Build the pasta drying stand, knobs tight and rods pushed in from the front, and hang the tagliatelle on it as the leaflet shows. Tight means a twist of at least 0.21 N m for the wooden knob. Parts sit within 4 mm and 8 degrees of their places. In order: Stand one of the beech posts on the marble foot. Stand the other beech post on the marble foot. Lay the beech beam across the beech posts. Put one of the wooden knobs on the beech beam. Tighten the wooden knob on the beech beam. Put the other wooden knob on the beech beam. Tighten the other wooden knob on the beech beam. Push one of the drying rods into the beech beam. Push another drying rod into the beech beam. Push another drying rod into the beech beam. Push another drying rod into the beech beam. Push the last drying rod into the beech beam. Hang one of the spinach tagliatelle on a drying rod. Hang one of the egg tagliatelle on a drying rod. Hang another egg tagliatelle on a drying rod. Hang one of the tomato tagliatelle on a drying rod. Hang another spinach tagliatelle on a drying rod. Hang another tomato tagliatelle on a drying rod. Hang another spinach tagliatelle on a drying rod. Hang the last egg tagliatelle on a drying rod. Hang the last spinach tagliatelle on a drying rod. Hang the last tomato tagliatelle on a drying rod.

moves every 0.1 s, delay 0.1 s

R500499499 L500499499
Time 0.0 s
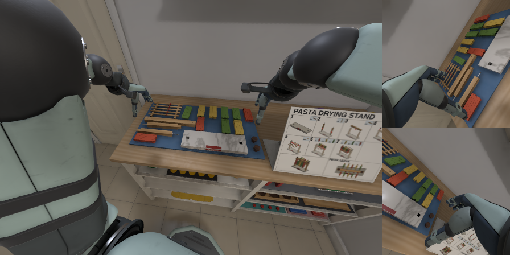C547 R557568326500600500535500594081t513490603i518589604m503589605r489590602e572511239 L454577345500600500464500407080t513510603i518411604m503411605r489410602e470507266 E520546

R500497499 L500497499
R500493498e500494501 L500492499e500493501
R500486498e501486501 L500485498e501485502
R500479498e500480501 L500479498e501480502
R500474498e498479501 L501474498e500479500
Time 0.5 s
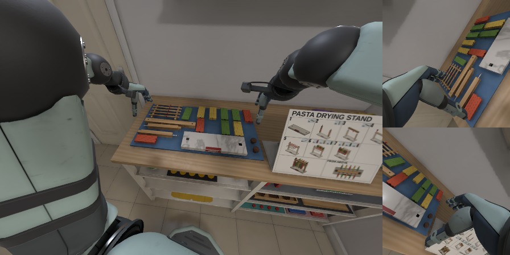C547 R557568326500600500535500594081t513490603i518589604m503589605r489590602e572512238 L454576345500600500464500407080t513510603i518411604m503411605r489410602e470508266 E520546

R500474499e498479501 L501474499e499479499
R500477499e499480501 L500477499e499479501
R500479499e500480501 L500480499e500480502
R500479499e500480501 L500479499e500480502
R500479499e500480501 L500479498e500480501
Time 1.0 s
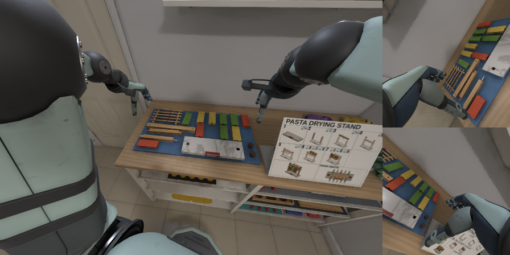C547 R557566326500600500535500594081t513490603i518589604m503589605r489590602e572512238 L454575345500600500464500407080t513510603i518411604m503411605r489410602e470508265 E520546

R500480498e500480501 L500479498e500480501
R500479498e500480501 L500479498e500480501
R501479498e500480502 L500479499e500480502
R501479499e501480502 L500479499e500480502
R500480499e501480502 L500479499e500480502
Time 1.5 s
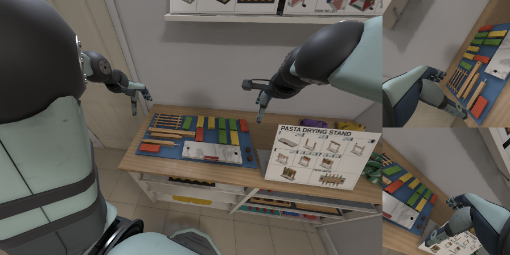C547 R557566326500600500535500594081t513490603i518589604m503589605r489590602e572512238 L454575345500600500464500407080t513510603i518411604m503411605r489410602e470508265 E520546

R500482499e501480502 L500482498e501480503
R500488498e502484503 L500489498e501484504
hold
hold
hold
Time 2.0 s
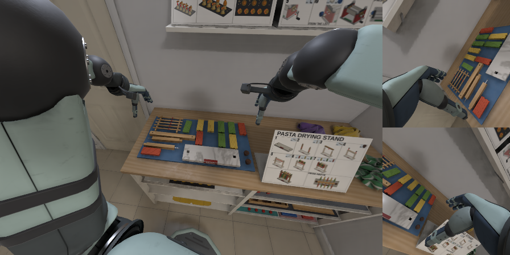C547 R557568326500600500535500594081t513490603i518589604m503589605r489590602e573511239 L454577345500600500464500407080t513510603i518411604m503411605r489410602e470507266 E520546

hold
hold
R500499498 L500498498 B501499500
B504495500
B511487499
B518478498
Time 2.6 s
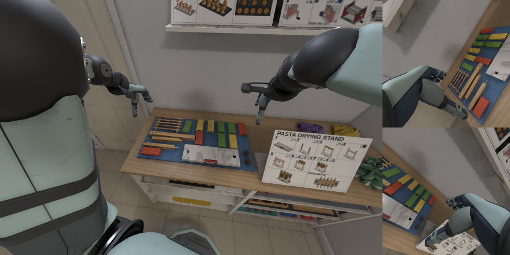C547 R557568326500600500535500594081t513490603i518589604m503589605r489590602e573511239 L454577345500600500464500407080t513510603i518411604m503411605r489410602e471507266 E520546

B525470497
B530463497
B535457497
B539452496
B541449496
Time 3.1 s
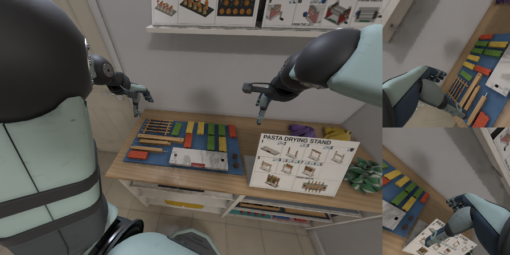C547 R558568326500600500535500593081t513490603i518589604m503589605r489590602e573512239 L455577345500600500464500407080t513510603i518411604m503411605r489410602e471507266 E520546

B542448496
B543448496
B542449495
B540451496
B537455496
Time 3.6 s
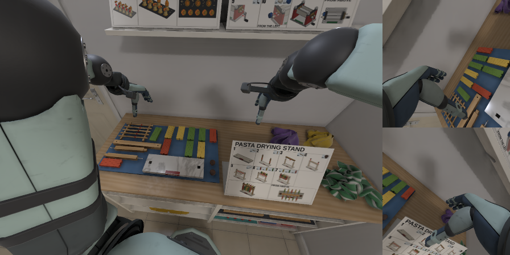C547 R557568326500600500535500594081t513490603i518589604m503589605r489590602e572511239 L454577345500600500464500407080t513510603i518411604m503411605r489410602e470507266 E520546

B533460497
B528466497
B522473498
B515482498
B508490499
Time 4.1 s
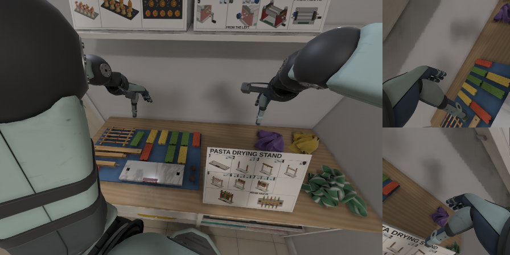C547 R557568326500600500535500594081t513490603i518589604m503589605r489590602e571511238 L453577345500600500464500407080t513510603i518411604m503411605r489410602e469507265 E520546

hold
hold
hold
hold
hold
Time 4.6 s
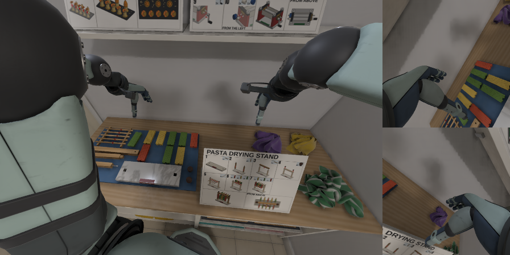C547 R557568326500600500535500594081t513490603i518589604m503589605r489590602e573511239 L454577345500600500465500407080t513510603i518411604m503411605r489410602e471507266 E520546

hold
hold
hold
hold
hold
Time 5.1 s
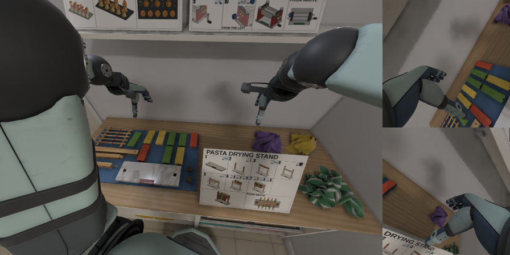C547 R557568326500600500535500594081t513490603i518589604m503589605r489590602e572511238 L454577345500600500464500407080t513510603i518411604m503411605r489410602e470507266 E520546

E509501
E533503
E565506
E591508
E599508
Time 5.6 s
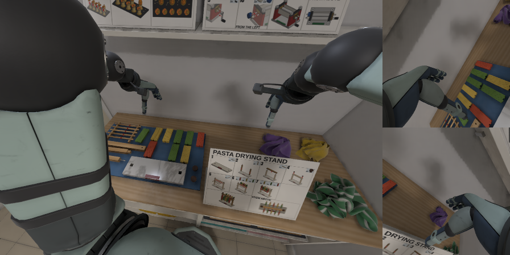C547 R568568319500600500546500589081t513490603i518589604m503589605r489590602e574511231 L468577350500600500454500411080t513510603i518411604m503411605r489410602e475506269 E527547

E585507
E554504
hold
hold
hold
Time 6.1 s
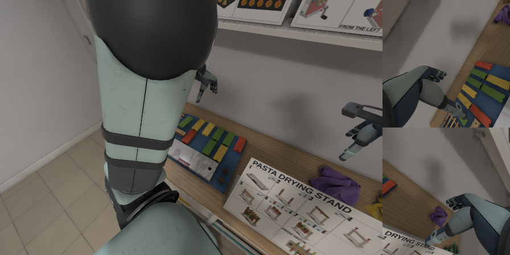C549 R600567286500600500576500565081t513490603i518589604m503589605r489590602e571510203 L518576353500600500424500435080t513510603i518411604m503411605r489410602e494506276 E549549

hold
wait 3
Lr500502500
Li501500500m501500500r500521501
Li502500500r501546487
Lm502500500r502551466
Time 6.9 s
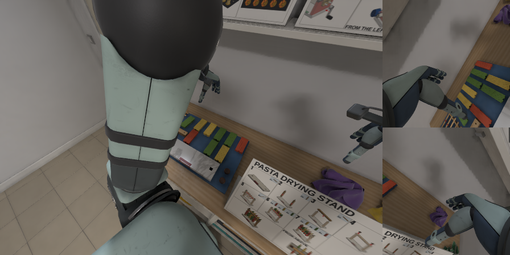C549 R600567285500600500577500564081t513490603i518589604m503589605r489590602e570510202 L520576353500600500423500436080t513510603i518411604m504411605r489421603e495506276 E550549

Lr502536454
hold
hold
Lr500500495
L498503502499498500500t500498501i500505501m500502500
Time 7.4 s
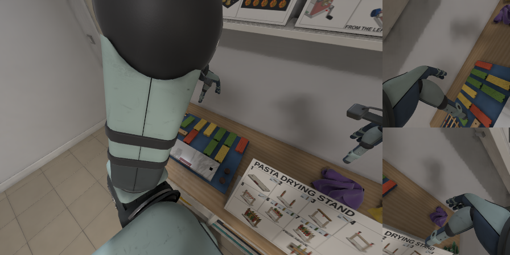C549 R600567285500600500577500564081t513490603i518589604m503589605r489590602e570510202 L520576353500600500423500436080t513511603i520411604m505411605r492467557e495506276 E550549

L491517513494488501500t500495501i500508501m500506500
L484532525489479502500t500491501i500511501m500509500
L481537530487475502500t500490501i500511500m500511500
L481536530488473502500t500489500i500511500m500511500
L482533528489473502500t500489500i500511500m500511500
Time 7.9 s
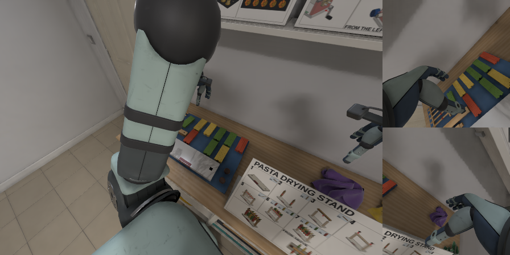C549 R600567285500600500577500564081t513490603i518589604m503589605r489590602e570510202 L513589363500599484446486417066t513501605i520424605m505421605r491466556e497509287 E550549

L483531525490473502500t500489500i500511500m500511500
L483529524491472502500t500489500i500510500m500511500
L483528523492472503500t500489500i500505500m500510500
L484527523493472503500t500496500i500504500m500505500
L486527522493472503500t500497500m500504500
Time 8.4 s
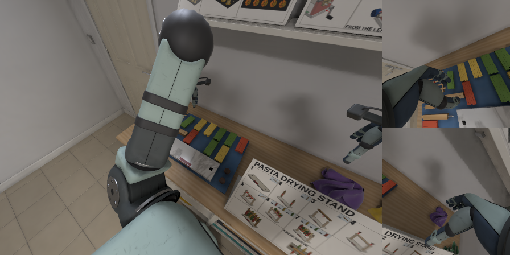C549 R600567285500600500577500564081t513490603i518589604m503589605r489590602e570510202 L505605377508594468494468405035t513485605i520438605m505437605r491466556e498518305 E550549

L487525519495472503500t500500499m500501500
L489523516496471503500t500492499i500504499m500504499r500500498
L489520514497471504500t500499500i501500500m500501500r500500499
L489518513498471505500t500497500i500501500m500502500
L490516512500472505500t500502500i500498500m500499500r500500501
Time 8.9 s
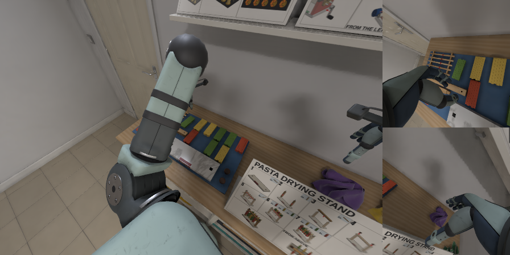C549 R600567285500600500577500564081t513490603i518589604m503589605r489590602e570510201 L499618387520592467544461419028t513481604i520441605m505440605r491466555e498528317 E550549

L490515511500472505500t500501500m500499500
L489516509501471505500
L487516507501471506500
L485515505501472506500
L482514504502472507500
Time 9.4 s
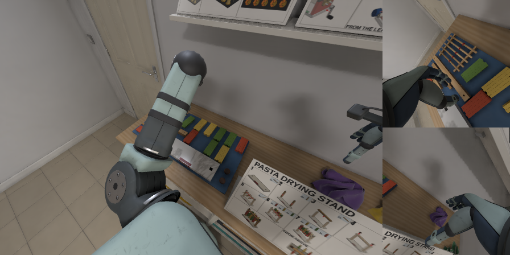C549 R600567285500600500577500564081t513490603i518589604m503589605r489590602e570510201 L493627393526595480583468454030t513482604i520439605m505439605r491466556e499537324 E550549

L478513501503472507500
L474514499503472507500
L472515497503472507500
L471516496504472508500
L468517494504472508500
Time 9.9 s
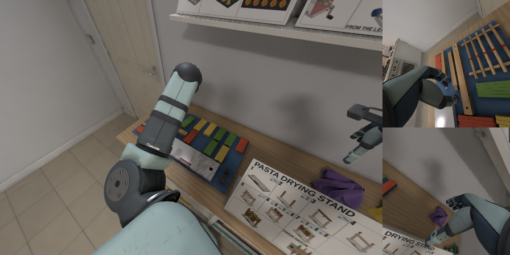C549 R600567285500600500577500564081t513490603i518589604m503589605r489590602e570510201 L480636395519598497598481501030t513482604i520439605m505439605r491466556e497546330 E550549

L465518492504472509500
L462518489505473509500
L462519487505473509500
L461518487505473510500
L460518489505473510500
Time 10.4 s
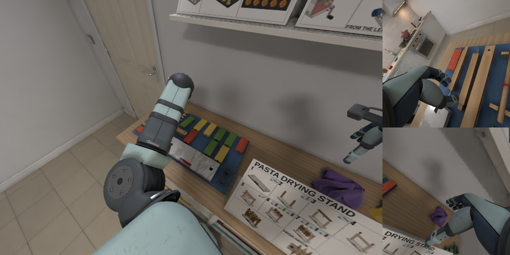C549 R600567285500600500577500564081t513490603i518589604m503589605r489590602e570510201 L460646391501599511587494549030t513482604i520439605m505439605r491466556e492556336 E550549

L459519489505473510500
L460522490505475509500
L470528493504482506500
L482530497502489504500
L492518498
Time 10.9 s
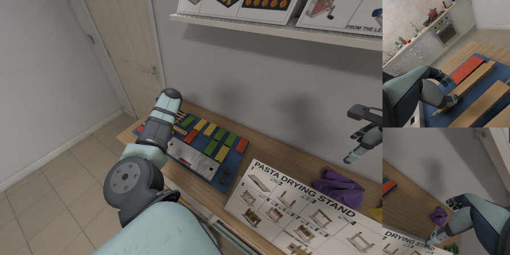C549 R600567285500600500577500564081t513490603i518589604m503589605r489590602e571510201 L441659388480597515560500580030t513482604i520439605m505439605r491466556e482573340 E550549

L498505498
hold
L500498498501500500500
hold
hold
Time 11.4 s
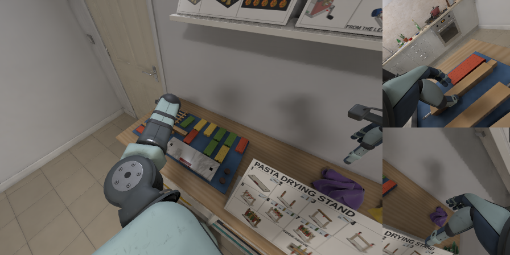C549 R600567285500600500577500564081t513490603i518589604m503589605r489590602e571510201 L440662388479597515558500582030t513482604i520439605m505439605r491466556e480579341 E550549

hold
hold
L501498497
L501497496
hold
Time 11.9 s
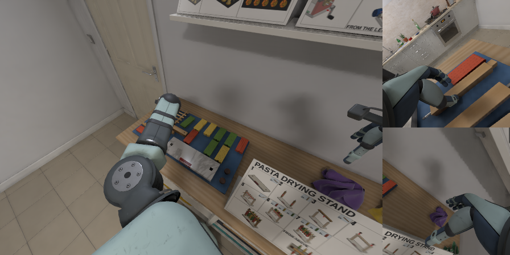C549 R600567285500600500577500564081t513490603i518589604m503589605r489590602e571510201 L440662388479597515558500582030t513482604i520439605m505439605r491466556e480578340 E550549

hold
hold
L497505499i500499500m500499500
L496511499
L496512499
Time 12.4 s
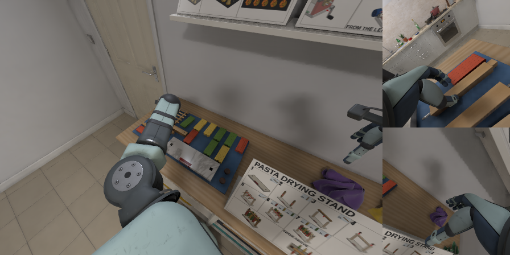C549 R600567285500600500577500564081t513490603i518589604m503589605r489590602e571510201 L439664388479597515558500582030t513482604i520439605m505439605r491466556e480579341 E550549

L498510499
L500507498
L501503499
L502500501
L503499501
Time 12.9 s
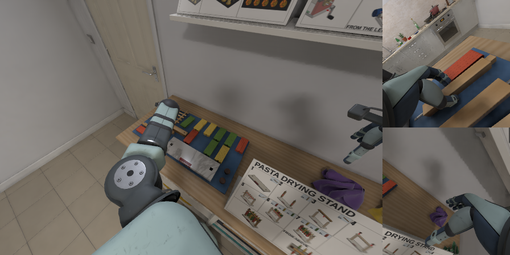C549 R600567285500600500577500564081t513490603i518589604m503589605r489590602e571510201 L439668388479597515558500582031t513482604i520438605m505438605r491466556e478584340 E550549

L504499502
L504498502
Li500501500
hold
L500499498
hold
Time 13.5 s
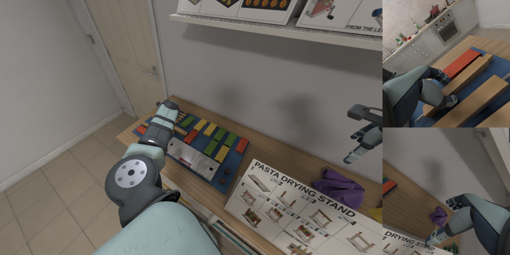C549 R600567285500600500577500564081t513490603i518589604m503589605r489590602e571510201 L440668390479597515558500582031t513482604i520438605m505438605r491466556e478587340 E550549

hold
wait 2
L499501498500498500500
L499504497500497500500
L499505496500496500500
L499503496500497500500
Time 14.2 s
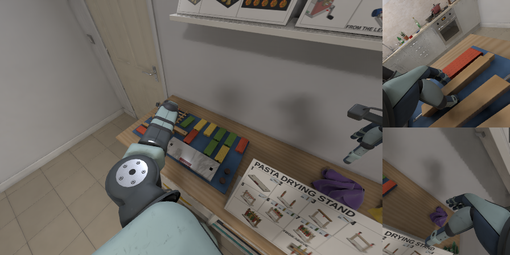C549 R600567285500600500577500564081t513490603i518589604m503589605r489590602e571510201 L440670389478597514556500583031t513482604i520439605m505438605r491466556e477589340 E550549

L499501496500498500500
hold
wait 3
Lt500499500i500501500m500502500
Lt500496500i500504500m500505500
hold
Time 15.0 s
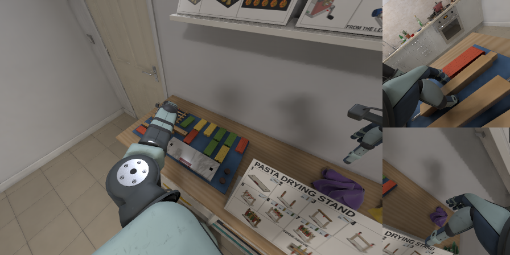C549 R600567285500600500577500564081t513490603i518589604m503589605r489590602e571510201 L440671389478597513553501585031t513482604i520439605m505438605r491466556e476591339 E550549

Lt500496500i500504500m500505500
Lt500496500i500504500m500505500
Li500504500m500505500
Lt500501500i500502500m500499500
Lt500497499m500502499r500500499
Lt501492498i499502499m500503498r500500497
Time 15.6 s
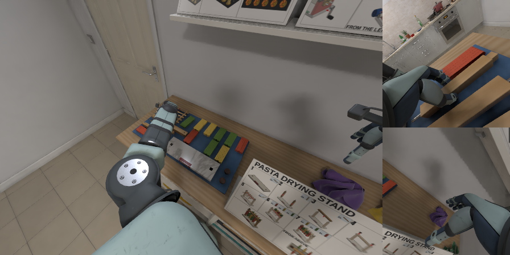C549 R600567285500600500577500564081t513490603i518589604m503589605r489590602e571510201 L440670389478597513553501585022t513479605i520444605m505444606r491466556e476591339 E550549

Lt501491498m500504498
Li500504499m500505499
L500494498i500504499r500500498
L500478498r500500498
L502460497500500499500t500492498r500500498
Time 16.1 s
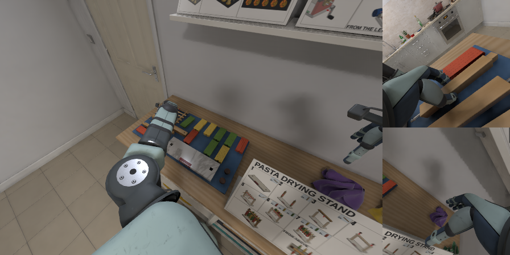C549 R600567285500600500577500564081t513490603i518589604m503589605r489590602e571510201 L440669389478597513553501585020t513477604i520444605m506445605r491466552e476590339 E550549

L509449491499499496500r500500498e511445503
L517447483497497492500e509438499
L524449475495496488500r500499498
L529451470494496486500
L533455468493496485500
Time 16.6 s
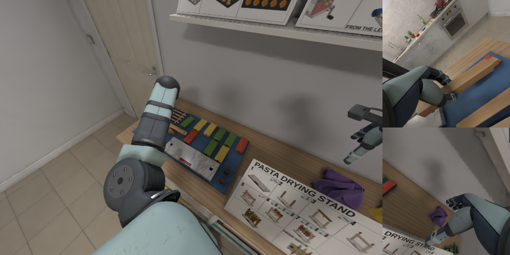C549 R600567285500600500577500564081t513490603i518589604m503589605r489590602e571510201 L448644381491599508550497587020t513477604i520444605m506445606r491466549e480561339 E550549

L537460468493497484500r500499498
L542465466493498483500
L547471463493499483500
L551480461493500483500
L552489461493501482500
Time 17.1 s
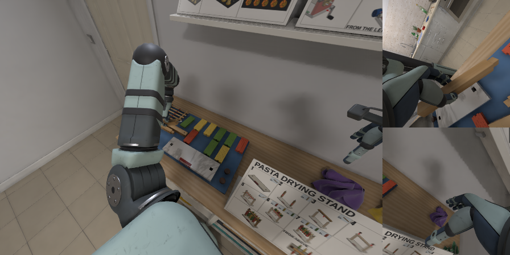C549 R600567285500600500577500564081t513490603i518589604m503589605r489590602e571510201 L471626363521598496545494589020t513477604i520444605m506445606r491465547e475535330 E550549

L551496460493502482500
L549500459494504482500
L550503458495505482500
L550505457495506482500e477512505
L547506455496507482500e482515507
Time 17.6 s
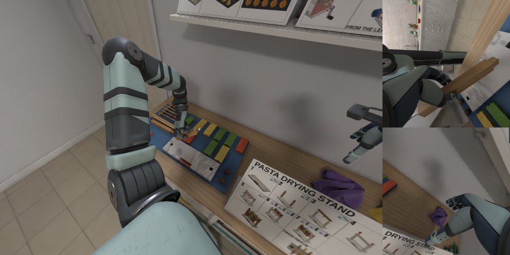C549 R600567285500600500577500564081t513490603i518589604m503589605r489590602e571510201 L498625341550585483549489587020t513477604i520444605m506445606r491465547e460531326 E550549

L544506453497508481500e486518508
L541506452497509481500
L539508451497510481500
L536511453498510482500
L532514459498509484500
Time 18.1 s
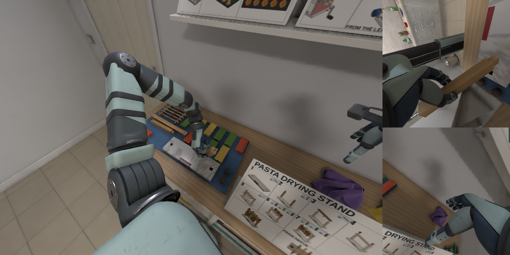C549 R600567285500600500577500564081t513490603i518589604m503589605r489590602e571510201 L521628316570563468557476579020t513477604i520444605m506445606r491465547e454540331 E550549

L522520471499506489500
L512523483499503494500
L505515492
L501505497500500499500
hold
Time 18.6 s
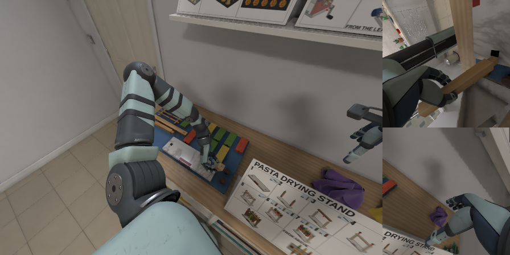C549 R600567285500600500577500564081t513490603i518589604m503589605r489590602e570510201 L529637305576553461559470575020t513477604i520444605m506445606r491465547e461548336 E550549

hold
L498495499503500505500
L498491500505500509500
L499493500504500506500
hold
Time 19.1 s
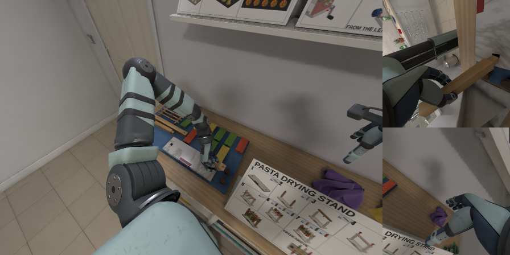C549 R600567285500600500577500564081t513490603i518589604m503589605r489590602e571510201 L529635306572560464561471573020t513477604i520444605m506445606r491465547e463545335 E550549

hold
hold
hold
hold
L501502497500500501500
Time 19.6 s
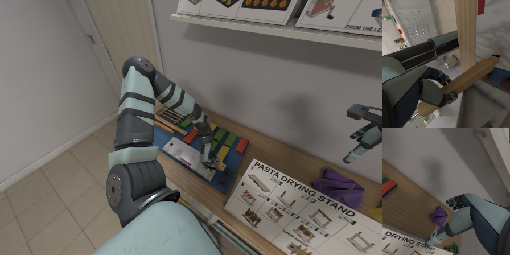C549 R600567285500600500577500564081t513490603i518589604m503589605r489590602e571510201 L528635306571560464562471573020t513477604i520444605m506445606r491465547e463544334 E550549

L501505497500499501500
L501506497500499501500
L500504498
L499502498
hold
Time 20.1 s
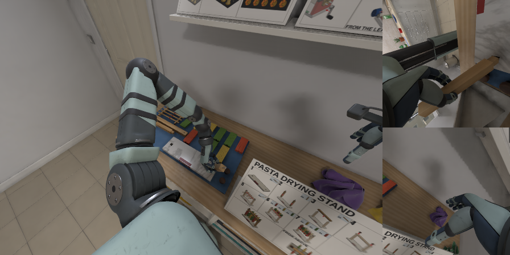C549 R600567285500600500577500564081t513490603i518589604m503589605r489590602e570510201 L529637305571561465561472574020t513477604i520444605m506445606r491465547e465545335 E550549

hold
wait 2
L500500499
hold
L500500499
hold
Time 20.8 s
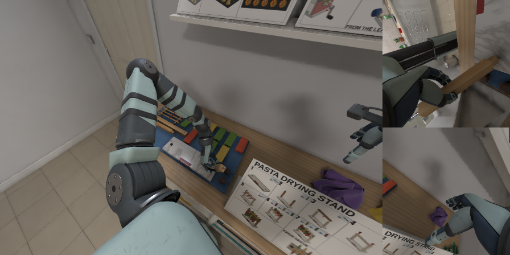C549 R600567285500600500577500564081t513490603i518589604m503589605r489590602e571510201 L529638305571561465561472574020t513477604i520444605m506445606r491465547e465546335 E550549

L500499498
Lt501492499m499505498r500499500
hold
hold
L499500499
L499501500
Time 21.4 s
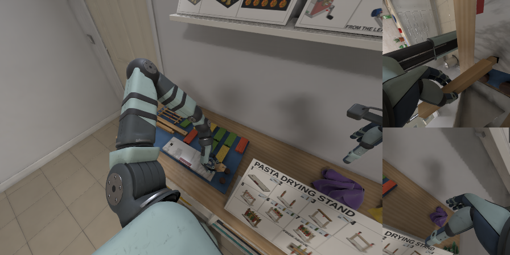C549 R600567285500600500577500564081t513490603i518589604m503589605r489590602e571510201 L529638305571561465561472574020t513477605i520444605m505445605r491464547e465546335 E550549

hold
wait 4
L500500498
L500501499
L500501499
hold
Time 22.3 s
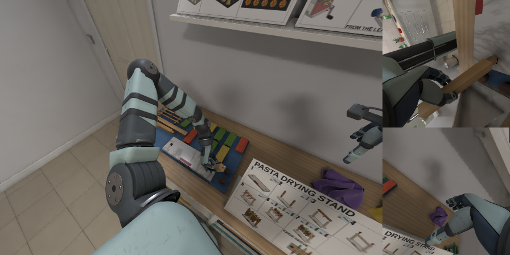C549 R600567285500600500577500564081t513490603i518589604m503589605r489590602e571510201 L529639306571561465561472574020t513477605i520444605m505445605r491464547e465546336 E550549

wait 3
L500499498
L500499496
L500499495
L500499494
L501499492
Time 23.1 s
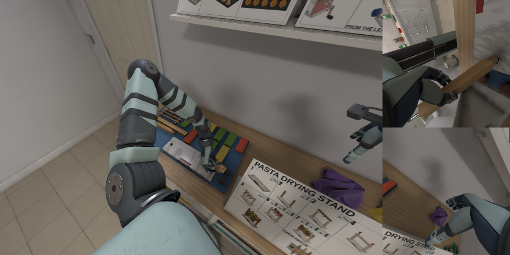C549 R600567285500600500577500564081t513490603i518589604m503589605r489590602e571510201 L529639305571561465561472574020t513477605i520445605m505445605r491464547e466546336 E550549

L502500492499500500500t500492497m500504498
L501500500494500499500
L498498511488500498500
L496498517484500497500
L495499519482500496500
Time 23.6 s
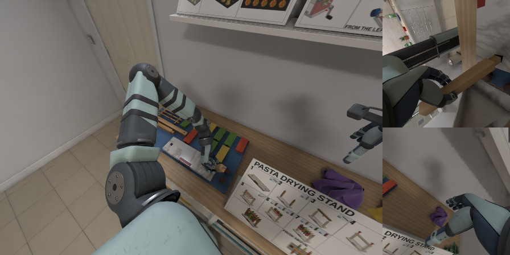C549 R600567285500600500577500564081t513490603i518589604m503589605r489590602e570510202 L529638306572555458561480577020t512477604i520445605m505444605r491464547e465549337 E550549

L495500519482500496500
L495501519484500497500
L496502518487500498500
L496502515490500498500
L497501508494499499500
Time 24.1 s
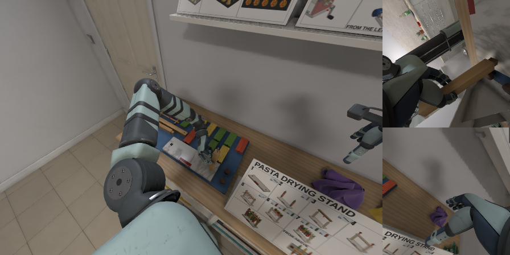C549 R600567285500600500577500564081t513490603i518589604m503589605r489590602e571510201 L527639316574537444560500580020t513477604i520445605m505445605r491464547e463563340 E550549

L498500502
hold
hold
hold
L500500499
L500502499
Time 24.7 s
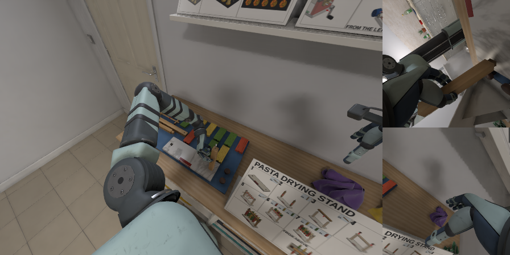C549 R600567285500600500577500564081t513490603i518589604m503589605r489590602e571510201 L526639318575535443560502580020t513477604i520445605m505445605r491464547e462567341 E550549

L500503500
L500503500
L500502500
hold
hold
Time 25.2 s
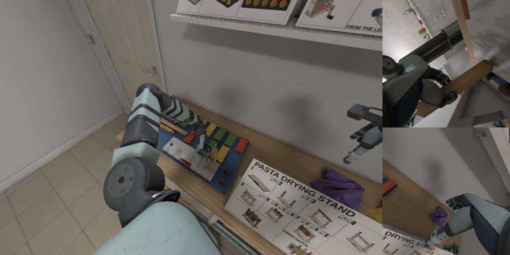C549 R600567285500600500577500564081t513490603i518589604m503589605r489590602e571510201 L526641319575535443560502580020t513477604i520445605m505445605r491464547e463568341 E550549

hold
L500500496503500501500
L501501495505500502500t500494499i500502500m500503500
L501500496504500501500t500498500i500501500m500501500
Lt500501500i500499500m500499500
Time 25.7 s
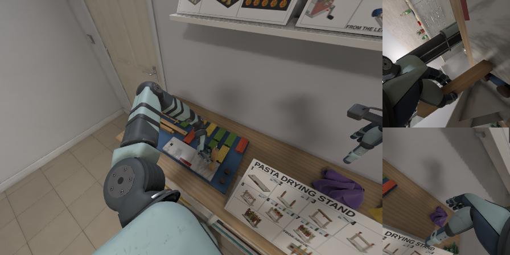C549 R600567285500600500577500564081t513490603i518589604m503589605r489590602e571510201 L527641318574538445560499580020t513477604i520444605m505445605r491464547e464566341 E550549

hold
Lt500501500i500499500
Lt500501500i500499500m500499500
Lt500503500i500497500m500497500
Lt500507500i500493500m500492500r500501502
Li500493500m500492500r500501504
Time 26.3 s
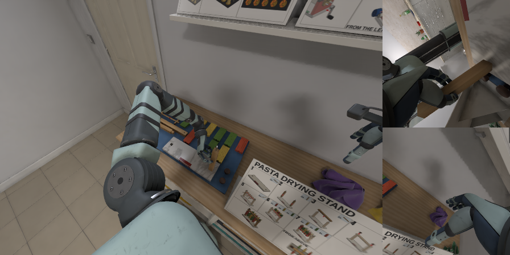C549 R600567285500600500577500564081t513490603i518589604m503589605r489590602e571510201 L527642318574539445560499580024t513480604i520442605m505443605r491464547e464566341 E550549

Lt500505500i500494500r500501504
Lr500501505
Lm500499500r500501504
Lt500501500r500501504
hold
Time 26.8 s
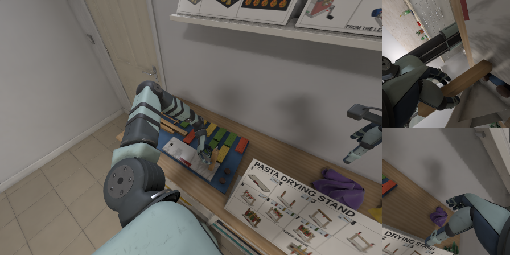C549 R600567285500600500577500564081t513490603i518589604m503589605r489590602e571510201 L527642318574539445560499580039t513486604i520435605m505435605r492465553e464566341 E550549

hold
hold
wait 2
L485494509
L471490520501502500500t500499500i500502500m500502500
L466491526505508497500
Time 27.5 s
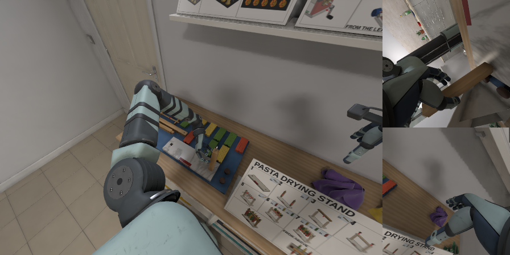C549 R600567285500600500577500564081t513490603i518589604m503589605r489590602e570510201 L522640321574539445560499580039t513487604i520434605m505435605r492466555e463565341 E550549

L468496528509516494500t500495500r500500499
L472500527511521492500t500499500r500501500
L476503524513524492500t500497500i500503500m500503500
L478504523514525491500t500497500r500501500
L479503523514525491500t500499500i500501500m500501500r500499500
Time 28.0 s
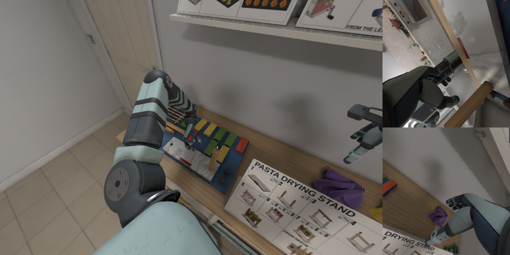C549 R600567285500600500577500564081t513490603i518589604m503589605r489590602e571510201 L507640335559542431581478555033t513484604i520437605m505438605r492467555e474555339 E550549

L478504523513525491500t500499500i500501500m500501500r500499500
L479504523513525491500t500495499i500503499m500503499r500499499
L479503523514524491500t500499500i500501500m500501500r500500501
L480502522514524491500t500501500
L479502521514525491500t500502501r500500501
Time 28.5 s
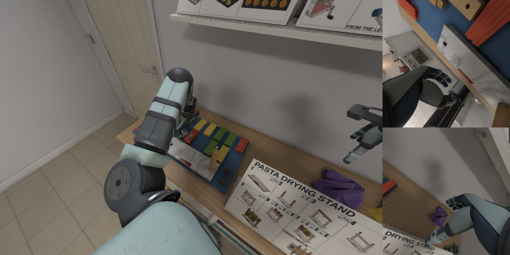C549 R600567285500600500577500564081t513490603i518589604m503589605r489590602e571510201 L495642348532552421589455507027t513480604i520440605m505440605r492466555e491552334 E550549

L479503521514524491500m500499500e526503490
L478505521513524491500
L478506522513524491500
L478505522514524491500
L478504520514524491500
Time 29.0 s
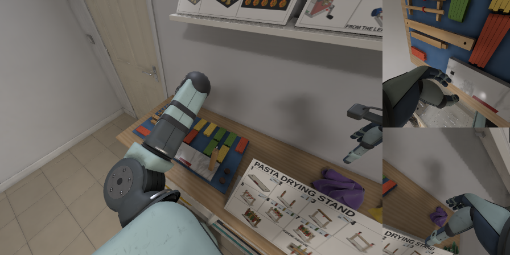C549 R600567285500600500577500564081t513490603i518589604m503589605r489590602e570510201 L483646361508568427571445457030t513482605i520439605m505439605r492466556e504552329 E550549

L478504520514524491500
L477504522514524491500
L476503523514525491500
L474503524514525491500
L474503522514524491500
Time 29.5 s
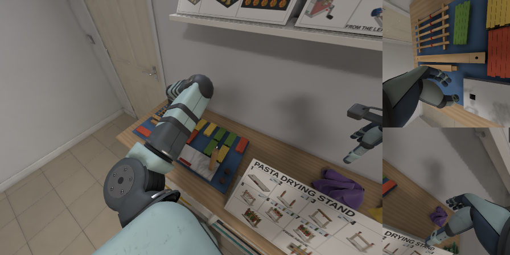C549 R600567285500600500577500564081t513490603i518589604m503589605r489590602e570510201 L470649374492584446533452419030t513482605i520439605m505439605r492466556e506554328 E550549

L475503520514524491500
L476503519514524491500
L477503519513524490500
L477503520513524490500
L477504520514525491500
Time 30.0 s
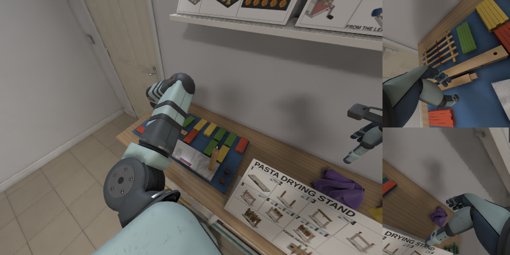C549 R600567285500600500577500564081t513490603i518589604m503589605r489590602e570510201 L457651387489596473486471405030t513482605i520439605m505439605r492466556e493556335 E550549

L477505519514525491500
L478508518513523491500
L481518514511519492500
L485525509508513494500
L492517504505507497500
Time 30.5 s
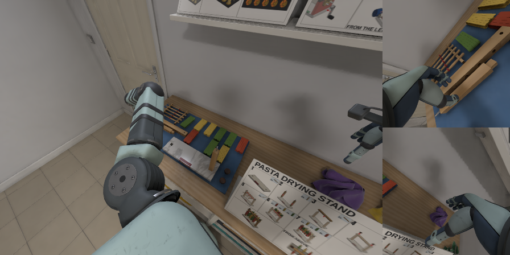C549 R600567285500600500577500564081t513490603i518589604m503589605r489590602e571510201 L447658397499600497447497415030t513482605i520439605m505439605r492466556e465567341 E550549

R501500498
hold
L501498498
hold
hold
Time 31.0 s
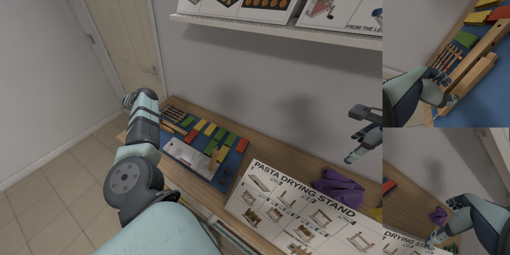C549 R601567285500600500577500564081t513490603i518589604m503589605r489590602e571510201 L445661399500600500444500417030t513482605i520439605m505439605r492466556e459572341 E550549

L499502499
L500504499
L501504499
L502504499500499500500
L501504499
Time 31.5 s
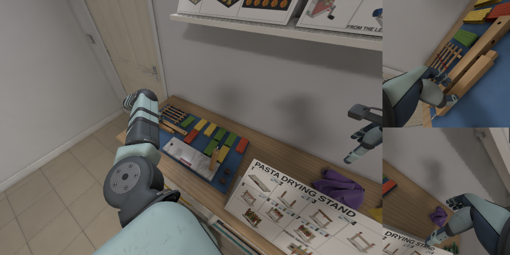C549 R600567285500600500577500564081t513490603i518589604m503589605r489590602e571510201 L446663399500600500444500417030t513482605i520439605m505439605r492466556e458573340 E550549

L501505499
L500505499
L500505499
L501504499
L501504498
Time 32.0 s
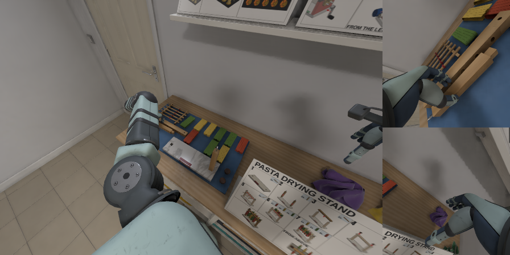C549 R600567285500600500577500564081t513490603i518589604m503589605r489590602e571510201 L446666399500600500444500417030t513482605i520440605m505439605r492466556e458576340 E550549

L501505498
L500499499i500498500m500498501
hold
hold
L501499499
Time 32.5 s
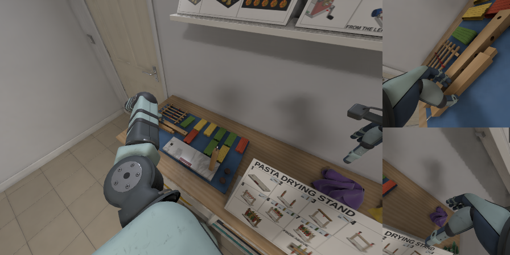C549 R600567285500600500577500564081t513490603i518589604m503589605r489590602e571510202 L446667399500600500444500417029t513482605i520440605m505440605r492466556e457576341 E550549

Lm500497501
Li500498501
hold
L500499498
L499499497m501497501
L499498497
hold
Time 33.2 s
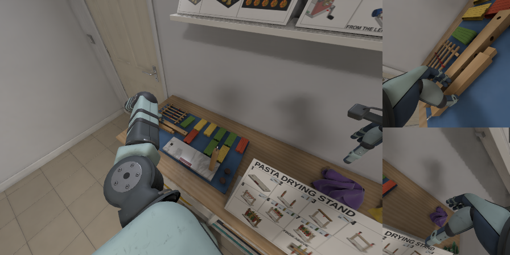C549 R600567285500600500577500564081t513490603i518589604m503589605r489590602e571510201 L446667399500600500444500417030t513482605i520439606m505439605r492466556e458576341 E550549

L500499498
Li500501500
hold
L500501498m499499501
L500503498m499499500
L500505499m499499500
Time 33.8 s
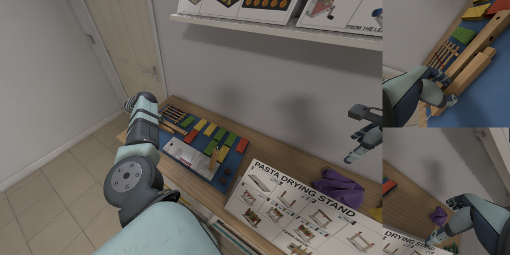C549 R600567285500600500577500564081t513490603i518589604m503589605r489590602e571510201 L446667399500600500444500417030t513482605i520439606m506439606r492466556e458576341 E550549

L500506499
L500499499
hold
L500499500
hold
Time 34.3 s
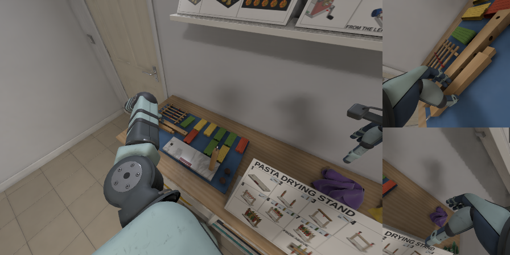C549 R600567285500600500577500564081t513490603i518589604m503589605r489590602e571510202 L446667399501600500444500417029t513482605i520439606m505440605r492466556e457576341 E550549

Lm500496502
hold
L500498499
L500491500m501496501
L501484501
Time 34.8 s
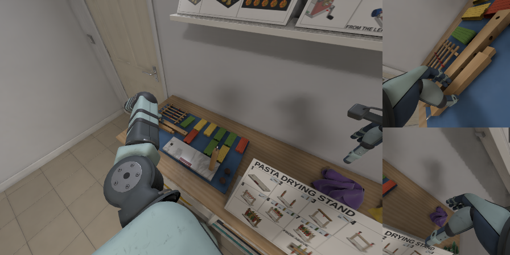C549 R600567285500600500577500564081t513490603i518589604m503589605r489590602e571510202 L446667399500600500444500417030t513482605i520439606m505438606r492466556e458576341 E550549

L501481500m500500499
L500483499m500502499
L500494498m500503499
L500504498500500501500
L499505499m500501500
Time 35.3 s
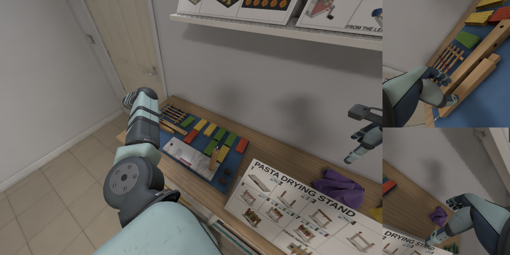C549 R600567285500600500577500564081t513490603i518589604m503589605r489590602e571510201 L446661399500600500444500417030t513482605i520439606m506438605r492466556e459571341 E550549

hold
hold
hold
hold
L500499498
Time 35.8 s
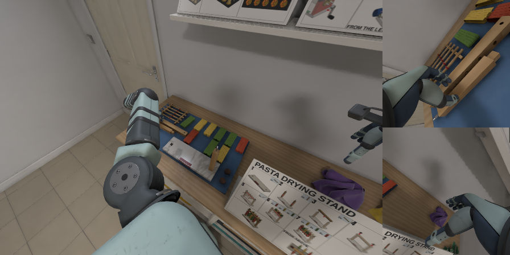C549 R600567285500600500577500564081t513490603i518589604m503589605r489590602e571510201 L446662399499600500444499417030t513482605i520439606m506439605r492466556e459572341 E550549

L500501498
L500503498
L500504498
L500505498
L500505498
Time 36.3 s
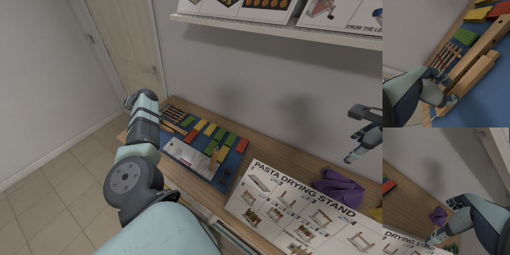C549 R600567285500600500577500564081t513490603i518589604m503589605r489590602e571510201 L446664399499600500444499417030t513482605i520439606m506439605r492466556e459573340 E550549

L499504498
L499504498
L500505498
L500505498
L500505498
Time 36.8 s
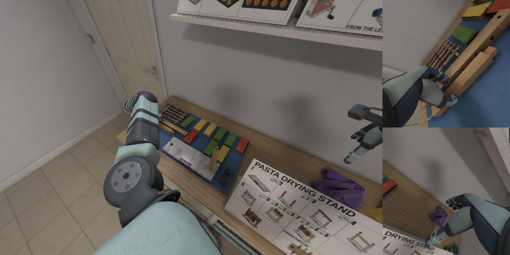C549 R600567285500600500577500564081t513490603i518589604m503589605r489590602e571510201 L446667399499600500444500417029t513482605i520440606m506440605r492466556e458576340 E550549

L501506498
L500498499
Li500499499m500496501
L501499500
L501499499500500500500
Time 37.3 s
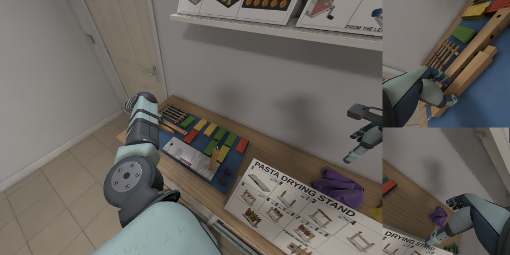C549 R600567285500600500577500564081t513490603i518589604m503589605r489590602e571510202 L445667399500600500444500417029t513482605i520440605m505441605r492466556e458576340 E550549

Li500499500
hold
hold
L500499497500500499500m500496502
L500498496
hold
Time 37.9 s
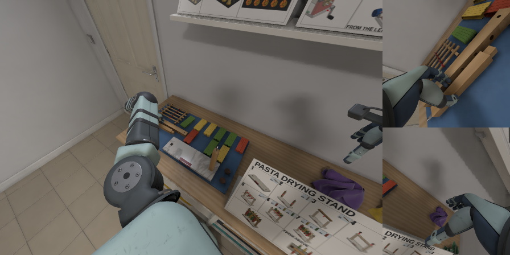C549 R600567285500600500577500564081t513490603i518589604m503589605r489590602e571510201 L446667399500600500445500417030t513482605i520439605m505440605r492466556e458576341 E550549

L500499498
Lm500498500
hold
L500500498
L500502498m500499500
L500504499
L500506499
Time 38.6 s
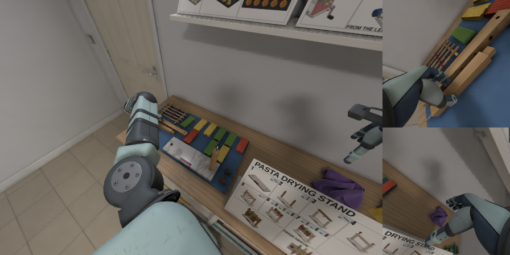C549 R600567285500600500577500564081t513490603i518589604m503589605r489590602e571510201 L445667398501600500445501417030t513482605i520439605m505439605r492466556e457576341 E550549

L500499499500500500500
hold
hold
hold
hold
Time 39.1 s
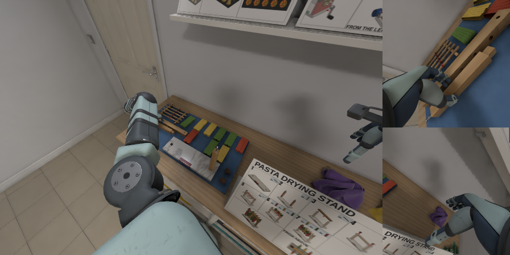C549 R600567285500600500577500564081t513490603i518589604m503589605r489590602e571510202 L446667399501600501445501417030t513482605i520439605m505440605r492466556e457576340 E550549

hold
L500492498
L501484498
L501480498m501500500
L501481498499500500500m500501500
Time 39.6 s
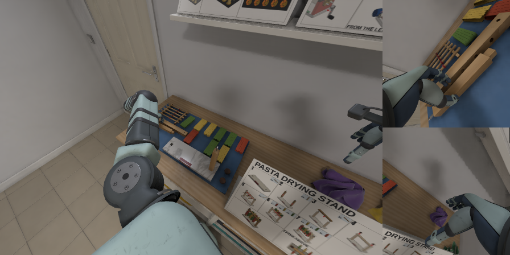C549 R600567285500600500577500564081t513490603i518589604m503589605r489590602e571510201 L446664398501600501445501417031t513482605i520439605m505437606r492466556e458574340 E550549

L500492498
L499503498499499501500m500501500
L498506499
hold
hold
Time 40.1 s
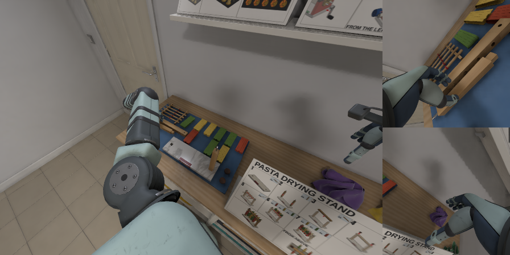C549 R600567285500600500577500564081t513490603i518589604m503589605r489590602e571510201 L445662398500600499445499416030t513482605i520439605m506438606r492466556e459572341 E550549

L501498498
L501499498t500501500
L501506498501501500500
L501513499
L500513499
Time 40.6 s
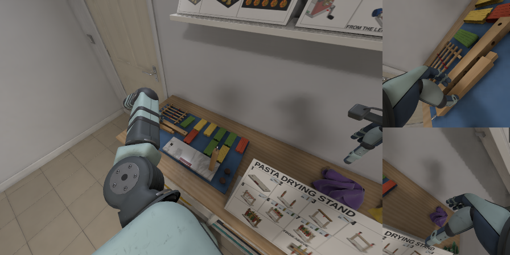C549 R600567285500600500577500564081t513490603i518589604m503589605r489590602e571510201 L446663398500600499445499417031t513482605i520439605m506439606r492466556e459573341 E550549

L500511499
L499507498
L499506497
L499505496m500496501
L499504495
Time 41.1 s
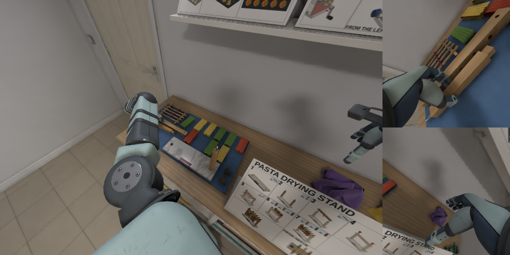C549 R600567285500600500577500564081t513490603i518589604m503589605r489590602e571510202 L445668399500600501445500417030t513483605i520439605m506442605r492466556e457577341 E550549

L498504494m500496501
L497504494
L497503495
hold
hold
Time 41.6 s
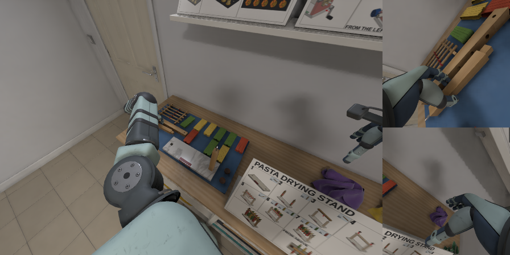C549 R600567286500600500577500564081t513490603i518589604m503589605r489590602e571510202 L445668397500600501445501417033t513483605i520438605m505436605r492466556e457577341 E550549

L500504500498499501500t500502500i500499501m500500501
L502504503498498501500
L502504502498498501500m500500501
L501504501
Lm499497501
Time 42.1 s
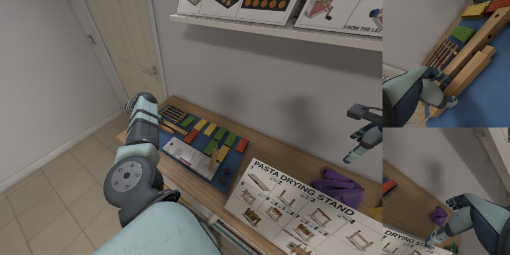C549 R600567286500600500577500564081t513490603i518589604m503589605r489590602e571510203 L445668399500600501446501416033t512484605i520437606m506439605r492466556e457577342 E550549

Li500500499m499496501
Lm499494501
hold
L499505500497500501500m500493502
Lm500492502
hold
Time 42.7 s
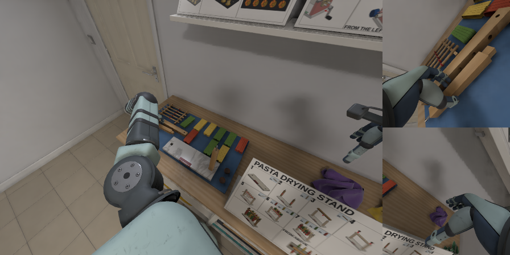C549 R600567286500600500577500564081t513490603i518589604m503589605r489590602e571511203 L445668399500600500446500416033t512485605i520437605m505440604r492466556e457577342 E550549

Lm499491502
Lm499490502
Lt500497500i500501500m500496502
Lt500494500i500504500m500502501
Lm500503501
Lt500494500i500504500m500503501
Lt500495500i500504500m500503501
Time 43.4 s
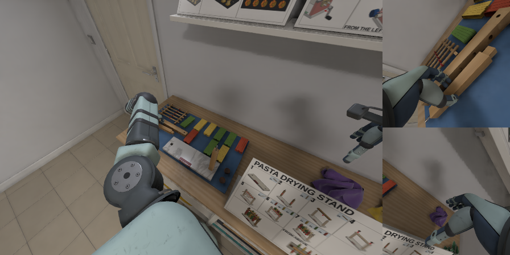C549 R600567286500600500577500564081t513490603i518589604m503589605r489590602e571511203 L445668399500600500446500416026t513480605i520440605m505442604r492466556e457577342 E550549

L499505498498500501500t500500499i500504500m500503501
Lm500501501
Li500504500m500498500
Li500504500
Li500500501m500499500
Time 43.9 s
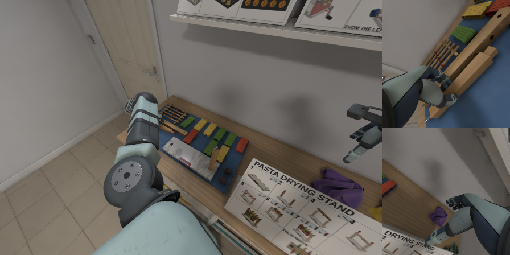C549 R600567286500600500577500564081t513490603i518589604m503589605r489590602e571510203 L446668399500600501446501416023t512480604i520445605m505444605r492466556e457577341 E550549

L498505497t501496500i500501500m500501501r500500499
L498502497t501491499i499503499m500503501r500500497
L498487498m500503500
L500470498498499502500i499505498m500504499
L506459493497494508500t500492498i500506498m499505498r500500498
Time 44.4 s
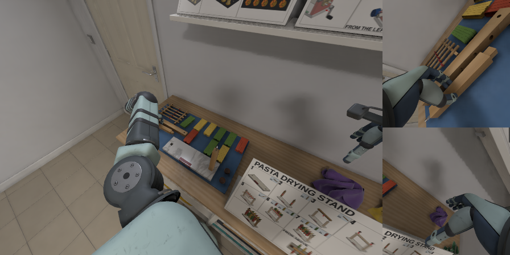C549 R600567285500600500577500564081t513490603i518589604m503589605r489590602e571510202 L445666398500600499446499416020t513478604i520445606m506445605r492466554e458575341 E550549

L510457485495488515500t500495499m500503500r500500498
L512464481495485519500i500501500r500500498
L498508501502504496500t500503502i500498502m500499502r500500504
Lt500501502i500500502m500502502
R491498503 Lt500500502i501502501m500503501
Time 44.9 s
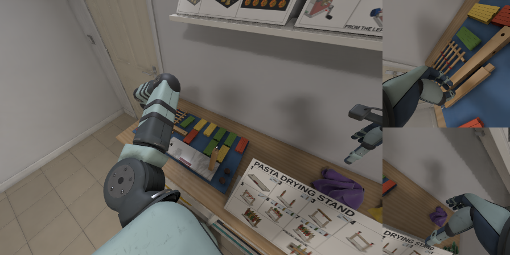C549 R600567285499600500577500564081t513490603i518589604m503589605r489590602e569510202 L448653396486599495455489411008t513470603i519450604m505449604r492466552e473561341 E550549

Lt500496500i500505500m500505500r500500501
Lt500495500i500506500m500506500
Lt500494500i500506500m500506500
L505499497498500497500t500503500i500496500m500496500
L503505498495501489500t500508500i500489500m500490499
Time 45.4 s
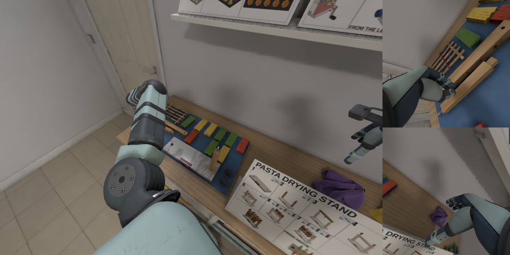C549 R601567285500600500577500564081t513490603i518589604m503589605r489590602e571510201 L447656396492600497451494413000t513468605i520455606m505455606r492466555e469564340 E550549

L498506500493502483500t500513500i500487500m500486500
L493502502493503480500t500513500i500487500m500487500
L493502502496503483500m500492500
L497511499499501491500
L502515498500500497500
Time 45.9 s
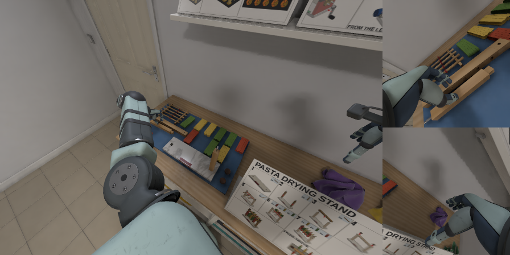C549 R600566285500600500577500564081t513490603i518589604m503589605r489590602e572510201 L447659397519597486446498416028t513481605i520440606m505440605r492466555e446576337 E550549

hold
hold
L500499497
hold
hold
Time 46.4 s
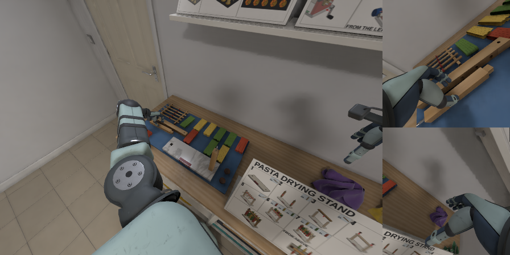C549 R600567285500600500577500564081t513490603i518589604m503589605r489590602e571510201 L447663397521597486446499416031t513483605i520439606m505439605r492466555e442581336 E550549

L501505498
L502511498
L501513497
L501511497501500499500
L499509497
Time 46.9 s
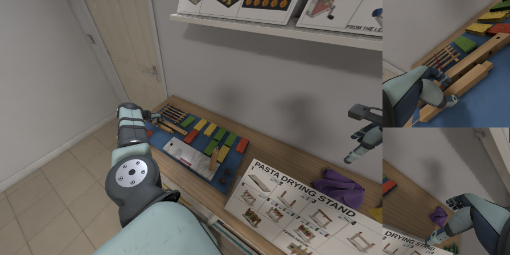C549 R600567285500600500577500564081t513490603i518589604m503589605r489590602e571510201 L447667397522597486446500416030t513483605i520439606m505441604r492466555e441585335 E550549

L498509496m500496502
L498509495m499495503
L498508494
L498508493
L498508493m498498502
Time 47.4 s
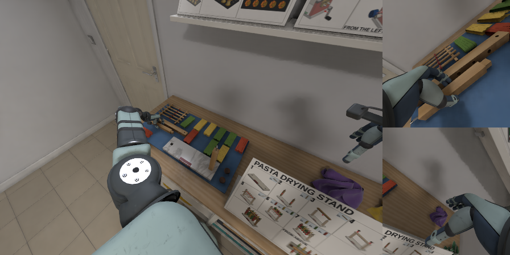C549 R600567286500600500577500564081t513490603i518589604m503589605r489590602e571511203 L446668398523597489446504416032t513483605i520439606m506438605r492466555e439587335 E550549

L498508493m498499501
Lm498501501
Li500502499m498503500
Lm498505500
L500507496
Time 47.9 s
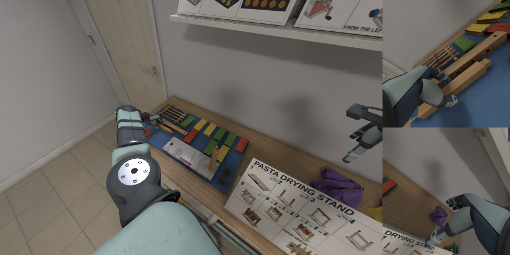C549 R600567286500600500577500564081t513490603i518589604m503589605r489590602e571511203 L446668397524597490446504416034t513483605i520438606m506434606r492466555e439586335 E550549

L501508498495501502500m498506500
L503509499495501503500m498507500
L503509499495501503500
L499501500500500499500i500499501m498505500
hold
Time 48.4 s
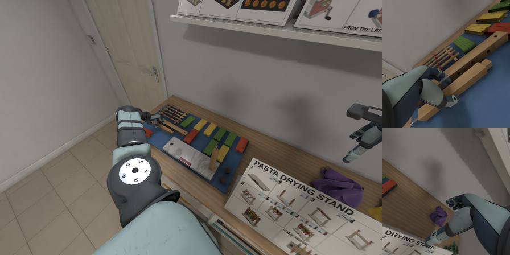C549 R600567286500600500577500564081t513490603i518589604m503589605r489590602e571511204 L447668398523597488445503416031t513483605i520439605m505440605r492466555e439588335 E550549

hold
Lm500498500
L501499497499500501500m500496501
Lm500495501
Lm500495501
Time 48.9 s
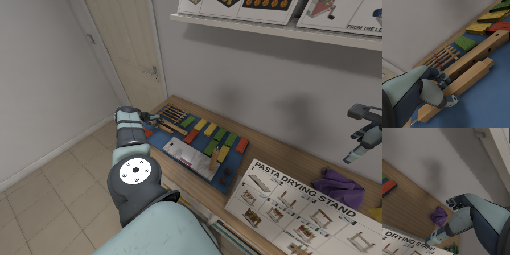C549 R600567285500600500577500564081t513490603i518589604m503589605r489590602e571510201 L446668397524597489445504416029t513483605i520438606m504443605r492466555e439587333 E550549

L501498497499500501500
L500497496497500502500m500496500
L500497496497500502500m501497500
hold
Lm501499500
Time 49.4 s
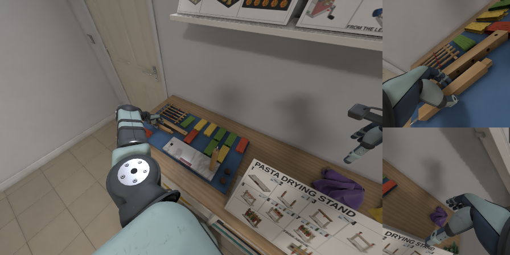C549 R600567285500600500577500564081t513490603i518589604m503589605r489590602e571510201 L446668396521597486445500416032t513483605i520438606m504438606r492466555e440586334 E550549

hold
Lm501501500
hold
Lm500501500
L501501498
L501503498
L501504498
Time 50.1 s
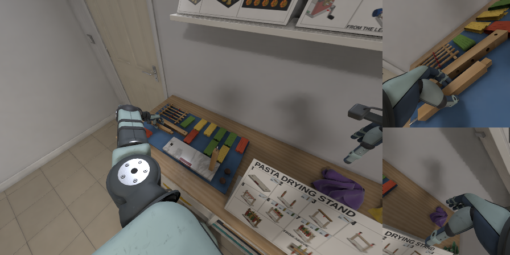C549 R600567285500600500577500564081t513490603i518589604m503589605r489590602e571510201 L446669396521597486445499416031t513483605i520438606m505439605r492466555e440586334 E550549

L501504498m500499500
L501502498
Lm500498500
hold
Lm500497500
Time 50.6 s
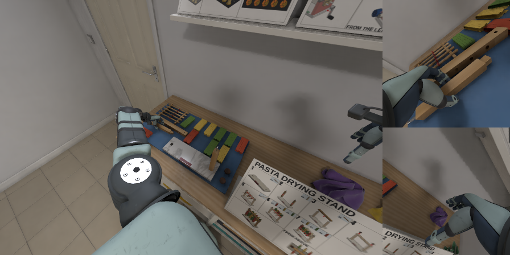C549 R601567285500600500577500564081t513490603i518589604m503589605r489590602e571510202 L446670396521597486445500416031t513483605i520438606m505440605r492466555e439588334 E550549

hold
hold
Lt500496500i500505500m500503501
Lt500494500i500507500m500504501
Li500507500m500505500
Lt500495500i500502500m500506500
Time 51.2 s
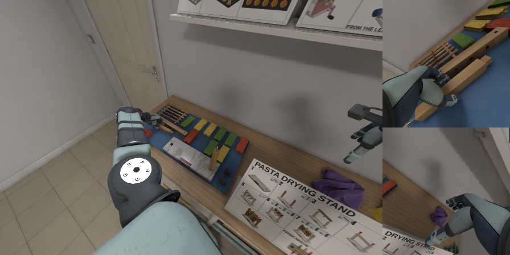C549 R600567285500600500577500564081t513490603i518589604m503589605r489590602e571510201 L446670396521597486445500416026t513480605i520442606m505440606r492466555e439588333 E550549

Lt500498500i500500499m500506499
Lt499500500m500503500
Lt500496499i499506499m500502499
Lt500490497i499508499m500503498r500500498
Lt501490497
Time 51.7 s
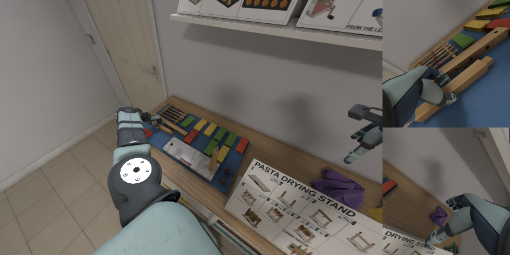C549 R600567285500600500577500564081t513490603i518589604m503589605r489590602e571510201 L446670396521597486445499416021t513478605i520445605m505444606r492466555e439588333 E550549

Lt501490497m500504498r500500497
hold
Lr500500498
Lr500500498
hold
Lr500500498
L501498497
Lt501491498i499507498r500500498
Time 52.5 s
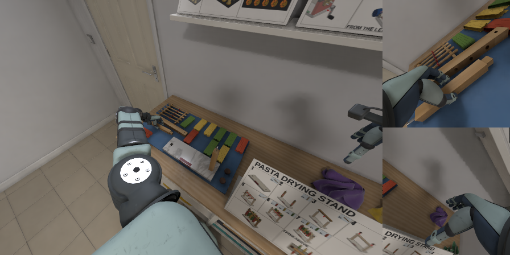C549 R600567285500600500577500564081t513490603i518589604m503589605r489590602e571510201 L446670396521597486445499416020t513477604i520445606m506445605r492466551e439588333 E550549

hold
hold
L501486497r500499498
L501474497
L501468498500500501500
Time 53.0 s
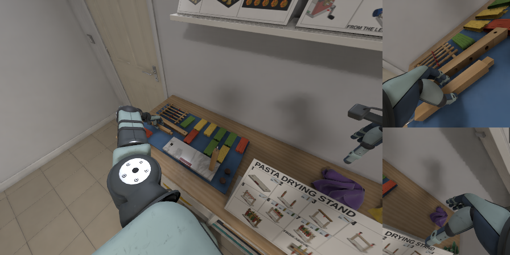C549 R600567285500600500577500564081t513490603i518589604m503589605r489590602e571510201 L446669395521597485445499416020t513478604i520446606m506445605r492466548e441586334 E550549

L502468497498498503500
L502467496497496505500r500499500e523463508
L503466497496495507500e526462506
L505462497494491511500e540459505
L507457496492487516500
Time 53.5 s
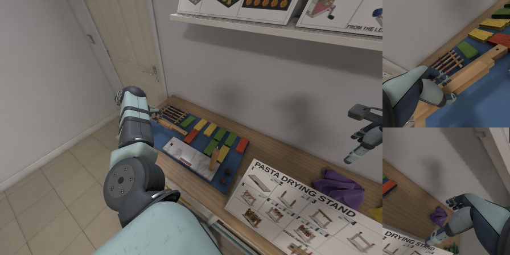C549 R600567285500600500577500564081t513490603i518589604m503589605r489590602e571510201 L447652395516597483450493414020t513478604i520446606m506445605r492464547e451567338 E550549

L508458492491485519500
L507465487490484520500
L506473484490483520500
L504480482490482520500
L503487479491483520500
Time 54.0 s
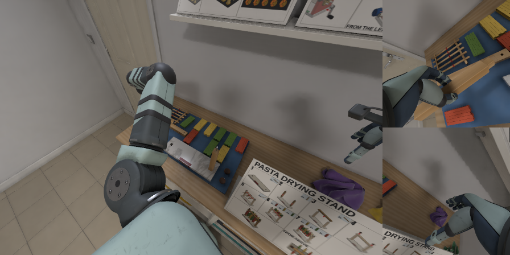C549 R600567285500600500577500564081t513490603i518589604m503589605r489590602e571510201 L449633390491594469482467407020t513478604i520446606m506445605r492464547e481548336 E550549

L503491476491483520500
L503495473491483520500
L503496471491483520500
L504499470491483519500
L505501471491483519500
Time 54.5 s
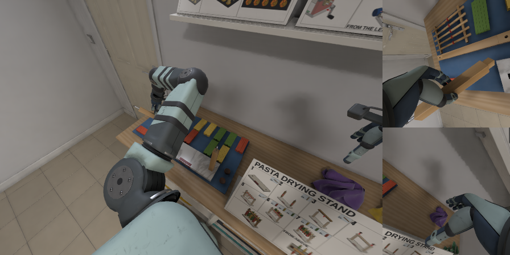C549 R600567285500600500577500564081t513490603i518589604m503589605r489590602e570510201 L450628377472581448526454415020t513478604i520446606m506445605r492464547e504550328 E550549

L509503470492483520500
L513504469493484521500
L521508469493486520500
L528513470494487519500e524524486
L523518478496491514500
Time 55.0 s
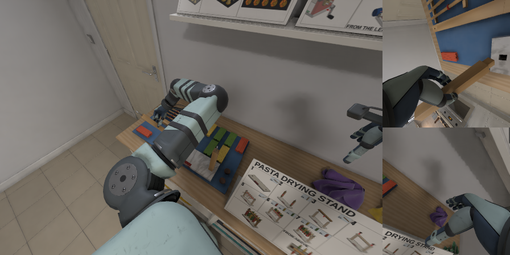C549 R600567285500600500577500564081t513490603i518589604m503589605r489590602e570510201 L456630361464560429565461435020t513478604i520446606m506445605r492464547e518560321 E550549

L510522488498496508500
L502516495499498503500
L499507498
hold
Lm499503500
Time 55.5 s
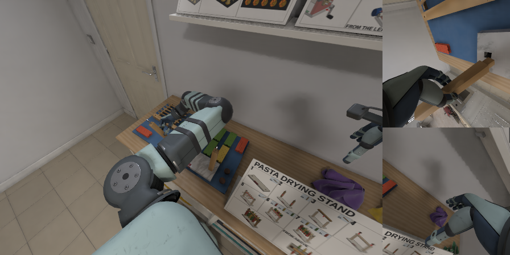C549 R600567285500600500577500564081t513490603i518589604m503589605r489590602e570510201 L462638355463552423576469443020t513478604i520446606m506445605r492464547e522568319 E550549

hold
L500501501501500501500
L499504504503500502500
L499506504
L500506502501500501500
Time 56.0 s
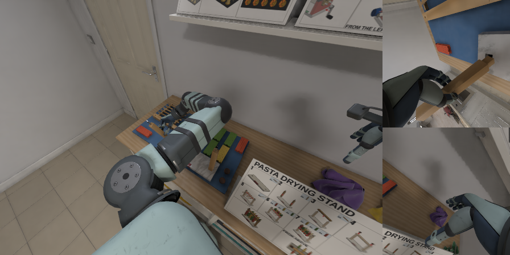C549 R600567285500600500577500564081t513490603i518589604m503589605r489590602e570510201 L462639356462553424576471442020t513478604i520446606m505445606r492464547e521569320 E550549

L500504499
hold
hold
hold
hold
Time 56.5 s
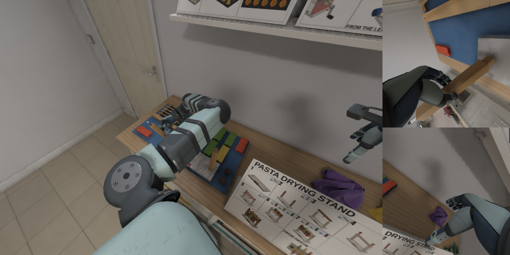C549 R600567285500600500577500564081t513490603i518589604m503589605r489590602e570510201 L462641357462553424577472442020t513478604i520446606m505445606r492464547e521570320 E550549

hold
hold
L499499499
L499500499
L499500499
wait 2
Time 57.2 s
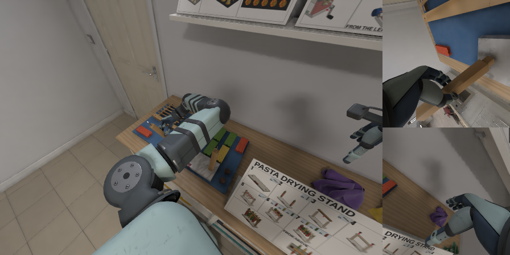C549 R600567285500600500577500564081t513490603i518589604m503589605r489590602e570510201 L462641357462553424576472442020t513478604i520446606m505445606r492464547e521570321 E550549

hold
L499500498
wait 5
L500500499
hold
L500500498
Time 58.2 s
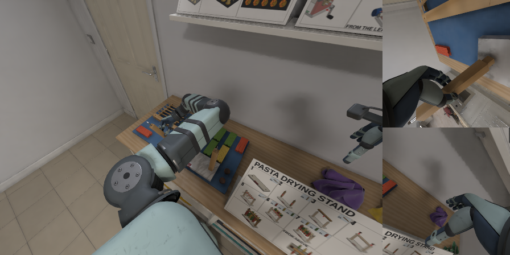C549 R600567285500600500577500564081t513490603i518589604m503589605r489590602e570510201 L462642357462553424576472442020t513478604i520446606m505445606r492464547e521571321 E550549

hold
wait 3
L500500499
L500501499501501500500
hold
hold
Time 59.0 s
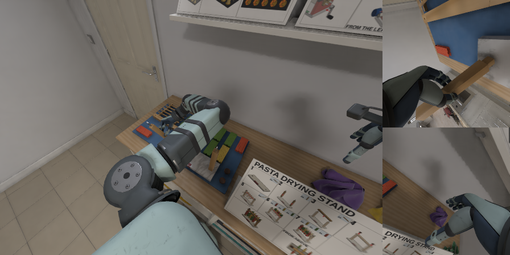C549 R600567285500600500577500564081t513490603i518589604m503589605r489590602e570510201 L462642358461554425576473441020t512478604i520446606m505445606r492464547e521571321 E550549

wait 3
L500499498
L500498498
L498498498
L496499498
L494499497
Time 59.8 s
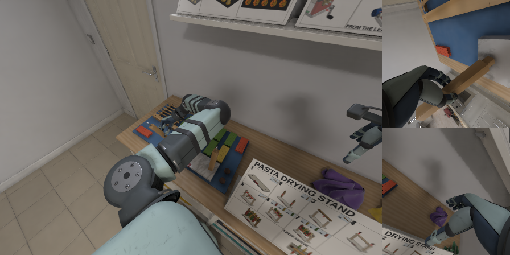C549 R600567285500600500577500564081t513490603i518589604m503589605r489590602e570510201 L461642357461554425576473441020t513478604i520446606m505445606r492464547e521571320 E550549

L493499496
L493499496
L496500496500500502500
L505499498499500508500
L514499500498500513500
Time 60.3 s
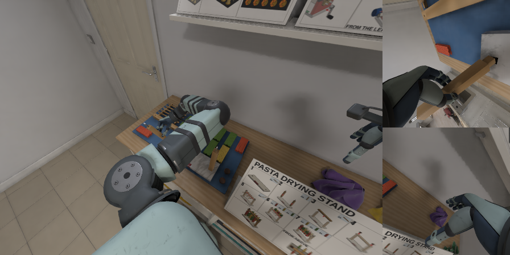C549 R600567285500600500577500564081t513490603i518589604m503589605r489590602e570510201 L458643356461553425576473441020t513478604i520446606m505445606r492464547e521572320 E550549

L518499502497500516500
L518499502497500517500
L517502503497500517500
L516504504497500516500
L516504504497500513500
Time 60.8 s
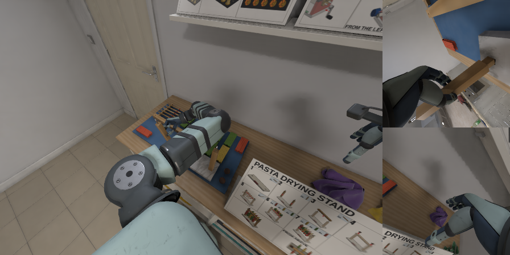C549 R600567285500600500577500564081t513490603i518589604m503589605r489590602e570510202 L466642358448537423581493442020t511478604i520446606m505445606r492464547e523580319 E550549

L515504503498500510500
L509503500
Lt504491498i499507498m501504498
L500501498
hold
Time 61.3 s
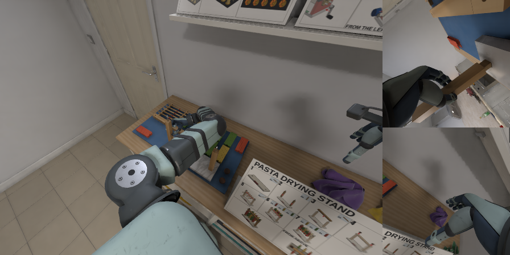C549 R600567285500600500577500564081t513490603i518589604m503589605r489590602e570510201 L472643359443526422581504442019t511478604i520446606m505445606r492464547e521586320 E550549

hold
L499500499
L499499498500500500500
hold
L499500497
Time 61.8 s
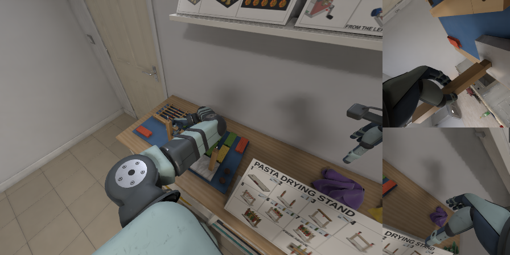C549 R600567285500600500577500564081t513490603i518589604m503589605r489590602e570510201 L472642359443526422581504442020t512478604i520446605m506445605r492464547e521586320 E550549

L499500497
L499501497t504491498m499503499
hold
hold
hold
L500500499
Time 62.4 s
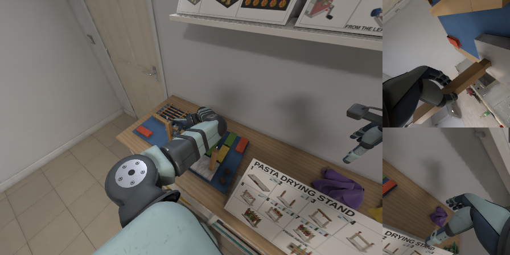C549 R600567285500600500577500564081t513490603i518589604m503589605r489590602e570510202 L472643359443526422581504442020t512478604i520446605m505445605r492464547e521586319 E550549

hold
L500499499
L500498499
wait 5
L500498498
L500496498500501500500
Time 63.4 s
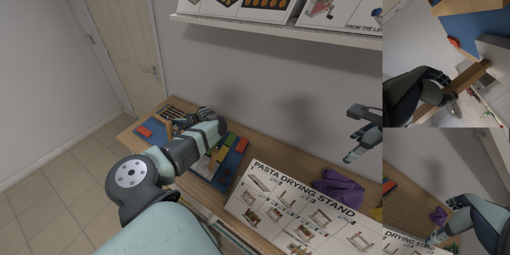C549 R600567285500600500577500564081t513490603i518589604m503589605r489590602e570510201 L472642359443526422581504442020t513478604i520446605m505445605r492464547e521586319 E550549

hold
L499497497500501500500
hold
L500499498
Lt500491498m500502499
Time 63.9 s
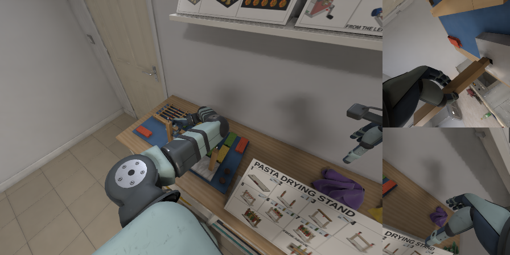C549 R600567285500600500577500564081t513490603i518589604m503589605r489590602e570510201 L472641358442526423581504441020t514478605i520446605m505446605r492464547e523585318 E550549

hold
hold
L500497494506500500500
L501496489511499500500
L503496486513499501500
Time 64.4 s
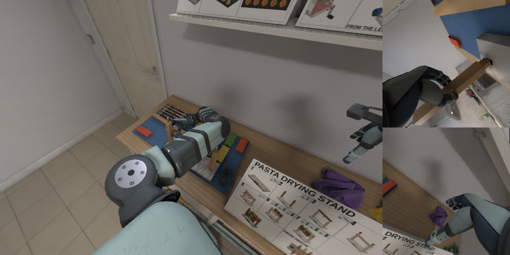C549 R600567285500600500577500564081t513490603i518589604m503589605r489590602e570510201 L472641357442531424581507441020t514478604i520446605m505446605r492464547e524585317 E550549

L503497486513500502500
L503499488512500503500
L503500489511500502500
L501502493507500501500
L499503497
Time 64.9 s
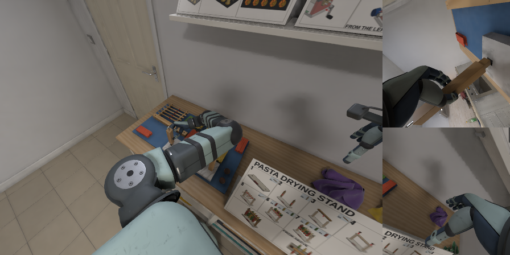C549 R600567285500600500577500564081t513490603i518589604m503589605r489590602e570510201 L474641352442544432581522445020t514478604i520446605m505446605r492464547e530582309 E550549

L499502498t499491498
hold
hold
hold
hold
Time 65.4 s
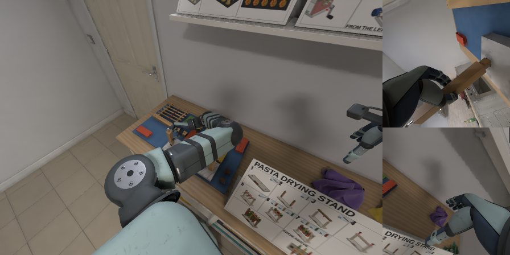C549 R600567285500600500577500564081t513490603i518589604m503589605r489590602e570510201 L474642351441545432581522445020t513478604i520446605m505445605r492464547e531582308 E550549

L499499499501500500500
L498499498502499500500
L497499497502498500500
L496499497502498500500
L496500497502499500500
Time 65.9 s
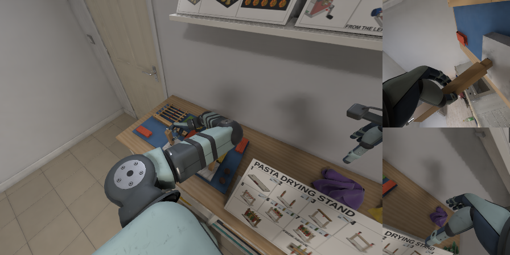C549 R600567285500600500577500564081t513490603i518589604m503589605r489590602e570510201 L473642351443546432581523447020t512478604i520446605m505445605r492464547e531582308 E550549

L498501498
L500501499
L500500499t502491498
hold
hold
hold
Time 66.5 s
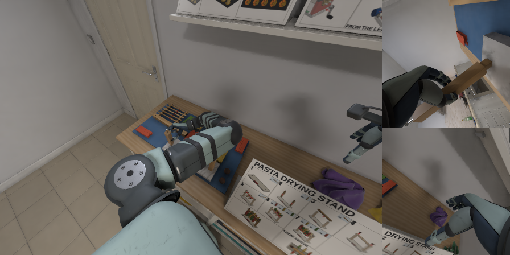C549 R600567285500600500577500564081t513490603i518589604m503589605r489590602e570510201 L472643351443547433582524448020t512478604i520446605m505445605r492464547e531582309 E550549

L500499497501500500500
L500499496
L499499495
L499499496499499501500
L499499500496499500500
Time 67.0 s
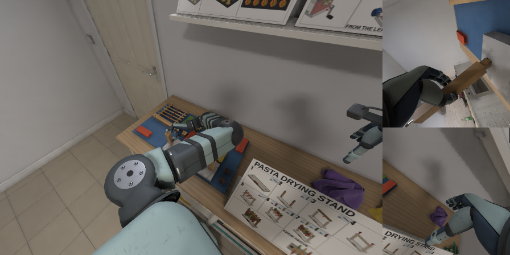C549 R600567285500600500577500564081t513490603i518589604m503589605r489590602e570510201 L472643350443548433582525448020t513478604i520446605m505445605r492464547e531582308 E550549

L498499504493500499500
L497499507491500498500
L496499507490500498500
L496499507490500498500
L496500506490500498500
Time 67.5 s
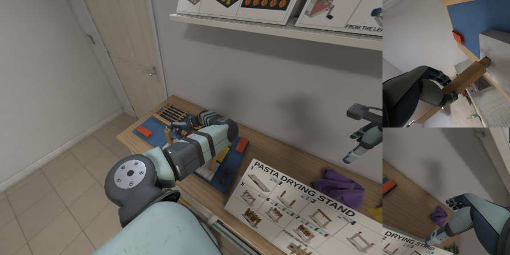C549 R600567285500600500577500564081t513490603i518589604m503589605r489590602e570510201 L472643352444539427582516446020t513478604i520446605m505445605r492464547e528583312 E550549

L497501506491500498500
L498503505492500499500
L499503506493500499500
L499503506494500499500
hold
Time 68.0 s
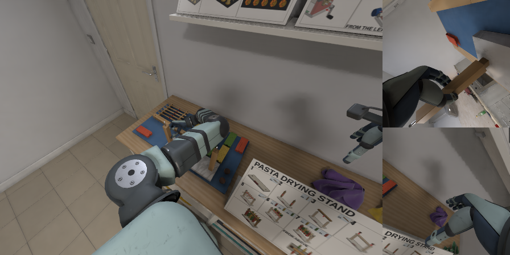C549 R600567285500600500577500564081t513490603i518589604m503589605r489590602e570510201 L470644356445528422583505444020t513478604i520446605m505445605r492464547e522586318 E550549

hold
L500498498
hold
hold
hold
L500501500498500500500
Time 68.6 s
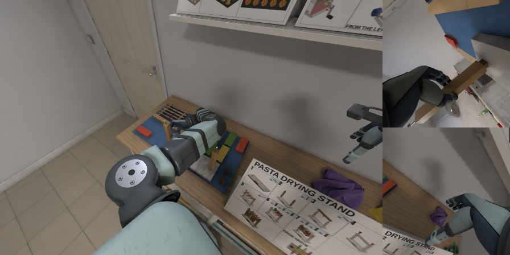C549 R600567285500600500577500564081t513490603i518589604m503589605r489590602e570510201 L470644357445527421583503444020t513478604i520446605m505445605r492464547e521586320 E550549

L500503501497500500500
L500505502497500500500
L500505502497500500500t500493499i500505499m500502500
Lt500498500i500502500m500501500
Lt500501500i500499500m500499500
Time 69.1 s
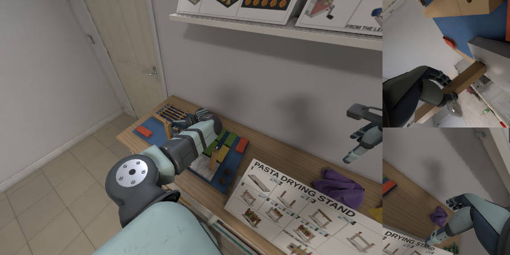C549 R600567285500600500577500564081t513490603i518589604m503589605r489590602e570510201 L471646359445523420583501444020t513478605i520446605m505445605r492464547e518589322 E550549

hold
L500499498t500501500i500499500m500499500
Li500499500m500498500
Lt500503500i500497500m500497500
Lt500506500i500492500m500493500r500501502
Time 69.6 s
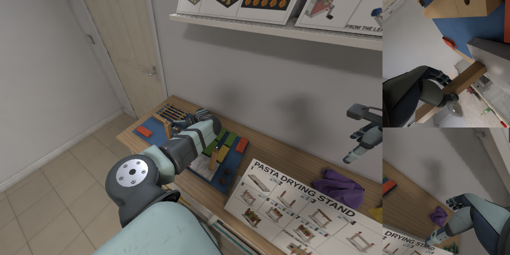C549 R600567285500600500577500564081t513490603i518589604m503589605r489590602e570510201 L471647359445522420583501444023t513480605i520444606m505444605r492464547e517589322 E550549

Lt500508500i500490500m500492500r500501504
Lt500505500m500493500r500501504
Lr500501505
Lr500501504
Lr500501504
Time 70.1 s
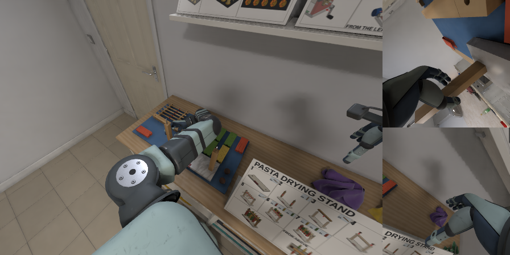C549 R600567285500600500577500564081t513490603i518589604m503589605r489590602e570510201 L471647359445522420583501444040t513487605i520434606m505435605r492465551e517589322 E550549

hold
hold
hold
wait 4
L511494511500509500500
L520489524499517498500
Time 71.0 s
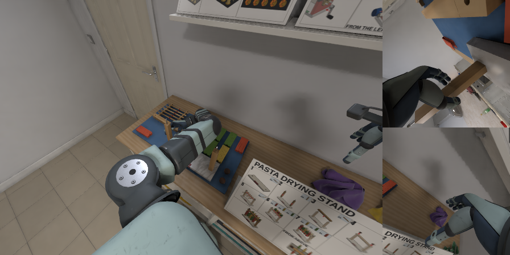C549 R600567285500600500577500564081t513490603i518589604m503589605r489590602e570510201 L471647359444522420582501443041t513488605i520434606m505434605r492466555e517589322 E550549

L515487527498517491500
L502486524496511483500
L489486517495505477500
L481488510494500474500e484468517
L478491506493498473500
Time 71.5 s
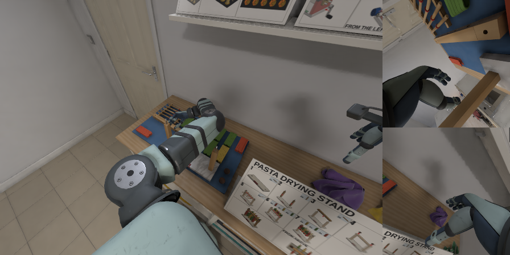C549 R600567285500600500577500564081t513490603i518589604m503589605r489590602e570510201 L473640372436535431565477428041t513488605i520434606m505434605r492466555e519582322 E550549

L478492506493498473500
L480493507495500473500
L481494509497503473500
L483496510499505473500
L483498511501507474500
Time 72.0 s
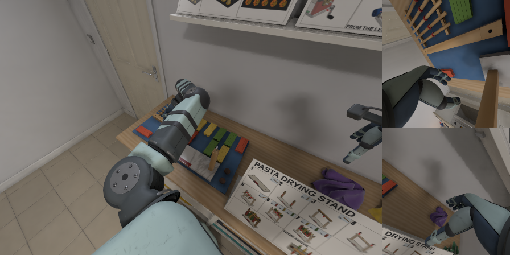C549 R600567285500600500577500564081t513490603i518589604m503589605r489590602e570510201 L463638377458554427543441431041t513488605i520434606m505434605r492466555e505567332 E550549

L485499511504509475500
L487500511507511476500
L489502511509512477500
L490503512511514479500
L494505513513515481500
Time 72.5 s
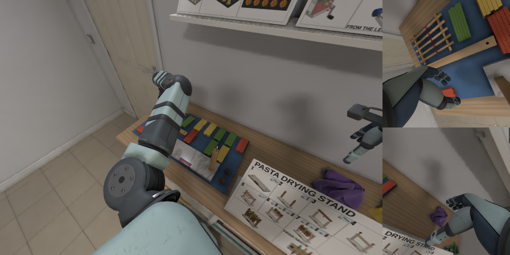C549 R600567285500600500577500564081t513490603i518589604m503589605r489590602e571510201 L457640385474576440501438421041t513488605i520434606m505434605r492466555e490558337 E550549

L497507514514516483500
L500510514516517487500
L503514513519517491500
L508516511521517495500e510513501
L511517510522517498500
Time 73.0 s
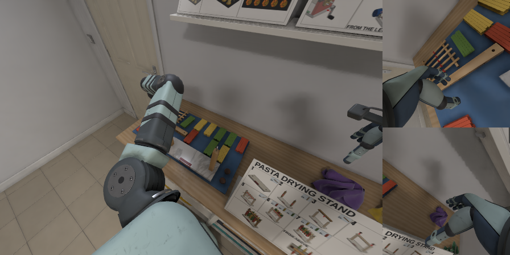C549 R600567285500600500577500564081t513490603i518589604m503589605r489590602e571510201 L457646394481594473462467413041t513487605i520434606m505434605r492466555e484559338 E550549

L512520510522516500500
L512524510522515500500
L508530508517512500500
L504531506511508501500
L501520503506504500500
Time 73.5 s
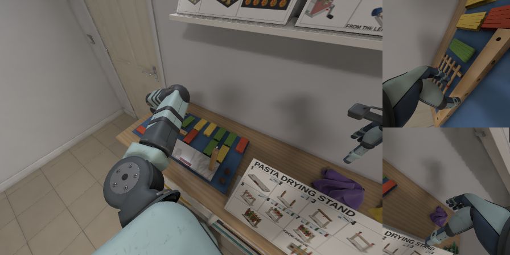C549 R600567285500600500577500564081t513490603i518589604m503589605r489590602e570510201 L462660401480597512440497420041t513487605i520434606m505434605r492466555e488568339 E550549

hold
L501499498501500500500
L501498498
hold
L499500499
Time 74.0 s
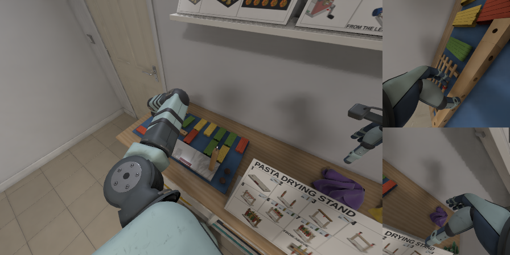C549 R600567285500600500577500564081t513490603i518589604m503589605r489590602e571510201 L463663402480597516438500422041t513487605i520434606m505434605r492466555e488572339 E550549

L499506499
L499511500500499500500
L499515500
L499515500
L498509499
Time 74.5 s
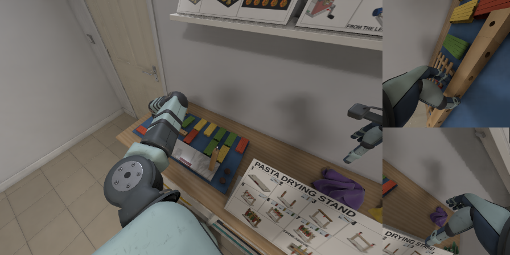C549 R600567285500600500577500564081t513490603i518589604m503589605r489590602e571510201 L462669402480597516439500421041t513487605i520434606m505434605r492466555e487576339 E550549

hold
hold
Lt500497500i500503500m500502500
Lt500494500i500506500m500505500
L500499499m500505500
Lt500495500i500507500m500505500
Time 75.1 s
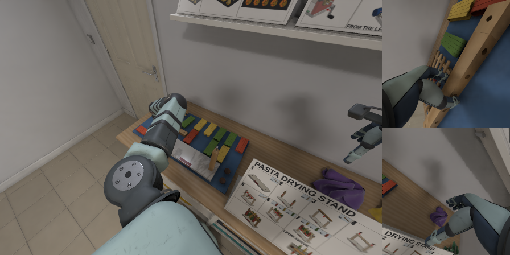C549 R600567285500600500577500564081t513490603i518589604m503589605r489590602e571510201 L462670402480597516439500421037t513485605i520436606m505436605r492466555e486578340 E550549

Lt500495500i500507500m500505500
Lt500500499i500507500m500505500
Li500507500m500505500
Li500502500m500505500
Li499501499m500506500
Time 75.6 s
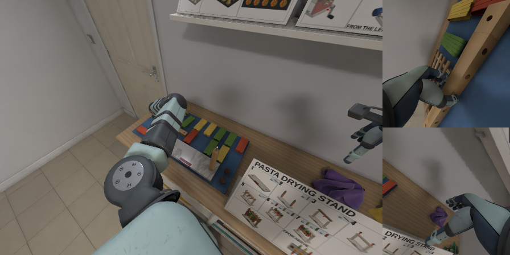C549 R600567285500600500577500564081t513490603i518589604m503589605r489590602e571510201 L462670402480597516439500421026t513483604i520444606m505443606r492466555e486578340 E550549

Lt500499500i499502499m500501500
Lt500494500i499507499m500502499
Lt500490499i499509499m500503498r500500498
Li499508498m500504498
L500496498r500500497
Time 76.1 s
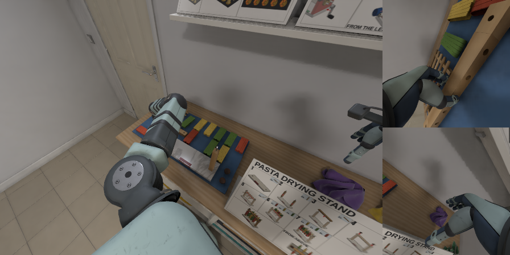C549 R600567285500600500577500564081t513490603i518589604m503589605r489590602e571510201 L462670402480597516439500421024t513483605i520447606m505446605r492466555e486578340 E550549

L500480498
L500462497500499500500r500500498
L504448495498492500500e519464494
L507443492495485501500r500500498
L513444490493479501500
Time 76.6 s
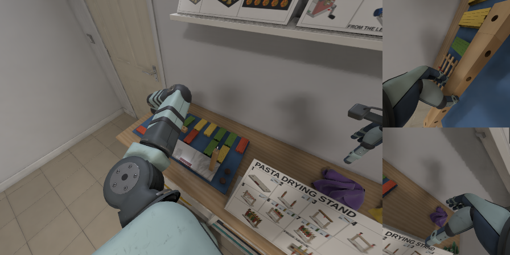C549 R600567285500600500577500564081t513490603i518589604m503589605r489590602e571510201 L463654401478597512445498417024t512483605i520447606m505446605r492466552e491568338 E550549

L515448489492474502500
L516448489492472502500t502491498i500506498r500500498
L516449489492471502500
L515451491491471502500
L514454492492471502500r500499498e511481483
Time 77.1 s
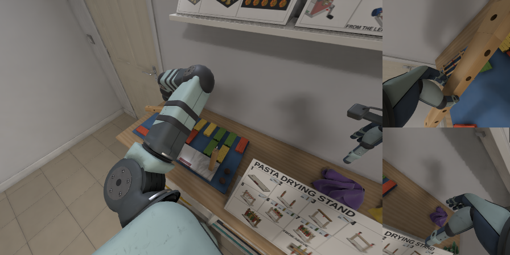C549 R600567285500600500577500564081t513490603i518589604m503589605r489590602e570510201 L470628395476596486490484402023t513483604i521447606m505446605r492466549e505546326 E550549

L514457493493471502500
L515461492493472501500
L513464493494472501500
L511467493495471502500r500499500
L511471494496471502500
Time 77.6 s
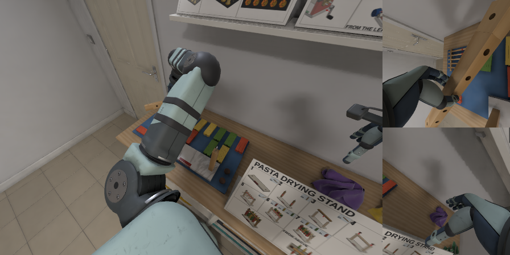C549 R600567285500600500577500564081t513490603i518589604m503589605r489590602e570510201 L478607391487593464540472413023t513483604i521447606m505446605r492465547e507536318 E550549

L512474494497471501500
L512479494497471501500
L512482494498471502500
L511485490498471503500
L510487485499471503500
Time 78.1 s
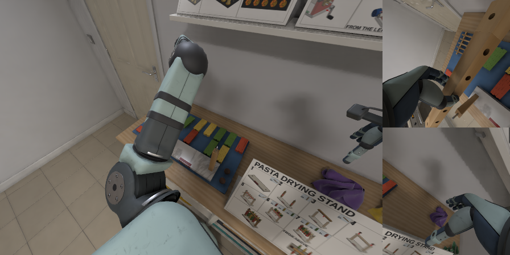C549 R600567285500600500577500564081t513490603i518589604m503589605r489590602e570510201 L485596389506591458580471448023t513483604i521447606m505446605r492465547e499532320 E550549

L510490479499471504500
L509493473499471504500
L509496469499471505500
L509497466499472506500
L509499463499472506500
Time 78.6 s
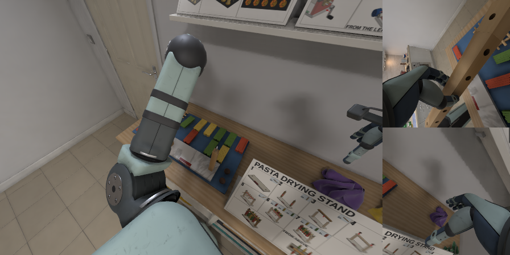C549 R600567285500600500577500564081t513490603i518589604m503589605r489590602e570510201 L491592377520591464597477498023t513483604i521447606m505446605r492465547e498528318 E550549

L508502461500472507500
L508504460500472507500
L509504459499472507500
L509504457499472508500
L508506455499472508500
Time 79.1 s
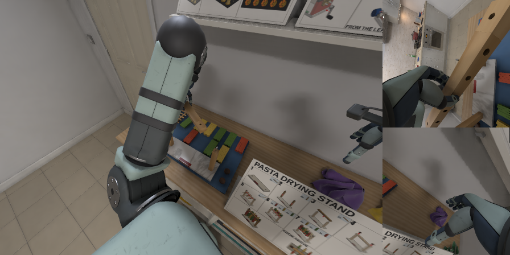C549 R600567285500600500577500564081t513490603i518589604m503589605r489590602e570510201 L496594357524594476587490548023t513483604i521447606m505446605r492465547e496520310 E550549

L507508455499472507500
L506510458499474507500
L504517470499481505500
L502522484500489503500e481506513
L501516494500495501500e493506509
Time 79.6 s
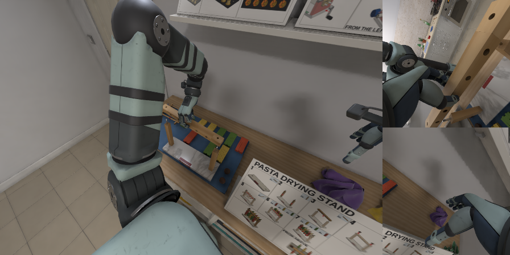C549 R600567285500600500577500564081t513490603i518589604m503589605r489590602e571510202 L499602338522596485560499580023t513483604i521447606m505446605r492465547e480514309 E550549

hold
L500499498
hold
L499498497500500500500
hold
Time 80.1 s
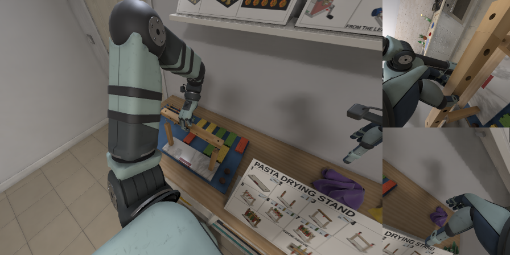C549 R600567285500600500577500564081t513490603i518589604m503589605r489590602e570510201 L499605337521597486558500582023t513483604i521447606m505446605r492465547e478515311 E550549

L499499498499500500500
L500500497497499501500
L500501495496498501500
L500502494495497501500
L499501495496498501500
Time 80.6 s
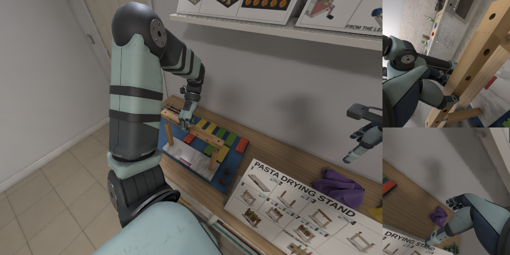C549 R600567285500600500577500564081t513490603i518589604m503589605r489590602e570510201 L499605336521596481556504583023t513483604i521447606m505446605r492465547e478516312 E550549

hold
hold
hold
L501501498500499500500
L501504499
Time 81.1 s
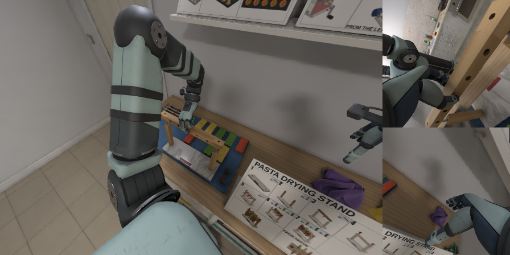C549 R600567285500600500577500564081t513490603i518589604m503589605r489590602e570510201 L499606336520596479555507583023t513483604i521447606m505446605r492465547e478517314 E550549

hold
L499502499
L499503498
L499504497
L500505498
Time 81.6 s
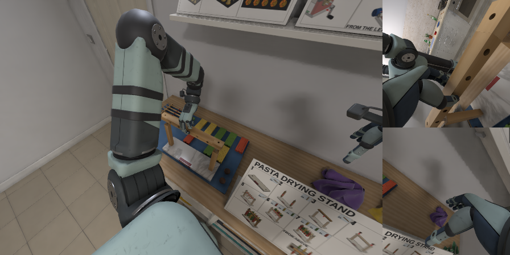C549 R600567285500600500577500564081t513490603i518589604m503589605r489590602e570510201 L499608336520596479554507584023t513483604i521447606m505446605r492465547e477519315 E550549

L500505499
hold
L500500499
hold
hold
L500504498
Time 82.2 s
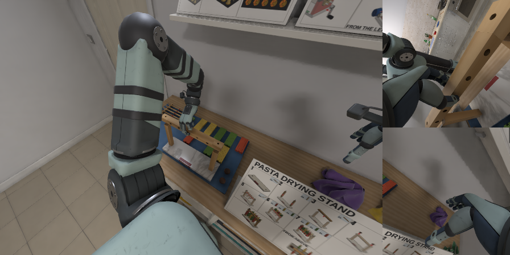C549 R600567285500600500577500564081t513490603i518589604m503589605r489590602e570510201 L499610336520596479554507584023t513483604i521447606m505446605r492465547e478520316 E550549

L500509498500500501500
L500511498
L500510499
L500509498i498505499r500499499
L500506498
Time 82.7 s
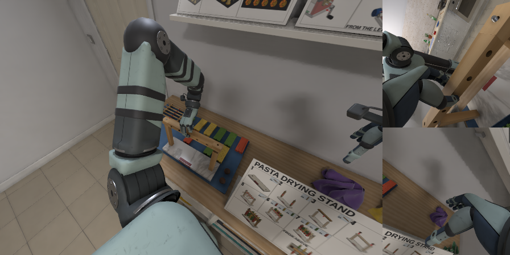C549 R600567285500600500577500564081t513490603i518589604m503589605r489590602e570510201 L499615336519596479554508584023t513483604i521447606m505446605r492465547e478522319 E550549

L499503498
L499500498
hold
hold
Lt501493499i500504499m500503499
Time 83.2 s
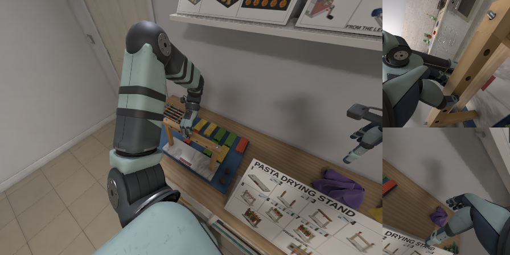C549 R600567285500600500577500564081t513490603i518589604m503589605r489590602e570510201 L499617336519596479554508584023t513482604i520447606m505446605r492464546e478523320 E550549

Lt500498500i500501500m500501500
Lt500501500i500499500m500499500
hold
Lt500501500i500499500m500499500
Lt500501500i500499500m500499500
Lt500503500i500497500m500497500
Lt500507500i500492500m500491500r500501502
Lt500509500i500487499m500489500r500502505
Lt500506500r500502506
Lt500502500r500502506
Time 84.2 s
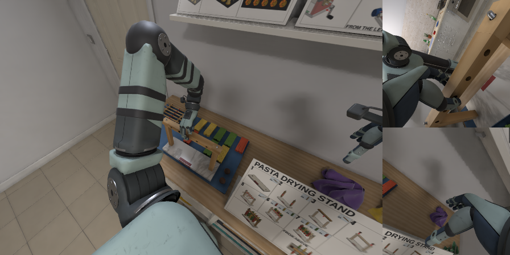C549 R600567285500600500577500564081t513490603i518589604m503589605r489590602e570510201 L499617336519596479554508584042t513491604i520436606m505435606r492465549e478523320 E550549

Lt500498500i500498500r500501504
Lt500497500r500500503
Lt500497500
hold
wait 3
L500480497500501500500
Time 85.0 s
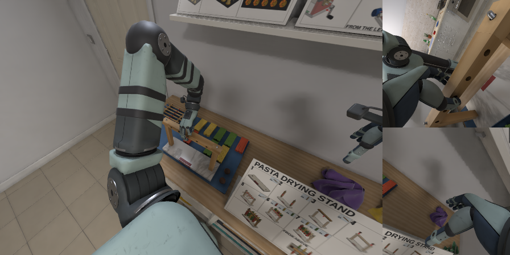C549 R600567285500600500577500564081t513490603i518589604m503589605r489590602e570510201 L499617336519596479554508584044t513489604i520432606m505433606r492466555e478523320 E550549

L501462497500503498500
L503462497500510492500
L505473498500518485500
L506483499500522482500
L507490499500523481500
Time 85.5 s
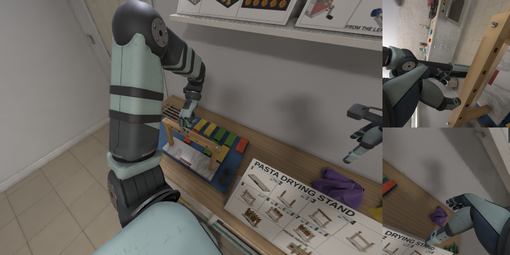C549 R600567285500600500577500564081t513490603i518589604m503589605r489590602e570510202 L501602336529592474569498572044t513489604i520432606m505433606r492466555e479516312 E550549

L508493499500523481500
L508494499500522481500
L508493499500522481500
L508493499500523481500
L508493499500523482500
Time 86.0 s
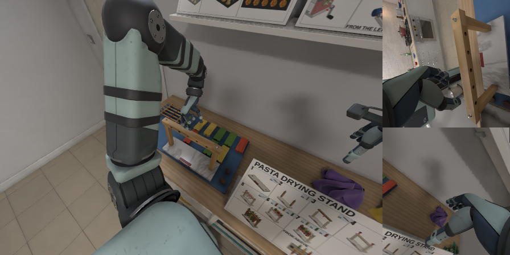C549 R600567285500600500577500564081t513490603i518589604m503589605r489590602e570510202 L506598335545578457588470538044t513489604i520432606m505433606r492466555e479512306 E550549

L509493500500522482500
L509494501500522481500
L508494501500523481500
L508494500501523481500
L509493499501523482500
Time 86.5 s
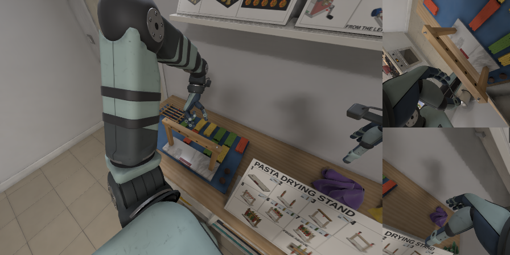C549 R600567285500600500577500564081t513490603i518589604m503589605r489590602e570510202 L510594335547562437581441502044t513489604i520432606m505433606r492466555e478511305 E550549

L509494499500523482500
L509494500500523482500
L509494500501523482500
L510494499501524483500
L510495498501524483500e506505506
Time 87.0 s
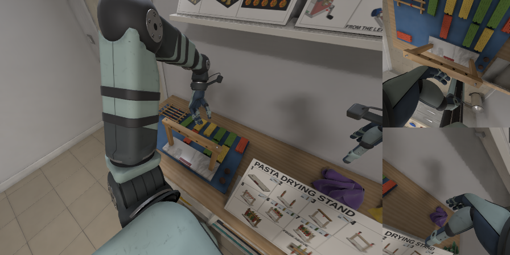C549 R600567285500600500577500564081t513490603i518589604m503589605r489590602e570510202 L515591335534549419551419472044t513489604i520432606m505433606r492466555e478512306 E550549

L510495498501524483500e506505507
L510495499501524484500
L509496499501524484500
L509497499502524484500
L510496499502524484500
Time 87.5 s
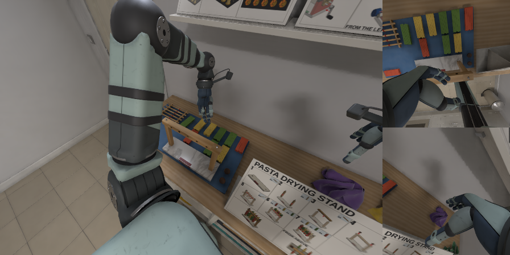C549 R600567285500600500577500564081t513490603i518589604m503589605r489590602e570510202 L519589335508544410508410457044t513489604i520432606m505433606r492466555e480514309 E550549

L510495499503525484500
L509496499503525484500
L509496499503525485500
L509497498503525485500
L509498498504525485500
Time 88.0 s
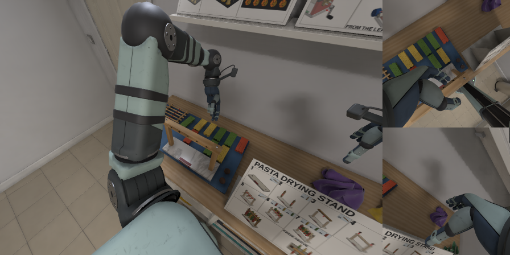C549 R600567285500600500577500564081t513490603i518589604m503589605r489590602e570510202 L524587335480550416462417460044t513489604i520432606m505433606r492466555e482516311 E550549

L508499498504525485500
L508501497504525486500
L508502496503525486500
L508505495503525485500
L508507494503525485500
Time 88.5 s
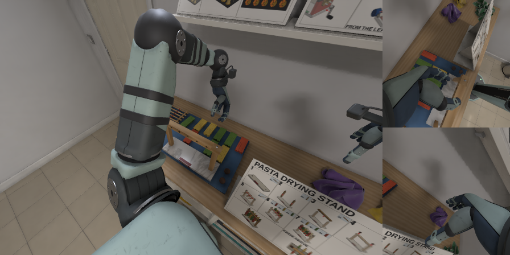C549 R600567285500600500577500564081t513490603i518589604m503589605r489590602e570510202 L527589335460563434427434482044t513489604i520432606m505433606r492466555e486518312 E550549

L509509493503525486500
L509512492502525486500
L509515491501525486500
L509517491501526486500
L509520490501526486500
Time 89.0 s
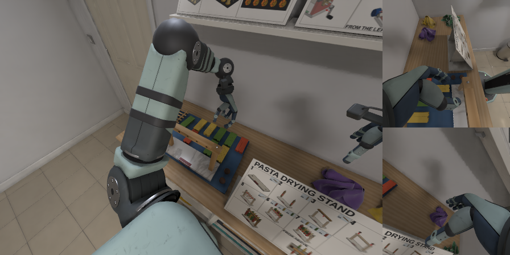C549 R600567285500600500577500564081t513490603i518589604m503589605r489590602e570510202 L532596333453577457412456519044t513489604i520432606m505433606r492466555e493521313 E550549

L509523489501526486500
L510526488500526486500
L510529488500526486500e519516503
L510532486500526486500
L509534484500526487500e520518501
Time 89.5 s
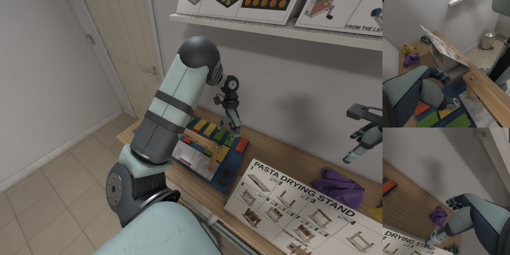C549 R600567285500600500577500564081t513490603i518589604m503589605r489590602e570510202 L538610329459589480423478560044t513489604i520432606m505433606r492466555e504528313 E550549

L508535482500526487500e520518500
L508537482499527487500
L510537483499527487500
L511538484500527487500
L509539486500527487500
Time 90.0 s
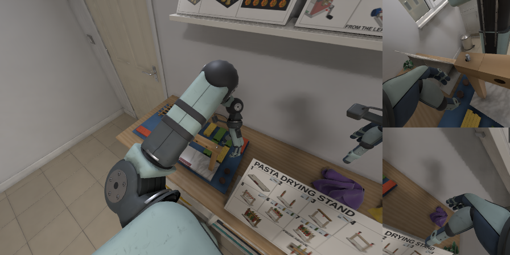C549 R600567285500600500577500564081t513490603i518589604m503589605r489590602e570510202 L544630321475597495458494590044t513489604i520432606m505433606r492466555e516538312 E550549

L507540486499526487500
L508542486499526487500
L508543486500525488500
L507541489500518491500e509530502
L504536494500510495500
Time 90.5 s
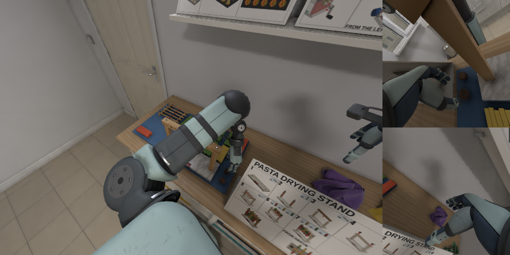C549 R600567285500600500577500564081t513490603i518589604m503589605r489590602e570510201 L549653314496600500503500600044t513489604i520432606m505433606r492466555e527555309 E550549

L501521498500504497500
hold
hold
hold
L499506500
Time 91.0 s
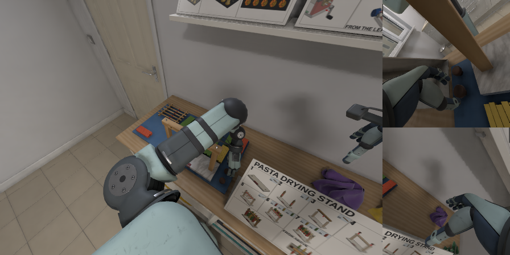C549 R600567285500600500577500564081t513490603i518589604m503589605r489590602e570510201 L550661313500600500509500600044t513489604i520432606m505433606r492466555e528562310 E550549

L499513501
L498517500
L498517499
L498511498
hold
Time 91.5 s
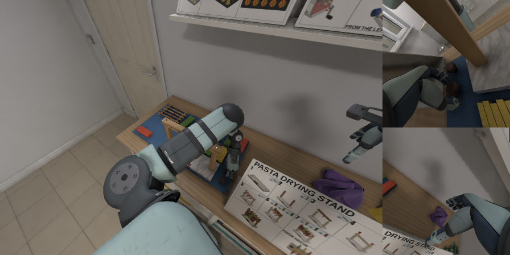C549 R600567285500600500577500564081t513490603i518589604m503589605r489590602e570510201 L549668313500600500509500600044t513489604i520432606m505433606r492466555e528568312 E550549

hold
Lt500498500i500502500m500502500
Lt500495500i500505500m500506500
Li500505500
Lt500495500i500505500m500506500
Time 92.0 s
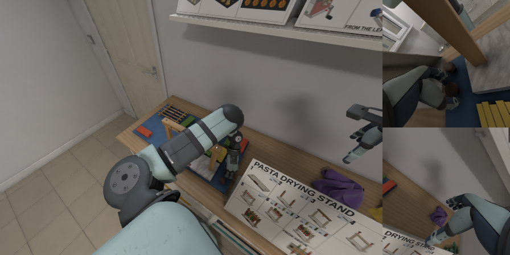C549 R600567285500600500577500564081t513490603i518589604m503589605r489590602e570510202 L549669314500600500509500600038t513487604i520435606m505436606r492466555e528569312 E550549

Lt500496500i500506500m500506500
Lt500496500i500506500m500506500
Lt500496500i500506500m500506500
Lt500496500i500506500m500506500
Lt500501500i500506500m500500499
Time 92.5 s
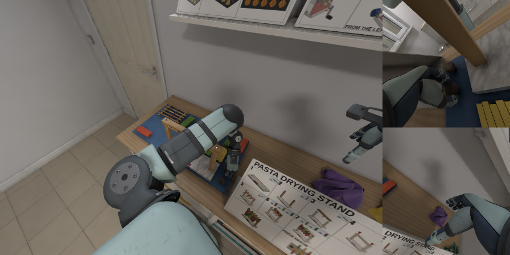C549 R600567285500600500577500564081t513490603i518589604m503589605r489590602e570510202 L549669313500600500509500600026t513482604i520443606m505443606r492466555e528569312 E550549

Lt500497499i500502499m500503498
Lt500492499i499503499m500504498r500500498
Lt500490499i499502499
Lr500500497
L499496499i499503499m500504499
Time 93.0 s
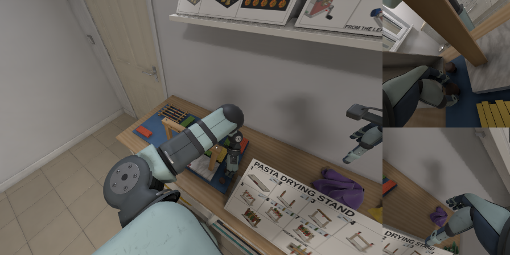C549 R600567285500600500577500564081t513490603i518589604m503589605r489590602e570510201 L550668314500600500509500600025t513482605i520444606m506445605r492466554e528569312 E550549

L499481498r500500498
L498463499501498501500i500504499r500500498
L497452503502491503500
L495450509504483505500t501492498r500500498
L494457514505477507500
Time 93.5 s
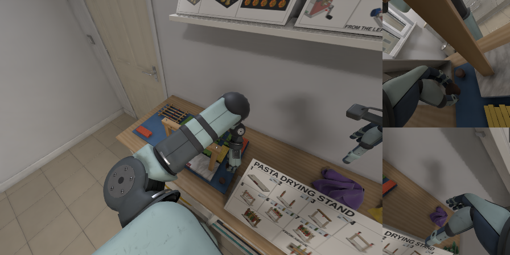C549 R600567285500600500577500564081t513490603i518589604m503589605r489590602e570510201 L549653315497600502500498600025t513482605i520444605m506444605r492466551e527557310 E550549

L494465516506474508500
L494471518506472508500r500499499
L494472518506472508500
L493471516506473508500
L493470514506473508500
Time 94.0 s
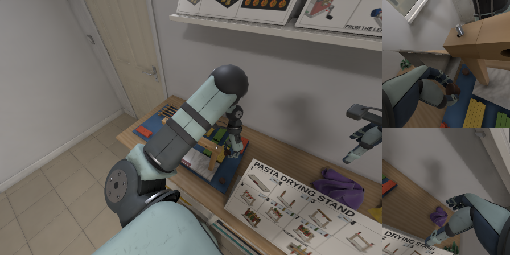C549 R600567285500600500577500564081t513490603i518589604m503589605r489590602e570510201 L545635324480598508454484587024t513482604i520444606m506444605r492465549e520539308 E550549

L492469515506473508500
L491469516506473508500
L492470517507473508500
L493471517507472508500
L494471517506473508500
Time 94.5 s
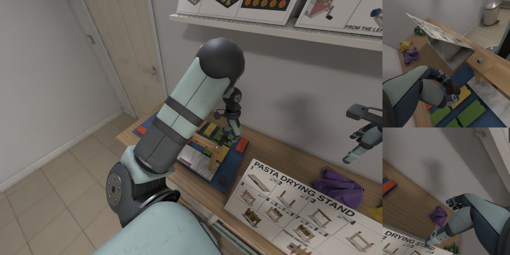C549 R600567285500600500577500564081t513490603i518589604m503589605r489590602e570510202 L541619333463593505421466552024t513482604i520444606m506444605r492465549e513526303 E550549

L494471517506473508500
L493473517507473508500
L492475517507473508500
L491478518507473508500
L492481519507473508500
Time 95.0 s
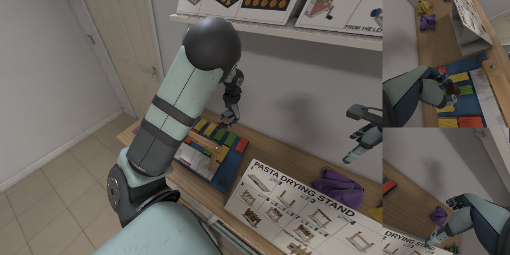C549 R600567285500600500577500564081t513490603i518589604m503589605r489590602e570510202 L537605343450586493413450504024t513482604i520444606m506444605r492465549e508519297 E550549

L492483520507473508500
L491484521507473508500
L490488522507473508500
L490493523508473509500
L490498524508473509500
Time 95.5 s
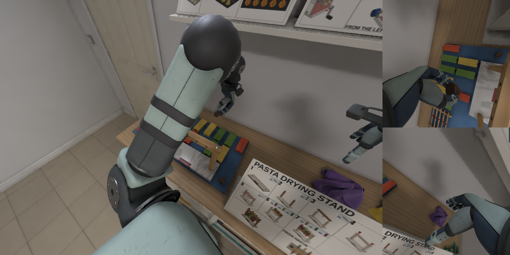C549 R600567285500600500577500564081t513490603i518589604m503589605r489590602e570510202 L533597354446581476432441456024t513482604i520444606m506444605r492465549e507518297 E550549

L490503524508474509500
L490511527508474509500
L488517528508474509500
L484518526509474508500
L479515521510474507500
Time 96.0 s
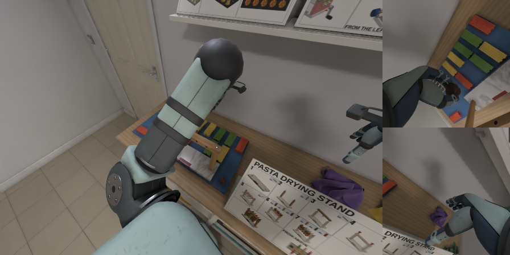C549 R600567285500600500577500564081t513490603i518589604m503589605r489590602e570510202 L527602368448576461473442423024t513482604i520444606m506444605r492465549e512526303 E550549

L474511513511474505500
L471507507512474503500
L468502501514474501500
L465498496515475500500
L461493491515476499500
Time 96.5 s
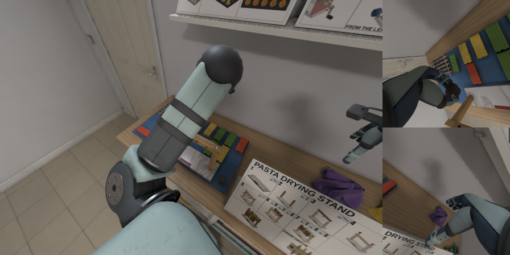C549 R600567285500600500577500564081t513490603i518589604m503589605r489590602e570510201 L513607374464583456518460410024t513482604i520444606m506444605r492465549e514529305 E550549

L459488487516476497500e493481481
L457487483517476496500
L456487480517477496500
L456485478517478496500
L456483478518478496500
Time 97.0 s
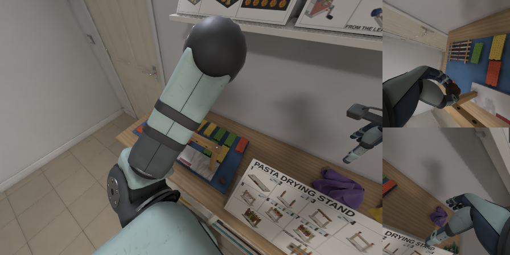C549 R600567285500600500577500564081t513490603i518589604m503589605r489590602e570510201 L491601367487595473555484418024t513482604i520444606m506444605r492465549e509518295 E550549

L455485477518477496500
L457490478517478496500
L467505483513484497500
L479517489508490498500
L490515494503495499500
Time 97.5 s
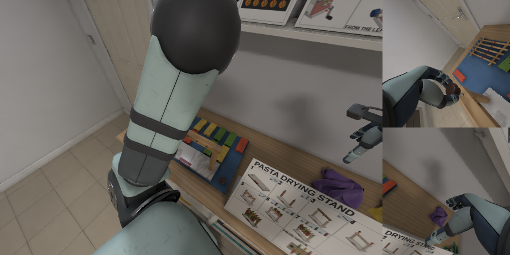C549 R600567285500600500577500564081t513490603i518589604m503589605r489590602e571510202 L472599359499600499580500440024t513482604i520444606m506444605r492465549e502510285 E550549

hold
Lt501493499m499505498r500499499
hold
hold
hold
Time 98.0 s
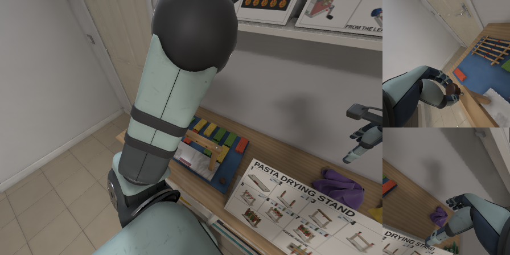C549 R600567285500600500577500564081t513490603i518589604m503589605r489590602e570510202 L470602358500600500581500442024t514482605i520444606m505445605r492464548e501510286 E550549

L499502499500500501500t501488498i499505499m500506498
L500504499499500501500t501486497i499506499m500507498
L500506498499500501500t501485497r500500499
L499507498499500502500i499507498m500508497
hold
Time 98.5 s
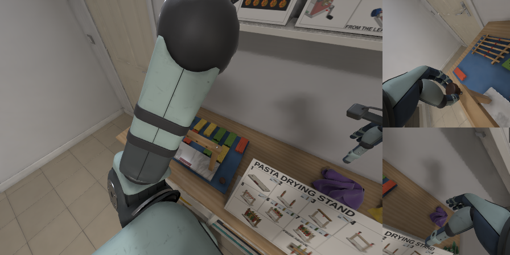C549 R600567285500600500577500564081t513490603i518589604m503589605r489590602e570510202 L470604357498600499581501442023t514481605i520444606m505445605r492464548e502511287 E550549

hold
hold
L500502498t501483496i498508498m500509497
L501504498t501482495i498509497
L501504499
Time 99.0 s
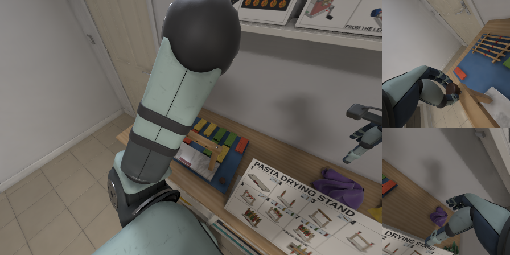C549 R600567285500600500577500564081t513490603i518589604m503589605r489590602e570510202 L470605357497600498581501442023t514481605i520445606m505445605r492464547e503512288 E550549

L500503499t500482495
L500501499
hold
hold
hold
hold
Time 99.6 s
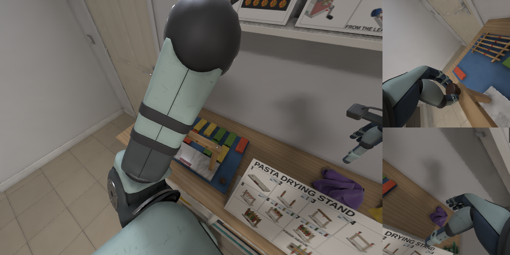C549 R600567285500600500577500564081t513490603i518589604m503589605r489590602e570510202 L470607357497600498581501442023t513481605i520445605m505445605r492464547e504513289 E550549

L500500498
L499501498
L499501498
L499501498
L499501499
hold
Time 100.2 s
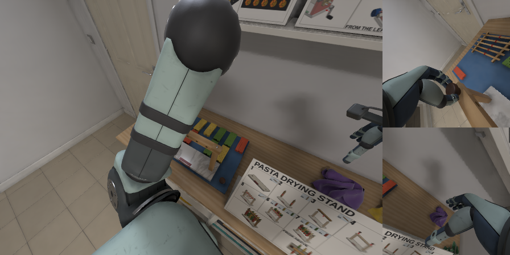C549 R600567285500600500577500564081t513490603i518589604m503589605r489590602e570510202 L470607357497600498581501442023t513481605i520445605m505445606r492464547e504513289 E550549

L499501499
hold
L499499499
hold
hold
Lt500482495i499508498m499510496
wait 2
L499500498
L499501497501502500500
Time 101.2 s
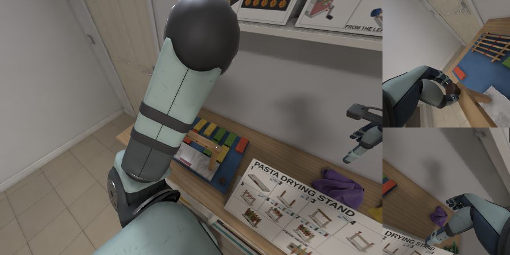C549 R600567285500600500577500564081t513490603i518589604m503589605r489590602e570510202 L470607357497600498581501442023t513481604i520445605m504445606r492464547e503513290 E550549

L500501498501511500500
L501500499500521500500
L500500498499526500500
L499500498500526500500
L499500499500516500500
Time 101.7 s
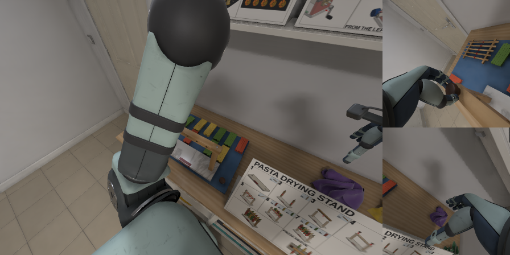C549 R600567285500600500577500564081t513490603i518589604m503589605r489590602e570510202 L470607357497600499561501420023t513481604i520445606m504445605r492464547e500510288 E550549

L499500499500506500500
hold
hold
L500500499500499499500t500487497i499506499m500508497
L499500499500498499500t500495499i500502499m500503499
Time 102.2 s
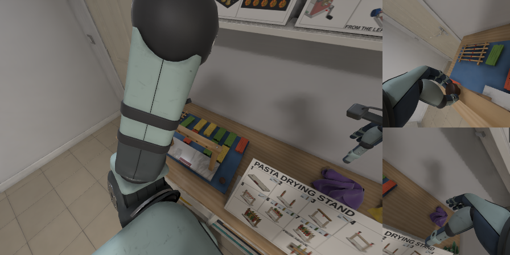C549 R600567285500600500577500564081t513490603i518589604m503589605r489590602e570510202 L470607357497600500552501415023t513481604i520445606m504445605r492464547e496509288 E550549

L500501499t500501500i500499500m500499500
L502501499500496500500
L502501499500479500500t500501500i500499500m500499500
L501501499500461500500i500499500m500499500
L501500499500451501500t500503500i500497500m500497500
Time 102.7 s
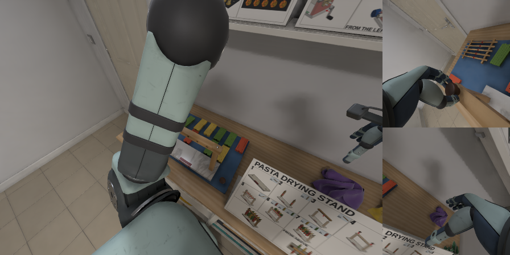C549 R600567285500600500577500564081t513490603i518589604m503589605r489590602e571510202 L471608357498600499570501428027t513483605i520443606m504443606r492464547e500510288 E550549

L500499499500450501500t500506500i500492500m500491500r500501502
L499499499500450500500t500509500i500490500m500487499r500502505
L499499499500450500500t500510500i500489500m501488499r500502506
L498499498500449500500t500510500i500489500m501490500r500501505
L498500498500449500500t500506500m501494500r500500504
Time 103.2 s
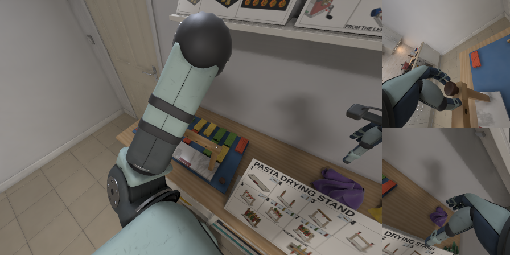C549 R600567285500600500577500564081t513490603i518589604m503589605r489590602e570510202 L471608357499600497599501513049t513492605i520431606m505430605r492466552e504518299 E550549

L499500498500450500500t500502500
L499500498500451500500
L499499498500450500500
L499499499500450500500
L499499498500450500500
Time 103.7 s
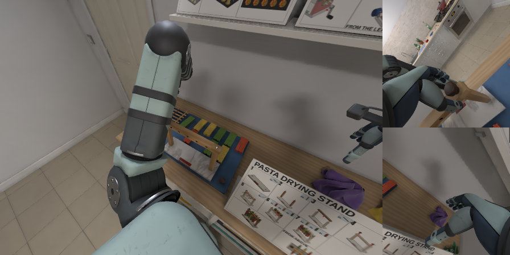C549 R600567285500600500577500564081t513490603i518589604m503589605r489590602e570510201 L470608357501600498549501587058t513496605i520425606m505425605r492466555e489523316 E550549

L500500498500450500500
L500500498500450500500
L500500498500454500500e435522510
L500499497500471500500
hold
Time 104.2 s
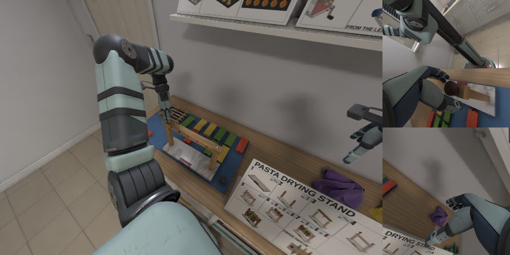C549 R600567285500600500577500564081t513490603i518589604m503589605r489590602e571510201 L471608358503600500464501593058t513496605i520425606m505425605r492466555e457529324 E550549

hold
hold
hold
Lt500499500m500502500
Lt500495500i500503500m500505500
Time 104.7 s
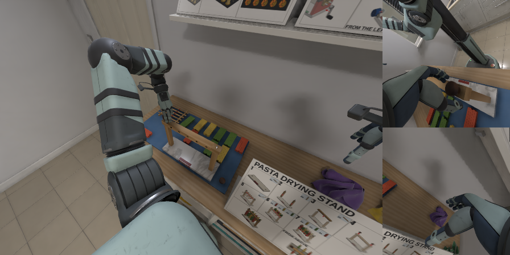C549 R600567285500600500577500564081t513490603i518589604m503589605r489590602e571510201 L471608357502600500461501592058t513496605i520425606m505425605r492466555e452531325 E550549

hold
Li500503500m500505500
Lt500496500i500503500m500505500
Lt500496500i500504500m500505500
Lt500496500m500505500
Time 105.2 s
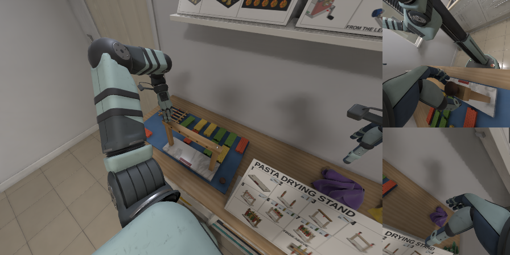C549 R600567285500600500577500564081t513490603i518589604m503589605r489590602e571510201 L471608357502600500461501592047t513490605i520429606m505432605r492466555e453531325 E550549

Lt500496500i500504500m500505500
Lt500496500i500505500m500505500
Lt500496500i500505500m500505500
Lt500496500i500505500m500505500
Lt500496500i500506500m500505500
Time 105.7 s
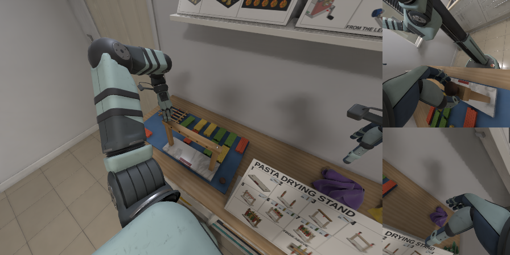C549 R600567285500600500577500564081t513490603i518589604m503589605r489590602e571510201 L471608357502600500461501592034t513485605i520436606m505440605r492466555e453531325 E550549

Lt500495500i500506500m500505500
Lt500495500i500506500m500505500
L500499498500503500500t499500500i500507500m500501500
L499499498500520500500t500497499i500503499m500502499
L499500499500539500500t500489498i499505499m500505498r500500499
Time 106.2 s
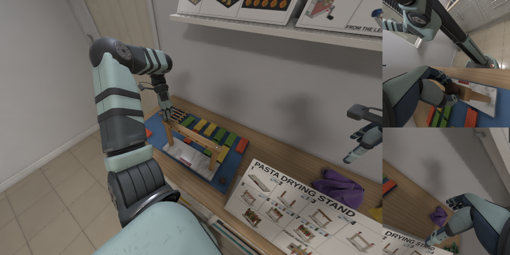C549 R600567285500600500577500564081t513490603i518589604m503589605r489590602e571510201 L471608357503600499466501594027t513483605i520443606m505444606r492466555e454531325 E550549

L502500499500549500500t501482496i499506498m500507497r500500497
L503499498500551500500t500486497i499505499m500506498
L500499498500551500500i499506498
L498499498500550500500r500500498
L498499498500550499500r500500498
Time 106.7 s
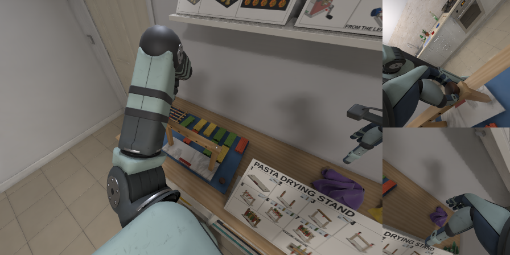C549 R600567285500600500577500564081t513490603i518589604m503589605r489590602e570510201 L470608357501600497552502585025t513481605i520443606m506444605r492466552e484525320 E550549

L499499498500550499500
L500499498501550500500r500500498
L501499499501550500500
L501499499501550500500
L500499499500550500500r500499498
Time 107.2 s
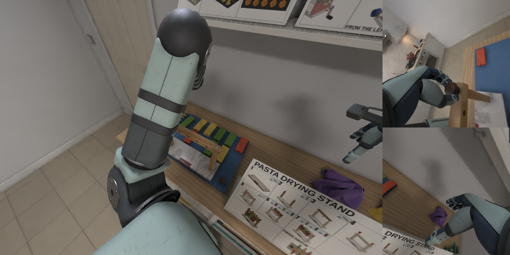C549 R600567285500600500577500564081t513490603i518589604m503589605r489590602e570510202 L471608357499600497600501509025t513481605i520443605m506444605r492466549e498517305 E550549

L500498498500550500500
L500499499501550500500
L499499499501550500500t499487497r500499499
L499499499500547500500e482488486
L500499499500530500500
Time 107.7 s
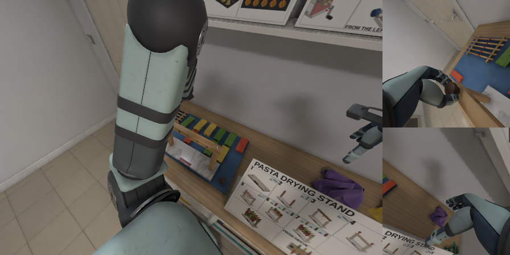C549 R600567285500600500577500564081t513490603i518589604m503589605r489590602e570510202 L471608357497600499567501426025t513481605i520443605m506444605r492464547e494509291 E550549

L500499500501511500500e499499497
hold
hold
hold
hold
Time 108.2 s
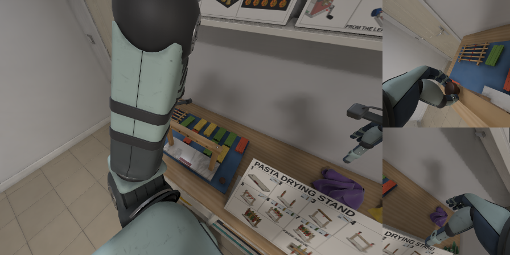C549 R600567285500600500577500564081t513490603i518589604m503589605r489590602e570510202 L471608357497600500553502415025t513481605i520443605m506444605r492464547e491507289 E550549

L499499498
Lt500494499i500503500m500503499
L500499499500499500500t499500500i500501500m500501500e508502500
L500499499500498500500t500501500i500499500m500499500e512504500
Le511504499
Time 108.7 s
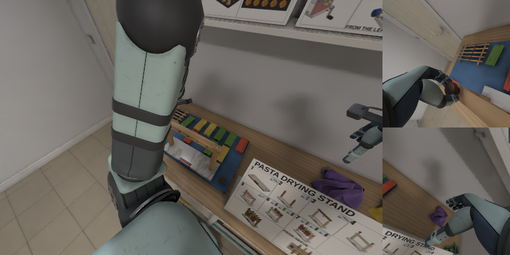C549 R600567285500600500577500564081t513490603i518589604m503589605r489590602e571510202 L471608357497600500554502416026t513482605i520442606m506443606r492464547e493508289 E550549

L500499498500489500500t500501500i500499500m500499500
L500499498500469500500i500498500m500499500
L500500499500455500500t500505500i500495500m500495500
L500499500500450500500t500507500i500492500m500489499r500501504
L499499499500450500500t500510500i500490500m500487499r500502505
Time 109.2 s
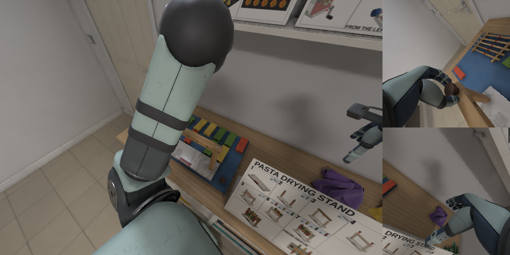C549 R600567285500600500577500564081t513490603i518589604m503589605r489590602e570510202 L471608358498600499587501451033t512485605i520439606m506439606r492464547e502512291 E550549

L499499499500450500500t500510500i500489500m500488500r500502506
L498500498500450500500i500491500r500501505
L498500498500450500500
L499499498500450500500
L500499498500450500500r500500501
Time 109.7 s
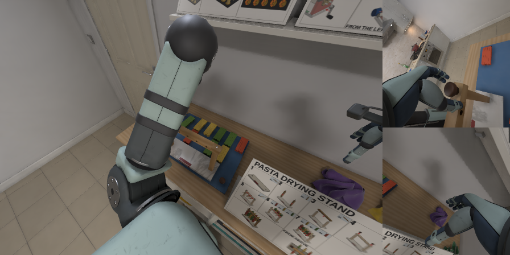C549 R600567285500600500577500564081t513490603i518589604m503589605r489590602e570510202 L471608357500600498591501540057t512496605i520426606m506426606r492466555e500519306 E550549

L500500498500450500500
L499500498500450500500
L499499498500450500500
L499499497500450499500
L499499497500450499500
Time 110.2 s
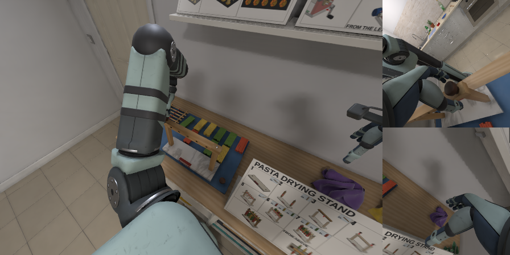C549 R600567285500600500577500564081t513490603i518589604m503589605r489590602e570510201 L471608357501600498522501598058t512496605i520425606m506426606r492466555e481524320 E550549

L500499497500450500500e432518511
L500499497500461500500
L500499498499481500500
hold
L502499498
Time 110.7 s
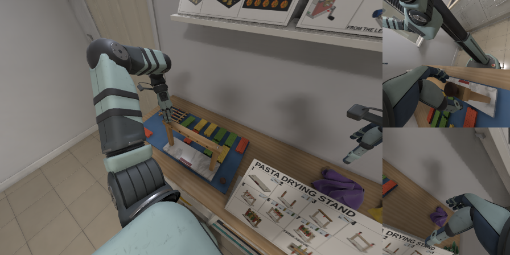C549 R600567285500600500577500564081t513490603i518589604m503589605r489590602e572510201 L471608357503600499460502592058t512496605i520425606m506426606r492466555e453531325 E550549

hold
Lm500502500
Lt500497500i500504500m500505500
hold
Lt500497500m500505500
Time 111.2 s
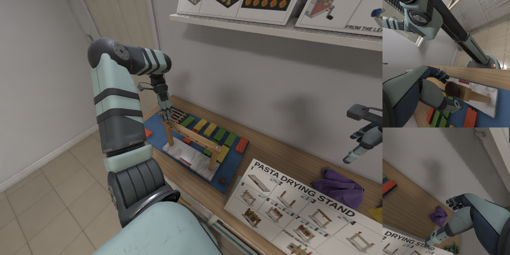C549 R600567285500600500577500564081t513490603i518589604m503589605r489590602e571510201 L471608357503600499460502592055t512495605i520427606m506429606r492466555e453531325 E550549

Lt500497500i500504500m500505500
Lt500497500i500504500m500506500
Lt500497500i500504500m500506500
Lt500497500i500505500m500506500
Lt500496500i500505500m500506500
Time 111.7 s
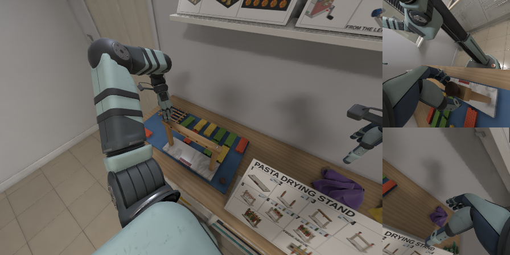C549 R600567285500600500577500564081t513490603i518589604m503589605r489590602e571510201 L471608357502600499460502592044t513491605i520433606m506437606r492466555e452531325 E550549

Lt500496500i500505500m500506500
Lt500496500i500506500m500506500
Lt500496500i500506500m500506500
Lt500495500i500506500m500506500
Lt500495500i500506500m500506500
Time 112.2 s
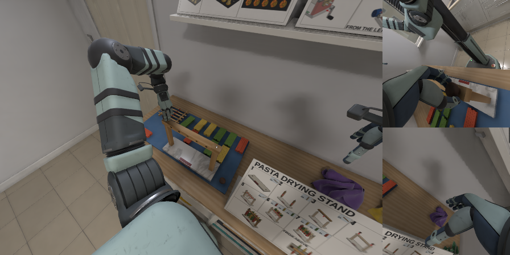C549 R600567285500600500577500564081t513490603i518589604m503589605r489590602e571510201 L471608357502600499460502592030t513486605i520441606m506445606r492466555e453531325 E550549

Lt500494500i500506500m500502500
Lt500499500i500506500m500501499
Lt500494499i500503499m500505498
Lt501487497i499505498m499508497r500500498
L500500498501503500500t501484497i499505498m499508497
L500500498501520500500t501485497i499506498r500500497
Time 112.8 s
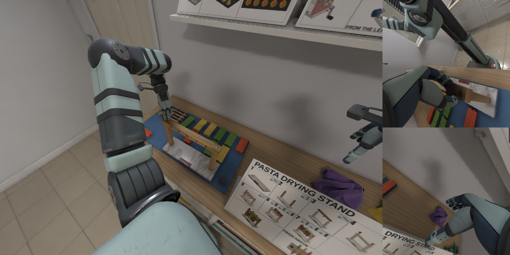C549 R600567285500600500577500564081t513490603i518589604m503589605r489590602e571510201 L471608357502600499460502592025t513484605i520445606m506448606r492466555e453531325 E550549

L499499498500539500500
L501499498500549500500t500485497i499507498r500500498
L502499498500551500500t500486497r500500498
L500499498500550500500r500500498
L498499498500550500500r500500498
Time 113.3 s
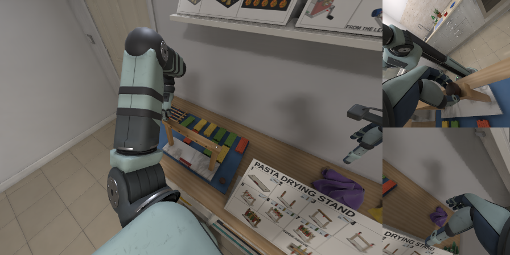C549 R600567285500600500577500564081t513490603i518589604m503589605r489590602e570510201 L471608357502600498526501597024t513483605i520445606m505448606r492466552e479526322 E550549

L498499499501550500500
L499499499501550500500r500500498
L501499499500550500500
L501499499500551500500e521486467
L501499498500550500500t499486497r500499499
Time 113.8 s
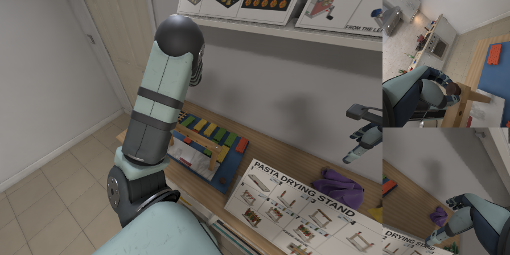C549 R600567285500600500577500564081t513490603i518589604m503589605r489590602e571510202 L471608357500600497593501537024t513483605i520445606m505448606r492466549e496519309 E550549

L500499498501550500500t499485496
L500499498501550499500t499483496i498509497m500508497
L500499499500550499500t499481495m500509496r500499499
L500499499500550500500
L500499499501547500500t499484496m500507497e483489485
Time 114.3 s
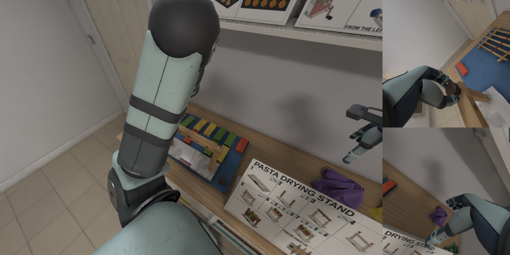C549 R600567285500600500577500564081t513490603i518589604m503589605r489590602e570510202 L471608357498600498585501448023t513483605i520445605m505448606r492465548e497511293 E550549

L500499499501530500500t499486497i499507498r500499499
Lt499487497m500506498
L500499499500502500500t499486497
hold
L500499499
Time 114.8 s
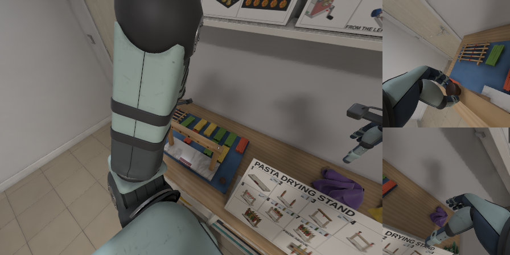C549 R600567285500600500577500564081t513490603i518589604m503589605r489590602e571510202 L471608357497600500554501416024t512483604i519445605m505448606r492464546e492507289 E550549

Lt500489498i500505499m500505498
L499499499500499500500t500496500i500502500m500502500
L499499499500498500500t500501500i500499500m500499500
hold
L500499499500496500500t500501500i500499500
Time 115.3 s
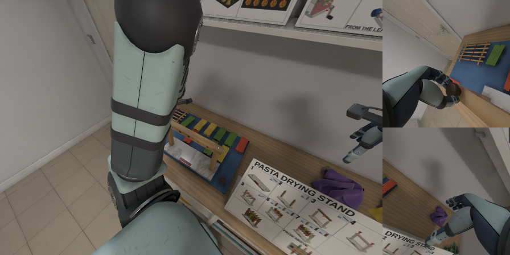C549 R600567285500600500577500564081t513490603i518589604m503589605r489590602e571510202 L471608357497600500555501417026t512484605i520445606m505447606r492464546e492508289 E550549

L499500499500479500500i500499500m500499500
L499500499500461500500t500503500i500497500m500497500
L500499499500452500500t500506499i500492499m500491499r500501503
L501499499500450500500t501508500i500489500m500483499r500502505
L499500499500449500500t501509500i500488500m500483499r500502506
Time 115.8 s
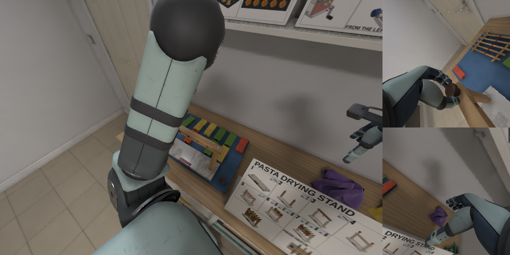C549 R600567285500600500577500564081t513490603i518589604m503589605r489590602e570510202 L471608358498600498587501451032t512488605i520441605m505443606r492464547e500512293 E550549

L498500498500449500500t500509500i500488500m500487500r500502505
L498499498500450500500t500506500r500501504
L498499498500450500500t500502500r500500503
L499499498500450500500t500499500
L499500498500450500500t500498500
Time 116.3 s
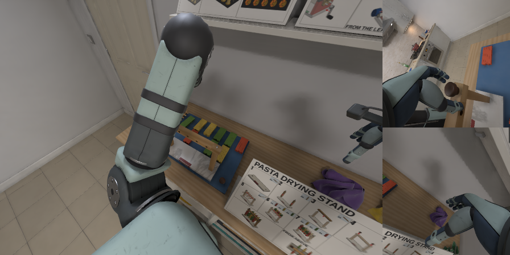C549 R600567285500600500577500564081t513490603i518589604m503589605r489590602e570510201 L470608357500600498591501541060t512498605i520426605m505426605r492467554e498519308 E550549

L500500498500450500500
L500499498500450500500
L500498498500450500500
L500499498500450499500
L500500498500451499500
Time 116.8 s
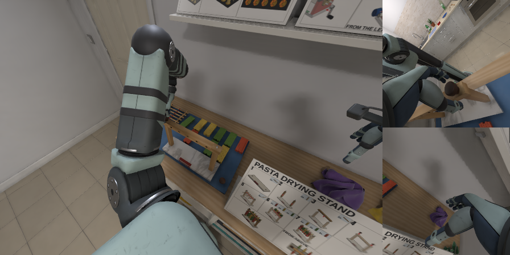C549 R600567285500600500577500564081t513490603i518589604m503589605r489590602e570510201 L470608357501600499521501598058t512497605i520425605m505425605r492466555e477525322 E550549

L500500498500454500500e435522509
L500499498499471500500
L500499498499489500500
hold
hold
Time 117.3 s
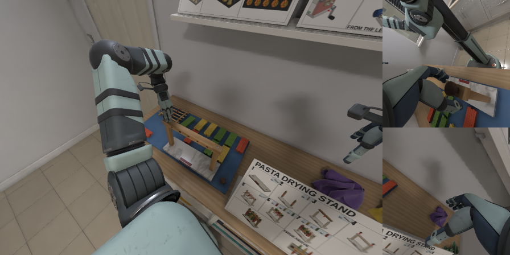C549 R600567285500600500577500564081t513490603i518589604m503589605r489590602e572510201 L471608358503600499459502591058t512497605i520425605m505425605r492466555e453532325 E550549

hold
Lt500498500i500503500m500502500
Lt500495500i500506500m500505500
L499499498
Lt500495500i500506500m500505500
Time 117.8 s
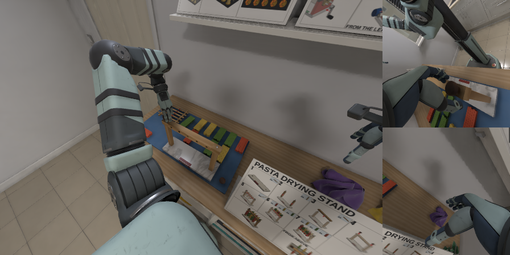C549 R600567285500600500577500564081t513490603i518589604m503589605r489590602e571510201 L471608358503600499459502591055t513495605i520428605m505427605r492466555e452532326 E550549

Lt500496500i500505500m500505500
Lt500496500i500505500m500505500
Lt500496500i500505500m500505500
Lt500496500i500505500m500505500
Lt500496500i500505500m500505500
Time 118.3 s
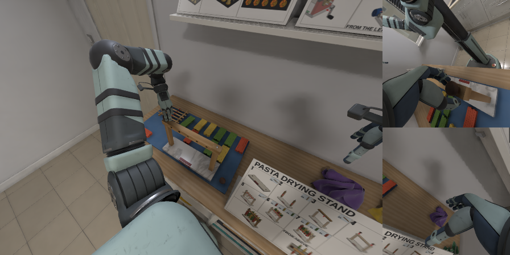C549 R600567285500600500577500564081t513490603i518589604m503589605r489590602e571510201 L471608358503600499459502591041t513489605i520436605m505435605r492466555e452532326 E550549

Lt500496500i500504500m500505500
Lt500496500i500504500m500505500
Lt500496500i500504500m500505500
Lt500495500i500505500m500505500
Lt500495500i500502500m500505500
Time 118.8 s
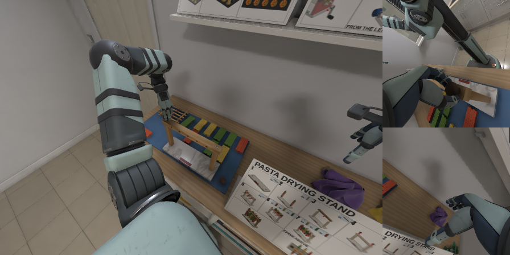C549 R600567285500600500577500564081t513490603i518589604m503589605r489590602e571510201 L471608358503600499459502591029t513483605i520442605m505442605r492466555e453532326 E550549

L499499498500503500500t500500499i500499500m500506500
L499499499501521500500t500495499i500503499m500502499
L500499499501540500500t501489498i499506499m500504498r500500498
L502500498500549501500t501486497i499507498m500504497
L502500498500550500500r500500497
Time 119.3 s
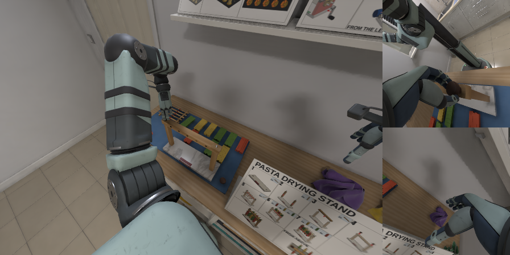C549 R600567285500600500577500564081t513490603i518589604m503589605r489590602e572510201 L471608358503600499488501599024t513481604i520443605m505447605r492466555e467529325 E550549

L499500498500550500500i499509498
L497499497500550500500m500503499r500500498
L498499498500550500500t500489498r500500498
L500500498500550500500r500500498
L501500499500550500500
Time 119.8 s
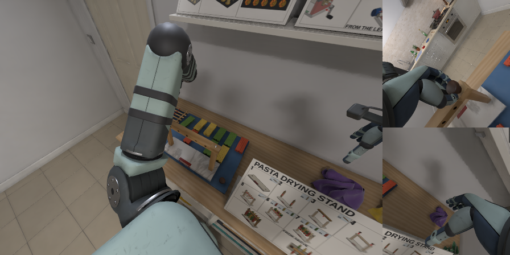C549 R600567285500600500577500564081t513490603i518589604m503589605r489590602e570510201 L470608357500600497572502569022t513480604i520442606m505447604r492466551e491523316 E550549

L501499499500550499500t500488497r500500498
L500499499500550500500t501486496i499510497m500504499r500500498e511483468
L499499499501550500500t501488497m500503499
L499499499501550499500t501489498i499509498r500499498
L499499499500551499500m500502500
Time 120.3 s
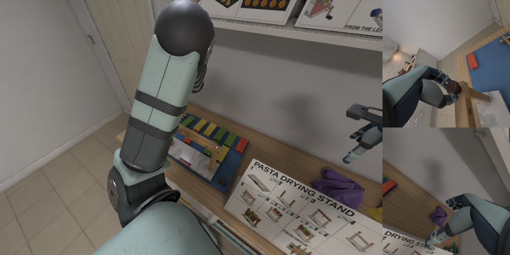C549 R600567285500600500577500564081t513490603i518589604m503589605r489590602e570510202 L471608357498600497599501484022t513480604i520443605m505448604r492466549e498514299 E550549

L499499499500551500500
L500499499501547500500t501487496i499510497m500503499r500499499e485489484
L500500499501529500500t500488497m500503499
L501499499501511500500t501486496
Lt500489497i499509498m500502499
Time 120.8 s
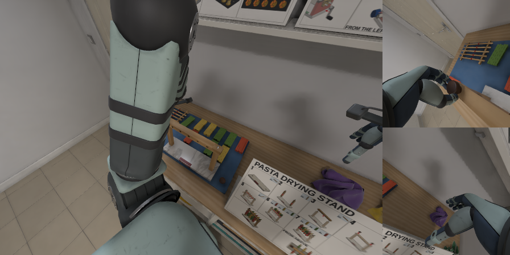C549 R600567285500600500577500564081t513490603i518589604m503589605r489590602e571510202 L471608357497600500556501417022t513480604i520443605m505448605r492464547e491507290 E550549

hold
L499499499500499500500t501492498i499507498
L499499498500498500500t501497500i499502500m500501500e508503500
L499500498500498500500t501500500i500499500m500499500e513504499
Lt500501500e512504499
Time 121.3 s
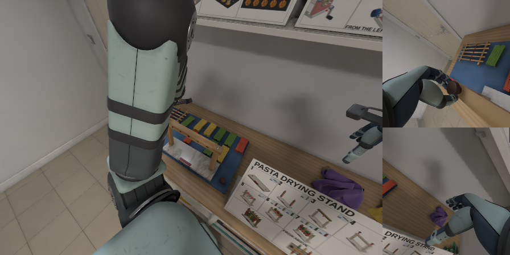C549 R600567285500600500577500564081t513490603i518589604m503589605r489590602e571510202 L471608357497600500556501417022t512480604i521443605m505448605r492464547e491507289 E550549

L500501498500496500500i500499500m500499500
L499501499500479500500t500501500i500499500m500499500
L499500500500461500500t500503500i500497500m500497500
L501499500500452500500t501507500i500493499m500491500r500501503
L501499500500450500500t501510500i500491499m500486500r500501504
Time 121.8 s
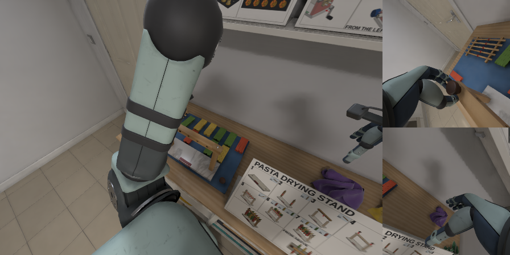C549 R600567285500600500577500564081t513490603i518589604m503589605r489590602e571510202 L471608357498600499578501437027t512482604i521440606m505445605r492464547e500511291 E550549

L499499499500449500500t501511500i499490500m500485500r500500506
L498499498500449500500t500510500i499490500m500487500r500501505
L498499498500450500500t500506500r500501504
L498499498500450500500r500501503
L499499498500450500500
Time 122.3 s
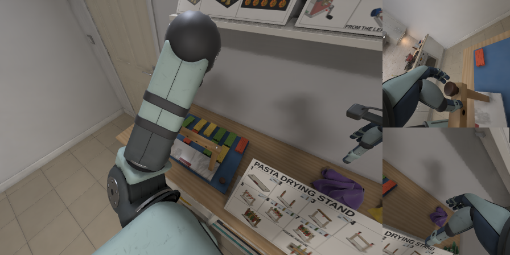C549 R600567285500600500577500564081t513490603i518589604m503589605r489590602e570510202 L471608358500600498597501525056t513496604i520427605m505427605r492466553e500518305 E550549

L500500498500450500500
L500500498499450500500
L499499498499450500500
L499499498500451500500
L499500498501451500500
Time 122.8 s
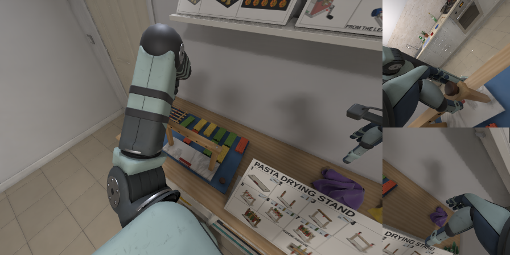C549 R600567285500600500577500564081t513490603i518589604m503589605r489590602e570510201 L470608357501600498538502593058t513497604i520425605m505426605r492466555e483525320 E550549

L499500498501450500500
L500500497500453499500e432522509
L500500497499471499500
L500499497499489500500
hold
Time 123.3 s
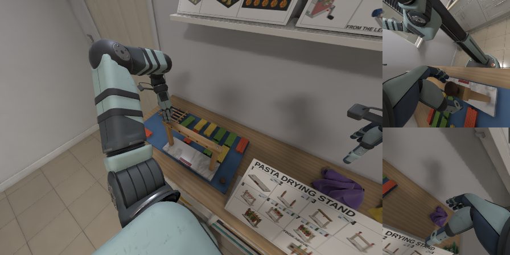C549 R600567285500600500577500564081t513490603i518589604m503589605r489590602e571510201 L471608358503600500460502591058t513497604i520425605m505426605r492466555e452532325 E550549

hold
hold
L498500498t500497500i500503500m500502500
Lt500494500i500506500m500505500
Lt500494500
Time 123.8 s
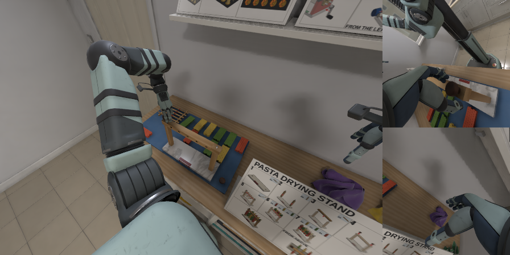C549 R600567285500600500577500564081t513490603i518589604m503589605r489590602e570510201 L470608357503600499458502591058t513496604i520426605m505426605r492466555e451533325 E550549

Lt500494500i500506500m500505500
Lt500495500i500505500m500505500
Lt500495500i500505500m500505500
Lt500496500i500505500m500505500
Lt500496500i500505500m500505500
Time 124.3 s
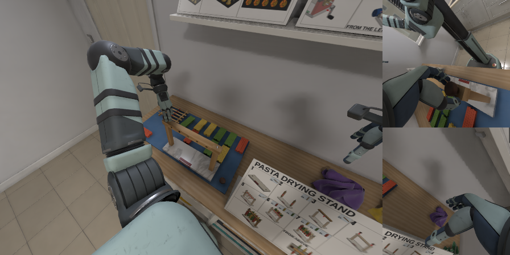C549 R600567285500600500577500564081t513490603i518589604m503589605r489590602e571510201 L471608357503600499458502591041t513488604i520434605m505434605r492466555e451533325 E550549

Lt500496500i500504500m500504500
Lt500496500i500504500m500504500
Lt500496500i500504500m500504500
Lt500496500i500504500m500504500
Lt500496500i500504500m500504500
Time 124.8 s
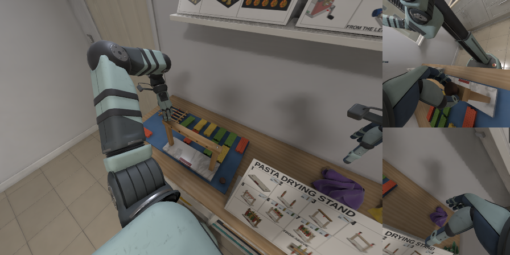C549 R600567285500600500577500564081t513490603i518589604m503589605r489590602e571510201 L471608357503600499458502591030t513483604i520440605m505440605r492466555e451533325 E550549

L500499498t500501500i500499500m500504500
L500499498500504500500t500499500i500501500m501500500
L500499499501521500500t500492498i500504499m500502499r500500499
L500499499501539500500t501485497i499507499m500504498r500500497
L502499498500549501500t501487497
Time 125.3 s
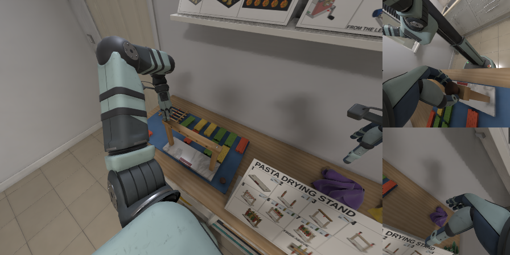C549 R600567285500600500577500564081t513490603i518589604m503589605r489590602e572510201 L471608358503600500478501597026t513481604i520442605m505443605r492466555e458531326 E550549

L502498498500550501500i499507498m500505498
L500499498500550500500t500489497i499508498m500506498r500500498
L498499498500550499500t499488497r500500498
L497498498500551499500r500500498
L498498498501550500500t499487497r500500498e532486471
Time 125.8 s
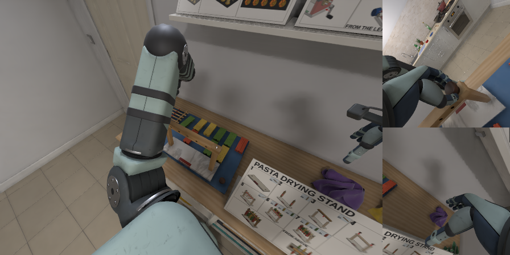C549 R600567285500600500577500564081t513490603i518589604m503589605r489590602e570510201 L470608357501600497565501576024t514480604i520442605m505443605r492466551e487524318 E550549

L500498498501550500500r500500498
L501498498500550500500r500500498
L500499498500550500500t500486497i500508498r500499498
L500498499501550500500m500506498
L500498499501550500500i499509498
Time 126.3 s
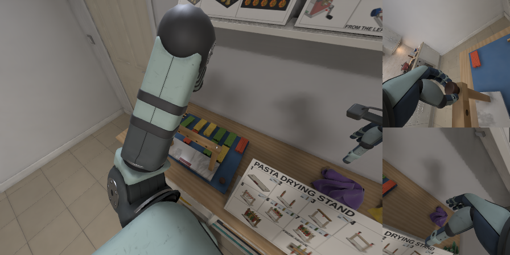C549 R600567285500600500577500564081t513490603i518589604m503589605r489590602e570510202 L470608357499600497600501493024t513480604i520442605m505443605r492466548e498516302 E550549

L500498499501550500500t500484496m500507498r500499499
L500498499500550500500
L500498499500547500500e483488485
L500498499501530500500i499510497r499499500
hold
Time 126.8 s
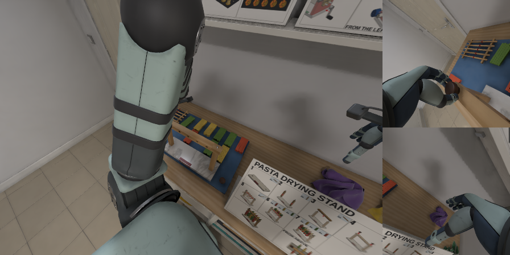C549 R600567285500600500577500564081t513490603i518589604m503589605r489590602e571510202 L471608357497600499559501419024t513480604i520442605m505443605r492464547e493508290 E550549

hold
L501498499500500500500
hold
hold
L499498498500499500500t500488497i499507498m500505498
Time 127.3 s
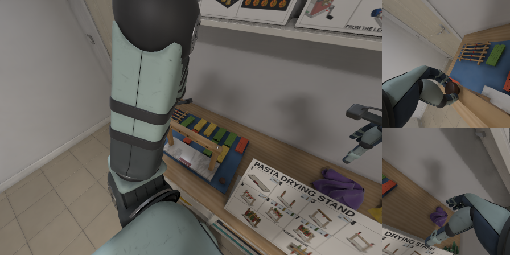C549 R600567285500600500577500564081t513490603i518589604m503589605r489590602e570510202 L471608357497600500556501417024t513480604i520443605m505443605r491464547e491507289 E550549

L500499499500498500500t500496499i500502499m500502499
Lt500501500i500499500m500499500
L501499499500496500500
L500499499500479500500t500501500i500499500m500499500
L499499499500461500500i500499500m500499500
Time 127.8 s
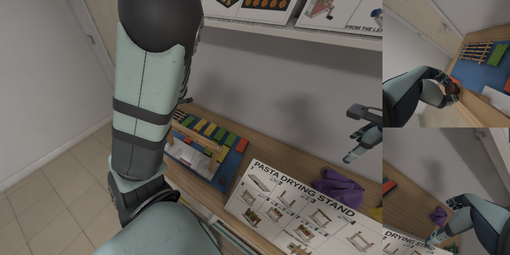C549 R600567285500600500577500564081t513490603i518589604m503589605r489590602e571510202 L471608357497600499562501421027t513482605i520441605m505442605r491464547e493508290 E550549

L500500498500452500500t500503500i500497500m500497500
L500500498500450500500t500506500i500494500m500493500r500501502
L499499498500449500500t500509500i500491500m500488500r501502505
L498499498500450500500t500510500i500489500m500488500r501502505
L498499498500450500500t500510500i499490500m500490500r500502505
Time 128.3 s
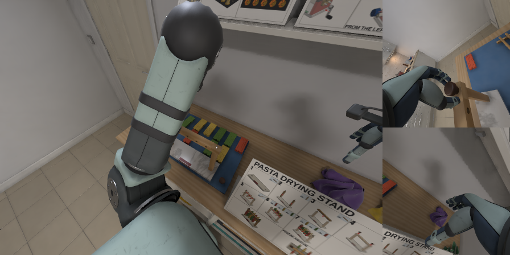C549 R600567285500600500577500564081t513490603i518589604m503589605r489590602e570510202 L471608357499600498600501498042t512488605i520434605m505433605r491465550e500515299 E550549

L499500498500450500500r500501504
L499500498500450500500
L499500498500450500500t500501500i500499500
L499499499500450500500
L499499498499450500500r500500501
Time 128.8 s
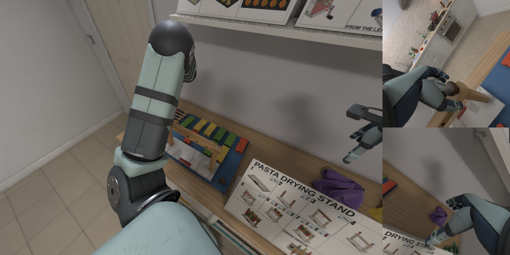C549 R600567285500600500577500564081t513490603i518589604m503589605r489590602e570510201 L471608357501600498561501579058t512496605i520426605m505425605r492467555e491522315 E550549

L499499498500450500500
L500500498500451500500
L500500498500450500500
L500499497500454500500
L500499497500471500500
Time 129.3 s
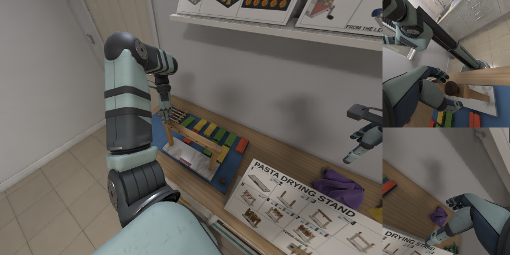C549 R600567285500600500577500564081t513490603i518589604m503589605r489590602e571510201 L471608358502600499473501596058t512496605i520426605m505425605r492467556e463528325 E550549

hold
L501499498500498500500
L502499498500500500500
hold
Lt500499500i500502500m500502500
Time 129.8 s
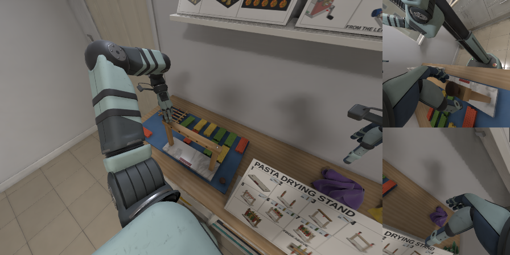C549 R600567285500600500577500564081t513490603i518589604m503589605r489590602e571510201 L471608357502600500457501590058t512496605i520426605m505425605r492467556e450532325 E550549

Lt500495500i500505500m500505500
hold
Li500505500m500505500
Lt500496500i500505500m500505500
Lt500496500i500505500m500505500
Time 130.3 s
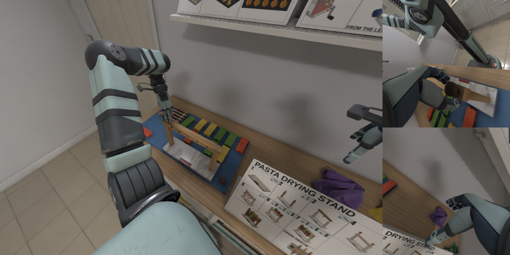C549 R600567285500600500577500564081t513490603i518589604m503589605r489590602e571510201 L471608357503600500458502591048t512492605i520431605m505431605r492467556e451532325 E550549

Lt500496500i500505500m500505500
Lt500496500i500505500m500505500
Lt500496500i500505500m500505500
Lt500496500i500505500m500505500
Lt500496500i500505500m500505500
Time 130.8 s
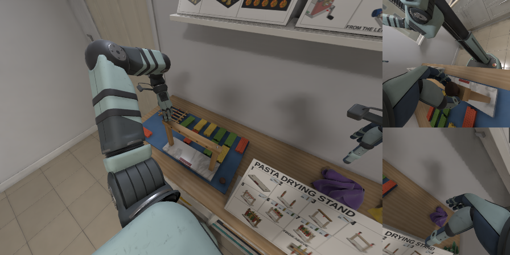C549 R600567285500600500577500564081t513490603i518589604m503589605r489590602e571510201 L471608357503600500458502591035t513486605i520439605m505438605r492467556e451532325 E550549

Lt500496500i500505500m500505500
Lt500495500i500505500m500505500
Lt500495500i500501500m500505500
L500500499500503500500t500500499m500505500
L499500499500521500500t500495499i500504499m500502499
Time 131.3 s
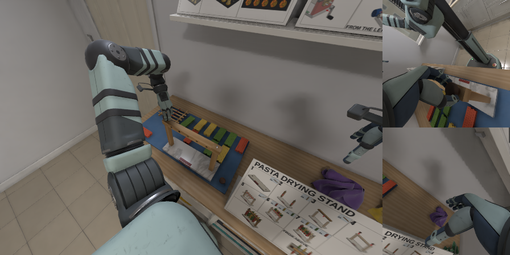C549 R600567285500600500577500564081t513490603i518589604m503589605r489590602e571510201 L471608357503600500458502591026t513482605i520442606m505444606r492467556e451532325 E550549

L499499499501539500500t501489497i499507498m500504497r500500498
L502499498500549500500t501485497i499508498m500504498
L502499498500550500500t501487497r500500497
L500498497500550500500i499508498
L499498497500550500500t500488498r500500498
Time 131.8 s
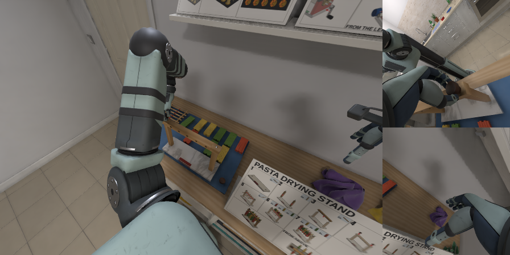C549 R600567285500600500577500564081t513490603i518589604m503589605r489590602e570510201 L471608357502600498531502595023t513481604i520443605m505446605r492466553e478526323 E550549

L498499498501551500500r500500498
L499499498501551500500
L500499498500550500500r500500498
L501499499500550500500
L500499499500550500500r500500498
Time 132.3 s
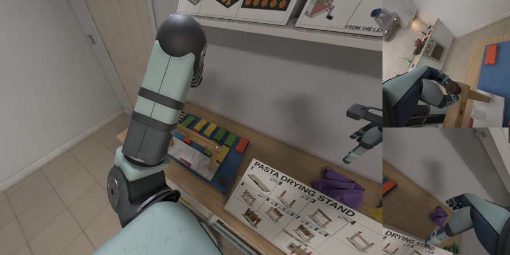C549 R600567285500600500577500564081t513490603i518589604m503589605r489590602e570510202 L471608357499600497595502531023t513481604i520443605m505446605r492466551e496519309 E550549

L500499499500550500500e508486469
L499499499501550500500
L500499499501550499500i499509498r500499498
L500499499500550499500t501486496i499510497m500504498
L500499499500547500500t500488497i499509498m500503499e480487486
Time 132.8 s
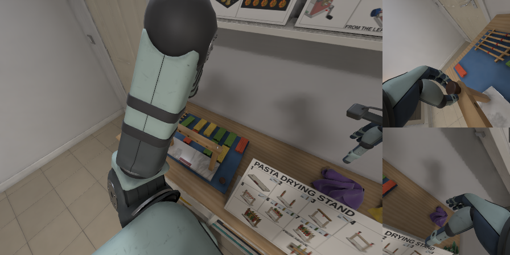C549 R600567285500600500577500564081t513490603i518589604m503589605r489590602e570510202 L471608357498600499582501442023t513480604i520443606m505446605r492466548e497511294 E550549

L500499499501530500500t500489497r500499499
L500499500501511500500
Lr500499500
hold
L500499498t501491498i499506498m500502499r500499500
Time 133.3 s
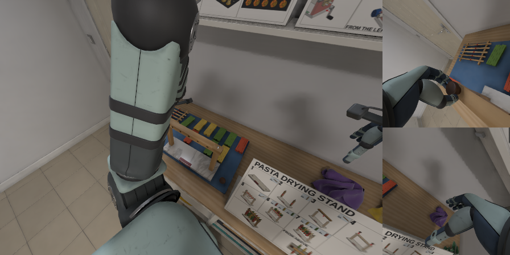C549 R600567285500600500577500564081t513490603i518589604m503589605r489590602e571510202 L471608357497600500556501417023t512481604i520443606m505446605r492465547e491507290 E550549

L499499498500499500500t500497500i500502500m500501500r500500499
L499499498500498500500t500501500i500499500m500499500r500501500
Lr500501500
L500499499500496500500t500501500i500499500m500499500
L499499499500479500500i500499500m500499500
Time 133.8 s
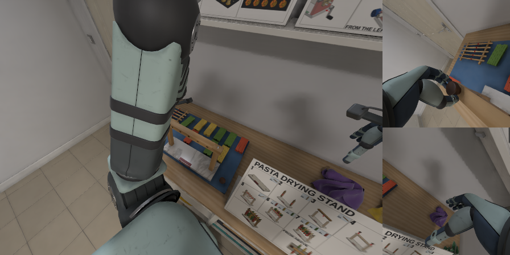C549 R600567285500600500577500564081t513490603i518589604m503589605r489590602e571510202 L471608357497600500558501419026t512482604i521442606m505445605r492465547e492508290 E550549

L499499499500461500500t500503500i500497500m500496500
L500500499500452500500t501507500i500493500m500491500r500500502
L501500499500450500500t501509500i499490500m500487500r500501505
L499499499500450500500t501511500i499489499m500486500r500501506
L498499499500450500500t500510500i499490499m500488500
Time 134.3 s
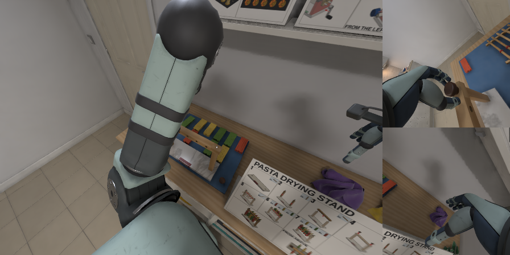C549 R600567285500600500577500564081t513490603i518589604m503589605r489590602e570510202 L471608357499600498598501480042t513489604i520434606m505434605r492466550e500514296 E550549

L498499498500450500500t500506500m500493500r500500504
L499500498500450500500t500502500
L499500498500450500500r500500502
L499499498499449500500
L500499499499450500500
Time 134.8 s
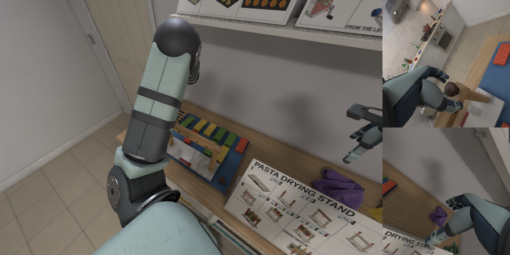C549 R600567285500600500577500564081t513490603i518589604m503589605r489590602e570510201 L470608357501600498574501567058t513496604i519426605m505425605r492466555e494521312 E550549

L500500498500450500500
L499500497500450500500
L499499497500450500500
L499499498500451500500
L500499498500454500500
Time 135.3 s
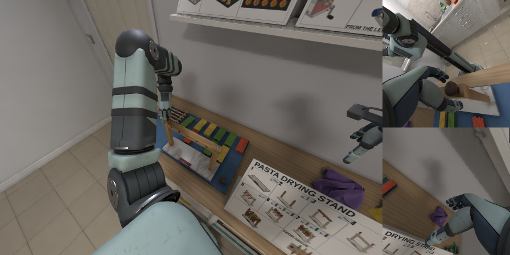C549 R600567285500600500577500564081t513490603i518589604m503589605r489590602e571510201 L470608357502600499490501600058t513496604i519425605m505425605r492466555e470527324 E550549

L500499497500471500500
L500499497500489500500
hold
hold
hold
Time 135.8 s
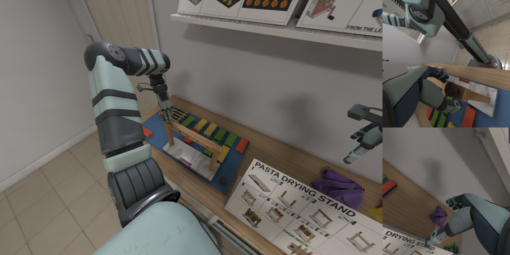C549 R601567285500600500577500564081t513490603i518589604m503589605r489590602e571510201 L471608357502600500456501590058t513496604i519425605m505425605r492466555e450533325 E550549

Lt500498500i500503500m500502500
Lt500495500i500506500m500505500
hold
Lt500495500i500506500m500505500
Lt500496500i500505500m500505500
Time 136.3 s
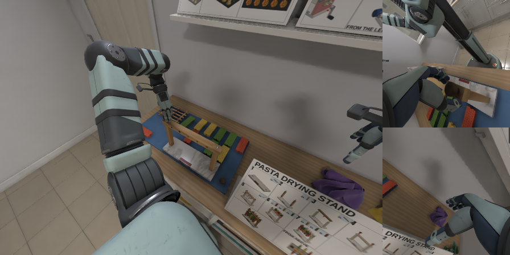C549 R600567285500600500577500564081t513490603i518589604m503589605r489590602e571510201 L471608357502600500456501590049t513492605i519431605m505430605r492466555e450532325 E550549

Lt500496500i500505500m500505500
Lt500496500i500504500m500505500
Lt500496500i500504500m500505500
Lt500496500i500504500m500505500
Lt500496500i500504500m500505500
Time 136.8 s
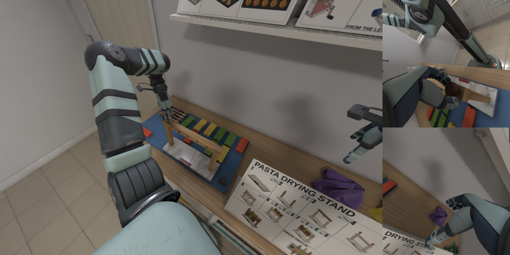C549 R600567285500600500577500564081t513490603i518589604m503589605r489590602e571510201 L471608357502600500457501590037t513487605i519437605m505437605r492466555e450532325 E550549

Lt500496500i500504500m500505500
Lt500496500i500504500m500505500
Lt500496500i500504500m500505500
Lt500495500i500504500m500505500
L500499498500504500500t500497499i501500500m500501499
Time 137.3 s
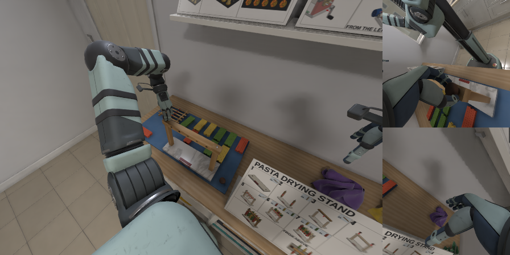C549 R600567285500600500577500564081t513490603i518589604m503589605r489590602e571510201 L471608357502600500457501590027t513482605i520442605m505443606r492466555e450532325 E550549

L499500499500521500500t500490498i500503499m500504498r500500499
L500500499500539500500t501484496i499506498m500506497r500500497
L502500498500548500500t501483496i499508498m500508497
L502500498500550500500i499508498m500509497
L500499498500551500500t500484496i499509498r500500498
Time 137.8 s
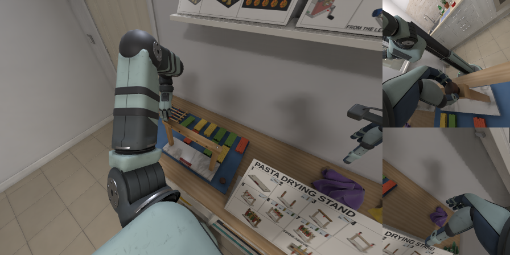C549 R600567285500600500577500564081t513490603i518589604m503589605r489590602e571510201 L471608357502600498512502599024t514480604i520443605m505444605r492466553e472527324 E550549

L499500498500551500500r500500498
L499500498500550499500r500500498
L499499499500550499500
L500499499501550500500i499508498r500500498
L501499499501550500500
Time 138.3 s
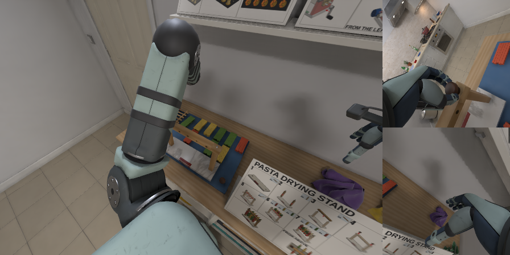C549 R600567285500600500577500564081t513490603i518589604m503589605r489590602e570510202 L471608358500600497587501549024t514480604i520443605m505444605r492466550e494521313 E550549

L501499498500550500500
L500499498500550500500r500499498
L499499499501550500500
L499499499501550500500
L499499499500550500500
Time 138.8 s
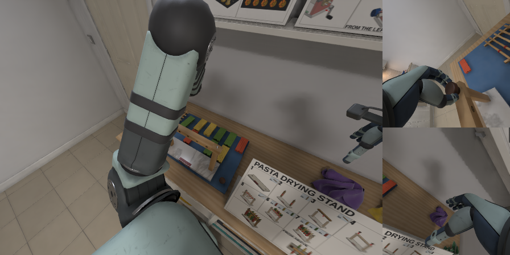C549 R600567285500600500577500564081t513490603i518589604m503589605r489590602e570510202 L471608357498600498591501459024t514480604i520443605m505444605r492465547e497513297 E550549

L500499499500547500500t499484496r500499499e481487485
L500499499501530500500
hold
hold
hold
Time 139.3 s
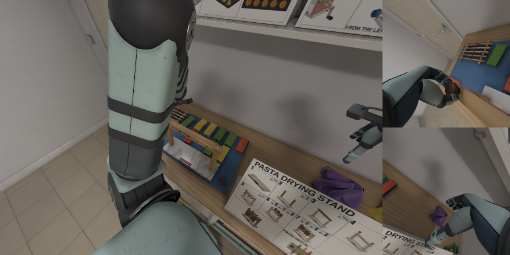C549 R600567285500600500577500564081t513490603i518589604m503589605r489590602e571510202 L471608357497600500557502418024t513480604i520443605m505444605r492464546e491507290 E550549

hold
hold
L499499499500499500500t500492498i499504499m500504499
L499499499500498500500t500499500i500501500m500501500
Lt500501500i500499500m500499500
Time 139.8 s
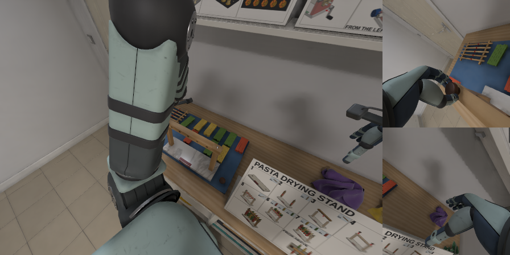C549 R600567285500600500577500564081t513490603i518589604m503589605r489590602e571510202 L471608357497600500558502419024t513481604i520443605m505444605r492464546e490507290 E550549

L500499498500496500500i500499500
L500499498500479500500t500501500i500499500m500499500
L499499499500461500500i500499500m500499500
L500500500500452500500t500505500i500495500m500495500
L500500500500450500500t500508500i500491500m500489500r500501504
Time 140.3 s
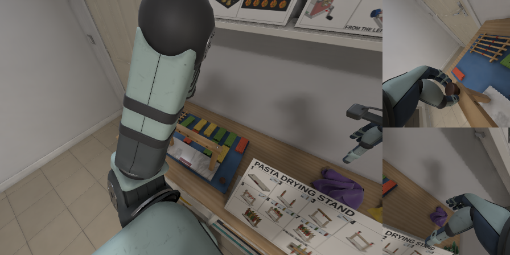C549 R600567286500600500577500564081t513490603i518589604m503589605r489590602e571510202 L471608358498600499585501447028t513483605i520441605m505442605r492464546e496510292 E550549

L499500499500450500500t500510500i500489500m500486499
L498499498500450500500t500511500i500488500m500487500r500501504
L498499498500450500500t500507500m500492500r500501505
L499499498500450500500r500501505
L500500498500450500500m500499500
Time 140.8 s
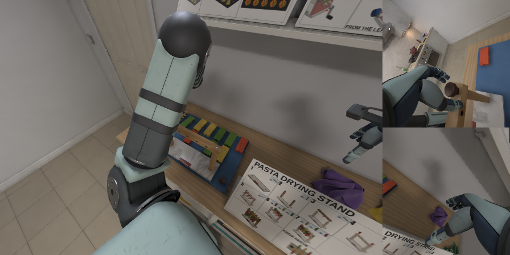C549 R600567285500600500577500564081t513490603i518589604m503589605r489590602e570510202 L470608358500600498593501536056t513495605i520426605m505426605r492466552e498518306 E550549

L500500498500450500500
L499499498500450500500r500500501
L499499498500450500500
L499499498500450499500
L499499498500450499500
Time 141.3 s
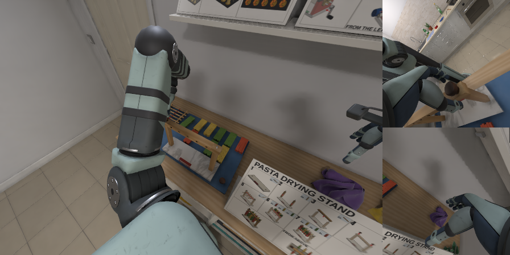C549 R600567285500600500577500564081t513490603i518589604m503589605r489590602e570510201 L470608358501600499527501596058t513496605i520426605m505425605r492466555e482525321 E550549

L500499498500450500500
L500499497500454500500
L500499497499471500500
L500500497499489500500
hold
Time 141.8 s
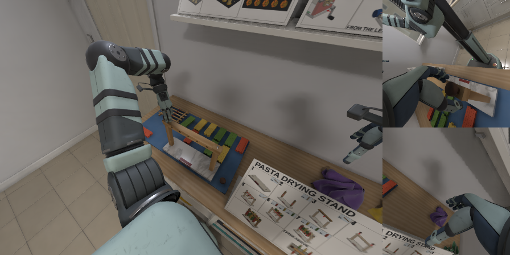C549 R600567285500600500577500564081t513490603i518589604m503589605r489590602e572510201 L471608358503600499456502590058t513496605i520426605m505425605r492466555e451533325 E550549

hold
L501499498
Lt500499500i500502500m500502500
Lt500496500i500505500m500505500
hold
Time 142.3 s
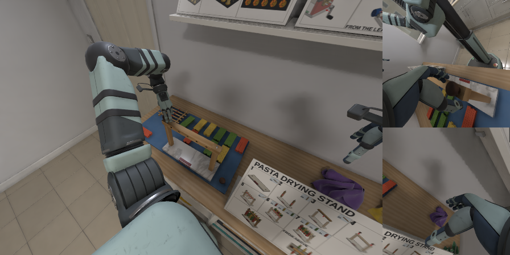C549 R600567285500600500577500564081t513490603i518589604m503589605r489590602e571510201 L471608357503600499456502590057t513496605i520426605m505426605r492466555e450533325 E550549

Lt500496500i500505500m500505500
Lt500496500i500505500m500505500
Lt500496500i500505500m500505500
Lt500496500i500505500m500505500
Lt500496500i500505500m500505500
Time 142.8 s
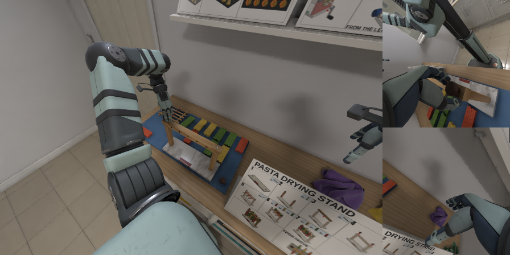C549 R600567285500600500577500564081t513490603i518589604m503589605r489590602e571510201 L471608357503600499456502590043t513490605i520434605m505434605r492466555e450533325 E550549

Lt500496500i500505500m500505500
Lt500496500i500505500m500505500
Lt500496500i500505500m500505500
Lt500495500i500505500m500505500
Lt500495500i500505500m500505500
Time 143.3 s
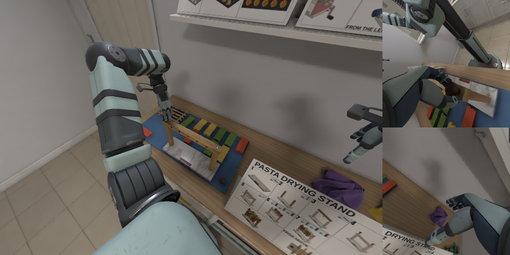C549 R600567285500600500577500564081t513490603i518589604m503589605r489590602e571510201 L471608357503600499456502590030t513484605i520441605m505441605r492466555e450533325 E550549

Lt500495500i500505500m500505500
L499499498500504500500t499500500i499500500m500506500
L499499499501521500500t500495499i499503499m500502499
L500500499501539500500t500488497i499506498m500504498r500500498
L502500498500548500500t501485496i499507498
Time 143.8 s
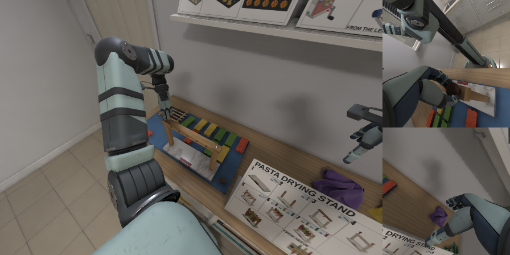C549 R600567285500600500577500564081t513490603i518589604m503589605r489590602e572510201 L471608358503600500475501597025t513483605i520443606m505446606r492466555e457531326 E550549

L502500498500551500500t500487497r500500497
L500499498500551500500i499508498
L498499498500550500500t500489498i499509498r500500498
L497499498501550500500r500500498
L498499499501550500500r500500498e532487471
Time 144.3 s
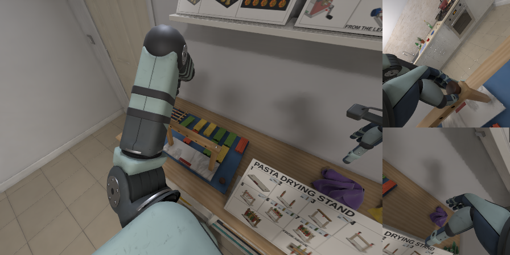C549 R600567285500600500577500564081t513490603i518589604m503589605r489590602e570510201 L470608357501600497563502578023t513481604i520443605m505446605r492466552e487525319 E550549

L500499499500550500500
L501499498500550500500r500500498
L501500498500550500500
L500500499500550500500
L499499499500550500500r500499498
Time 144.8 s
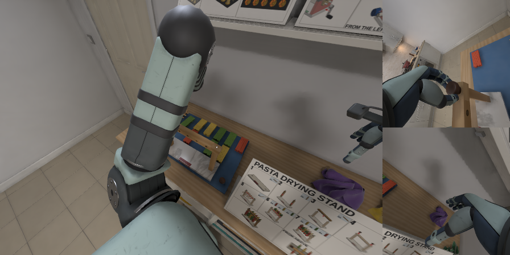C549 R600567285500600500577500564081t513490603i518589604m503589605r489590602e570510202 L470608357498600497600502496023t513481604i520443606m505446605r492466549e498516303 E550549

L499499499501550499500
L500500499501551499500t501488497m500504498
L500500499500547500500t500489498m500503499r500499499e481487486
L500499499500530500500t500488497
Lt501486497i499510498m500504499r500499499
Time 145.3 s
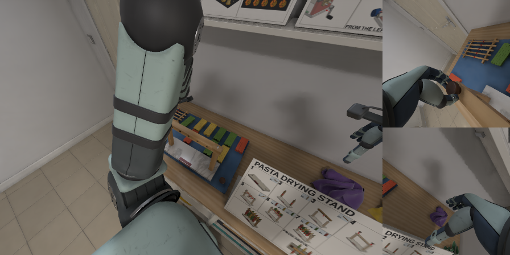C549 R600567285500600500577500564081t513490603i518589604m503589605r489590602e571510202 L471608357497600499561501421023t513481604i520443606m505446605r492465547e493508291 E550549

L500500500t501489498i499508498m500503499
hold
Lt500492498i499506498m500502499
L500499498500499500500t500497500i500502500m500501500
L500499499500498500500t500500499i500499500m500499500
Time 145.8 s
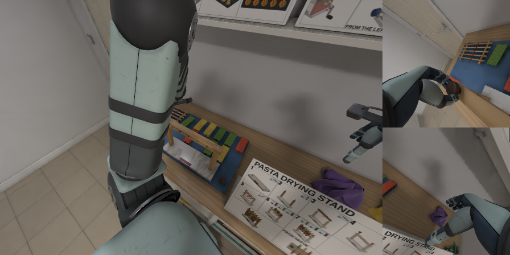C549 R600567285500600500577500564081t513490603i518589604m503589605r489590602e570510202 L470608357498600499558501419023t513481604i520443606m505446605r492464547e491507290 E550549

Lt500501500
L500500499500496500500i500499500m500499500
L500500499500478500500t500501500i500499500m500499500
L500499499500458500500t500503500i500497500m500496500
L500499499501447501500t501506500i500492500m500490500r500501503
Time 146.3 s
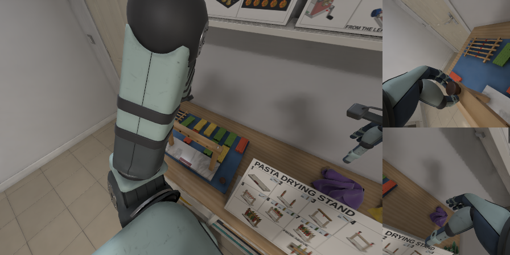C549 R600567285500600500577500564081t513490603i518589604m503589605r489590602e571510202 L471608358498600499575501434027t512483604i520441606m505445605r492464547e494509291 E550549

L500499499500445501500t500509500i500491500m500487500r500501504
L499500499500445500500t500510500i500489500m500487500r500500505
L498500499500446500500t500510500i499490499m500488500r500501505
L497500498500446500500t500506500m500493500r500501504
L498499498500446500500r500501504
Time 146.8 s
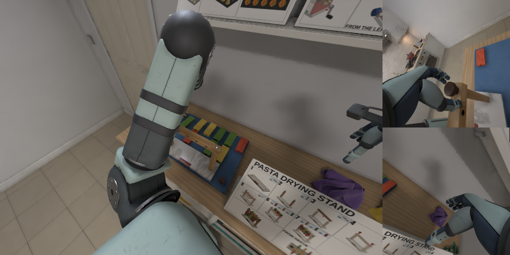C549 R600567285500600500577500564081t513490603i518589604m503589605r489590602e570510201 L471608358499600498596501528054t512495605i520428605m505427605r492465552e499518304 E550549

L499499498500446500500i500499500
L500500498500446500500
L500500498500446500500
L499499497500449499500t500499500
L499498497500468499500
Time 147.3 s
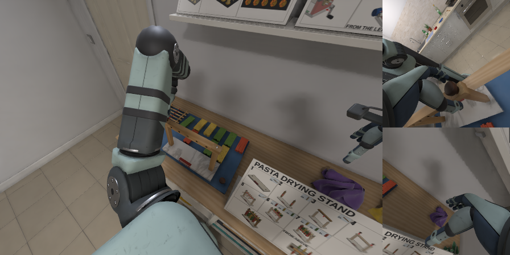C549 R600567285500600500577500564081t513490603i518589604m503589605r489590602e570510201 L470608358501600498528501596058t512497604i520425605m505426605r492466555e482525321 E550549

hold
L502499497500499500500
hold
hold
Lt500498500i500502500m500502500
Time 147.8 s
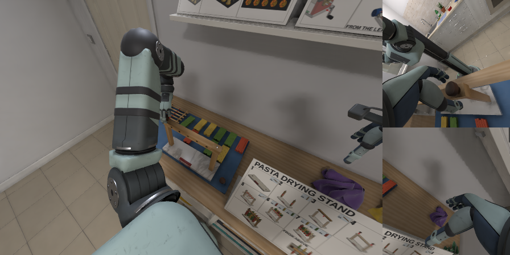C549 R600567285500600500577500564081t513490603i518589604m503589605r489590602e571510201 L471608357502600498509501600058t512496604i520425605m505426605r492466555e473527324 E550549

Lt500495500i500505500m500505500
Lt500495500i500505500
Lt500495500i500505500m500505500
Lt500495500i500505500m500505500
Li500505500m500505500
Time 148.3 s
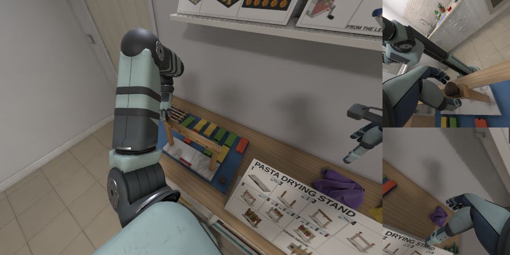C549 R600567285500600500577500564081t513490603i518589604m503589605r489590602e571510201 L471608357503600498509501600047t513491604i520431605m505431605r492466555e474527324 E550549

Lt500496500i500505500m500505500
L499499499t500496500i500505500m500505500
Lt500496500i500505500m500505500
Lt500496500i500505500m500505500
Lt500496500i500505500m500505500
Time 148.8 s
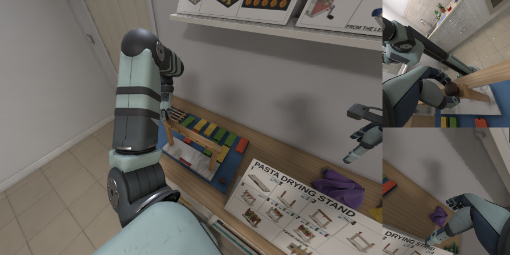C549 R600567285500600500577500564081t513490603i518589604m503589605r489590602e571510201 L470608358502600498509501600034t513485604i520439605m505439605r492466555e474527324 E550549

Lt500496500i500505500m500505500
Lt500496500i500505500m500505500
Lt500498500i500505500m500501500
Lt500496499i500501499m500502499
Lt501489498i499503499m500504498r500500498
Lt501483496i499506498m500508497
Lt501483496i499508498r500500497
L500499498500504500500t501483496i499509498m500509497
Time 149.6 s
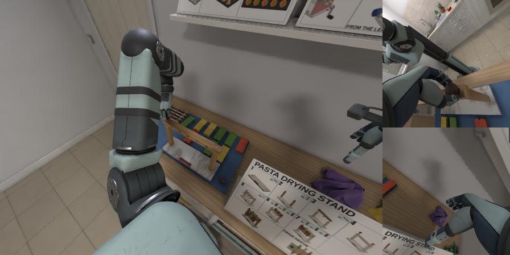C549 R600567285500600500577500564081t513490603i518589604m503589605r489590602e571510201 L470608358502600498509501600025t513481604i520443605m505443605r492466554e474527324 E550549

L500499498500523500500r500500498
L500499498500543500500r500500498
L501499498501553501500r500500498
L501499498501556501500
L500499498500556500500r500500498e537487468
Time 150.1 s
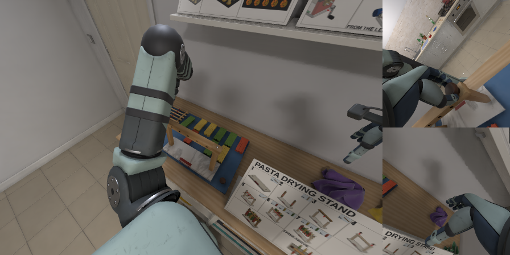C549 R600567285500600500577500564081t513490603i518589604m503589605r489590602e571510201 L471608357501600498558501581024t513480604i520444605m506444605r492466551e488524318 E550549

L499499499500556500500
L499499499500556500500
L500499498500555500500r500499498
L501499498500555500500
L501499499500552500500
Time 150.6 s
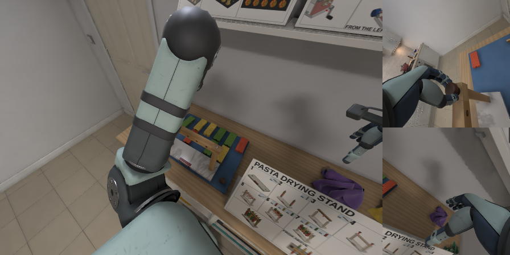C549 R600567285500600500577500564081t513490603i518589604m503589605r489590602e570510202 L470608357498600497600501491024t513480604i520444605m506444605r492466549e501516299 E550549

L500499499501533500500
L499499499501512500500r500499499
hold
hold
hold
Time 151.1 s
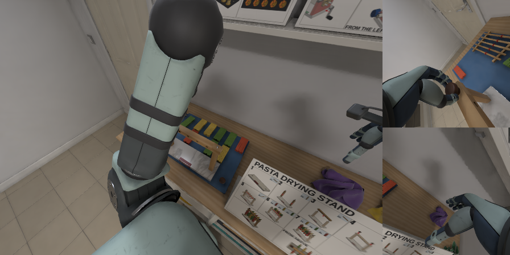C549 R600567285500600500577500564081t513490603i518589604m503589605r489590602e571510202 L471608357497600499583502445024t513480605i520444605m506444605r492464547e499511292 E550549

hold
L499499498500499500500t500491498i499505499m500504499
L499499499500498500500t499500500i500501500m500501500
Lt500501500i500499500m500499500
L500500499500496500500
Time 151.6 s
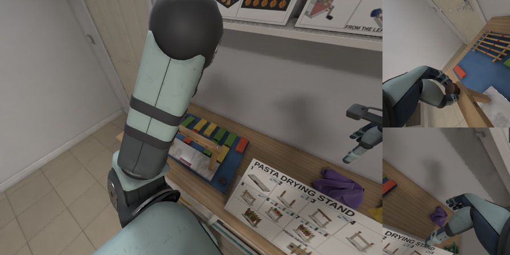C549 R600567285500600500577500564081t513490603i518589604m503589605r489590602e571510202 L470608357497600499584502446025t513481605i520443606m506443606r492464547e499511292 E550549

L500500498500480499500t501500500i500499500m500499500
L500500498500463499500t500501500i500499500m500499500
L500500499500454500500t500505500i500495500m500495500
L500500500500453501500t500508500i500491500m500490500r500501504
L499500500500453500500t500510500i500489500m500488500r500502505
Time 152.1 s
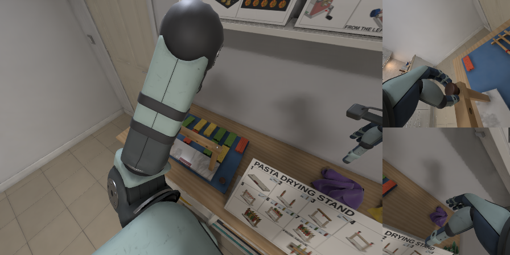C549 R600567285500600500577500564081t513490603i518589604m503589605r489590602e570510202 L471609357499600498599501489030t513483605i520441606m506441606r492464547e501515299 E550549

L499499498500453500500t500510500i500488500m500488500r500502506
L498499498500452500500i500491500r500501505
L499499498500452500500
L499499498500453500500r500500502
L500500498500453500500r500500501
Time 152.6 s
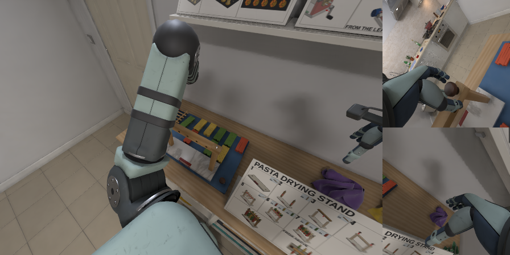C549 R600567285500600500577500564081t513490603i518589604m503589605r489590602e570510201 L470609358501600498571501570056t513495605i520426606m506426606r492466554e492522315 E550549

L500500498500453500500r500500501
L499499497500456499500
L499498497500472499500
hold
hold
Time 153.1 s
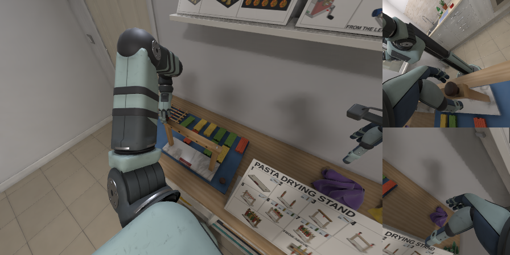C549 R600567285500600500577500564081t513490603i518589604m503589605r489590602e571510201 L471609357503600499503501600058t513496605i520426606m506426606r492466555e471527324 E550549

hold
Lt500498500i500502500m500503500
L499500499500500500500t500496500i500503500m500505500
Li500503500
Lt500496500i500504500m500505500
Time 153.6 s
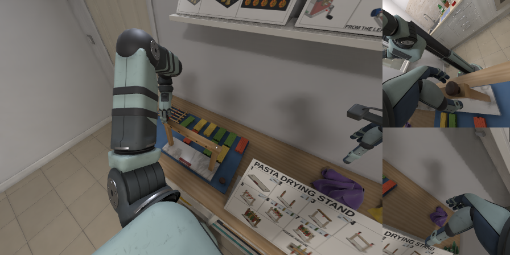C549 R600567285500600500577500564081t513490603i518589604m503589605r489590602e570510201 L470609357502600499502501600054t513495605i520427606m506428606r492466555e470527324 E550549

Lt500496500i500504500m500505500
Lt500496500i500504500m500506500
Lt500496500i500504500m500506500
Lt500496500i500505500m500506500
L500499498t500496500i500505500m500506500
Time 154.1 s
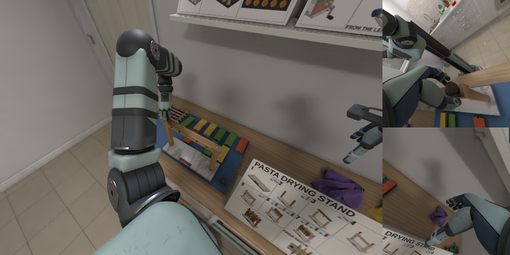C549 R600567285500600500577500564081t513490603i518589604m503589605r489590602e571510201 L471609357502600499502501600042t513489605i520432606m506436606r492466555e471527324 E550549

Lt500496500i500506500m500506500
Lt500496500i500506500m500506500
Lt500495500i500506500m500506500
Lt500495500i500506500m500500499
Lt500498500i500506500
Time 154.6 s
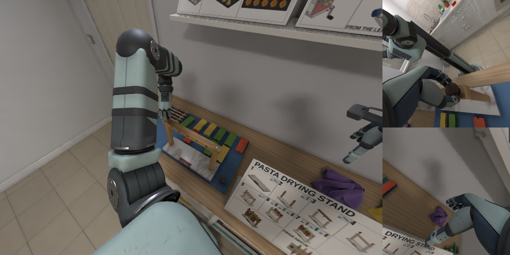C549 R600567285500600500577500564081t513490603i518589604m503589605r489590602e571510201 L471609357502600499502501600029t513484605i520441606m506444606r492466555e471527324 E550549

L500499498500512500500t499500499i500507499
L499499498500534500500t500494499i499503499m500505499
L500499498500550500500t500487497i499505498m499508498r500500498
L502499498500556500500t501485497
L501499498501556500500t500485497i499504499m499507498r500500497
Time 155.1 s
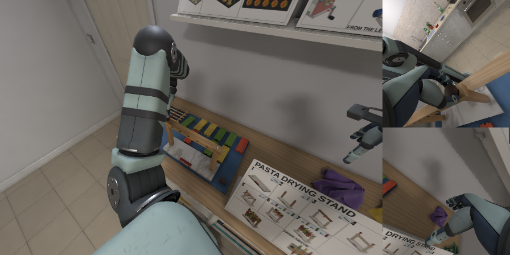C549 R600567285500600500577500564081t513490603i518589604m503589605r489590602e571510201 L471609357502600498543501590025t513483605i520446605m506444605r492466555e485525320 E550549

L499499498501556500500t500484496i499505498m500508497e537488466
L498499499500556500500t499483496i499506498m500510497r500500498
L500499499500555500500i499507498r500500498
L501499498501555500500r500500498
L500499498501556500500r500500498
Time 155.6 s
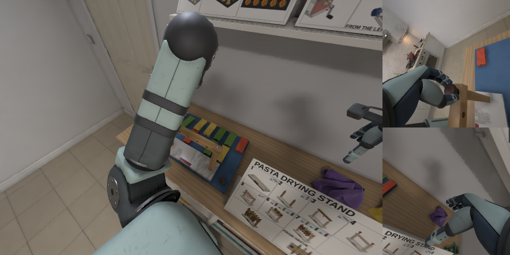C549 R600567285500600500577500564081t513490603i518589604m503589605r489590602e570510202 L470608357499600497600501509023t514481604i520446605m505444605r492466552e501517302 E550549

L500499498500543500500
L500499498500521500500t498483495m500510496r500500498
hold
L500499500
Lm500511496r500499499
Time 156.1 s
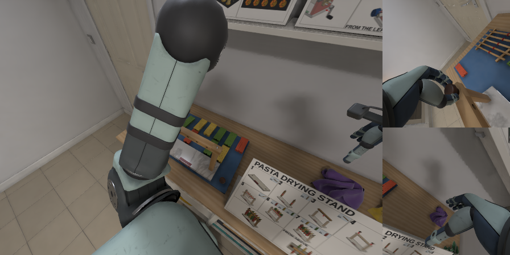C549 R600567285500600500577500564081t513490603i518589604m503589605r489590602e571510202 L471608357497600498587501451023t514480604i520446605m505444606r492466549e501512293 E550549

hold
hold
Lt498488497i500505499m500508497
L499499499500498500500t499496499i500502499m500503499
L500499499t500501500i500499500m500499500
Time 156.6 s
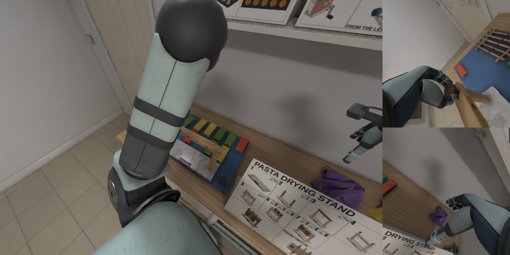C549 R600567285500600500577500564081t513490603i518589604m503589605r489590602e570510202 L471608357497600498587501451023t514481604i520446605m505444606r492465548e501512292 E550549

L500499499500496500500
L500499498501479500500i500499500m500499500
L499500498500460499500t500501500i500499500m500499500
L500500499500450500500t500503500i500497500m500497500
L500500500500448500500t500506500i500491500m500492499r500501502
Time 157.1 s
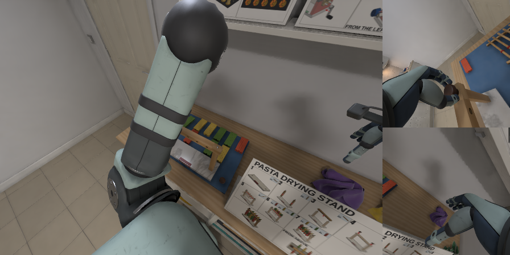C549 R600567285500600500577500564081t513490603i518589604m503589605r489590602e570510202 L471608357499600498598501481027t514482604i520445605m505441606r492465548e502515297 E550549

L499500499500448500500t499509500i500487500m500488499r500501505
L498499498500449500500t499510500i500484500m500488499
L498499498500449500500t499510500i500488500m500490500r500500505
L499499498500449500500t500506500m501495500
L499499497500448500500i500498500
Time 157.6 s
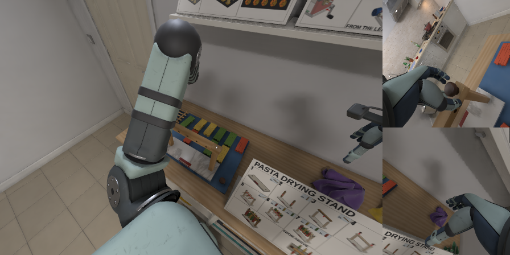C549 R600567285500600500577500564081t513490603i518589604m503589605r489590602e570510201 L470608358501600498572501569053t513493604i520428605m505428605r492466553e492522314 E550549

L500499498500452500500r500500501
L501499498500470499500r500500501
L501499497500489499500
L501499497
hold
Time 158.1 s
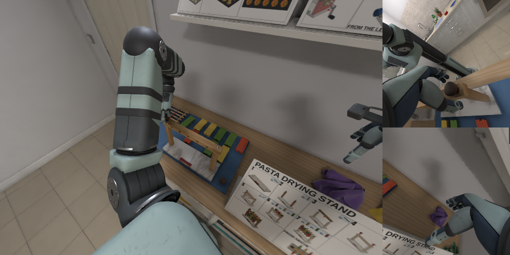C549 R600567285500600500577500564081t513490603i518589604m503589605r489590602e571510201 L471608357502600498515501599058t513496604i520425605m506425605r492466555e476526322 E550549

Lt500498500i500502500m500502500
Lt500495500i500505500m500505500
Lt500495500i500505500
Lt500495500i500505500m500505500
Lt500495500i500505500m500505500
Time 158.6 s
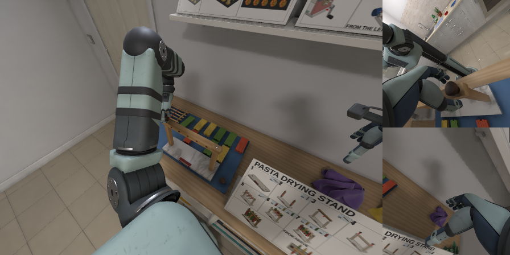C549 R600567285500600500577500564081t513490603i518589604m503589605r489590602e570510201 L471608357502600498515501599051t513493604i520429605m506429605r492466555e475526323 E550549

Lt500495500i500505500m500505500
Lt500495500i500505500m500505500
Lt500496500i500505500m500505500
Lt500496500i500505500m500505500
Lt500496500i500505500m500505500
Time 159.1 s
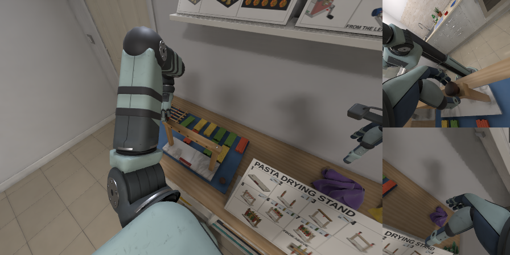C549 R600567285500600500577500564081t513490603i518589604m503589605r489590602e570510201 L471608357502600498515501599037t513486604i520436605m506436605r492466555e475526323 E550549

Lt500496500i500505500m500505500
Lt500496500i500505500m500505500
Lt499496500i500505500m500505500
Lt499499500i500503500m500505500
Lt500494499m500502499
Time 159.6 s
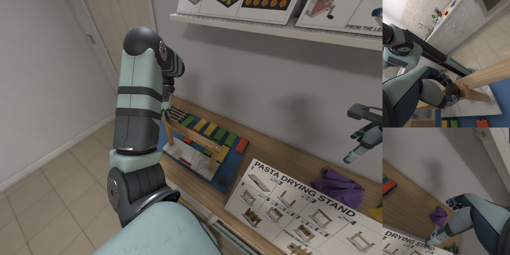C549 R600567285500600500577500564081t513490603i518589604m503589605r489590602e571510201 L471608357502600498515501599026t513482605i520443606m506444606r492466555e475526323 E550549

Lt501487497i499505498m499504498r500500498
Lt502481495i499507498m499506497
Lr500500497
Li499509498m500509497
Lr500500498
Lr500500498
L500499498500503500500r500500498
L500499498500516500500
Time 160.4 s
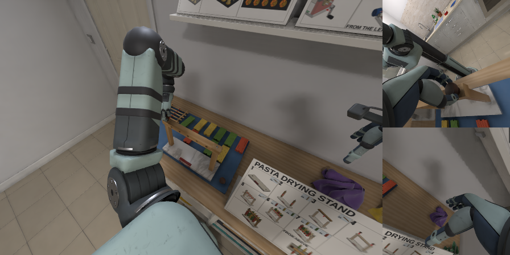C549 R600567285500600500577500564081t513490603i518589604m503589605r489590602e571510201 L471608357502600498516501599023t513480604i520444605m505444605r492466551e475526323 E550549

L500500499500531501500r500500498
L501500499500539501500
L501500498500540500500
L500500498500540499500t500483495m500508497r500499498
L498500498500539500500
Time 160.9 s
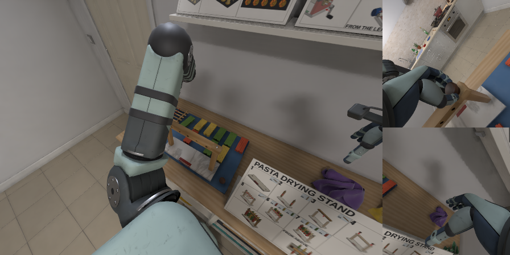C549 R600567285500600500577500564081t513490603i518589604m503589605r489590602e570510202 L470608357501600497569502573023t514480604i520444605m505444605r492466549e490523317 E550549

L498500499501539500500e525491475
L499500499501540500500
L501500499500540500500t499483496r499499499
L501500498500539500500
L500500499500539500500
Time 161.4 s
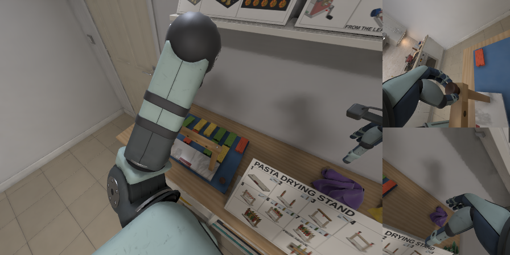C549 R600567285500600500577500564081t513490603i518589604m503589605r489590602e570510202 L471609358499600497600502508023t514480604i520444605m505444605r491464547e501518304 E550549

L499499499500540500500
L499499498500540500500
L500499498501537499500
L500499498501523500500
L500500498500508500500
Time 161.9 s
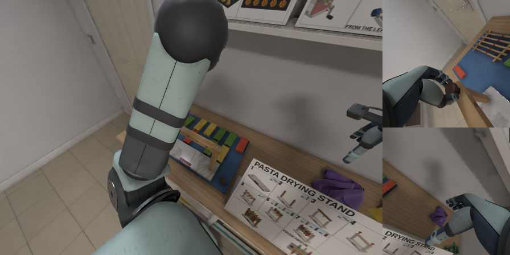C549 R600567285500600500577500564081t513490603i518589604m503589605r489590602e570510202 L470608357498600499582501442023t515480604i520443606m505444605r491464547e501512292 E550549

hold
L501499499500500500500
hold
hold
hold
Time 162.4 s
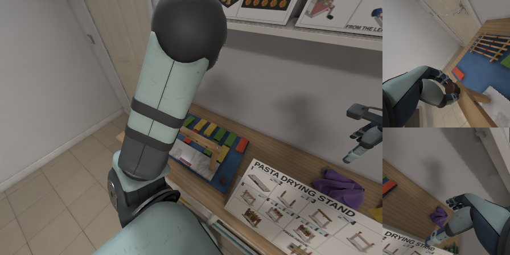C549 R600567285500600500577500564081t513490603i518589604m503589605r489590602e571510202 L470608357497600499580501440023t515480604i520443606m505444605r491464547e500511291 E550549

Lt497484495i498510497
Lt498484496m500507497
Lt497488497i499505499m500506498
Lt497500501i500493502m500497501r501504509
Lt497517502i500479502m499487502r500500534
Lt499525500i499472499m499475500r499469554
Lt500527498i498478497m498470499r497443546
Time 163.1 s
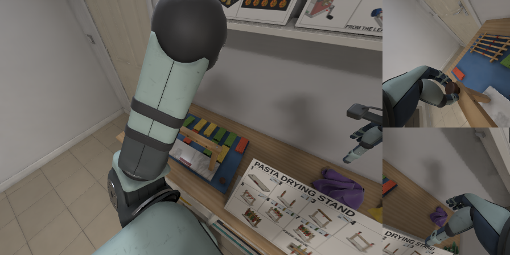C549 R600567285500600500577500564081t513490603i518589604m503589605r489590602e570510202 L471608357497600499580501440031t512482606i520436608m505440606r492469556e500511291 E550549

Lt501519496i498486496r498450525
Lt500510498r500471503
Lr500489498
Lr500493499
Lt500494501i500499500m500502500r500500499
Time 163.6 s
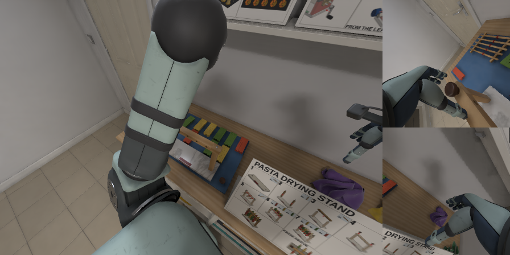C549 R600567285500600500577500564081t513490603i518589604m503589605r489590602e570510202 L470608357497600499580501440080t512510603i518415605m503411605r489415603e500511291 E550549

Lt500491501i500503500m500505500r500506500
L500500498500497500500t500488501i500507500m500509500r500510500
L500500499500480500500t500488500i500510500m500511500r500511500
L500499499500462500500t500495500i500510500m500511500r500510500
L500500500500453500500t500495500i500504500m500505500r500505500
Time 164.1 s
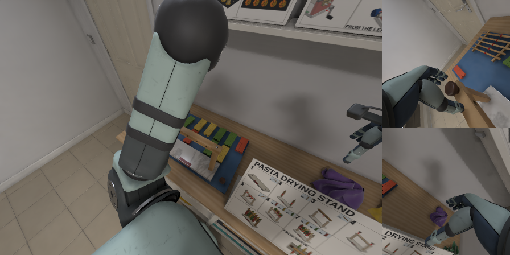C549 R600567285500600500577500564081t513490603i518589604m503589605r489590602e571510202 L471609357498600498587501450066t513499605i517421606m503419605r489421602e501512293 E550549

L500500500500452500500t500497500i500504500m500505500r500503500
L499500499500452500500t500494500i500499500m501500500
L498500498500452500500t500490500i500503500m500502500
L499500498500452500500t500499500i500501500m500502500
L499499498500451500500t500497500i500502500
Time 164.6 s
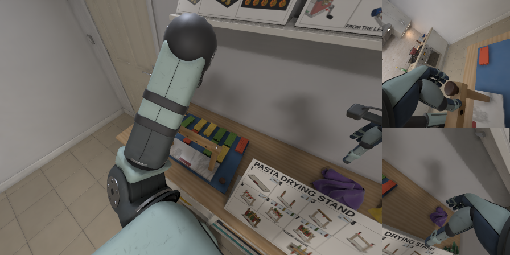C549 R600567285500600500577500564081t513490603i518589604m503589605r489590602e570510201 L470609357500600497594501535052t513491604i517426606m504425605r489427602e499519307 E550549

L499499498500452500500t500505500m500502500
L499499498499452500500
L500499498500452500500
L500499497500455500500
L500499497500472500500
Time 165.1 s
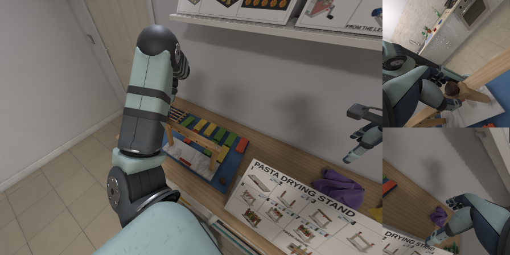C549 R600567285500600500577500564081t513490603i518589604m503589605r489590602e570510201 L470609357501600498531502595052t513492605i517428606m504428605r489427602e480525321 E550549

L499499498500490500500
L501499498
L502499498500500500500
hold
hold
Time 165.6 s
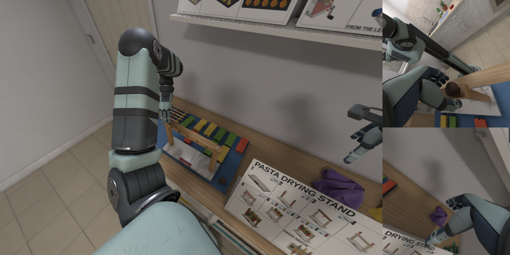C549 R600567285500600500577500564081t513490603i518589604m503589605r489590602e571510201 L471609357502600498506502600052t513493605i517428606m504428605r489427602e472526324 E550549

L498500498
hold
L499499498t500497500i500502500m500503500r500503500
L500498499t500495500i500504500m500505500r500505500
L500498499m500505500r500505500
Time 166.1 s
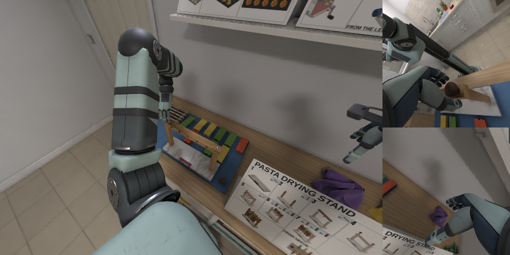C549 R600567285500600500577500564081t513490603i518589604m503589605r489590602e571510201 L471609357502600498506502600051t513493605i517429606m504428605r489428602e472526323 E550549

L499499499t500495500i500504500m500505500r500505500
Lt500496500i500505500m500505500r500505500
Lt500496500i500505500m500505500r500505500
Lt500496500i500505500m500505500r500505500
Lt500496500i500506500m500505500r500505500
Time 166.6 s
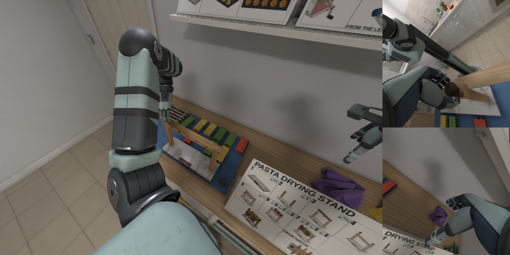C549 R600567285500600500577500564081t513490603i518589604m503589605r489590602e571510201 L470609357502600498506502600037t513486605i517435606m504436605r489436602e472527324 E550549

Lt500496500i500506500m500505500r500505500
Lt500496500i500506500m500505500r500505500
Lt500496500i500507500m500505500r500505500
Lt499500500i500502500m500505500r500505500
Lt500495499i500504499m500501499r500506500
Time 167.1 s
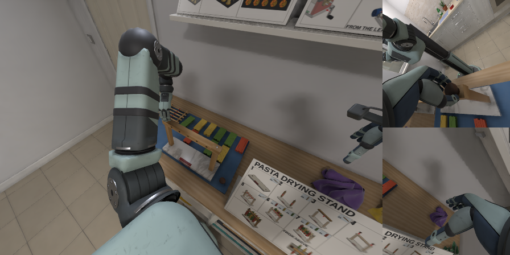C549 R600567285500600500577500564081t513490603i518589604m503589605r489590602e571510201 L470609357502600498506502600027t513482605i517442606m504443606r489443602e472527324 E550549

Lt501486496i500508497m500502498
Lt502477493i500512496m500504498
Lt502476493i500514496m500506498
Lt501481495i499513496
Lt502479494i499515496m500507498
Lt502478493i499516495m500508497
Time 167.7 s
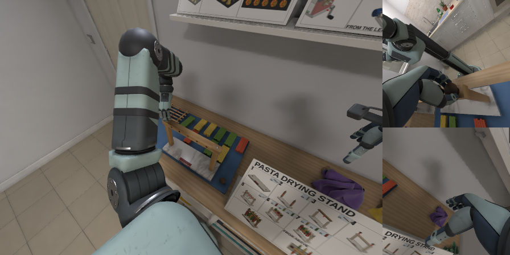C549 R600567285500600500577500564081t513490603i518589604m503589605r489590602e571510201 L470609357502600498506502600024t513479604i518443606m503443605r490449602e472527324 E550549

L500499498500503500500t502476492i499517495m501509497r500502500
L500499498500507500500t502475492m501509497
L501499498500510500500
L501499499500511500500t502472490i499519494m500509497
L500499498500511500500t501469487i499521492m500510496
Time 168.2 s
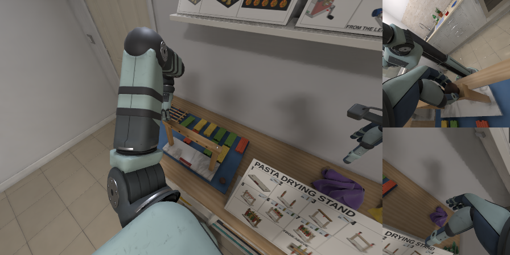C549 R600567285500600500577500564081t513490603i518589604m503589605r489590602e571510201 L470609357502600498517502599023t515479604i517443606m503444605r490451602e476526323 E550549

L499499498500511500500t501466485i499523491m501511496
L499499498501511500500
L499499498501512500500t499467486i501524491
L500499498500512500500
L500499498500511500500
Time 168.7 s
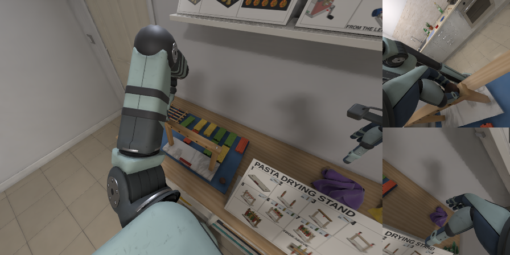C549 R600567285500600500577500564081t513490603i518589604m503589605r489590602e571510201 L470608357501600498537502593022t516479604i515443606m503444605r490451602e482525321 E550549

L501499499500511500500
L501500499500511500500
L500500498500510500500t497467485
L500499498500507500500
L501500498500505500500
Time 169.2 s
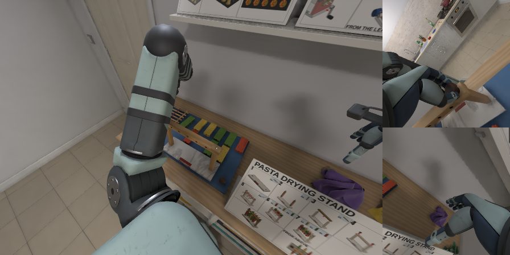C549 R600567285500600500577500564081t513490603i518589604m503589605r489590602e571510201 L470608357501600497553502585022t516479604i517443606m504444605r490451602e487524319 E550549

L501500498500504500500
L500500498501504500500t496468486
L500500498501504500500
L501500498500504500500
L501500499500504500500
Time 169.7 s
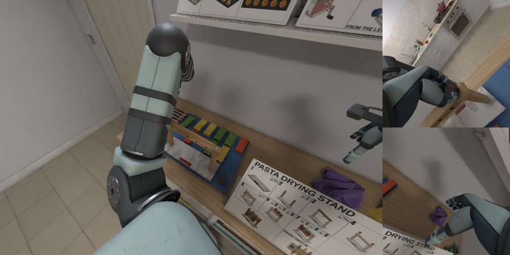C549 R600567285500600500577500564081t513490603i518589604m503589605r489590602e571510202 L470608358501600497559502581022t516479604i517443606m504444605r490451602e489524318 E550549

L501500499500505499500t495468485
L500500498500505499500
L500500498500504500500
L500500498500504500500t494468486
L501500498500504500500
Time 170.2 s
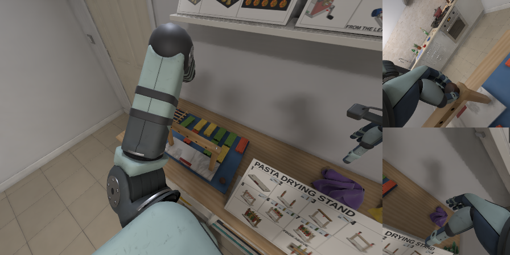C549 R600567285500600500577500564081t513490603i518589604m503589605r489590602e571510202 L470609358501600497564502577022t516479604i517443606m504444605r490451602e491524317 E550549

L500499498501504500500
L500499498501505500500
L500499498500505500500
L501499498500504500500
L501499498500504500500
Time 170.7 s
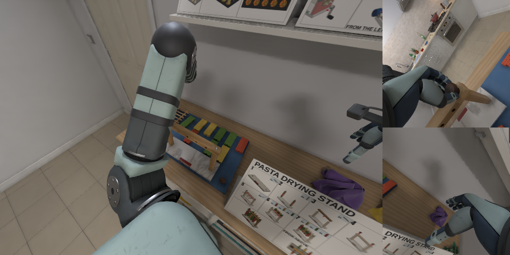C549 R600567285500600500577500564081t513490603i518589604m503589605r489590602e571510201 L470608357500600497569502572022t515479604i517443606m504444605r490451602e492523315 E550549

L500499498500504499500
L500499498500505500500
L501499498501505500500t494468486m501512495
L501500498501504500500
L500500498500504500500
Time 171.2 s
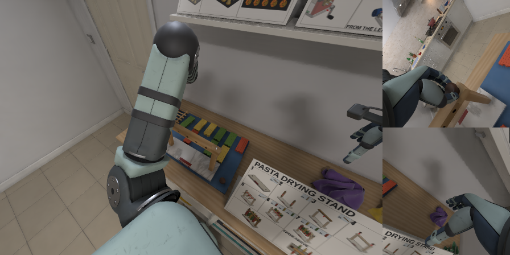C549 R600567285500600500577500564081t513490603i518589604m503589605r489590602e571510201 L470608357500600497574502567022t515479604i517443606m504444605r490451602e493523314 E550549

L500500499500505500500
L500499498500499500500
L500499498
hold
hold
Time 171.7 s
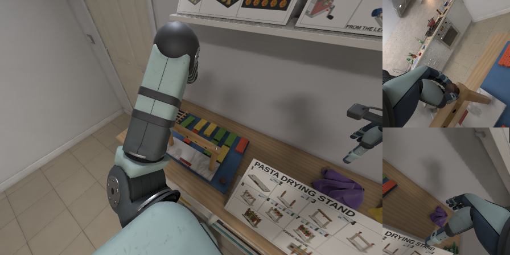C549 R600567285500600500577500564081t513490603i518589604m503589605r489590602e571510201 L470608357500600497574502567022t513479604i518443606m504444605r490451602e494523314 E550549

hold
L501499498501495500500t497481494i500513496m500507497
L500499498501489500500t500498500i500501500m500501500
L500499498500487500500t500501500i500499500m500499500r500499500
L500499498500488500500t500499500i499500500m501500500
L500500498500492500500t500499500i499500500m500500499
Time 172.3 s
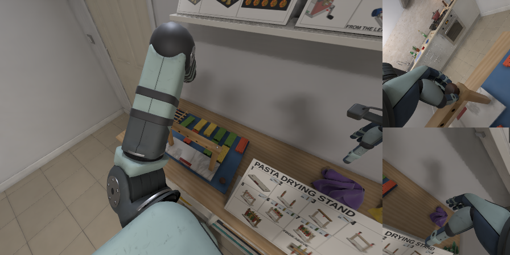C549 R600567285500600500577500564081t513490603i518589604m503589605r489590602e571510201 L470608357500600497565502576026t513481605i518442606m504442606r490451602e491523316 E550549

Li499500500r500499500
Lt501502499i500496499m500496499r500496500
Lt501506499i500493499m500492500r500492500
Lt500508499i500490499m500490500r500486500
Lt500505500i500494499m499495500
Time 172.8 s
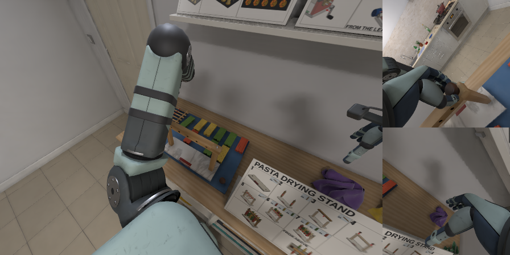C549 R600567285500600500577500564081t513490603i518589604m503589605r489590602e570510201 L470608357500600497559502581031t513483604i517439606m504439605r489447602e489524317 E550549

Li500499500m499499500r500491500
Lt500499500
hold
Lt500499500
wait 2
L500485499t500504500i500496500m500497500r500496500
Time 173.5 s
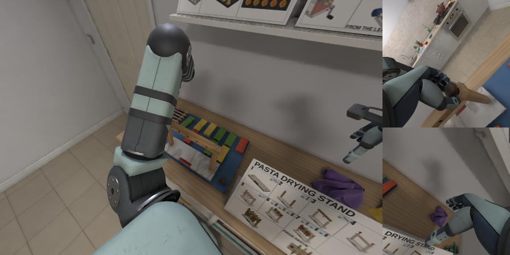C549 R600567285500600500577500564081t513490603i518589604m503589605r489590602e570510201 L470609357500600497559502580040t513487604i517434605m503434605r489434602e489524318 E550549

L503471499m500496500
L515466498
L525469497
L519480498
L508493499
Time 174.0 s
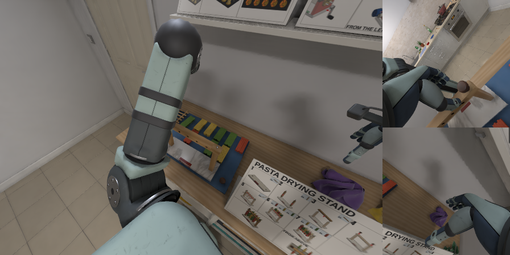C549 R600567285500600500577500564081t513490603i518589604m503589605r489590602e571510201 L476596357500600497559502580047t513491604i517431605m503431605r489430602e496521312 E550549

L500499499
L498500499
hold
hold
B500502500
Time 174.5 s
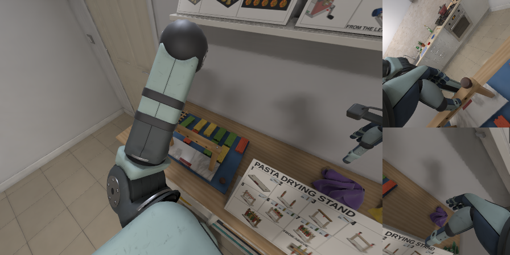C549 R600567285500600500577500564081t513490603i518589604m503589605r489590602e571510201 L478594357500600497559502580048t513491604i517431605m503430605r489430602e497521311 E550549

B498506500
B496513500
B494521500
B492529500
B490535500
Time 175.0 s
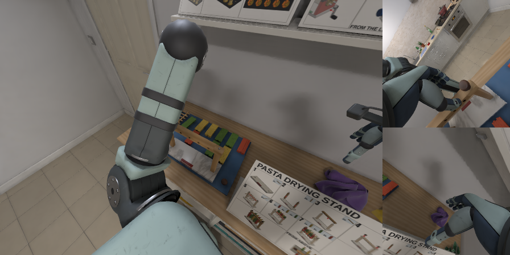C549 R600567285500600500577500564081t513490603i518589604m503589605r489590602e569510202 L477594358500600497559502580048t513491604i517431605m503430605r489430602e495521312 E550549

B489541500
B488546500
B486551500
B485554501
B484558501
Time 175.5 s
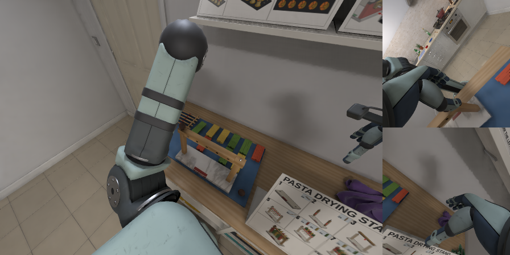C549 R600567285500600500577500564081t513490603i518589604m503589605r489590602e570510202 L477594358500600497559502580048t513491604i517431605m503430605r489430602e496521311 E550549

B484560500
B483562500
B483562500
B483562500
B483561500
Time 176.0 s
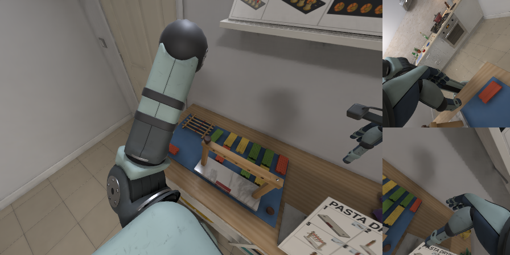C549 R600567285500600500577500564081t513490603i518589604m503589605r489590602e571510201 L478594358500600497559502580048t513491604i517431605m503430605r489430602e497521311 E550549

B484559501
B485556501
B486552500
B487548500
B488542500
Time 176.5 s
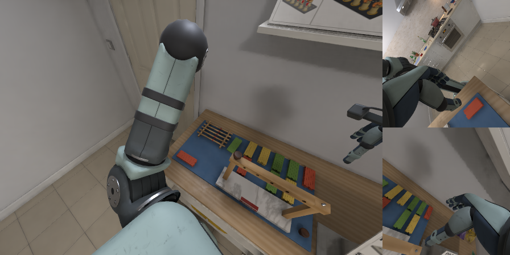C549 R600567285500600500577500564081t513490603i518589604m503589605r489590602e571510201 L478595357500600497559502580048t513491604i517431605m503430605r489430602e498521310 E550549

B490537500
B491530500
B493524500
B496516500
B498509500
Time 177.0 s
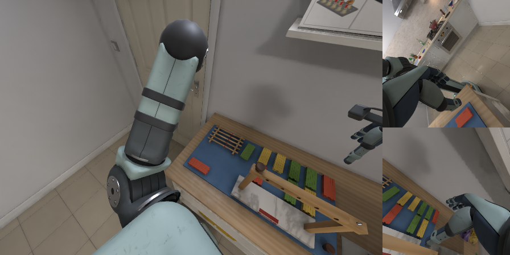C549 R601567285500600500577500564081t513490603i518589604m503589605r489590602e572510200 L478595357500600497559502580048t513491604i517431605m503430605r489430602e498521310 E550549

hold
hold
hold
hold
hold
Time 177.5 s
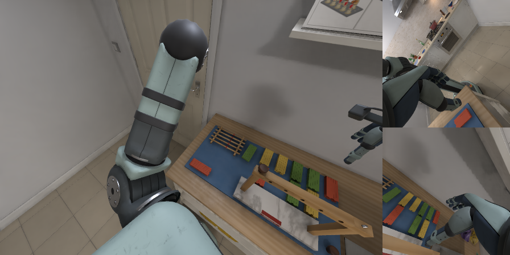C549 R600567285500600500577500564081t513490603i518589604m503589605r489590602e570510201 L478594357500600497559502580048t513491604i517431605m503430605r489430602e497521311 E550549

hold
hold
hold
hold
E493500
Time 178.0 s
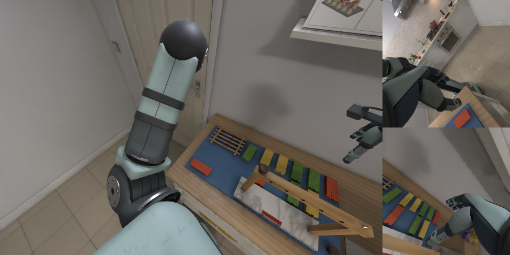C549 R600567285500600500577500564081t513490603i518589604m503589605r489590602e571510201 L478595358500600497559502580048t513491604i517431605m503430605r489430602e497521311 E550549

E472500
E440500
E406500
E381500
E371500
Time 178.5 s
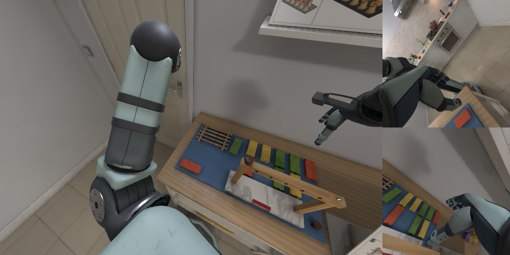C549 R586567304500600500563500578081t513490603i518589604m503589605r489590602e574510216 L452594350501600497542502591048t513491604i517431605m503430605r489430602e480521309 E538549

E377500
E400500
E435500
hold
hold
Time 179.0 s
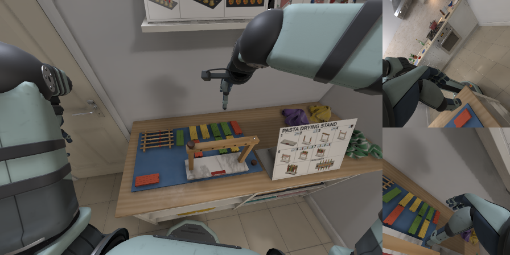C549 R527567338500600500508500600081t513490603i518589604m503589605r489590602e566510258 L389594301502600498484502599048t513491604i517431605m503430605r489430602e436521283 E504549

hold
hold
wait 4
Ri501500500r500487501
Ri502500500m501500500r500463494
Rm502500500r502447471
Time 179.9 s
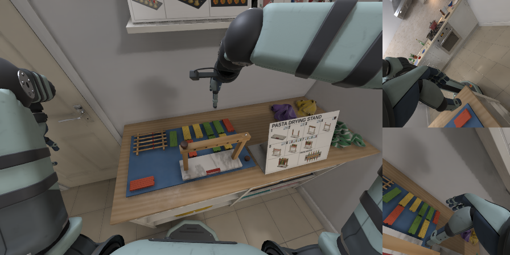C549 R522567339500600500504500600081t513490603i518589604m503589605r489583603e564510261 L386594296502600498480502598048t513491604i517431605m503430605r489430602e434521280 E502549

Rr502457456
Rr502480462
Rr501495481
Rr500499494
Rt500501500i500496501m500499500r500500496
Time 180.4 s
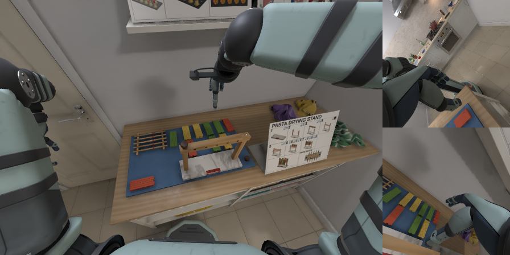C549 R522567339500600500504500600081t513489603i520589604m505589605r491534560e564510261 L386594296502600498480502598048t513491604i517431605m503430605r489430602e434521280 E502549

R506501503504500508500t500504501i500493501m500496500
R512503508509501518500t500507501i500490501m500492500
R520506511512501524500t500510501i500490500m500490500
R526508511513500525500t500511501i500489500m500489500
R536513510513500521500t500512500i500489500m500489500
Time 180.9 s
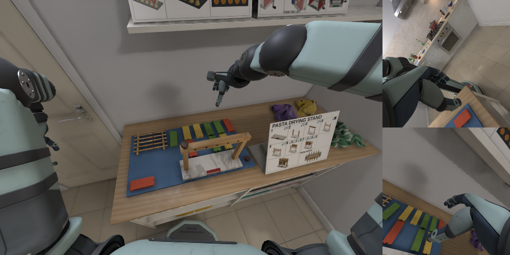C549 R526569344475596513506488599069t513498605i520577605m505581605r491534556e580515261 L386594296503600498480502598048t513491604i517431605m503430605r489430602e434521280 E502549

R545517508512500514500t500511500i500495500m500488500
R549522501507499502500t500505500i500496500m500495500
R550527493502498491500t500504500i500497500m500495500
R548527486499498482500i500498500m500499500e519513487
R546526483496498476500t500512499i500494500m500494499r500500498
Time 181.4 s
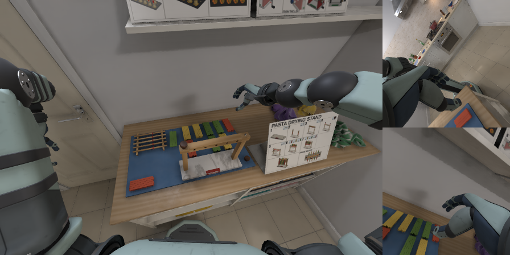C549 R550580345468591525505475597047t513509605i520568605m505569605r491534556e606531255 L386594296502600498480502598048t513491604i517431605m503430605r489430602e433521280 E502549

R545527483494499473500t500501500i500499500m500499500r500500499
R543529484493500474500t500505500i500497500m500497500
R540535484493502477500t500496500i500502500m500501500r500500501
R537543485494503481500t500498500m500501500
R532551487494505487500
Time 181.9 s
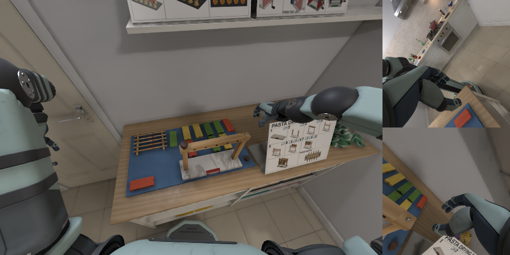C549 R574597336510598514496486599040t513513605i520565606m505566605r491534555e608531251 L386595296502600498480502598048t513491604i517431605m503430605r489430602e433522280 E502549

R526555489495507493500e502516519
R516558492496509499500e501521524
R507558495497511504500e500524527
R501558497498512508500
R499558497499513510500
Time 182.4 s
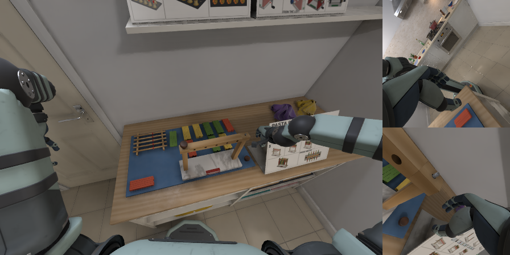C549 R584628332516599503511495599043t513512605i520567606m505567605r491534556e609540261 L386594296502600498480502598048t513491604i517431605m503430605r489430602e433522280 E502549

R499557497499512511500
R499554498499510510500
R500548499500507507500
R501540500500504504500
R501524499
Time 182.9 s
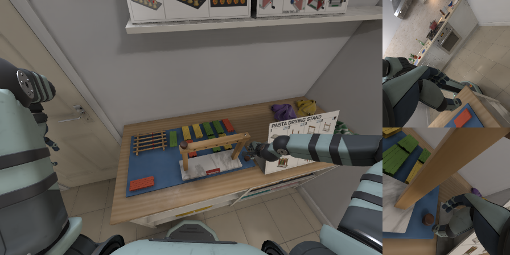C549 R583657331501600500529500596043t513512605i520567606m505567605r491534556e608555272 L386594296502600498480502598048t513491604i517431605m503430605r489430602e433521279 E502549

R500508499
R499500499501500500500
hold
hold
hold
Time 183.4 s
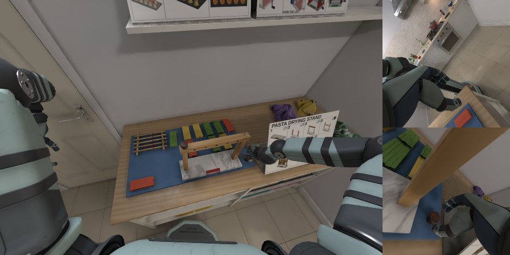C549 R583661331500600500530500595043t513512605i520567606m505567605r491534556e608559274 L386595296502600498480502598048t513491604i517431605m503430605r489430602e433521280 E502549

hold
hold
R500498498
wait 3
R500507500e499507503
R500514500e498513506
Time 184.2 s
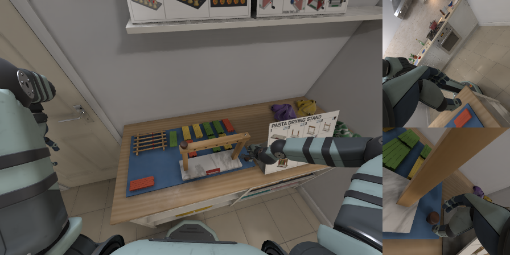C549 R583661331500600500530500595043t513512605i520567606m505567605r491534556e608559274 L386595296502600498480502598048t513491604i517431605m503430605r489430602e433521280 E502549

R500517500
R499516500
R500510499
hold
R500500498
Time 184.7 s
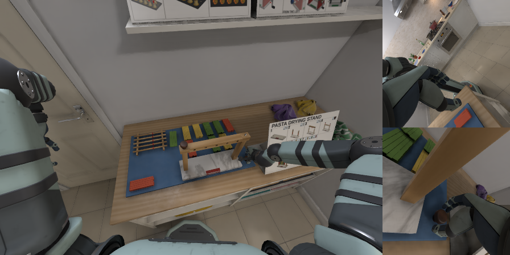C549 R583668332500600500530500595043t513512605i520567606m505567605r491534556e607564277 L386594296502600498480502598048t513491604i517431605m503430605r489430602e433521279 E502549

Rt500502500i500498500m500499500
Rt500505500i500495500m500495500
hold
Rt500505500i500495500m500495500
Rt500504500i500494500m500495500
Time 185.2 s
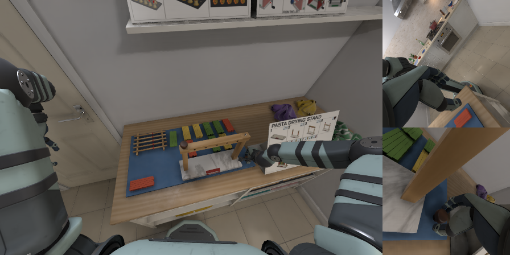C549 R583668332500600500530500595036t513515605i520563606m505564605r491534556e607564277 L386594296502600498480502598048t513491604i517431605m503430605r489430602e433521280 E502549

Rt500504500i500494500m500495500
Rt500504500i500494500m500495500
Rt500499500i500499500m500495500
Rm500495500
Rt500505499i500496499m500499500r500500499
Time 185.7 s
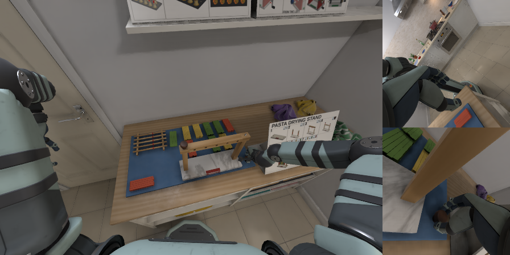C549 R583668332500600500530500595027t513518605i520558606m505557605r491534556e607564277 L386594296502600498480502598048t513491604i517431605m503430605r489430602e433521280 E502549

Rt500510498i500495499m500500499r500500497
Rt500508499i500496499m500501499
Rm500499499
R500496499t501506499m500498499r500500498
R500482498i499496499r500500498
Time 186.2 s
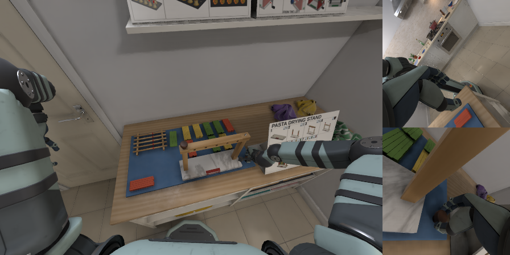C549 R583668332500600500530500595026t512519605i520557606m505558605r491534553e607564277 L386594296502600498480502598048t513491604i517431605m503430605r489430602e433521280 E502549

R500465498
R498453501501496501500r500501498
R496448505502490501500t502507499i499495499
R493445510503482501500m500497500e513480472
R490444514504476502500r500500499e513485471
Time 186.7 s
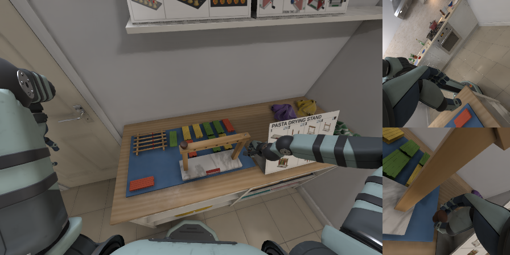C549 R582650333499600502523499597025t512519605i520557606m505557605r491535550e611554269 L386594296502600498480502598048t513491604i517431605m503430605r489430602e433521280 E502549

R489443516504474502500t501508499e509487476
R490443518504474502500r500500499
R489443519505474502500t500508498m500498499
R489443518505474502500
R490443516506474501500r500501499
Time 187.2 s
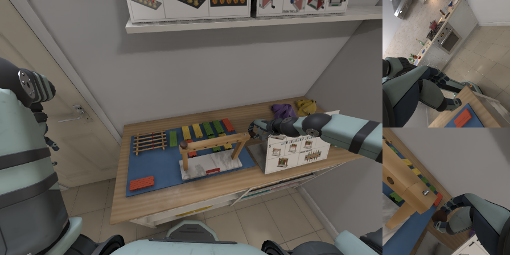C549 R577620342493599508477491597025t513519605i520557606m505557605r491535549e615546257 L386594296502600498480502598048t513491604i517431605m503430605r489430602e433521280 E502549

R491443513508475499500
R496445505511480496500
R499449496513485493500
R493468479506490492500e502491484
R484492465496494492500e499490488
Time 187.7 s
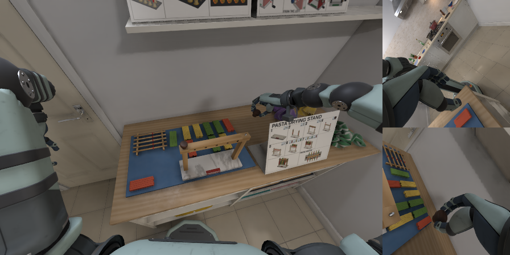C549 R574591347494597521440479578025t513520604i520557606m505557605r491536548e613538251 L386594296502600498480502598048t513491604i517431605m503430605r489430602e433521279 E502549

R479512466487496495500
R478524474482496498500
R483529485486497499500
R491528492492499500500
R497517495
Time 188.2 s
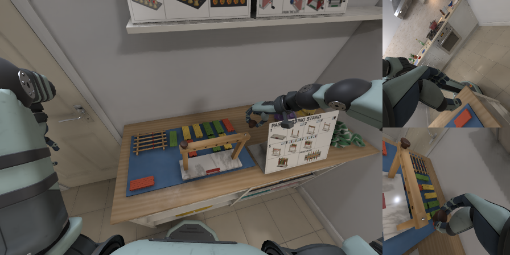C549 R565597334500600503433498574025t513520604i520557606m505557605r491536548e610534252 L386594297502600498480502598048t513491604i517431605m503430605r489430602e433522280 E502549

R500505497
hold
hold
R499502500t501509498i499494498m500496498
R498506501501500500500t502513497i499492498m500495498
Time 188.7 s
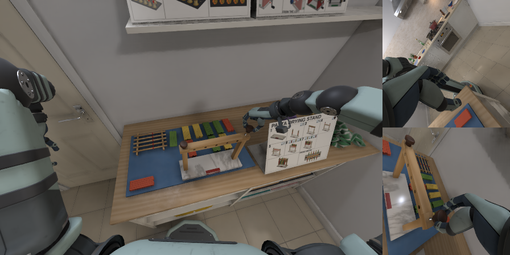C549 R564601333499600500433500574025t513520604i520557606m505557605r491536548e610535254 L386594296502600498480502598048t513491604i517431605m503430605r489430602e433521280 E502549

R499507501r500500499
R500506499502500500500
R500503498i499492498
hold
hold
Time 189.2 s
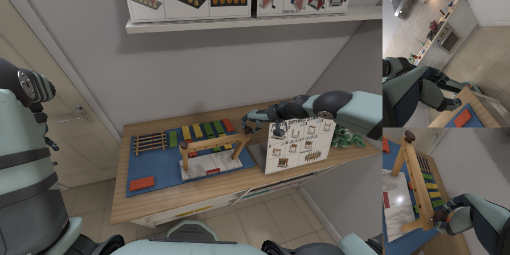C549 R563604333500600502433498574024t513520604i520557605m505557605r491536547e611537254 L386594296502600498480502598048t513491604i517431605m503430605r489430602e433521280 E502549

hold
R499502500499500501500t501515496i499491497m500494498
R499504499498500502500t501517496i499490497
R500505499m500493498
R500504498
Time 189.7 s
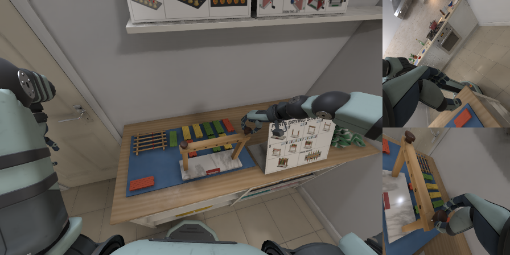C549 R563605333498600501433498574024t513520604i520556605m505556605r491536547e611537255 L386594296502600498480502598048t513491604i517431605m503430605r489430602e433521280 E502549

R500502498
R500501499
hold
hold
hold
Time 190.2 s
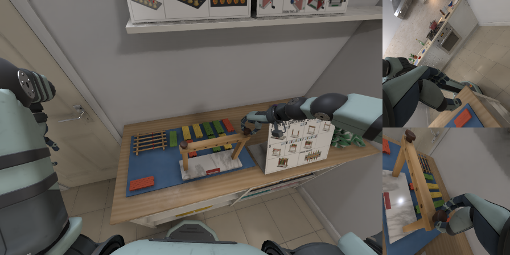C549 R563607333498600500433498574024t513520604i520556605m505556605r491536547e611538255 L386594296502600498480502598048t513491604i517431605m503430605r489430602e433521280 E502549

Rt502517495
R500500498
hold
R500501499
hold
R500500498
R500500498
R499501498
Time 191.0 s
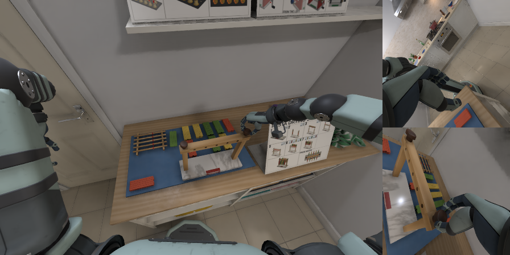C549 R563607333498600500433498574023t513520604i520556605m505556605r491536547e611538255 L386594296502600498480502598048t513491604i517431605m503430605r489430602e433521280 E502549

hold
R499502499
R500503499
R500499499
Rt503517495
hold
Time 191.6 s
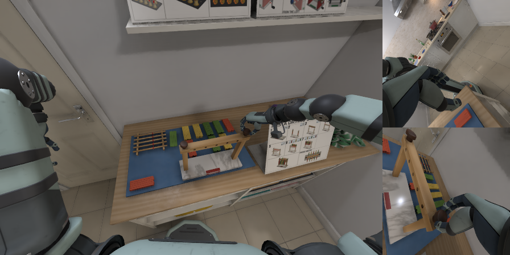C549 R563607333498600500433498574024t513520604i520556605m505556605r491536547e611538256 L386594296502600498480502598048t513491604i517431605m503430605r489430602e433521280 E502549

hold
hold
hold
R500500499
R500501499500502500500
R500501498500511500500
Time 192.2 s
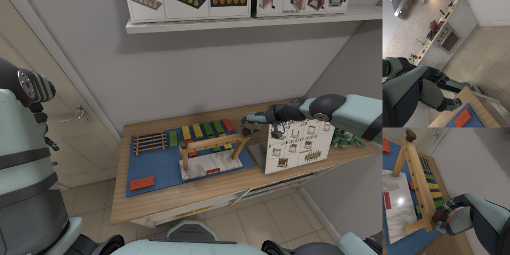C549 R563607333498600500433498574023t513520604i521556605m505556605r491536547e611538255 L386594296502600498480502598048t513491604i517431605m503430605r489430602e433521280 E502549

R500501498500521500500
R500501498500526500500
R500501498500528500500
R500501499500528500500
R500501499500529500500
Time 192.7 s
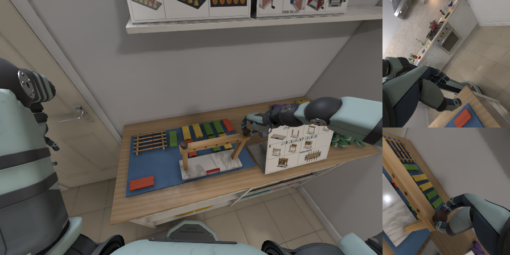C549 R563607333498600501467498594023t513520604i521556605m505556605r491536547e610535255 L386594296502600498480502598048t513491604i517431605m503430605r489430602e433521280 E502549

R500501498500536500500
R500501498500543500500
R499501499500547499500e448476530
R499501499500548499500
R500501499500548500500
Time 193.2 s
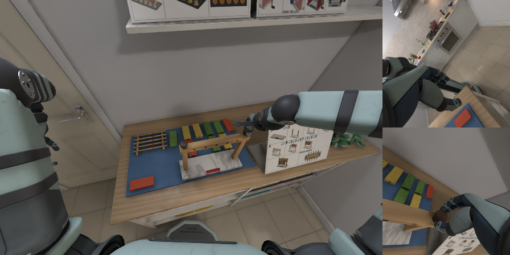C549 R563607333499600502538498592023t513520604i521556605m505556605r491536547e593524264 L386594297502600498480502598048t513491604i517431605m503430605r489430602e433521280 E502549

R501501499500548500500e439494528
R501501498500549500500e436497524
R500501498500545499500t504517496i498489497e438501518
R500500499500529499500
R500501499500511500500
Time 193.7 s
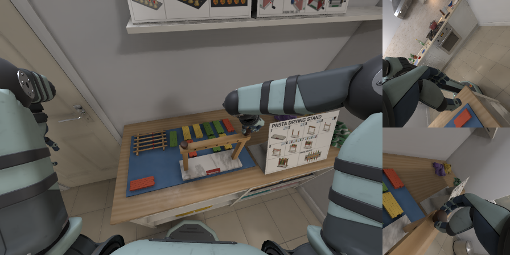C549 R563607333502600502594498535023t513520604i521556605m505556605r491536547e563520276 L386595296502600498480502598048t513491604i517431605m503430605r489430602e434521280 E502549

hold
hold
R502500499
hold
R500500499
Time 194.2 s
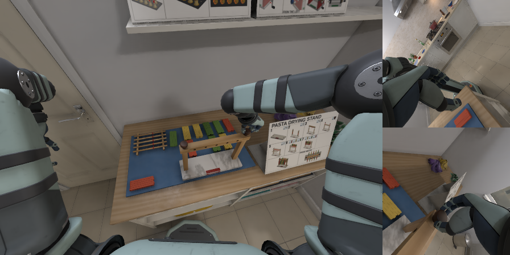C549 R563607333501600502595498531023t514520604i521556605m505556605r491536547e559521277 L386594296502600498480502598048t513491604i517431605m503430605r489430602e433521280 E502549

hold
hold
hold
hold
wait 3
R501501499500499500500t502515497i498491498m500494498
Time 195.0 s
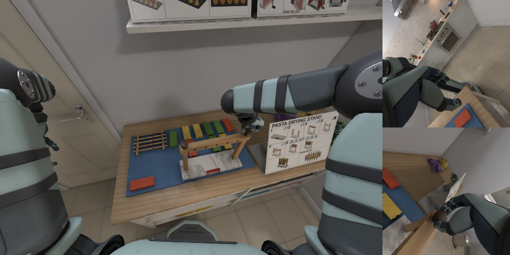C549 R563607333501600502595498531024t514520604i521556605m505556605r491536547e559521277 L386594296502600498480502598048t513491604i517431605m503430605r489430602e434521280 E502549

R501502499500498500500t501506499i499496499m500498499
R501501498t500499500i501500500m500501500
R501501498500496500500i500501500
R501501499500478500500t500499500m500501500
R502501499500457500500t500499500i499501500m500501500
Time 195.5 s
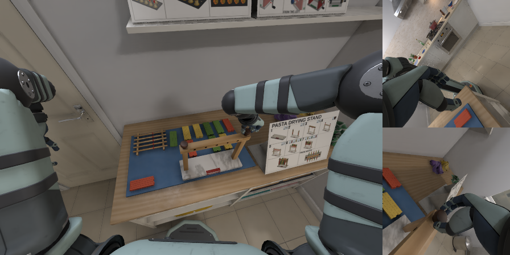C549 R563608333502600502593498538027t514518605i521558606m505557605r491536547e560520276 L386594296502600498480502598048t513491604i517431605m503430605r489430602e434521280 E502549

R502500497500447501500t500498500i500502500m500502500
R502499496500446501500t500495500i500506500m500507500r500499502
R502499498501447501500t499492500i500510500m500510500r500499504e566512472
R501499499501447500500t499490500i500512500m500512500r500498505
R501500500500447500500t499489500i500511500m500511500r500499505
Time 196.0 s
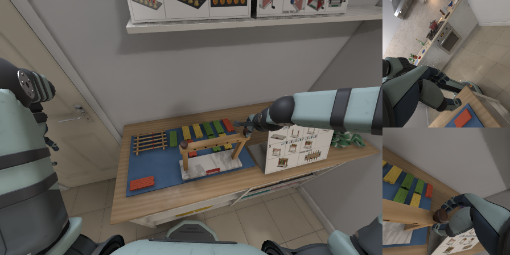C549 R563608333499600502523498597041t513512605i520565606m505566605r491535550e586518262 L386594296502600498480502598048t513491604i517431605m503430605r489430602e433521280 E502549

R501500500500446500500t500493500r500499504
R500499500500445500500t500496500r500500503
R499499499500445500500
R499499499500445500500r500500501
R500500499500445500500
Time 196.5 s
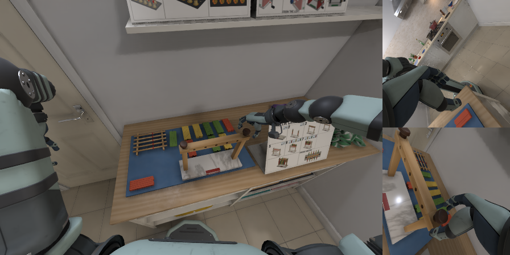C549 R563608333498600500431498572058t513504605i520574606m505574605r491534555e606531255 L386594296502600498480502598048t513491604i517431605m503430605r489430602e433522280 E502549

R500500499500445500500
R499500499500445500500
R499500499500445500500
R499500498500446500500
R499499497500446500500
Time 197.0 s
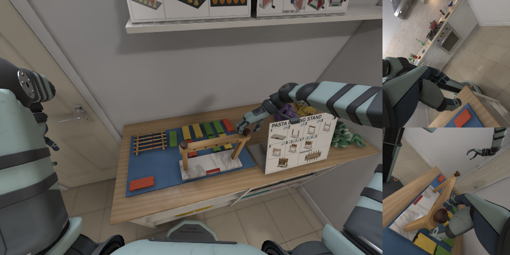C549 R563608333499600499402499480058t513504605i520574606m505574605r491534555e596533271 L386594296502600498480502598048t513491604i517431605m503430605r489430602e433521279 E502549

R499499497499446500500
R500499498499446500500
R500499498500448500500
R500499498500466500500e470505513
R500499498500487500500
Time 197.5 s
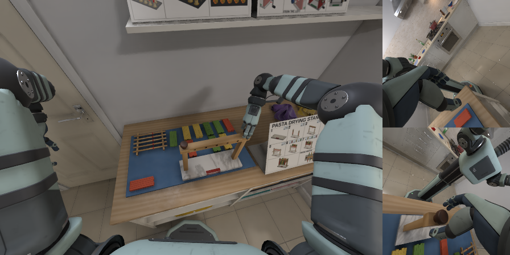C549 R563607332500600498461498408058t513504605i520574606m505574605r491534555e575538287 L386594296502600498480502598048t513491604i517431605m503430605r489430602e434521279 E502549

R501500497500498500500
R502500498
hold
Rm500499500
Rt500504500i499497500m500495500
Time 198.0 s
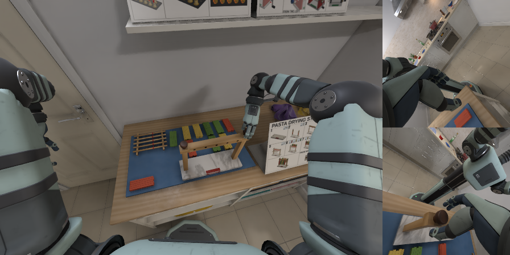C549 R563607333500600498465498406058t513504605i520574606m505574605r491534555e571538288 L386594296502600498480502598048t513491604i517431605m503430605r489430602e433521279 E502549

hold
Rm500495500
Rt500504500i500497500m500495500
Rt500504500i500496500m500495500
Rm500495500
Rt500504500i500496500m500495500
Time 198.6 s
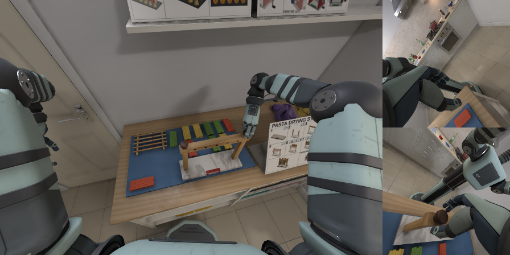C549 R563607333501600498465498406047t513509605i520570606m505567605r491534555e571538288 L386594296502600498480502598048t513491604i517431605m503430605r489430602e433521279 E502549

Rt500504500i500495500m500495500
Rt500504500m500495500
Rt500504500i500495500m500495500
Rt500504500i500494500m500495500
Rt500505500i500494500m500495500
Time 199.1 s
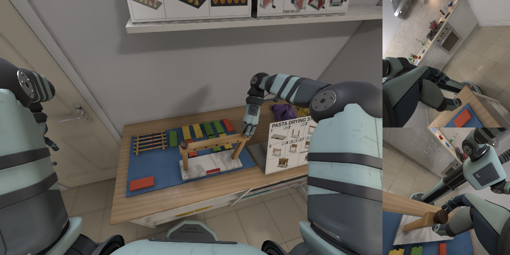C549 R563607333501600498465498406035t513514605i520564606m505560605r491534555e571538288 L386594296502600498480502598048t513491604i517431605m503430605r489430602e434521279 E502549

Rt500505500i500493500m500495500
Rt500505500i500493500m501500500
Rt499500500i500493500m500500499
R500500498500502500500t500504499i500497499m500497499
R501500498500520500500t500510498i499495498m499494498r500500499
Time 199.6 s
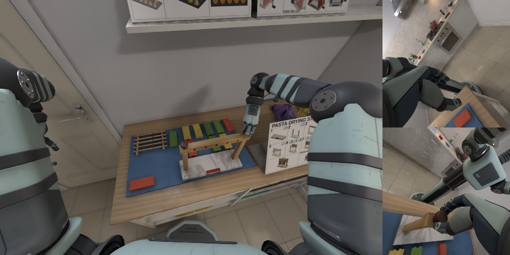C549 R563607333501600498465498406027t513517605i520556606m506557605r491534555e571538288 L386594296502600498480502598048t513491604i517431605m503430605r489430602e434521279 E502549

R501500499500542500500t501514497m500494499r500500497
R502499498500553500500t502514497i499495498m500494498
R503499497500556500500t503514497
R502499497501556500500t503515496i499493498m499492497r500500498
R500499498501555500500t503516496i499492498m499491497r500500498
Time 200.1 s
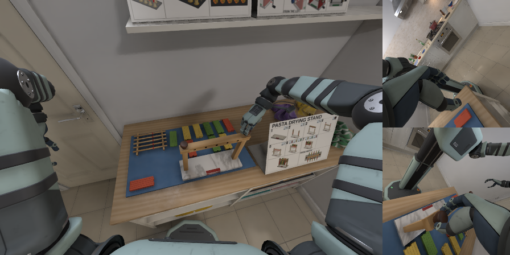C549 R563608332499600497412498452025t512519604i520555605m506556605r491534552e587535279 L386594296502600498480502598048t513491604i517431605m503430605r489430602e433521279 E502549

R500499499500555500500t503517495i499490497m499490496r500500498
R500499499500555500500r500500498e533501463
R501499499500555500500r500501498
R501499499501555500500r500501498
R501499499501556500500
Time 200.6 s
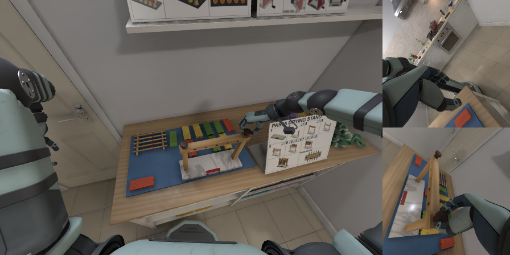C549 R563608332498600499413499549024t513519604i521555605m505556605r491534549e606534259 L386594296502600498480502598048t513491604i517431605m503430605r489430602e433521280 E502549

R500499500500556500500
R500499500500555500500t502517496r500501499
R499499500500554499500e465476518
R499500499500553499500
R500500499501553500500
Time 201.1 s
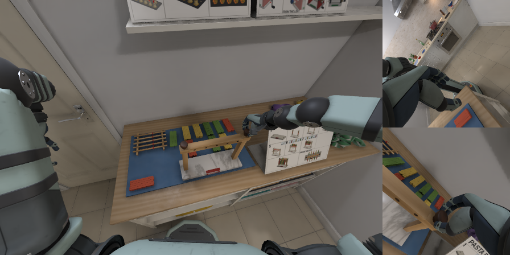C549 R563608333499600501496499600024t513519604i521555605m505556605r491536548e599525257 L386594296502600498480502598048t513491604i517431605m503430605r489430602e433521280 E502549

R500499499501554500500
R500499499500555500500
R499500499500556500500
R500500499500555500500e441510528
R500500498501540500500e455508517
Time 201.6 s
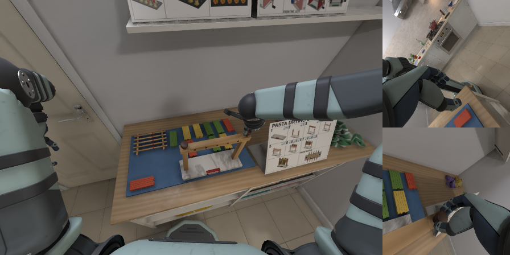C549 R564608333501600502581498558023t513519604i521554605m505555605r491536548e568518272 L386594296502600498480502598048t513491604i517431605m503430605r489430602e434521280 E502549

R500500498501518500500
hold
hold
hold
hold
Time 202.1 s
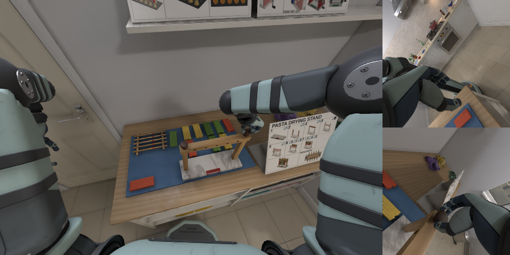C549 R563608332502600502597498526023t513519604i521555605m504555605r491536548e556520276 L386594296502600498480502598048t513491604i517431605m503430605r489430602e433521279 E502549

hold
hold
R501501499
hold
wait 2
R501500499500499500500t501512498i498494499m501494498
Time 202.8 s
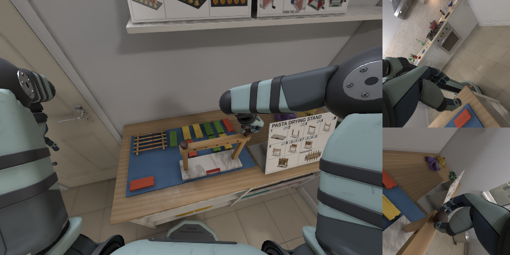C549 R563608333502600502597498526023t513519604i521555605m504555605r491536548e557520277 L386594296502600498480502598048t513491604i517431605m503430605r489430602e434521280 E502549

R501500499500498500500t500503500i500499500m500498500
R500501498t500499500i500501500m500501500
R500501498500496500500
R500501498500477500500t500499500i500501500m500501500
R501500499500457500500m500501500
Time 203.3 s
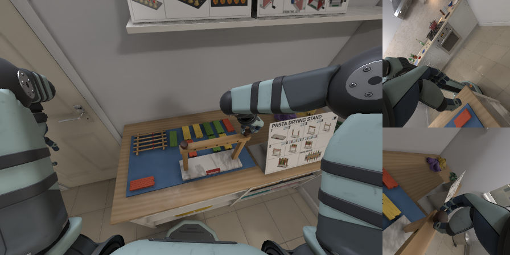C549 R563608332502600502596498530027t513518605i521557605m505557605r491536548e557520276 L386594296502600498480502598048t513491604i517431605m503430605r489430602e434521280 E502549

R502499498500448501500t500496500i500503500m500503500
R502499498500446501500t500494499i500509499m500509499r500499503
R502499498500447500500t500491500i500514499m500512500r500498505
R502499499500448500500t500490500i499514499m500512500r500498506
R501499500500447500500t500491500i499510500m501510500r500499505e563526476
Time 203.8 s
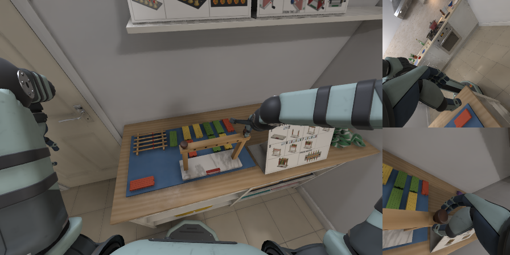C549 R563608333500600502537498593040t513512604i521565605m505565605r491535550e581516263 L386594296502600498480502598048t513491604i517431605m503430605r489430602e433521280 E502549

R501499500500446500500t500495500m501506500
R501500499500445500500r500500502
R501499499500445501500
R500500499500445501500
R500500499501445500500
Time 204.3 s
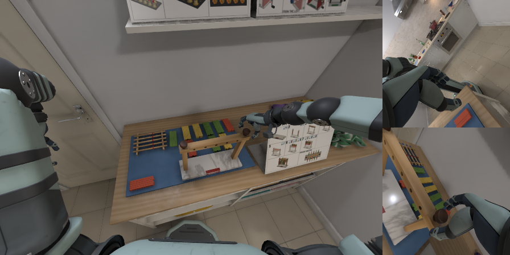C549 R563608333498600500443499582058t513504605i520575605m506575605r491534555e604529254 L386594296502600498480502598048t513491604i517431605m503430605r489430602e433521280 E502549

R499500499501445500500
R499499499500445500500
R499499498500445500500
R499499498500445500500
R499500498500446500500
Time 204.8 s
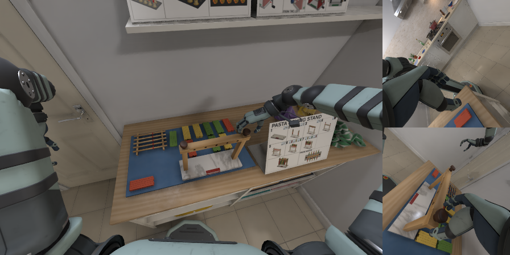C549 R563608333498600499400498494059t513504605i520575605m506575605r491534555e596533270 L386594296502600498480502598048t513491604i517431605m503430605r489430602e433521280 E502549

R499500498499446500500
R499500497499446499500
R500500497500448499500
R500499498500466500500
R500499498500487500500
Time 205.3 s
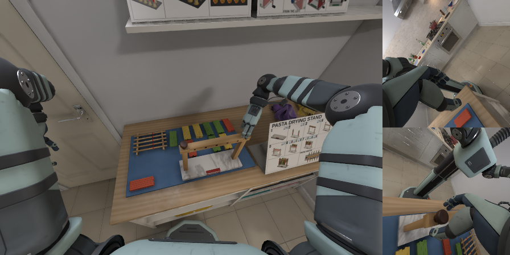C549 R563608332500600498451498413059t513504605i520575605m506575605r491534555e576538286 L386594296502600498480502598048t513491604i517431605m503430605r489430602e433521279 E502549

hold
hold
Rt500501500i500498500m500499500
Rt500505500i500494500m500495500
hold
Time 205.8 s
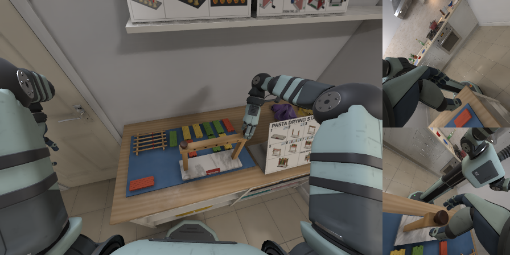C549 R563608332501600498461498408058t513504605i520575605m506575605r491534555e573539288 L386594296502600498480502598048t513491604i517431605m503430605r489430602e433521279 E502549

Rt500505500i500494500m500495500
Rt499504500i500495500m500495500
Rt499504500i500495500m500495500
Rt500504500i500495500m500495500
Rt500504500i500495500m500495500
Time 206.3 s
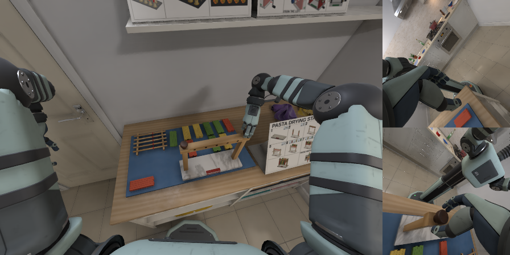C549 R563608332501600498461498408044t513510605i520566605m505567605r491534555e573539288 L386594296502600498480502598048t513491604i517431605m503430605r489430602e434521279 E502549

Rt500504500i500495500m500495500
Rt500504500i500495500m500495500
Rt500504500i500496500m500495500
Rt500504500i500496500m500495500
Rt500505500i500496500m500495500
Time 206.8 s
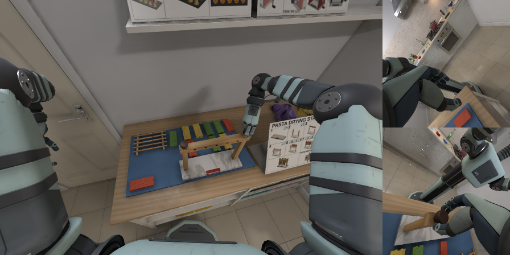C549 R563608332501600498461498408031t513516605i520559605m505560605r491534555e573539288 L386594296502600498480502598048t513491604i517431605m503430605r489430602e434521279 E502549

Rt500505500i500496500m500495500
R501499498500503500500t500500499i500495500m500501500
R501500499500521500500t500506499i500498500m500497499
R501500499500542500500t501513497i499496499m500494498r500500498
R502500498500553500500t502517496i499495498m499493497
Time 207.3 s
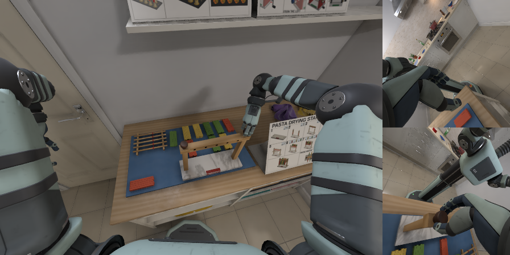C549 R563608332501600498450498413027t512517604i520555606m506557605r491534555e576538287 L386594296503600498480502598048t513491604i517431605m503430605r489430602e434521279 E502549

R502499498500555500500t502514497i499496498r500500497
R501499498501555500500
R500498498501555500500t502514497i499495498m500492497r500500498e539493463
R501499499500555500500t502515496i499493498m500491497r500500498
R501499499500555500500t503516496m500490497r500500498
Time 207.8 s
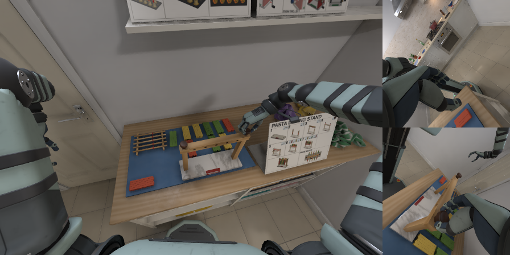C549 R563608333499600498400499496024t512520604i520556605m505558605r491534552e596533270 L386594296502600498480502598048t513491604i517431605m503430605r489430602e433521279 E502549

R501499499501556500500t502513497i499494499m500491497r500500498
R501499499501556500500t502515496i499493498m500490496r500501498
R501499499501555500500r500501498
R501499499500555500500r500501498
R501499500500554500500m499490497
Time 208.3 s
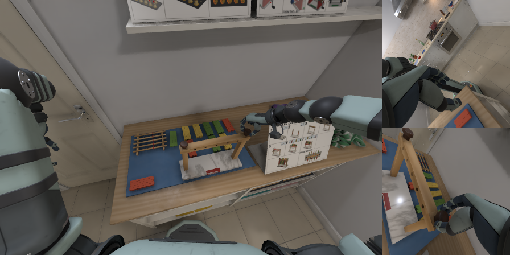C549 R563608333498600500444498583024t513521604i520556605m506558605r491534549e605529254 L386594296502600498480502598048t513491604i517431605m503430605r489430602e433521280 E502549

R501499500500554499500e462477518
R501499499501554499500t500511498i499495499m500493498r500501499e455482527
R501499499501553500500t499510498
R501499499500554500500i499496499r500501499
R501499499500556500500
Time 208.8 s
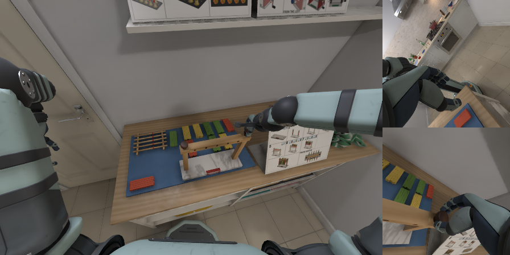C549 R563608332499600502538498593024t513520605i520555605m506557605r491536547e585519263 L386594296502600498480502598048t513491604i517431605m503430605r489430602e434521280 E502549

R501499499501556500500
R500500499501555500500t501512497e445514528
R500499498500539500500t502512497
R500499498500518500500t503514497i499495499m499492497
Rt502511497i499496499m499493497
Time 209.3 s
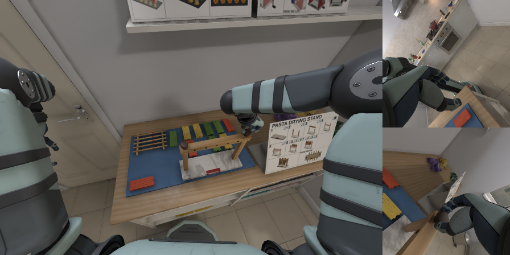C549 R563608332501600502597498525024t512520604i520555605m506558605r491536547e557521277 L386594296502600498480502598048t513491604i517431605m503430605r489430602e434521279 E502549

Rt502510498
Rm500493498
hold
hold
R501499499
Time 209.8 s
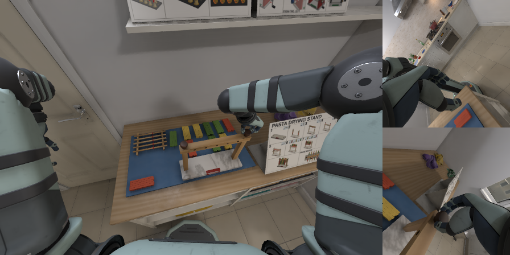C549 R563608332501600502598498521024t513520604i519555605m505558605r491536547e556521278 L386594296502600498480502598048t513491604i517431605m503430605r489430602e434521280 E502549

hold
hold
R501499498500499500500t501507498i500497499m500495498
R501499499500498500500t500502500i500499500m500499500
Rt500499500i500501500m500501500
R501500498500496500500
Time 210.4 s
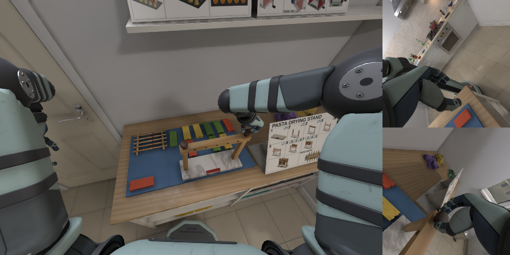C549 R563608332502600502597498523025t513519604i520555605m505558605r491536547e557521277 L386594296502600498480502598048t513491604i517431605m503430605r489430602e434521279 E502549

R501500498500477500500t500499500i500501500m500501500
R502499499500456500500i500501500m500501500
R503499498500446501500t500496500i500504500m500504500
R502500497500444501500t500493500i500509500m500508500r500499503
R501500498501445501500t500490500i500511500m500510500r500498505
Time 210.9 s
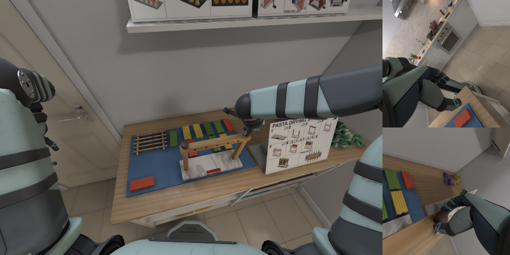C549 R564608332501600501572498569030t513517605i520558605m505560606r491536547e569516269 L386594296503600498480502598048t513491604i517431605m503430605r489430602e434521279 E502549

R501499500501447501500t500489500i500513500m500511500r500498506
R501499500500447500500i500510500m500509500r500499505
R501499499500446500500r500500504
R500500499500445500500
R500500499501444500500
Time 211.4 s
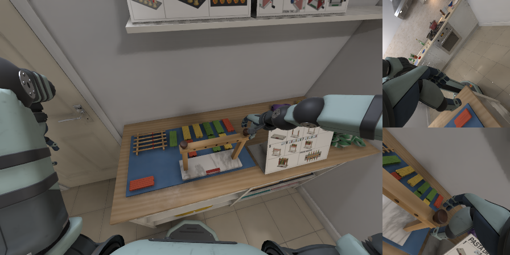C549 R563608333498600501481499598057t513505605i520574605m505574606r491534554e599524255 L386594296502600498480502598048t513491604i517431605m503430605r489430602e433522280 E502549

R500500499501444500500r500500501
R500500499500444500500
R500499500500444500500
R499499499500444500500
R499500498500444500500
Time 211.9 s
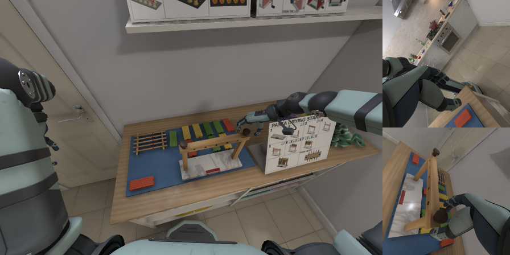C549 R563608333498600500406498535058t513504605i520574605m505575606r491534555e602531262 L386594296502600498480502598048t513491604i517431605m503430605r489430602e433521280 E502549

R499500497499444500500
R499499497499444500500
R499499498500445500500
R500499498500445500500
R500499498500446500500
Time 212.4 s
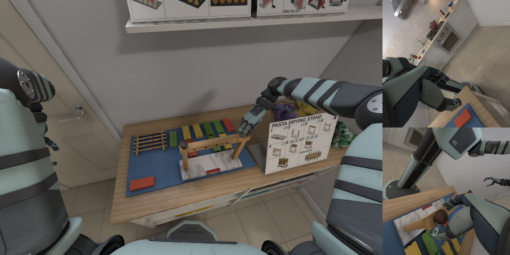C549 R563608333499600498422498437058t513504605i520574605m505575606r491534555e584536282 L386594296502600498480502598048t513491604i517431605m503430605r489430602e433521279 E502549

R500499498499463500500e469507516
R500500498499485499500
R501500498
hold
Rt500501500i500498500m500499500
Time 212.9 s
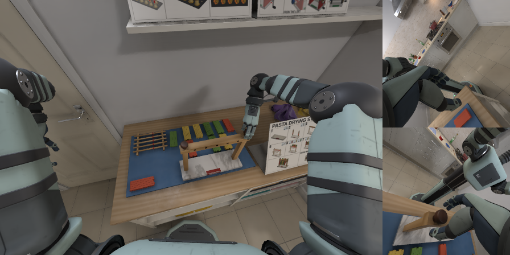C549 R563608332501600497466498406058t513504605i520574605m505575606r491534555e572538288 L386595296502600498480502598048t513491604i517431605m503430605r489430602e434521279 E502549

Rt500504500i500495500m500495500
Rt500505500i500495500
Ri500495500m500495500
Rt500504500i500495500m500495500
Rt500504500i500495500m500494500
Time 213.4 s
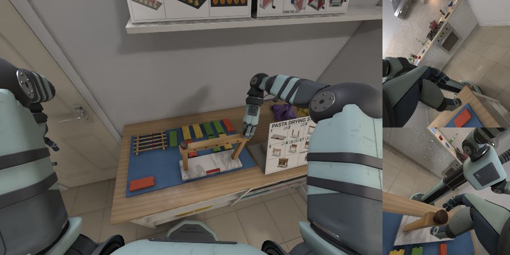C549 R563608332501600497465498406050t513508605i520569605m505570606r491534555e571538288 L386595296502600498480502598048t513491604i517431605m503430605r489430602e433521279 E502549

Rt500504500i500495500m500494500
Rt500504500i500495500m500494499
Rt500504500i500495500m500494500
Rt500504500i500495500m500494500
Rt500504500i500495500m500495500
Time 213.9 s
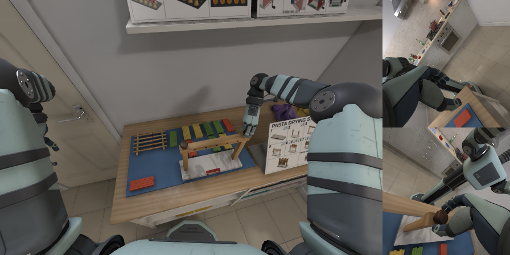C549 R563608332501600497465498406036t513513605i520562605m505562605r491534555e571538288 L386595296502600498480502598048t513491604i517431605m503430605r489430602e433521279 E502549

Rt500505500i500495500m500494500
Rt500505500i500495500m500494500
Rt500505500i500495500m500500499
R501500498500501500500t499500500i500495500m500501499
R501500498501518500500t500504499i500499500m500496499
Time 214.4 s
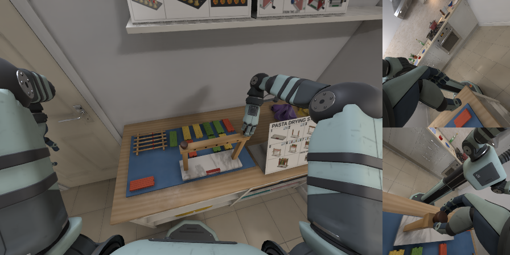C549 R563608333501600497465498406026t513517605i520555605m505556606r491534555e572538288 L386595296502600498480502598048t513491604i517431605m503430605r489430602e433521279 E502549

R501500499501540500500t500510498i499497499m500492499r500500499
R502500498500552501500t502515497i499496498m500491498r500500497
R502499498500555501500t502515497i499495498
R501499498500555500500t503516496i499494498m499491496
R501499499500556500500t503517496i499493498m499490496r500500498
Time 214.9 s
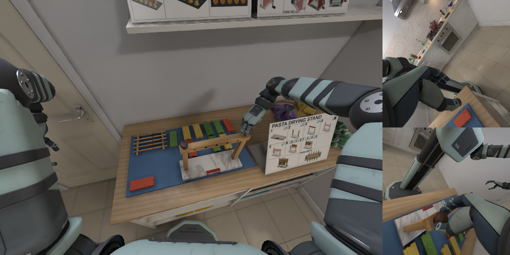C549 R563608332499600498414498449024t512518604i520554605m506556606r491534553e587535279 L386595296502600498480502598048t513491604i517431605m503430605r489430602e433521279 E502549

R501499499500556500500t503517496i499492498m499488496r500500498
R501499499501556500500r500500498e532497461
R501499499501556500500r500500498
R501499498500555500500
R501499498500555500500m500489495r500501498
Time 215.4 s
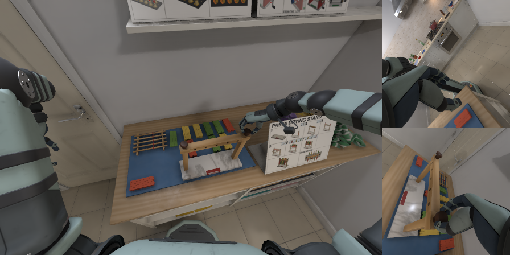C549 R563608333498600499412498548024t513519604i520554605m505556606r491534551e605532259 L386594296503600498480502598048t513491604i517431605m503430605r489430602e433521280 E502549

R501500499500556499500
R501500499500556499500e479480504
R500499500501555500500r500501498
R500500500501555500500e452477525
R500500500500554500500
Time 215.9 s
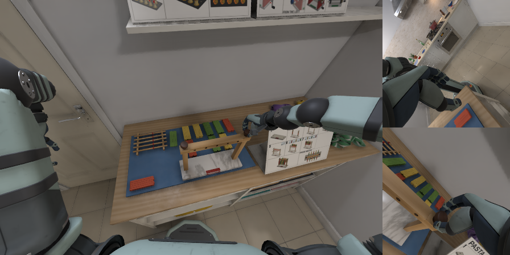C549 R563608333499600501494499600023t514519605i520554605m506556605r491535548e598523257 L386594296502600498480502598048t513491604i517431605m503430605r489430602e433522280 E502549

R500499499500554500500
R500499499500555500500
R500499499501556500500
R500499498501556500500
R500499498500540500500
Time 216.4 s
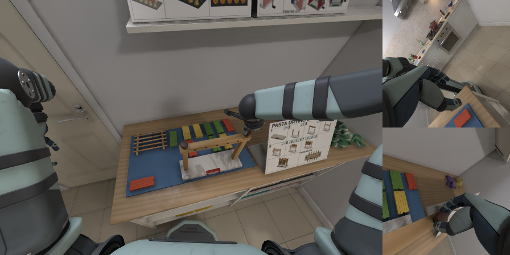C549 R564608333501600502581498559023t514519605i520554605m506556605r491536547e566518272 L386594296502600498480502598048t513491604i517431605m503430605r489430602e434521280 E502549

R500499498500518500500
hold
hold
hold
hold
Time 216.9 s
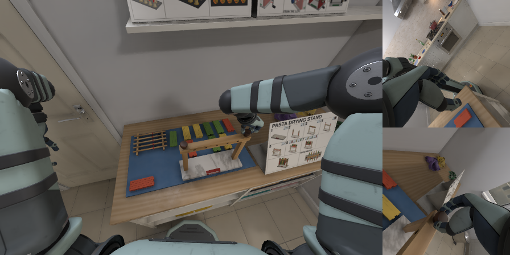C549 R563608332502600502597498526023t513519605i520554605m506556605r491536547e557521277 L386594296502600498480502598048t513491604i517431605m503430605r489430602e433521279 E502549

R500500500500499500500t500511497i499495498m499493497
R501500499500498500500t500503500i500499500m500498500
R501500499t500499500i500501500m500501500
R501500499500495500500
R501501499500477500500t500499500i500501500m500501500
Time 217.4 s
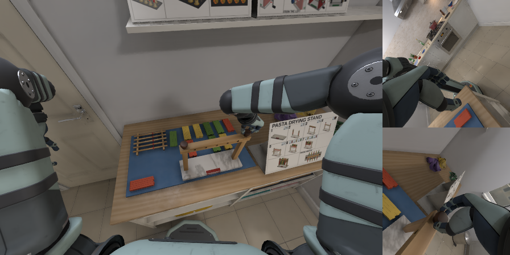C549 R563608333502600502596498528026t513518605i520555605m505557606r491536547e558521277 L386594296502600498480502598048t513491604i517431605m503430605r489430602e434521279 E502549

R501500498500456501500i500501500m500501500
R501500497500446501500t500496500i500504500m500504500
R502500497500444501500t500493499i499509499m500508499r500499503
R502500498500445500500t500492500i499514499m500511499r500499504
R501499500500446500500t499491500i499514500m500511500r500500505
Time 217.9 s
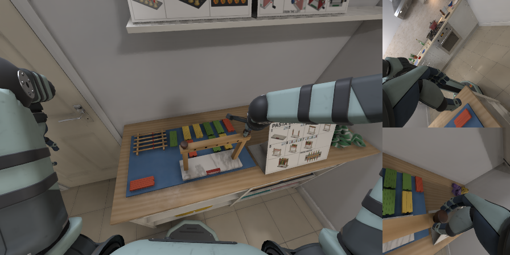C549 R563608333500600502552499585034t513514605i520560605m505561606r491536547e577516265 L386594296503600498480502598048t513491604i517431605m503430605r489430602e434521280 E502549

R501500500500447500500t499491500i500511500m500510500r500499505
R501500500500447501500t500494500r500499504
R501500499500446501500t500497500i500502500r500499503
R501499499501444500500
R501499499501443500500r500500501
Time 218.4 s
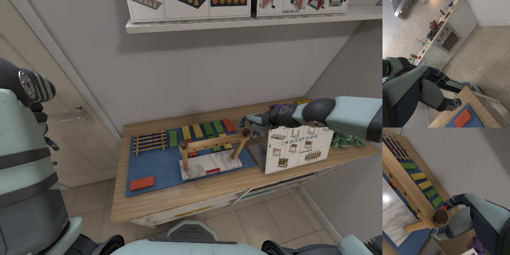C549 R563608333498600500458499591059t513504605i520575605m505574605r491534554e603528254 L386594296502600498480502598048t513491604i517431605m503430605r489430602e433522280 E502549

R500499500500444500500
R499499500500444500500
R498499499500444500500
R498500498500444500500
R499500497500444500500
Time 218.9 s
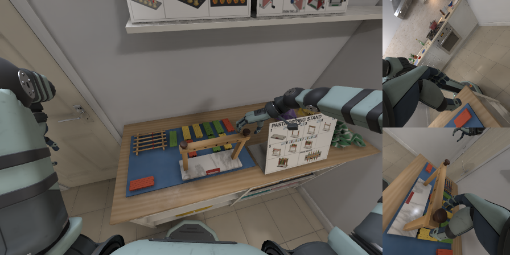C549 R563608333498600499400498509059t513504605i520575605m505575605r491534555e598532267 L386594296502600498480502598048t513491604i517431605m503430605r489430602e433521280 E502549

R500500497500445500500
R500499497499445500500
R500499498499444500500
R499500498500446500500e455509523
R499500498500463499500
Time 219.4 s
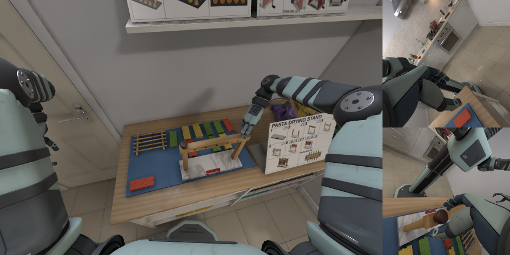C549 R563608333500600498441498419059t513504605i520575605m505575605r491534555e578538286 L386594296502600498480502598048t513491604i517431605m503430605r489430602e433521279 E502549

R499499498500485499500
hold
hold
R502500498t500502500i500497500m500497500
Rt500504500i500495500m500495500
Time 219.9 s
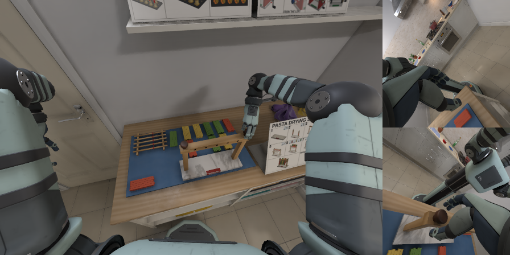C549 R563608333501600498471498404059t513504605i520575605m505575605r491534555e570538289 L386594296502600498480502598048t513491604i517431605m503430605r489430602e434521279 E502549

R500499498500500500500i500495500m500495500
R500499498t500504500i500495500m500495500
Rt500504500i500495500m500495500
Rt500504500i500495500m500495500
Rt500504500i500495500m500495500
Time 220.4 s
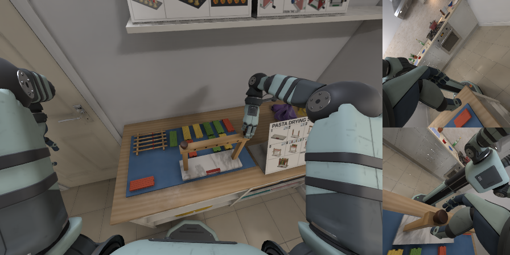C549 R563608332501600498471498404047t513508605i520568605m505568605r491534555e570538288 L386594296502600498480502598048t513491604i517431605m503430605r489430602e434521279 E502549

Rt500504500i500495500m500495500
Rt500504500i500495500m500495500
Rt500504500i500495500m500495500
Rt500504500i500495500m500495500
Rt500505500i500495500m500495500
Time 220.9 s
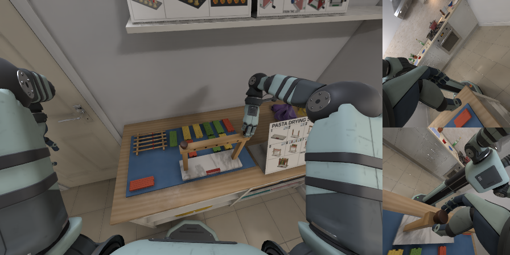C549 R563608333501600498471498404034t513514605i520561605m505561605r491534555e570538288 L386594296502600498480502598048t513491604i517431605m503430605r489430602e433521279 E502549

Rt500505500i500495500m500495500
Rt500505500i500495500m500497500
Rt500501500i500499500m500499500
Rt500507498i500498499m500497498
Rt501514497i499495498m500494497r500500498
Rt501519495i499492497m500491496
R501500499500508500500t501517496r500500497
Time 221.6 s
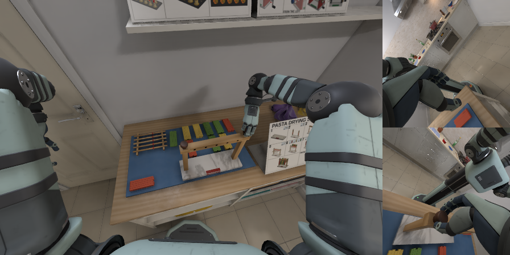C549 R563608333501600498471498404025t513519604i520556605m505557605r491534554e570538288 L386594296502600498480502598048t513491604i517431605m503430605r489430602e433521279 E502549

R501499498500529500500t501517496i499492498m499491497
R501499498501548501500r500500498
R502499498500555501500r500500498
R502499498500555500500t502517496r500500498
R501499498500555500500
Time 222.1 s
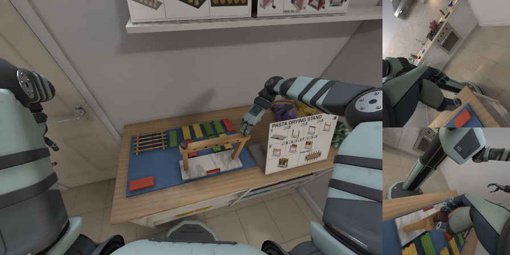C549 R563608333499600497416498445024t512520604i520555605m505557605r492534551e584536282 L386594296502600498480502598048t513491604i517431605m503430605r489430602e433521279 E502549

R500500499500556500500t503516496i499492498m500490497r500500498
R500500499500556500500
R501500499501556500500
R501500498501555500500r500501498e524498466
R501500499500555500500
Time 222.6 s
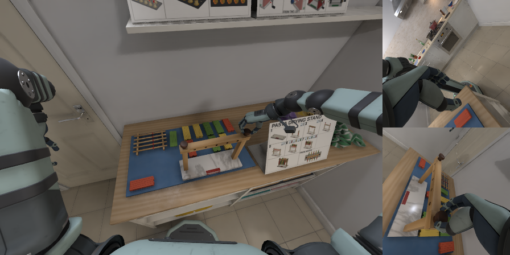C549 R563608333498600499410498543024t513520605i520555605m505556605r492534549e603532262 L386594296502600498480502598048t513491604i517431605m503430605r489430602e433521280 E502549

R501500500500555500500
R501500500500555500500
R501500500500554500500r500501499
R500500500500554499500e464477518
R500500500500553499500
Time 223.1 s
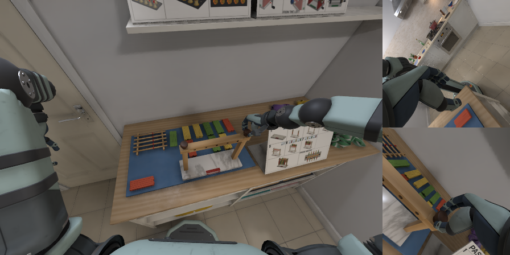C549 R563608333498600501488499599024t514519605i520555605m505556605r491535547e601526255 L386594297502600498480502598048t513491604i517431605m503430605r489430602e433522280 E502549

R500500499501553500500
R500500499501555500500
R500500499500556500500
R500500499500556500500e444509533
R500500498501551500500e453514527
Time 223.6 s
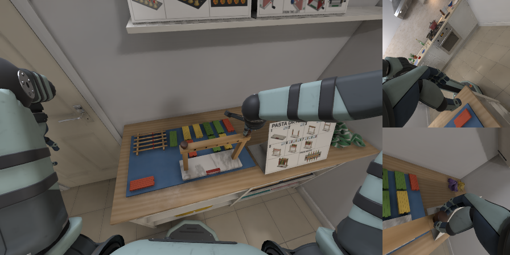C549 R564608333501600502576498565023t513520605i520555605m505556605r491536546e572517270 L386595296502600498480502598048t513491604i517431605m503430605r489430602e434521280 E502549

R500500498501531500500
R500500498500511500500
hold
hold
hold
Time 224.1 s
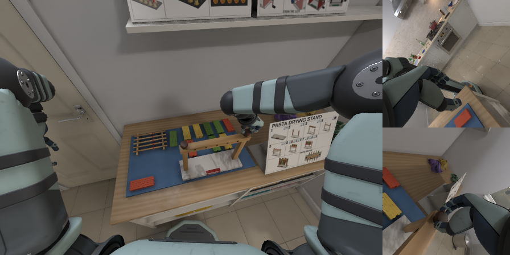C549 R563608332502600502595498531023t513520605i520555605m505556606r491536546e559521276 L386594296502600498480502598048t513491604i517431605m503430605r489430602e434521279 E502549

R501500500500499501500t501512497i499494498m500493497
R501500500500498501500t500503499i500498499m500498499
Rt500499500i500501500m500501500
R500500498500496500500
R500500498500477500500t500499500i500501500m500501500
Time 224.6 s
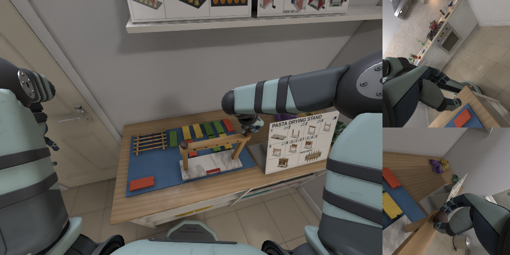C549 R563608333501600502594498534026t513518605i521556605m505557605r491536546e560520276 L386594296502600498480502598048t513491604i517431605m503430605r489430602e434521279 E502549

R501500498500457500500i500501500m500501500
R502500497500448500500t500497500i500503500m500503500
R502500497500446501500t500494500i499508500m500508500r500499503
R501499498500447501500t500491500i499512500m500511500r500499504
R501499500501447500500t500490500i499513500m501512500r500499504
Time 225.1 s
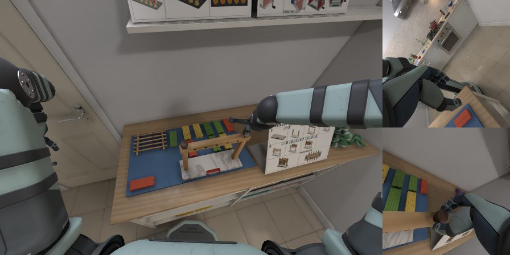C549 R563608333499600502540499591036t513514605i520562605m505563606r492535548e579517265 L386594296503600498480502598048t513491604i517431605m503430605r489430602e434521280 E502549

R501500500500447500500t500490500i500511500m501510500r500499505
R502500499500446500500t500494500i500506500r500499505
R501499499500445500500
R501499499500445500500
R501500499500445500500r500500501
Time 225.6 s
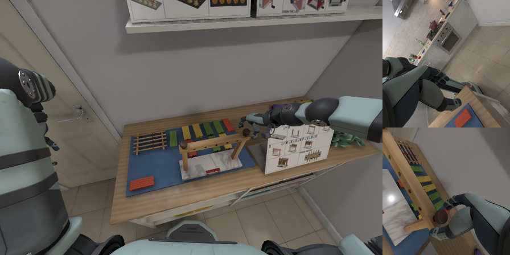C549 R563608333498600500446499584058t513504605i520574605m505575606r492534555e604528254 L386594296502600498480502598048t513491604i517431605m503430605r489430602e433522280 E502549

R500499499500445501500
R499499499500445500500
R499499499500446500500
R499500499500446500500
R499500498500445500500
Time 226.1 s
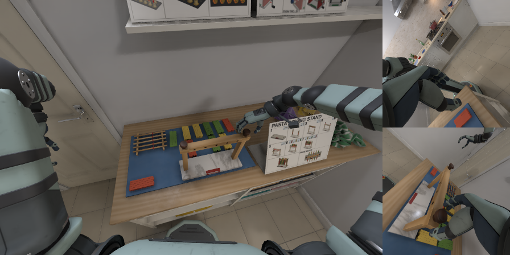C549 R563608333498600499400498499058t513504605i520574605m505575606r492534555e599533267 L386594296502600498480502598048t513491604i517431605m503430605r489430602e433521280 E502549

R499500497500445500500
R499499497499446500500
R499499498499446500500
R500500498500448500500e457510523
R500500498500466500500
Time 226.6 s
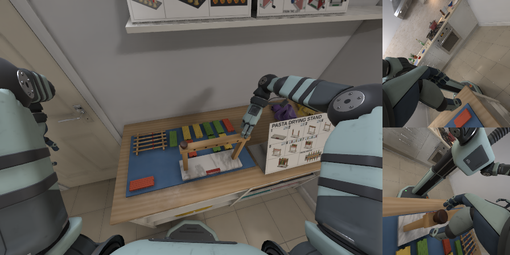C549 R563608333500600498448498415058t513504605i520574605m505575606r492534555e578538285 L386594296502600498480502598048t513491604i517431605m503430605r489430602e433521279 E502549

R500499498500487500500
hold
hold
Rt500501500i500499500m500499500
Rt500505500i500496500m500495500
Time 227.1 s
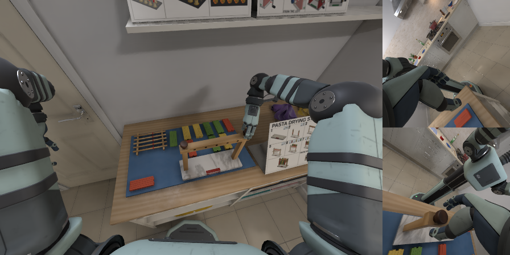C549 R563608333500600498467498406058t513504605i520574605m505575606r492534555e571538288 L386594296502600498480502598048t513491604i517431605m503430605r489430602e433521279 E502549

hold
Rt500505500i500496500m500495500
R500499498t500504500i500496500m500495500
Rt500504500i500495500m500494500
Rt500504500i500495500m500494500
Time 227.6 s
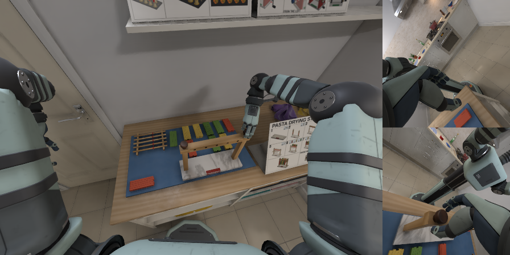C549 R563608333500600498466498406046t513510605i520569605m505568606r492534555e571538288 L386594296502600498480502598048t513491604i517431605m503430605r489430602e434521279 E502549

Rt500504500i500495500m500494500
Rt500504500i500495500m500494500
Rt499504500i500495500m500494500
Rt499504500i500494500m500494500
Rt500504500i500494500m500494500
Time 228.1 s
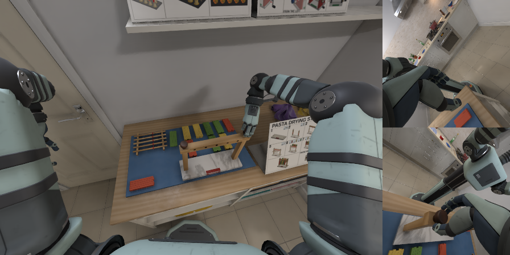C549 R563608333500600498466498406033t513515605i520561605m505559606r492534555e571538288 L386594296502600498480502598048t513491604i517431605m503430605r489430602e434521279 E502549

Rt500505500i500494500m500499499
Rt500502500i500494500
R501500499500503500500t500500499i500494500
R501500499500521500500t500506499i500497499m500495499
R501500498500541500500t501512497i499496498m500493498r500500498
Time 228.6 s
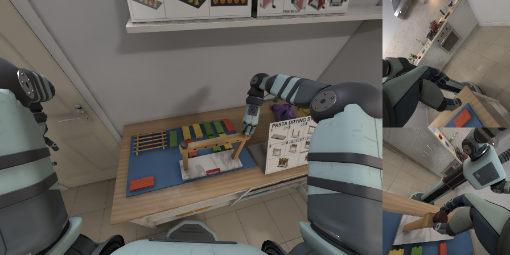C549 R563608333500600498461498408027t512516604i520554606m505557605r492534555e572538288 L386594296502600498480502598048t513491604i517431605m503430605r489430602e434521279 E502549

R502500497500552500500t501511499i499499499m500495499
R502499497500555500500t502511498i499498499m500495499r500500497
R501499498500556500500t503512498i499496499m499493498
R501499499500556500500t503513497i499494498m499491497r500500498
R501499499501555500500t503514497i499493498m499490497r500500498
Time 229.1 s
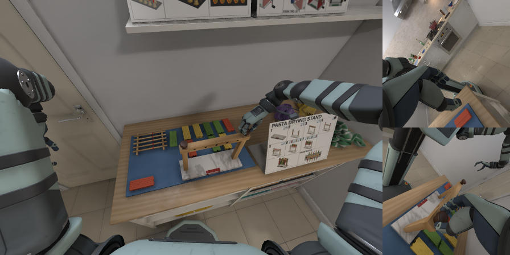C549 R563608333499600498402498480024t512519604i520555605m505557606r492534552e591534276 L386594296502600498480502598048t513491604i517431605m503430605r489430602e433521280 E502549

R501500499501555500500t502515496i499492498m500489496r500500498e533498462
R501499499500556500500t502516496r500500498
R501499499500556500500r500500498
R501499499501556500500r500501498
R501499499501556500500
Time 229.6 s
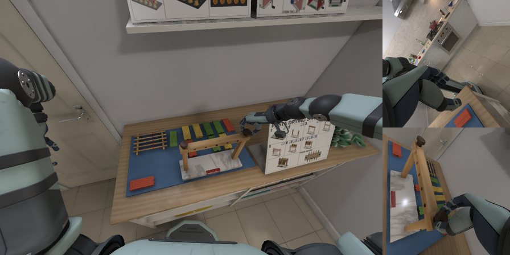C549 R563608333498600500432499573024t513520604i520555605m505557606r492534549e606532257 L386594296502600498480502598048t513491604i517431605m503430605r489430602e433521280 E502549

R501499499500555500500e479480505
R501499500500555500500t501516496r500501499e465477517
R501500500500555500500e451476527
R501499500500554499500
R500500499500554499500
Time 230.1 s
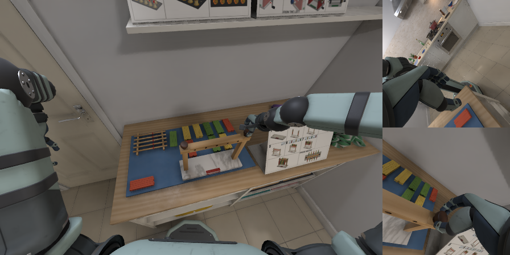C549 R563608333499600502525499597023t513519604i520554605m505556605r492535548e593522260 L386595296502600498480502598048t513491604i517431605m503430605r489430602e433522280 E502549

R500500499501556500500
R500500498501556500500
R500500498500555500500
R500500498500538500500e462511517
hold
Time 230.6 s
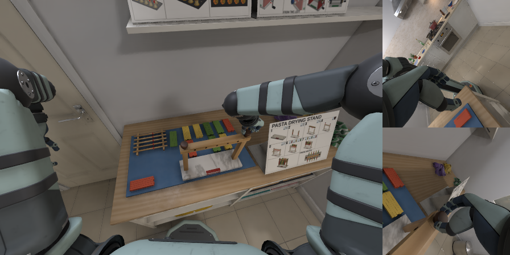C549 R563608333502600502594498533023t513519604i520554605m505556605r492535548e562520276 L386595296502600498480502598048t513491604i517431605m503430605r489430602e434521279 E502549

hold
R501500497500500501500
hold
hold
R500500500500499500500t501513497i499494498m500491497r500501499
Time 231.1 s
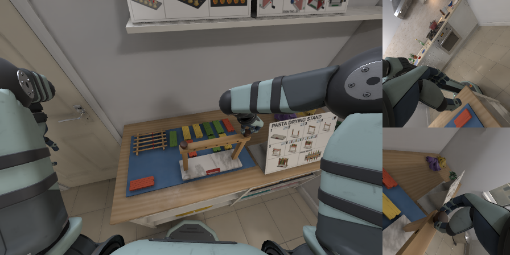C549 R563608332501600502596498527023t513519604i520554605m505556605r492535548e557521277 L386594296502600498480502598048t513491604i517431605m503430605r489430602e433521280 E502549

R501500500500498500500t500505499i500498499m500497499r500500499
Rt500499500i500501500m500501500r500499500
R501500498500496500500r500499501
R501500498500478500500t500499500i500501500m500501500r500500501
R502501499500457500500t500499500i500501500
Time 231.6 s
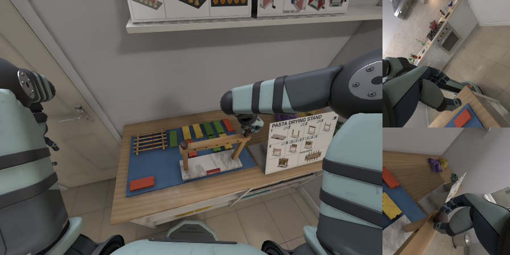C549 R563608333502600501594498534027t513518604i520556605m505558606r492535547e558520276 L386594296502600498480502598048t513491604i517431605m503430605r489430602e434521279 E502549

R502500498500447501500t500497500i500502500m500502500
R502499497501446501500t500494500i500508500m500507500r500499502
R502499498501447501500t500491500i500512500m500511500r500499504
R501499499500448500500t500490500i500514500m500512500r500498505
R501500500500447500500t500490500i500512500m500511500r500499505
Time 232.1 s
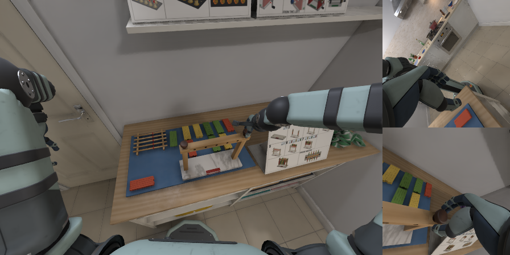C549 R563608333499600502527499596042t513511605i520565605m505566606r492534550e582517263 L386594296502600498480502598048t513491604i517431605m503430605r489430602e433521280 E502549

R501500500500446500500t500494500r500500504e553531482
R501499499500445500500t500497500
R501499499500445501500
R500499499501444501500r500500501
R500500499501445500500
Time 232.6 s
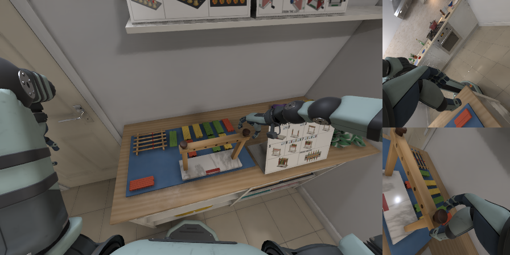C549 R563608333497600500434498575059t513503605i520575605m505575606r492534555e605530255 L386594296502600498480502598048t513491604i517431605m503430605r489430602e433522280 E502549

R500500499500446499500
R499500499500445500500
R498499499500445500500
R499499498500446500500
R499500498499446500500
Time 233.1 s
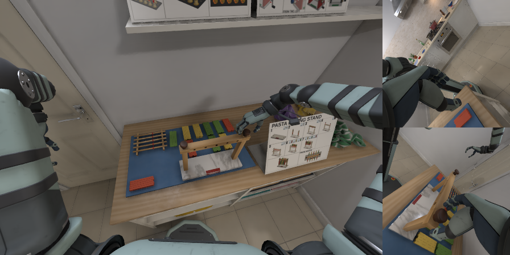C549 R563608333499600499401498483059t513503605i520575605m505575606r492534556e596533270 L386594296502600498480502598048t513491604i517431605m503430605r489430602e433521279 E502549

R499500498499445500500
R499500498500446500500
R500499497500449500500
R500499497500466500500
R500499498500486499500
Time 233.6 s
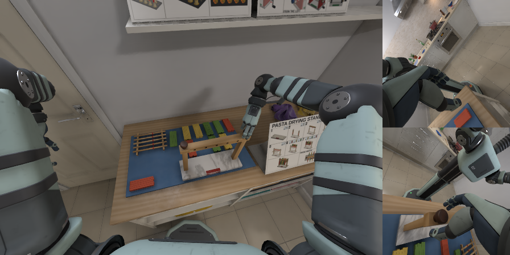C549 R563608333500600498457498410059t513503605i520575605m505575606r492534556e576538287 L386594296502600498480502598048t513491604i517431605m503430605r489430602e434521279 E502549

hold
R502500498500501500500
Rt500501500i500499500m500499500
Rt500505500i500496500m500495500
hold
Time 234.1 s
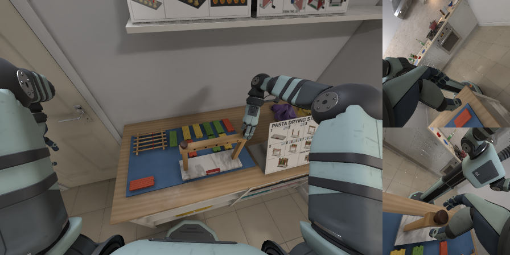C549 R563608333501600498462498408058t513504605i520574605m505575606r492534556e573539288 L386594296502600498480502598048t513491604i517431605m503430605r489430602e433521279 E502549

Rt500505500i500496500m500495500
R500499498t500504500i500495500m500494500
Rt500504500i500495500m500494500
Rt500504500i500495500m500494499
Rt500504500i500495500m500494499
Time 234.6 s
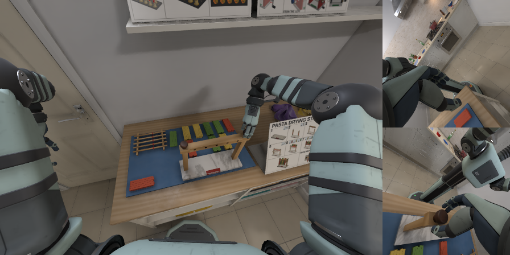C549 R563608333501600498462498408044t513511605i520567605m505566606r492534556e573539288 L386594296502600498480502598048t513491604i517431605m503430605r489430602e433521279 E502549

Rt500504500i500495500m500494500
Rt500504500i500494500m500495500
Rt500504500i500494500m500495500
Rt500504500i500494500m500494500
Rt500504500i500494500m500500499
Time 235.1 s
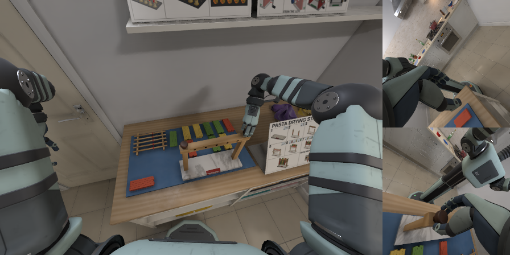C549 R563608333501600498462498408030t513516605i520559606m505558605r492534556e573539288 L386594296502600498480502598048t513491604i517431605m503430605r489430602e434521279 E502549

Rt500505500i500494500m500501500
Rt499500500i500494500
Rt500505499i499497499m500496500
Rt501511498i499495498m500493499r500500497
Rt502510498i499497498m500495498
Rt502510498i499496499
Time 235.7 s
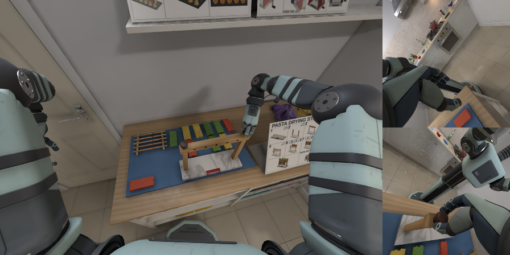C549 R563608333501600498462498408025t512518605i520555606m505557606r492534555e573539288 L386594296502600498480502598048t513491604i517431605m503430605r489430602e433521279 E502549

Rt502512498i499495499m500495498r500500498
Rt501512497r500500498
Ri499494498m499494498r500500498
R500500497r500500498
Rr500500498
hold
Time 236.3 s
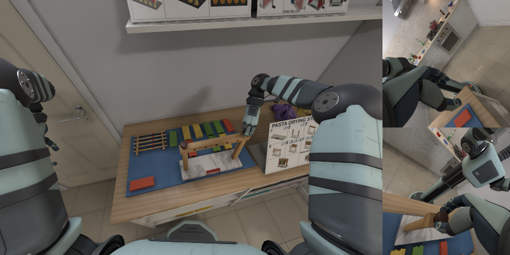C549 R563608332501600498462498408024t513519604i520555605m505557605r492534551e573539288 L386594296502600498480502598048t513491604i517431605m503430605r489430602e433521279 E502549

Rr500501498
hold
R500499498500508500500
R500499499500524500500
R500500499500537500500r500501499
R501500498500542500500
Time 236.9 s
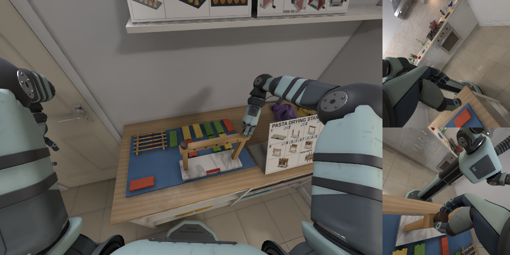C549 R563608332501600498448498415024t513519604i520554605m505557605r492535548e577538286 L386594296502600498480502598048t513491604i517431605m503430605r489430602e434521279 E502549

R501499497500543500500
R501499498500543500500t502512497
R501499499501542500500t502514497i499494498m500493498
R500499499501542500500t503515496i499493498m500492497e532496471
R500499498500542501500t503516496i499492498m500491497
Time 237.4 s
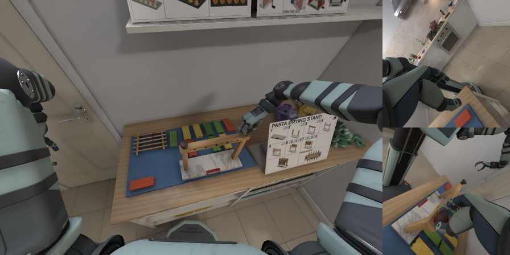C549 R563608332499600498403499477024t512520604i520554605m505557605r492536547e592533274 L386594296502600498480502598048t513491604i517431605m503430605r489430602e433521279 E502549

R501499498500542500500t502510498i499495499m500493498
R501499499501543500500
R501500500501543500500
R501500500500542500500t501512497i499493498
R501500500500542500500t501510498i499494498
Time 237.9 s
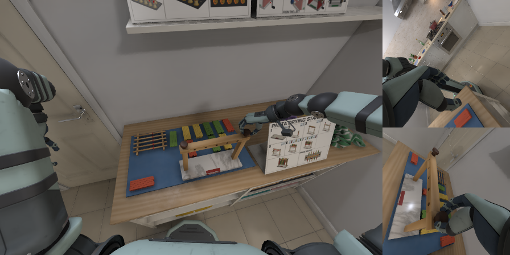C549 R563609333497600500415498553024t513520604i520555605m505557605r492536547e605533259 L386594296502600498480502598048t513491604i517431605m503430605r489430602e433521280 E502549

R501500500500543500500
R501500499500543500500
R501500499500543499500t501512497i499494498
R501500499500542499500t501514497i499493498m500492497
R501500499500542500500t501513497i499494498
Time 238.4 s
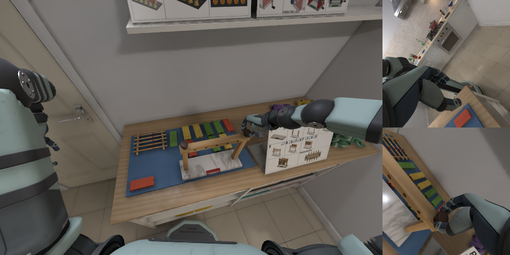C549 R563609333498600501477499597024t513519604i520554605m505557605r492536547e601526255 L386595296502600498480502598048t513491604i517431605m503430605r489430602e433522280 E502549

R500500499500543500500t500511498i499495499m500494498
R500500499501543500500
R500500499501543500500
R500500498500543500500
R500500499500543500500t502514497i499494499m500493498e456506525
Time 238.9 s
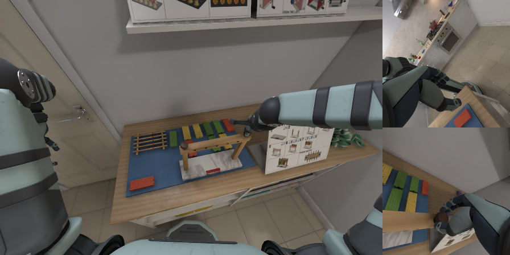C549 R563609333500600502552498585024t512519604i520554605m505557605r492536547e576516266 L386595296502600498480502598048t513491604i517431605m503430605r489430602e433521280 E502549

R500500499500543500500t503515496i498493498m500491497
R500501499500543501500t504516496
R500501499501535501500e469513518
R499500498500518500500
R499500498500505500500
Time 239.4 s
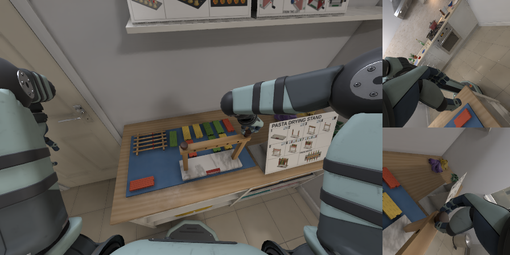C549 R563609332502600502596498527023t511520604i520554605m505558605r492536547e556521276 L386595296502600498480502598048t513491604i517431605m503430605r489430602e433521279 E502549

hold
Rt504514497m500489496
Rt504513497i499494498m500492497
Rt503505500i500503501m500494498r500499502
Rt502491502i501518502m499507501r500495518
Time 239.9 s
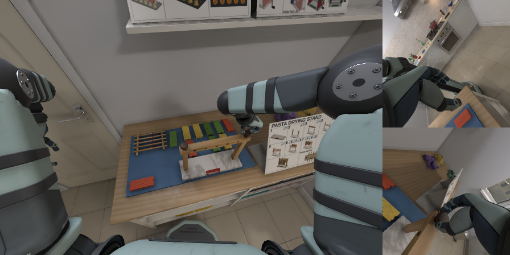C549 R563608333502600502598497522023t512521604i520554605m506558606r492536547e555521277 L386594296502600498480502598048t513491604i517431605m503430605r489430602e433521279 E502549

Rt500478502i501529501m499520501r499511546
Rt499471499i498527499m498527500r497547553
Rt500476497i497517497r498554538
Ri497509498m499514499
Ri499505498m499507499
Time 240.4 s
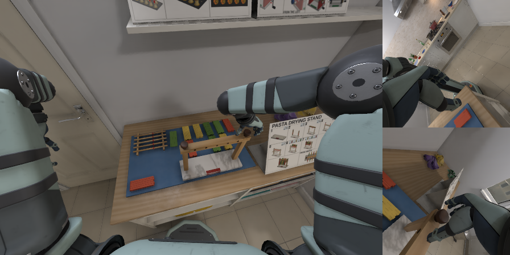C549 R563609332502600502597498522078t512494604i518584606m504585606r489575604e555521277 L386595296502600498480502598048t513491604i517431605m503430605r489430602e434521280 E502549

Rt500497499r500510498
hold
Rt500507501i500494501m500497499r500499499
R502501499t500511501i500490501m500493499r500492500
R502501499500491500500t500514501i500487501m500490500r500489500
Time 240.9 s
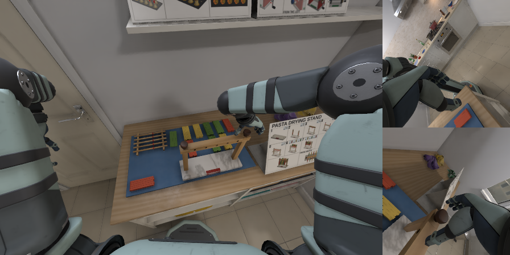C549 R563609333502600502597498522081t513493604i518586605m503588605r490586602e555521277 L386595296502600498480502598048t513491604i517431605m503430605r489430602e434521280 E502549

R503501499500473500500t500512500i500488500m500490500r500489500
R502499499500459500500t500506500i500495500m500489500r500495500
R502499497500453501500t500504500i500496500m500495500r500495500
R501499497500452501500m500495500r500497500
R501499499500452501500
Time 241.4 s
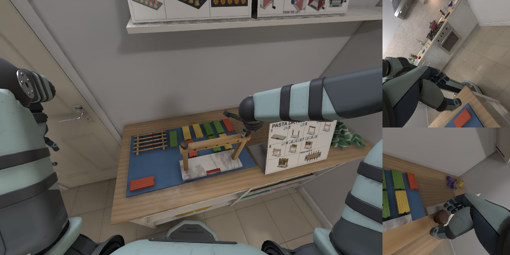C549 R563609333500600502567498574055t513506604i518573605m503575605r490574602e567516270 L386595296503600498480502598048t513491604i517431605m503430605r489430602e434521280 E502549

R501499500500452500500m500497500
R501499499500453500500e560519477
R501499499500453500500
R501499499500452500500
R501499498501451500500
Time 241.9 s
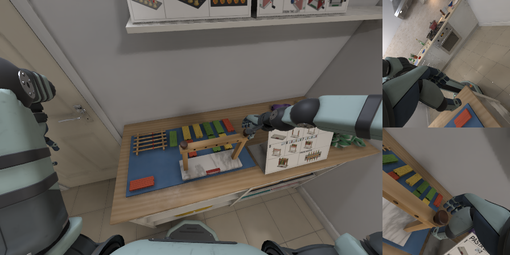C549 R563609333498600501486499599053t513507604i518572605m503572605r490573602e595522257 L386594296502600498480502598048t513491604i517431605m503430605r489430602e433522280 E502549

R501499499501452500500
R501500500500461500500
R500500500500479500500
hold
hold
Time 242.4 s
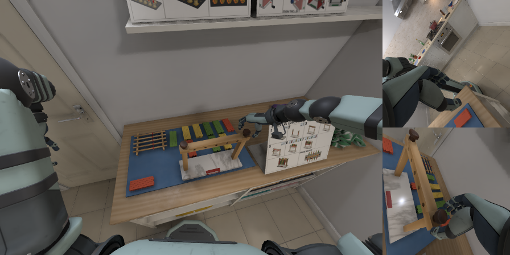C549 R563609333498600500430498571053t513507604i518572605m503572605r490573602e604530256 L386594296502600498480502598048t513491604i517431605m503430605r489430602e433521279 E502549

hold
hold
hold
hold
hold
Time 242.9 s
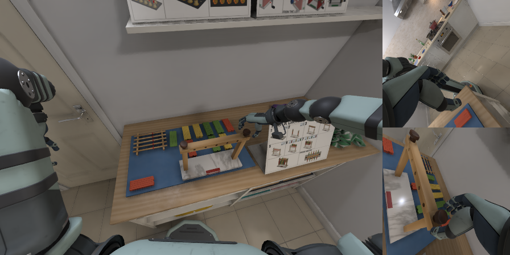C549 R563609333498600500430498572053t513507604i518572605m503572605r490573602e605530256 L386594296502600498480502598048t513491604i517431605m503430605r489430602e433521280 E502549

R499500499
R499499499
hold
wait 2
Rt500503500i500497500m500497500r500497500
R500500498t500505500i500495500m500495500r500495500
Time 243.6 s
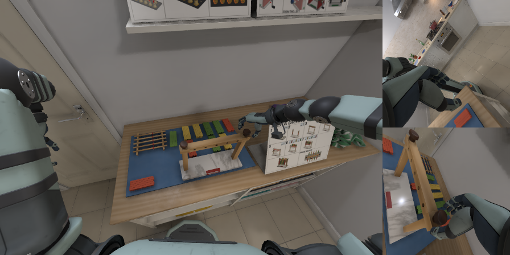C549 R563608333498600500430498572052t513507604i518572605m503572605r490573602e604530256 L386594296502600498480502598048t513491604i517431605m503430605r489430602e433521280 E502549

Ri500495500r500495500
Ri500499500m500499500r500496500
Rt500509500i500495500m500498500
Rt500502500i500498500
Rt500506500i500495500m500497500
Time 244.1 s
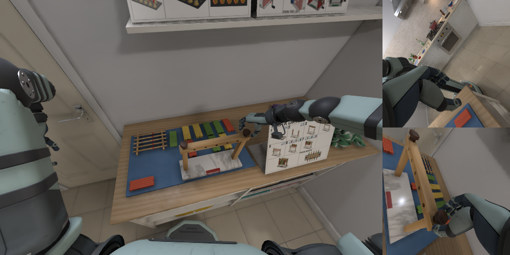C549 R563609333498600500430498572040t513514604i518566605m503567605r490567602e605530256 L386594296502600498480502598048t513491604i517431605m503430605r489430602e433521280 E502549

Rt500498500i500501500m500499500
Rt500502500i500497500m500498500r500497500
Rt499504500i500495500m500495500r500495500
Ri500495500r500495500
Ri500495500m500495500r500495500
Rt500504500i500495500m500495500r500495500
Rt500499500i500499500m500495500r500495500
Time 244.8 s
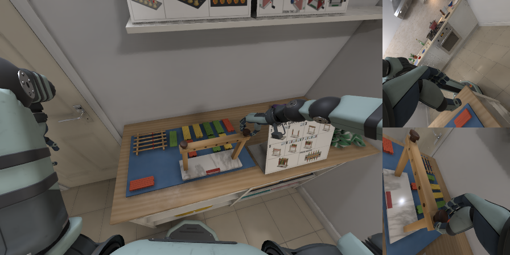C549 R563609333498600500430498572029t512519605i518560605m503560605r490561602e605530256 L386594296502600498480502598048t513491604i517431605m503430605r489430602e433521280 E502549

Rm500495500r500495500
Rt500501500i500498500m501500500r500495500
Rt501511498i500494499m500499500r500495500
Rt502520495i500489497m500497498
Rt502522494i499488497m500495498
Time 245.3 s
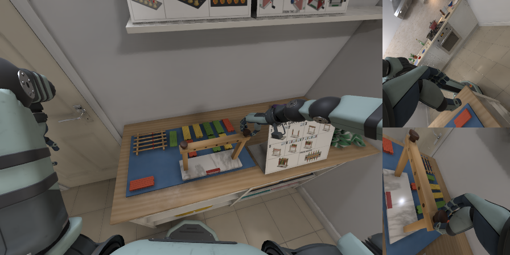C549 R563609333498600500430498572027t512518605i518558606m504557605r490554602e605530256 L386594296502600498480502598048t513491604i517431605m503430605r489430602e433521280 E502549

Rt502520494
Ri499487496m500494498r500499500
hold
R500499498
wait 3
Rt502523492i499485495m501493497
R500499499500501500500t503529489i499481494m501491497
R500499499500504500500
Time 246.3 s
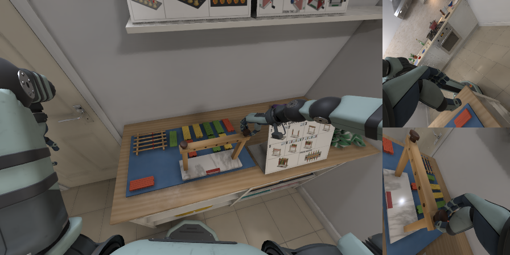C549 R563609333498600500431498572024t512521604i518558605m503557605r490551602e605530256 L386594296502600498480502598048t513491604i517431605m503430605r489430602e433521280 E502549

R500499499500508500500t503530488i499480493m500490497r500499500
R500499499500511500500t504531488
R500499498500512500500t505531487i499479492m500489496
R500499498500512500500t506533486i500478492m501488496
R500499499500511500500t507533485m501488495
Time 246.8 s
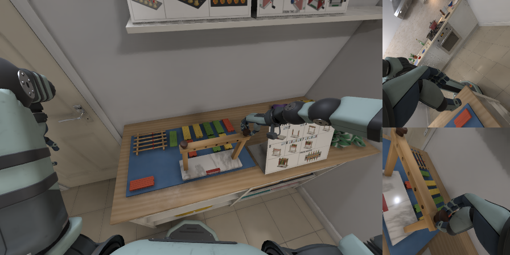C549 R563609333497600501443498582023t510522604i517557605m503557605r490550602e604529255 L386594296502600498480502598048t513491604i517431605m503430605r489430602e433521280 E502549

R500499499500511500500i499478492
R500499499500511499500t508533485
R500499499500511499500
R500499499500511500500
R500499498500511500500
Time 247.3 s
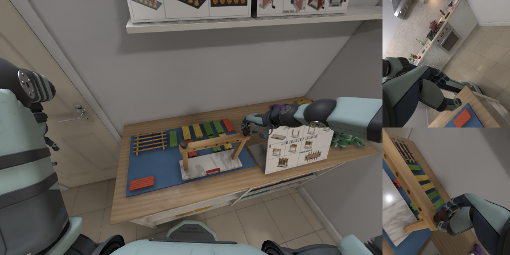C549 R563609333498600501461498592022t509522604i519557606m503557605r490550602e602526254 L386594296502600498480502598048t513491604i517431605m503430605r489430602e434521280 E502549

R501500498500511500500t510533485
R501500498500511500500
R500500499500511500500
R500500499500509500500
R500500499500506500500
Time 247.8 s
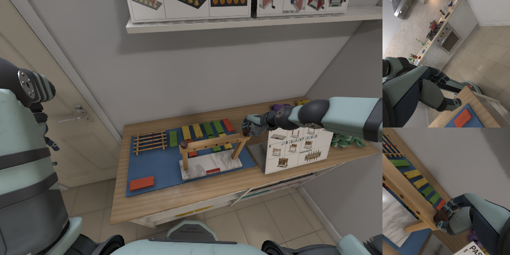C549 R563609333498600502480498598022t509522604i519557606m503557605r490550602e599524255 L386594296502600498480502598048t513491604i517431605m503430605r489430602e433521280 E502549

R501500499500504499500
R501500499500504500500
R501500498500504500500t511533485
R501500498500504500500e499501503
R501500499500504500500
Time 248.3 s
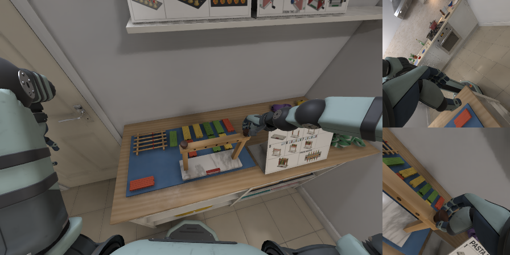C549 R563609333498600502487498599022t510522604i519557606m503557605r490550602e598523256 L386594296502600498480502598048t513491604i517431605m503430605r489430602e433521280 E502549

R501499499500505500500
R501499499500505500500
R500499499500504500500
R501499499500504500500
R501499498500504500500
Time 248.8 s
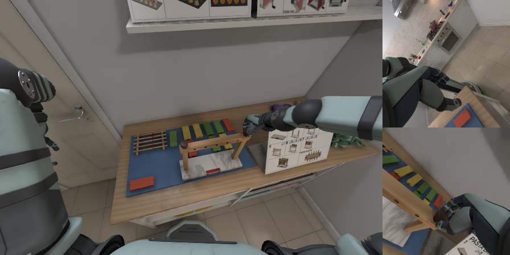C549 R563608333498600502494498600022t510522604i519557606m503557605r490550602e597522256 L386594296502600498480502598048t513491604i517431605m503430605r489430602e434521280 E502549

R501499498500504500500t511533485i498477491
R500499499500504500500
R500499499500505500500
R501499499500505500500
R501499499500504500500
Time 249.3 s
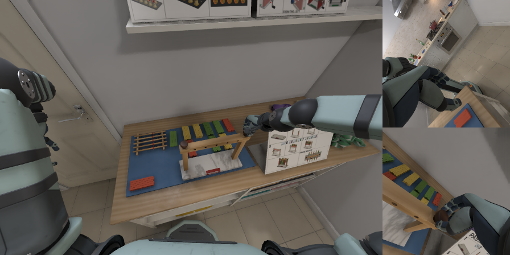C549 R563608333498600502501498600023t511522604i518557606m503557605r490550602e594521257 L386594296502600498480502598048t513491604i517431605m503430605r489430602e433521280 E502549

R500499499500504500500
R501499499500505499500t512534485
R501499499500505500500
R500499499500499500500
hold
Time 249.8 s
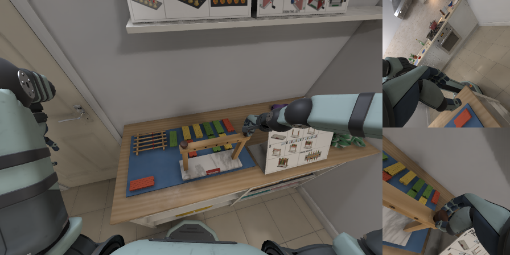C549 R563608333499600502507498600023t511522604i518557606m503557605r490550602e592520258 L386594296502600498480502598048t513491604i517431605m503430605r489430602e434521280 E502549

hold
hold
hold
R500500498500495500500t508525491i499483494m501492497
R500500498500490500500t503508498i500495499m500498499
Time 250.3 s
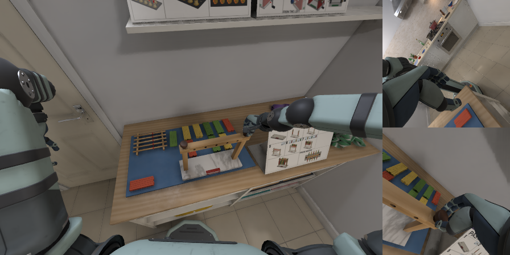C549 R563608333499600502503498600023t512522604i518557606m503556605r490550602e593520258 L386594296502600498480502598048t513491604i517431605m503430605r489430602e433521280 E502549

R501500498500487501500t500499500i500501500m500501500
R501500499500488501500t499500500
R500500499500492500500t499500500r500501500
Rt499500500i500499500m500501500r500502500
Rt499498500i500502500m500503500r500504500
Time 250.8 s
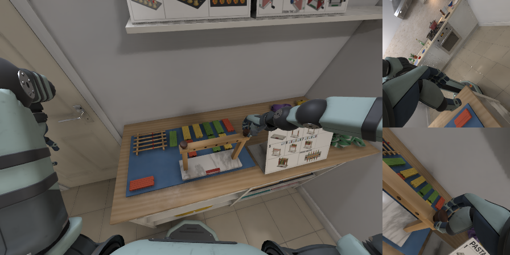C549 R563609333498600501484498599027t513519605i518559606m502558605r490551602e598523256 L386594296502600498480502598048t513491604i517431605m503430605r489430602e433521280 E502549

Rt499494499i500506499m500508500r500509500
Rt500491499i500510499m501509500r500514500
Rt500494499i500506499m501506500
Rt501498500i500502500m501502500
Ri500498500
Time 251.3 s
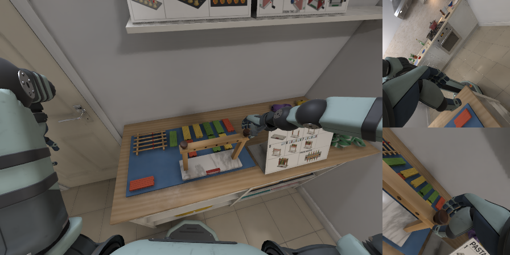C549 R563609333498600501484498599043t512511604i518567605m503566605r490565602e598523255 L386594296502600498480502598048t513491604i517431605m503430605r489430602e433521280 E502549

Rm500499500
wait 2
R500486500t500497500i500504500m500504500r500504500
R502473503500501500500
R510469514499505501500
R520474527498510503500
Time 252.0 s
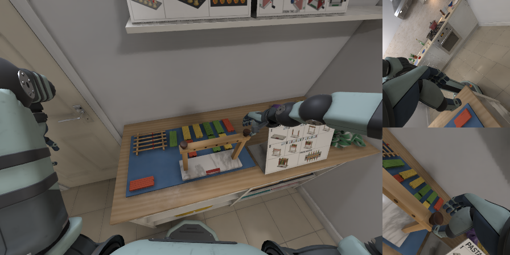C549 R563603333498600501485498599045t513511604i518568605m503568605r490568602e597521253 L386594296502600498480502598048t513491604i517431605m503430605r489430602e433521280 E502549

R532486538497511507500
R542496542497509511500
R552502535499503515500
R558502523501497516500
R562495507501495510500
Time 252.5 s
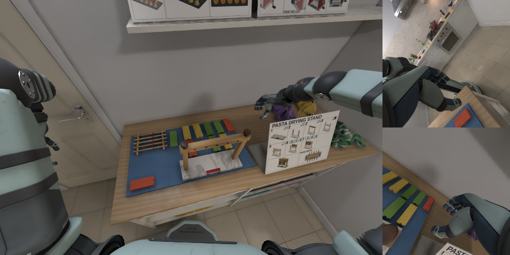C549 R581597352482598498499502600047t513510604i518569605m503570605r490570602e600527260 L386595296503600498480502598048t513491604i517431605m503430605r489430602e434521279 E502549

R561486497500496503500
R556481492498496497500
R549483491497497493500
R529489494
R510496498
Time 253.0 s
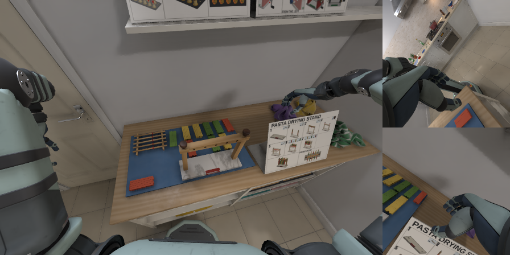C549 R612591352478597494491504599048t513510604i518569605m503570605r490570602e605534261 L386594296502600498480502598048t513491604i517431605m503430605r489430602e433521280 E502549

R501499499500500499500
hold
hold
Lt500502501i501497501m500499501r500501500
Lt500508501i501491501m501494501r500513496
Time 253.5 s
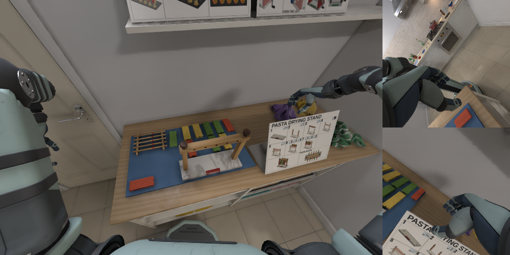C549 R615590351480598494491505599048t513510604i518569605m503570605r490570602e604534261 L386594296502600498480502598048t513491604i517431605m503430605r489430602e433521280 E502549

Lt500515500i502487500m501487500r501527483
Lt500517499i502484498m502483500r502534464
Lt500513498m501485499r502524461
hold
hold
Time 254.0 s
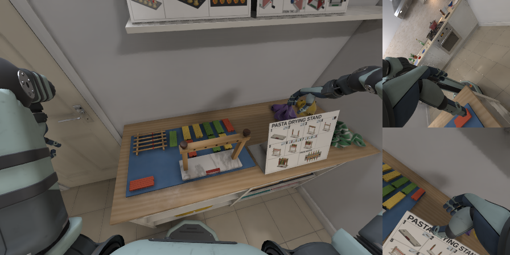C549 R615590351480598494491505599048t513510604i518569605m503570605r490570602e604534261 L386594296502600498480502598080t513508604i520413605m505414606r491465571e433521279 E502549

Lr500501495
Lr500500496
L502501500501503500500t500493501i500505501m500503500r500499497
L509507505503512499500t500489501i500509501m500506500
L517513509505522498500t500487501i500511501m500509500
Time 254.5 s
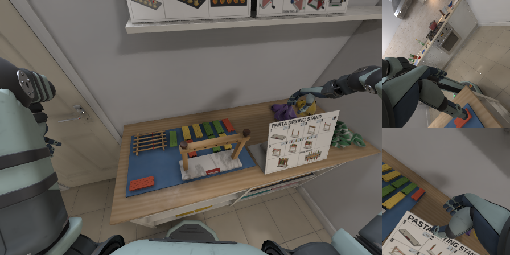C549 R615590351480598494491505599048t513510604i518569605m503570605r490570602e604534261 L386594296502600499481502598080t513510603i520412604m505411605r492467556e433521279 E502549

L520516512506527497500t500488500i500511500m500511500
L520516514507527497500t500489500i500511500m500511500
L518517515507527497500t500488500i500511500m501511500
L517517515507528498500t500488500i500511500m501511500
L518517515507528498500t500488500i500511500m500512500
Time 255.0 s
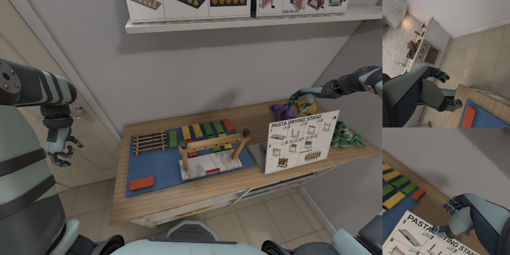C549 R614590351480598494491505599048t513510604i518569605m503570605r490570602e604534261 L396603304508599507527491596051t513491604i520429605m505426605r492466556e437516275 E502549

L519516516507527497500t500490500i500511500m500512500
L519516517506527497500t500498500i500505500m500511500
L518517517506527498500t500498500i500505500m500505500
L517518516507527498500t500498500i500502500m500504500
L515518516507527498500t500495499i500504499m500501499r500500499
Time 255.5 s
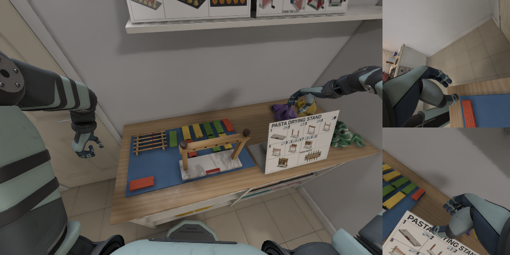C549 R614590351480598494491505599048t513510604i518569605m503570605r490570602e604534261 L407612313518598512569479569026t513481604i520442605m505442605r492466556e442515274 E502549

L514517518506527498500t499500500i500501500m500501500r500501500
L513518519506528498500t500501500r500501500e508506509
L513519519506527498500t500494499i500503500m500503500r500500499
L514520520506527498500t500499500i500499500m500501500r500499500
L514522522506528498500t500495499i500502499m500502499
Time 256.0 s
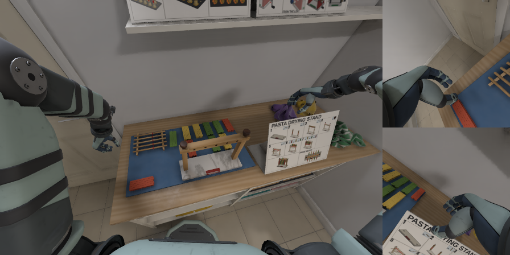C549 R614590351480598494491505599048t513510604i518569605m503570605r490570602e604534261 L415622323527596511593471524021t513478604i520445605m505443605r492467555e445517277 E502549

L512524524506528499500t500502501i500498500m500499500r500500501
L511524525506527500500
L511523527505527500500m500499501
L513523529505527501500
L514522532505527503500
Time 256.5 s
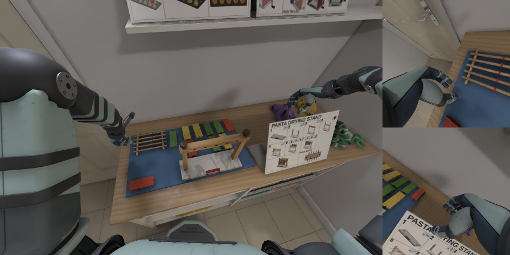C549 R614590351480598494491505599048t513510604i518569605m503570605r490570602e604534261 L423634337533594504591470473020t513477605i520444605m505444605r492466556e445525285 E502549

L514520534505528504500
L514518535505528505500
L514517537505526507500
L514516539505526508500
L515515541505526509500
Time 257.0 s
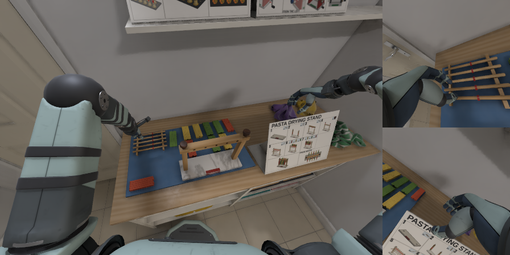C549 R614590351480598494491505599048t513510604i518569605m503570605r490570602e604534261 L431645355524597497568481429021t513477605i520444605m505444605r492466556e448539295 E502549

L516515542505525511500
L516517542505525511500
L514519538505523510500
R498499498 L510526526504517507500
L505529514503510505500
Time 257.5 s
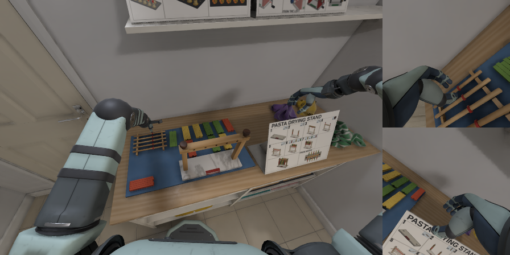C549 R614590351480598494491505599048t513510604i518569605m503570605r490570602e604534261 L439655377504600498530497405021t513477605i520444605m505444605r492466556e453558302 E502549

L501519504501504502500
hold
hold
L499499498
L499501499
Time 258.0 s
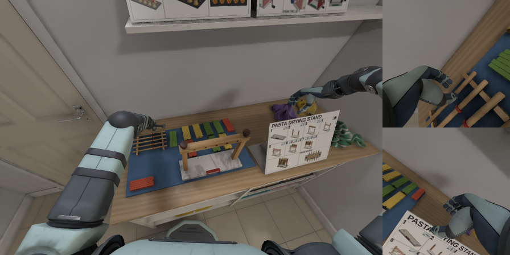C549 R614590351480598494491505599048t513510604i518569605m503570605r490570602e604534261 L441663381500600499521499402021t513477605i520444605m505444605r492466556e453568303 E502549

L499507500
L499512501501499500500
L499515501
L500514499
L500508498
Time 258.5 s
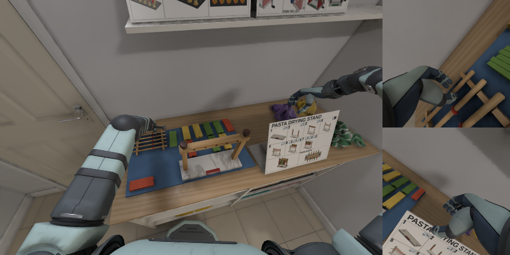C549 R614590351480598494491505599048t513510604i518569605m503570605r490570602e604534261 L441667382500600500522500403021t513477605i520444605m505444605r492466556e452573304 E502549

hold
hold
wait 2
L498500499
hold
L498499498
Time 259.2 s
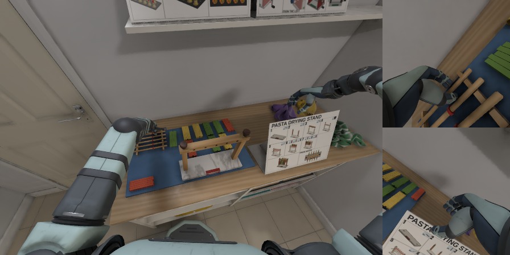C549 R614590351480598494491505599048t513510604i518569605m503570605r490570602e604534261 L441670382500600500522500403021t513477605i520444605m505444605r492466556e452575304 E502549

hold
hold
hold
L499500499
hold
hold
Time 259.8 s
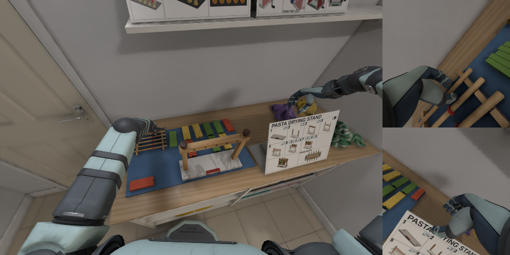C549 R614590351480598494491505599048t513510604i518569605m503570605r490570602e604534261 L440670382500600500522500403021t513477605i520444605m505444605r492466556e452575304 E502549

L499500498
hold
hold
L499498499
hold
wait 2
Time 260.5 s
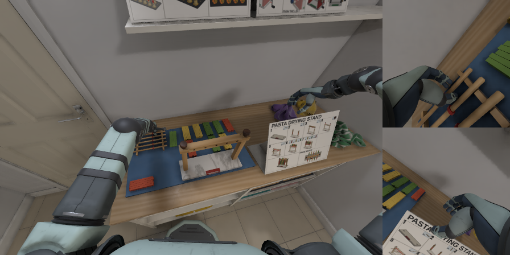C549 R614590351480598494491505599048t513510604i518569605m503570605r490570602e604534261 L440670382500600500522500403021t513477605i520444605m505444605r492466556e452575304 E502549

L499498498
L500498498
L500498498
hold
hold
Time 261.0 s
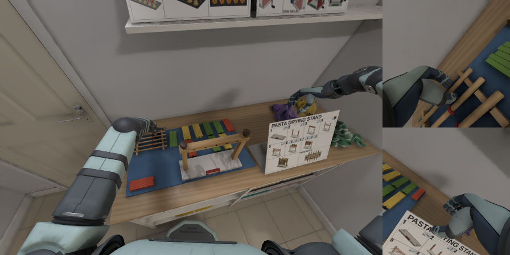C549 R614590351480598494491505599048t513510604i518569605m503570605r490570602e604534261 L441669382500600500522500403021t513477605i520444605m505444605r492466556e452574304 E502549

hold
L499500499
hold
L499500498
L499500498
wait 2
Lt500496500i500503500m500504500
Lt500494500i500504500m500505500
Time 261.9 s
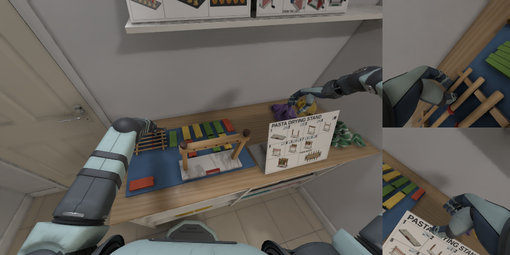C549 R614590351480598494491505599048t513510604i518569605m503570605r490570602e604534261 L441670382500600500522500403020t513477605i520444605m505444605r492466556e452574304 E502549

Li500505500m500505500
Lt500495500i500505500m500505500
Lt500495500i500505500m500505500
Lt500495500i500505500m500505500
Lt500500499i500505500m500501500
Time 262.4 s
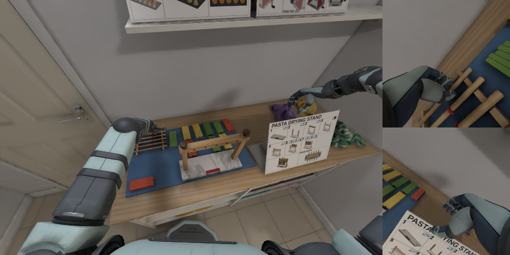C549 R614590351480598494491505599048t513510604i518569605m503570605r490570602e604534261 L441670382500600500522500403007t513471605i520451605m505451606r492466556e452574304 E502549

Lt500495498i499501499m500502498r500500499
Lt501490497i499503499m499504498r500500498
Lt501488497r500500497
Lt501490497i499503498
Li499504498m500504498r500500498
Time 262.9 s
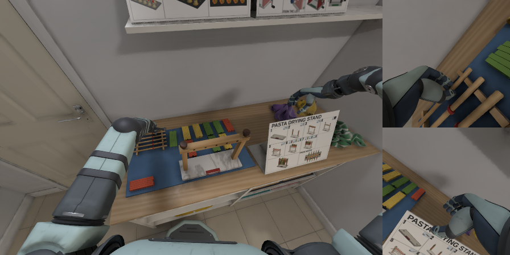C549 R614590351480598494491505599048t513510604i518569605m503570605r490570602e604534261 L441669382500600500522500403005t513470605i520451606m505451606r492466554e452574304 E502549

Lm500505498r500500498
Lr500500498
hold
L499498499r500500498
L499496499
L499493499
L499490499r500499498
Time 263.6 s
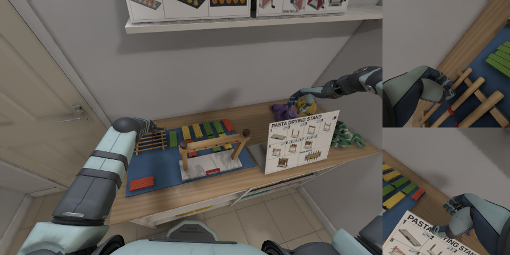C549 R614590351480598494491505599048t513510604i518569605m503570605r490570602e604534261 L440669382500600500522500403005t513470604i519452605m505452606r492466550e452574304 E502549

L499488499
L499487498
L499489498
Lr500499499
hold
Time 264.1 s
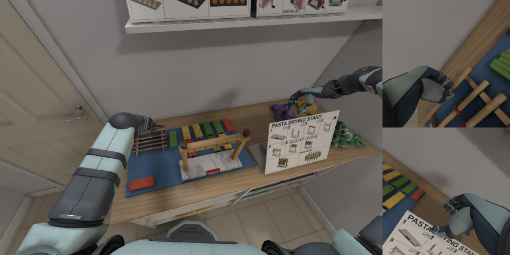C549 R614590351480598494491505599048t513510604i518569605m503570605r490570602e604534261 L440664382500600500522500403005t513470604i519452605m505452606r492465548e453569304 E502549

hold
L499506499
L499513499
L499514498
L498509498
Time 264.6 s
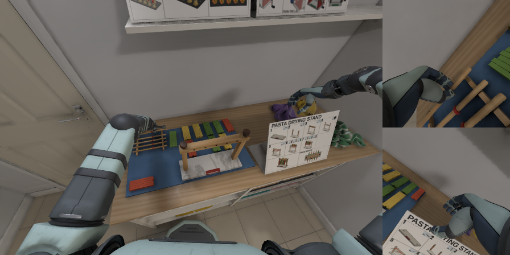C549 R614590351480598494491505599048t513510604i518569605m503570605r490570602e604534261 L440666382500600500522500403005t513470604i519452605m505452606r492464547e452571304 E502549

hold
hold
hold
Lt500496499i500502500m500502499
Lt500501500i500501500m500501500
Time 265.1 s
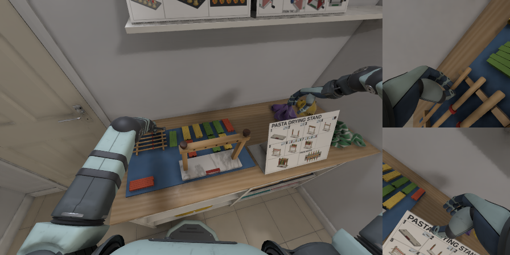C549 R614590351480598494491505599048t513510604i518569605m503570605r490570602e604534261 L440669382500600500522500403005t513470604i519451605m505452606r492464547e452574304 E502549

Li500499500m500499500
hold
Lt500500499i500498500m500498500
Lt500501500i500498500
Lt500505500i500495500m500495500
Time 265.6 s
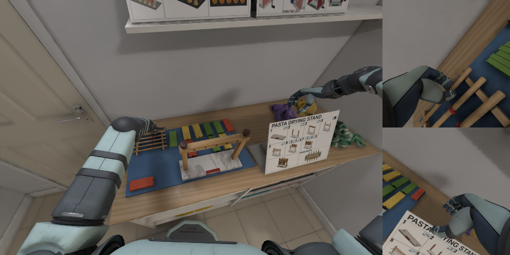C549 R614590351480598494491505599048t513510604i518569605m503570605r490570602e604534261 L440669382500600500522500403009t513471604i520450605m505450606r492464547e452574304 E502549

Lt500506500i500494500m500494499r500501504
Li500496500r500502505
Li500498500r500502506
Lm500499500r500501505
hold
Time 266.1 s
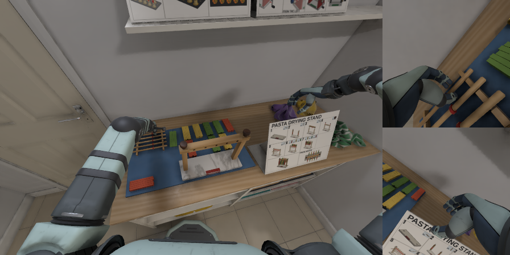C549 R614590351480598494491505599048t513510604i518569605m503570605r490570602e604534261 L440669382500600500522500403020t512477604i520444605m505444605r492466553e452574304 E502549

hold
hold
L500493499
L500486499
L500483499
L500485498
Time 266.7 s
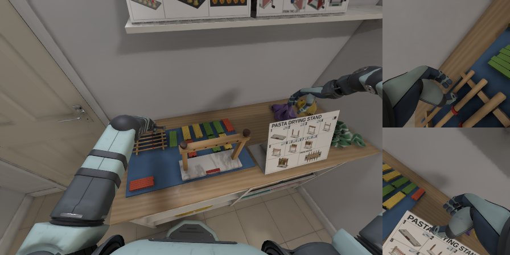C549 R614590351480598494491505599048t513510604i518569605m503570605r490570602e604534261 L440666382500600500522500403020t512477604i520444605m505444605r492466555e452571304 E502549

L499490498
hold
hold
hold
hold
L498500498500501500500
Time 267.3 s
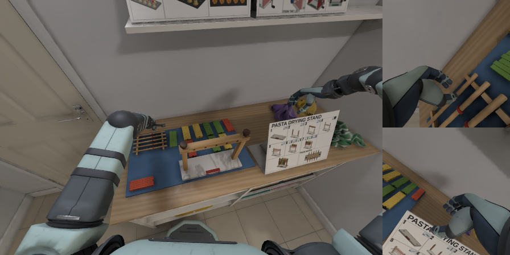C549 R614590351480598494491505599048t513510604i518569605m503570605r490570602e604534261 L440662382500600500522500403020t512477604i520444605m505444605r492466555e453567303 E502549

hold
L498500499
hold
hold
L499505498
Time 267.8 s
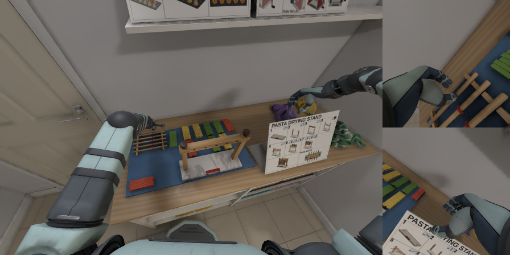C549 R614590351480598494491505599048t513510604i518569605m503570605r490570602e604534261 L440662382500600500521500402020t512477604i520444605m505444605r492466555e452568304 E502549

L498511498
L498516498
L499516499
L499510499
hold
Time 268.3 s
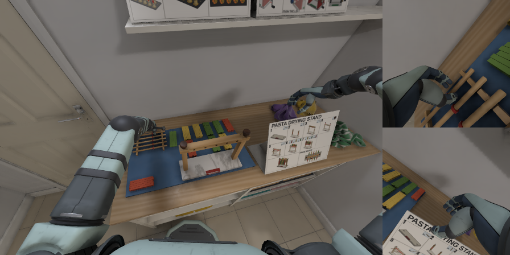C549 R614590351480598494491505599048t513510604i518569605m503570605r490570602e604534261 L440668382500600500521500402020t512477604i520444605m505444605r492466555e451573304 E502549

hold
hold
L500500499
L500501499
hold
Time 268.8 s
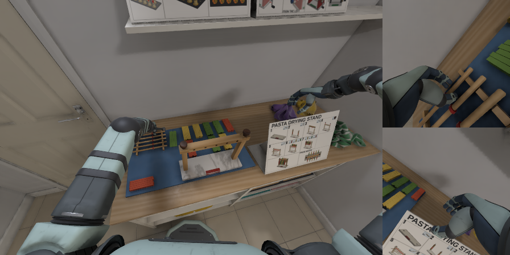C549 R614590351480598494491505599048t513510604i518569605m503570605r490570602e604534261 L440669382500600500521500402020t512477604i520444605m505444605r492466555e451574304 E502549

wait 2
Lt500499500i500501500m500501500
Lt500495500i500505500m500505500
hold
Li500505500m500505500
Lt500496500i500505500m500505500
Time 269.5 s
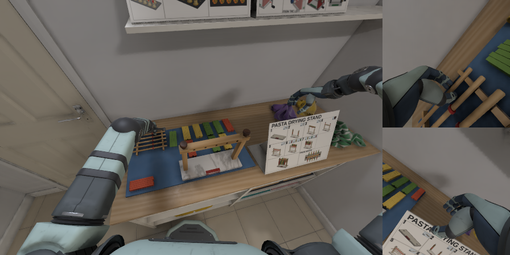C549 R614590351480598494491505599048t513510604i518569605m503570605r490570602e604534261 L440670382500600500521500402014t513474604i520448605m505447605r492466555e451575304 E502549

Lt500496500i500505500m500505500
Li500505500m500505500
Lt500501500i500501500m500505500
Lt500496499i500502499m500501499
Lt501491497i499504498m500502498r500500498
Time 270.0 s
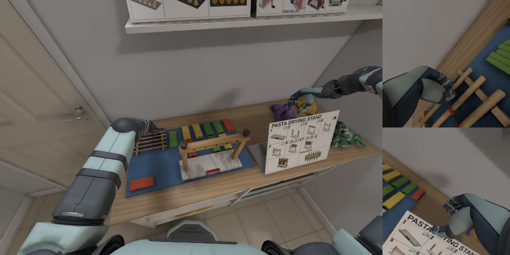C549 R614590351480598494491505599048t513510604i518569605m503570605r490570602e604534261 L440670382500600500521500402007t513472605i520452606m505452606r492466555e451575304 E502549

Lt501489497
Li499504499m500504498r500500497
hold
L499500499i499505498r500500498
Lr500500498
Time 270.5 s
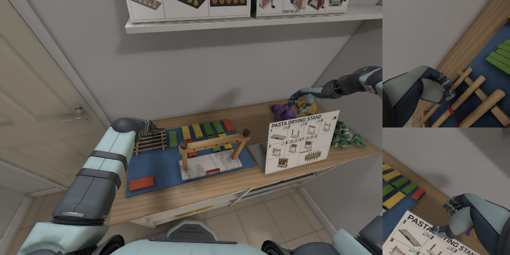C549 R614590351480598494491505599048t513510604i518569605m503570605r490570602e604534261 L440670382500600500521500402006t513471604i520452606m506452605r492466552e451575304 E502549

hold
L499497498r500500498
L499495498
L499491498r500499498
L499489498
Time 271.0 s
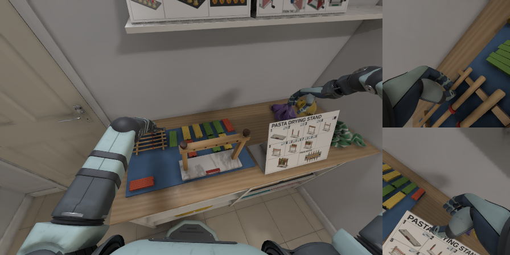C549 R614590351480598494491505599048t513510604i518569605m503570605r490570602e604534261 L440669382500600500522500402005t513471604i520453605m506452605r492466550e451574304 E502549

L500487499
L500488498
L499491498r500499499
hold
L499499499
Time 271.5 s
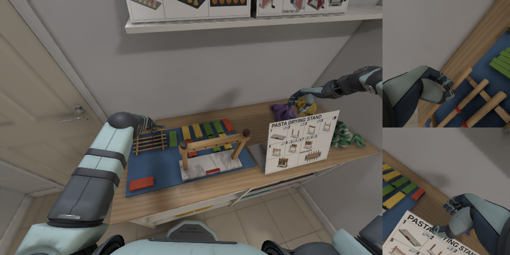C549 R614590351480598494491505599048t513510604i518569605m503570605r490570602e604534261 L440664382500600500521500402005t513471604i520453605m506452605r492465548e452569304 E502549

hold
L500496499
L502477498e506485498
L506457497502501499500e508467495
L515447492505503498500e513455489
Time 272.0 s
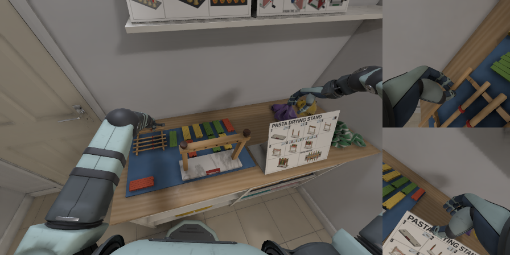C549 R614590351480598493491505599048t513510604i518569605m503570605r490570602e604534260 L441657381500600501521501402005t513471604i520453605m506452605r492464548e453565303 E502549

L524446486507505497500e516452484
L528447483509506496500e517454480
L529448484509506496500
L530448485509506496500e507459476
L531447486509506496500e502461474
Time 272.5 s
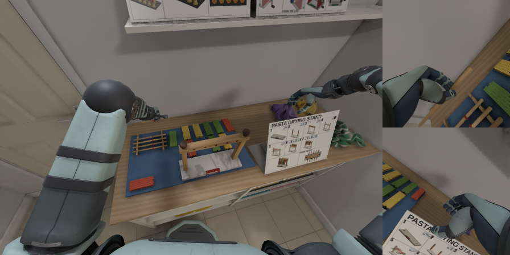C549 R614590351480598494491505599048t513510604i518569605m503570605r490570602e604534261 L455629375507599515513514402005t513471604i520453605m506452605r492464548e461540294 E502549

L529444485510506495500e495461471
L529442483510507495500e495463468
L529440483510507496500e500468466
L531442483509507496500
L533445481509508496500e497475467
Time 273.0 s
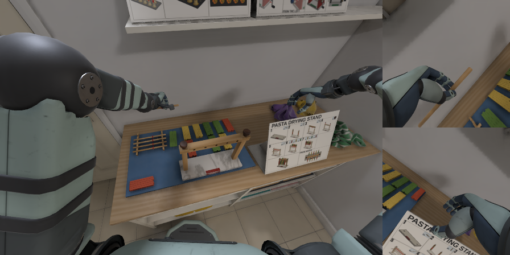C549 R614590351480598494491505599048t513510604i518569605m503570605r490570602e604534261 L472599368517593532503532405005t513471604i520453605m506452605r492464548e461519277 E502549

L534448478510509496500e492477467
L534453475510510496500
L535458471509512497500
L539465466509514497500e493487472
L542473461509515498500e488489476
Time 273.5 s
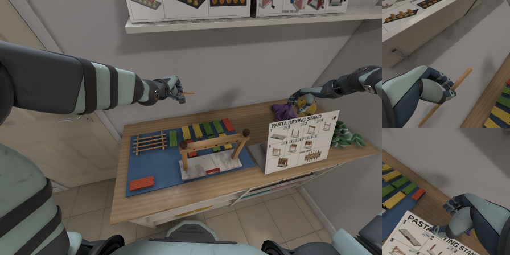C549 R614590351480598493491505599048t513510604i518569605m503570605r490570602e604534261 L491573355530585543488548413005t513471604i520453605m506452605r492464548e460507257 E502549

L542485457508517499500e482492484
L540497454507518500500e474496495
L538509452505519501500e467501509
L536517452504519502500e465507522
L533526454503519503500e468514535
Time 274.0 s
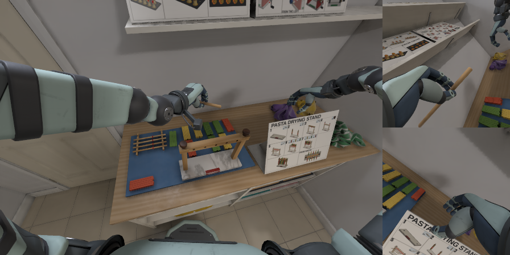C549 R614590352480598494491505599048t513510604i518569605m503570605r490570602e604534262 L514571332544580541462558428005t513471604i520453605m506452605r492464548e448504251 E502549

L530532455502518503500e476519543
L529534456502518503500t502491497i500504499r500499499e494518539
L528533457502517504500e511515530
L528535456501517505500
L526536456501517504500
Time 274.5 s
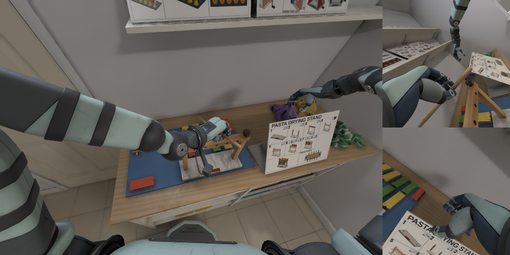C549 R614590351480598493491505599048t513510604i518569605m503570605r490570602e604534261 L530588308550582530438557447005t513471604i521452605m506452605r492463547e442511268 E502549

L526537457501517504500
L526538457501517504500
L527539456501517504500
L526539457501516504500
L519532474501514504500
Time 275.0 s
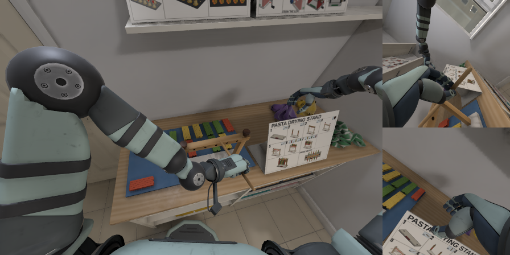C549 R614590351480598494491505599048t513510604i518569605m503570605r490570602e604534261 L545609285550585516420552470005t513470604i521452606m506452605r492463547e458523282 E502549

L511522493501511503500
L503511502
hold
hold
L499499499
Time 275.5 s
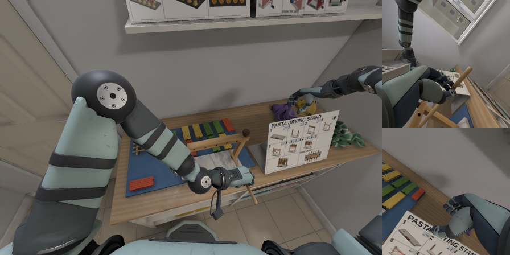C549 R614590351480598493491505599048t513510604i518569605m503570605r490570602e604534261 L549617281549587511415550481005t513470604i521452606m506452605r492463547e465533288 E502549

L499499500
L498499507501500500500
L496498513502500500500
L495498514
L495498511501500501500
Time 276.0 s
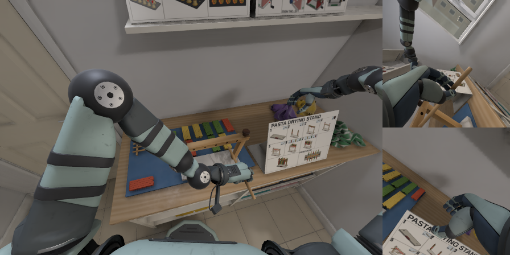C549 R614590351480598494491505599048t513510604i518569605m503570605r490570602e604534261 L548617285548587512415550482005t513470604i521452606m506452605r492463547e463533289 E502549

L497499506
L499499503501500500500
L499500503
L498499505
L497499504
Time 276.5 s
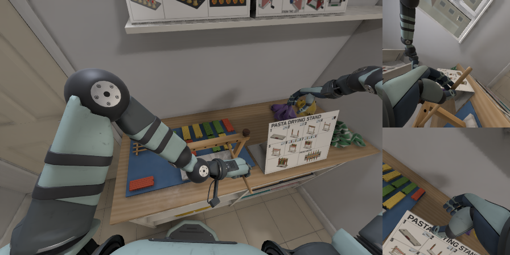C549 R614590351480598494491505599048t513510604i518569605m503570605r490570602e604534261 L548617289548587513415549483005t513470604i521452606m506452605r492463547e461533290 E502549

hold
hold
hold
L500499494
L500499491
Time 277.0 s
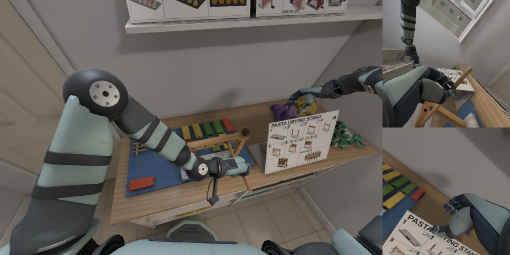C549 R614590351480598494491505599048t513510604i518569605m503570605r490570602e604534261 L547617290548587513415550483005t514470604i521452606m506452605r492463547e460533290 E502549

L500499492500499500500
L500499497
L499500500
L498500503
L498499505
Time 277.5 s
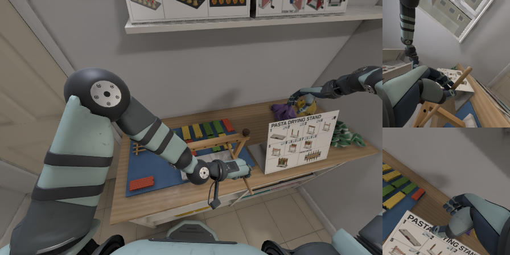C549 R614590351480598494491505599048t513510604i518569605m503570605r490570602e604534261 L548617288548587513415549482005t514470604i521452606m506452605r492463547e462532289 E502549

L498498506
hold
hold
hold
L498499500
L497498505499500500500
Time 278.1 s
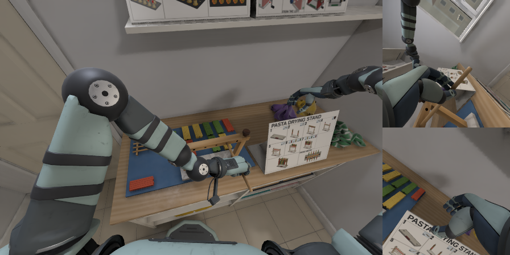C549 R614590351480598494491505599048t513510604i518569605m503570605r490570602e604534261 L547616290548587513415549482005t514470604i521452606m506453605r492463547e461532289 E502549

L495497512
L494496518498500499500
L494497521497500499500
L494499524t500491497i498505498
L493500526
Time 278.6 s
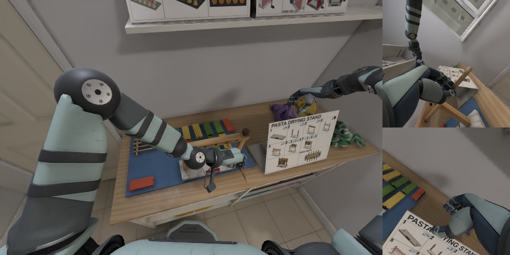C549 R614590351480598494491505599048t513510604i518569605m503570605r490570602e604534261 L546615299548587510415549480005t514470604i521452606m506453605r492463547e456533291 E502549

L493501527
L492500527
L492500526
L493500523
L494500518
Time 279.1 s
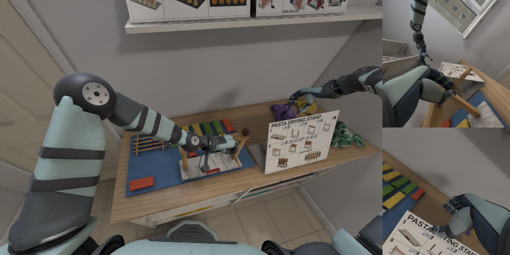C549 R614590351480598494491505599048t513510604i518569605m503570605r490570602e604534261 L542616313548587510415549480005t513470604i520453605m506453605r492463547e452536293 E502549

L495499514
R499499498 L496500509502500500500
L497501504503500500500
L499501499503500501500
L500501495502500501500t500494498i499504499m499502499
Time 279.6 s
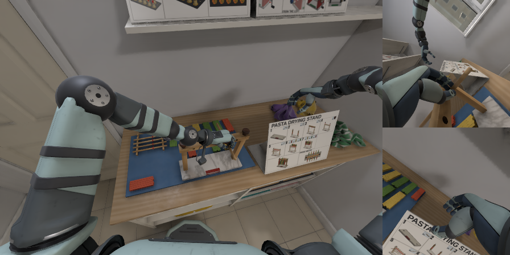C549 R614590351480598494491505599048t513510604i518569605m503570605r490570602e604534261 L541616319548587512415550481004t513470604i520453605m506453605r492463547e450538294 E502549

Lt500498500i500501500m500501500
Lt500501500i500499500m500499500
L499499499
Lt500501500i500499500m500499500
Li500499500m500499500
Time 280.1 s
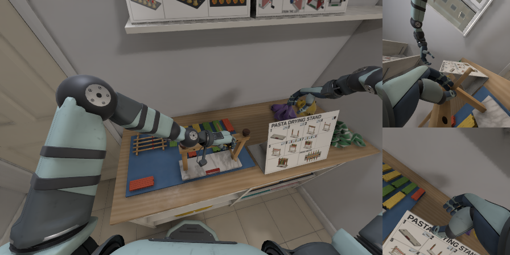C549 R614590351480598494491505599048t513510604i518569605m503570605r490570602e604534261 L541616318547587513415549482007t513472604i520451605m506452605r492463547e451538294 E502549

Lt500503500i500497500m500497500
Lt500504500i500496500m500496500
Lt500503500i500496500m500496500r500501501
Lt500501500i500497500m500497500r500501504
Lm500498500
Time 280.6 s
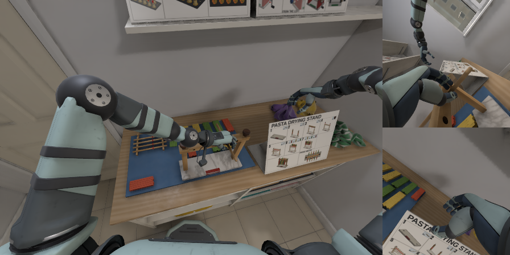C549 R614590351480598494491505599048t513510604i518569605m503570605r490570602e604534261 L541616318547587513415549482015t513475604i520447606m506448605r492464547e451538294 E502549

Lr500501504
Lr500501504
Lr500501504
Lr500501504
hold
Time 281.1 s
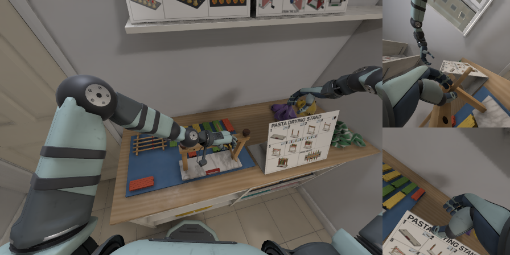C549 R614590351480598494491505599048t513510604i518569605m503570605r490570602e604534261 L541616318547587513415549482016t513475604i520446605m506446605r492466554e451538294 E502549

hold
L493484498t500503500i500498500m500498500
L484469499499499501500
L469467506493496503500i500498500
L455473515487492505500t500501500
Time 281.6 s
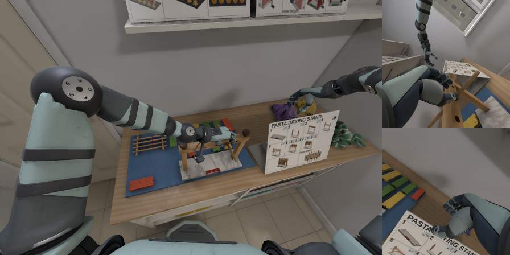C549 R614591351480598493491505599048t513510604i518569605m503570605r490570602e604534261 L537609318546588512414548480020t513477604i520445605m506445605r492466555e448532291 E502549

L447478524484489507500
L447480530483487507500
L451485535484485507500
L454490540486482508500
L457494543487478508500
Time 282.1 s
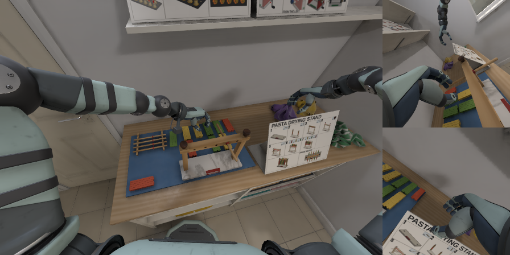C549 R614590351480598494491505599048t513510604i518569605m503570605r490570602e604534261 L511599334534594495418527449021t513478604i520444605m506444605r492466555e433523282 E502549

L460498544489476508500
L461501542490476508500
L461505540492475508500
L459513537493475508500
L457522533495475508500
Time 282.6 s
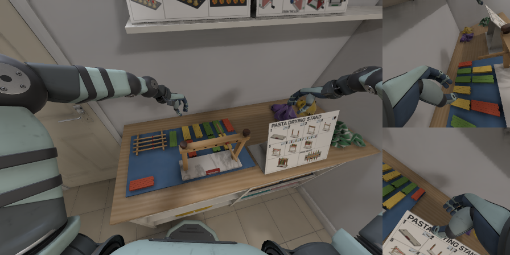C549 R614590351480598494491505599048t513510604i518569605m503570605r490570602e604534261 L489600357524597490447504415021t513478604i520444605m506444605r492466555e434524282 E502549

L457531528497477508500
L460536523499479508500
L462541517500481507500
L463545511501483506500
L463548507501484506500
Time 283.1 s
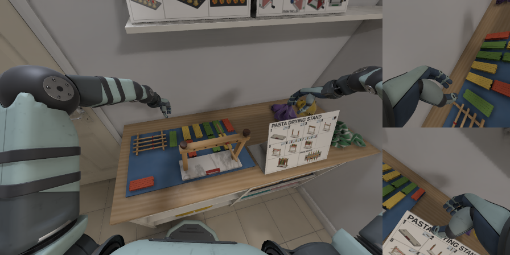C549 R614590351480598494491505599048t513510604i518569605m503570605r490570602e604534261 L468618370514599492484495401021t513478604i520444605m506444605r492466555e438531289 E502549

L462551504502485506500
L463551503502486506500
L466550503502486506500
L469549503502487506500
L472547503502488505500
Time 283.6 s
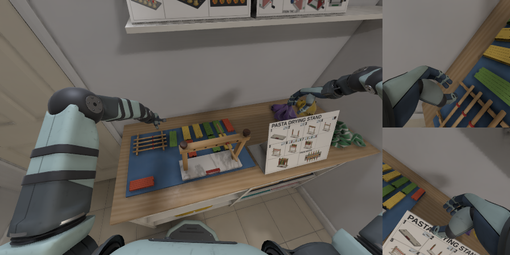C549 R614590351480598494491505599048t513510604i518569605m503570605r490570602e604534261 L449646373505600498512497401021t513478604i520444605m506444605r492466555e438546298 E502549

L480542503502492504500
L489535502501496502500
L495521500
hold
hold
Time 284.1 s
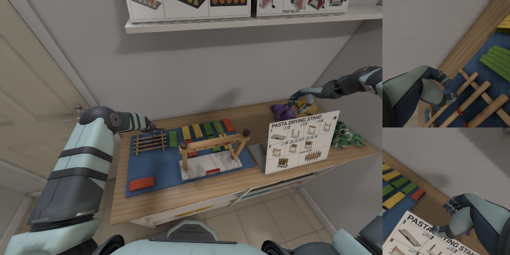C549 R614590351480598494491505599048t513510604i518569605m503570605r490570602e604534260 L442663375500600499522499402021t513478604i520444605m506444605r492466555e440563302 E502549

hold
L500505498
L500512498
L500517498
L500516499501500500500
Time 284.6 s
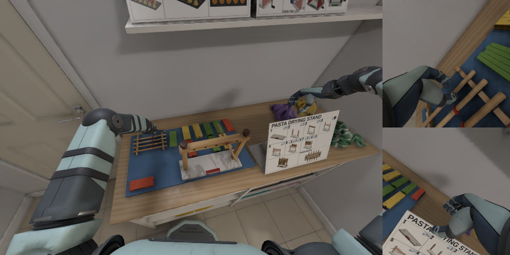C549 R614590351480598494491505599048t513510604i518569605m503570605r490570602e604534261 L442667375500600499522499402021t513478604i520444605m506444605r492466555e440565303 E502549

L500510498
hold
hold
L499498498
L499497498
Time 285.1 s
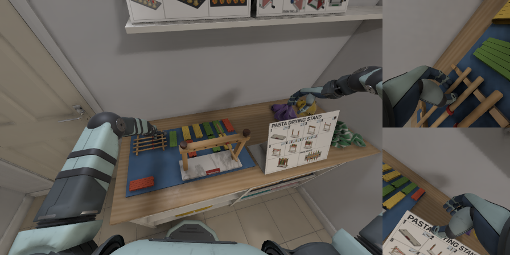C549 R614590351480598494491505599048t513510604i518569605m503570605r490570602e604534261 L442670375500600500522500402021t513478604i520444605m506444605r492466555e441569304 E502549

hold
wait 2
Lt500496500i500504500m500503500
Lt500495500i500506500m500505500
Lt500495500
Lt500495500i500506500m500505500
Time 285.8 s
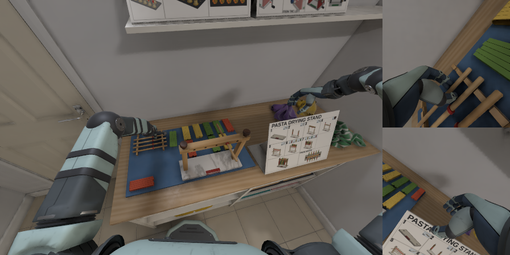C549 R614590351480598494491505599048t513510604i518569605m503570605r490570602e604534261 L442670375500600500522500402016t513475604i520447606m506446605r492466555e440568303 E502549

Lt500496500i500506500m500505500
Lt500496500i500506500m500505500
Lt499500500i500501499m500505500
Lt500496499i499503499m500501499
Lt501491497i499504498m499502498r500500498
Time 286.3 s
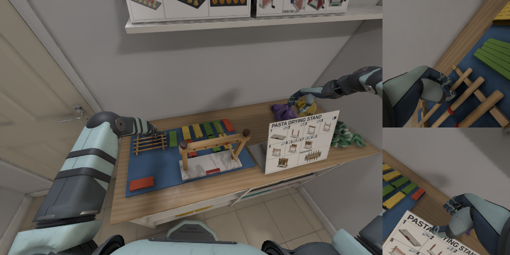C549 R614590351480598494491505599048t513510604i518569605m503570605r490570602e604534261 L442670375500600500522500402007t513472605i520453606m506452606r492466555e440568303 E502549

Lt501489496i499505498
Li499506498m499504498r500500497
hold
Lr500500498
Lr500500498
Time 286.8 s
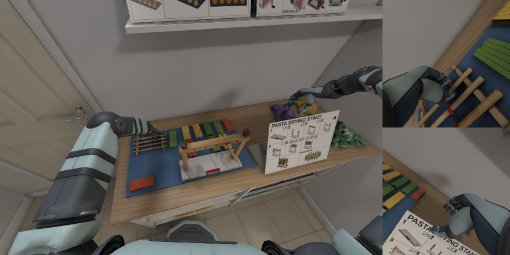C549 R614590351480598494491505599048t513510604i518569605m503570605r490570602e604534261 L442670375500600500522500402005t513471604i520453606m505452605r492466552e440568303 E502549

L499499499
L499498499t501491498r500500498
L498496499
L498493498r500500498
L499491497
L499489497
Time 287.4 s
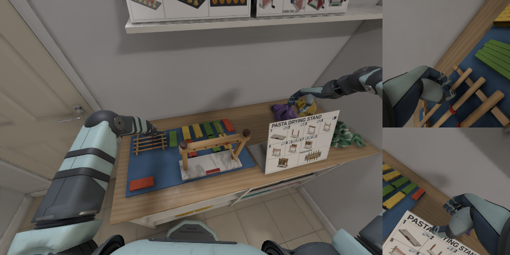C549 R614590351480598494491505599048t513510604i518569605m503570605r490570602e604534261 L442668374500600500522500402005t513471605i520453606m505453605r492466549e440567303 E502549

L499487499t501490497r500499498
L499489500
hold
hold
Lm500503499r500499500
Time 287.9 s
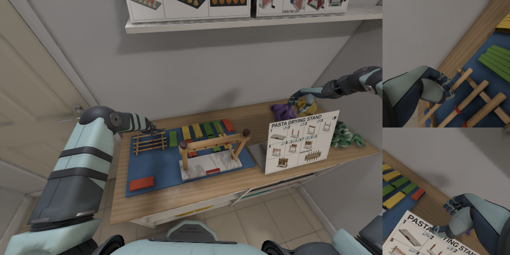C549 R614590351480598494491505599048t513510604i518569605m503570605r490570602e604534261 L442663375500600500522500402005t513471605i520453606m505453605r492465547e440563303 E502549

hold
L500488498
L503468497499501500500
L512455492496503500500e501465491
L524455484493506501500e506463489
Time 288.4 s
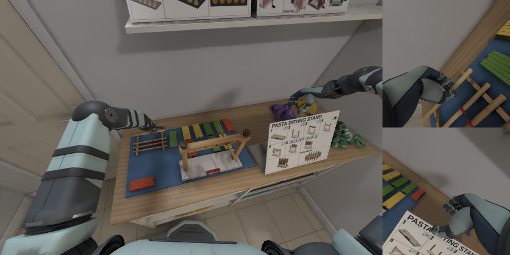C549 R614590351480598493491505599048t513510604i518569605m503570605r490570602e604534260 L443655374500600499521499402005t512471605i520453606m505452605r492464547e440557301 E502549

L533458478491508501500
L538459476490509501500
L540459475490509501500
L541460475490509501500
L541461475489509500500
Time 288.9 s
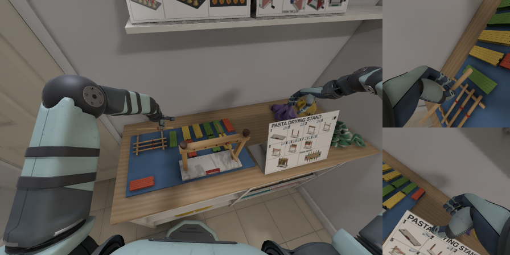C549 R614591351480598493491505599048t513510604i518569605m503570605r490570602e604534261 L462633362497598483506483402005t512471605i520453606m505452605r492464547e446537294 E502549

L538461475489509500500
L538462473490510500500
L540463470491511500500
L541465469492511499500
L541466468493512497500
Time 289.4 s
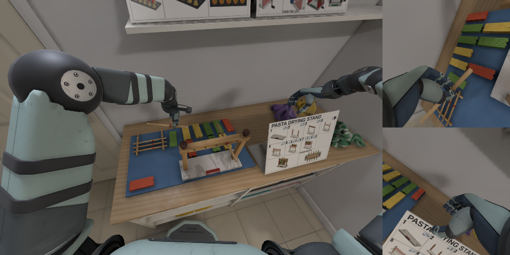C549 R614590351480598494491505599048t513510604i518569605m503570605r490570602e604534261 L484613347491594467488466407005t512471605i520453606m505452605r492464547e455525284 E502549

L541467467494513496500
L540469466495514494500
L538472463497515492500
L538476458499516490500
L537480454501517488500
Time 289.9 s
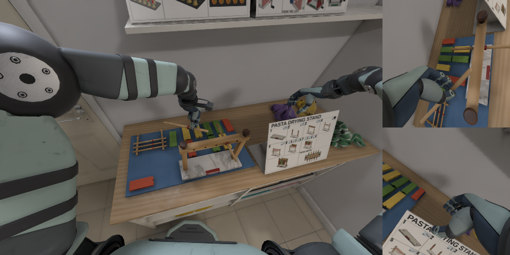C549 R614591351480598493491505599048t513510604i518569605m503570605r490570602e604534261 L505597329491592462461461416005t512471605i520453606m505452605r492464547e457516274 E502549

L536485452503518485500
L534490451505519483500
L530493450507519482500
L528498450509519482500
L527504449510520483500
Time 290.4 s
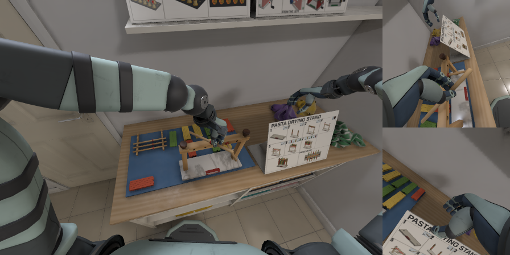C549 R614591351480598493491505599048t513510604i518569605m503570605r490570602e604534261 L525591303506596471427485433005t512471605i520453606m505452605r492464547e448510267 E502549

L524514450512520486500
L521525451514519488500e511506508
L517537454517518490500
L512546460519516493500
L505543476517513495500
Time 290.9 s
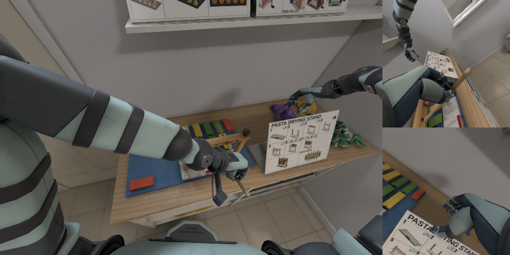C549 R614590351480598494491505599048t513510604i518569605m503570605r490570602e604534262 L537604279521597492408517464005t512471605i520453606m505452605r492464547e451511268 E502549

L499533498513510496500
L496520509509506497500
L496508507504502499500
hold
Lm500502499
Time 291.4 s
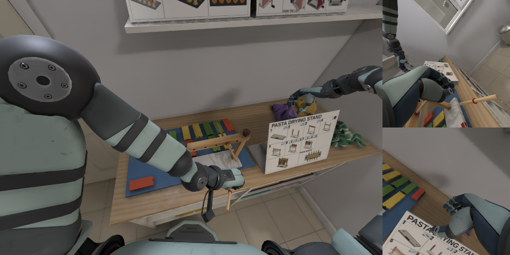C549 R614590351480598493491505599048t513510604i518569605m503570605r490570602e604534261 L537616278525597506406526479000t513464603i520457604m505455604r492464547e460519277 E502549

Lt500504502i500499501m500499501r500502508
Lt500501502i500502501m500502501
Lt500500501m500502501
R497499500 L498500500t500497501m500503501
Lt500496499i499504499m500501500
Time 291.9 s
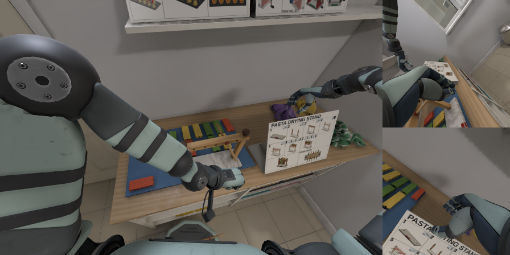C549 R614590351480598494491505599048t513510604i518569605m503570605r490570602e604534262 L537616278525597506406526479000t513466604i520457606m505457605r492466555e460519277 E502549

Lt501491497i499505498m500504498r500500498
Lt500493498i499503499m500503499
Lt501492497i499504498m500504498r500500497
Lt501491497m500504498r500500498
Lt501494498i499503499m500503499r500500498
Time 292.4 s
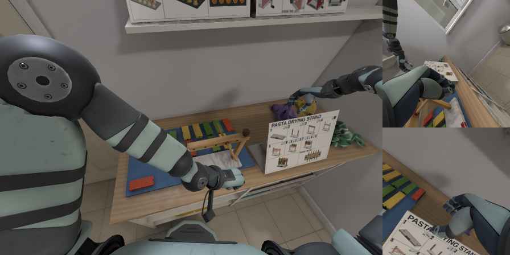C549 R614590351480598494491505599048t513510604i518569605m503570605r490570602e604534262 L537616278525597506406526479000t513464604i520458605m505458605r492466553e460519278 E502549

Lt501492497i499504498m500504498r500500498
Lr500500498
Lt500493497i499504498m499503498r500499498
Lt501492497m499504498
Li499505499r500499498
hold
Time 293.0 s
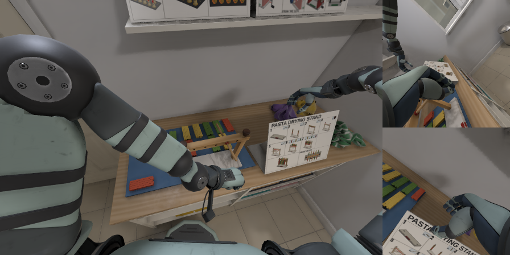C549 R614590351480598494491505599048t513510604i518569605m503570605r490570602e604534261 L537616278525597506406526479000t513463604i520458605m505458605r492465549e460519277 E502549

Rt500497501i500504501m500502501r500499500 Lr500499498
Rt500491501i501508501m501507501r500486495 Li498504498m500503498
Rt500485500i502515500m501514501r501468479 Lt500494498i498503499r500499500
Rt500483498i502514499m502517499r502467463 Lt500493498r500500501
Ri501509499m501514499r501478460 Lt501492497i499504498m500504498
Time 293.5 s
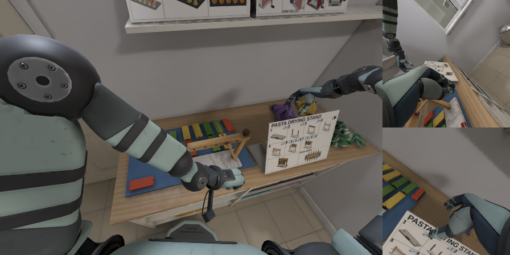C549 R614590351480598494491505599068t513499605i519581606m504579606r491547591e604534261 L537616278525597506406526479000t513463604i520458606m505458605r492464548e460519277 E502549

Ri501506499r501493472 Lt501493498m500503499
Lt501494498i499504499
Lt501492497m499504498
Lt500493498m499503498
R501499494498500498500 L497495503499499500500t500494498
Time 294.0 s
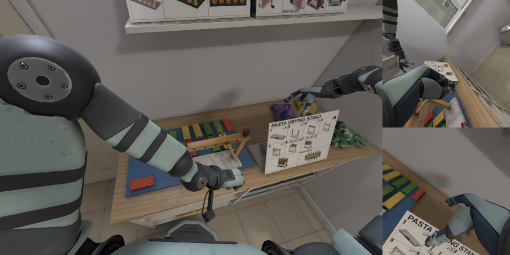C549 R614590351480598494491505599081t512490603i520589604m505590605r492534556e604534261 L537616278525597506406526479000t513463604i520458606m505458605r492464548e460519277 E502549

R511498477490502492500 L491481519494494500500t500500499i500498500m500498499r500501502
R521496460482505485500 L483467535489488500500t500508500i501492500m500491500r500501504
R524495453478506482500 L476462546487485500500t500513500i500489499m500488500r500501505
R524496450477505482500 L472463551486484500500t500513501i500489501m500489501r500501505
R527500449476505482500 L469468552485483499500i499492500
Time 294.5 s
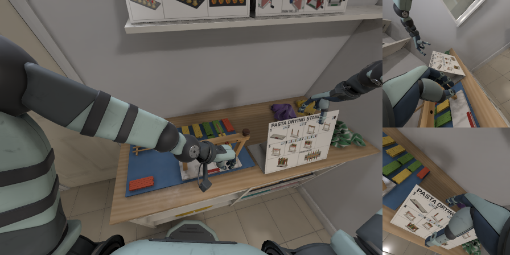C549 R624589335499595469501531595081t512490603i520589604m505590605r492534556e596526261 L530603294525597494411520459008t513471604i521451605m505449605r492466553e447515275 E502549

R531503447476505482500 L467473551485482499500t500504500
R531504444476504483500 L464480551485482498500r500500501
R530504442476504483500t500508502i500496501m500498500 L461485550485481498500
R528503442476503483500t500511502i500492501m500494500 L456491547485480497500
R527502442476503484500t500514501i500489501m500491500 L453495545485480497500
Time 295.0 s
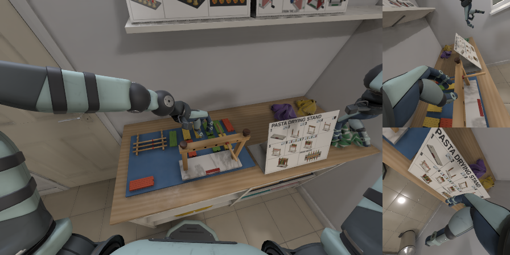C549 R641591304521570431523565573081t513493604i520587605m505589605r492534556e583520266 L512592321533592477431506428019t513477604i520445605m505445605r492466555e429518274 E502549

R526504442477502485500t500513500i500489500m500489500 L451502544485480496500
R526508441478501487500t500510500i500489500m500489500e496511516 L451508541486480496500
R525510440478500488500t500510500i500489500m500489500e501513514 L448514534487479497500
R524512438478500490500t500510500i500489500m500489500 L444517527489479497500
R522513438479499492500t500511500i500489500m500488500 L441516521491478498500
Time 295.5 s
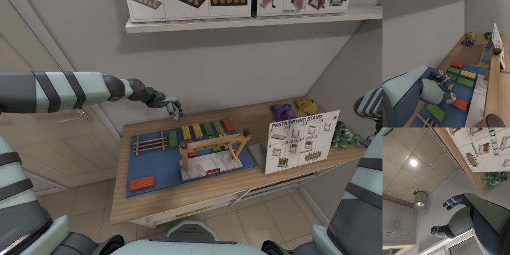C549 R655593272531530410542581541049t513510605i520570605m505573605r492534556e579523272 L486595343549581469463488408019t513477604i520445605m505445605r492466555e418526277 E502549

R521513439480498494500t500510500i500489500m500488500 L438515517492478499500
R519514440481497496500t500503500i500495500m500489500 L437514512493478500500
R516517439482497499500t500503500i500495500m500495500 L435515509494478500500
R510520438484496503500t500499500i500499500m501500500 L436516506496478501500
R506523437485495506500t501507499i499495499m500498499r500500499e524517498 L437517503496478502500
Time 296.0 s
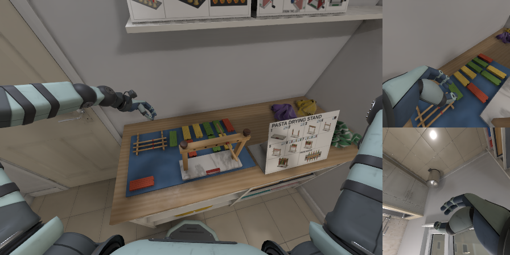C549 R665600240536494407547588513027t513519605i520558606m505559605r492534556e586532278 L453603352561577481501475403019t513477604i520445605m505445605r492466555e405532273 E502549

R505526439485493508500t500501500i500499500m500498500r500500499e527521496 L438516499496478503500e481509487
R508528442486491509500t500504499i500497499 L438515496497478503500e482509486
R510530443486489510500t501510498i500495499m500495499r500500498 L437516495497478503500e485508487
R512531445486487510500t500501500i500499500m500499500r500500501 L437516495498478504500e487508489
R516532447485483510500t500498501i500502501r500500501 L438516493498478504500
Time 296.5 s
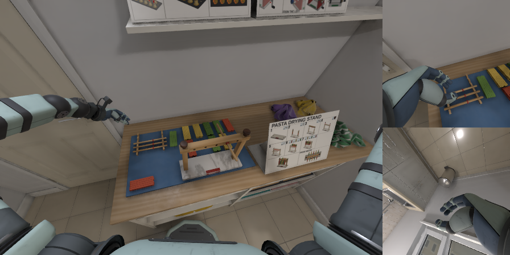C549 R670614209552477418531595494015t513527603i520553604m505555605r492534554e601545275 L420613352561579501541470414019t513477604i520445605m505445605r492466555e395536266 E502549

R519532452486479510500i500504501 L438515490498478504500
R522532461488476509500 L439514487498479505500
R524532470491474509500 L439515485498479505500
R524536480493473511500 L438514487499479505500
R520541490496475513500 L438514489499479505500
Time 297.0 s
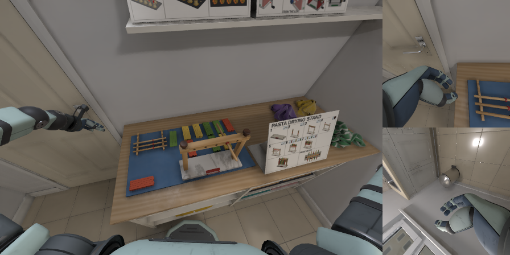C549 R682632189584474452520596482021t513523605i520557605m505556605r492534556e616568265 L386621348550584521573472438019t513477604i520445605m505445605r492466555e388541260 E502549

R510548503500482516500e510520481 L439514490498479505500
R499554514502491520500e504514491 L440514491498479505500
R488555522503499522500e500507499 L440514491499478506500
R480554524504505522500e499503501 L446514491499480506500
R475553526505509521500 L468508494500489503500
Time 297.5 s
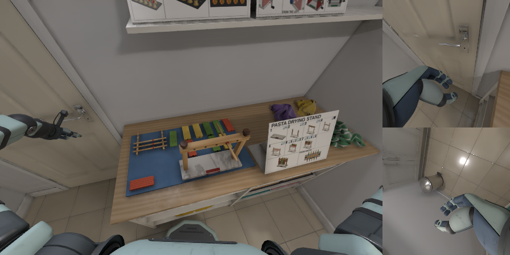C549 R683660195595505470491599486021t513523605i520557605m505556605r492534556e621579257 L353629344530589535594479472019t513477604i520445605m505445605r492466555e386547262 E502549

R473552526505512521500 L490502496500496501500
R472549528505514521500
R471547529505515520500
R470546531505516520500
R468545531505517520500
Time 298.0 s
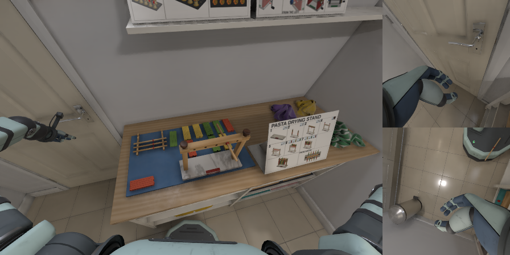C549 R668688210577541451454589502021t513523605i520557605m505556605r492534556e621583257 L348630343526589537596480478019t513477604i520445605m505445605r492466555e386549264 E502549

R466544531506518520500
R464544530506518519500
R464542528507518518500
R464540527508519518500
R462536525509520517500
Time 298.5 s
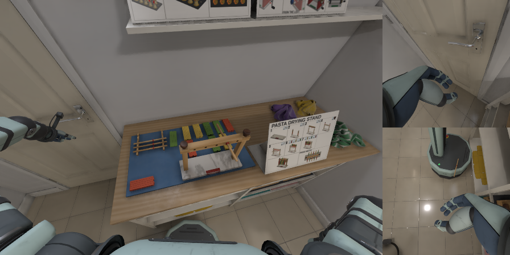C549 R649712226539568438432567530022t513523605i520557605m505556605r492534556e618599254 L348631343527589537596480478019t513477604i520445605m505445605r492466555e386549263 E502549

R457533523510520515500
R453531519512521513500
R450529514514522510500
R446521509515523507500
R441511507516524503500
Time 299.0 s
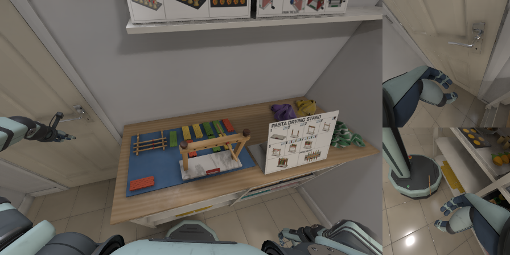C549 R623730237498585447438540567022t513523605i520557605m505556605r492534556e613616242 L348631343527589537596480478019t513477604i520445605m505445605r492466555e386549264 E502549

R437502504517524498500e513486486
R435495500518523494500e511489483
R437489495517523492500
R439487491516523491500
R439489491516522490500
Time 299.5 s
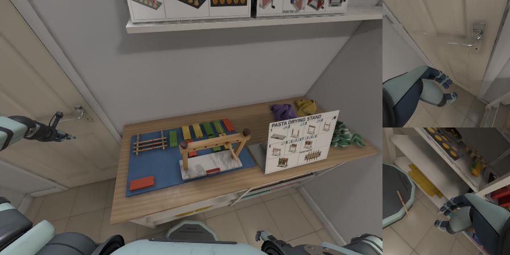C549 R590729239489597479476518595022t513523605i520557605m505556605r492534556e617612234 L348630343526589537596481478019t513477604i520445605m505445605r492466555e386549264 E502549

R443497492515521490500
R457516494511516492500e458547477
R474530496506510495500
R488523498503505498500
hold
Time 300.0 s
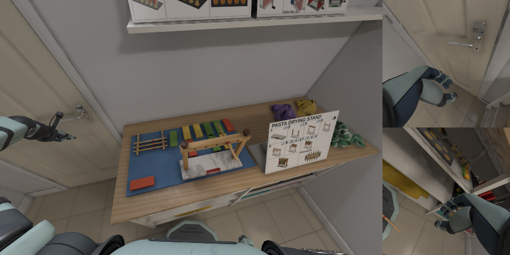C549 R568734237500600500506500600022t513523605i520557605m505556605r492534556e602632224 L349630343527589537596480478019t513477604i520445605m505445605r492466555e387549264 E502549

R500501500
hold
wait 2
R501501500 L501499499
hold
L502498499
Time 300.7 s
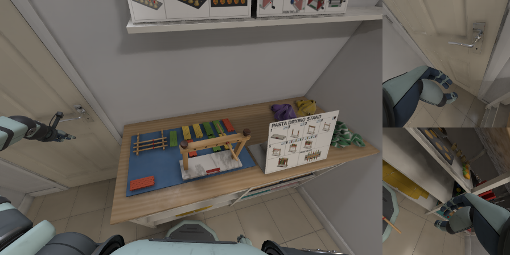C549 R568735238500600500506500600022t513523605i520557605m505556605r492534556e599634224 L348630343527589537596480478019t513477604i520445605m505445605r492466555e387549264 E502549

hold
hold
hold
R501501499 L501500499
R501504499e500504499 L501503499e499505500
R501508499e500508499 L501507499e499509500
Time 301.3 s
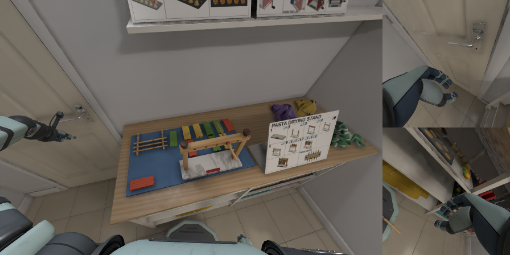C549 R568736238500600500506500600022t513523605i520557605m505556605r492534556e599634224 L349630343527589537596480478019t513477604i520445605m505445605r492466555e387549264 E502549

R500512500e500512500 L500511499e500513500
R500515500e500516500 L500514499e500515500
R500518499e500519500 L501517499e500518500
R501522499e499521500 L501520499e500521501
R501525499e497523500 L501524499e500523501
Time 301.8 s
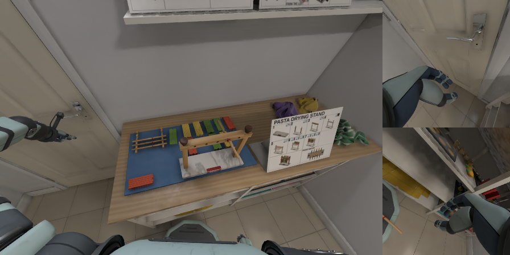C549 R568736238500600500506500600022t513523605i520557605m505556605r492534556e598634223 L349631343527589537596480478019t513477604i520445605m505445605r492466555e386549264 E502549

R500524499e497523500 L501523499e500523501
R500521499e499521500 L501520499e500521500
R501519500e500520500 L501518499e500519500
R501520500e500520500 L501518499e501519501
R501521500e500521500 L501519499e501520501
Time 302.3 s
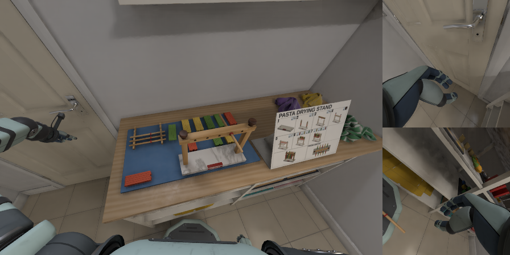C549 R568737238500600500506500600022t513523605i520557605m505556605r492534556e598635223 L349632343527589537596480478019t513477604i520445605m505445605r492466555e386550264 E502549

R500521499e500522500 L501520499e500521500
R500520499e501521500 L501519499e500521500
R500520500e500521500 L501520498e500521500
R501520500e500521500 L501519498e500520500
R501521499e499521500 L500520499e500521501
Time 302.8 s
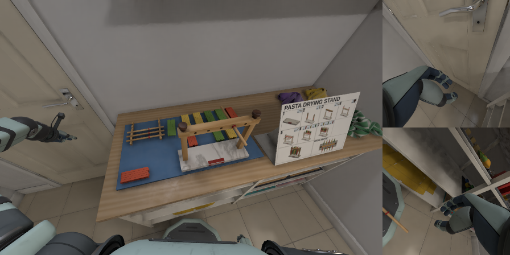C549 R568737238500600500506500600022t513523605i520557605m505556605r492534556e598635223 L349632343527589537596480478019t513477604i520445605m505445605r492466555e386550264 E502549

R501519499e500520500 L500518499e500520500
R500519500e500520500 L501518499e500519500
R500519500e500520500 L501518499e500519500
R500520500e500520500 L501518499e500520500
R501519499e500520500 L501518499e500520500
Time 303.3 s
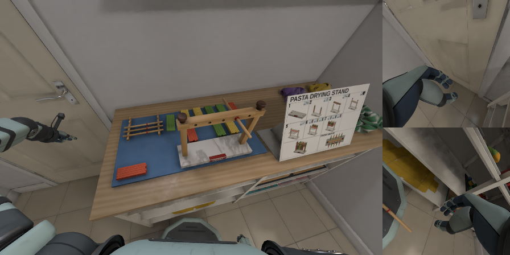C549 R568737238500600500506500600022t513523605i520557605m505556605r492534556e598635223 L349632343527589537596480478019t513477604i520445605m505445605r492466555e386550264 E502549

R501519499e500520500 L501518499e500520500
R500519500e500520500 L501518499e501520501
R500521500e499521500 L501520499e501521501
R501521499e500521500 L501520500e500521501
R500521499e499521500 L500520499e500521500
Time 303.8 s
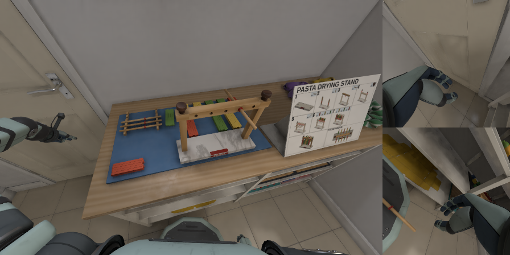C549 R568737238500600500506500600022t513523605i520557605m505556605r492534556e598635223 L349632343527589537596480478019t513477604i520445605m505445605r492466555e386550264 E502549

R500520500e500520500 L500518499e500520500
R500520500e500520500 L501519499e500520500
R501520499e500520500 L501519499e500520500
R501520499e500520500 L501519499e500520500
R500519500e500520500 L501518499e501519500
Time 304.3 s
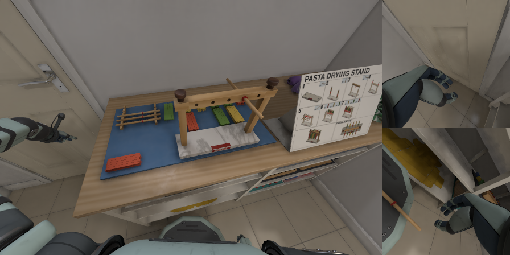C549 R568737238500600500506500600022t513523605i520557605m505556605r492534556e597635223 L349632343527589537596480478019t513477604i520445605m505445605r492466555e386550264 E502549

R500519500e500520500 L501518499e501520500
R501519500e500520500 L501518499e500520500
R501520500e500520500 L500519499e500520500
R500520500e500521500 L500519500e501520501
R500520499e500521500 L501519499e501520500
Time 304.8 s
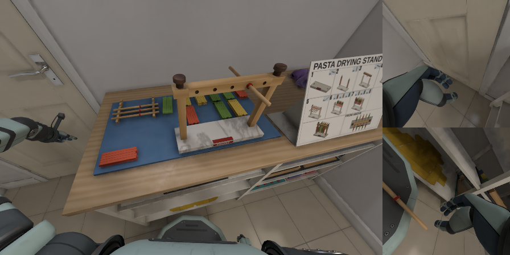C549 R568737238500600500506500600022t513523605i520557605m505556605r492534556e598635223 L349632343527589537596480478019t513477604i520445605m505445605r492466555e386550264 E502549

R500517499e502520500 L501516499e500519499
R500514500e504518501 L500512499e500517498
R500510500e503513501 L500509499e501513499
R501506500e501507500 L501505500
R501503500
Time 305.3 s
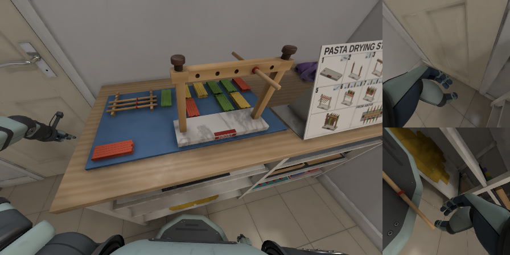C549 R568735238500600500506500600022t513523605i520557605m505556605r492534556e599634224 L348630343527589537596480478019t513477604i520445605m505445605r492466555e386549264 E502549

hold
hold
R500502499
R502509497500500501500
R503516495501501502500
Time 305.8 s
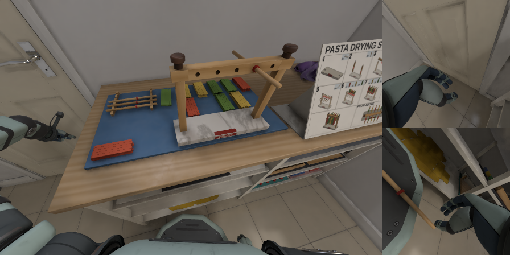C549 R568736238500600500506500600022t513523605i520557605m505556605r492534556e599634224 L349630343527589537596480478019t513477604i520445605m505445605r492466555e387549264 E502549

R502518495
R501517496500500501500
R501516498
R500514499
R500509499
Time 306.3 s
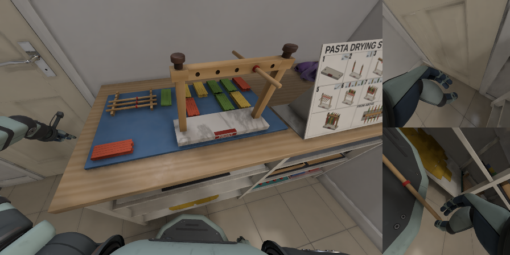C549 R569744236498600501507499600022t513523605i520557605m505556605r492534556e592638221 L349630343527589537596480478019t513477604i520445605m505445605r492466555e387549264 E502549

hold
hold
hold
Rt500503500i500498500m500499500
Rt500507500i500495500m500495500
Ri500495500
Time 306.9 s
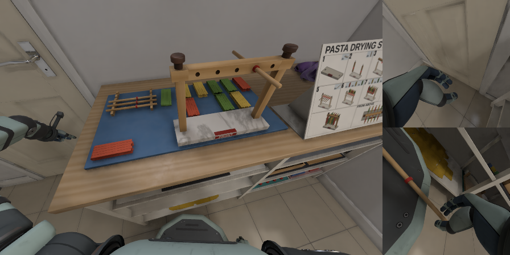C549 R568746236498600501507500600020t513524605i520556605m505556605r492534556e590639220 L349630343527589537596480478019t513477604i520445605m505445605r492466555e387549264 E502549

Rt500506500i500494500m500495500
Rt500506500i500494500m500495500
Rt500505500i500494500m500495500
Rt500501500i500499500m500495500
Rt500506498i499497499m500499499
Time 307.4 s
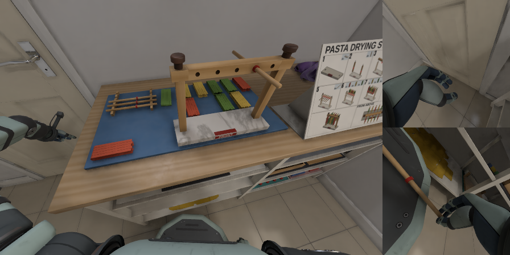C549 R569746236498600501507500600007t513530606i520549606m505549606r492534556e590639220 L349630343527589537596480478019t513477604i520445605m505445605r492466555e387549264 E502549

Rt500510496i499496498m500498498r500500498
hold
Rt501510497i499494498m500496498r500500497
Rm500495498
R500498500r500500498
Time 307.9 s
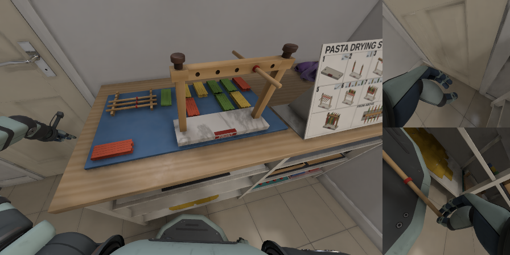C549 R569746236498600501507500600006t513531605i520549606m505550605r492534553e590639220 L349630343527589537596480478019t513477604i520445605m505445605r492466555e387549264 E502549

R500496500
R501493500r500500498
R501490500
R501486500
R501483499r500501498
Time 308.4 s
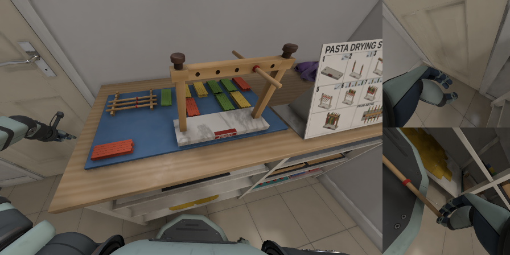C549 R568743236498600500507500600006t513531605i520549606m506549605r492534551e593638221 L349630343527589537596480478019t513477604i520445605m505445605r492466555e387549264 E502549

R501478499
R500476499
R500476500e516488501
R500479501r500501499
R500487500
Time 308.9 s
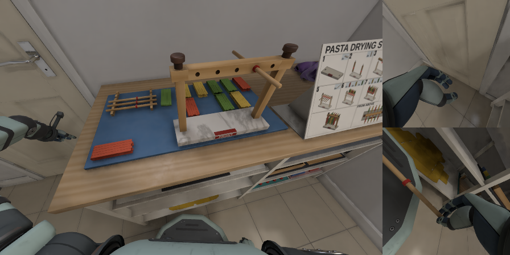C549 R569731236498600500507500600006t513531605i520549606m506549605r492535549e601632223 L349630343527589537596480478019t513477604i520445605m505445605r492466555e387549264 E502549

hold
hold
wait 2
R500498499 L500497499
R501495499e500494499 L500494499e500495500
R501491500e500490499 L501489499e500490500
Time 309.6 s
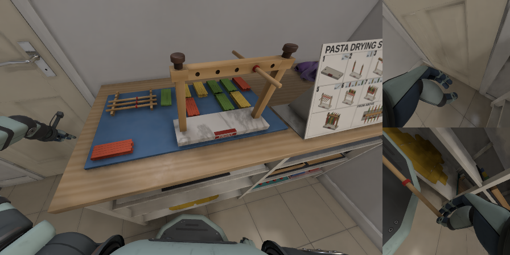C549 R568728236498600501507500600006t513531605i520549606m506549605r492536548e603630224 L349630343527589537596480478019t513477604i520445605m505445605r492466555e387549264 E502549

R500487500e499486500 L501486499e500486500
R500483500e499483500 L501483499e500483500
R500480500e500480500 L500479499e500480500
R500477499e501478500 L500475499e500478500
R500473499e503476501 L501472499e501476499
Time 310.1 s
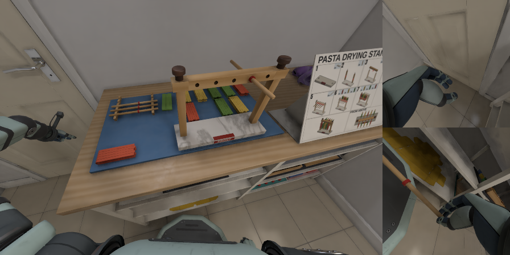C549 R569729236498600501507500600006t513531605i520549606m506549605r492536548e603630223 L349630343527589537596480478019t513477604i520445605m505445605r492466555e386549264 E502549

R501475500e502477501 L501474499e501477500
R501477500e501478501 L501476499e501478500
R500478500e500479500 L501477500e500479500
R500479500e500479500 L501478500e500479500
R500479499t503510497m499496499e500479500 L500478499e500479500
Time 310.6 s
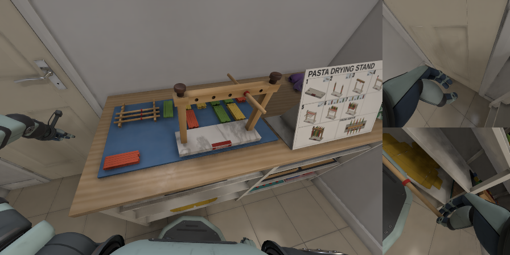C549 R569727236498600501507500600006t513531605i520549606m506549605r492536548e604630224 L349628343527589537596481478019t513477604i520445605m505445605r492466555e387548263 E502549

R501480499e499480500 L500479499e500479500
R501480500e500479500 L501478499e500479500
R500480500e500479500 L501479499e500479500
R500478499e500479500 L501477499e500478500
R500479499e500479500 L500478499e500479500
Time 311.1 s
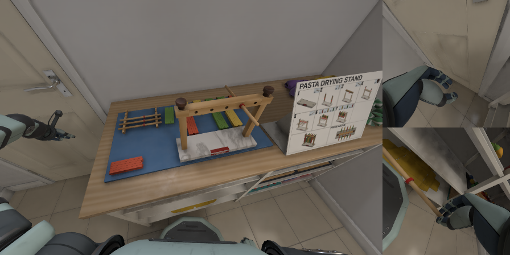C549 R569727236498600501507500600006t514530605i520549606m505548605r492536548e604630224 L349629343527589537596480478019t513477604i520445605m505445605r492466555e387548264 E502549

R501478500e500479500 L501477499e500479500
R500479500e500479500 L501478499e500479500
R500480500t500510497m500497499e499479500 L501479499e500479501
R500479499e499479500 L500478499e500478501
R501477499e500478500 L500476499e500477500
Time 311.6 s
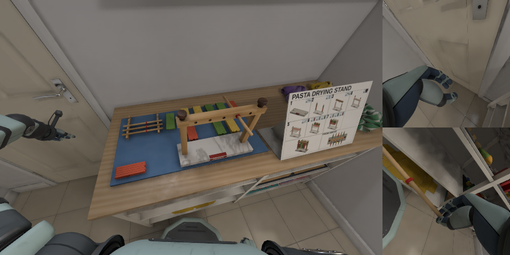C549 R569727236498600501507500600006t514530605i520549606m505548605r492536548e604630224 L349629343527589537596480478019t513477604i520445605m505445605r492466555e387548264 E502549

R501476499e501477500 L501475499e500477500
R500479500e500478500 L501477499e500478500
R500479500e500479500 L501478499e500479501
R500478499e500479500 L501478499e500479500
R501478499e500479500 L501477499e500478500
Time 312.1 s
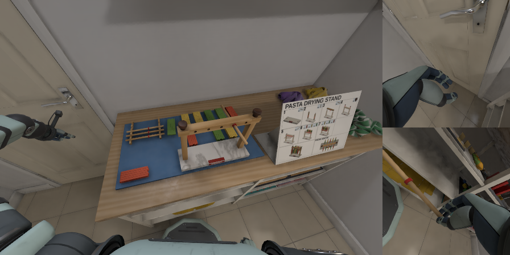C549 R568727236498600501507500600006t513531605i520549606m505549606r492536548e604630224 L349629343527589537596480478019t513477604i520445605m505445605r492466555e387548264 E502549

R501479499e500479500 L501478499e500479500
R500480500e500480500 L501479499e500479501
R500480500e500480500 L501478499e500479501
R500479499e500479500 L500478499e500479500
R501479499e500479500 L501478499e500479500
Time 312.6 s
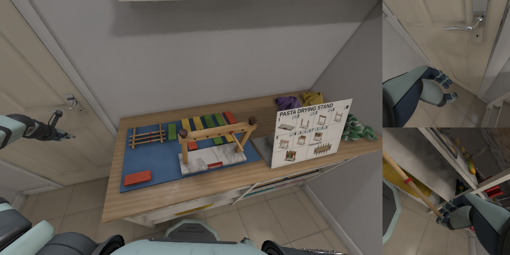C549 R569727236498600501507500600006t513531605i520549606m505549606r492536548e604630223 L349629343527589537596480478019t513477604i520445605m505445605r492466555e387548263 E502549

R501479499e500479500 L501478499e500479500
R501479499e500479500 L501477499e500479500
R500480499e499479500 L500479499e500479501
R500483500e497480500 L501482499e500480502
R500486500e497484500 L501486499e500484502
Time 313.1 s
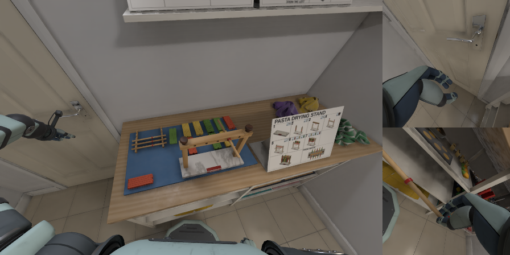C549 R569727236498600501507500600006t513531605i520549606m505549606r492536548e604630223 L349629343527589537596480478019t513477604i520445605m505445605r492466555e387548264 E502549

R501490499e499489500 L501490499e500489501
R501494499e500494500 L500493498
hold
L501498499
hold
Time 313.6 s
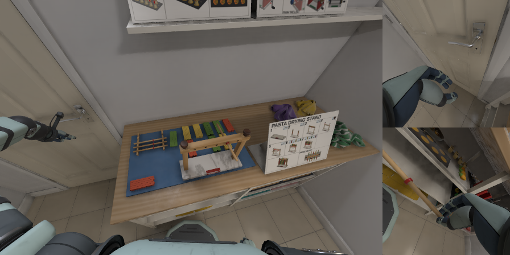C549 R569729236498600501507500600006t513531605i520549606m505549606r492536548e603631223 L349631343527589537596480478019t513477604i520445605m505445605r492466555e387549264 E502549

hold
hold
R481490503502493507500
R461480507504485514500i500495499m500496498
R453475508505481516500
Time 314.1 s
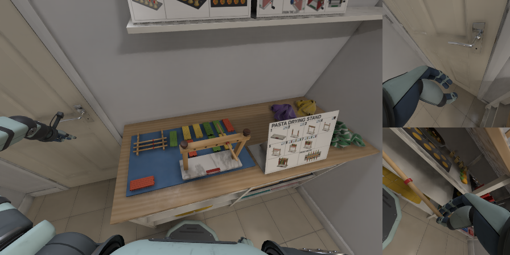C549 R563726237491600502500498600006t513531605i520549606m505549606r492536548e603630224 L349630343527589537596480478019t513477604i520445605m505445605r492466555e387549264 E502549

R453474507505481516500e506494514
R453472508505481517500e506494515
R453472509504482517500e505494519
R454472509504482516500
R455473508504482515500
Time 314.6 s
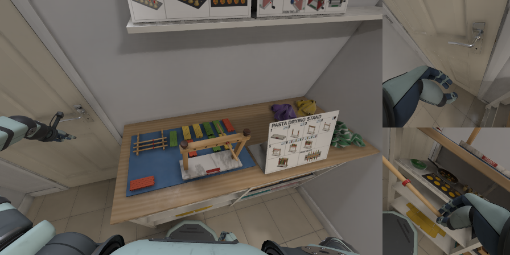C549 R536712242462592502469485594006t513530605i521548606m505549605r492536548e606627233 L349630343527589537596480478019t513477604i520445605m505445605r492466555e387549264 E502549

R454473508504483515500
R453472509503483515500
R452472510503483514500e491500527
R452474511503484513500e488501527
R454475509502484512500e484502528
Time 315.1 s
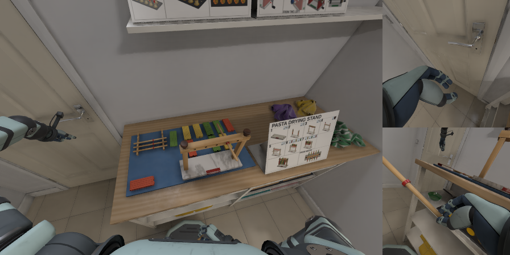C549 R510697247440580492447468579006t513530605i521548606m505549605r492536548e603627246 L349630343527589537596480478019t513477604i520445605m505445605r492466555e387549264 E502549

R455476509502485511500
R454475509502486511500
R452474509502487510500
R453472508504488509500
R453471508506490509500e471502523
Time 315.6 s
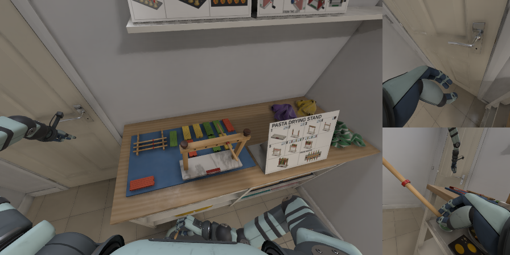C549 R485683252429567478436453561006t513530605i521548606m505549605r492536548e592628261 L349630343527589537596480478019t513477604i520445605m505445605r492466555e387549263 E502549

R455469511508493508500e471502518
R457469514512496507500
R463470517517502507500
R470472519521509506500
R477476520522514504500
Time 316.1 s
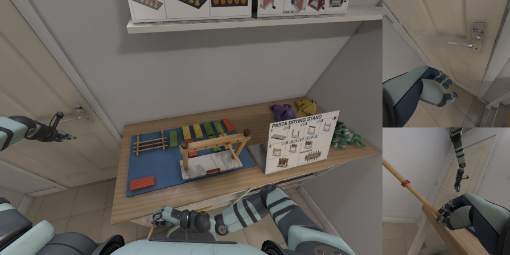C549 R462667260422562489440433544006t513530605i521548606m505549605r492536548e577630271 L349631343527589537596480478019t513477604i520445605m505445605r492466555e387549263 E502549

R480478522523516501500
R480479529522517497500
R477479536519516494500e472506500
R477480541515514491500e472500506
R479481544511513488500e473493512
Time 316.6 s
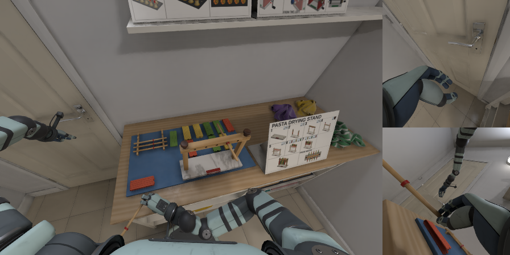C549 R450656278428561534447421531006t513531605i521548606m505549605r492536548e564635270 L349630343527589537596480478019t513477604i520445605m505445605r492466555e387549263 E502549

R482481547505513485500e474487517
R486483549500514484500e475485518
R495489547493516485500e480487515
R504495544488518486500e484491509
R514500536484519488500t502510497i498495498e490497502
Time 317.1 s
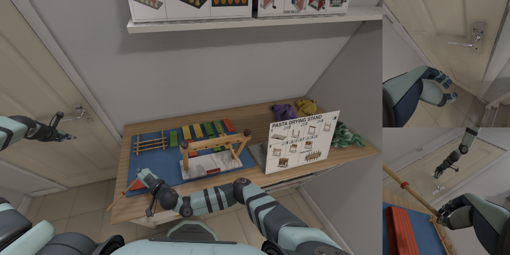C549 R444649304458577548437437546005t513531605i521548606m505549605r492536548e551629277 L349630343527589537596480478019t513477604i520445605m505445605r492466555e387549263 E502549

R521503529482520490500e493503496
R524506523481520493500e494508490
R526508519480520494500t499504498i500498499e492511486
R527509517480519494500t499503499
R494497494506495502500t499498501i501498500m500500501r500498507e500497503
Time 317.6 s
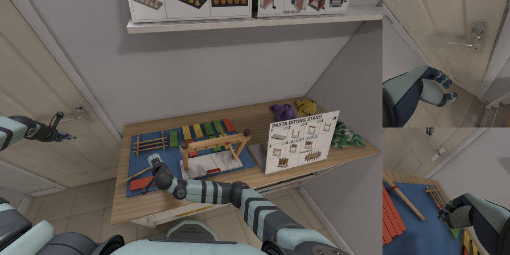C549 R456653318486595528454469583000t513537603i519545605m505545604r492536548e547631274 L349630343527589537596480478019t513477604i520445605m505445605r492466555e387549263 E502549

R483492486514487504500t499500502i500497501m500498502e504492510
R493496492
Rt500499500i499498500m500500501
Rt500505498i499496498m500497498
Rm500497498r500500499
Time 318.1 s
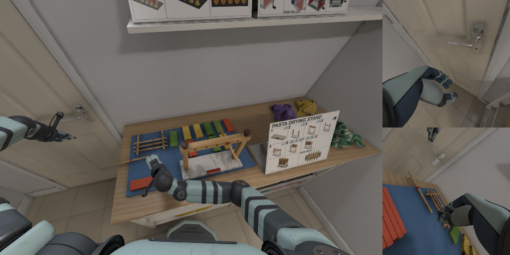C549 R453652316481592534448461576000t512535605i520543606m505544606r492534555e548630275 L349630343527589537596480478019t513477604i520445605m505445605r492466555e387549263 E502549

Rt501508498i500497499m500496499r500501498
Rt501509498m500497499r500500497
Rt501507498
Rt501504499i499500500m500499500r500500499
Ri499500500
Rr500500501
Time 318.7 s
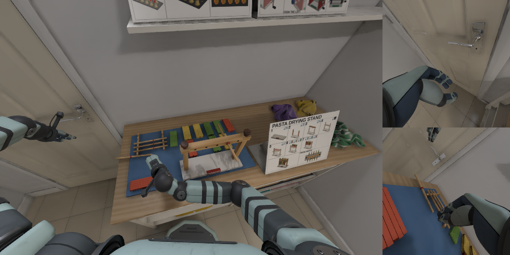C549 R453652316481592534448461576000t512536605i520541605m505543606r492534552e548630275 L349630343527589537596480478019t513477604i520445605m505445605r492466555e387549263 E502549

Rm500498499
Rr500500502
hold
Ri500498499
hold
hold
Rt501504499
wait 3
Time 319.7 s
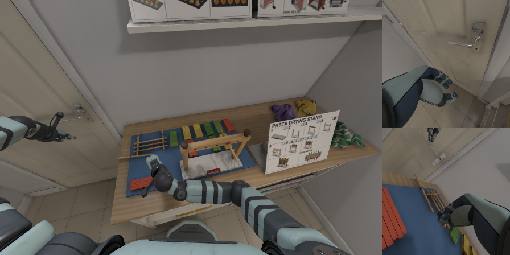C549 R453652316481592534448461576000t512535605i520541605m506543606r492534554e548630275 L349630343527589537596480478019t513477604i520445605m505445605r492466555e387549263 E502549

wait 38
R499498483503490507500t501503499i500501500m500499499 L517505497499510504500t500501500i500499500m500499500
R498498466506481513500t501498500i501505501m500504500r500500501 L533511496497520508500
R499498459507477516500t500491500i502512502m500510500e535510488 L540513495497524510500
R499499458506477517500t500488499i501511500m500512500r500500501e533507489 L541513496497524509500
R501502456504476517500i500512500e531504490 L540515496497524509500
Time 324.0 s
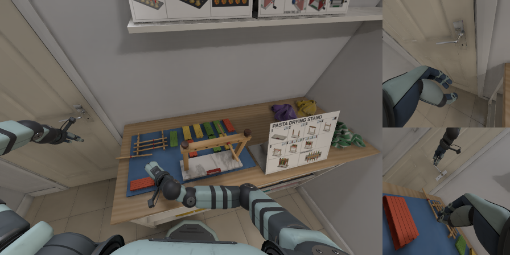C549 R451651305461585534440448560000t512533605i520543606m506546605r492534555e558633272 L360635342525593528590488457021t513477604i520444605m505444605r492466555e387547262 E502549

R503506453501476517500i499509499e530501492 L540516496497524509500
R507510451496476516500i500506499e528500492 L540517496497524509500
R512515448492477515500 L540517496497523509500
R519519447486481511500 L540516496497523509500
R525523449481485507500 L540516495497524509500
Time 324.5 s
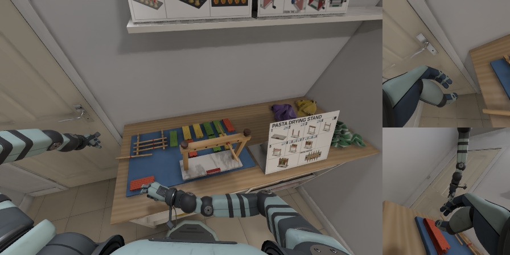C549 R452654279428568508438430535020t512523604i520556605m506555605r492534555e573634267 L380644339518598512564498423021t513478604i520444605m505444605r492466555e390545265 E502549

R531527453479489503500e525501481 L540516495497524509500
R535531459480494500500 L540517495497524509500
R539534465483500499500 L541517494497524509500
R542537471487504498500 L538515494497522508500
R546539478491509497500 L524508496498514505500
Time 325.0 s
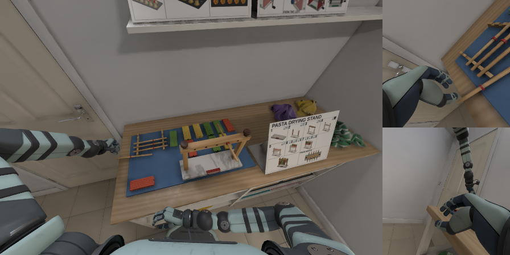C549 R468670255425561474436441549020t512523604i520556605m506555605r492534555e587635256 L401654337504600502524501403021t513478604i520444605m505444605r492466555e396546275 E502549

R548540483494512496500e525497464
R550537487497515494500e524495463
R551535489498517492500e522492465 L500499498
R550533489497518489500e518492467
R550531489497518487500e515492468
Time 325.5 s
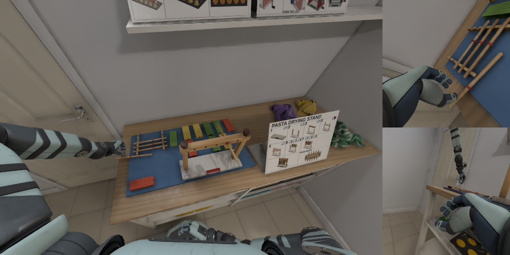C549 R494690246425565485445452569020t512523604i520556605m506555605r492534555e600632238 L406656336499600500512500401021t513478604i520444605m505444605r492466555e399546278 E502549

R553527489496519485500e514489470
R555524490495519484500e514487473
R556524491495520482500e511488475
R556525492495520481500e507492478
R554524491494520481500e503494481
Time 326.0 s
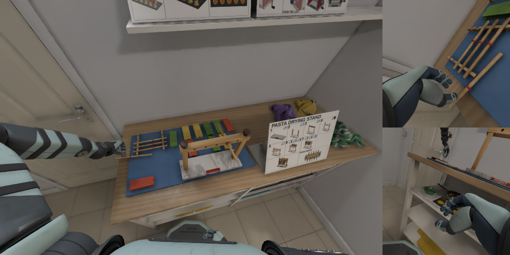C549 R523705242444583502462472588020t512523604i520556605m506555605r492534555e607626222 L406656336499600500512500401021t513478604i520444605m505444605r492466555e398546278 E502549

R553523491494520481500e501495482
R555520491494520480500e501495485
R557517493493519479500e502495488
R558516494493519479500e502496490
R555515494494518481500
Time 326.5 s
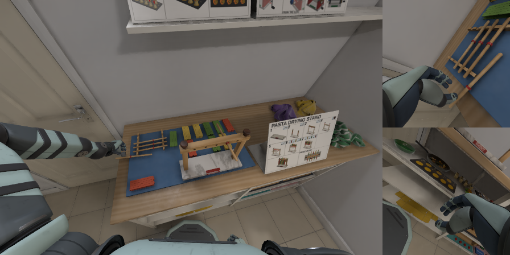C549 R554717237478598505490493599020t512523604i520556605m506555605r492534555e609623214 L406656336499600500512500401021t513478604i520444605m505444605r492466555e399546279 E502549

R535509495496512488500
R512503498
hold
hold
hold
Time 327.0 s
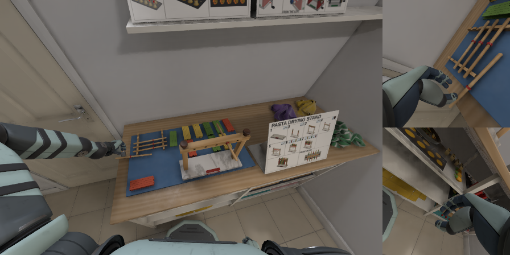C549 R570721235497600501507499600020t512523604i520556605m506555605r492534555e609622212 L406656336499600500512500401021t513478604i520444605m505444605r492466555e398546278 E502549

hold
hold
R499500500
hold
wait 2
L501514499
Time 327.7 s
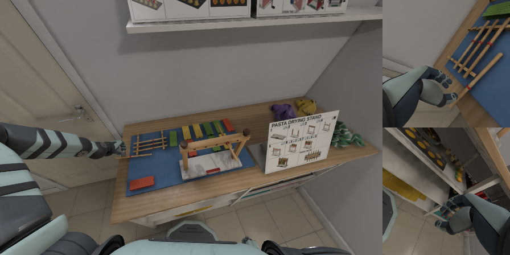C549 R569721236497600501507499600020t512523604i520556605m506555605r492534555e608623212 L406656336499600500512500401021t513478604i520444605m505444605r492466555e398546278 E502549

L502526499
L501520499
L500506500
hold
L500499498
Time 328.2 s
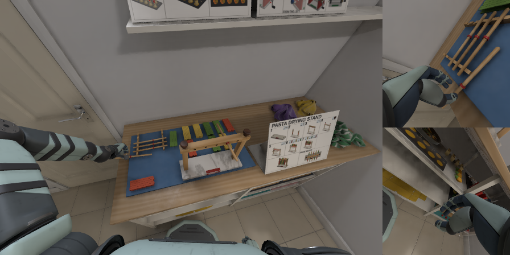C549 R569721235497600501507499600020t512523604i520556605m506555605r492534555e609623212 L407663336499600500512500401021t513478604i520444605m505444605r492466555e399552281 E502549

L500500499
L500506501500499501500
L500512503500498502500
L499516503
L498517501
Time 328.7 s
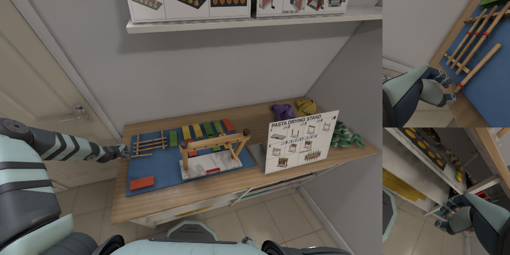C549 R569721236497600501507499600020t512523604i520556605m506555605r492534555e608623212 L406667337498600499514500401021t513478604i520444605m505444605r492466555e400554284 E502549

L499511499
L500503499
hold
hold
hold
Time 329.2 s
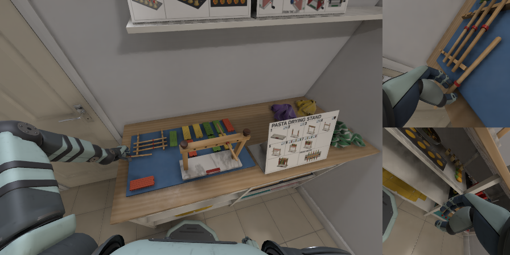C549 R569721236497600501507499600020t512523604i520556605m506555605r492534555e608623212 L406671337497600500514500401021t513478604i520444605m505444605r492466555e400558286 E502549

hold
L500499500
hold
L500500500
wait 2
L500499499
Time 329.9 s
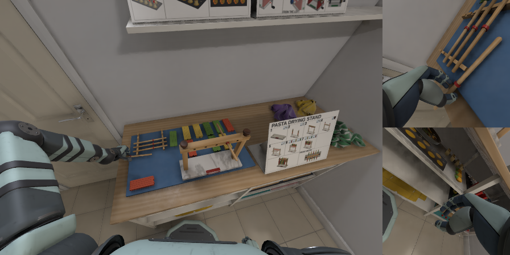C549 R569721236497600501507499600020t512523604i520556605m506555605r492534555e608623212 L406671338498600500514500401021t513478604i520444605m505444605r492466555e401558286 E502549

Lt500497500i500503500m500504500
Lt500495500i500505500m500505500
Lm500505500
Lt500496500i500505500m500505500
Lt500496500i500505500m500504500
Lt500496500
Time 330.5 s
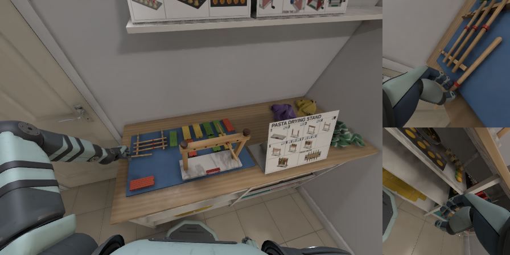C549 R569721236497600501507499600020t512523604i520556605m506555605r492534555e608623212 L406671338497600500514500401010t513473604i520449605m505450606r492466555e401558286 E502549

Lt500496499i500502499m500502499r500500499
Lm500502499r500500498
Lt500495498i500502499m500504498
Lt500496499m500504499r500500497
hold
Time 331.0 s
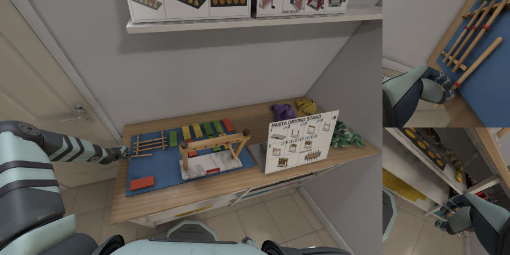C549 R569721236497600501507499600020t512523604i520556605m506555605r492534555e608623212 L406671338498600500514500401006t513470604i520452605m505452605r492466554e401558286 E502549

Lm500503499
Lr500499499
Lt500498499i500501500m500501499
Lt500500499i500499500m499500500r500500501
Lt500501500m500499500r500501501
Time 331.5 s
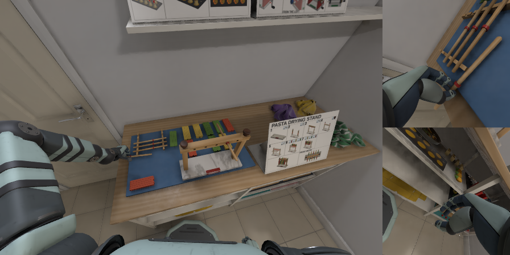C549 R569721236497600501507499600020t512523604i520556605m506555605r492534555e608623212 L406671338498600500514500401006t513471604i520452605m505452605r492465551e401558286 E502549

Li500499500m500499500
Lt500501500i500498500m500498500
Lt500501500m500498500
Lt500503500i500497500m500497500
Lt500502500m500496500r500500501
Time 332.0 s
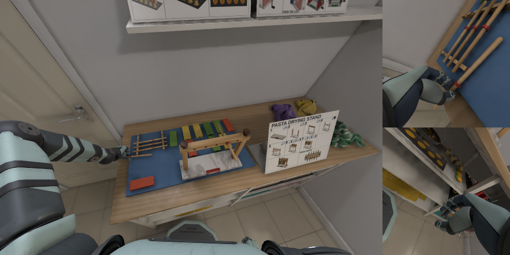C549 R569721236497600501507499600020t512523604i520556605m506555605r492534555e608623212 L406671338498600500514500401010t513473604i520450605m505450605r492466552e401558286 E502549

Li500498500m500497500r500500502
hold
Lr500500502
L500500499
Li500499500r500500501
hold
Lt500499500i500501500m500502499
Lt500496500i500504500m500506499
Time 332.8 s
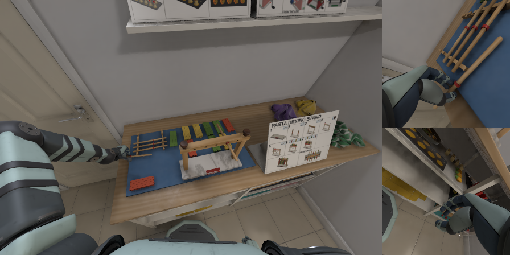C549 R569721236497600501507499600020t512523604i520556605m506555605r492534555e608623212 L406671338498600500514500401015t513474604i520447605m505446605r492466555e401559286 E502549

Lm500505500
Lt500496500i500504500m500504500
Lt500499500i499500500m500499500
Lt500497499i499500500m500501499r500500499
Lr500500498
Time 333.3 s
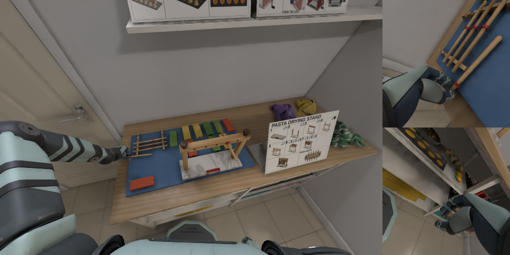C549 R569721236497600501507499600020t512523604i520556605m506555605r492534555e608623212 L406671338497600500514500401008t513471604i520451605m505451605r492466555e401559286 E502549

Lt500496499i500502499m500503499
Lr500500498
Li500502500r500500498
hold
Lr500499498
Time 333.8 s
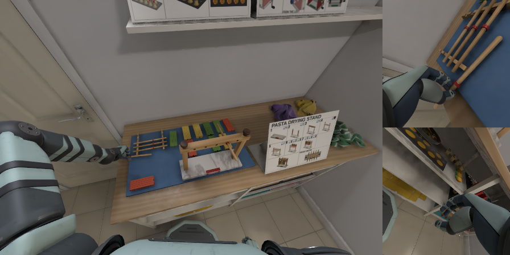C549 R569721236497600501507499600020t512523604i520556605m506555605r492534555e608623212 L406671338498600500514500401006t512470604i520451605m505451605r492466552e401559286 E502549

L500498499
L500496499
L500493499e497496496
L501490499
L501488499
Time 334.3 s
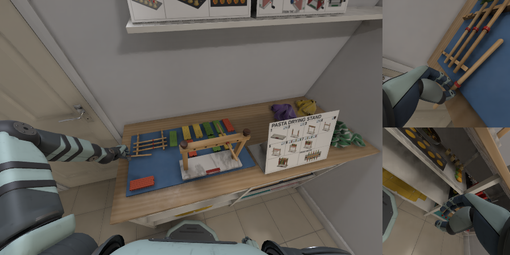C549 R569721236497600501507499600020t512523604i520556605m506555605r492534555e608623212 L406669338497600500514500401006t512470604i520451605m505451605r492465551e400557285 E502549

L500487499
Lm500501500
L500497499i500501500
Lt500503501i501500500m500498501r500501505
Lt500499500i500501500m499500500r500501504
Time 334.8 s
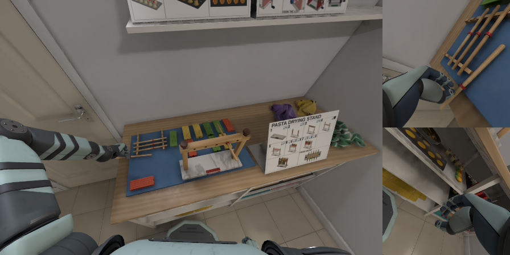C549 R569721236497600501507499600020t512523604i520556605m506555605r492534555e608623212 L406665338497600500514500401002t513467603i519453605m505453604r492465551e400554283 E502549

Lm500501500r500500501
Lm500501500
Li500501500r500500498
Lt500505501i500496500m500496501r500501502
Lt500509501i500492500m500492501
Lt500510501i500491500m500491500r500500503
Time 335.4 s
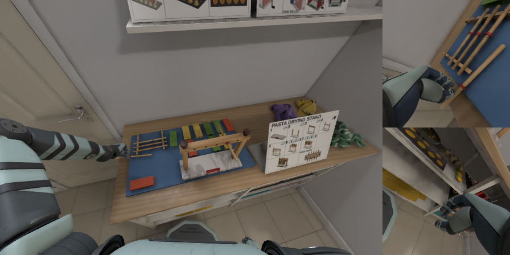C549 R569721236497600501507499600020t512523604i520556605m506555605r492534555e608623212 L406665338498600500514500401004t513468604i520452605m505452605r492466554e400554283 E502549

hold
Lt500504500m500497500
hold
L500501499
L500506498500502499500
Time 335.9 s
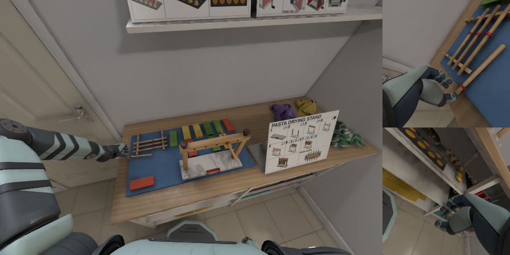C549 R569721236497600501507499600020t512523604i520556605m506555605r492534555e608623212 L406665338498600500514500401020t513477604i520444605m505444605r492466556e400554283 E502549

L499511497501503499500
L498512497
L499510499
L500505499
hold
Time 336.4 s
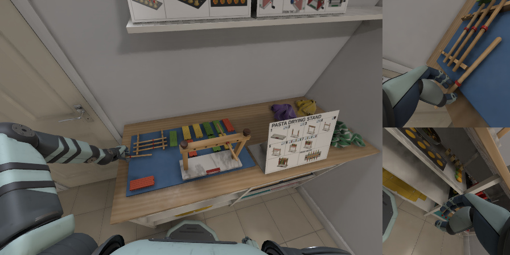C549 R569721236497600501507499600020t512523604i520556605m506555605r492534555e609623212 L406671337498600500512500401020t513477604i520444605m505444605r492466556e399558284 E502549

hold
Lt500499500m500501500
Lt500496500i500503500m500504500
Lt500495500i500504500m500505500
Lt500495500i500504500m500505500
Lt500496500i500504500m500505500
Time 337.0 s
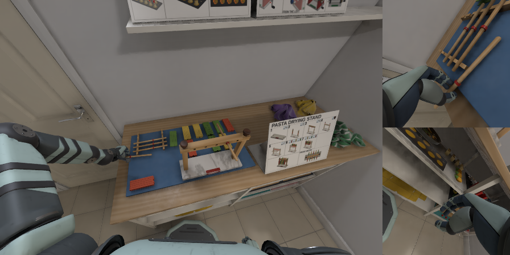C549 R569721236497600501507499600020t512523604i520556605m506555605r492534555e609623212 L405671337498600500512501401014t513474604i520447605m505448605r492466556e399559284 E502549

Lt500496500i500504500m500505500
Lt500496500i500504500m500505500
Lt500496500i500505500m500506500
Lt500501500i500505500m500500499
Lt500497499i500501500m500502499
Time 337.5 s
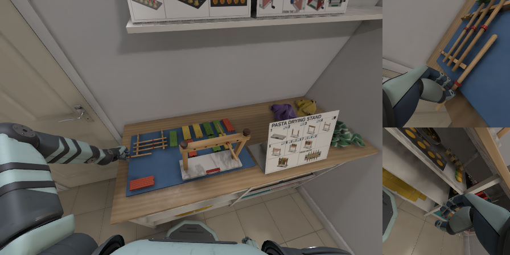C549 R569721236497600501507499600020t512523604i520556605m506555605r492534555e609623212 L405671337498600500512501401005t513471605i520452606m505453606r492466556e399559284 E502549

Lt500492498i500501499m500503498r500500499
Lt501490497i499502498m500505498r500500497
Lt501493498
Lt501497499
Lm500502499r500500498
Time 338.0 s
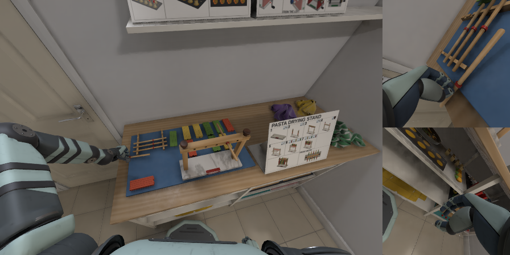C549 R569721236497600501507499600020t512523604i520556605m506555605r492534555e608623212 L405670337498600501512501401000t513465603i519455604m505456605r492466553e399558284 E502549

L501498500t500499500i500499501r500500498
L501497500
L500496499t500499500m500501500r500499498
L500496499t500502500i501499500m500499500r500499500
L500496499t500507501i501495500m500493501r500500502
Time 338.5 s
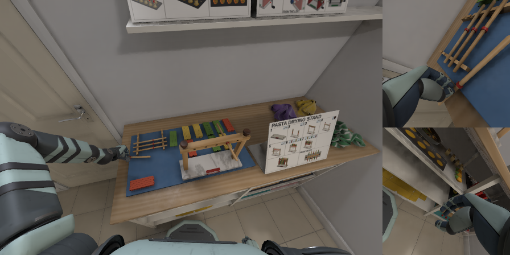C549 R569721236497600501507499600020t512523604i520556605m506555605r492534555e608623212 L405669337498600500512501401000t513465603i519454605m506456604r492466551e399558284 E502549

L500497499t500511501i501491501m500489501r500501504
Lt500511501i500491501m500489501r500501504
L500499499
Li500497500
Lr500500501
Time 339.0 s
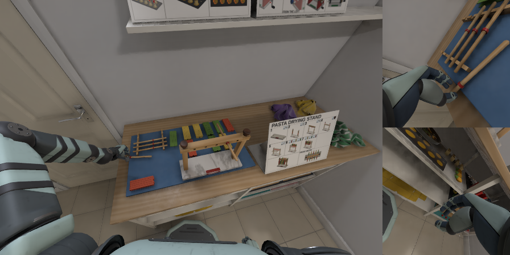C549 R569721236497600501507499600020t512523604i520556605m506555605r492534555e609623212 L405669337498600500512501401019t513476605i520445606m506445605r492466555e399557284 E502549

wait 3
L500500499500501500500
L501501498500504500500
L501503497500507500500
L501506497
L501507499
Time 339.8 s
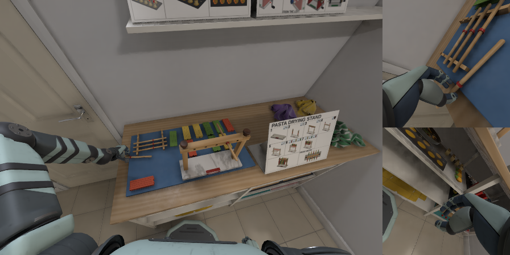C549 R569721236497600501507499600020t512523604i520556605m506555605r492534555e608623212 L406669337498600500506500400021t513477605i520444606m506444605r492466556e398558284 E502549

L501504500500500500500
hold
hold
hold
hold
L500499499
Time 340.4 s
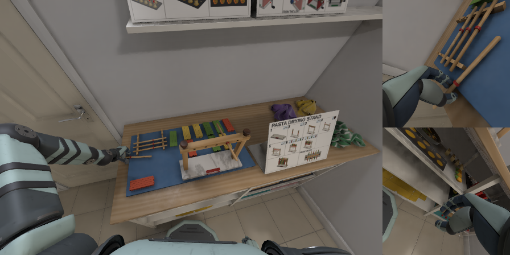C549 R569721236497600501507499600020t512523604i520556605m506555605r492534555e609623212 L406671337498600500505500400021t513477605i520444606m506444605r492466556e399559284 E502549

hold
hold
L500498499
hold
L500498499
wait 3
Lt500496500i500504500m500504500
Lt500494500i500506500m500506500
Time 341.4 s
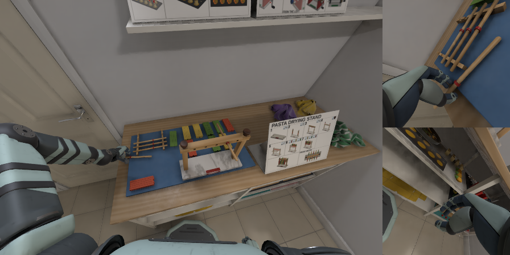C549 R569721236497600501507499600020t512523604i520556605m506555605r492534555e609623212 L406671337498600500505500400021t513477605i520444606m506444605r492466556e399559284 E502549

Li500506500
Lt500495500i500506500m500506500
Lt500495500i500506500m500506500
Lt500495500i500506500m500506500
Lt500498499i500502499m500502499
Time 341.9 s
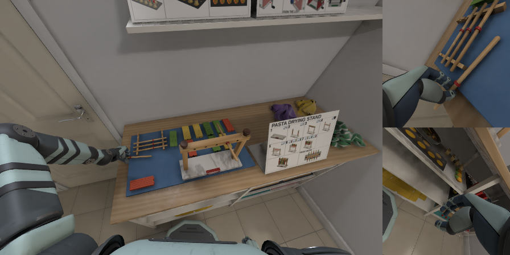C549 R569721236497600501507499600020t512523604i520556605m506555605r492534555e609623212 L406671337498600500505500400007t513471605i520451606m506451606r492466556e399559284 E502549

Lt500493497i499503498m499502498r500500499
Lt501489496i499504498m499503497r500500497
hold
Lm500504498
Lt501491497i499505498m500505498r500500498
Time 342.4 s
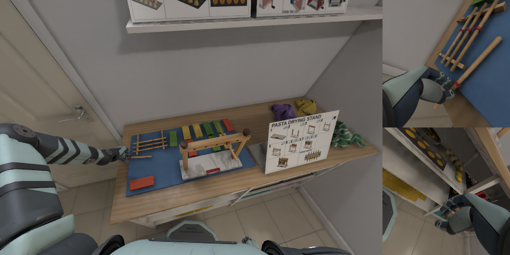C549 R569721236497600501507499600020t512523604i520556605m506555605r492534555e609623212 L406671337498600500505500400005t513470604i520452606m505452605r492466553e399559284 E502549

Lr500500498
hold
Lr500500498
L501498499
L500495499r500500498
L500493500
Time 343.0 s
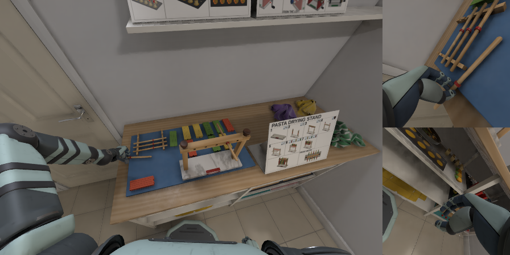C549 R569721236497600501507499600020t512523604i520556605m506555605r492534555e609623212 L406671337498600500505500400005t513470604i520453605m505452605r492466550e399559284 E502549

L500491499
L501489499r500499498
L501488499
L500490499
L500495499
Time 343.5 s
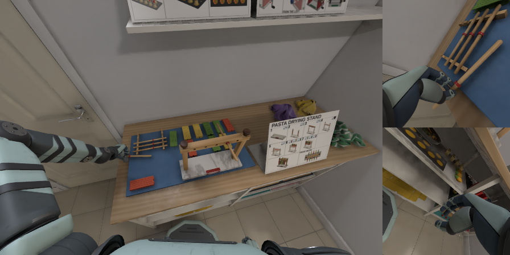C549 R569721236497600501507499600020t512523604i520556605m506555605r492534555e609623212 L406666337498600500505500400005t513470604i520453605m505452605r492466548e398555283 E502549

Lr500499500
hold
hold
L504480500499499499500
L509461501498497497500
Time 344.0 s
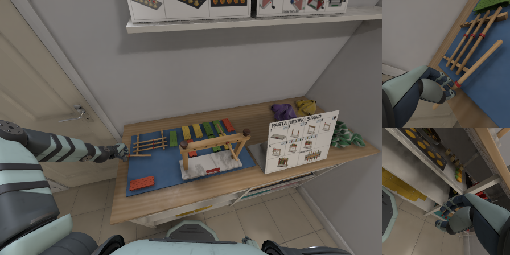C549 R569721236497600501507499600020t512523604i520556605m506555605r492534555e609623212 L406664337499600500505500400005t513470604i520453605m505452605r492464547e399554282 E502549

L521452505496493493500
L533454507493488488500
L541455511491485485500
L544456513491484485500
L545458512491484484500e516481498
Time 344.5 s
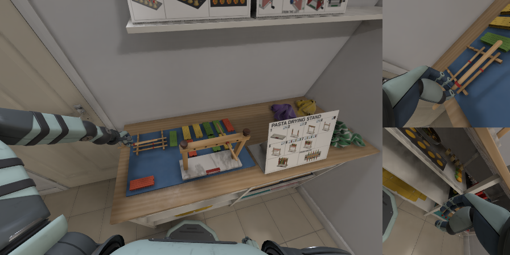C549 R569721236497600501507499600020t512523604i520556605m506555605r492534555e608623212 L422640341518598490522486403005t513470604i520453605m505453605r492464547e404537278 E502549

L546459508491484484500e513485497
L545459508491484484500e514486499
L544457511491484484500
L544458513491484484500
L545460512491484485500
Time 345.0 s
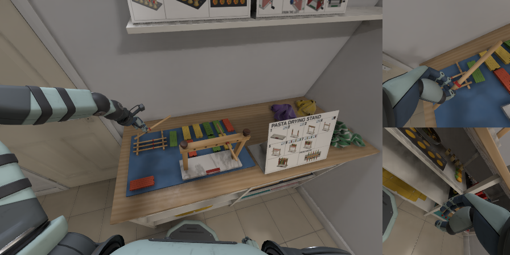C549 R569721236497600501507499600020t512523604i520556605m506555605r492534555e608623212 L447618347549586485542462418004t513470604i520453605m505453605r492464547e413528277 E502549

L547463510491484485500
L548465507491484486500
L549467503491485488500
L550469500492485489500
L552474498492485491500
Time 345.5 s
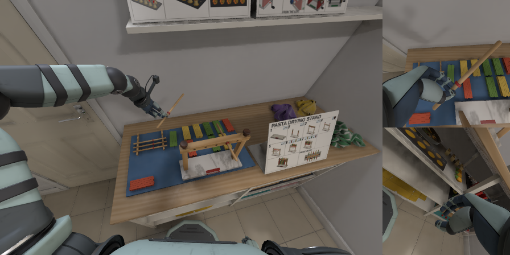C549 R569721236497600501507499600020t512523604i520556605m506555605r492534555e608623212 L474599351572569490550438440004t513470604i520453605m505453605r492464547e421525279 E502549

L555478494492486494500
L558484487493488498500
L559490479493489501500
L557497472494491504500
L552504466494492506500
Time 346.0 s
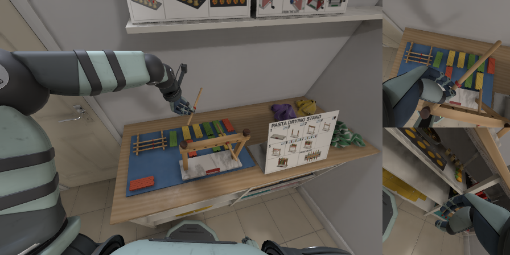C549 R569721235497600501507499600020t512523604i520556605m506555605r492534555e608623212 L504590344577564498559428462004t513470604i520453605m505453605r492464547e438522281 E502549

L546510460494492507500
L540515456494492506500
L533516452495491504500
L528515449495490503500r499499499
L497499501500500500500t499505502i500498501m500498501r500502508
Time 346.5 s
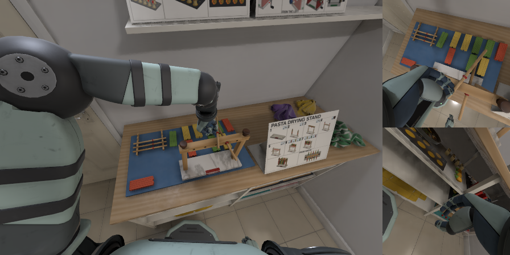C549 R569721236497600501507499600020t512523604i520556605m506555605r492534555e607623212 L526597322570572503571432480000t513464602i520456604m505456604r492464547e456520280 E502549

Lt499502502i500502501m500502501
Lt499501502
Lt500498501i500504500m500503501
Lt500499500i500501500m500499500
Lt501494498i499503499m500502499r500500499
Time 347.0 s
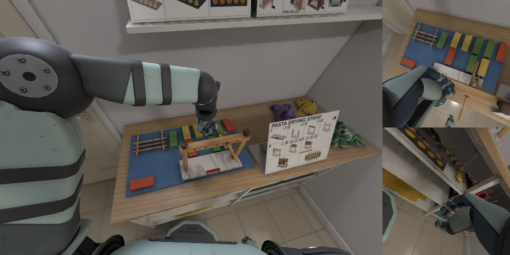C549 R569721235497600501507499600020t512523604i520556605m506555605r492534555e608623211 L525596325570571502570432478000t513466605i520457605m505457605r492466555e457520279 E502549

Lt501490496i499505498m500505497r500500497
Lt501491497m500505498
L497499500
Lr500500498 B499496503
Lr500500498 B497489508
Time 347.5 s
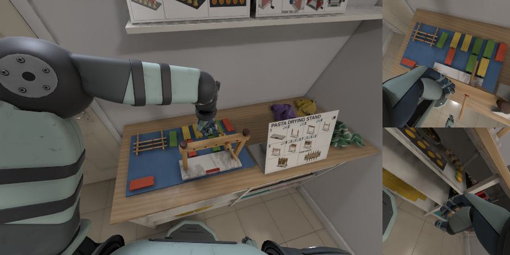C549 R569721236497600501507499600020t512523604i520556605m506555605r492534555e608623212 L525596325570571502570432478000t513464604i520458605m506458605r492466552e457520280 E502549

Lr500500498 B495481514
Lr500500498 B493474520
Lr500500498 B491467526
Lr500500498 B489460531
Lr500499498 B488454535
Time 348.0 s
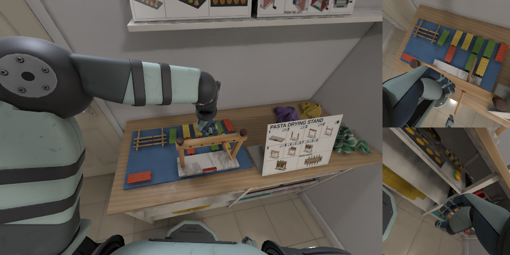C549 R569721235497600501507499600020t512523604i520556605m506555605r492534555e606623211 L525596325570571502570432478000t513464604i521458605m506458605r492466549e456520281 E502549

B487450539
B487445542
Lr500499499 B486442544
B485439546
Lr500499499 B485438548
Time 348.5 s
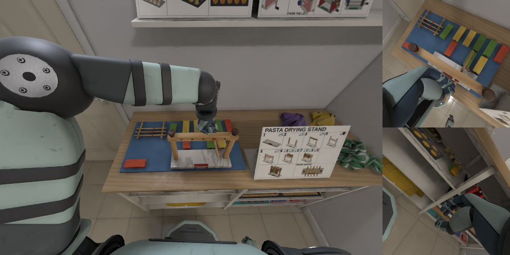C549 R569721236497600501507499600020t512523604i520556605m506555605r492534555e605623211 L525596325570571502570432478000t513464604i521458605m506458605r492465547e455520282 E502549

B485438548
B485439547
B485440546
B486443544
B487447541
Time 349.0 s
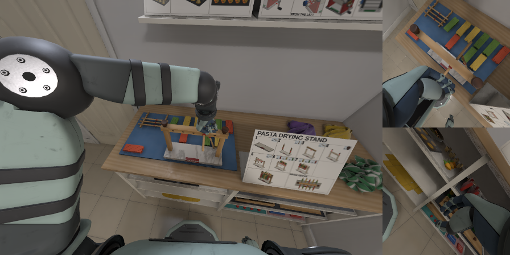C549 R569721236497600501507499600020t512523604i520556605m506555605r492534555e605623211 L524596326570571502570432478000t513464604i521458605m506458605r492464547e455520282 E502549

B488452537
B489457533
B491464528
B492470523
B494477518
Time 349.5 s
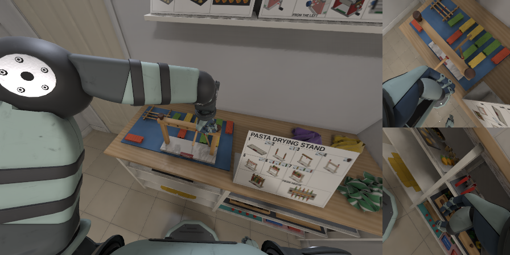C549 R568722236496600501507499600020t512523604i520556605m506555605r492534555e605623212 L524596326570572502570432478000t513464604i521458605m506458605r492464547e455520281 E502549

B496485512
B498493505
hold
hold
hold
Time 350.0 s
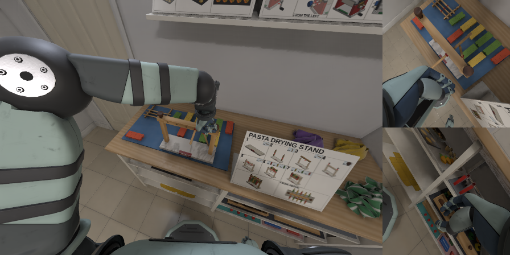C549 R568721236497600501507499600020t512523604i520556605m506555605r492534555e607623212 L524596326570571502570432478000t513464604i521458605m506458605r492464547e456520280 E502549

hold
hold
hold
hold
hold
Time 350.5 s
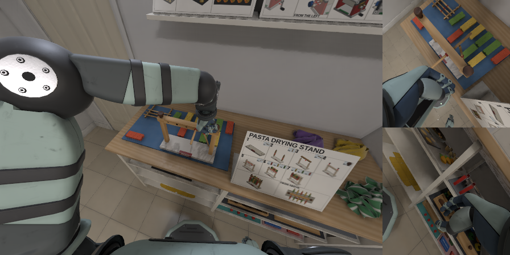C549 R569721236497600501507499600020t512523604i520556605m506555605r492534555e607623212 L524596325570572502570432478000t513464604i521458605m506458605r492464547e457520280 E502549

hold
L503486494495510497500
L508473489490520494500t500496498i499501499m499501499r500500501
L508466489487524492500t500505500i501494501m500492501r500501504
L508466489487525491500t500514501i500485501m500487501r500501506
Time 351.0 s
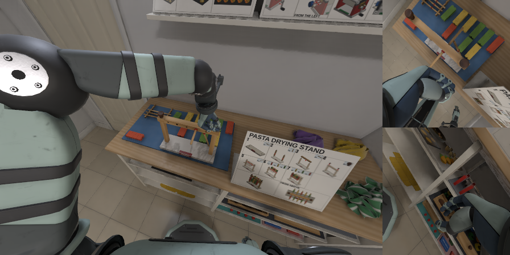C549 R569721236497600501507499600020t512523604i520556605m506555605r492534555e608623212 L527589322572567482562426472000t513464604i520458605m505458605r492464547e455520280 E502549

L507469489487525490500t500516500i500485500m500488500
L507473489487524489500t500512501i499488500m500489500r500501505
L506475488487523488500r500501504
L504477488487522486500t500502500
L502480488486521485500
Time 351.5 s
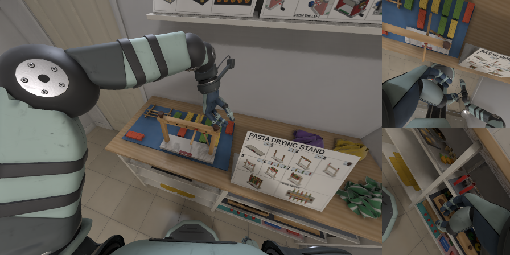C549 R569721236497600501507499600020t512523604i520556605m506555605r492534555e608623212 L531573315565544438532410471025t513479605i520442606m506442605r492466555e456523282 E502549

L500483489486519483500
L499488488486517481500
L497494488485514480500
L493501488485511479500
L490507488485508477500
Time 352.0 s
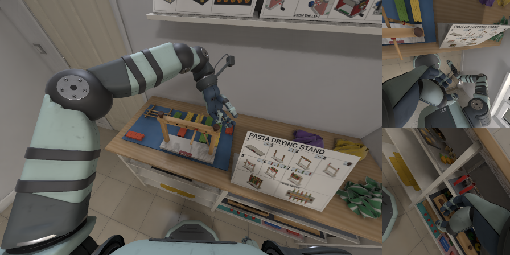C549 R569721236497600501507499600020t512523604i520556605m506555605r492534555e608623212 L530565308549504413494401492025t513480604i520441606m506442605r492466556e452534292 E502549

L487513488484503476500
L484519489484499476500
L481525491484495477500
L479531493484492478500
L477535493485489479500
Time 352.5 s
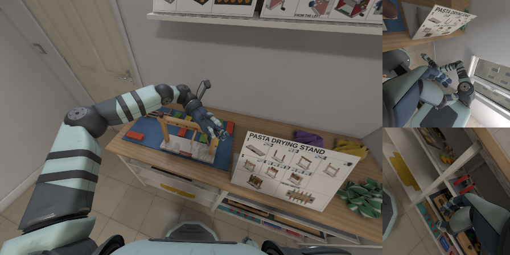C549 R569721235497600501507499600020t512523604i520556605m506555605r492534555e608623211 L523573304541460418452414519025t513480604i520441606m506442605r492466556e432562302 E502549

L477537492486486479500
L476540493486483481500
L476542495488481483500
L476543497491479485500
L478543499493476487500
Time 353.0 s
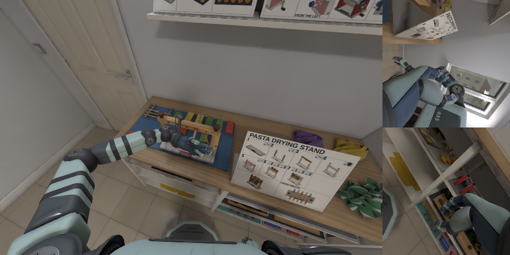C549 R569721235497600501507499600020t512523604i520556605m506555605r492534555e608623212 L511593302541428444421441517025t513480604i520441606m506442605r492466556e411597292 E502549

L481541500496474491500
L483538499499473495500
L485536500501472499500
L487534502503472502500
L489530503504472504500
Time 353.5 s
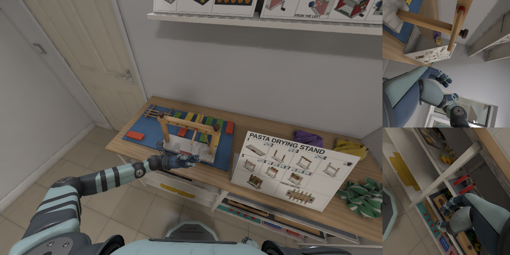C549 R569721236497600501507499600020t512523604i520556605m506555605r492534555e608623212 L502614304554422470416451476025t513480604i520441606m506442605r492466556e400612274 E502549

L491526503505472506500
L493523503506473509500
L495522503506474511500
L496521504506475512500
L496520504506475513500e501512485
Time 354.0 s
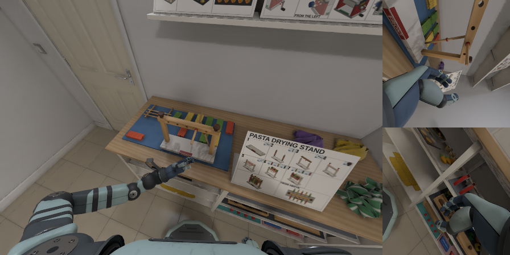C549 R569721236497600501507499600020t512523604i520556605m506555605r492534555e608623212 L499628307575434494447446435025t513480604i520441606m506442605r492466556e395616263 E502549

L498518503506476514500e504514485
L500515503507476514500
L500514503507476515500
L501514503506477516500
L501513503506477516500
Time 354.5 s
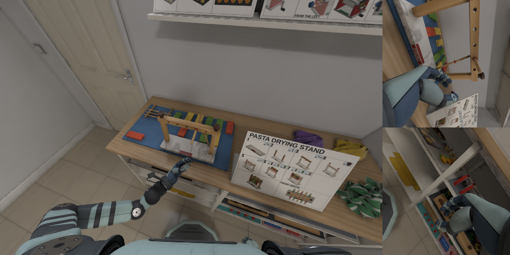C549 R569721236497600501507499600020t512523604i520556605m506555605r492534555e608623212 L498638310586454524495447415025t513480604i520441606m506442605r492466556e398624257 E502549

L501513503506477516500
L501513503506477517500
L501512503506478518500e536529483
L502511504506478518500e541528481
L502510504506479516500e544525477
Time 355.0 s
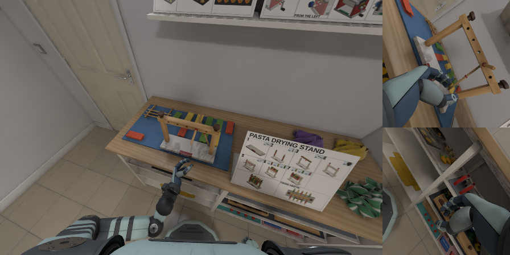C549 R569721236497600501507499600020t512523604i520556605m506555605r492534555e608623212 L499646314580476555545464418025t513480604i520441606m506441605r492466556e412637250 E502549

L502505502504487510500e530516482
L500502500501495504500
hold
hold
hold
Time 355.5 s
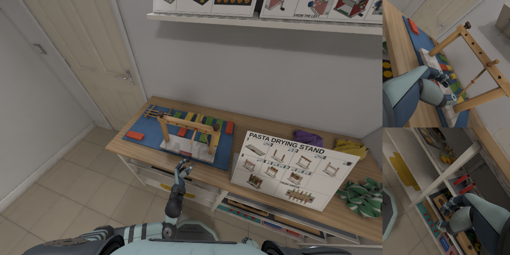C549 R569721236497600501507499600020t512523604i520556605m506555605r492534555e608623212 L499648315573484566562474426025t513480604i520441606m506441605r492466556e424644243 E502549

hold
L505498511
L509498523
L510499529
L509500529
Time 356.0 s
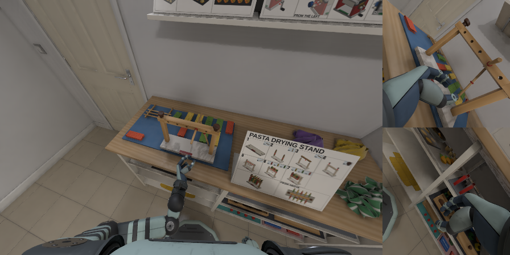C549 R569721236497600501507499600020t512523604i520556605m506555605r492534555e608623212 L502648321573483566561474426025t513480604i520441606m506441605r492466556e426644247 E502549

L508500528
L508499527
L509499528500500500500e515498514
L510499529
L511498527
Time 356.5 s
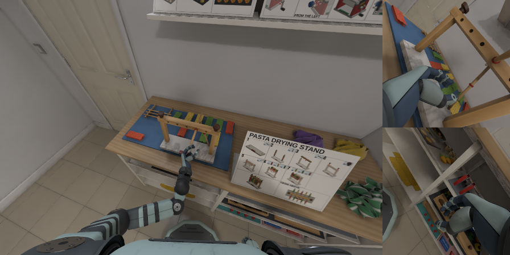C549 R569721236497600501507499600020t512523604i520556605m506555605r492534555e608623212 L507648337573483566561474426025t513480604i520441606m506441605r492466556e433644255 E502549

L511497524500500500500
L511496520
L511495516
L512495513
L510495510
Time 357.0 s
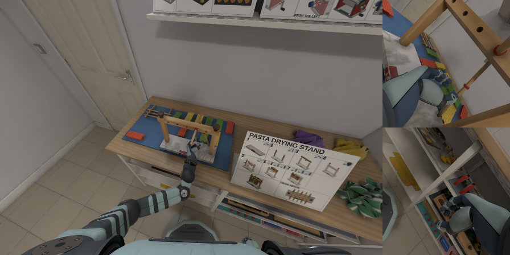C549 R569721236497600501507499600020t512523604i520556605m506555605r492534555e608623212 L514646349573483566561474426025t513480604i520441606m506441605r492466556e441641263 E502549

L505496505
L501498501
hold
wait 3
L498500498
hold
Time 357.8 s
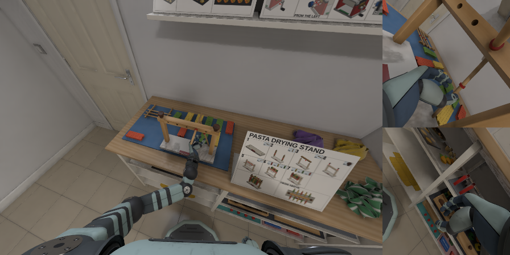C549 R569721236497600501507499600020t512523604i520556605m506555605r492534555e608623212 L516645351573483566561474426025t513480604i520441606m506441605r492466556e444641265 E502549

hold
hold
L502498502t500498500i500502500m500501500
L505497505t500493499i500504499m500503499r500500499
L506497507t500498500i500502500m500501500r499500500
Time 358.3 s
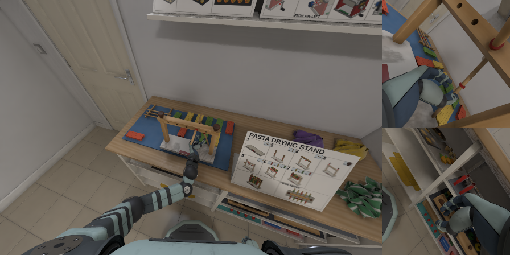C549 R569721236497600501507499600020t512523604i520556605m506555605r492534555e608623212 L517645351573483566561474426024t513479604i520442606m506442605r492466556e444641265 E502549

L506497507m500501500
L506497506i500499500
L505498504
L503498502t500501500r501500500
hold
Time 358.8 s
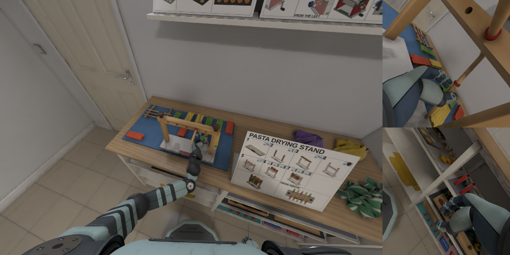C549 R569721236497600501507499600020t512523604i520556605m506555605r492534555e608623212 L520644355573483566561474426021t513477604i520443605m506443605r491466556e449639268 E502549

hold
hold
L500500500
L501500500
hold
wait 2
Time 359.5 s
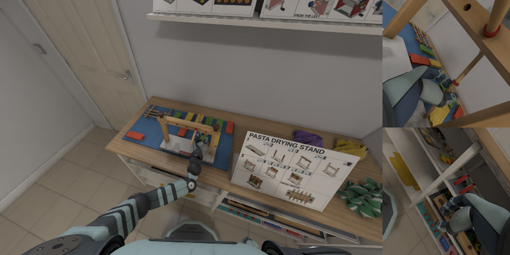C549 R569721236497600501507499600020t512523604i520556605m506555605r492534555e608623212 L521644355573483566561474426022t513478604i520443605m506443605r492466556e450639268 E502549

Lt500497500i500503500m500503500
L499499499t500495500i500504500m500505500
Li500504500
Lt500496500i500505500m500505500
Lt500496500i500505500m500505500
Lt500496500i500505500m500505500
Lt500496500i500505500m500505500
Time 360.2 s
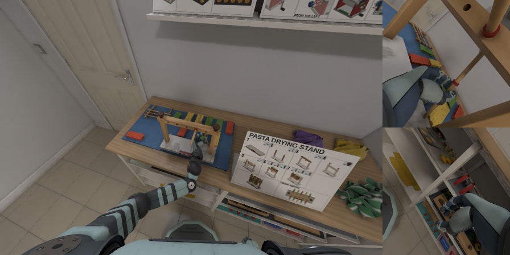C549 R569721236497600501507499600020t512523604i520556605m506555605r492534555e608623212 L521644355573483566561474426010t513472604i520449605m506450605r492466556e450639268 E502549

Lt500498500i500505500m500505500
Lt500499500i500503500m500501500
Lt500494498i499502499m499502498r500500499
Lt500492497i499502498m499503497r500500497
Lt500492498i499503499m500504499
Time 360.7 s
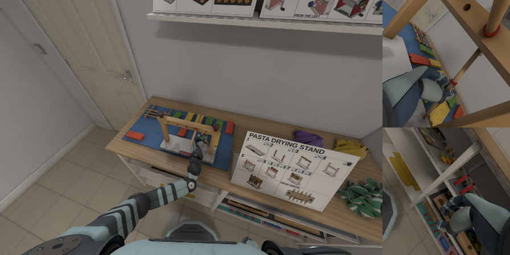C549 R569721236497600501507499600020t512523604i520556605m506555605r492534555e608623212 L521644355573483566561474426003t513470605i520455605m505454605r492466555e450639268 E502549

hold
Lm500502500r500500498
Lr500500498
Lt500496499i500502499m500502499r500500498
Lr500500498
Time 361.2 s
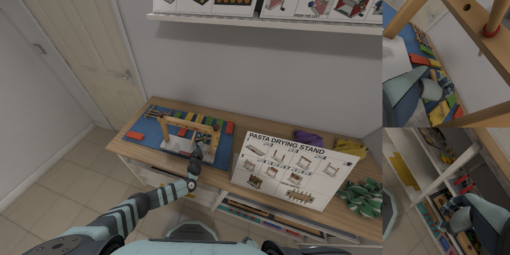C549 R569721236497600501507499600020t512523604i520556605m506555605r492534555e608623212 L521644355573483566561474426000t513464603i519456605m505457604r492466552e450639268 E502549

Lr500499498
hold
hold
Lr500499499
hold
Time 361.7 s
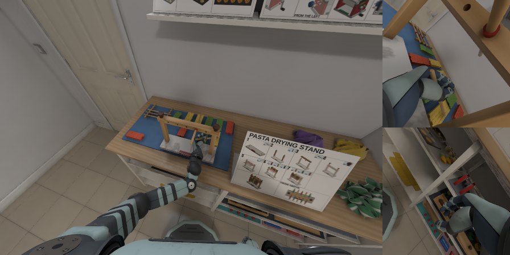C549 R569721236497600501507499600020t512523604i520556605m506555605r492534555e608623212 L521644355573483566561474426000t513464603i520456605m506457604r492465549e450639268 E502549

hold
hold
L496501497502501500500
L493503495503501500500
L500498500499500500500
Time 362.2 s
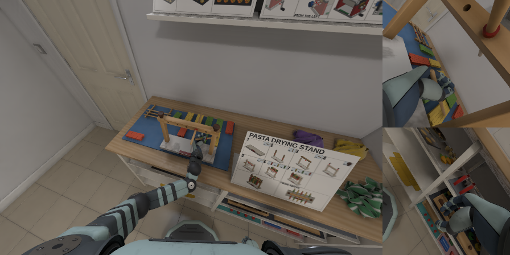C549 R569721236497600501507499600020t512523604i520556605m506555605r492534555e608623212 L521645355573482566561475425000t513464603i520456605m506457604r492465548e449639268 E502549

L504496502
hold
hold
hold
L496501497502500500500
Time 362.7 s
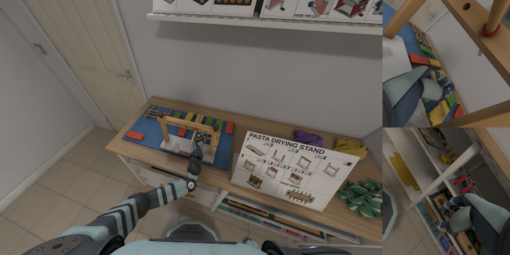C549 R569722236497600501507499600020t512523604i520556605m506555605r492534555e608623212 L521644355573483566561474425000t513464603i520456605m506457604r492465548e449639268 E502549

L494502495503501500500
L493503494503501500500
L493503494504501500500
L493504494503501501500
L492504495503502502500
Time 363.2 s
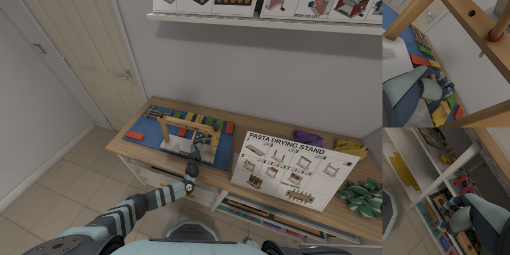C549 R569721236497600501507499600020t512523604i520556605m506555605r492534555e608623212 L519646353574480564560478423000t513464603i520456605m506457604r492465548e447640267 E502549

L493504496502502503500
L494505496501501504500
L494506496499500506500
L495506497498499507500
L497506497498499507500
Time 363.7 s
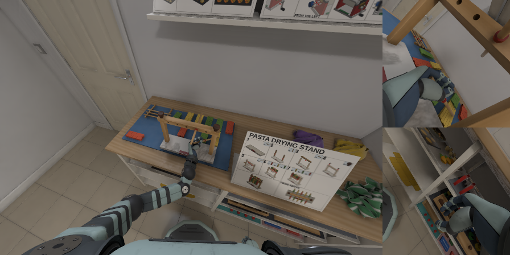C549 R569721236497600501507499600020t512523604i520556605m506555605r492534555e608623212 L516649351577484562560483422000t513464603i520456605m506457604r492465548e443640267 E502549

L498506498498500507500
L498503498
L498500499499500502500
hold
L500499499
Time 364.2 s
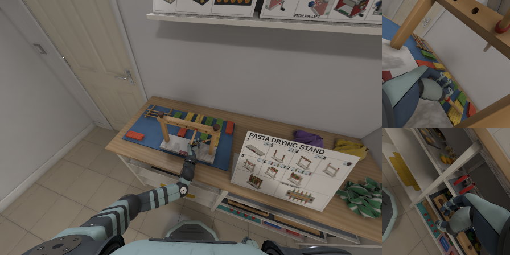C549 R569721236497600501507499600020t512523604i520556605m506555605r492534555e608623212 L515652351577494563562487423000t513464603i520456605m506457604r492465548e441639267 E502549

hold
Lt500502500i500498500m500498500r500500501
Lt500510501i501490501m500490501r500501504
Lt500516501i501488501m500485501r500501505
Lt500515501i500486501m500486501r500501505
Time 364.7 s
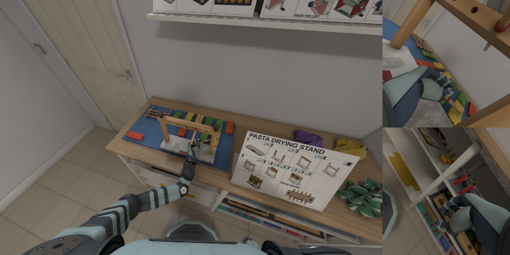C549 R569721236497600501507499600020t512523604i520556605m506555605r492534555e608623212 L515652351577494563562487423000t513466604i520454605m506455605r492465550e441639267 E502549

Lr500501504
hold
hold
hold
hold
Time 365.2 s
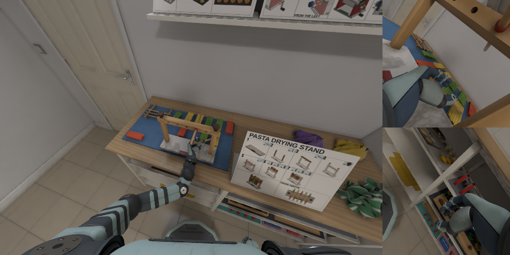C549 R569721236497600501507499600020t512523604i520556605m506555605r492534555e608623212 L515652351577494563562487423027t513481605i520440606m506441606r492466555e441639267 E502549

hold
L499501499499499503500
L498503499497499506500
L499504499496498507500
L498504500496498507500
L499503500496499507500
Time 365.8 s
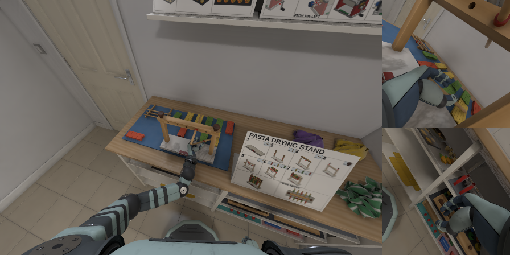C549 R569721236497600501507499600020t512523604i520556605m506555605r492534555e608623212 L515653351576501564564489424028t513481605i520440606m506441606r492466555e441639267 E502549

L498504500496499507500e500501499
L498504499496498507500
L499503499496498507500
L499503499496499507500
L499504500495499507500
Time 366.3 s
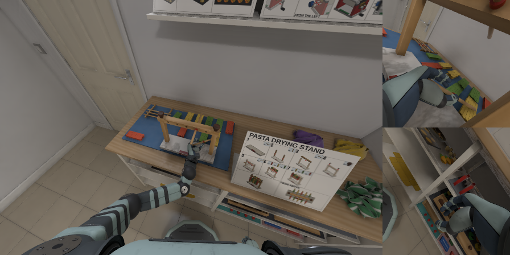C549 R569721236497600501507499600020t512523604i520556605m506555605r492534555e608623212 L515656351573516566568492427028t513481605i520440606m506441606r492466555e441639268 E502549

L499504500494499506500
L500503500495499506500
L499504499495499506500
L499504499495498507500
L500503500495498507500
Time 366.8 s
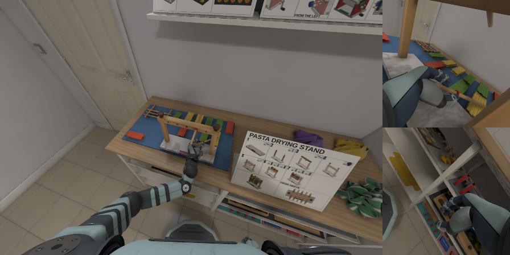C549 R569721236497600501507499600020t512523604i520556605m506555605r492534555e608623212 L514659351569531565570493429028t513481605i520440606m506441606r492466555e442638269 E502549

L500503500494499506500
L500503500494499506500
L500503500495499506500
L500502500497499504500
hold
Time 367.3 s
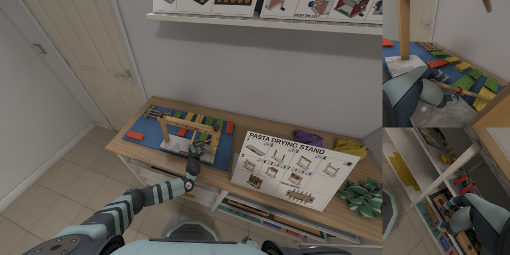C549 R569721236497600501507499600020t512523604i520556605m506555605r492534555e608623212 L515661352563545563572495431028t513481605i520440606m506441606r492466555e445637271 E502549

hold
hold
L498498499503500498500t500498500i500502500m500501500
L498498499505500496500t500494499i500504499m500503499r500500499
L499499499506500494500t500498500i500503500m500502500r499500500
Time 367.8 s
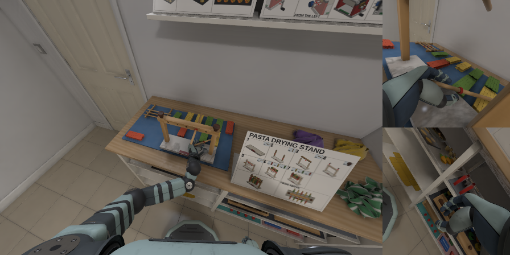C549 R569721236497600501507499600020t512523604i520556605m506555605r492534555e608623212 L515661352563544564573496431026t513480605i520441606m506441606r492466555e445637271 E502549

L499499499505499494500t500497499i500502499m500502499
L499499499503499497500t500494499i499503499m499503499r500500498e503503495
Lt500501500i500501500m500501500r501500500
Lt500502501i500499501
Lm500499501r500500501
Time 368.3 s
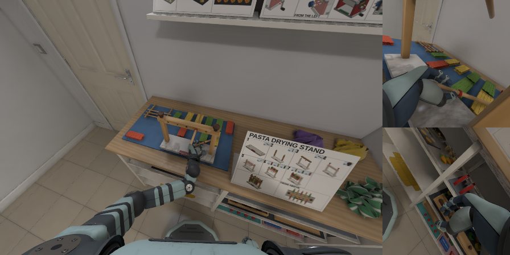C549 R569721236497600501507499600020t512523604i520556605m506555605r492534555e608623212 L515661352565537567573495432018t513475604i520445605m505444605r492466554e446638270 E502549

Li500499500
hold
Lt500497500i500504500m500503500
Lt500494500i500505500m500505500
Lt500494500i500505500m500505500
Lt500494500i500506500m500505500
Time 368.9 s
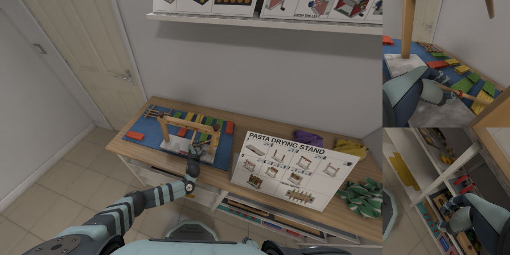C549 R569721236497600501507499600020t512523604i520556605m506555605r492534555e608623212 L515661352565537567573495432015t513475605i520447606m505447605r492466555e446638270 E502549

Lt500495500i500505500m500505500
Lt500495500i500506500m500505500
Lt500495500i500506500m500506500
Lt499499500i500506500m500501500
Lt500495498i500502499m500503498
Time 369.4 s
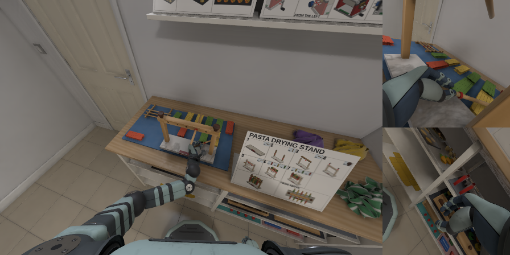C549 R569721236497600501507499600020t512523604i520556605m506555605r492534555e608623212 L515661352565537567573495432004t513470605i520454606m505452607r492466555e446638270 E502549

Lt500492497i499502498m500504497r500500498
hold
Lt500492498i499502499m499507498r500500497
Lt499493498
Lr500500498
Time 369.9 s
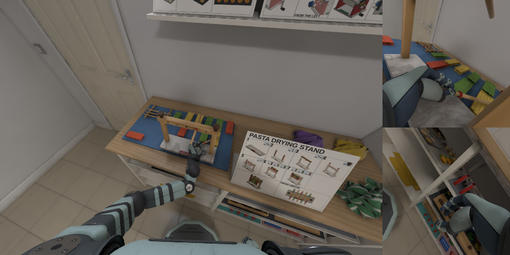C549 R569721236497600501507499600020t512523604i520556605m506555605r492534555e608623212 L515661352565537567573495432000t514467604i519457605m505452606r492466553e446638270 E502549

Li500502499r500500498
L497499498
L492498495501500499500
L487498492r500499498
L485499491501500499500
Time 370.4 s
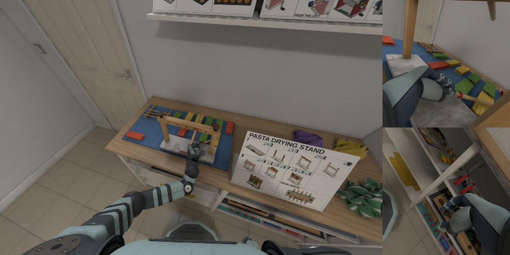C549 R569721236497600501507499600020t512523604i520556605m506555605r492534555e608623212 L513661351565536567573495432000t514467605i519458605m505453606r492466551e444638269 E502549

L485499491501501498500
L485499490
L486499490t498494498i500501499r500499500
L486499490t499494499m500504498
L485500491501501499500i500501500
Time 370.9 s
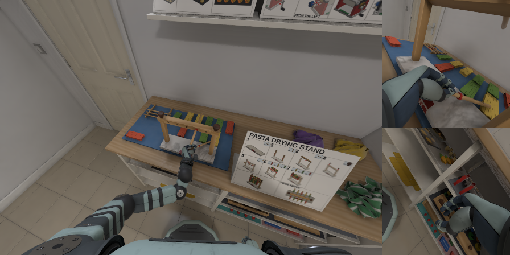C549 R569721236497600501507499600020t512523604i520556605m506555605r492534555e608623212 L506660346566534567572494431000t514467604i520458605m505453606r492465549e436639267 E502549

L485500492t499494498e483500492
L484499493501502499500e482499492
L483499494500504499500
L483500495500505500500
L482501496500505500500
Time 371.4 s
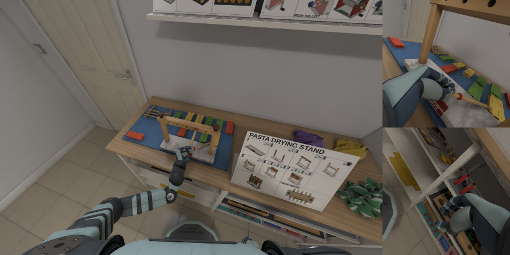C549 R569722236497600501507499600020t512523604i520556605m506555605r492534555e608623212 L497660343570532564569494428000t515465604i520457605m505454606r492465549e426638264 E502549

L482501498500506500500
L482500499500507500500
L482500500500508500500
L483499502500508500500t498494499i499503499m500505498
L484499504500508500500
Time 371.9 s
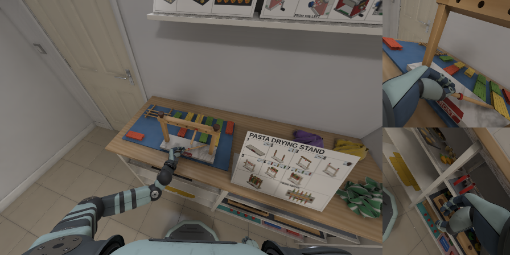C549 R569721236497600501507499600020t512523604i520556605m506555605r492534555e608623212 L489661343577531555560494420000t516465604i520457606m505454606r492464549e412632263 E502549

L484500505500508500500t498494498
L483501506500509500500i499504499m500505498e481485499
L483502507500509500500
L483502508500509500500
L484501507500509500500
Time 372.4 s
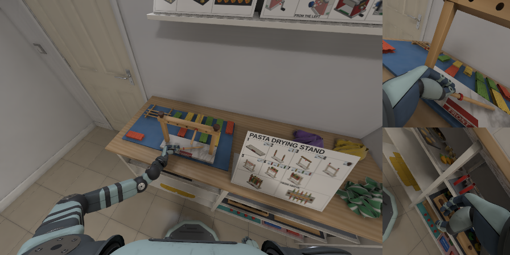C549 R569721236497600501507499600020t512523604i520556605m506555605r492534555e608623212 L481661346585531543547494412000t516464604i520457606m505455606r492464549e402624263 E502549

L484500506500510500500
L484500507500510500500m500504498
L485499507500508500500
L491499503t498494498
hold
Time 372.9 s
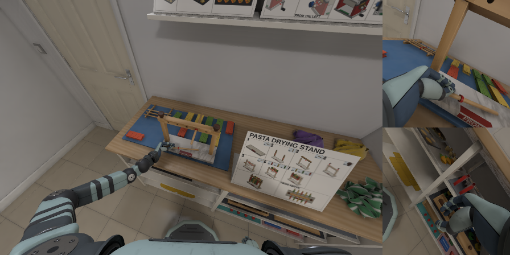C549 R569721236497600501507499600020t512523604i520556605m506555605r492534555e608623212 L473661349591530529532493406000t515464604i520456606m505457605r492465549e396617265 E502549

L500499499500501501500
hold
hold
L500500499
hold
L501500499
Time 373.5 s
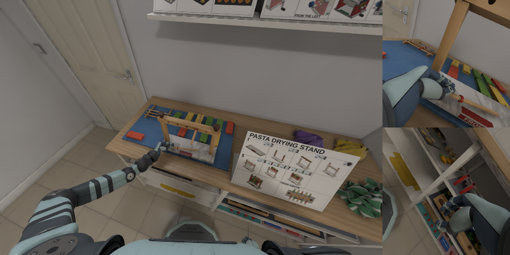C549 R569721236497600501507499600020t512523604i520556605m506555605r492534555e608623212 L473661349591530528532493405000t515463604i520456606m505457605r492465549e396616265 E502549

L502500499
hold
hold
R488496517499501505500t500499500i500501500m500501500
R475493535498501510500
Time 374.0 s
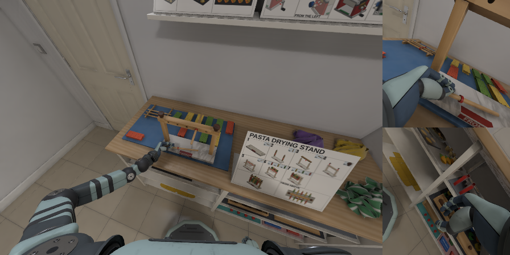C549 R569721236496600500507500600020t512523604i520556605m506555605r492534555e608623212 L473661349591530528532493405000t515463604i520456606m505457605r492465549e396616265 E502549

R468491543497501512500
R465491541497500512500e503500520
R463489538497498511500e501501518
R462486535497496510500e499502519
R460482531497495509500e498502520
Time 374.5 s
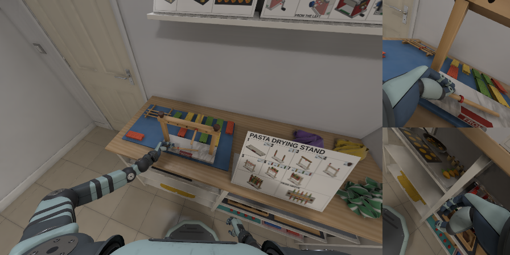C549 R550716258476597495506506600022t512522604i520557605m506556605r492534555e610623222 L474661349591530528532493405000t515463604i520456606m505457605r492465549e396616265 E502549

R457479528497494508500e496504520
R455478525497492507500e494506521
R455477520497490505500e492507522
R455474516498488504500e490507523
R454471512498487503500e488508525
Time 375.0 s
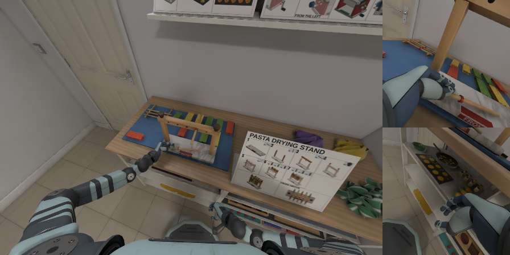C549 R526705271465593486490512599022t512522604i520557605m506556605r492534555e608626233 L474662349591530528532493405000t515463604i520456606m505457605r492465549e396616265 E502549

R455469510498487502500e486508527
R456467509498487501500e482508530
R458466511500488500500e477508532
R460465515502491499500e472509533
R464464519504494498500e469508532
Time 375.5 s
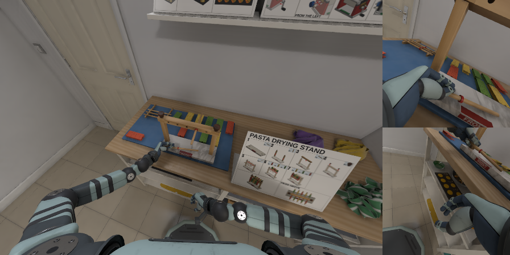C549 R503688278468592477468513594022t512522604i520557605m506556605r492534555e599630247 L474661349591530528532493405000t515463604i520456606m505457605r492465549e396616265 E502549

R469464522505496498500e467507531
R477464526507500498500e468505527
R485465530509504497500e469504522
R490466533511507497500e471503517
R494469535512509496500
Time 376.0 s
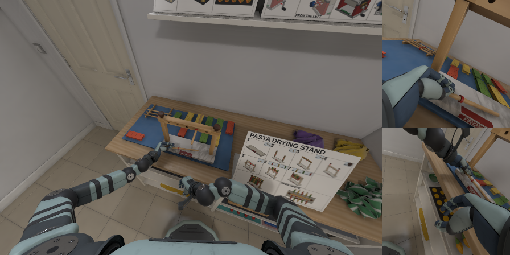C549 R490669292472595489469502595022t512522604i520557605m506556605r492534555e583633262 L474661349591530528532493405000t515463604i520456606m505457605r492465549e396616265 E502549

R499473536513511496500
R503476537513513497500
R505478537513514497500
R505478536513513497500
R505478537513513497500
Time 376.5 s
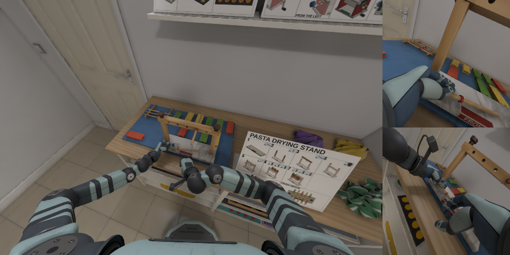C549 R491655313479596517490480598022t512522604i520557605m506556605r492534555e575628274 L474661349591530528532493405000t515463604i520456606m505457605r492465549e396616265 E502549

R504479537513513497500
R502481536513513497500
R500484534512512498500
R497496528509509498500
R495508521505505499500
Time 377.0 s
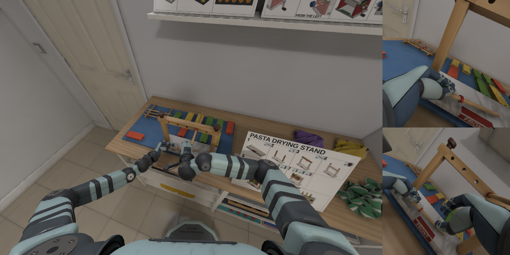C549 R492646334491590542510459591022t512522604i520557605m506556605r492534555e568613288 L474661349591530528532493405000t515463604i520456606m505457605r492465549e396616264 E502549

R495515514502502500500
R495518510
R495519509500500500500 L501499499
R494518509
R496511505
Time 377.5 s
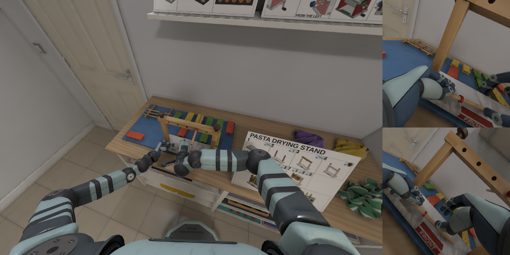C549 R489655341493589545513456589022t512522604i520557605m506556605r492534555e561605294 L474661349591530528532493405000t515463604i520456606m505457605r492465549e396616264 E502549

hold
hold
hold
Lt498496499
Lt499495498
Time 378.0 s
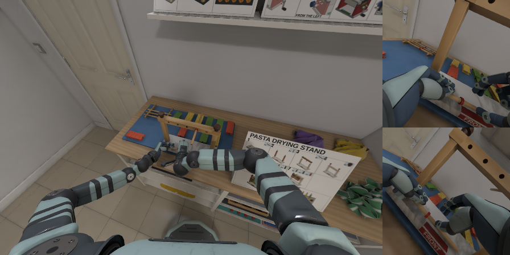C549 R488657342493589545512456589022t512522604i520557605m506556605r492534555e558603295 L474661349591530528531493405000t515463604i520456606m505458604r492464549e396616264 E502549

R502499499
hold
hold
hold
R499504499501504500500i500499500
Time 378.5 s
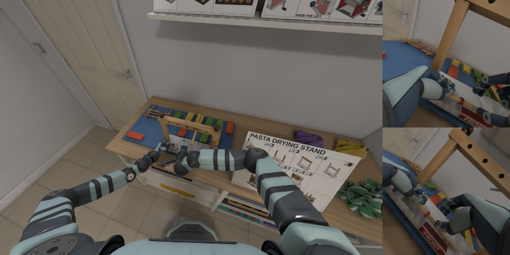C549 R488657342493589545512456589022t512522604i520557605m506556605r492534555e559603294 L474661349591530528531493405000t515463604i520456606m505458604r492464549e396616264 E502549

R498510500502508500500
R497512501502507500500
R498510502501505500500t500501500
R500508503
R502507503
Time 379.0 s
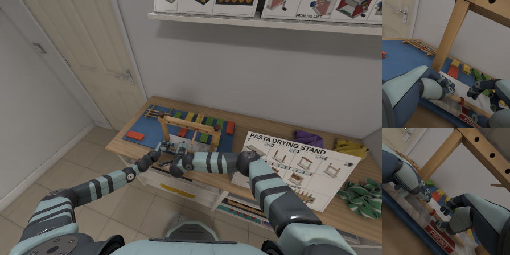C549 R487662344498588547521455587021t512522604i520556605m506556605r492534555e553606293 L474661349591530528532493405000t515463604i520456606m505458604r492464549e397616264 E502549

hold
R501501500
hold
hold
hold
R501499498
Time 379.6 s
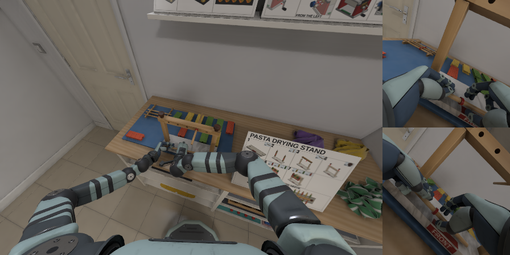C549 R487663344498588547521455587021t512523604i520556605m506556605r492534555e552606293 L474661349591530528531493405000t515463604i520456606m505458604r492464549e397616264 E502549

hold
R501499498
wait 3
Rt500502500i500497500m500496500
Rt500504500i500495500m500495500
Rm500495500
Rt500504500i500495500m500494500
Rt500503500i500495500m500495500
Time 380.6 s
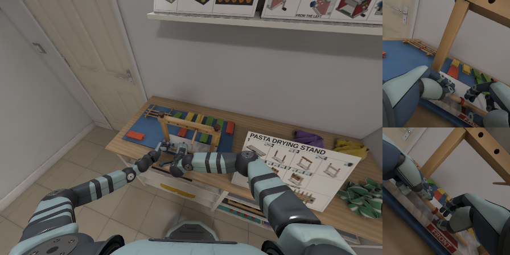C549 R487663344498588547521455587014t513526604i520552605m506552605r492534555e552606293 L474661349591530528531493405000t515463604i520456606m505458604r492464549e397616264 E502549

Rt500504500i500495500m500494500
Rt500499500i500495500m500494500
Ri499496500m500499499
Rt501505499i499498499m499498498
Rt501510498i499498499m499497498r500500497
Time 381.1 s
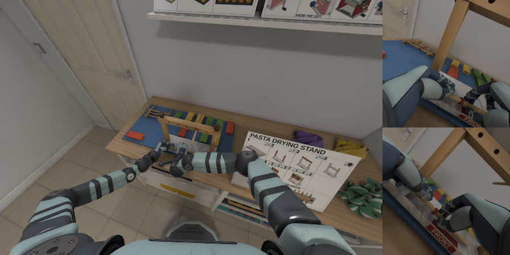C549 R487663344498588547521455587008t512526605i521546606m506546606r492534555e552606293 L474662349591530528531493405000t515463604i520456606m505458604r492464549e397616264 E502549

hold
Ri499497499m500496499
Ri499496498r500500498
Rm500495498r500500498 L498499499
Rr500500498 L493498500
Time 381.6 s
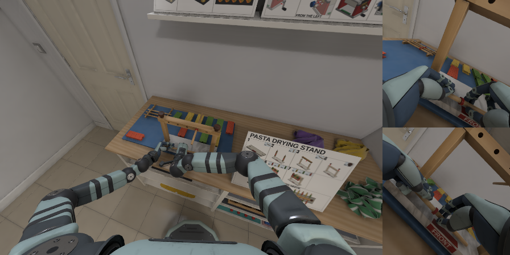C549 R487663344498588547521455587006t513528605i520547606m505547606r492534552e552606293 L474661349591530528532493405000t515463604i520456606m505458604r492464549e397616264 E502549

L489497501
Rr500501498 L488497501
L488498501t499497499
L487498501r500501501
L487498501t499497499
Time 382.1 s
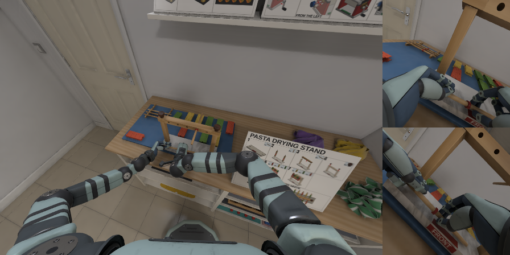C549 R487663344498588547521455587006t513528605i520547605m506547606r492535549e552606293 L468661350591531528532493405000t514463604i520456606m505458604r492464549e394614264 E502549

L488498501i499503499
L489497500r500500501e497499496
L488498501
L488498501
L488497502
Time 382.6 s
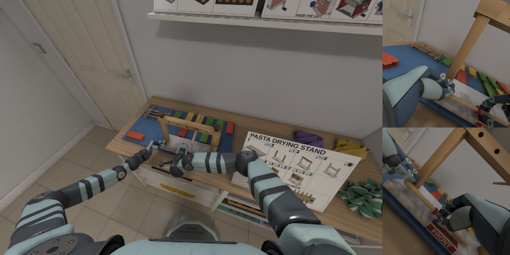C549 R487663344498588547521455587006t513528605i520547605m506547606r492535549e552606293 L461660351591531528531493405000t514464604i520457606m505458604r492465550e392612262 E502549

L485493500
L480487497
Rt500508498i500497500r500501499 L476481494t499496499m500501500
L474478492500500501500t499495499i499504499
L473475490499500504500t500494498i499504498r500500499
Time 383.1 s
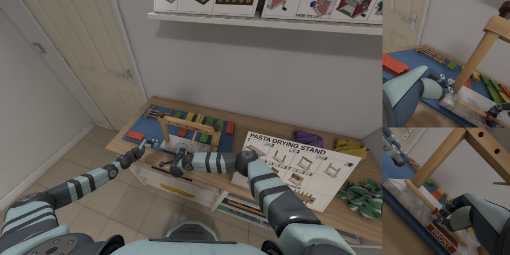C549 R487663344498588547521455587006t513528605i520547605m506547606r492535549e552606293 L451655350591531528532493405000t514464604i520457606m505458604r492465551e387606259 E502549

L472471490497501509500m500502499
L472467490496501513500i499504498
L471465490495501515500t500494498
L478472492496501513500i499505499r500499499
L489485496498501507500
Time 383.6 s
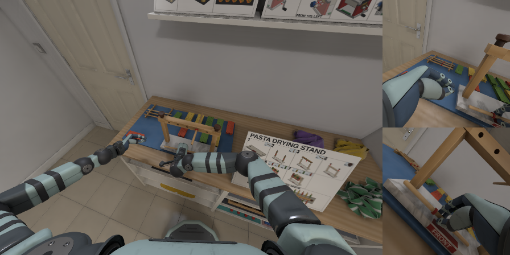C549 R487663344498588547521455587006t513528605i521547606m506547606r492536548e552606293 L436641346584547525532494405000t514463604i520457605m505458605r492465550e378588250 E502549

hold
Lt499495498
Lt499495499i498504499r500501501
hold
R501499498 L502499498t500495499
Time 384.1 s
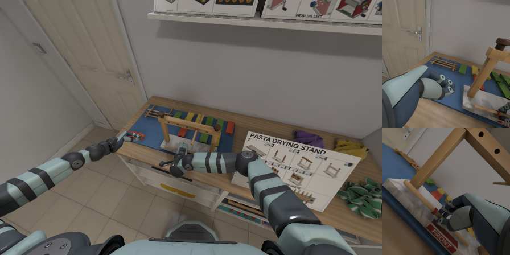C549 R487664344498588547521455587006t513528605i521547606m506547606r492536548e552606293 L433637345581553524532494405000t513463604i521458606m505458605r492464549e377585248 E502549

L502498498t500496499i499502499m500501500r500500502
L502498498t500497499i500502499r500501503
hold
Li500501500r500501502
Lr500500502
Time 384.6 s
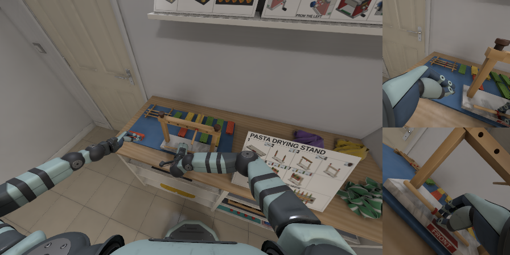C549 R487664344498588547521455587006t513528605i521547606m506547606r492536548e552606293 L433637345581553524532494405000t513465605i520459605m505459605r492466552e377585248 E502549

hold
hold
hold
R500492497
R499485494500500499500
R498484491500497497500
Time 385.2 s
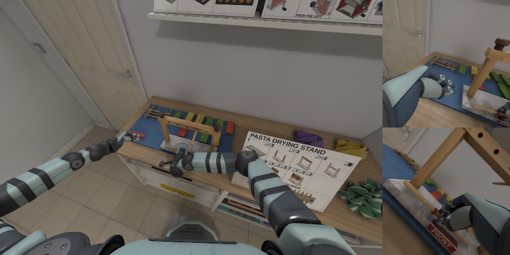C549 R487662344497588547521455587006t513528605i521547606m506547606r492536548e553606293 L433637345581553524532494405000t513464605i520457606m505459605r492466554e377585248 E502549

R498488488500494495500
R499493488500492493500
R500497489499491492500
R500501490499490491500
R500502490499490491500
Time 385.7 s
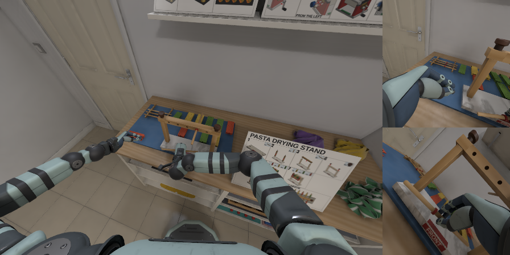C549 R486657339501589546507454588006t513528605i521547606m506547606r492536548e555606293 L433637345581553524532494405000t513464605i520457606m505459605r492466554e377585248 E502549

R500502490499491492500
R500503490499491492500
R499503490499490492500
R499503491500490491500
R499503491500490491500
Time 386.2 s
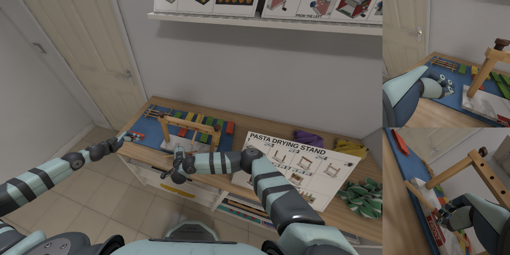C549 R486659334507589545484456588006t513528605i521547606m506547606r492536548e555603295 L433637345581553524532494405000t513464605i520457606m505459605r492466554e377585248 E502549

R499502490499490492500
R500501490499490492500
R500500491499490492500t499508497i499497498m499497498
R500500490499490492500
R501500489498490492500
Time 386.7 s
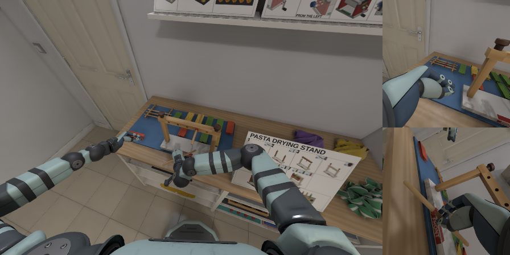C549 R485661330513588546461462584006t512528605i521547606m506547606r492536548e555599296 L433637345581553524532494405000t513464605i520457606m505459605r492466554e377585248 E502549

R502499489498490492500
R502498490498490493500
R503497489497489493500
R504494489497489493500
R505492489496489494500
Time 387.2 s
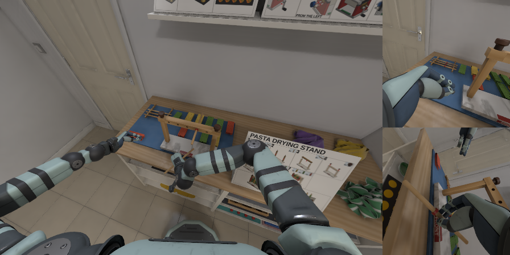C549 R485660324516588546441472575006t511528604i520547605m505547606r492536548e556595298 L433637345581553524532494405000t513464605i520457606m505459605r492466554e377585248 E502549

R506490490496490495500
R508487489495489496500
R509484489494489497500
R509481489493490497500e518483502
R510480489492490498500t501507498m500495498e521485499
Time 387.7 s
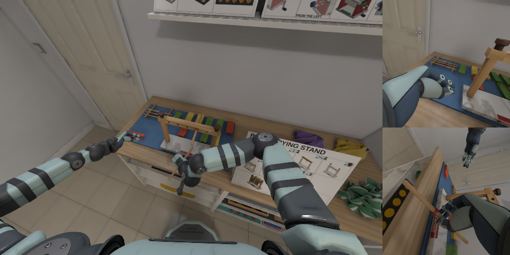C549 R488655319515590541424484563006t511529604i520547605m505547606r492536548e562586299 L433637345582553524532494405000t513464605i520457606m505459605r492466554e377585248 E502549

R512479491491491499500
R513478492491492500500
R514476492491493501500
R514475492492494502500
R513475493492494502500
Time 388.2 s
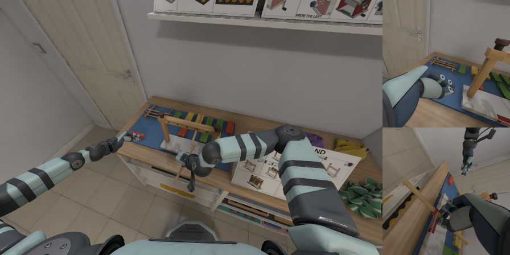C549 R494644314511595529415494552006t512528604i520547605m505547606r492536548e574576298 L433637345582553524532494405000t513464605i520457606m505459605r492466554e377585248 E502549

R512476493491494503500
R513476494491495503500
R515476494491495502500e523490489
R515475494491495502500e520491489
R514476493491495502500
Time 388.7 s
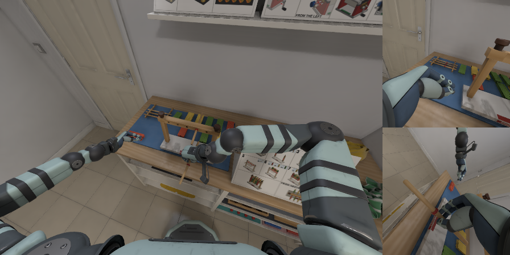C549 R500631311504599514410497544006t512528604i520547605m505547606r492536548e587568292 L433637345581553524532494405000t513464605i520457606m505459605r492466554e377585248 E502549

R513476493491495502500
R513477495491495502500
R513479501493495502500 L501499499
R513484505494496502500
R508490504
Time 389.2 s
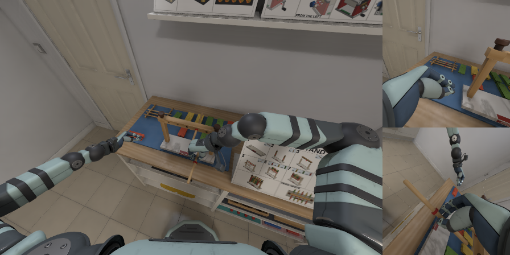C549 R507619308499600499406500535006t512528604i520547605m505547606r492536548e596563286 L433637345581553524532494405000t513464605i520457606m505459605r492466554e377585248 E502549

hold
R501499499
R501500499
hold
hold
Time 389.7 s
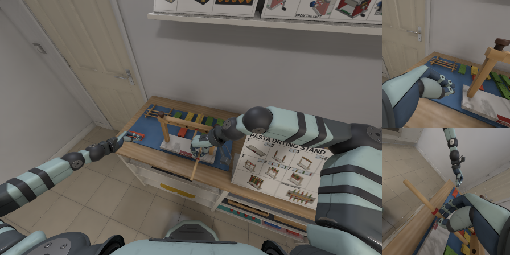C549 R509616310498600496406500534006t512528604i520547605m505547606r492536548e598562285 L433637345581553524532494405000t513464605i520457606m505459605r492466554e377585248 E502549

hold
hold
Rt502508498
hold
hold
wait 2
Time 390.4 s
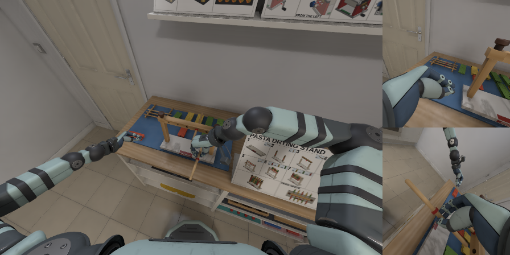C549 R509617310498600496406500534006t513528604i520547605m505547605r492536548e597562285 L433637345581553524532494405000t513464605i520457606m505459605r492466554e377585248 E502549

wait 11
Rt500508498m500496499
hold
hold
hold
hold
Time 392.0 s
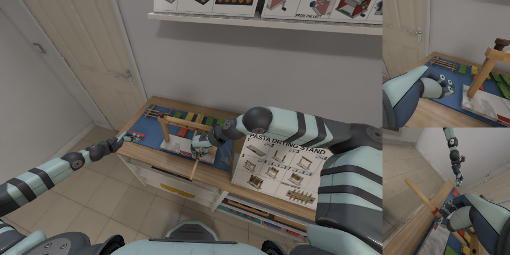C549 R509617310498600496406500534006t512528604i520547605m506547606r492536548e597562285 L433637345581553524532494405000t513464605i520457606m505459605r492466554e377585248 E502549

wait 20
Rm499495497
hold
hold
hold
hold
hold
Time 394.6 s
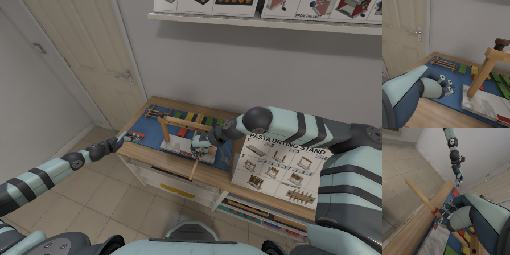C549 R509617310498600496406500534006t512528605i520547605m505547605r492536548e597562285 L433637345581553524532494405000t513464605i520457606m505459605r492466554e377585248 E502549

hold
R501500500
R503500504501499500500
R505500509
R506499512502498500500
R505499511502498499500
R504499506
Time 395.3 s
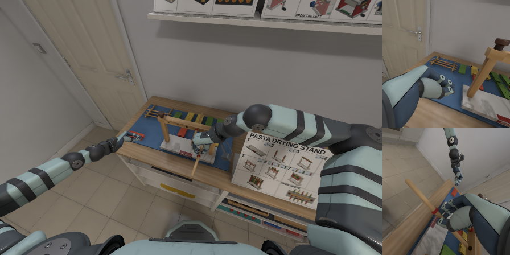C549 R510617314499600498405500532006t512528605i520547605m505547605r492536548e598562285 L433637345581553524532494405000t513464605i520457606m505459605r492466554e377585248 E502549

hold
R502499499
hold
hold
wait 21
Rt499508497m500496498
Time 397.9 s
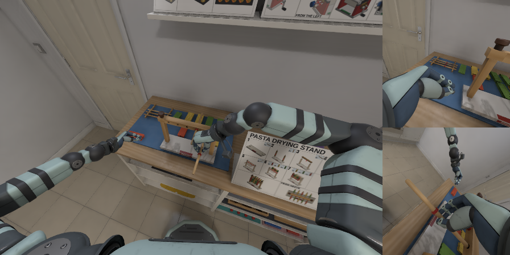C549 R511617315500600498405500531006t512528605i520547605m505547605r492536548e597562285 L433637345581553524532494405000t513464605i520457606m505459605r492466554e377585248 E502549

hold
hold
hold
hold
hold
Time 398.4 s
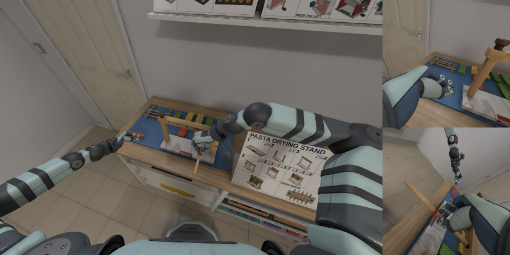C549 R511617315500600498405500531006t511528604i520547605m505547606r492536548e597562285 L433637345581553524532494405000t513464605i520457606m505459605r492466554e377585248 E502549

hold
hold
hold
hold
hold
hold
hold
hold
Rt501508498
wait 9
R502500500
R504500500
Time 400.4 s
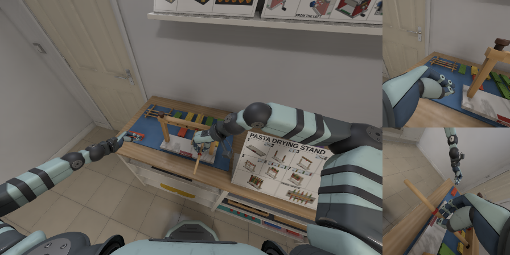C549 R511617315500600498405500531006t512528604i520547605m505547605r492536548e597562285 L433637345581553524532494405000t513464605i520457606m505459605r492466554e377585248 E502549

hold
R502500499
R502500501
R503500503
R503499505
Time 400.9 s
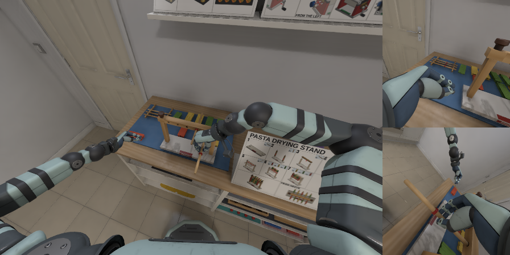C549 R512617316500600498405500531006t512528604i520547605m505547605r492536548e598562285 L433637345581553524532494405000t513464605i520457606m505459605r492466554e377585248 E502549

R502499506e499503502
Re499504502
hold
hold
hold
hold
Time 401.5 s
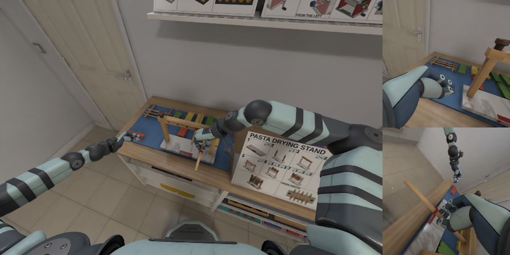C549 R512617318500600498405500531006t512528604i520547605m505547605r492536548e598563285 L433637345581553524532494405000t513464605i520457606m505459605r492466554e377585248 E502549

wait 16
Rt502508497
hold
hold
hold
hold
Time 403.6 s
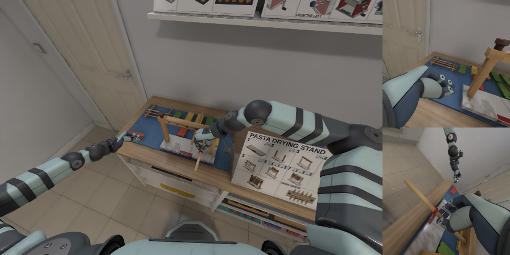C549 R512617318500600498405500531006t513528604i520547605m505547605r492536548e598563285 L433637345581553524532494405000t513464605i520457606m505459605r492466554e377585248 E502549

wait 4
R502499504
R504498509499501501500
R504498511
R504499511499501501500
R504499512
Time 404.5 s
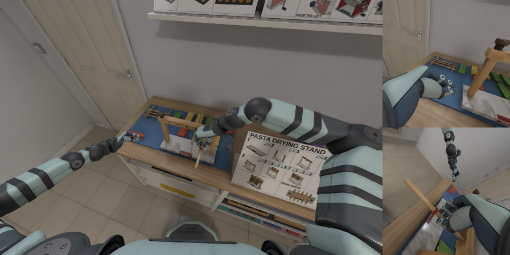C549 R513616322499600497405500532006t513528604i520547605m505547605r492536548e597563285 L433637345581553524532494405000t513464605i520457606m505459605r492466554e377585248 E502549

R505499513
R506498514
R506498516
R506498516
R506499514
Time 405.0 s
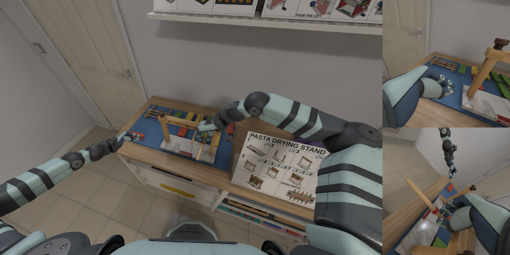C549 R516616329498600497405499532006t513528604i520547605m505547605r492536548e595562287 L433637345581553524532494405000t513464605i520457606m505459605r492466554e377585248 E502549

R506500512t500508498i499496499
R505500509
R503499505
hold
hold
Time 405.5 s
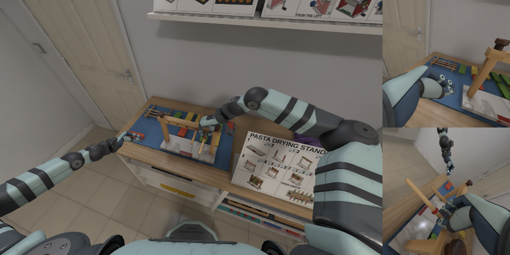C549 R518616336498600497405499532006t512528604i520547605m505547605r492536548e594562287 L433637345581553524532494405000t513464605i520457606m505459605r492466554e376585248 E502549

hold
hold
hold
hold
hold
hold
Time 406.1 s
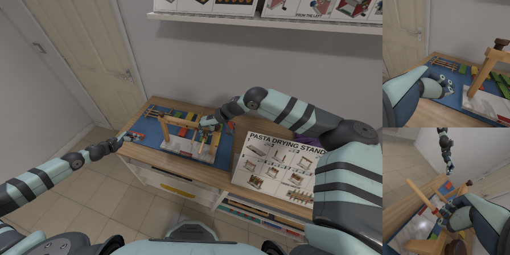C549 R518616336498600497405499532006t512528604i520547605m505547605r492536548e594562287 L433637345581553524532494405000t513464605i520457606m505459605r492466554e376585248 E502549

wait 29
Rt499508498
hold
hold
hold
hold
hold
hold
hold
hold
Rt500507498m500496499
Rt500503499i499498499m500498499
Rt500499500i500501500m500501500
hold
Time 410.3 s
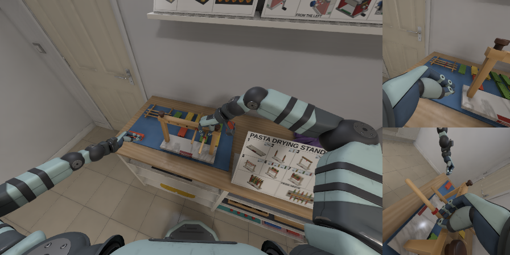C549 R518616336498600497405499532007t512528604i520547605m505547606r492536548e594562287 L433637345581553524532494405000t513464605i520457606m505459605r492466554e376585248 E502549

Ri500501500m500501500
Rt500499500i500501500m500501500
Rt500498500i500502500m500502500
Rt500495500i500507500m500507500r500499503
Rt501492500i500510500m500510500r500499504
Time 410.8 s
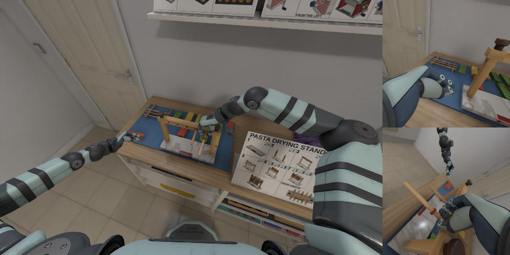C549 R518616336498600497405499532011t512526604i520549605m505549606r492536548e594562288 L433637345581553524532494405000t513464605i520457606m505459605r492466554e377585248 E502549

Rt501494500r500499505
Rt501497500r500499504
Rr500499504
hold
R499500492
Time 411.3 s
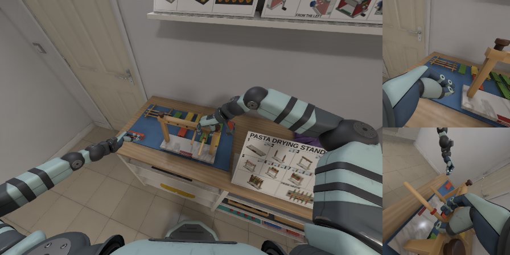C549 R518616336498600497405499532026t513520604i520558605m505559606r492534555e594562288 L433637345581553524532494405000t513464605i520457606m505459605r492466554e377585248 E502549

R496501483e503505499
R495501477e505507498
R494501476
R496501482
hold
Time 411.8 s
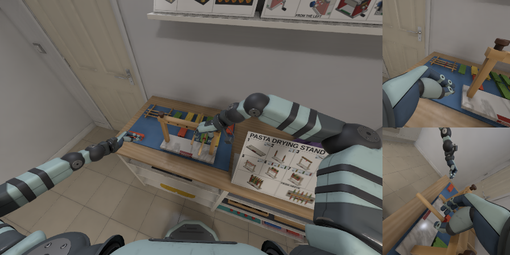C549 R515617327498600497405499532027t513520604i520559605m505559606r492534555e596564286 L433637345581553524532494405000t513464605i520457606m505459605r492466554e376585248 E502549

hold
Rt500501500i500499500m500498500
R501499499t500505500i500496500m500495500
Ri500495500m500494500
Rt500505500i500495500m500494500
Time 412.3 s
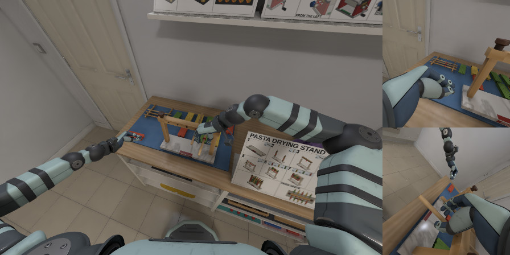C549 R514617326498600497405499532022t513522605i520557605m505556606r492534555e596564286 L433637345581553524532494405000t513464605i520457606m505459605r492466554e377585248 E502549

Rt500504500i500495500
Rt500501500i500499500m500498499
Rt500506498i499497499m500496498r500500498
Rt500501500i500499500m500500499r500499500
Rt500502500i500498500m500499500r500499500
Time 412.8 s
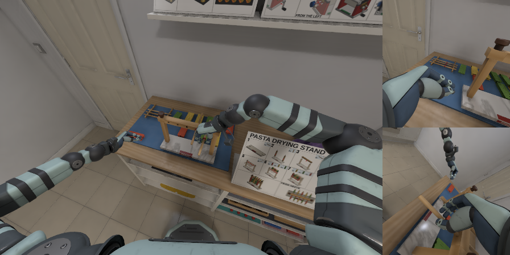C549 R514617326498600497405499532010t513528604i520551605m505550605r492534555e596564286 L433637345581553524532494405000t513464605i520457606m505459605r492466554e377585248 E502549

R503499504t500504499i500497499m500498499r500500499
R507499511t501506498m500497499r500500497
R508499516t500499500i500501500m500501500r500501501
R507499516t500497501m500502501r500500502
R506500514t499495501i500503501m500503501
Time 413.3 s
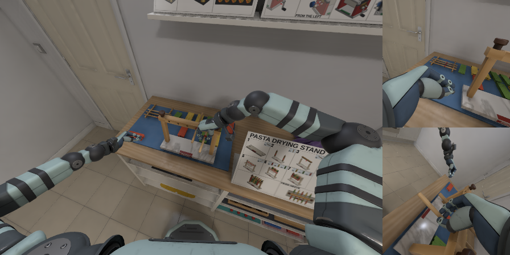C549 R516617331498600497405499532008t513530603i520550605m505550604r492534554e596563287 L433637345581553524532494405000t513464605i520457606m505459605r492466554e377585249 E502549

R505499511t500501500i500499500m500499500r500501500
R505498508t500503500r500500498
R504498506t500504499
R502498503
Rt500499500i500502500m500500499r500500501
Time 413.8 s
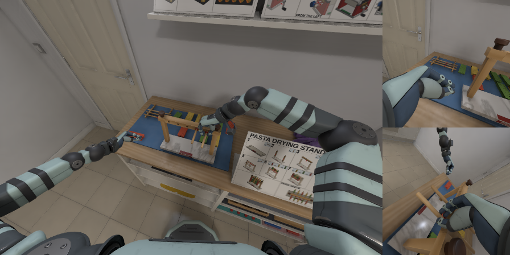C549 R518616337498600497405499532009t513529604i520549605m505551605r492534554e594562288 L433637345581553524532494405000t513464605i520457606m505459605r492466554e377585248 E502549

Rt500497500i500503500m500502500
Rm500501500r500500502
R501500497t500495501i500504501m500504501
R501500495
R500500494
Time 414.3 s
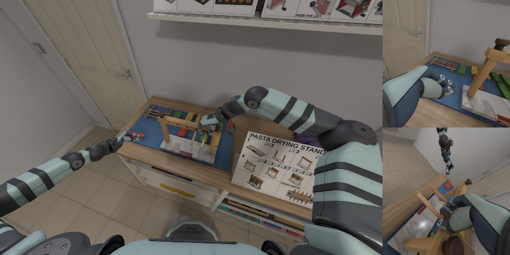C549 R518616336498600497405500532015t513525604i520553605m505553605r492534556e593562288 L433637345581553524532494405000t513464605i520457606m505459605r492466554e377585248 E502549

R500500494t500499500i500501500
R500500495
hold
hold
hold
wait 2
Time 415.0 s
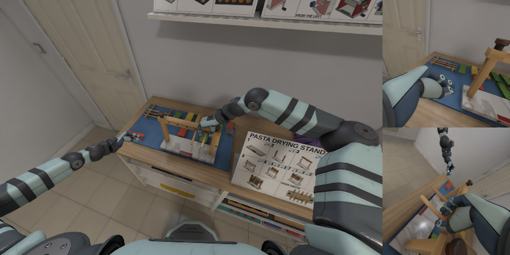C549 R518616335498600497405499532019t513524605i520555606m505555606r492534556e594562287 L433637345581553524532494405000t513464605i520457606m505459605r492466554e377585248 E502549

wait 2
R499484498t500499500i500501500m500501500
R497468499501499502500
R492458506505497507500e498490499
R488456514508494512500e497496501
R487454519511491515500
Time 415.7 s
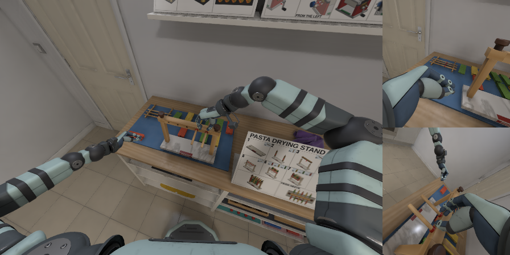C549 R515603337492600501405492529020t513523605i520556606m506556606r492534556e594558287 L433637345582553524532494405000t513464605i520457606m505459605r492466554e377585248 E502549

R487452520514490517500
R492449518516489516500
R497446516518487514500
R500448513519486511500
R502452509520485509500
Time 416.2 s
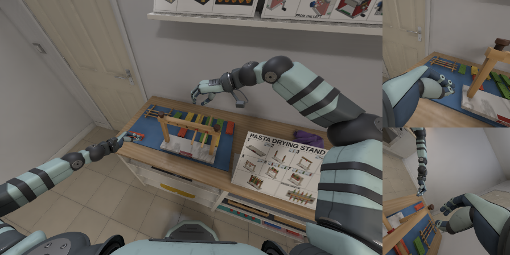C549 R509576348463590523408462502021t513523605i520556606m506556606r492534556e593555286 L433637345581553524532494405000t513464605i520457606m505459605r492466554e376585248 E502549

R506454506521485506500e493487499
R510454504522486504500e492484498
R513456500522486503500
R513461496520487502500
R509476495513492501500
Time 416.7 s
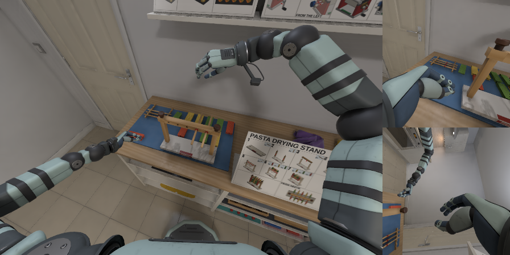C549 R513551351447573543416461462021t513523605i520556606m506556606r492534556e591547284 L433637345581553524532494405000t513464605i520457606m505459605r492466554e377585248 E502549

R504492497505497500500
hold
hold
R501500499
hold
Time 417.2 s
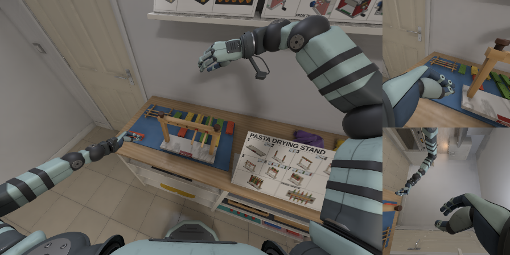C549 R514547351444569546418464455021t513523605i520556606m506556606r492534556e590544283 L433637345581553524532494405000t513464605i520457606m505459605r492466554e377585248 E502549

hold
hold
hold
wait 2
B501503498
B502509493
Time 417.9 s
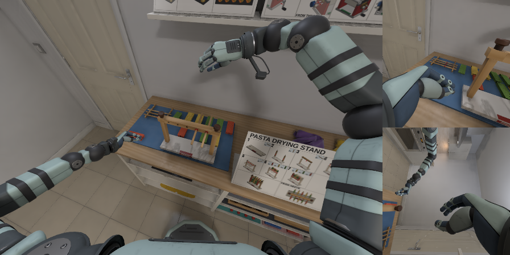C549 R514547351444569546418464455021t513523605i520556606m506556606r492534556e590544283 L433637345581553524532494405000t513464605i520457606m505459605r492466554e376585248 E502549

B504517488
B507524482
R496500499 B510532477
B511538472
B513544468
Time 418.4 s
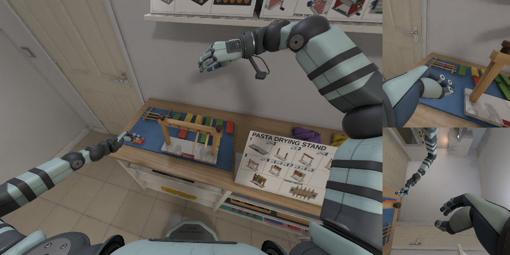C549 R514547351444569546418464455021t513523605i520556606m506556606r492534556e590544284 L432637345581553524532494405000t513464605i520457606m505459605r492466554e377585247 E502549

B515549464
B516554460
B517557457
B518560455
B519562454
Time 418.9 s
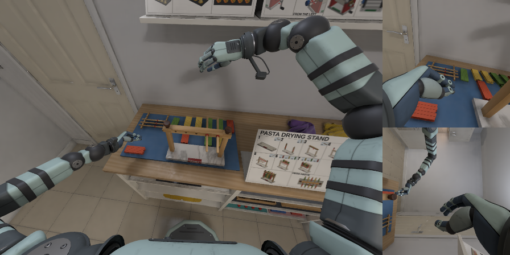C549 R514547351444569546418464455021t513523605i520556606m506556606r492534556e592544284 L433637345581553524532494405000t513464605i520457606m505459605r492466554e379585246 E502549

B520563454
B520563454
B519562454
B518559455
B517556458
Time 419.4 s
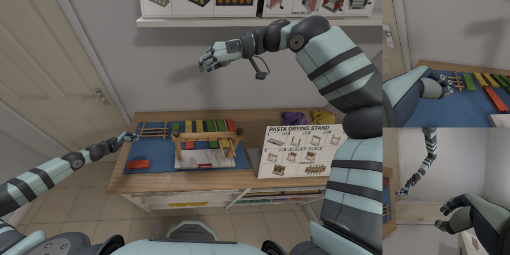C549 R514548351445569546418464455021t513523605i520556606m506556606r492534556e593544284 L433637345582553524532494405000t513464605i520457606m505459605r492466554e380585245 E502549

B516553461
B515549464
B513543468
B511537473
B508530478
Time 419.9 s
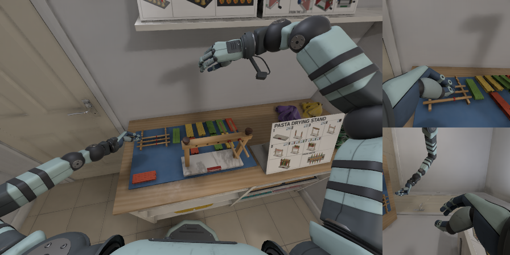C549 R514547351445569546418464455021t513523605i520556606m506556606r492534556e593544283 L433637345582553524532494405000t513464605i520457606m505459605r492466554e379585246 E502549

B506523483
B504516488
B503508494
hold
hold
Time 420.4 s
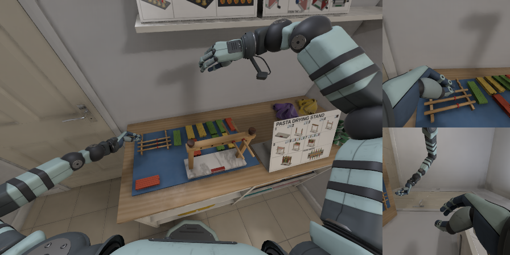C549 R515547351445569546418464455021t513523605i520556606m506556606r492534556e592544283 L433637345582553524532494405000t513464605i520457606m505459605r492466554e377585248 E502549

hold
hold
hold
hold
hold
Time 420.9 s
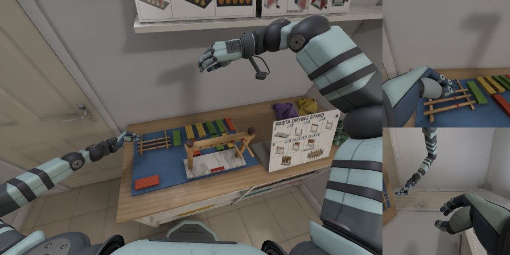C549 R514547351444569546418464455021t513523605i520556606m506556606r492534556e590544283 L433637345581553524532494405000t513464605i520457606m505459605r492466554e377585248 E502549

hold
hold
hold
L501501501500500502500
L503513511497499510500t499499499i499500500m500499500
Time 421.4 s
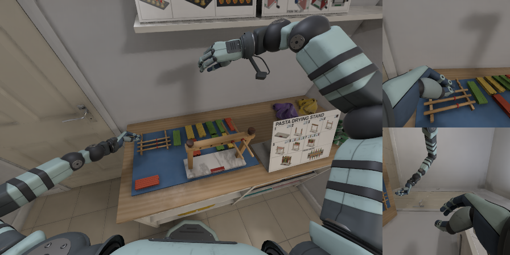C549 R514547351444569546418464455021t513523605i520556606m506556606r492534556e590544283 L433637345581553524532494405000t513464605i520457606m505459605r492466554e376585248 E502549

L506525523494499519500t499505500i500494501m500493501r500500501
L509528529493499524500t499511500i501488501m500488501
L510525528493500525500t499513500i500488500m500488500
L509520523493501525500t500510500i500489500m500491500
L509515519493502525500i499495498
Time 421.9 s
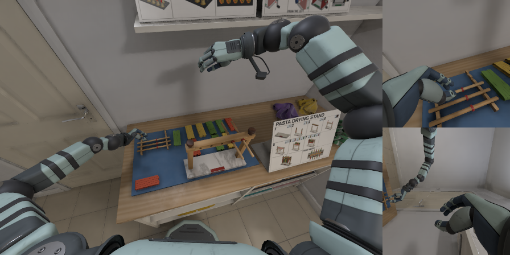C549 R514548351445569546418464455021t513523605i520556606m506556606r492534556e590544283 L435651357557581517534496406013t512474605i520449607m505447605r492466555e383591263 E502549

L510509515494504525500i500497499
L511504513494505525500e530500537
L510502511494505524500
L510503509494506523500
L507512507496505519500
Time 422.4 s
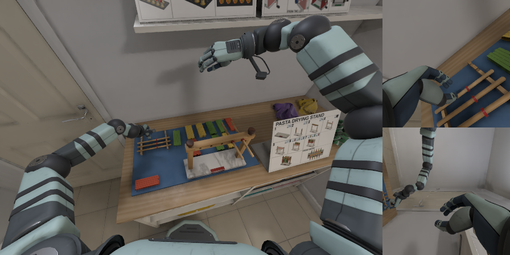C549 R514547351444569546418464455021t513523605i520556606m506556606r492534556e590544283 L439655365517599504527499404020t513477605i520445606m505444606r492466555e397591282 E502549

L504521504497504513500
L501516501498502507500
hold
hold
hold
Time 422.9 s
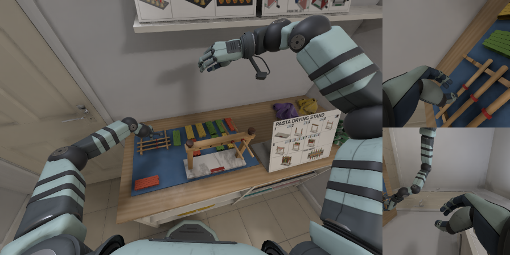C549 R514547350444569546418464455021t513523605i520556606m506556606r492534556e590544282 L439662367500600500522500403020t513477605i520444606m505444606r492466555e406591289 E502549

hold
L500500499
L501503499
L501507499
L501510499
L501511499
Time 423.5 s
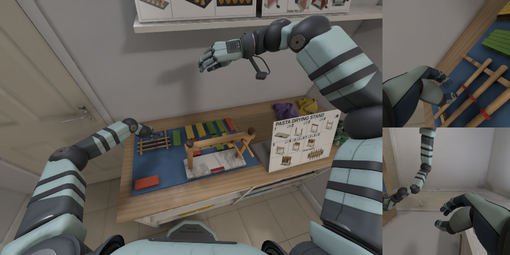C549 R514547351444569546418464455021t513523605i520556606m506556606r492534556e590544283 L440663367500600500522500403020t513477605i520444606m505444606r492466555e406592289 E502549

L501511499
L501511499
L501509499
hold
L501500499
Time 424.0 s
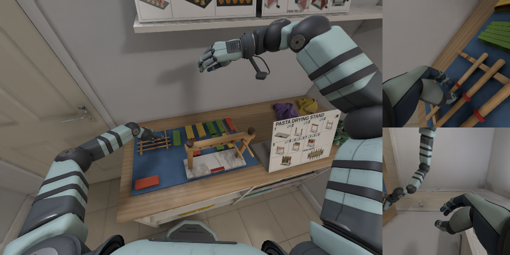C549 R514547351444569546418464455021t513523605i520556606m506556606r492534556e590544283 L440670367500600500522500403020t513477605i520444606m505444606r492466555e408594290 E502549

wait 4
L499499499
hold
hold
hold
L500498498
L501498497
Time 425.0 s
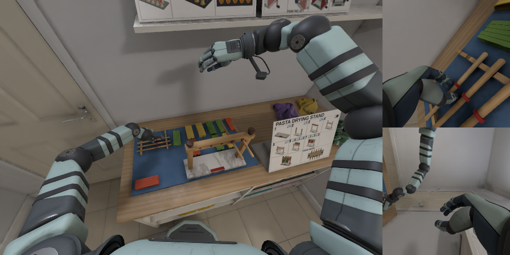C549 R514547351444569546418464455021t513523605i520556606m506556606r492534556e590544283 L440670367500600500522500403020t513477605i520444606m505444606r492466555e408594290 E502549

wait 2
L500499499
hold
Lt500497500i500504500m500502500
Lt500493500i500507500m500506500
hold
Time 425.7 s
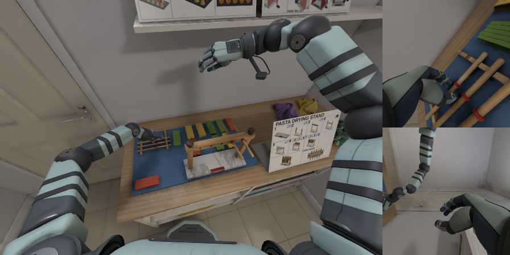C549 R514547351444569546418464455021t513523605i520556606m506556606r492534556e590544283 L440670367500600500522500403020t513477605i520445606m505444606r492466555e408594289 E502549

Lt500494500i500507500m500506500
Lt500499499i500507499m500506499
Lt500500499i500507499m500506499
L500499499i500503499m500506500
Lm500505500
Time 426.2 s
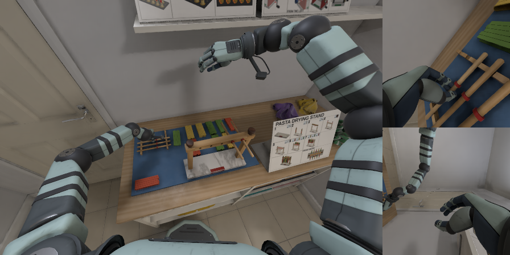C549 R514547351444569546418464455021t513523605i520556606m506556606r492534556e590544283 L440669367500600500523500403007t512474605i521454606m506453605r492466555e408594290 E502549

Lt501493499i499503499m500500499
Lt501489497i499504498m499501498r500500498
hold
Li499505498m499503498r500500497
L500497499t501492498
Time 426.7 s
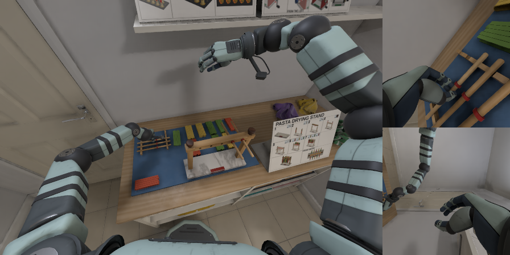C549 R514547351444569546418464455021t513523605i520556606m506556606r492534556e590544283 L440669367500600500522500403005t513472604i521455605m505454605r492466554e408594289 E502549

L500494499r500500498e501502500
L500491498r500500498
L500490497
L500488498r500500498
L500488499
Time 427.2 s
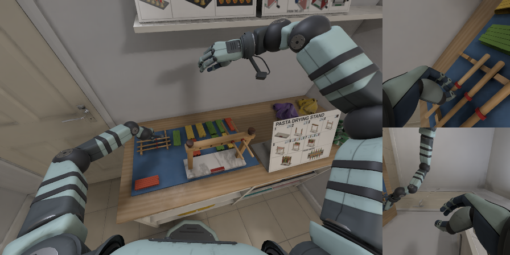C549 R514547351444569546418464455021t513523605i520556606m506556606r492534556e590544283 L440667366500600500522500403005t512473605i521455605m505454605r492466551e407594289 E502549

L500491499
Lr500499499
hold
hold
L501487499501500500500
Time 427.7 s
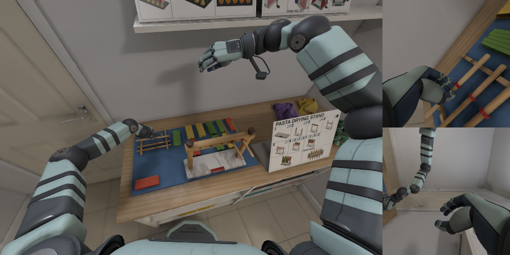C549 R514547351444569546418464455021t513523605i520556606m506556606r492534556e590544283 L440663366500600500522500403005t512473605i521455605m505454605r492465549e406592289 E502549

L501474499501501500500
L504466496502504499500
L506466493503507499500
L507465493504508499500e490490494
L507464495504509498500e491490494
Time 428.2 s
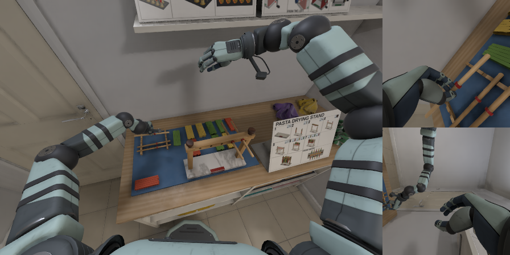C549 R514547351444569546418464455021t513523605i520556606m506556606r492534556e590544283 L442649365501600504516503401005t512473605i521455605m505454605r492465549e403587288 E502549

L507464495504510498500e489490493
L507463494504510498500
L508464494504510498500
L509463494504510498500
L510464492504510498500
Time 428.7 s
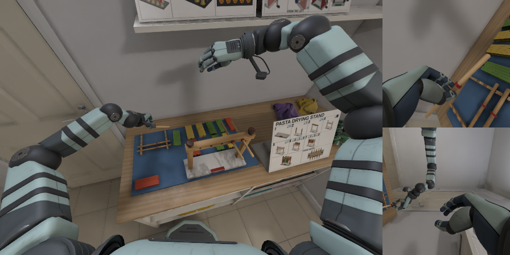C549 R514547351444569546418464455021t513523605i520556606m506556606r492534556e590544283 L446630363506599511498511401005t512473605i521455605m505454605r492465549e397580283 E502549

L511465490504510498500
L513467488504511499500
L514469487504512499500e496493495
L517472487503512499500e499495498
L521476486502512499500e501495502
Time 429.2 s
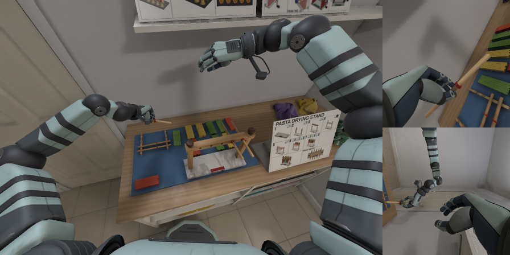C549 R514547351444569546418464455021t513523605i520556606m506556606r492534556e590544283 L452613358512598516478519404005t512473605i521455605m505454605r492465549e393574280 E502549

L525479485502512499500
L527481482502512499500
L528482479502512499500
L528483478502512499500t500491498r500499499
L528486478502512500500
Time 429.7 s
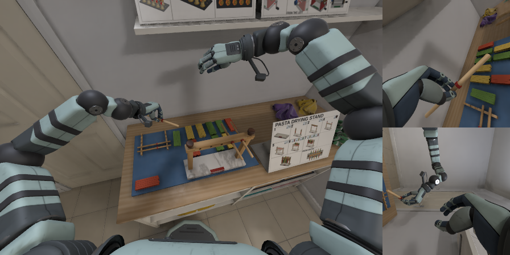C549 R514549351444569546418464455021t513523605i520556606m506556606r492534556e591544283 L466604349517597517458523412005t512473605i521455605m505454605r492465549e393572280 E502549

L528489479501511500500
L529491479501511500500e511498510
L530493479501511500500
L530494479501511500500
L529494480500510501500
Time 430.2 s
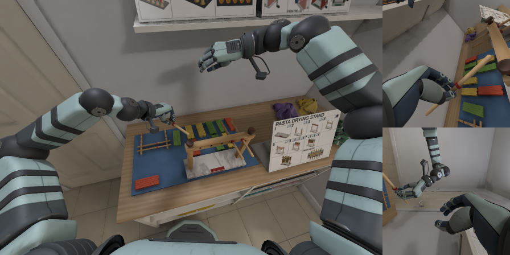C549 R514547351444569546418464455021t513523605i520556606m506556606r492534556e590544283 L481598338520597516441525423005t512472605i521455605m505454605r492464548e397569284 E502549

L530496478500510501500
L531497478501510500500
L532498479500510500500e518501514
L532499480500509501500
L532500479500509501500
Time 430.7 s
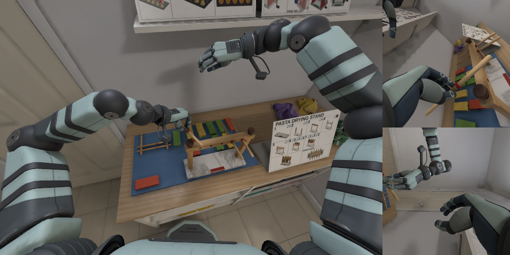C549 R514547351444569546418464455021t513523605i520556606m506556606r492534556e590544283 L497596328521597512428524435005t512472605i521455605m505454605r492464548e404567290 E502549

L531500477501510501500
L530500476501510500500
L528500477500509500500
L528501478500509501500e522500511
L529501478500510501500e525501511
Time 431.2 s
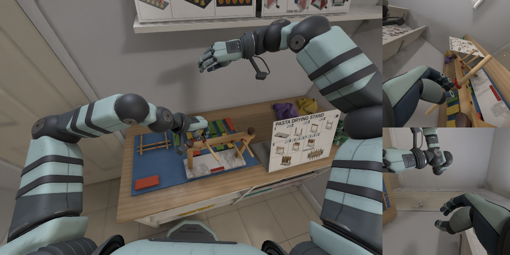C549 R514548351444569546418464455021t513523605i520556606m506556606r492534556e590544283 L513597316522597509417523449005t512472605i521455605m505454605r492464548e415564296 E502549

L529501477500510501500e526500510
L528501477501509500500e523499508
L527504477501509500500e524500507
L526505477500509500500e525504507
L526506476500508500500t502491498i498505499
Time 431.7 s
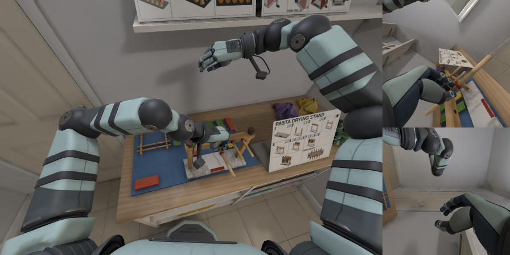C549 R514547351444569546418464455021t513523605i520556606m506556606r492534556e590544283 L528598304522597506409522465005t512472605i521455605m505454605r492464548e428563301 E502549

L526508476501508500500
L524513477501508499500
L521518478501506499500
L515523480501504498500
L509527483502502498500e510523503
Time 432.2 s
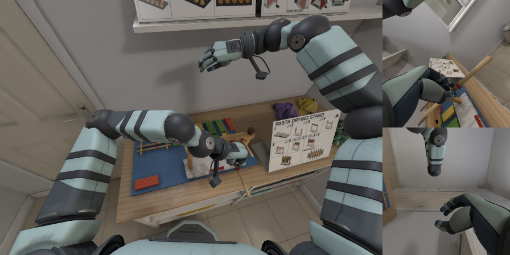C549 R514547351444569546418464455021t513523605i520556606m506556606r492534556e589544283 L541605292523597504406523477005t512472605i520455606m505454605r492464548e441566303 E502549

L503526491e502527501
L499523498501500498500i500503499m500503500e495523500
L498514501i500503499e494515499
R498499498 L499493498500500501500t500497499e501496500
Lt500496499i499503499
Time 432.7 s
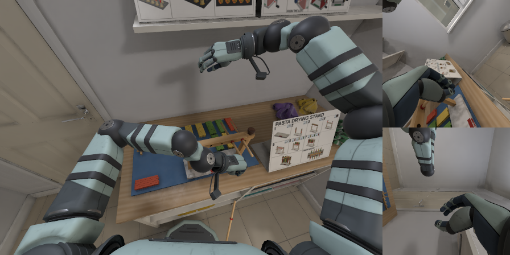C549 R514548351444569546418464455021t513523605i520556606m506556606r492534556e590544283 L543616290525597506406526478000t513466604i520459605m505458604r492464548e443577304 E502549

hold
hold
Lm500502500
L498499500
Lt501496498m500502499
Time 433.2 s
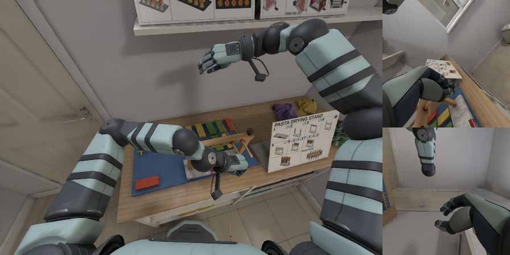C549 R514549351444569546418464455021t513523605i520556606m506556606r492534556e590545283 L543615290524597506406525478000t513466604i520459605m505459604r492464548e444576304 E502549

Lt501495498
hold
hold
hold
hold
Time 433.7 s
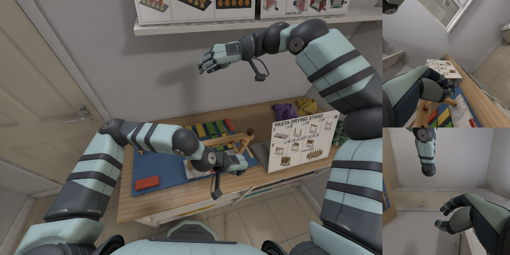C549 R514549351444569546418464455021t513523605i520556606m506556606r492534556e590545283 L543615290524597506406525478000t513466603i520459605m505459604r492464548e444576304 E502549

hold
hold
hold
hold
hold
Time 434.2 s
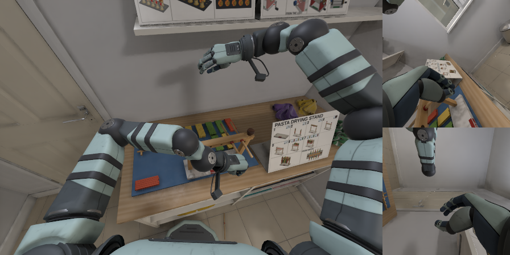C549 R514549351444569546418464455021t513523605i520556606m506556606r492534556e590545283 L543615290524597506406525478000t513466603i520459605m505459604r492464548e444576304 E502549

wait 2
Lt500497499i500499500m500502499
Lt500508502i502487503m500506493r500501501
Lt500522503i501471503m499510478r500501503
Lt499535502i496459500m499507466r500502505
Lt499536499i494465497m500500467r500502506
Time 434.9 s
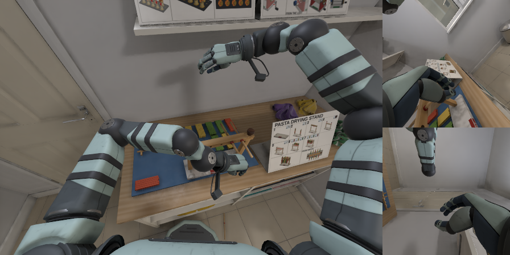C549 R514549351444569546418464455021t513523605i520556606m506556606r492534556e590545283 L543615290524597506406525478004t513473605i521448608m505464597r492465549e444576304 E502549

Lt500526497i493477495r500501505
Lt501515497i495490497m501496491
hold
Lt500503499
Lt499496501i499502501
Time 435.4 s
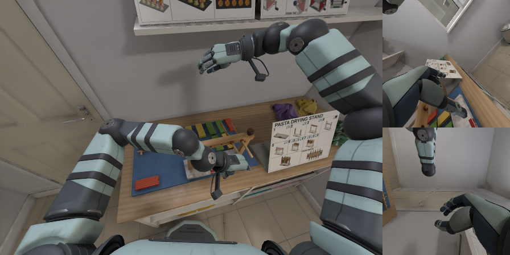C549 R514549351444569546418464455021t513523605i520556606m506556606r492534556e590545283 L543615290524597506406525478059t513509604i513412604m505464563r492466555e444576304 E502549

Lt500492500i500506501
Lt500489496i500510498
Lt500488490i500510493
Lt500489488i500509490
Lt500490490i500507488
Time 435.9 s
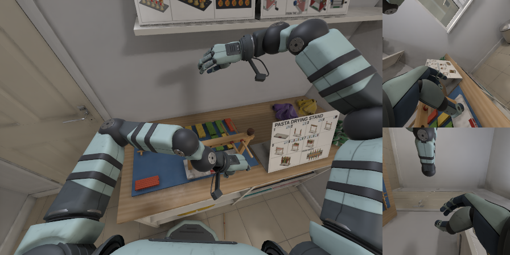C549 R514549351444569546418464455021t513523605i520556606m506556606r492534556e590545283 L543615290524597506406525478042t513498601i513423604m505464563r492466555e444576304 E502549

Lt500490494i500508492
Lt501489497i501510495
Lt501492499i501510498
Lt501496500i501510500
Li500505500
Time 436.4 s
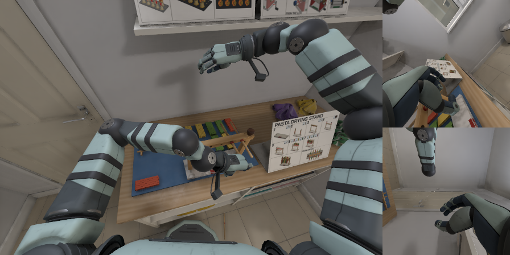C549 R514549351444569546418464455021t513523605i520556606m506556606r492534556e590545283 L543615290524597506406525478020t514483591i514436592m505464563r492466555e444576304 E502549

Lt500498500i500504500
Lt500501500i500502500
Lt500498500
Lt500497500
Lt500498499i500503499m500500499
Li500501500m500499500
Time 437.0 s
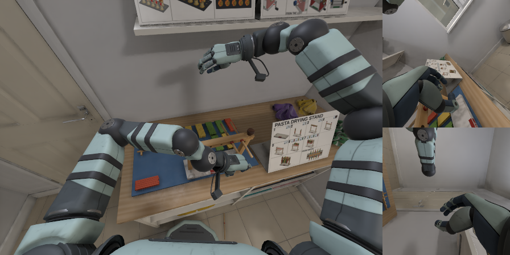C549 R514549351444569546418464455021t513523605i520556606m506556606r492534556e590545283 L543615290524597506406525478014t514480591i514443592m505464563r492466555e444576304 E502549

hold
Lt500498499i500502499m500500499r500500499
Lt500499501i500499500m501500500r500500501
Lt500499500i500501499r499500500
Lt500499501i500499501m500500501r500500501
hold
Li500499500
hold
hold
L498498499
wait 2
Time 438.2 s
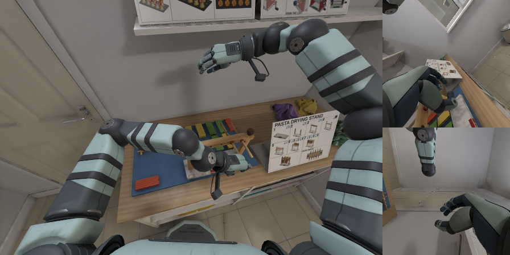C549 R514549351444569546418464455021t513523605i520556606m506556606r492534556e590545283 L543615290524597506406525478011t514477591i515443591m505464562r492466556e444576304 E502549

hold
B497498497
B488493486
L500499497 B476485472
B464478458
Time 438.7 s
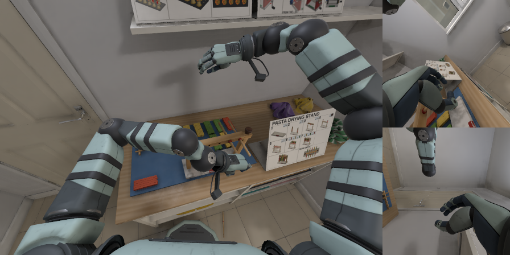C549 R514549350445570545418464455021t513523605i520556606m506556606r492534556e591544283 L543615289525597505406525478011t514477591i514443591m505464562r492466556e444575302 E502549

R508496490 B455473448
B449470442
B448469441
B450471444
B457475450
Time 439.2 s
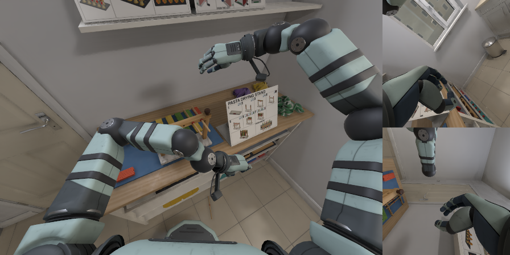C549 R514548350444569546418464455021t513523605i520556606m506556606r492534556e586545288 L542615289524597506405525479011t514477591i514443591m505464562r492466556e439575306 E502549

B467480461
B479487474
B491494488
B500493490
B505483480
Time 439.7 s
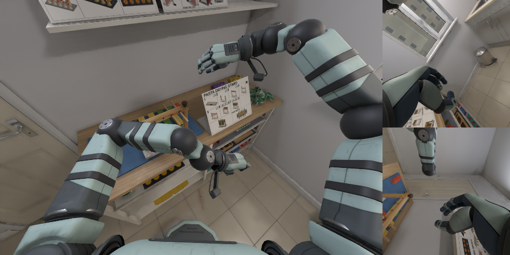C549 R513549352444569546418464455021t513523605i520556606m506556606r492534556e588545286 L542615291524597506406525478011t514477591i514443591m505464562r492466556e442576306 E502549

B507470465
B508460452
B509451442
B510446435
B510445434
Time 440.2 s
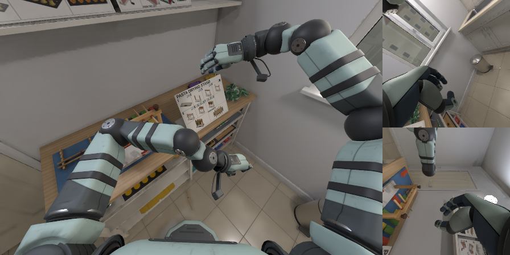C549 R515549350444569546418464455021t513523605i520556606m506556606r492534556e587545284 L543615289524597506406525478011t514477591i514443591m505464562r492466556e440575302 E502549

B510448437
B509454443
B508462453
B506472465
B503483480
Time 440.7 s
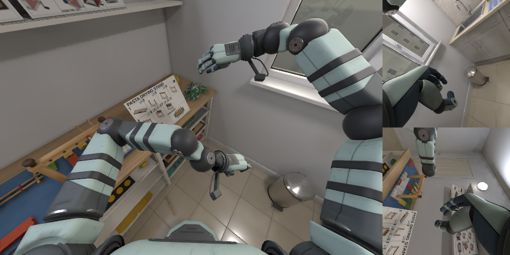C549 R513549350444569546418464455021t513523605i520556606m506556606r492534556e586545283 L542615289524597506406525478011t514477591i514443591m505464562r492466556e439575302 E502549

hold
hold
hold
hold
hold
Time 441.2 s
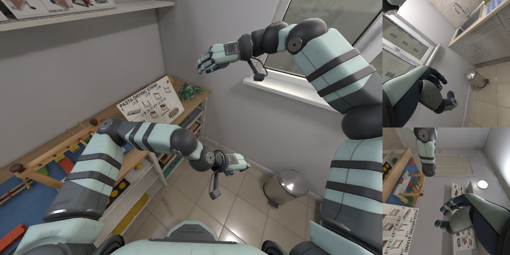C549 R513549351445569546418465455021t513523605i520556606m506556606r492534556e591544283 L542615290525597506406525478011t514477591i514443591m505464562r492466556e445575304 E502549

hold
hold
hold
hold
hold
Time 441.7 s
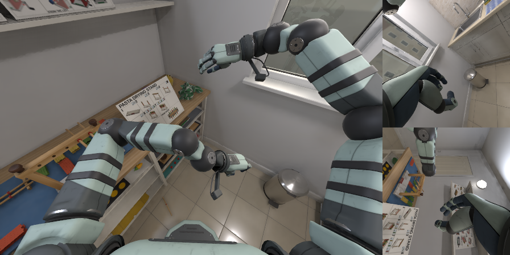C549 R514549351444569546418464455021t513523605i520556606m506556606r492534556e590545283 L542615289524597506406525478011t514477591i514443591m505464562r492466556e444575304 E502549

E507500
R501500499 E529500
E562500
E593500
R498499498 E611500
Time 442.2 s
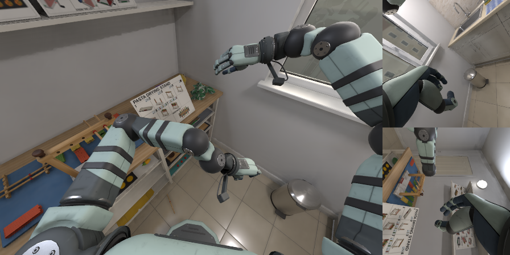C549 R533549347452569554412464468021t513523605i520556606m506556606r492534556e598545269 L552615283525597502403525493011t514477591i514443591m505464562r492466556e456575312 E510549

E609500
E586501
E552501
hold
hold
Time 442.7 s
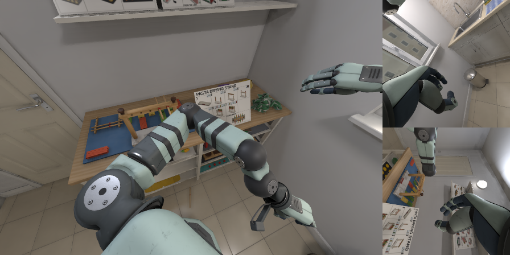C549 R584549320481569570407464510021t513523605i520556606m506556606r492534556e608545220 L572615253523597491410525537011t514477591i514443591m505464562r492466556e500575322 E537549

hold
hold
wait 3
L498502499499499501500
L497506500498498503500
L496511501496496507500
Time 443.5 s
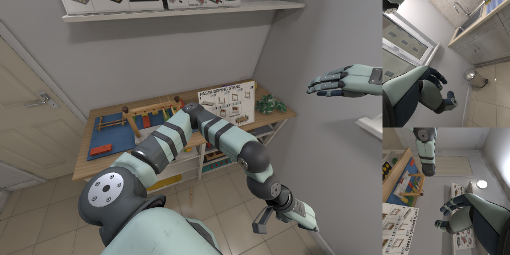C549 R586549318482569570407464512021t513523605i520556606m506556606r492534556e607545218 L573616252522597489410524537011t514477591i514443591m505464562r492466556e502575322 E538549

L495517502494493510500e500500500
L493523502492490513500
L491527503490487516500e501501500
L489532505489484519500e501502499
L487535507488481521500e501503498
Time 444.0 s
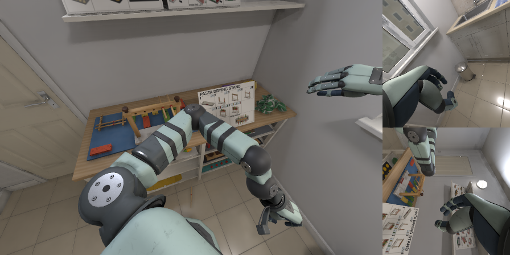C549 R586549318482569570407464512021t513523605i520556606m506556606r492534556e607544218 L569627253502597478402506518011t514477591i514443591m505464562r492466556e503576322 E538549

L485539509488478523500e501503499
L483542512489475524500e502501498
L480543515490471525500e501503499
L477545519491467527500e502503499
Re499500502 L475545522493464528500e502504498
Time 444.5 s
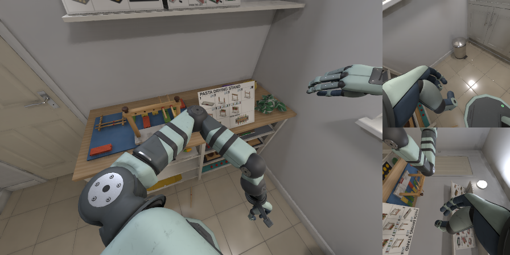C549 R586549318482569570407464512021t513523605i520556606m506556606r492534556e607544218 L560649259477585453411462476011t514477591i514443591m505464562r492466556e504577321 E538549

L473544527496462528500e502504498
L470542530498460527500e502503498
L467543533501458527500e502504498
L466539537505456526500e502503498
L464535541508456524500e502503498
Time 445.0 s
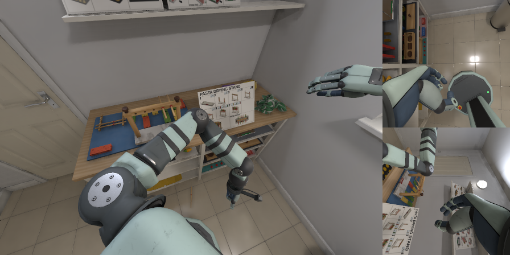C549 R586549318482569570407464512021t513523605i520556606m506556606r492534556e607545218 L545672274481570432476429434011t514477591i514443591m505464562r492466556e504579320 E538549

L462532543510456523500e501503499
L461527545513457521500e502502498
L461522545515459520500e502502498
L461517546517460518500e502502498
L461513544518463516500e502503499
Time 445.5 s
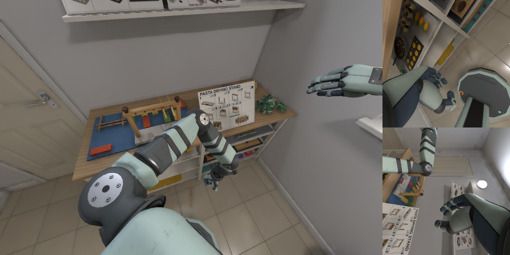C549 R586549318482569570407464512021t513523605i520556606m506556606r492534556e607544218 L526688298503582443558452434011t514477591i514443591m505464562r492466556e505581320 E538549

L463509542519466514500e501503499
L465505539519469513500e502503498
L468501536518472511500e502502498
L472498532517475509500e502502498
L475497528516479508500e501503499
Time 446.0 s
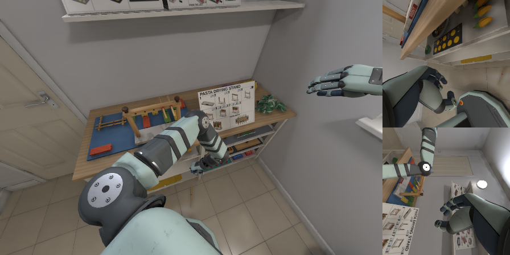C549 R586549318482569570407464512021t513523605i520556606m506556606r492534556e608544218 L509692321506597477595487471011t514477591i514443591m505464562r492466556e505581320 E538549

L479496523514483507500e502503498
L483496517511486505500e502502498
L488496512508490503500e502501499
L492497507505494502500
L495499503
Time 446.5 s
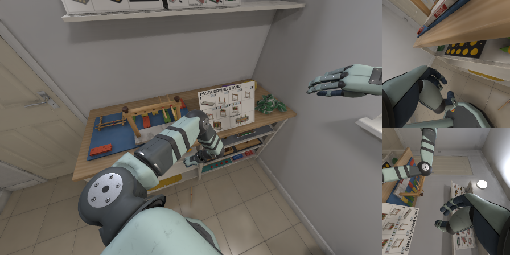C549 R586549318482569570407464512021t513523605i520556606m506556606r492534556e608544218 L500690332500600499600500496011t514477591i514443591m505464562r492466556e505581320 E538549

hold
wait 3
L500498499
L500497499
hold
hold
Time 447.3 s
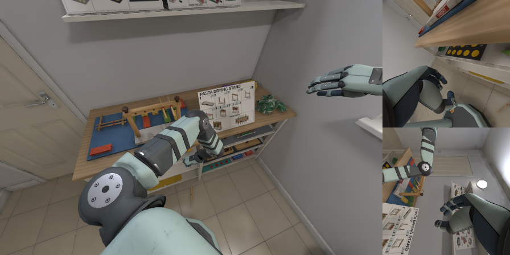C549 R586549318482569570407464512021t513523605i520556606m506556606r492534556e608544218 L499690332500600499600500497011t514477591i514443591m505464562r492466556e504581320 E538549

hold
Lt500501501i500499503m500500501
Lt501507508i500492510m500499511
Lt501517513i502479514m499486531
Lt501525512i502472510m499461540
Lt499525506i504478503m500450531
Lt499518501i504490500m501459514
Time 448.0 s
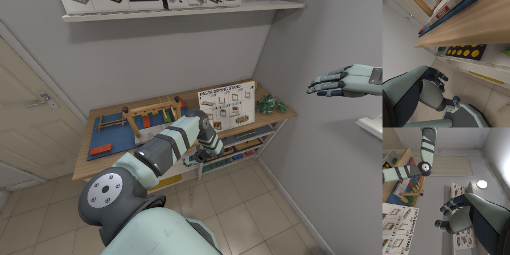C549 R586549318482569570407464512021t513523605i520556606m506556606r492534556e608544218 L499690332500600499600500497041t515492603i515423605m504453591r492466556e504581320 E538549

Lt498510499i504496499
Lm501491500
hold
hold
R498501499 L499501499
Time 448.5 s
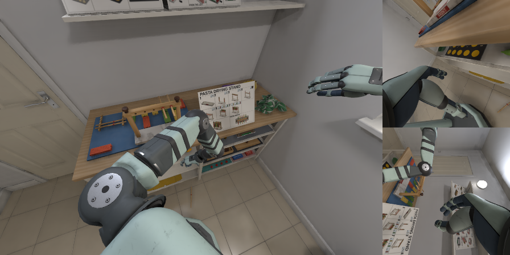C549 R586549318482569570407464512021t513523605i520556606m506556606r492534556e608544218 L499690332500600499600500497080t513510603i520411604m505410606r492466556e504581320 E538549

R498504499e499505503 L499504499e502506498
R499508499e499509503 L499507499e502510498
R499511499e499512503 L500510500e502513499
R499513499e499515503 L500513500e501516499
R499517499e499518503 L499517499e501520499
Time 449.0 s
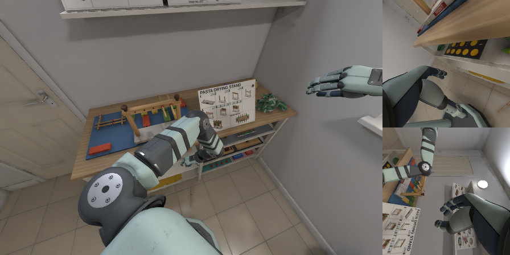C549 R586549318482569570407464512021t513523605i520556606m506556606r492534556e608544218 L499690333500600499600500497080t513510603i520411604m505410606r492466556e505581320 E538549

R498520499e499520502 L499520499e502522499
R498523499e500522501 L499523500e502525498
R499524499e500523501 L499524500e502527498
R499523499e500523502 L499522499e501525499
R498521499e499522503 L499521499e501524499
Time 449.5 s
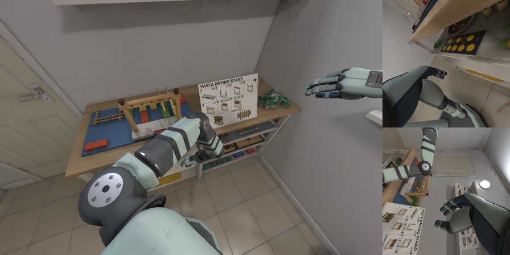C549 R586551318482569570407464512021t513523605i520556606m506556606r492534556e608544218 L499691333500600499600500497080t513510603i520411604m505410606r492466556e505581319 E538549

R498519499e499521503 L499520499e501522499
R498519499e499520503 L499520499e501522499
R498518499e499519502 L499518499e501521499
R498519499e499520502 L499519500e501522499
R499520499e499521502 L499520500e501523499
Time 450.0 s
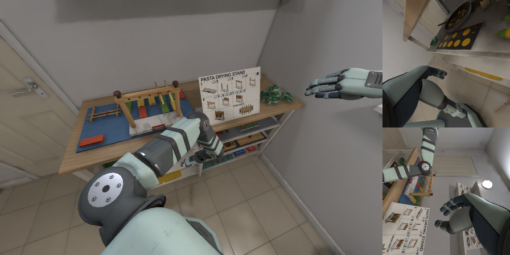C549 R586551318482569570407464512021t513523605i520556606m506556606r492534556e608545218 L499691332500600499600500497080t513510603i520411604m505410606r492466556e505582319 E538549

R499520499e499521502 L499520499e501522499
R499520499e499521502 L500520499e501523499
R498520499e499521503 L500520499e501523499
R498520499e499521503 L499519499e501522499
R498519499e499520502 L499519500e501521499
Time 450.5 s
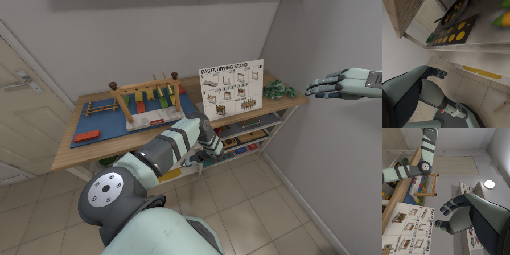C549 R586551318482569570407464512021t513523605i520556606m506556606r492534556e608545218 L500691332500600499600500497080t513510603i520411604m505410606r492466556e505582319 E538549

R499521499e499521502 L499521500e501523499
R499520499e499522502 L499521499e501523499
R499522499e499523502 L499522499e501524499
R498521499e499522503 L499521500e501523499
R499520499e499521503 L499520500e501522499
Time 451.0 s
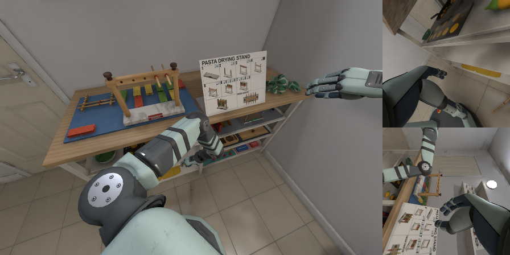C549 R586551318482569570407464512021t513523605i520556606m506556606r492534556e608544218 L499691333500600499600500497080t513510603i520411604m505410606r492466556e505581319 E538549

R499519499e499520502 L499519499e501522499
R499520499e499520502 L500519499e501522499
R499519499e499520502 L500519499e501522499
R499521499e500522502 L499521500e501523499
R498521499e499521502 L499520500e501523499
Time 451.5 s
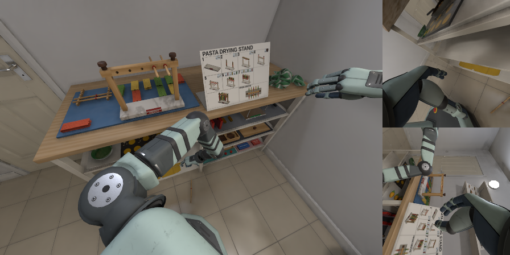C549 R586550318482569570407464512021t513523605i520556606m506556606r492534556e608544218 L500691333500600499600500497080t513510603i520411604m505410606r492466556e505581319 E538549

R498521499e499522502 L499521499e501523499
R499521499e499522503 L499521499e501524499
R499520499e499521503 L499520499e501523499
R499518500e499519502 L500518500e501521499
R498519499e499519502 L499519500e501521499
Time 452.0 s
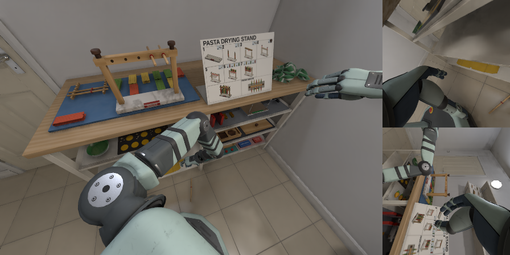C549 R586551318482569570407464512021t513523605i520556606m506556606r492534556e608545218 L499691332500600499600500497080t513510603i520411604m505410606r492466556e505582319 E538549

R498518499e499519502 L499518500e501521499
R499518499e499520502 L499518499e501521499
R499519499e499521502 L500520499e501522499
R499521499e499522502 L500521499e501524499
R499520499e499521502 L499520500e501523499
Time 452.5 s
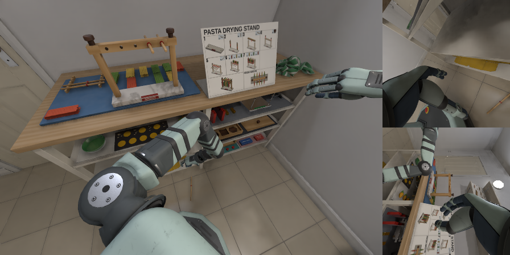C549 R586550318482569570407464512021t513523605i520556606m506556606r492534556e608544218 L500691333500600499600500497080t513510603i520411604m505410606r492466556e505581320 E538549

R499520500e499521502 L499520500e501522499
R499521499e499522502 L499520500e501523499
R499521499e499522502 L499521499e501524499
R499519499e499521502 L500519500e500522500
R499517500e498519503 L500517499e500520500
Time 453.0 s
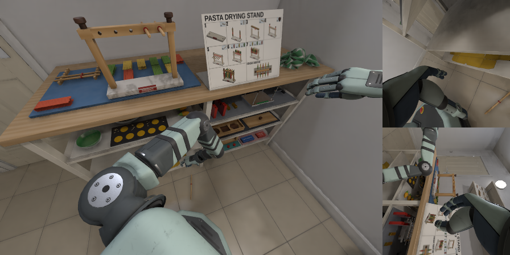C549 R586550318482569570407464512021t513523605i520556606m506556606r492534556e608544218 L499691333500600499600500497080t513510603i520411604m505410606r492466556e505581320 E538549

R499514500e497517503 L499513500e500516500
R499510499e498513503 L499510500e501513500
R499507499e499509502 L499507500e501510499
R499504499 L500504499e501506499
hold
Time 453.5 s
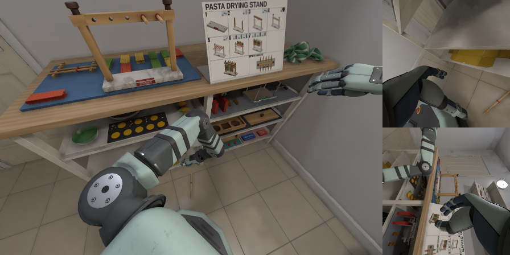C549 R586549318482569570407464512021t513523605i520556606m506556606r492534556e608544219 L499689333500600499600500497080t513510603i520411604m505410606r492466556e505580320 E538549

R499500499
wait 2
R499501499 L499501500
R499503499 L499503500
R499507499e500508502 L499507499e501510499
R499511499e499513502 L500511499e501514499
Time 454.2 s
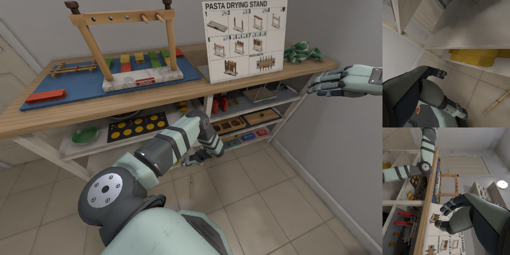C549 R586549318482569570407464512021t513523605i520556606m506556606r492534556e608545218 L500690333500600499600500497080t513510603i520411604m505410606r492466556e505581320 E538549

R499515500e498517502 L500515500e501517500
R499517500e499519502 L500517500e501520500
R499521499e500521502 L499521499e501523499
R499524499e501523501 L499524500e501526498
R499526499e501524501 L499525500e502527498
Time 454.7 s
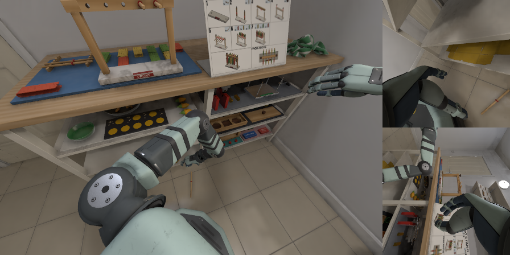C549 R586549318482569570407464512021t513523605i520556606m506556606r492534556e608545219 L500690333500600499600500497080t513510603i520411604m505410606r492466556e505581320 E538549

R499523500e501523501 L500523500e501525498
R499519499e500520502 L500519499e501522499
R498516499e499518502 L499517499e500520500
R499518499e499519501 L499518500e501520499
R499519500e499520502 L499519500e501521499
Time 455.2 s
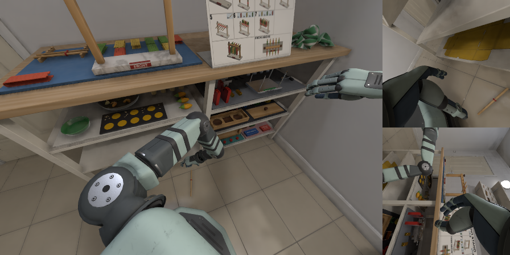C549 R586551318482569570407464512021t513523605i520556606m506556606r492534556e608546218 L500691333500600499600500497080t513510603i520411604m505410606r492466556e505583320 E538549

R499518499e499520502 L500518500e501521499
R499519499e499520501 L500519500e501522499
R499521499e500522501 L500521499e501524499
R499519500e499520502 L499519499e500522500
R499520500e499520502 L499520500e501522499
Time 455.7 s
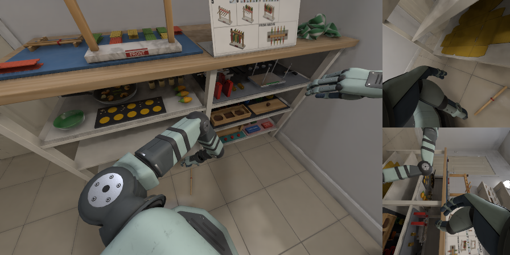C549 R586551318482569570407464512021t513523605i520556606m506556606r492534556e608546218 L500691333500600499600500497080t513510603i520411604m505410606r492466556e505583320 E538549

R499520499e499521501 L500520500e501522499
R499522499e500523501 L500522499e501524499
R499520499e500522502 L499520500e500523499
R499518500e499519502 L499518500e501520499
R499519500e499520501 L500519500e501521499
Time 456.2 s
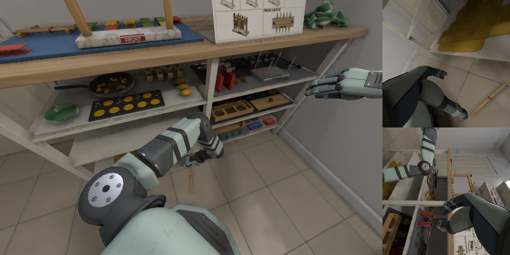C549 R586551318482569570407464512021t513523605i520556606m506556606r492534556e609546218 L500691333500600499600500497080t513510603i520411604m505410606r492466556e505583320 E538549

R499520499e499521502 L500520499e501523499
R499519499e500521502 L500519500e500522500
R499518499e500519502 L499518500e500521500
R499517500e499518501 L499517500e501519499
R500518500e499519501 L500518499e501520499
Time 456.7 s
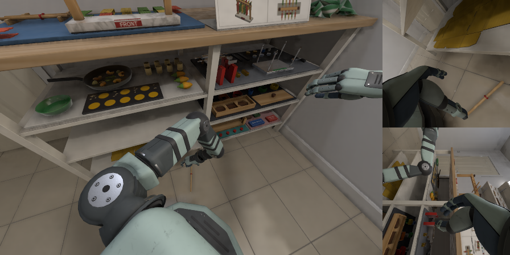C549 R586551318482569570407464512021t513523605i520556606m506556606r492534556e609546219 L500691333500600499600500497080t513510603i520411604m505410606r492466556e505583320 E538549

R499520499e500521501 L500520499e501523499
R499519499e500520501 L500520500e501522499
R499518499e499520501 L500519500e501521499
R499520500e499521502 L500520500e501522500
R499521500e500522502 L499521500e500523500
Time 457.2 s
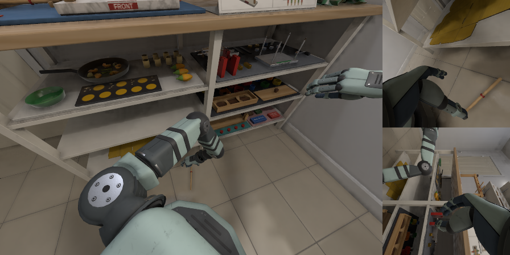C549 R586550318482569570407464512021t513523605i520556606m506556606r492534556e608545218 L500691333500600499600500497080t513510603i520411604m505410606r492466556e506583320 E538549

R499519500e500520502 L499519500e500521500
R499518499e500519501 L500517500e501520499
R500517499e499519501 L500517500e501519499
R500519499e499520501 L500519500e501521499
R499519500e499520502 L500519499e500521500
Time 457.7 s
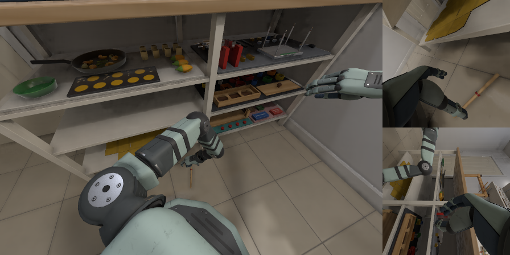C549 R586551318482569570407464512021t513523605i520556606m506556606r492534556e608546219 L500691333500600499600500497080t513510603i520411604m505410606r492466556e506583320 E538549

R499516500e499519502 L500517499e500519500
R499512499e498517503 L499513500e500515501
R499508499e498512502 L499508500e500511501
R499505500 L500505500
L500502500
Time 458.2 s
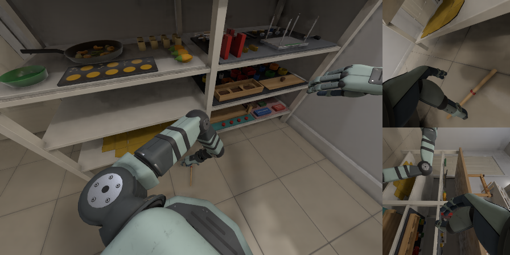C549 R586549318482569570407464512021t513523605i520556606m506556606r492534556e608544219 L499689333500600499600500497080t513510603i520411604m505410606r492466556e505581320 E538549

R500501499
hold
hold
hold
L500505499501500500500t500498501i500503501m500503500
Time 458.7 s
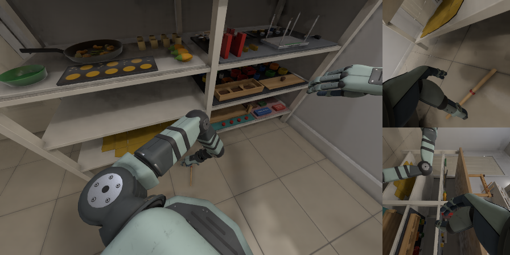C549 R586549318482569570407464512021t513523605i520556606m506556606r492534556e608545219 L500690333500600499600500497080t513510603i520411604m505410606r492466556e505581320 E538549

L500511498t500494501i500506501m500507499
L501513499501500500500t500491501i500509501m500510500
L502513500501500500500t500489501i500510500m500511500
L502513500t500491500i500510499m500511500
L501514498501500500500i500511500m500511500
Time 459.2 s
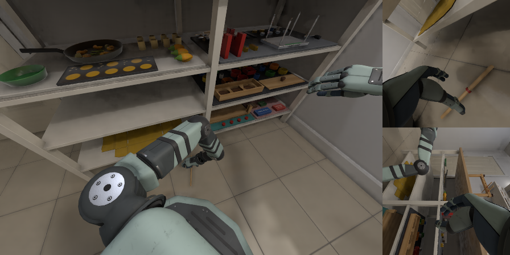C549 R586549318482569570407464512021t513523605i520556606m506556606r492534556e608545219 L500696333500600501600500497067t513502604i520422606m505421606r492466556e507586318 E538549

L501514498t500497499i500511500m500511500
L501513499501501500500t499497498i500511500m500511500
L500512499t499494500i500511500m500512500
L499510500501500500500t500491500i500505500m500511500
L499509500t500489500i500505500m500505500
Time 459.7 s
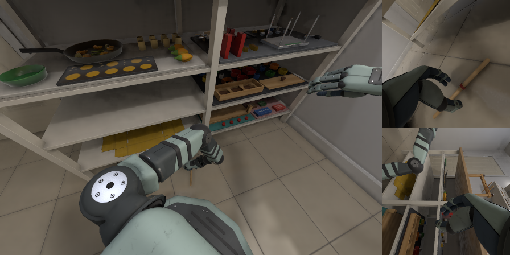C549 R586549318482569570407464512021t513523605i520556606m506556606r492534556e608545219 L501703332499600502600501496042t512493605i520438605m505438606r492466556e508594315 E538549

L499509500t500490500i500504500m500503500
L500509500t500489500
L501507500t500498499i500503499m500503499r500500499
L501504500t500499500i500501500m500501500
Lt500498500
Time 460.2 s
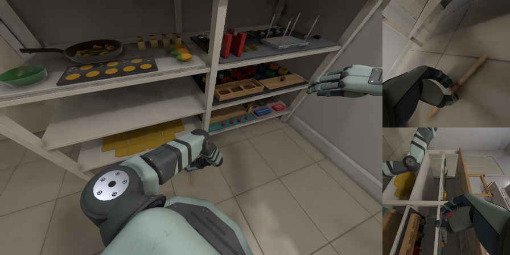C549 R586549318482569570407464512021t513523605i520556606m506556606r492534556e608545219 L501707332499600503600501496024t513481604i520444605m505444605r492466556e508599313 E538549

Lt500497500m500501500
Lt501492499i499503500m500503499r500500498
Lt500498500i499500500m500499500r500500501
Li500499500m500499500r500500501
Li500499500
hold
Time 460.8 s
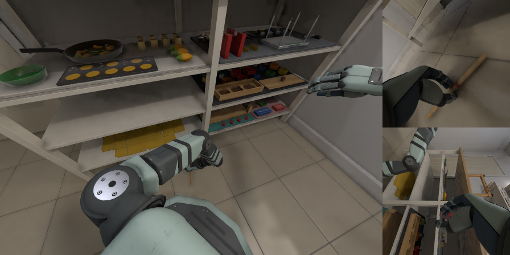C549 R586549318482569570407464512021t513523605i520556606m506556606r492534556e608545219 L501707332499600503600501496021t513477604i519444605m505444605r492466555e508599313 E538549

L500500501
hold
hold
hold
L501500500t500499500
L502502500t500494499i500502500m500502500r500500499
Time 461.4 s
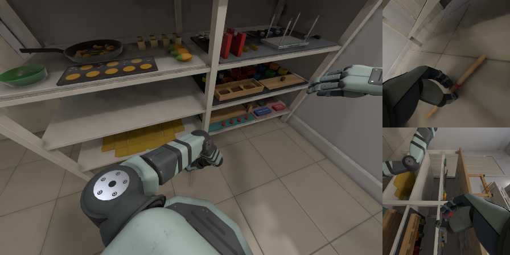C549 R586549318482569570407464512021t513523605i520556606m506556606r492534556e608545219 L501707332499600503600501496021t513478605i519444605m505444605r492466556e508599313 E538549

L501503500t500498500i500501500m500501500r499500500
L500502500t500497500r500500499
L500501500t500495499i500503499m500503499r500500499
Lt500501500i500501500m500501500r501500500
L500501500r500500501
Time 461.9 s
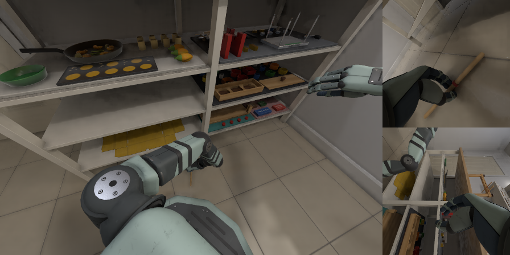C549 R586549318482569570407464512021t513523605i520556606m506556606r492534556e608545219 L501709332499600503600501496014t513473604i519446605m505446605r492466555e508601312 E538549

hold
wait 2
Lt500499500i500503500m500503500
L500501500t500497500i500505500m500504500
hold
Lt500497500i500505500m500505500
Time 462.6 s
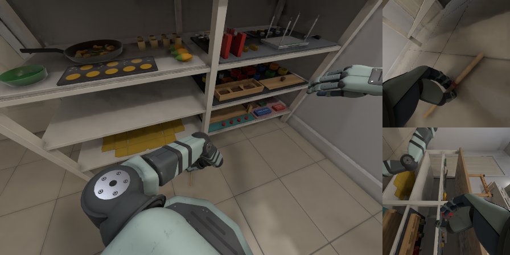C549 R586549318482569570407464512021t513523605i520556606m506556606r492534556e608545219 L501709333499600503600501496012t512473604i520448606m505448605r492466556e508601312 E538549

Lt500496500i500506500m500505500
L499501499i500506500
Lt500499500i500507499
Lt500497499i500503499m500501499
Lt501492498i499504498m500503499r500500498
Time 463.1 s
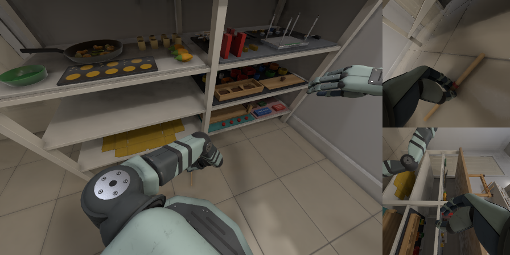C549 R586549319482569570407464512021t513523605i520556606m506556606r492534556e608545219 L501709333499600503600501497007t512473605i520453606m505453606r492466556e508601312 E538549

L501500500m500503498
L501498499i499505498r500500497
L500495499
L499492501i499504499r500500498
L500490501r500500498
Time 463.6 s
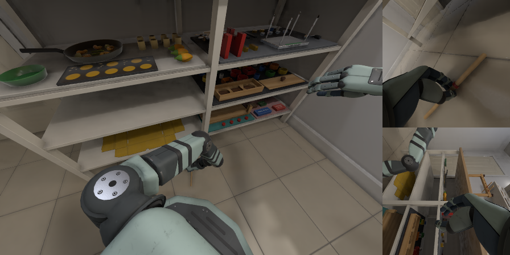C549 R586549318482569570407464512021t513523605i520556606m506556606r492534556e608545219 L501708332499600503600501496006t512472605i520453606m506453605r492466553e508600312 E538549

L500490500t501493498r500500498
L500490500
L500490500
L499492500m499503499r500499499
L499496500
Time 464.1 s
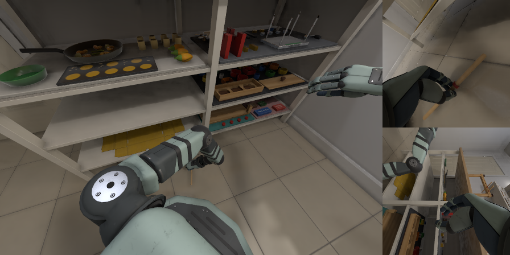C549 R586549318482569570407464512021t513523605i520556606m506556606r492534556e608545219 L502703333499600503600501496006t512472605i520453606m506453605r492466551e508595314 E538549

hold
hold
L502478499500501499500
L506458498500504499500
L514451496499508498500
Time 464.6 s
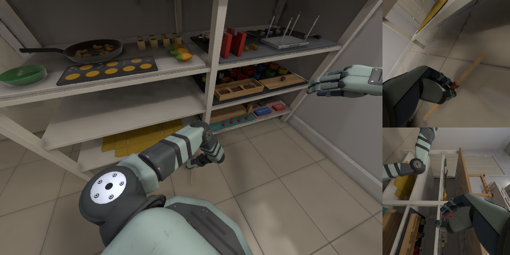C549 R586549318482569570407464512021t513523605i520556606m506556606r492534556e608545219 L502696332500600503600500495006t512472605i520453606m505453605r492465550e508591316 E538549

L520456491498511497500
L526459488497515495500
L529460487497517495500
L530460488497518495500
L530460489497519495500
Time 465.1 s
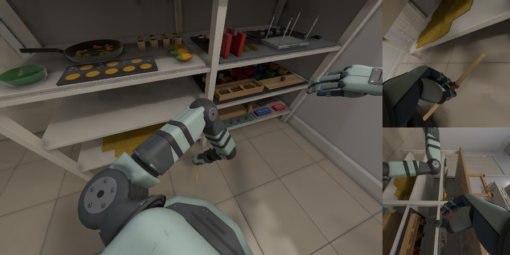C549 R586549318482569570407464512021t513523605i520556606m506556606r492534556e608545219 L515673327508600498595492470006t512472605i520453606m505453605r492465550e510567317 E538549

L530462488497519495500
L529464486497520496500
L527466485498521496500
L524467485499522496500
L522469485500522496500
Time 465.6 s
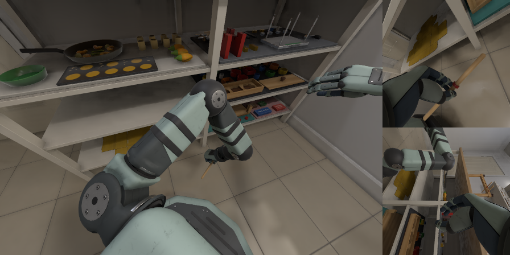C549 R586549318482569570407464512021t513523605i520556606m506556606r492534556e608545219 L530654319513599489577483438006t512472605i520453606m505453605r492465550e511548309 E538549

L520472487500522497500
L519475487500522497500
L518476486501522497500
L517476486501522497500
L516477486501522498500
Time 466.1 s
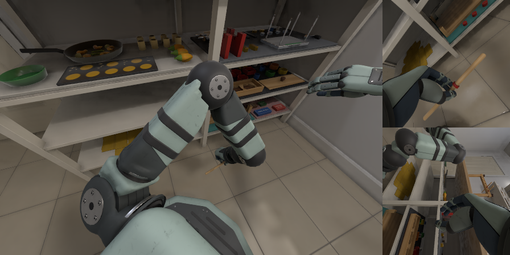C549 R586549318482569570407464512021t513523605i520556606m506556606r492534556e608545219 L540640312513598485544480413006t512472605i520453606m505453605r492465550e509534300 E538549

L515479486502523498500
L514481486502522497500
L514481485502522497500
L514481484502522498500
L514481484503522498500
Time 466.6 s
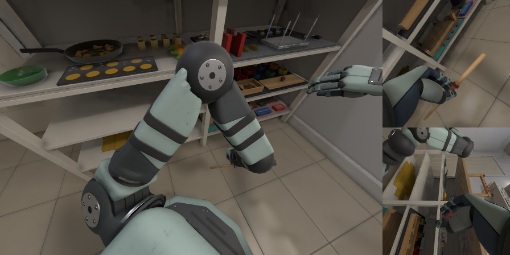C549 R586549319482569570407464512021t513523605i520556606m506556606r492534556e608545219 L548629304510598483504483402006t512472605i520453606m505453605r492465550e506525293 E538549

L513482483502522498500
L512483484502522498500
L511484485503522497500t500493498
L510483486503522497500
L509482485503522498500
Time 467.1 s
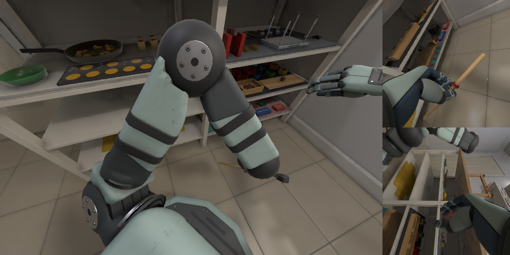C549 R586549319482569570407464512021t513523605i520556606m506556606r492534556e608545219 L555620295507599485464489408006t512471605i520453606m505453605r492465550e500518289 E538549

L510483485503522498500
L510485484503522498500
L511485485503522497500e488497506
L511484484503522497500e488498507
L510484484503522497500e489498506
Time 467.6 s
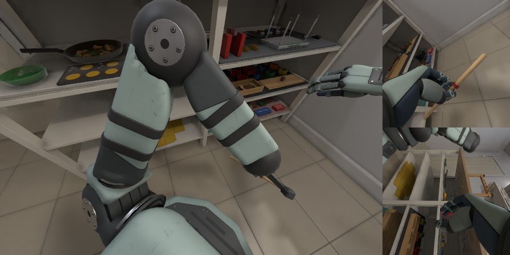C549 R586549319482569570407464512021t513523605i520556606m506556606r492534556e608545219 L561611287506599488429496429006t512471605i520453606m505453605r492465550e494514289 E538549

L510485484503522497500e490498506
L509486483503522497500e492500507
L509487483503522497500e493501509
L510489482503522497500e495503508
L510490481503522497500e498504508
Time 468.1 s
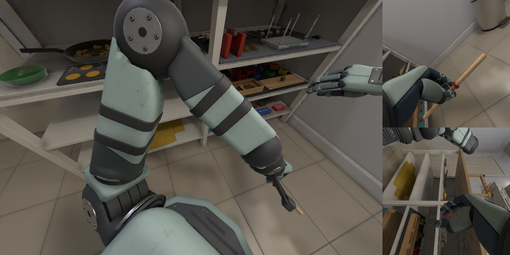C549 R586549319482569570407464512021t513523605i520556606m506556606r492534556e608545219 L566604279507599492407503464006t512471605i520453606m505453605r492465550e489513292 E538549

L510490480503522496500
L509489479503522496500
L508490477503522496500
L507491475502522495500
L507493472502521494500
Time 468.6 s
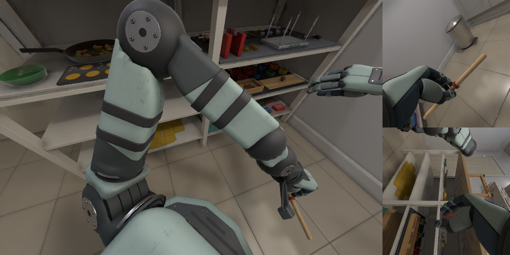C549 R586549319482569570407464512021t513523605i520556606m506556606r492534556e608545219 L571599267510599494401511504006t512471605i520453606m505453605r492465550e488514295 E538549

L506496469502521493500
L503504463500520491500
L501509462499517490500
L500507475499510494500
L500502491
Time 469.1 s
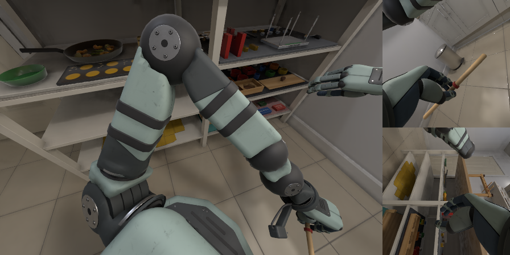C549 R586549319482569570407464512021t513523605i520556606m506556606r492534556e608545219 L574600249522597490411524538006t512471605i520453606m505453605r492465550e493518297 E538549

L499500499
hold
hold
R499498500 L499498500
R499495500e500496501 L499495500e500497502
R499491500e500492501 L500491500e501493502
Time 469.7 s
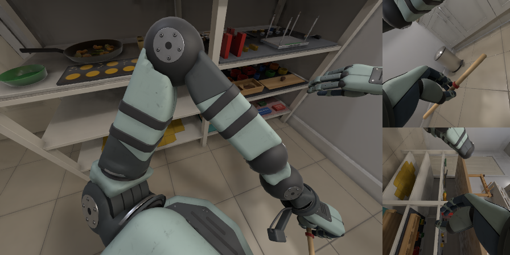C549 R586549319482569570407464512021t513523605i520556606m506556606r492534556e608545219 L574600249522597489411525538006t512471605i520453606m505453605r492465550e494519297 E538549

R499488500e500488500 L500487500e501489502
R499485500e500486501 L499485500e501486501
R499481499e500483501 L499482500e501483501
R499479499e500480501 L499479500e500481501
R499476500e499478501 L499476500e499479500
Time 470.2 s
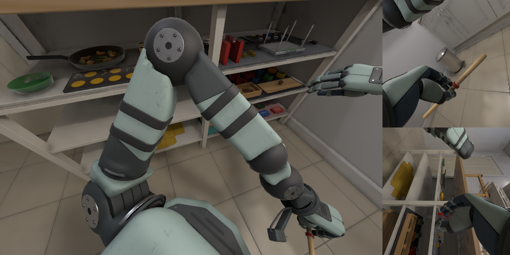C549 R586549319482569570407464512021t513523605i520556606m506556606r492534556e608546219 L574600249522597489411525538006t512471605i520453606m505453605r492465550e494520297 E538549

R499473500e498476502 L499473500e498478500
R498473500e498476502 L500473500e498477500
R499477500e500478501 L500477500e500479500
R499479500e500479501 L499478500e501480500
R499479500e500480501 L499479499e501480501
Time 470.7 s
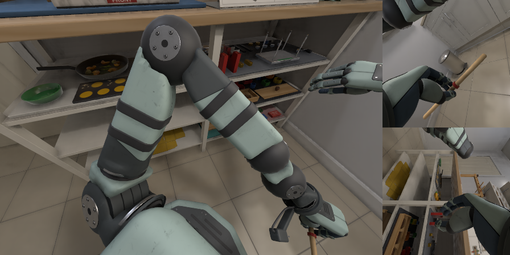C549 R586547319482569570407464512021t513523605i520556606m506556606r492534556e607545219 L574599249522597489411525538006t512471605i520453606m505453605r492465550e493520297 E538549

R499478500e500480501 L499478499e501480501
R499478500e500479501 L499478500e501480501
R499477499e500479501 L499477500e500479501
R498478499e500479501 L499479500e501479501
R499478500e500479501 L499479500e501479500
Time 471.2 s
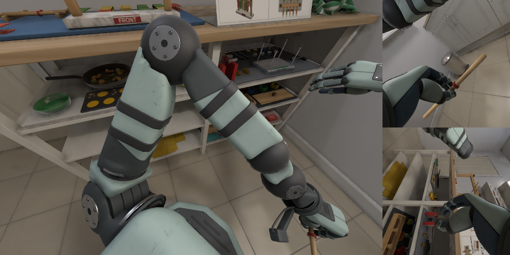C549 R586547318482569570407464512021t513523605i520556606m506556606r492534556e607545219 L574599248522597489411525538006t512471605i520453606m505453605r492465550e493520297 E538549

R499477500e499478501 L499478500e500479500
R499478500e499479501 L499477500e500480501
R499479500e500480501 L499478500e501480501
R499480500e501481501 L500480500e502480501
R499478499e500479501 L500478499e501480501
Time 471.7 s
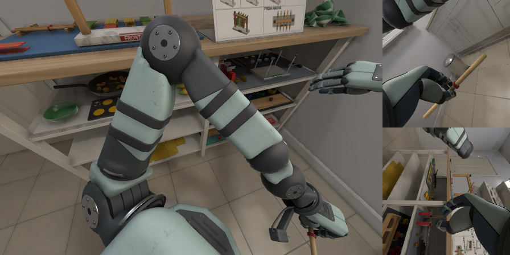C549 R586547319482569570407464512021t513523605i520556606m506556606r492534556e607545219 L574599249522597489411525538006t512471605i520453606m505453605r492465550e493520297 E538549

R499478499e500479501 L499478499e500480501
R498478500e500479501 L499478500e500480501
R498479500e500480501 L499479500e501480501
R499478500e499479502 L499478500e500479501
R499478500e500479501 L499478500e500479501
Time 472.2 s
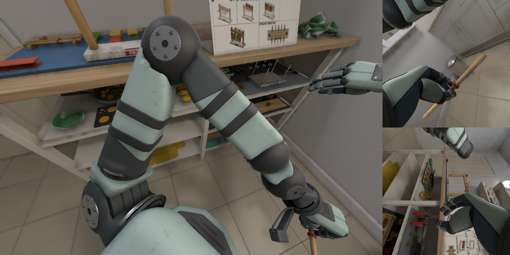C549 R586547319482569570407464512021t513523605i520556606m506556606r492534556e607545219 L574599248522597489411525538006t512471605i520453606m505453605r492465550e493520297 E538549

R498477499e499478501 L499477500e500479501
R499478499e500479501 L499478500e501480501
R499477500e500479502 L499478500e500479501
R499479500e500480501 L499479500e501480501
R498479500e500480501 L499479499e501480501
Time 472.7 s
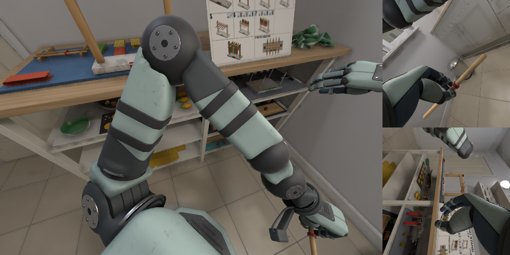C549 R586547319482569570407464512021t513523605i520556606m506556606r492534556e607545219 L574599249522597489411525538006t512471605i520453606m505453605r492465550e493520297 E538549

R499479499e500479501 L499478499e501480501
R499478500e500479501 L499478500e500479501
R499478500e500479501 L499479500e500480501
R498479500e500480502 L499479500e501481501
R498478499e500480502 L499478500e500480501
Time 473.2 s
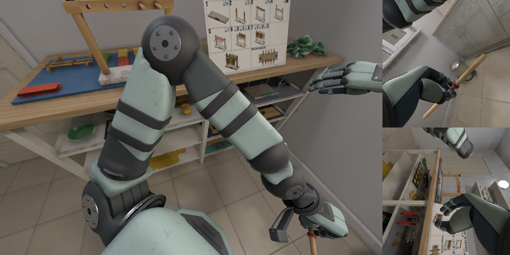C549 R586547319482569570407464512021t513523605i520556606m506556606r492534556e607545219 L574599248522597489411525538006t512471605i520453606m505453605r492465550e493520297 E538549

R498478499e500480501 L499478500e500480501
R499479500e500480501 L499479500e500480501
R499479500e500479501 L499479499e501480501
R499479500e500479502 L499479500e501480501
R498478499e500479502 L498478500e500480501
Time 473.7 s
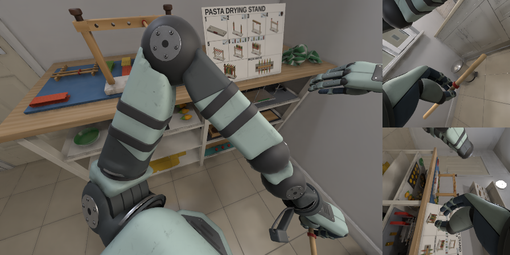C549 R586547319482569570407464512021t513523605i520556606m506556606r492534556e607545219 L574599248522597489411525538006t512471605i520453606m505453605r492465550e493520297 E538549

R498479499e500480501 L498479500e501480501
R498482500e501481501 L499482499e503481502
R499486500e501484501 L499486499e504484502
R499489500e501489501 L499489500e502489502
R499492499e500493501 L499492500e500494501
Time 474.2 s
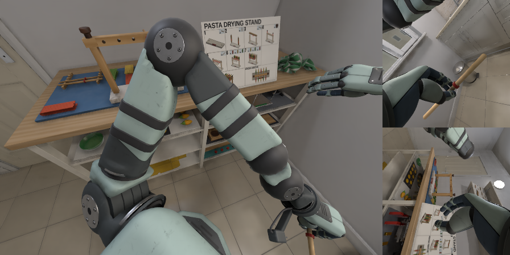C549 R586549319482569570407464512021t513523605i520556606m506556606r492534556e608545219 L574601248522597489411525538006t512471605i520453606m505453605r492465550e494520297 E538549

Le500497501
hold
R498499500
hold
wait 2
R498497499 L498497500
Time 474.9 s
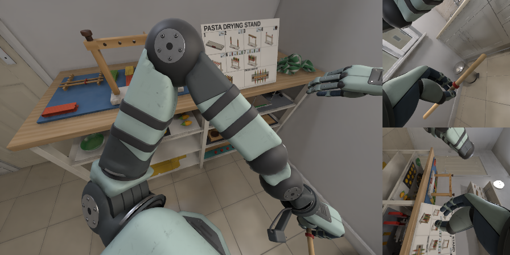C549 R586549318482569570407464512021t513523605i520556606m506556606r492534556e608545219 L574601248522597489411525538006t512471605i520453606m505453605r492465550e494519297 E538549

R498495500e499496502 L498495500e500497501
R498491500e499492502 L499491500e501493501
R499488500e500489502 L499488500e501489501
R499484499e500485501 L499484499e501486501
R498481499e500481501 L499480499e501482501
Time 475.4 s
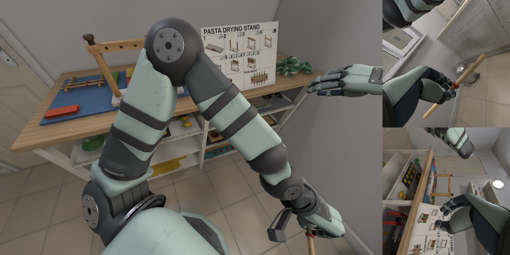C549 R586549319482569570407464512021t513523605i520556606m506556606r492534556e608545219 L574600248522597489411525538006t512471605i520453606m505453605r492465550e494520297 E538549

R498477499e499478502 L499477500e500479501
R498474500e498476503 L498474500e498478501
R498472500e497475503 L498472500e497477500
R498475500e498477502 L499475500e499478500
R499477499e499478502 L499477500e500480501
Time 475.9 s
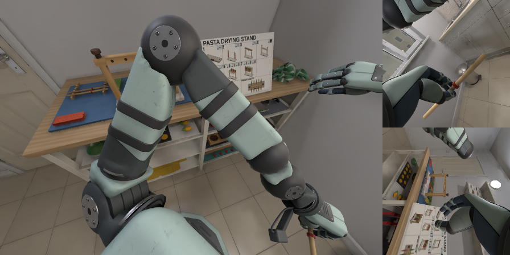C549 R586547318482569570407464512021t513523605i520556606m506556606r492534556e607545219 L574599248522597489411525538006t512471605i520453606m505453605r492465550e493520297 E538549

R499478499e499479502 L499478499e500480501
R498479500e500480502 L499479499e501481501
R498479500e500480502 L499479500e501481501
R498480500e500480501 L498480500e501481502
R498478499e500479501 L498479500e500480501
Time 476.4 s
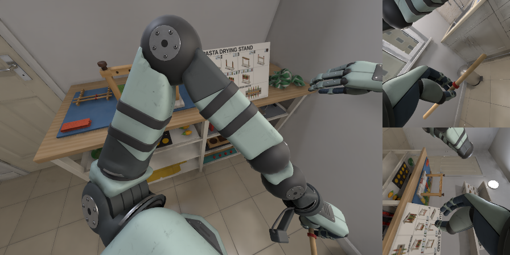C549 R586547318482569570407464512021t513523605i520556606m506556606r492534556e607545219 L574599248522597489411525538006t512471605i520453606m505453605r492465550e493519297 E538549

R499479499e500480502 L499479500e501480501
R499477499e499479502 L499477500e500480501
R498479500e499479502 L499478499e500481501
R498479500e499480502 L498479499e500481501
R498480500e500480502 L498480500e501481501
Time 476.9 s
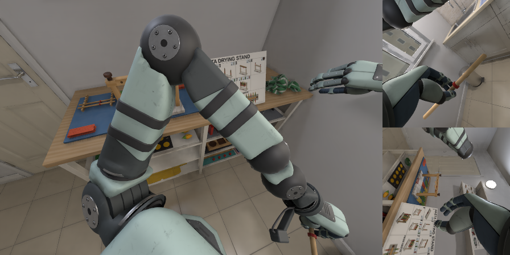C549 R586547318482569570407464512021t513523605i520556606m506556606r492534556e607544219 L574598248522597489411525538006t512471605i520453606m505453605r492465550e493519297 E538549

R498479500e500480502 L499480500e501480502
R498478499e500479502 L499478500e501480501
R498479499e500479501 L498478500e501480501
R498478499e499479501 L498477500e500479501
R498479500e499479502 L498479499e501481501
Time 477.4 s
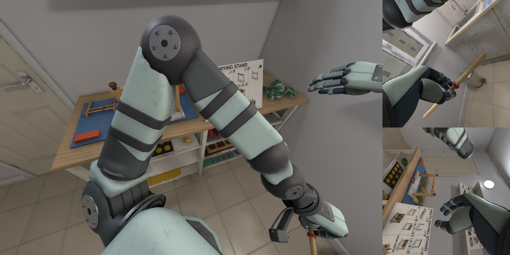C549 R586547318482569570407464512021t513523605i520556606m506556606r492534556e607545219 L574599248522597489411525538006t512471605i520453606m505453605r492465550e493520297 E538549

R498478500e499479502 L499479499e501481501
R498478500e499479502 L499478500e501481501
R498479499e500480502 L499479500e501481502
R498478499e499480502 L498478500e500480501
R498478499e499479502 L498479499e500480501
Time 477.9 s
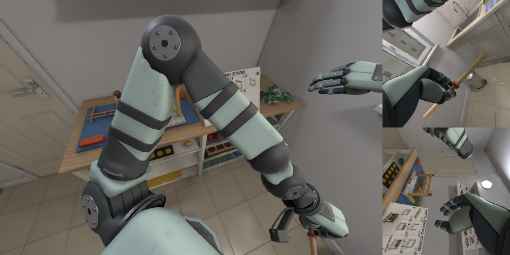C549 R586547318482569570407464512021t513523605i520556606m506556606r492534556e607545219 L574599248522597489411525538006t512471605i520453606m505453605r492465550e493520297 E538549

R498480500e499480502 L498480500e501481501
R498480500e500481502 L498480499e501481502
R499479500e499480502 L499478500e501480502
R498478499e499478502 L499477500e500480501
R498479499e500480502 L498479500e501481501
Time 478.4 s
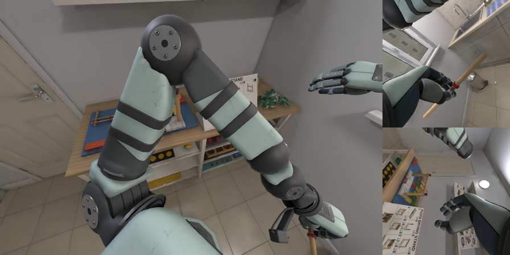C549 R586547318482569570407464512021t513523605i520556606m506556606r492534556e607545219 L574599248522597489411525538006t512471605i520453606m505453605r492465550e493520297 E538549

R498480499e500481502 L498481499t502493498e502481502
R498482500e501481501 L498483499e504482502
R498486500e501484501 L499486500e504485502
R498490499e501489501 L499489500e502490502
R498494499 L498493500e501495502
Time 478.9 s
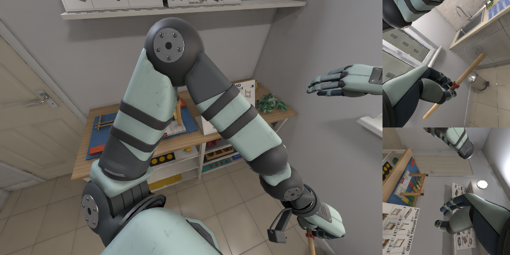C549 R586549318482569570407464512021t513523605i520556606m506556606r492534556e607545219 L574601248522597489411525538006t513471605i520453606m505453605r492465550e494520297 E538549

Le500499501
hold
hold
hold
hold
B500501501
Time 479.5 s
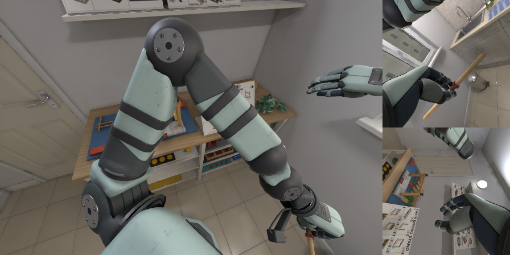C549 R586549318482569570407464512021t513523605i520556606m506556606r492534556e608545218 L573601248522597489411525538006t513471605i520453606m505453605r492465550e494519297 E538549

B502506508
B505515519
B509525531
B512534542
B514543553
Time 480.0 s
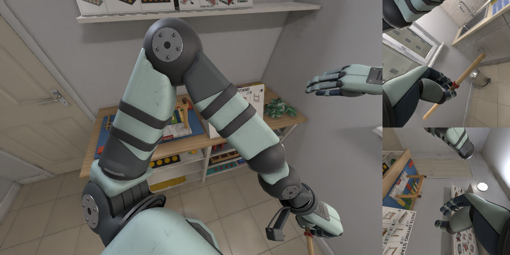C549 R585549319482569570408464512021t513523605i520556606m506556606r492534556e607545218 L573601250522597490411524538006t513471605i520453606m505453605r492465550e494519298 E538549

B515550562
Lt500493498 B516555569
B518559574
B518562577
L498499499 B518564579
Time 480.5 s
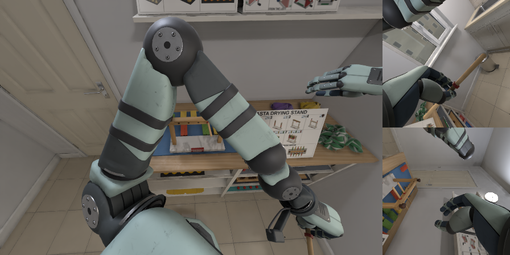C549 R586549318482569570407464512021t513523605i520556606m506556606r492534556e609545212 L573601248522597489411525538006t512471605i520453606m505453605r492465550e497519294 E538549

B518564579
B518562576
B517558571
B516553566
B514546558
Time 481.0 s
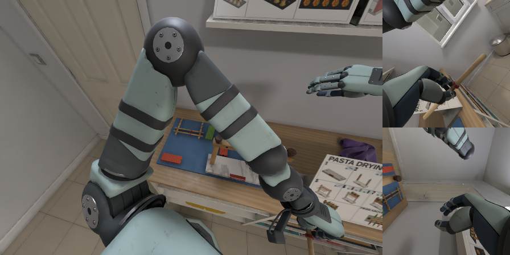C549 R586549318482570570407464512021t513523605i520556606m506556606r492534556e609544211 L573600248522597489411525538006t512471605i520453606m505453605r492465550e497519292 E538549

B512538548
B510530538
B507521527
B504511514
hold
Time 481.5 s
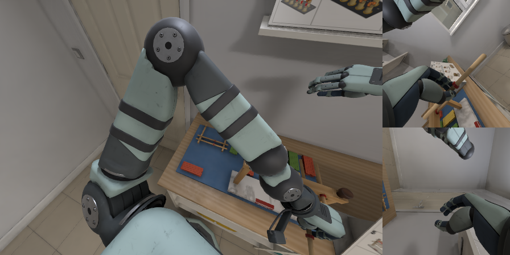C549 R586549318483570570407465512021t513523605i520556606m506556606r492534556e609544215 L574600248523597489411525538006t512471605i520453606m505453605r492465550e496519294 E538549

hold
hold
hold
hold
hold
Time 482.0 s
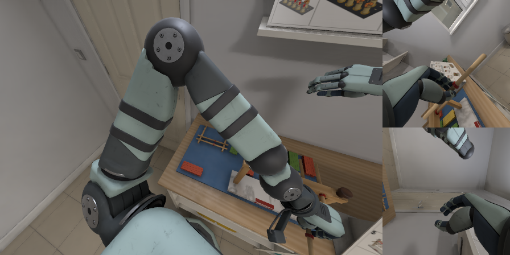C549 R586549318482569570407464512021t513523605i520556606m506556606r492534556e607545219 L573601248522597489411525538006t512471605i520453606m505453605r492465550e493519298 E538549

hold
hold
hold
hold
E492500
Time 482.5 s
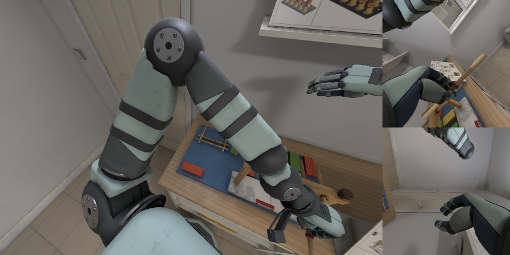C549 R586549318482569570407464512021t513523605i520556606m506556606r492534556e607545219 L573601248522597489411525538006t512471605i520453606m505453605r492465550e494519297 E538549

E468499
E435499
E404500
E387500
E389500
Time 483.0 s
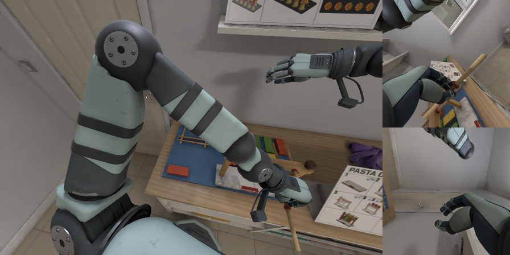C549 R557549338464569562408464486021t513523605i520556606m506556606r492534556e605545248 L564601267525597496404525512006t512471605i520453606m505453605r492465550e474519292 E522549

E410500
E444500
hold
hold
hold
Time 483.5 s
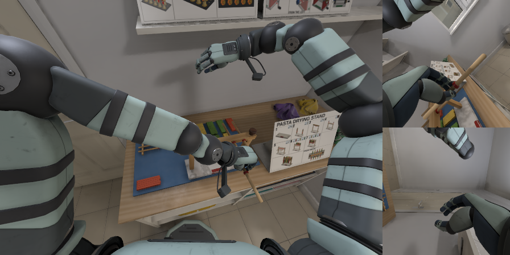C549 R511549351443569545419464453021t513523605i520556606m506556606r492534556e589545285 L544601288524597505406525476006t512471605i520453606m505453605r492465550e451519278 E500549

hold
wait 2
L499512501
L499524504
L498529505
L497528505
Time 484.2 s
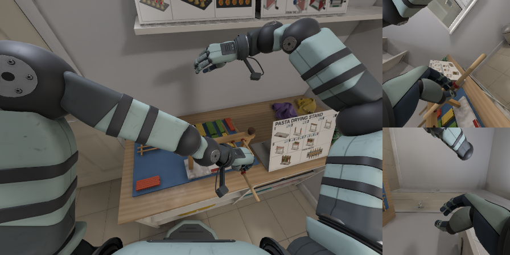C549 R510549351443569544420464453021t513523605i520556606m506556606r492534556e589545286 L543606289524597505406525475006t512471605i520453606m505453605r492465550e452522281 E500549

L497526506
L497521508
L497512510
L497504509
L497500505
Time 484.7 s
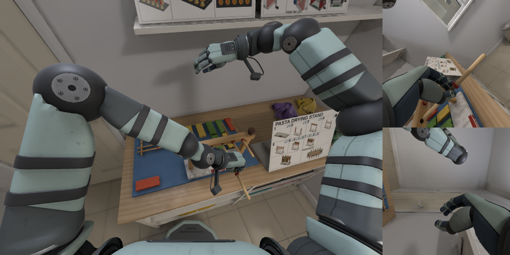C549 R510549351443569544420464453021t513523605i520556606m506556606r492534556e588545285 L543618294524597505406525475006t512471605i520453606m505453605r492465550e455530287 E500549

L498499501
hold
L499499499
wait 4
L498499498
hold
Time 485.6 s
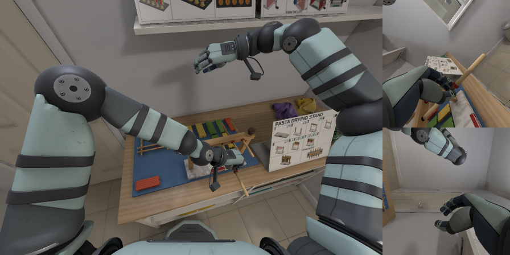C549 R510549351443569544420464453021t513523605i520556606m506556606r492534556e589545285 L542618295524597505406525475006t512471605i520453606m505453605r492465550e454531288 E500549

L498499498
hold
hold
L500499501
L500500503
L500500502
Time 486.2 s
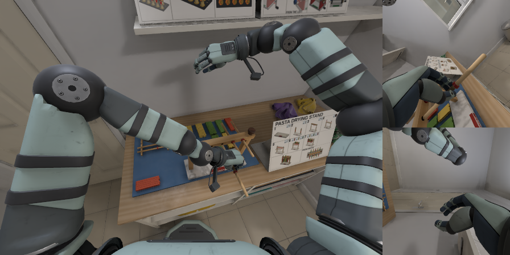C549 R510549351443569544420464453021t513523605i520556606m506556606r492534556e589545286 L542618295524597505406525475006t512471605i520453606m505453605r492465550e454531288 E500549

hold
hold
hold
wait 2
L498500501
L498500504
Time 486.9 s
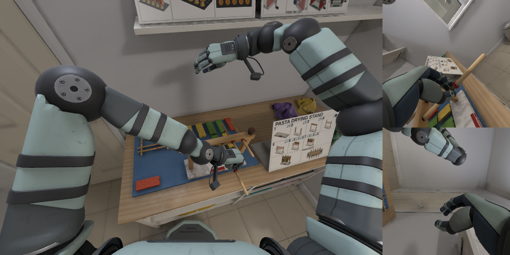C549 R510549351443569544420464453021t513523605i520556606m506556606r492534556e589545286 L542618296524597505406525475006t512471605i520453606m505453605r492465550e454531288 E500549

L497500505
L497499505
L497499505
L497500504
hold
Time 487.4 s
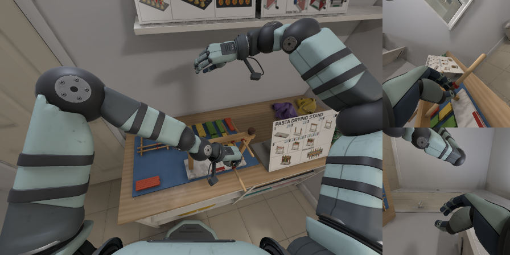C549 R510549351443569544420464453021t513523605i520556606m506556606r492534556e589545285 L541618300524597505406525475006t512471605i520453606m505452605r492465550e453532289 E500549

hold
hold
L498499504
L497498510
L496498515
L495499517
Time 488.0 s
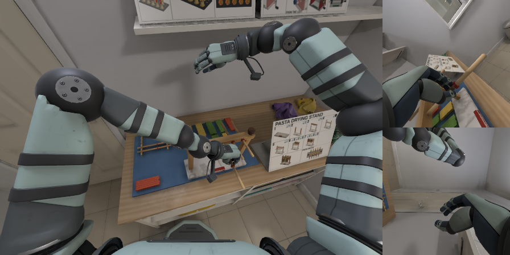C549 R510549351443569544420464453021t513523605i520556606m506556606r492534556e588545286 L541618302524597505406525476006t512471605i520453606m505452605r492465550e451532289 E500549

L494500518
L494500518
L494500518
L494499517
L494499514
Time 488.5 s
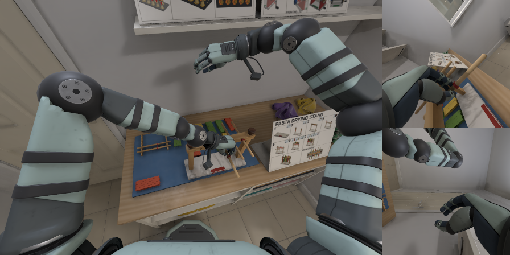C549 R510549351443569544420464453021t513523605i520556606m506556606r492534556e589545285 L538618312524597505406525475006t512471605i520453606m505452605r492465550e449535291 E500549

L495499511
L497499506
hold
hold
hold
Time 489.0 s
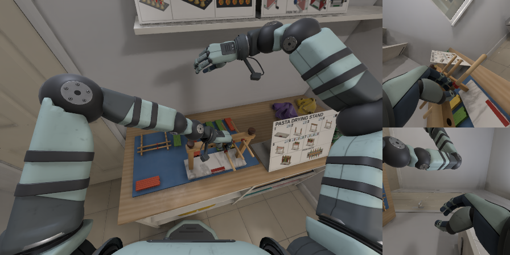C549 R510549351443569544420464453021t513523605i520556606m506556606r492534556e589545285 L537618317524597505406525475006t512471605i520453606m505452605r492465550e448536292 E500549

Lt500496499i500502499m500501500
Lt500499500i500501500m500501500
Lt500501500i500499500m500499500
Lt500501500
Lt500501500i500499500m500499500
Lt500501500i500498500m500498500
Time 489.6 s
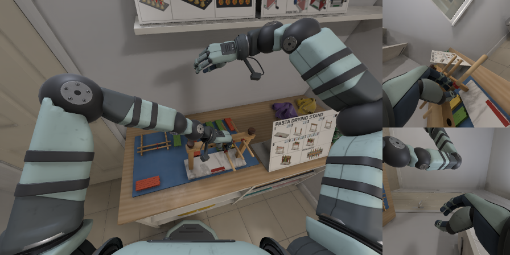C549 R510549351443569544420464453021t513523605i520556606m506556606r492534556e589545285 L537618317524597505406525475008t512473605i520452606m505451606r492465550e448536292 E500549

Lt500505500i500495500m500495500
Lt501507500i500490500m500492500r500501503
Lt501507500m500492500r500501504
Lt501503500i500494500r500501504
Lr500500503
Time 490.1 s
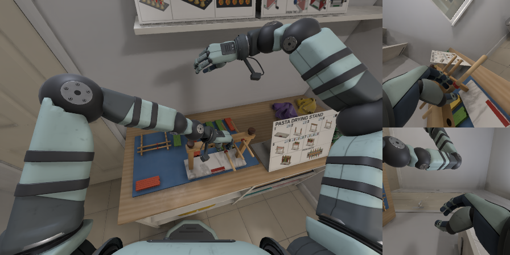C549 R510549351443569544420464453021t513523605i520556606m506556606r492534556e589545285 L537618317524597505406525475022t512479605i520444606m505444606r492466552e448536292 E500549

hold
hold
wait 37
L500500494
L503501485500501500500
L505501478e503500500
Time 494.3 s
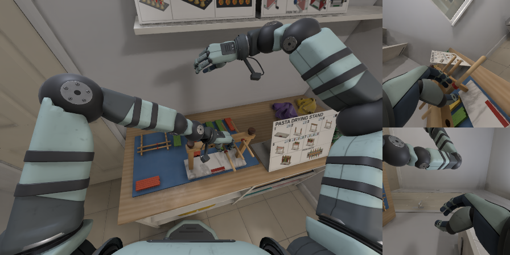C549 R510549351443569544420464453021t513523605i520556606m506556606r492534556e589545285 L537618316524597505406525475025t513480605i520442606m505442606r492466555e448536291 E500549

L505502476500501500500
L502502481500501500500
L500501490
hold
hold
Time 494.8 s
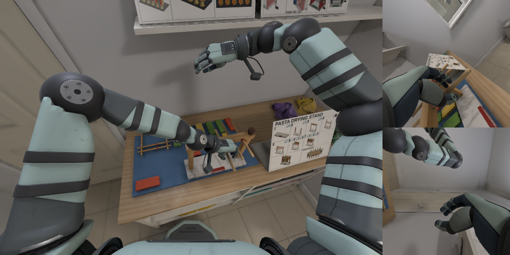C549 R510549351443569544420464453021t513523605i520556606m506556606r492534556e589545286 L539619308524597505406525477025t513480605i520442606m505442606r492466555e449535291 E500549

L499499499t500495500i500507500m500504500
Lt500493500i500508500m500506500
Li500507499
Lt500497499i500504499m500502499
Lt500493498i499504498m500503498r500500499
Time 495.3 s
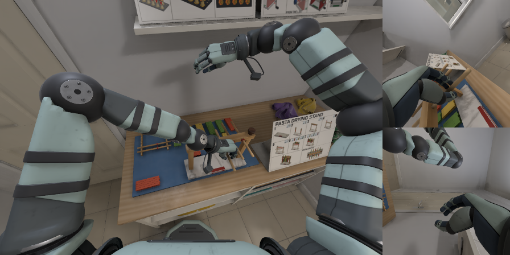C549 R510549351443569544420464453021t513523605i520556606m506556606r492534556e589545285 L539619308524597505406525477013t513474605i520449606m505447606r492466555e449535291 E500549

Lt500499500i500499500m500502500r500500501
L498499503i500499500
L495498510t500500499i500501500m500499500
L493497516t500495498m500502499r500500498
L493496518t500501500i500499500m501500500r500500499
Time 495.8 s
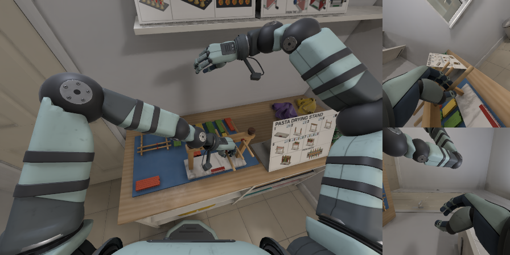C549 R510549351443569544420464453021t513523605i520556606m506556606r492534556e589545285 L538619311524597505406525477009t513472604i520450605m505449605r492466556e449535291 E500549

L495496515t500501501i500499500
L496497512t500502501i500499500r500500501
L497498509
L497498507
L498498505t500502500i500498500m499498500
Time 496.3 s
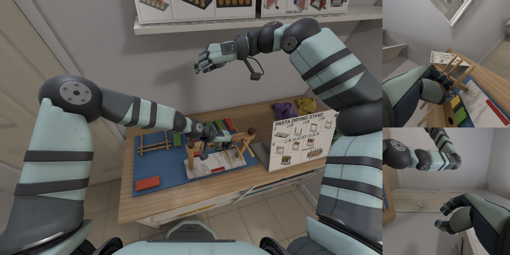C549 R510549351443569544420464453021t513523605i520556606m506556606r492534556e589545285 L536618318524597505406525477010t513472604i520449605m506449605r492466555e447536292 E500549

hold
L499500498t500503500i500496500m500497500
L500500495t500503500m500497500
L500500494
L500499493m500499500
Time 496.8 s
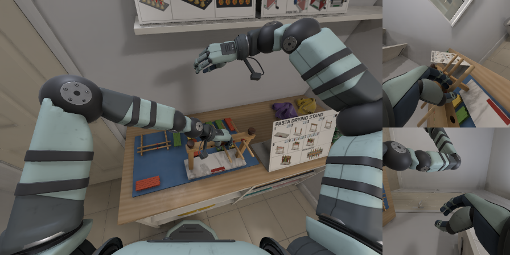C549 R510549351443569544420464453021t513523605i520556606m506556606r492534556e589545285 L536618319524597505406525477017t512476604i520445605m505445605r492466555e447537292 E500549

L500499494
hold
hold
hold
L496482497t500501500i500499500m500499500
L491465497499498500500
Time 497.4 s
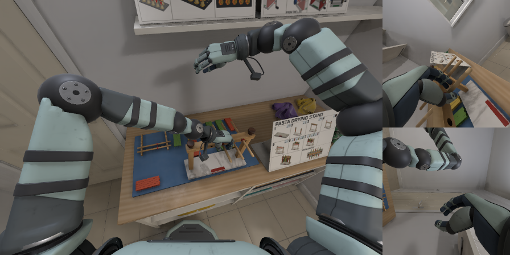C549 R510549351443569544420464453021t513523605i520556606m506556606r492534556e589545285 L537618317524597505406525477018t512476604i520445605m505445605r492466555e447536292 E500549

L480456503496490500500
L469456510492482501500
L460456515489478501500
R498500499 L456458517488476501500e468483476
L454465517488475501500
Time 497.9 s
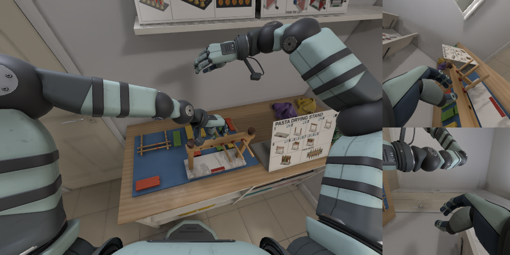C549 R510549351443569544420464453021t513523605i520556606m506556606r492534556e589545286 L525597321523597500413520454020t512477604i520444605m505444605r492466555e435523281 E500549

L453474518489475501500
L451488520490474502500
L449501523492474503500
L450515522494476504500
L452526520496478505500
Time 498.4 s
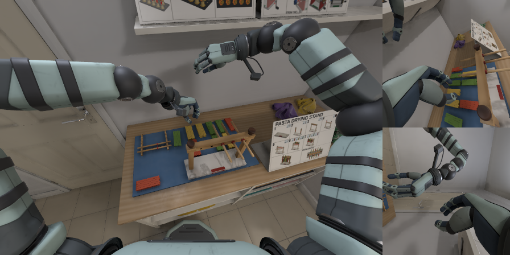C549 R510549351443569544420464453021t513523605i520556606m506556606r492534556e589545286 L500587332523597492444506417020t512477604i520444605m505444605r492466555e423519271 E500549

L455534518498480506500
L458539516499482505500
L461544515500484505500
L463546515500486505500
L466548513500486506500
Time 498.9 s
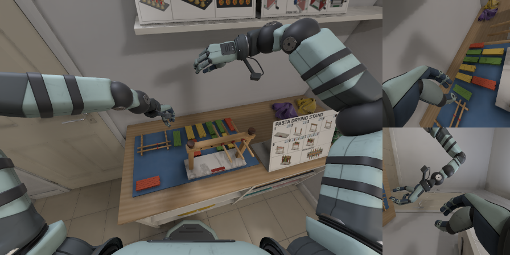C549 R510549351443569544420464453021t513523605i520556606m506556606r492534556e589545286 L476605342517598494477499403020t512477604i520444605m505444605r492466555e420523274 E500549

L468550512501486506500e502525524
L469550512501487505500e502528524
L467549513501487505500e503530524
L466547513501487505500
L466547513501487505500
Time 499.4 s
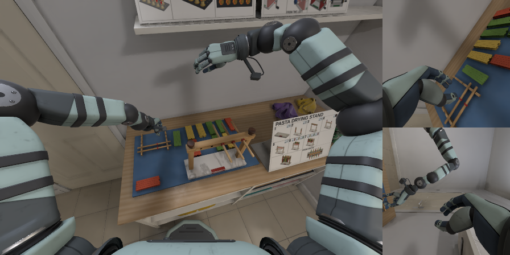C549 R510549351443569544420464453021t513523605i520556606m506556606r492534556e589545285 L458632350508600498502498400020t512477604i520444605m505444605r492466555e421536286 E500549

L469547513501488505500
L474546512501489504500
L482542508501492503500
L491535504
L496521500501499501500
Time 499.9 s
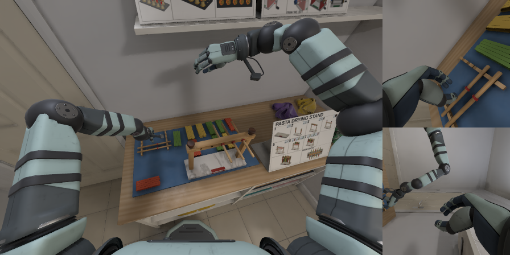C549 R510549351443569544420464453021t513523605i520556606m506556606r492534556e589545285 L443657357501600500522499403020t512477604i520444605m505444605r492466555e425553296 E500549

hold
hold
L501498499500500500500
hold
hold
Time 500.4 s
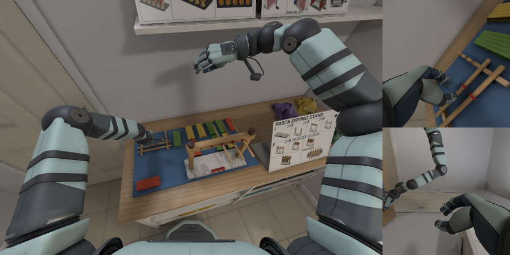C549 R510549351443569544420464453021t513523605i520556606m506556606r492534556e589545285 L442662358500600500523500403020t512477604i520444605m505444605r492466555e426558297 E500549

hold
hold
hold
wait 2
L501506500t500499500
L501513501t501494499i500502500m500503499r500500499
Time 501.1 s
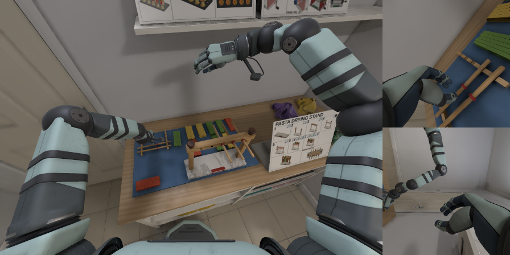C549 R510549351443569544420464453021t513523605i520556606m506556606r492534556e589545285 L442662358500600500523500403020t512477604i520444605m505444605r492466555e426558297 E500549

L501515500t500499500i500501500m500501500r500500501
L500514500t500498500m500501500r500501500
L499513500t500502500r500500501
L499511499
L499506498
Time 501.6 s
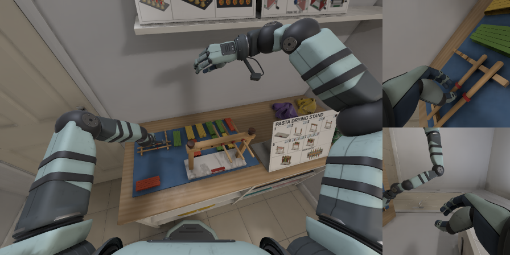C549 R510549351443569544420464453021t513523605i520556606m506556606r492534556e589545285 L443670358500600500523500403017t513475604i520445605m505445605r492467556e427564299 E500549

L500502499
hold
hold
hold
L501499498
L501498497
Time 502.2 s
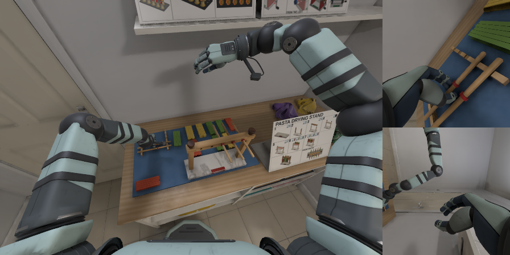C549 R510549351443569544420464453021t513523605i520556606m506556606r492534556e589545285 L442672358500600500523500403018t513476604i520445605m505445605r492466556e428565299 E500549

hold
L500499498
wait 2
Lt500498500i500503500m500503500
Lt500496500i500504500m500505500
Li500504500
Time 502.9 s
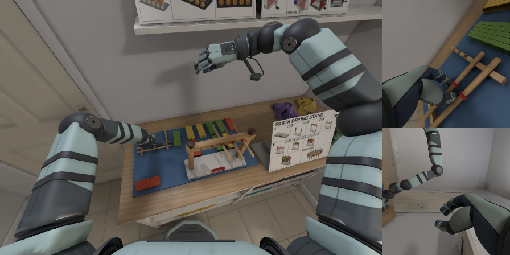C549 R510549351443569544420464453021t513523605i520556606m506556606r492534556e589545285 L443672358500600500523500403016t513475604i520446605m505446605r492466556e428565299 E500549

Li500505500m500505500
Lt500497500i500505500m500505500
Li500505500m500505500
Lt500501500i500505500m500501500
Lt500499499i500501499m500501499r500500499
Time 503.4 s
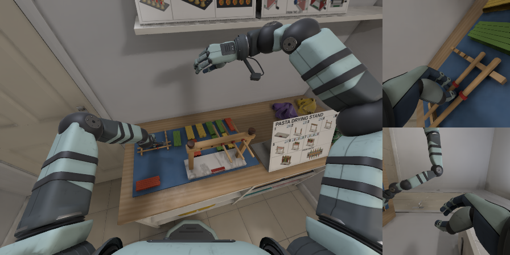C549 R510549351443569544420464453021t513523605i520556606m506556606r492534556e589545285 L443672358500600500523500403007t513472604i520452606m505452606r492466556e428565299 E500549

Lt500494498i499502498m500503498r500500498
Li499501499r500500497
Li499502499
Lt501495499r500500498
Lr500500498
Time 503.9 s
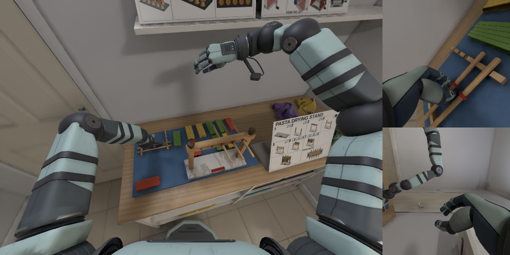C549 R510549351443569544420464453021t513523605i520556606m506556606r492534556e589545285 L443672358500600500523500403006t513471604i520452605m506453605r492466553e428565299 E500549

Lr500500498
hold
L500498499r500499498
L500496499
L500493499
L501491499
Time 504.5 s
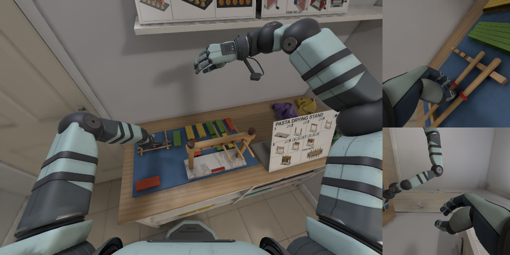C549 R510549351443569544420464453021t513523605i520556606m506556606r492534556e589545285 L443671358500600500523500403006t513472604i519453605m506453605r492465550e428565299 E500549

L501489499
L500488500
L499490500
hold
hold
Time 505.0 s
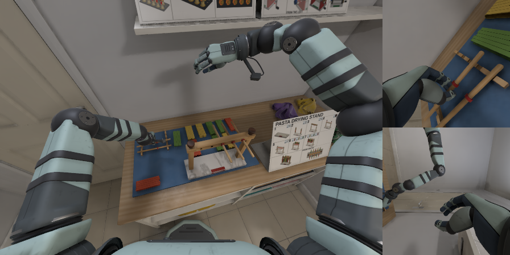C549 R510549351443569544420464453021t513523605i520556606m506556606r492534556e589545285 L443666358500600500523500403006t513472604i519452605m506453605r492465550e427561298 E500549

hold
L501483498
L502466497501501500500
L507456496502504500500
L511456494503506501500e494470487
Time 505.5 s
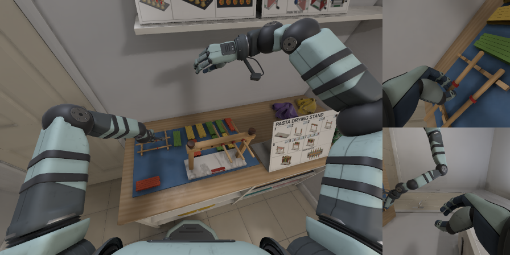C549 R510549351443569544420464453021t513523605i520556606m506556606r492534556e589545285 L443659358500600501523501403006t513472604i520452605m506453605r492465550e426555296 E500549

L514453493504508501500
L514452493504509501500
L516451493504509500500
L517452492504509500500
L517453491504510501500
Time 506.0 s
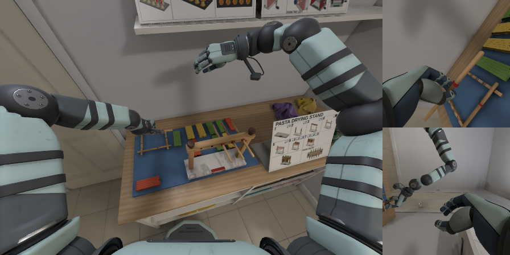C549 R510549351443569544420464453021t513523605i520556606m506556606r492534556e589545285 L450634355500600508509508401006t513471604i519452605m506453605r492465550e423537288 E500549

L517454490504510501500
L519455488504511501500
L521456486504512501500e495481478
L526459484503514501500
L530463483503516501500
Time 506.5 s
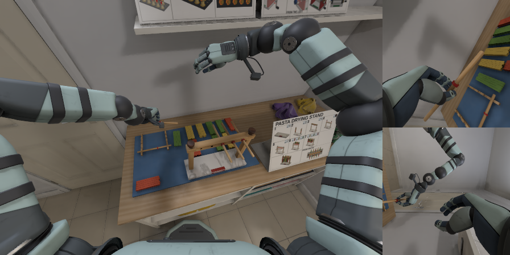C549 R510549351443569544420464453021t513523605i520556606m506556606r492534556e589545285 L460610350500599516489516402006t513471604i519452605m506453605r492465550e421523275 E500549

L534469479502518502500
L533476476501518502500
L521486483501512501500
L507495493500505500500
hold
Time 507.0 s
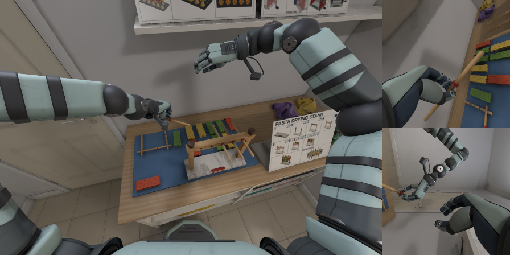C549 R510549351443569544420464453021t513523605i520556606m506556606r492534556e589545286 L475596341502598519461518410006t513471604i519452605m506453605r492465550e421517267 E500549

hold
hold
hold
L515496487500508501500
L531493476500517502500
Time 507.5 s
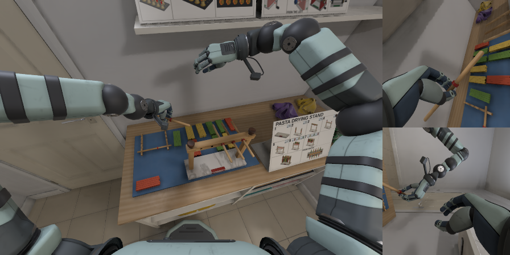C549 R510549351443569544420464453021t513523605i520556606m506556606r492534556e589545285 L476596340503598518460518410006t513471604i519452605m506453605r492465550e421517266 E500549

L538495471500521503500t499495499i500502500
L538498471499521503500
L538503470498521503500
L538507469498521503500
L538509469498521503500
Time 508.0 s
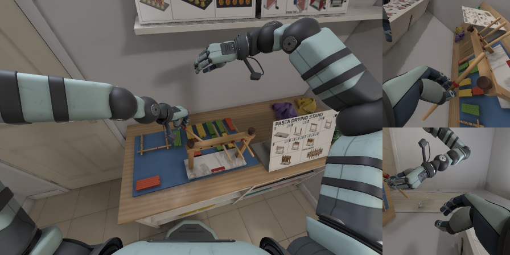C549 R510549351443569544420464453021t513523605i520556606m506556606r492534556e589545286 L494595327504599516431514429006t512471604i520452605m506453605r492465550e425515266 E500549

L537509469497521503500
L537510470497521502500
L537510471498521502500e520507517
L537512471498520502500
L537514470498519502500
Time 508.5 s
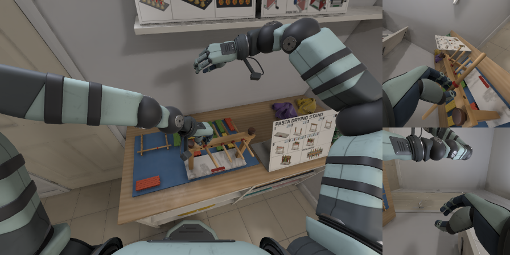C549 R510549351443569544420464453021t513523605i520556606m506556606r492534556e589545286 L514600311503599510408507461006t512471604i520453605m506453605r492465550e435516272 E500549

L537515469498518500500
L534517468498516499500
L525519469499510495500
L514519471501503490500
L499519480501495487500t501495498
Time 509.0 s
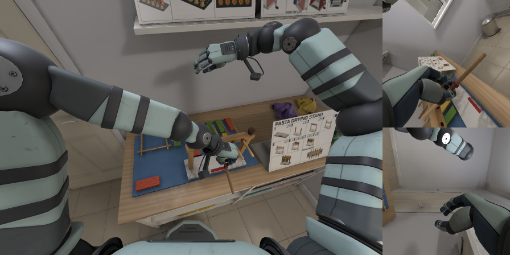C549 R510549351443569544420464453021t513523605i520556606m506556606r492534556e588545286 L532609295506600506401507489006t512471604i520453605m506453605r492465550e449520279 E500549

L488517491501490486500
L487515501501491490500
L491512507501495495500
L496507506
L499502502500499500500
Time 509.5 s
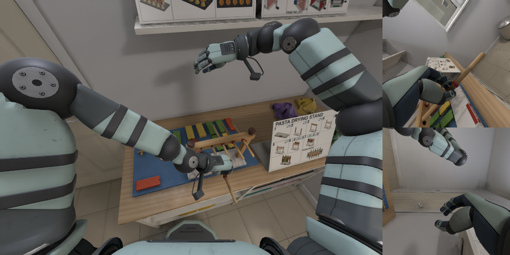C549 R510549351443569544420464453021t513523605i520556606m506556606r492534556e589545286 L531618291524597509406525479006t513471604i520452606m506453605r492465550e446528286 E500549

L500500499
hold
hold
L498499500499501499500
L498499502497502499500
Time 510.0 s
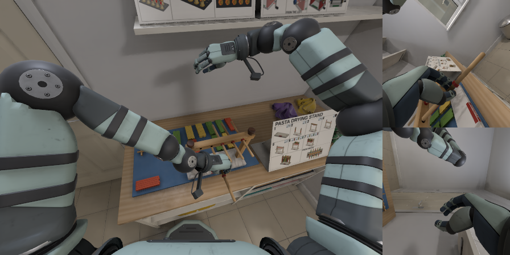C549 R510549351443569544420464453021t513523605i520556606m506556606r492534556e589545286 L530619292524597510406525478006t513471604i520452606m506453605r492465550e445529287 E500549

L499499503496502499500
L499500502496502499500
L499500501
hold
hold
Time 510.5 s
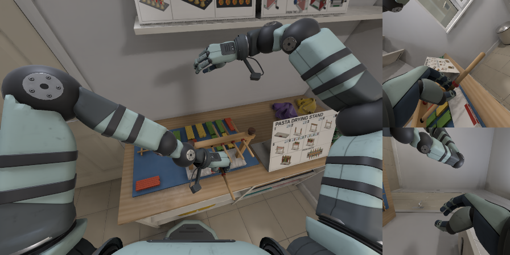C549 R510549351443569544420464453021t513523605i520556606m506556606r492534556e589545285 L530619293526597503406526479006t513471604i520452606m506453605r492465550e442531288 E500549

hold
hold
L499499500
L499498501
L498499503
L498499504
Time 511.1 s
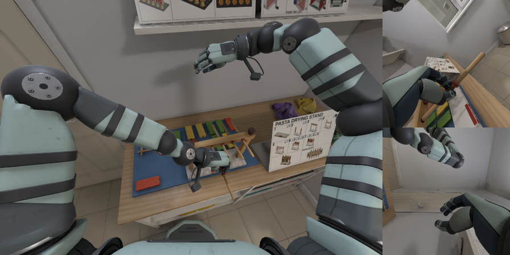C549 R510549351443569544420464453021t513523605i520556606m506556606r492534556e589545285 L530618294526597503406526479006t513471604i520452606m506453605r492465550e442531288 E500549

L498499504
L498499504
L498500503
L498500501
hold
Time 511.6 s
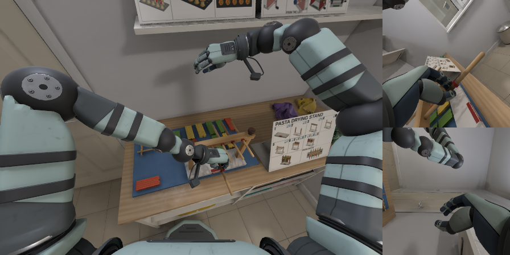C549 R510549351443569544420464453021t513523605i520556606m506556606r492534556e589545285 L529619297526597503406526479006t513471604i520452606m506453605r492465550e441532288 E500549

hold
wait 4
L498499504
L497499510
L495499515
L494500517
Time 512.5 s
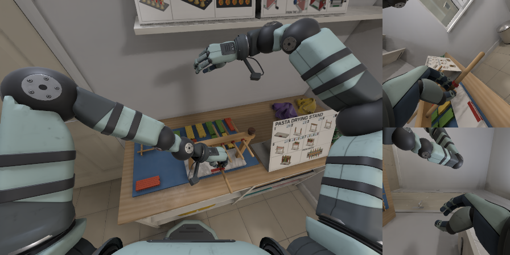C549 R510549351443569544420464453021t513523605i520556606m506556606r492534556e589545286 L529618299526597503406526479006t513471604i520452606m506453605r492465550e440532289 E500549

L494500519
L494500519
L493499519
L493499518
L494499515
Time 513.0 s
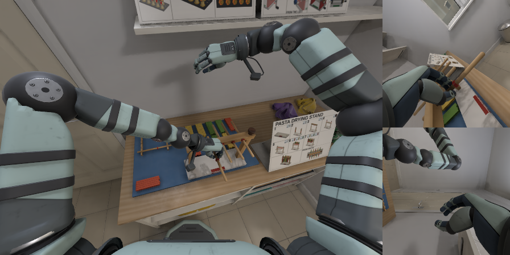C549 R510549351443569544420464453021t513523605i520556606m506556606r492534556e589545285 L526619309526597503406526479006t513471604i520452606m506453605r492465550e437534290 E500549

L496499511
L497499505
hold
L499500499
hold
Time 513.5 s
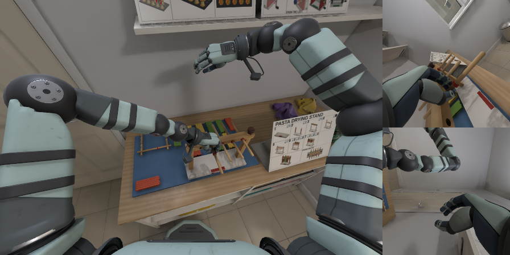C549 R510549351443569544420464453021t513523605i520556606m506556606r492534556e589545285 L525618315526597503406526479006t513471604i520452606m506452605r492465550e436536290 E500549

Lt501497499m499502499
Lt500499500i500501500m500501500
Lt500501500i500499500m500499500
hold
Lt500501500i500499500m500499500
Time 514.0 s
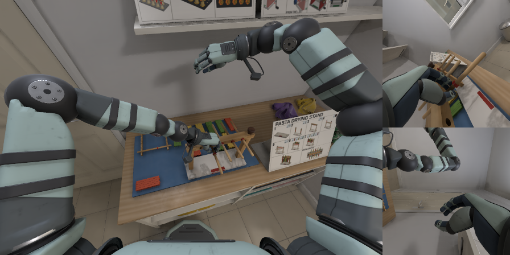C549 R510549351443569544420464453021t513523605i520556606m506556606r492534556e589545285 L525619315526597503406526479007t513472604i520452606m506452605r492465550e436536290 E500549

Lt500501500i500499500m500499500
Lt500503500i500497500m500497500
Lt500507501i500491500m500492500r500500502
Lt500508501i500491500m500491500r500501503
Lr500501504
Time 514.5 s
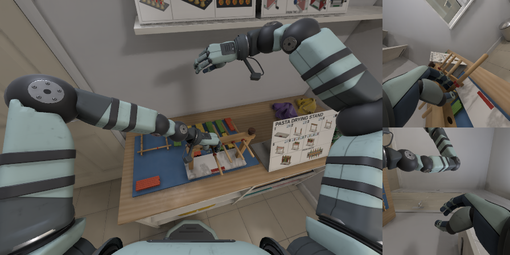C549 R510549351443569544420464453021t513523605i520556606m506556606r492534556e589545285 L525619315526597503406526479014t512475604i520448606m506448605r492465550e436536290 E500549

Lt500502500r500501504
hold
hold
hold
L500499497
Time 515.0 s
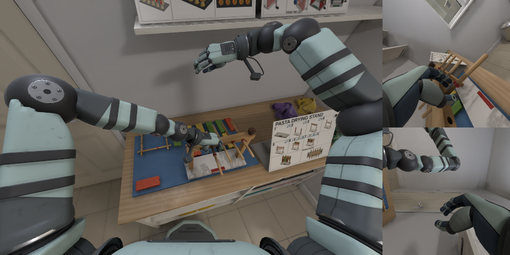C549 R510549351443569544420464453021t513523605i520556606m506556606r492534556e589545285 L525619315526597503406526479025t513480604i520442606m506441605r492466555e436536290 E500549

L503499489500499500500e500502501
L506500480
L507500475500499500500
L507499476500499500500
L505499484
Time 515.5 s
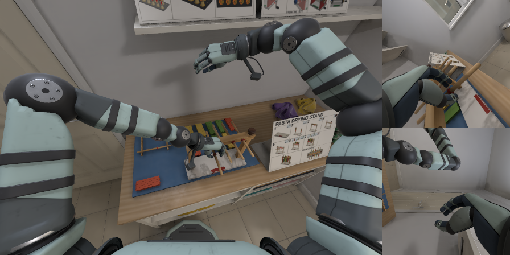C549 R510549351443569544420464453021t513523605i520556606m506556606r492534556e589545285 L527619308526597503406526478025t513480604i520442606m506441605r492466555e437535290 E500549

hold
hold
Lt500497500i500503500m500502500
Lt500494500i500506500m500505500
Li500506500m500505500
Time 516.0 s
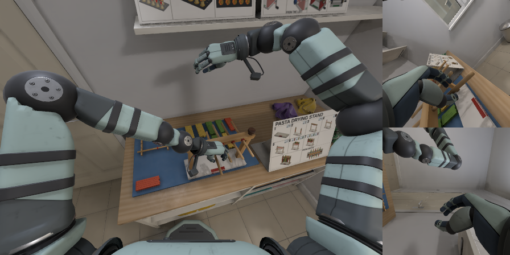C549 R510549351443569544420464453021t513523605i520556606m506556606r492534556e589545285 L528618305525597503406526477025t513479604i520442606m506441605r492466555e438534290 E500549

Lt500495500i500505500m500506500
Lt500499499i500503499m500502499
Lt500495499i499504499m499503499r500500498
L498500500t500499500i500501500m500501500r500500501
L497500506t500497500i500502500m500502500r500499500
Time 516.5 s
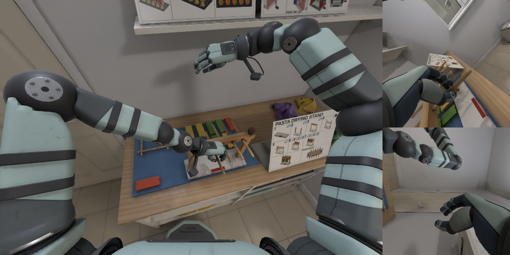C549 R510549351443569544420464453021t513523605i520556606m506556606r492534556e589545285 L528618305525597503406526477012t513473604i520449605m506448605r492466555e438534290 E500549

L495499512t500497499i500502499m500502499r500499498
L495499515t500500501i500499500m500501500r500500501
L495499515r500501501
L495498514m500499501
L495498511
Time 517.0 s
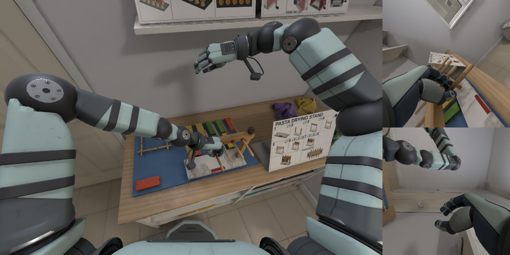C549 R510549351443569544420464453021t513523605i520556606m506556606r492534556e589545285 L526618311526597503406526477010t513472605i520450605m505450605r492466555e437535290 E500549

L496498508t500500499
L497498507
L497499505
L497500504t500501500i500499500m500499500
Lt500502500i500498500m500498500
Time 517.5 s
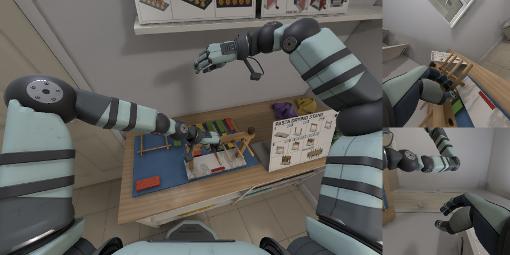C549 R510549351443569544420464453021t513523605i520556606m506556606r492534556e589545285 L525618316525597503406526477011t513472604i520449605m505449605r492467556e436536290 E500549

L499499500i500498500
L500499497t500503500i500497500m500497500
L500499495i500497500
L500500493t500502500
L500500493
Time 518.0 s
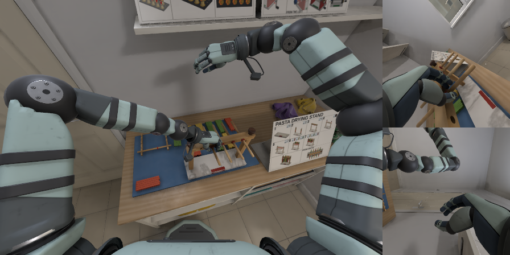C549 R510549351443569544420464453021t513523605i520556606m506556606r492534556e589545285 L525618316525597503406526477017t513475604i520446605m505446605r492467556e435536290 E500549

hold
L500499498
hold
hold
L500484496499497500500t500501500i500499500m500499500
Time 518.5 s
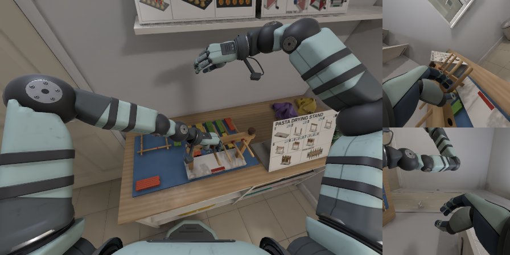C549 R510549351443569544420464453021t513523605i520556606m506556606r492534556e589545285 L525618315526597503406526477019t512476604i520445605m505445605r492467556e436535290 E500549

L499469493498492501500
L497468491497484504500
L495478490495477506500
L495485490494473506500
L494488492494472506500
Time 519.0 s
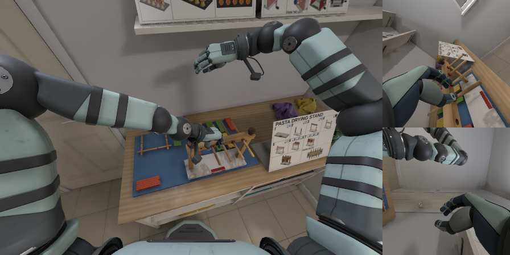C549 R510549351443569544420464452021t513523605i520556606m506556606r492534556e589545286 L524606312519598503414518452020t512477604i520444605m505444605r492467556e437524282 E500549

L489488496494472506500
L483487499494472505500
L473486504495473504500
L463484511495473504500e495489483
L453481518495474504500e484493486
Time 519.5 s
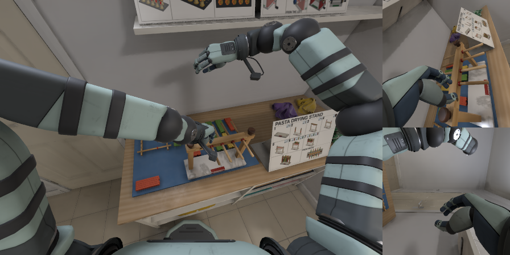C549 R510549351443569544420464453021t513523605i520556606m506556606r492534556e588545286 L514600312508600500448504415020t512477604i520444605m505444605r492467556e445512268 E500549

L446479522496476503500e478495486
L442479524497479502500
L442480524497482501500
L443487525498484501500
L444495527499485501500
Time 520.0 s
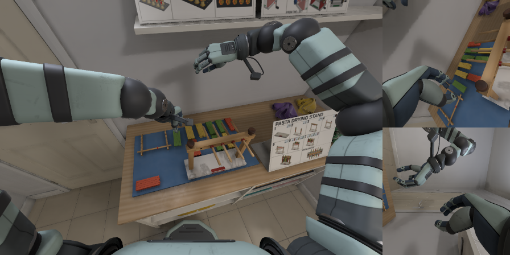C549 R510549351443569544420464453021t513523605i520556606m506556606r492534556e589545286 L485589324506600496485496401020t512477604i520444605m505444605r492467556e433509260 E500549

L447509526499485501500
L451522524499486501500
L457535521500489502500
L464544519501491502500
L472551516501493502500
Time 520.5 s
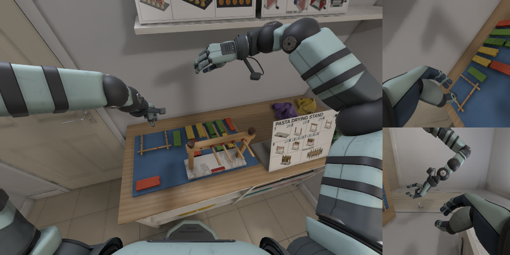C549 R510549351443569544420464453021t513523605i520556606m506556606r492534556e589545286 L460600338505600495510495401020t512477604i520444605m505444605r492467556e424514265 E500549

L478554514501494502500
L483557511502495502500e499532536
L486559510502496502500
L485561509502497501500
L483561509502497501500
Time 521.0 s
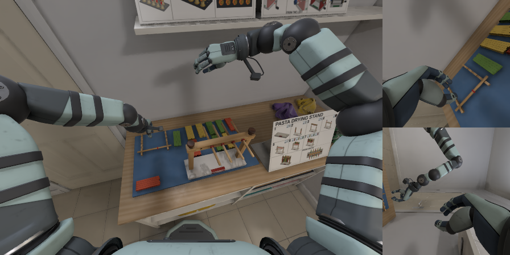C549 R510549351443569544420464453021t513523605i520556606m506556606r492534556e589545285 L449630346502600497519497402020t512477604i520444605m505444605r492467556e423529282 E500549

L485558508502497501500
L488555508502498502500
L493549506
L498539503501499500500
L500522501
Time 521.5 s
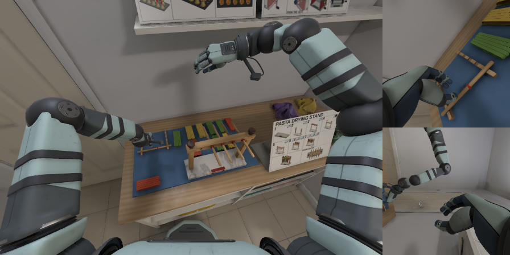C549 R510549351443569544420464453021t513523605i520556606m506556606r492534556e589545285 L443660350500600499523499403020t512477604i520444605m505444605r492467556e426551295 E500549

hold
hold
L500499498
L501500499t500499500i500502500m500501500
L504504500t500496499m500502499r500500499
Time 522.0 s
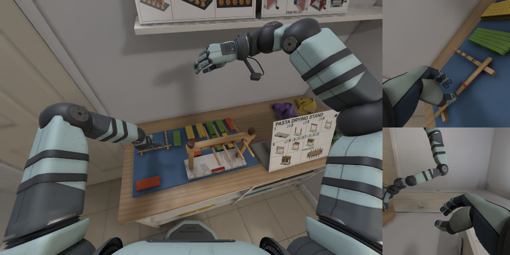C549 R510549351443569544420464453021t513523605i520556606m506556606r492534556e589545285 L443664350500600500524500403020t512477604i520444605m505444605r492467556e426555297 E500549

L507508500t500499500i500501500m500501500r500499500
L506510499
L503510499
L501510499
L500509499
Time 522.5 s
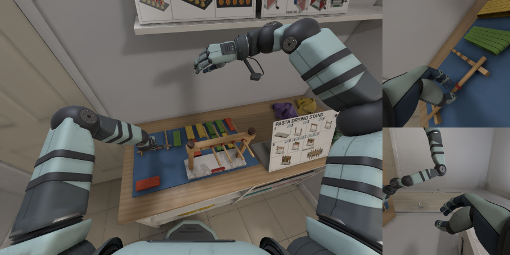C549 R510549351443569544420464453021t513523605i520556606m506556606r492534556e589545285 L445669351500600500524500403018t512476604i520445605m505445605r492466556e429559298 E500549

L499505499r500501500
hold
hold
L500499499
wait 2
L499501498
L499502498
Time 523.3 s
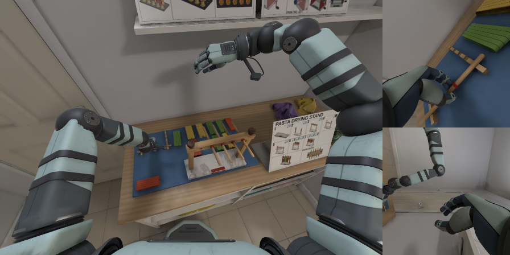C549 R510549351443569544420464453021t513523605i520556606m506556606r492534556e589545285 L445671351500600500524500403018t512476604i520445605m505445605r492467556e429561299 E500549

hold
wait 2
Lt500497500i500504500m500504500
Lt500496500i500505500m500505500
Lt500496500i500505500m500505500
Lt500496500i500505500m500506500
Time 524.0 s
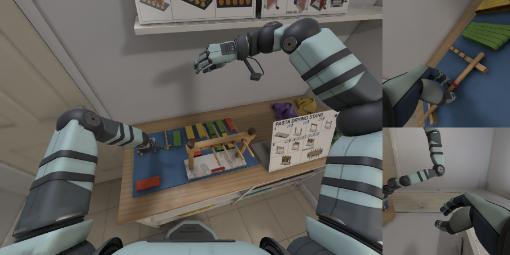C549 R510549351443569544420464453021t513523605i520556606m506556606r492534556e589545285 L445671351500600500524500403014t512474604i520448605m505448606r492467556e429562299 E500549

Lt500496500i500505500m500506500
Lt500496500i500506500m500506500
Lt500499500i500502500m500502499
Lt501495498i499503498m499503497r500500499
Lt501493497r500500497
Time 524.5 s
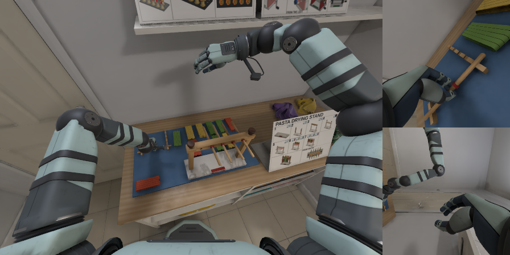C549 R510549351443569544420464453021t513523605i520556606m506556606r492534556e589545285 L445671351500600500524500403007t512472605i520453606m506453607r492467556e429562299 E500549

Lt501492497i499504498m499505498
Lt501493498m500505499
L500498499r500500498
L500496499r500500498
L500493499
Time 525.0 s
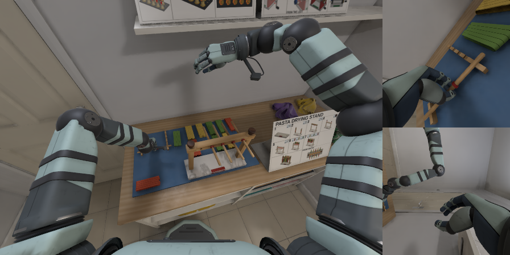C549 R510549351443569544420464453021t513523605i520556606m506556606r492534556e589545285 L445671351500600500524500403006t513471604i520453605m505453606r492467553e429562299 E500549

L500491499
L500489499r500499499
L500487499
L500489499
hold
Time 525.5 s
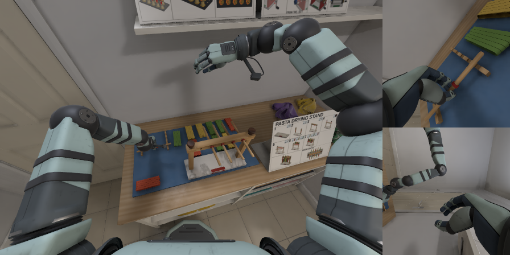C549 R510549351443569544420464453021t513523605i520556606m506556606r492534556e589545285 L445667351500600500524500403006t513472604i520453605m505454606r492466550e429558298 E500549

L500498499
hold
hold
L501483498500501500500
L503467497499503501500e494477491
L504459493498507501500
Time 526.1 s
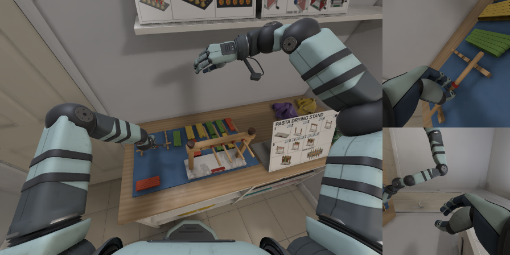C549 R510549351443569544420464453021t513523605i520556606m506556606r492534556e589545285 L445663350500600500523500403006t513472604i520453605m505454606r492466550e428555297 E500549

L505459488496512501500
L506458485495516501500
L508456483494518501500
L509457482494519501500t500493498r500499499
L511459481495519501500
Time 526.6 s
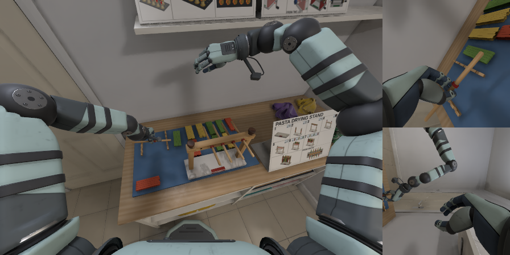C549 R510549351443569544420464453021t513523605i520556606m506556606r492534556e589545285 L448641345497600493501493400005t513472604i520453605m505454606r492466550e422537287 E500549

L513462481496519501500
L517464480497519501500
L521467478498519500500
L524470476499518499500
L527472476500518499500
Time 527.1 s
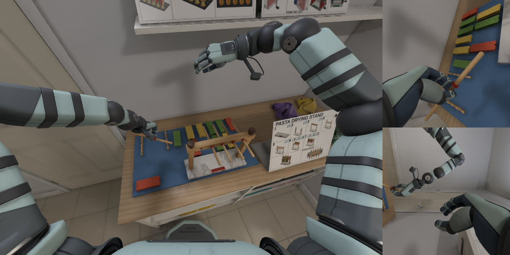C549 R510549351443569544420464453021t513523605i520556606m506556606r492534556e589545285 L456621334492599489466487407005t513472604i520453605m505454606r492465549e419523274 E500549

L529473476500517499500
L532475476501516498500
L533477476501516498500e500493490
L534478476501516498500e501494492
L534479476502515497500e505493492
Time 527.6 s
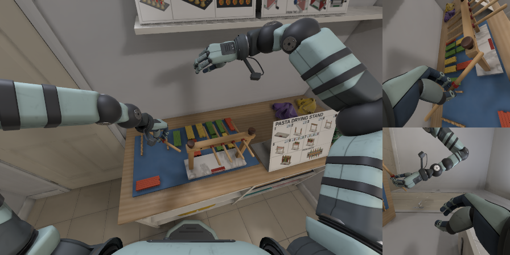C549 R510549351443569544420464453021t513523605i520556606m506556606r492534556e589545286 L472607322492599493438489422005t513472604i520453605m505454606r492465549e419516265 E500549

L535481476502515497500
L535484475502515497500
L535485475502515497500
L535487475502515497500
L536487474503515497500
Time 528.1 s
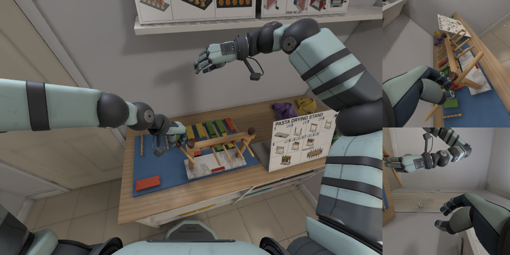C549 R510549351443569544420464453021t513523605i520556606m506556606r492534556e589545286 L490598310495600498419495442005t513472604i520453605m505454606r492465549e423512260 E500549

L537488472503515497500
L538492472502515497500t499493499i500503500
L537497474501515498500
L535506474501513499500
L530517475501511500500
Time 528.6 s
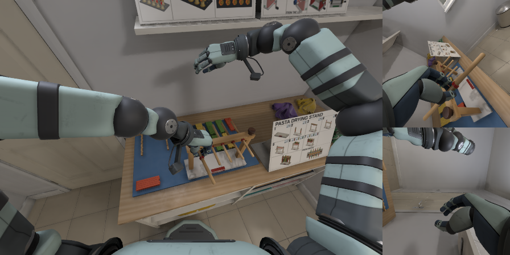C549 R510549351443569544420464453021t513523605i520556606m506556606r492534556e589545286 L510594296500600503406501467006t512472605i520453606m505454606r492465549e432510260 E500549

L519530480500507502500
L509539486499504503500t501492498i499502499
L503542490499501504500
L501539494499500503500
L499528501500500502500
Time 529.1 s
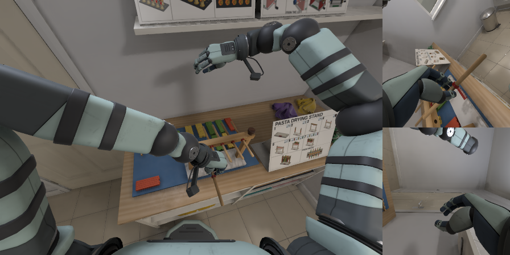C549 R510549351443569544420464453021t513523605i520556606m506556606r492534556e588545286 L519610287496600503403496478006t512472605i520453606m505453606r492465549e447512269 E500549

L497517508
L496508507
hold
hold
hold
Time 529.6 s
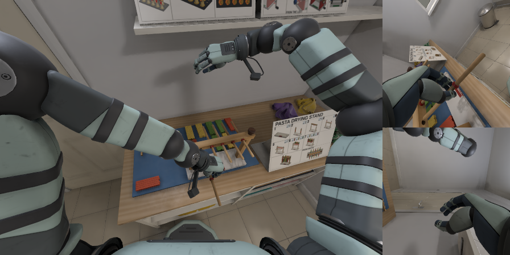C549 R510549351443569544420464453021t513523605i520556606m506556606r492534556e589545285 L519619289494600503403495478006t512472605i520453606m505453606r492465549e451517274 E500549

hold
hold
L499499501499500500500
L498498502497500499500
L497498503497499499500
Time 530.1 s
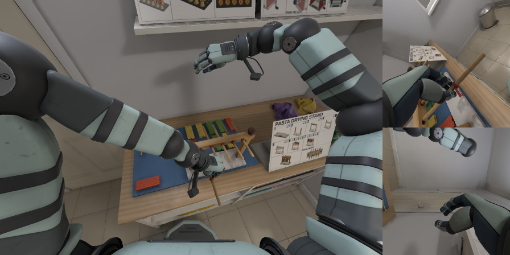C549 R510549351443569544420464453021t513523605i520556606m506556606r492534556e588545286 L519619289494600502403494478006t512472605i520453606m505453606r492465549e451517274 E500549

L497498503497499499500
hold
hold
hold
hold
L498499498
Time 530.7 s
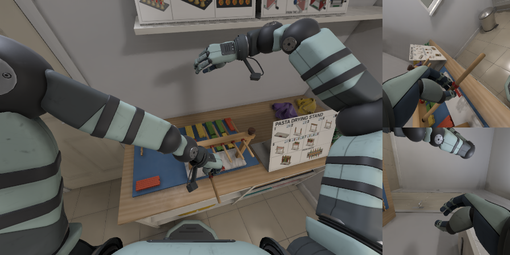C549 R510549351443569544420464453021t513523605i520556606m506556606r492534556e589545286 L518618291495600498403495477006t512472605i520453606m505453606r492465549e449518276 E500549

hold
hold
L499500501
L499499503
L498499504
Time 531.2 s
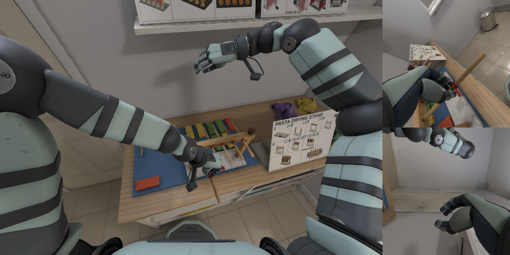C549 R510549351443569544420464453021t513523605i520556606m506556606r492534556e589545286 L518618291495600498403495477006t512472605i520453606m505453606r492465549e449518276 E500549

L497499504
L498499504
L498499503
hold
L499499500
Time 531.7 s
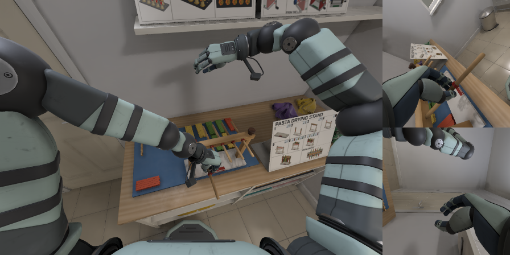C549 R510549351443569544420464453021t513523605i520556606m506556606r492534556e589545286 L518618293495600498403495477006t512472605i520453606m505453606r492465549e448518276 E500549

hold
hold
L497500504
L495501509
L494501514
L495501518
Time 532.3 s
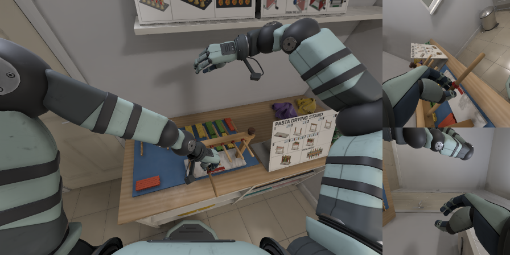C549 R510549351443569544420464453021t513523605i520556606m506556606r492534556e589545286 L517618296495600498403495477006t512472605i520453606m505453606r492465549e447519277 E500549

L495500519
L495499519
L495499519
L495499518
L495499515
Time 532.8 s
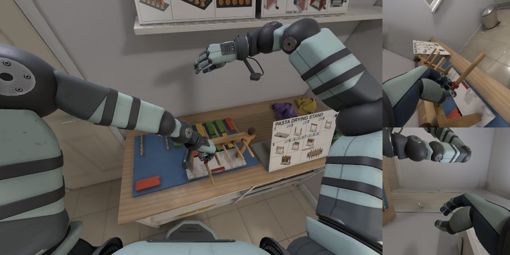C549 R510549351443569544420464453021t513523605i520556606m506556606r492534556e589545285 L515618306495600498403495477006t512472605i520453606m505453606r492465549e445522280 E500549

L496500511
L497500505
hold
Lt501492497
hold
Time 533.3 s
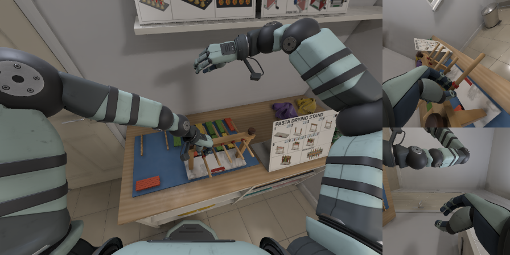C549 R510549351443569544420464453021t513523605i520556606m506556606r492534556e589545285 L513618311495600498403495477006t512472605i520453606m505453606r492465549e444523281 E500549

Lt501494498m500503499
Lt500498500i500501500m500501500
Lt500501501i500499500m500499500
hold
Lt500501500i500499500
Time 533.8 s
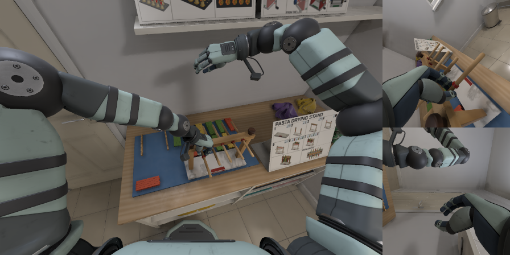C549 R510549351443569544420464453021t513523605i520556606m506556606r492534556e589545285 L513618311495600498403495477007t512473605i520453606m506453606r492465549e444523282 E500549

Li500499500m500499500
Lt500503500i500497500m500497500
Lt500506499i500493499m500492499r500501502
Lt500508499i500490499m500490499r500501504
Lt500505499r500501504
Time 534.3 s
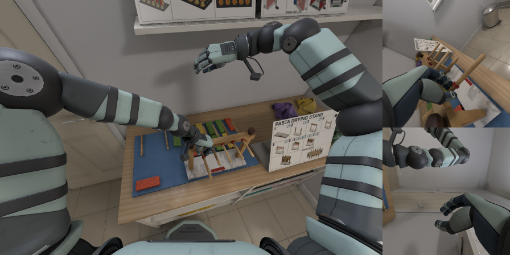C549 R510549351443569544420464453021t513523605i520556606m506556606r492534556e589545285 L513618311495600498403495477013t512476605i520449606m506449606r492465550e444523282 E500549

Li500495500r500501504
hold
L499499498
L501500490r500500501e498501501
L502500481
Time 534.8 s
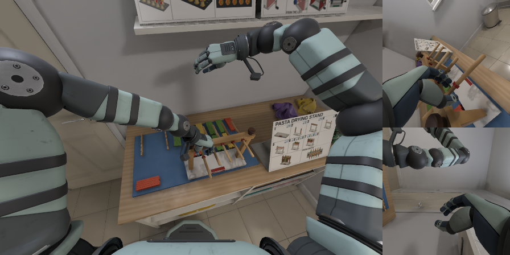C549 R510549351443569544420464453021t513523605i520556606m506556606r492534556e589545285 L513618311495600498403495477026t512480604i520441605m506441605r492466555e444523281 E500549

L502500477500499500500
L502500478
L501500486
hold
hold
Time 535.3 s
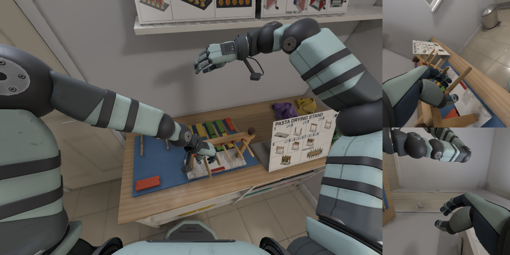C549 R510549351443569544420464453021t513523605i520556606m506556606r492534556e589545286 L515619302495600498403495476026t512481604i520441605m506441605r492466555e444521280 E500549

L499500499t500498500i500501500m500502500
Lt500495500i500504500m500505500
hold
Lt500496500i500504500m500505500
Lt500496500i500504500m500504500
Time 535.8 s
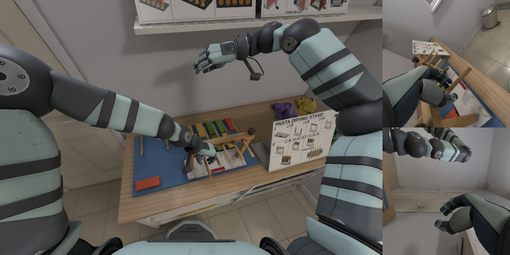C549 R510549351443569544420464453021t513523605i520556606m506556606r492534556e589545285 L515619302495600498403495476020t512477604i520444605m506445605r492466555e444521279 E500549

Lt500496500i500504500
Lt500499500i500501500
Lt501495499i499502500m500503499r500500498
L499499500t500501500i500499500m500501500r500500501
L498498507t501496499i500502499m500502499r500500499
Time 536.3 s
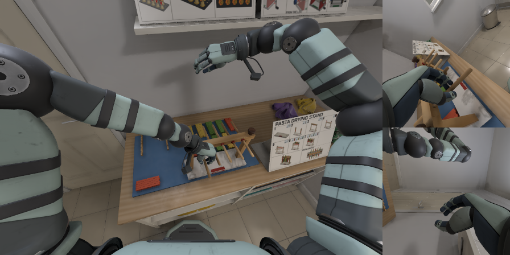C549 R510549351443569544420464453021t513523605i520556606m506556606r492534556e589545285 L515619302495600498403495476012t512473604i520448605m506449605r492466555e444521279 E500549

L496498515t500496499i500502499m500502499r500499498
L495499518r500500497
L494499517
L495499513r500500498
L496499509i500501500m499502499r500500498
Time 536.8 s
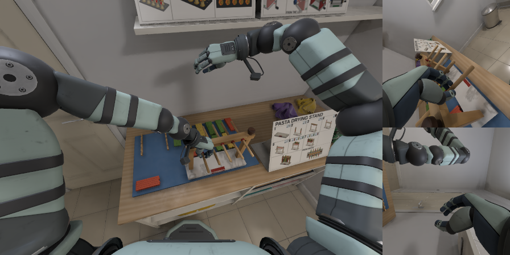C549 R510549351443569544420464453021t513523605i520556606m506556606r492534556e589545285 L513618309495600498403495476007t513470604i520450604m506450605r492466552e443523281 E500549

L497499507t500499500
L497500507m500501500r500500499
Lt501500500i499500500r500500501
L499499500i500499500m501500500
L500499497m500499500
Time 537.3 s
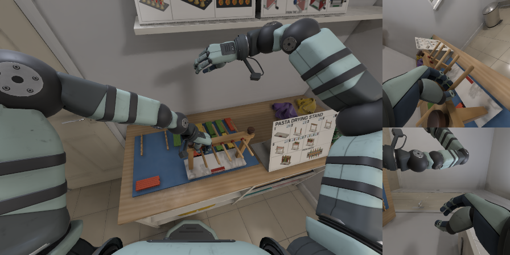C549 R510549351443569544420464453021t513523605i520556606m506556606r492534556e589545285 L512618314495600498403495476008t513471604i520450604m506450605r492466551e442524282 E500549

L500499495t500501500i500499500
L500499493i500498500m500498500
L500499493t500503500i500498500m500498500
Lm500497500
Lt500503500i500499500m500497500r500500502
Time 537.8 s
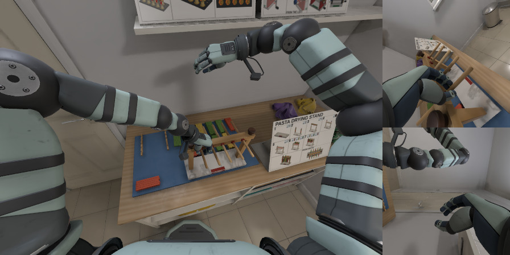C549 R510549351443569544420464453021t513523605i520556606m506556606r492534556e589545285 L512618312495600498403495476011t513472604i520448604m506448605r492466552e443523282 E500549

Lt500503500i500498500r500500503
hold
R503497498500501500500 L499498498t500503501i500497501m500498501r500500502
R522487495502505502500 L500488497
R544476491503509503500 L500477497m500499500
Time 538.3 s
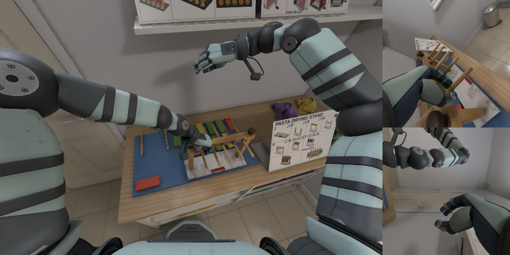C549 R511549351443569544419464453021t513523605i520556606m506556606r492534556e589545285 L512618311495600498403495476018t513476604i520445605m506445605r492466555e443523281 E500549

R555473489504511504500 L498472496
R556476489504511504500 L495472495
R555480489503511504500 L490474496
R553480487503512504500e526507473 L485476498
R553480484503512504500 L483477499
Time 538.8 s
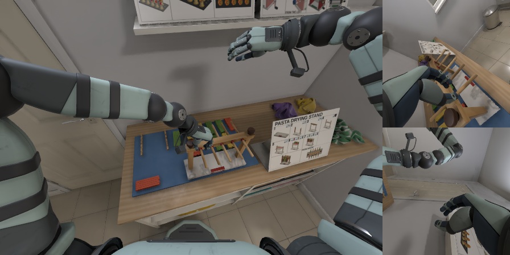C549 R538537347448562559414461467021t513523605i520556606m506556606r492534556e605545271 L510605311495600498403495476021t513477605i520444605m506444605r492466555e437517274 E500549

R554480479503511504500 L485479499
R554482475504511505500 L491487498
R553486473504512505500 L497495498
R552489473503512505500
R550490472503511505500
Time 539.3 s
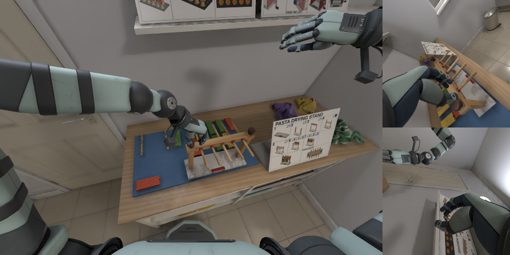C549 R568527337458553573412455483021t513523605i520556606m506556606r492534556e619551253 L505596310495600498403495476021t513477605i520444605m506444605r492466555e432514269 E500549

R548493470503511506500
R548495468503512506500
R549497465503512506500 L498499498
R545499466503511505500
R528500478
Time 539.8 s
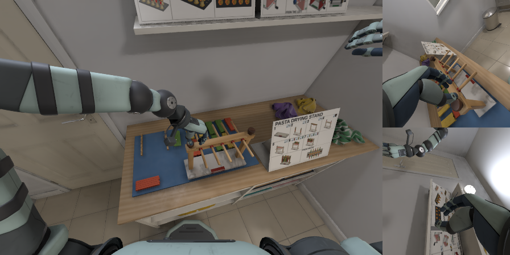C549 R595524321470545584416446499021t513523605i520556606m506556606r492534556e625561237 L505596311495600498403495476021t513477605i520444605m506444605r492466555e432514269 E500549

R509500492500502501500
hold
hold
hold
hold
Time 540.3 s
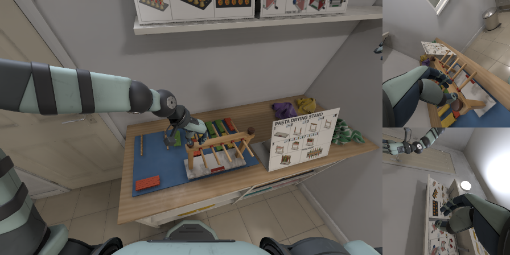C549 R603524316473543586418443503021t513523605i520556606m506556606r492534556e626564233 L505596311495600498403495476021t513477605i520444605m506444605r492466555e432514269 E500549

R498498496
R497498497
hold
L498500499
hold
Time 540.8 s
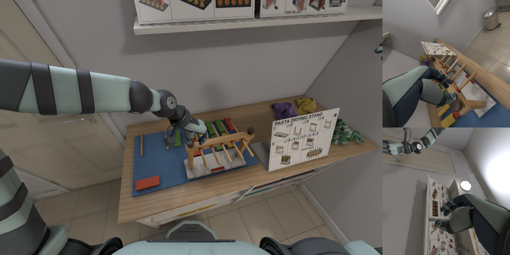C549 R603524316473543586418443503021t513523605i520556606m506556606r492534556e626564234 L505596311495600498403494476021t513477605i520444605m506444605r492466555e432514269 E500549

hold
hold
Lt500505501i500493502m499504497
Lt500516502i498482502m498515485
Lt500526500i496473500m499517472
Lt500528498i496474497m501514465
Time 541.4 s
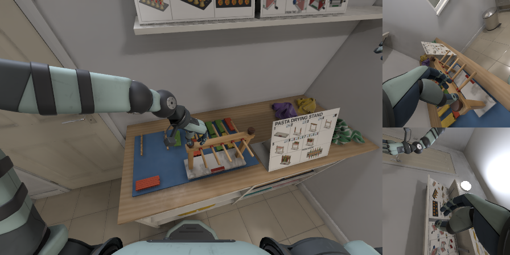C549 R603524316473543586418443503021t513523605i520556606m506556606r492534556e626564234 L505596311495600498403495476026t513482606i520437607m504449601r492466555e432514269 E500549

Lt500520496i495483496m501505472
Lt500511497m500502487
Lm500501495
Lm500501497
L495498505502500500500t500496501i499502501
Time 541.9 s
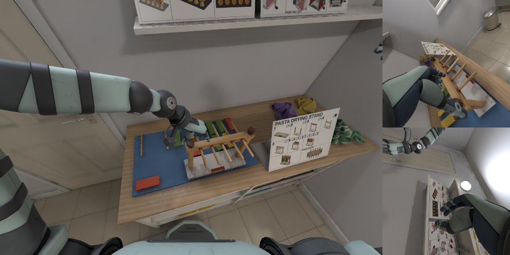C549 R603524316473543586418443503021t513523605i520556606m506556606r492534556e626564234 L505596311495600498403495476060t513510603i514411604m505463565r492466555e432514269 E500549

L484495523508502501500t500493501i499506501
L474495541514503501500t500491501i500509501
L469503548517503501500t500493501i500510501
L469516546516503502500t500494500
L474531541514503502500t500495500i500506500e495519523
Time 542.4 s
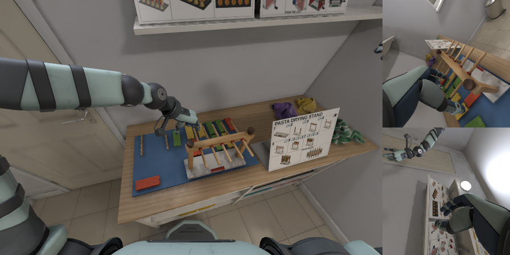C549 R603524316473543586418443503021t513523605i520556606m506556606r492534556e626564234 L496596326494599515402497479047t513502604i513420605m505464562r492466555e429515270 E500549

L479543535512502501500
L480551528510502501500t500497500
L481555522509502501500t500499500
L484557519508501500500t500499500
L488559518507501500500
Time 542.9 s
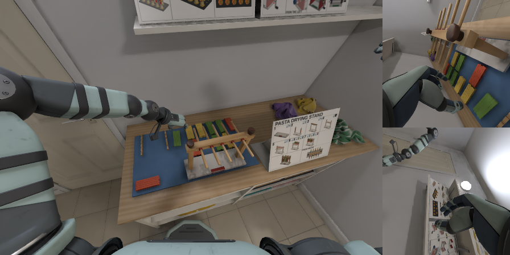C549 R603524316473543586418443503021t513523605i520556606m506556606r492534556e626564233 L485619345493593535401499483039t513496604i513426605m505464562r492466555e428528283 E500549

L491559518507501501500
L492557517507501501500
L492554515506501500500
L492551511505501500500e500547515
L492545507504501500500
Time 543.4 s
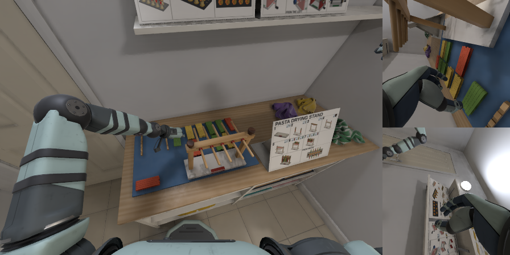C549 R603524316473543586418443503021t513523605i520556606m506556606r492534556e626564233 L480650355493588546401500485038t513496604i513426605m505464562r492466555e430552297 E500549

L494535503
R498499498 L497518500
hold
hold
hold
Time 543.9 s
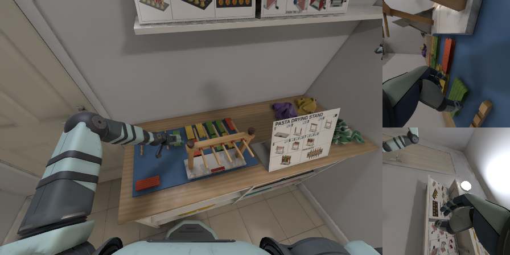C549 R603524315473543586418443503021t513523605i520556606m506556606r492534556e626564233 L478665358493587549401500486038t513496604i513426605m505464562r492466555e430566300 E500549

L499499499
hold
L499500500
L498500501
L499499500
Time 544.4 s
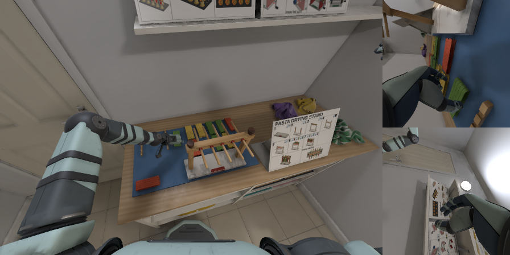C549 R603524316473543586418443503021t513523605i520556606m506556606r492534556e626564233 L478665358493587549401500486038t513496604i513426605m505464562r492466555e430566300 E500549

hold
hold
L500507499
L501514500
L501518501
L500516500
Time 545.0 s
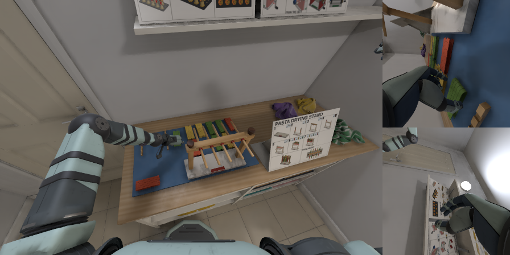C549 R603524316473543586418443503021t513523605i520556606m506556606r492534556e626564233 L478668358493587549401500486038t513496604i513426605m505464562r492466555e431568301 E500549

L500510499
L499503499
hold
Lt500499500i500502500
Lt500496500i500506500
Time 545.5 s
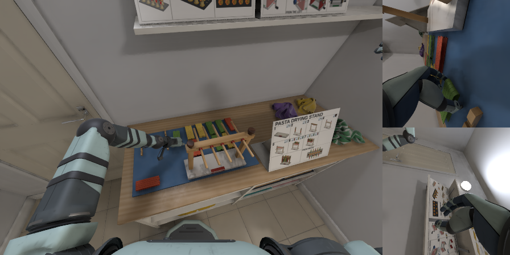C549 R603524315473543586418443503021t513523605i520556606m506556606r492534556e626564233 L479672359493587549401500486038t513496604i513426605m505464562r492466555e432573301 E500549

hold
Lt500496500i500506500
Lt500496500
Lt500496500
Lt500496500
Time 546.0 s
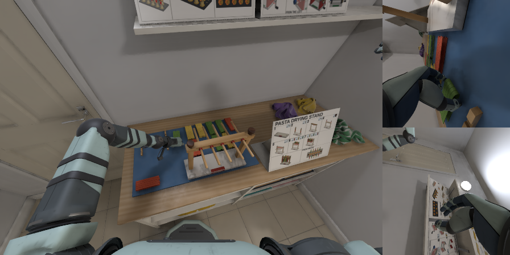C549 R603524315473543586418443503021t513523605i520556606m506556606r492534556e626564233 L479672359493587549401500486030t513491604i513433605m505464562r492466555e432573301 E500549

Li500504500
Lt500499500i500501500
Lt500499500i500501500
Lt500496500i500502500m500500499r500500499
Li500503500m500500498r500500498
Li500504500
Lm500500498r500500498
hold
L499496500t500498500i500501500
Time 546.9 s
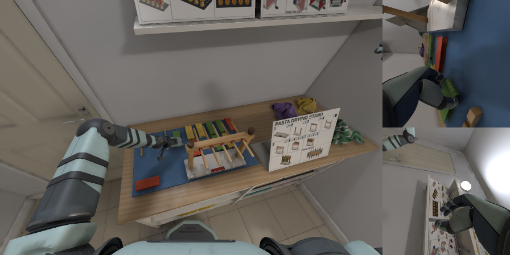C549 R603524315473543586418443503021t513523605i520556606m506556606r492534556e626564233 L479672359493587549401500486024t513487605i513436605m505464560r492466553e432573301 E500549

L498480504499499500500
L498462508496499499500t500499500m500500501r500500501
L499449512489500498500
L499446513482500497500
L499446514477499496500i500501500r500500501
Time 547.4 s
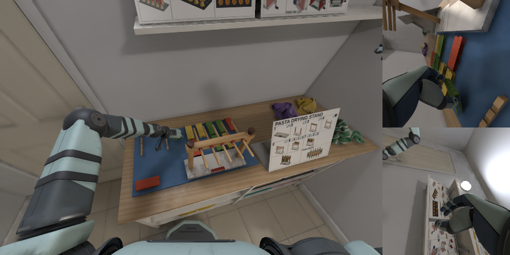C549 R603524315473543586418443503021t513523605i520556606m506556606r492534556e626565233 L479656363494592539401500485024t513487605i513436605m505464560r492466553e432563300 E500549

L498448513475497496500
L500444512478491496500t500498500i500501500m500500501
L504440511483484496500
L508443509491477498500t499500500i500499500
L510449506497474500500t500499500i500501500e505470490
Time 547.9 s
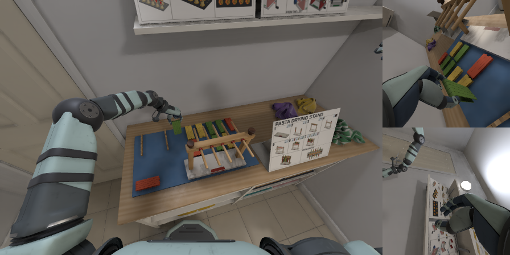C549 R603524315473543586418443503021t513523605i520556606m506556606r492534556e626564233 L480627368499600503405500468023t513486605i513436605m505464561r492466554e434553298 E500549

L511453504501473501500
L509455504502472502500t500501500i500499500
L509456503502472502500t500499500i500501500
L510456502502472501500r500500501
L512457500501472501500t500500499i500499500
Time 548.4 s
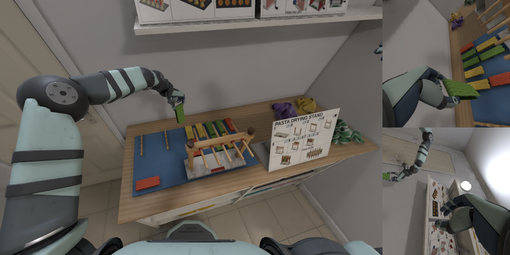C549 R603524315473543586418443503021t513523605i520556606m506556606r492534556e626565233 L486603372495600502433499425023t513486605i513436606m505464561r492466554e439536292 E500549

L512459498501473501500t500499500i500501500
L514462494501473501500
L516465487501472500500t500501500i500499500
L520471474501472499500t500499500i500501500
L523478461501473499500
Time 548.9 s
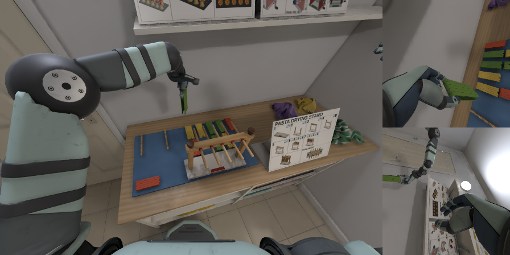C549 R602524315473543586418443503021t513523605i520556606m506556606r492534556e626565233 L494583368494600501479500402023t513486605i513436606m505464561r492466555e454525283 E500549

L521489451500477498500t500501500i500499500
L519498446500481497500t500499500i500501500
L517505446500483497500e508489483
L515510451500486497500t500501500i500499500e509494487
L511517467500491498500t500499500i500501500e508500495
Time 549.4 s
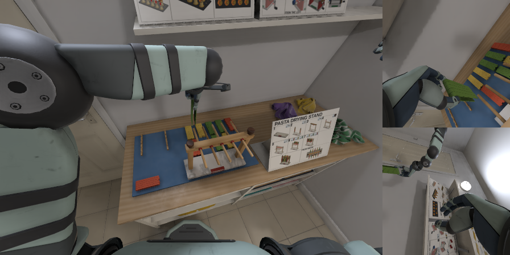C549 R602524316473543586418443503021t513523605i520556606m506556606r492534556e626565234 L505580342498600501517501401023t513486605i513436606m505464561r492466555e462516272 E500549

L506522483499495499500
L502516493t500500499i500499500
Lt500499500i500501500
hold
L498499498t500500501i500499500
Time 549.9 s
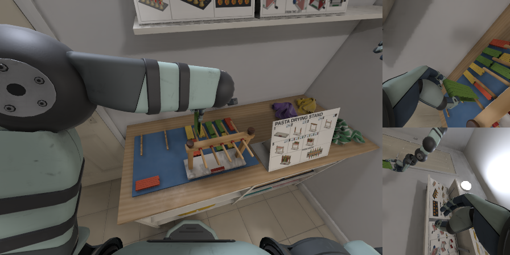C549 R602524316473543586418443503021t513523605i520556606m506556606r492534556e626564233 L508587335499600500524500403023t513486604i513436606m505464561r492466555e464516271 E500549

Lt500499500i500502500
hold
L498501498500500501500t500500499i500499500
L497504497499500503500t500499500i500501500
L497507496499499504500
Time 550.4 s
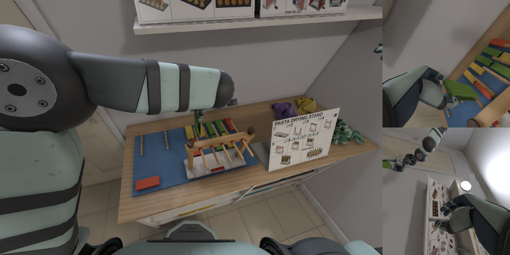C549 R602524316473543586418443503021t513523605i520556606m506556606r492534556e626564234 L507587335498600500523500403023t513486604i513436606m505464561r492466555e464516271 E500549

L498509496t500501500i500500499
L498511496t500499500i500501500
L498514497
L498512498t500501500i500499500
Lt500499500i500501500
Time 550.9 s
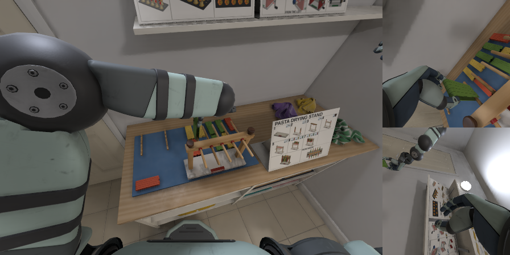C549 R602524316473543586418443503021t513523605i520556606m506556606r492534556e626564234 L507593334495600499524500403023t513486604i513436606m505464561r492466555e466518272 E500549

hold
Lt501500500i500499500
Lt500499500i500501500
hold
L498503499t499500500i500499500
L499519501t500499500i500501500
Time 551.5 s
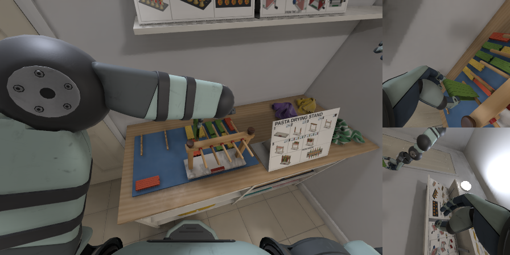C549 R602524316473543586418443503021t513523605i520556606m506556606r492534556e626564234 L507594334495600499524500403023t513486604i513436605m505464561r492466555e466518273 E500549

L500535503500501500500
L500541502500502500500t500501500i500499500
L499536501500502500500t500499500i500501500
L498526499500502500500
L498516498t500501500i500499500
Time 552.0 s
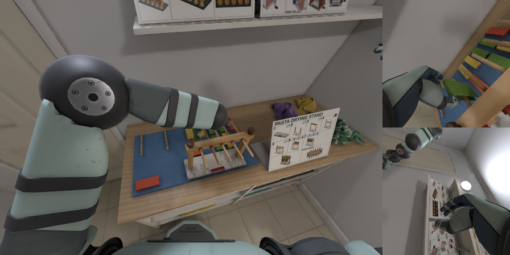C549 R602524316473543586418443503021t513523605i520556606m506556606r492534556e626564233 L507610335495600499522500402023t513486604i513436605m505464561r492466555e469525279 E500549

L498508498t500499500i500502500
hold
Lt500501500i500499500
Lt500499500i500501500
hold
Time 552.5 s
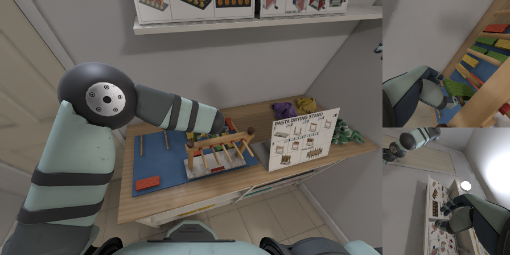C549 R602524316473543586418443503021t513523605i520556606m506556606r492534556e626564234 L507615335495600499521500402023t513486605i513437606m505464561r492466555e469527281 E500549

L499500500t501500500i500499500
L499500501t500499500i500501500
L499500500500501500500
L498500499t499500500i500499500
Lt500499500i500501500
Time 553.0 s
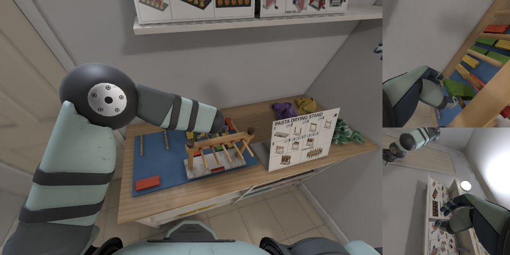C549 R602524316473543586418443503021t513523605i520556606m506556606r492534556e626564233 L507615336495600499521500402023t513486605i513436606m505464561r492466555e469527281 E500549

hold
L499499499t500501500i500499500
Lt500499500i500502500
hold
Lt500500499i500499500
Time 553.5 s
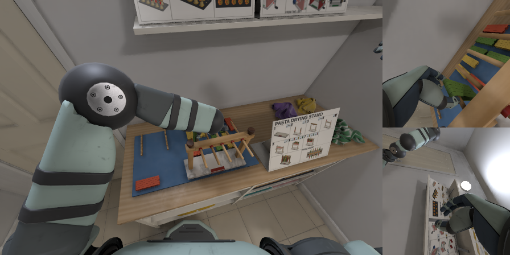C549 R602524316473543586418443503021t513523605i520556606m506556606r492534556e626564233 L507615336495600499520500402024t513486605i513436606m505464561r492466555e469527281 E500549

Lt500501500
Lt500503500i500496500m500500501
Lt500505501i500495500
Lt500505500
hold
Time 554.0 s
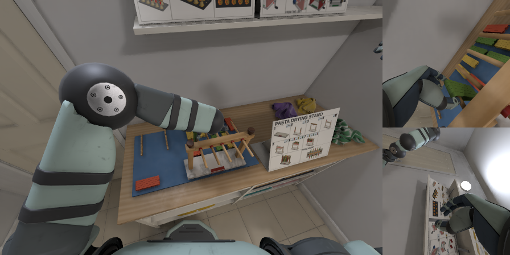C549 R602524316473543586418443503021t513523605i520556606m506556606r492534556e626564233 L507615336495600499520500402027t513488605i513433606m505464562r492466555e469527281 E500549

hold
hold
hold
hold
hold
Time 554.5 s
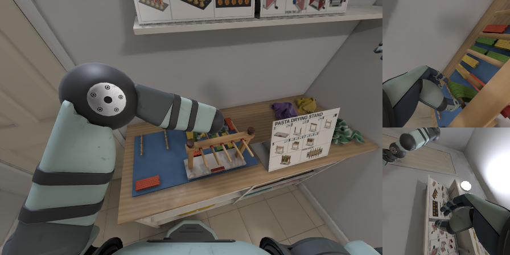C549 R602524316473543586418443503021t513523605i520556606m506556606r492534556e626564233 L507615336495600499520500402032t512492604i513431606m505464562r492466555e469527281 E500549

hold
L498481498i500499500
L494463498t500502500i500497500
L480460507
L465467516
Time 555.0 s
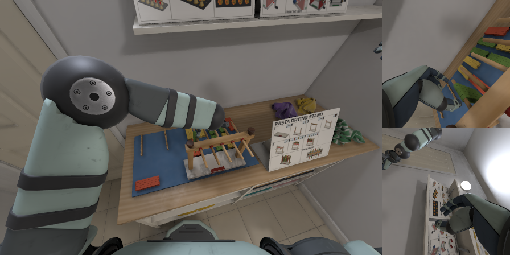C549 R602524316473543586418443503021t513523605i520556606m506556606r492534556e626564233 L506608336495600499521500402033t512492604i513430606m505464562r492466555e467523278 E500549

L453474523
L450481524
L467490515
L488496504
hold
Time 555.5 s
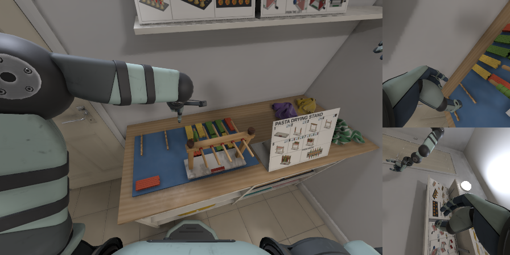C549 R602524316473543586418443503021t513523605i520556606m506556606r492534556e627564233 L487596346495600498520499402035t512494604i513428606m505464562r492466555e452518276 E500549

hold
hold
hold
L496500499
L496500499
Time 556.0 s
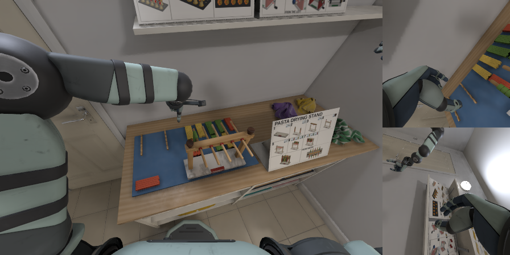C549 R602524316473543586418443503021t513523605i520556606m506556606r492534556e626564234 L486595346495600499520500402035t512494604i513428606m505464562r492466555e451518277 E500549

hold
hold
hold
hold
B501496496
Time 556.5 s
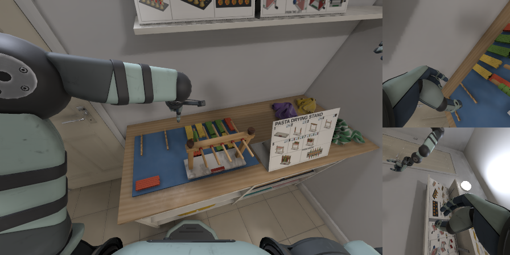C549 R602524316473543586418443503021t513523605i520556606m506556606r492534556e626564233 L486596346495600499520500402035t512494604i513428606m505464562r492466555e451518277 E500549

B504486484
L501500499 B508474470
B510465460
B510464459
B508471467
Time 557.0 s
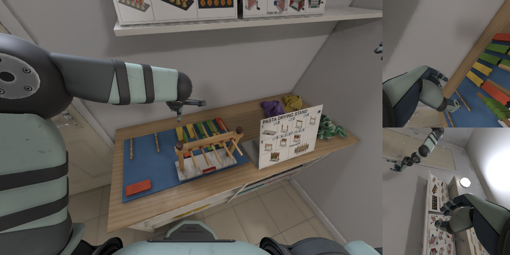C549 R603523316474543586417444503021t513523605i520556606m506556606r492534556e629564234 L487596347496600499520500402035t512494604i513428606m505464562r492466555e455518277 E500549

B505484482
B504491488
B507485480
B512473466
B515466457
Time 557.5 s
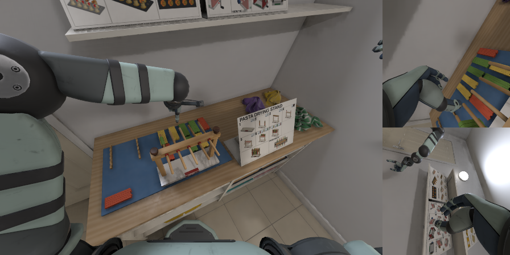C549 R601523315474543586417444503021t513523605i520556606m506556606r492534556e628564234 L485595346496600499521500402035t512494604i513428606m505464562r492466555e452518277 E500549

B515467458
B511476470
hold
hold
hold
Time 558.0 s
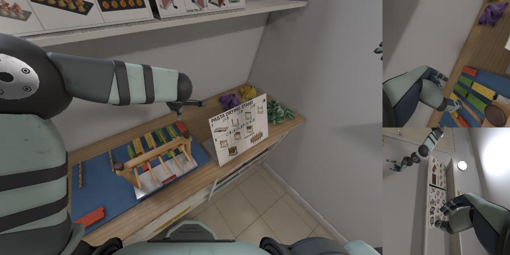C549 R602526315472543586419442503021t513523605i520556606m506556606r492534556e619564231 L484596345493600498520500402035t512494604i513428606m505464562r492466555e445518274 E500549

hold
hold
hold
hold
hold
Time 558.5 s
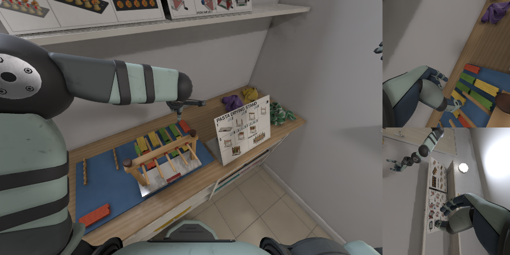C549 R603524316474543586418443503021t513523605i520556606m506556606r492534556e627564234 L487596347495600498520499402035t512494604i513428606m505464562r492466555e453519277 E500549

hold
hold
R496499499 L497500499 E505500
E524500
L504500500 E554500
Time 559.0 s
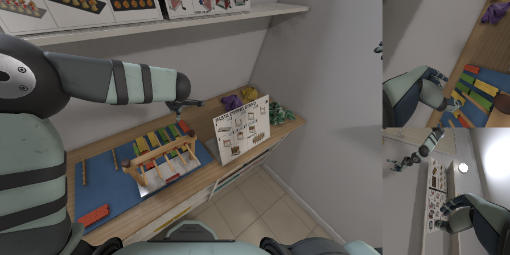C549 R603523315474543586418444503021t513523605i520556606m506556606r492534556e627564234 L487596347495600499520500402035t512494604i513428606m505464562r492466555e453518277 E500549

R502500499 E584500
E599500
E593500
E566500
hold
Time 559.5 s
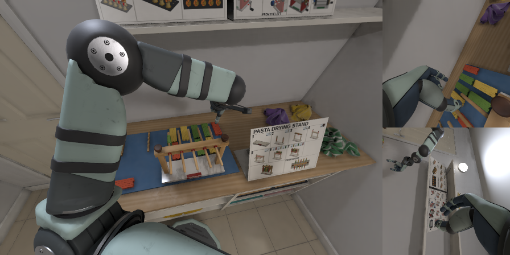C549 R630524269509543590425443534021t513523605i520556606m506556606r492534556e620564184 L534596342495600501481500402035t512494604i513428606m505464562r492466555e475518291 E523549

hold
hold
hold
hold
hold
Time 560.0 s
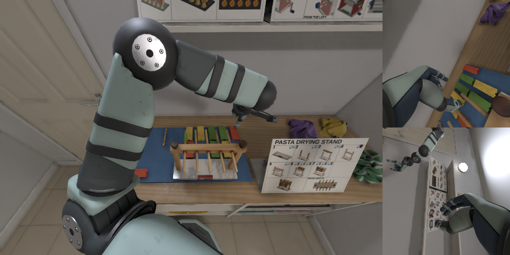C549 R635524253520543588430443543021t513523605i520556606m506556606r492534556e614564170 L549596337495600501469500405035t512494604i513428606m505464562r492466555e484518294 E530549

L483498517506508506500t500501500i500499500
L472497535512515511500t500502500i500498500
L475498547514517512500
L486502553513516512500
L499507556511515511500
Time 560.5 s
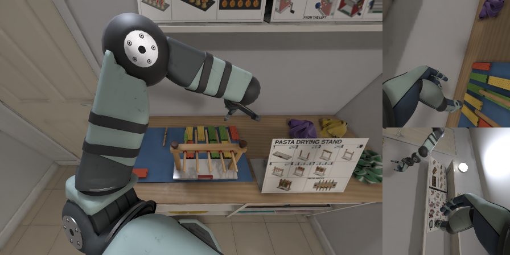C549 R635524253520543588430443543021t513523605i520556606m506556606r492534556e614564170 L541595350484597517453507412037t512495604i513426606m505464562r492466555e481518296 E530549

L508512555509514509500
L510518553508514508500
L506524550508515507500
L495534544507518506500
L485543536505521506500
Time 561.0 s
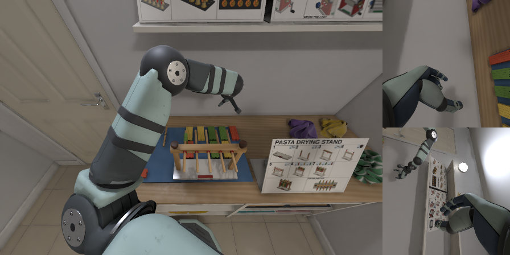C549 R635524253520543588430443544021t513523605i520556606m506556606r492534556e613564170 L544603380475589538430510430038t512495604i513426606m505464562r492466555e487531305 E530549

L477548526502522505500
L474550516501521503500
L471551508500521502500
L470551504499521502500e473531523
L468551502498520502500e474535521
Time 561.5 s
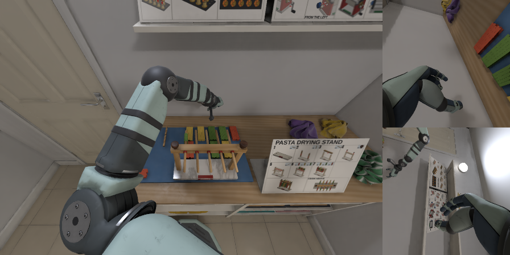C549 R635524252520543588430443544021t513523605i520556606m506556606r492534556e614564169 L534628393485585550408506462038t512495604i513426606m505464562r492466555e479545318 E530549

L468552501498520502500e478540518
L470551501498519502500
L474548502499516502500
L483542502499511501500
L491533501499506500500
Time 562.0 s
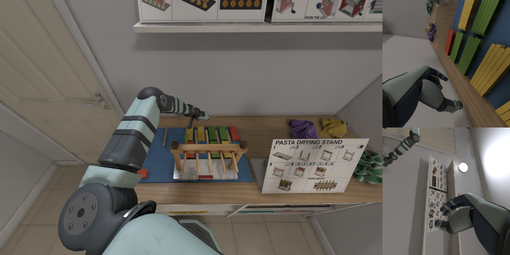C549 R635524252520543588430443544021t513523605i520556606m506556606r492534556e614565169 L519655395498586550400500496038t512495604i513426606m505464562r492466555e469566327 E530549

L497518499
L499505499
hold
hold
hold
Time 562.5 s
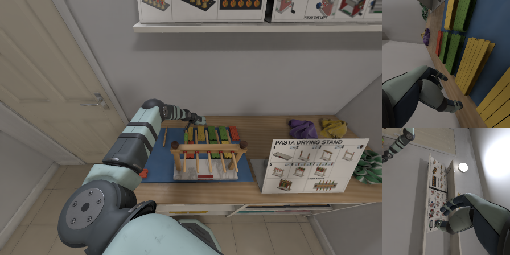C549 R635524252520543588430443544021t513523605i520556606m506556606r492534556e614565169 L517664395501587550400500501038t512495604i513426606m505464562r492466555e468575328 E530549

L499500499
L499504499
L500511500
L500517500
L499520499
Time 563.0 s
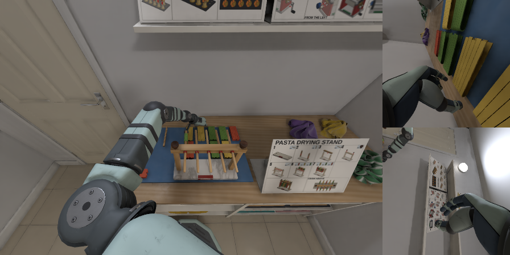C549 R635524252520543588430443544021t513523605i520556606m506556606r492534556e614565169 L518668395501587550400500501038t512495604i513426606m505464562r492466555e468578328 E530549

L498516499
hold
L499501499
hold
Lt501496500i500502500
Lt500495500i500504500
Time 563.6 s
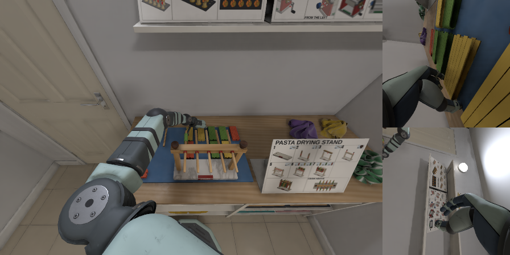C549 R635524252520543588430443544021t513523605i520556606m506556606r492534556e614565169 L518673395501587550400500501038t512495604i513426606m505464562r492466555e469585327 E530549

Lt500495500
Lt500495500i500504500
Lt500496500i500504500
Lt500496500i500504500
Lt500499500i500501500
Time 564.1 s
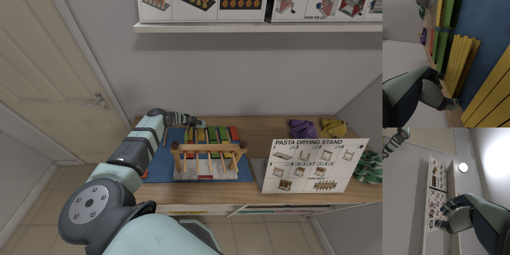C549 R635524252520543588430443544021t513523605i520556606m506556606r492534556e614565169 L518673395501587550400500501029t512489604i513431606m505464562r492466555e469585327 E530549

Lt500497500i500503500m500500499r500500499
Li500504500m500500498r500500498
Lt500497500
Lt500496500i500504500m500500498r500500498
L500499499t500499500i500501500m500500498
Lm500500499r500499500
L500499499m500500501r500500501
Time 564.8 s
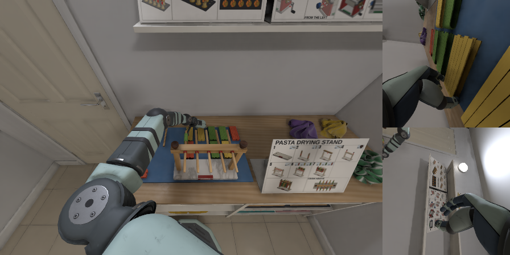C549 R635524252520543588430443544021t513523605i520556606m506556606r492534556e614565169 L518673395501587550400500501024t512486605i512435606m505464559r492466552e469585327 E530549

Lr500500502
hold
L499498499m500500501
L499483496499500500500
L498464493497500500500
L498450491490500500500
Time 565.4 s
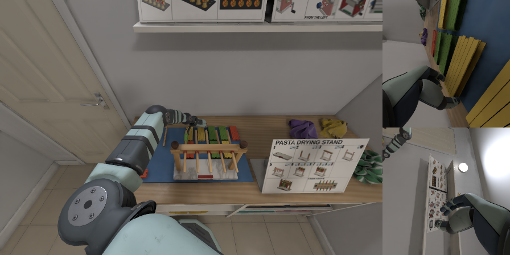C549 R635524252520543588430443544021t513523605i520556606m506556606r492534556e614565169 L518668394501587549400500501024t512487604i512435606m505464561r492466554e469581327 E530549

L498445489482500500500
L501445489477498500500
L504450489474496500500
L512458493477489499500
L522465497483481498500
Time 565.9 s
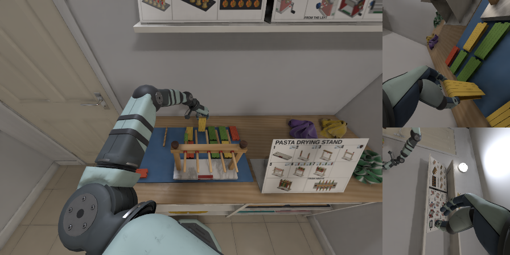C549 R635524252520543588430443543021t513523605i520556606m506556606r492534556e614565169 L520642388499599515400500496024t512486604i512435606m505464561r492466554e466562327 E530549

L530474498490475499500
L531482497497472500500
L531481497501472500500e521480489
L529474498502472500500e523480487
L526466497502472501500t500499500e526479484
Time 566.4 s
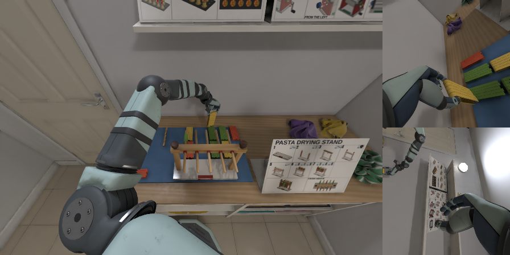C549 R635524252520543588430443544021t513523605i520556606m506556606r492534556e614564169 L535629387498600503413500451024t512486604i512435606m505464561r492466554e473552323 E530549

L525460495501472501500
L523451493501472500500
L521443490501473500500
L518440485501475500500i500501500
L516441479500476500500
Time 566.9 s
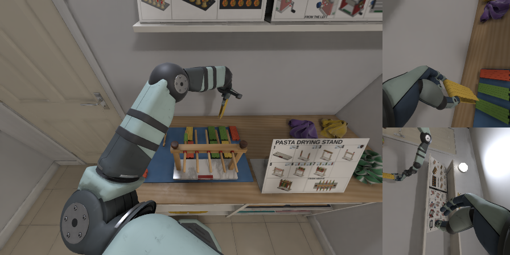C549 R635524252520543588430443544021t513523605i520556606m506556606r492534556e614564169 L549604383496600503448500414024t512486604i512435606m505464561r492466554e487539312 E530549

L506448469499477500500
L494459458499479499500
L483472450500483499500
L476482445500487499500
L472489444499489499500
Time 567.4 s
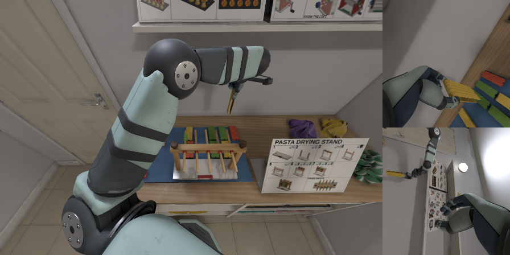C549 R634524252520543588430443543021t513523605i520556606m506556606r492534556e613564170 L548582363497600501483501401024t512486604i513435606m505464561r492466554e492524295 E530549

L470494444499491498500
L469499446499493498500
L470502449499494499500
L478511462499496500500
L487521478499498500500
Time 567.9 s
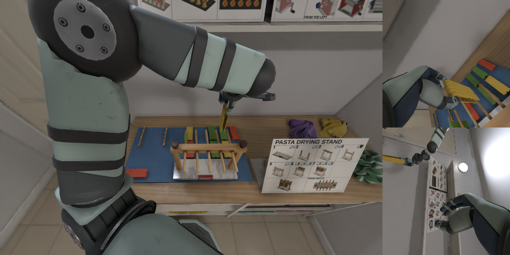C549 R635524253520543588430443543021t513523605i520556606m506556606r492534556e614564170 L534581335500600501498501400024t512486604i513435606m505464561r492466554e476509283 E530549

L494519491499499500500
L498509498
L499502500499500500500
L498500499
hold
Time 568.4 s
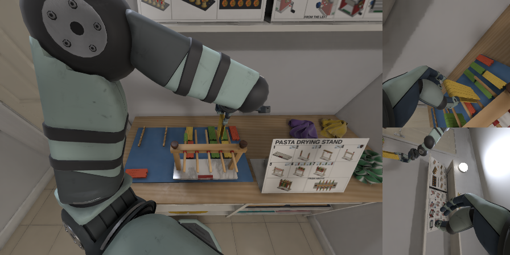C549 R635524253520543588430443544021t513523605i520556606m506556606r492534556e614564170 L532587332500600500500500400024t512486604i513435606m505464561r492466554e475509283 E530549

hold
hold
L498500499
hold
hold
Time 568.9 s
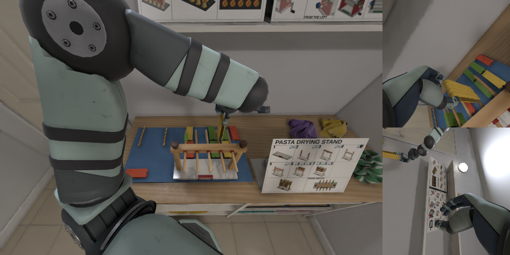C549 R635524253520543588430443544021t513523605i520556606m506556606r492534556e614564170 L532587331500600500500500400024t512486604i513435606m505464561r492466554e475509283 E530549

hold
L496500501500498500500
L495503503500497500500
L496507503
L497510501e503504508
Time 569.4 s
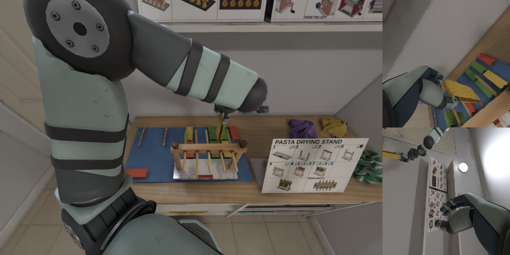C549 R635524253520543588430443543021t513523605i520556606m506556606r492534556e614564170 L531588332500600500503500400024t512486604i513435606m505464561r492466554e475509284 E530549

L497513500
L497514500
L498509500
hold
hold
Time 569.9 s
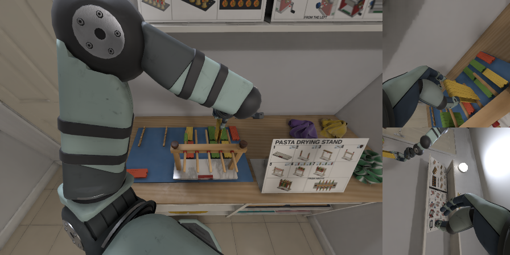C549 R635524253520543588430443544021t513523605i520556606m506556606r492534556e614564170 L531594333500600500503500400024t512486604i513435606m505464561r492466554e476511287 E530549

hold
L500521500500499500500
L501542501
L500546501
L499538500
L498527499
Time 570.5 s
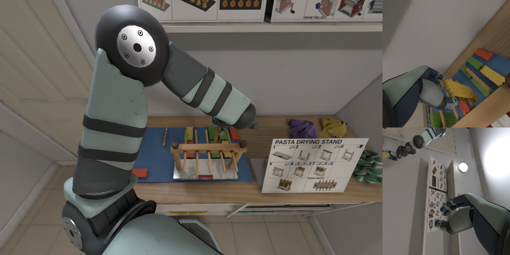C549 R635524253520543588430443544021t513523605i520556606m506556606r492534556e614564170 L531607333499600500504500400024t512486604i513435606m505464561r492466554e483516292 E530549

L497516499
L497507499
hold
hold
hold
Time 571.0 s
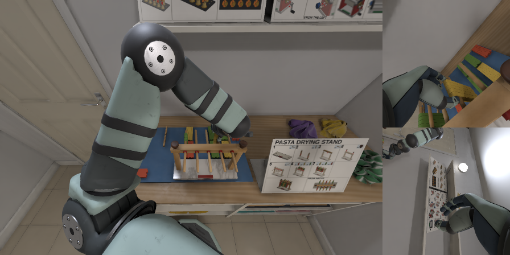C549 R635524253520543588430443543021t513523605i520556606m506556606r492534556e614564170 L531615333500600500504500400023t512486604i513435606m505464561r492466554e486520295 E530549

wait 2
Li500499500
Lt500501500
Lt500502500i500498500
hold
Lt500505500i500497500
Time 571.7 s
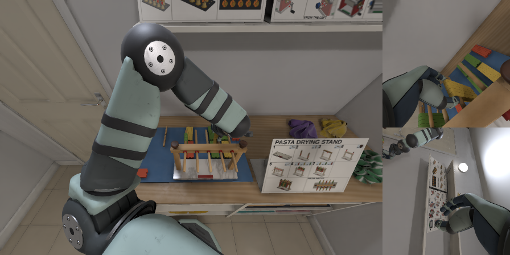C549 R635524253520543588430443544021t513523605i520556606m506556606r492534556e614564170 L531615333500600500504500400024t512486604i512434606m505464561r492466554e486520295 E530549

Lt500507500i500496500
Lt500507500
Lt500507500
hold
Lt500505500
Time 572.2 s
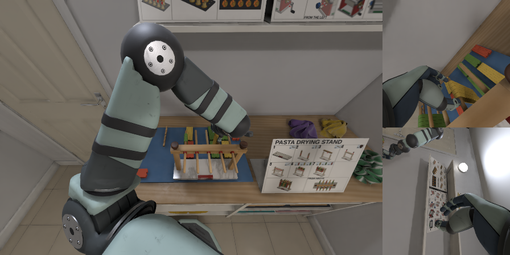C549 R635524253520543588430443544021t513523605i520556606m506556606r492534556e614564170 L531615333500600500504500400031t512491604i512430606m505464561r492466554e486520295 E530549

hold
hold
Lt500502500
hold
Lt501500500
hold
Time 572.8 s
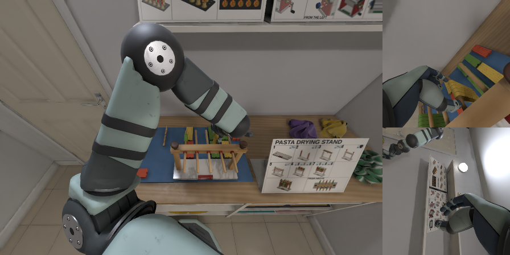C549 R635524253520543588430443544021t513523605i520556606m506556606r492534556e614564170 L531615333500600500504500400034t512494604i512429606m505464561r492466554e486520295 E530549

hold
Lt500499501
hold
Lt500501501i500498500
L499488499500501500500t500502500m500500501
L500469499500502499500t500504500i500499500r500500501
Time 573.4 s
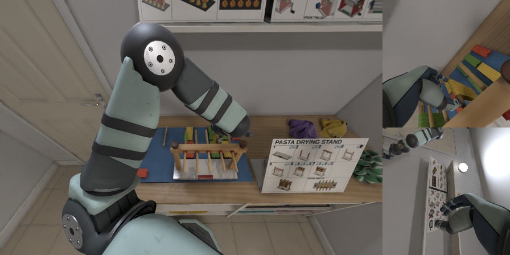C549 R635524253520543588430443543021t513523605i520556606m506556606r492534556e614564170 L531615333499600499503499400034t513493605i512429606m505464561r492466554e486520295 E530549

L505461501500509498500t500499500i500503500
L510467504498519496500t500494500i500507500
L514477507496526495500t500491500i500510500
L514485510496528495500t500491499i500510499
L513491511496529495500t500492499i500505499
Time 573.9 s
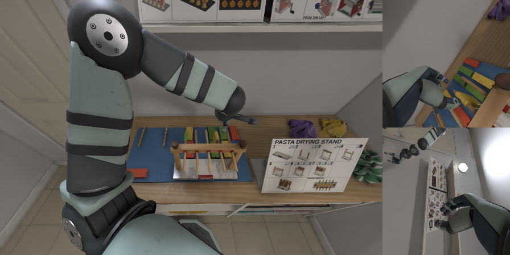C549 R635524253520543588430443543021t513523605i520556606m506556606r492534556e614564170 L537600335504600495474496404026t513489605i512435606m505464562r492466555e474514294 E530549

L513493511496529495500t500501499i500503499
L512494508497529495500t500499500i500504500m500500499r500500499
L509495506498529496500i500500501m500500501r500500501e483515520
L504497503500529497500t500496500i500501500e486515518
L499501501501529498500t500498500i500502500m500499501r500500501
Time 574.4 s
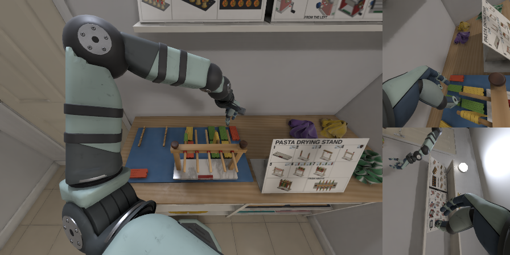C549 R635524253520543588430443544021t513523605i520556606m506556606r492534556e614564170 L543596339506599486428495431020t513485604i513440605m505464562r492466555e462519304 E530549

L493505498502528498500t500496499i500504499m500499498r500500498
L487508495504528499500t500498500i500500501m500499500r500500499
L481511490507528500500t500496500i500502500m500500499
L477515487508528500500t500500501i500498500m500500501r500500501
L478522488508524500500m500500501
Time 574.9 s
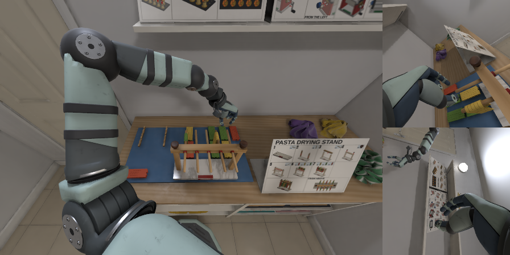C549 R635524253520543588430443544021t513523605i520556606m506556606r492534556e614564169 L538601336501600492403499476015t513480604i513442606m505463561r492466555e454524309 E530549

L481530491506519500500t500501500
L487526495504512501500
hold
L498502500
hold
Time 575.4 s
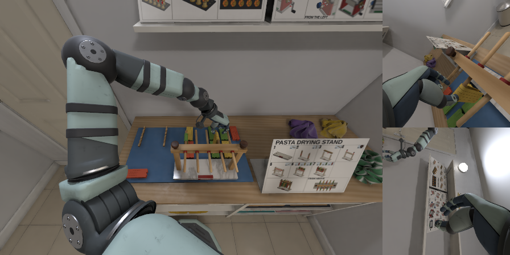C549 R635524253520543588430443544021t513523605i520556606m506556606r492534556e614564169 L532611334500600500400500500016t513481604i513440605m505463562r492466555e450527311 E530549

hold
L498504500
L497513501500500499500
L497519502
L498519501
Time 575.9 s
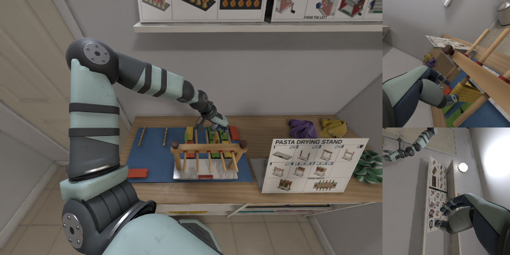C549 R635524253520543588430443543021t513523605i520556606m506556606r492534556e614564170 L531615335500600500400500500016t513481604i513440605m505463562r492466555e451528313 E530549

L499513500
L499506499
hold
L498499499i500499500
Lt500496500i500503500
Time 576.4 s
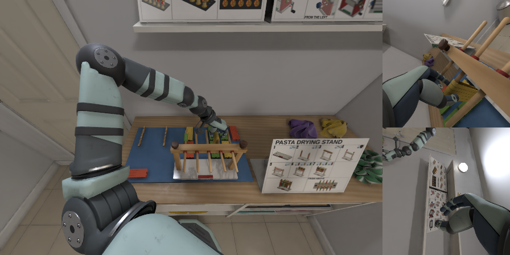C549 R635524252520543588430443544021t513523605i520556606m506556606r492534556e614564170 L531620335500600500400500500016t513481604i513440605m505463562r492466555e452531315 E530549

Lt500495500i500504500
hold
Lt500496500i500504500
Lt500496500i500504500
Li500504500
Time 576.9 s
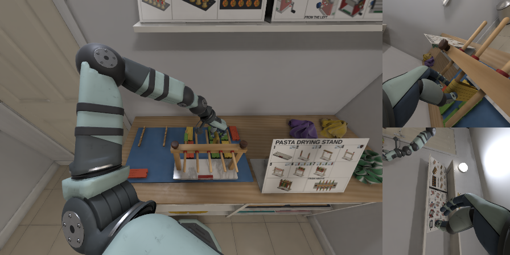C549 R635524253520543588430443544021t513523605i520556606m506556606r492534556e614564169 L531619335500600500400500500009t513476604i513444605m505463562r492466555e452531315 E530549

Lt500499500i500502500
Lt500497499i500503499m500500498r500500498
L499499499i500503499m500500497
L498499497i500503499r500500497
L498499496m500500498
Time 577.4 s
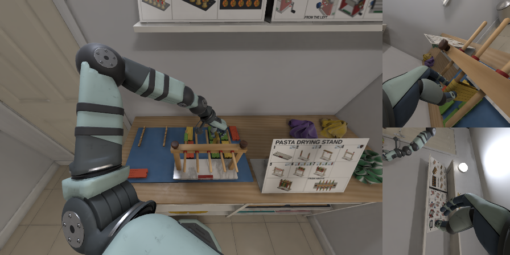C549 R635524253520543588430443544021t513523605i520556606m506556606r492534556e614564170 L531619334500600500400500500005t513474604i513447605m505463560r492466554e452531315 E530549

L498500495
Lm500500499r500500499
hold
Lt500499500i500501500
Lt500501500i500499500
Lr500500501
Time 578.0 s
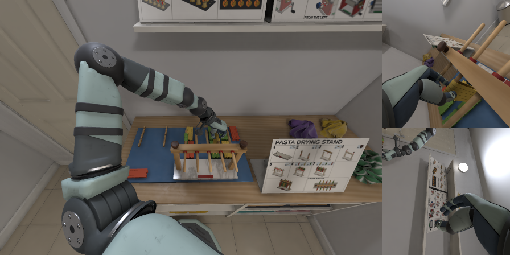C549 R635524253520543588430443544021t513523605i520556606m506556606r492534556e614564170 L531619333500600500400500500006t513474604i513447605m505463559r492466552e452531314 E530549

L498499499t500501500i500499500
Lt500501500i500499500
Lt500502500i500498500
Lt500504500i500496500
Lt500505500m500500501
Li500496500m500500502r500500502
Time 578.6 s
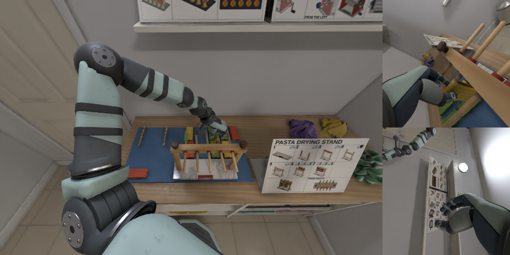C549 R635524253520543588430443544021t513523605i520556606m506556606r492534556e614564170 L531619333500600500400500500010t513476604i513445605m505463559r492466553e452531314 E530549

Lt500503500
Lm500500502
Lr500500501
L499496500m500500501
L499490499m500500501
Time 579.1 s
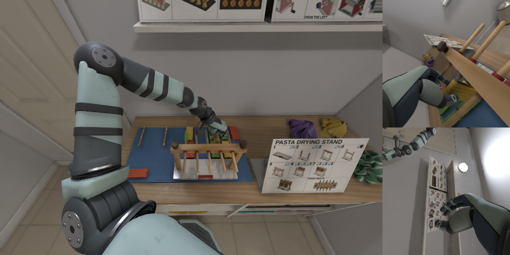C549 R635524253520543588430443544021t513523605i520556606m506556606r492534556e614564170 L531619333500600500400500500016t513481604i513441605m505463561r492466555e452531314 E530549

L499484499
L499481499
L499484499e496496497
hold
hold
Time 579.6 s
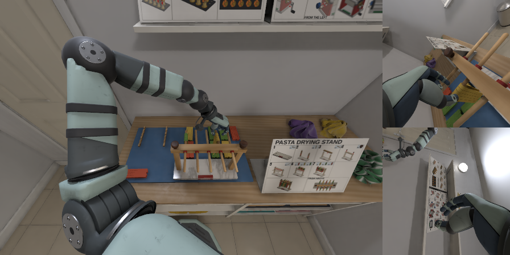C549 R635524252520543588430443543021t513523605i520556606m506556606r492534556e614564170 L532612333501600500400501500016t513481604i513441605m505463562r492466555e450528312 E530549

hold
L498500500
hold
L497496501t500503500i500497500
L492483507500501499500t500507500i500493500
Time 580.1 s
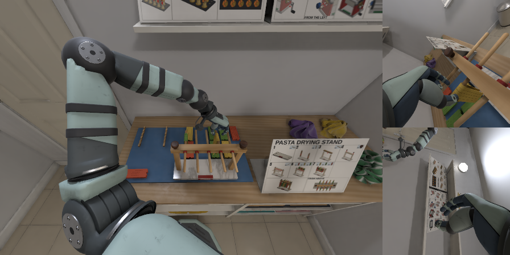C549 R635524253520543588430443544021t513523605i520556606m506556606r492534556e614564169 L531612333500600500400500500016t513481604i513440605m505463562r492466555e449528312 E530549

L484474517501502498500t500510500i500490500
L473482531501502497500t500512500i500489500
L464495542502502497500i500491500
L460506548503502497500t500506500
L463513548505502497500
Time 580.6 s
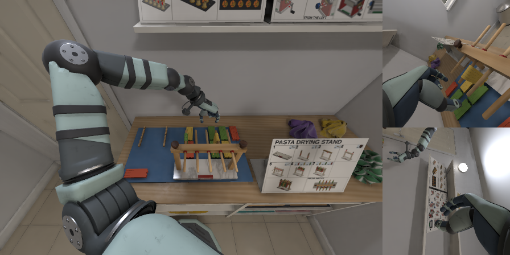C549 R635524253520543588430443543021t513523605i520556606m506556606r492534556e614565170 L520605348505600502400504503035t512494604i513427605m505463562r492466555e441529311 E530549

L469523545507501498500
L475531540509501499500
L480539536511500500500
L484545534513499501500
L486548532514499501500
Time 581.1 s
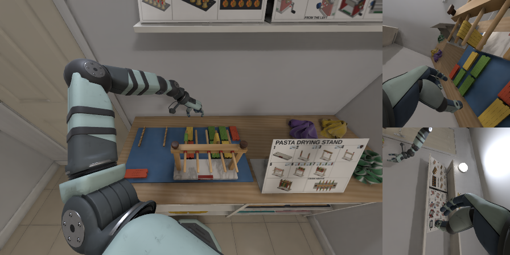C549 R635524252520543588430443544021t513523605i520556606m506556606r492534556e614564169 L506621371507598517400506506038t512495604i513426605m505463562r492466555e438539317 E530549

L487549531514499502500e507534516
L489550530514499502500e510538516
L490551528514499502500
L491550525513499501500
L491547520511499501500
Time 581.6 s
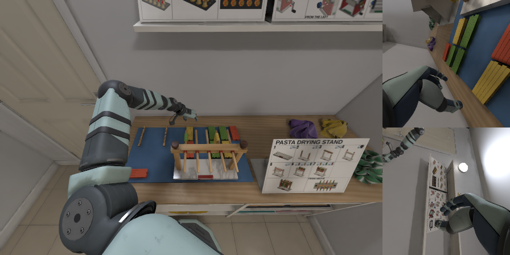C549 R635524252520543588430443544021t513523605i520556606m506556606r492534556e614564169 L501648388503591541400501505038t513495604i513426605m505463562r492466555e444557326 E530549

L495541512508499501500
L499532506505499500500
L500518502
hold
hold
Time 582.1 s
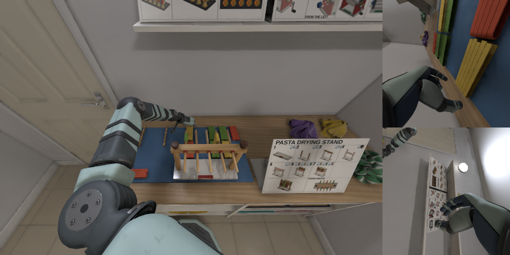C549 R635524252520543588430443544021t513523605i520556606m506556606r492534556e614564169 L499664394502587550400500504038t513495604i513426605m505463562r492466555e449573328 E530549

hold
hold
hold
L500499500
hold
hold
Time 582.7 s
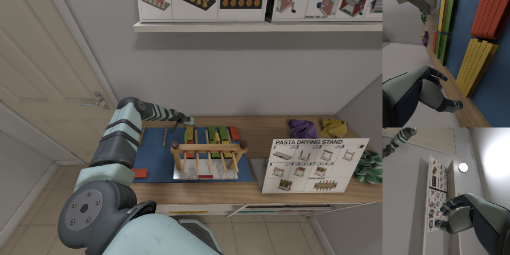C549 R635524252520543588430443544021t513523605i520556606m506556606r492534556e614564169 L499664394502587550400500504038t513495604i513426605m505463562r492466555e449573329 E530549

L499501499
L498507499
L496513499
L496517500
L498517500
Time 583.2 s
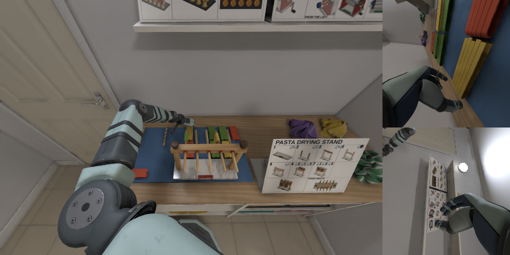C549 R635524252520543588430443544021t513523605i520556606m506556606r492534556e614564169 L498668394502587550400500504038t513495604i513426605m505463562r492466555e449576329 E530549

L499511500
hold
hold
Lt500497500i500503500
Lt500493500i500506500
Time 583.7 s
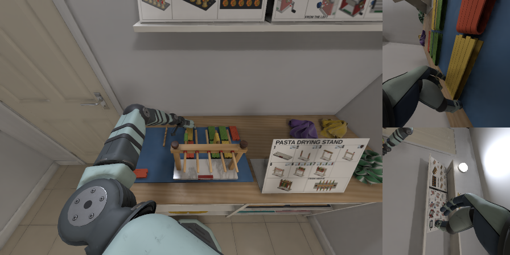C549 R635524252520543588430443544021t513523605i520556606m506556606r492534556e614564169 L498672394502587550400500504038t513495604i513426605m505463562r492466555e451581328 E530549

hold
Li500506500
Lt500499500i500503500
Lt500498500i500504500m500500499r500500499
Lt500499500i499501500m500500501r500500501
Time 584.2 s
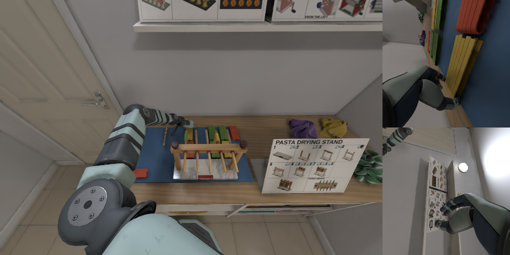C549 R635524252520543588430443544021t513523605i520556606m506556606r492534556e614564169 L498672394502587550400500504027t512489604i513434605m505463562r492466555e451581328 E530549

Lt500498500i500503500m500501500
Lt500497500i500503500m500500499r500500499
Lt500496500i500504500m500500497r500500497
hold
Lt500496500i500503500m500500498
Lt500497500
L499496498t500498500i500502500
L499480494499500500500t500499500
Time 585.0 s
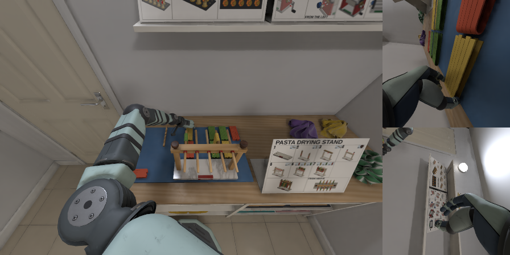C549 R635524252520543588430443544021t513523605i520556606m506556606r492534556e614564169 L498672394502587550400500504025t513487605i512436605m505463559r492466553e451581328 E530549

L499462491496500500500m500500501r500500501
L500449489489500500500i501501500e488458497
L501446488481501500500
L501446489476501501500i500501500m500500501r500500501
L501448490474501501500t500499500
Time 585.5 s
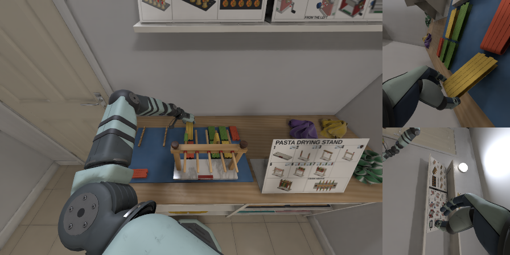C549 R635524252520543588430443543021t513523605i520556606m506556606r492534556e614564169 L499653390502593536400500505025t513488605i513435605m505463560r492466553e446564328 E530549

L503448484479503501500i499500500m500500501
L505447475486506500500t500499500
L508447467495508499500
L510449463503510498500
L512450462507511498500
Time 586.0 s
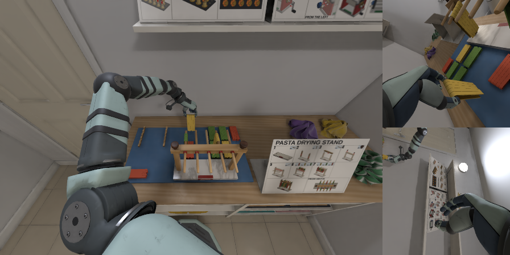C549 R635524252520543588430443544021t513523605i520556606m506556606r492534556e614564169 L501626378502600507401502512025t513487605i512435605m505463561r492466554e444548322 E530549

L513451462508511498500e487464476
L514452462508511498500
L514453462508512498500
L513453460507514498500
L512453459506517499500r500500501
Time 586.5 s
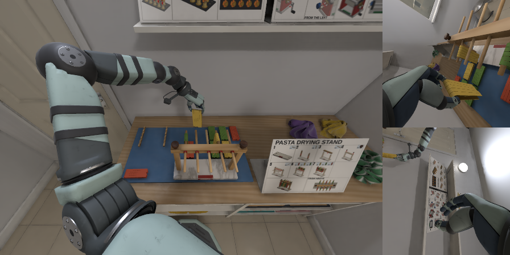C549 R635524252520543588430443544021t513523605i520556606m506556606r492534556e614564169 L509600359509597521405502533024t513487605i512435605m505463561r492466554e437528309 E530549

L509457461505522500500
L507462465504525502500i500502500
L503472472501527504500i501500500
L500481480498527505500i500502500
L496491488496527507500
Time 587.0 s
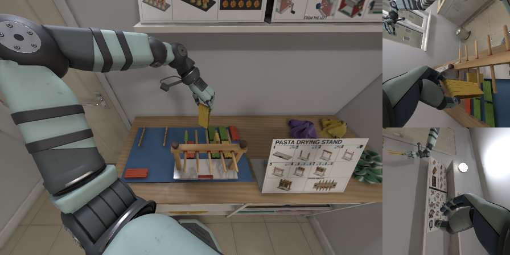C549 R635524253520543588430443543021t513523605i520556606m506556606r492534556e614564170 L514579340517596524426496567024t513487605i512436606m505463561r492466555e438518299 E530549

L493498492496527508500
L491503495495526509500i500501500
L490505497494526509500
L489508498494526509500
L490512498495525509500
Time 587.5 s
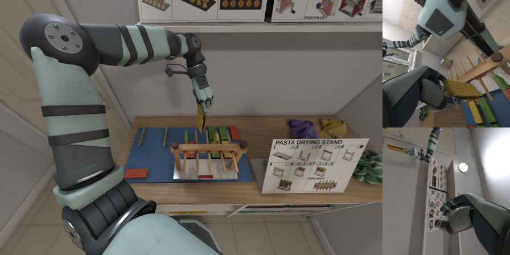C549 R635524253520543588430443544021t513523605i520556606m506556606r492534556e614564169 L511578335510599508468495595024t513487605i512436606m505463561r492466555e449519304 E530549

L492519497496520507500
L494523496497515505500
L496516497498508503500
hold
hold
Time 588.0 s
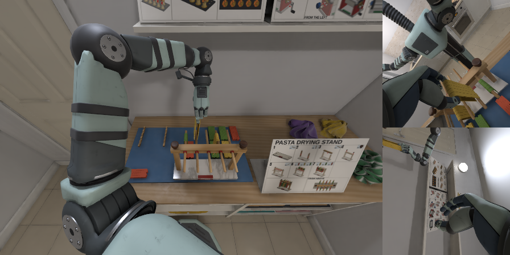C549 R635524252520543588430443544021t513523605i520556606m506556606r492534556e614564169 L507587334500600500501500600024t513487605i512436606m505463561r492466555e461522307 E530549

hold
hold
hold
L498501500500500497500
L497504500500500495500
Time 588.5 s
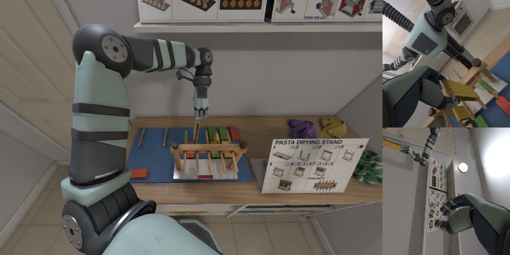C549 R635524252520543588430443544021t513523605i520556606m506556606r492534556e614564169 L508587334500600500500500600024t513487605i512436606m505463561r492466555e461522307 E530549

L496507500
L496510500
L497514500
L498515500
L499510500
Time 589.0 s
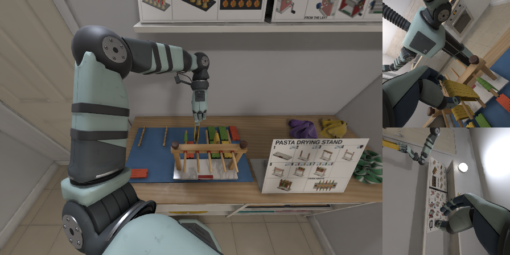C549 R635524252520543588430443544021t513523605i520556606m506556606r492534556e614564169 L507592334504600499500500600024t513487605i512436606m505463561r492466555e461523308 E530549

hold
hold
hold
hold
L498500499
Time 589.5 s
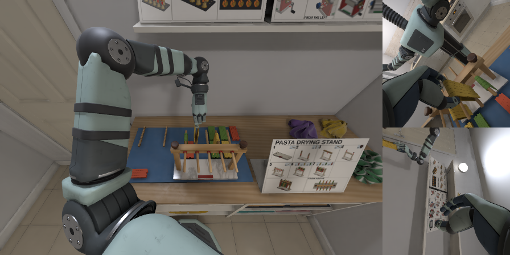C549 R635524252520543588430443544021t513523605i520556606m506556606r492534556e614564169 L507594334504600500500500600024t513487605i512436606m505463561r492466555e461523308 E530549

hold
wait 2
L497521497500499499500
L496541495500498499500
L496543496500498500500
L497534498500498500500
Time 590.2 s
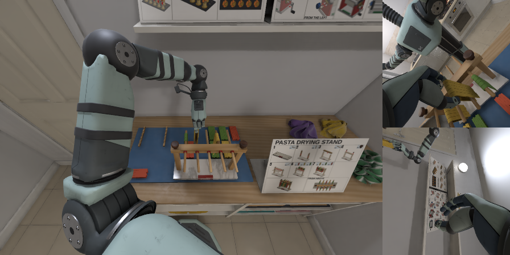C549 R635524252520543588430443543021t513523605i520556606m506556606r492534556e614564170 L507603333505600499499501600024t513487605i512436606m505463561r492466555e464525309 E530549

L498524498
L497516499
L497508499
hold
hold
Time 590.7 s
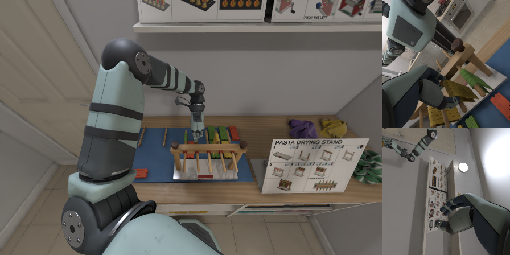C549 R635524252520543588430443544021t513523605i520556606m506556606r492534556e614564169 L506615333505600499497501600024t513487605i512436606m505463561r492466555e468528311 E530549

hold
hold
hold
Lt500501500i500499500
hold
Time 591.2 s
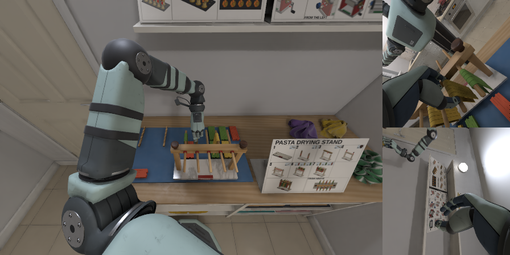C549 R635524252520543588430443544021t513523605i520556606m506556606r492534556e614564169 L506615333505600499497501600024t513487605i512436606m505463561r492466555e468528311 E530549

Lt500502500i500498500
Lt500502500
Lt500504500i500496500
Lt500505500i500495500
Lt500504500m500500501
Lt500502500
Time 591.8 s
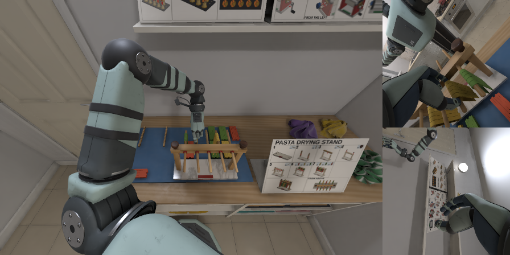C549 R635524252520543588430443544021t513523605i520556606m506556606r492534556e614564169 L506615333505600500497501600030t512491605i512432606m505463561r492466555e468528311 E530549

Lt500499500
Lt500499500
hold
hold
L498480501500499500500t500502500i500498500
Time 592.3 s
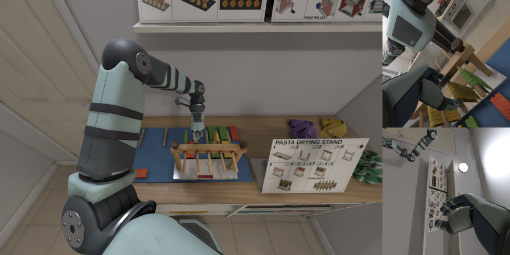C549 R635524252520543588430443544021t513523605i520556606m506556606r492534556e614564169 L506615333505600500497501600032t512492605i512430606m505463562r492466555e468528311 E530549

L496463503500497501500
L490466508501488504500t500504500i500497500
L484481513502479508500
L480493518502474510500
L479500521502473510500
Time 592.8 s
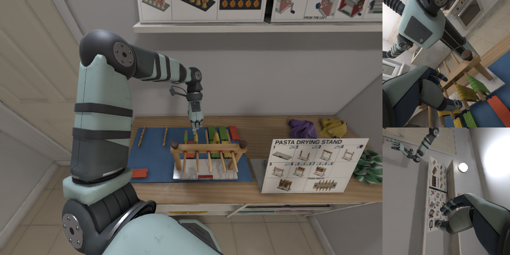C549 R635524252520543588430443543021t513523605i520556606m506556606r492534556e614565170 L502603336498600501480498598037t512495605i512427606m505463562r492466555e460524309 E530549

L480503520502473509500
L480503518502473509500
L479502517502473510500
L477501517502473510500
L477500517503473510500
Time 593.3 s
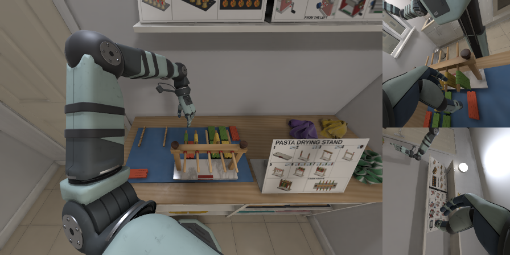C549 R635524252520543588430443544021t513523605i520556606m506556606r492534556e614564169 L492604346480598499437488576038t512495605i512427606m505463562r492466555e454525310 E530549

L477500516503474510500e491501499
L478501513502474510500
L480503511502474510500
L481503507503474511500
L482503504503474512500
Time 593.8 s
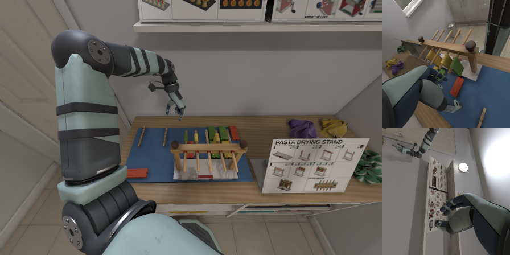C549 R635524252520543588430443544021t513523605i520556606m506556606r492534556e614564169 L480604354465593489412471537038t512495605i512427606m505463562r492466555e450524309 E530549

L483504500503474512500
L483506498503474512500
L482507496503475512500
L482507495502475512500
L482507492502475513500
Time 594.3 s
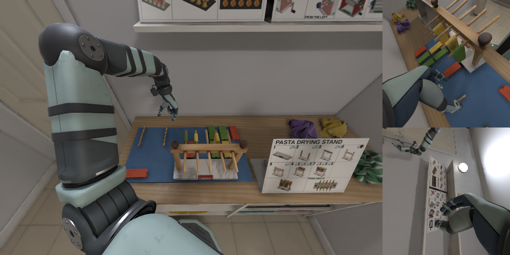C549 R635524252520543588430443543021t513523605i520556606m506556606r492534556e614564170 L471607354454585474414450491038t512495605i512427606m505463562r492466555e449522306 E530549

L482507490503475513500
L482508487503475513500e499496496
L482509484503475513500
L482510482502475514500
L482510481502476514500
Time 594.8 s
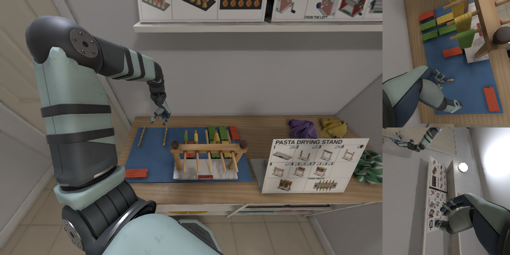C549 R635524252520543588430443544021t513523605i520556606m506556606r492534556e614564170 L462611348452575455441434453038t512495605i512427606m505463562r492466555e449519303 E530549

L482510479502476514500
L483511477502476514500
L483510476502475515500
L483509475502475515500
L483509475502476514500
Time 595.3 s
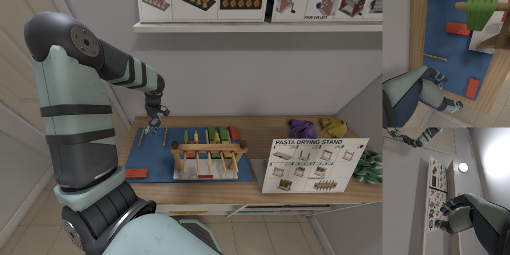C549 R635524253520543588430443544021t513523605i520556606m506556606r492534556e614564170 L453616336458565436487426434038t512495605i512427606m505463562r492466555e451518302 E530549

L484510474501476514500
L484510475501475515500
L484510476501475515500
L484510478501475514500
L484511479501475513500
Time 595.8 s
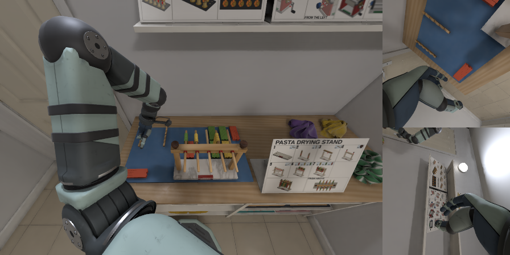C549 R635524253520543588430443544021t513523605i520556606m506556606r492534556e614564170 L445621323474557422537432437038t512495605i512427606m505463562r492466555e453520305 E530549

L483511480501475513500
L483511481501475514500e492514513
L483511483500475513500e491515513
L483512485500475512500e490516512
L484512487500475512500e489516511
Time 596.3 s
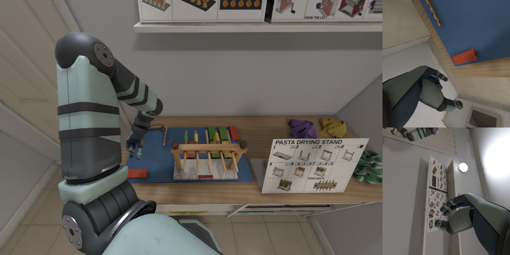C549 R635524253520543588430443543021t513523605i520556606m506556606r492534556e614564170 L438627312498555417577447464038t512495605i512427606m505463562r492466555e449526311 E530549

L485512488501474513500
L485512490501474512500
L484513490500474512500
L484513492500474511500
L484513494500474511500
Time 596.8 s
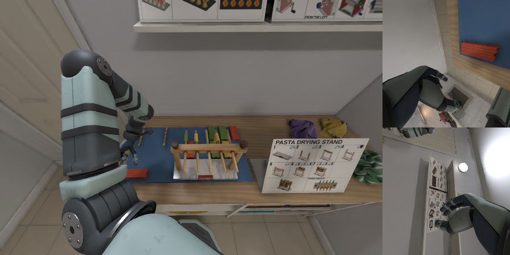C549 R635524253520543588430443544021t513523605i520556606m506556606r492534556e614564170 L431634307525559423594467505038t512495605i512427606m505463562r492466555e442535316 E530549

L484513497501474510500
L484513498501474510500
L485513500500474510500
L486514502500473510500
L487514503501473510500
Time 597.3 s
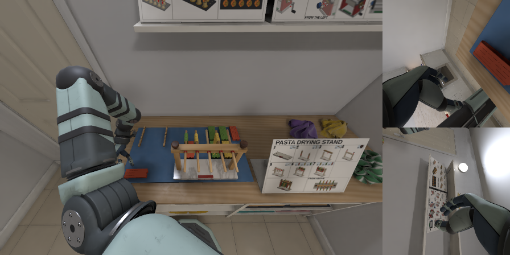C549 R635524253520543588430443543021t513523605i520556606m506556606r492534556e615564170 L424641306546566441585485550038t512495605i512427606m505463562r492466555e431544317 E530549

L488514503501473509500
L488513502501473509500
L488513502501473509500
L488512503501473509500
L488513503501473509500
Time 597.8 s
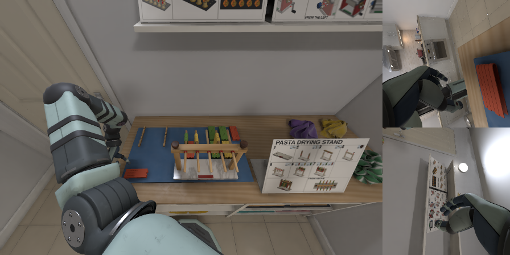C549 R635524253520543588430443543021t513523605i520556606m506556606r492534556e615564170 L418649309557576469551497586038t512495605i512427606m505463562r492466555e417553314 E530549

L488515503501473509500
L488518503501474509500
L490525501500479508500
L494529500500485505500
L497520500501491503500
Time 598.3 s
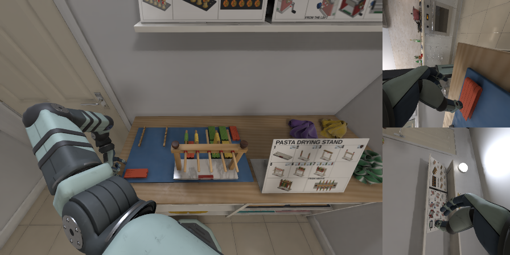C549 R635524253520543588430443543021t513523605i520556606m506556606r492534556e615564170 L412659312552585496507500600038t512495605i512427606m505463562r492466555e404563306 E530549

hold
hold
hold
hold
hold
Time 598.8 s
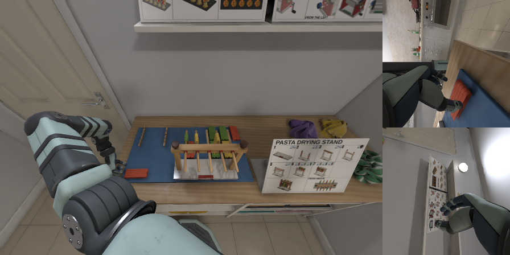C549 R635524253520543588430443544021t513523605i520556606m506556606r492534556e615564170 L411664312550587501499500600038t512495605i512427606m505463562r492466555e401568304 E530549

L500500499
L501500499
hold
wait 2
L500507501
L500514502
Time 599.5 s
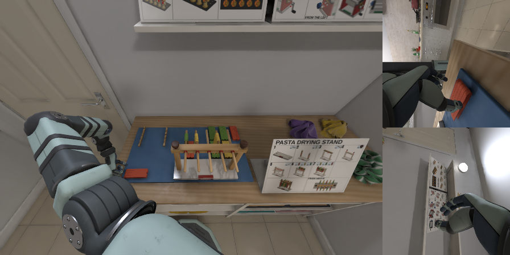C549 R635524253520543588430443544021t513523605i520556606m506556606r492534556e615564170 L412664313550587501499500600038t512495605i512427606m505463562r492466555e401568304 E530549

L499518502
L500517502
L500510500
L500503499
hold
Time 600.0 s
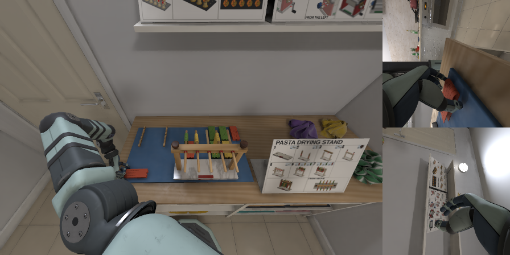C549 R635524253520543588430443544021t513523605i520556606m506556606r492534556e615564169 L412672313550587500499500600038t512495605i512427606m505463562r492466555e404572307 E530549

Lt500499500
Lt500496500i500504500
hold
Lt500496500
Lt500496500i500504500
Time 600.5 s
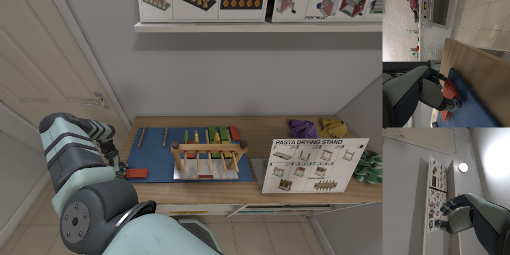C549 R635524253520543588430443544021t513523605i520556606m506556606r492534556e615564170 L412672313550587501499500600033t512492605i512430606m505463562r492466555e404572307 E530549

Li500504500
Lt500496500
Lt500498500i500503500
Lt500497500i500504500m500500499r500500499
Lt500497500m500500498r500500498
Lt500496499i500504499m500500497
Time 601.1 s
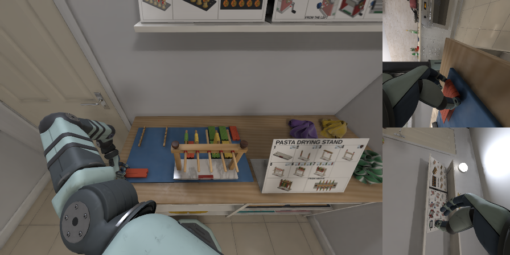C549 R635524253520543588430443544021t513523605i520556606m506556606r492534556e615564170 L412672313550587501499500600027t512488605i512435606m505463561r492466555e404572307 E530549

Lr500500498
hold
Lt500498500
Li501501500m500500501
L500498500r500500501
L501487500500500501500t500498500
L503476499500500502500m500500501r500500502e491491489
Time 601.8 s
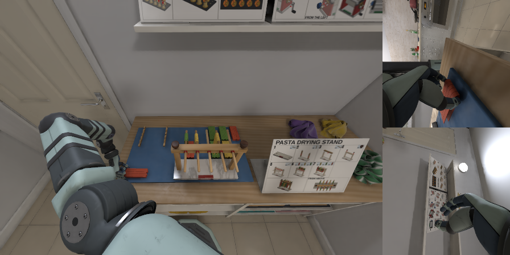C549 R635524253520543588430443544021t513523605i520556606m506556606r492534556e615564170 L412672314550587501499500600025t512488604i513435605m505463560r492466552e404572307 E530549

L505471498500500502500e490488487
L507470497499500505500e493483489
L509470499499500509500e496477491
L509471500500500510500e501472494
R500500499 L509471499500500511500e506467496
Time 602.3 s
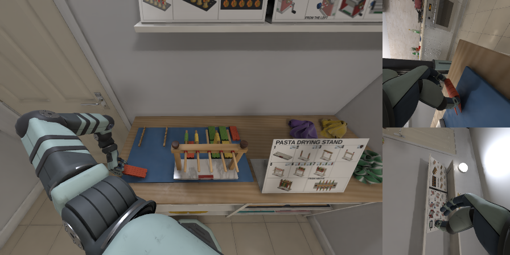C549 R635524253520543588430443544021t513523605i520556606m506556606r492534556e615564170 L415658314542591500499500600025t512487604i513436605m505463560r492466554e400564302 E530549

L510464500500501517500e516456500
L513454502500502523500e529447504
L519448506501508523500i500499500e545442509
L526447509501515519500i499500500m500500501e553448510
L530450513501521512500i500499500e554457507
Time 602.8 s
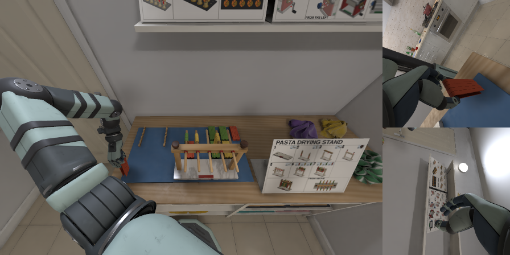C549 R635524253520543588430443544021t513523605i520556606m506556606r492534556e615564170 L420637315510599500504499600024t513486604i513436605m505463560r492466554e412539302 E530549

L531454515501525506500
L530456517501528502500
L529456517501529501500
L528456517501528501500
L528457516501528501500e558473477
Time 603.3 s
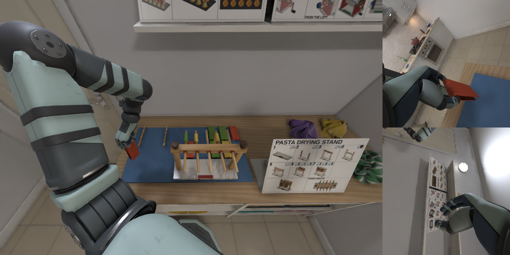C549 R635524253520543588430443544021t513523605i520556606m506556606r492534556e614564169 L436612323497600503549499587024t513486604i513435605m505463561r492466554e440519301 E530549

L530458516501528501500e557477472
L531458516501528501500e550484471
L531460519502528501500e544491473
L531463522502528501500e541495475
L532466523502528500500e536498477
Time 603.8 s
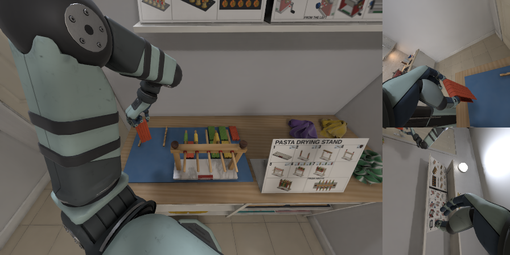C549 R635524253520543588430443544021t513523605i520556606m506556606r492534556e614564170 L453590333497600506586499551024t513486604i513435605m505463561r492466554e467509287 E530549

L533468523502528500500e528500480
L534471524503528500500e521502485
L536475526504528500500
L538481524504529500500
L538487520504528500500
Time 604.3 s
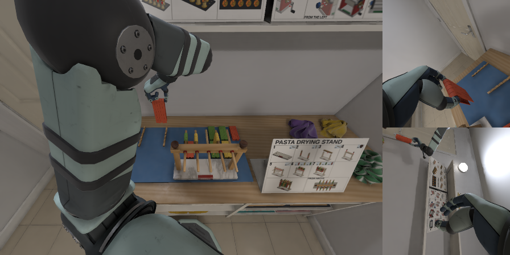C549 R635524253520543588430443544021t513523605i520556606m506556606r492534556e614564170 L472573346501599512600499501024t512486604i513435605m505463561r492466554e481508277 E530549

L537493513503528500500
L534498506502528501500
L532502500500529502500
L530504497499528502500
L527505492499528502500
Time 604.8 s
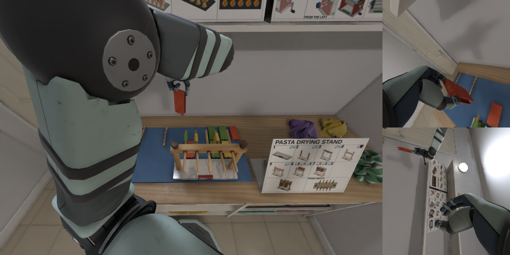C549 R635524253520543588430443544021t513523605i520556606m506556606r492534556e614564170 L492570352506599513587502451024t512486604i513435605m505463561r492466554e482507271 E530549

L525505488499528502500
L523506484498528502500
L522507481497528503500e481494500
L522509479497528504500e477495509
L522510480497528503500e479497512
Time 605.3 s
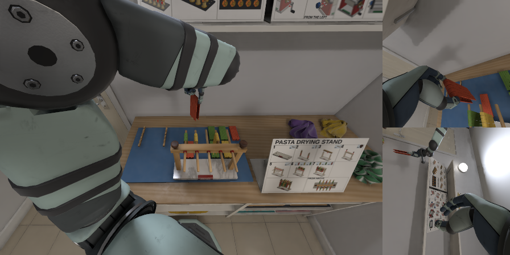C549 R635524253520543588430443543021t513523605i520556606m506556606r492534556e614564170 L507574345506600507550503414024t512486604i513435605m505463561r492466554e475504267 E530549

L522513479497527503500e485499509
L522516478497527503500e488500510
L517521482498521503500e492504520
L511526489499513502500e497508528
L504520496499506500500e500507522
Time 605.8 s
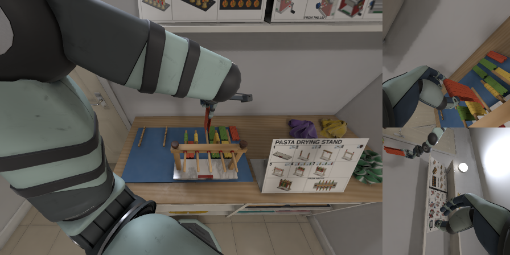C549 R635524253520543588430443543021t513523605i520556606m506556606r492534556e614564170 L519582334500600501505501400024t512486604i513435605m505463561r492466554e467504274 E530549

L500509499e501503510
L498501499e501501502
Le502501501
hold
hold
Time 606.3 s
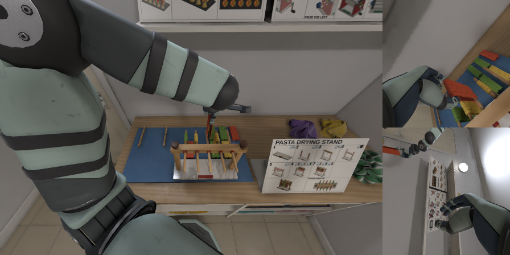C549 R635524253520543588430443544021t513523605i520556606m506556606r492534556e614564170 L520587332500600500499500400024t512486604i513435605m505463561r492466554e466505279 E530549

L498502499500498500500
L498505498500497500500e505503506
L499508497e504505510
L499510498e504505512
L499513499e506505510
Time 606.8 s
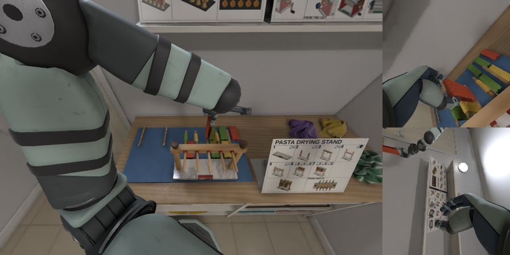C549 R635524253520543588430443544021t513523605i520556606m506556606r492534556e614564170 L520589332500600500502500400024t512486604i513435605m505463561r492466554e467506281 E530549

L498514500e507505508
L498510500e506504505
Le503502502
hold
hold
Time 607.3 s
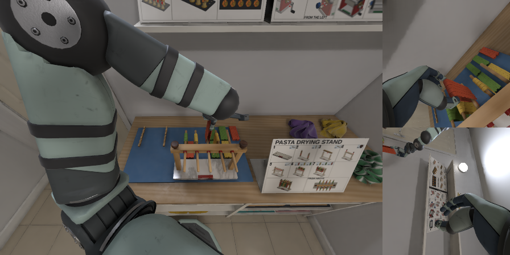C549 R635524253520543588430443544021t513523605i520556606m506556606r492534556e614564170 L520594332500600500502500400024t512486604i513435605m505463561r492466554e469508285 E530549

L498499499
hold
hold
L497500500
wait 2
L498499499
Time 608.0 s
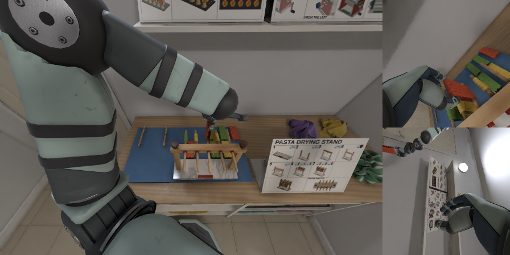C549 R635524253520543588430443544021t513523605i520556606m506556606r492534556e614564170 L520594332500600500502500400024t512486604i513435605m505463561r492466554e468508285 E530549

hold
L499510500
L500530502
L501542503
L500541501500502500500
L498532500
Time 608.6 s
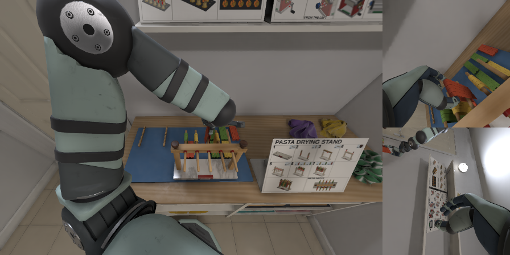C549 R635524253520543588430443544021t513523605i520556606m506556606r492534556e614564170 L521605333500600500502500400024t512486604i513435605m505463561r492466554e474512290 E530549

L497520500500502500500
L496510499
hold
hold
hold
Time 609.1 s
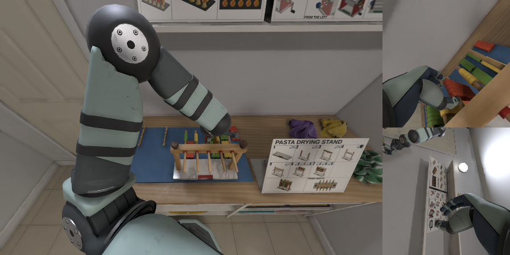C549 R635524253520543588430443544021t513523605i520556606m506556606r492534556e614564170 L520615333500600499499499400024t512486604i513435605m505463561r492466554e478516294 E530549

hold
hold
Lt500501500
Li500499500r500500501
Lt500504500i500497500m500500501
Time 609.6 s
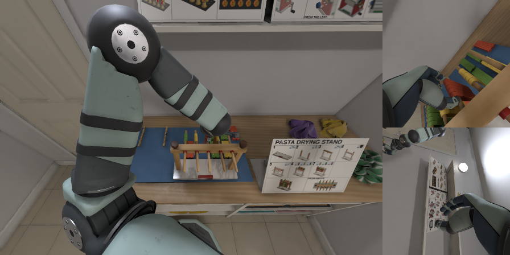C549 R635524253520543588430443544021t513523605i520556606m506556606r492534556e614564170 L520615333500600499499499400024t512486604i513435605m505463561r492466554e478516294 E530549

Lt500505500i499495500
hold
Li500498500
hold
hold
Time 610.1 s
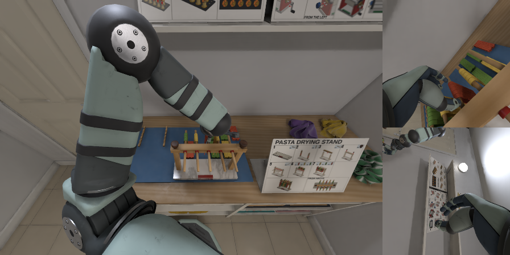C549 R635524253520543588430443544021t513523605i520556606m506556606r492534556e614564170 L520615333500600500499500400031t512491604i512430605m505463562r492466555e478516294 E530549

hold
hold
hold
hold
L499497500
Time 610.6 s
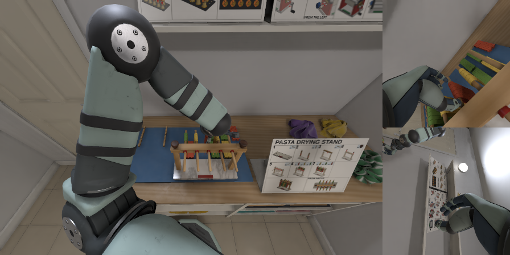C549 R635524253520543588430443544021t513523605i520556606m506556606r492534556e614564170 L520615333500600500499500400032t512491604i513430605m505463562r492466555e478516294 E530549

L498480500t500503500i500497500
L498464504499500501500
L503463522495499504500
L510471539489498506500
L519472542485503504500
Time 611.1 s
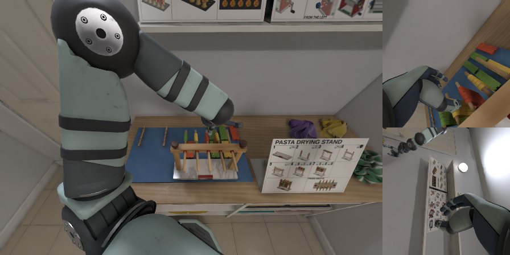C549 R635524253520543588430443543021t513523605i520556606m506556606r492534556e614564170 L521604337497600497500497400035t512494604i513428605m505463562r492466555e473512291 E530549

L524471532484508501500
L516479517490507499500
hold
hold
L497498497
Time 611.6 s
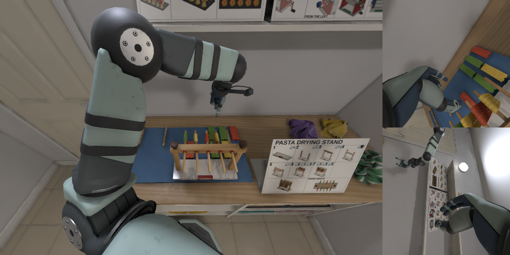C549 R635524252520543588430443544021t513523605i520556606m506556606r492534556e613564169 L529593349492597477493476403036t512494604i513428605m505463562r492466555e477516294 E530549

hold
hold
L500501502
L500501502
hold
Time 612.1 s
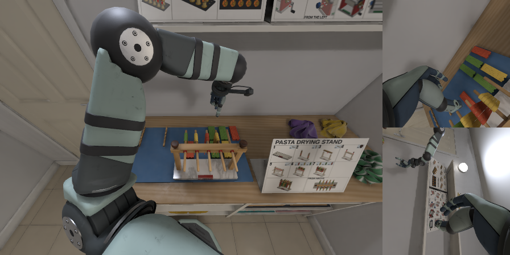C549 R635524253520543588430443544021t513523605i520556606m506556606r492534556e614564170 L529593349493597477493477403036t512494604i513428605m505463562r492466555e478516295 E530549

L498500499
hold
hold
B501498499
B507490493
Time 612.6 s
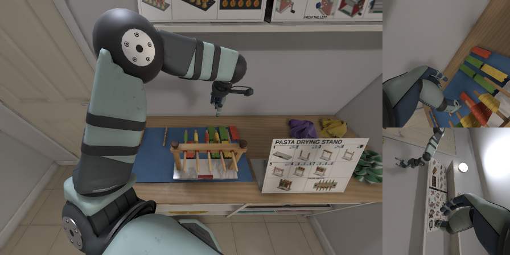C549 R635524253520543588430443543021t513523605i520556606m506556606r492534556e614564170 L529593350493597478493477403036t512494604i513428605m505463562r492466555e478517295 E530549

B515478485
L504500499499500501500 B522466478
B528458472
B530454469
B529455470
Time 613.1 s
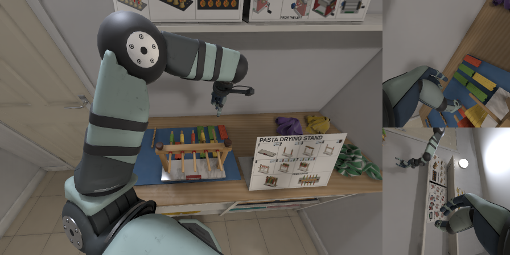C549 R635523253520543588430444544021t513523605i520556606m506556606r492534556e616564170 L531593350493597476493476403036t512494604i513428605m505463562r492466555e482517295 E530549

L495498498 B525461474
B519472481
B510485490
B506493494
B511488490
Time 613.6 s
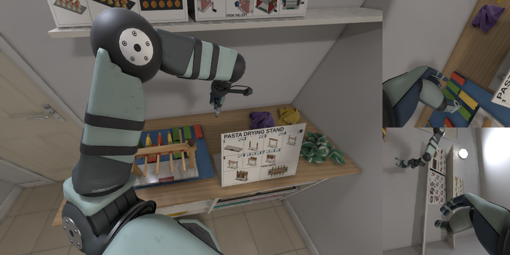C549 R633524253520543588430443543021t513523605i520556606m506556606r492534556e611564170 L528593350492597477493476403036t512494604i513428605m505463562r492466555e475516295 E530549

B522477481
B531466474
B536460469
B537458469
B533463471
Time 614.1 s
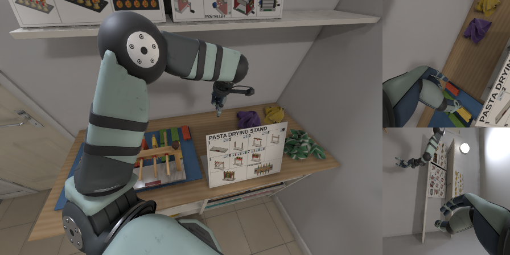C549 R636524253520543588430443544021t513523605i520556606m506556606r492534556e616564169 L531593349492597476493476403036t512494604i513428605m505463562r492466555e482517295 E530549

B525472478
B515484487
B507493494
B510492492
B521483484
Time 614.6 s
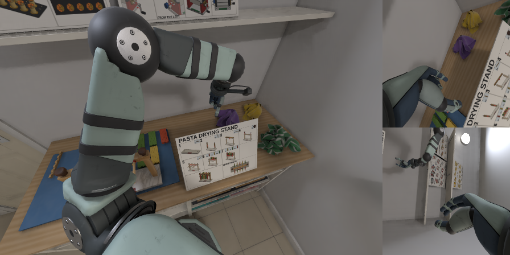C549 R633524252520543588430443543021t513523605i520556606m506556606r492534556e612565170 L528593349492597477493476403036t512494604i513428605m505463562r492466555e476516295 E530549

B533472476
B540466471
B543464469
B540466471
B533472476
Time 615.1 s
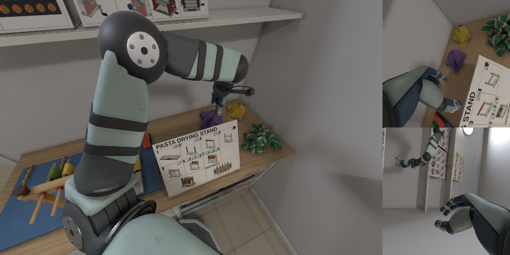C549 R635525253520543588431443544021t513523605i520556606m506556606r492534556e613564169 L530593349492597476493476403036t512494604i513428605m505463562r492466555e479517295 E530549

B522481483
B510491492
hold
hold
hold
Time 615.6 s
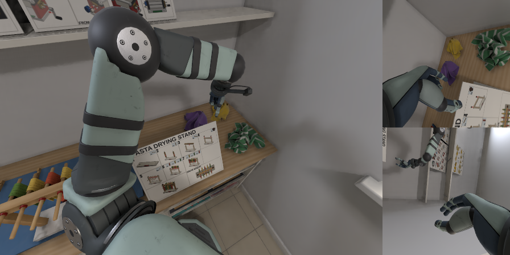C549 R633524252520543588430443543021t513523605i520556606m506556606r492534556e613565169 L528593349492597477493476403036t512494604i513428605m505463562r492466555e476516295 E530549

hold
hold
hold
hold
hold
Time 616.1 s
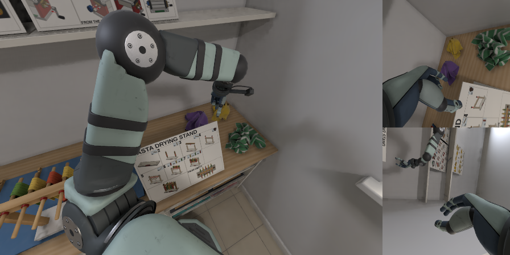C549 R635524253520543588430443544021t513523605i520556606m506556606r492534556e613564169 L529593349492597477493476403036t512494604i513428605m505463562r492466555e478517295 E530549

hold
E502500
E515500
E542500
E576500
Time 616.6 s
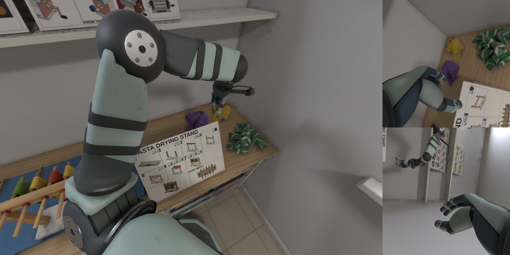C549 R635524251521543588431443545021t513523605i520556606m506556606r492534556e613564168 L531593349492597477492476403036t512494604i513428605m505463562r492466555e480517295 E531549

E608500
E629500
E635500
E626500
E603500
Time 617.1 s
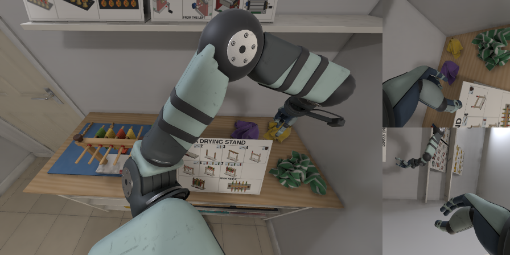C549 R629524178563543564463443574021t513523605i520556606m506556606r492534556e568564118 L591593316481597484443476421036t512494604i513428605m505463562r492466555e519517296 E562549

E568500
hold
hold
hold
hold
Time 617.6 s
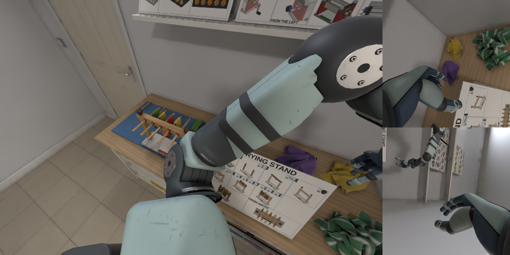C549 R604524134582543537493443582021t513523605i520556606m506556606r492534556e525564101 L618593277477597492419476447036t512494604i513428605m505463562r492466555e544517284 E583549

hold
hold
L483500520509493500500
L467501539519485499500
L457501547523482499500
L456500547523481499500
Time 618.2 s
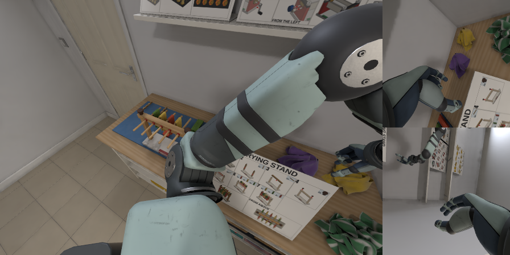C549 R603524134582543537493443582021t513523605i520556606m506556606r492534556e524564101 L610594287478597506426487434036t512494604i513428605m505463562r492466555e541514282 E583549

L459500549522481499500
L462501550522481499500
L463503551521481499500
L463504550520480499500
L459504549519480499500e514511487
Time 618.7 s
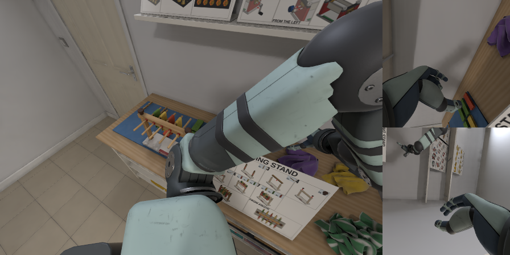C549 R604524134582543537493443582021t513523605i520556606m506556606r492534556e525564101 L589594314473590535454519413036t512494604i513428605m505463562r492466555e539513276 E583549

L456504546518480498500e516512489
L455507545517480498500e520516492
L458511543515481497500e523520499
L474508528509488498500
L490503511
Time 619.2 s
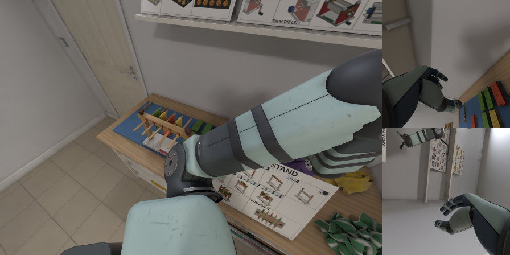C549 R603524134583543537493443582021t513523605i520556606m506556606r492534556e525564101 L568598337461578548487547413036t512494604i513428605m505463562r492466555e548520273 E583549

L498500502501499500500
hold
hold
hold
hold
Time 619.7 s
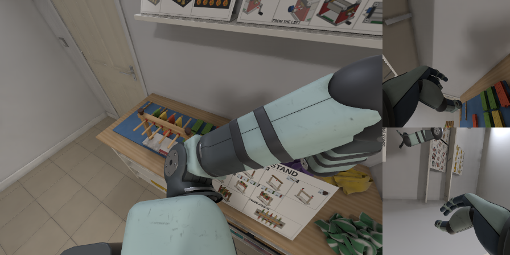C549 R603524134583543537493443582021t513523605i520556606m506556606r492534556e525564101 L567598338460578549489549413036t512494604i513428605m505463562r492466555e550522273 E583549

L498500502
L497500502
hold
hold
hold
hold
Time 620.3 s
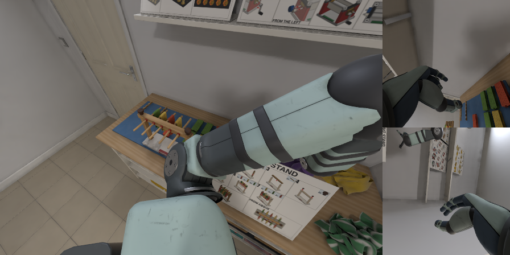C549 R603524134582543537493443582021t513523605i520556606m506556606r492534556e525564101 L567598338460578549489548413036t512494604i513428605m505463562r492466555e550521273 E583549

L498501502
L497505505498499499500
L495512510496496497500e503503507
L492521517493492494500e506506511
L488529524491489492500e508508518
L483536530489485490500e510511525
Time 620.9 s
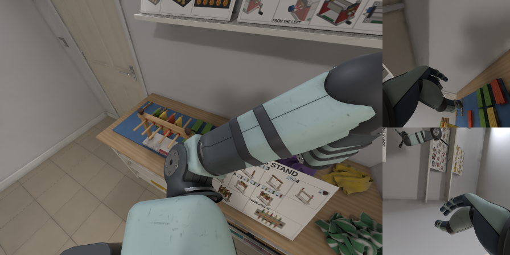C549 R603524134582543537493443582021t513523605i520556606m506556606r492534556e525564101 L565603342461582542496544410036t512494604i513428605m505463562r492466555e551522277 E583549

L478541534489482488500e510514529
L472543537489479486500e510517533
L466542538491477486500e508518535
L460539539492476486500e506520536
L456534539494475486500e504522536
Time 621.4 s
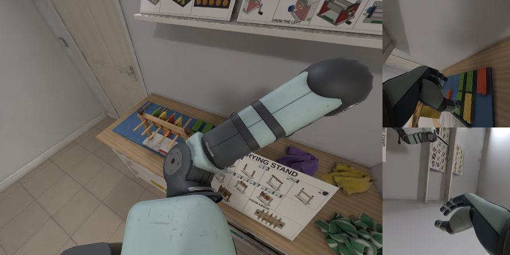C549 R603524134582543537493443582021t513523605i520556606m506556606r492534556e524564100 L553625359471595513536523409036t512494604i513428605m505463562r492466555e556530293 E583549

L453528537497475486500e501522535
L451521535499477488500e499522533
L451515531500479490500e497521530
L454508526501481492500e496519526
L458504521501483493500e495517522
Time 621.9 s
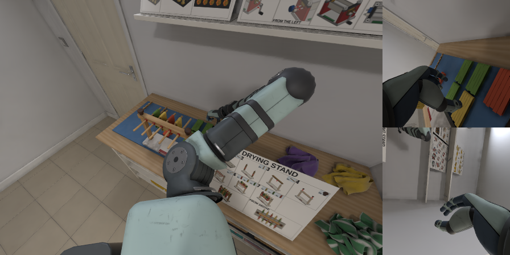C549 R603524133582543537493443582021t513523605i520556606m506556606r492534556e525564100 L530639377491600499574505433036t512494604i513428605m505463562r492466555e556542311 E583549

L466500516502487495500e495513517
L474498511502491497500e497510511
L484498507501495498500e498507507
L492499503500497499500
L497500500500499500500
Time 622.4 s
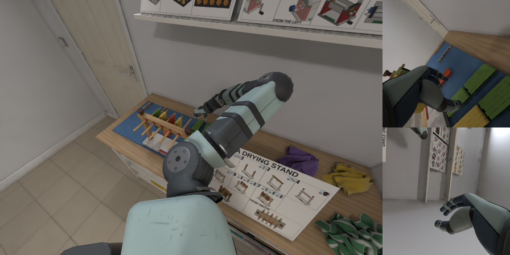C549 R604524133582543537493443582021t513523605i520556606m506556606r492534556e525564100 L514640385500600500587500451036t512494604i513428605m505463562r492466555e554548319 E583549

hold
hold
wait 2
L499499500
L499499499
hold
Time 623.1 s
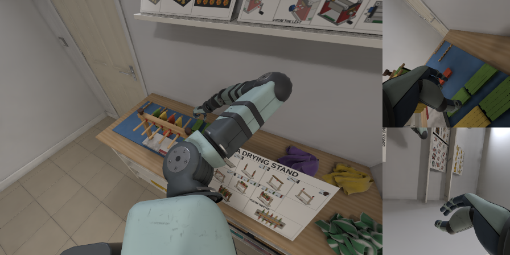C549 R604524134582543537493443582021t513523605i520556606m506556606r492534556e525564100 L514640385500600500588500452036t512494604i513428605m505463562r492466555e554548319 E583549

hold
L490518500
L481537499t500501500i500498500
L478543499
L481540499
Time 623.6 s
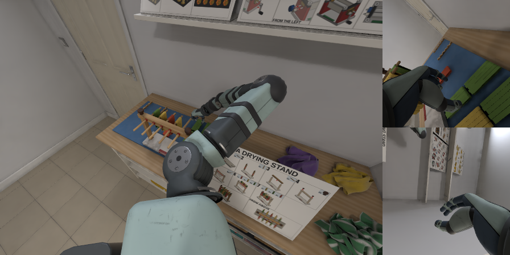C549 R603524133582543537493443582021t513523605i520556606m506556606r492534556e525564101 L510647385500600500588500452036t512494604i513427605m505463562r492466555e553553323 E583549

L487535499
L493529499
L498517499
hold
hold
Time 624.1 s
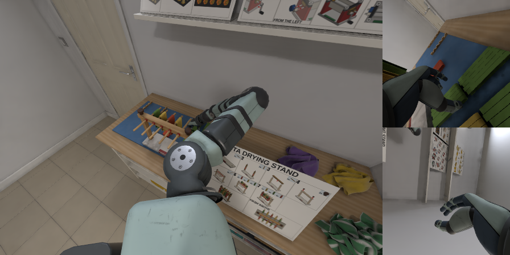C549 R604524133582543537493443582021t513523605i520556606m506556606r492534556e525564100 L505664384500600500588500452038t512495604i513426605m505463562r492466555e551565329 E583549

hold
L499506500
L499514499e501512501
L499518500e501516501
L500518500
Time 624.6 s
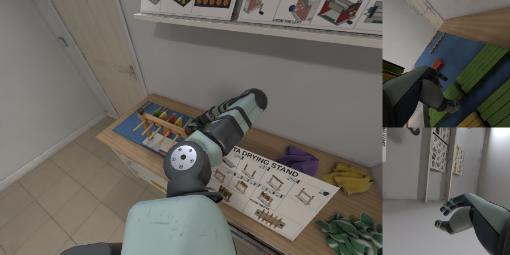C549 R604524133582543537493443582021t513523605i520556606m506556606r492534556e525564100 L505667384500600500588500452038t512495604i513426605m505463562r492466555e551567330 E583549

L499511501
hold
L499500500
Lt500498500i500503500
Lt500494500i500506500
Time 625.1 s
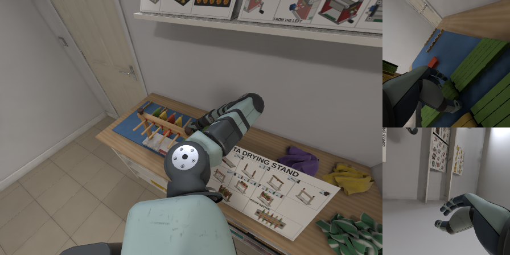C549 R604523134582543537493443582021t513523605i520556606m506556606r492534556e525564100 L505671384500600500588500452038t512495604i513426605m505463562r492466555e551571330 E583549

hold
Li500506500
Lt500496500
Li500504500m500500499r500500499
Li500503500m500500498r500500498
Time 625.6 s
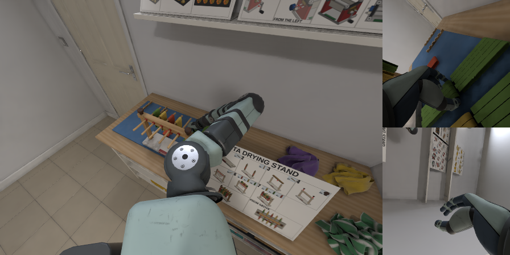C549 R604523133582543537493443582021t513523605i520556606m506556606r492534556e525564100 L505671384500600500588500452028t512489604i513433605m505463562r492466555e551571330 E583549

Lt501497500i500504500m500500497
Lt501496500r500500498
Lm500500498
Lt500496500i500503500
Lr500500499
Li500504500
L500497500
L501481503t500498500i501503500
L502462506i501502500r500500501
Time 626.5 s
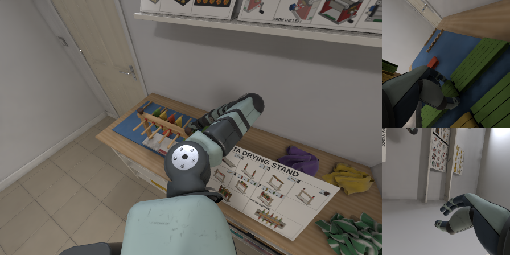C549 R604523133582543537493443582021t513523605i520556606m506556606r492534556e525564100 L505671384500600500588500452026t512488605i512435605m505463559r492466552e551571330 E583549

L504450506m500500501
L504444506t500498500i500501500
L500441506t500499500m500500502r500500501e501462485
L495439506500499499500e498463485
L489439506501498499500t500499500r500500501
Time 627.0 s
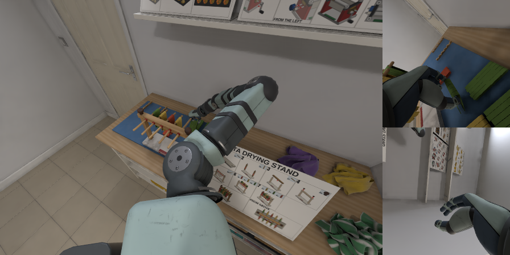C549 R603523133583543537493443582021t513523605i520556606m506556606r492534556e525564100 L507645388500600500588500452025t512488605i513435606m505463560r492466553e551552325 E583549

L483440505502497499500i500501500
L477441503503496499500r500500501
L474443501503495498500m500500501
L472444496504493498500
L470444492506491499500
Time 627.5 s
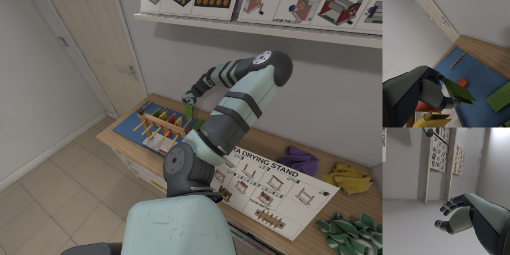C549 R604524133583543537493443582021t513523605i520556606m506556606r492534556e525564100 L498614390503600504590500457025t512487605i513436606m505463561r492466554e546534318 E583549

L470446485508487499500e494477478
L472450477509483498500e498481475
L477457469511479498500e502484470
L483465464511476499500
L491475466508473499500
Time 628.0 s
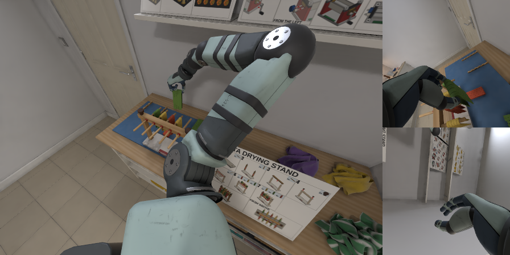C549 R604524134583543537493443582021t513523605i520556606m506556606r492534556e525564100 L484586381503598521599501483025t512487605i513436606m505463561r492466554e542521305 E583549

L498482471505472498500
L504489477501472497500
L508495481497472496500
L512499485494472495500
L515500487492472494500
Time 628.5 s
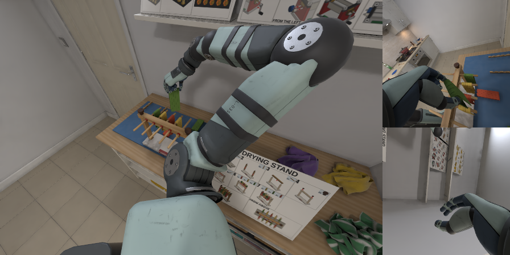C549 R604524134582543537493443582021t513523605i520556606m506556606r492534556e525564101 L483577366494596527594497533025t512487605i513436606m505463561r492466554e543519296 E583549

L516502488491473494500
L517504489491474494500
L517508490490474493500
L516512491491475493500
L511519493493480495500
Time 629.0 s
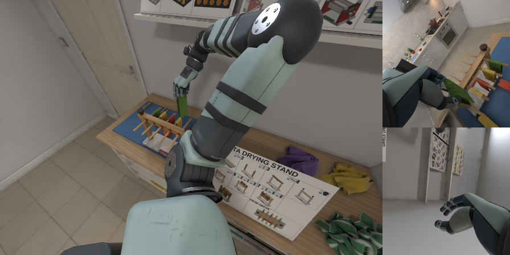C549 R604524134582543537493443582021t513523605i520556606m506556606r492534556e525564100 L492579358495600509566497575025t512487605i513436606m505463561r492466554e532513303 E583549

L507523495495487496500
L503517498497493498500
hold
hold
hold
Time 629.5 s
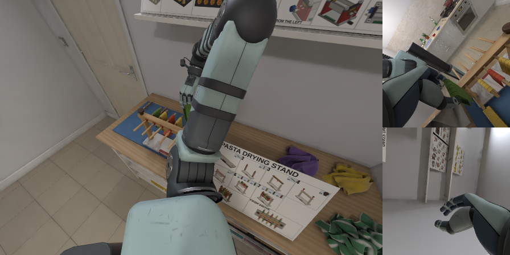C549 R604524134583543537493443582021t513523605i520556606m506556606r492534556e525564100 L497587355499600500548500588025t512487605i513436606m505463561r492466554e522512309 E583549

L498500501503501504500
L498501502505500508500
L500502502504500507500
L500502502502500504500
L499506501
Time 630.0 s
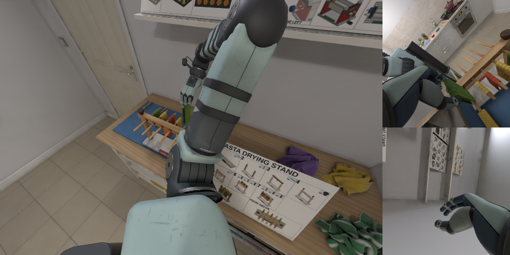C549 R604524134582543537493443582021t513523605i520556606m506556606r492534556e525564100 L497587356492600505548500588025t512487605i513436606m505463561r492466554e526513308 E583549

L498511500
L498514500
L498515500
L499510500
L499503500
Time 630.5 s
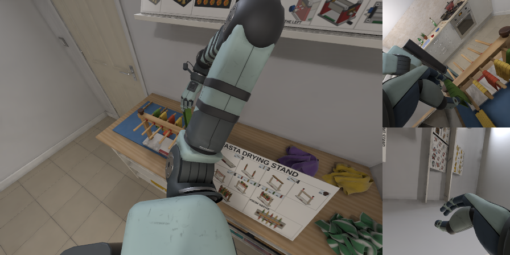C549 R604524134583543537493443582021t513523605i520556606m506556606r492534556e525564100 L496593356490599506548500588025t512487605i513436606m505463561r492466554e526514310 E583549

hold
hold
hold
hold
L498496500t500497500i500502500
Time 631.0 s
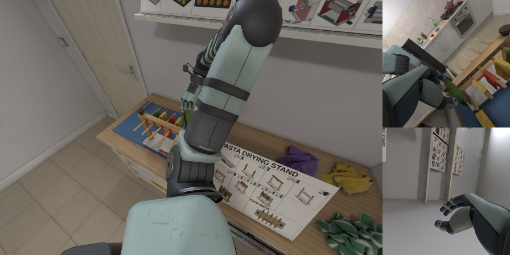C549 R604524134582543537493443582021t513523605i520556606m506556606r492534556e525564100 L496594356490599506548500588025t512487605i513436606m505463561r492466554e525514310 E583549

L498491500t500496499i500503499m500500499r500500499
L499489500i500504499m500500498
L499489501t500496499i500504499r500500498
L499489501m500500498
L498490502i500503500
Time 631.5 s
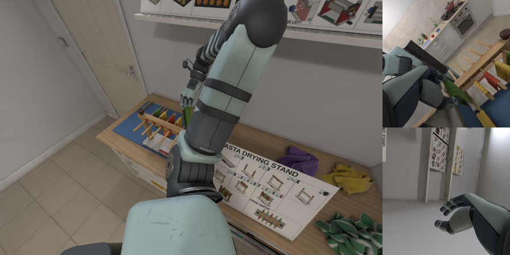C549 R604524134582543537493443582021t513523605i520556606m506556606r492534556e525564100 L496589356490599506548500588022t512485604i513438605m505463560r492466553e526513308 E583549

L498493501
hold
hold
hold
L498501502501498503500
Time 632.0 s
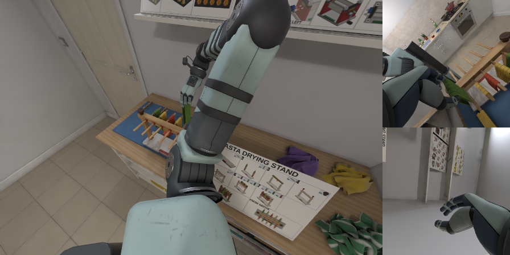C549 R604524134582543537493443582021t513523605i520556606m506556606r492534556e525564100 L496587356490599506548500588022t512485604i513438605m505463559r492466552e526513307 E583549

L497503503503496506500
L498507503
L499510501
L499513500t500498500i500502500
L499514500
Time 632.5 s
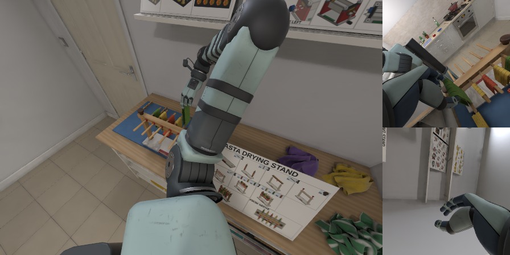C549 R604524134582543537493443582021t513523605i520556606m506556606r492534556e525564100 L496590357485598508545500589022t512485604i513438605m505463559r492466552e527514309 E583549

L499509500
hold
L499500500t500498500i500501500
Lt500499500m500500501r500500501
hold
L499506499
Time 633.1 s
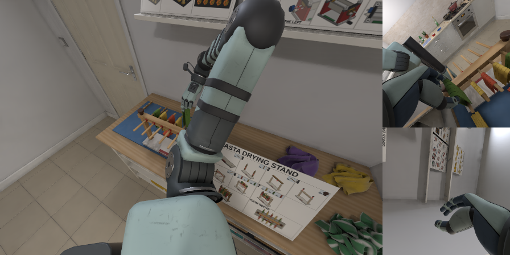C549 R604524134582543537493443582021t513523605i520556606m506556606r492534556e525564100 L496593357485599508545500589023t512486604i512437605m505463559r492466553e527514311 E583549

L499524495500501500500m500500501r500500501e502504506
L499539492500502500500t500498500
L499543493500504500500
L498537495499504500500
L498526498499503500500
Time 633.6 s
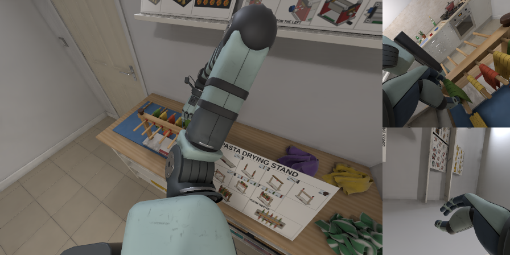C549 R604524134582543537493443582021t513523605i520556606m506556606r492534556e525564100 L496609354485598508549500587023t512486604i512437605m505463560r492466554e527517315 E583549

L498516500
L498507501
hold
hold
Lt500499500
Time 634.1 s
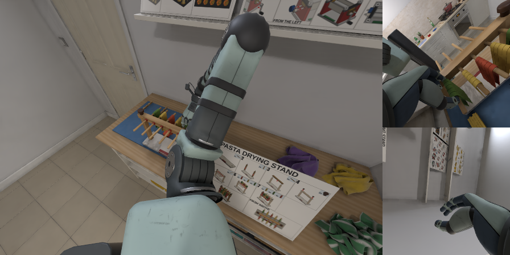C549 R604524134582543537493443582021t513523605i520556606m506556606r492534556e525564100 L495615354485599508550501586023t512486604i512437605m505463560r492466554e527520319 E583549

L499500500i500501500
Lt500499500i500501500
Lt500501500i500499500
hold
Lt500501500i500498500
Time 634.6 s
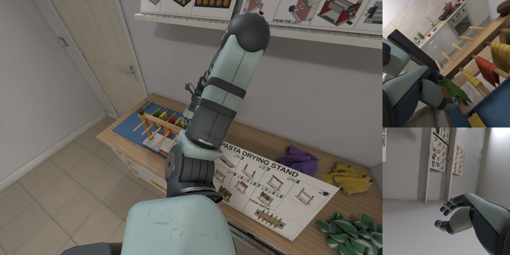C549 R604524133582543537493443582021t513523605i520556606m506556606r492534556e525564100 L495615354485599508550501586024t512487604i512436605m505463560r492466554e527520319 E583549

Lt500502500
Lt500504500i500496500
Lt500505500i500495500m500500501r500500501
hold
Lm500500502
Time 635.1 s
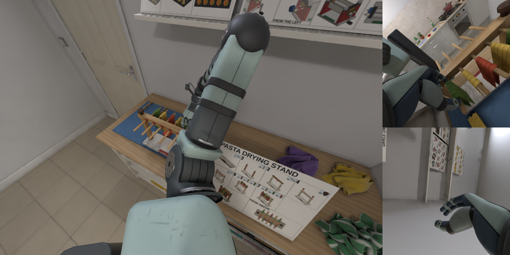C549 R604524134582543537493443582021t513523605i520556606m506556606r492534556e525564100 L495615354485599508550501586030t512491604i512432605m505463561r492466554e527520319 E583549

Lt501500500r500500501
hold
hold
hold
L499481500500501500500t500502500i500498500
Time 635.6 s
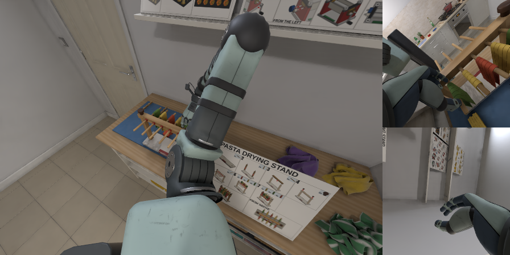C549 R604524134582543537493443582021t513523605i520556606m506556606r492534556e525564100 L495615354485599508550501586032t513492604i512430605m505463562r492466555e527520319 E583549

L498464501499504500500t500501500
L496463505496512499500t500504500i500496500
L493473511493521498500
L491484517492525498500
L489491521492526498500
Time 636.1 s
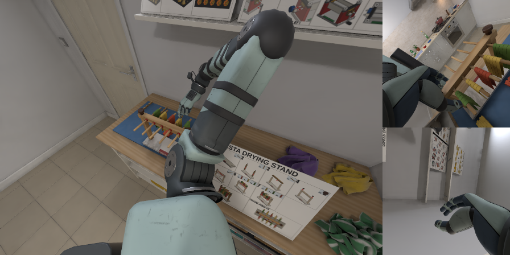C549 R604524134583543537493443582021t513523605i520556606m506556606r492534556e525564101 L494601357488599504568505573037t513495604i512427605m505463562r492466555e533518312 E583549

L486495526492527497500
L482497531492527497500
L478498537492527498500
L475500541492527498500e500521525
L475504544492527497500e494521528
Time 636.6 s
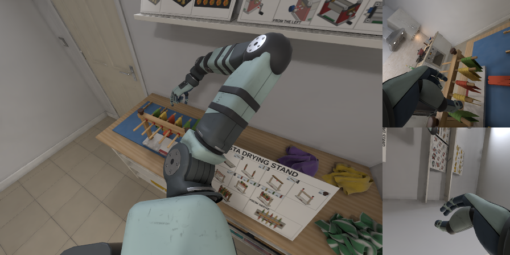C549 R604524133582543537493443582021t513523605i520556606m506556606r492534556e525564100 L486598373492599494595510531038t513495604i512426605m505463562r492466555e540527317 E583549

L476509545493526497500
L478518543493526497500
L481529539493525497500
L484542533494522498500
L487553527495519498500
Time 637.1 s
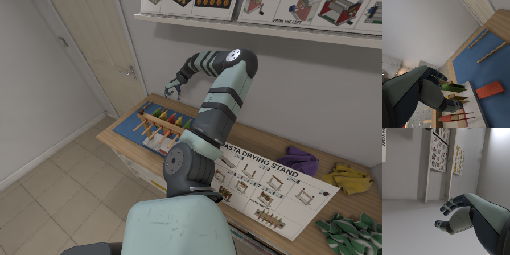C549 R604524133582543537493443582021t513523605i520556606m506556606r492534556e525564100 L475608394491598483598506483038t513495604i512426605m505463562r492466555e534539332 E583549

L489558518496515498500
L492560510498512499500
L495561506498510499500
L497561504498509499500
L498560504498508499500
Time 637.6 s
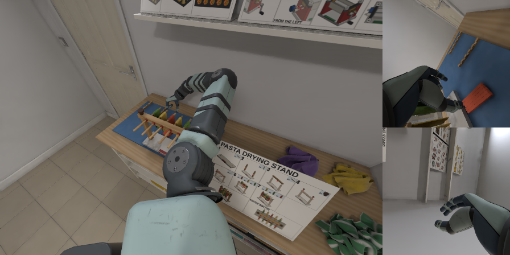C549 R604524133582543537493443582021t513523605i520556606m506556606r492534556e525564100 L471639402488597478591502459038t513495604i512426605m505463562r492466555e528556343 E583549

L498557504499507499500
L499549502499505499500
L500538500
L500521499
L500507499
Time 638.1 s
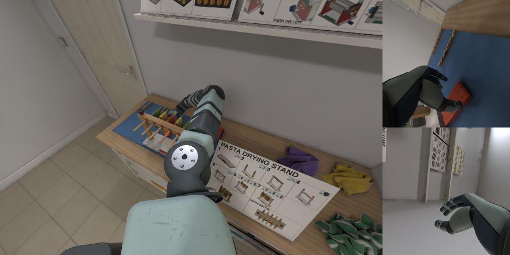C549 R604524133582543537493443582021t513523605i520556606m506556606r492534556e525564100 L470665403487596477587500451038t513495604i512426605m505463562r492466555e522574348 E583549

hold
hold
hold
hold
L500506500
L502512500
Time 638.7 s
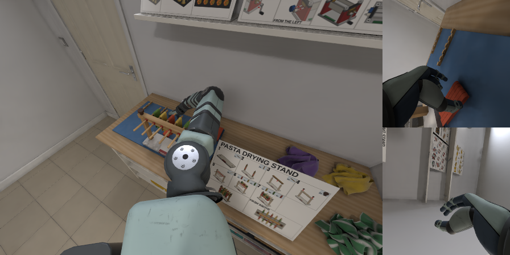C549 R604524134582543537493443582021t513523605i520556606m506556606r492534556e525564100 L471665403487597477587500451038t513495604i512426605m505463562r492466555e522575348 E583549

L501515500
L500515500
L499509500
hold
L499500499
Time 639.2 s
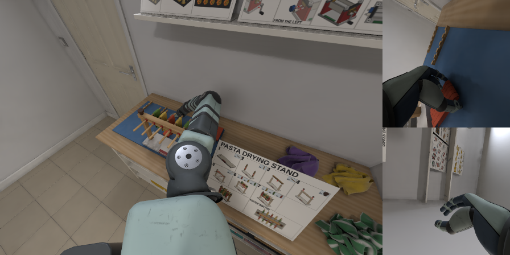C549 R604524133582543537493443582021t513523605i520556606m506556606r492534556e525564100 L471672404487596477587500451038t513495604i512426605m505463562r492466555e520581348 E583549

Lt500497500i500502500
Lt500494500i500505500
hold
Lt500495500i500505500
Lt500496500i500504500
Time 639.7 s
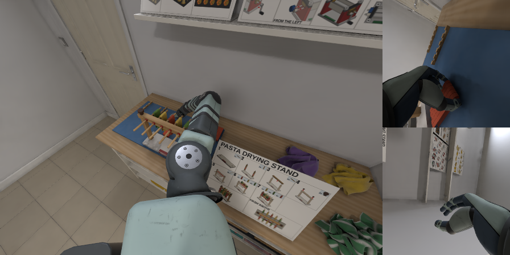C549 R604524134582543537493443582021t513523605i520556606m506556606r492534556e525564100 L471672404487597477587500451031t513490604i512431605m505463562r492466555e520581348 E583549

Li500504500m500500499r500500499
Lt500501500i500501500m500500501r500501500
Lt500501500i500501500
Lt500497500i500504500m500500499r500500499
Lm500500497
Lt500496500r500500498
Lt500496500i501504500m500500497r500500498
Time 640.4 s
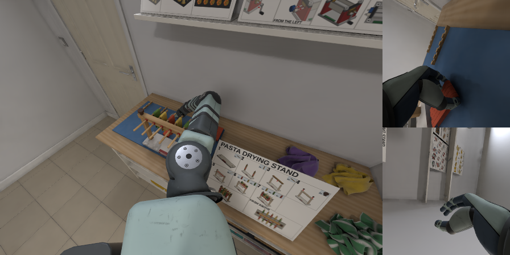C549 R604524133582543537493443582021t513523605i520556606m506556606r492534556e525564100 L471672404487597477587500451026t513488604i512435605m505463561r492466554e520581348 E583549

Li501503500r500499498
Lt500497500m500500499r500499499
Lt500498500i500502500m500500501
L500496500i500501500r500500501
L501480502e508488498
L503462504t500499500m500500501r500500501
L504448505r500500501
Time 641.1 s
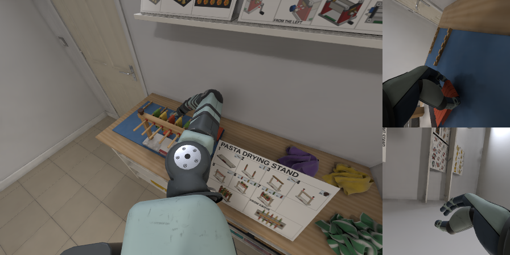C549 R604524133583543537493443582021t513523605i520556606m506556606r492534556e525564100 L472667404487597477587500451026t513488605i513435606m505463560r492466553e521579348 E583549

L502442504m500500501
L499441504501499499500
L494442503502498499500
L483444499505496499500t500498500
L473446495507493499500r500501501
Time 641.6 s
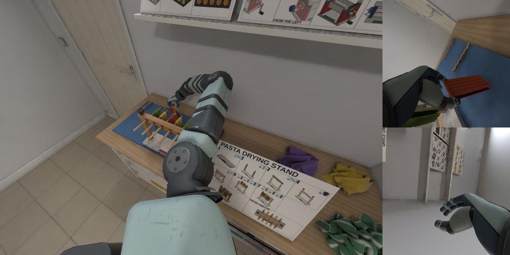C549 R604524134583543537493443582021t513523605i520556606m506556606r492534556e525564100 L472637407489597480588500453025t513488605i513436606m505463561r492466554e525559345 E583549

L464449490510491498500m500500501
L459452488511490498500e490473493
L457453486511489498500e488476493
L457452486512489498500
L457451486512489498500
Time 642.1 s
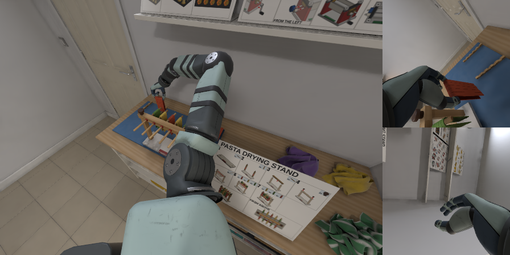C549 R604524133583543537493443582021t513523605i520556606m506556606r492534556e525564100 L452610402495600497595504470024t513487605i513436606m505463562r492467555e521543341 E583549

L457451486511489498500
L456454486511488498500
L456456485511487498500
L459456482511485498500
L463456479510482498500
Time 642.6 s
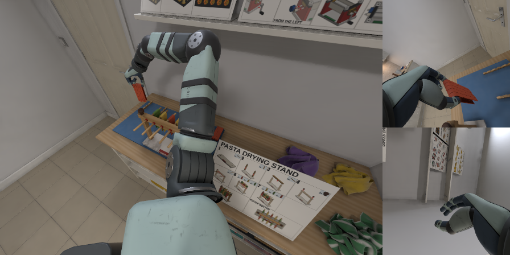C549 R604524134582543537493443582021t513523605i520556606m506556606r492534556e525564100 L430586395497598517600504493024t513487605i513436606m505463562r492467555e509530336 E583549

L470460473508478497500
L478465467506475496500
L492477464502473496500
L504489464498473496500
L515502465495473495500
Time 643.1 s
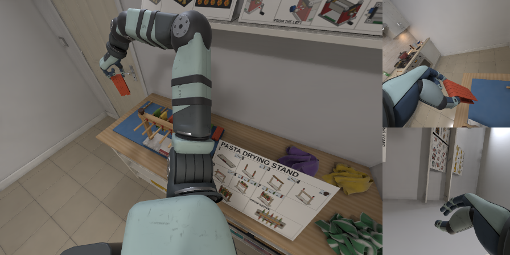C549 R604524134583543537493443582021t513523605i520556606m506556606r492534556e526564100 L419568380494596526593497536024t513487605i513436606m505463562r492467555e501521329 E583549

L523512466492473494500
L528518466490474494500
L529520466490475494500
L528522467490475493500
L526523470491477494500
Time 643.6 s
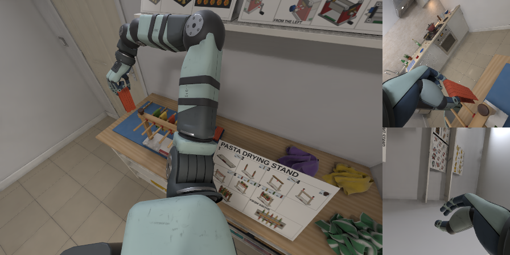C549 R604524134582543537493443582021t513523605i520556606m506556606r492534556e525564100 L431576360495600509565497576024t513487605i513436606m505463562r492467555e508520327 E583549

L518526480494485496500
L509527490497492497500e500505506
L503519497e498505506
hold
Lt500499500i500502500
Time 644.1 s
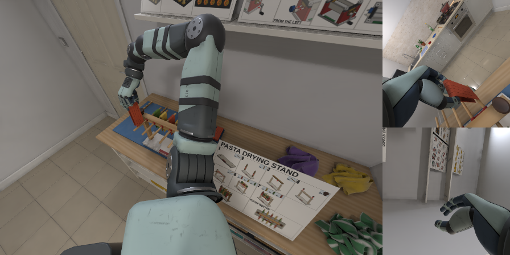C549 R604524134583543537493443582021t513523605i520556606m506556606r492534556e525564100 L439587353500600501549500587024t513487605i513436606m505463562r492467555e509522329 E583549

hold
hold
L500502500500499500500
L500505502500498500500
L500509502
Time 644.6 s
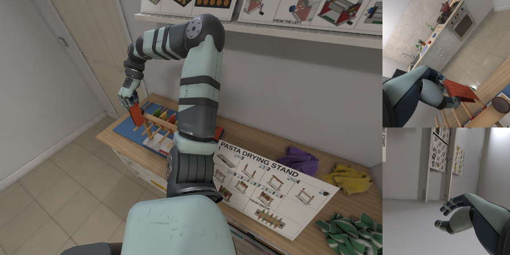C549 R604524134582543537493443582021t513523605i520556606m506556606r492534556e525564100 L439587353500600501548500588024t513487605i513437606m505463562r492467555e508522329 E583549

L499511501
L499514499
L499514499
L499509500
hold
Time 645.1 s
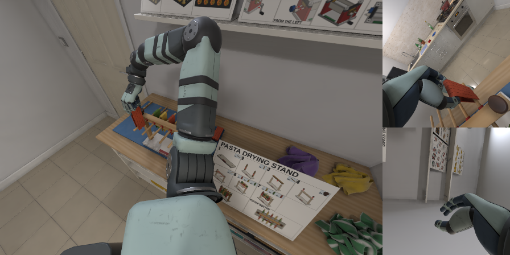C549 R604524134582543537493443582021t513523605i520556606m506556606r492534556e525564100 L439594353500600501547500588024t513487605i513437606m505463562r492467555e507523330 E583549

hold
hold
L499519500500499500500
L498538500
L498543500500501500500
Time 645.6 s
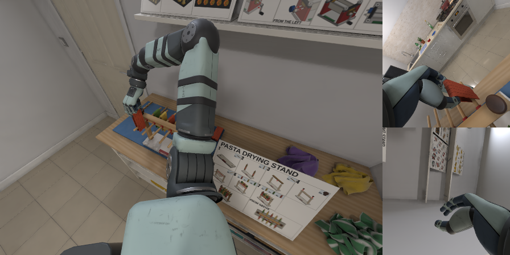C549 R604524134582543537493443582021t513523605i520556606m506556606r492534556e525564100 L439599353500600501547500589024t513487605i513437606m505463562r492467555e506524332 E583549

L498536502500502500500
L499526501500502500500
L499517499e500509507
L499508499
hold
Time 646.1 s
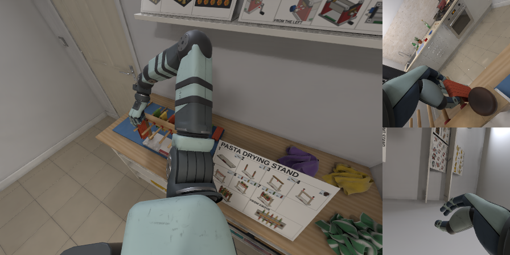C549 R604524134582543537493443582021t513523605i520556606m506556606r492534556e525564100 L438614353500600500549500587024t513487605i513437606m505463562r492467555e503530337 E583549

hold
hold
L499499499
L499499498
L499500498
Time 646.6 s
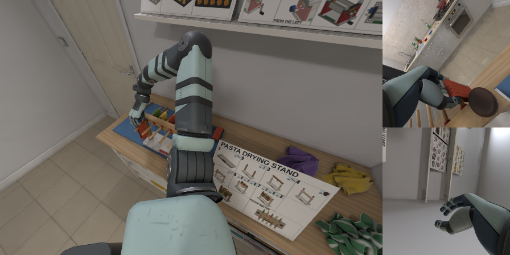C549 R604524134583543537493443582021t513523605i520556606m506556606r492534556e525564100 L438614353500600500549500587024t513487605i513437606m505463562r492467555e504531337 E583549

L499500499
hold
hold
hold
Lt499500500i500501500
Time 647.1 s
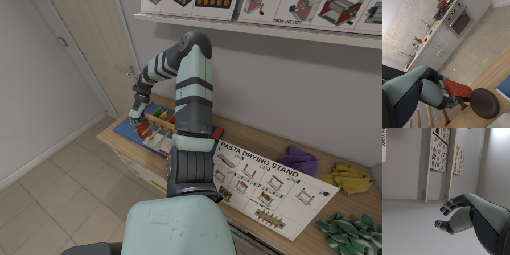C549 R604524134582543537493443582021t513523605i520556606m506556606r492534556e525564100 L438614353500600500549500587024t513487605i513437606m505463562r492467555e504531337 E583549

Lt500501500i500499500
hold
Lt500502500i500498500
Li500498500
Lt500505500i500494500
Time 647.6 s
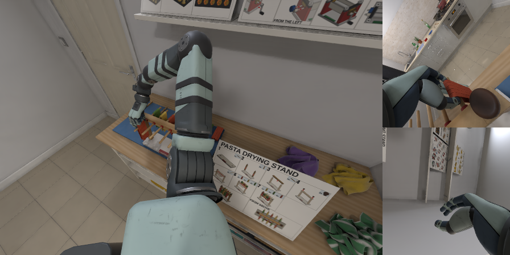C549 R604524134582543537493443582021t513523605i520556606m506556606r492534556e525564100 L438614353500600500549500587026t512488605i513435606m505463562r492467555e504531337 E583549

hold
Lr500500501
Lm500500501
Lt500499500
Lt500499500
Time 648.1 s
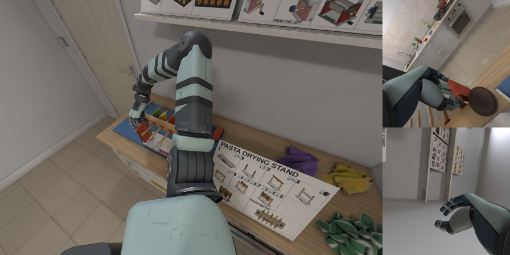C549 R604524134582543537493443582021t513523605i520556606m506556606r492534556e525564100 L438614353500600500549500587033t512492605i513430606m505463562r492467555e504531337 E583549

hold
hold
L500480500t500502500i500498500
L504463504500503500500t500503500i500497500
L518465518500512500500t500504500i500496500
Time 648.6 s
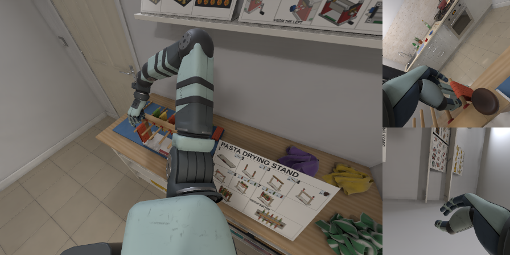C549 R604524134583543537493443582021t513523605i520556606m506556606r492534556e526564100 L438609353500600501549500587033t512492605i513429606m505463563r492467556e505529336 E583549

L532479533501521501500
L539490545501526501500
L541496551501528502500
L540497554501528502500
L539497554502528503500
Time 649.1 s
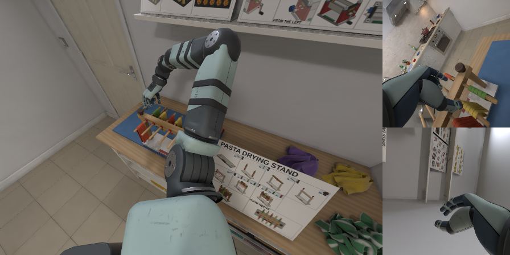C549 R604524134582543537493443582021t513523605i520556606m506556606r492534556e525564100 L456601373498600502580501560038t512495605i513426606m505463563r492467556e519528332 E583549

L538499551503527505500
L539501548503526506500e527520501
L542502544504525506500e528521499
L545506540504524506500
L546518534502523505500
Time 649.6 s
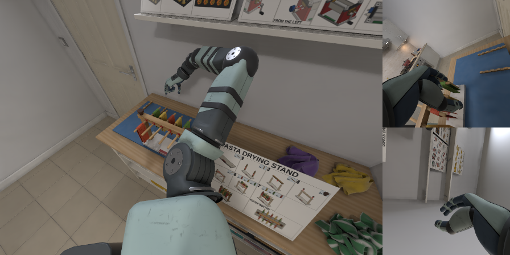C549 R604524134582543537493443582021t513523605i520556606m506556606r492534556e525564100 L479601399490599510598508515038t512495605i513426606m505463563r492467556e534537331 E583549

L544531527500522503500
L538543518499519500500
L533549512497517498500
L530552508496515498500
L530553506495514497500
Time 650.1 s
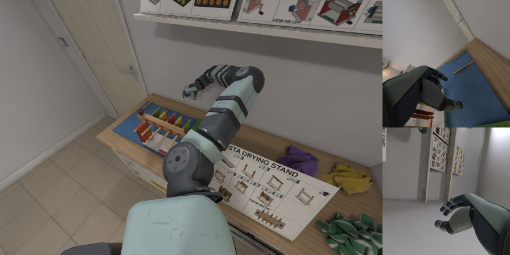C549 R604524133582543537493443582021t513523605i520556606m506556606r492534556e525564100 L500621411492599511597510479038t512495605i513426606m505463563r492467556e543550332 E583549

L531555505495513497500
L531557504495512497500
L528556503495512496500
L523554503495511497500
L514548501497507498500
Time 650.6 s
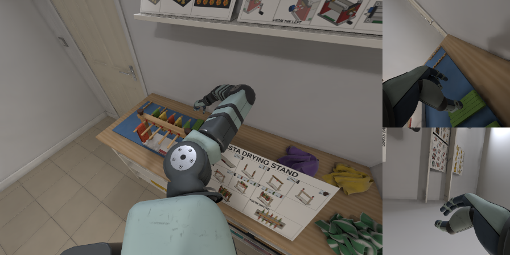C549 R604524133582543537493443582021t513523605i520556606m506556606r492534556e525564100 L517651413498600502590502456038t512495605i513426606m505463563r492467556e544567336 E583549

L506540499498504498500
L501523498
L500507499
hold
L499499499
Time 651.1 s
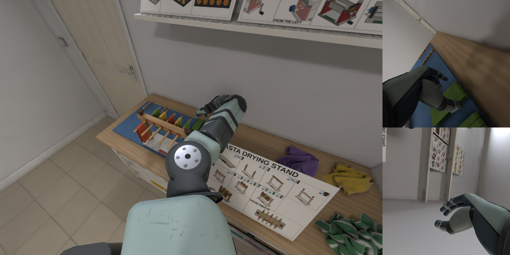C549 R603524133582543537493443582021t513523605i520556606m506556606r492534556e525564100 L520665412500600500587500451038t512495605i513426606m505463563r492467556e541578338 E583549

L499500500
L500506502
L501512504500501500500
L501516503
L500516502
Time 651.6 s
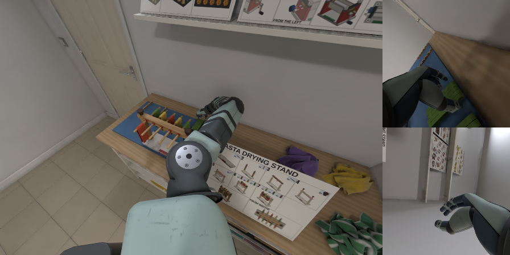C549 R604524133582543537493443582021t513523605i520556606m506556606r492534556e525564100 L521669413500600500587500451038t512495605i513426606m505463563r492467556e540581339 E583549

L499510501
hold
hold
L499499499
Lt500496500i500503500
Li500507500
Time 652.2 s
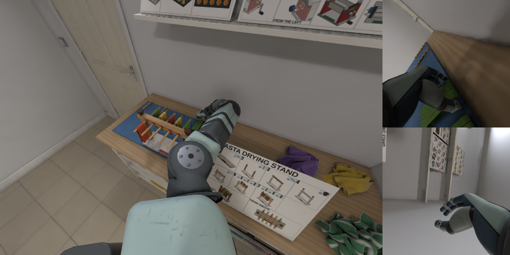C549 R604524133582543537493443582021t513523605i520556606m506556606r492534556e525564100 L521673414500600500587500451038t512495605i513426606m505463563r492467556e538585340 E583549

Li500508500
Lt501497500i500503500
Li500503500
Lt500497500
Lt500497500
Li500504499m500500499
Lt500497499i500505499m500500498r500499498
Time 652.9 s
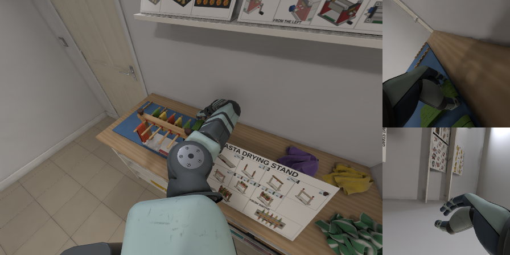C549 R604524133582543537493443582021t513523605i520556606m506556606r492534556e525564100 L521673414500600500587500451027t513489605i513434606m505463563r492467556e538585340 E583549

Lt500498500i500500499m499500500r500499500
Li500498500m500500501
Lr500500501
hold
hold
L498479496e512486495
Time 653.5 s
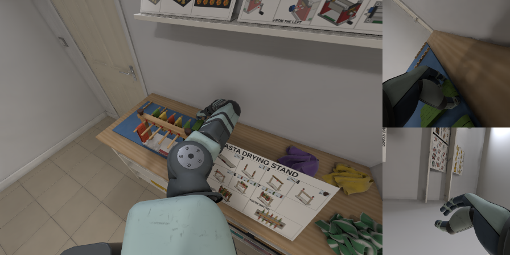C549 R604524133582543537493443582021t513523605i520556606m506556606r492534556e525564100 L521673414500600500587500451026t513487605i513434605m505463563r492466555e538585340 E583549

L497458493e520467491
L497446490e520455488
L495444488
L492442489501499500500
L488442491502499500500
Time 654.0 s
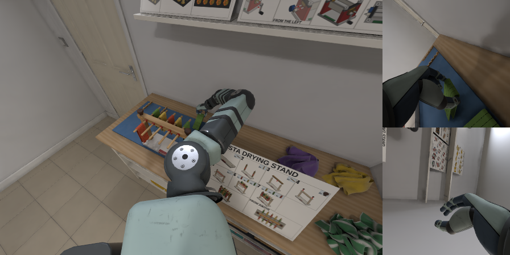C549 R604524133582543537493443582021t513523605i520556606m506556606r492534556e525564100 L519652410501600500587500451026t513487605i513434605m505463563r492466555e546568335 E583549

L486440494504498499500
L484439496506496497500
L481438499508495496500e497464485
L477440501509494496500
L474442501510492496500
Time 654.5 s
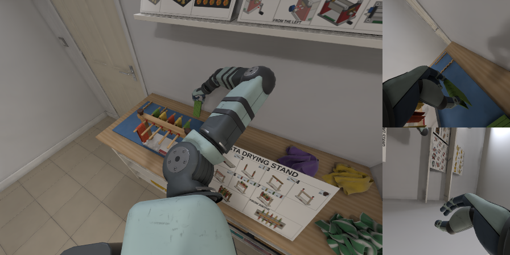C549 R603524133583543537493443582021t513523605i520556606m506556606r492534556e525564100 L512620408504599510589500455026t513487605i513434605m505463563r492466555e547546326 E583549

L471446497509490496500
L465452488508485497500
L459458479507481498500
L457464472505477499500
L456471467502474500500e495488491
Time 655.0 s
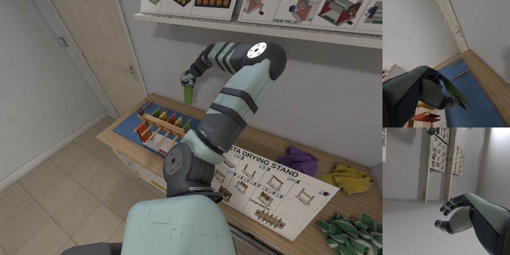C549 R604524133583543537493443582021t513523605i520556606m506556606r492534556e525564100 L496593404506596527597500477026t513487605i513434605m505463563r492466555e542530319 E583549

L457478464500472500500e495491495
L459483463498472499500e492492498
L461487460496472498500
L461491457495472497500
L465493455494472496500i500501500
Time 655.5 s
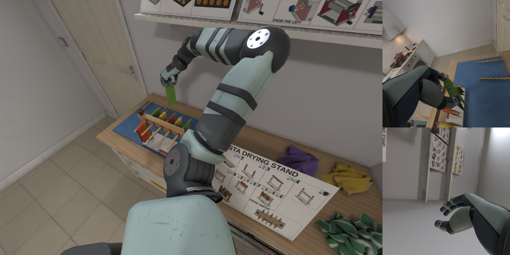C549 R604524134582543537493443582021t513523605i520556606m506556606r492534556e525564100 L473581385494596526596499527026t513487605i513434605m505463563r492466555e537524316 E583549

L469495454493472495500
L471497455492473494500
L473499456491474494500
L475502458491474493500
L478506462492476493500
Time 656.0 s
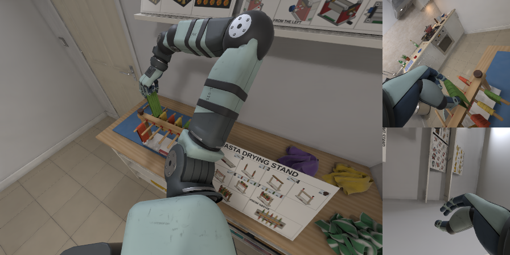C549 R604524134582543537493443582021t513523605i520556606m506556606r492534556e525564100 L457579360494599510571497571025t513487605i513434605m505463563r492466555e527519318 E583549

L484516473494483495500
L491522485496490498500
L496516494498496499500
hold
L500501500
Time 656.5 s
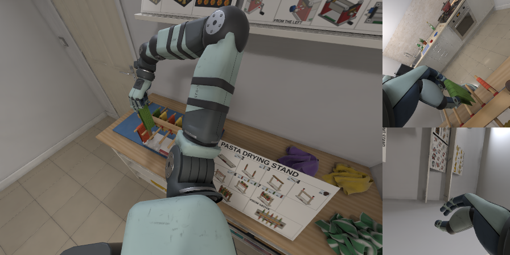C549 R604524134583543537493443582021t513523605i520556606m506556606r492534556e526564100 L451586348500600500549500587025t513487605i513434605m505463563r492466555e518518322 E583549

Lt500500499
Lt499500499
hold
hold
hold
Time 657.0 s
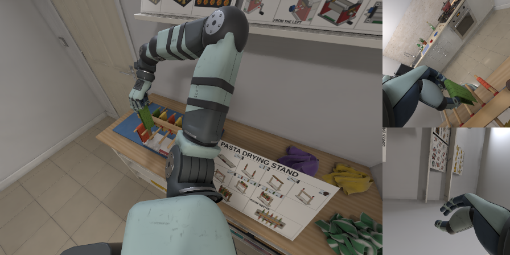C549 R604524134582543537493443582021t513523605i520556606m506556606r492534556e525564100 L451586347500600500549500587026t512487604i513434605m505463563r492466555e518518322 E583549

L498501499t501500500
L496503498
L496507498
L497511499
L498515500
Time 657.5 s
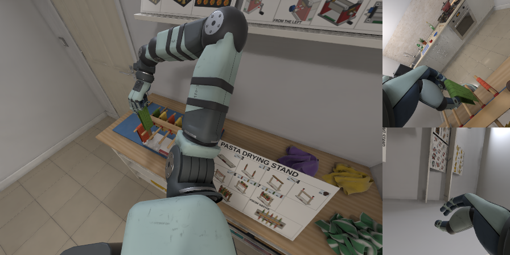C549 R604524134582543537493443582021t513523605i520556606m506556606r492534556e525564100 L450588347500600500549500587026t513488604i513434605m505463563r492466555e517519323 E583549

L499516500e500505507
L499510500e502504505
L499503500e501502501
Le500500499
hold
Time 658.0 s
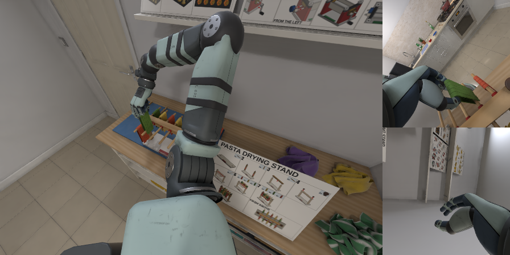C549 R604524133582543537493443582021t513523605i520556606m506556606r492534556e525564100 L450593347500600500549500587026t513488604i513434605m505463563r492466555e517520324 E583549

hold
hold
hold
hold
L499520499500499500500
L499539497500498500500
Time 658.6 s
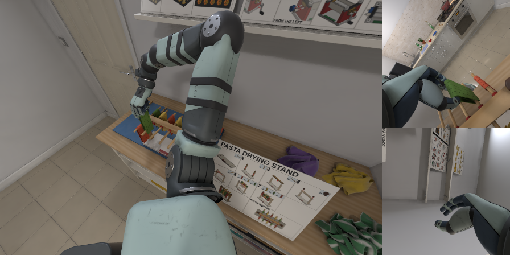C549 R604524134582543537493443582021t513523605i520556606m506556606r492534556e525564100 L450594347500600500549500587026t513488604i513434605m505463563r492466555e517520325 E583549

L499544497
L498538499
L498528499
L498517499
L499507499
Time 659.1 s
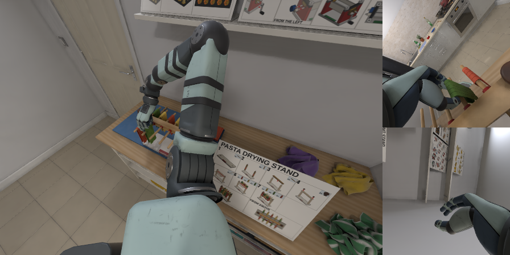C549 R604524133582543537493443582021t513523605i520556606m506556606r492534556e526564100 L449613345500600500547500588026t513488604i513434605m505463563r492466555e512525331 E583549

hold
hold
hold
L499500500
hold
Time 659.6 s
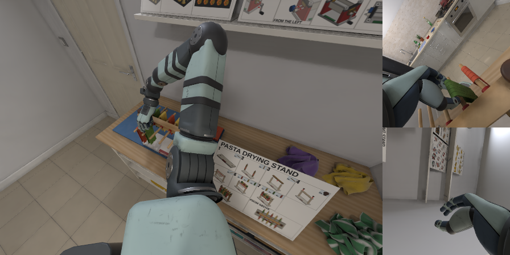C549 R604524134582543537493443582021t513523605i520556606m506556606r492534556e525564100 L449614346500600500547500588026t513488604i513434605m505463563r492466555e511526332 E583549

L499500502
L499500503
hold
hold
hold
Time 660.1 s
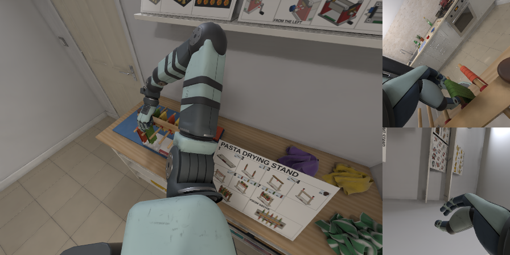C549 R604524134582543537493443582021t513523605i520556606m506556606r492534556e525564100 L449614346500600500547500588026t513488604i513434605m505463563r492466555e511526332 E583549

hold
Lt500502501i500497501
Lt500504501i500494501
Li500495500
Lt500502500i500498499
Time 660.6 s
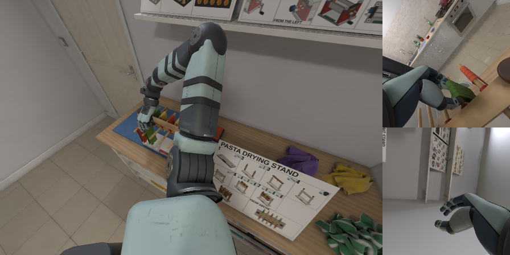C549 R604524134582543537493443582021t513523605i520556606m506556606r492534556e525564100 L449614346500600500547500588030t513490605i513430606m505463563r492466555e511526332 E583549

hold
hold
hold
hold
hold
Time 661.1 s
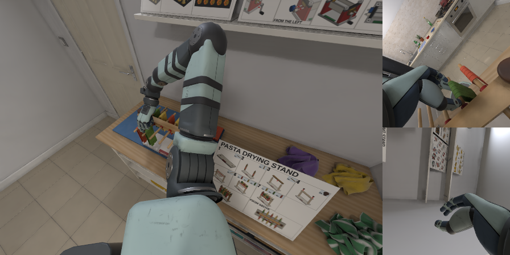C549 R604524134582543537493443582021t513523605i520556606m506556606r492534556e525564100 L449614346500600500547500588032t513491605i513430605m505463563r492466555e511526332 E583549

hold
L500481500500501500500t500503500i500498500
L502463501499503500500t500502500i500499500
L509463504498513499500t500504500i500497500
L517474508496523498500
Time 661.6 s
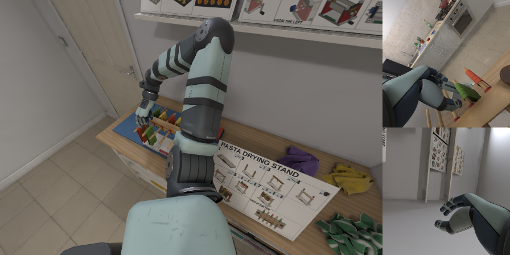C549 R604524134583543537493443582021t513523605i520556606m506556606r492534556e526564100 L450605347500600499551501586034t513493605i513429605m505463563r492466555e514523329 E583549

L524484511495528499500e542508488
L529490515494529499500i500499500
L537494519494529498500
L545495522495528498500
L552495524495527498500
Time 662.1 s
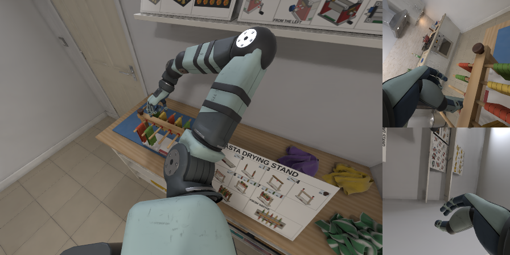C549 R604524134582543537493443582021t513523605i520556606m506556606r492534556e525564100 L466598354500599489587506549038t513496605i513426605m505463563r492466555e534526321 E583549

L557495525495526498500
L559499526496525498500
L559505526496524498500e519508485
L557515526496524498500e517512492
L554526523496523498500e516515497
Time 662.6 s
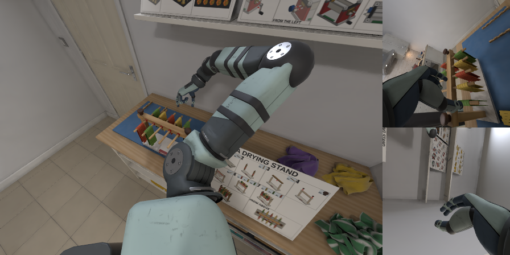C549 R604524134582543537493443582021t513523605i520556606m506556606r492534556e525564100 L498598367495598482600506503038t513496605i513426605m505463563r492466555e547529310 E583549

L544540518496521498500
L533552513497519498500
L522560509498516498500
L514563506498513499500
L510563504498511499500
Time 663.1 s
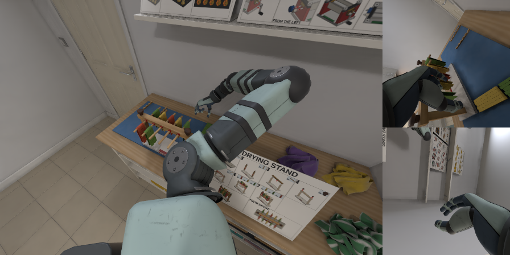C549 R603524133582543537493443582021t513523605i520556606m506556606r492534556e525565100 L517624374490597478595503468038t513496605i513426605m505463563r492466555e555541311 E583549

L510562503499510499500e510539511
L509561501499509499500e508541510
L508559500499507499500e505542510
L505551501500505499500
L502542501500503499500
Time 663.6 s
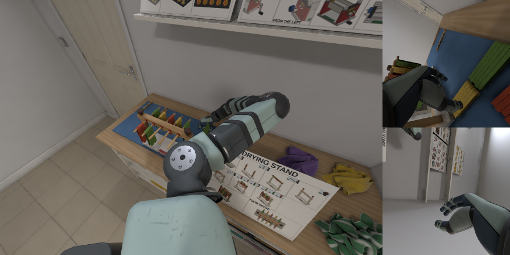C549 R603524133582543537493443582021t513523605i520556606m506556606r492534556e525564100 L522656375487597477588501453038t513496605i513426605m505463563r492466555e560562317 E583549

L500524501
hold
hold
hold
hold
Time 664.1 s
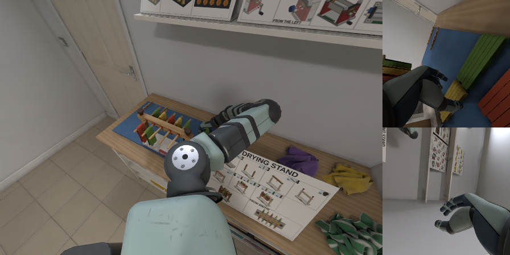C549 R603524133583543537493443582021t513523605i520556606m506556606r492534556e525564100 L523665375487597477588500452038t513496605i513426605m505463563r492466555e559570320 E583549

hold
L498506501
L496513501
L495518501
L496518501
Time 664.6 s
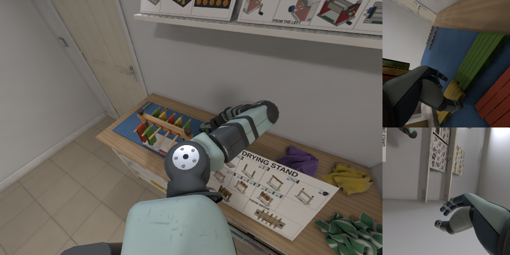C549 R603524133582543537493443582021t513523605i520556606m506556606r492534556e525565100 L522668375487597477588500452038t513496605i513426605m505463563r492466555e559572321 E583549

L497511500
L499503500
hold
Lt500499500i500503500
Lt500496500i500506500
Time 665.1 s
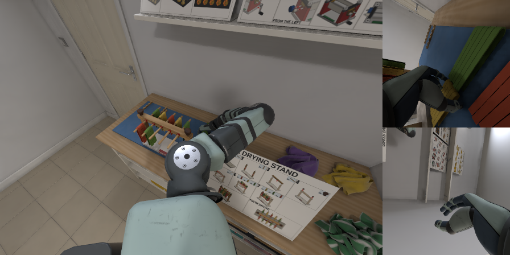C549 R603524133582543537493443582021t513523605i520556606m506556606r492534556e525564100 L522672375487597478588500452038t513496605i513426605m505463563r492466555e558575322 E583549

Li500506500
Lt500496500i500506500
Lt500497500
Lt500497500
Lt500496500
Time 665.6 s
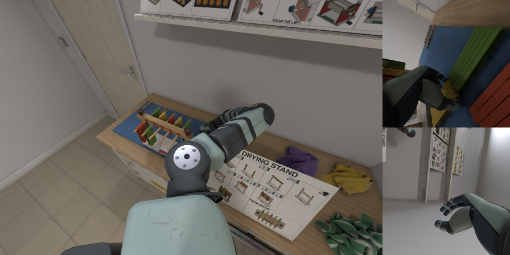C549 R603524133582543537493443582021t513523605i520556606m506556606r492534556e525564100 L521672375488597478588500452029t513491605i513434605m505463563r492466555e558575322 E583549

Lt500499500i500502500
Lt500497500i500504500m500500498r500500498
Li500505500m500500497
Lt500497500r500500497
Lt500496500m500500498
Lm500500498
L499497500t500497500i500502500m500500499
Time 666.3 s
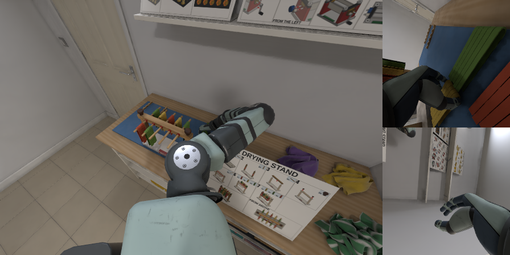C549 R603524133582543537493443582021t513523605i520556606m506556606r492534556e525564100 L521672375487597478588500452026t513489605i512437605m505463560r492466553e558575322 E583549

L501479503t500498500
L502460506t500499500i500501500m500500501r500500501
L504448508
L503444509m500500502e501465490
L501442512501500499500r500500501e499467490
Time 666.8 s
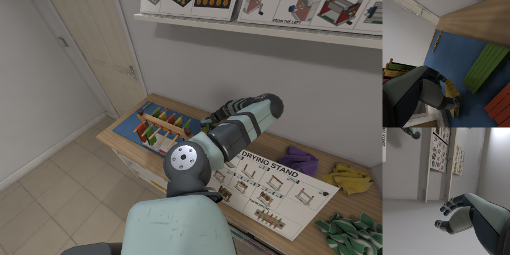C549 R603524133582543537493443582021t513523605i520556606m506556606r492534556e525564100 L523655378488597478588500452026t513489605i512436605m505463559r492466553e559565320 E583549

L497442514503500499500i500502500
L487443514506500497500i500499500
L474445514509500495500i500501500
L464447515512500493500t500499500
L459451516514499492500i500499500m500500501r500500501
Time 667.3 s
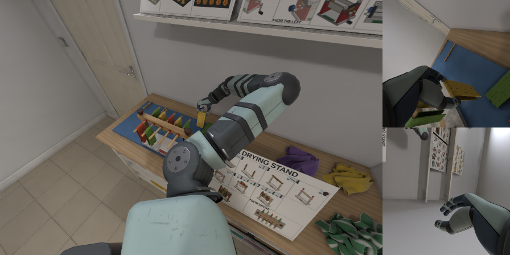C549 R603524134582543537493443582021t513523605i520556606m506556606r492534556e524564100 L516624386494599488588500452026t513489605i512437605m505463561r492466554e556546315 E583549

L457454515515499492500i500502500e484474499
L457455514515499493500
L457454511514498493500i500499500
L457452507514497493500i500501500
L454453500512495494500
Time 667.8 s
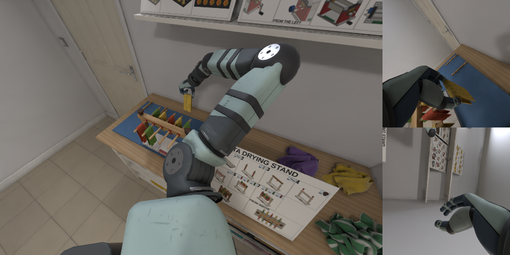C549 R604524133582543537493443582021t513523605i520556606m506556606r492534556e525564100 L495600394508599515589500454025t513488605i512437605m505463561r492466555e546531315 E583549

L452457492510492495500i500499500
L454464478505487497500i500501500
L458471465500483499500e495489487
L465481454496479501500i500499500
L471491449493476501500i500502500
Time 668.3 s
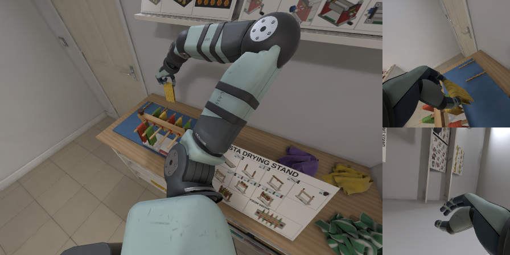C549 R604524134583543537493443582021t513523605i520556606m506556606r492534556e526564100 L472580383509596527597498475025t513488605i512437606m505463562r492466555e536519310 E583549

L477496451491474500500
L480499456491473500500i500499500
L485501463492472499500i500501500
L490503468493472498500t500499500
L493502473493472498500i500499500
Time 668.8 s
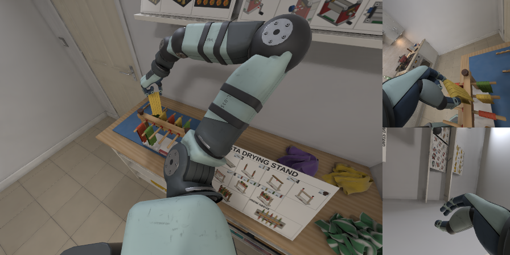C549 R604524134582543537493443582021t513523605i520556606m506556606r492534556e525564100 L461578359499599515597497524025t513488605i512437606m505463562r492466555e538519307 E583549

L496501477494472498500i500502500e495502510
L498502481495471498500
L498503483495472498500
L498506482495472497500
L498509482496473497500
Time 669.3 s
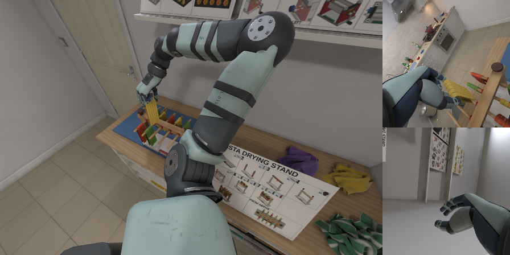C549 R604524134582543537493443582021t513523605i520556606m506556606r492534556e525564100 L460580347498600505572498569025t513488605i513438606m505463562r492466555e534519312 E583549

L498517486497478498500
L499523491498485499500
L500517496498492499500
hold
hold
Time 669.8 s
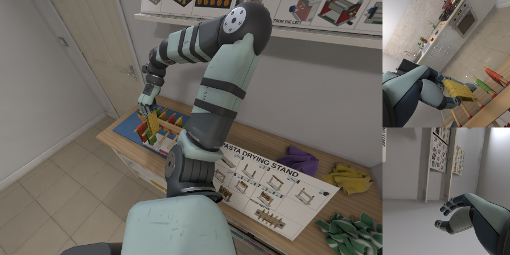C549 R604524134583543537493443582021t513523605i520556606m506556606r492534556e525564100 L460588342500600500548500587025t513488605i513438606m505463562r492466555e525517315 E583549

L499500500
hold
L498501501502501502500
L499502503503501504500
L499505502502501504500
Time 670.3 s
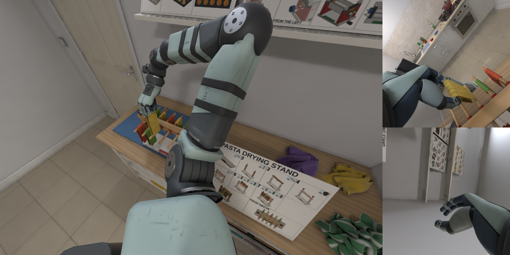C549 R604524134582543537493443582021t513523605i520556606m506556606r492534556e525564100 L460588342498600502549500587025t513488605i513438606m505463562r492466555e526517315 E583549

L499508500
L499512500
L498514500
L498509501
L499503501
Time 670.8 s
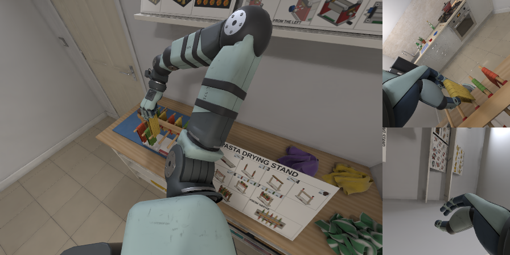C549 R604524134582543537493443582021t513523605i520556606m506556606r492534556e525564100 L460593342495600502550500587025t513488605i513438606m505463562r492466555e526518316 E583549

hold
hold
L498520496e499505508
L496539493e495509516
L497543495e492510518
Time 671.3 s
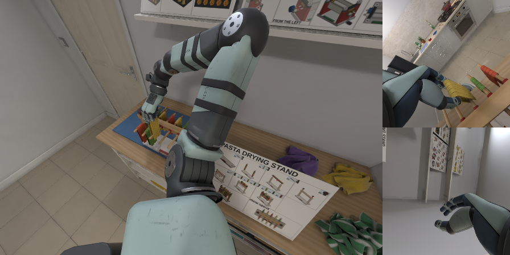C549 R604524134582543537493443582021t513523605i520556606m506556606r492534556e525564101 L459599341495600503550500587025t513488605i513438606m505463562r492466555e526519318 E583549

L498536498
L499526500
L500518501
L500509500
hold
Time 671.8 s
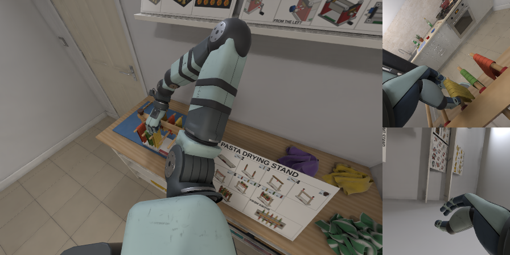C549 R604524134582543537493443582021t513523605i520556606m506556606r492534556e525564100 L459614340495600502550500587025t513488605i513438606m505463562r492466555e522523325 E583549

hold
hold
hold
hold
Li500501500
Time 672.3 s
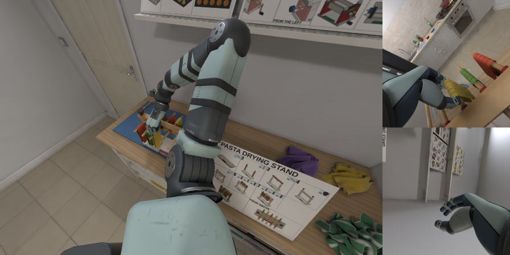C549 R604524134582543537493443582021t513523605i520556606m506556606r492534556e525564100 L459614340495600503550500587025t513488605i513438606m505463562r492466555e522523326 E583549

Lt500501500i500501500
Li500499500
Lt500501500
Lt500501500i500498500
Lt500502500i500498500
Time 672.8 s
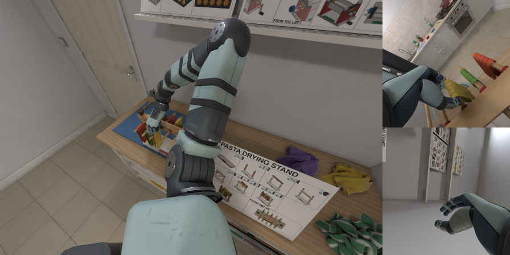C549 R604524134582543537493443582021t513523605i520556606m506556606r492534556e525564100 L459614340495600503550500587026t513489605i513437606m505463562r492466555e522523326 E583549

Lt500505500i500495500
Li500493500
Lm500500501
Li500497500r500500501
Lt500499500
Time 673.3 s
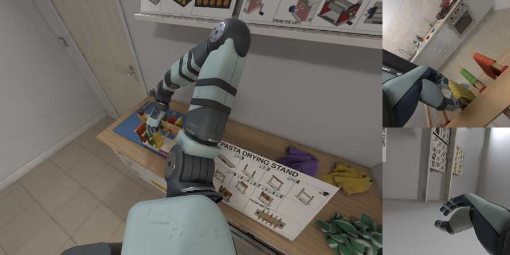C549 R604524134582543537493443582021t513523605i520556606m506556606r492534556e525564100 L459614340495600503550500587034t513494605i513430606m505463562r492466555e522523326 E583549

Lt500498500
hold
hold
hold
hold
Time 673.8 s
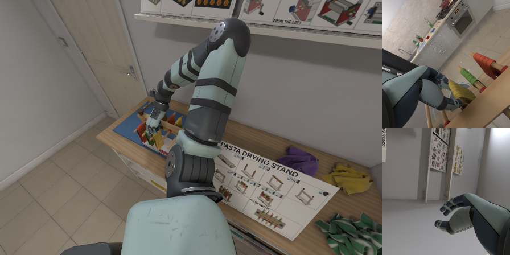C549 R604524134582543537493443582021t513523605i520556606m506556606r492534556e525564100 L459614340495600503550500587033t513492605i513430606m505463562r492466556e522523326 E583549

hold
L498482501t500502500i500498500
L501466503500502500500t500503500i500496500
L515468515502507503500
L530480528504513506500
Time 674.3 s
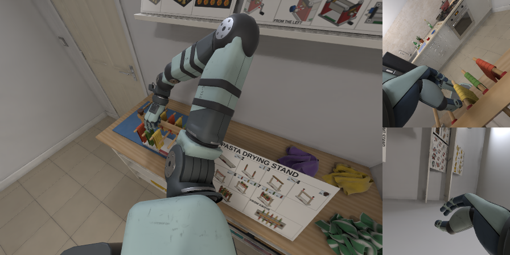C549 R604524134583543537493443582021t513523605i520556606m506556606r492534556e525564100 L460605341495600503552500586036t513494605i512427606m505463562r492466556e524521322 E583549

L540489539506516508500
L543494545506518509500
L544497546506519509500
L544500544506519508500e530518490
L543502541506519507500
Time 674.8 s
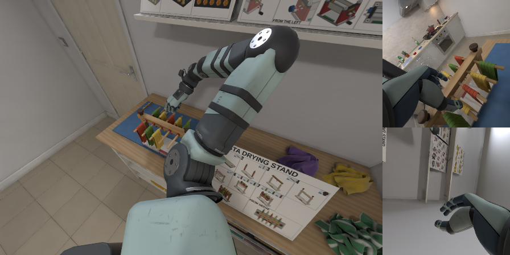C549 R604524134582543537493443582021t513523605i520556606m506556606r492534556e525564100 L482601363482597517576502565037t513495605i512426606m505463562r492466556e539524313 E583549

L542505538506520507500
L541512536505522506500
L539520535503523505500
L537527533502523503500
L535534530501524501500
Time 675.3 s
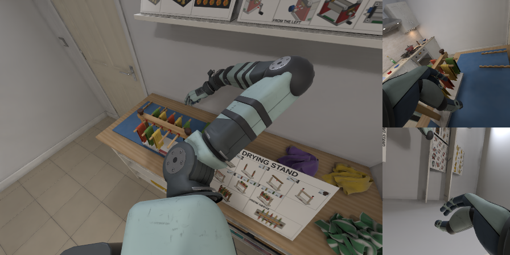C549 R604524134582543537493443582021t513523605i520556606m506556606r492534556e525564100 L505607383481593532595508532037t513495605i512426606m505463562r492466556e552535310 E583549

L532539527499524500500
L529542524497523499500e511530508
L528547519496522498500
L527551514496522497500
L526553513496522497500
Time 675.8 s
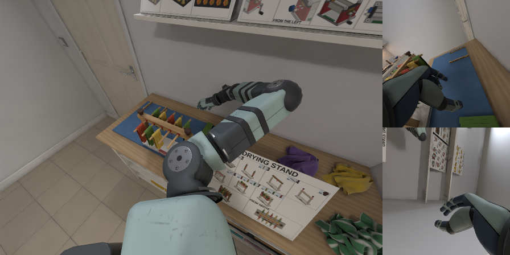C549 R603524133582543537493443582021t513523605i520556606m506556606r492534556e525564100 L523630396496594533599507489037t513495605i512426606m505463562r492466556e559550314 E583549

L525553514495522497500
L523552515495520497500
L520549514496518497500e497537513
L513543509497512498500e498534509
L506536504499506499500
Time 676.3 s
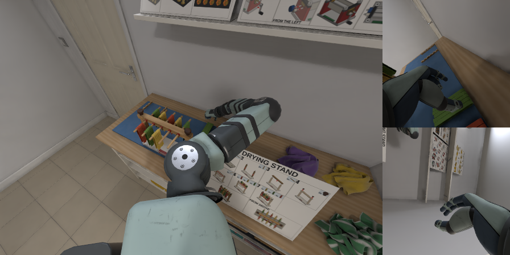C549 R603524133582543537493443582021t513523605i520556606m506556606r492534556e525565100 L536658402511597524589501454037t513495605i512426606m505463562r492466556e559569320 E583549

L501521502
L499506500500501499500
L499499500
L499499500500500500500
hold
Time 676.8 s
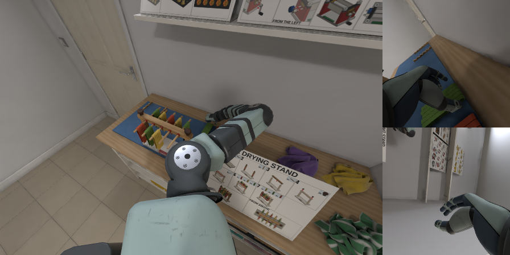C549 R603524133582543537493443582021t513523605i520556606m506556606r492534556e525565100 L537665403513597522587500451037t513495605i512426606m505463562r492466556e558576323 E583549

hold
L499505502
L499512504
L499517503
L499517501
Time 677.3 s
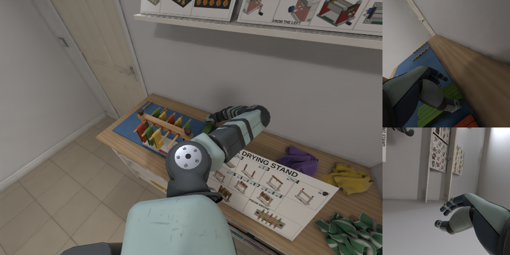C549 R603524133582543537493443582021t513523605i520556606m506556606r492534556e525565100 L537669404513597523588500452037t513495605i512426606m505463562r492466556e557579324 E583549

L498511500
hold
hold
hold
Lt500497500i500503500
Lt500494500i500506500
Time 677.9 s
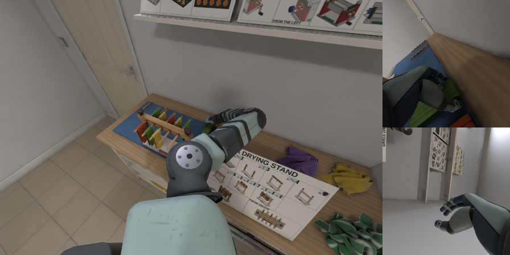C549 R603524133582543537493443582021t513523605i520556606m506556606r492534556e525565100 L537673404512597523588500452037t513495605i512426606m505463562r492466556e556583325 E583549

Lt500501500i500499500
Lt500498500i500501500m500500499r500500499
Lt500501500m499500500r500501500
Lt500498499i500502499m499500500
Lt500497500i500502500m500500501
Li500504500m501500500
Lt500499500i500502500
Lt500497500i500504500m500500498r500499499
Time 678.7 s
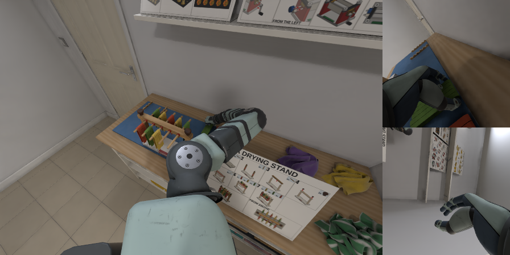C549 R603524133582543537493443582021t513523605i520556606m506556606r492534556e525565100 L537673404513597523587500452030t513490605i513430606m505463563r492467556e556582325 E583549

Lt500500499i500501500m499500500r500499500
Lm500500501
Lt500497500i500504500m501500500r500500499
Lt500499501i500501500m500500501r500501500
Lt500497500i500503499m500500499
Lt500499500i500499500m499500500r500500501
hold
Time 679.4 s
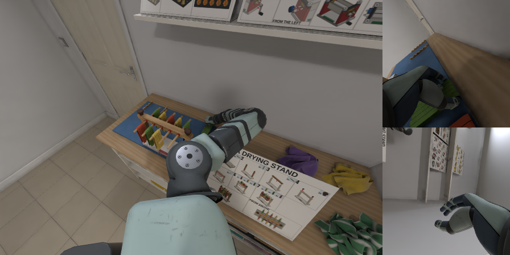C549 R603524133582543537493443582021t513523605i520556606m506556606r492534556e525565100 L537673404513597523587500452026t513488605i513435605m505463562r492467555e556582325 E583549

Li500499500
hold
L499494499
L497477496499500501500
L495459493497500501500
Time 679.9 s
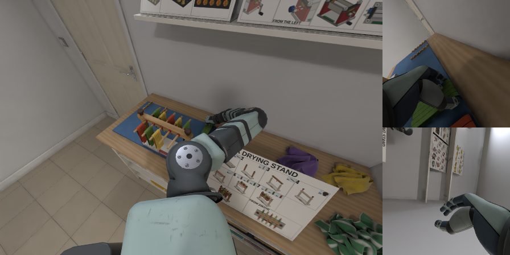C549 R603524133582543537493443582021t513523605i520556606m506556606r492534556e525565100 L537671403512597522588500452026t513487604i513434605m505463562r492466556e556582324 E583549

L493447490494500503500e507460490
L492442490491500505500
L490440492489498506500i500501500
L487440495490496506500
L481440498497491503500
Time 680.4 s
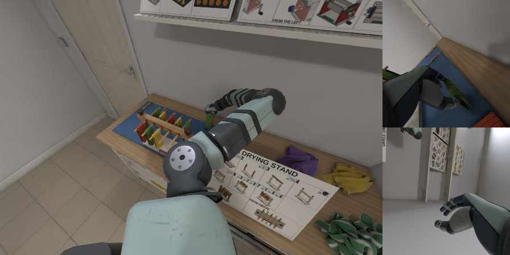C549 R603524133583543537493443582021t513523605i520556606m506556606r492534556e525564100 L533642399505599509588500453026t513487604i513434605m505463562r492466556e558561320 E583549

L475440500504487500500e493467492
L468443500509483498500
L465446498512480497500
L462451494512478497500
L460454489511478498500
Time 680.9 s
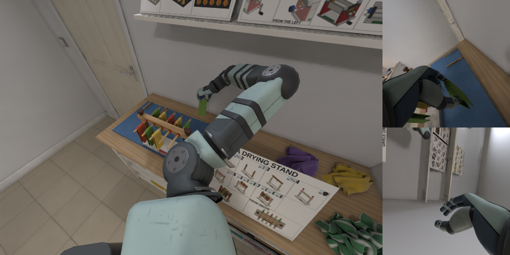C549 R603524133583543537493443582021t513523605i520556606m506556606r492534556e525565100 L518611399503598522598502480026t513487604i513434605m505463562r492466556e553542316 E583549

L457458481508477499500
L456463473505476499500e491480488
L455468467502476499500e492483490
L455472464500476499500
L457475462498476499500
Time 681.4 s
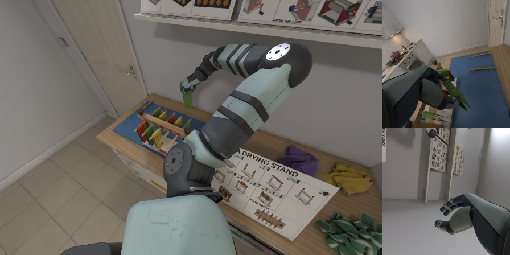C549 R604524134583543537493443582021t513523605i520556606m506556606r492534556e525564100 L495591386493595532597499523026t513487604i513434605m505463562r492466556e548530310 E583549

L460479458496475498500
L465483452494475496500
L471487447492475494500
L478490443491475492500
L483494442490475491500e487488492
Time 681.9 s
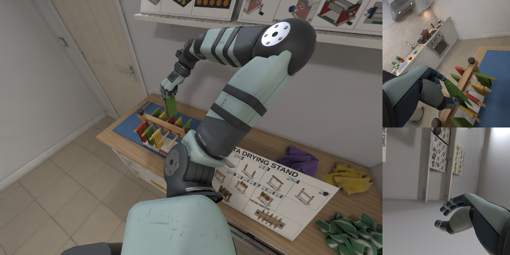C549 R604524133582543537493443582021t513523605i520556606m506556606r492534556e525564100 L476582360489598517576497564026t513487604i513434605m505463562r492466556e540520306 E583549

L486498444490476491500
L488505451490480491500
L492517467493487494500
L496522484496493497500
L499515496
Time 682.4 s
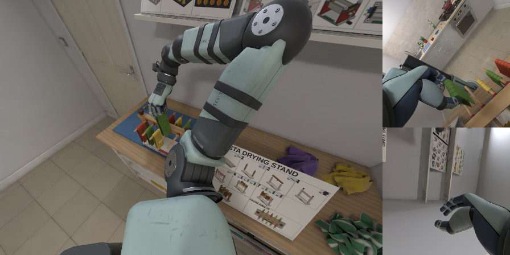C549 R604524134582543537493443582021t513523605i520556606m506556606r492534556e525564101 L471585336499600501550500587026t513487604i513434605m505463562r492466556e534515305 E583549

L499505500
hold
hold
hold
hold
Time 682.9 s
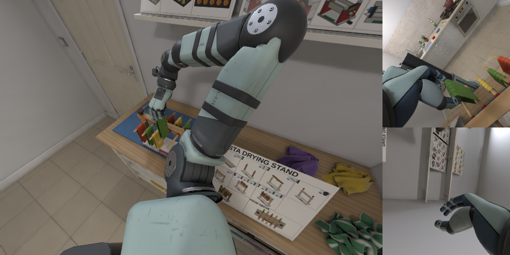C549 R604524134582543537493443582021t513523605i520556606m506556606r492534556e525564100 L471587335500600500549500587026t513487604i513434605m505463562r492466556e532515306 E583549

L498500502
L498500502
hold
hold
hold
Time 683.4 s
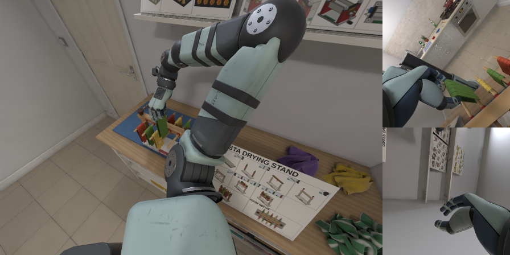C549 R604524134582543537493443582021t513523605i520556606m506556606r492534556e525564100 L471587335500600500549500587026t513487604i513434605m505463562r492466556e532515306 E583549

hold
hold
hold
hold
L500500500500499500500
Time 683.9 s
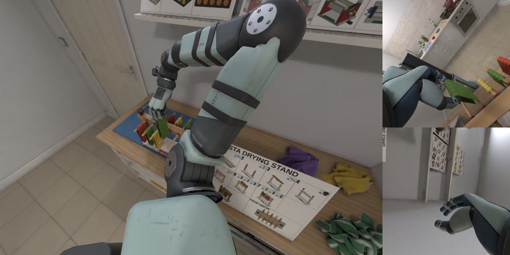C549 R604524134582543537493443582021t513523605i520556606m506556606r492534556e525564100 L471587335500600500549500587026t513487604i513434605m505463562r492466556e532515306 E583549

L500501499500497500500
L499505499
L499510500
L499513501
L500513502
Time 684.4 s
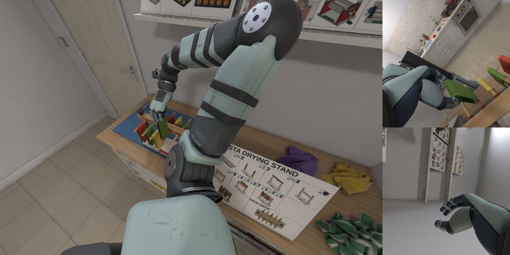C549 R604524134582543537493443582021t513523605i520556606m506556606r492534556e525564100 L471590335500600500547500589026t513487604i513434605m505463562r492466556e531514306 E583549

L500509502
L499503501
hold
hold
hold
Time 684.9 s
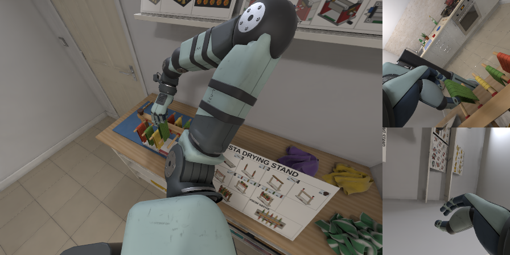C549 R604524134582543537493443582021t513523605i520556606m506556606r492534556e525564100 L471593335500600500546500589026t513487604i513434605m505463562r492466556e530514308 E583549

hold
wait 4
L499522498e498504511
L499542497e493507521
L499545498e490509523
L499538500e490509520
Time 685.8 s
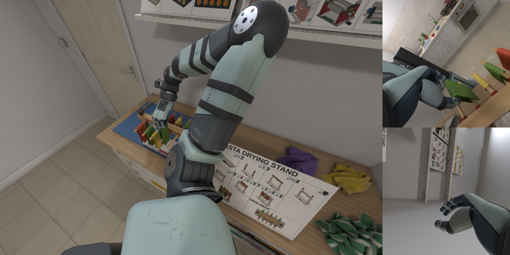C549 R604524133582543537493443582021t513523605i520556606m506556606r492534556e525564101 L471602334500600500546500589026t513487604i513434605m505463562r492466556e529516313 E583549

L499528500e493508516
L498518500e495506511
L498508499e498503506
Le499501502
hold
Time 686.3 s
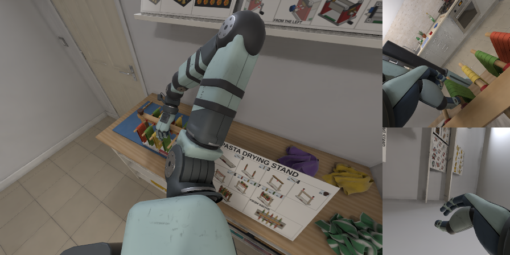C549 R604524134582543537493443582021t513523605i520556606m506556606r492534556e525564100 L471615334500600500546500589026t513487604i513434605m505463562r492466556e525520320 E583549

hold
L499500501t500502500i500499501
Lt500505500i500496501
Li500495500
Lt500503500i500497500
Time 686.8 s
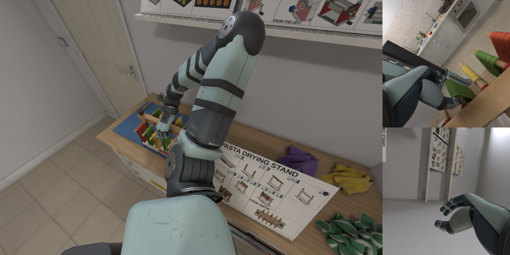C549 R604524134582543537493443582021t513523605i520556606m506556606r492534556e525564100 L471615334500600500546500589028t513489605i513432606m505463562r492466556e525520320 E583549

Li500499499m501500500
hold
hold
hold
L498481500t500501500i500498500
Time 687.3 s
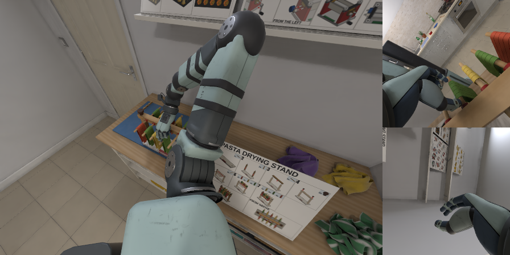C549 R604524134582543537493443582021t513523605i520556606m506556606r492534556e525564100 L471615334500600500547500589032t513492604i513430605m506463562r492466556e525520320 E583549

L501463502500501500500
L514463512500509500500t500504500i500496500
L529473523500518500500t500503500
L541482531500523500500
L548487536500526500500
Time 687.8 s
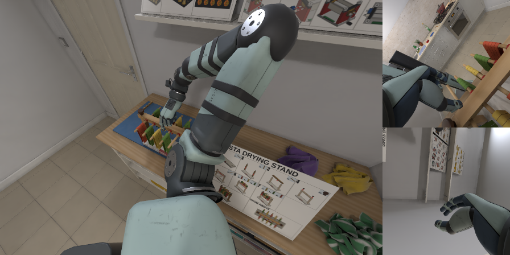C549 R604524134583543537493443582021t513523605i520556606m506556606r492534556e525564101 L480600341499600500561500579037t513495605i513426605m506463562r492466556e533517310 E583549

L547492538499527499500e522509487
L543496538499527499500
L543505536500526499500
L545514534500526499500
L544523533500525499500
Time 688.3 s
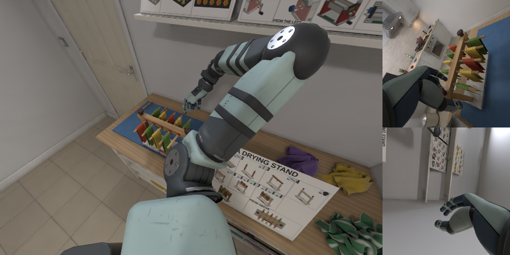C549 R604524134582543537493443582021t513523605i520556606m506556606r492534556e525564100 L505599359500600500591500541038t513495605i513426605m506463562r492466556e543521303 E583549

L542530533501523500500
L539536532501522500500
L536541531500521499500
L533545529500519499500
L531546527501518499500e515538516
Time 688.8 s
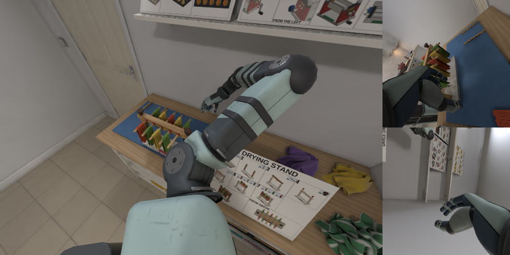C549 R604524134582543537493443582021t513523605i520556606m506556606r492534556e525564100 L527617376499600499600501500038t513495605i513426605m506463562r492466556e552534309 E583549

L529546525501517499500e514540514
L528547523500517499500
L528548522500517499500
L528548521501517499500
L525547519501516499500
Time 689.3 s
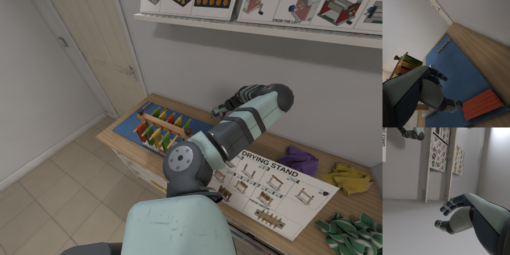C549 R603524133582543537493443582021t513523605i520556606m506556606r492534556e525564100 L544643388500600499595500469038t513495605i513426605m506463562r492466556e558555317 E583549

L521544517501514500500
L513540513500510500500
L507534508500505499500
L502520504
hold
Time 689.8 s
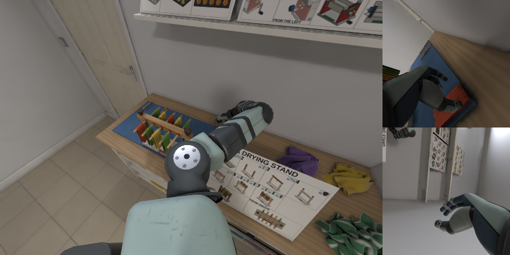C549 R603524133582543537493443582021t513523605i520556606m506556606r492534556e524564100 L552664395500600499588500452038t513495605i513426605m506463562r492466556e557575323 E583549

hold
hold
hold
hold
L501500499
hold
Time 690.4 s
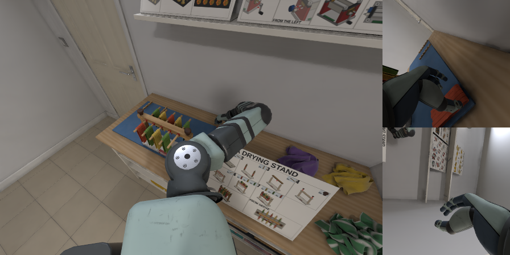C549 R603524133582543537493443582021t513523605i520556606m506556606r492534556e525564100 L552664395500600500588500452038t513495605i513426605m506463562r492466556e557576324 E583549

hold
L499499500
hold
L499500500
L500506500
L501513500
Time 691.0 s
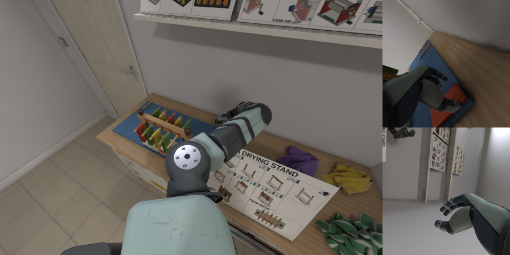C549 R603524133582543537493443582021t513523605i520556606m506556606r492534556e525564100 L553665395500600500588500452038t513495605i513426605m506463562r492466556e557576323 E583549

L501517501
L501517501
L500511500
hold
hold
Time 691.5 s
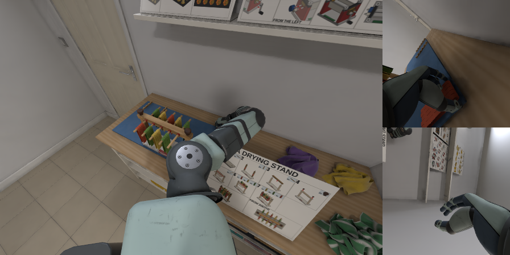C549 R603524133582543537493443582021t513523605i520556606m506556606r492534556e525564100 L554672395500600500588500452038t513495605i513426605m506463562r492466556e555583325 E583549

Lt500498500i500503500
Lt500495500i500506500
hold
Lt500496500i500506500
Lt500497500
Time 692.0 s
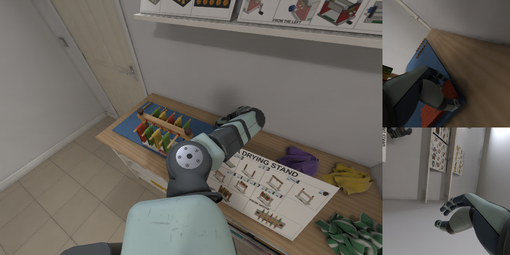C549 R603524133582543537493443582021t513523605i520556606m506556606r492534556e525564100 L554672395500600500588500452031t513491605i513431605m506463562r492466556e555583325 E583549

Lt500497500
Li500504500r500500499
Lm500500498r500500498
Lt500497500i500504500r500500497
Lt500496500m500500497
Lr500500498
Li500503500
Lt500496500i500504500m500500499
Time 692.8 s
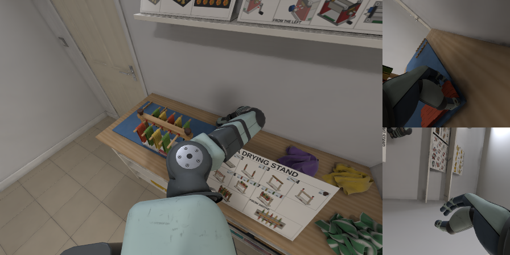C549 R603524133582543537493443582021t513523605i520556606m506556606r492534556e525564100 L554672395500600500588500452027t512489605i512435605m506463559r492466552e555583325 E583549

L499496499
L497481495
L496464491t500497500i501503500
L495450489t500498500i501502500m500500501e514460481
L494443489r500500501e512458478
L490440488500499501500i500501500
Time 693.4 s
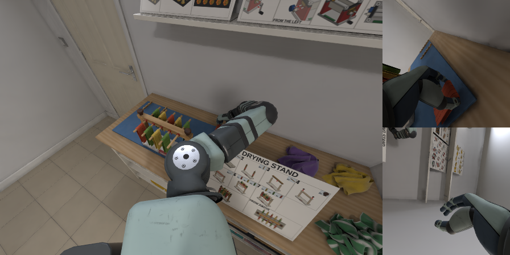C549 R603524133582543537493443582021t513523605i520556606m506556606r492534556e525564100 L553659392500600500588499452027t512489605i513435606m506463558r492466552e559571320 E583549

L485440487500497501500t500498500m500500501
L476441489500494500500t500499500m500500501r500500501
L467444493501490500500t500499500i500502500
L463448497501487500500i500499500m500500501r500500501
L462450500502485500500
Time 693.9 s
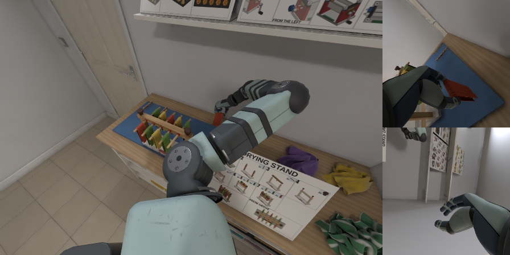C549 R603524133582543537493443582021t513523605i520556606m506556606r492534556e524564100 L543627386500600501592500460025t512488605i513436606m506463560r492466553e559547310 E583549

L461453498503481500500t500498500i500502500e487476499
L460456494504478500500i500500499m500500501
L459460486506476501500
L459462479508474501500i500501500
L461464475508473502500i500499500
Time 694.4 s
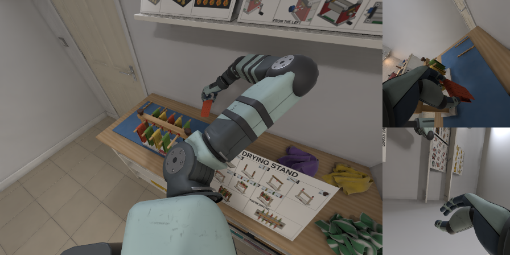C549 R603524133582543537493443582021t513523605i520556606m506556606r492534556e525565100 L522603383499600508600501495024t513487605i513436605m506463561r492466554e552533307 E583549

L462466473507473501500i500502500
L462470468505472500500
L463475463503472500500r500500501
L465480458500473498500
L467484453497473496500
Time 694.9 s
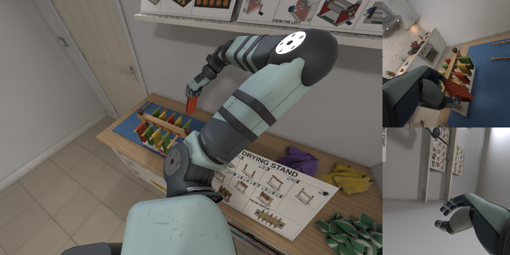C549 R604524133582543537493443582021t513523605i520556606m506556606r492534556e525565100 L502586368492598518590500544024t513487605i513437605m506463561r492466554e545522300 E583549

L468489447495474495500e486486487
L470494444493476494500
L473499445492478493500
L476503450493480494500
L482513466495486496500
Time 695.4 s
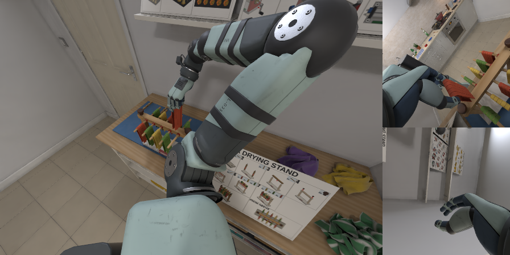C549 R604524134582543537493443582021t513523605i520556606m506556606r492534556e525564100 L486581340496600506560498580024t513487605i513437605m506463561r492466555e537513293 E583549

L490521483497493498500
L495516495498497499500
L498506500
hold
hold
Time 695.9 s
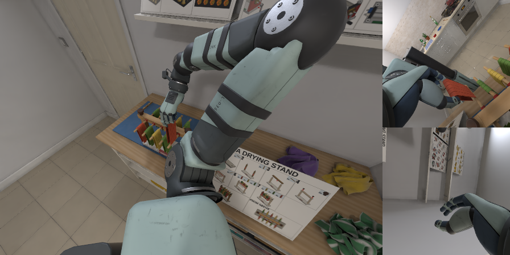C549 R604524134582543537493443582021t513523605i520556606m506556606r492534556e525564100 L482587329500600500548500588024t513487605i513437605m506463561r492466555e534512294 E583549

hold
hold
L498501501
L498501502
hold
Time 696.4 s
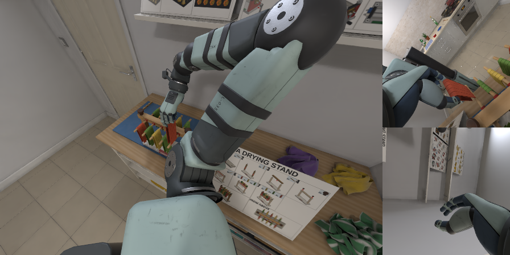C549 R604524134582543537493443582021t513523605i520556606m506556606r492534556e525564100 L481587329500600500548500588024t513487605i513437605m506463561r492466555e534512295 E583549

L498500501
hold
hold
L500501504
L501503507500499500500
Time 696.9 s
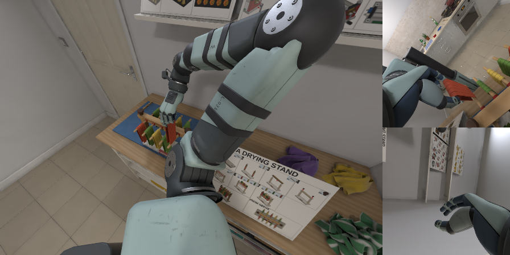C549 R604524134582543537493443582021t513523605i520556606m506556606r492534556e525564100 L481587329500600500548500588024t513487605i513437605m506463561r492466555e534512295 E583549

L500506506
L499510503
L499514501
L500516500
L500511501e500502506
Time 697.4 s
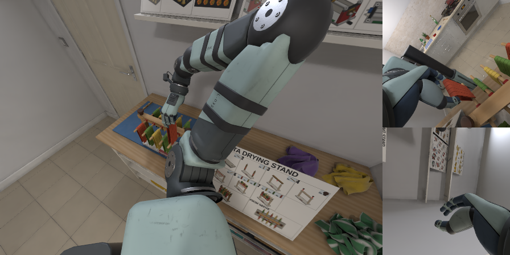C549 R604524134582543537493443582021t513523605i520556606m506556606r492534556e525564100 L482591331500600500547500588024t513487605i513437605m506463561r492466555e532512298 E583549

hold
hold
hold
L496519496
L495538492
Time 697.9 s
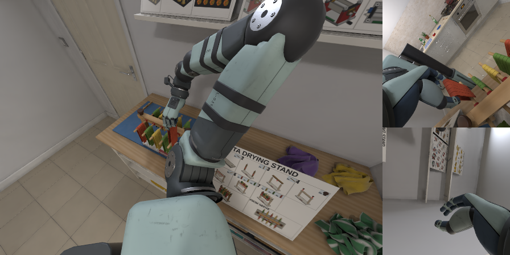C549 R604524134582543537493443582021t513523605i520556606m506556606r492534556e525564100 L482594331500600500547500588024t513487605i513437605m506463561r492466555e532512299 E583549

L496543493
L497537497500501500500
L498527499500502500500
L499517500
L500507500
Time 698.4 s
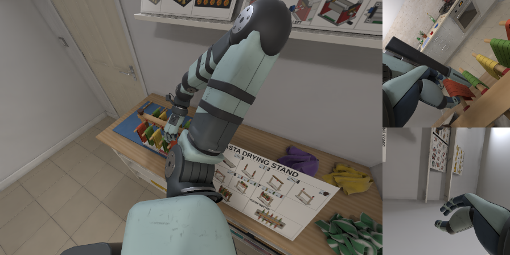C549 R604524133582543537493443582021t513523605i520556606m506556606r492534556e525564100 L481613328499600500549500587024t513487605i513437605m506463561r492466555e529515310 E583549

hold
L499500500
hold
hold
hold
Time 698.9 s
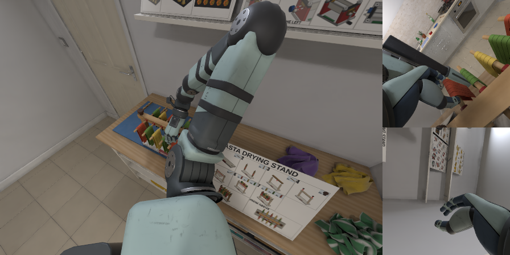C549 R604524134582543537493443582021t513523605i520556606m506556606r492534556e525564100 L481615328499600500549500587024t513487605i513437605m506463561r492466555e529516312 E583549

Lt500501500i500499500
hold
Lt500502500i500498500
Lt500502500
Lt500504500i500497500
Lt500504500i500496500
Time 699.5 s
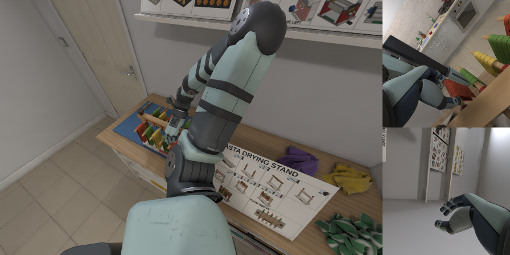C549 R604524134582543537493443582021t513523605i520556606m506556606r492534556e525564100 L481615328499600500549500587026t512488605i513435605m506463561r492466555e529516312 E583549

hold
Lt500502500
Li500499500
Li500499500m500500501
hold
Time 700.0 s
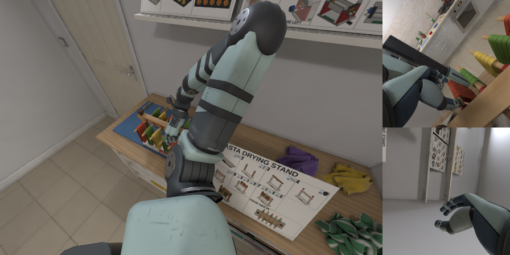C549 R604524134582543537493443582021t513523605i520556606m506556606r492534556e525564100 L481615328499600500549500587032t512492605i513431605m506463561r492466555e529516312 E583549

Lt500499499i500499500
hold
hold
hold
L498480501t500501500i500498500
L495461504t500503500i500497500
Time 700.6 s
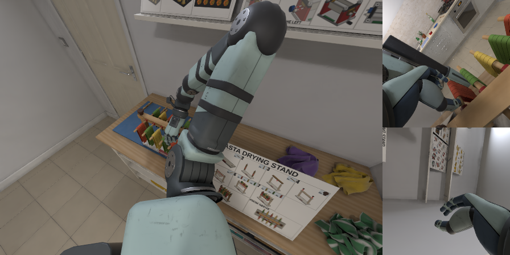C549 R604524134582543537493443582021t513523605i520556606m506556606r492534556e525564100 L481615328499600500549500587031t512491604i513430605m506463562r492466555e529516312 E583549

L484459514
L473470522
L478484519
L490495510
hold
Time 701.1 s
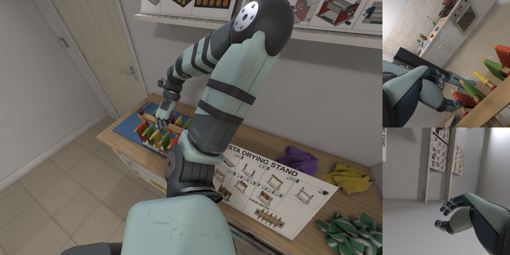C549 R604524134582543537493443582021t513523605i520556606m506556606r492534556e525564101 L473598335500600500549500587035t512494604i512428605m506463562r492466555e529514309 E583549

hold
hold
hold
hold
L499501500
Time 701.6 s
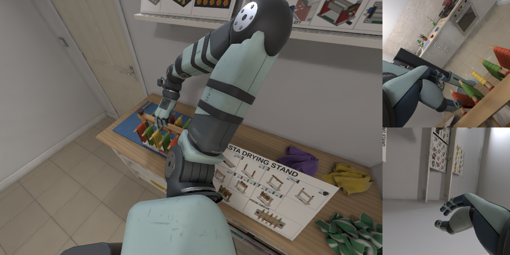C549 R604524134582543537493443582021t513523605i520556606m506556606r492534556e525564101 L473598336499600500549500587035t512494604i512428605m506463562r492466555e529514309 E583549

hold
hold
hold
B500500503
B499501510
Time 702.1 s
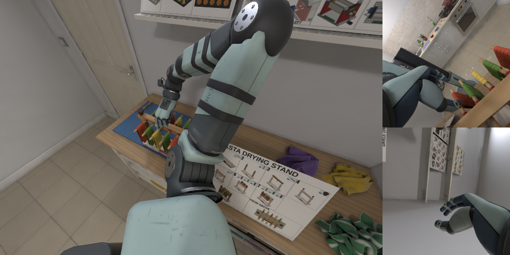C549 R604524134582543537493443582021t513523605i520556606m506556606r492534556e525564100 L474598335499600500549500587035t512494604i512428605m506463562r492466555e529514308 E583549

B499502522
B498503534
B497503545
B496504554
B495505562
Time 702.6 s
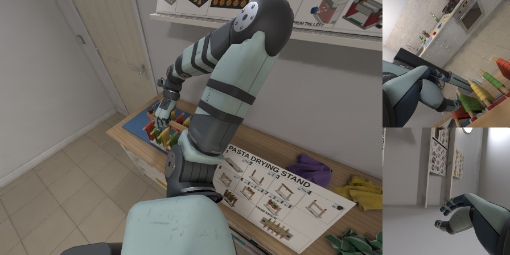C549 R604524134582543537493443582021t513523605i520556606m506556606r492534556e525564101 L473598335499600500549500587035t512494604i512428605m506463562r492466555e529514309 E583549

B495505569
B495505574
B495506578
B494506580
B494506579
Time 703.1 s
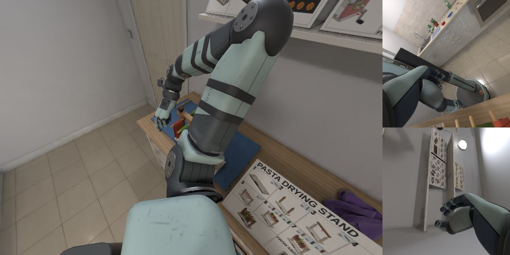C549 R604524134582543537493443582021t513523605i520556606m506556606r492534556e525564100 L474598335499600500549500587035t512494604i512428605m506463562r492466555e529514309 E583549

B494506577
B495505573
B495505568
B496504561
B497504552
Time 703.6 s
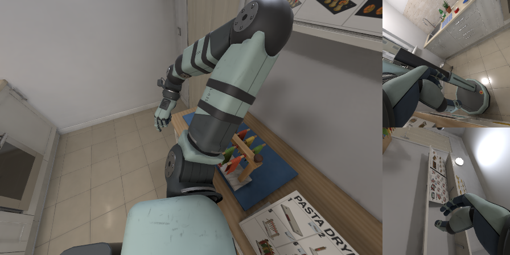C549 R604524134582543537493443582021t513523605i520556606m506556606r492534556e525564100 L474598335500600500549500587035t512494604i512428605m506463562r492466555e529514308 E583549

B497503542
B498503531
B499502520
hold
hold
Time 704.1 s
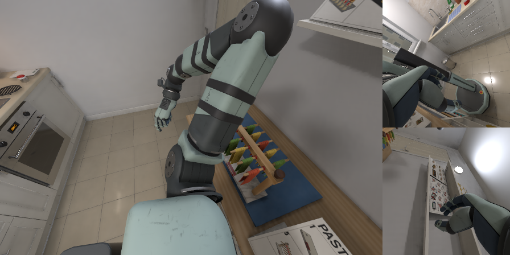C549 R604524134582543537493443582021t513523605i520556606m506556606r492534556e525564100 L474598335500600500549500587035t512494604i512428605m506463562r492466555e529514308 E583549

hold
hold
hold
hold
E498500
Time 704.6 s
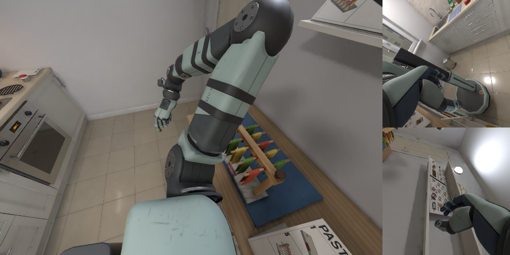C549 R604524134582543537493443582021t513523605i520556606m506556606r492534556e525564100 L474598335499600500549500587035t512494604i512428605m506463562r492466555e529514309 E583549

E482500
E452500
E418500
E394500
E387500
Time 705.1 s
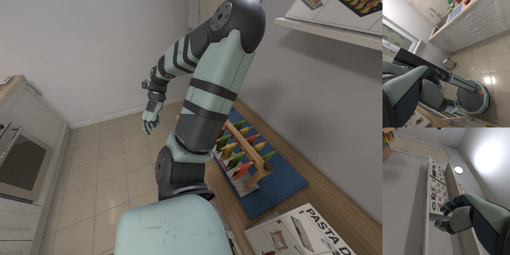C549 R617524151576543549480443580021t513523605i520556606m506556606r492534556e544564106 L456598330499600500535500594035t512494604i512428605m506463562r492466555e515514312 E574549

E401500
E431500
hold
hold
hold
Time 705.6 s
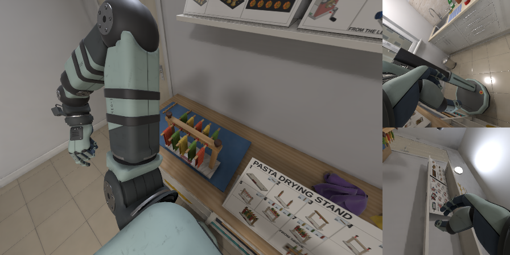C549 R637524211545543578446443562021t513523605i520556606m506556606r492534556e593564138 L414598298499600500488500599035t512494604i512428605m506463562r492466555e474514309 E547549

hold
hold
hold
L505501503501510493500t500498500i500502500
L511502506502520486500t500494500i500505500
L514503507502524483500t500491500i500509500
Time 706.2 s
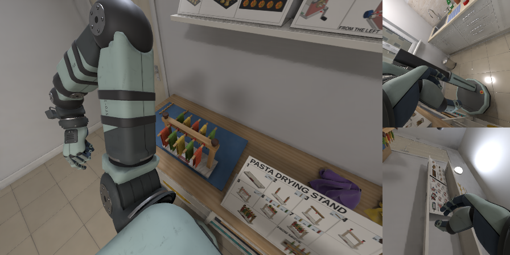C549 R638524214544543579445443561021t513523605i520556606m506556606r492534556e595564140 L413598297503600500492500600035t512494604i512428605m506463562r492466555e473514309 E546549

L514505506503524483500t500489500i500511500
L513505506503524483500t500497500i500503500
L512505507503525483500t500497500i500502500m500500498r500500499
L512504507503525484500t500501500i500501500m499500500r500500501
L512504507503524484500t500497500i500504500
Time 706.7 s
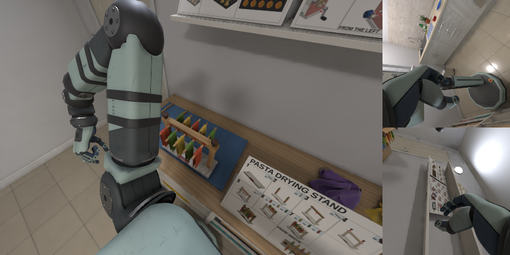C549 R638524214544543579445443561021t513523605i520556606m506556606r492534556e595564140 L422601301533594496535491593022t512485604i512437605m506463562r492466555e478515309 E546549

L512504507503524483500t500499500i500501500m500500501r500500501
L512505507503524483500t500497500i500503500m500500499r500500499
L512505507503524484500t500499500i500501500m500500501r500501500e505503503
L512505507503524484500t500498500i500502500m500500501r500500499e505504503
L511504506503524484500t500497500i500503500m500500499r500500499
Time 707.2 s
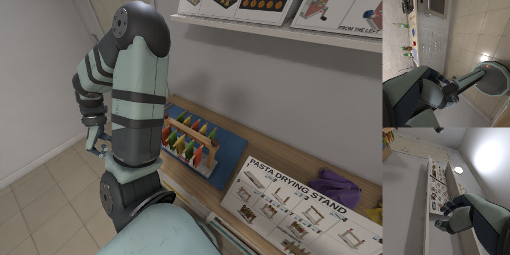C549 R638524214544543579445443561021t513523605i520556606m506556606r492534556e595564140 L430603304555581480567471568018t512482604i513440605m505464561r492466555e481516310 E546549

L510504506504524484500t500501500i500499500m500499500r500499500
L510504506504524483500t500497500i500503500m500500499r500500499
L510504505504524483500t500500501i500499500m500500501r500500501
L510504505504524484500
L510503506504524484500t500501500
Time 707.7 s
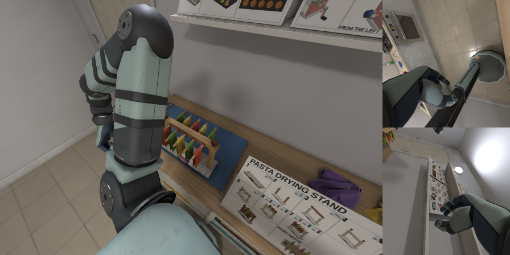C549 R638524214544543579445443561021t513523605i520556606m506556606r492534556e595564140 L437604307563565457578446532015t513480604i513441605m505464561r492466554e481517310 E546549

L509502505505524484500
L509502504505524484500
L508502503505524484500
L507501503505524484500
L506501503505524483500e498501502
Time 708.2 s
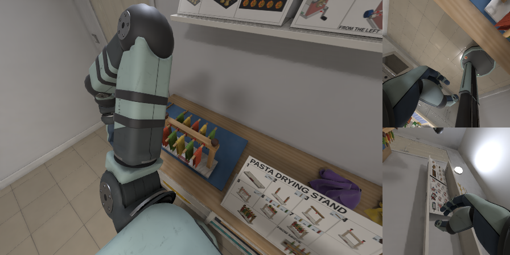C549 R638524214544543579445443561021t513523605i520556606m506556606r492534556e595564140 L442605308555551435564423494016t512481604i513440605m505464562r492466555e481517310 E546549

L506502503505524483500e498501503
L505501502506523484500
L504500501506523484500
L504500499506524484500
L504499500507524484500
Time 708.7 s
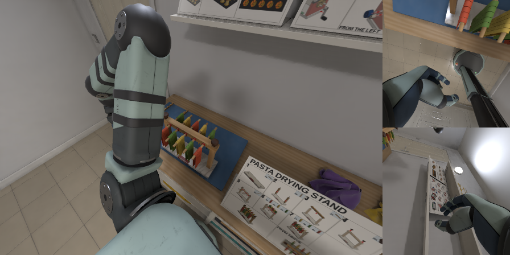C549 R638524214544543579445443561021t513523605i520556606m506556606r492534556e595564140 L445605309537545418529411465017t512481604i513440605m505464562r492466555e480517310 E546549

L505499501507523484500
L505500502507523484500
L505500503507524484500
L505499504507524484500
L505499505507524485500
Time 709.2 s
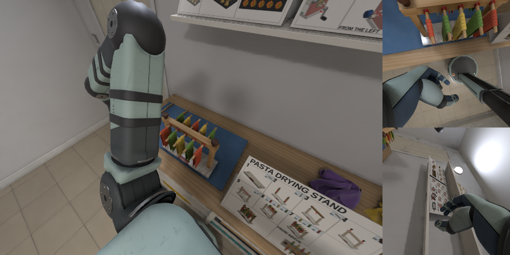C549 R638524214544543579445443561021t513523605i520556606m506556606r492534556e595564140 L448605310512548413483415451017t512481604i513440605m505464562r492466555e478516310 E546549

L506499506508524485500
L507499508508524485500
L507498509508524485500
L507498509509523485500e498500500
L508498509509523486500e499500500
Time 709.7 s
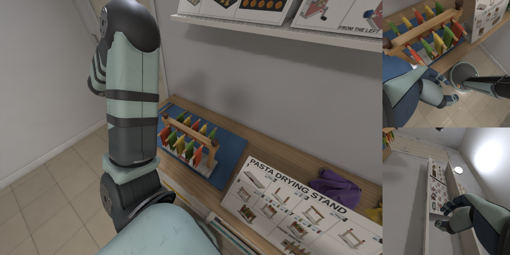C549 R638524214544543579445443561021t513523605i520556606m506556606r492534556e595564140 L451605314489560421440432458017t512481604i513440605m505464562r492466555e475515309 E546549

L508498510510524486500e498499499
L509497512510524486500
L509498513510523486500
L508498514511523486500
L508498515511523486500
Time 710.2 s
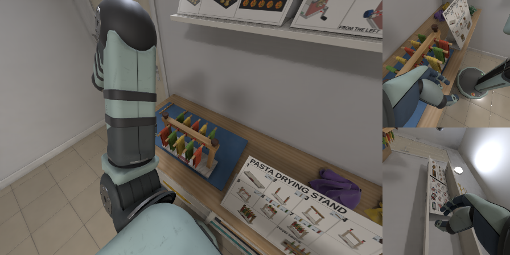C549 R638524214544543579445443561021t513523605i520556606m506556606r492534556e595564140 L456604321476577441411458481017t512481604i513440605m505464562r492466555e474514309 E546549

L508498517511523486500
L509499518512523486500
L509499519512523486500
L508499519512523486500
L507499519512523486500
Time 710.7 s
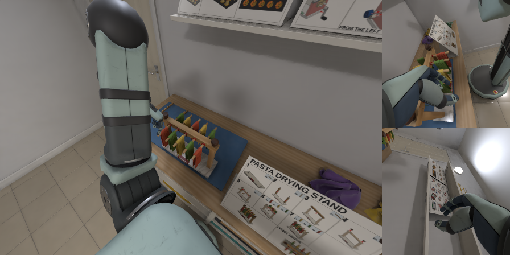C549 R638524214544543579445443561021t513523605i520556606m506556606r492534556e595564140 L461604331478593470403483517017t512481604i513440605m505464562r492466555e470515310 E546549

L508501519512523486500
L508504518512522487500e486506507
L507513516510520488500e489509511
L505519513508516491500e494513515
L502515508505509495500e499510511
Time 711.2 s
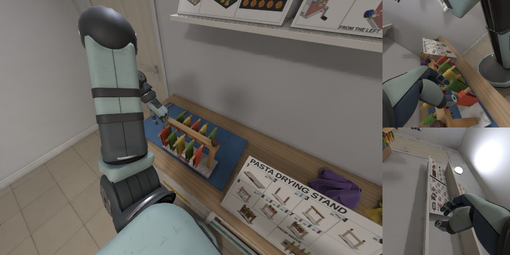C549 R638524214544543579445443561021t513523605i520556606m506556606r492534556e595564140 L467607342495600496415498553017t512481604i513440605m505464562r492466555e463518314 E546549

Le501504504
hold
hold
hold
hold
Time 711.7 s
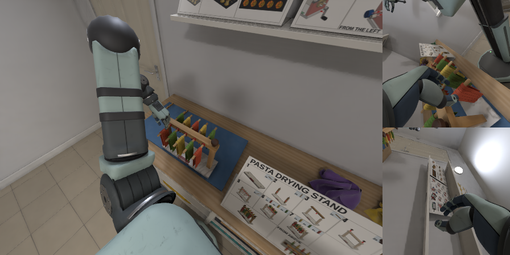C549 R637524214544543579445443561021t513523605i520556606m506556606r492534556e595564140 L468610344500600500420500560017t512481604i513440605m505464562r492466555e463521317 E546549

hold
L498500500
hold
hold
hold
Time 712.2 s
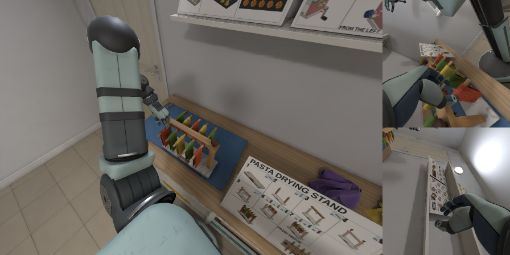C549 R638524214544543579445443561021t513523605i520556606m506556606r492534556e595564140 L468610344500600500420500560017t512481604i513440605m505464562r492466555e463521317 E546549

L499508499
L500516498
L500520499500500499500
L499518500
L498511499
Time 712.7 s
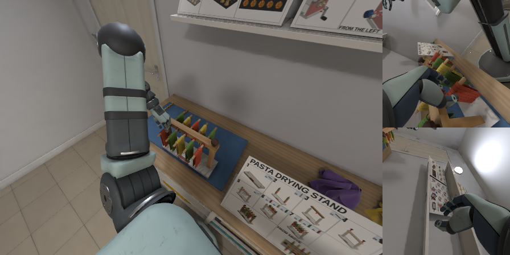C549 R638524214544543579445443561021t513523605i520556606m506556606r492534556e595564140 L468617344500600500420500560017t512481604i513440605m505464562r492466555e464524320 E546549

hold
L499500499
Lt500498500i500501500
Lt500495500i500504500
hold
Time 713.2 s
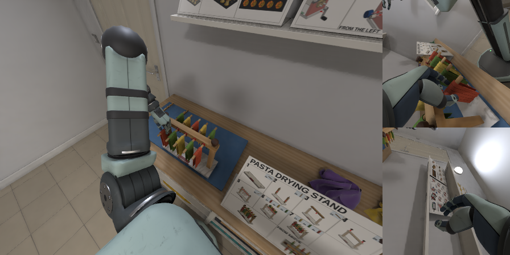C549 R637524214544543579445443561021t513523605i520556606m506556606r492534556e595564140 L468619344500600500420500560016t512481604i513440605m505464562r492466555e465525321 E546549

Lt500495500i500504500
Lt500496500i500504500
Lt500496500i500504500
Lt500500499i500501500
Lt500497499i500503499m500500499r500500499
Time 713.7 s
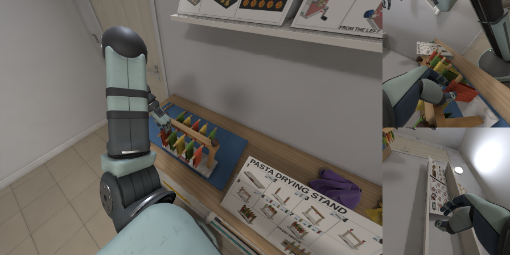C549 R638524214544543579445443561021t513523605i520556606m506556606r492534556e595564140 L468619344500600500420500560006t513474604i513446605m505464562r492466555e465525321 E546549

Li500503499m500500498r500500498
L500499500
L501499501m500500498r500500498
L501500502m500500498r500499498
L501500502
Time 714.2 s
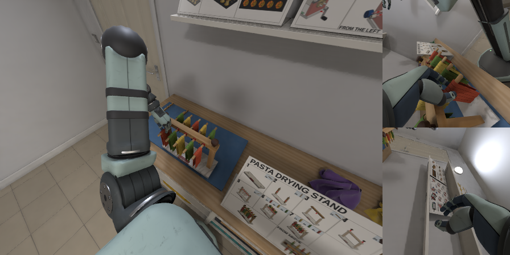C549 R638524214544543579445443561021t513523605i520556606m506556606r492534556e595564140 L468619344500600500420500560005t513474604i513447605m505464560r492466553e465525321 E546549

hold
hold
Lt500499500i500501500
Lt500501500i500499500
hold
Lt500501500i500499500
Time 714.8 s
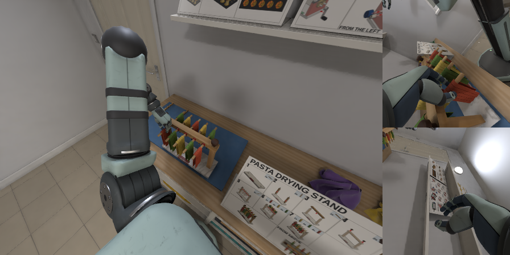C549 R637524214544543579445443561021t513523605i520556606m506556606r492534556e595564140 L469619345500600500420500560006t513474604i513447605m505464559r492465552e465525321 E546549

Lt500501500i500498500
Lt500503500i500496500
Lt500504500
Lt500504500m500500501r500501501
Lt500503500i499498500m500500502r500501502
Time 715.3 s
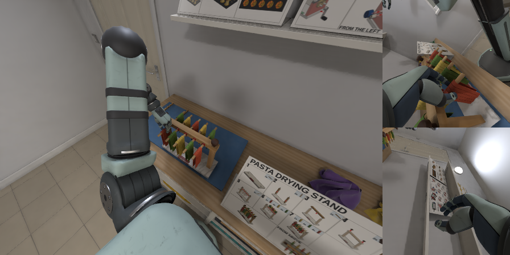C549 R638524214544543579445443561021t513523605i520556606m506556606r492534556e595564140 L469619345500600500420500560011t512477604i513443605m505464559r492465552e465525321 E546549

L499499500t500502500r500501503
L499494500m500500502
L499488499i500499500m500500502
L499483499t500501500r500500501
L499482498
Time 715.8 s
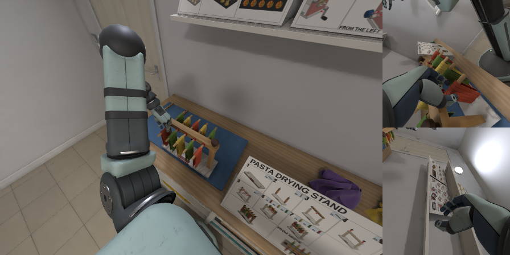C549 R638524214544543579445443561021t513523605i520556606m506556606r492534556e595564140 L469616345500600500420500560015t512480604i512441605m505464561r492466555e464524320 E546549

L499488499
hold
hold
L499500500
L499497500
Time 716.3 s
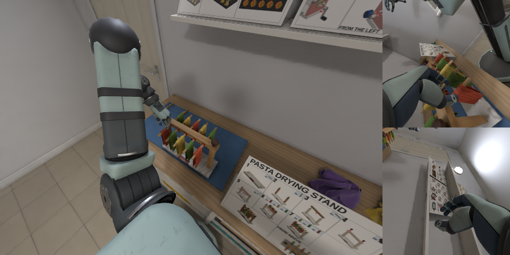C549 R638524214544543579445443561021t513523605i520556606m506556606r492534556e595564140 L469611345500600500420500560016t512481604i513441605m505464562r492466555e463522318 E546549

L504482504499502499500
L512469509497504498500
L529477514495504500500
L544494520495502503500
L551503526498499503500
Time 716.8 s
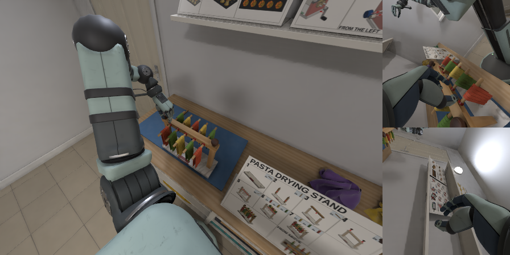C549 R638524214544543579445443561021t513523605i520556606m506556606r492534556e595564140 L475603348501600496422503563016t512481604i513441605m505464562r492466555e458521317 E546549

L547506529502496501500
L531514523505496499500
L514521515506497498500
L503516507
L499506502
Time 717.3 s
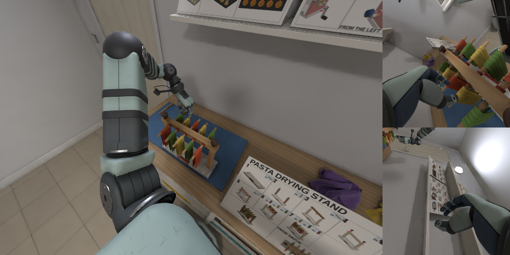C549 R637524214544543579445443561021t513523605i520556606m506556606r492534556e594564139 L495608360499600499420500560016t512481604i513441605m505464562r492466555e464528323 E546549

L499501500
hold
hold
hold
L500508499
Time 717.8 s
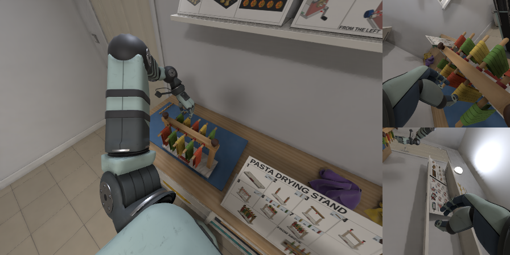C549 R637524214544543579445443561021t513523605i520556606m506556606r492534556e595564140 L495610361500600500420500559016t512481604i513441605m505464562r492466555e465529324 E546549

L500517498500501499500
L501520498
L501517499
L500510499
hold
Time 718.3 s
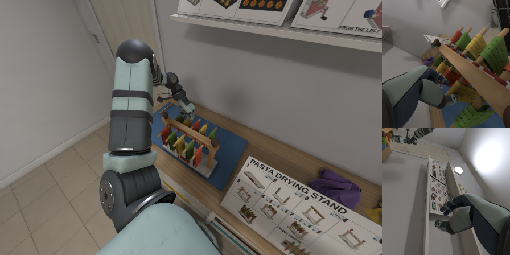C549 R637524214544543579445443561021t513523605i520556606m506556606r492534556e595564140 L496618361500600500420500560016t512481604i513441605m505464562r492466555e468533327 E546549

hold
Lt500499500
Lt500496500i500504500
hold
L499500500t500496500
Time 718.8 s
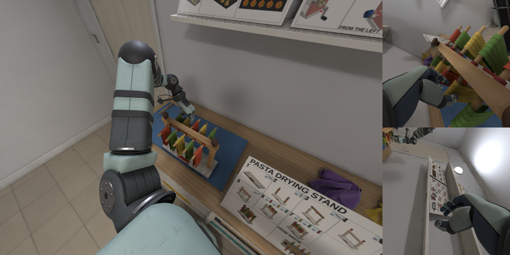C549 R637524214544543579445443561021t513523605i520556606m506556606r492534556e595564140 L496618361500600500420500560015t512480604i513441605m505464562r492466555e468533327 E546549

Lt500497500i500504500
Lt500497500i500504500
Lt500497500
Lt500499500i500501500
Lt500498499i500502499m500500499r500500498
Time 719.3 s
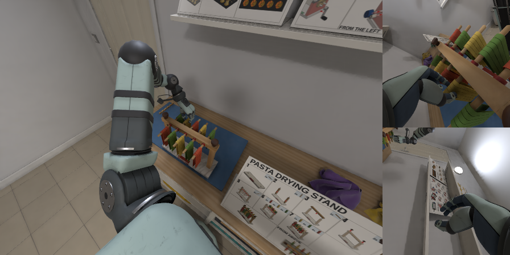C549 R637524214544543579445443561021t513523605i520556606m506556606r492534556e595564140 L496619361500600500420500560007t512475604i513447605m505464562r492466555e468533327 E546549

Lt501497499i501503499m500500498
Lr500500498
L500500500i500502500m500500498r500499498
L500500501t500498500m500500498
L500501502
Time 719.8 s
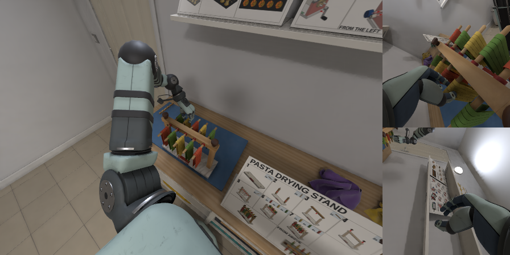C549 R637524214544543579445443561021t513523605i520556606m506556606r492534556e595564140 L496619361500600500420500560006t513474604i513448605m505464560r492466553e468533327 E546549

Lr500500499
hold
L499500500
Lt500499500i500501500
Lt500501500i500499500r500500501
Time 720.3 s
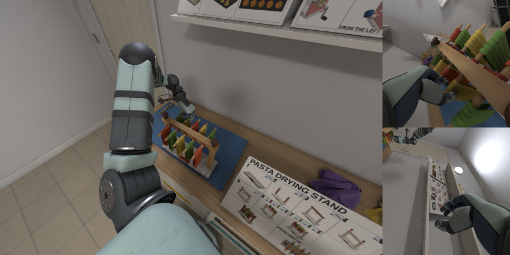C549 R637524214544543579445443561021t513523605i520556606m506556606r492534556e595564140 L497619362500600500420500560006t513474604i513448605m505464559r492465552e468534328 E546549

hold
Lt500501500i500499500
Lt500502500i500498500
Lt500504500i500496500
Lt500504500i500495500m500500501
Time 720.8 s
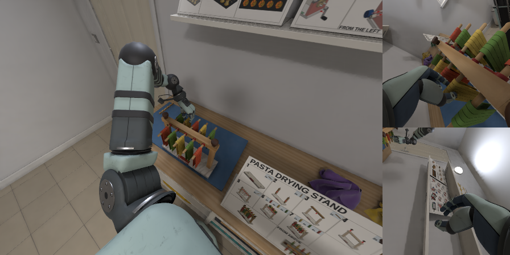C549 R637524214544543579445443561021t513523605i520556606m506556606r492534556e595564140 L497619362500600500420500560008t513476604i513446605m505464559r492465552e468534328 E546549

Lt500504500m500500502r500500502
Li500497500r500501502
L499499499m500500502r500501502
L499494499m500500502
L499487499r500500501
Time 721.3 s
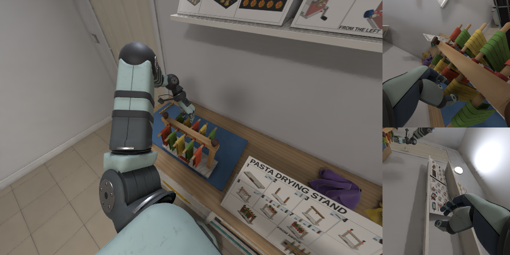C549 R637524214544543579445443561021t513523605i520556606m506556606r492534556e595564140 L497619362500600500420500560015t512480604i513441605m505464561r492466554e468534328 E546549

L499482499
L499481500
L499487500
hold
hold
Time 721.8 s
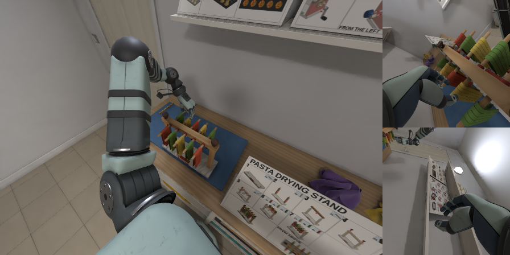C549 R637524214544543579445443561021t513523605i520556606m506556606r492534556e595564140 L497611362500600500420500560015t512480604i513440605m505464562r492466555e466531326 E546549

hold
L500481491500500501500
L503464479500501502500
L508463460500503504500
L511474444499504506500
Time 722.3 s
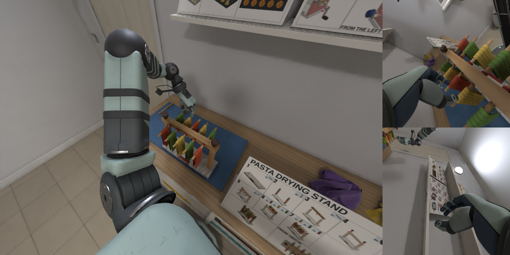C549 R637524214544543579445443562021t513523605i520556606m506556606r492534556e595564139 L497604358499600500420499561015t512480604i513440605m505464562r492466555e466525320 E546549

L514488438499502505500
L516500440500500503500
L516509441500498499500
L514516442500497495500
L509525456500497494500
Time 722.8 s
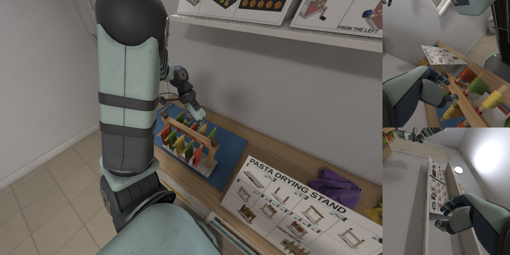C549 R637524214544543579445443561021t513523605i520556606m506556606r492534556e594564140 L505599328493600500422494562015t512480604i513440605m505464562r492466555e482509298 E546549

L505530474500498495500
L501521489
L500508498
L499501500
hold
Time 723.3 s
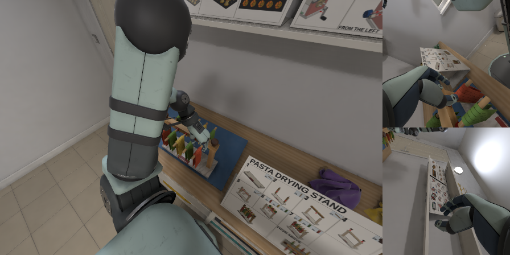C549 R637524214544543579445443561021t513523605i520556606m506556606r492534556e594564140 L508610314500600500420499560015t512480604i513440605m505464562r492466555e489510294 E546549

L498500499
L498506500500500499500
L497513501
L497516501
L498515500
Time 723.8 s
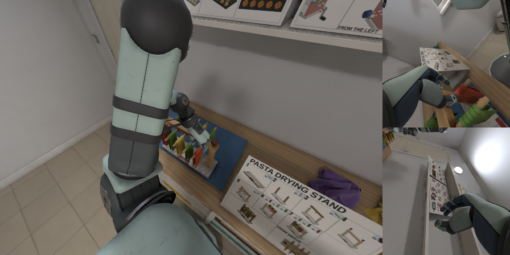C549 R637524214544543579445443561021t513523605i520556606m506556606r492534556e594564140 L508613315500600500420500560015t512480604i513440605m505464562r492466555e490511298 E546549

L499514500
L498513499
L498508499
hold
hold
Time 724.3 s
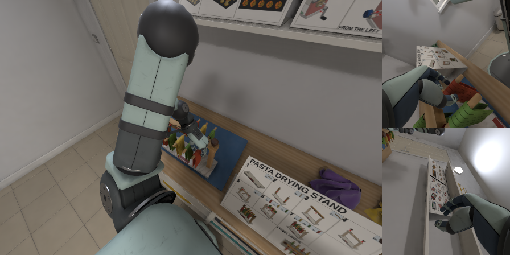C549 R637524214544543579445443561021t513523605i520556606m506556606r492534556e594564140 L508620314500600500420500560015t512480604i513440605m505464562r492466555e492515302 E546549

Lt500499500i499501500
Lt500496500i499504500
Li500504500
Lt500496500i500505500
Lt500496500i500505500
Li500504500
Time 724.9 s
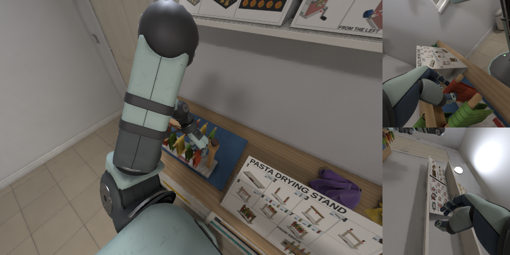C549 R637524214544543579445443561021t513523605i520556606m506556606r492534556e594564140 L508620314500600500420500560009t513477604i513445605m506464562r492466555e492515302 E546549

Lt500501500i500501500
Lt500497499i500504499m500500499r500500499
Lm500500498r500500498
L498500501
L499500502m500500498r500500498
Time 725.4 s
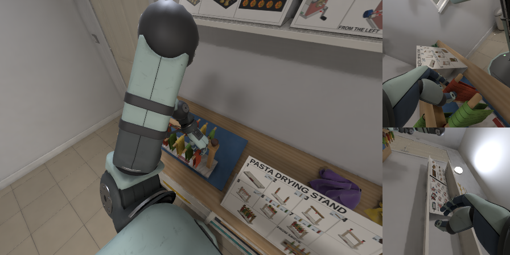C549 R637524214544543579445443561021t513523605i520556606m506556606r492534556e594564140 L508620314500600500420500560006t513475604i513448605m506464561r492466554e492515302 E546549

Li500503499m500500498r500499498
L499500501
hold
Lt500498500i500502500
Lt500499500i500501500
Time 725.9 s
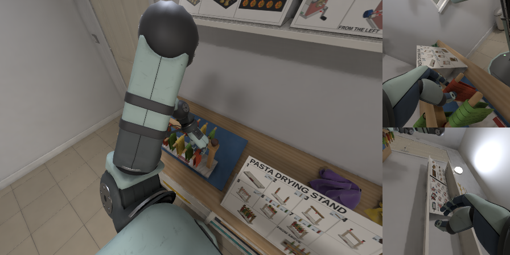C549 R637524214544543579445443561021t513523605i520556606m506556606r492534556e594564140 L508620315500600500420500560006t513475604i513448605m506464559r492465552e492515303 E546549

Lt500501500i500499500
hold
Lt500501500i500499500
Lt500501500i500498500
Lt500503500i500497500
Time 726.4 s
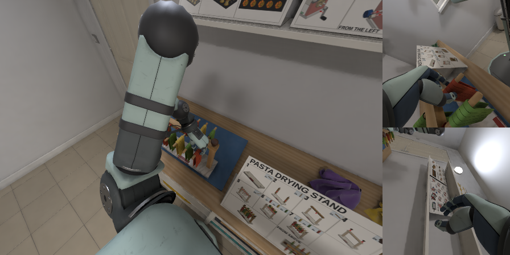C549 R637524214544543579445443561021t513523605i520556606m506556606r492534556e594564140 L508620315500600500420500560007t512476604i513447605m506464559r492465552e492515303 E546549

Lt500504500i500495500m500500501r500500501
Li499495500m500500502r500501502
Lt500503500r500501503
Lm500500502
Li500499500m500500502
L499499500r500500501
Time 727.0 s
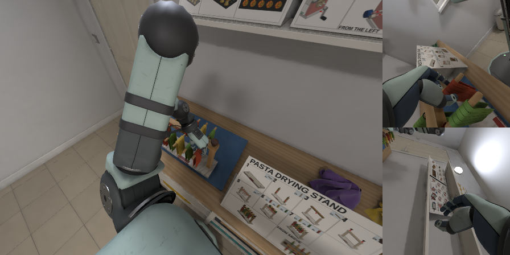C549 R637524214544543579445443561021t513523605i520556606m506556606r492534556e594564140 L508620315500600500420500560015t512480604i512441605m506464561r492466555e492515303 E546549

L498494500
L498488499
L498483499
L498481499
L498487500
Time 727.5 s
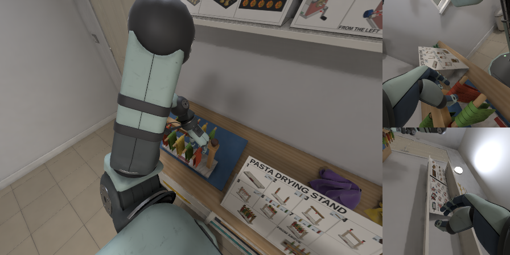C549 R637524214544543579445443561021t513523605i520556606m506556606r492534556e594564140 L508614315500600500420500560016t512481604i512441605m506464562r492466555e490513299 E546549

hold
hold
hold
L498500500
hold
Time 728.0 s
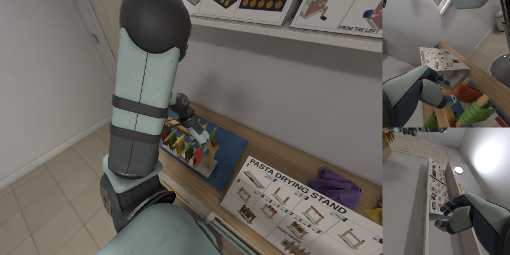C549 R637524214544543579445443561021t513523605i520556606m506556606r492534556e594564140 L508612315500600500420500560016t512481604i512441605m506464562r492466555e489511297 E546549

L497500499
hold
hold
hold
L502482509502504502500
L506465519504508505500
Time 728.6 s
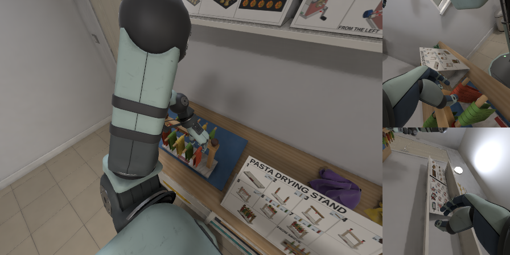C549 R637524214544543579445443561021t513523605i520556606m506556606r492534556e594564140 L508612315500600500420500560016t512481604i512441605m506464562r492466555e489511297 E546549

L512464533508514509500
L518472545510518512500
L527473550510516510500
L533469549508510506500
L535461540505503499500
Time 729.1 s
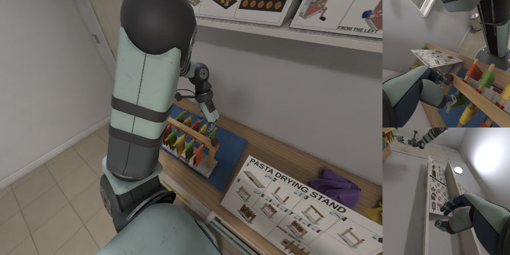C549 R638524214544543579445443561021t513523605i520556606m506556606r492534556e594564141 L516596334486598516438479576016t512481604i512441605m506464562r492466555e491511296 E546549

L533454529501497493500
L524445516496493488500
L515438506491491485500
L506435500488490484500
L499436497486490483500
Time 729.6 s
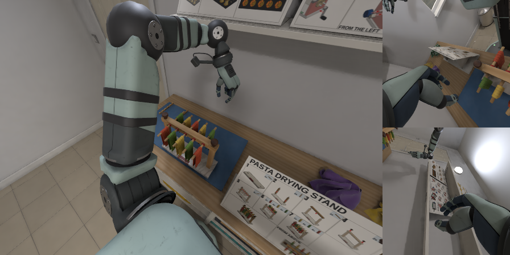C549 R637524214544543579445443561021t513523605i520556606m506556606r492534556e594564140 L533570346498599513432489573016t512481604i512441605m506464562r492466555e474517312 E546549

L496437495484491483500
L495441495485492484500
L495463497490494490500
L498487497496498496500
L500499498499500499500
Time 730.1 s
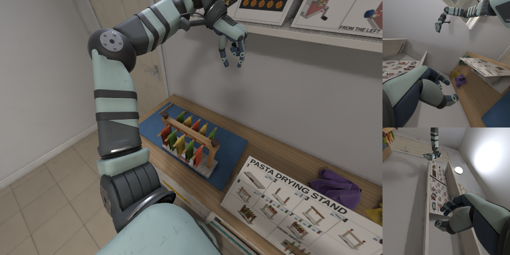C549 R637524214544543579445443561021t513523605i520556606m506556606r492534556e595564140 L533540344524597490424525560016t512481604i512441605m506464562r492466555e457527321 E546549

hold
hold
hold
L499500499
hold
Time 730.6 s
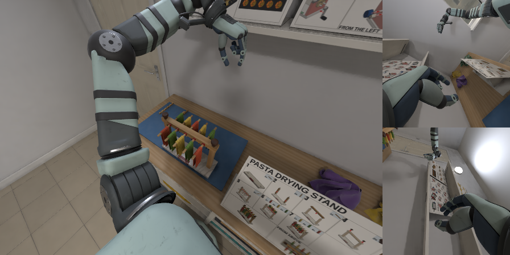C549 R637524214544543579445443561021t513523605i520556606m506556606r492534556e594564140 L533540344524596489424526559016t512481604i512441605m506464562r492466555e457527322 E546549

hold
L499500499
hold
hold
hold
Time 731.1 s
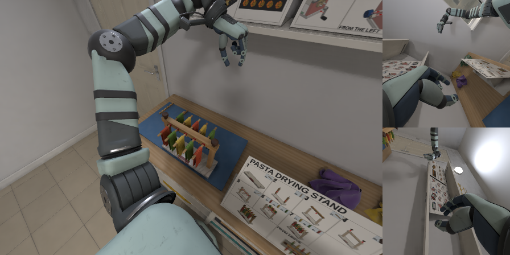C549 R637524214544543579445443561021t513523605i520556606m506556606r492534556e594564140 L533540344524596489424526559016t512481604i512441605m506464562r492466555e457527322 E546549

hold
hold
hold
hold
hold
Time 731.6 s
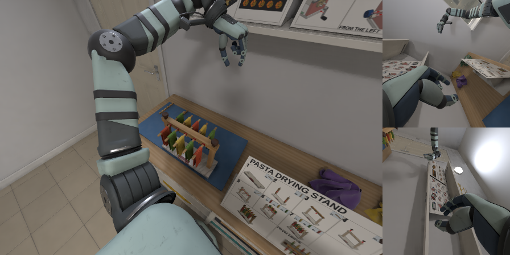C549 R637524214544543579445443561021t513523605i520556606m506556606r492534556e594564140 L533540344524596489424526559016t512481604i512441605m506464562r492466555e457527322 E546549

done
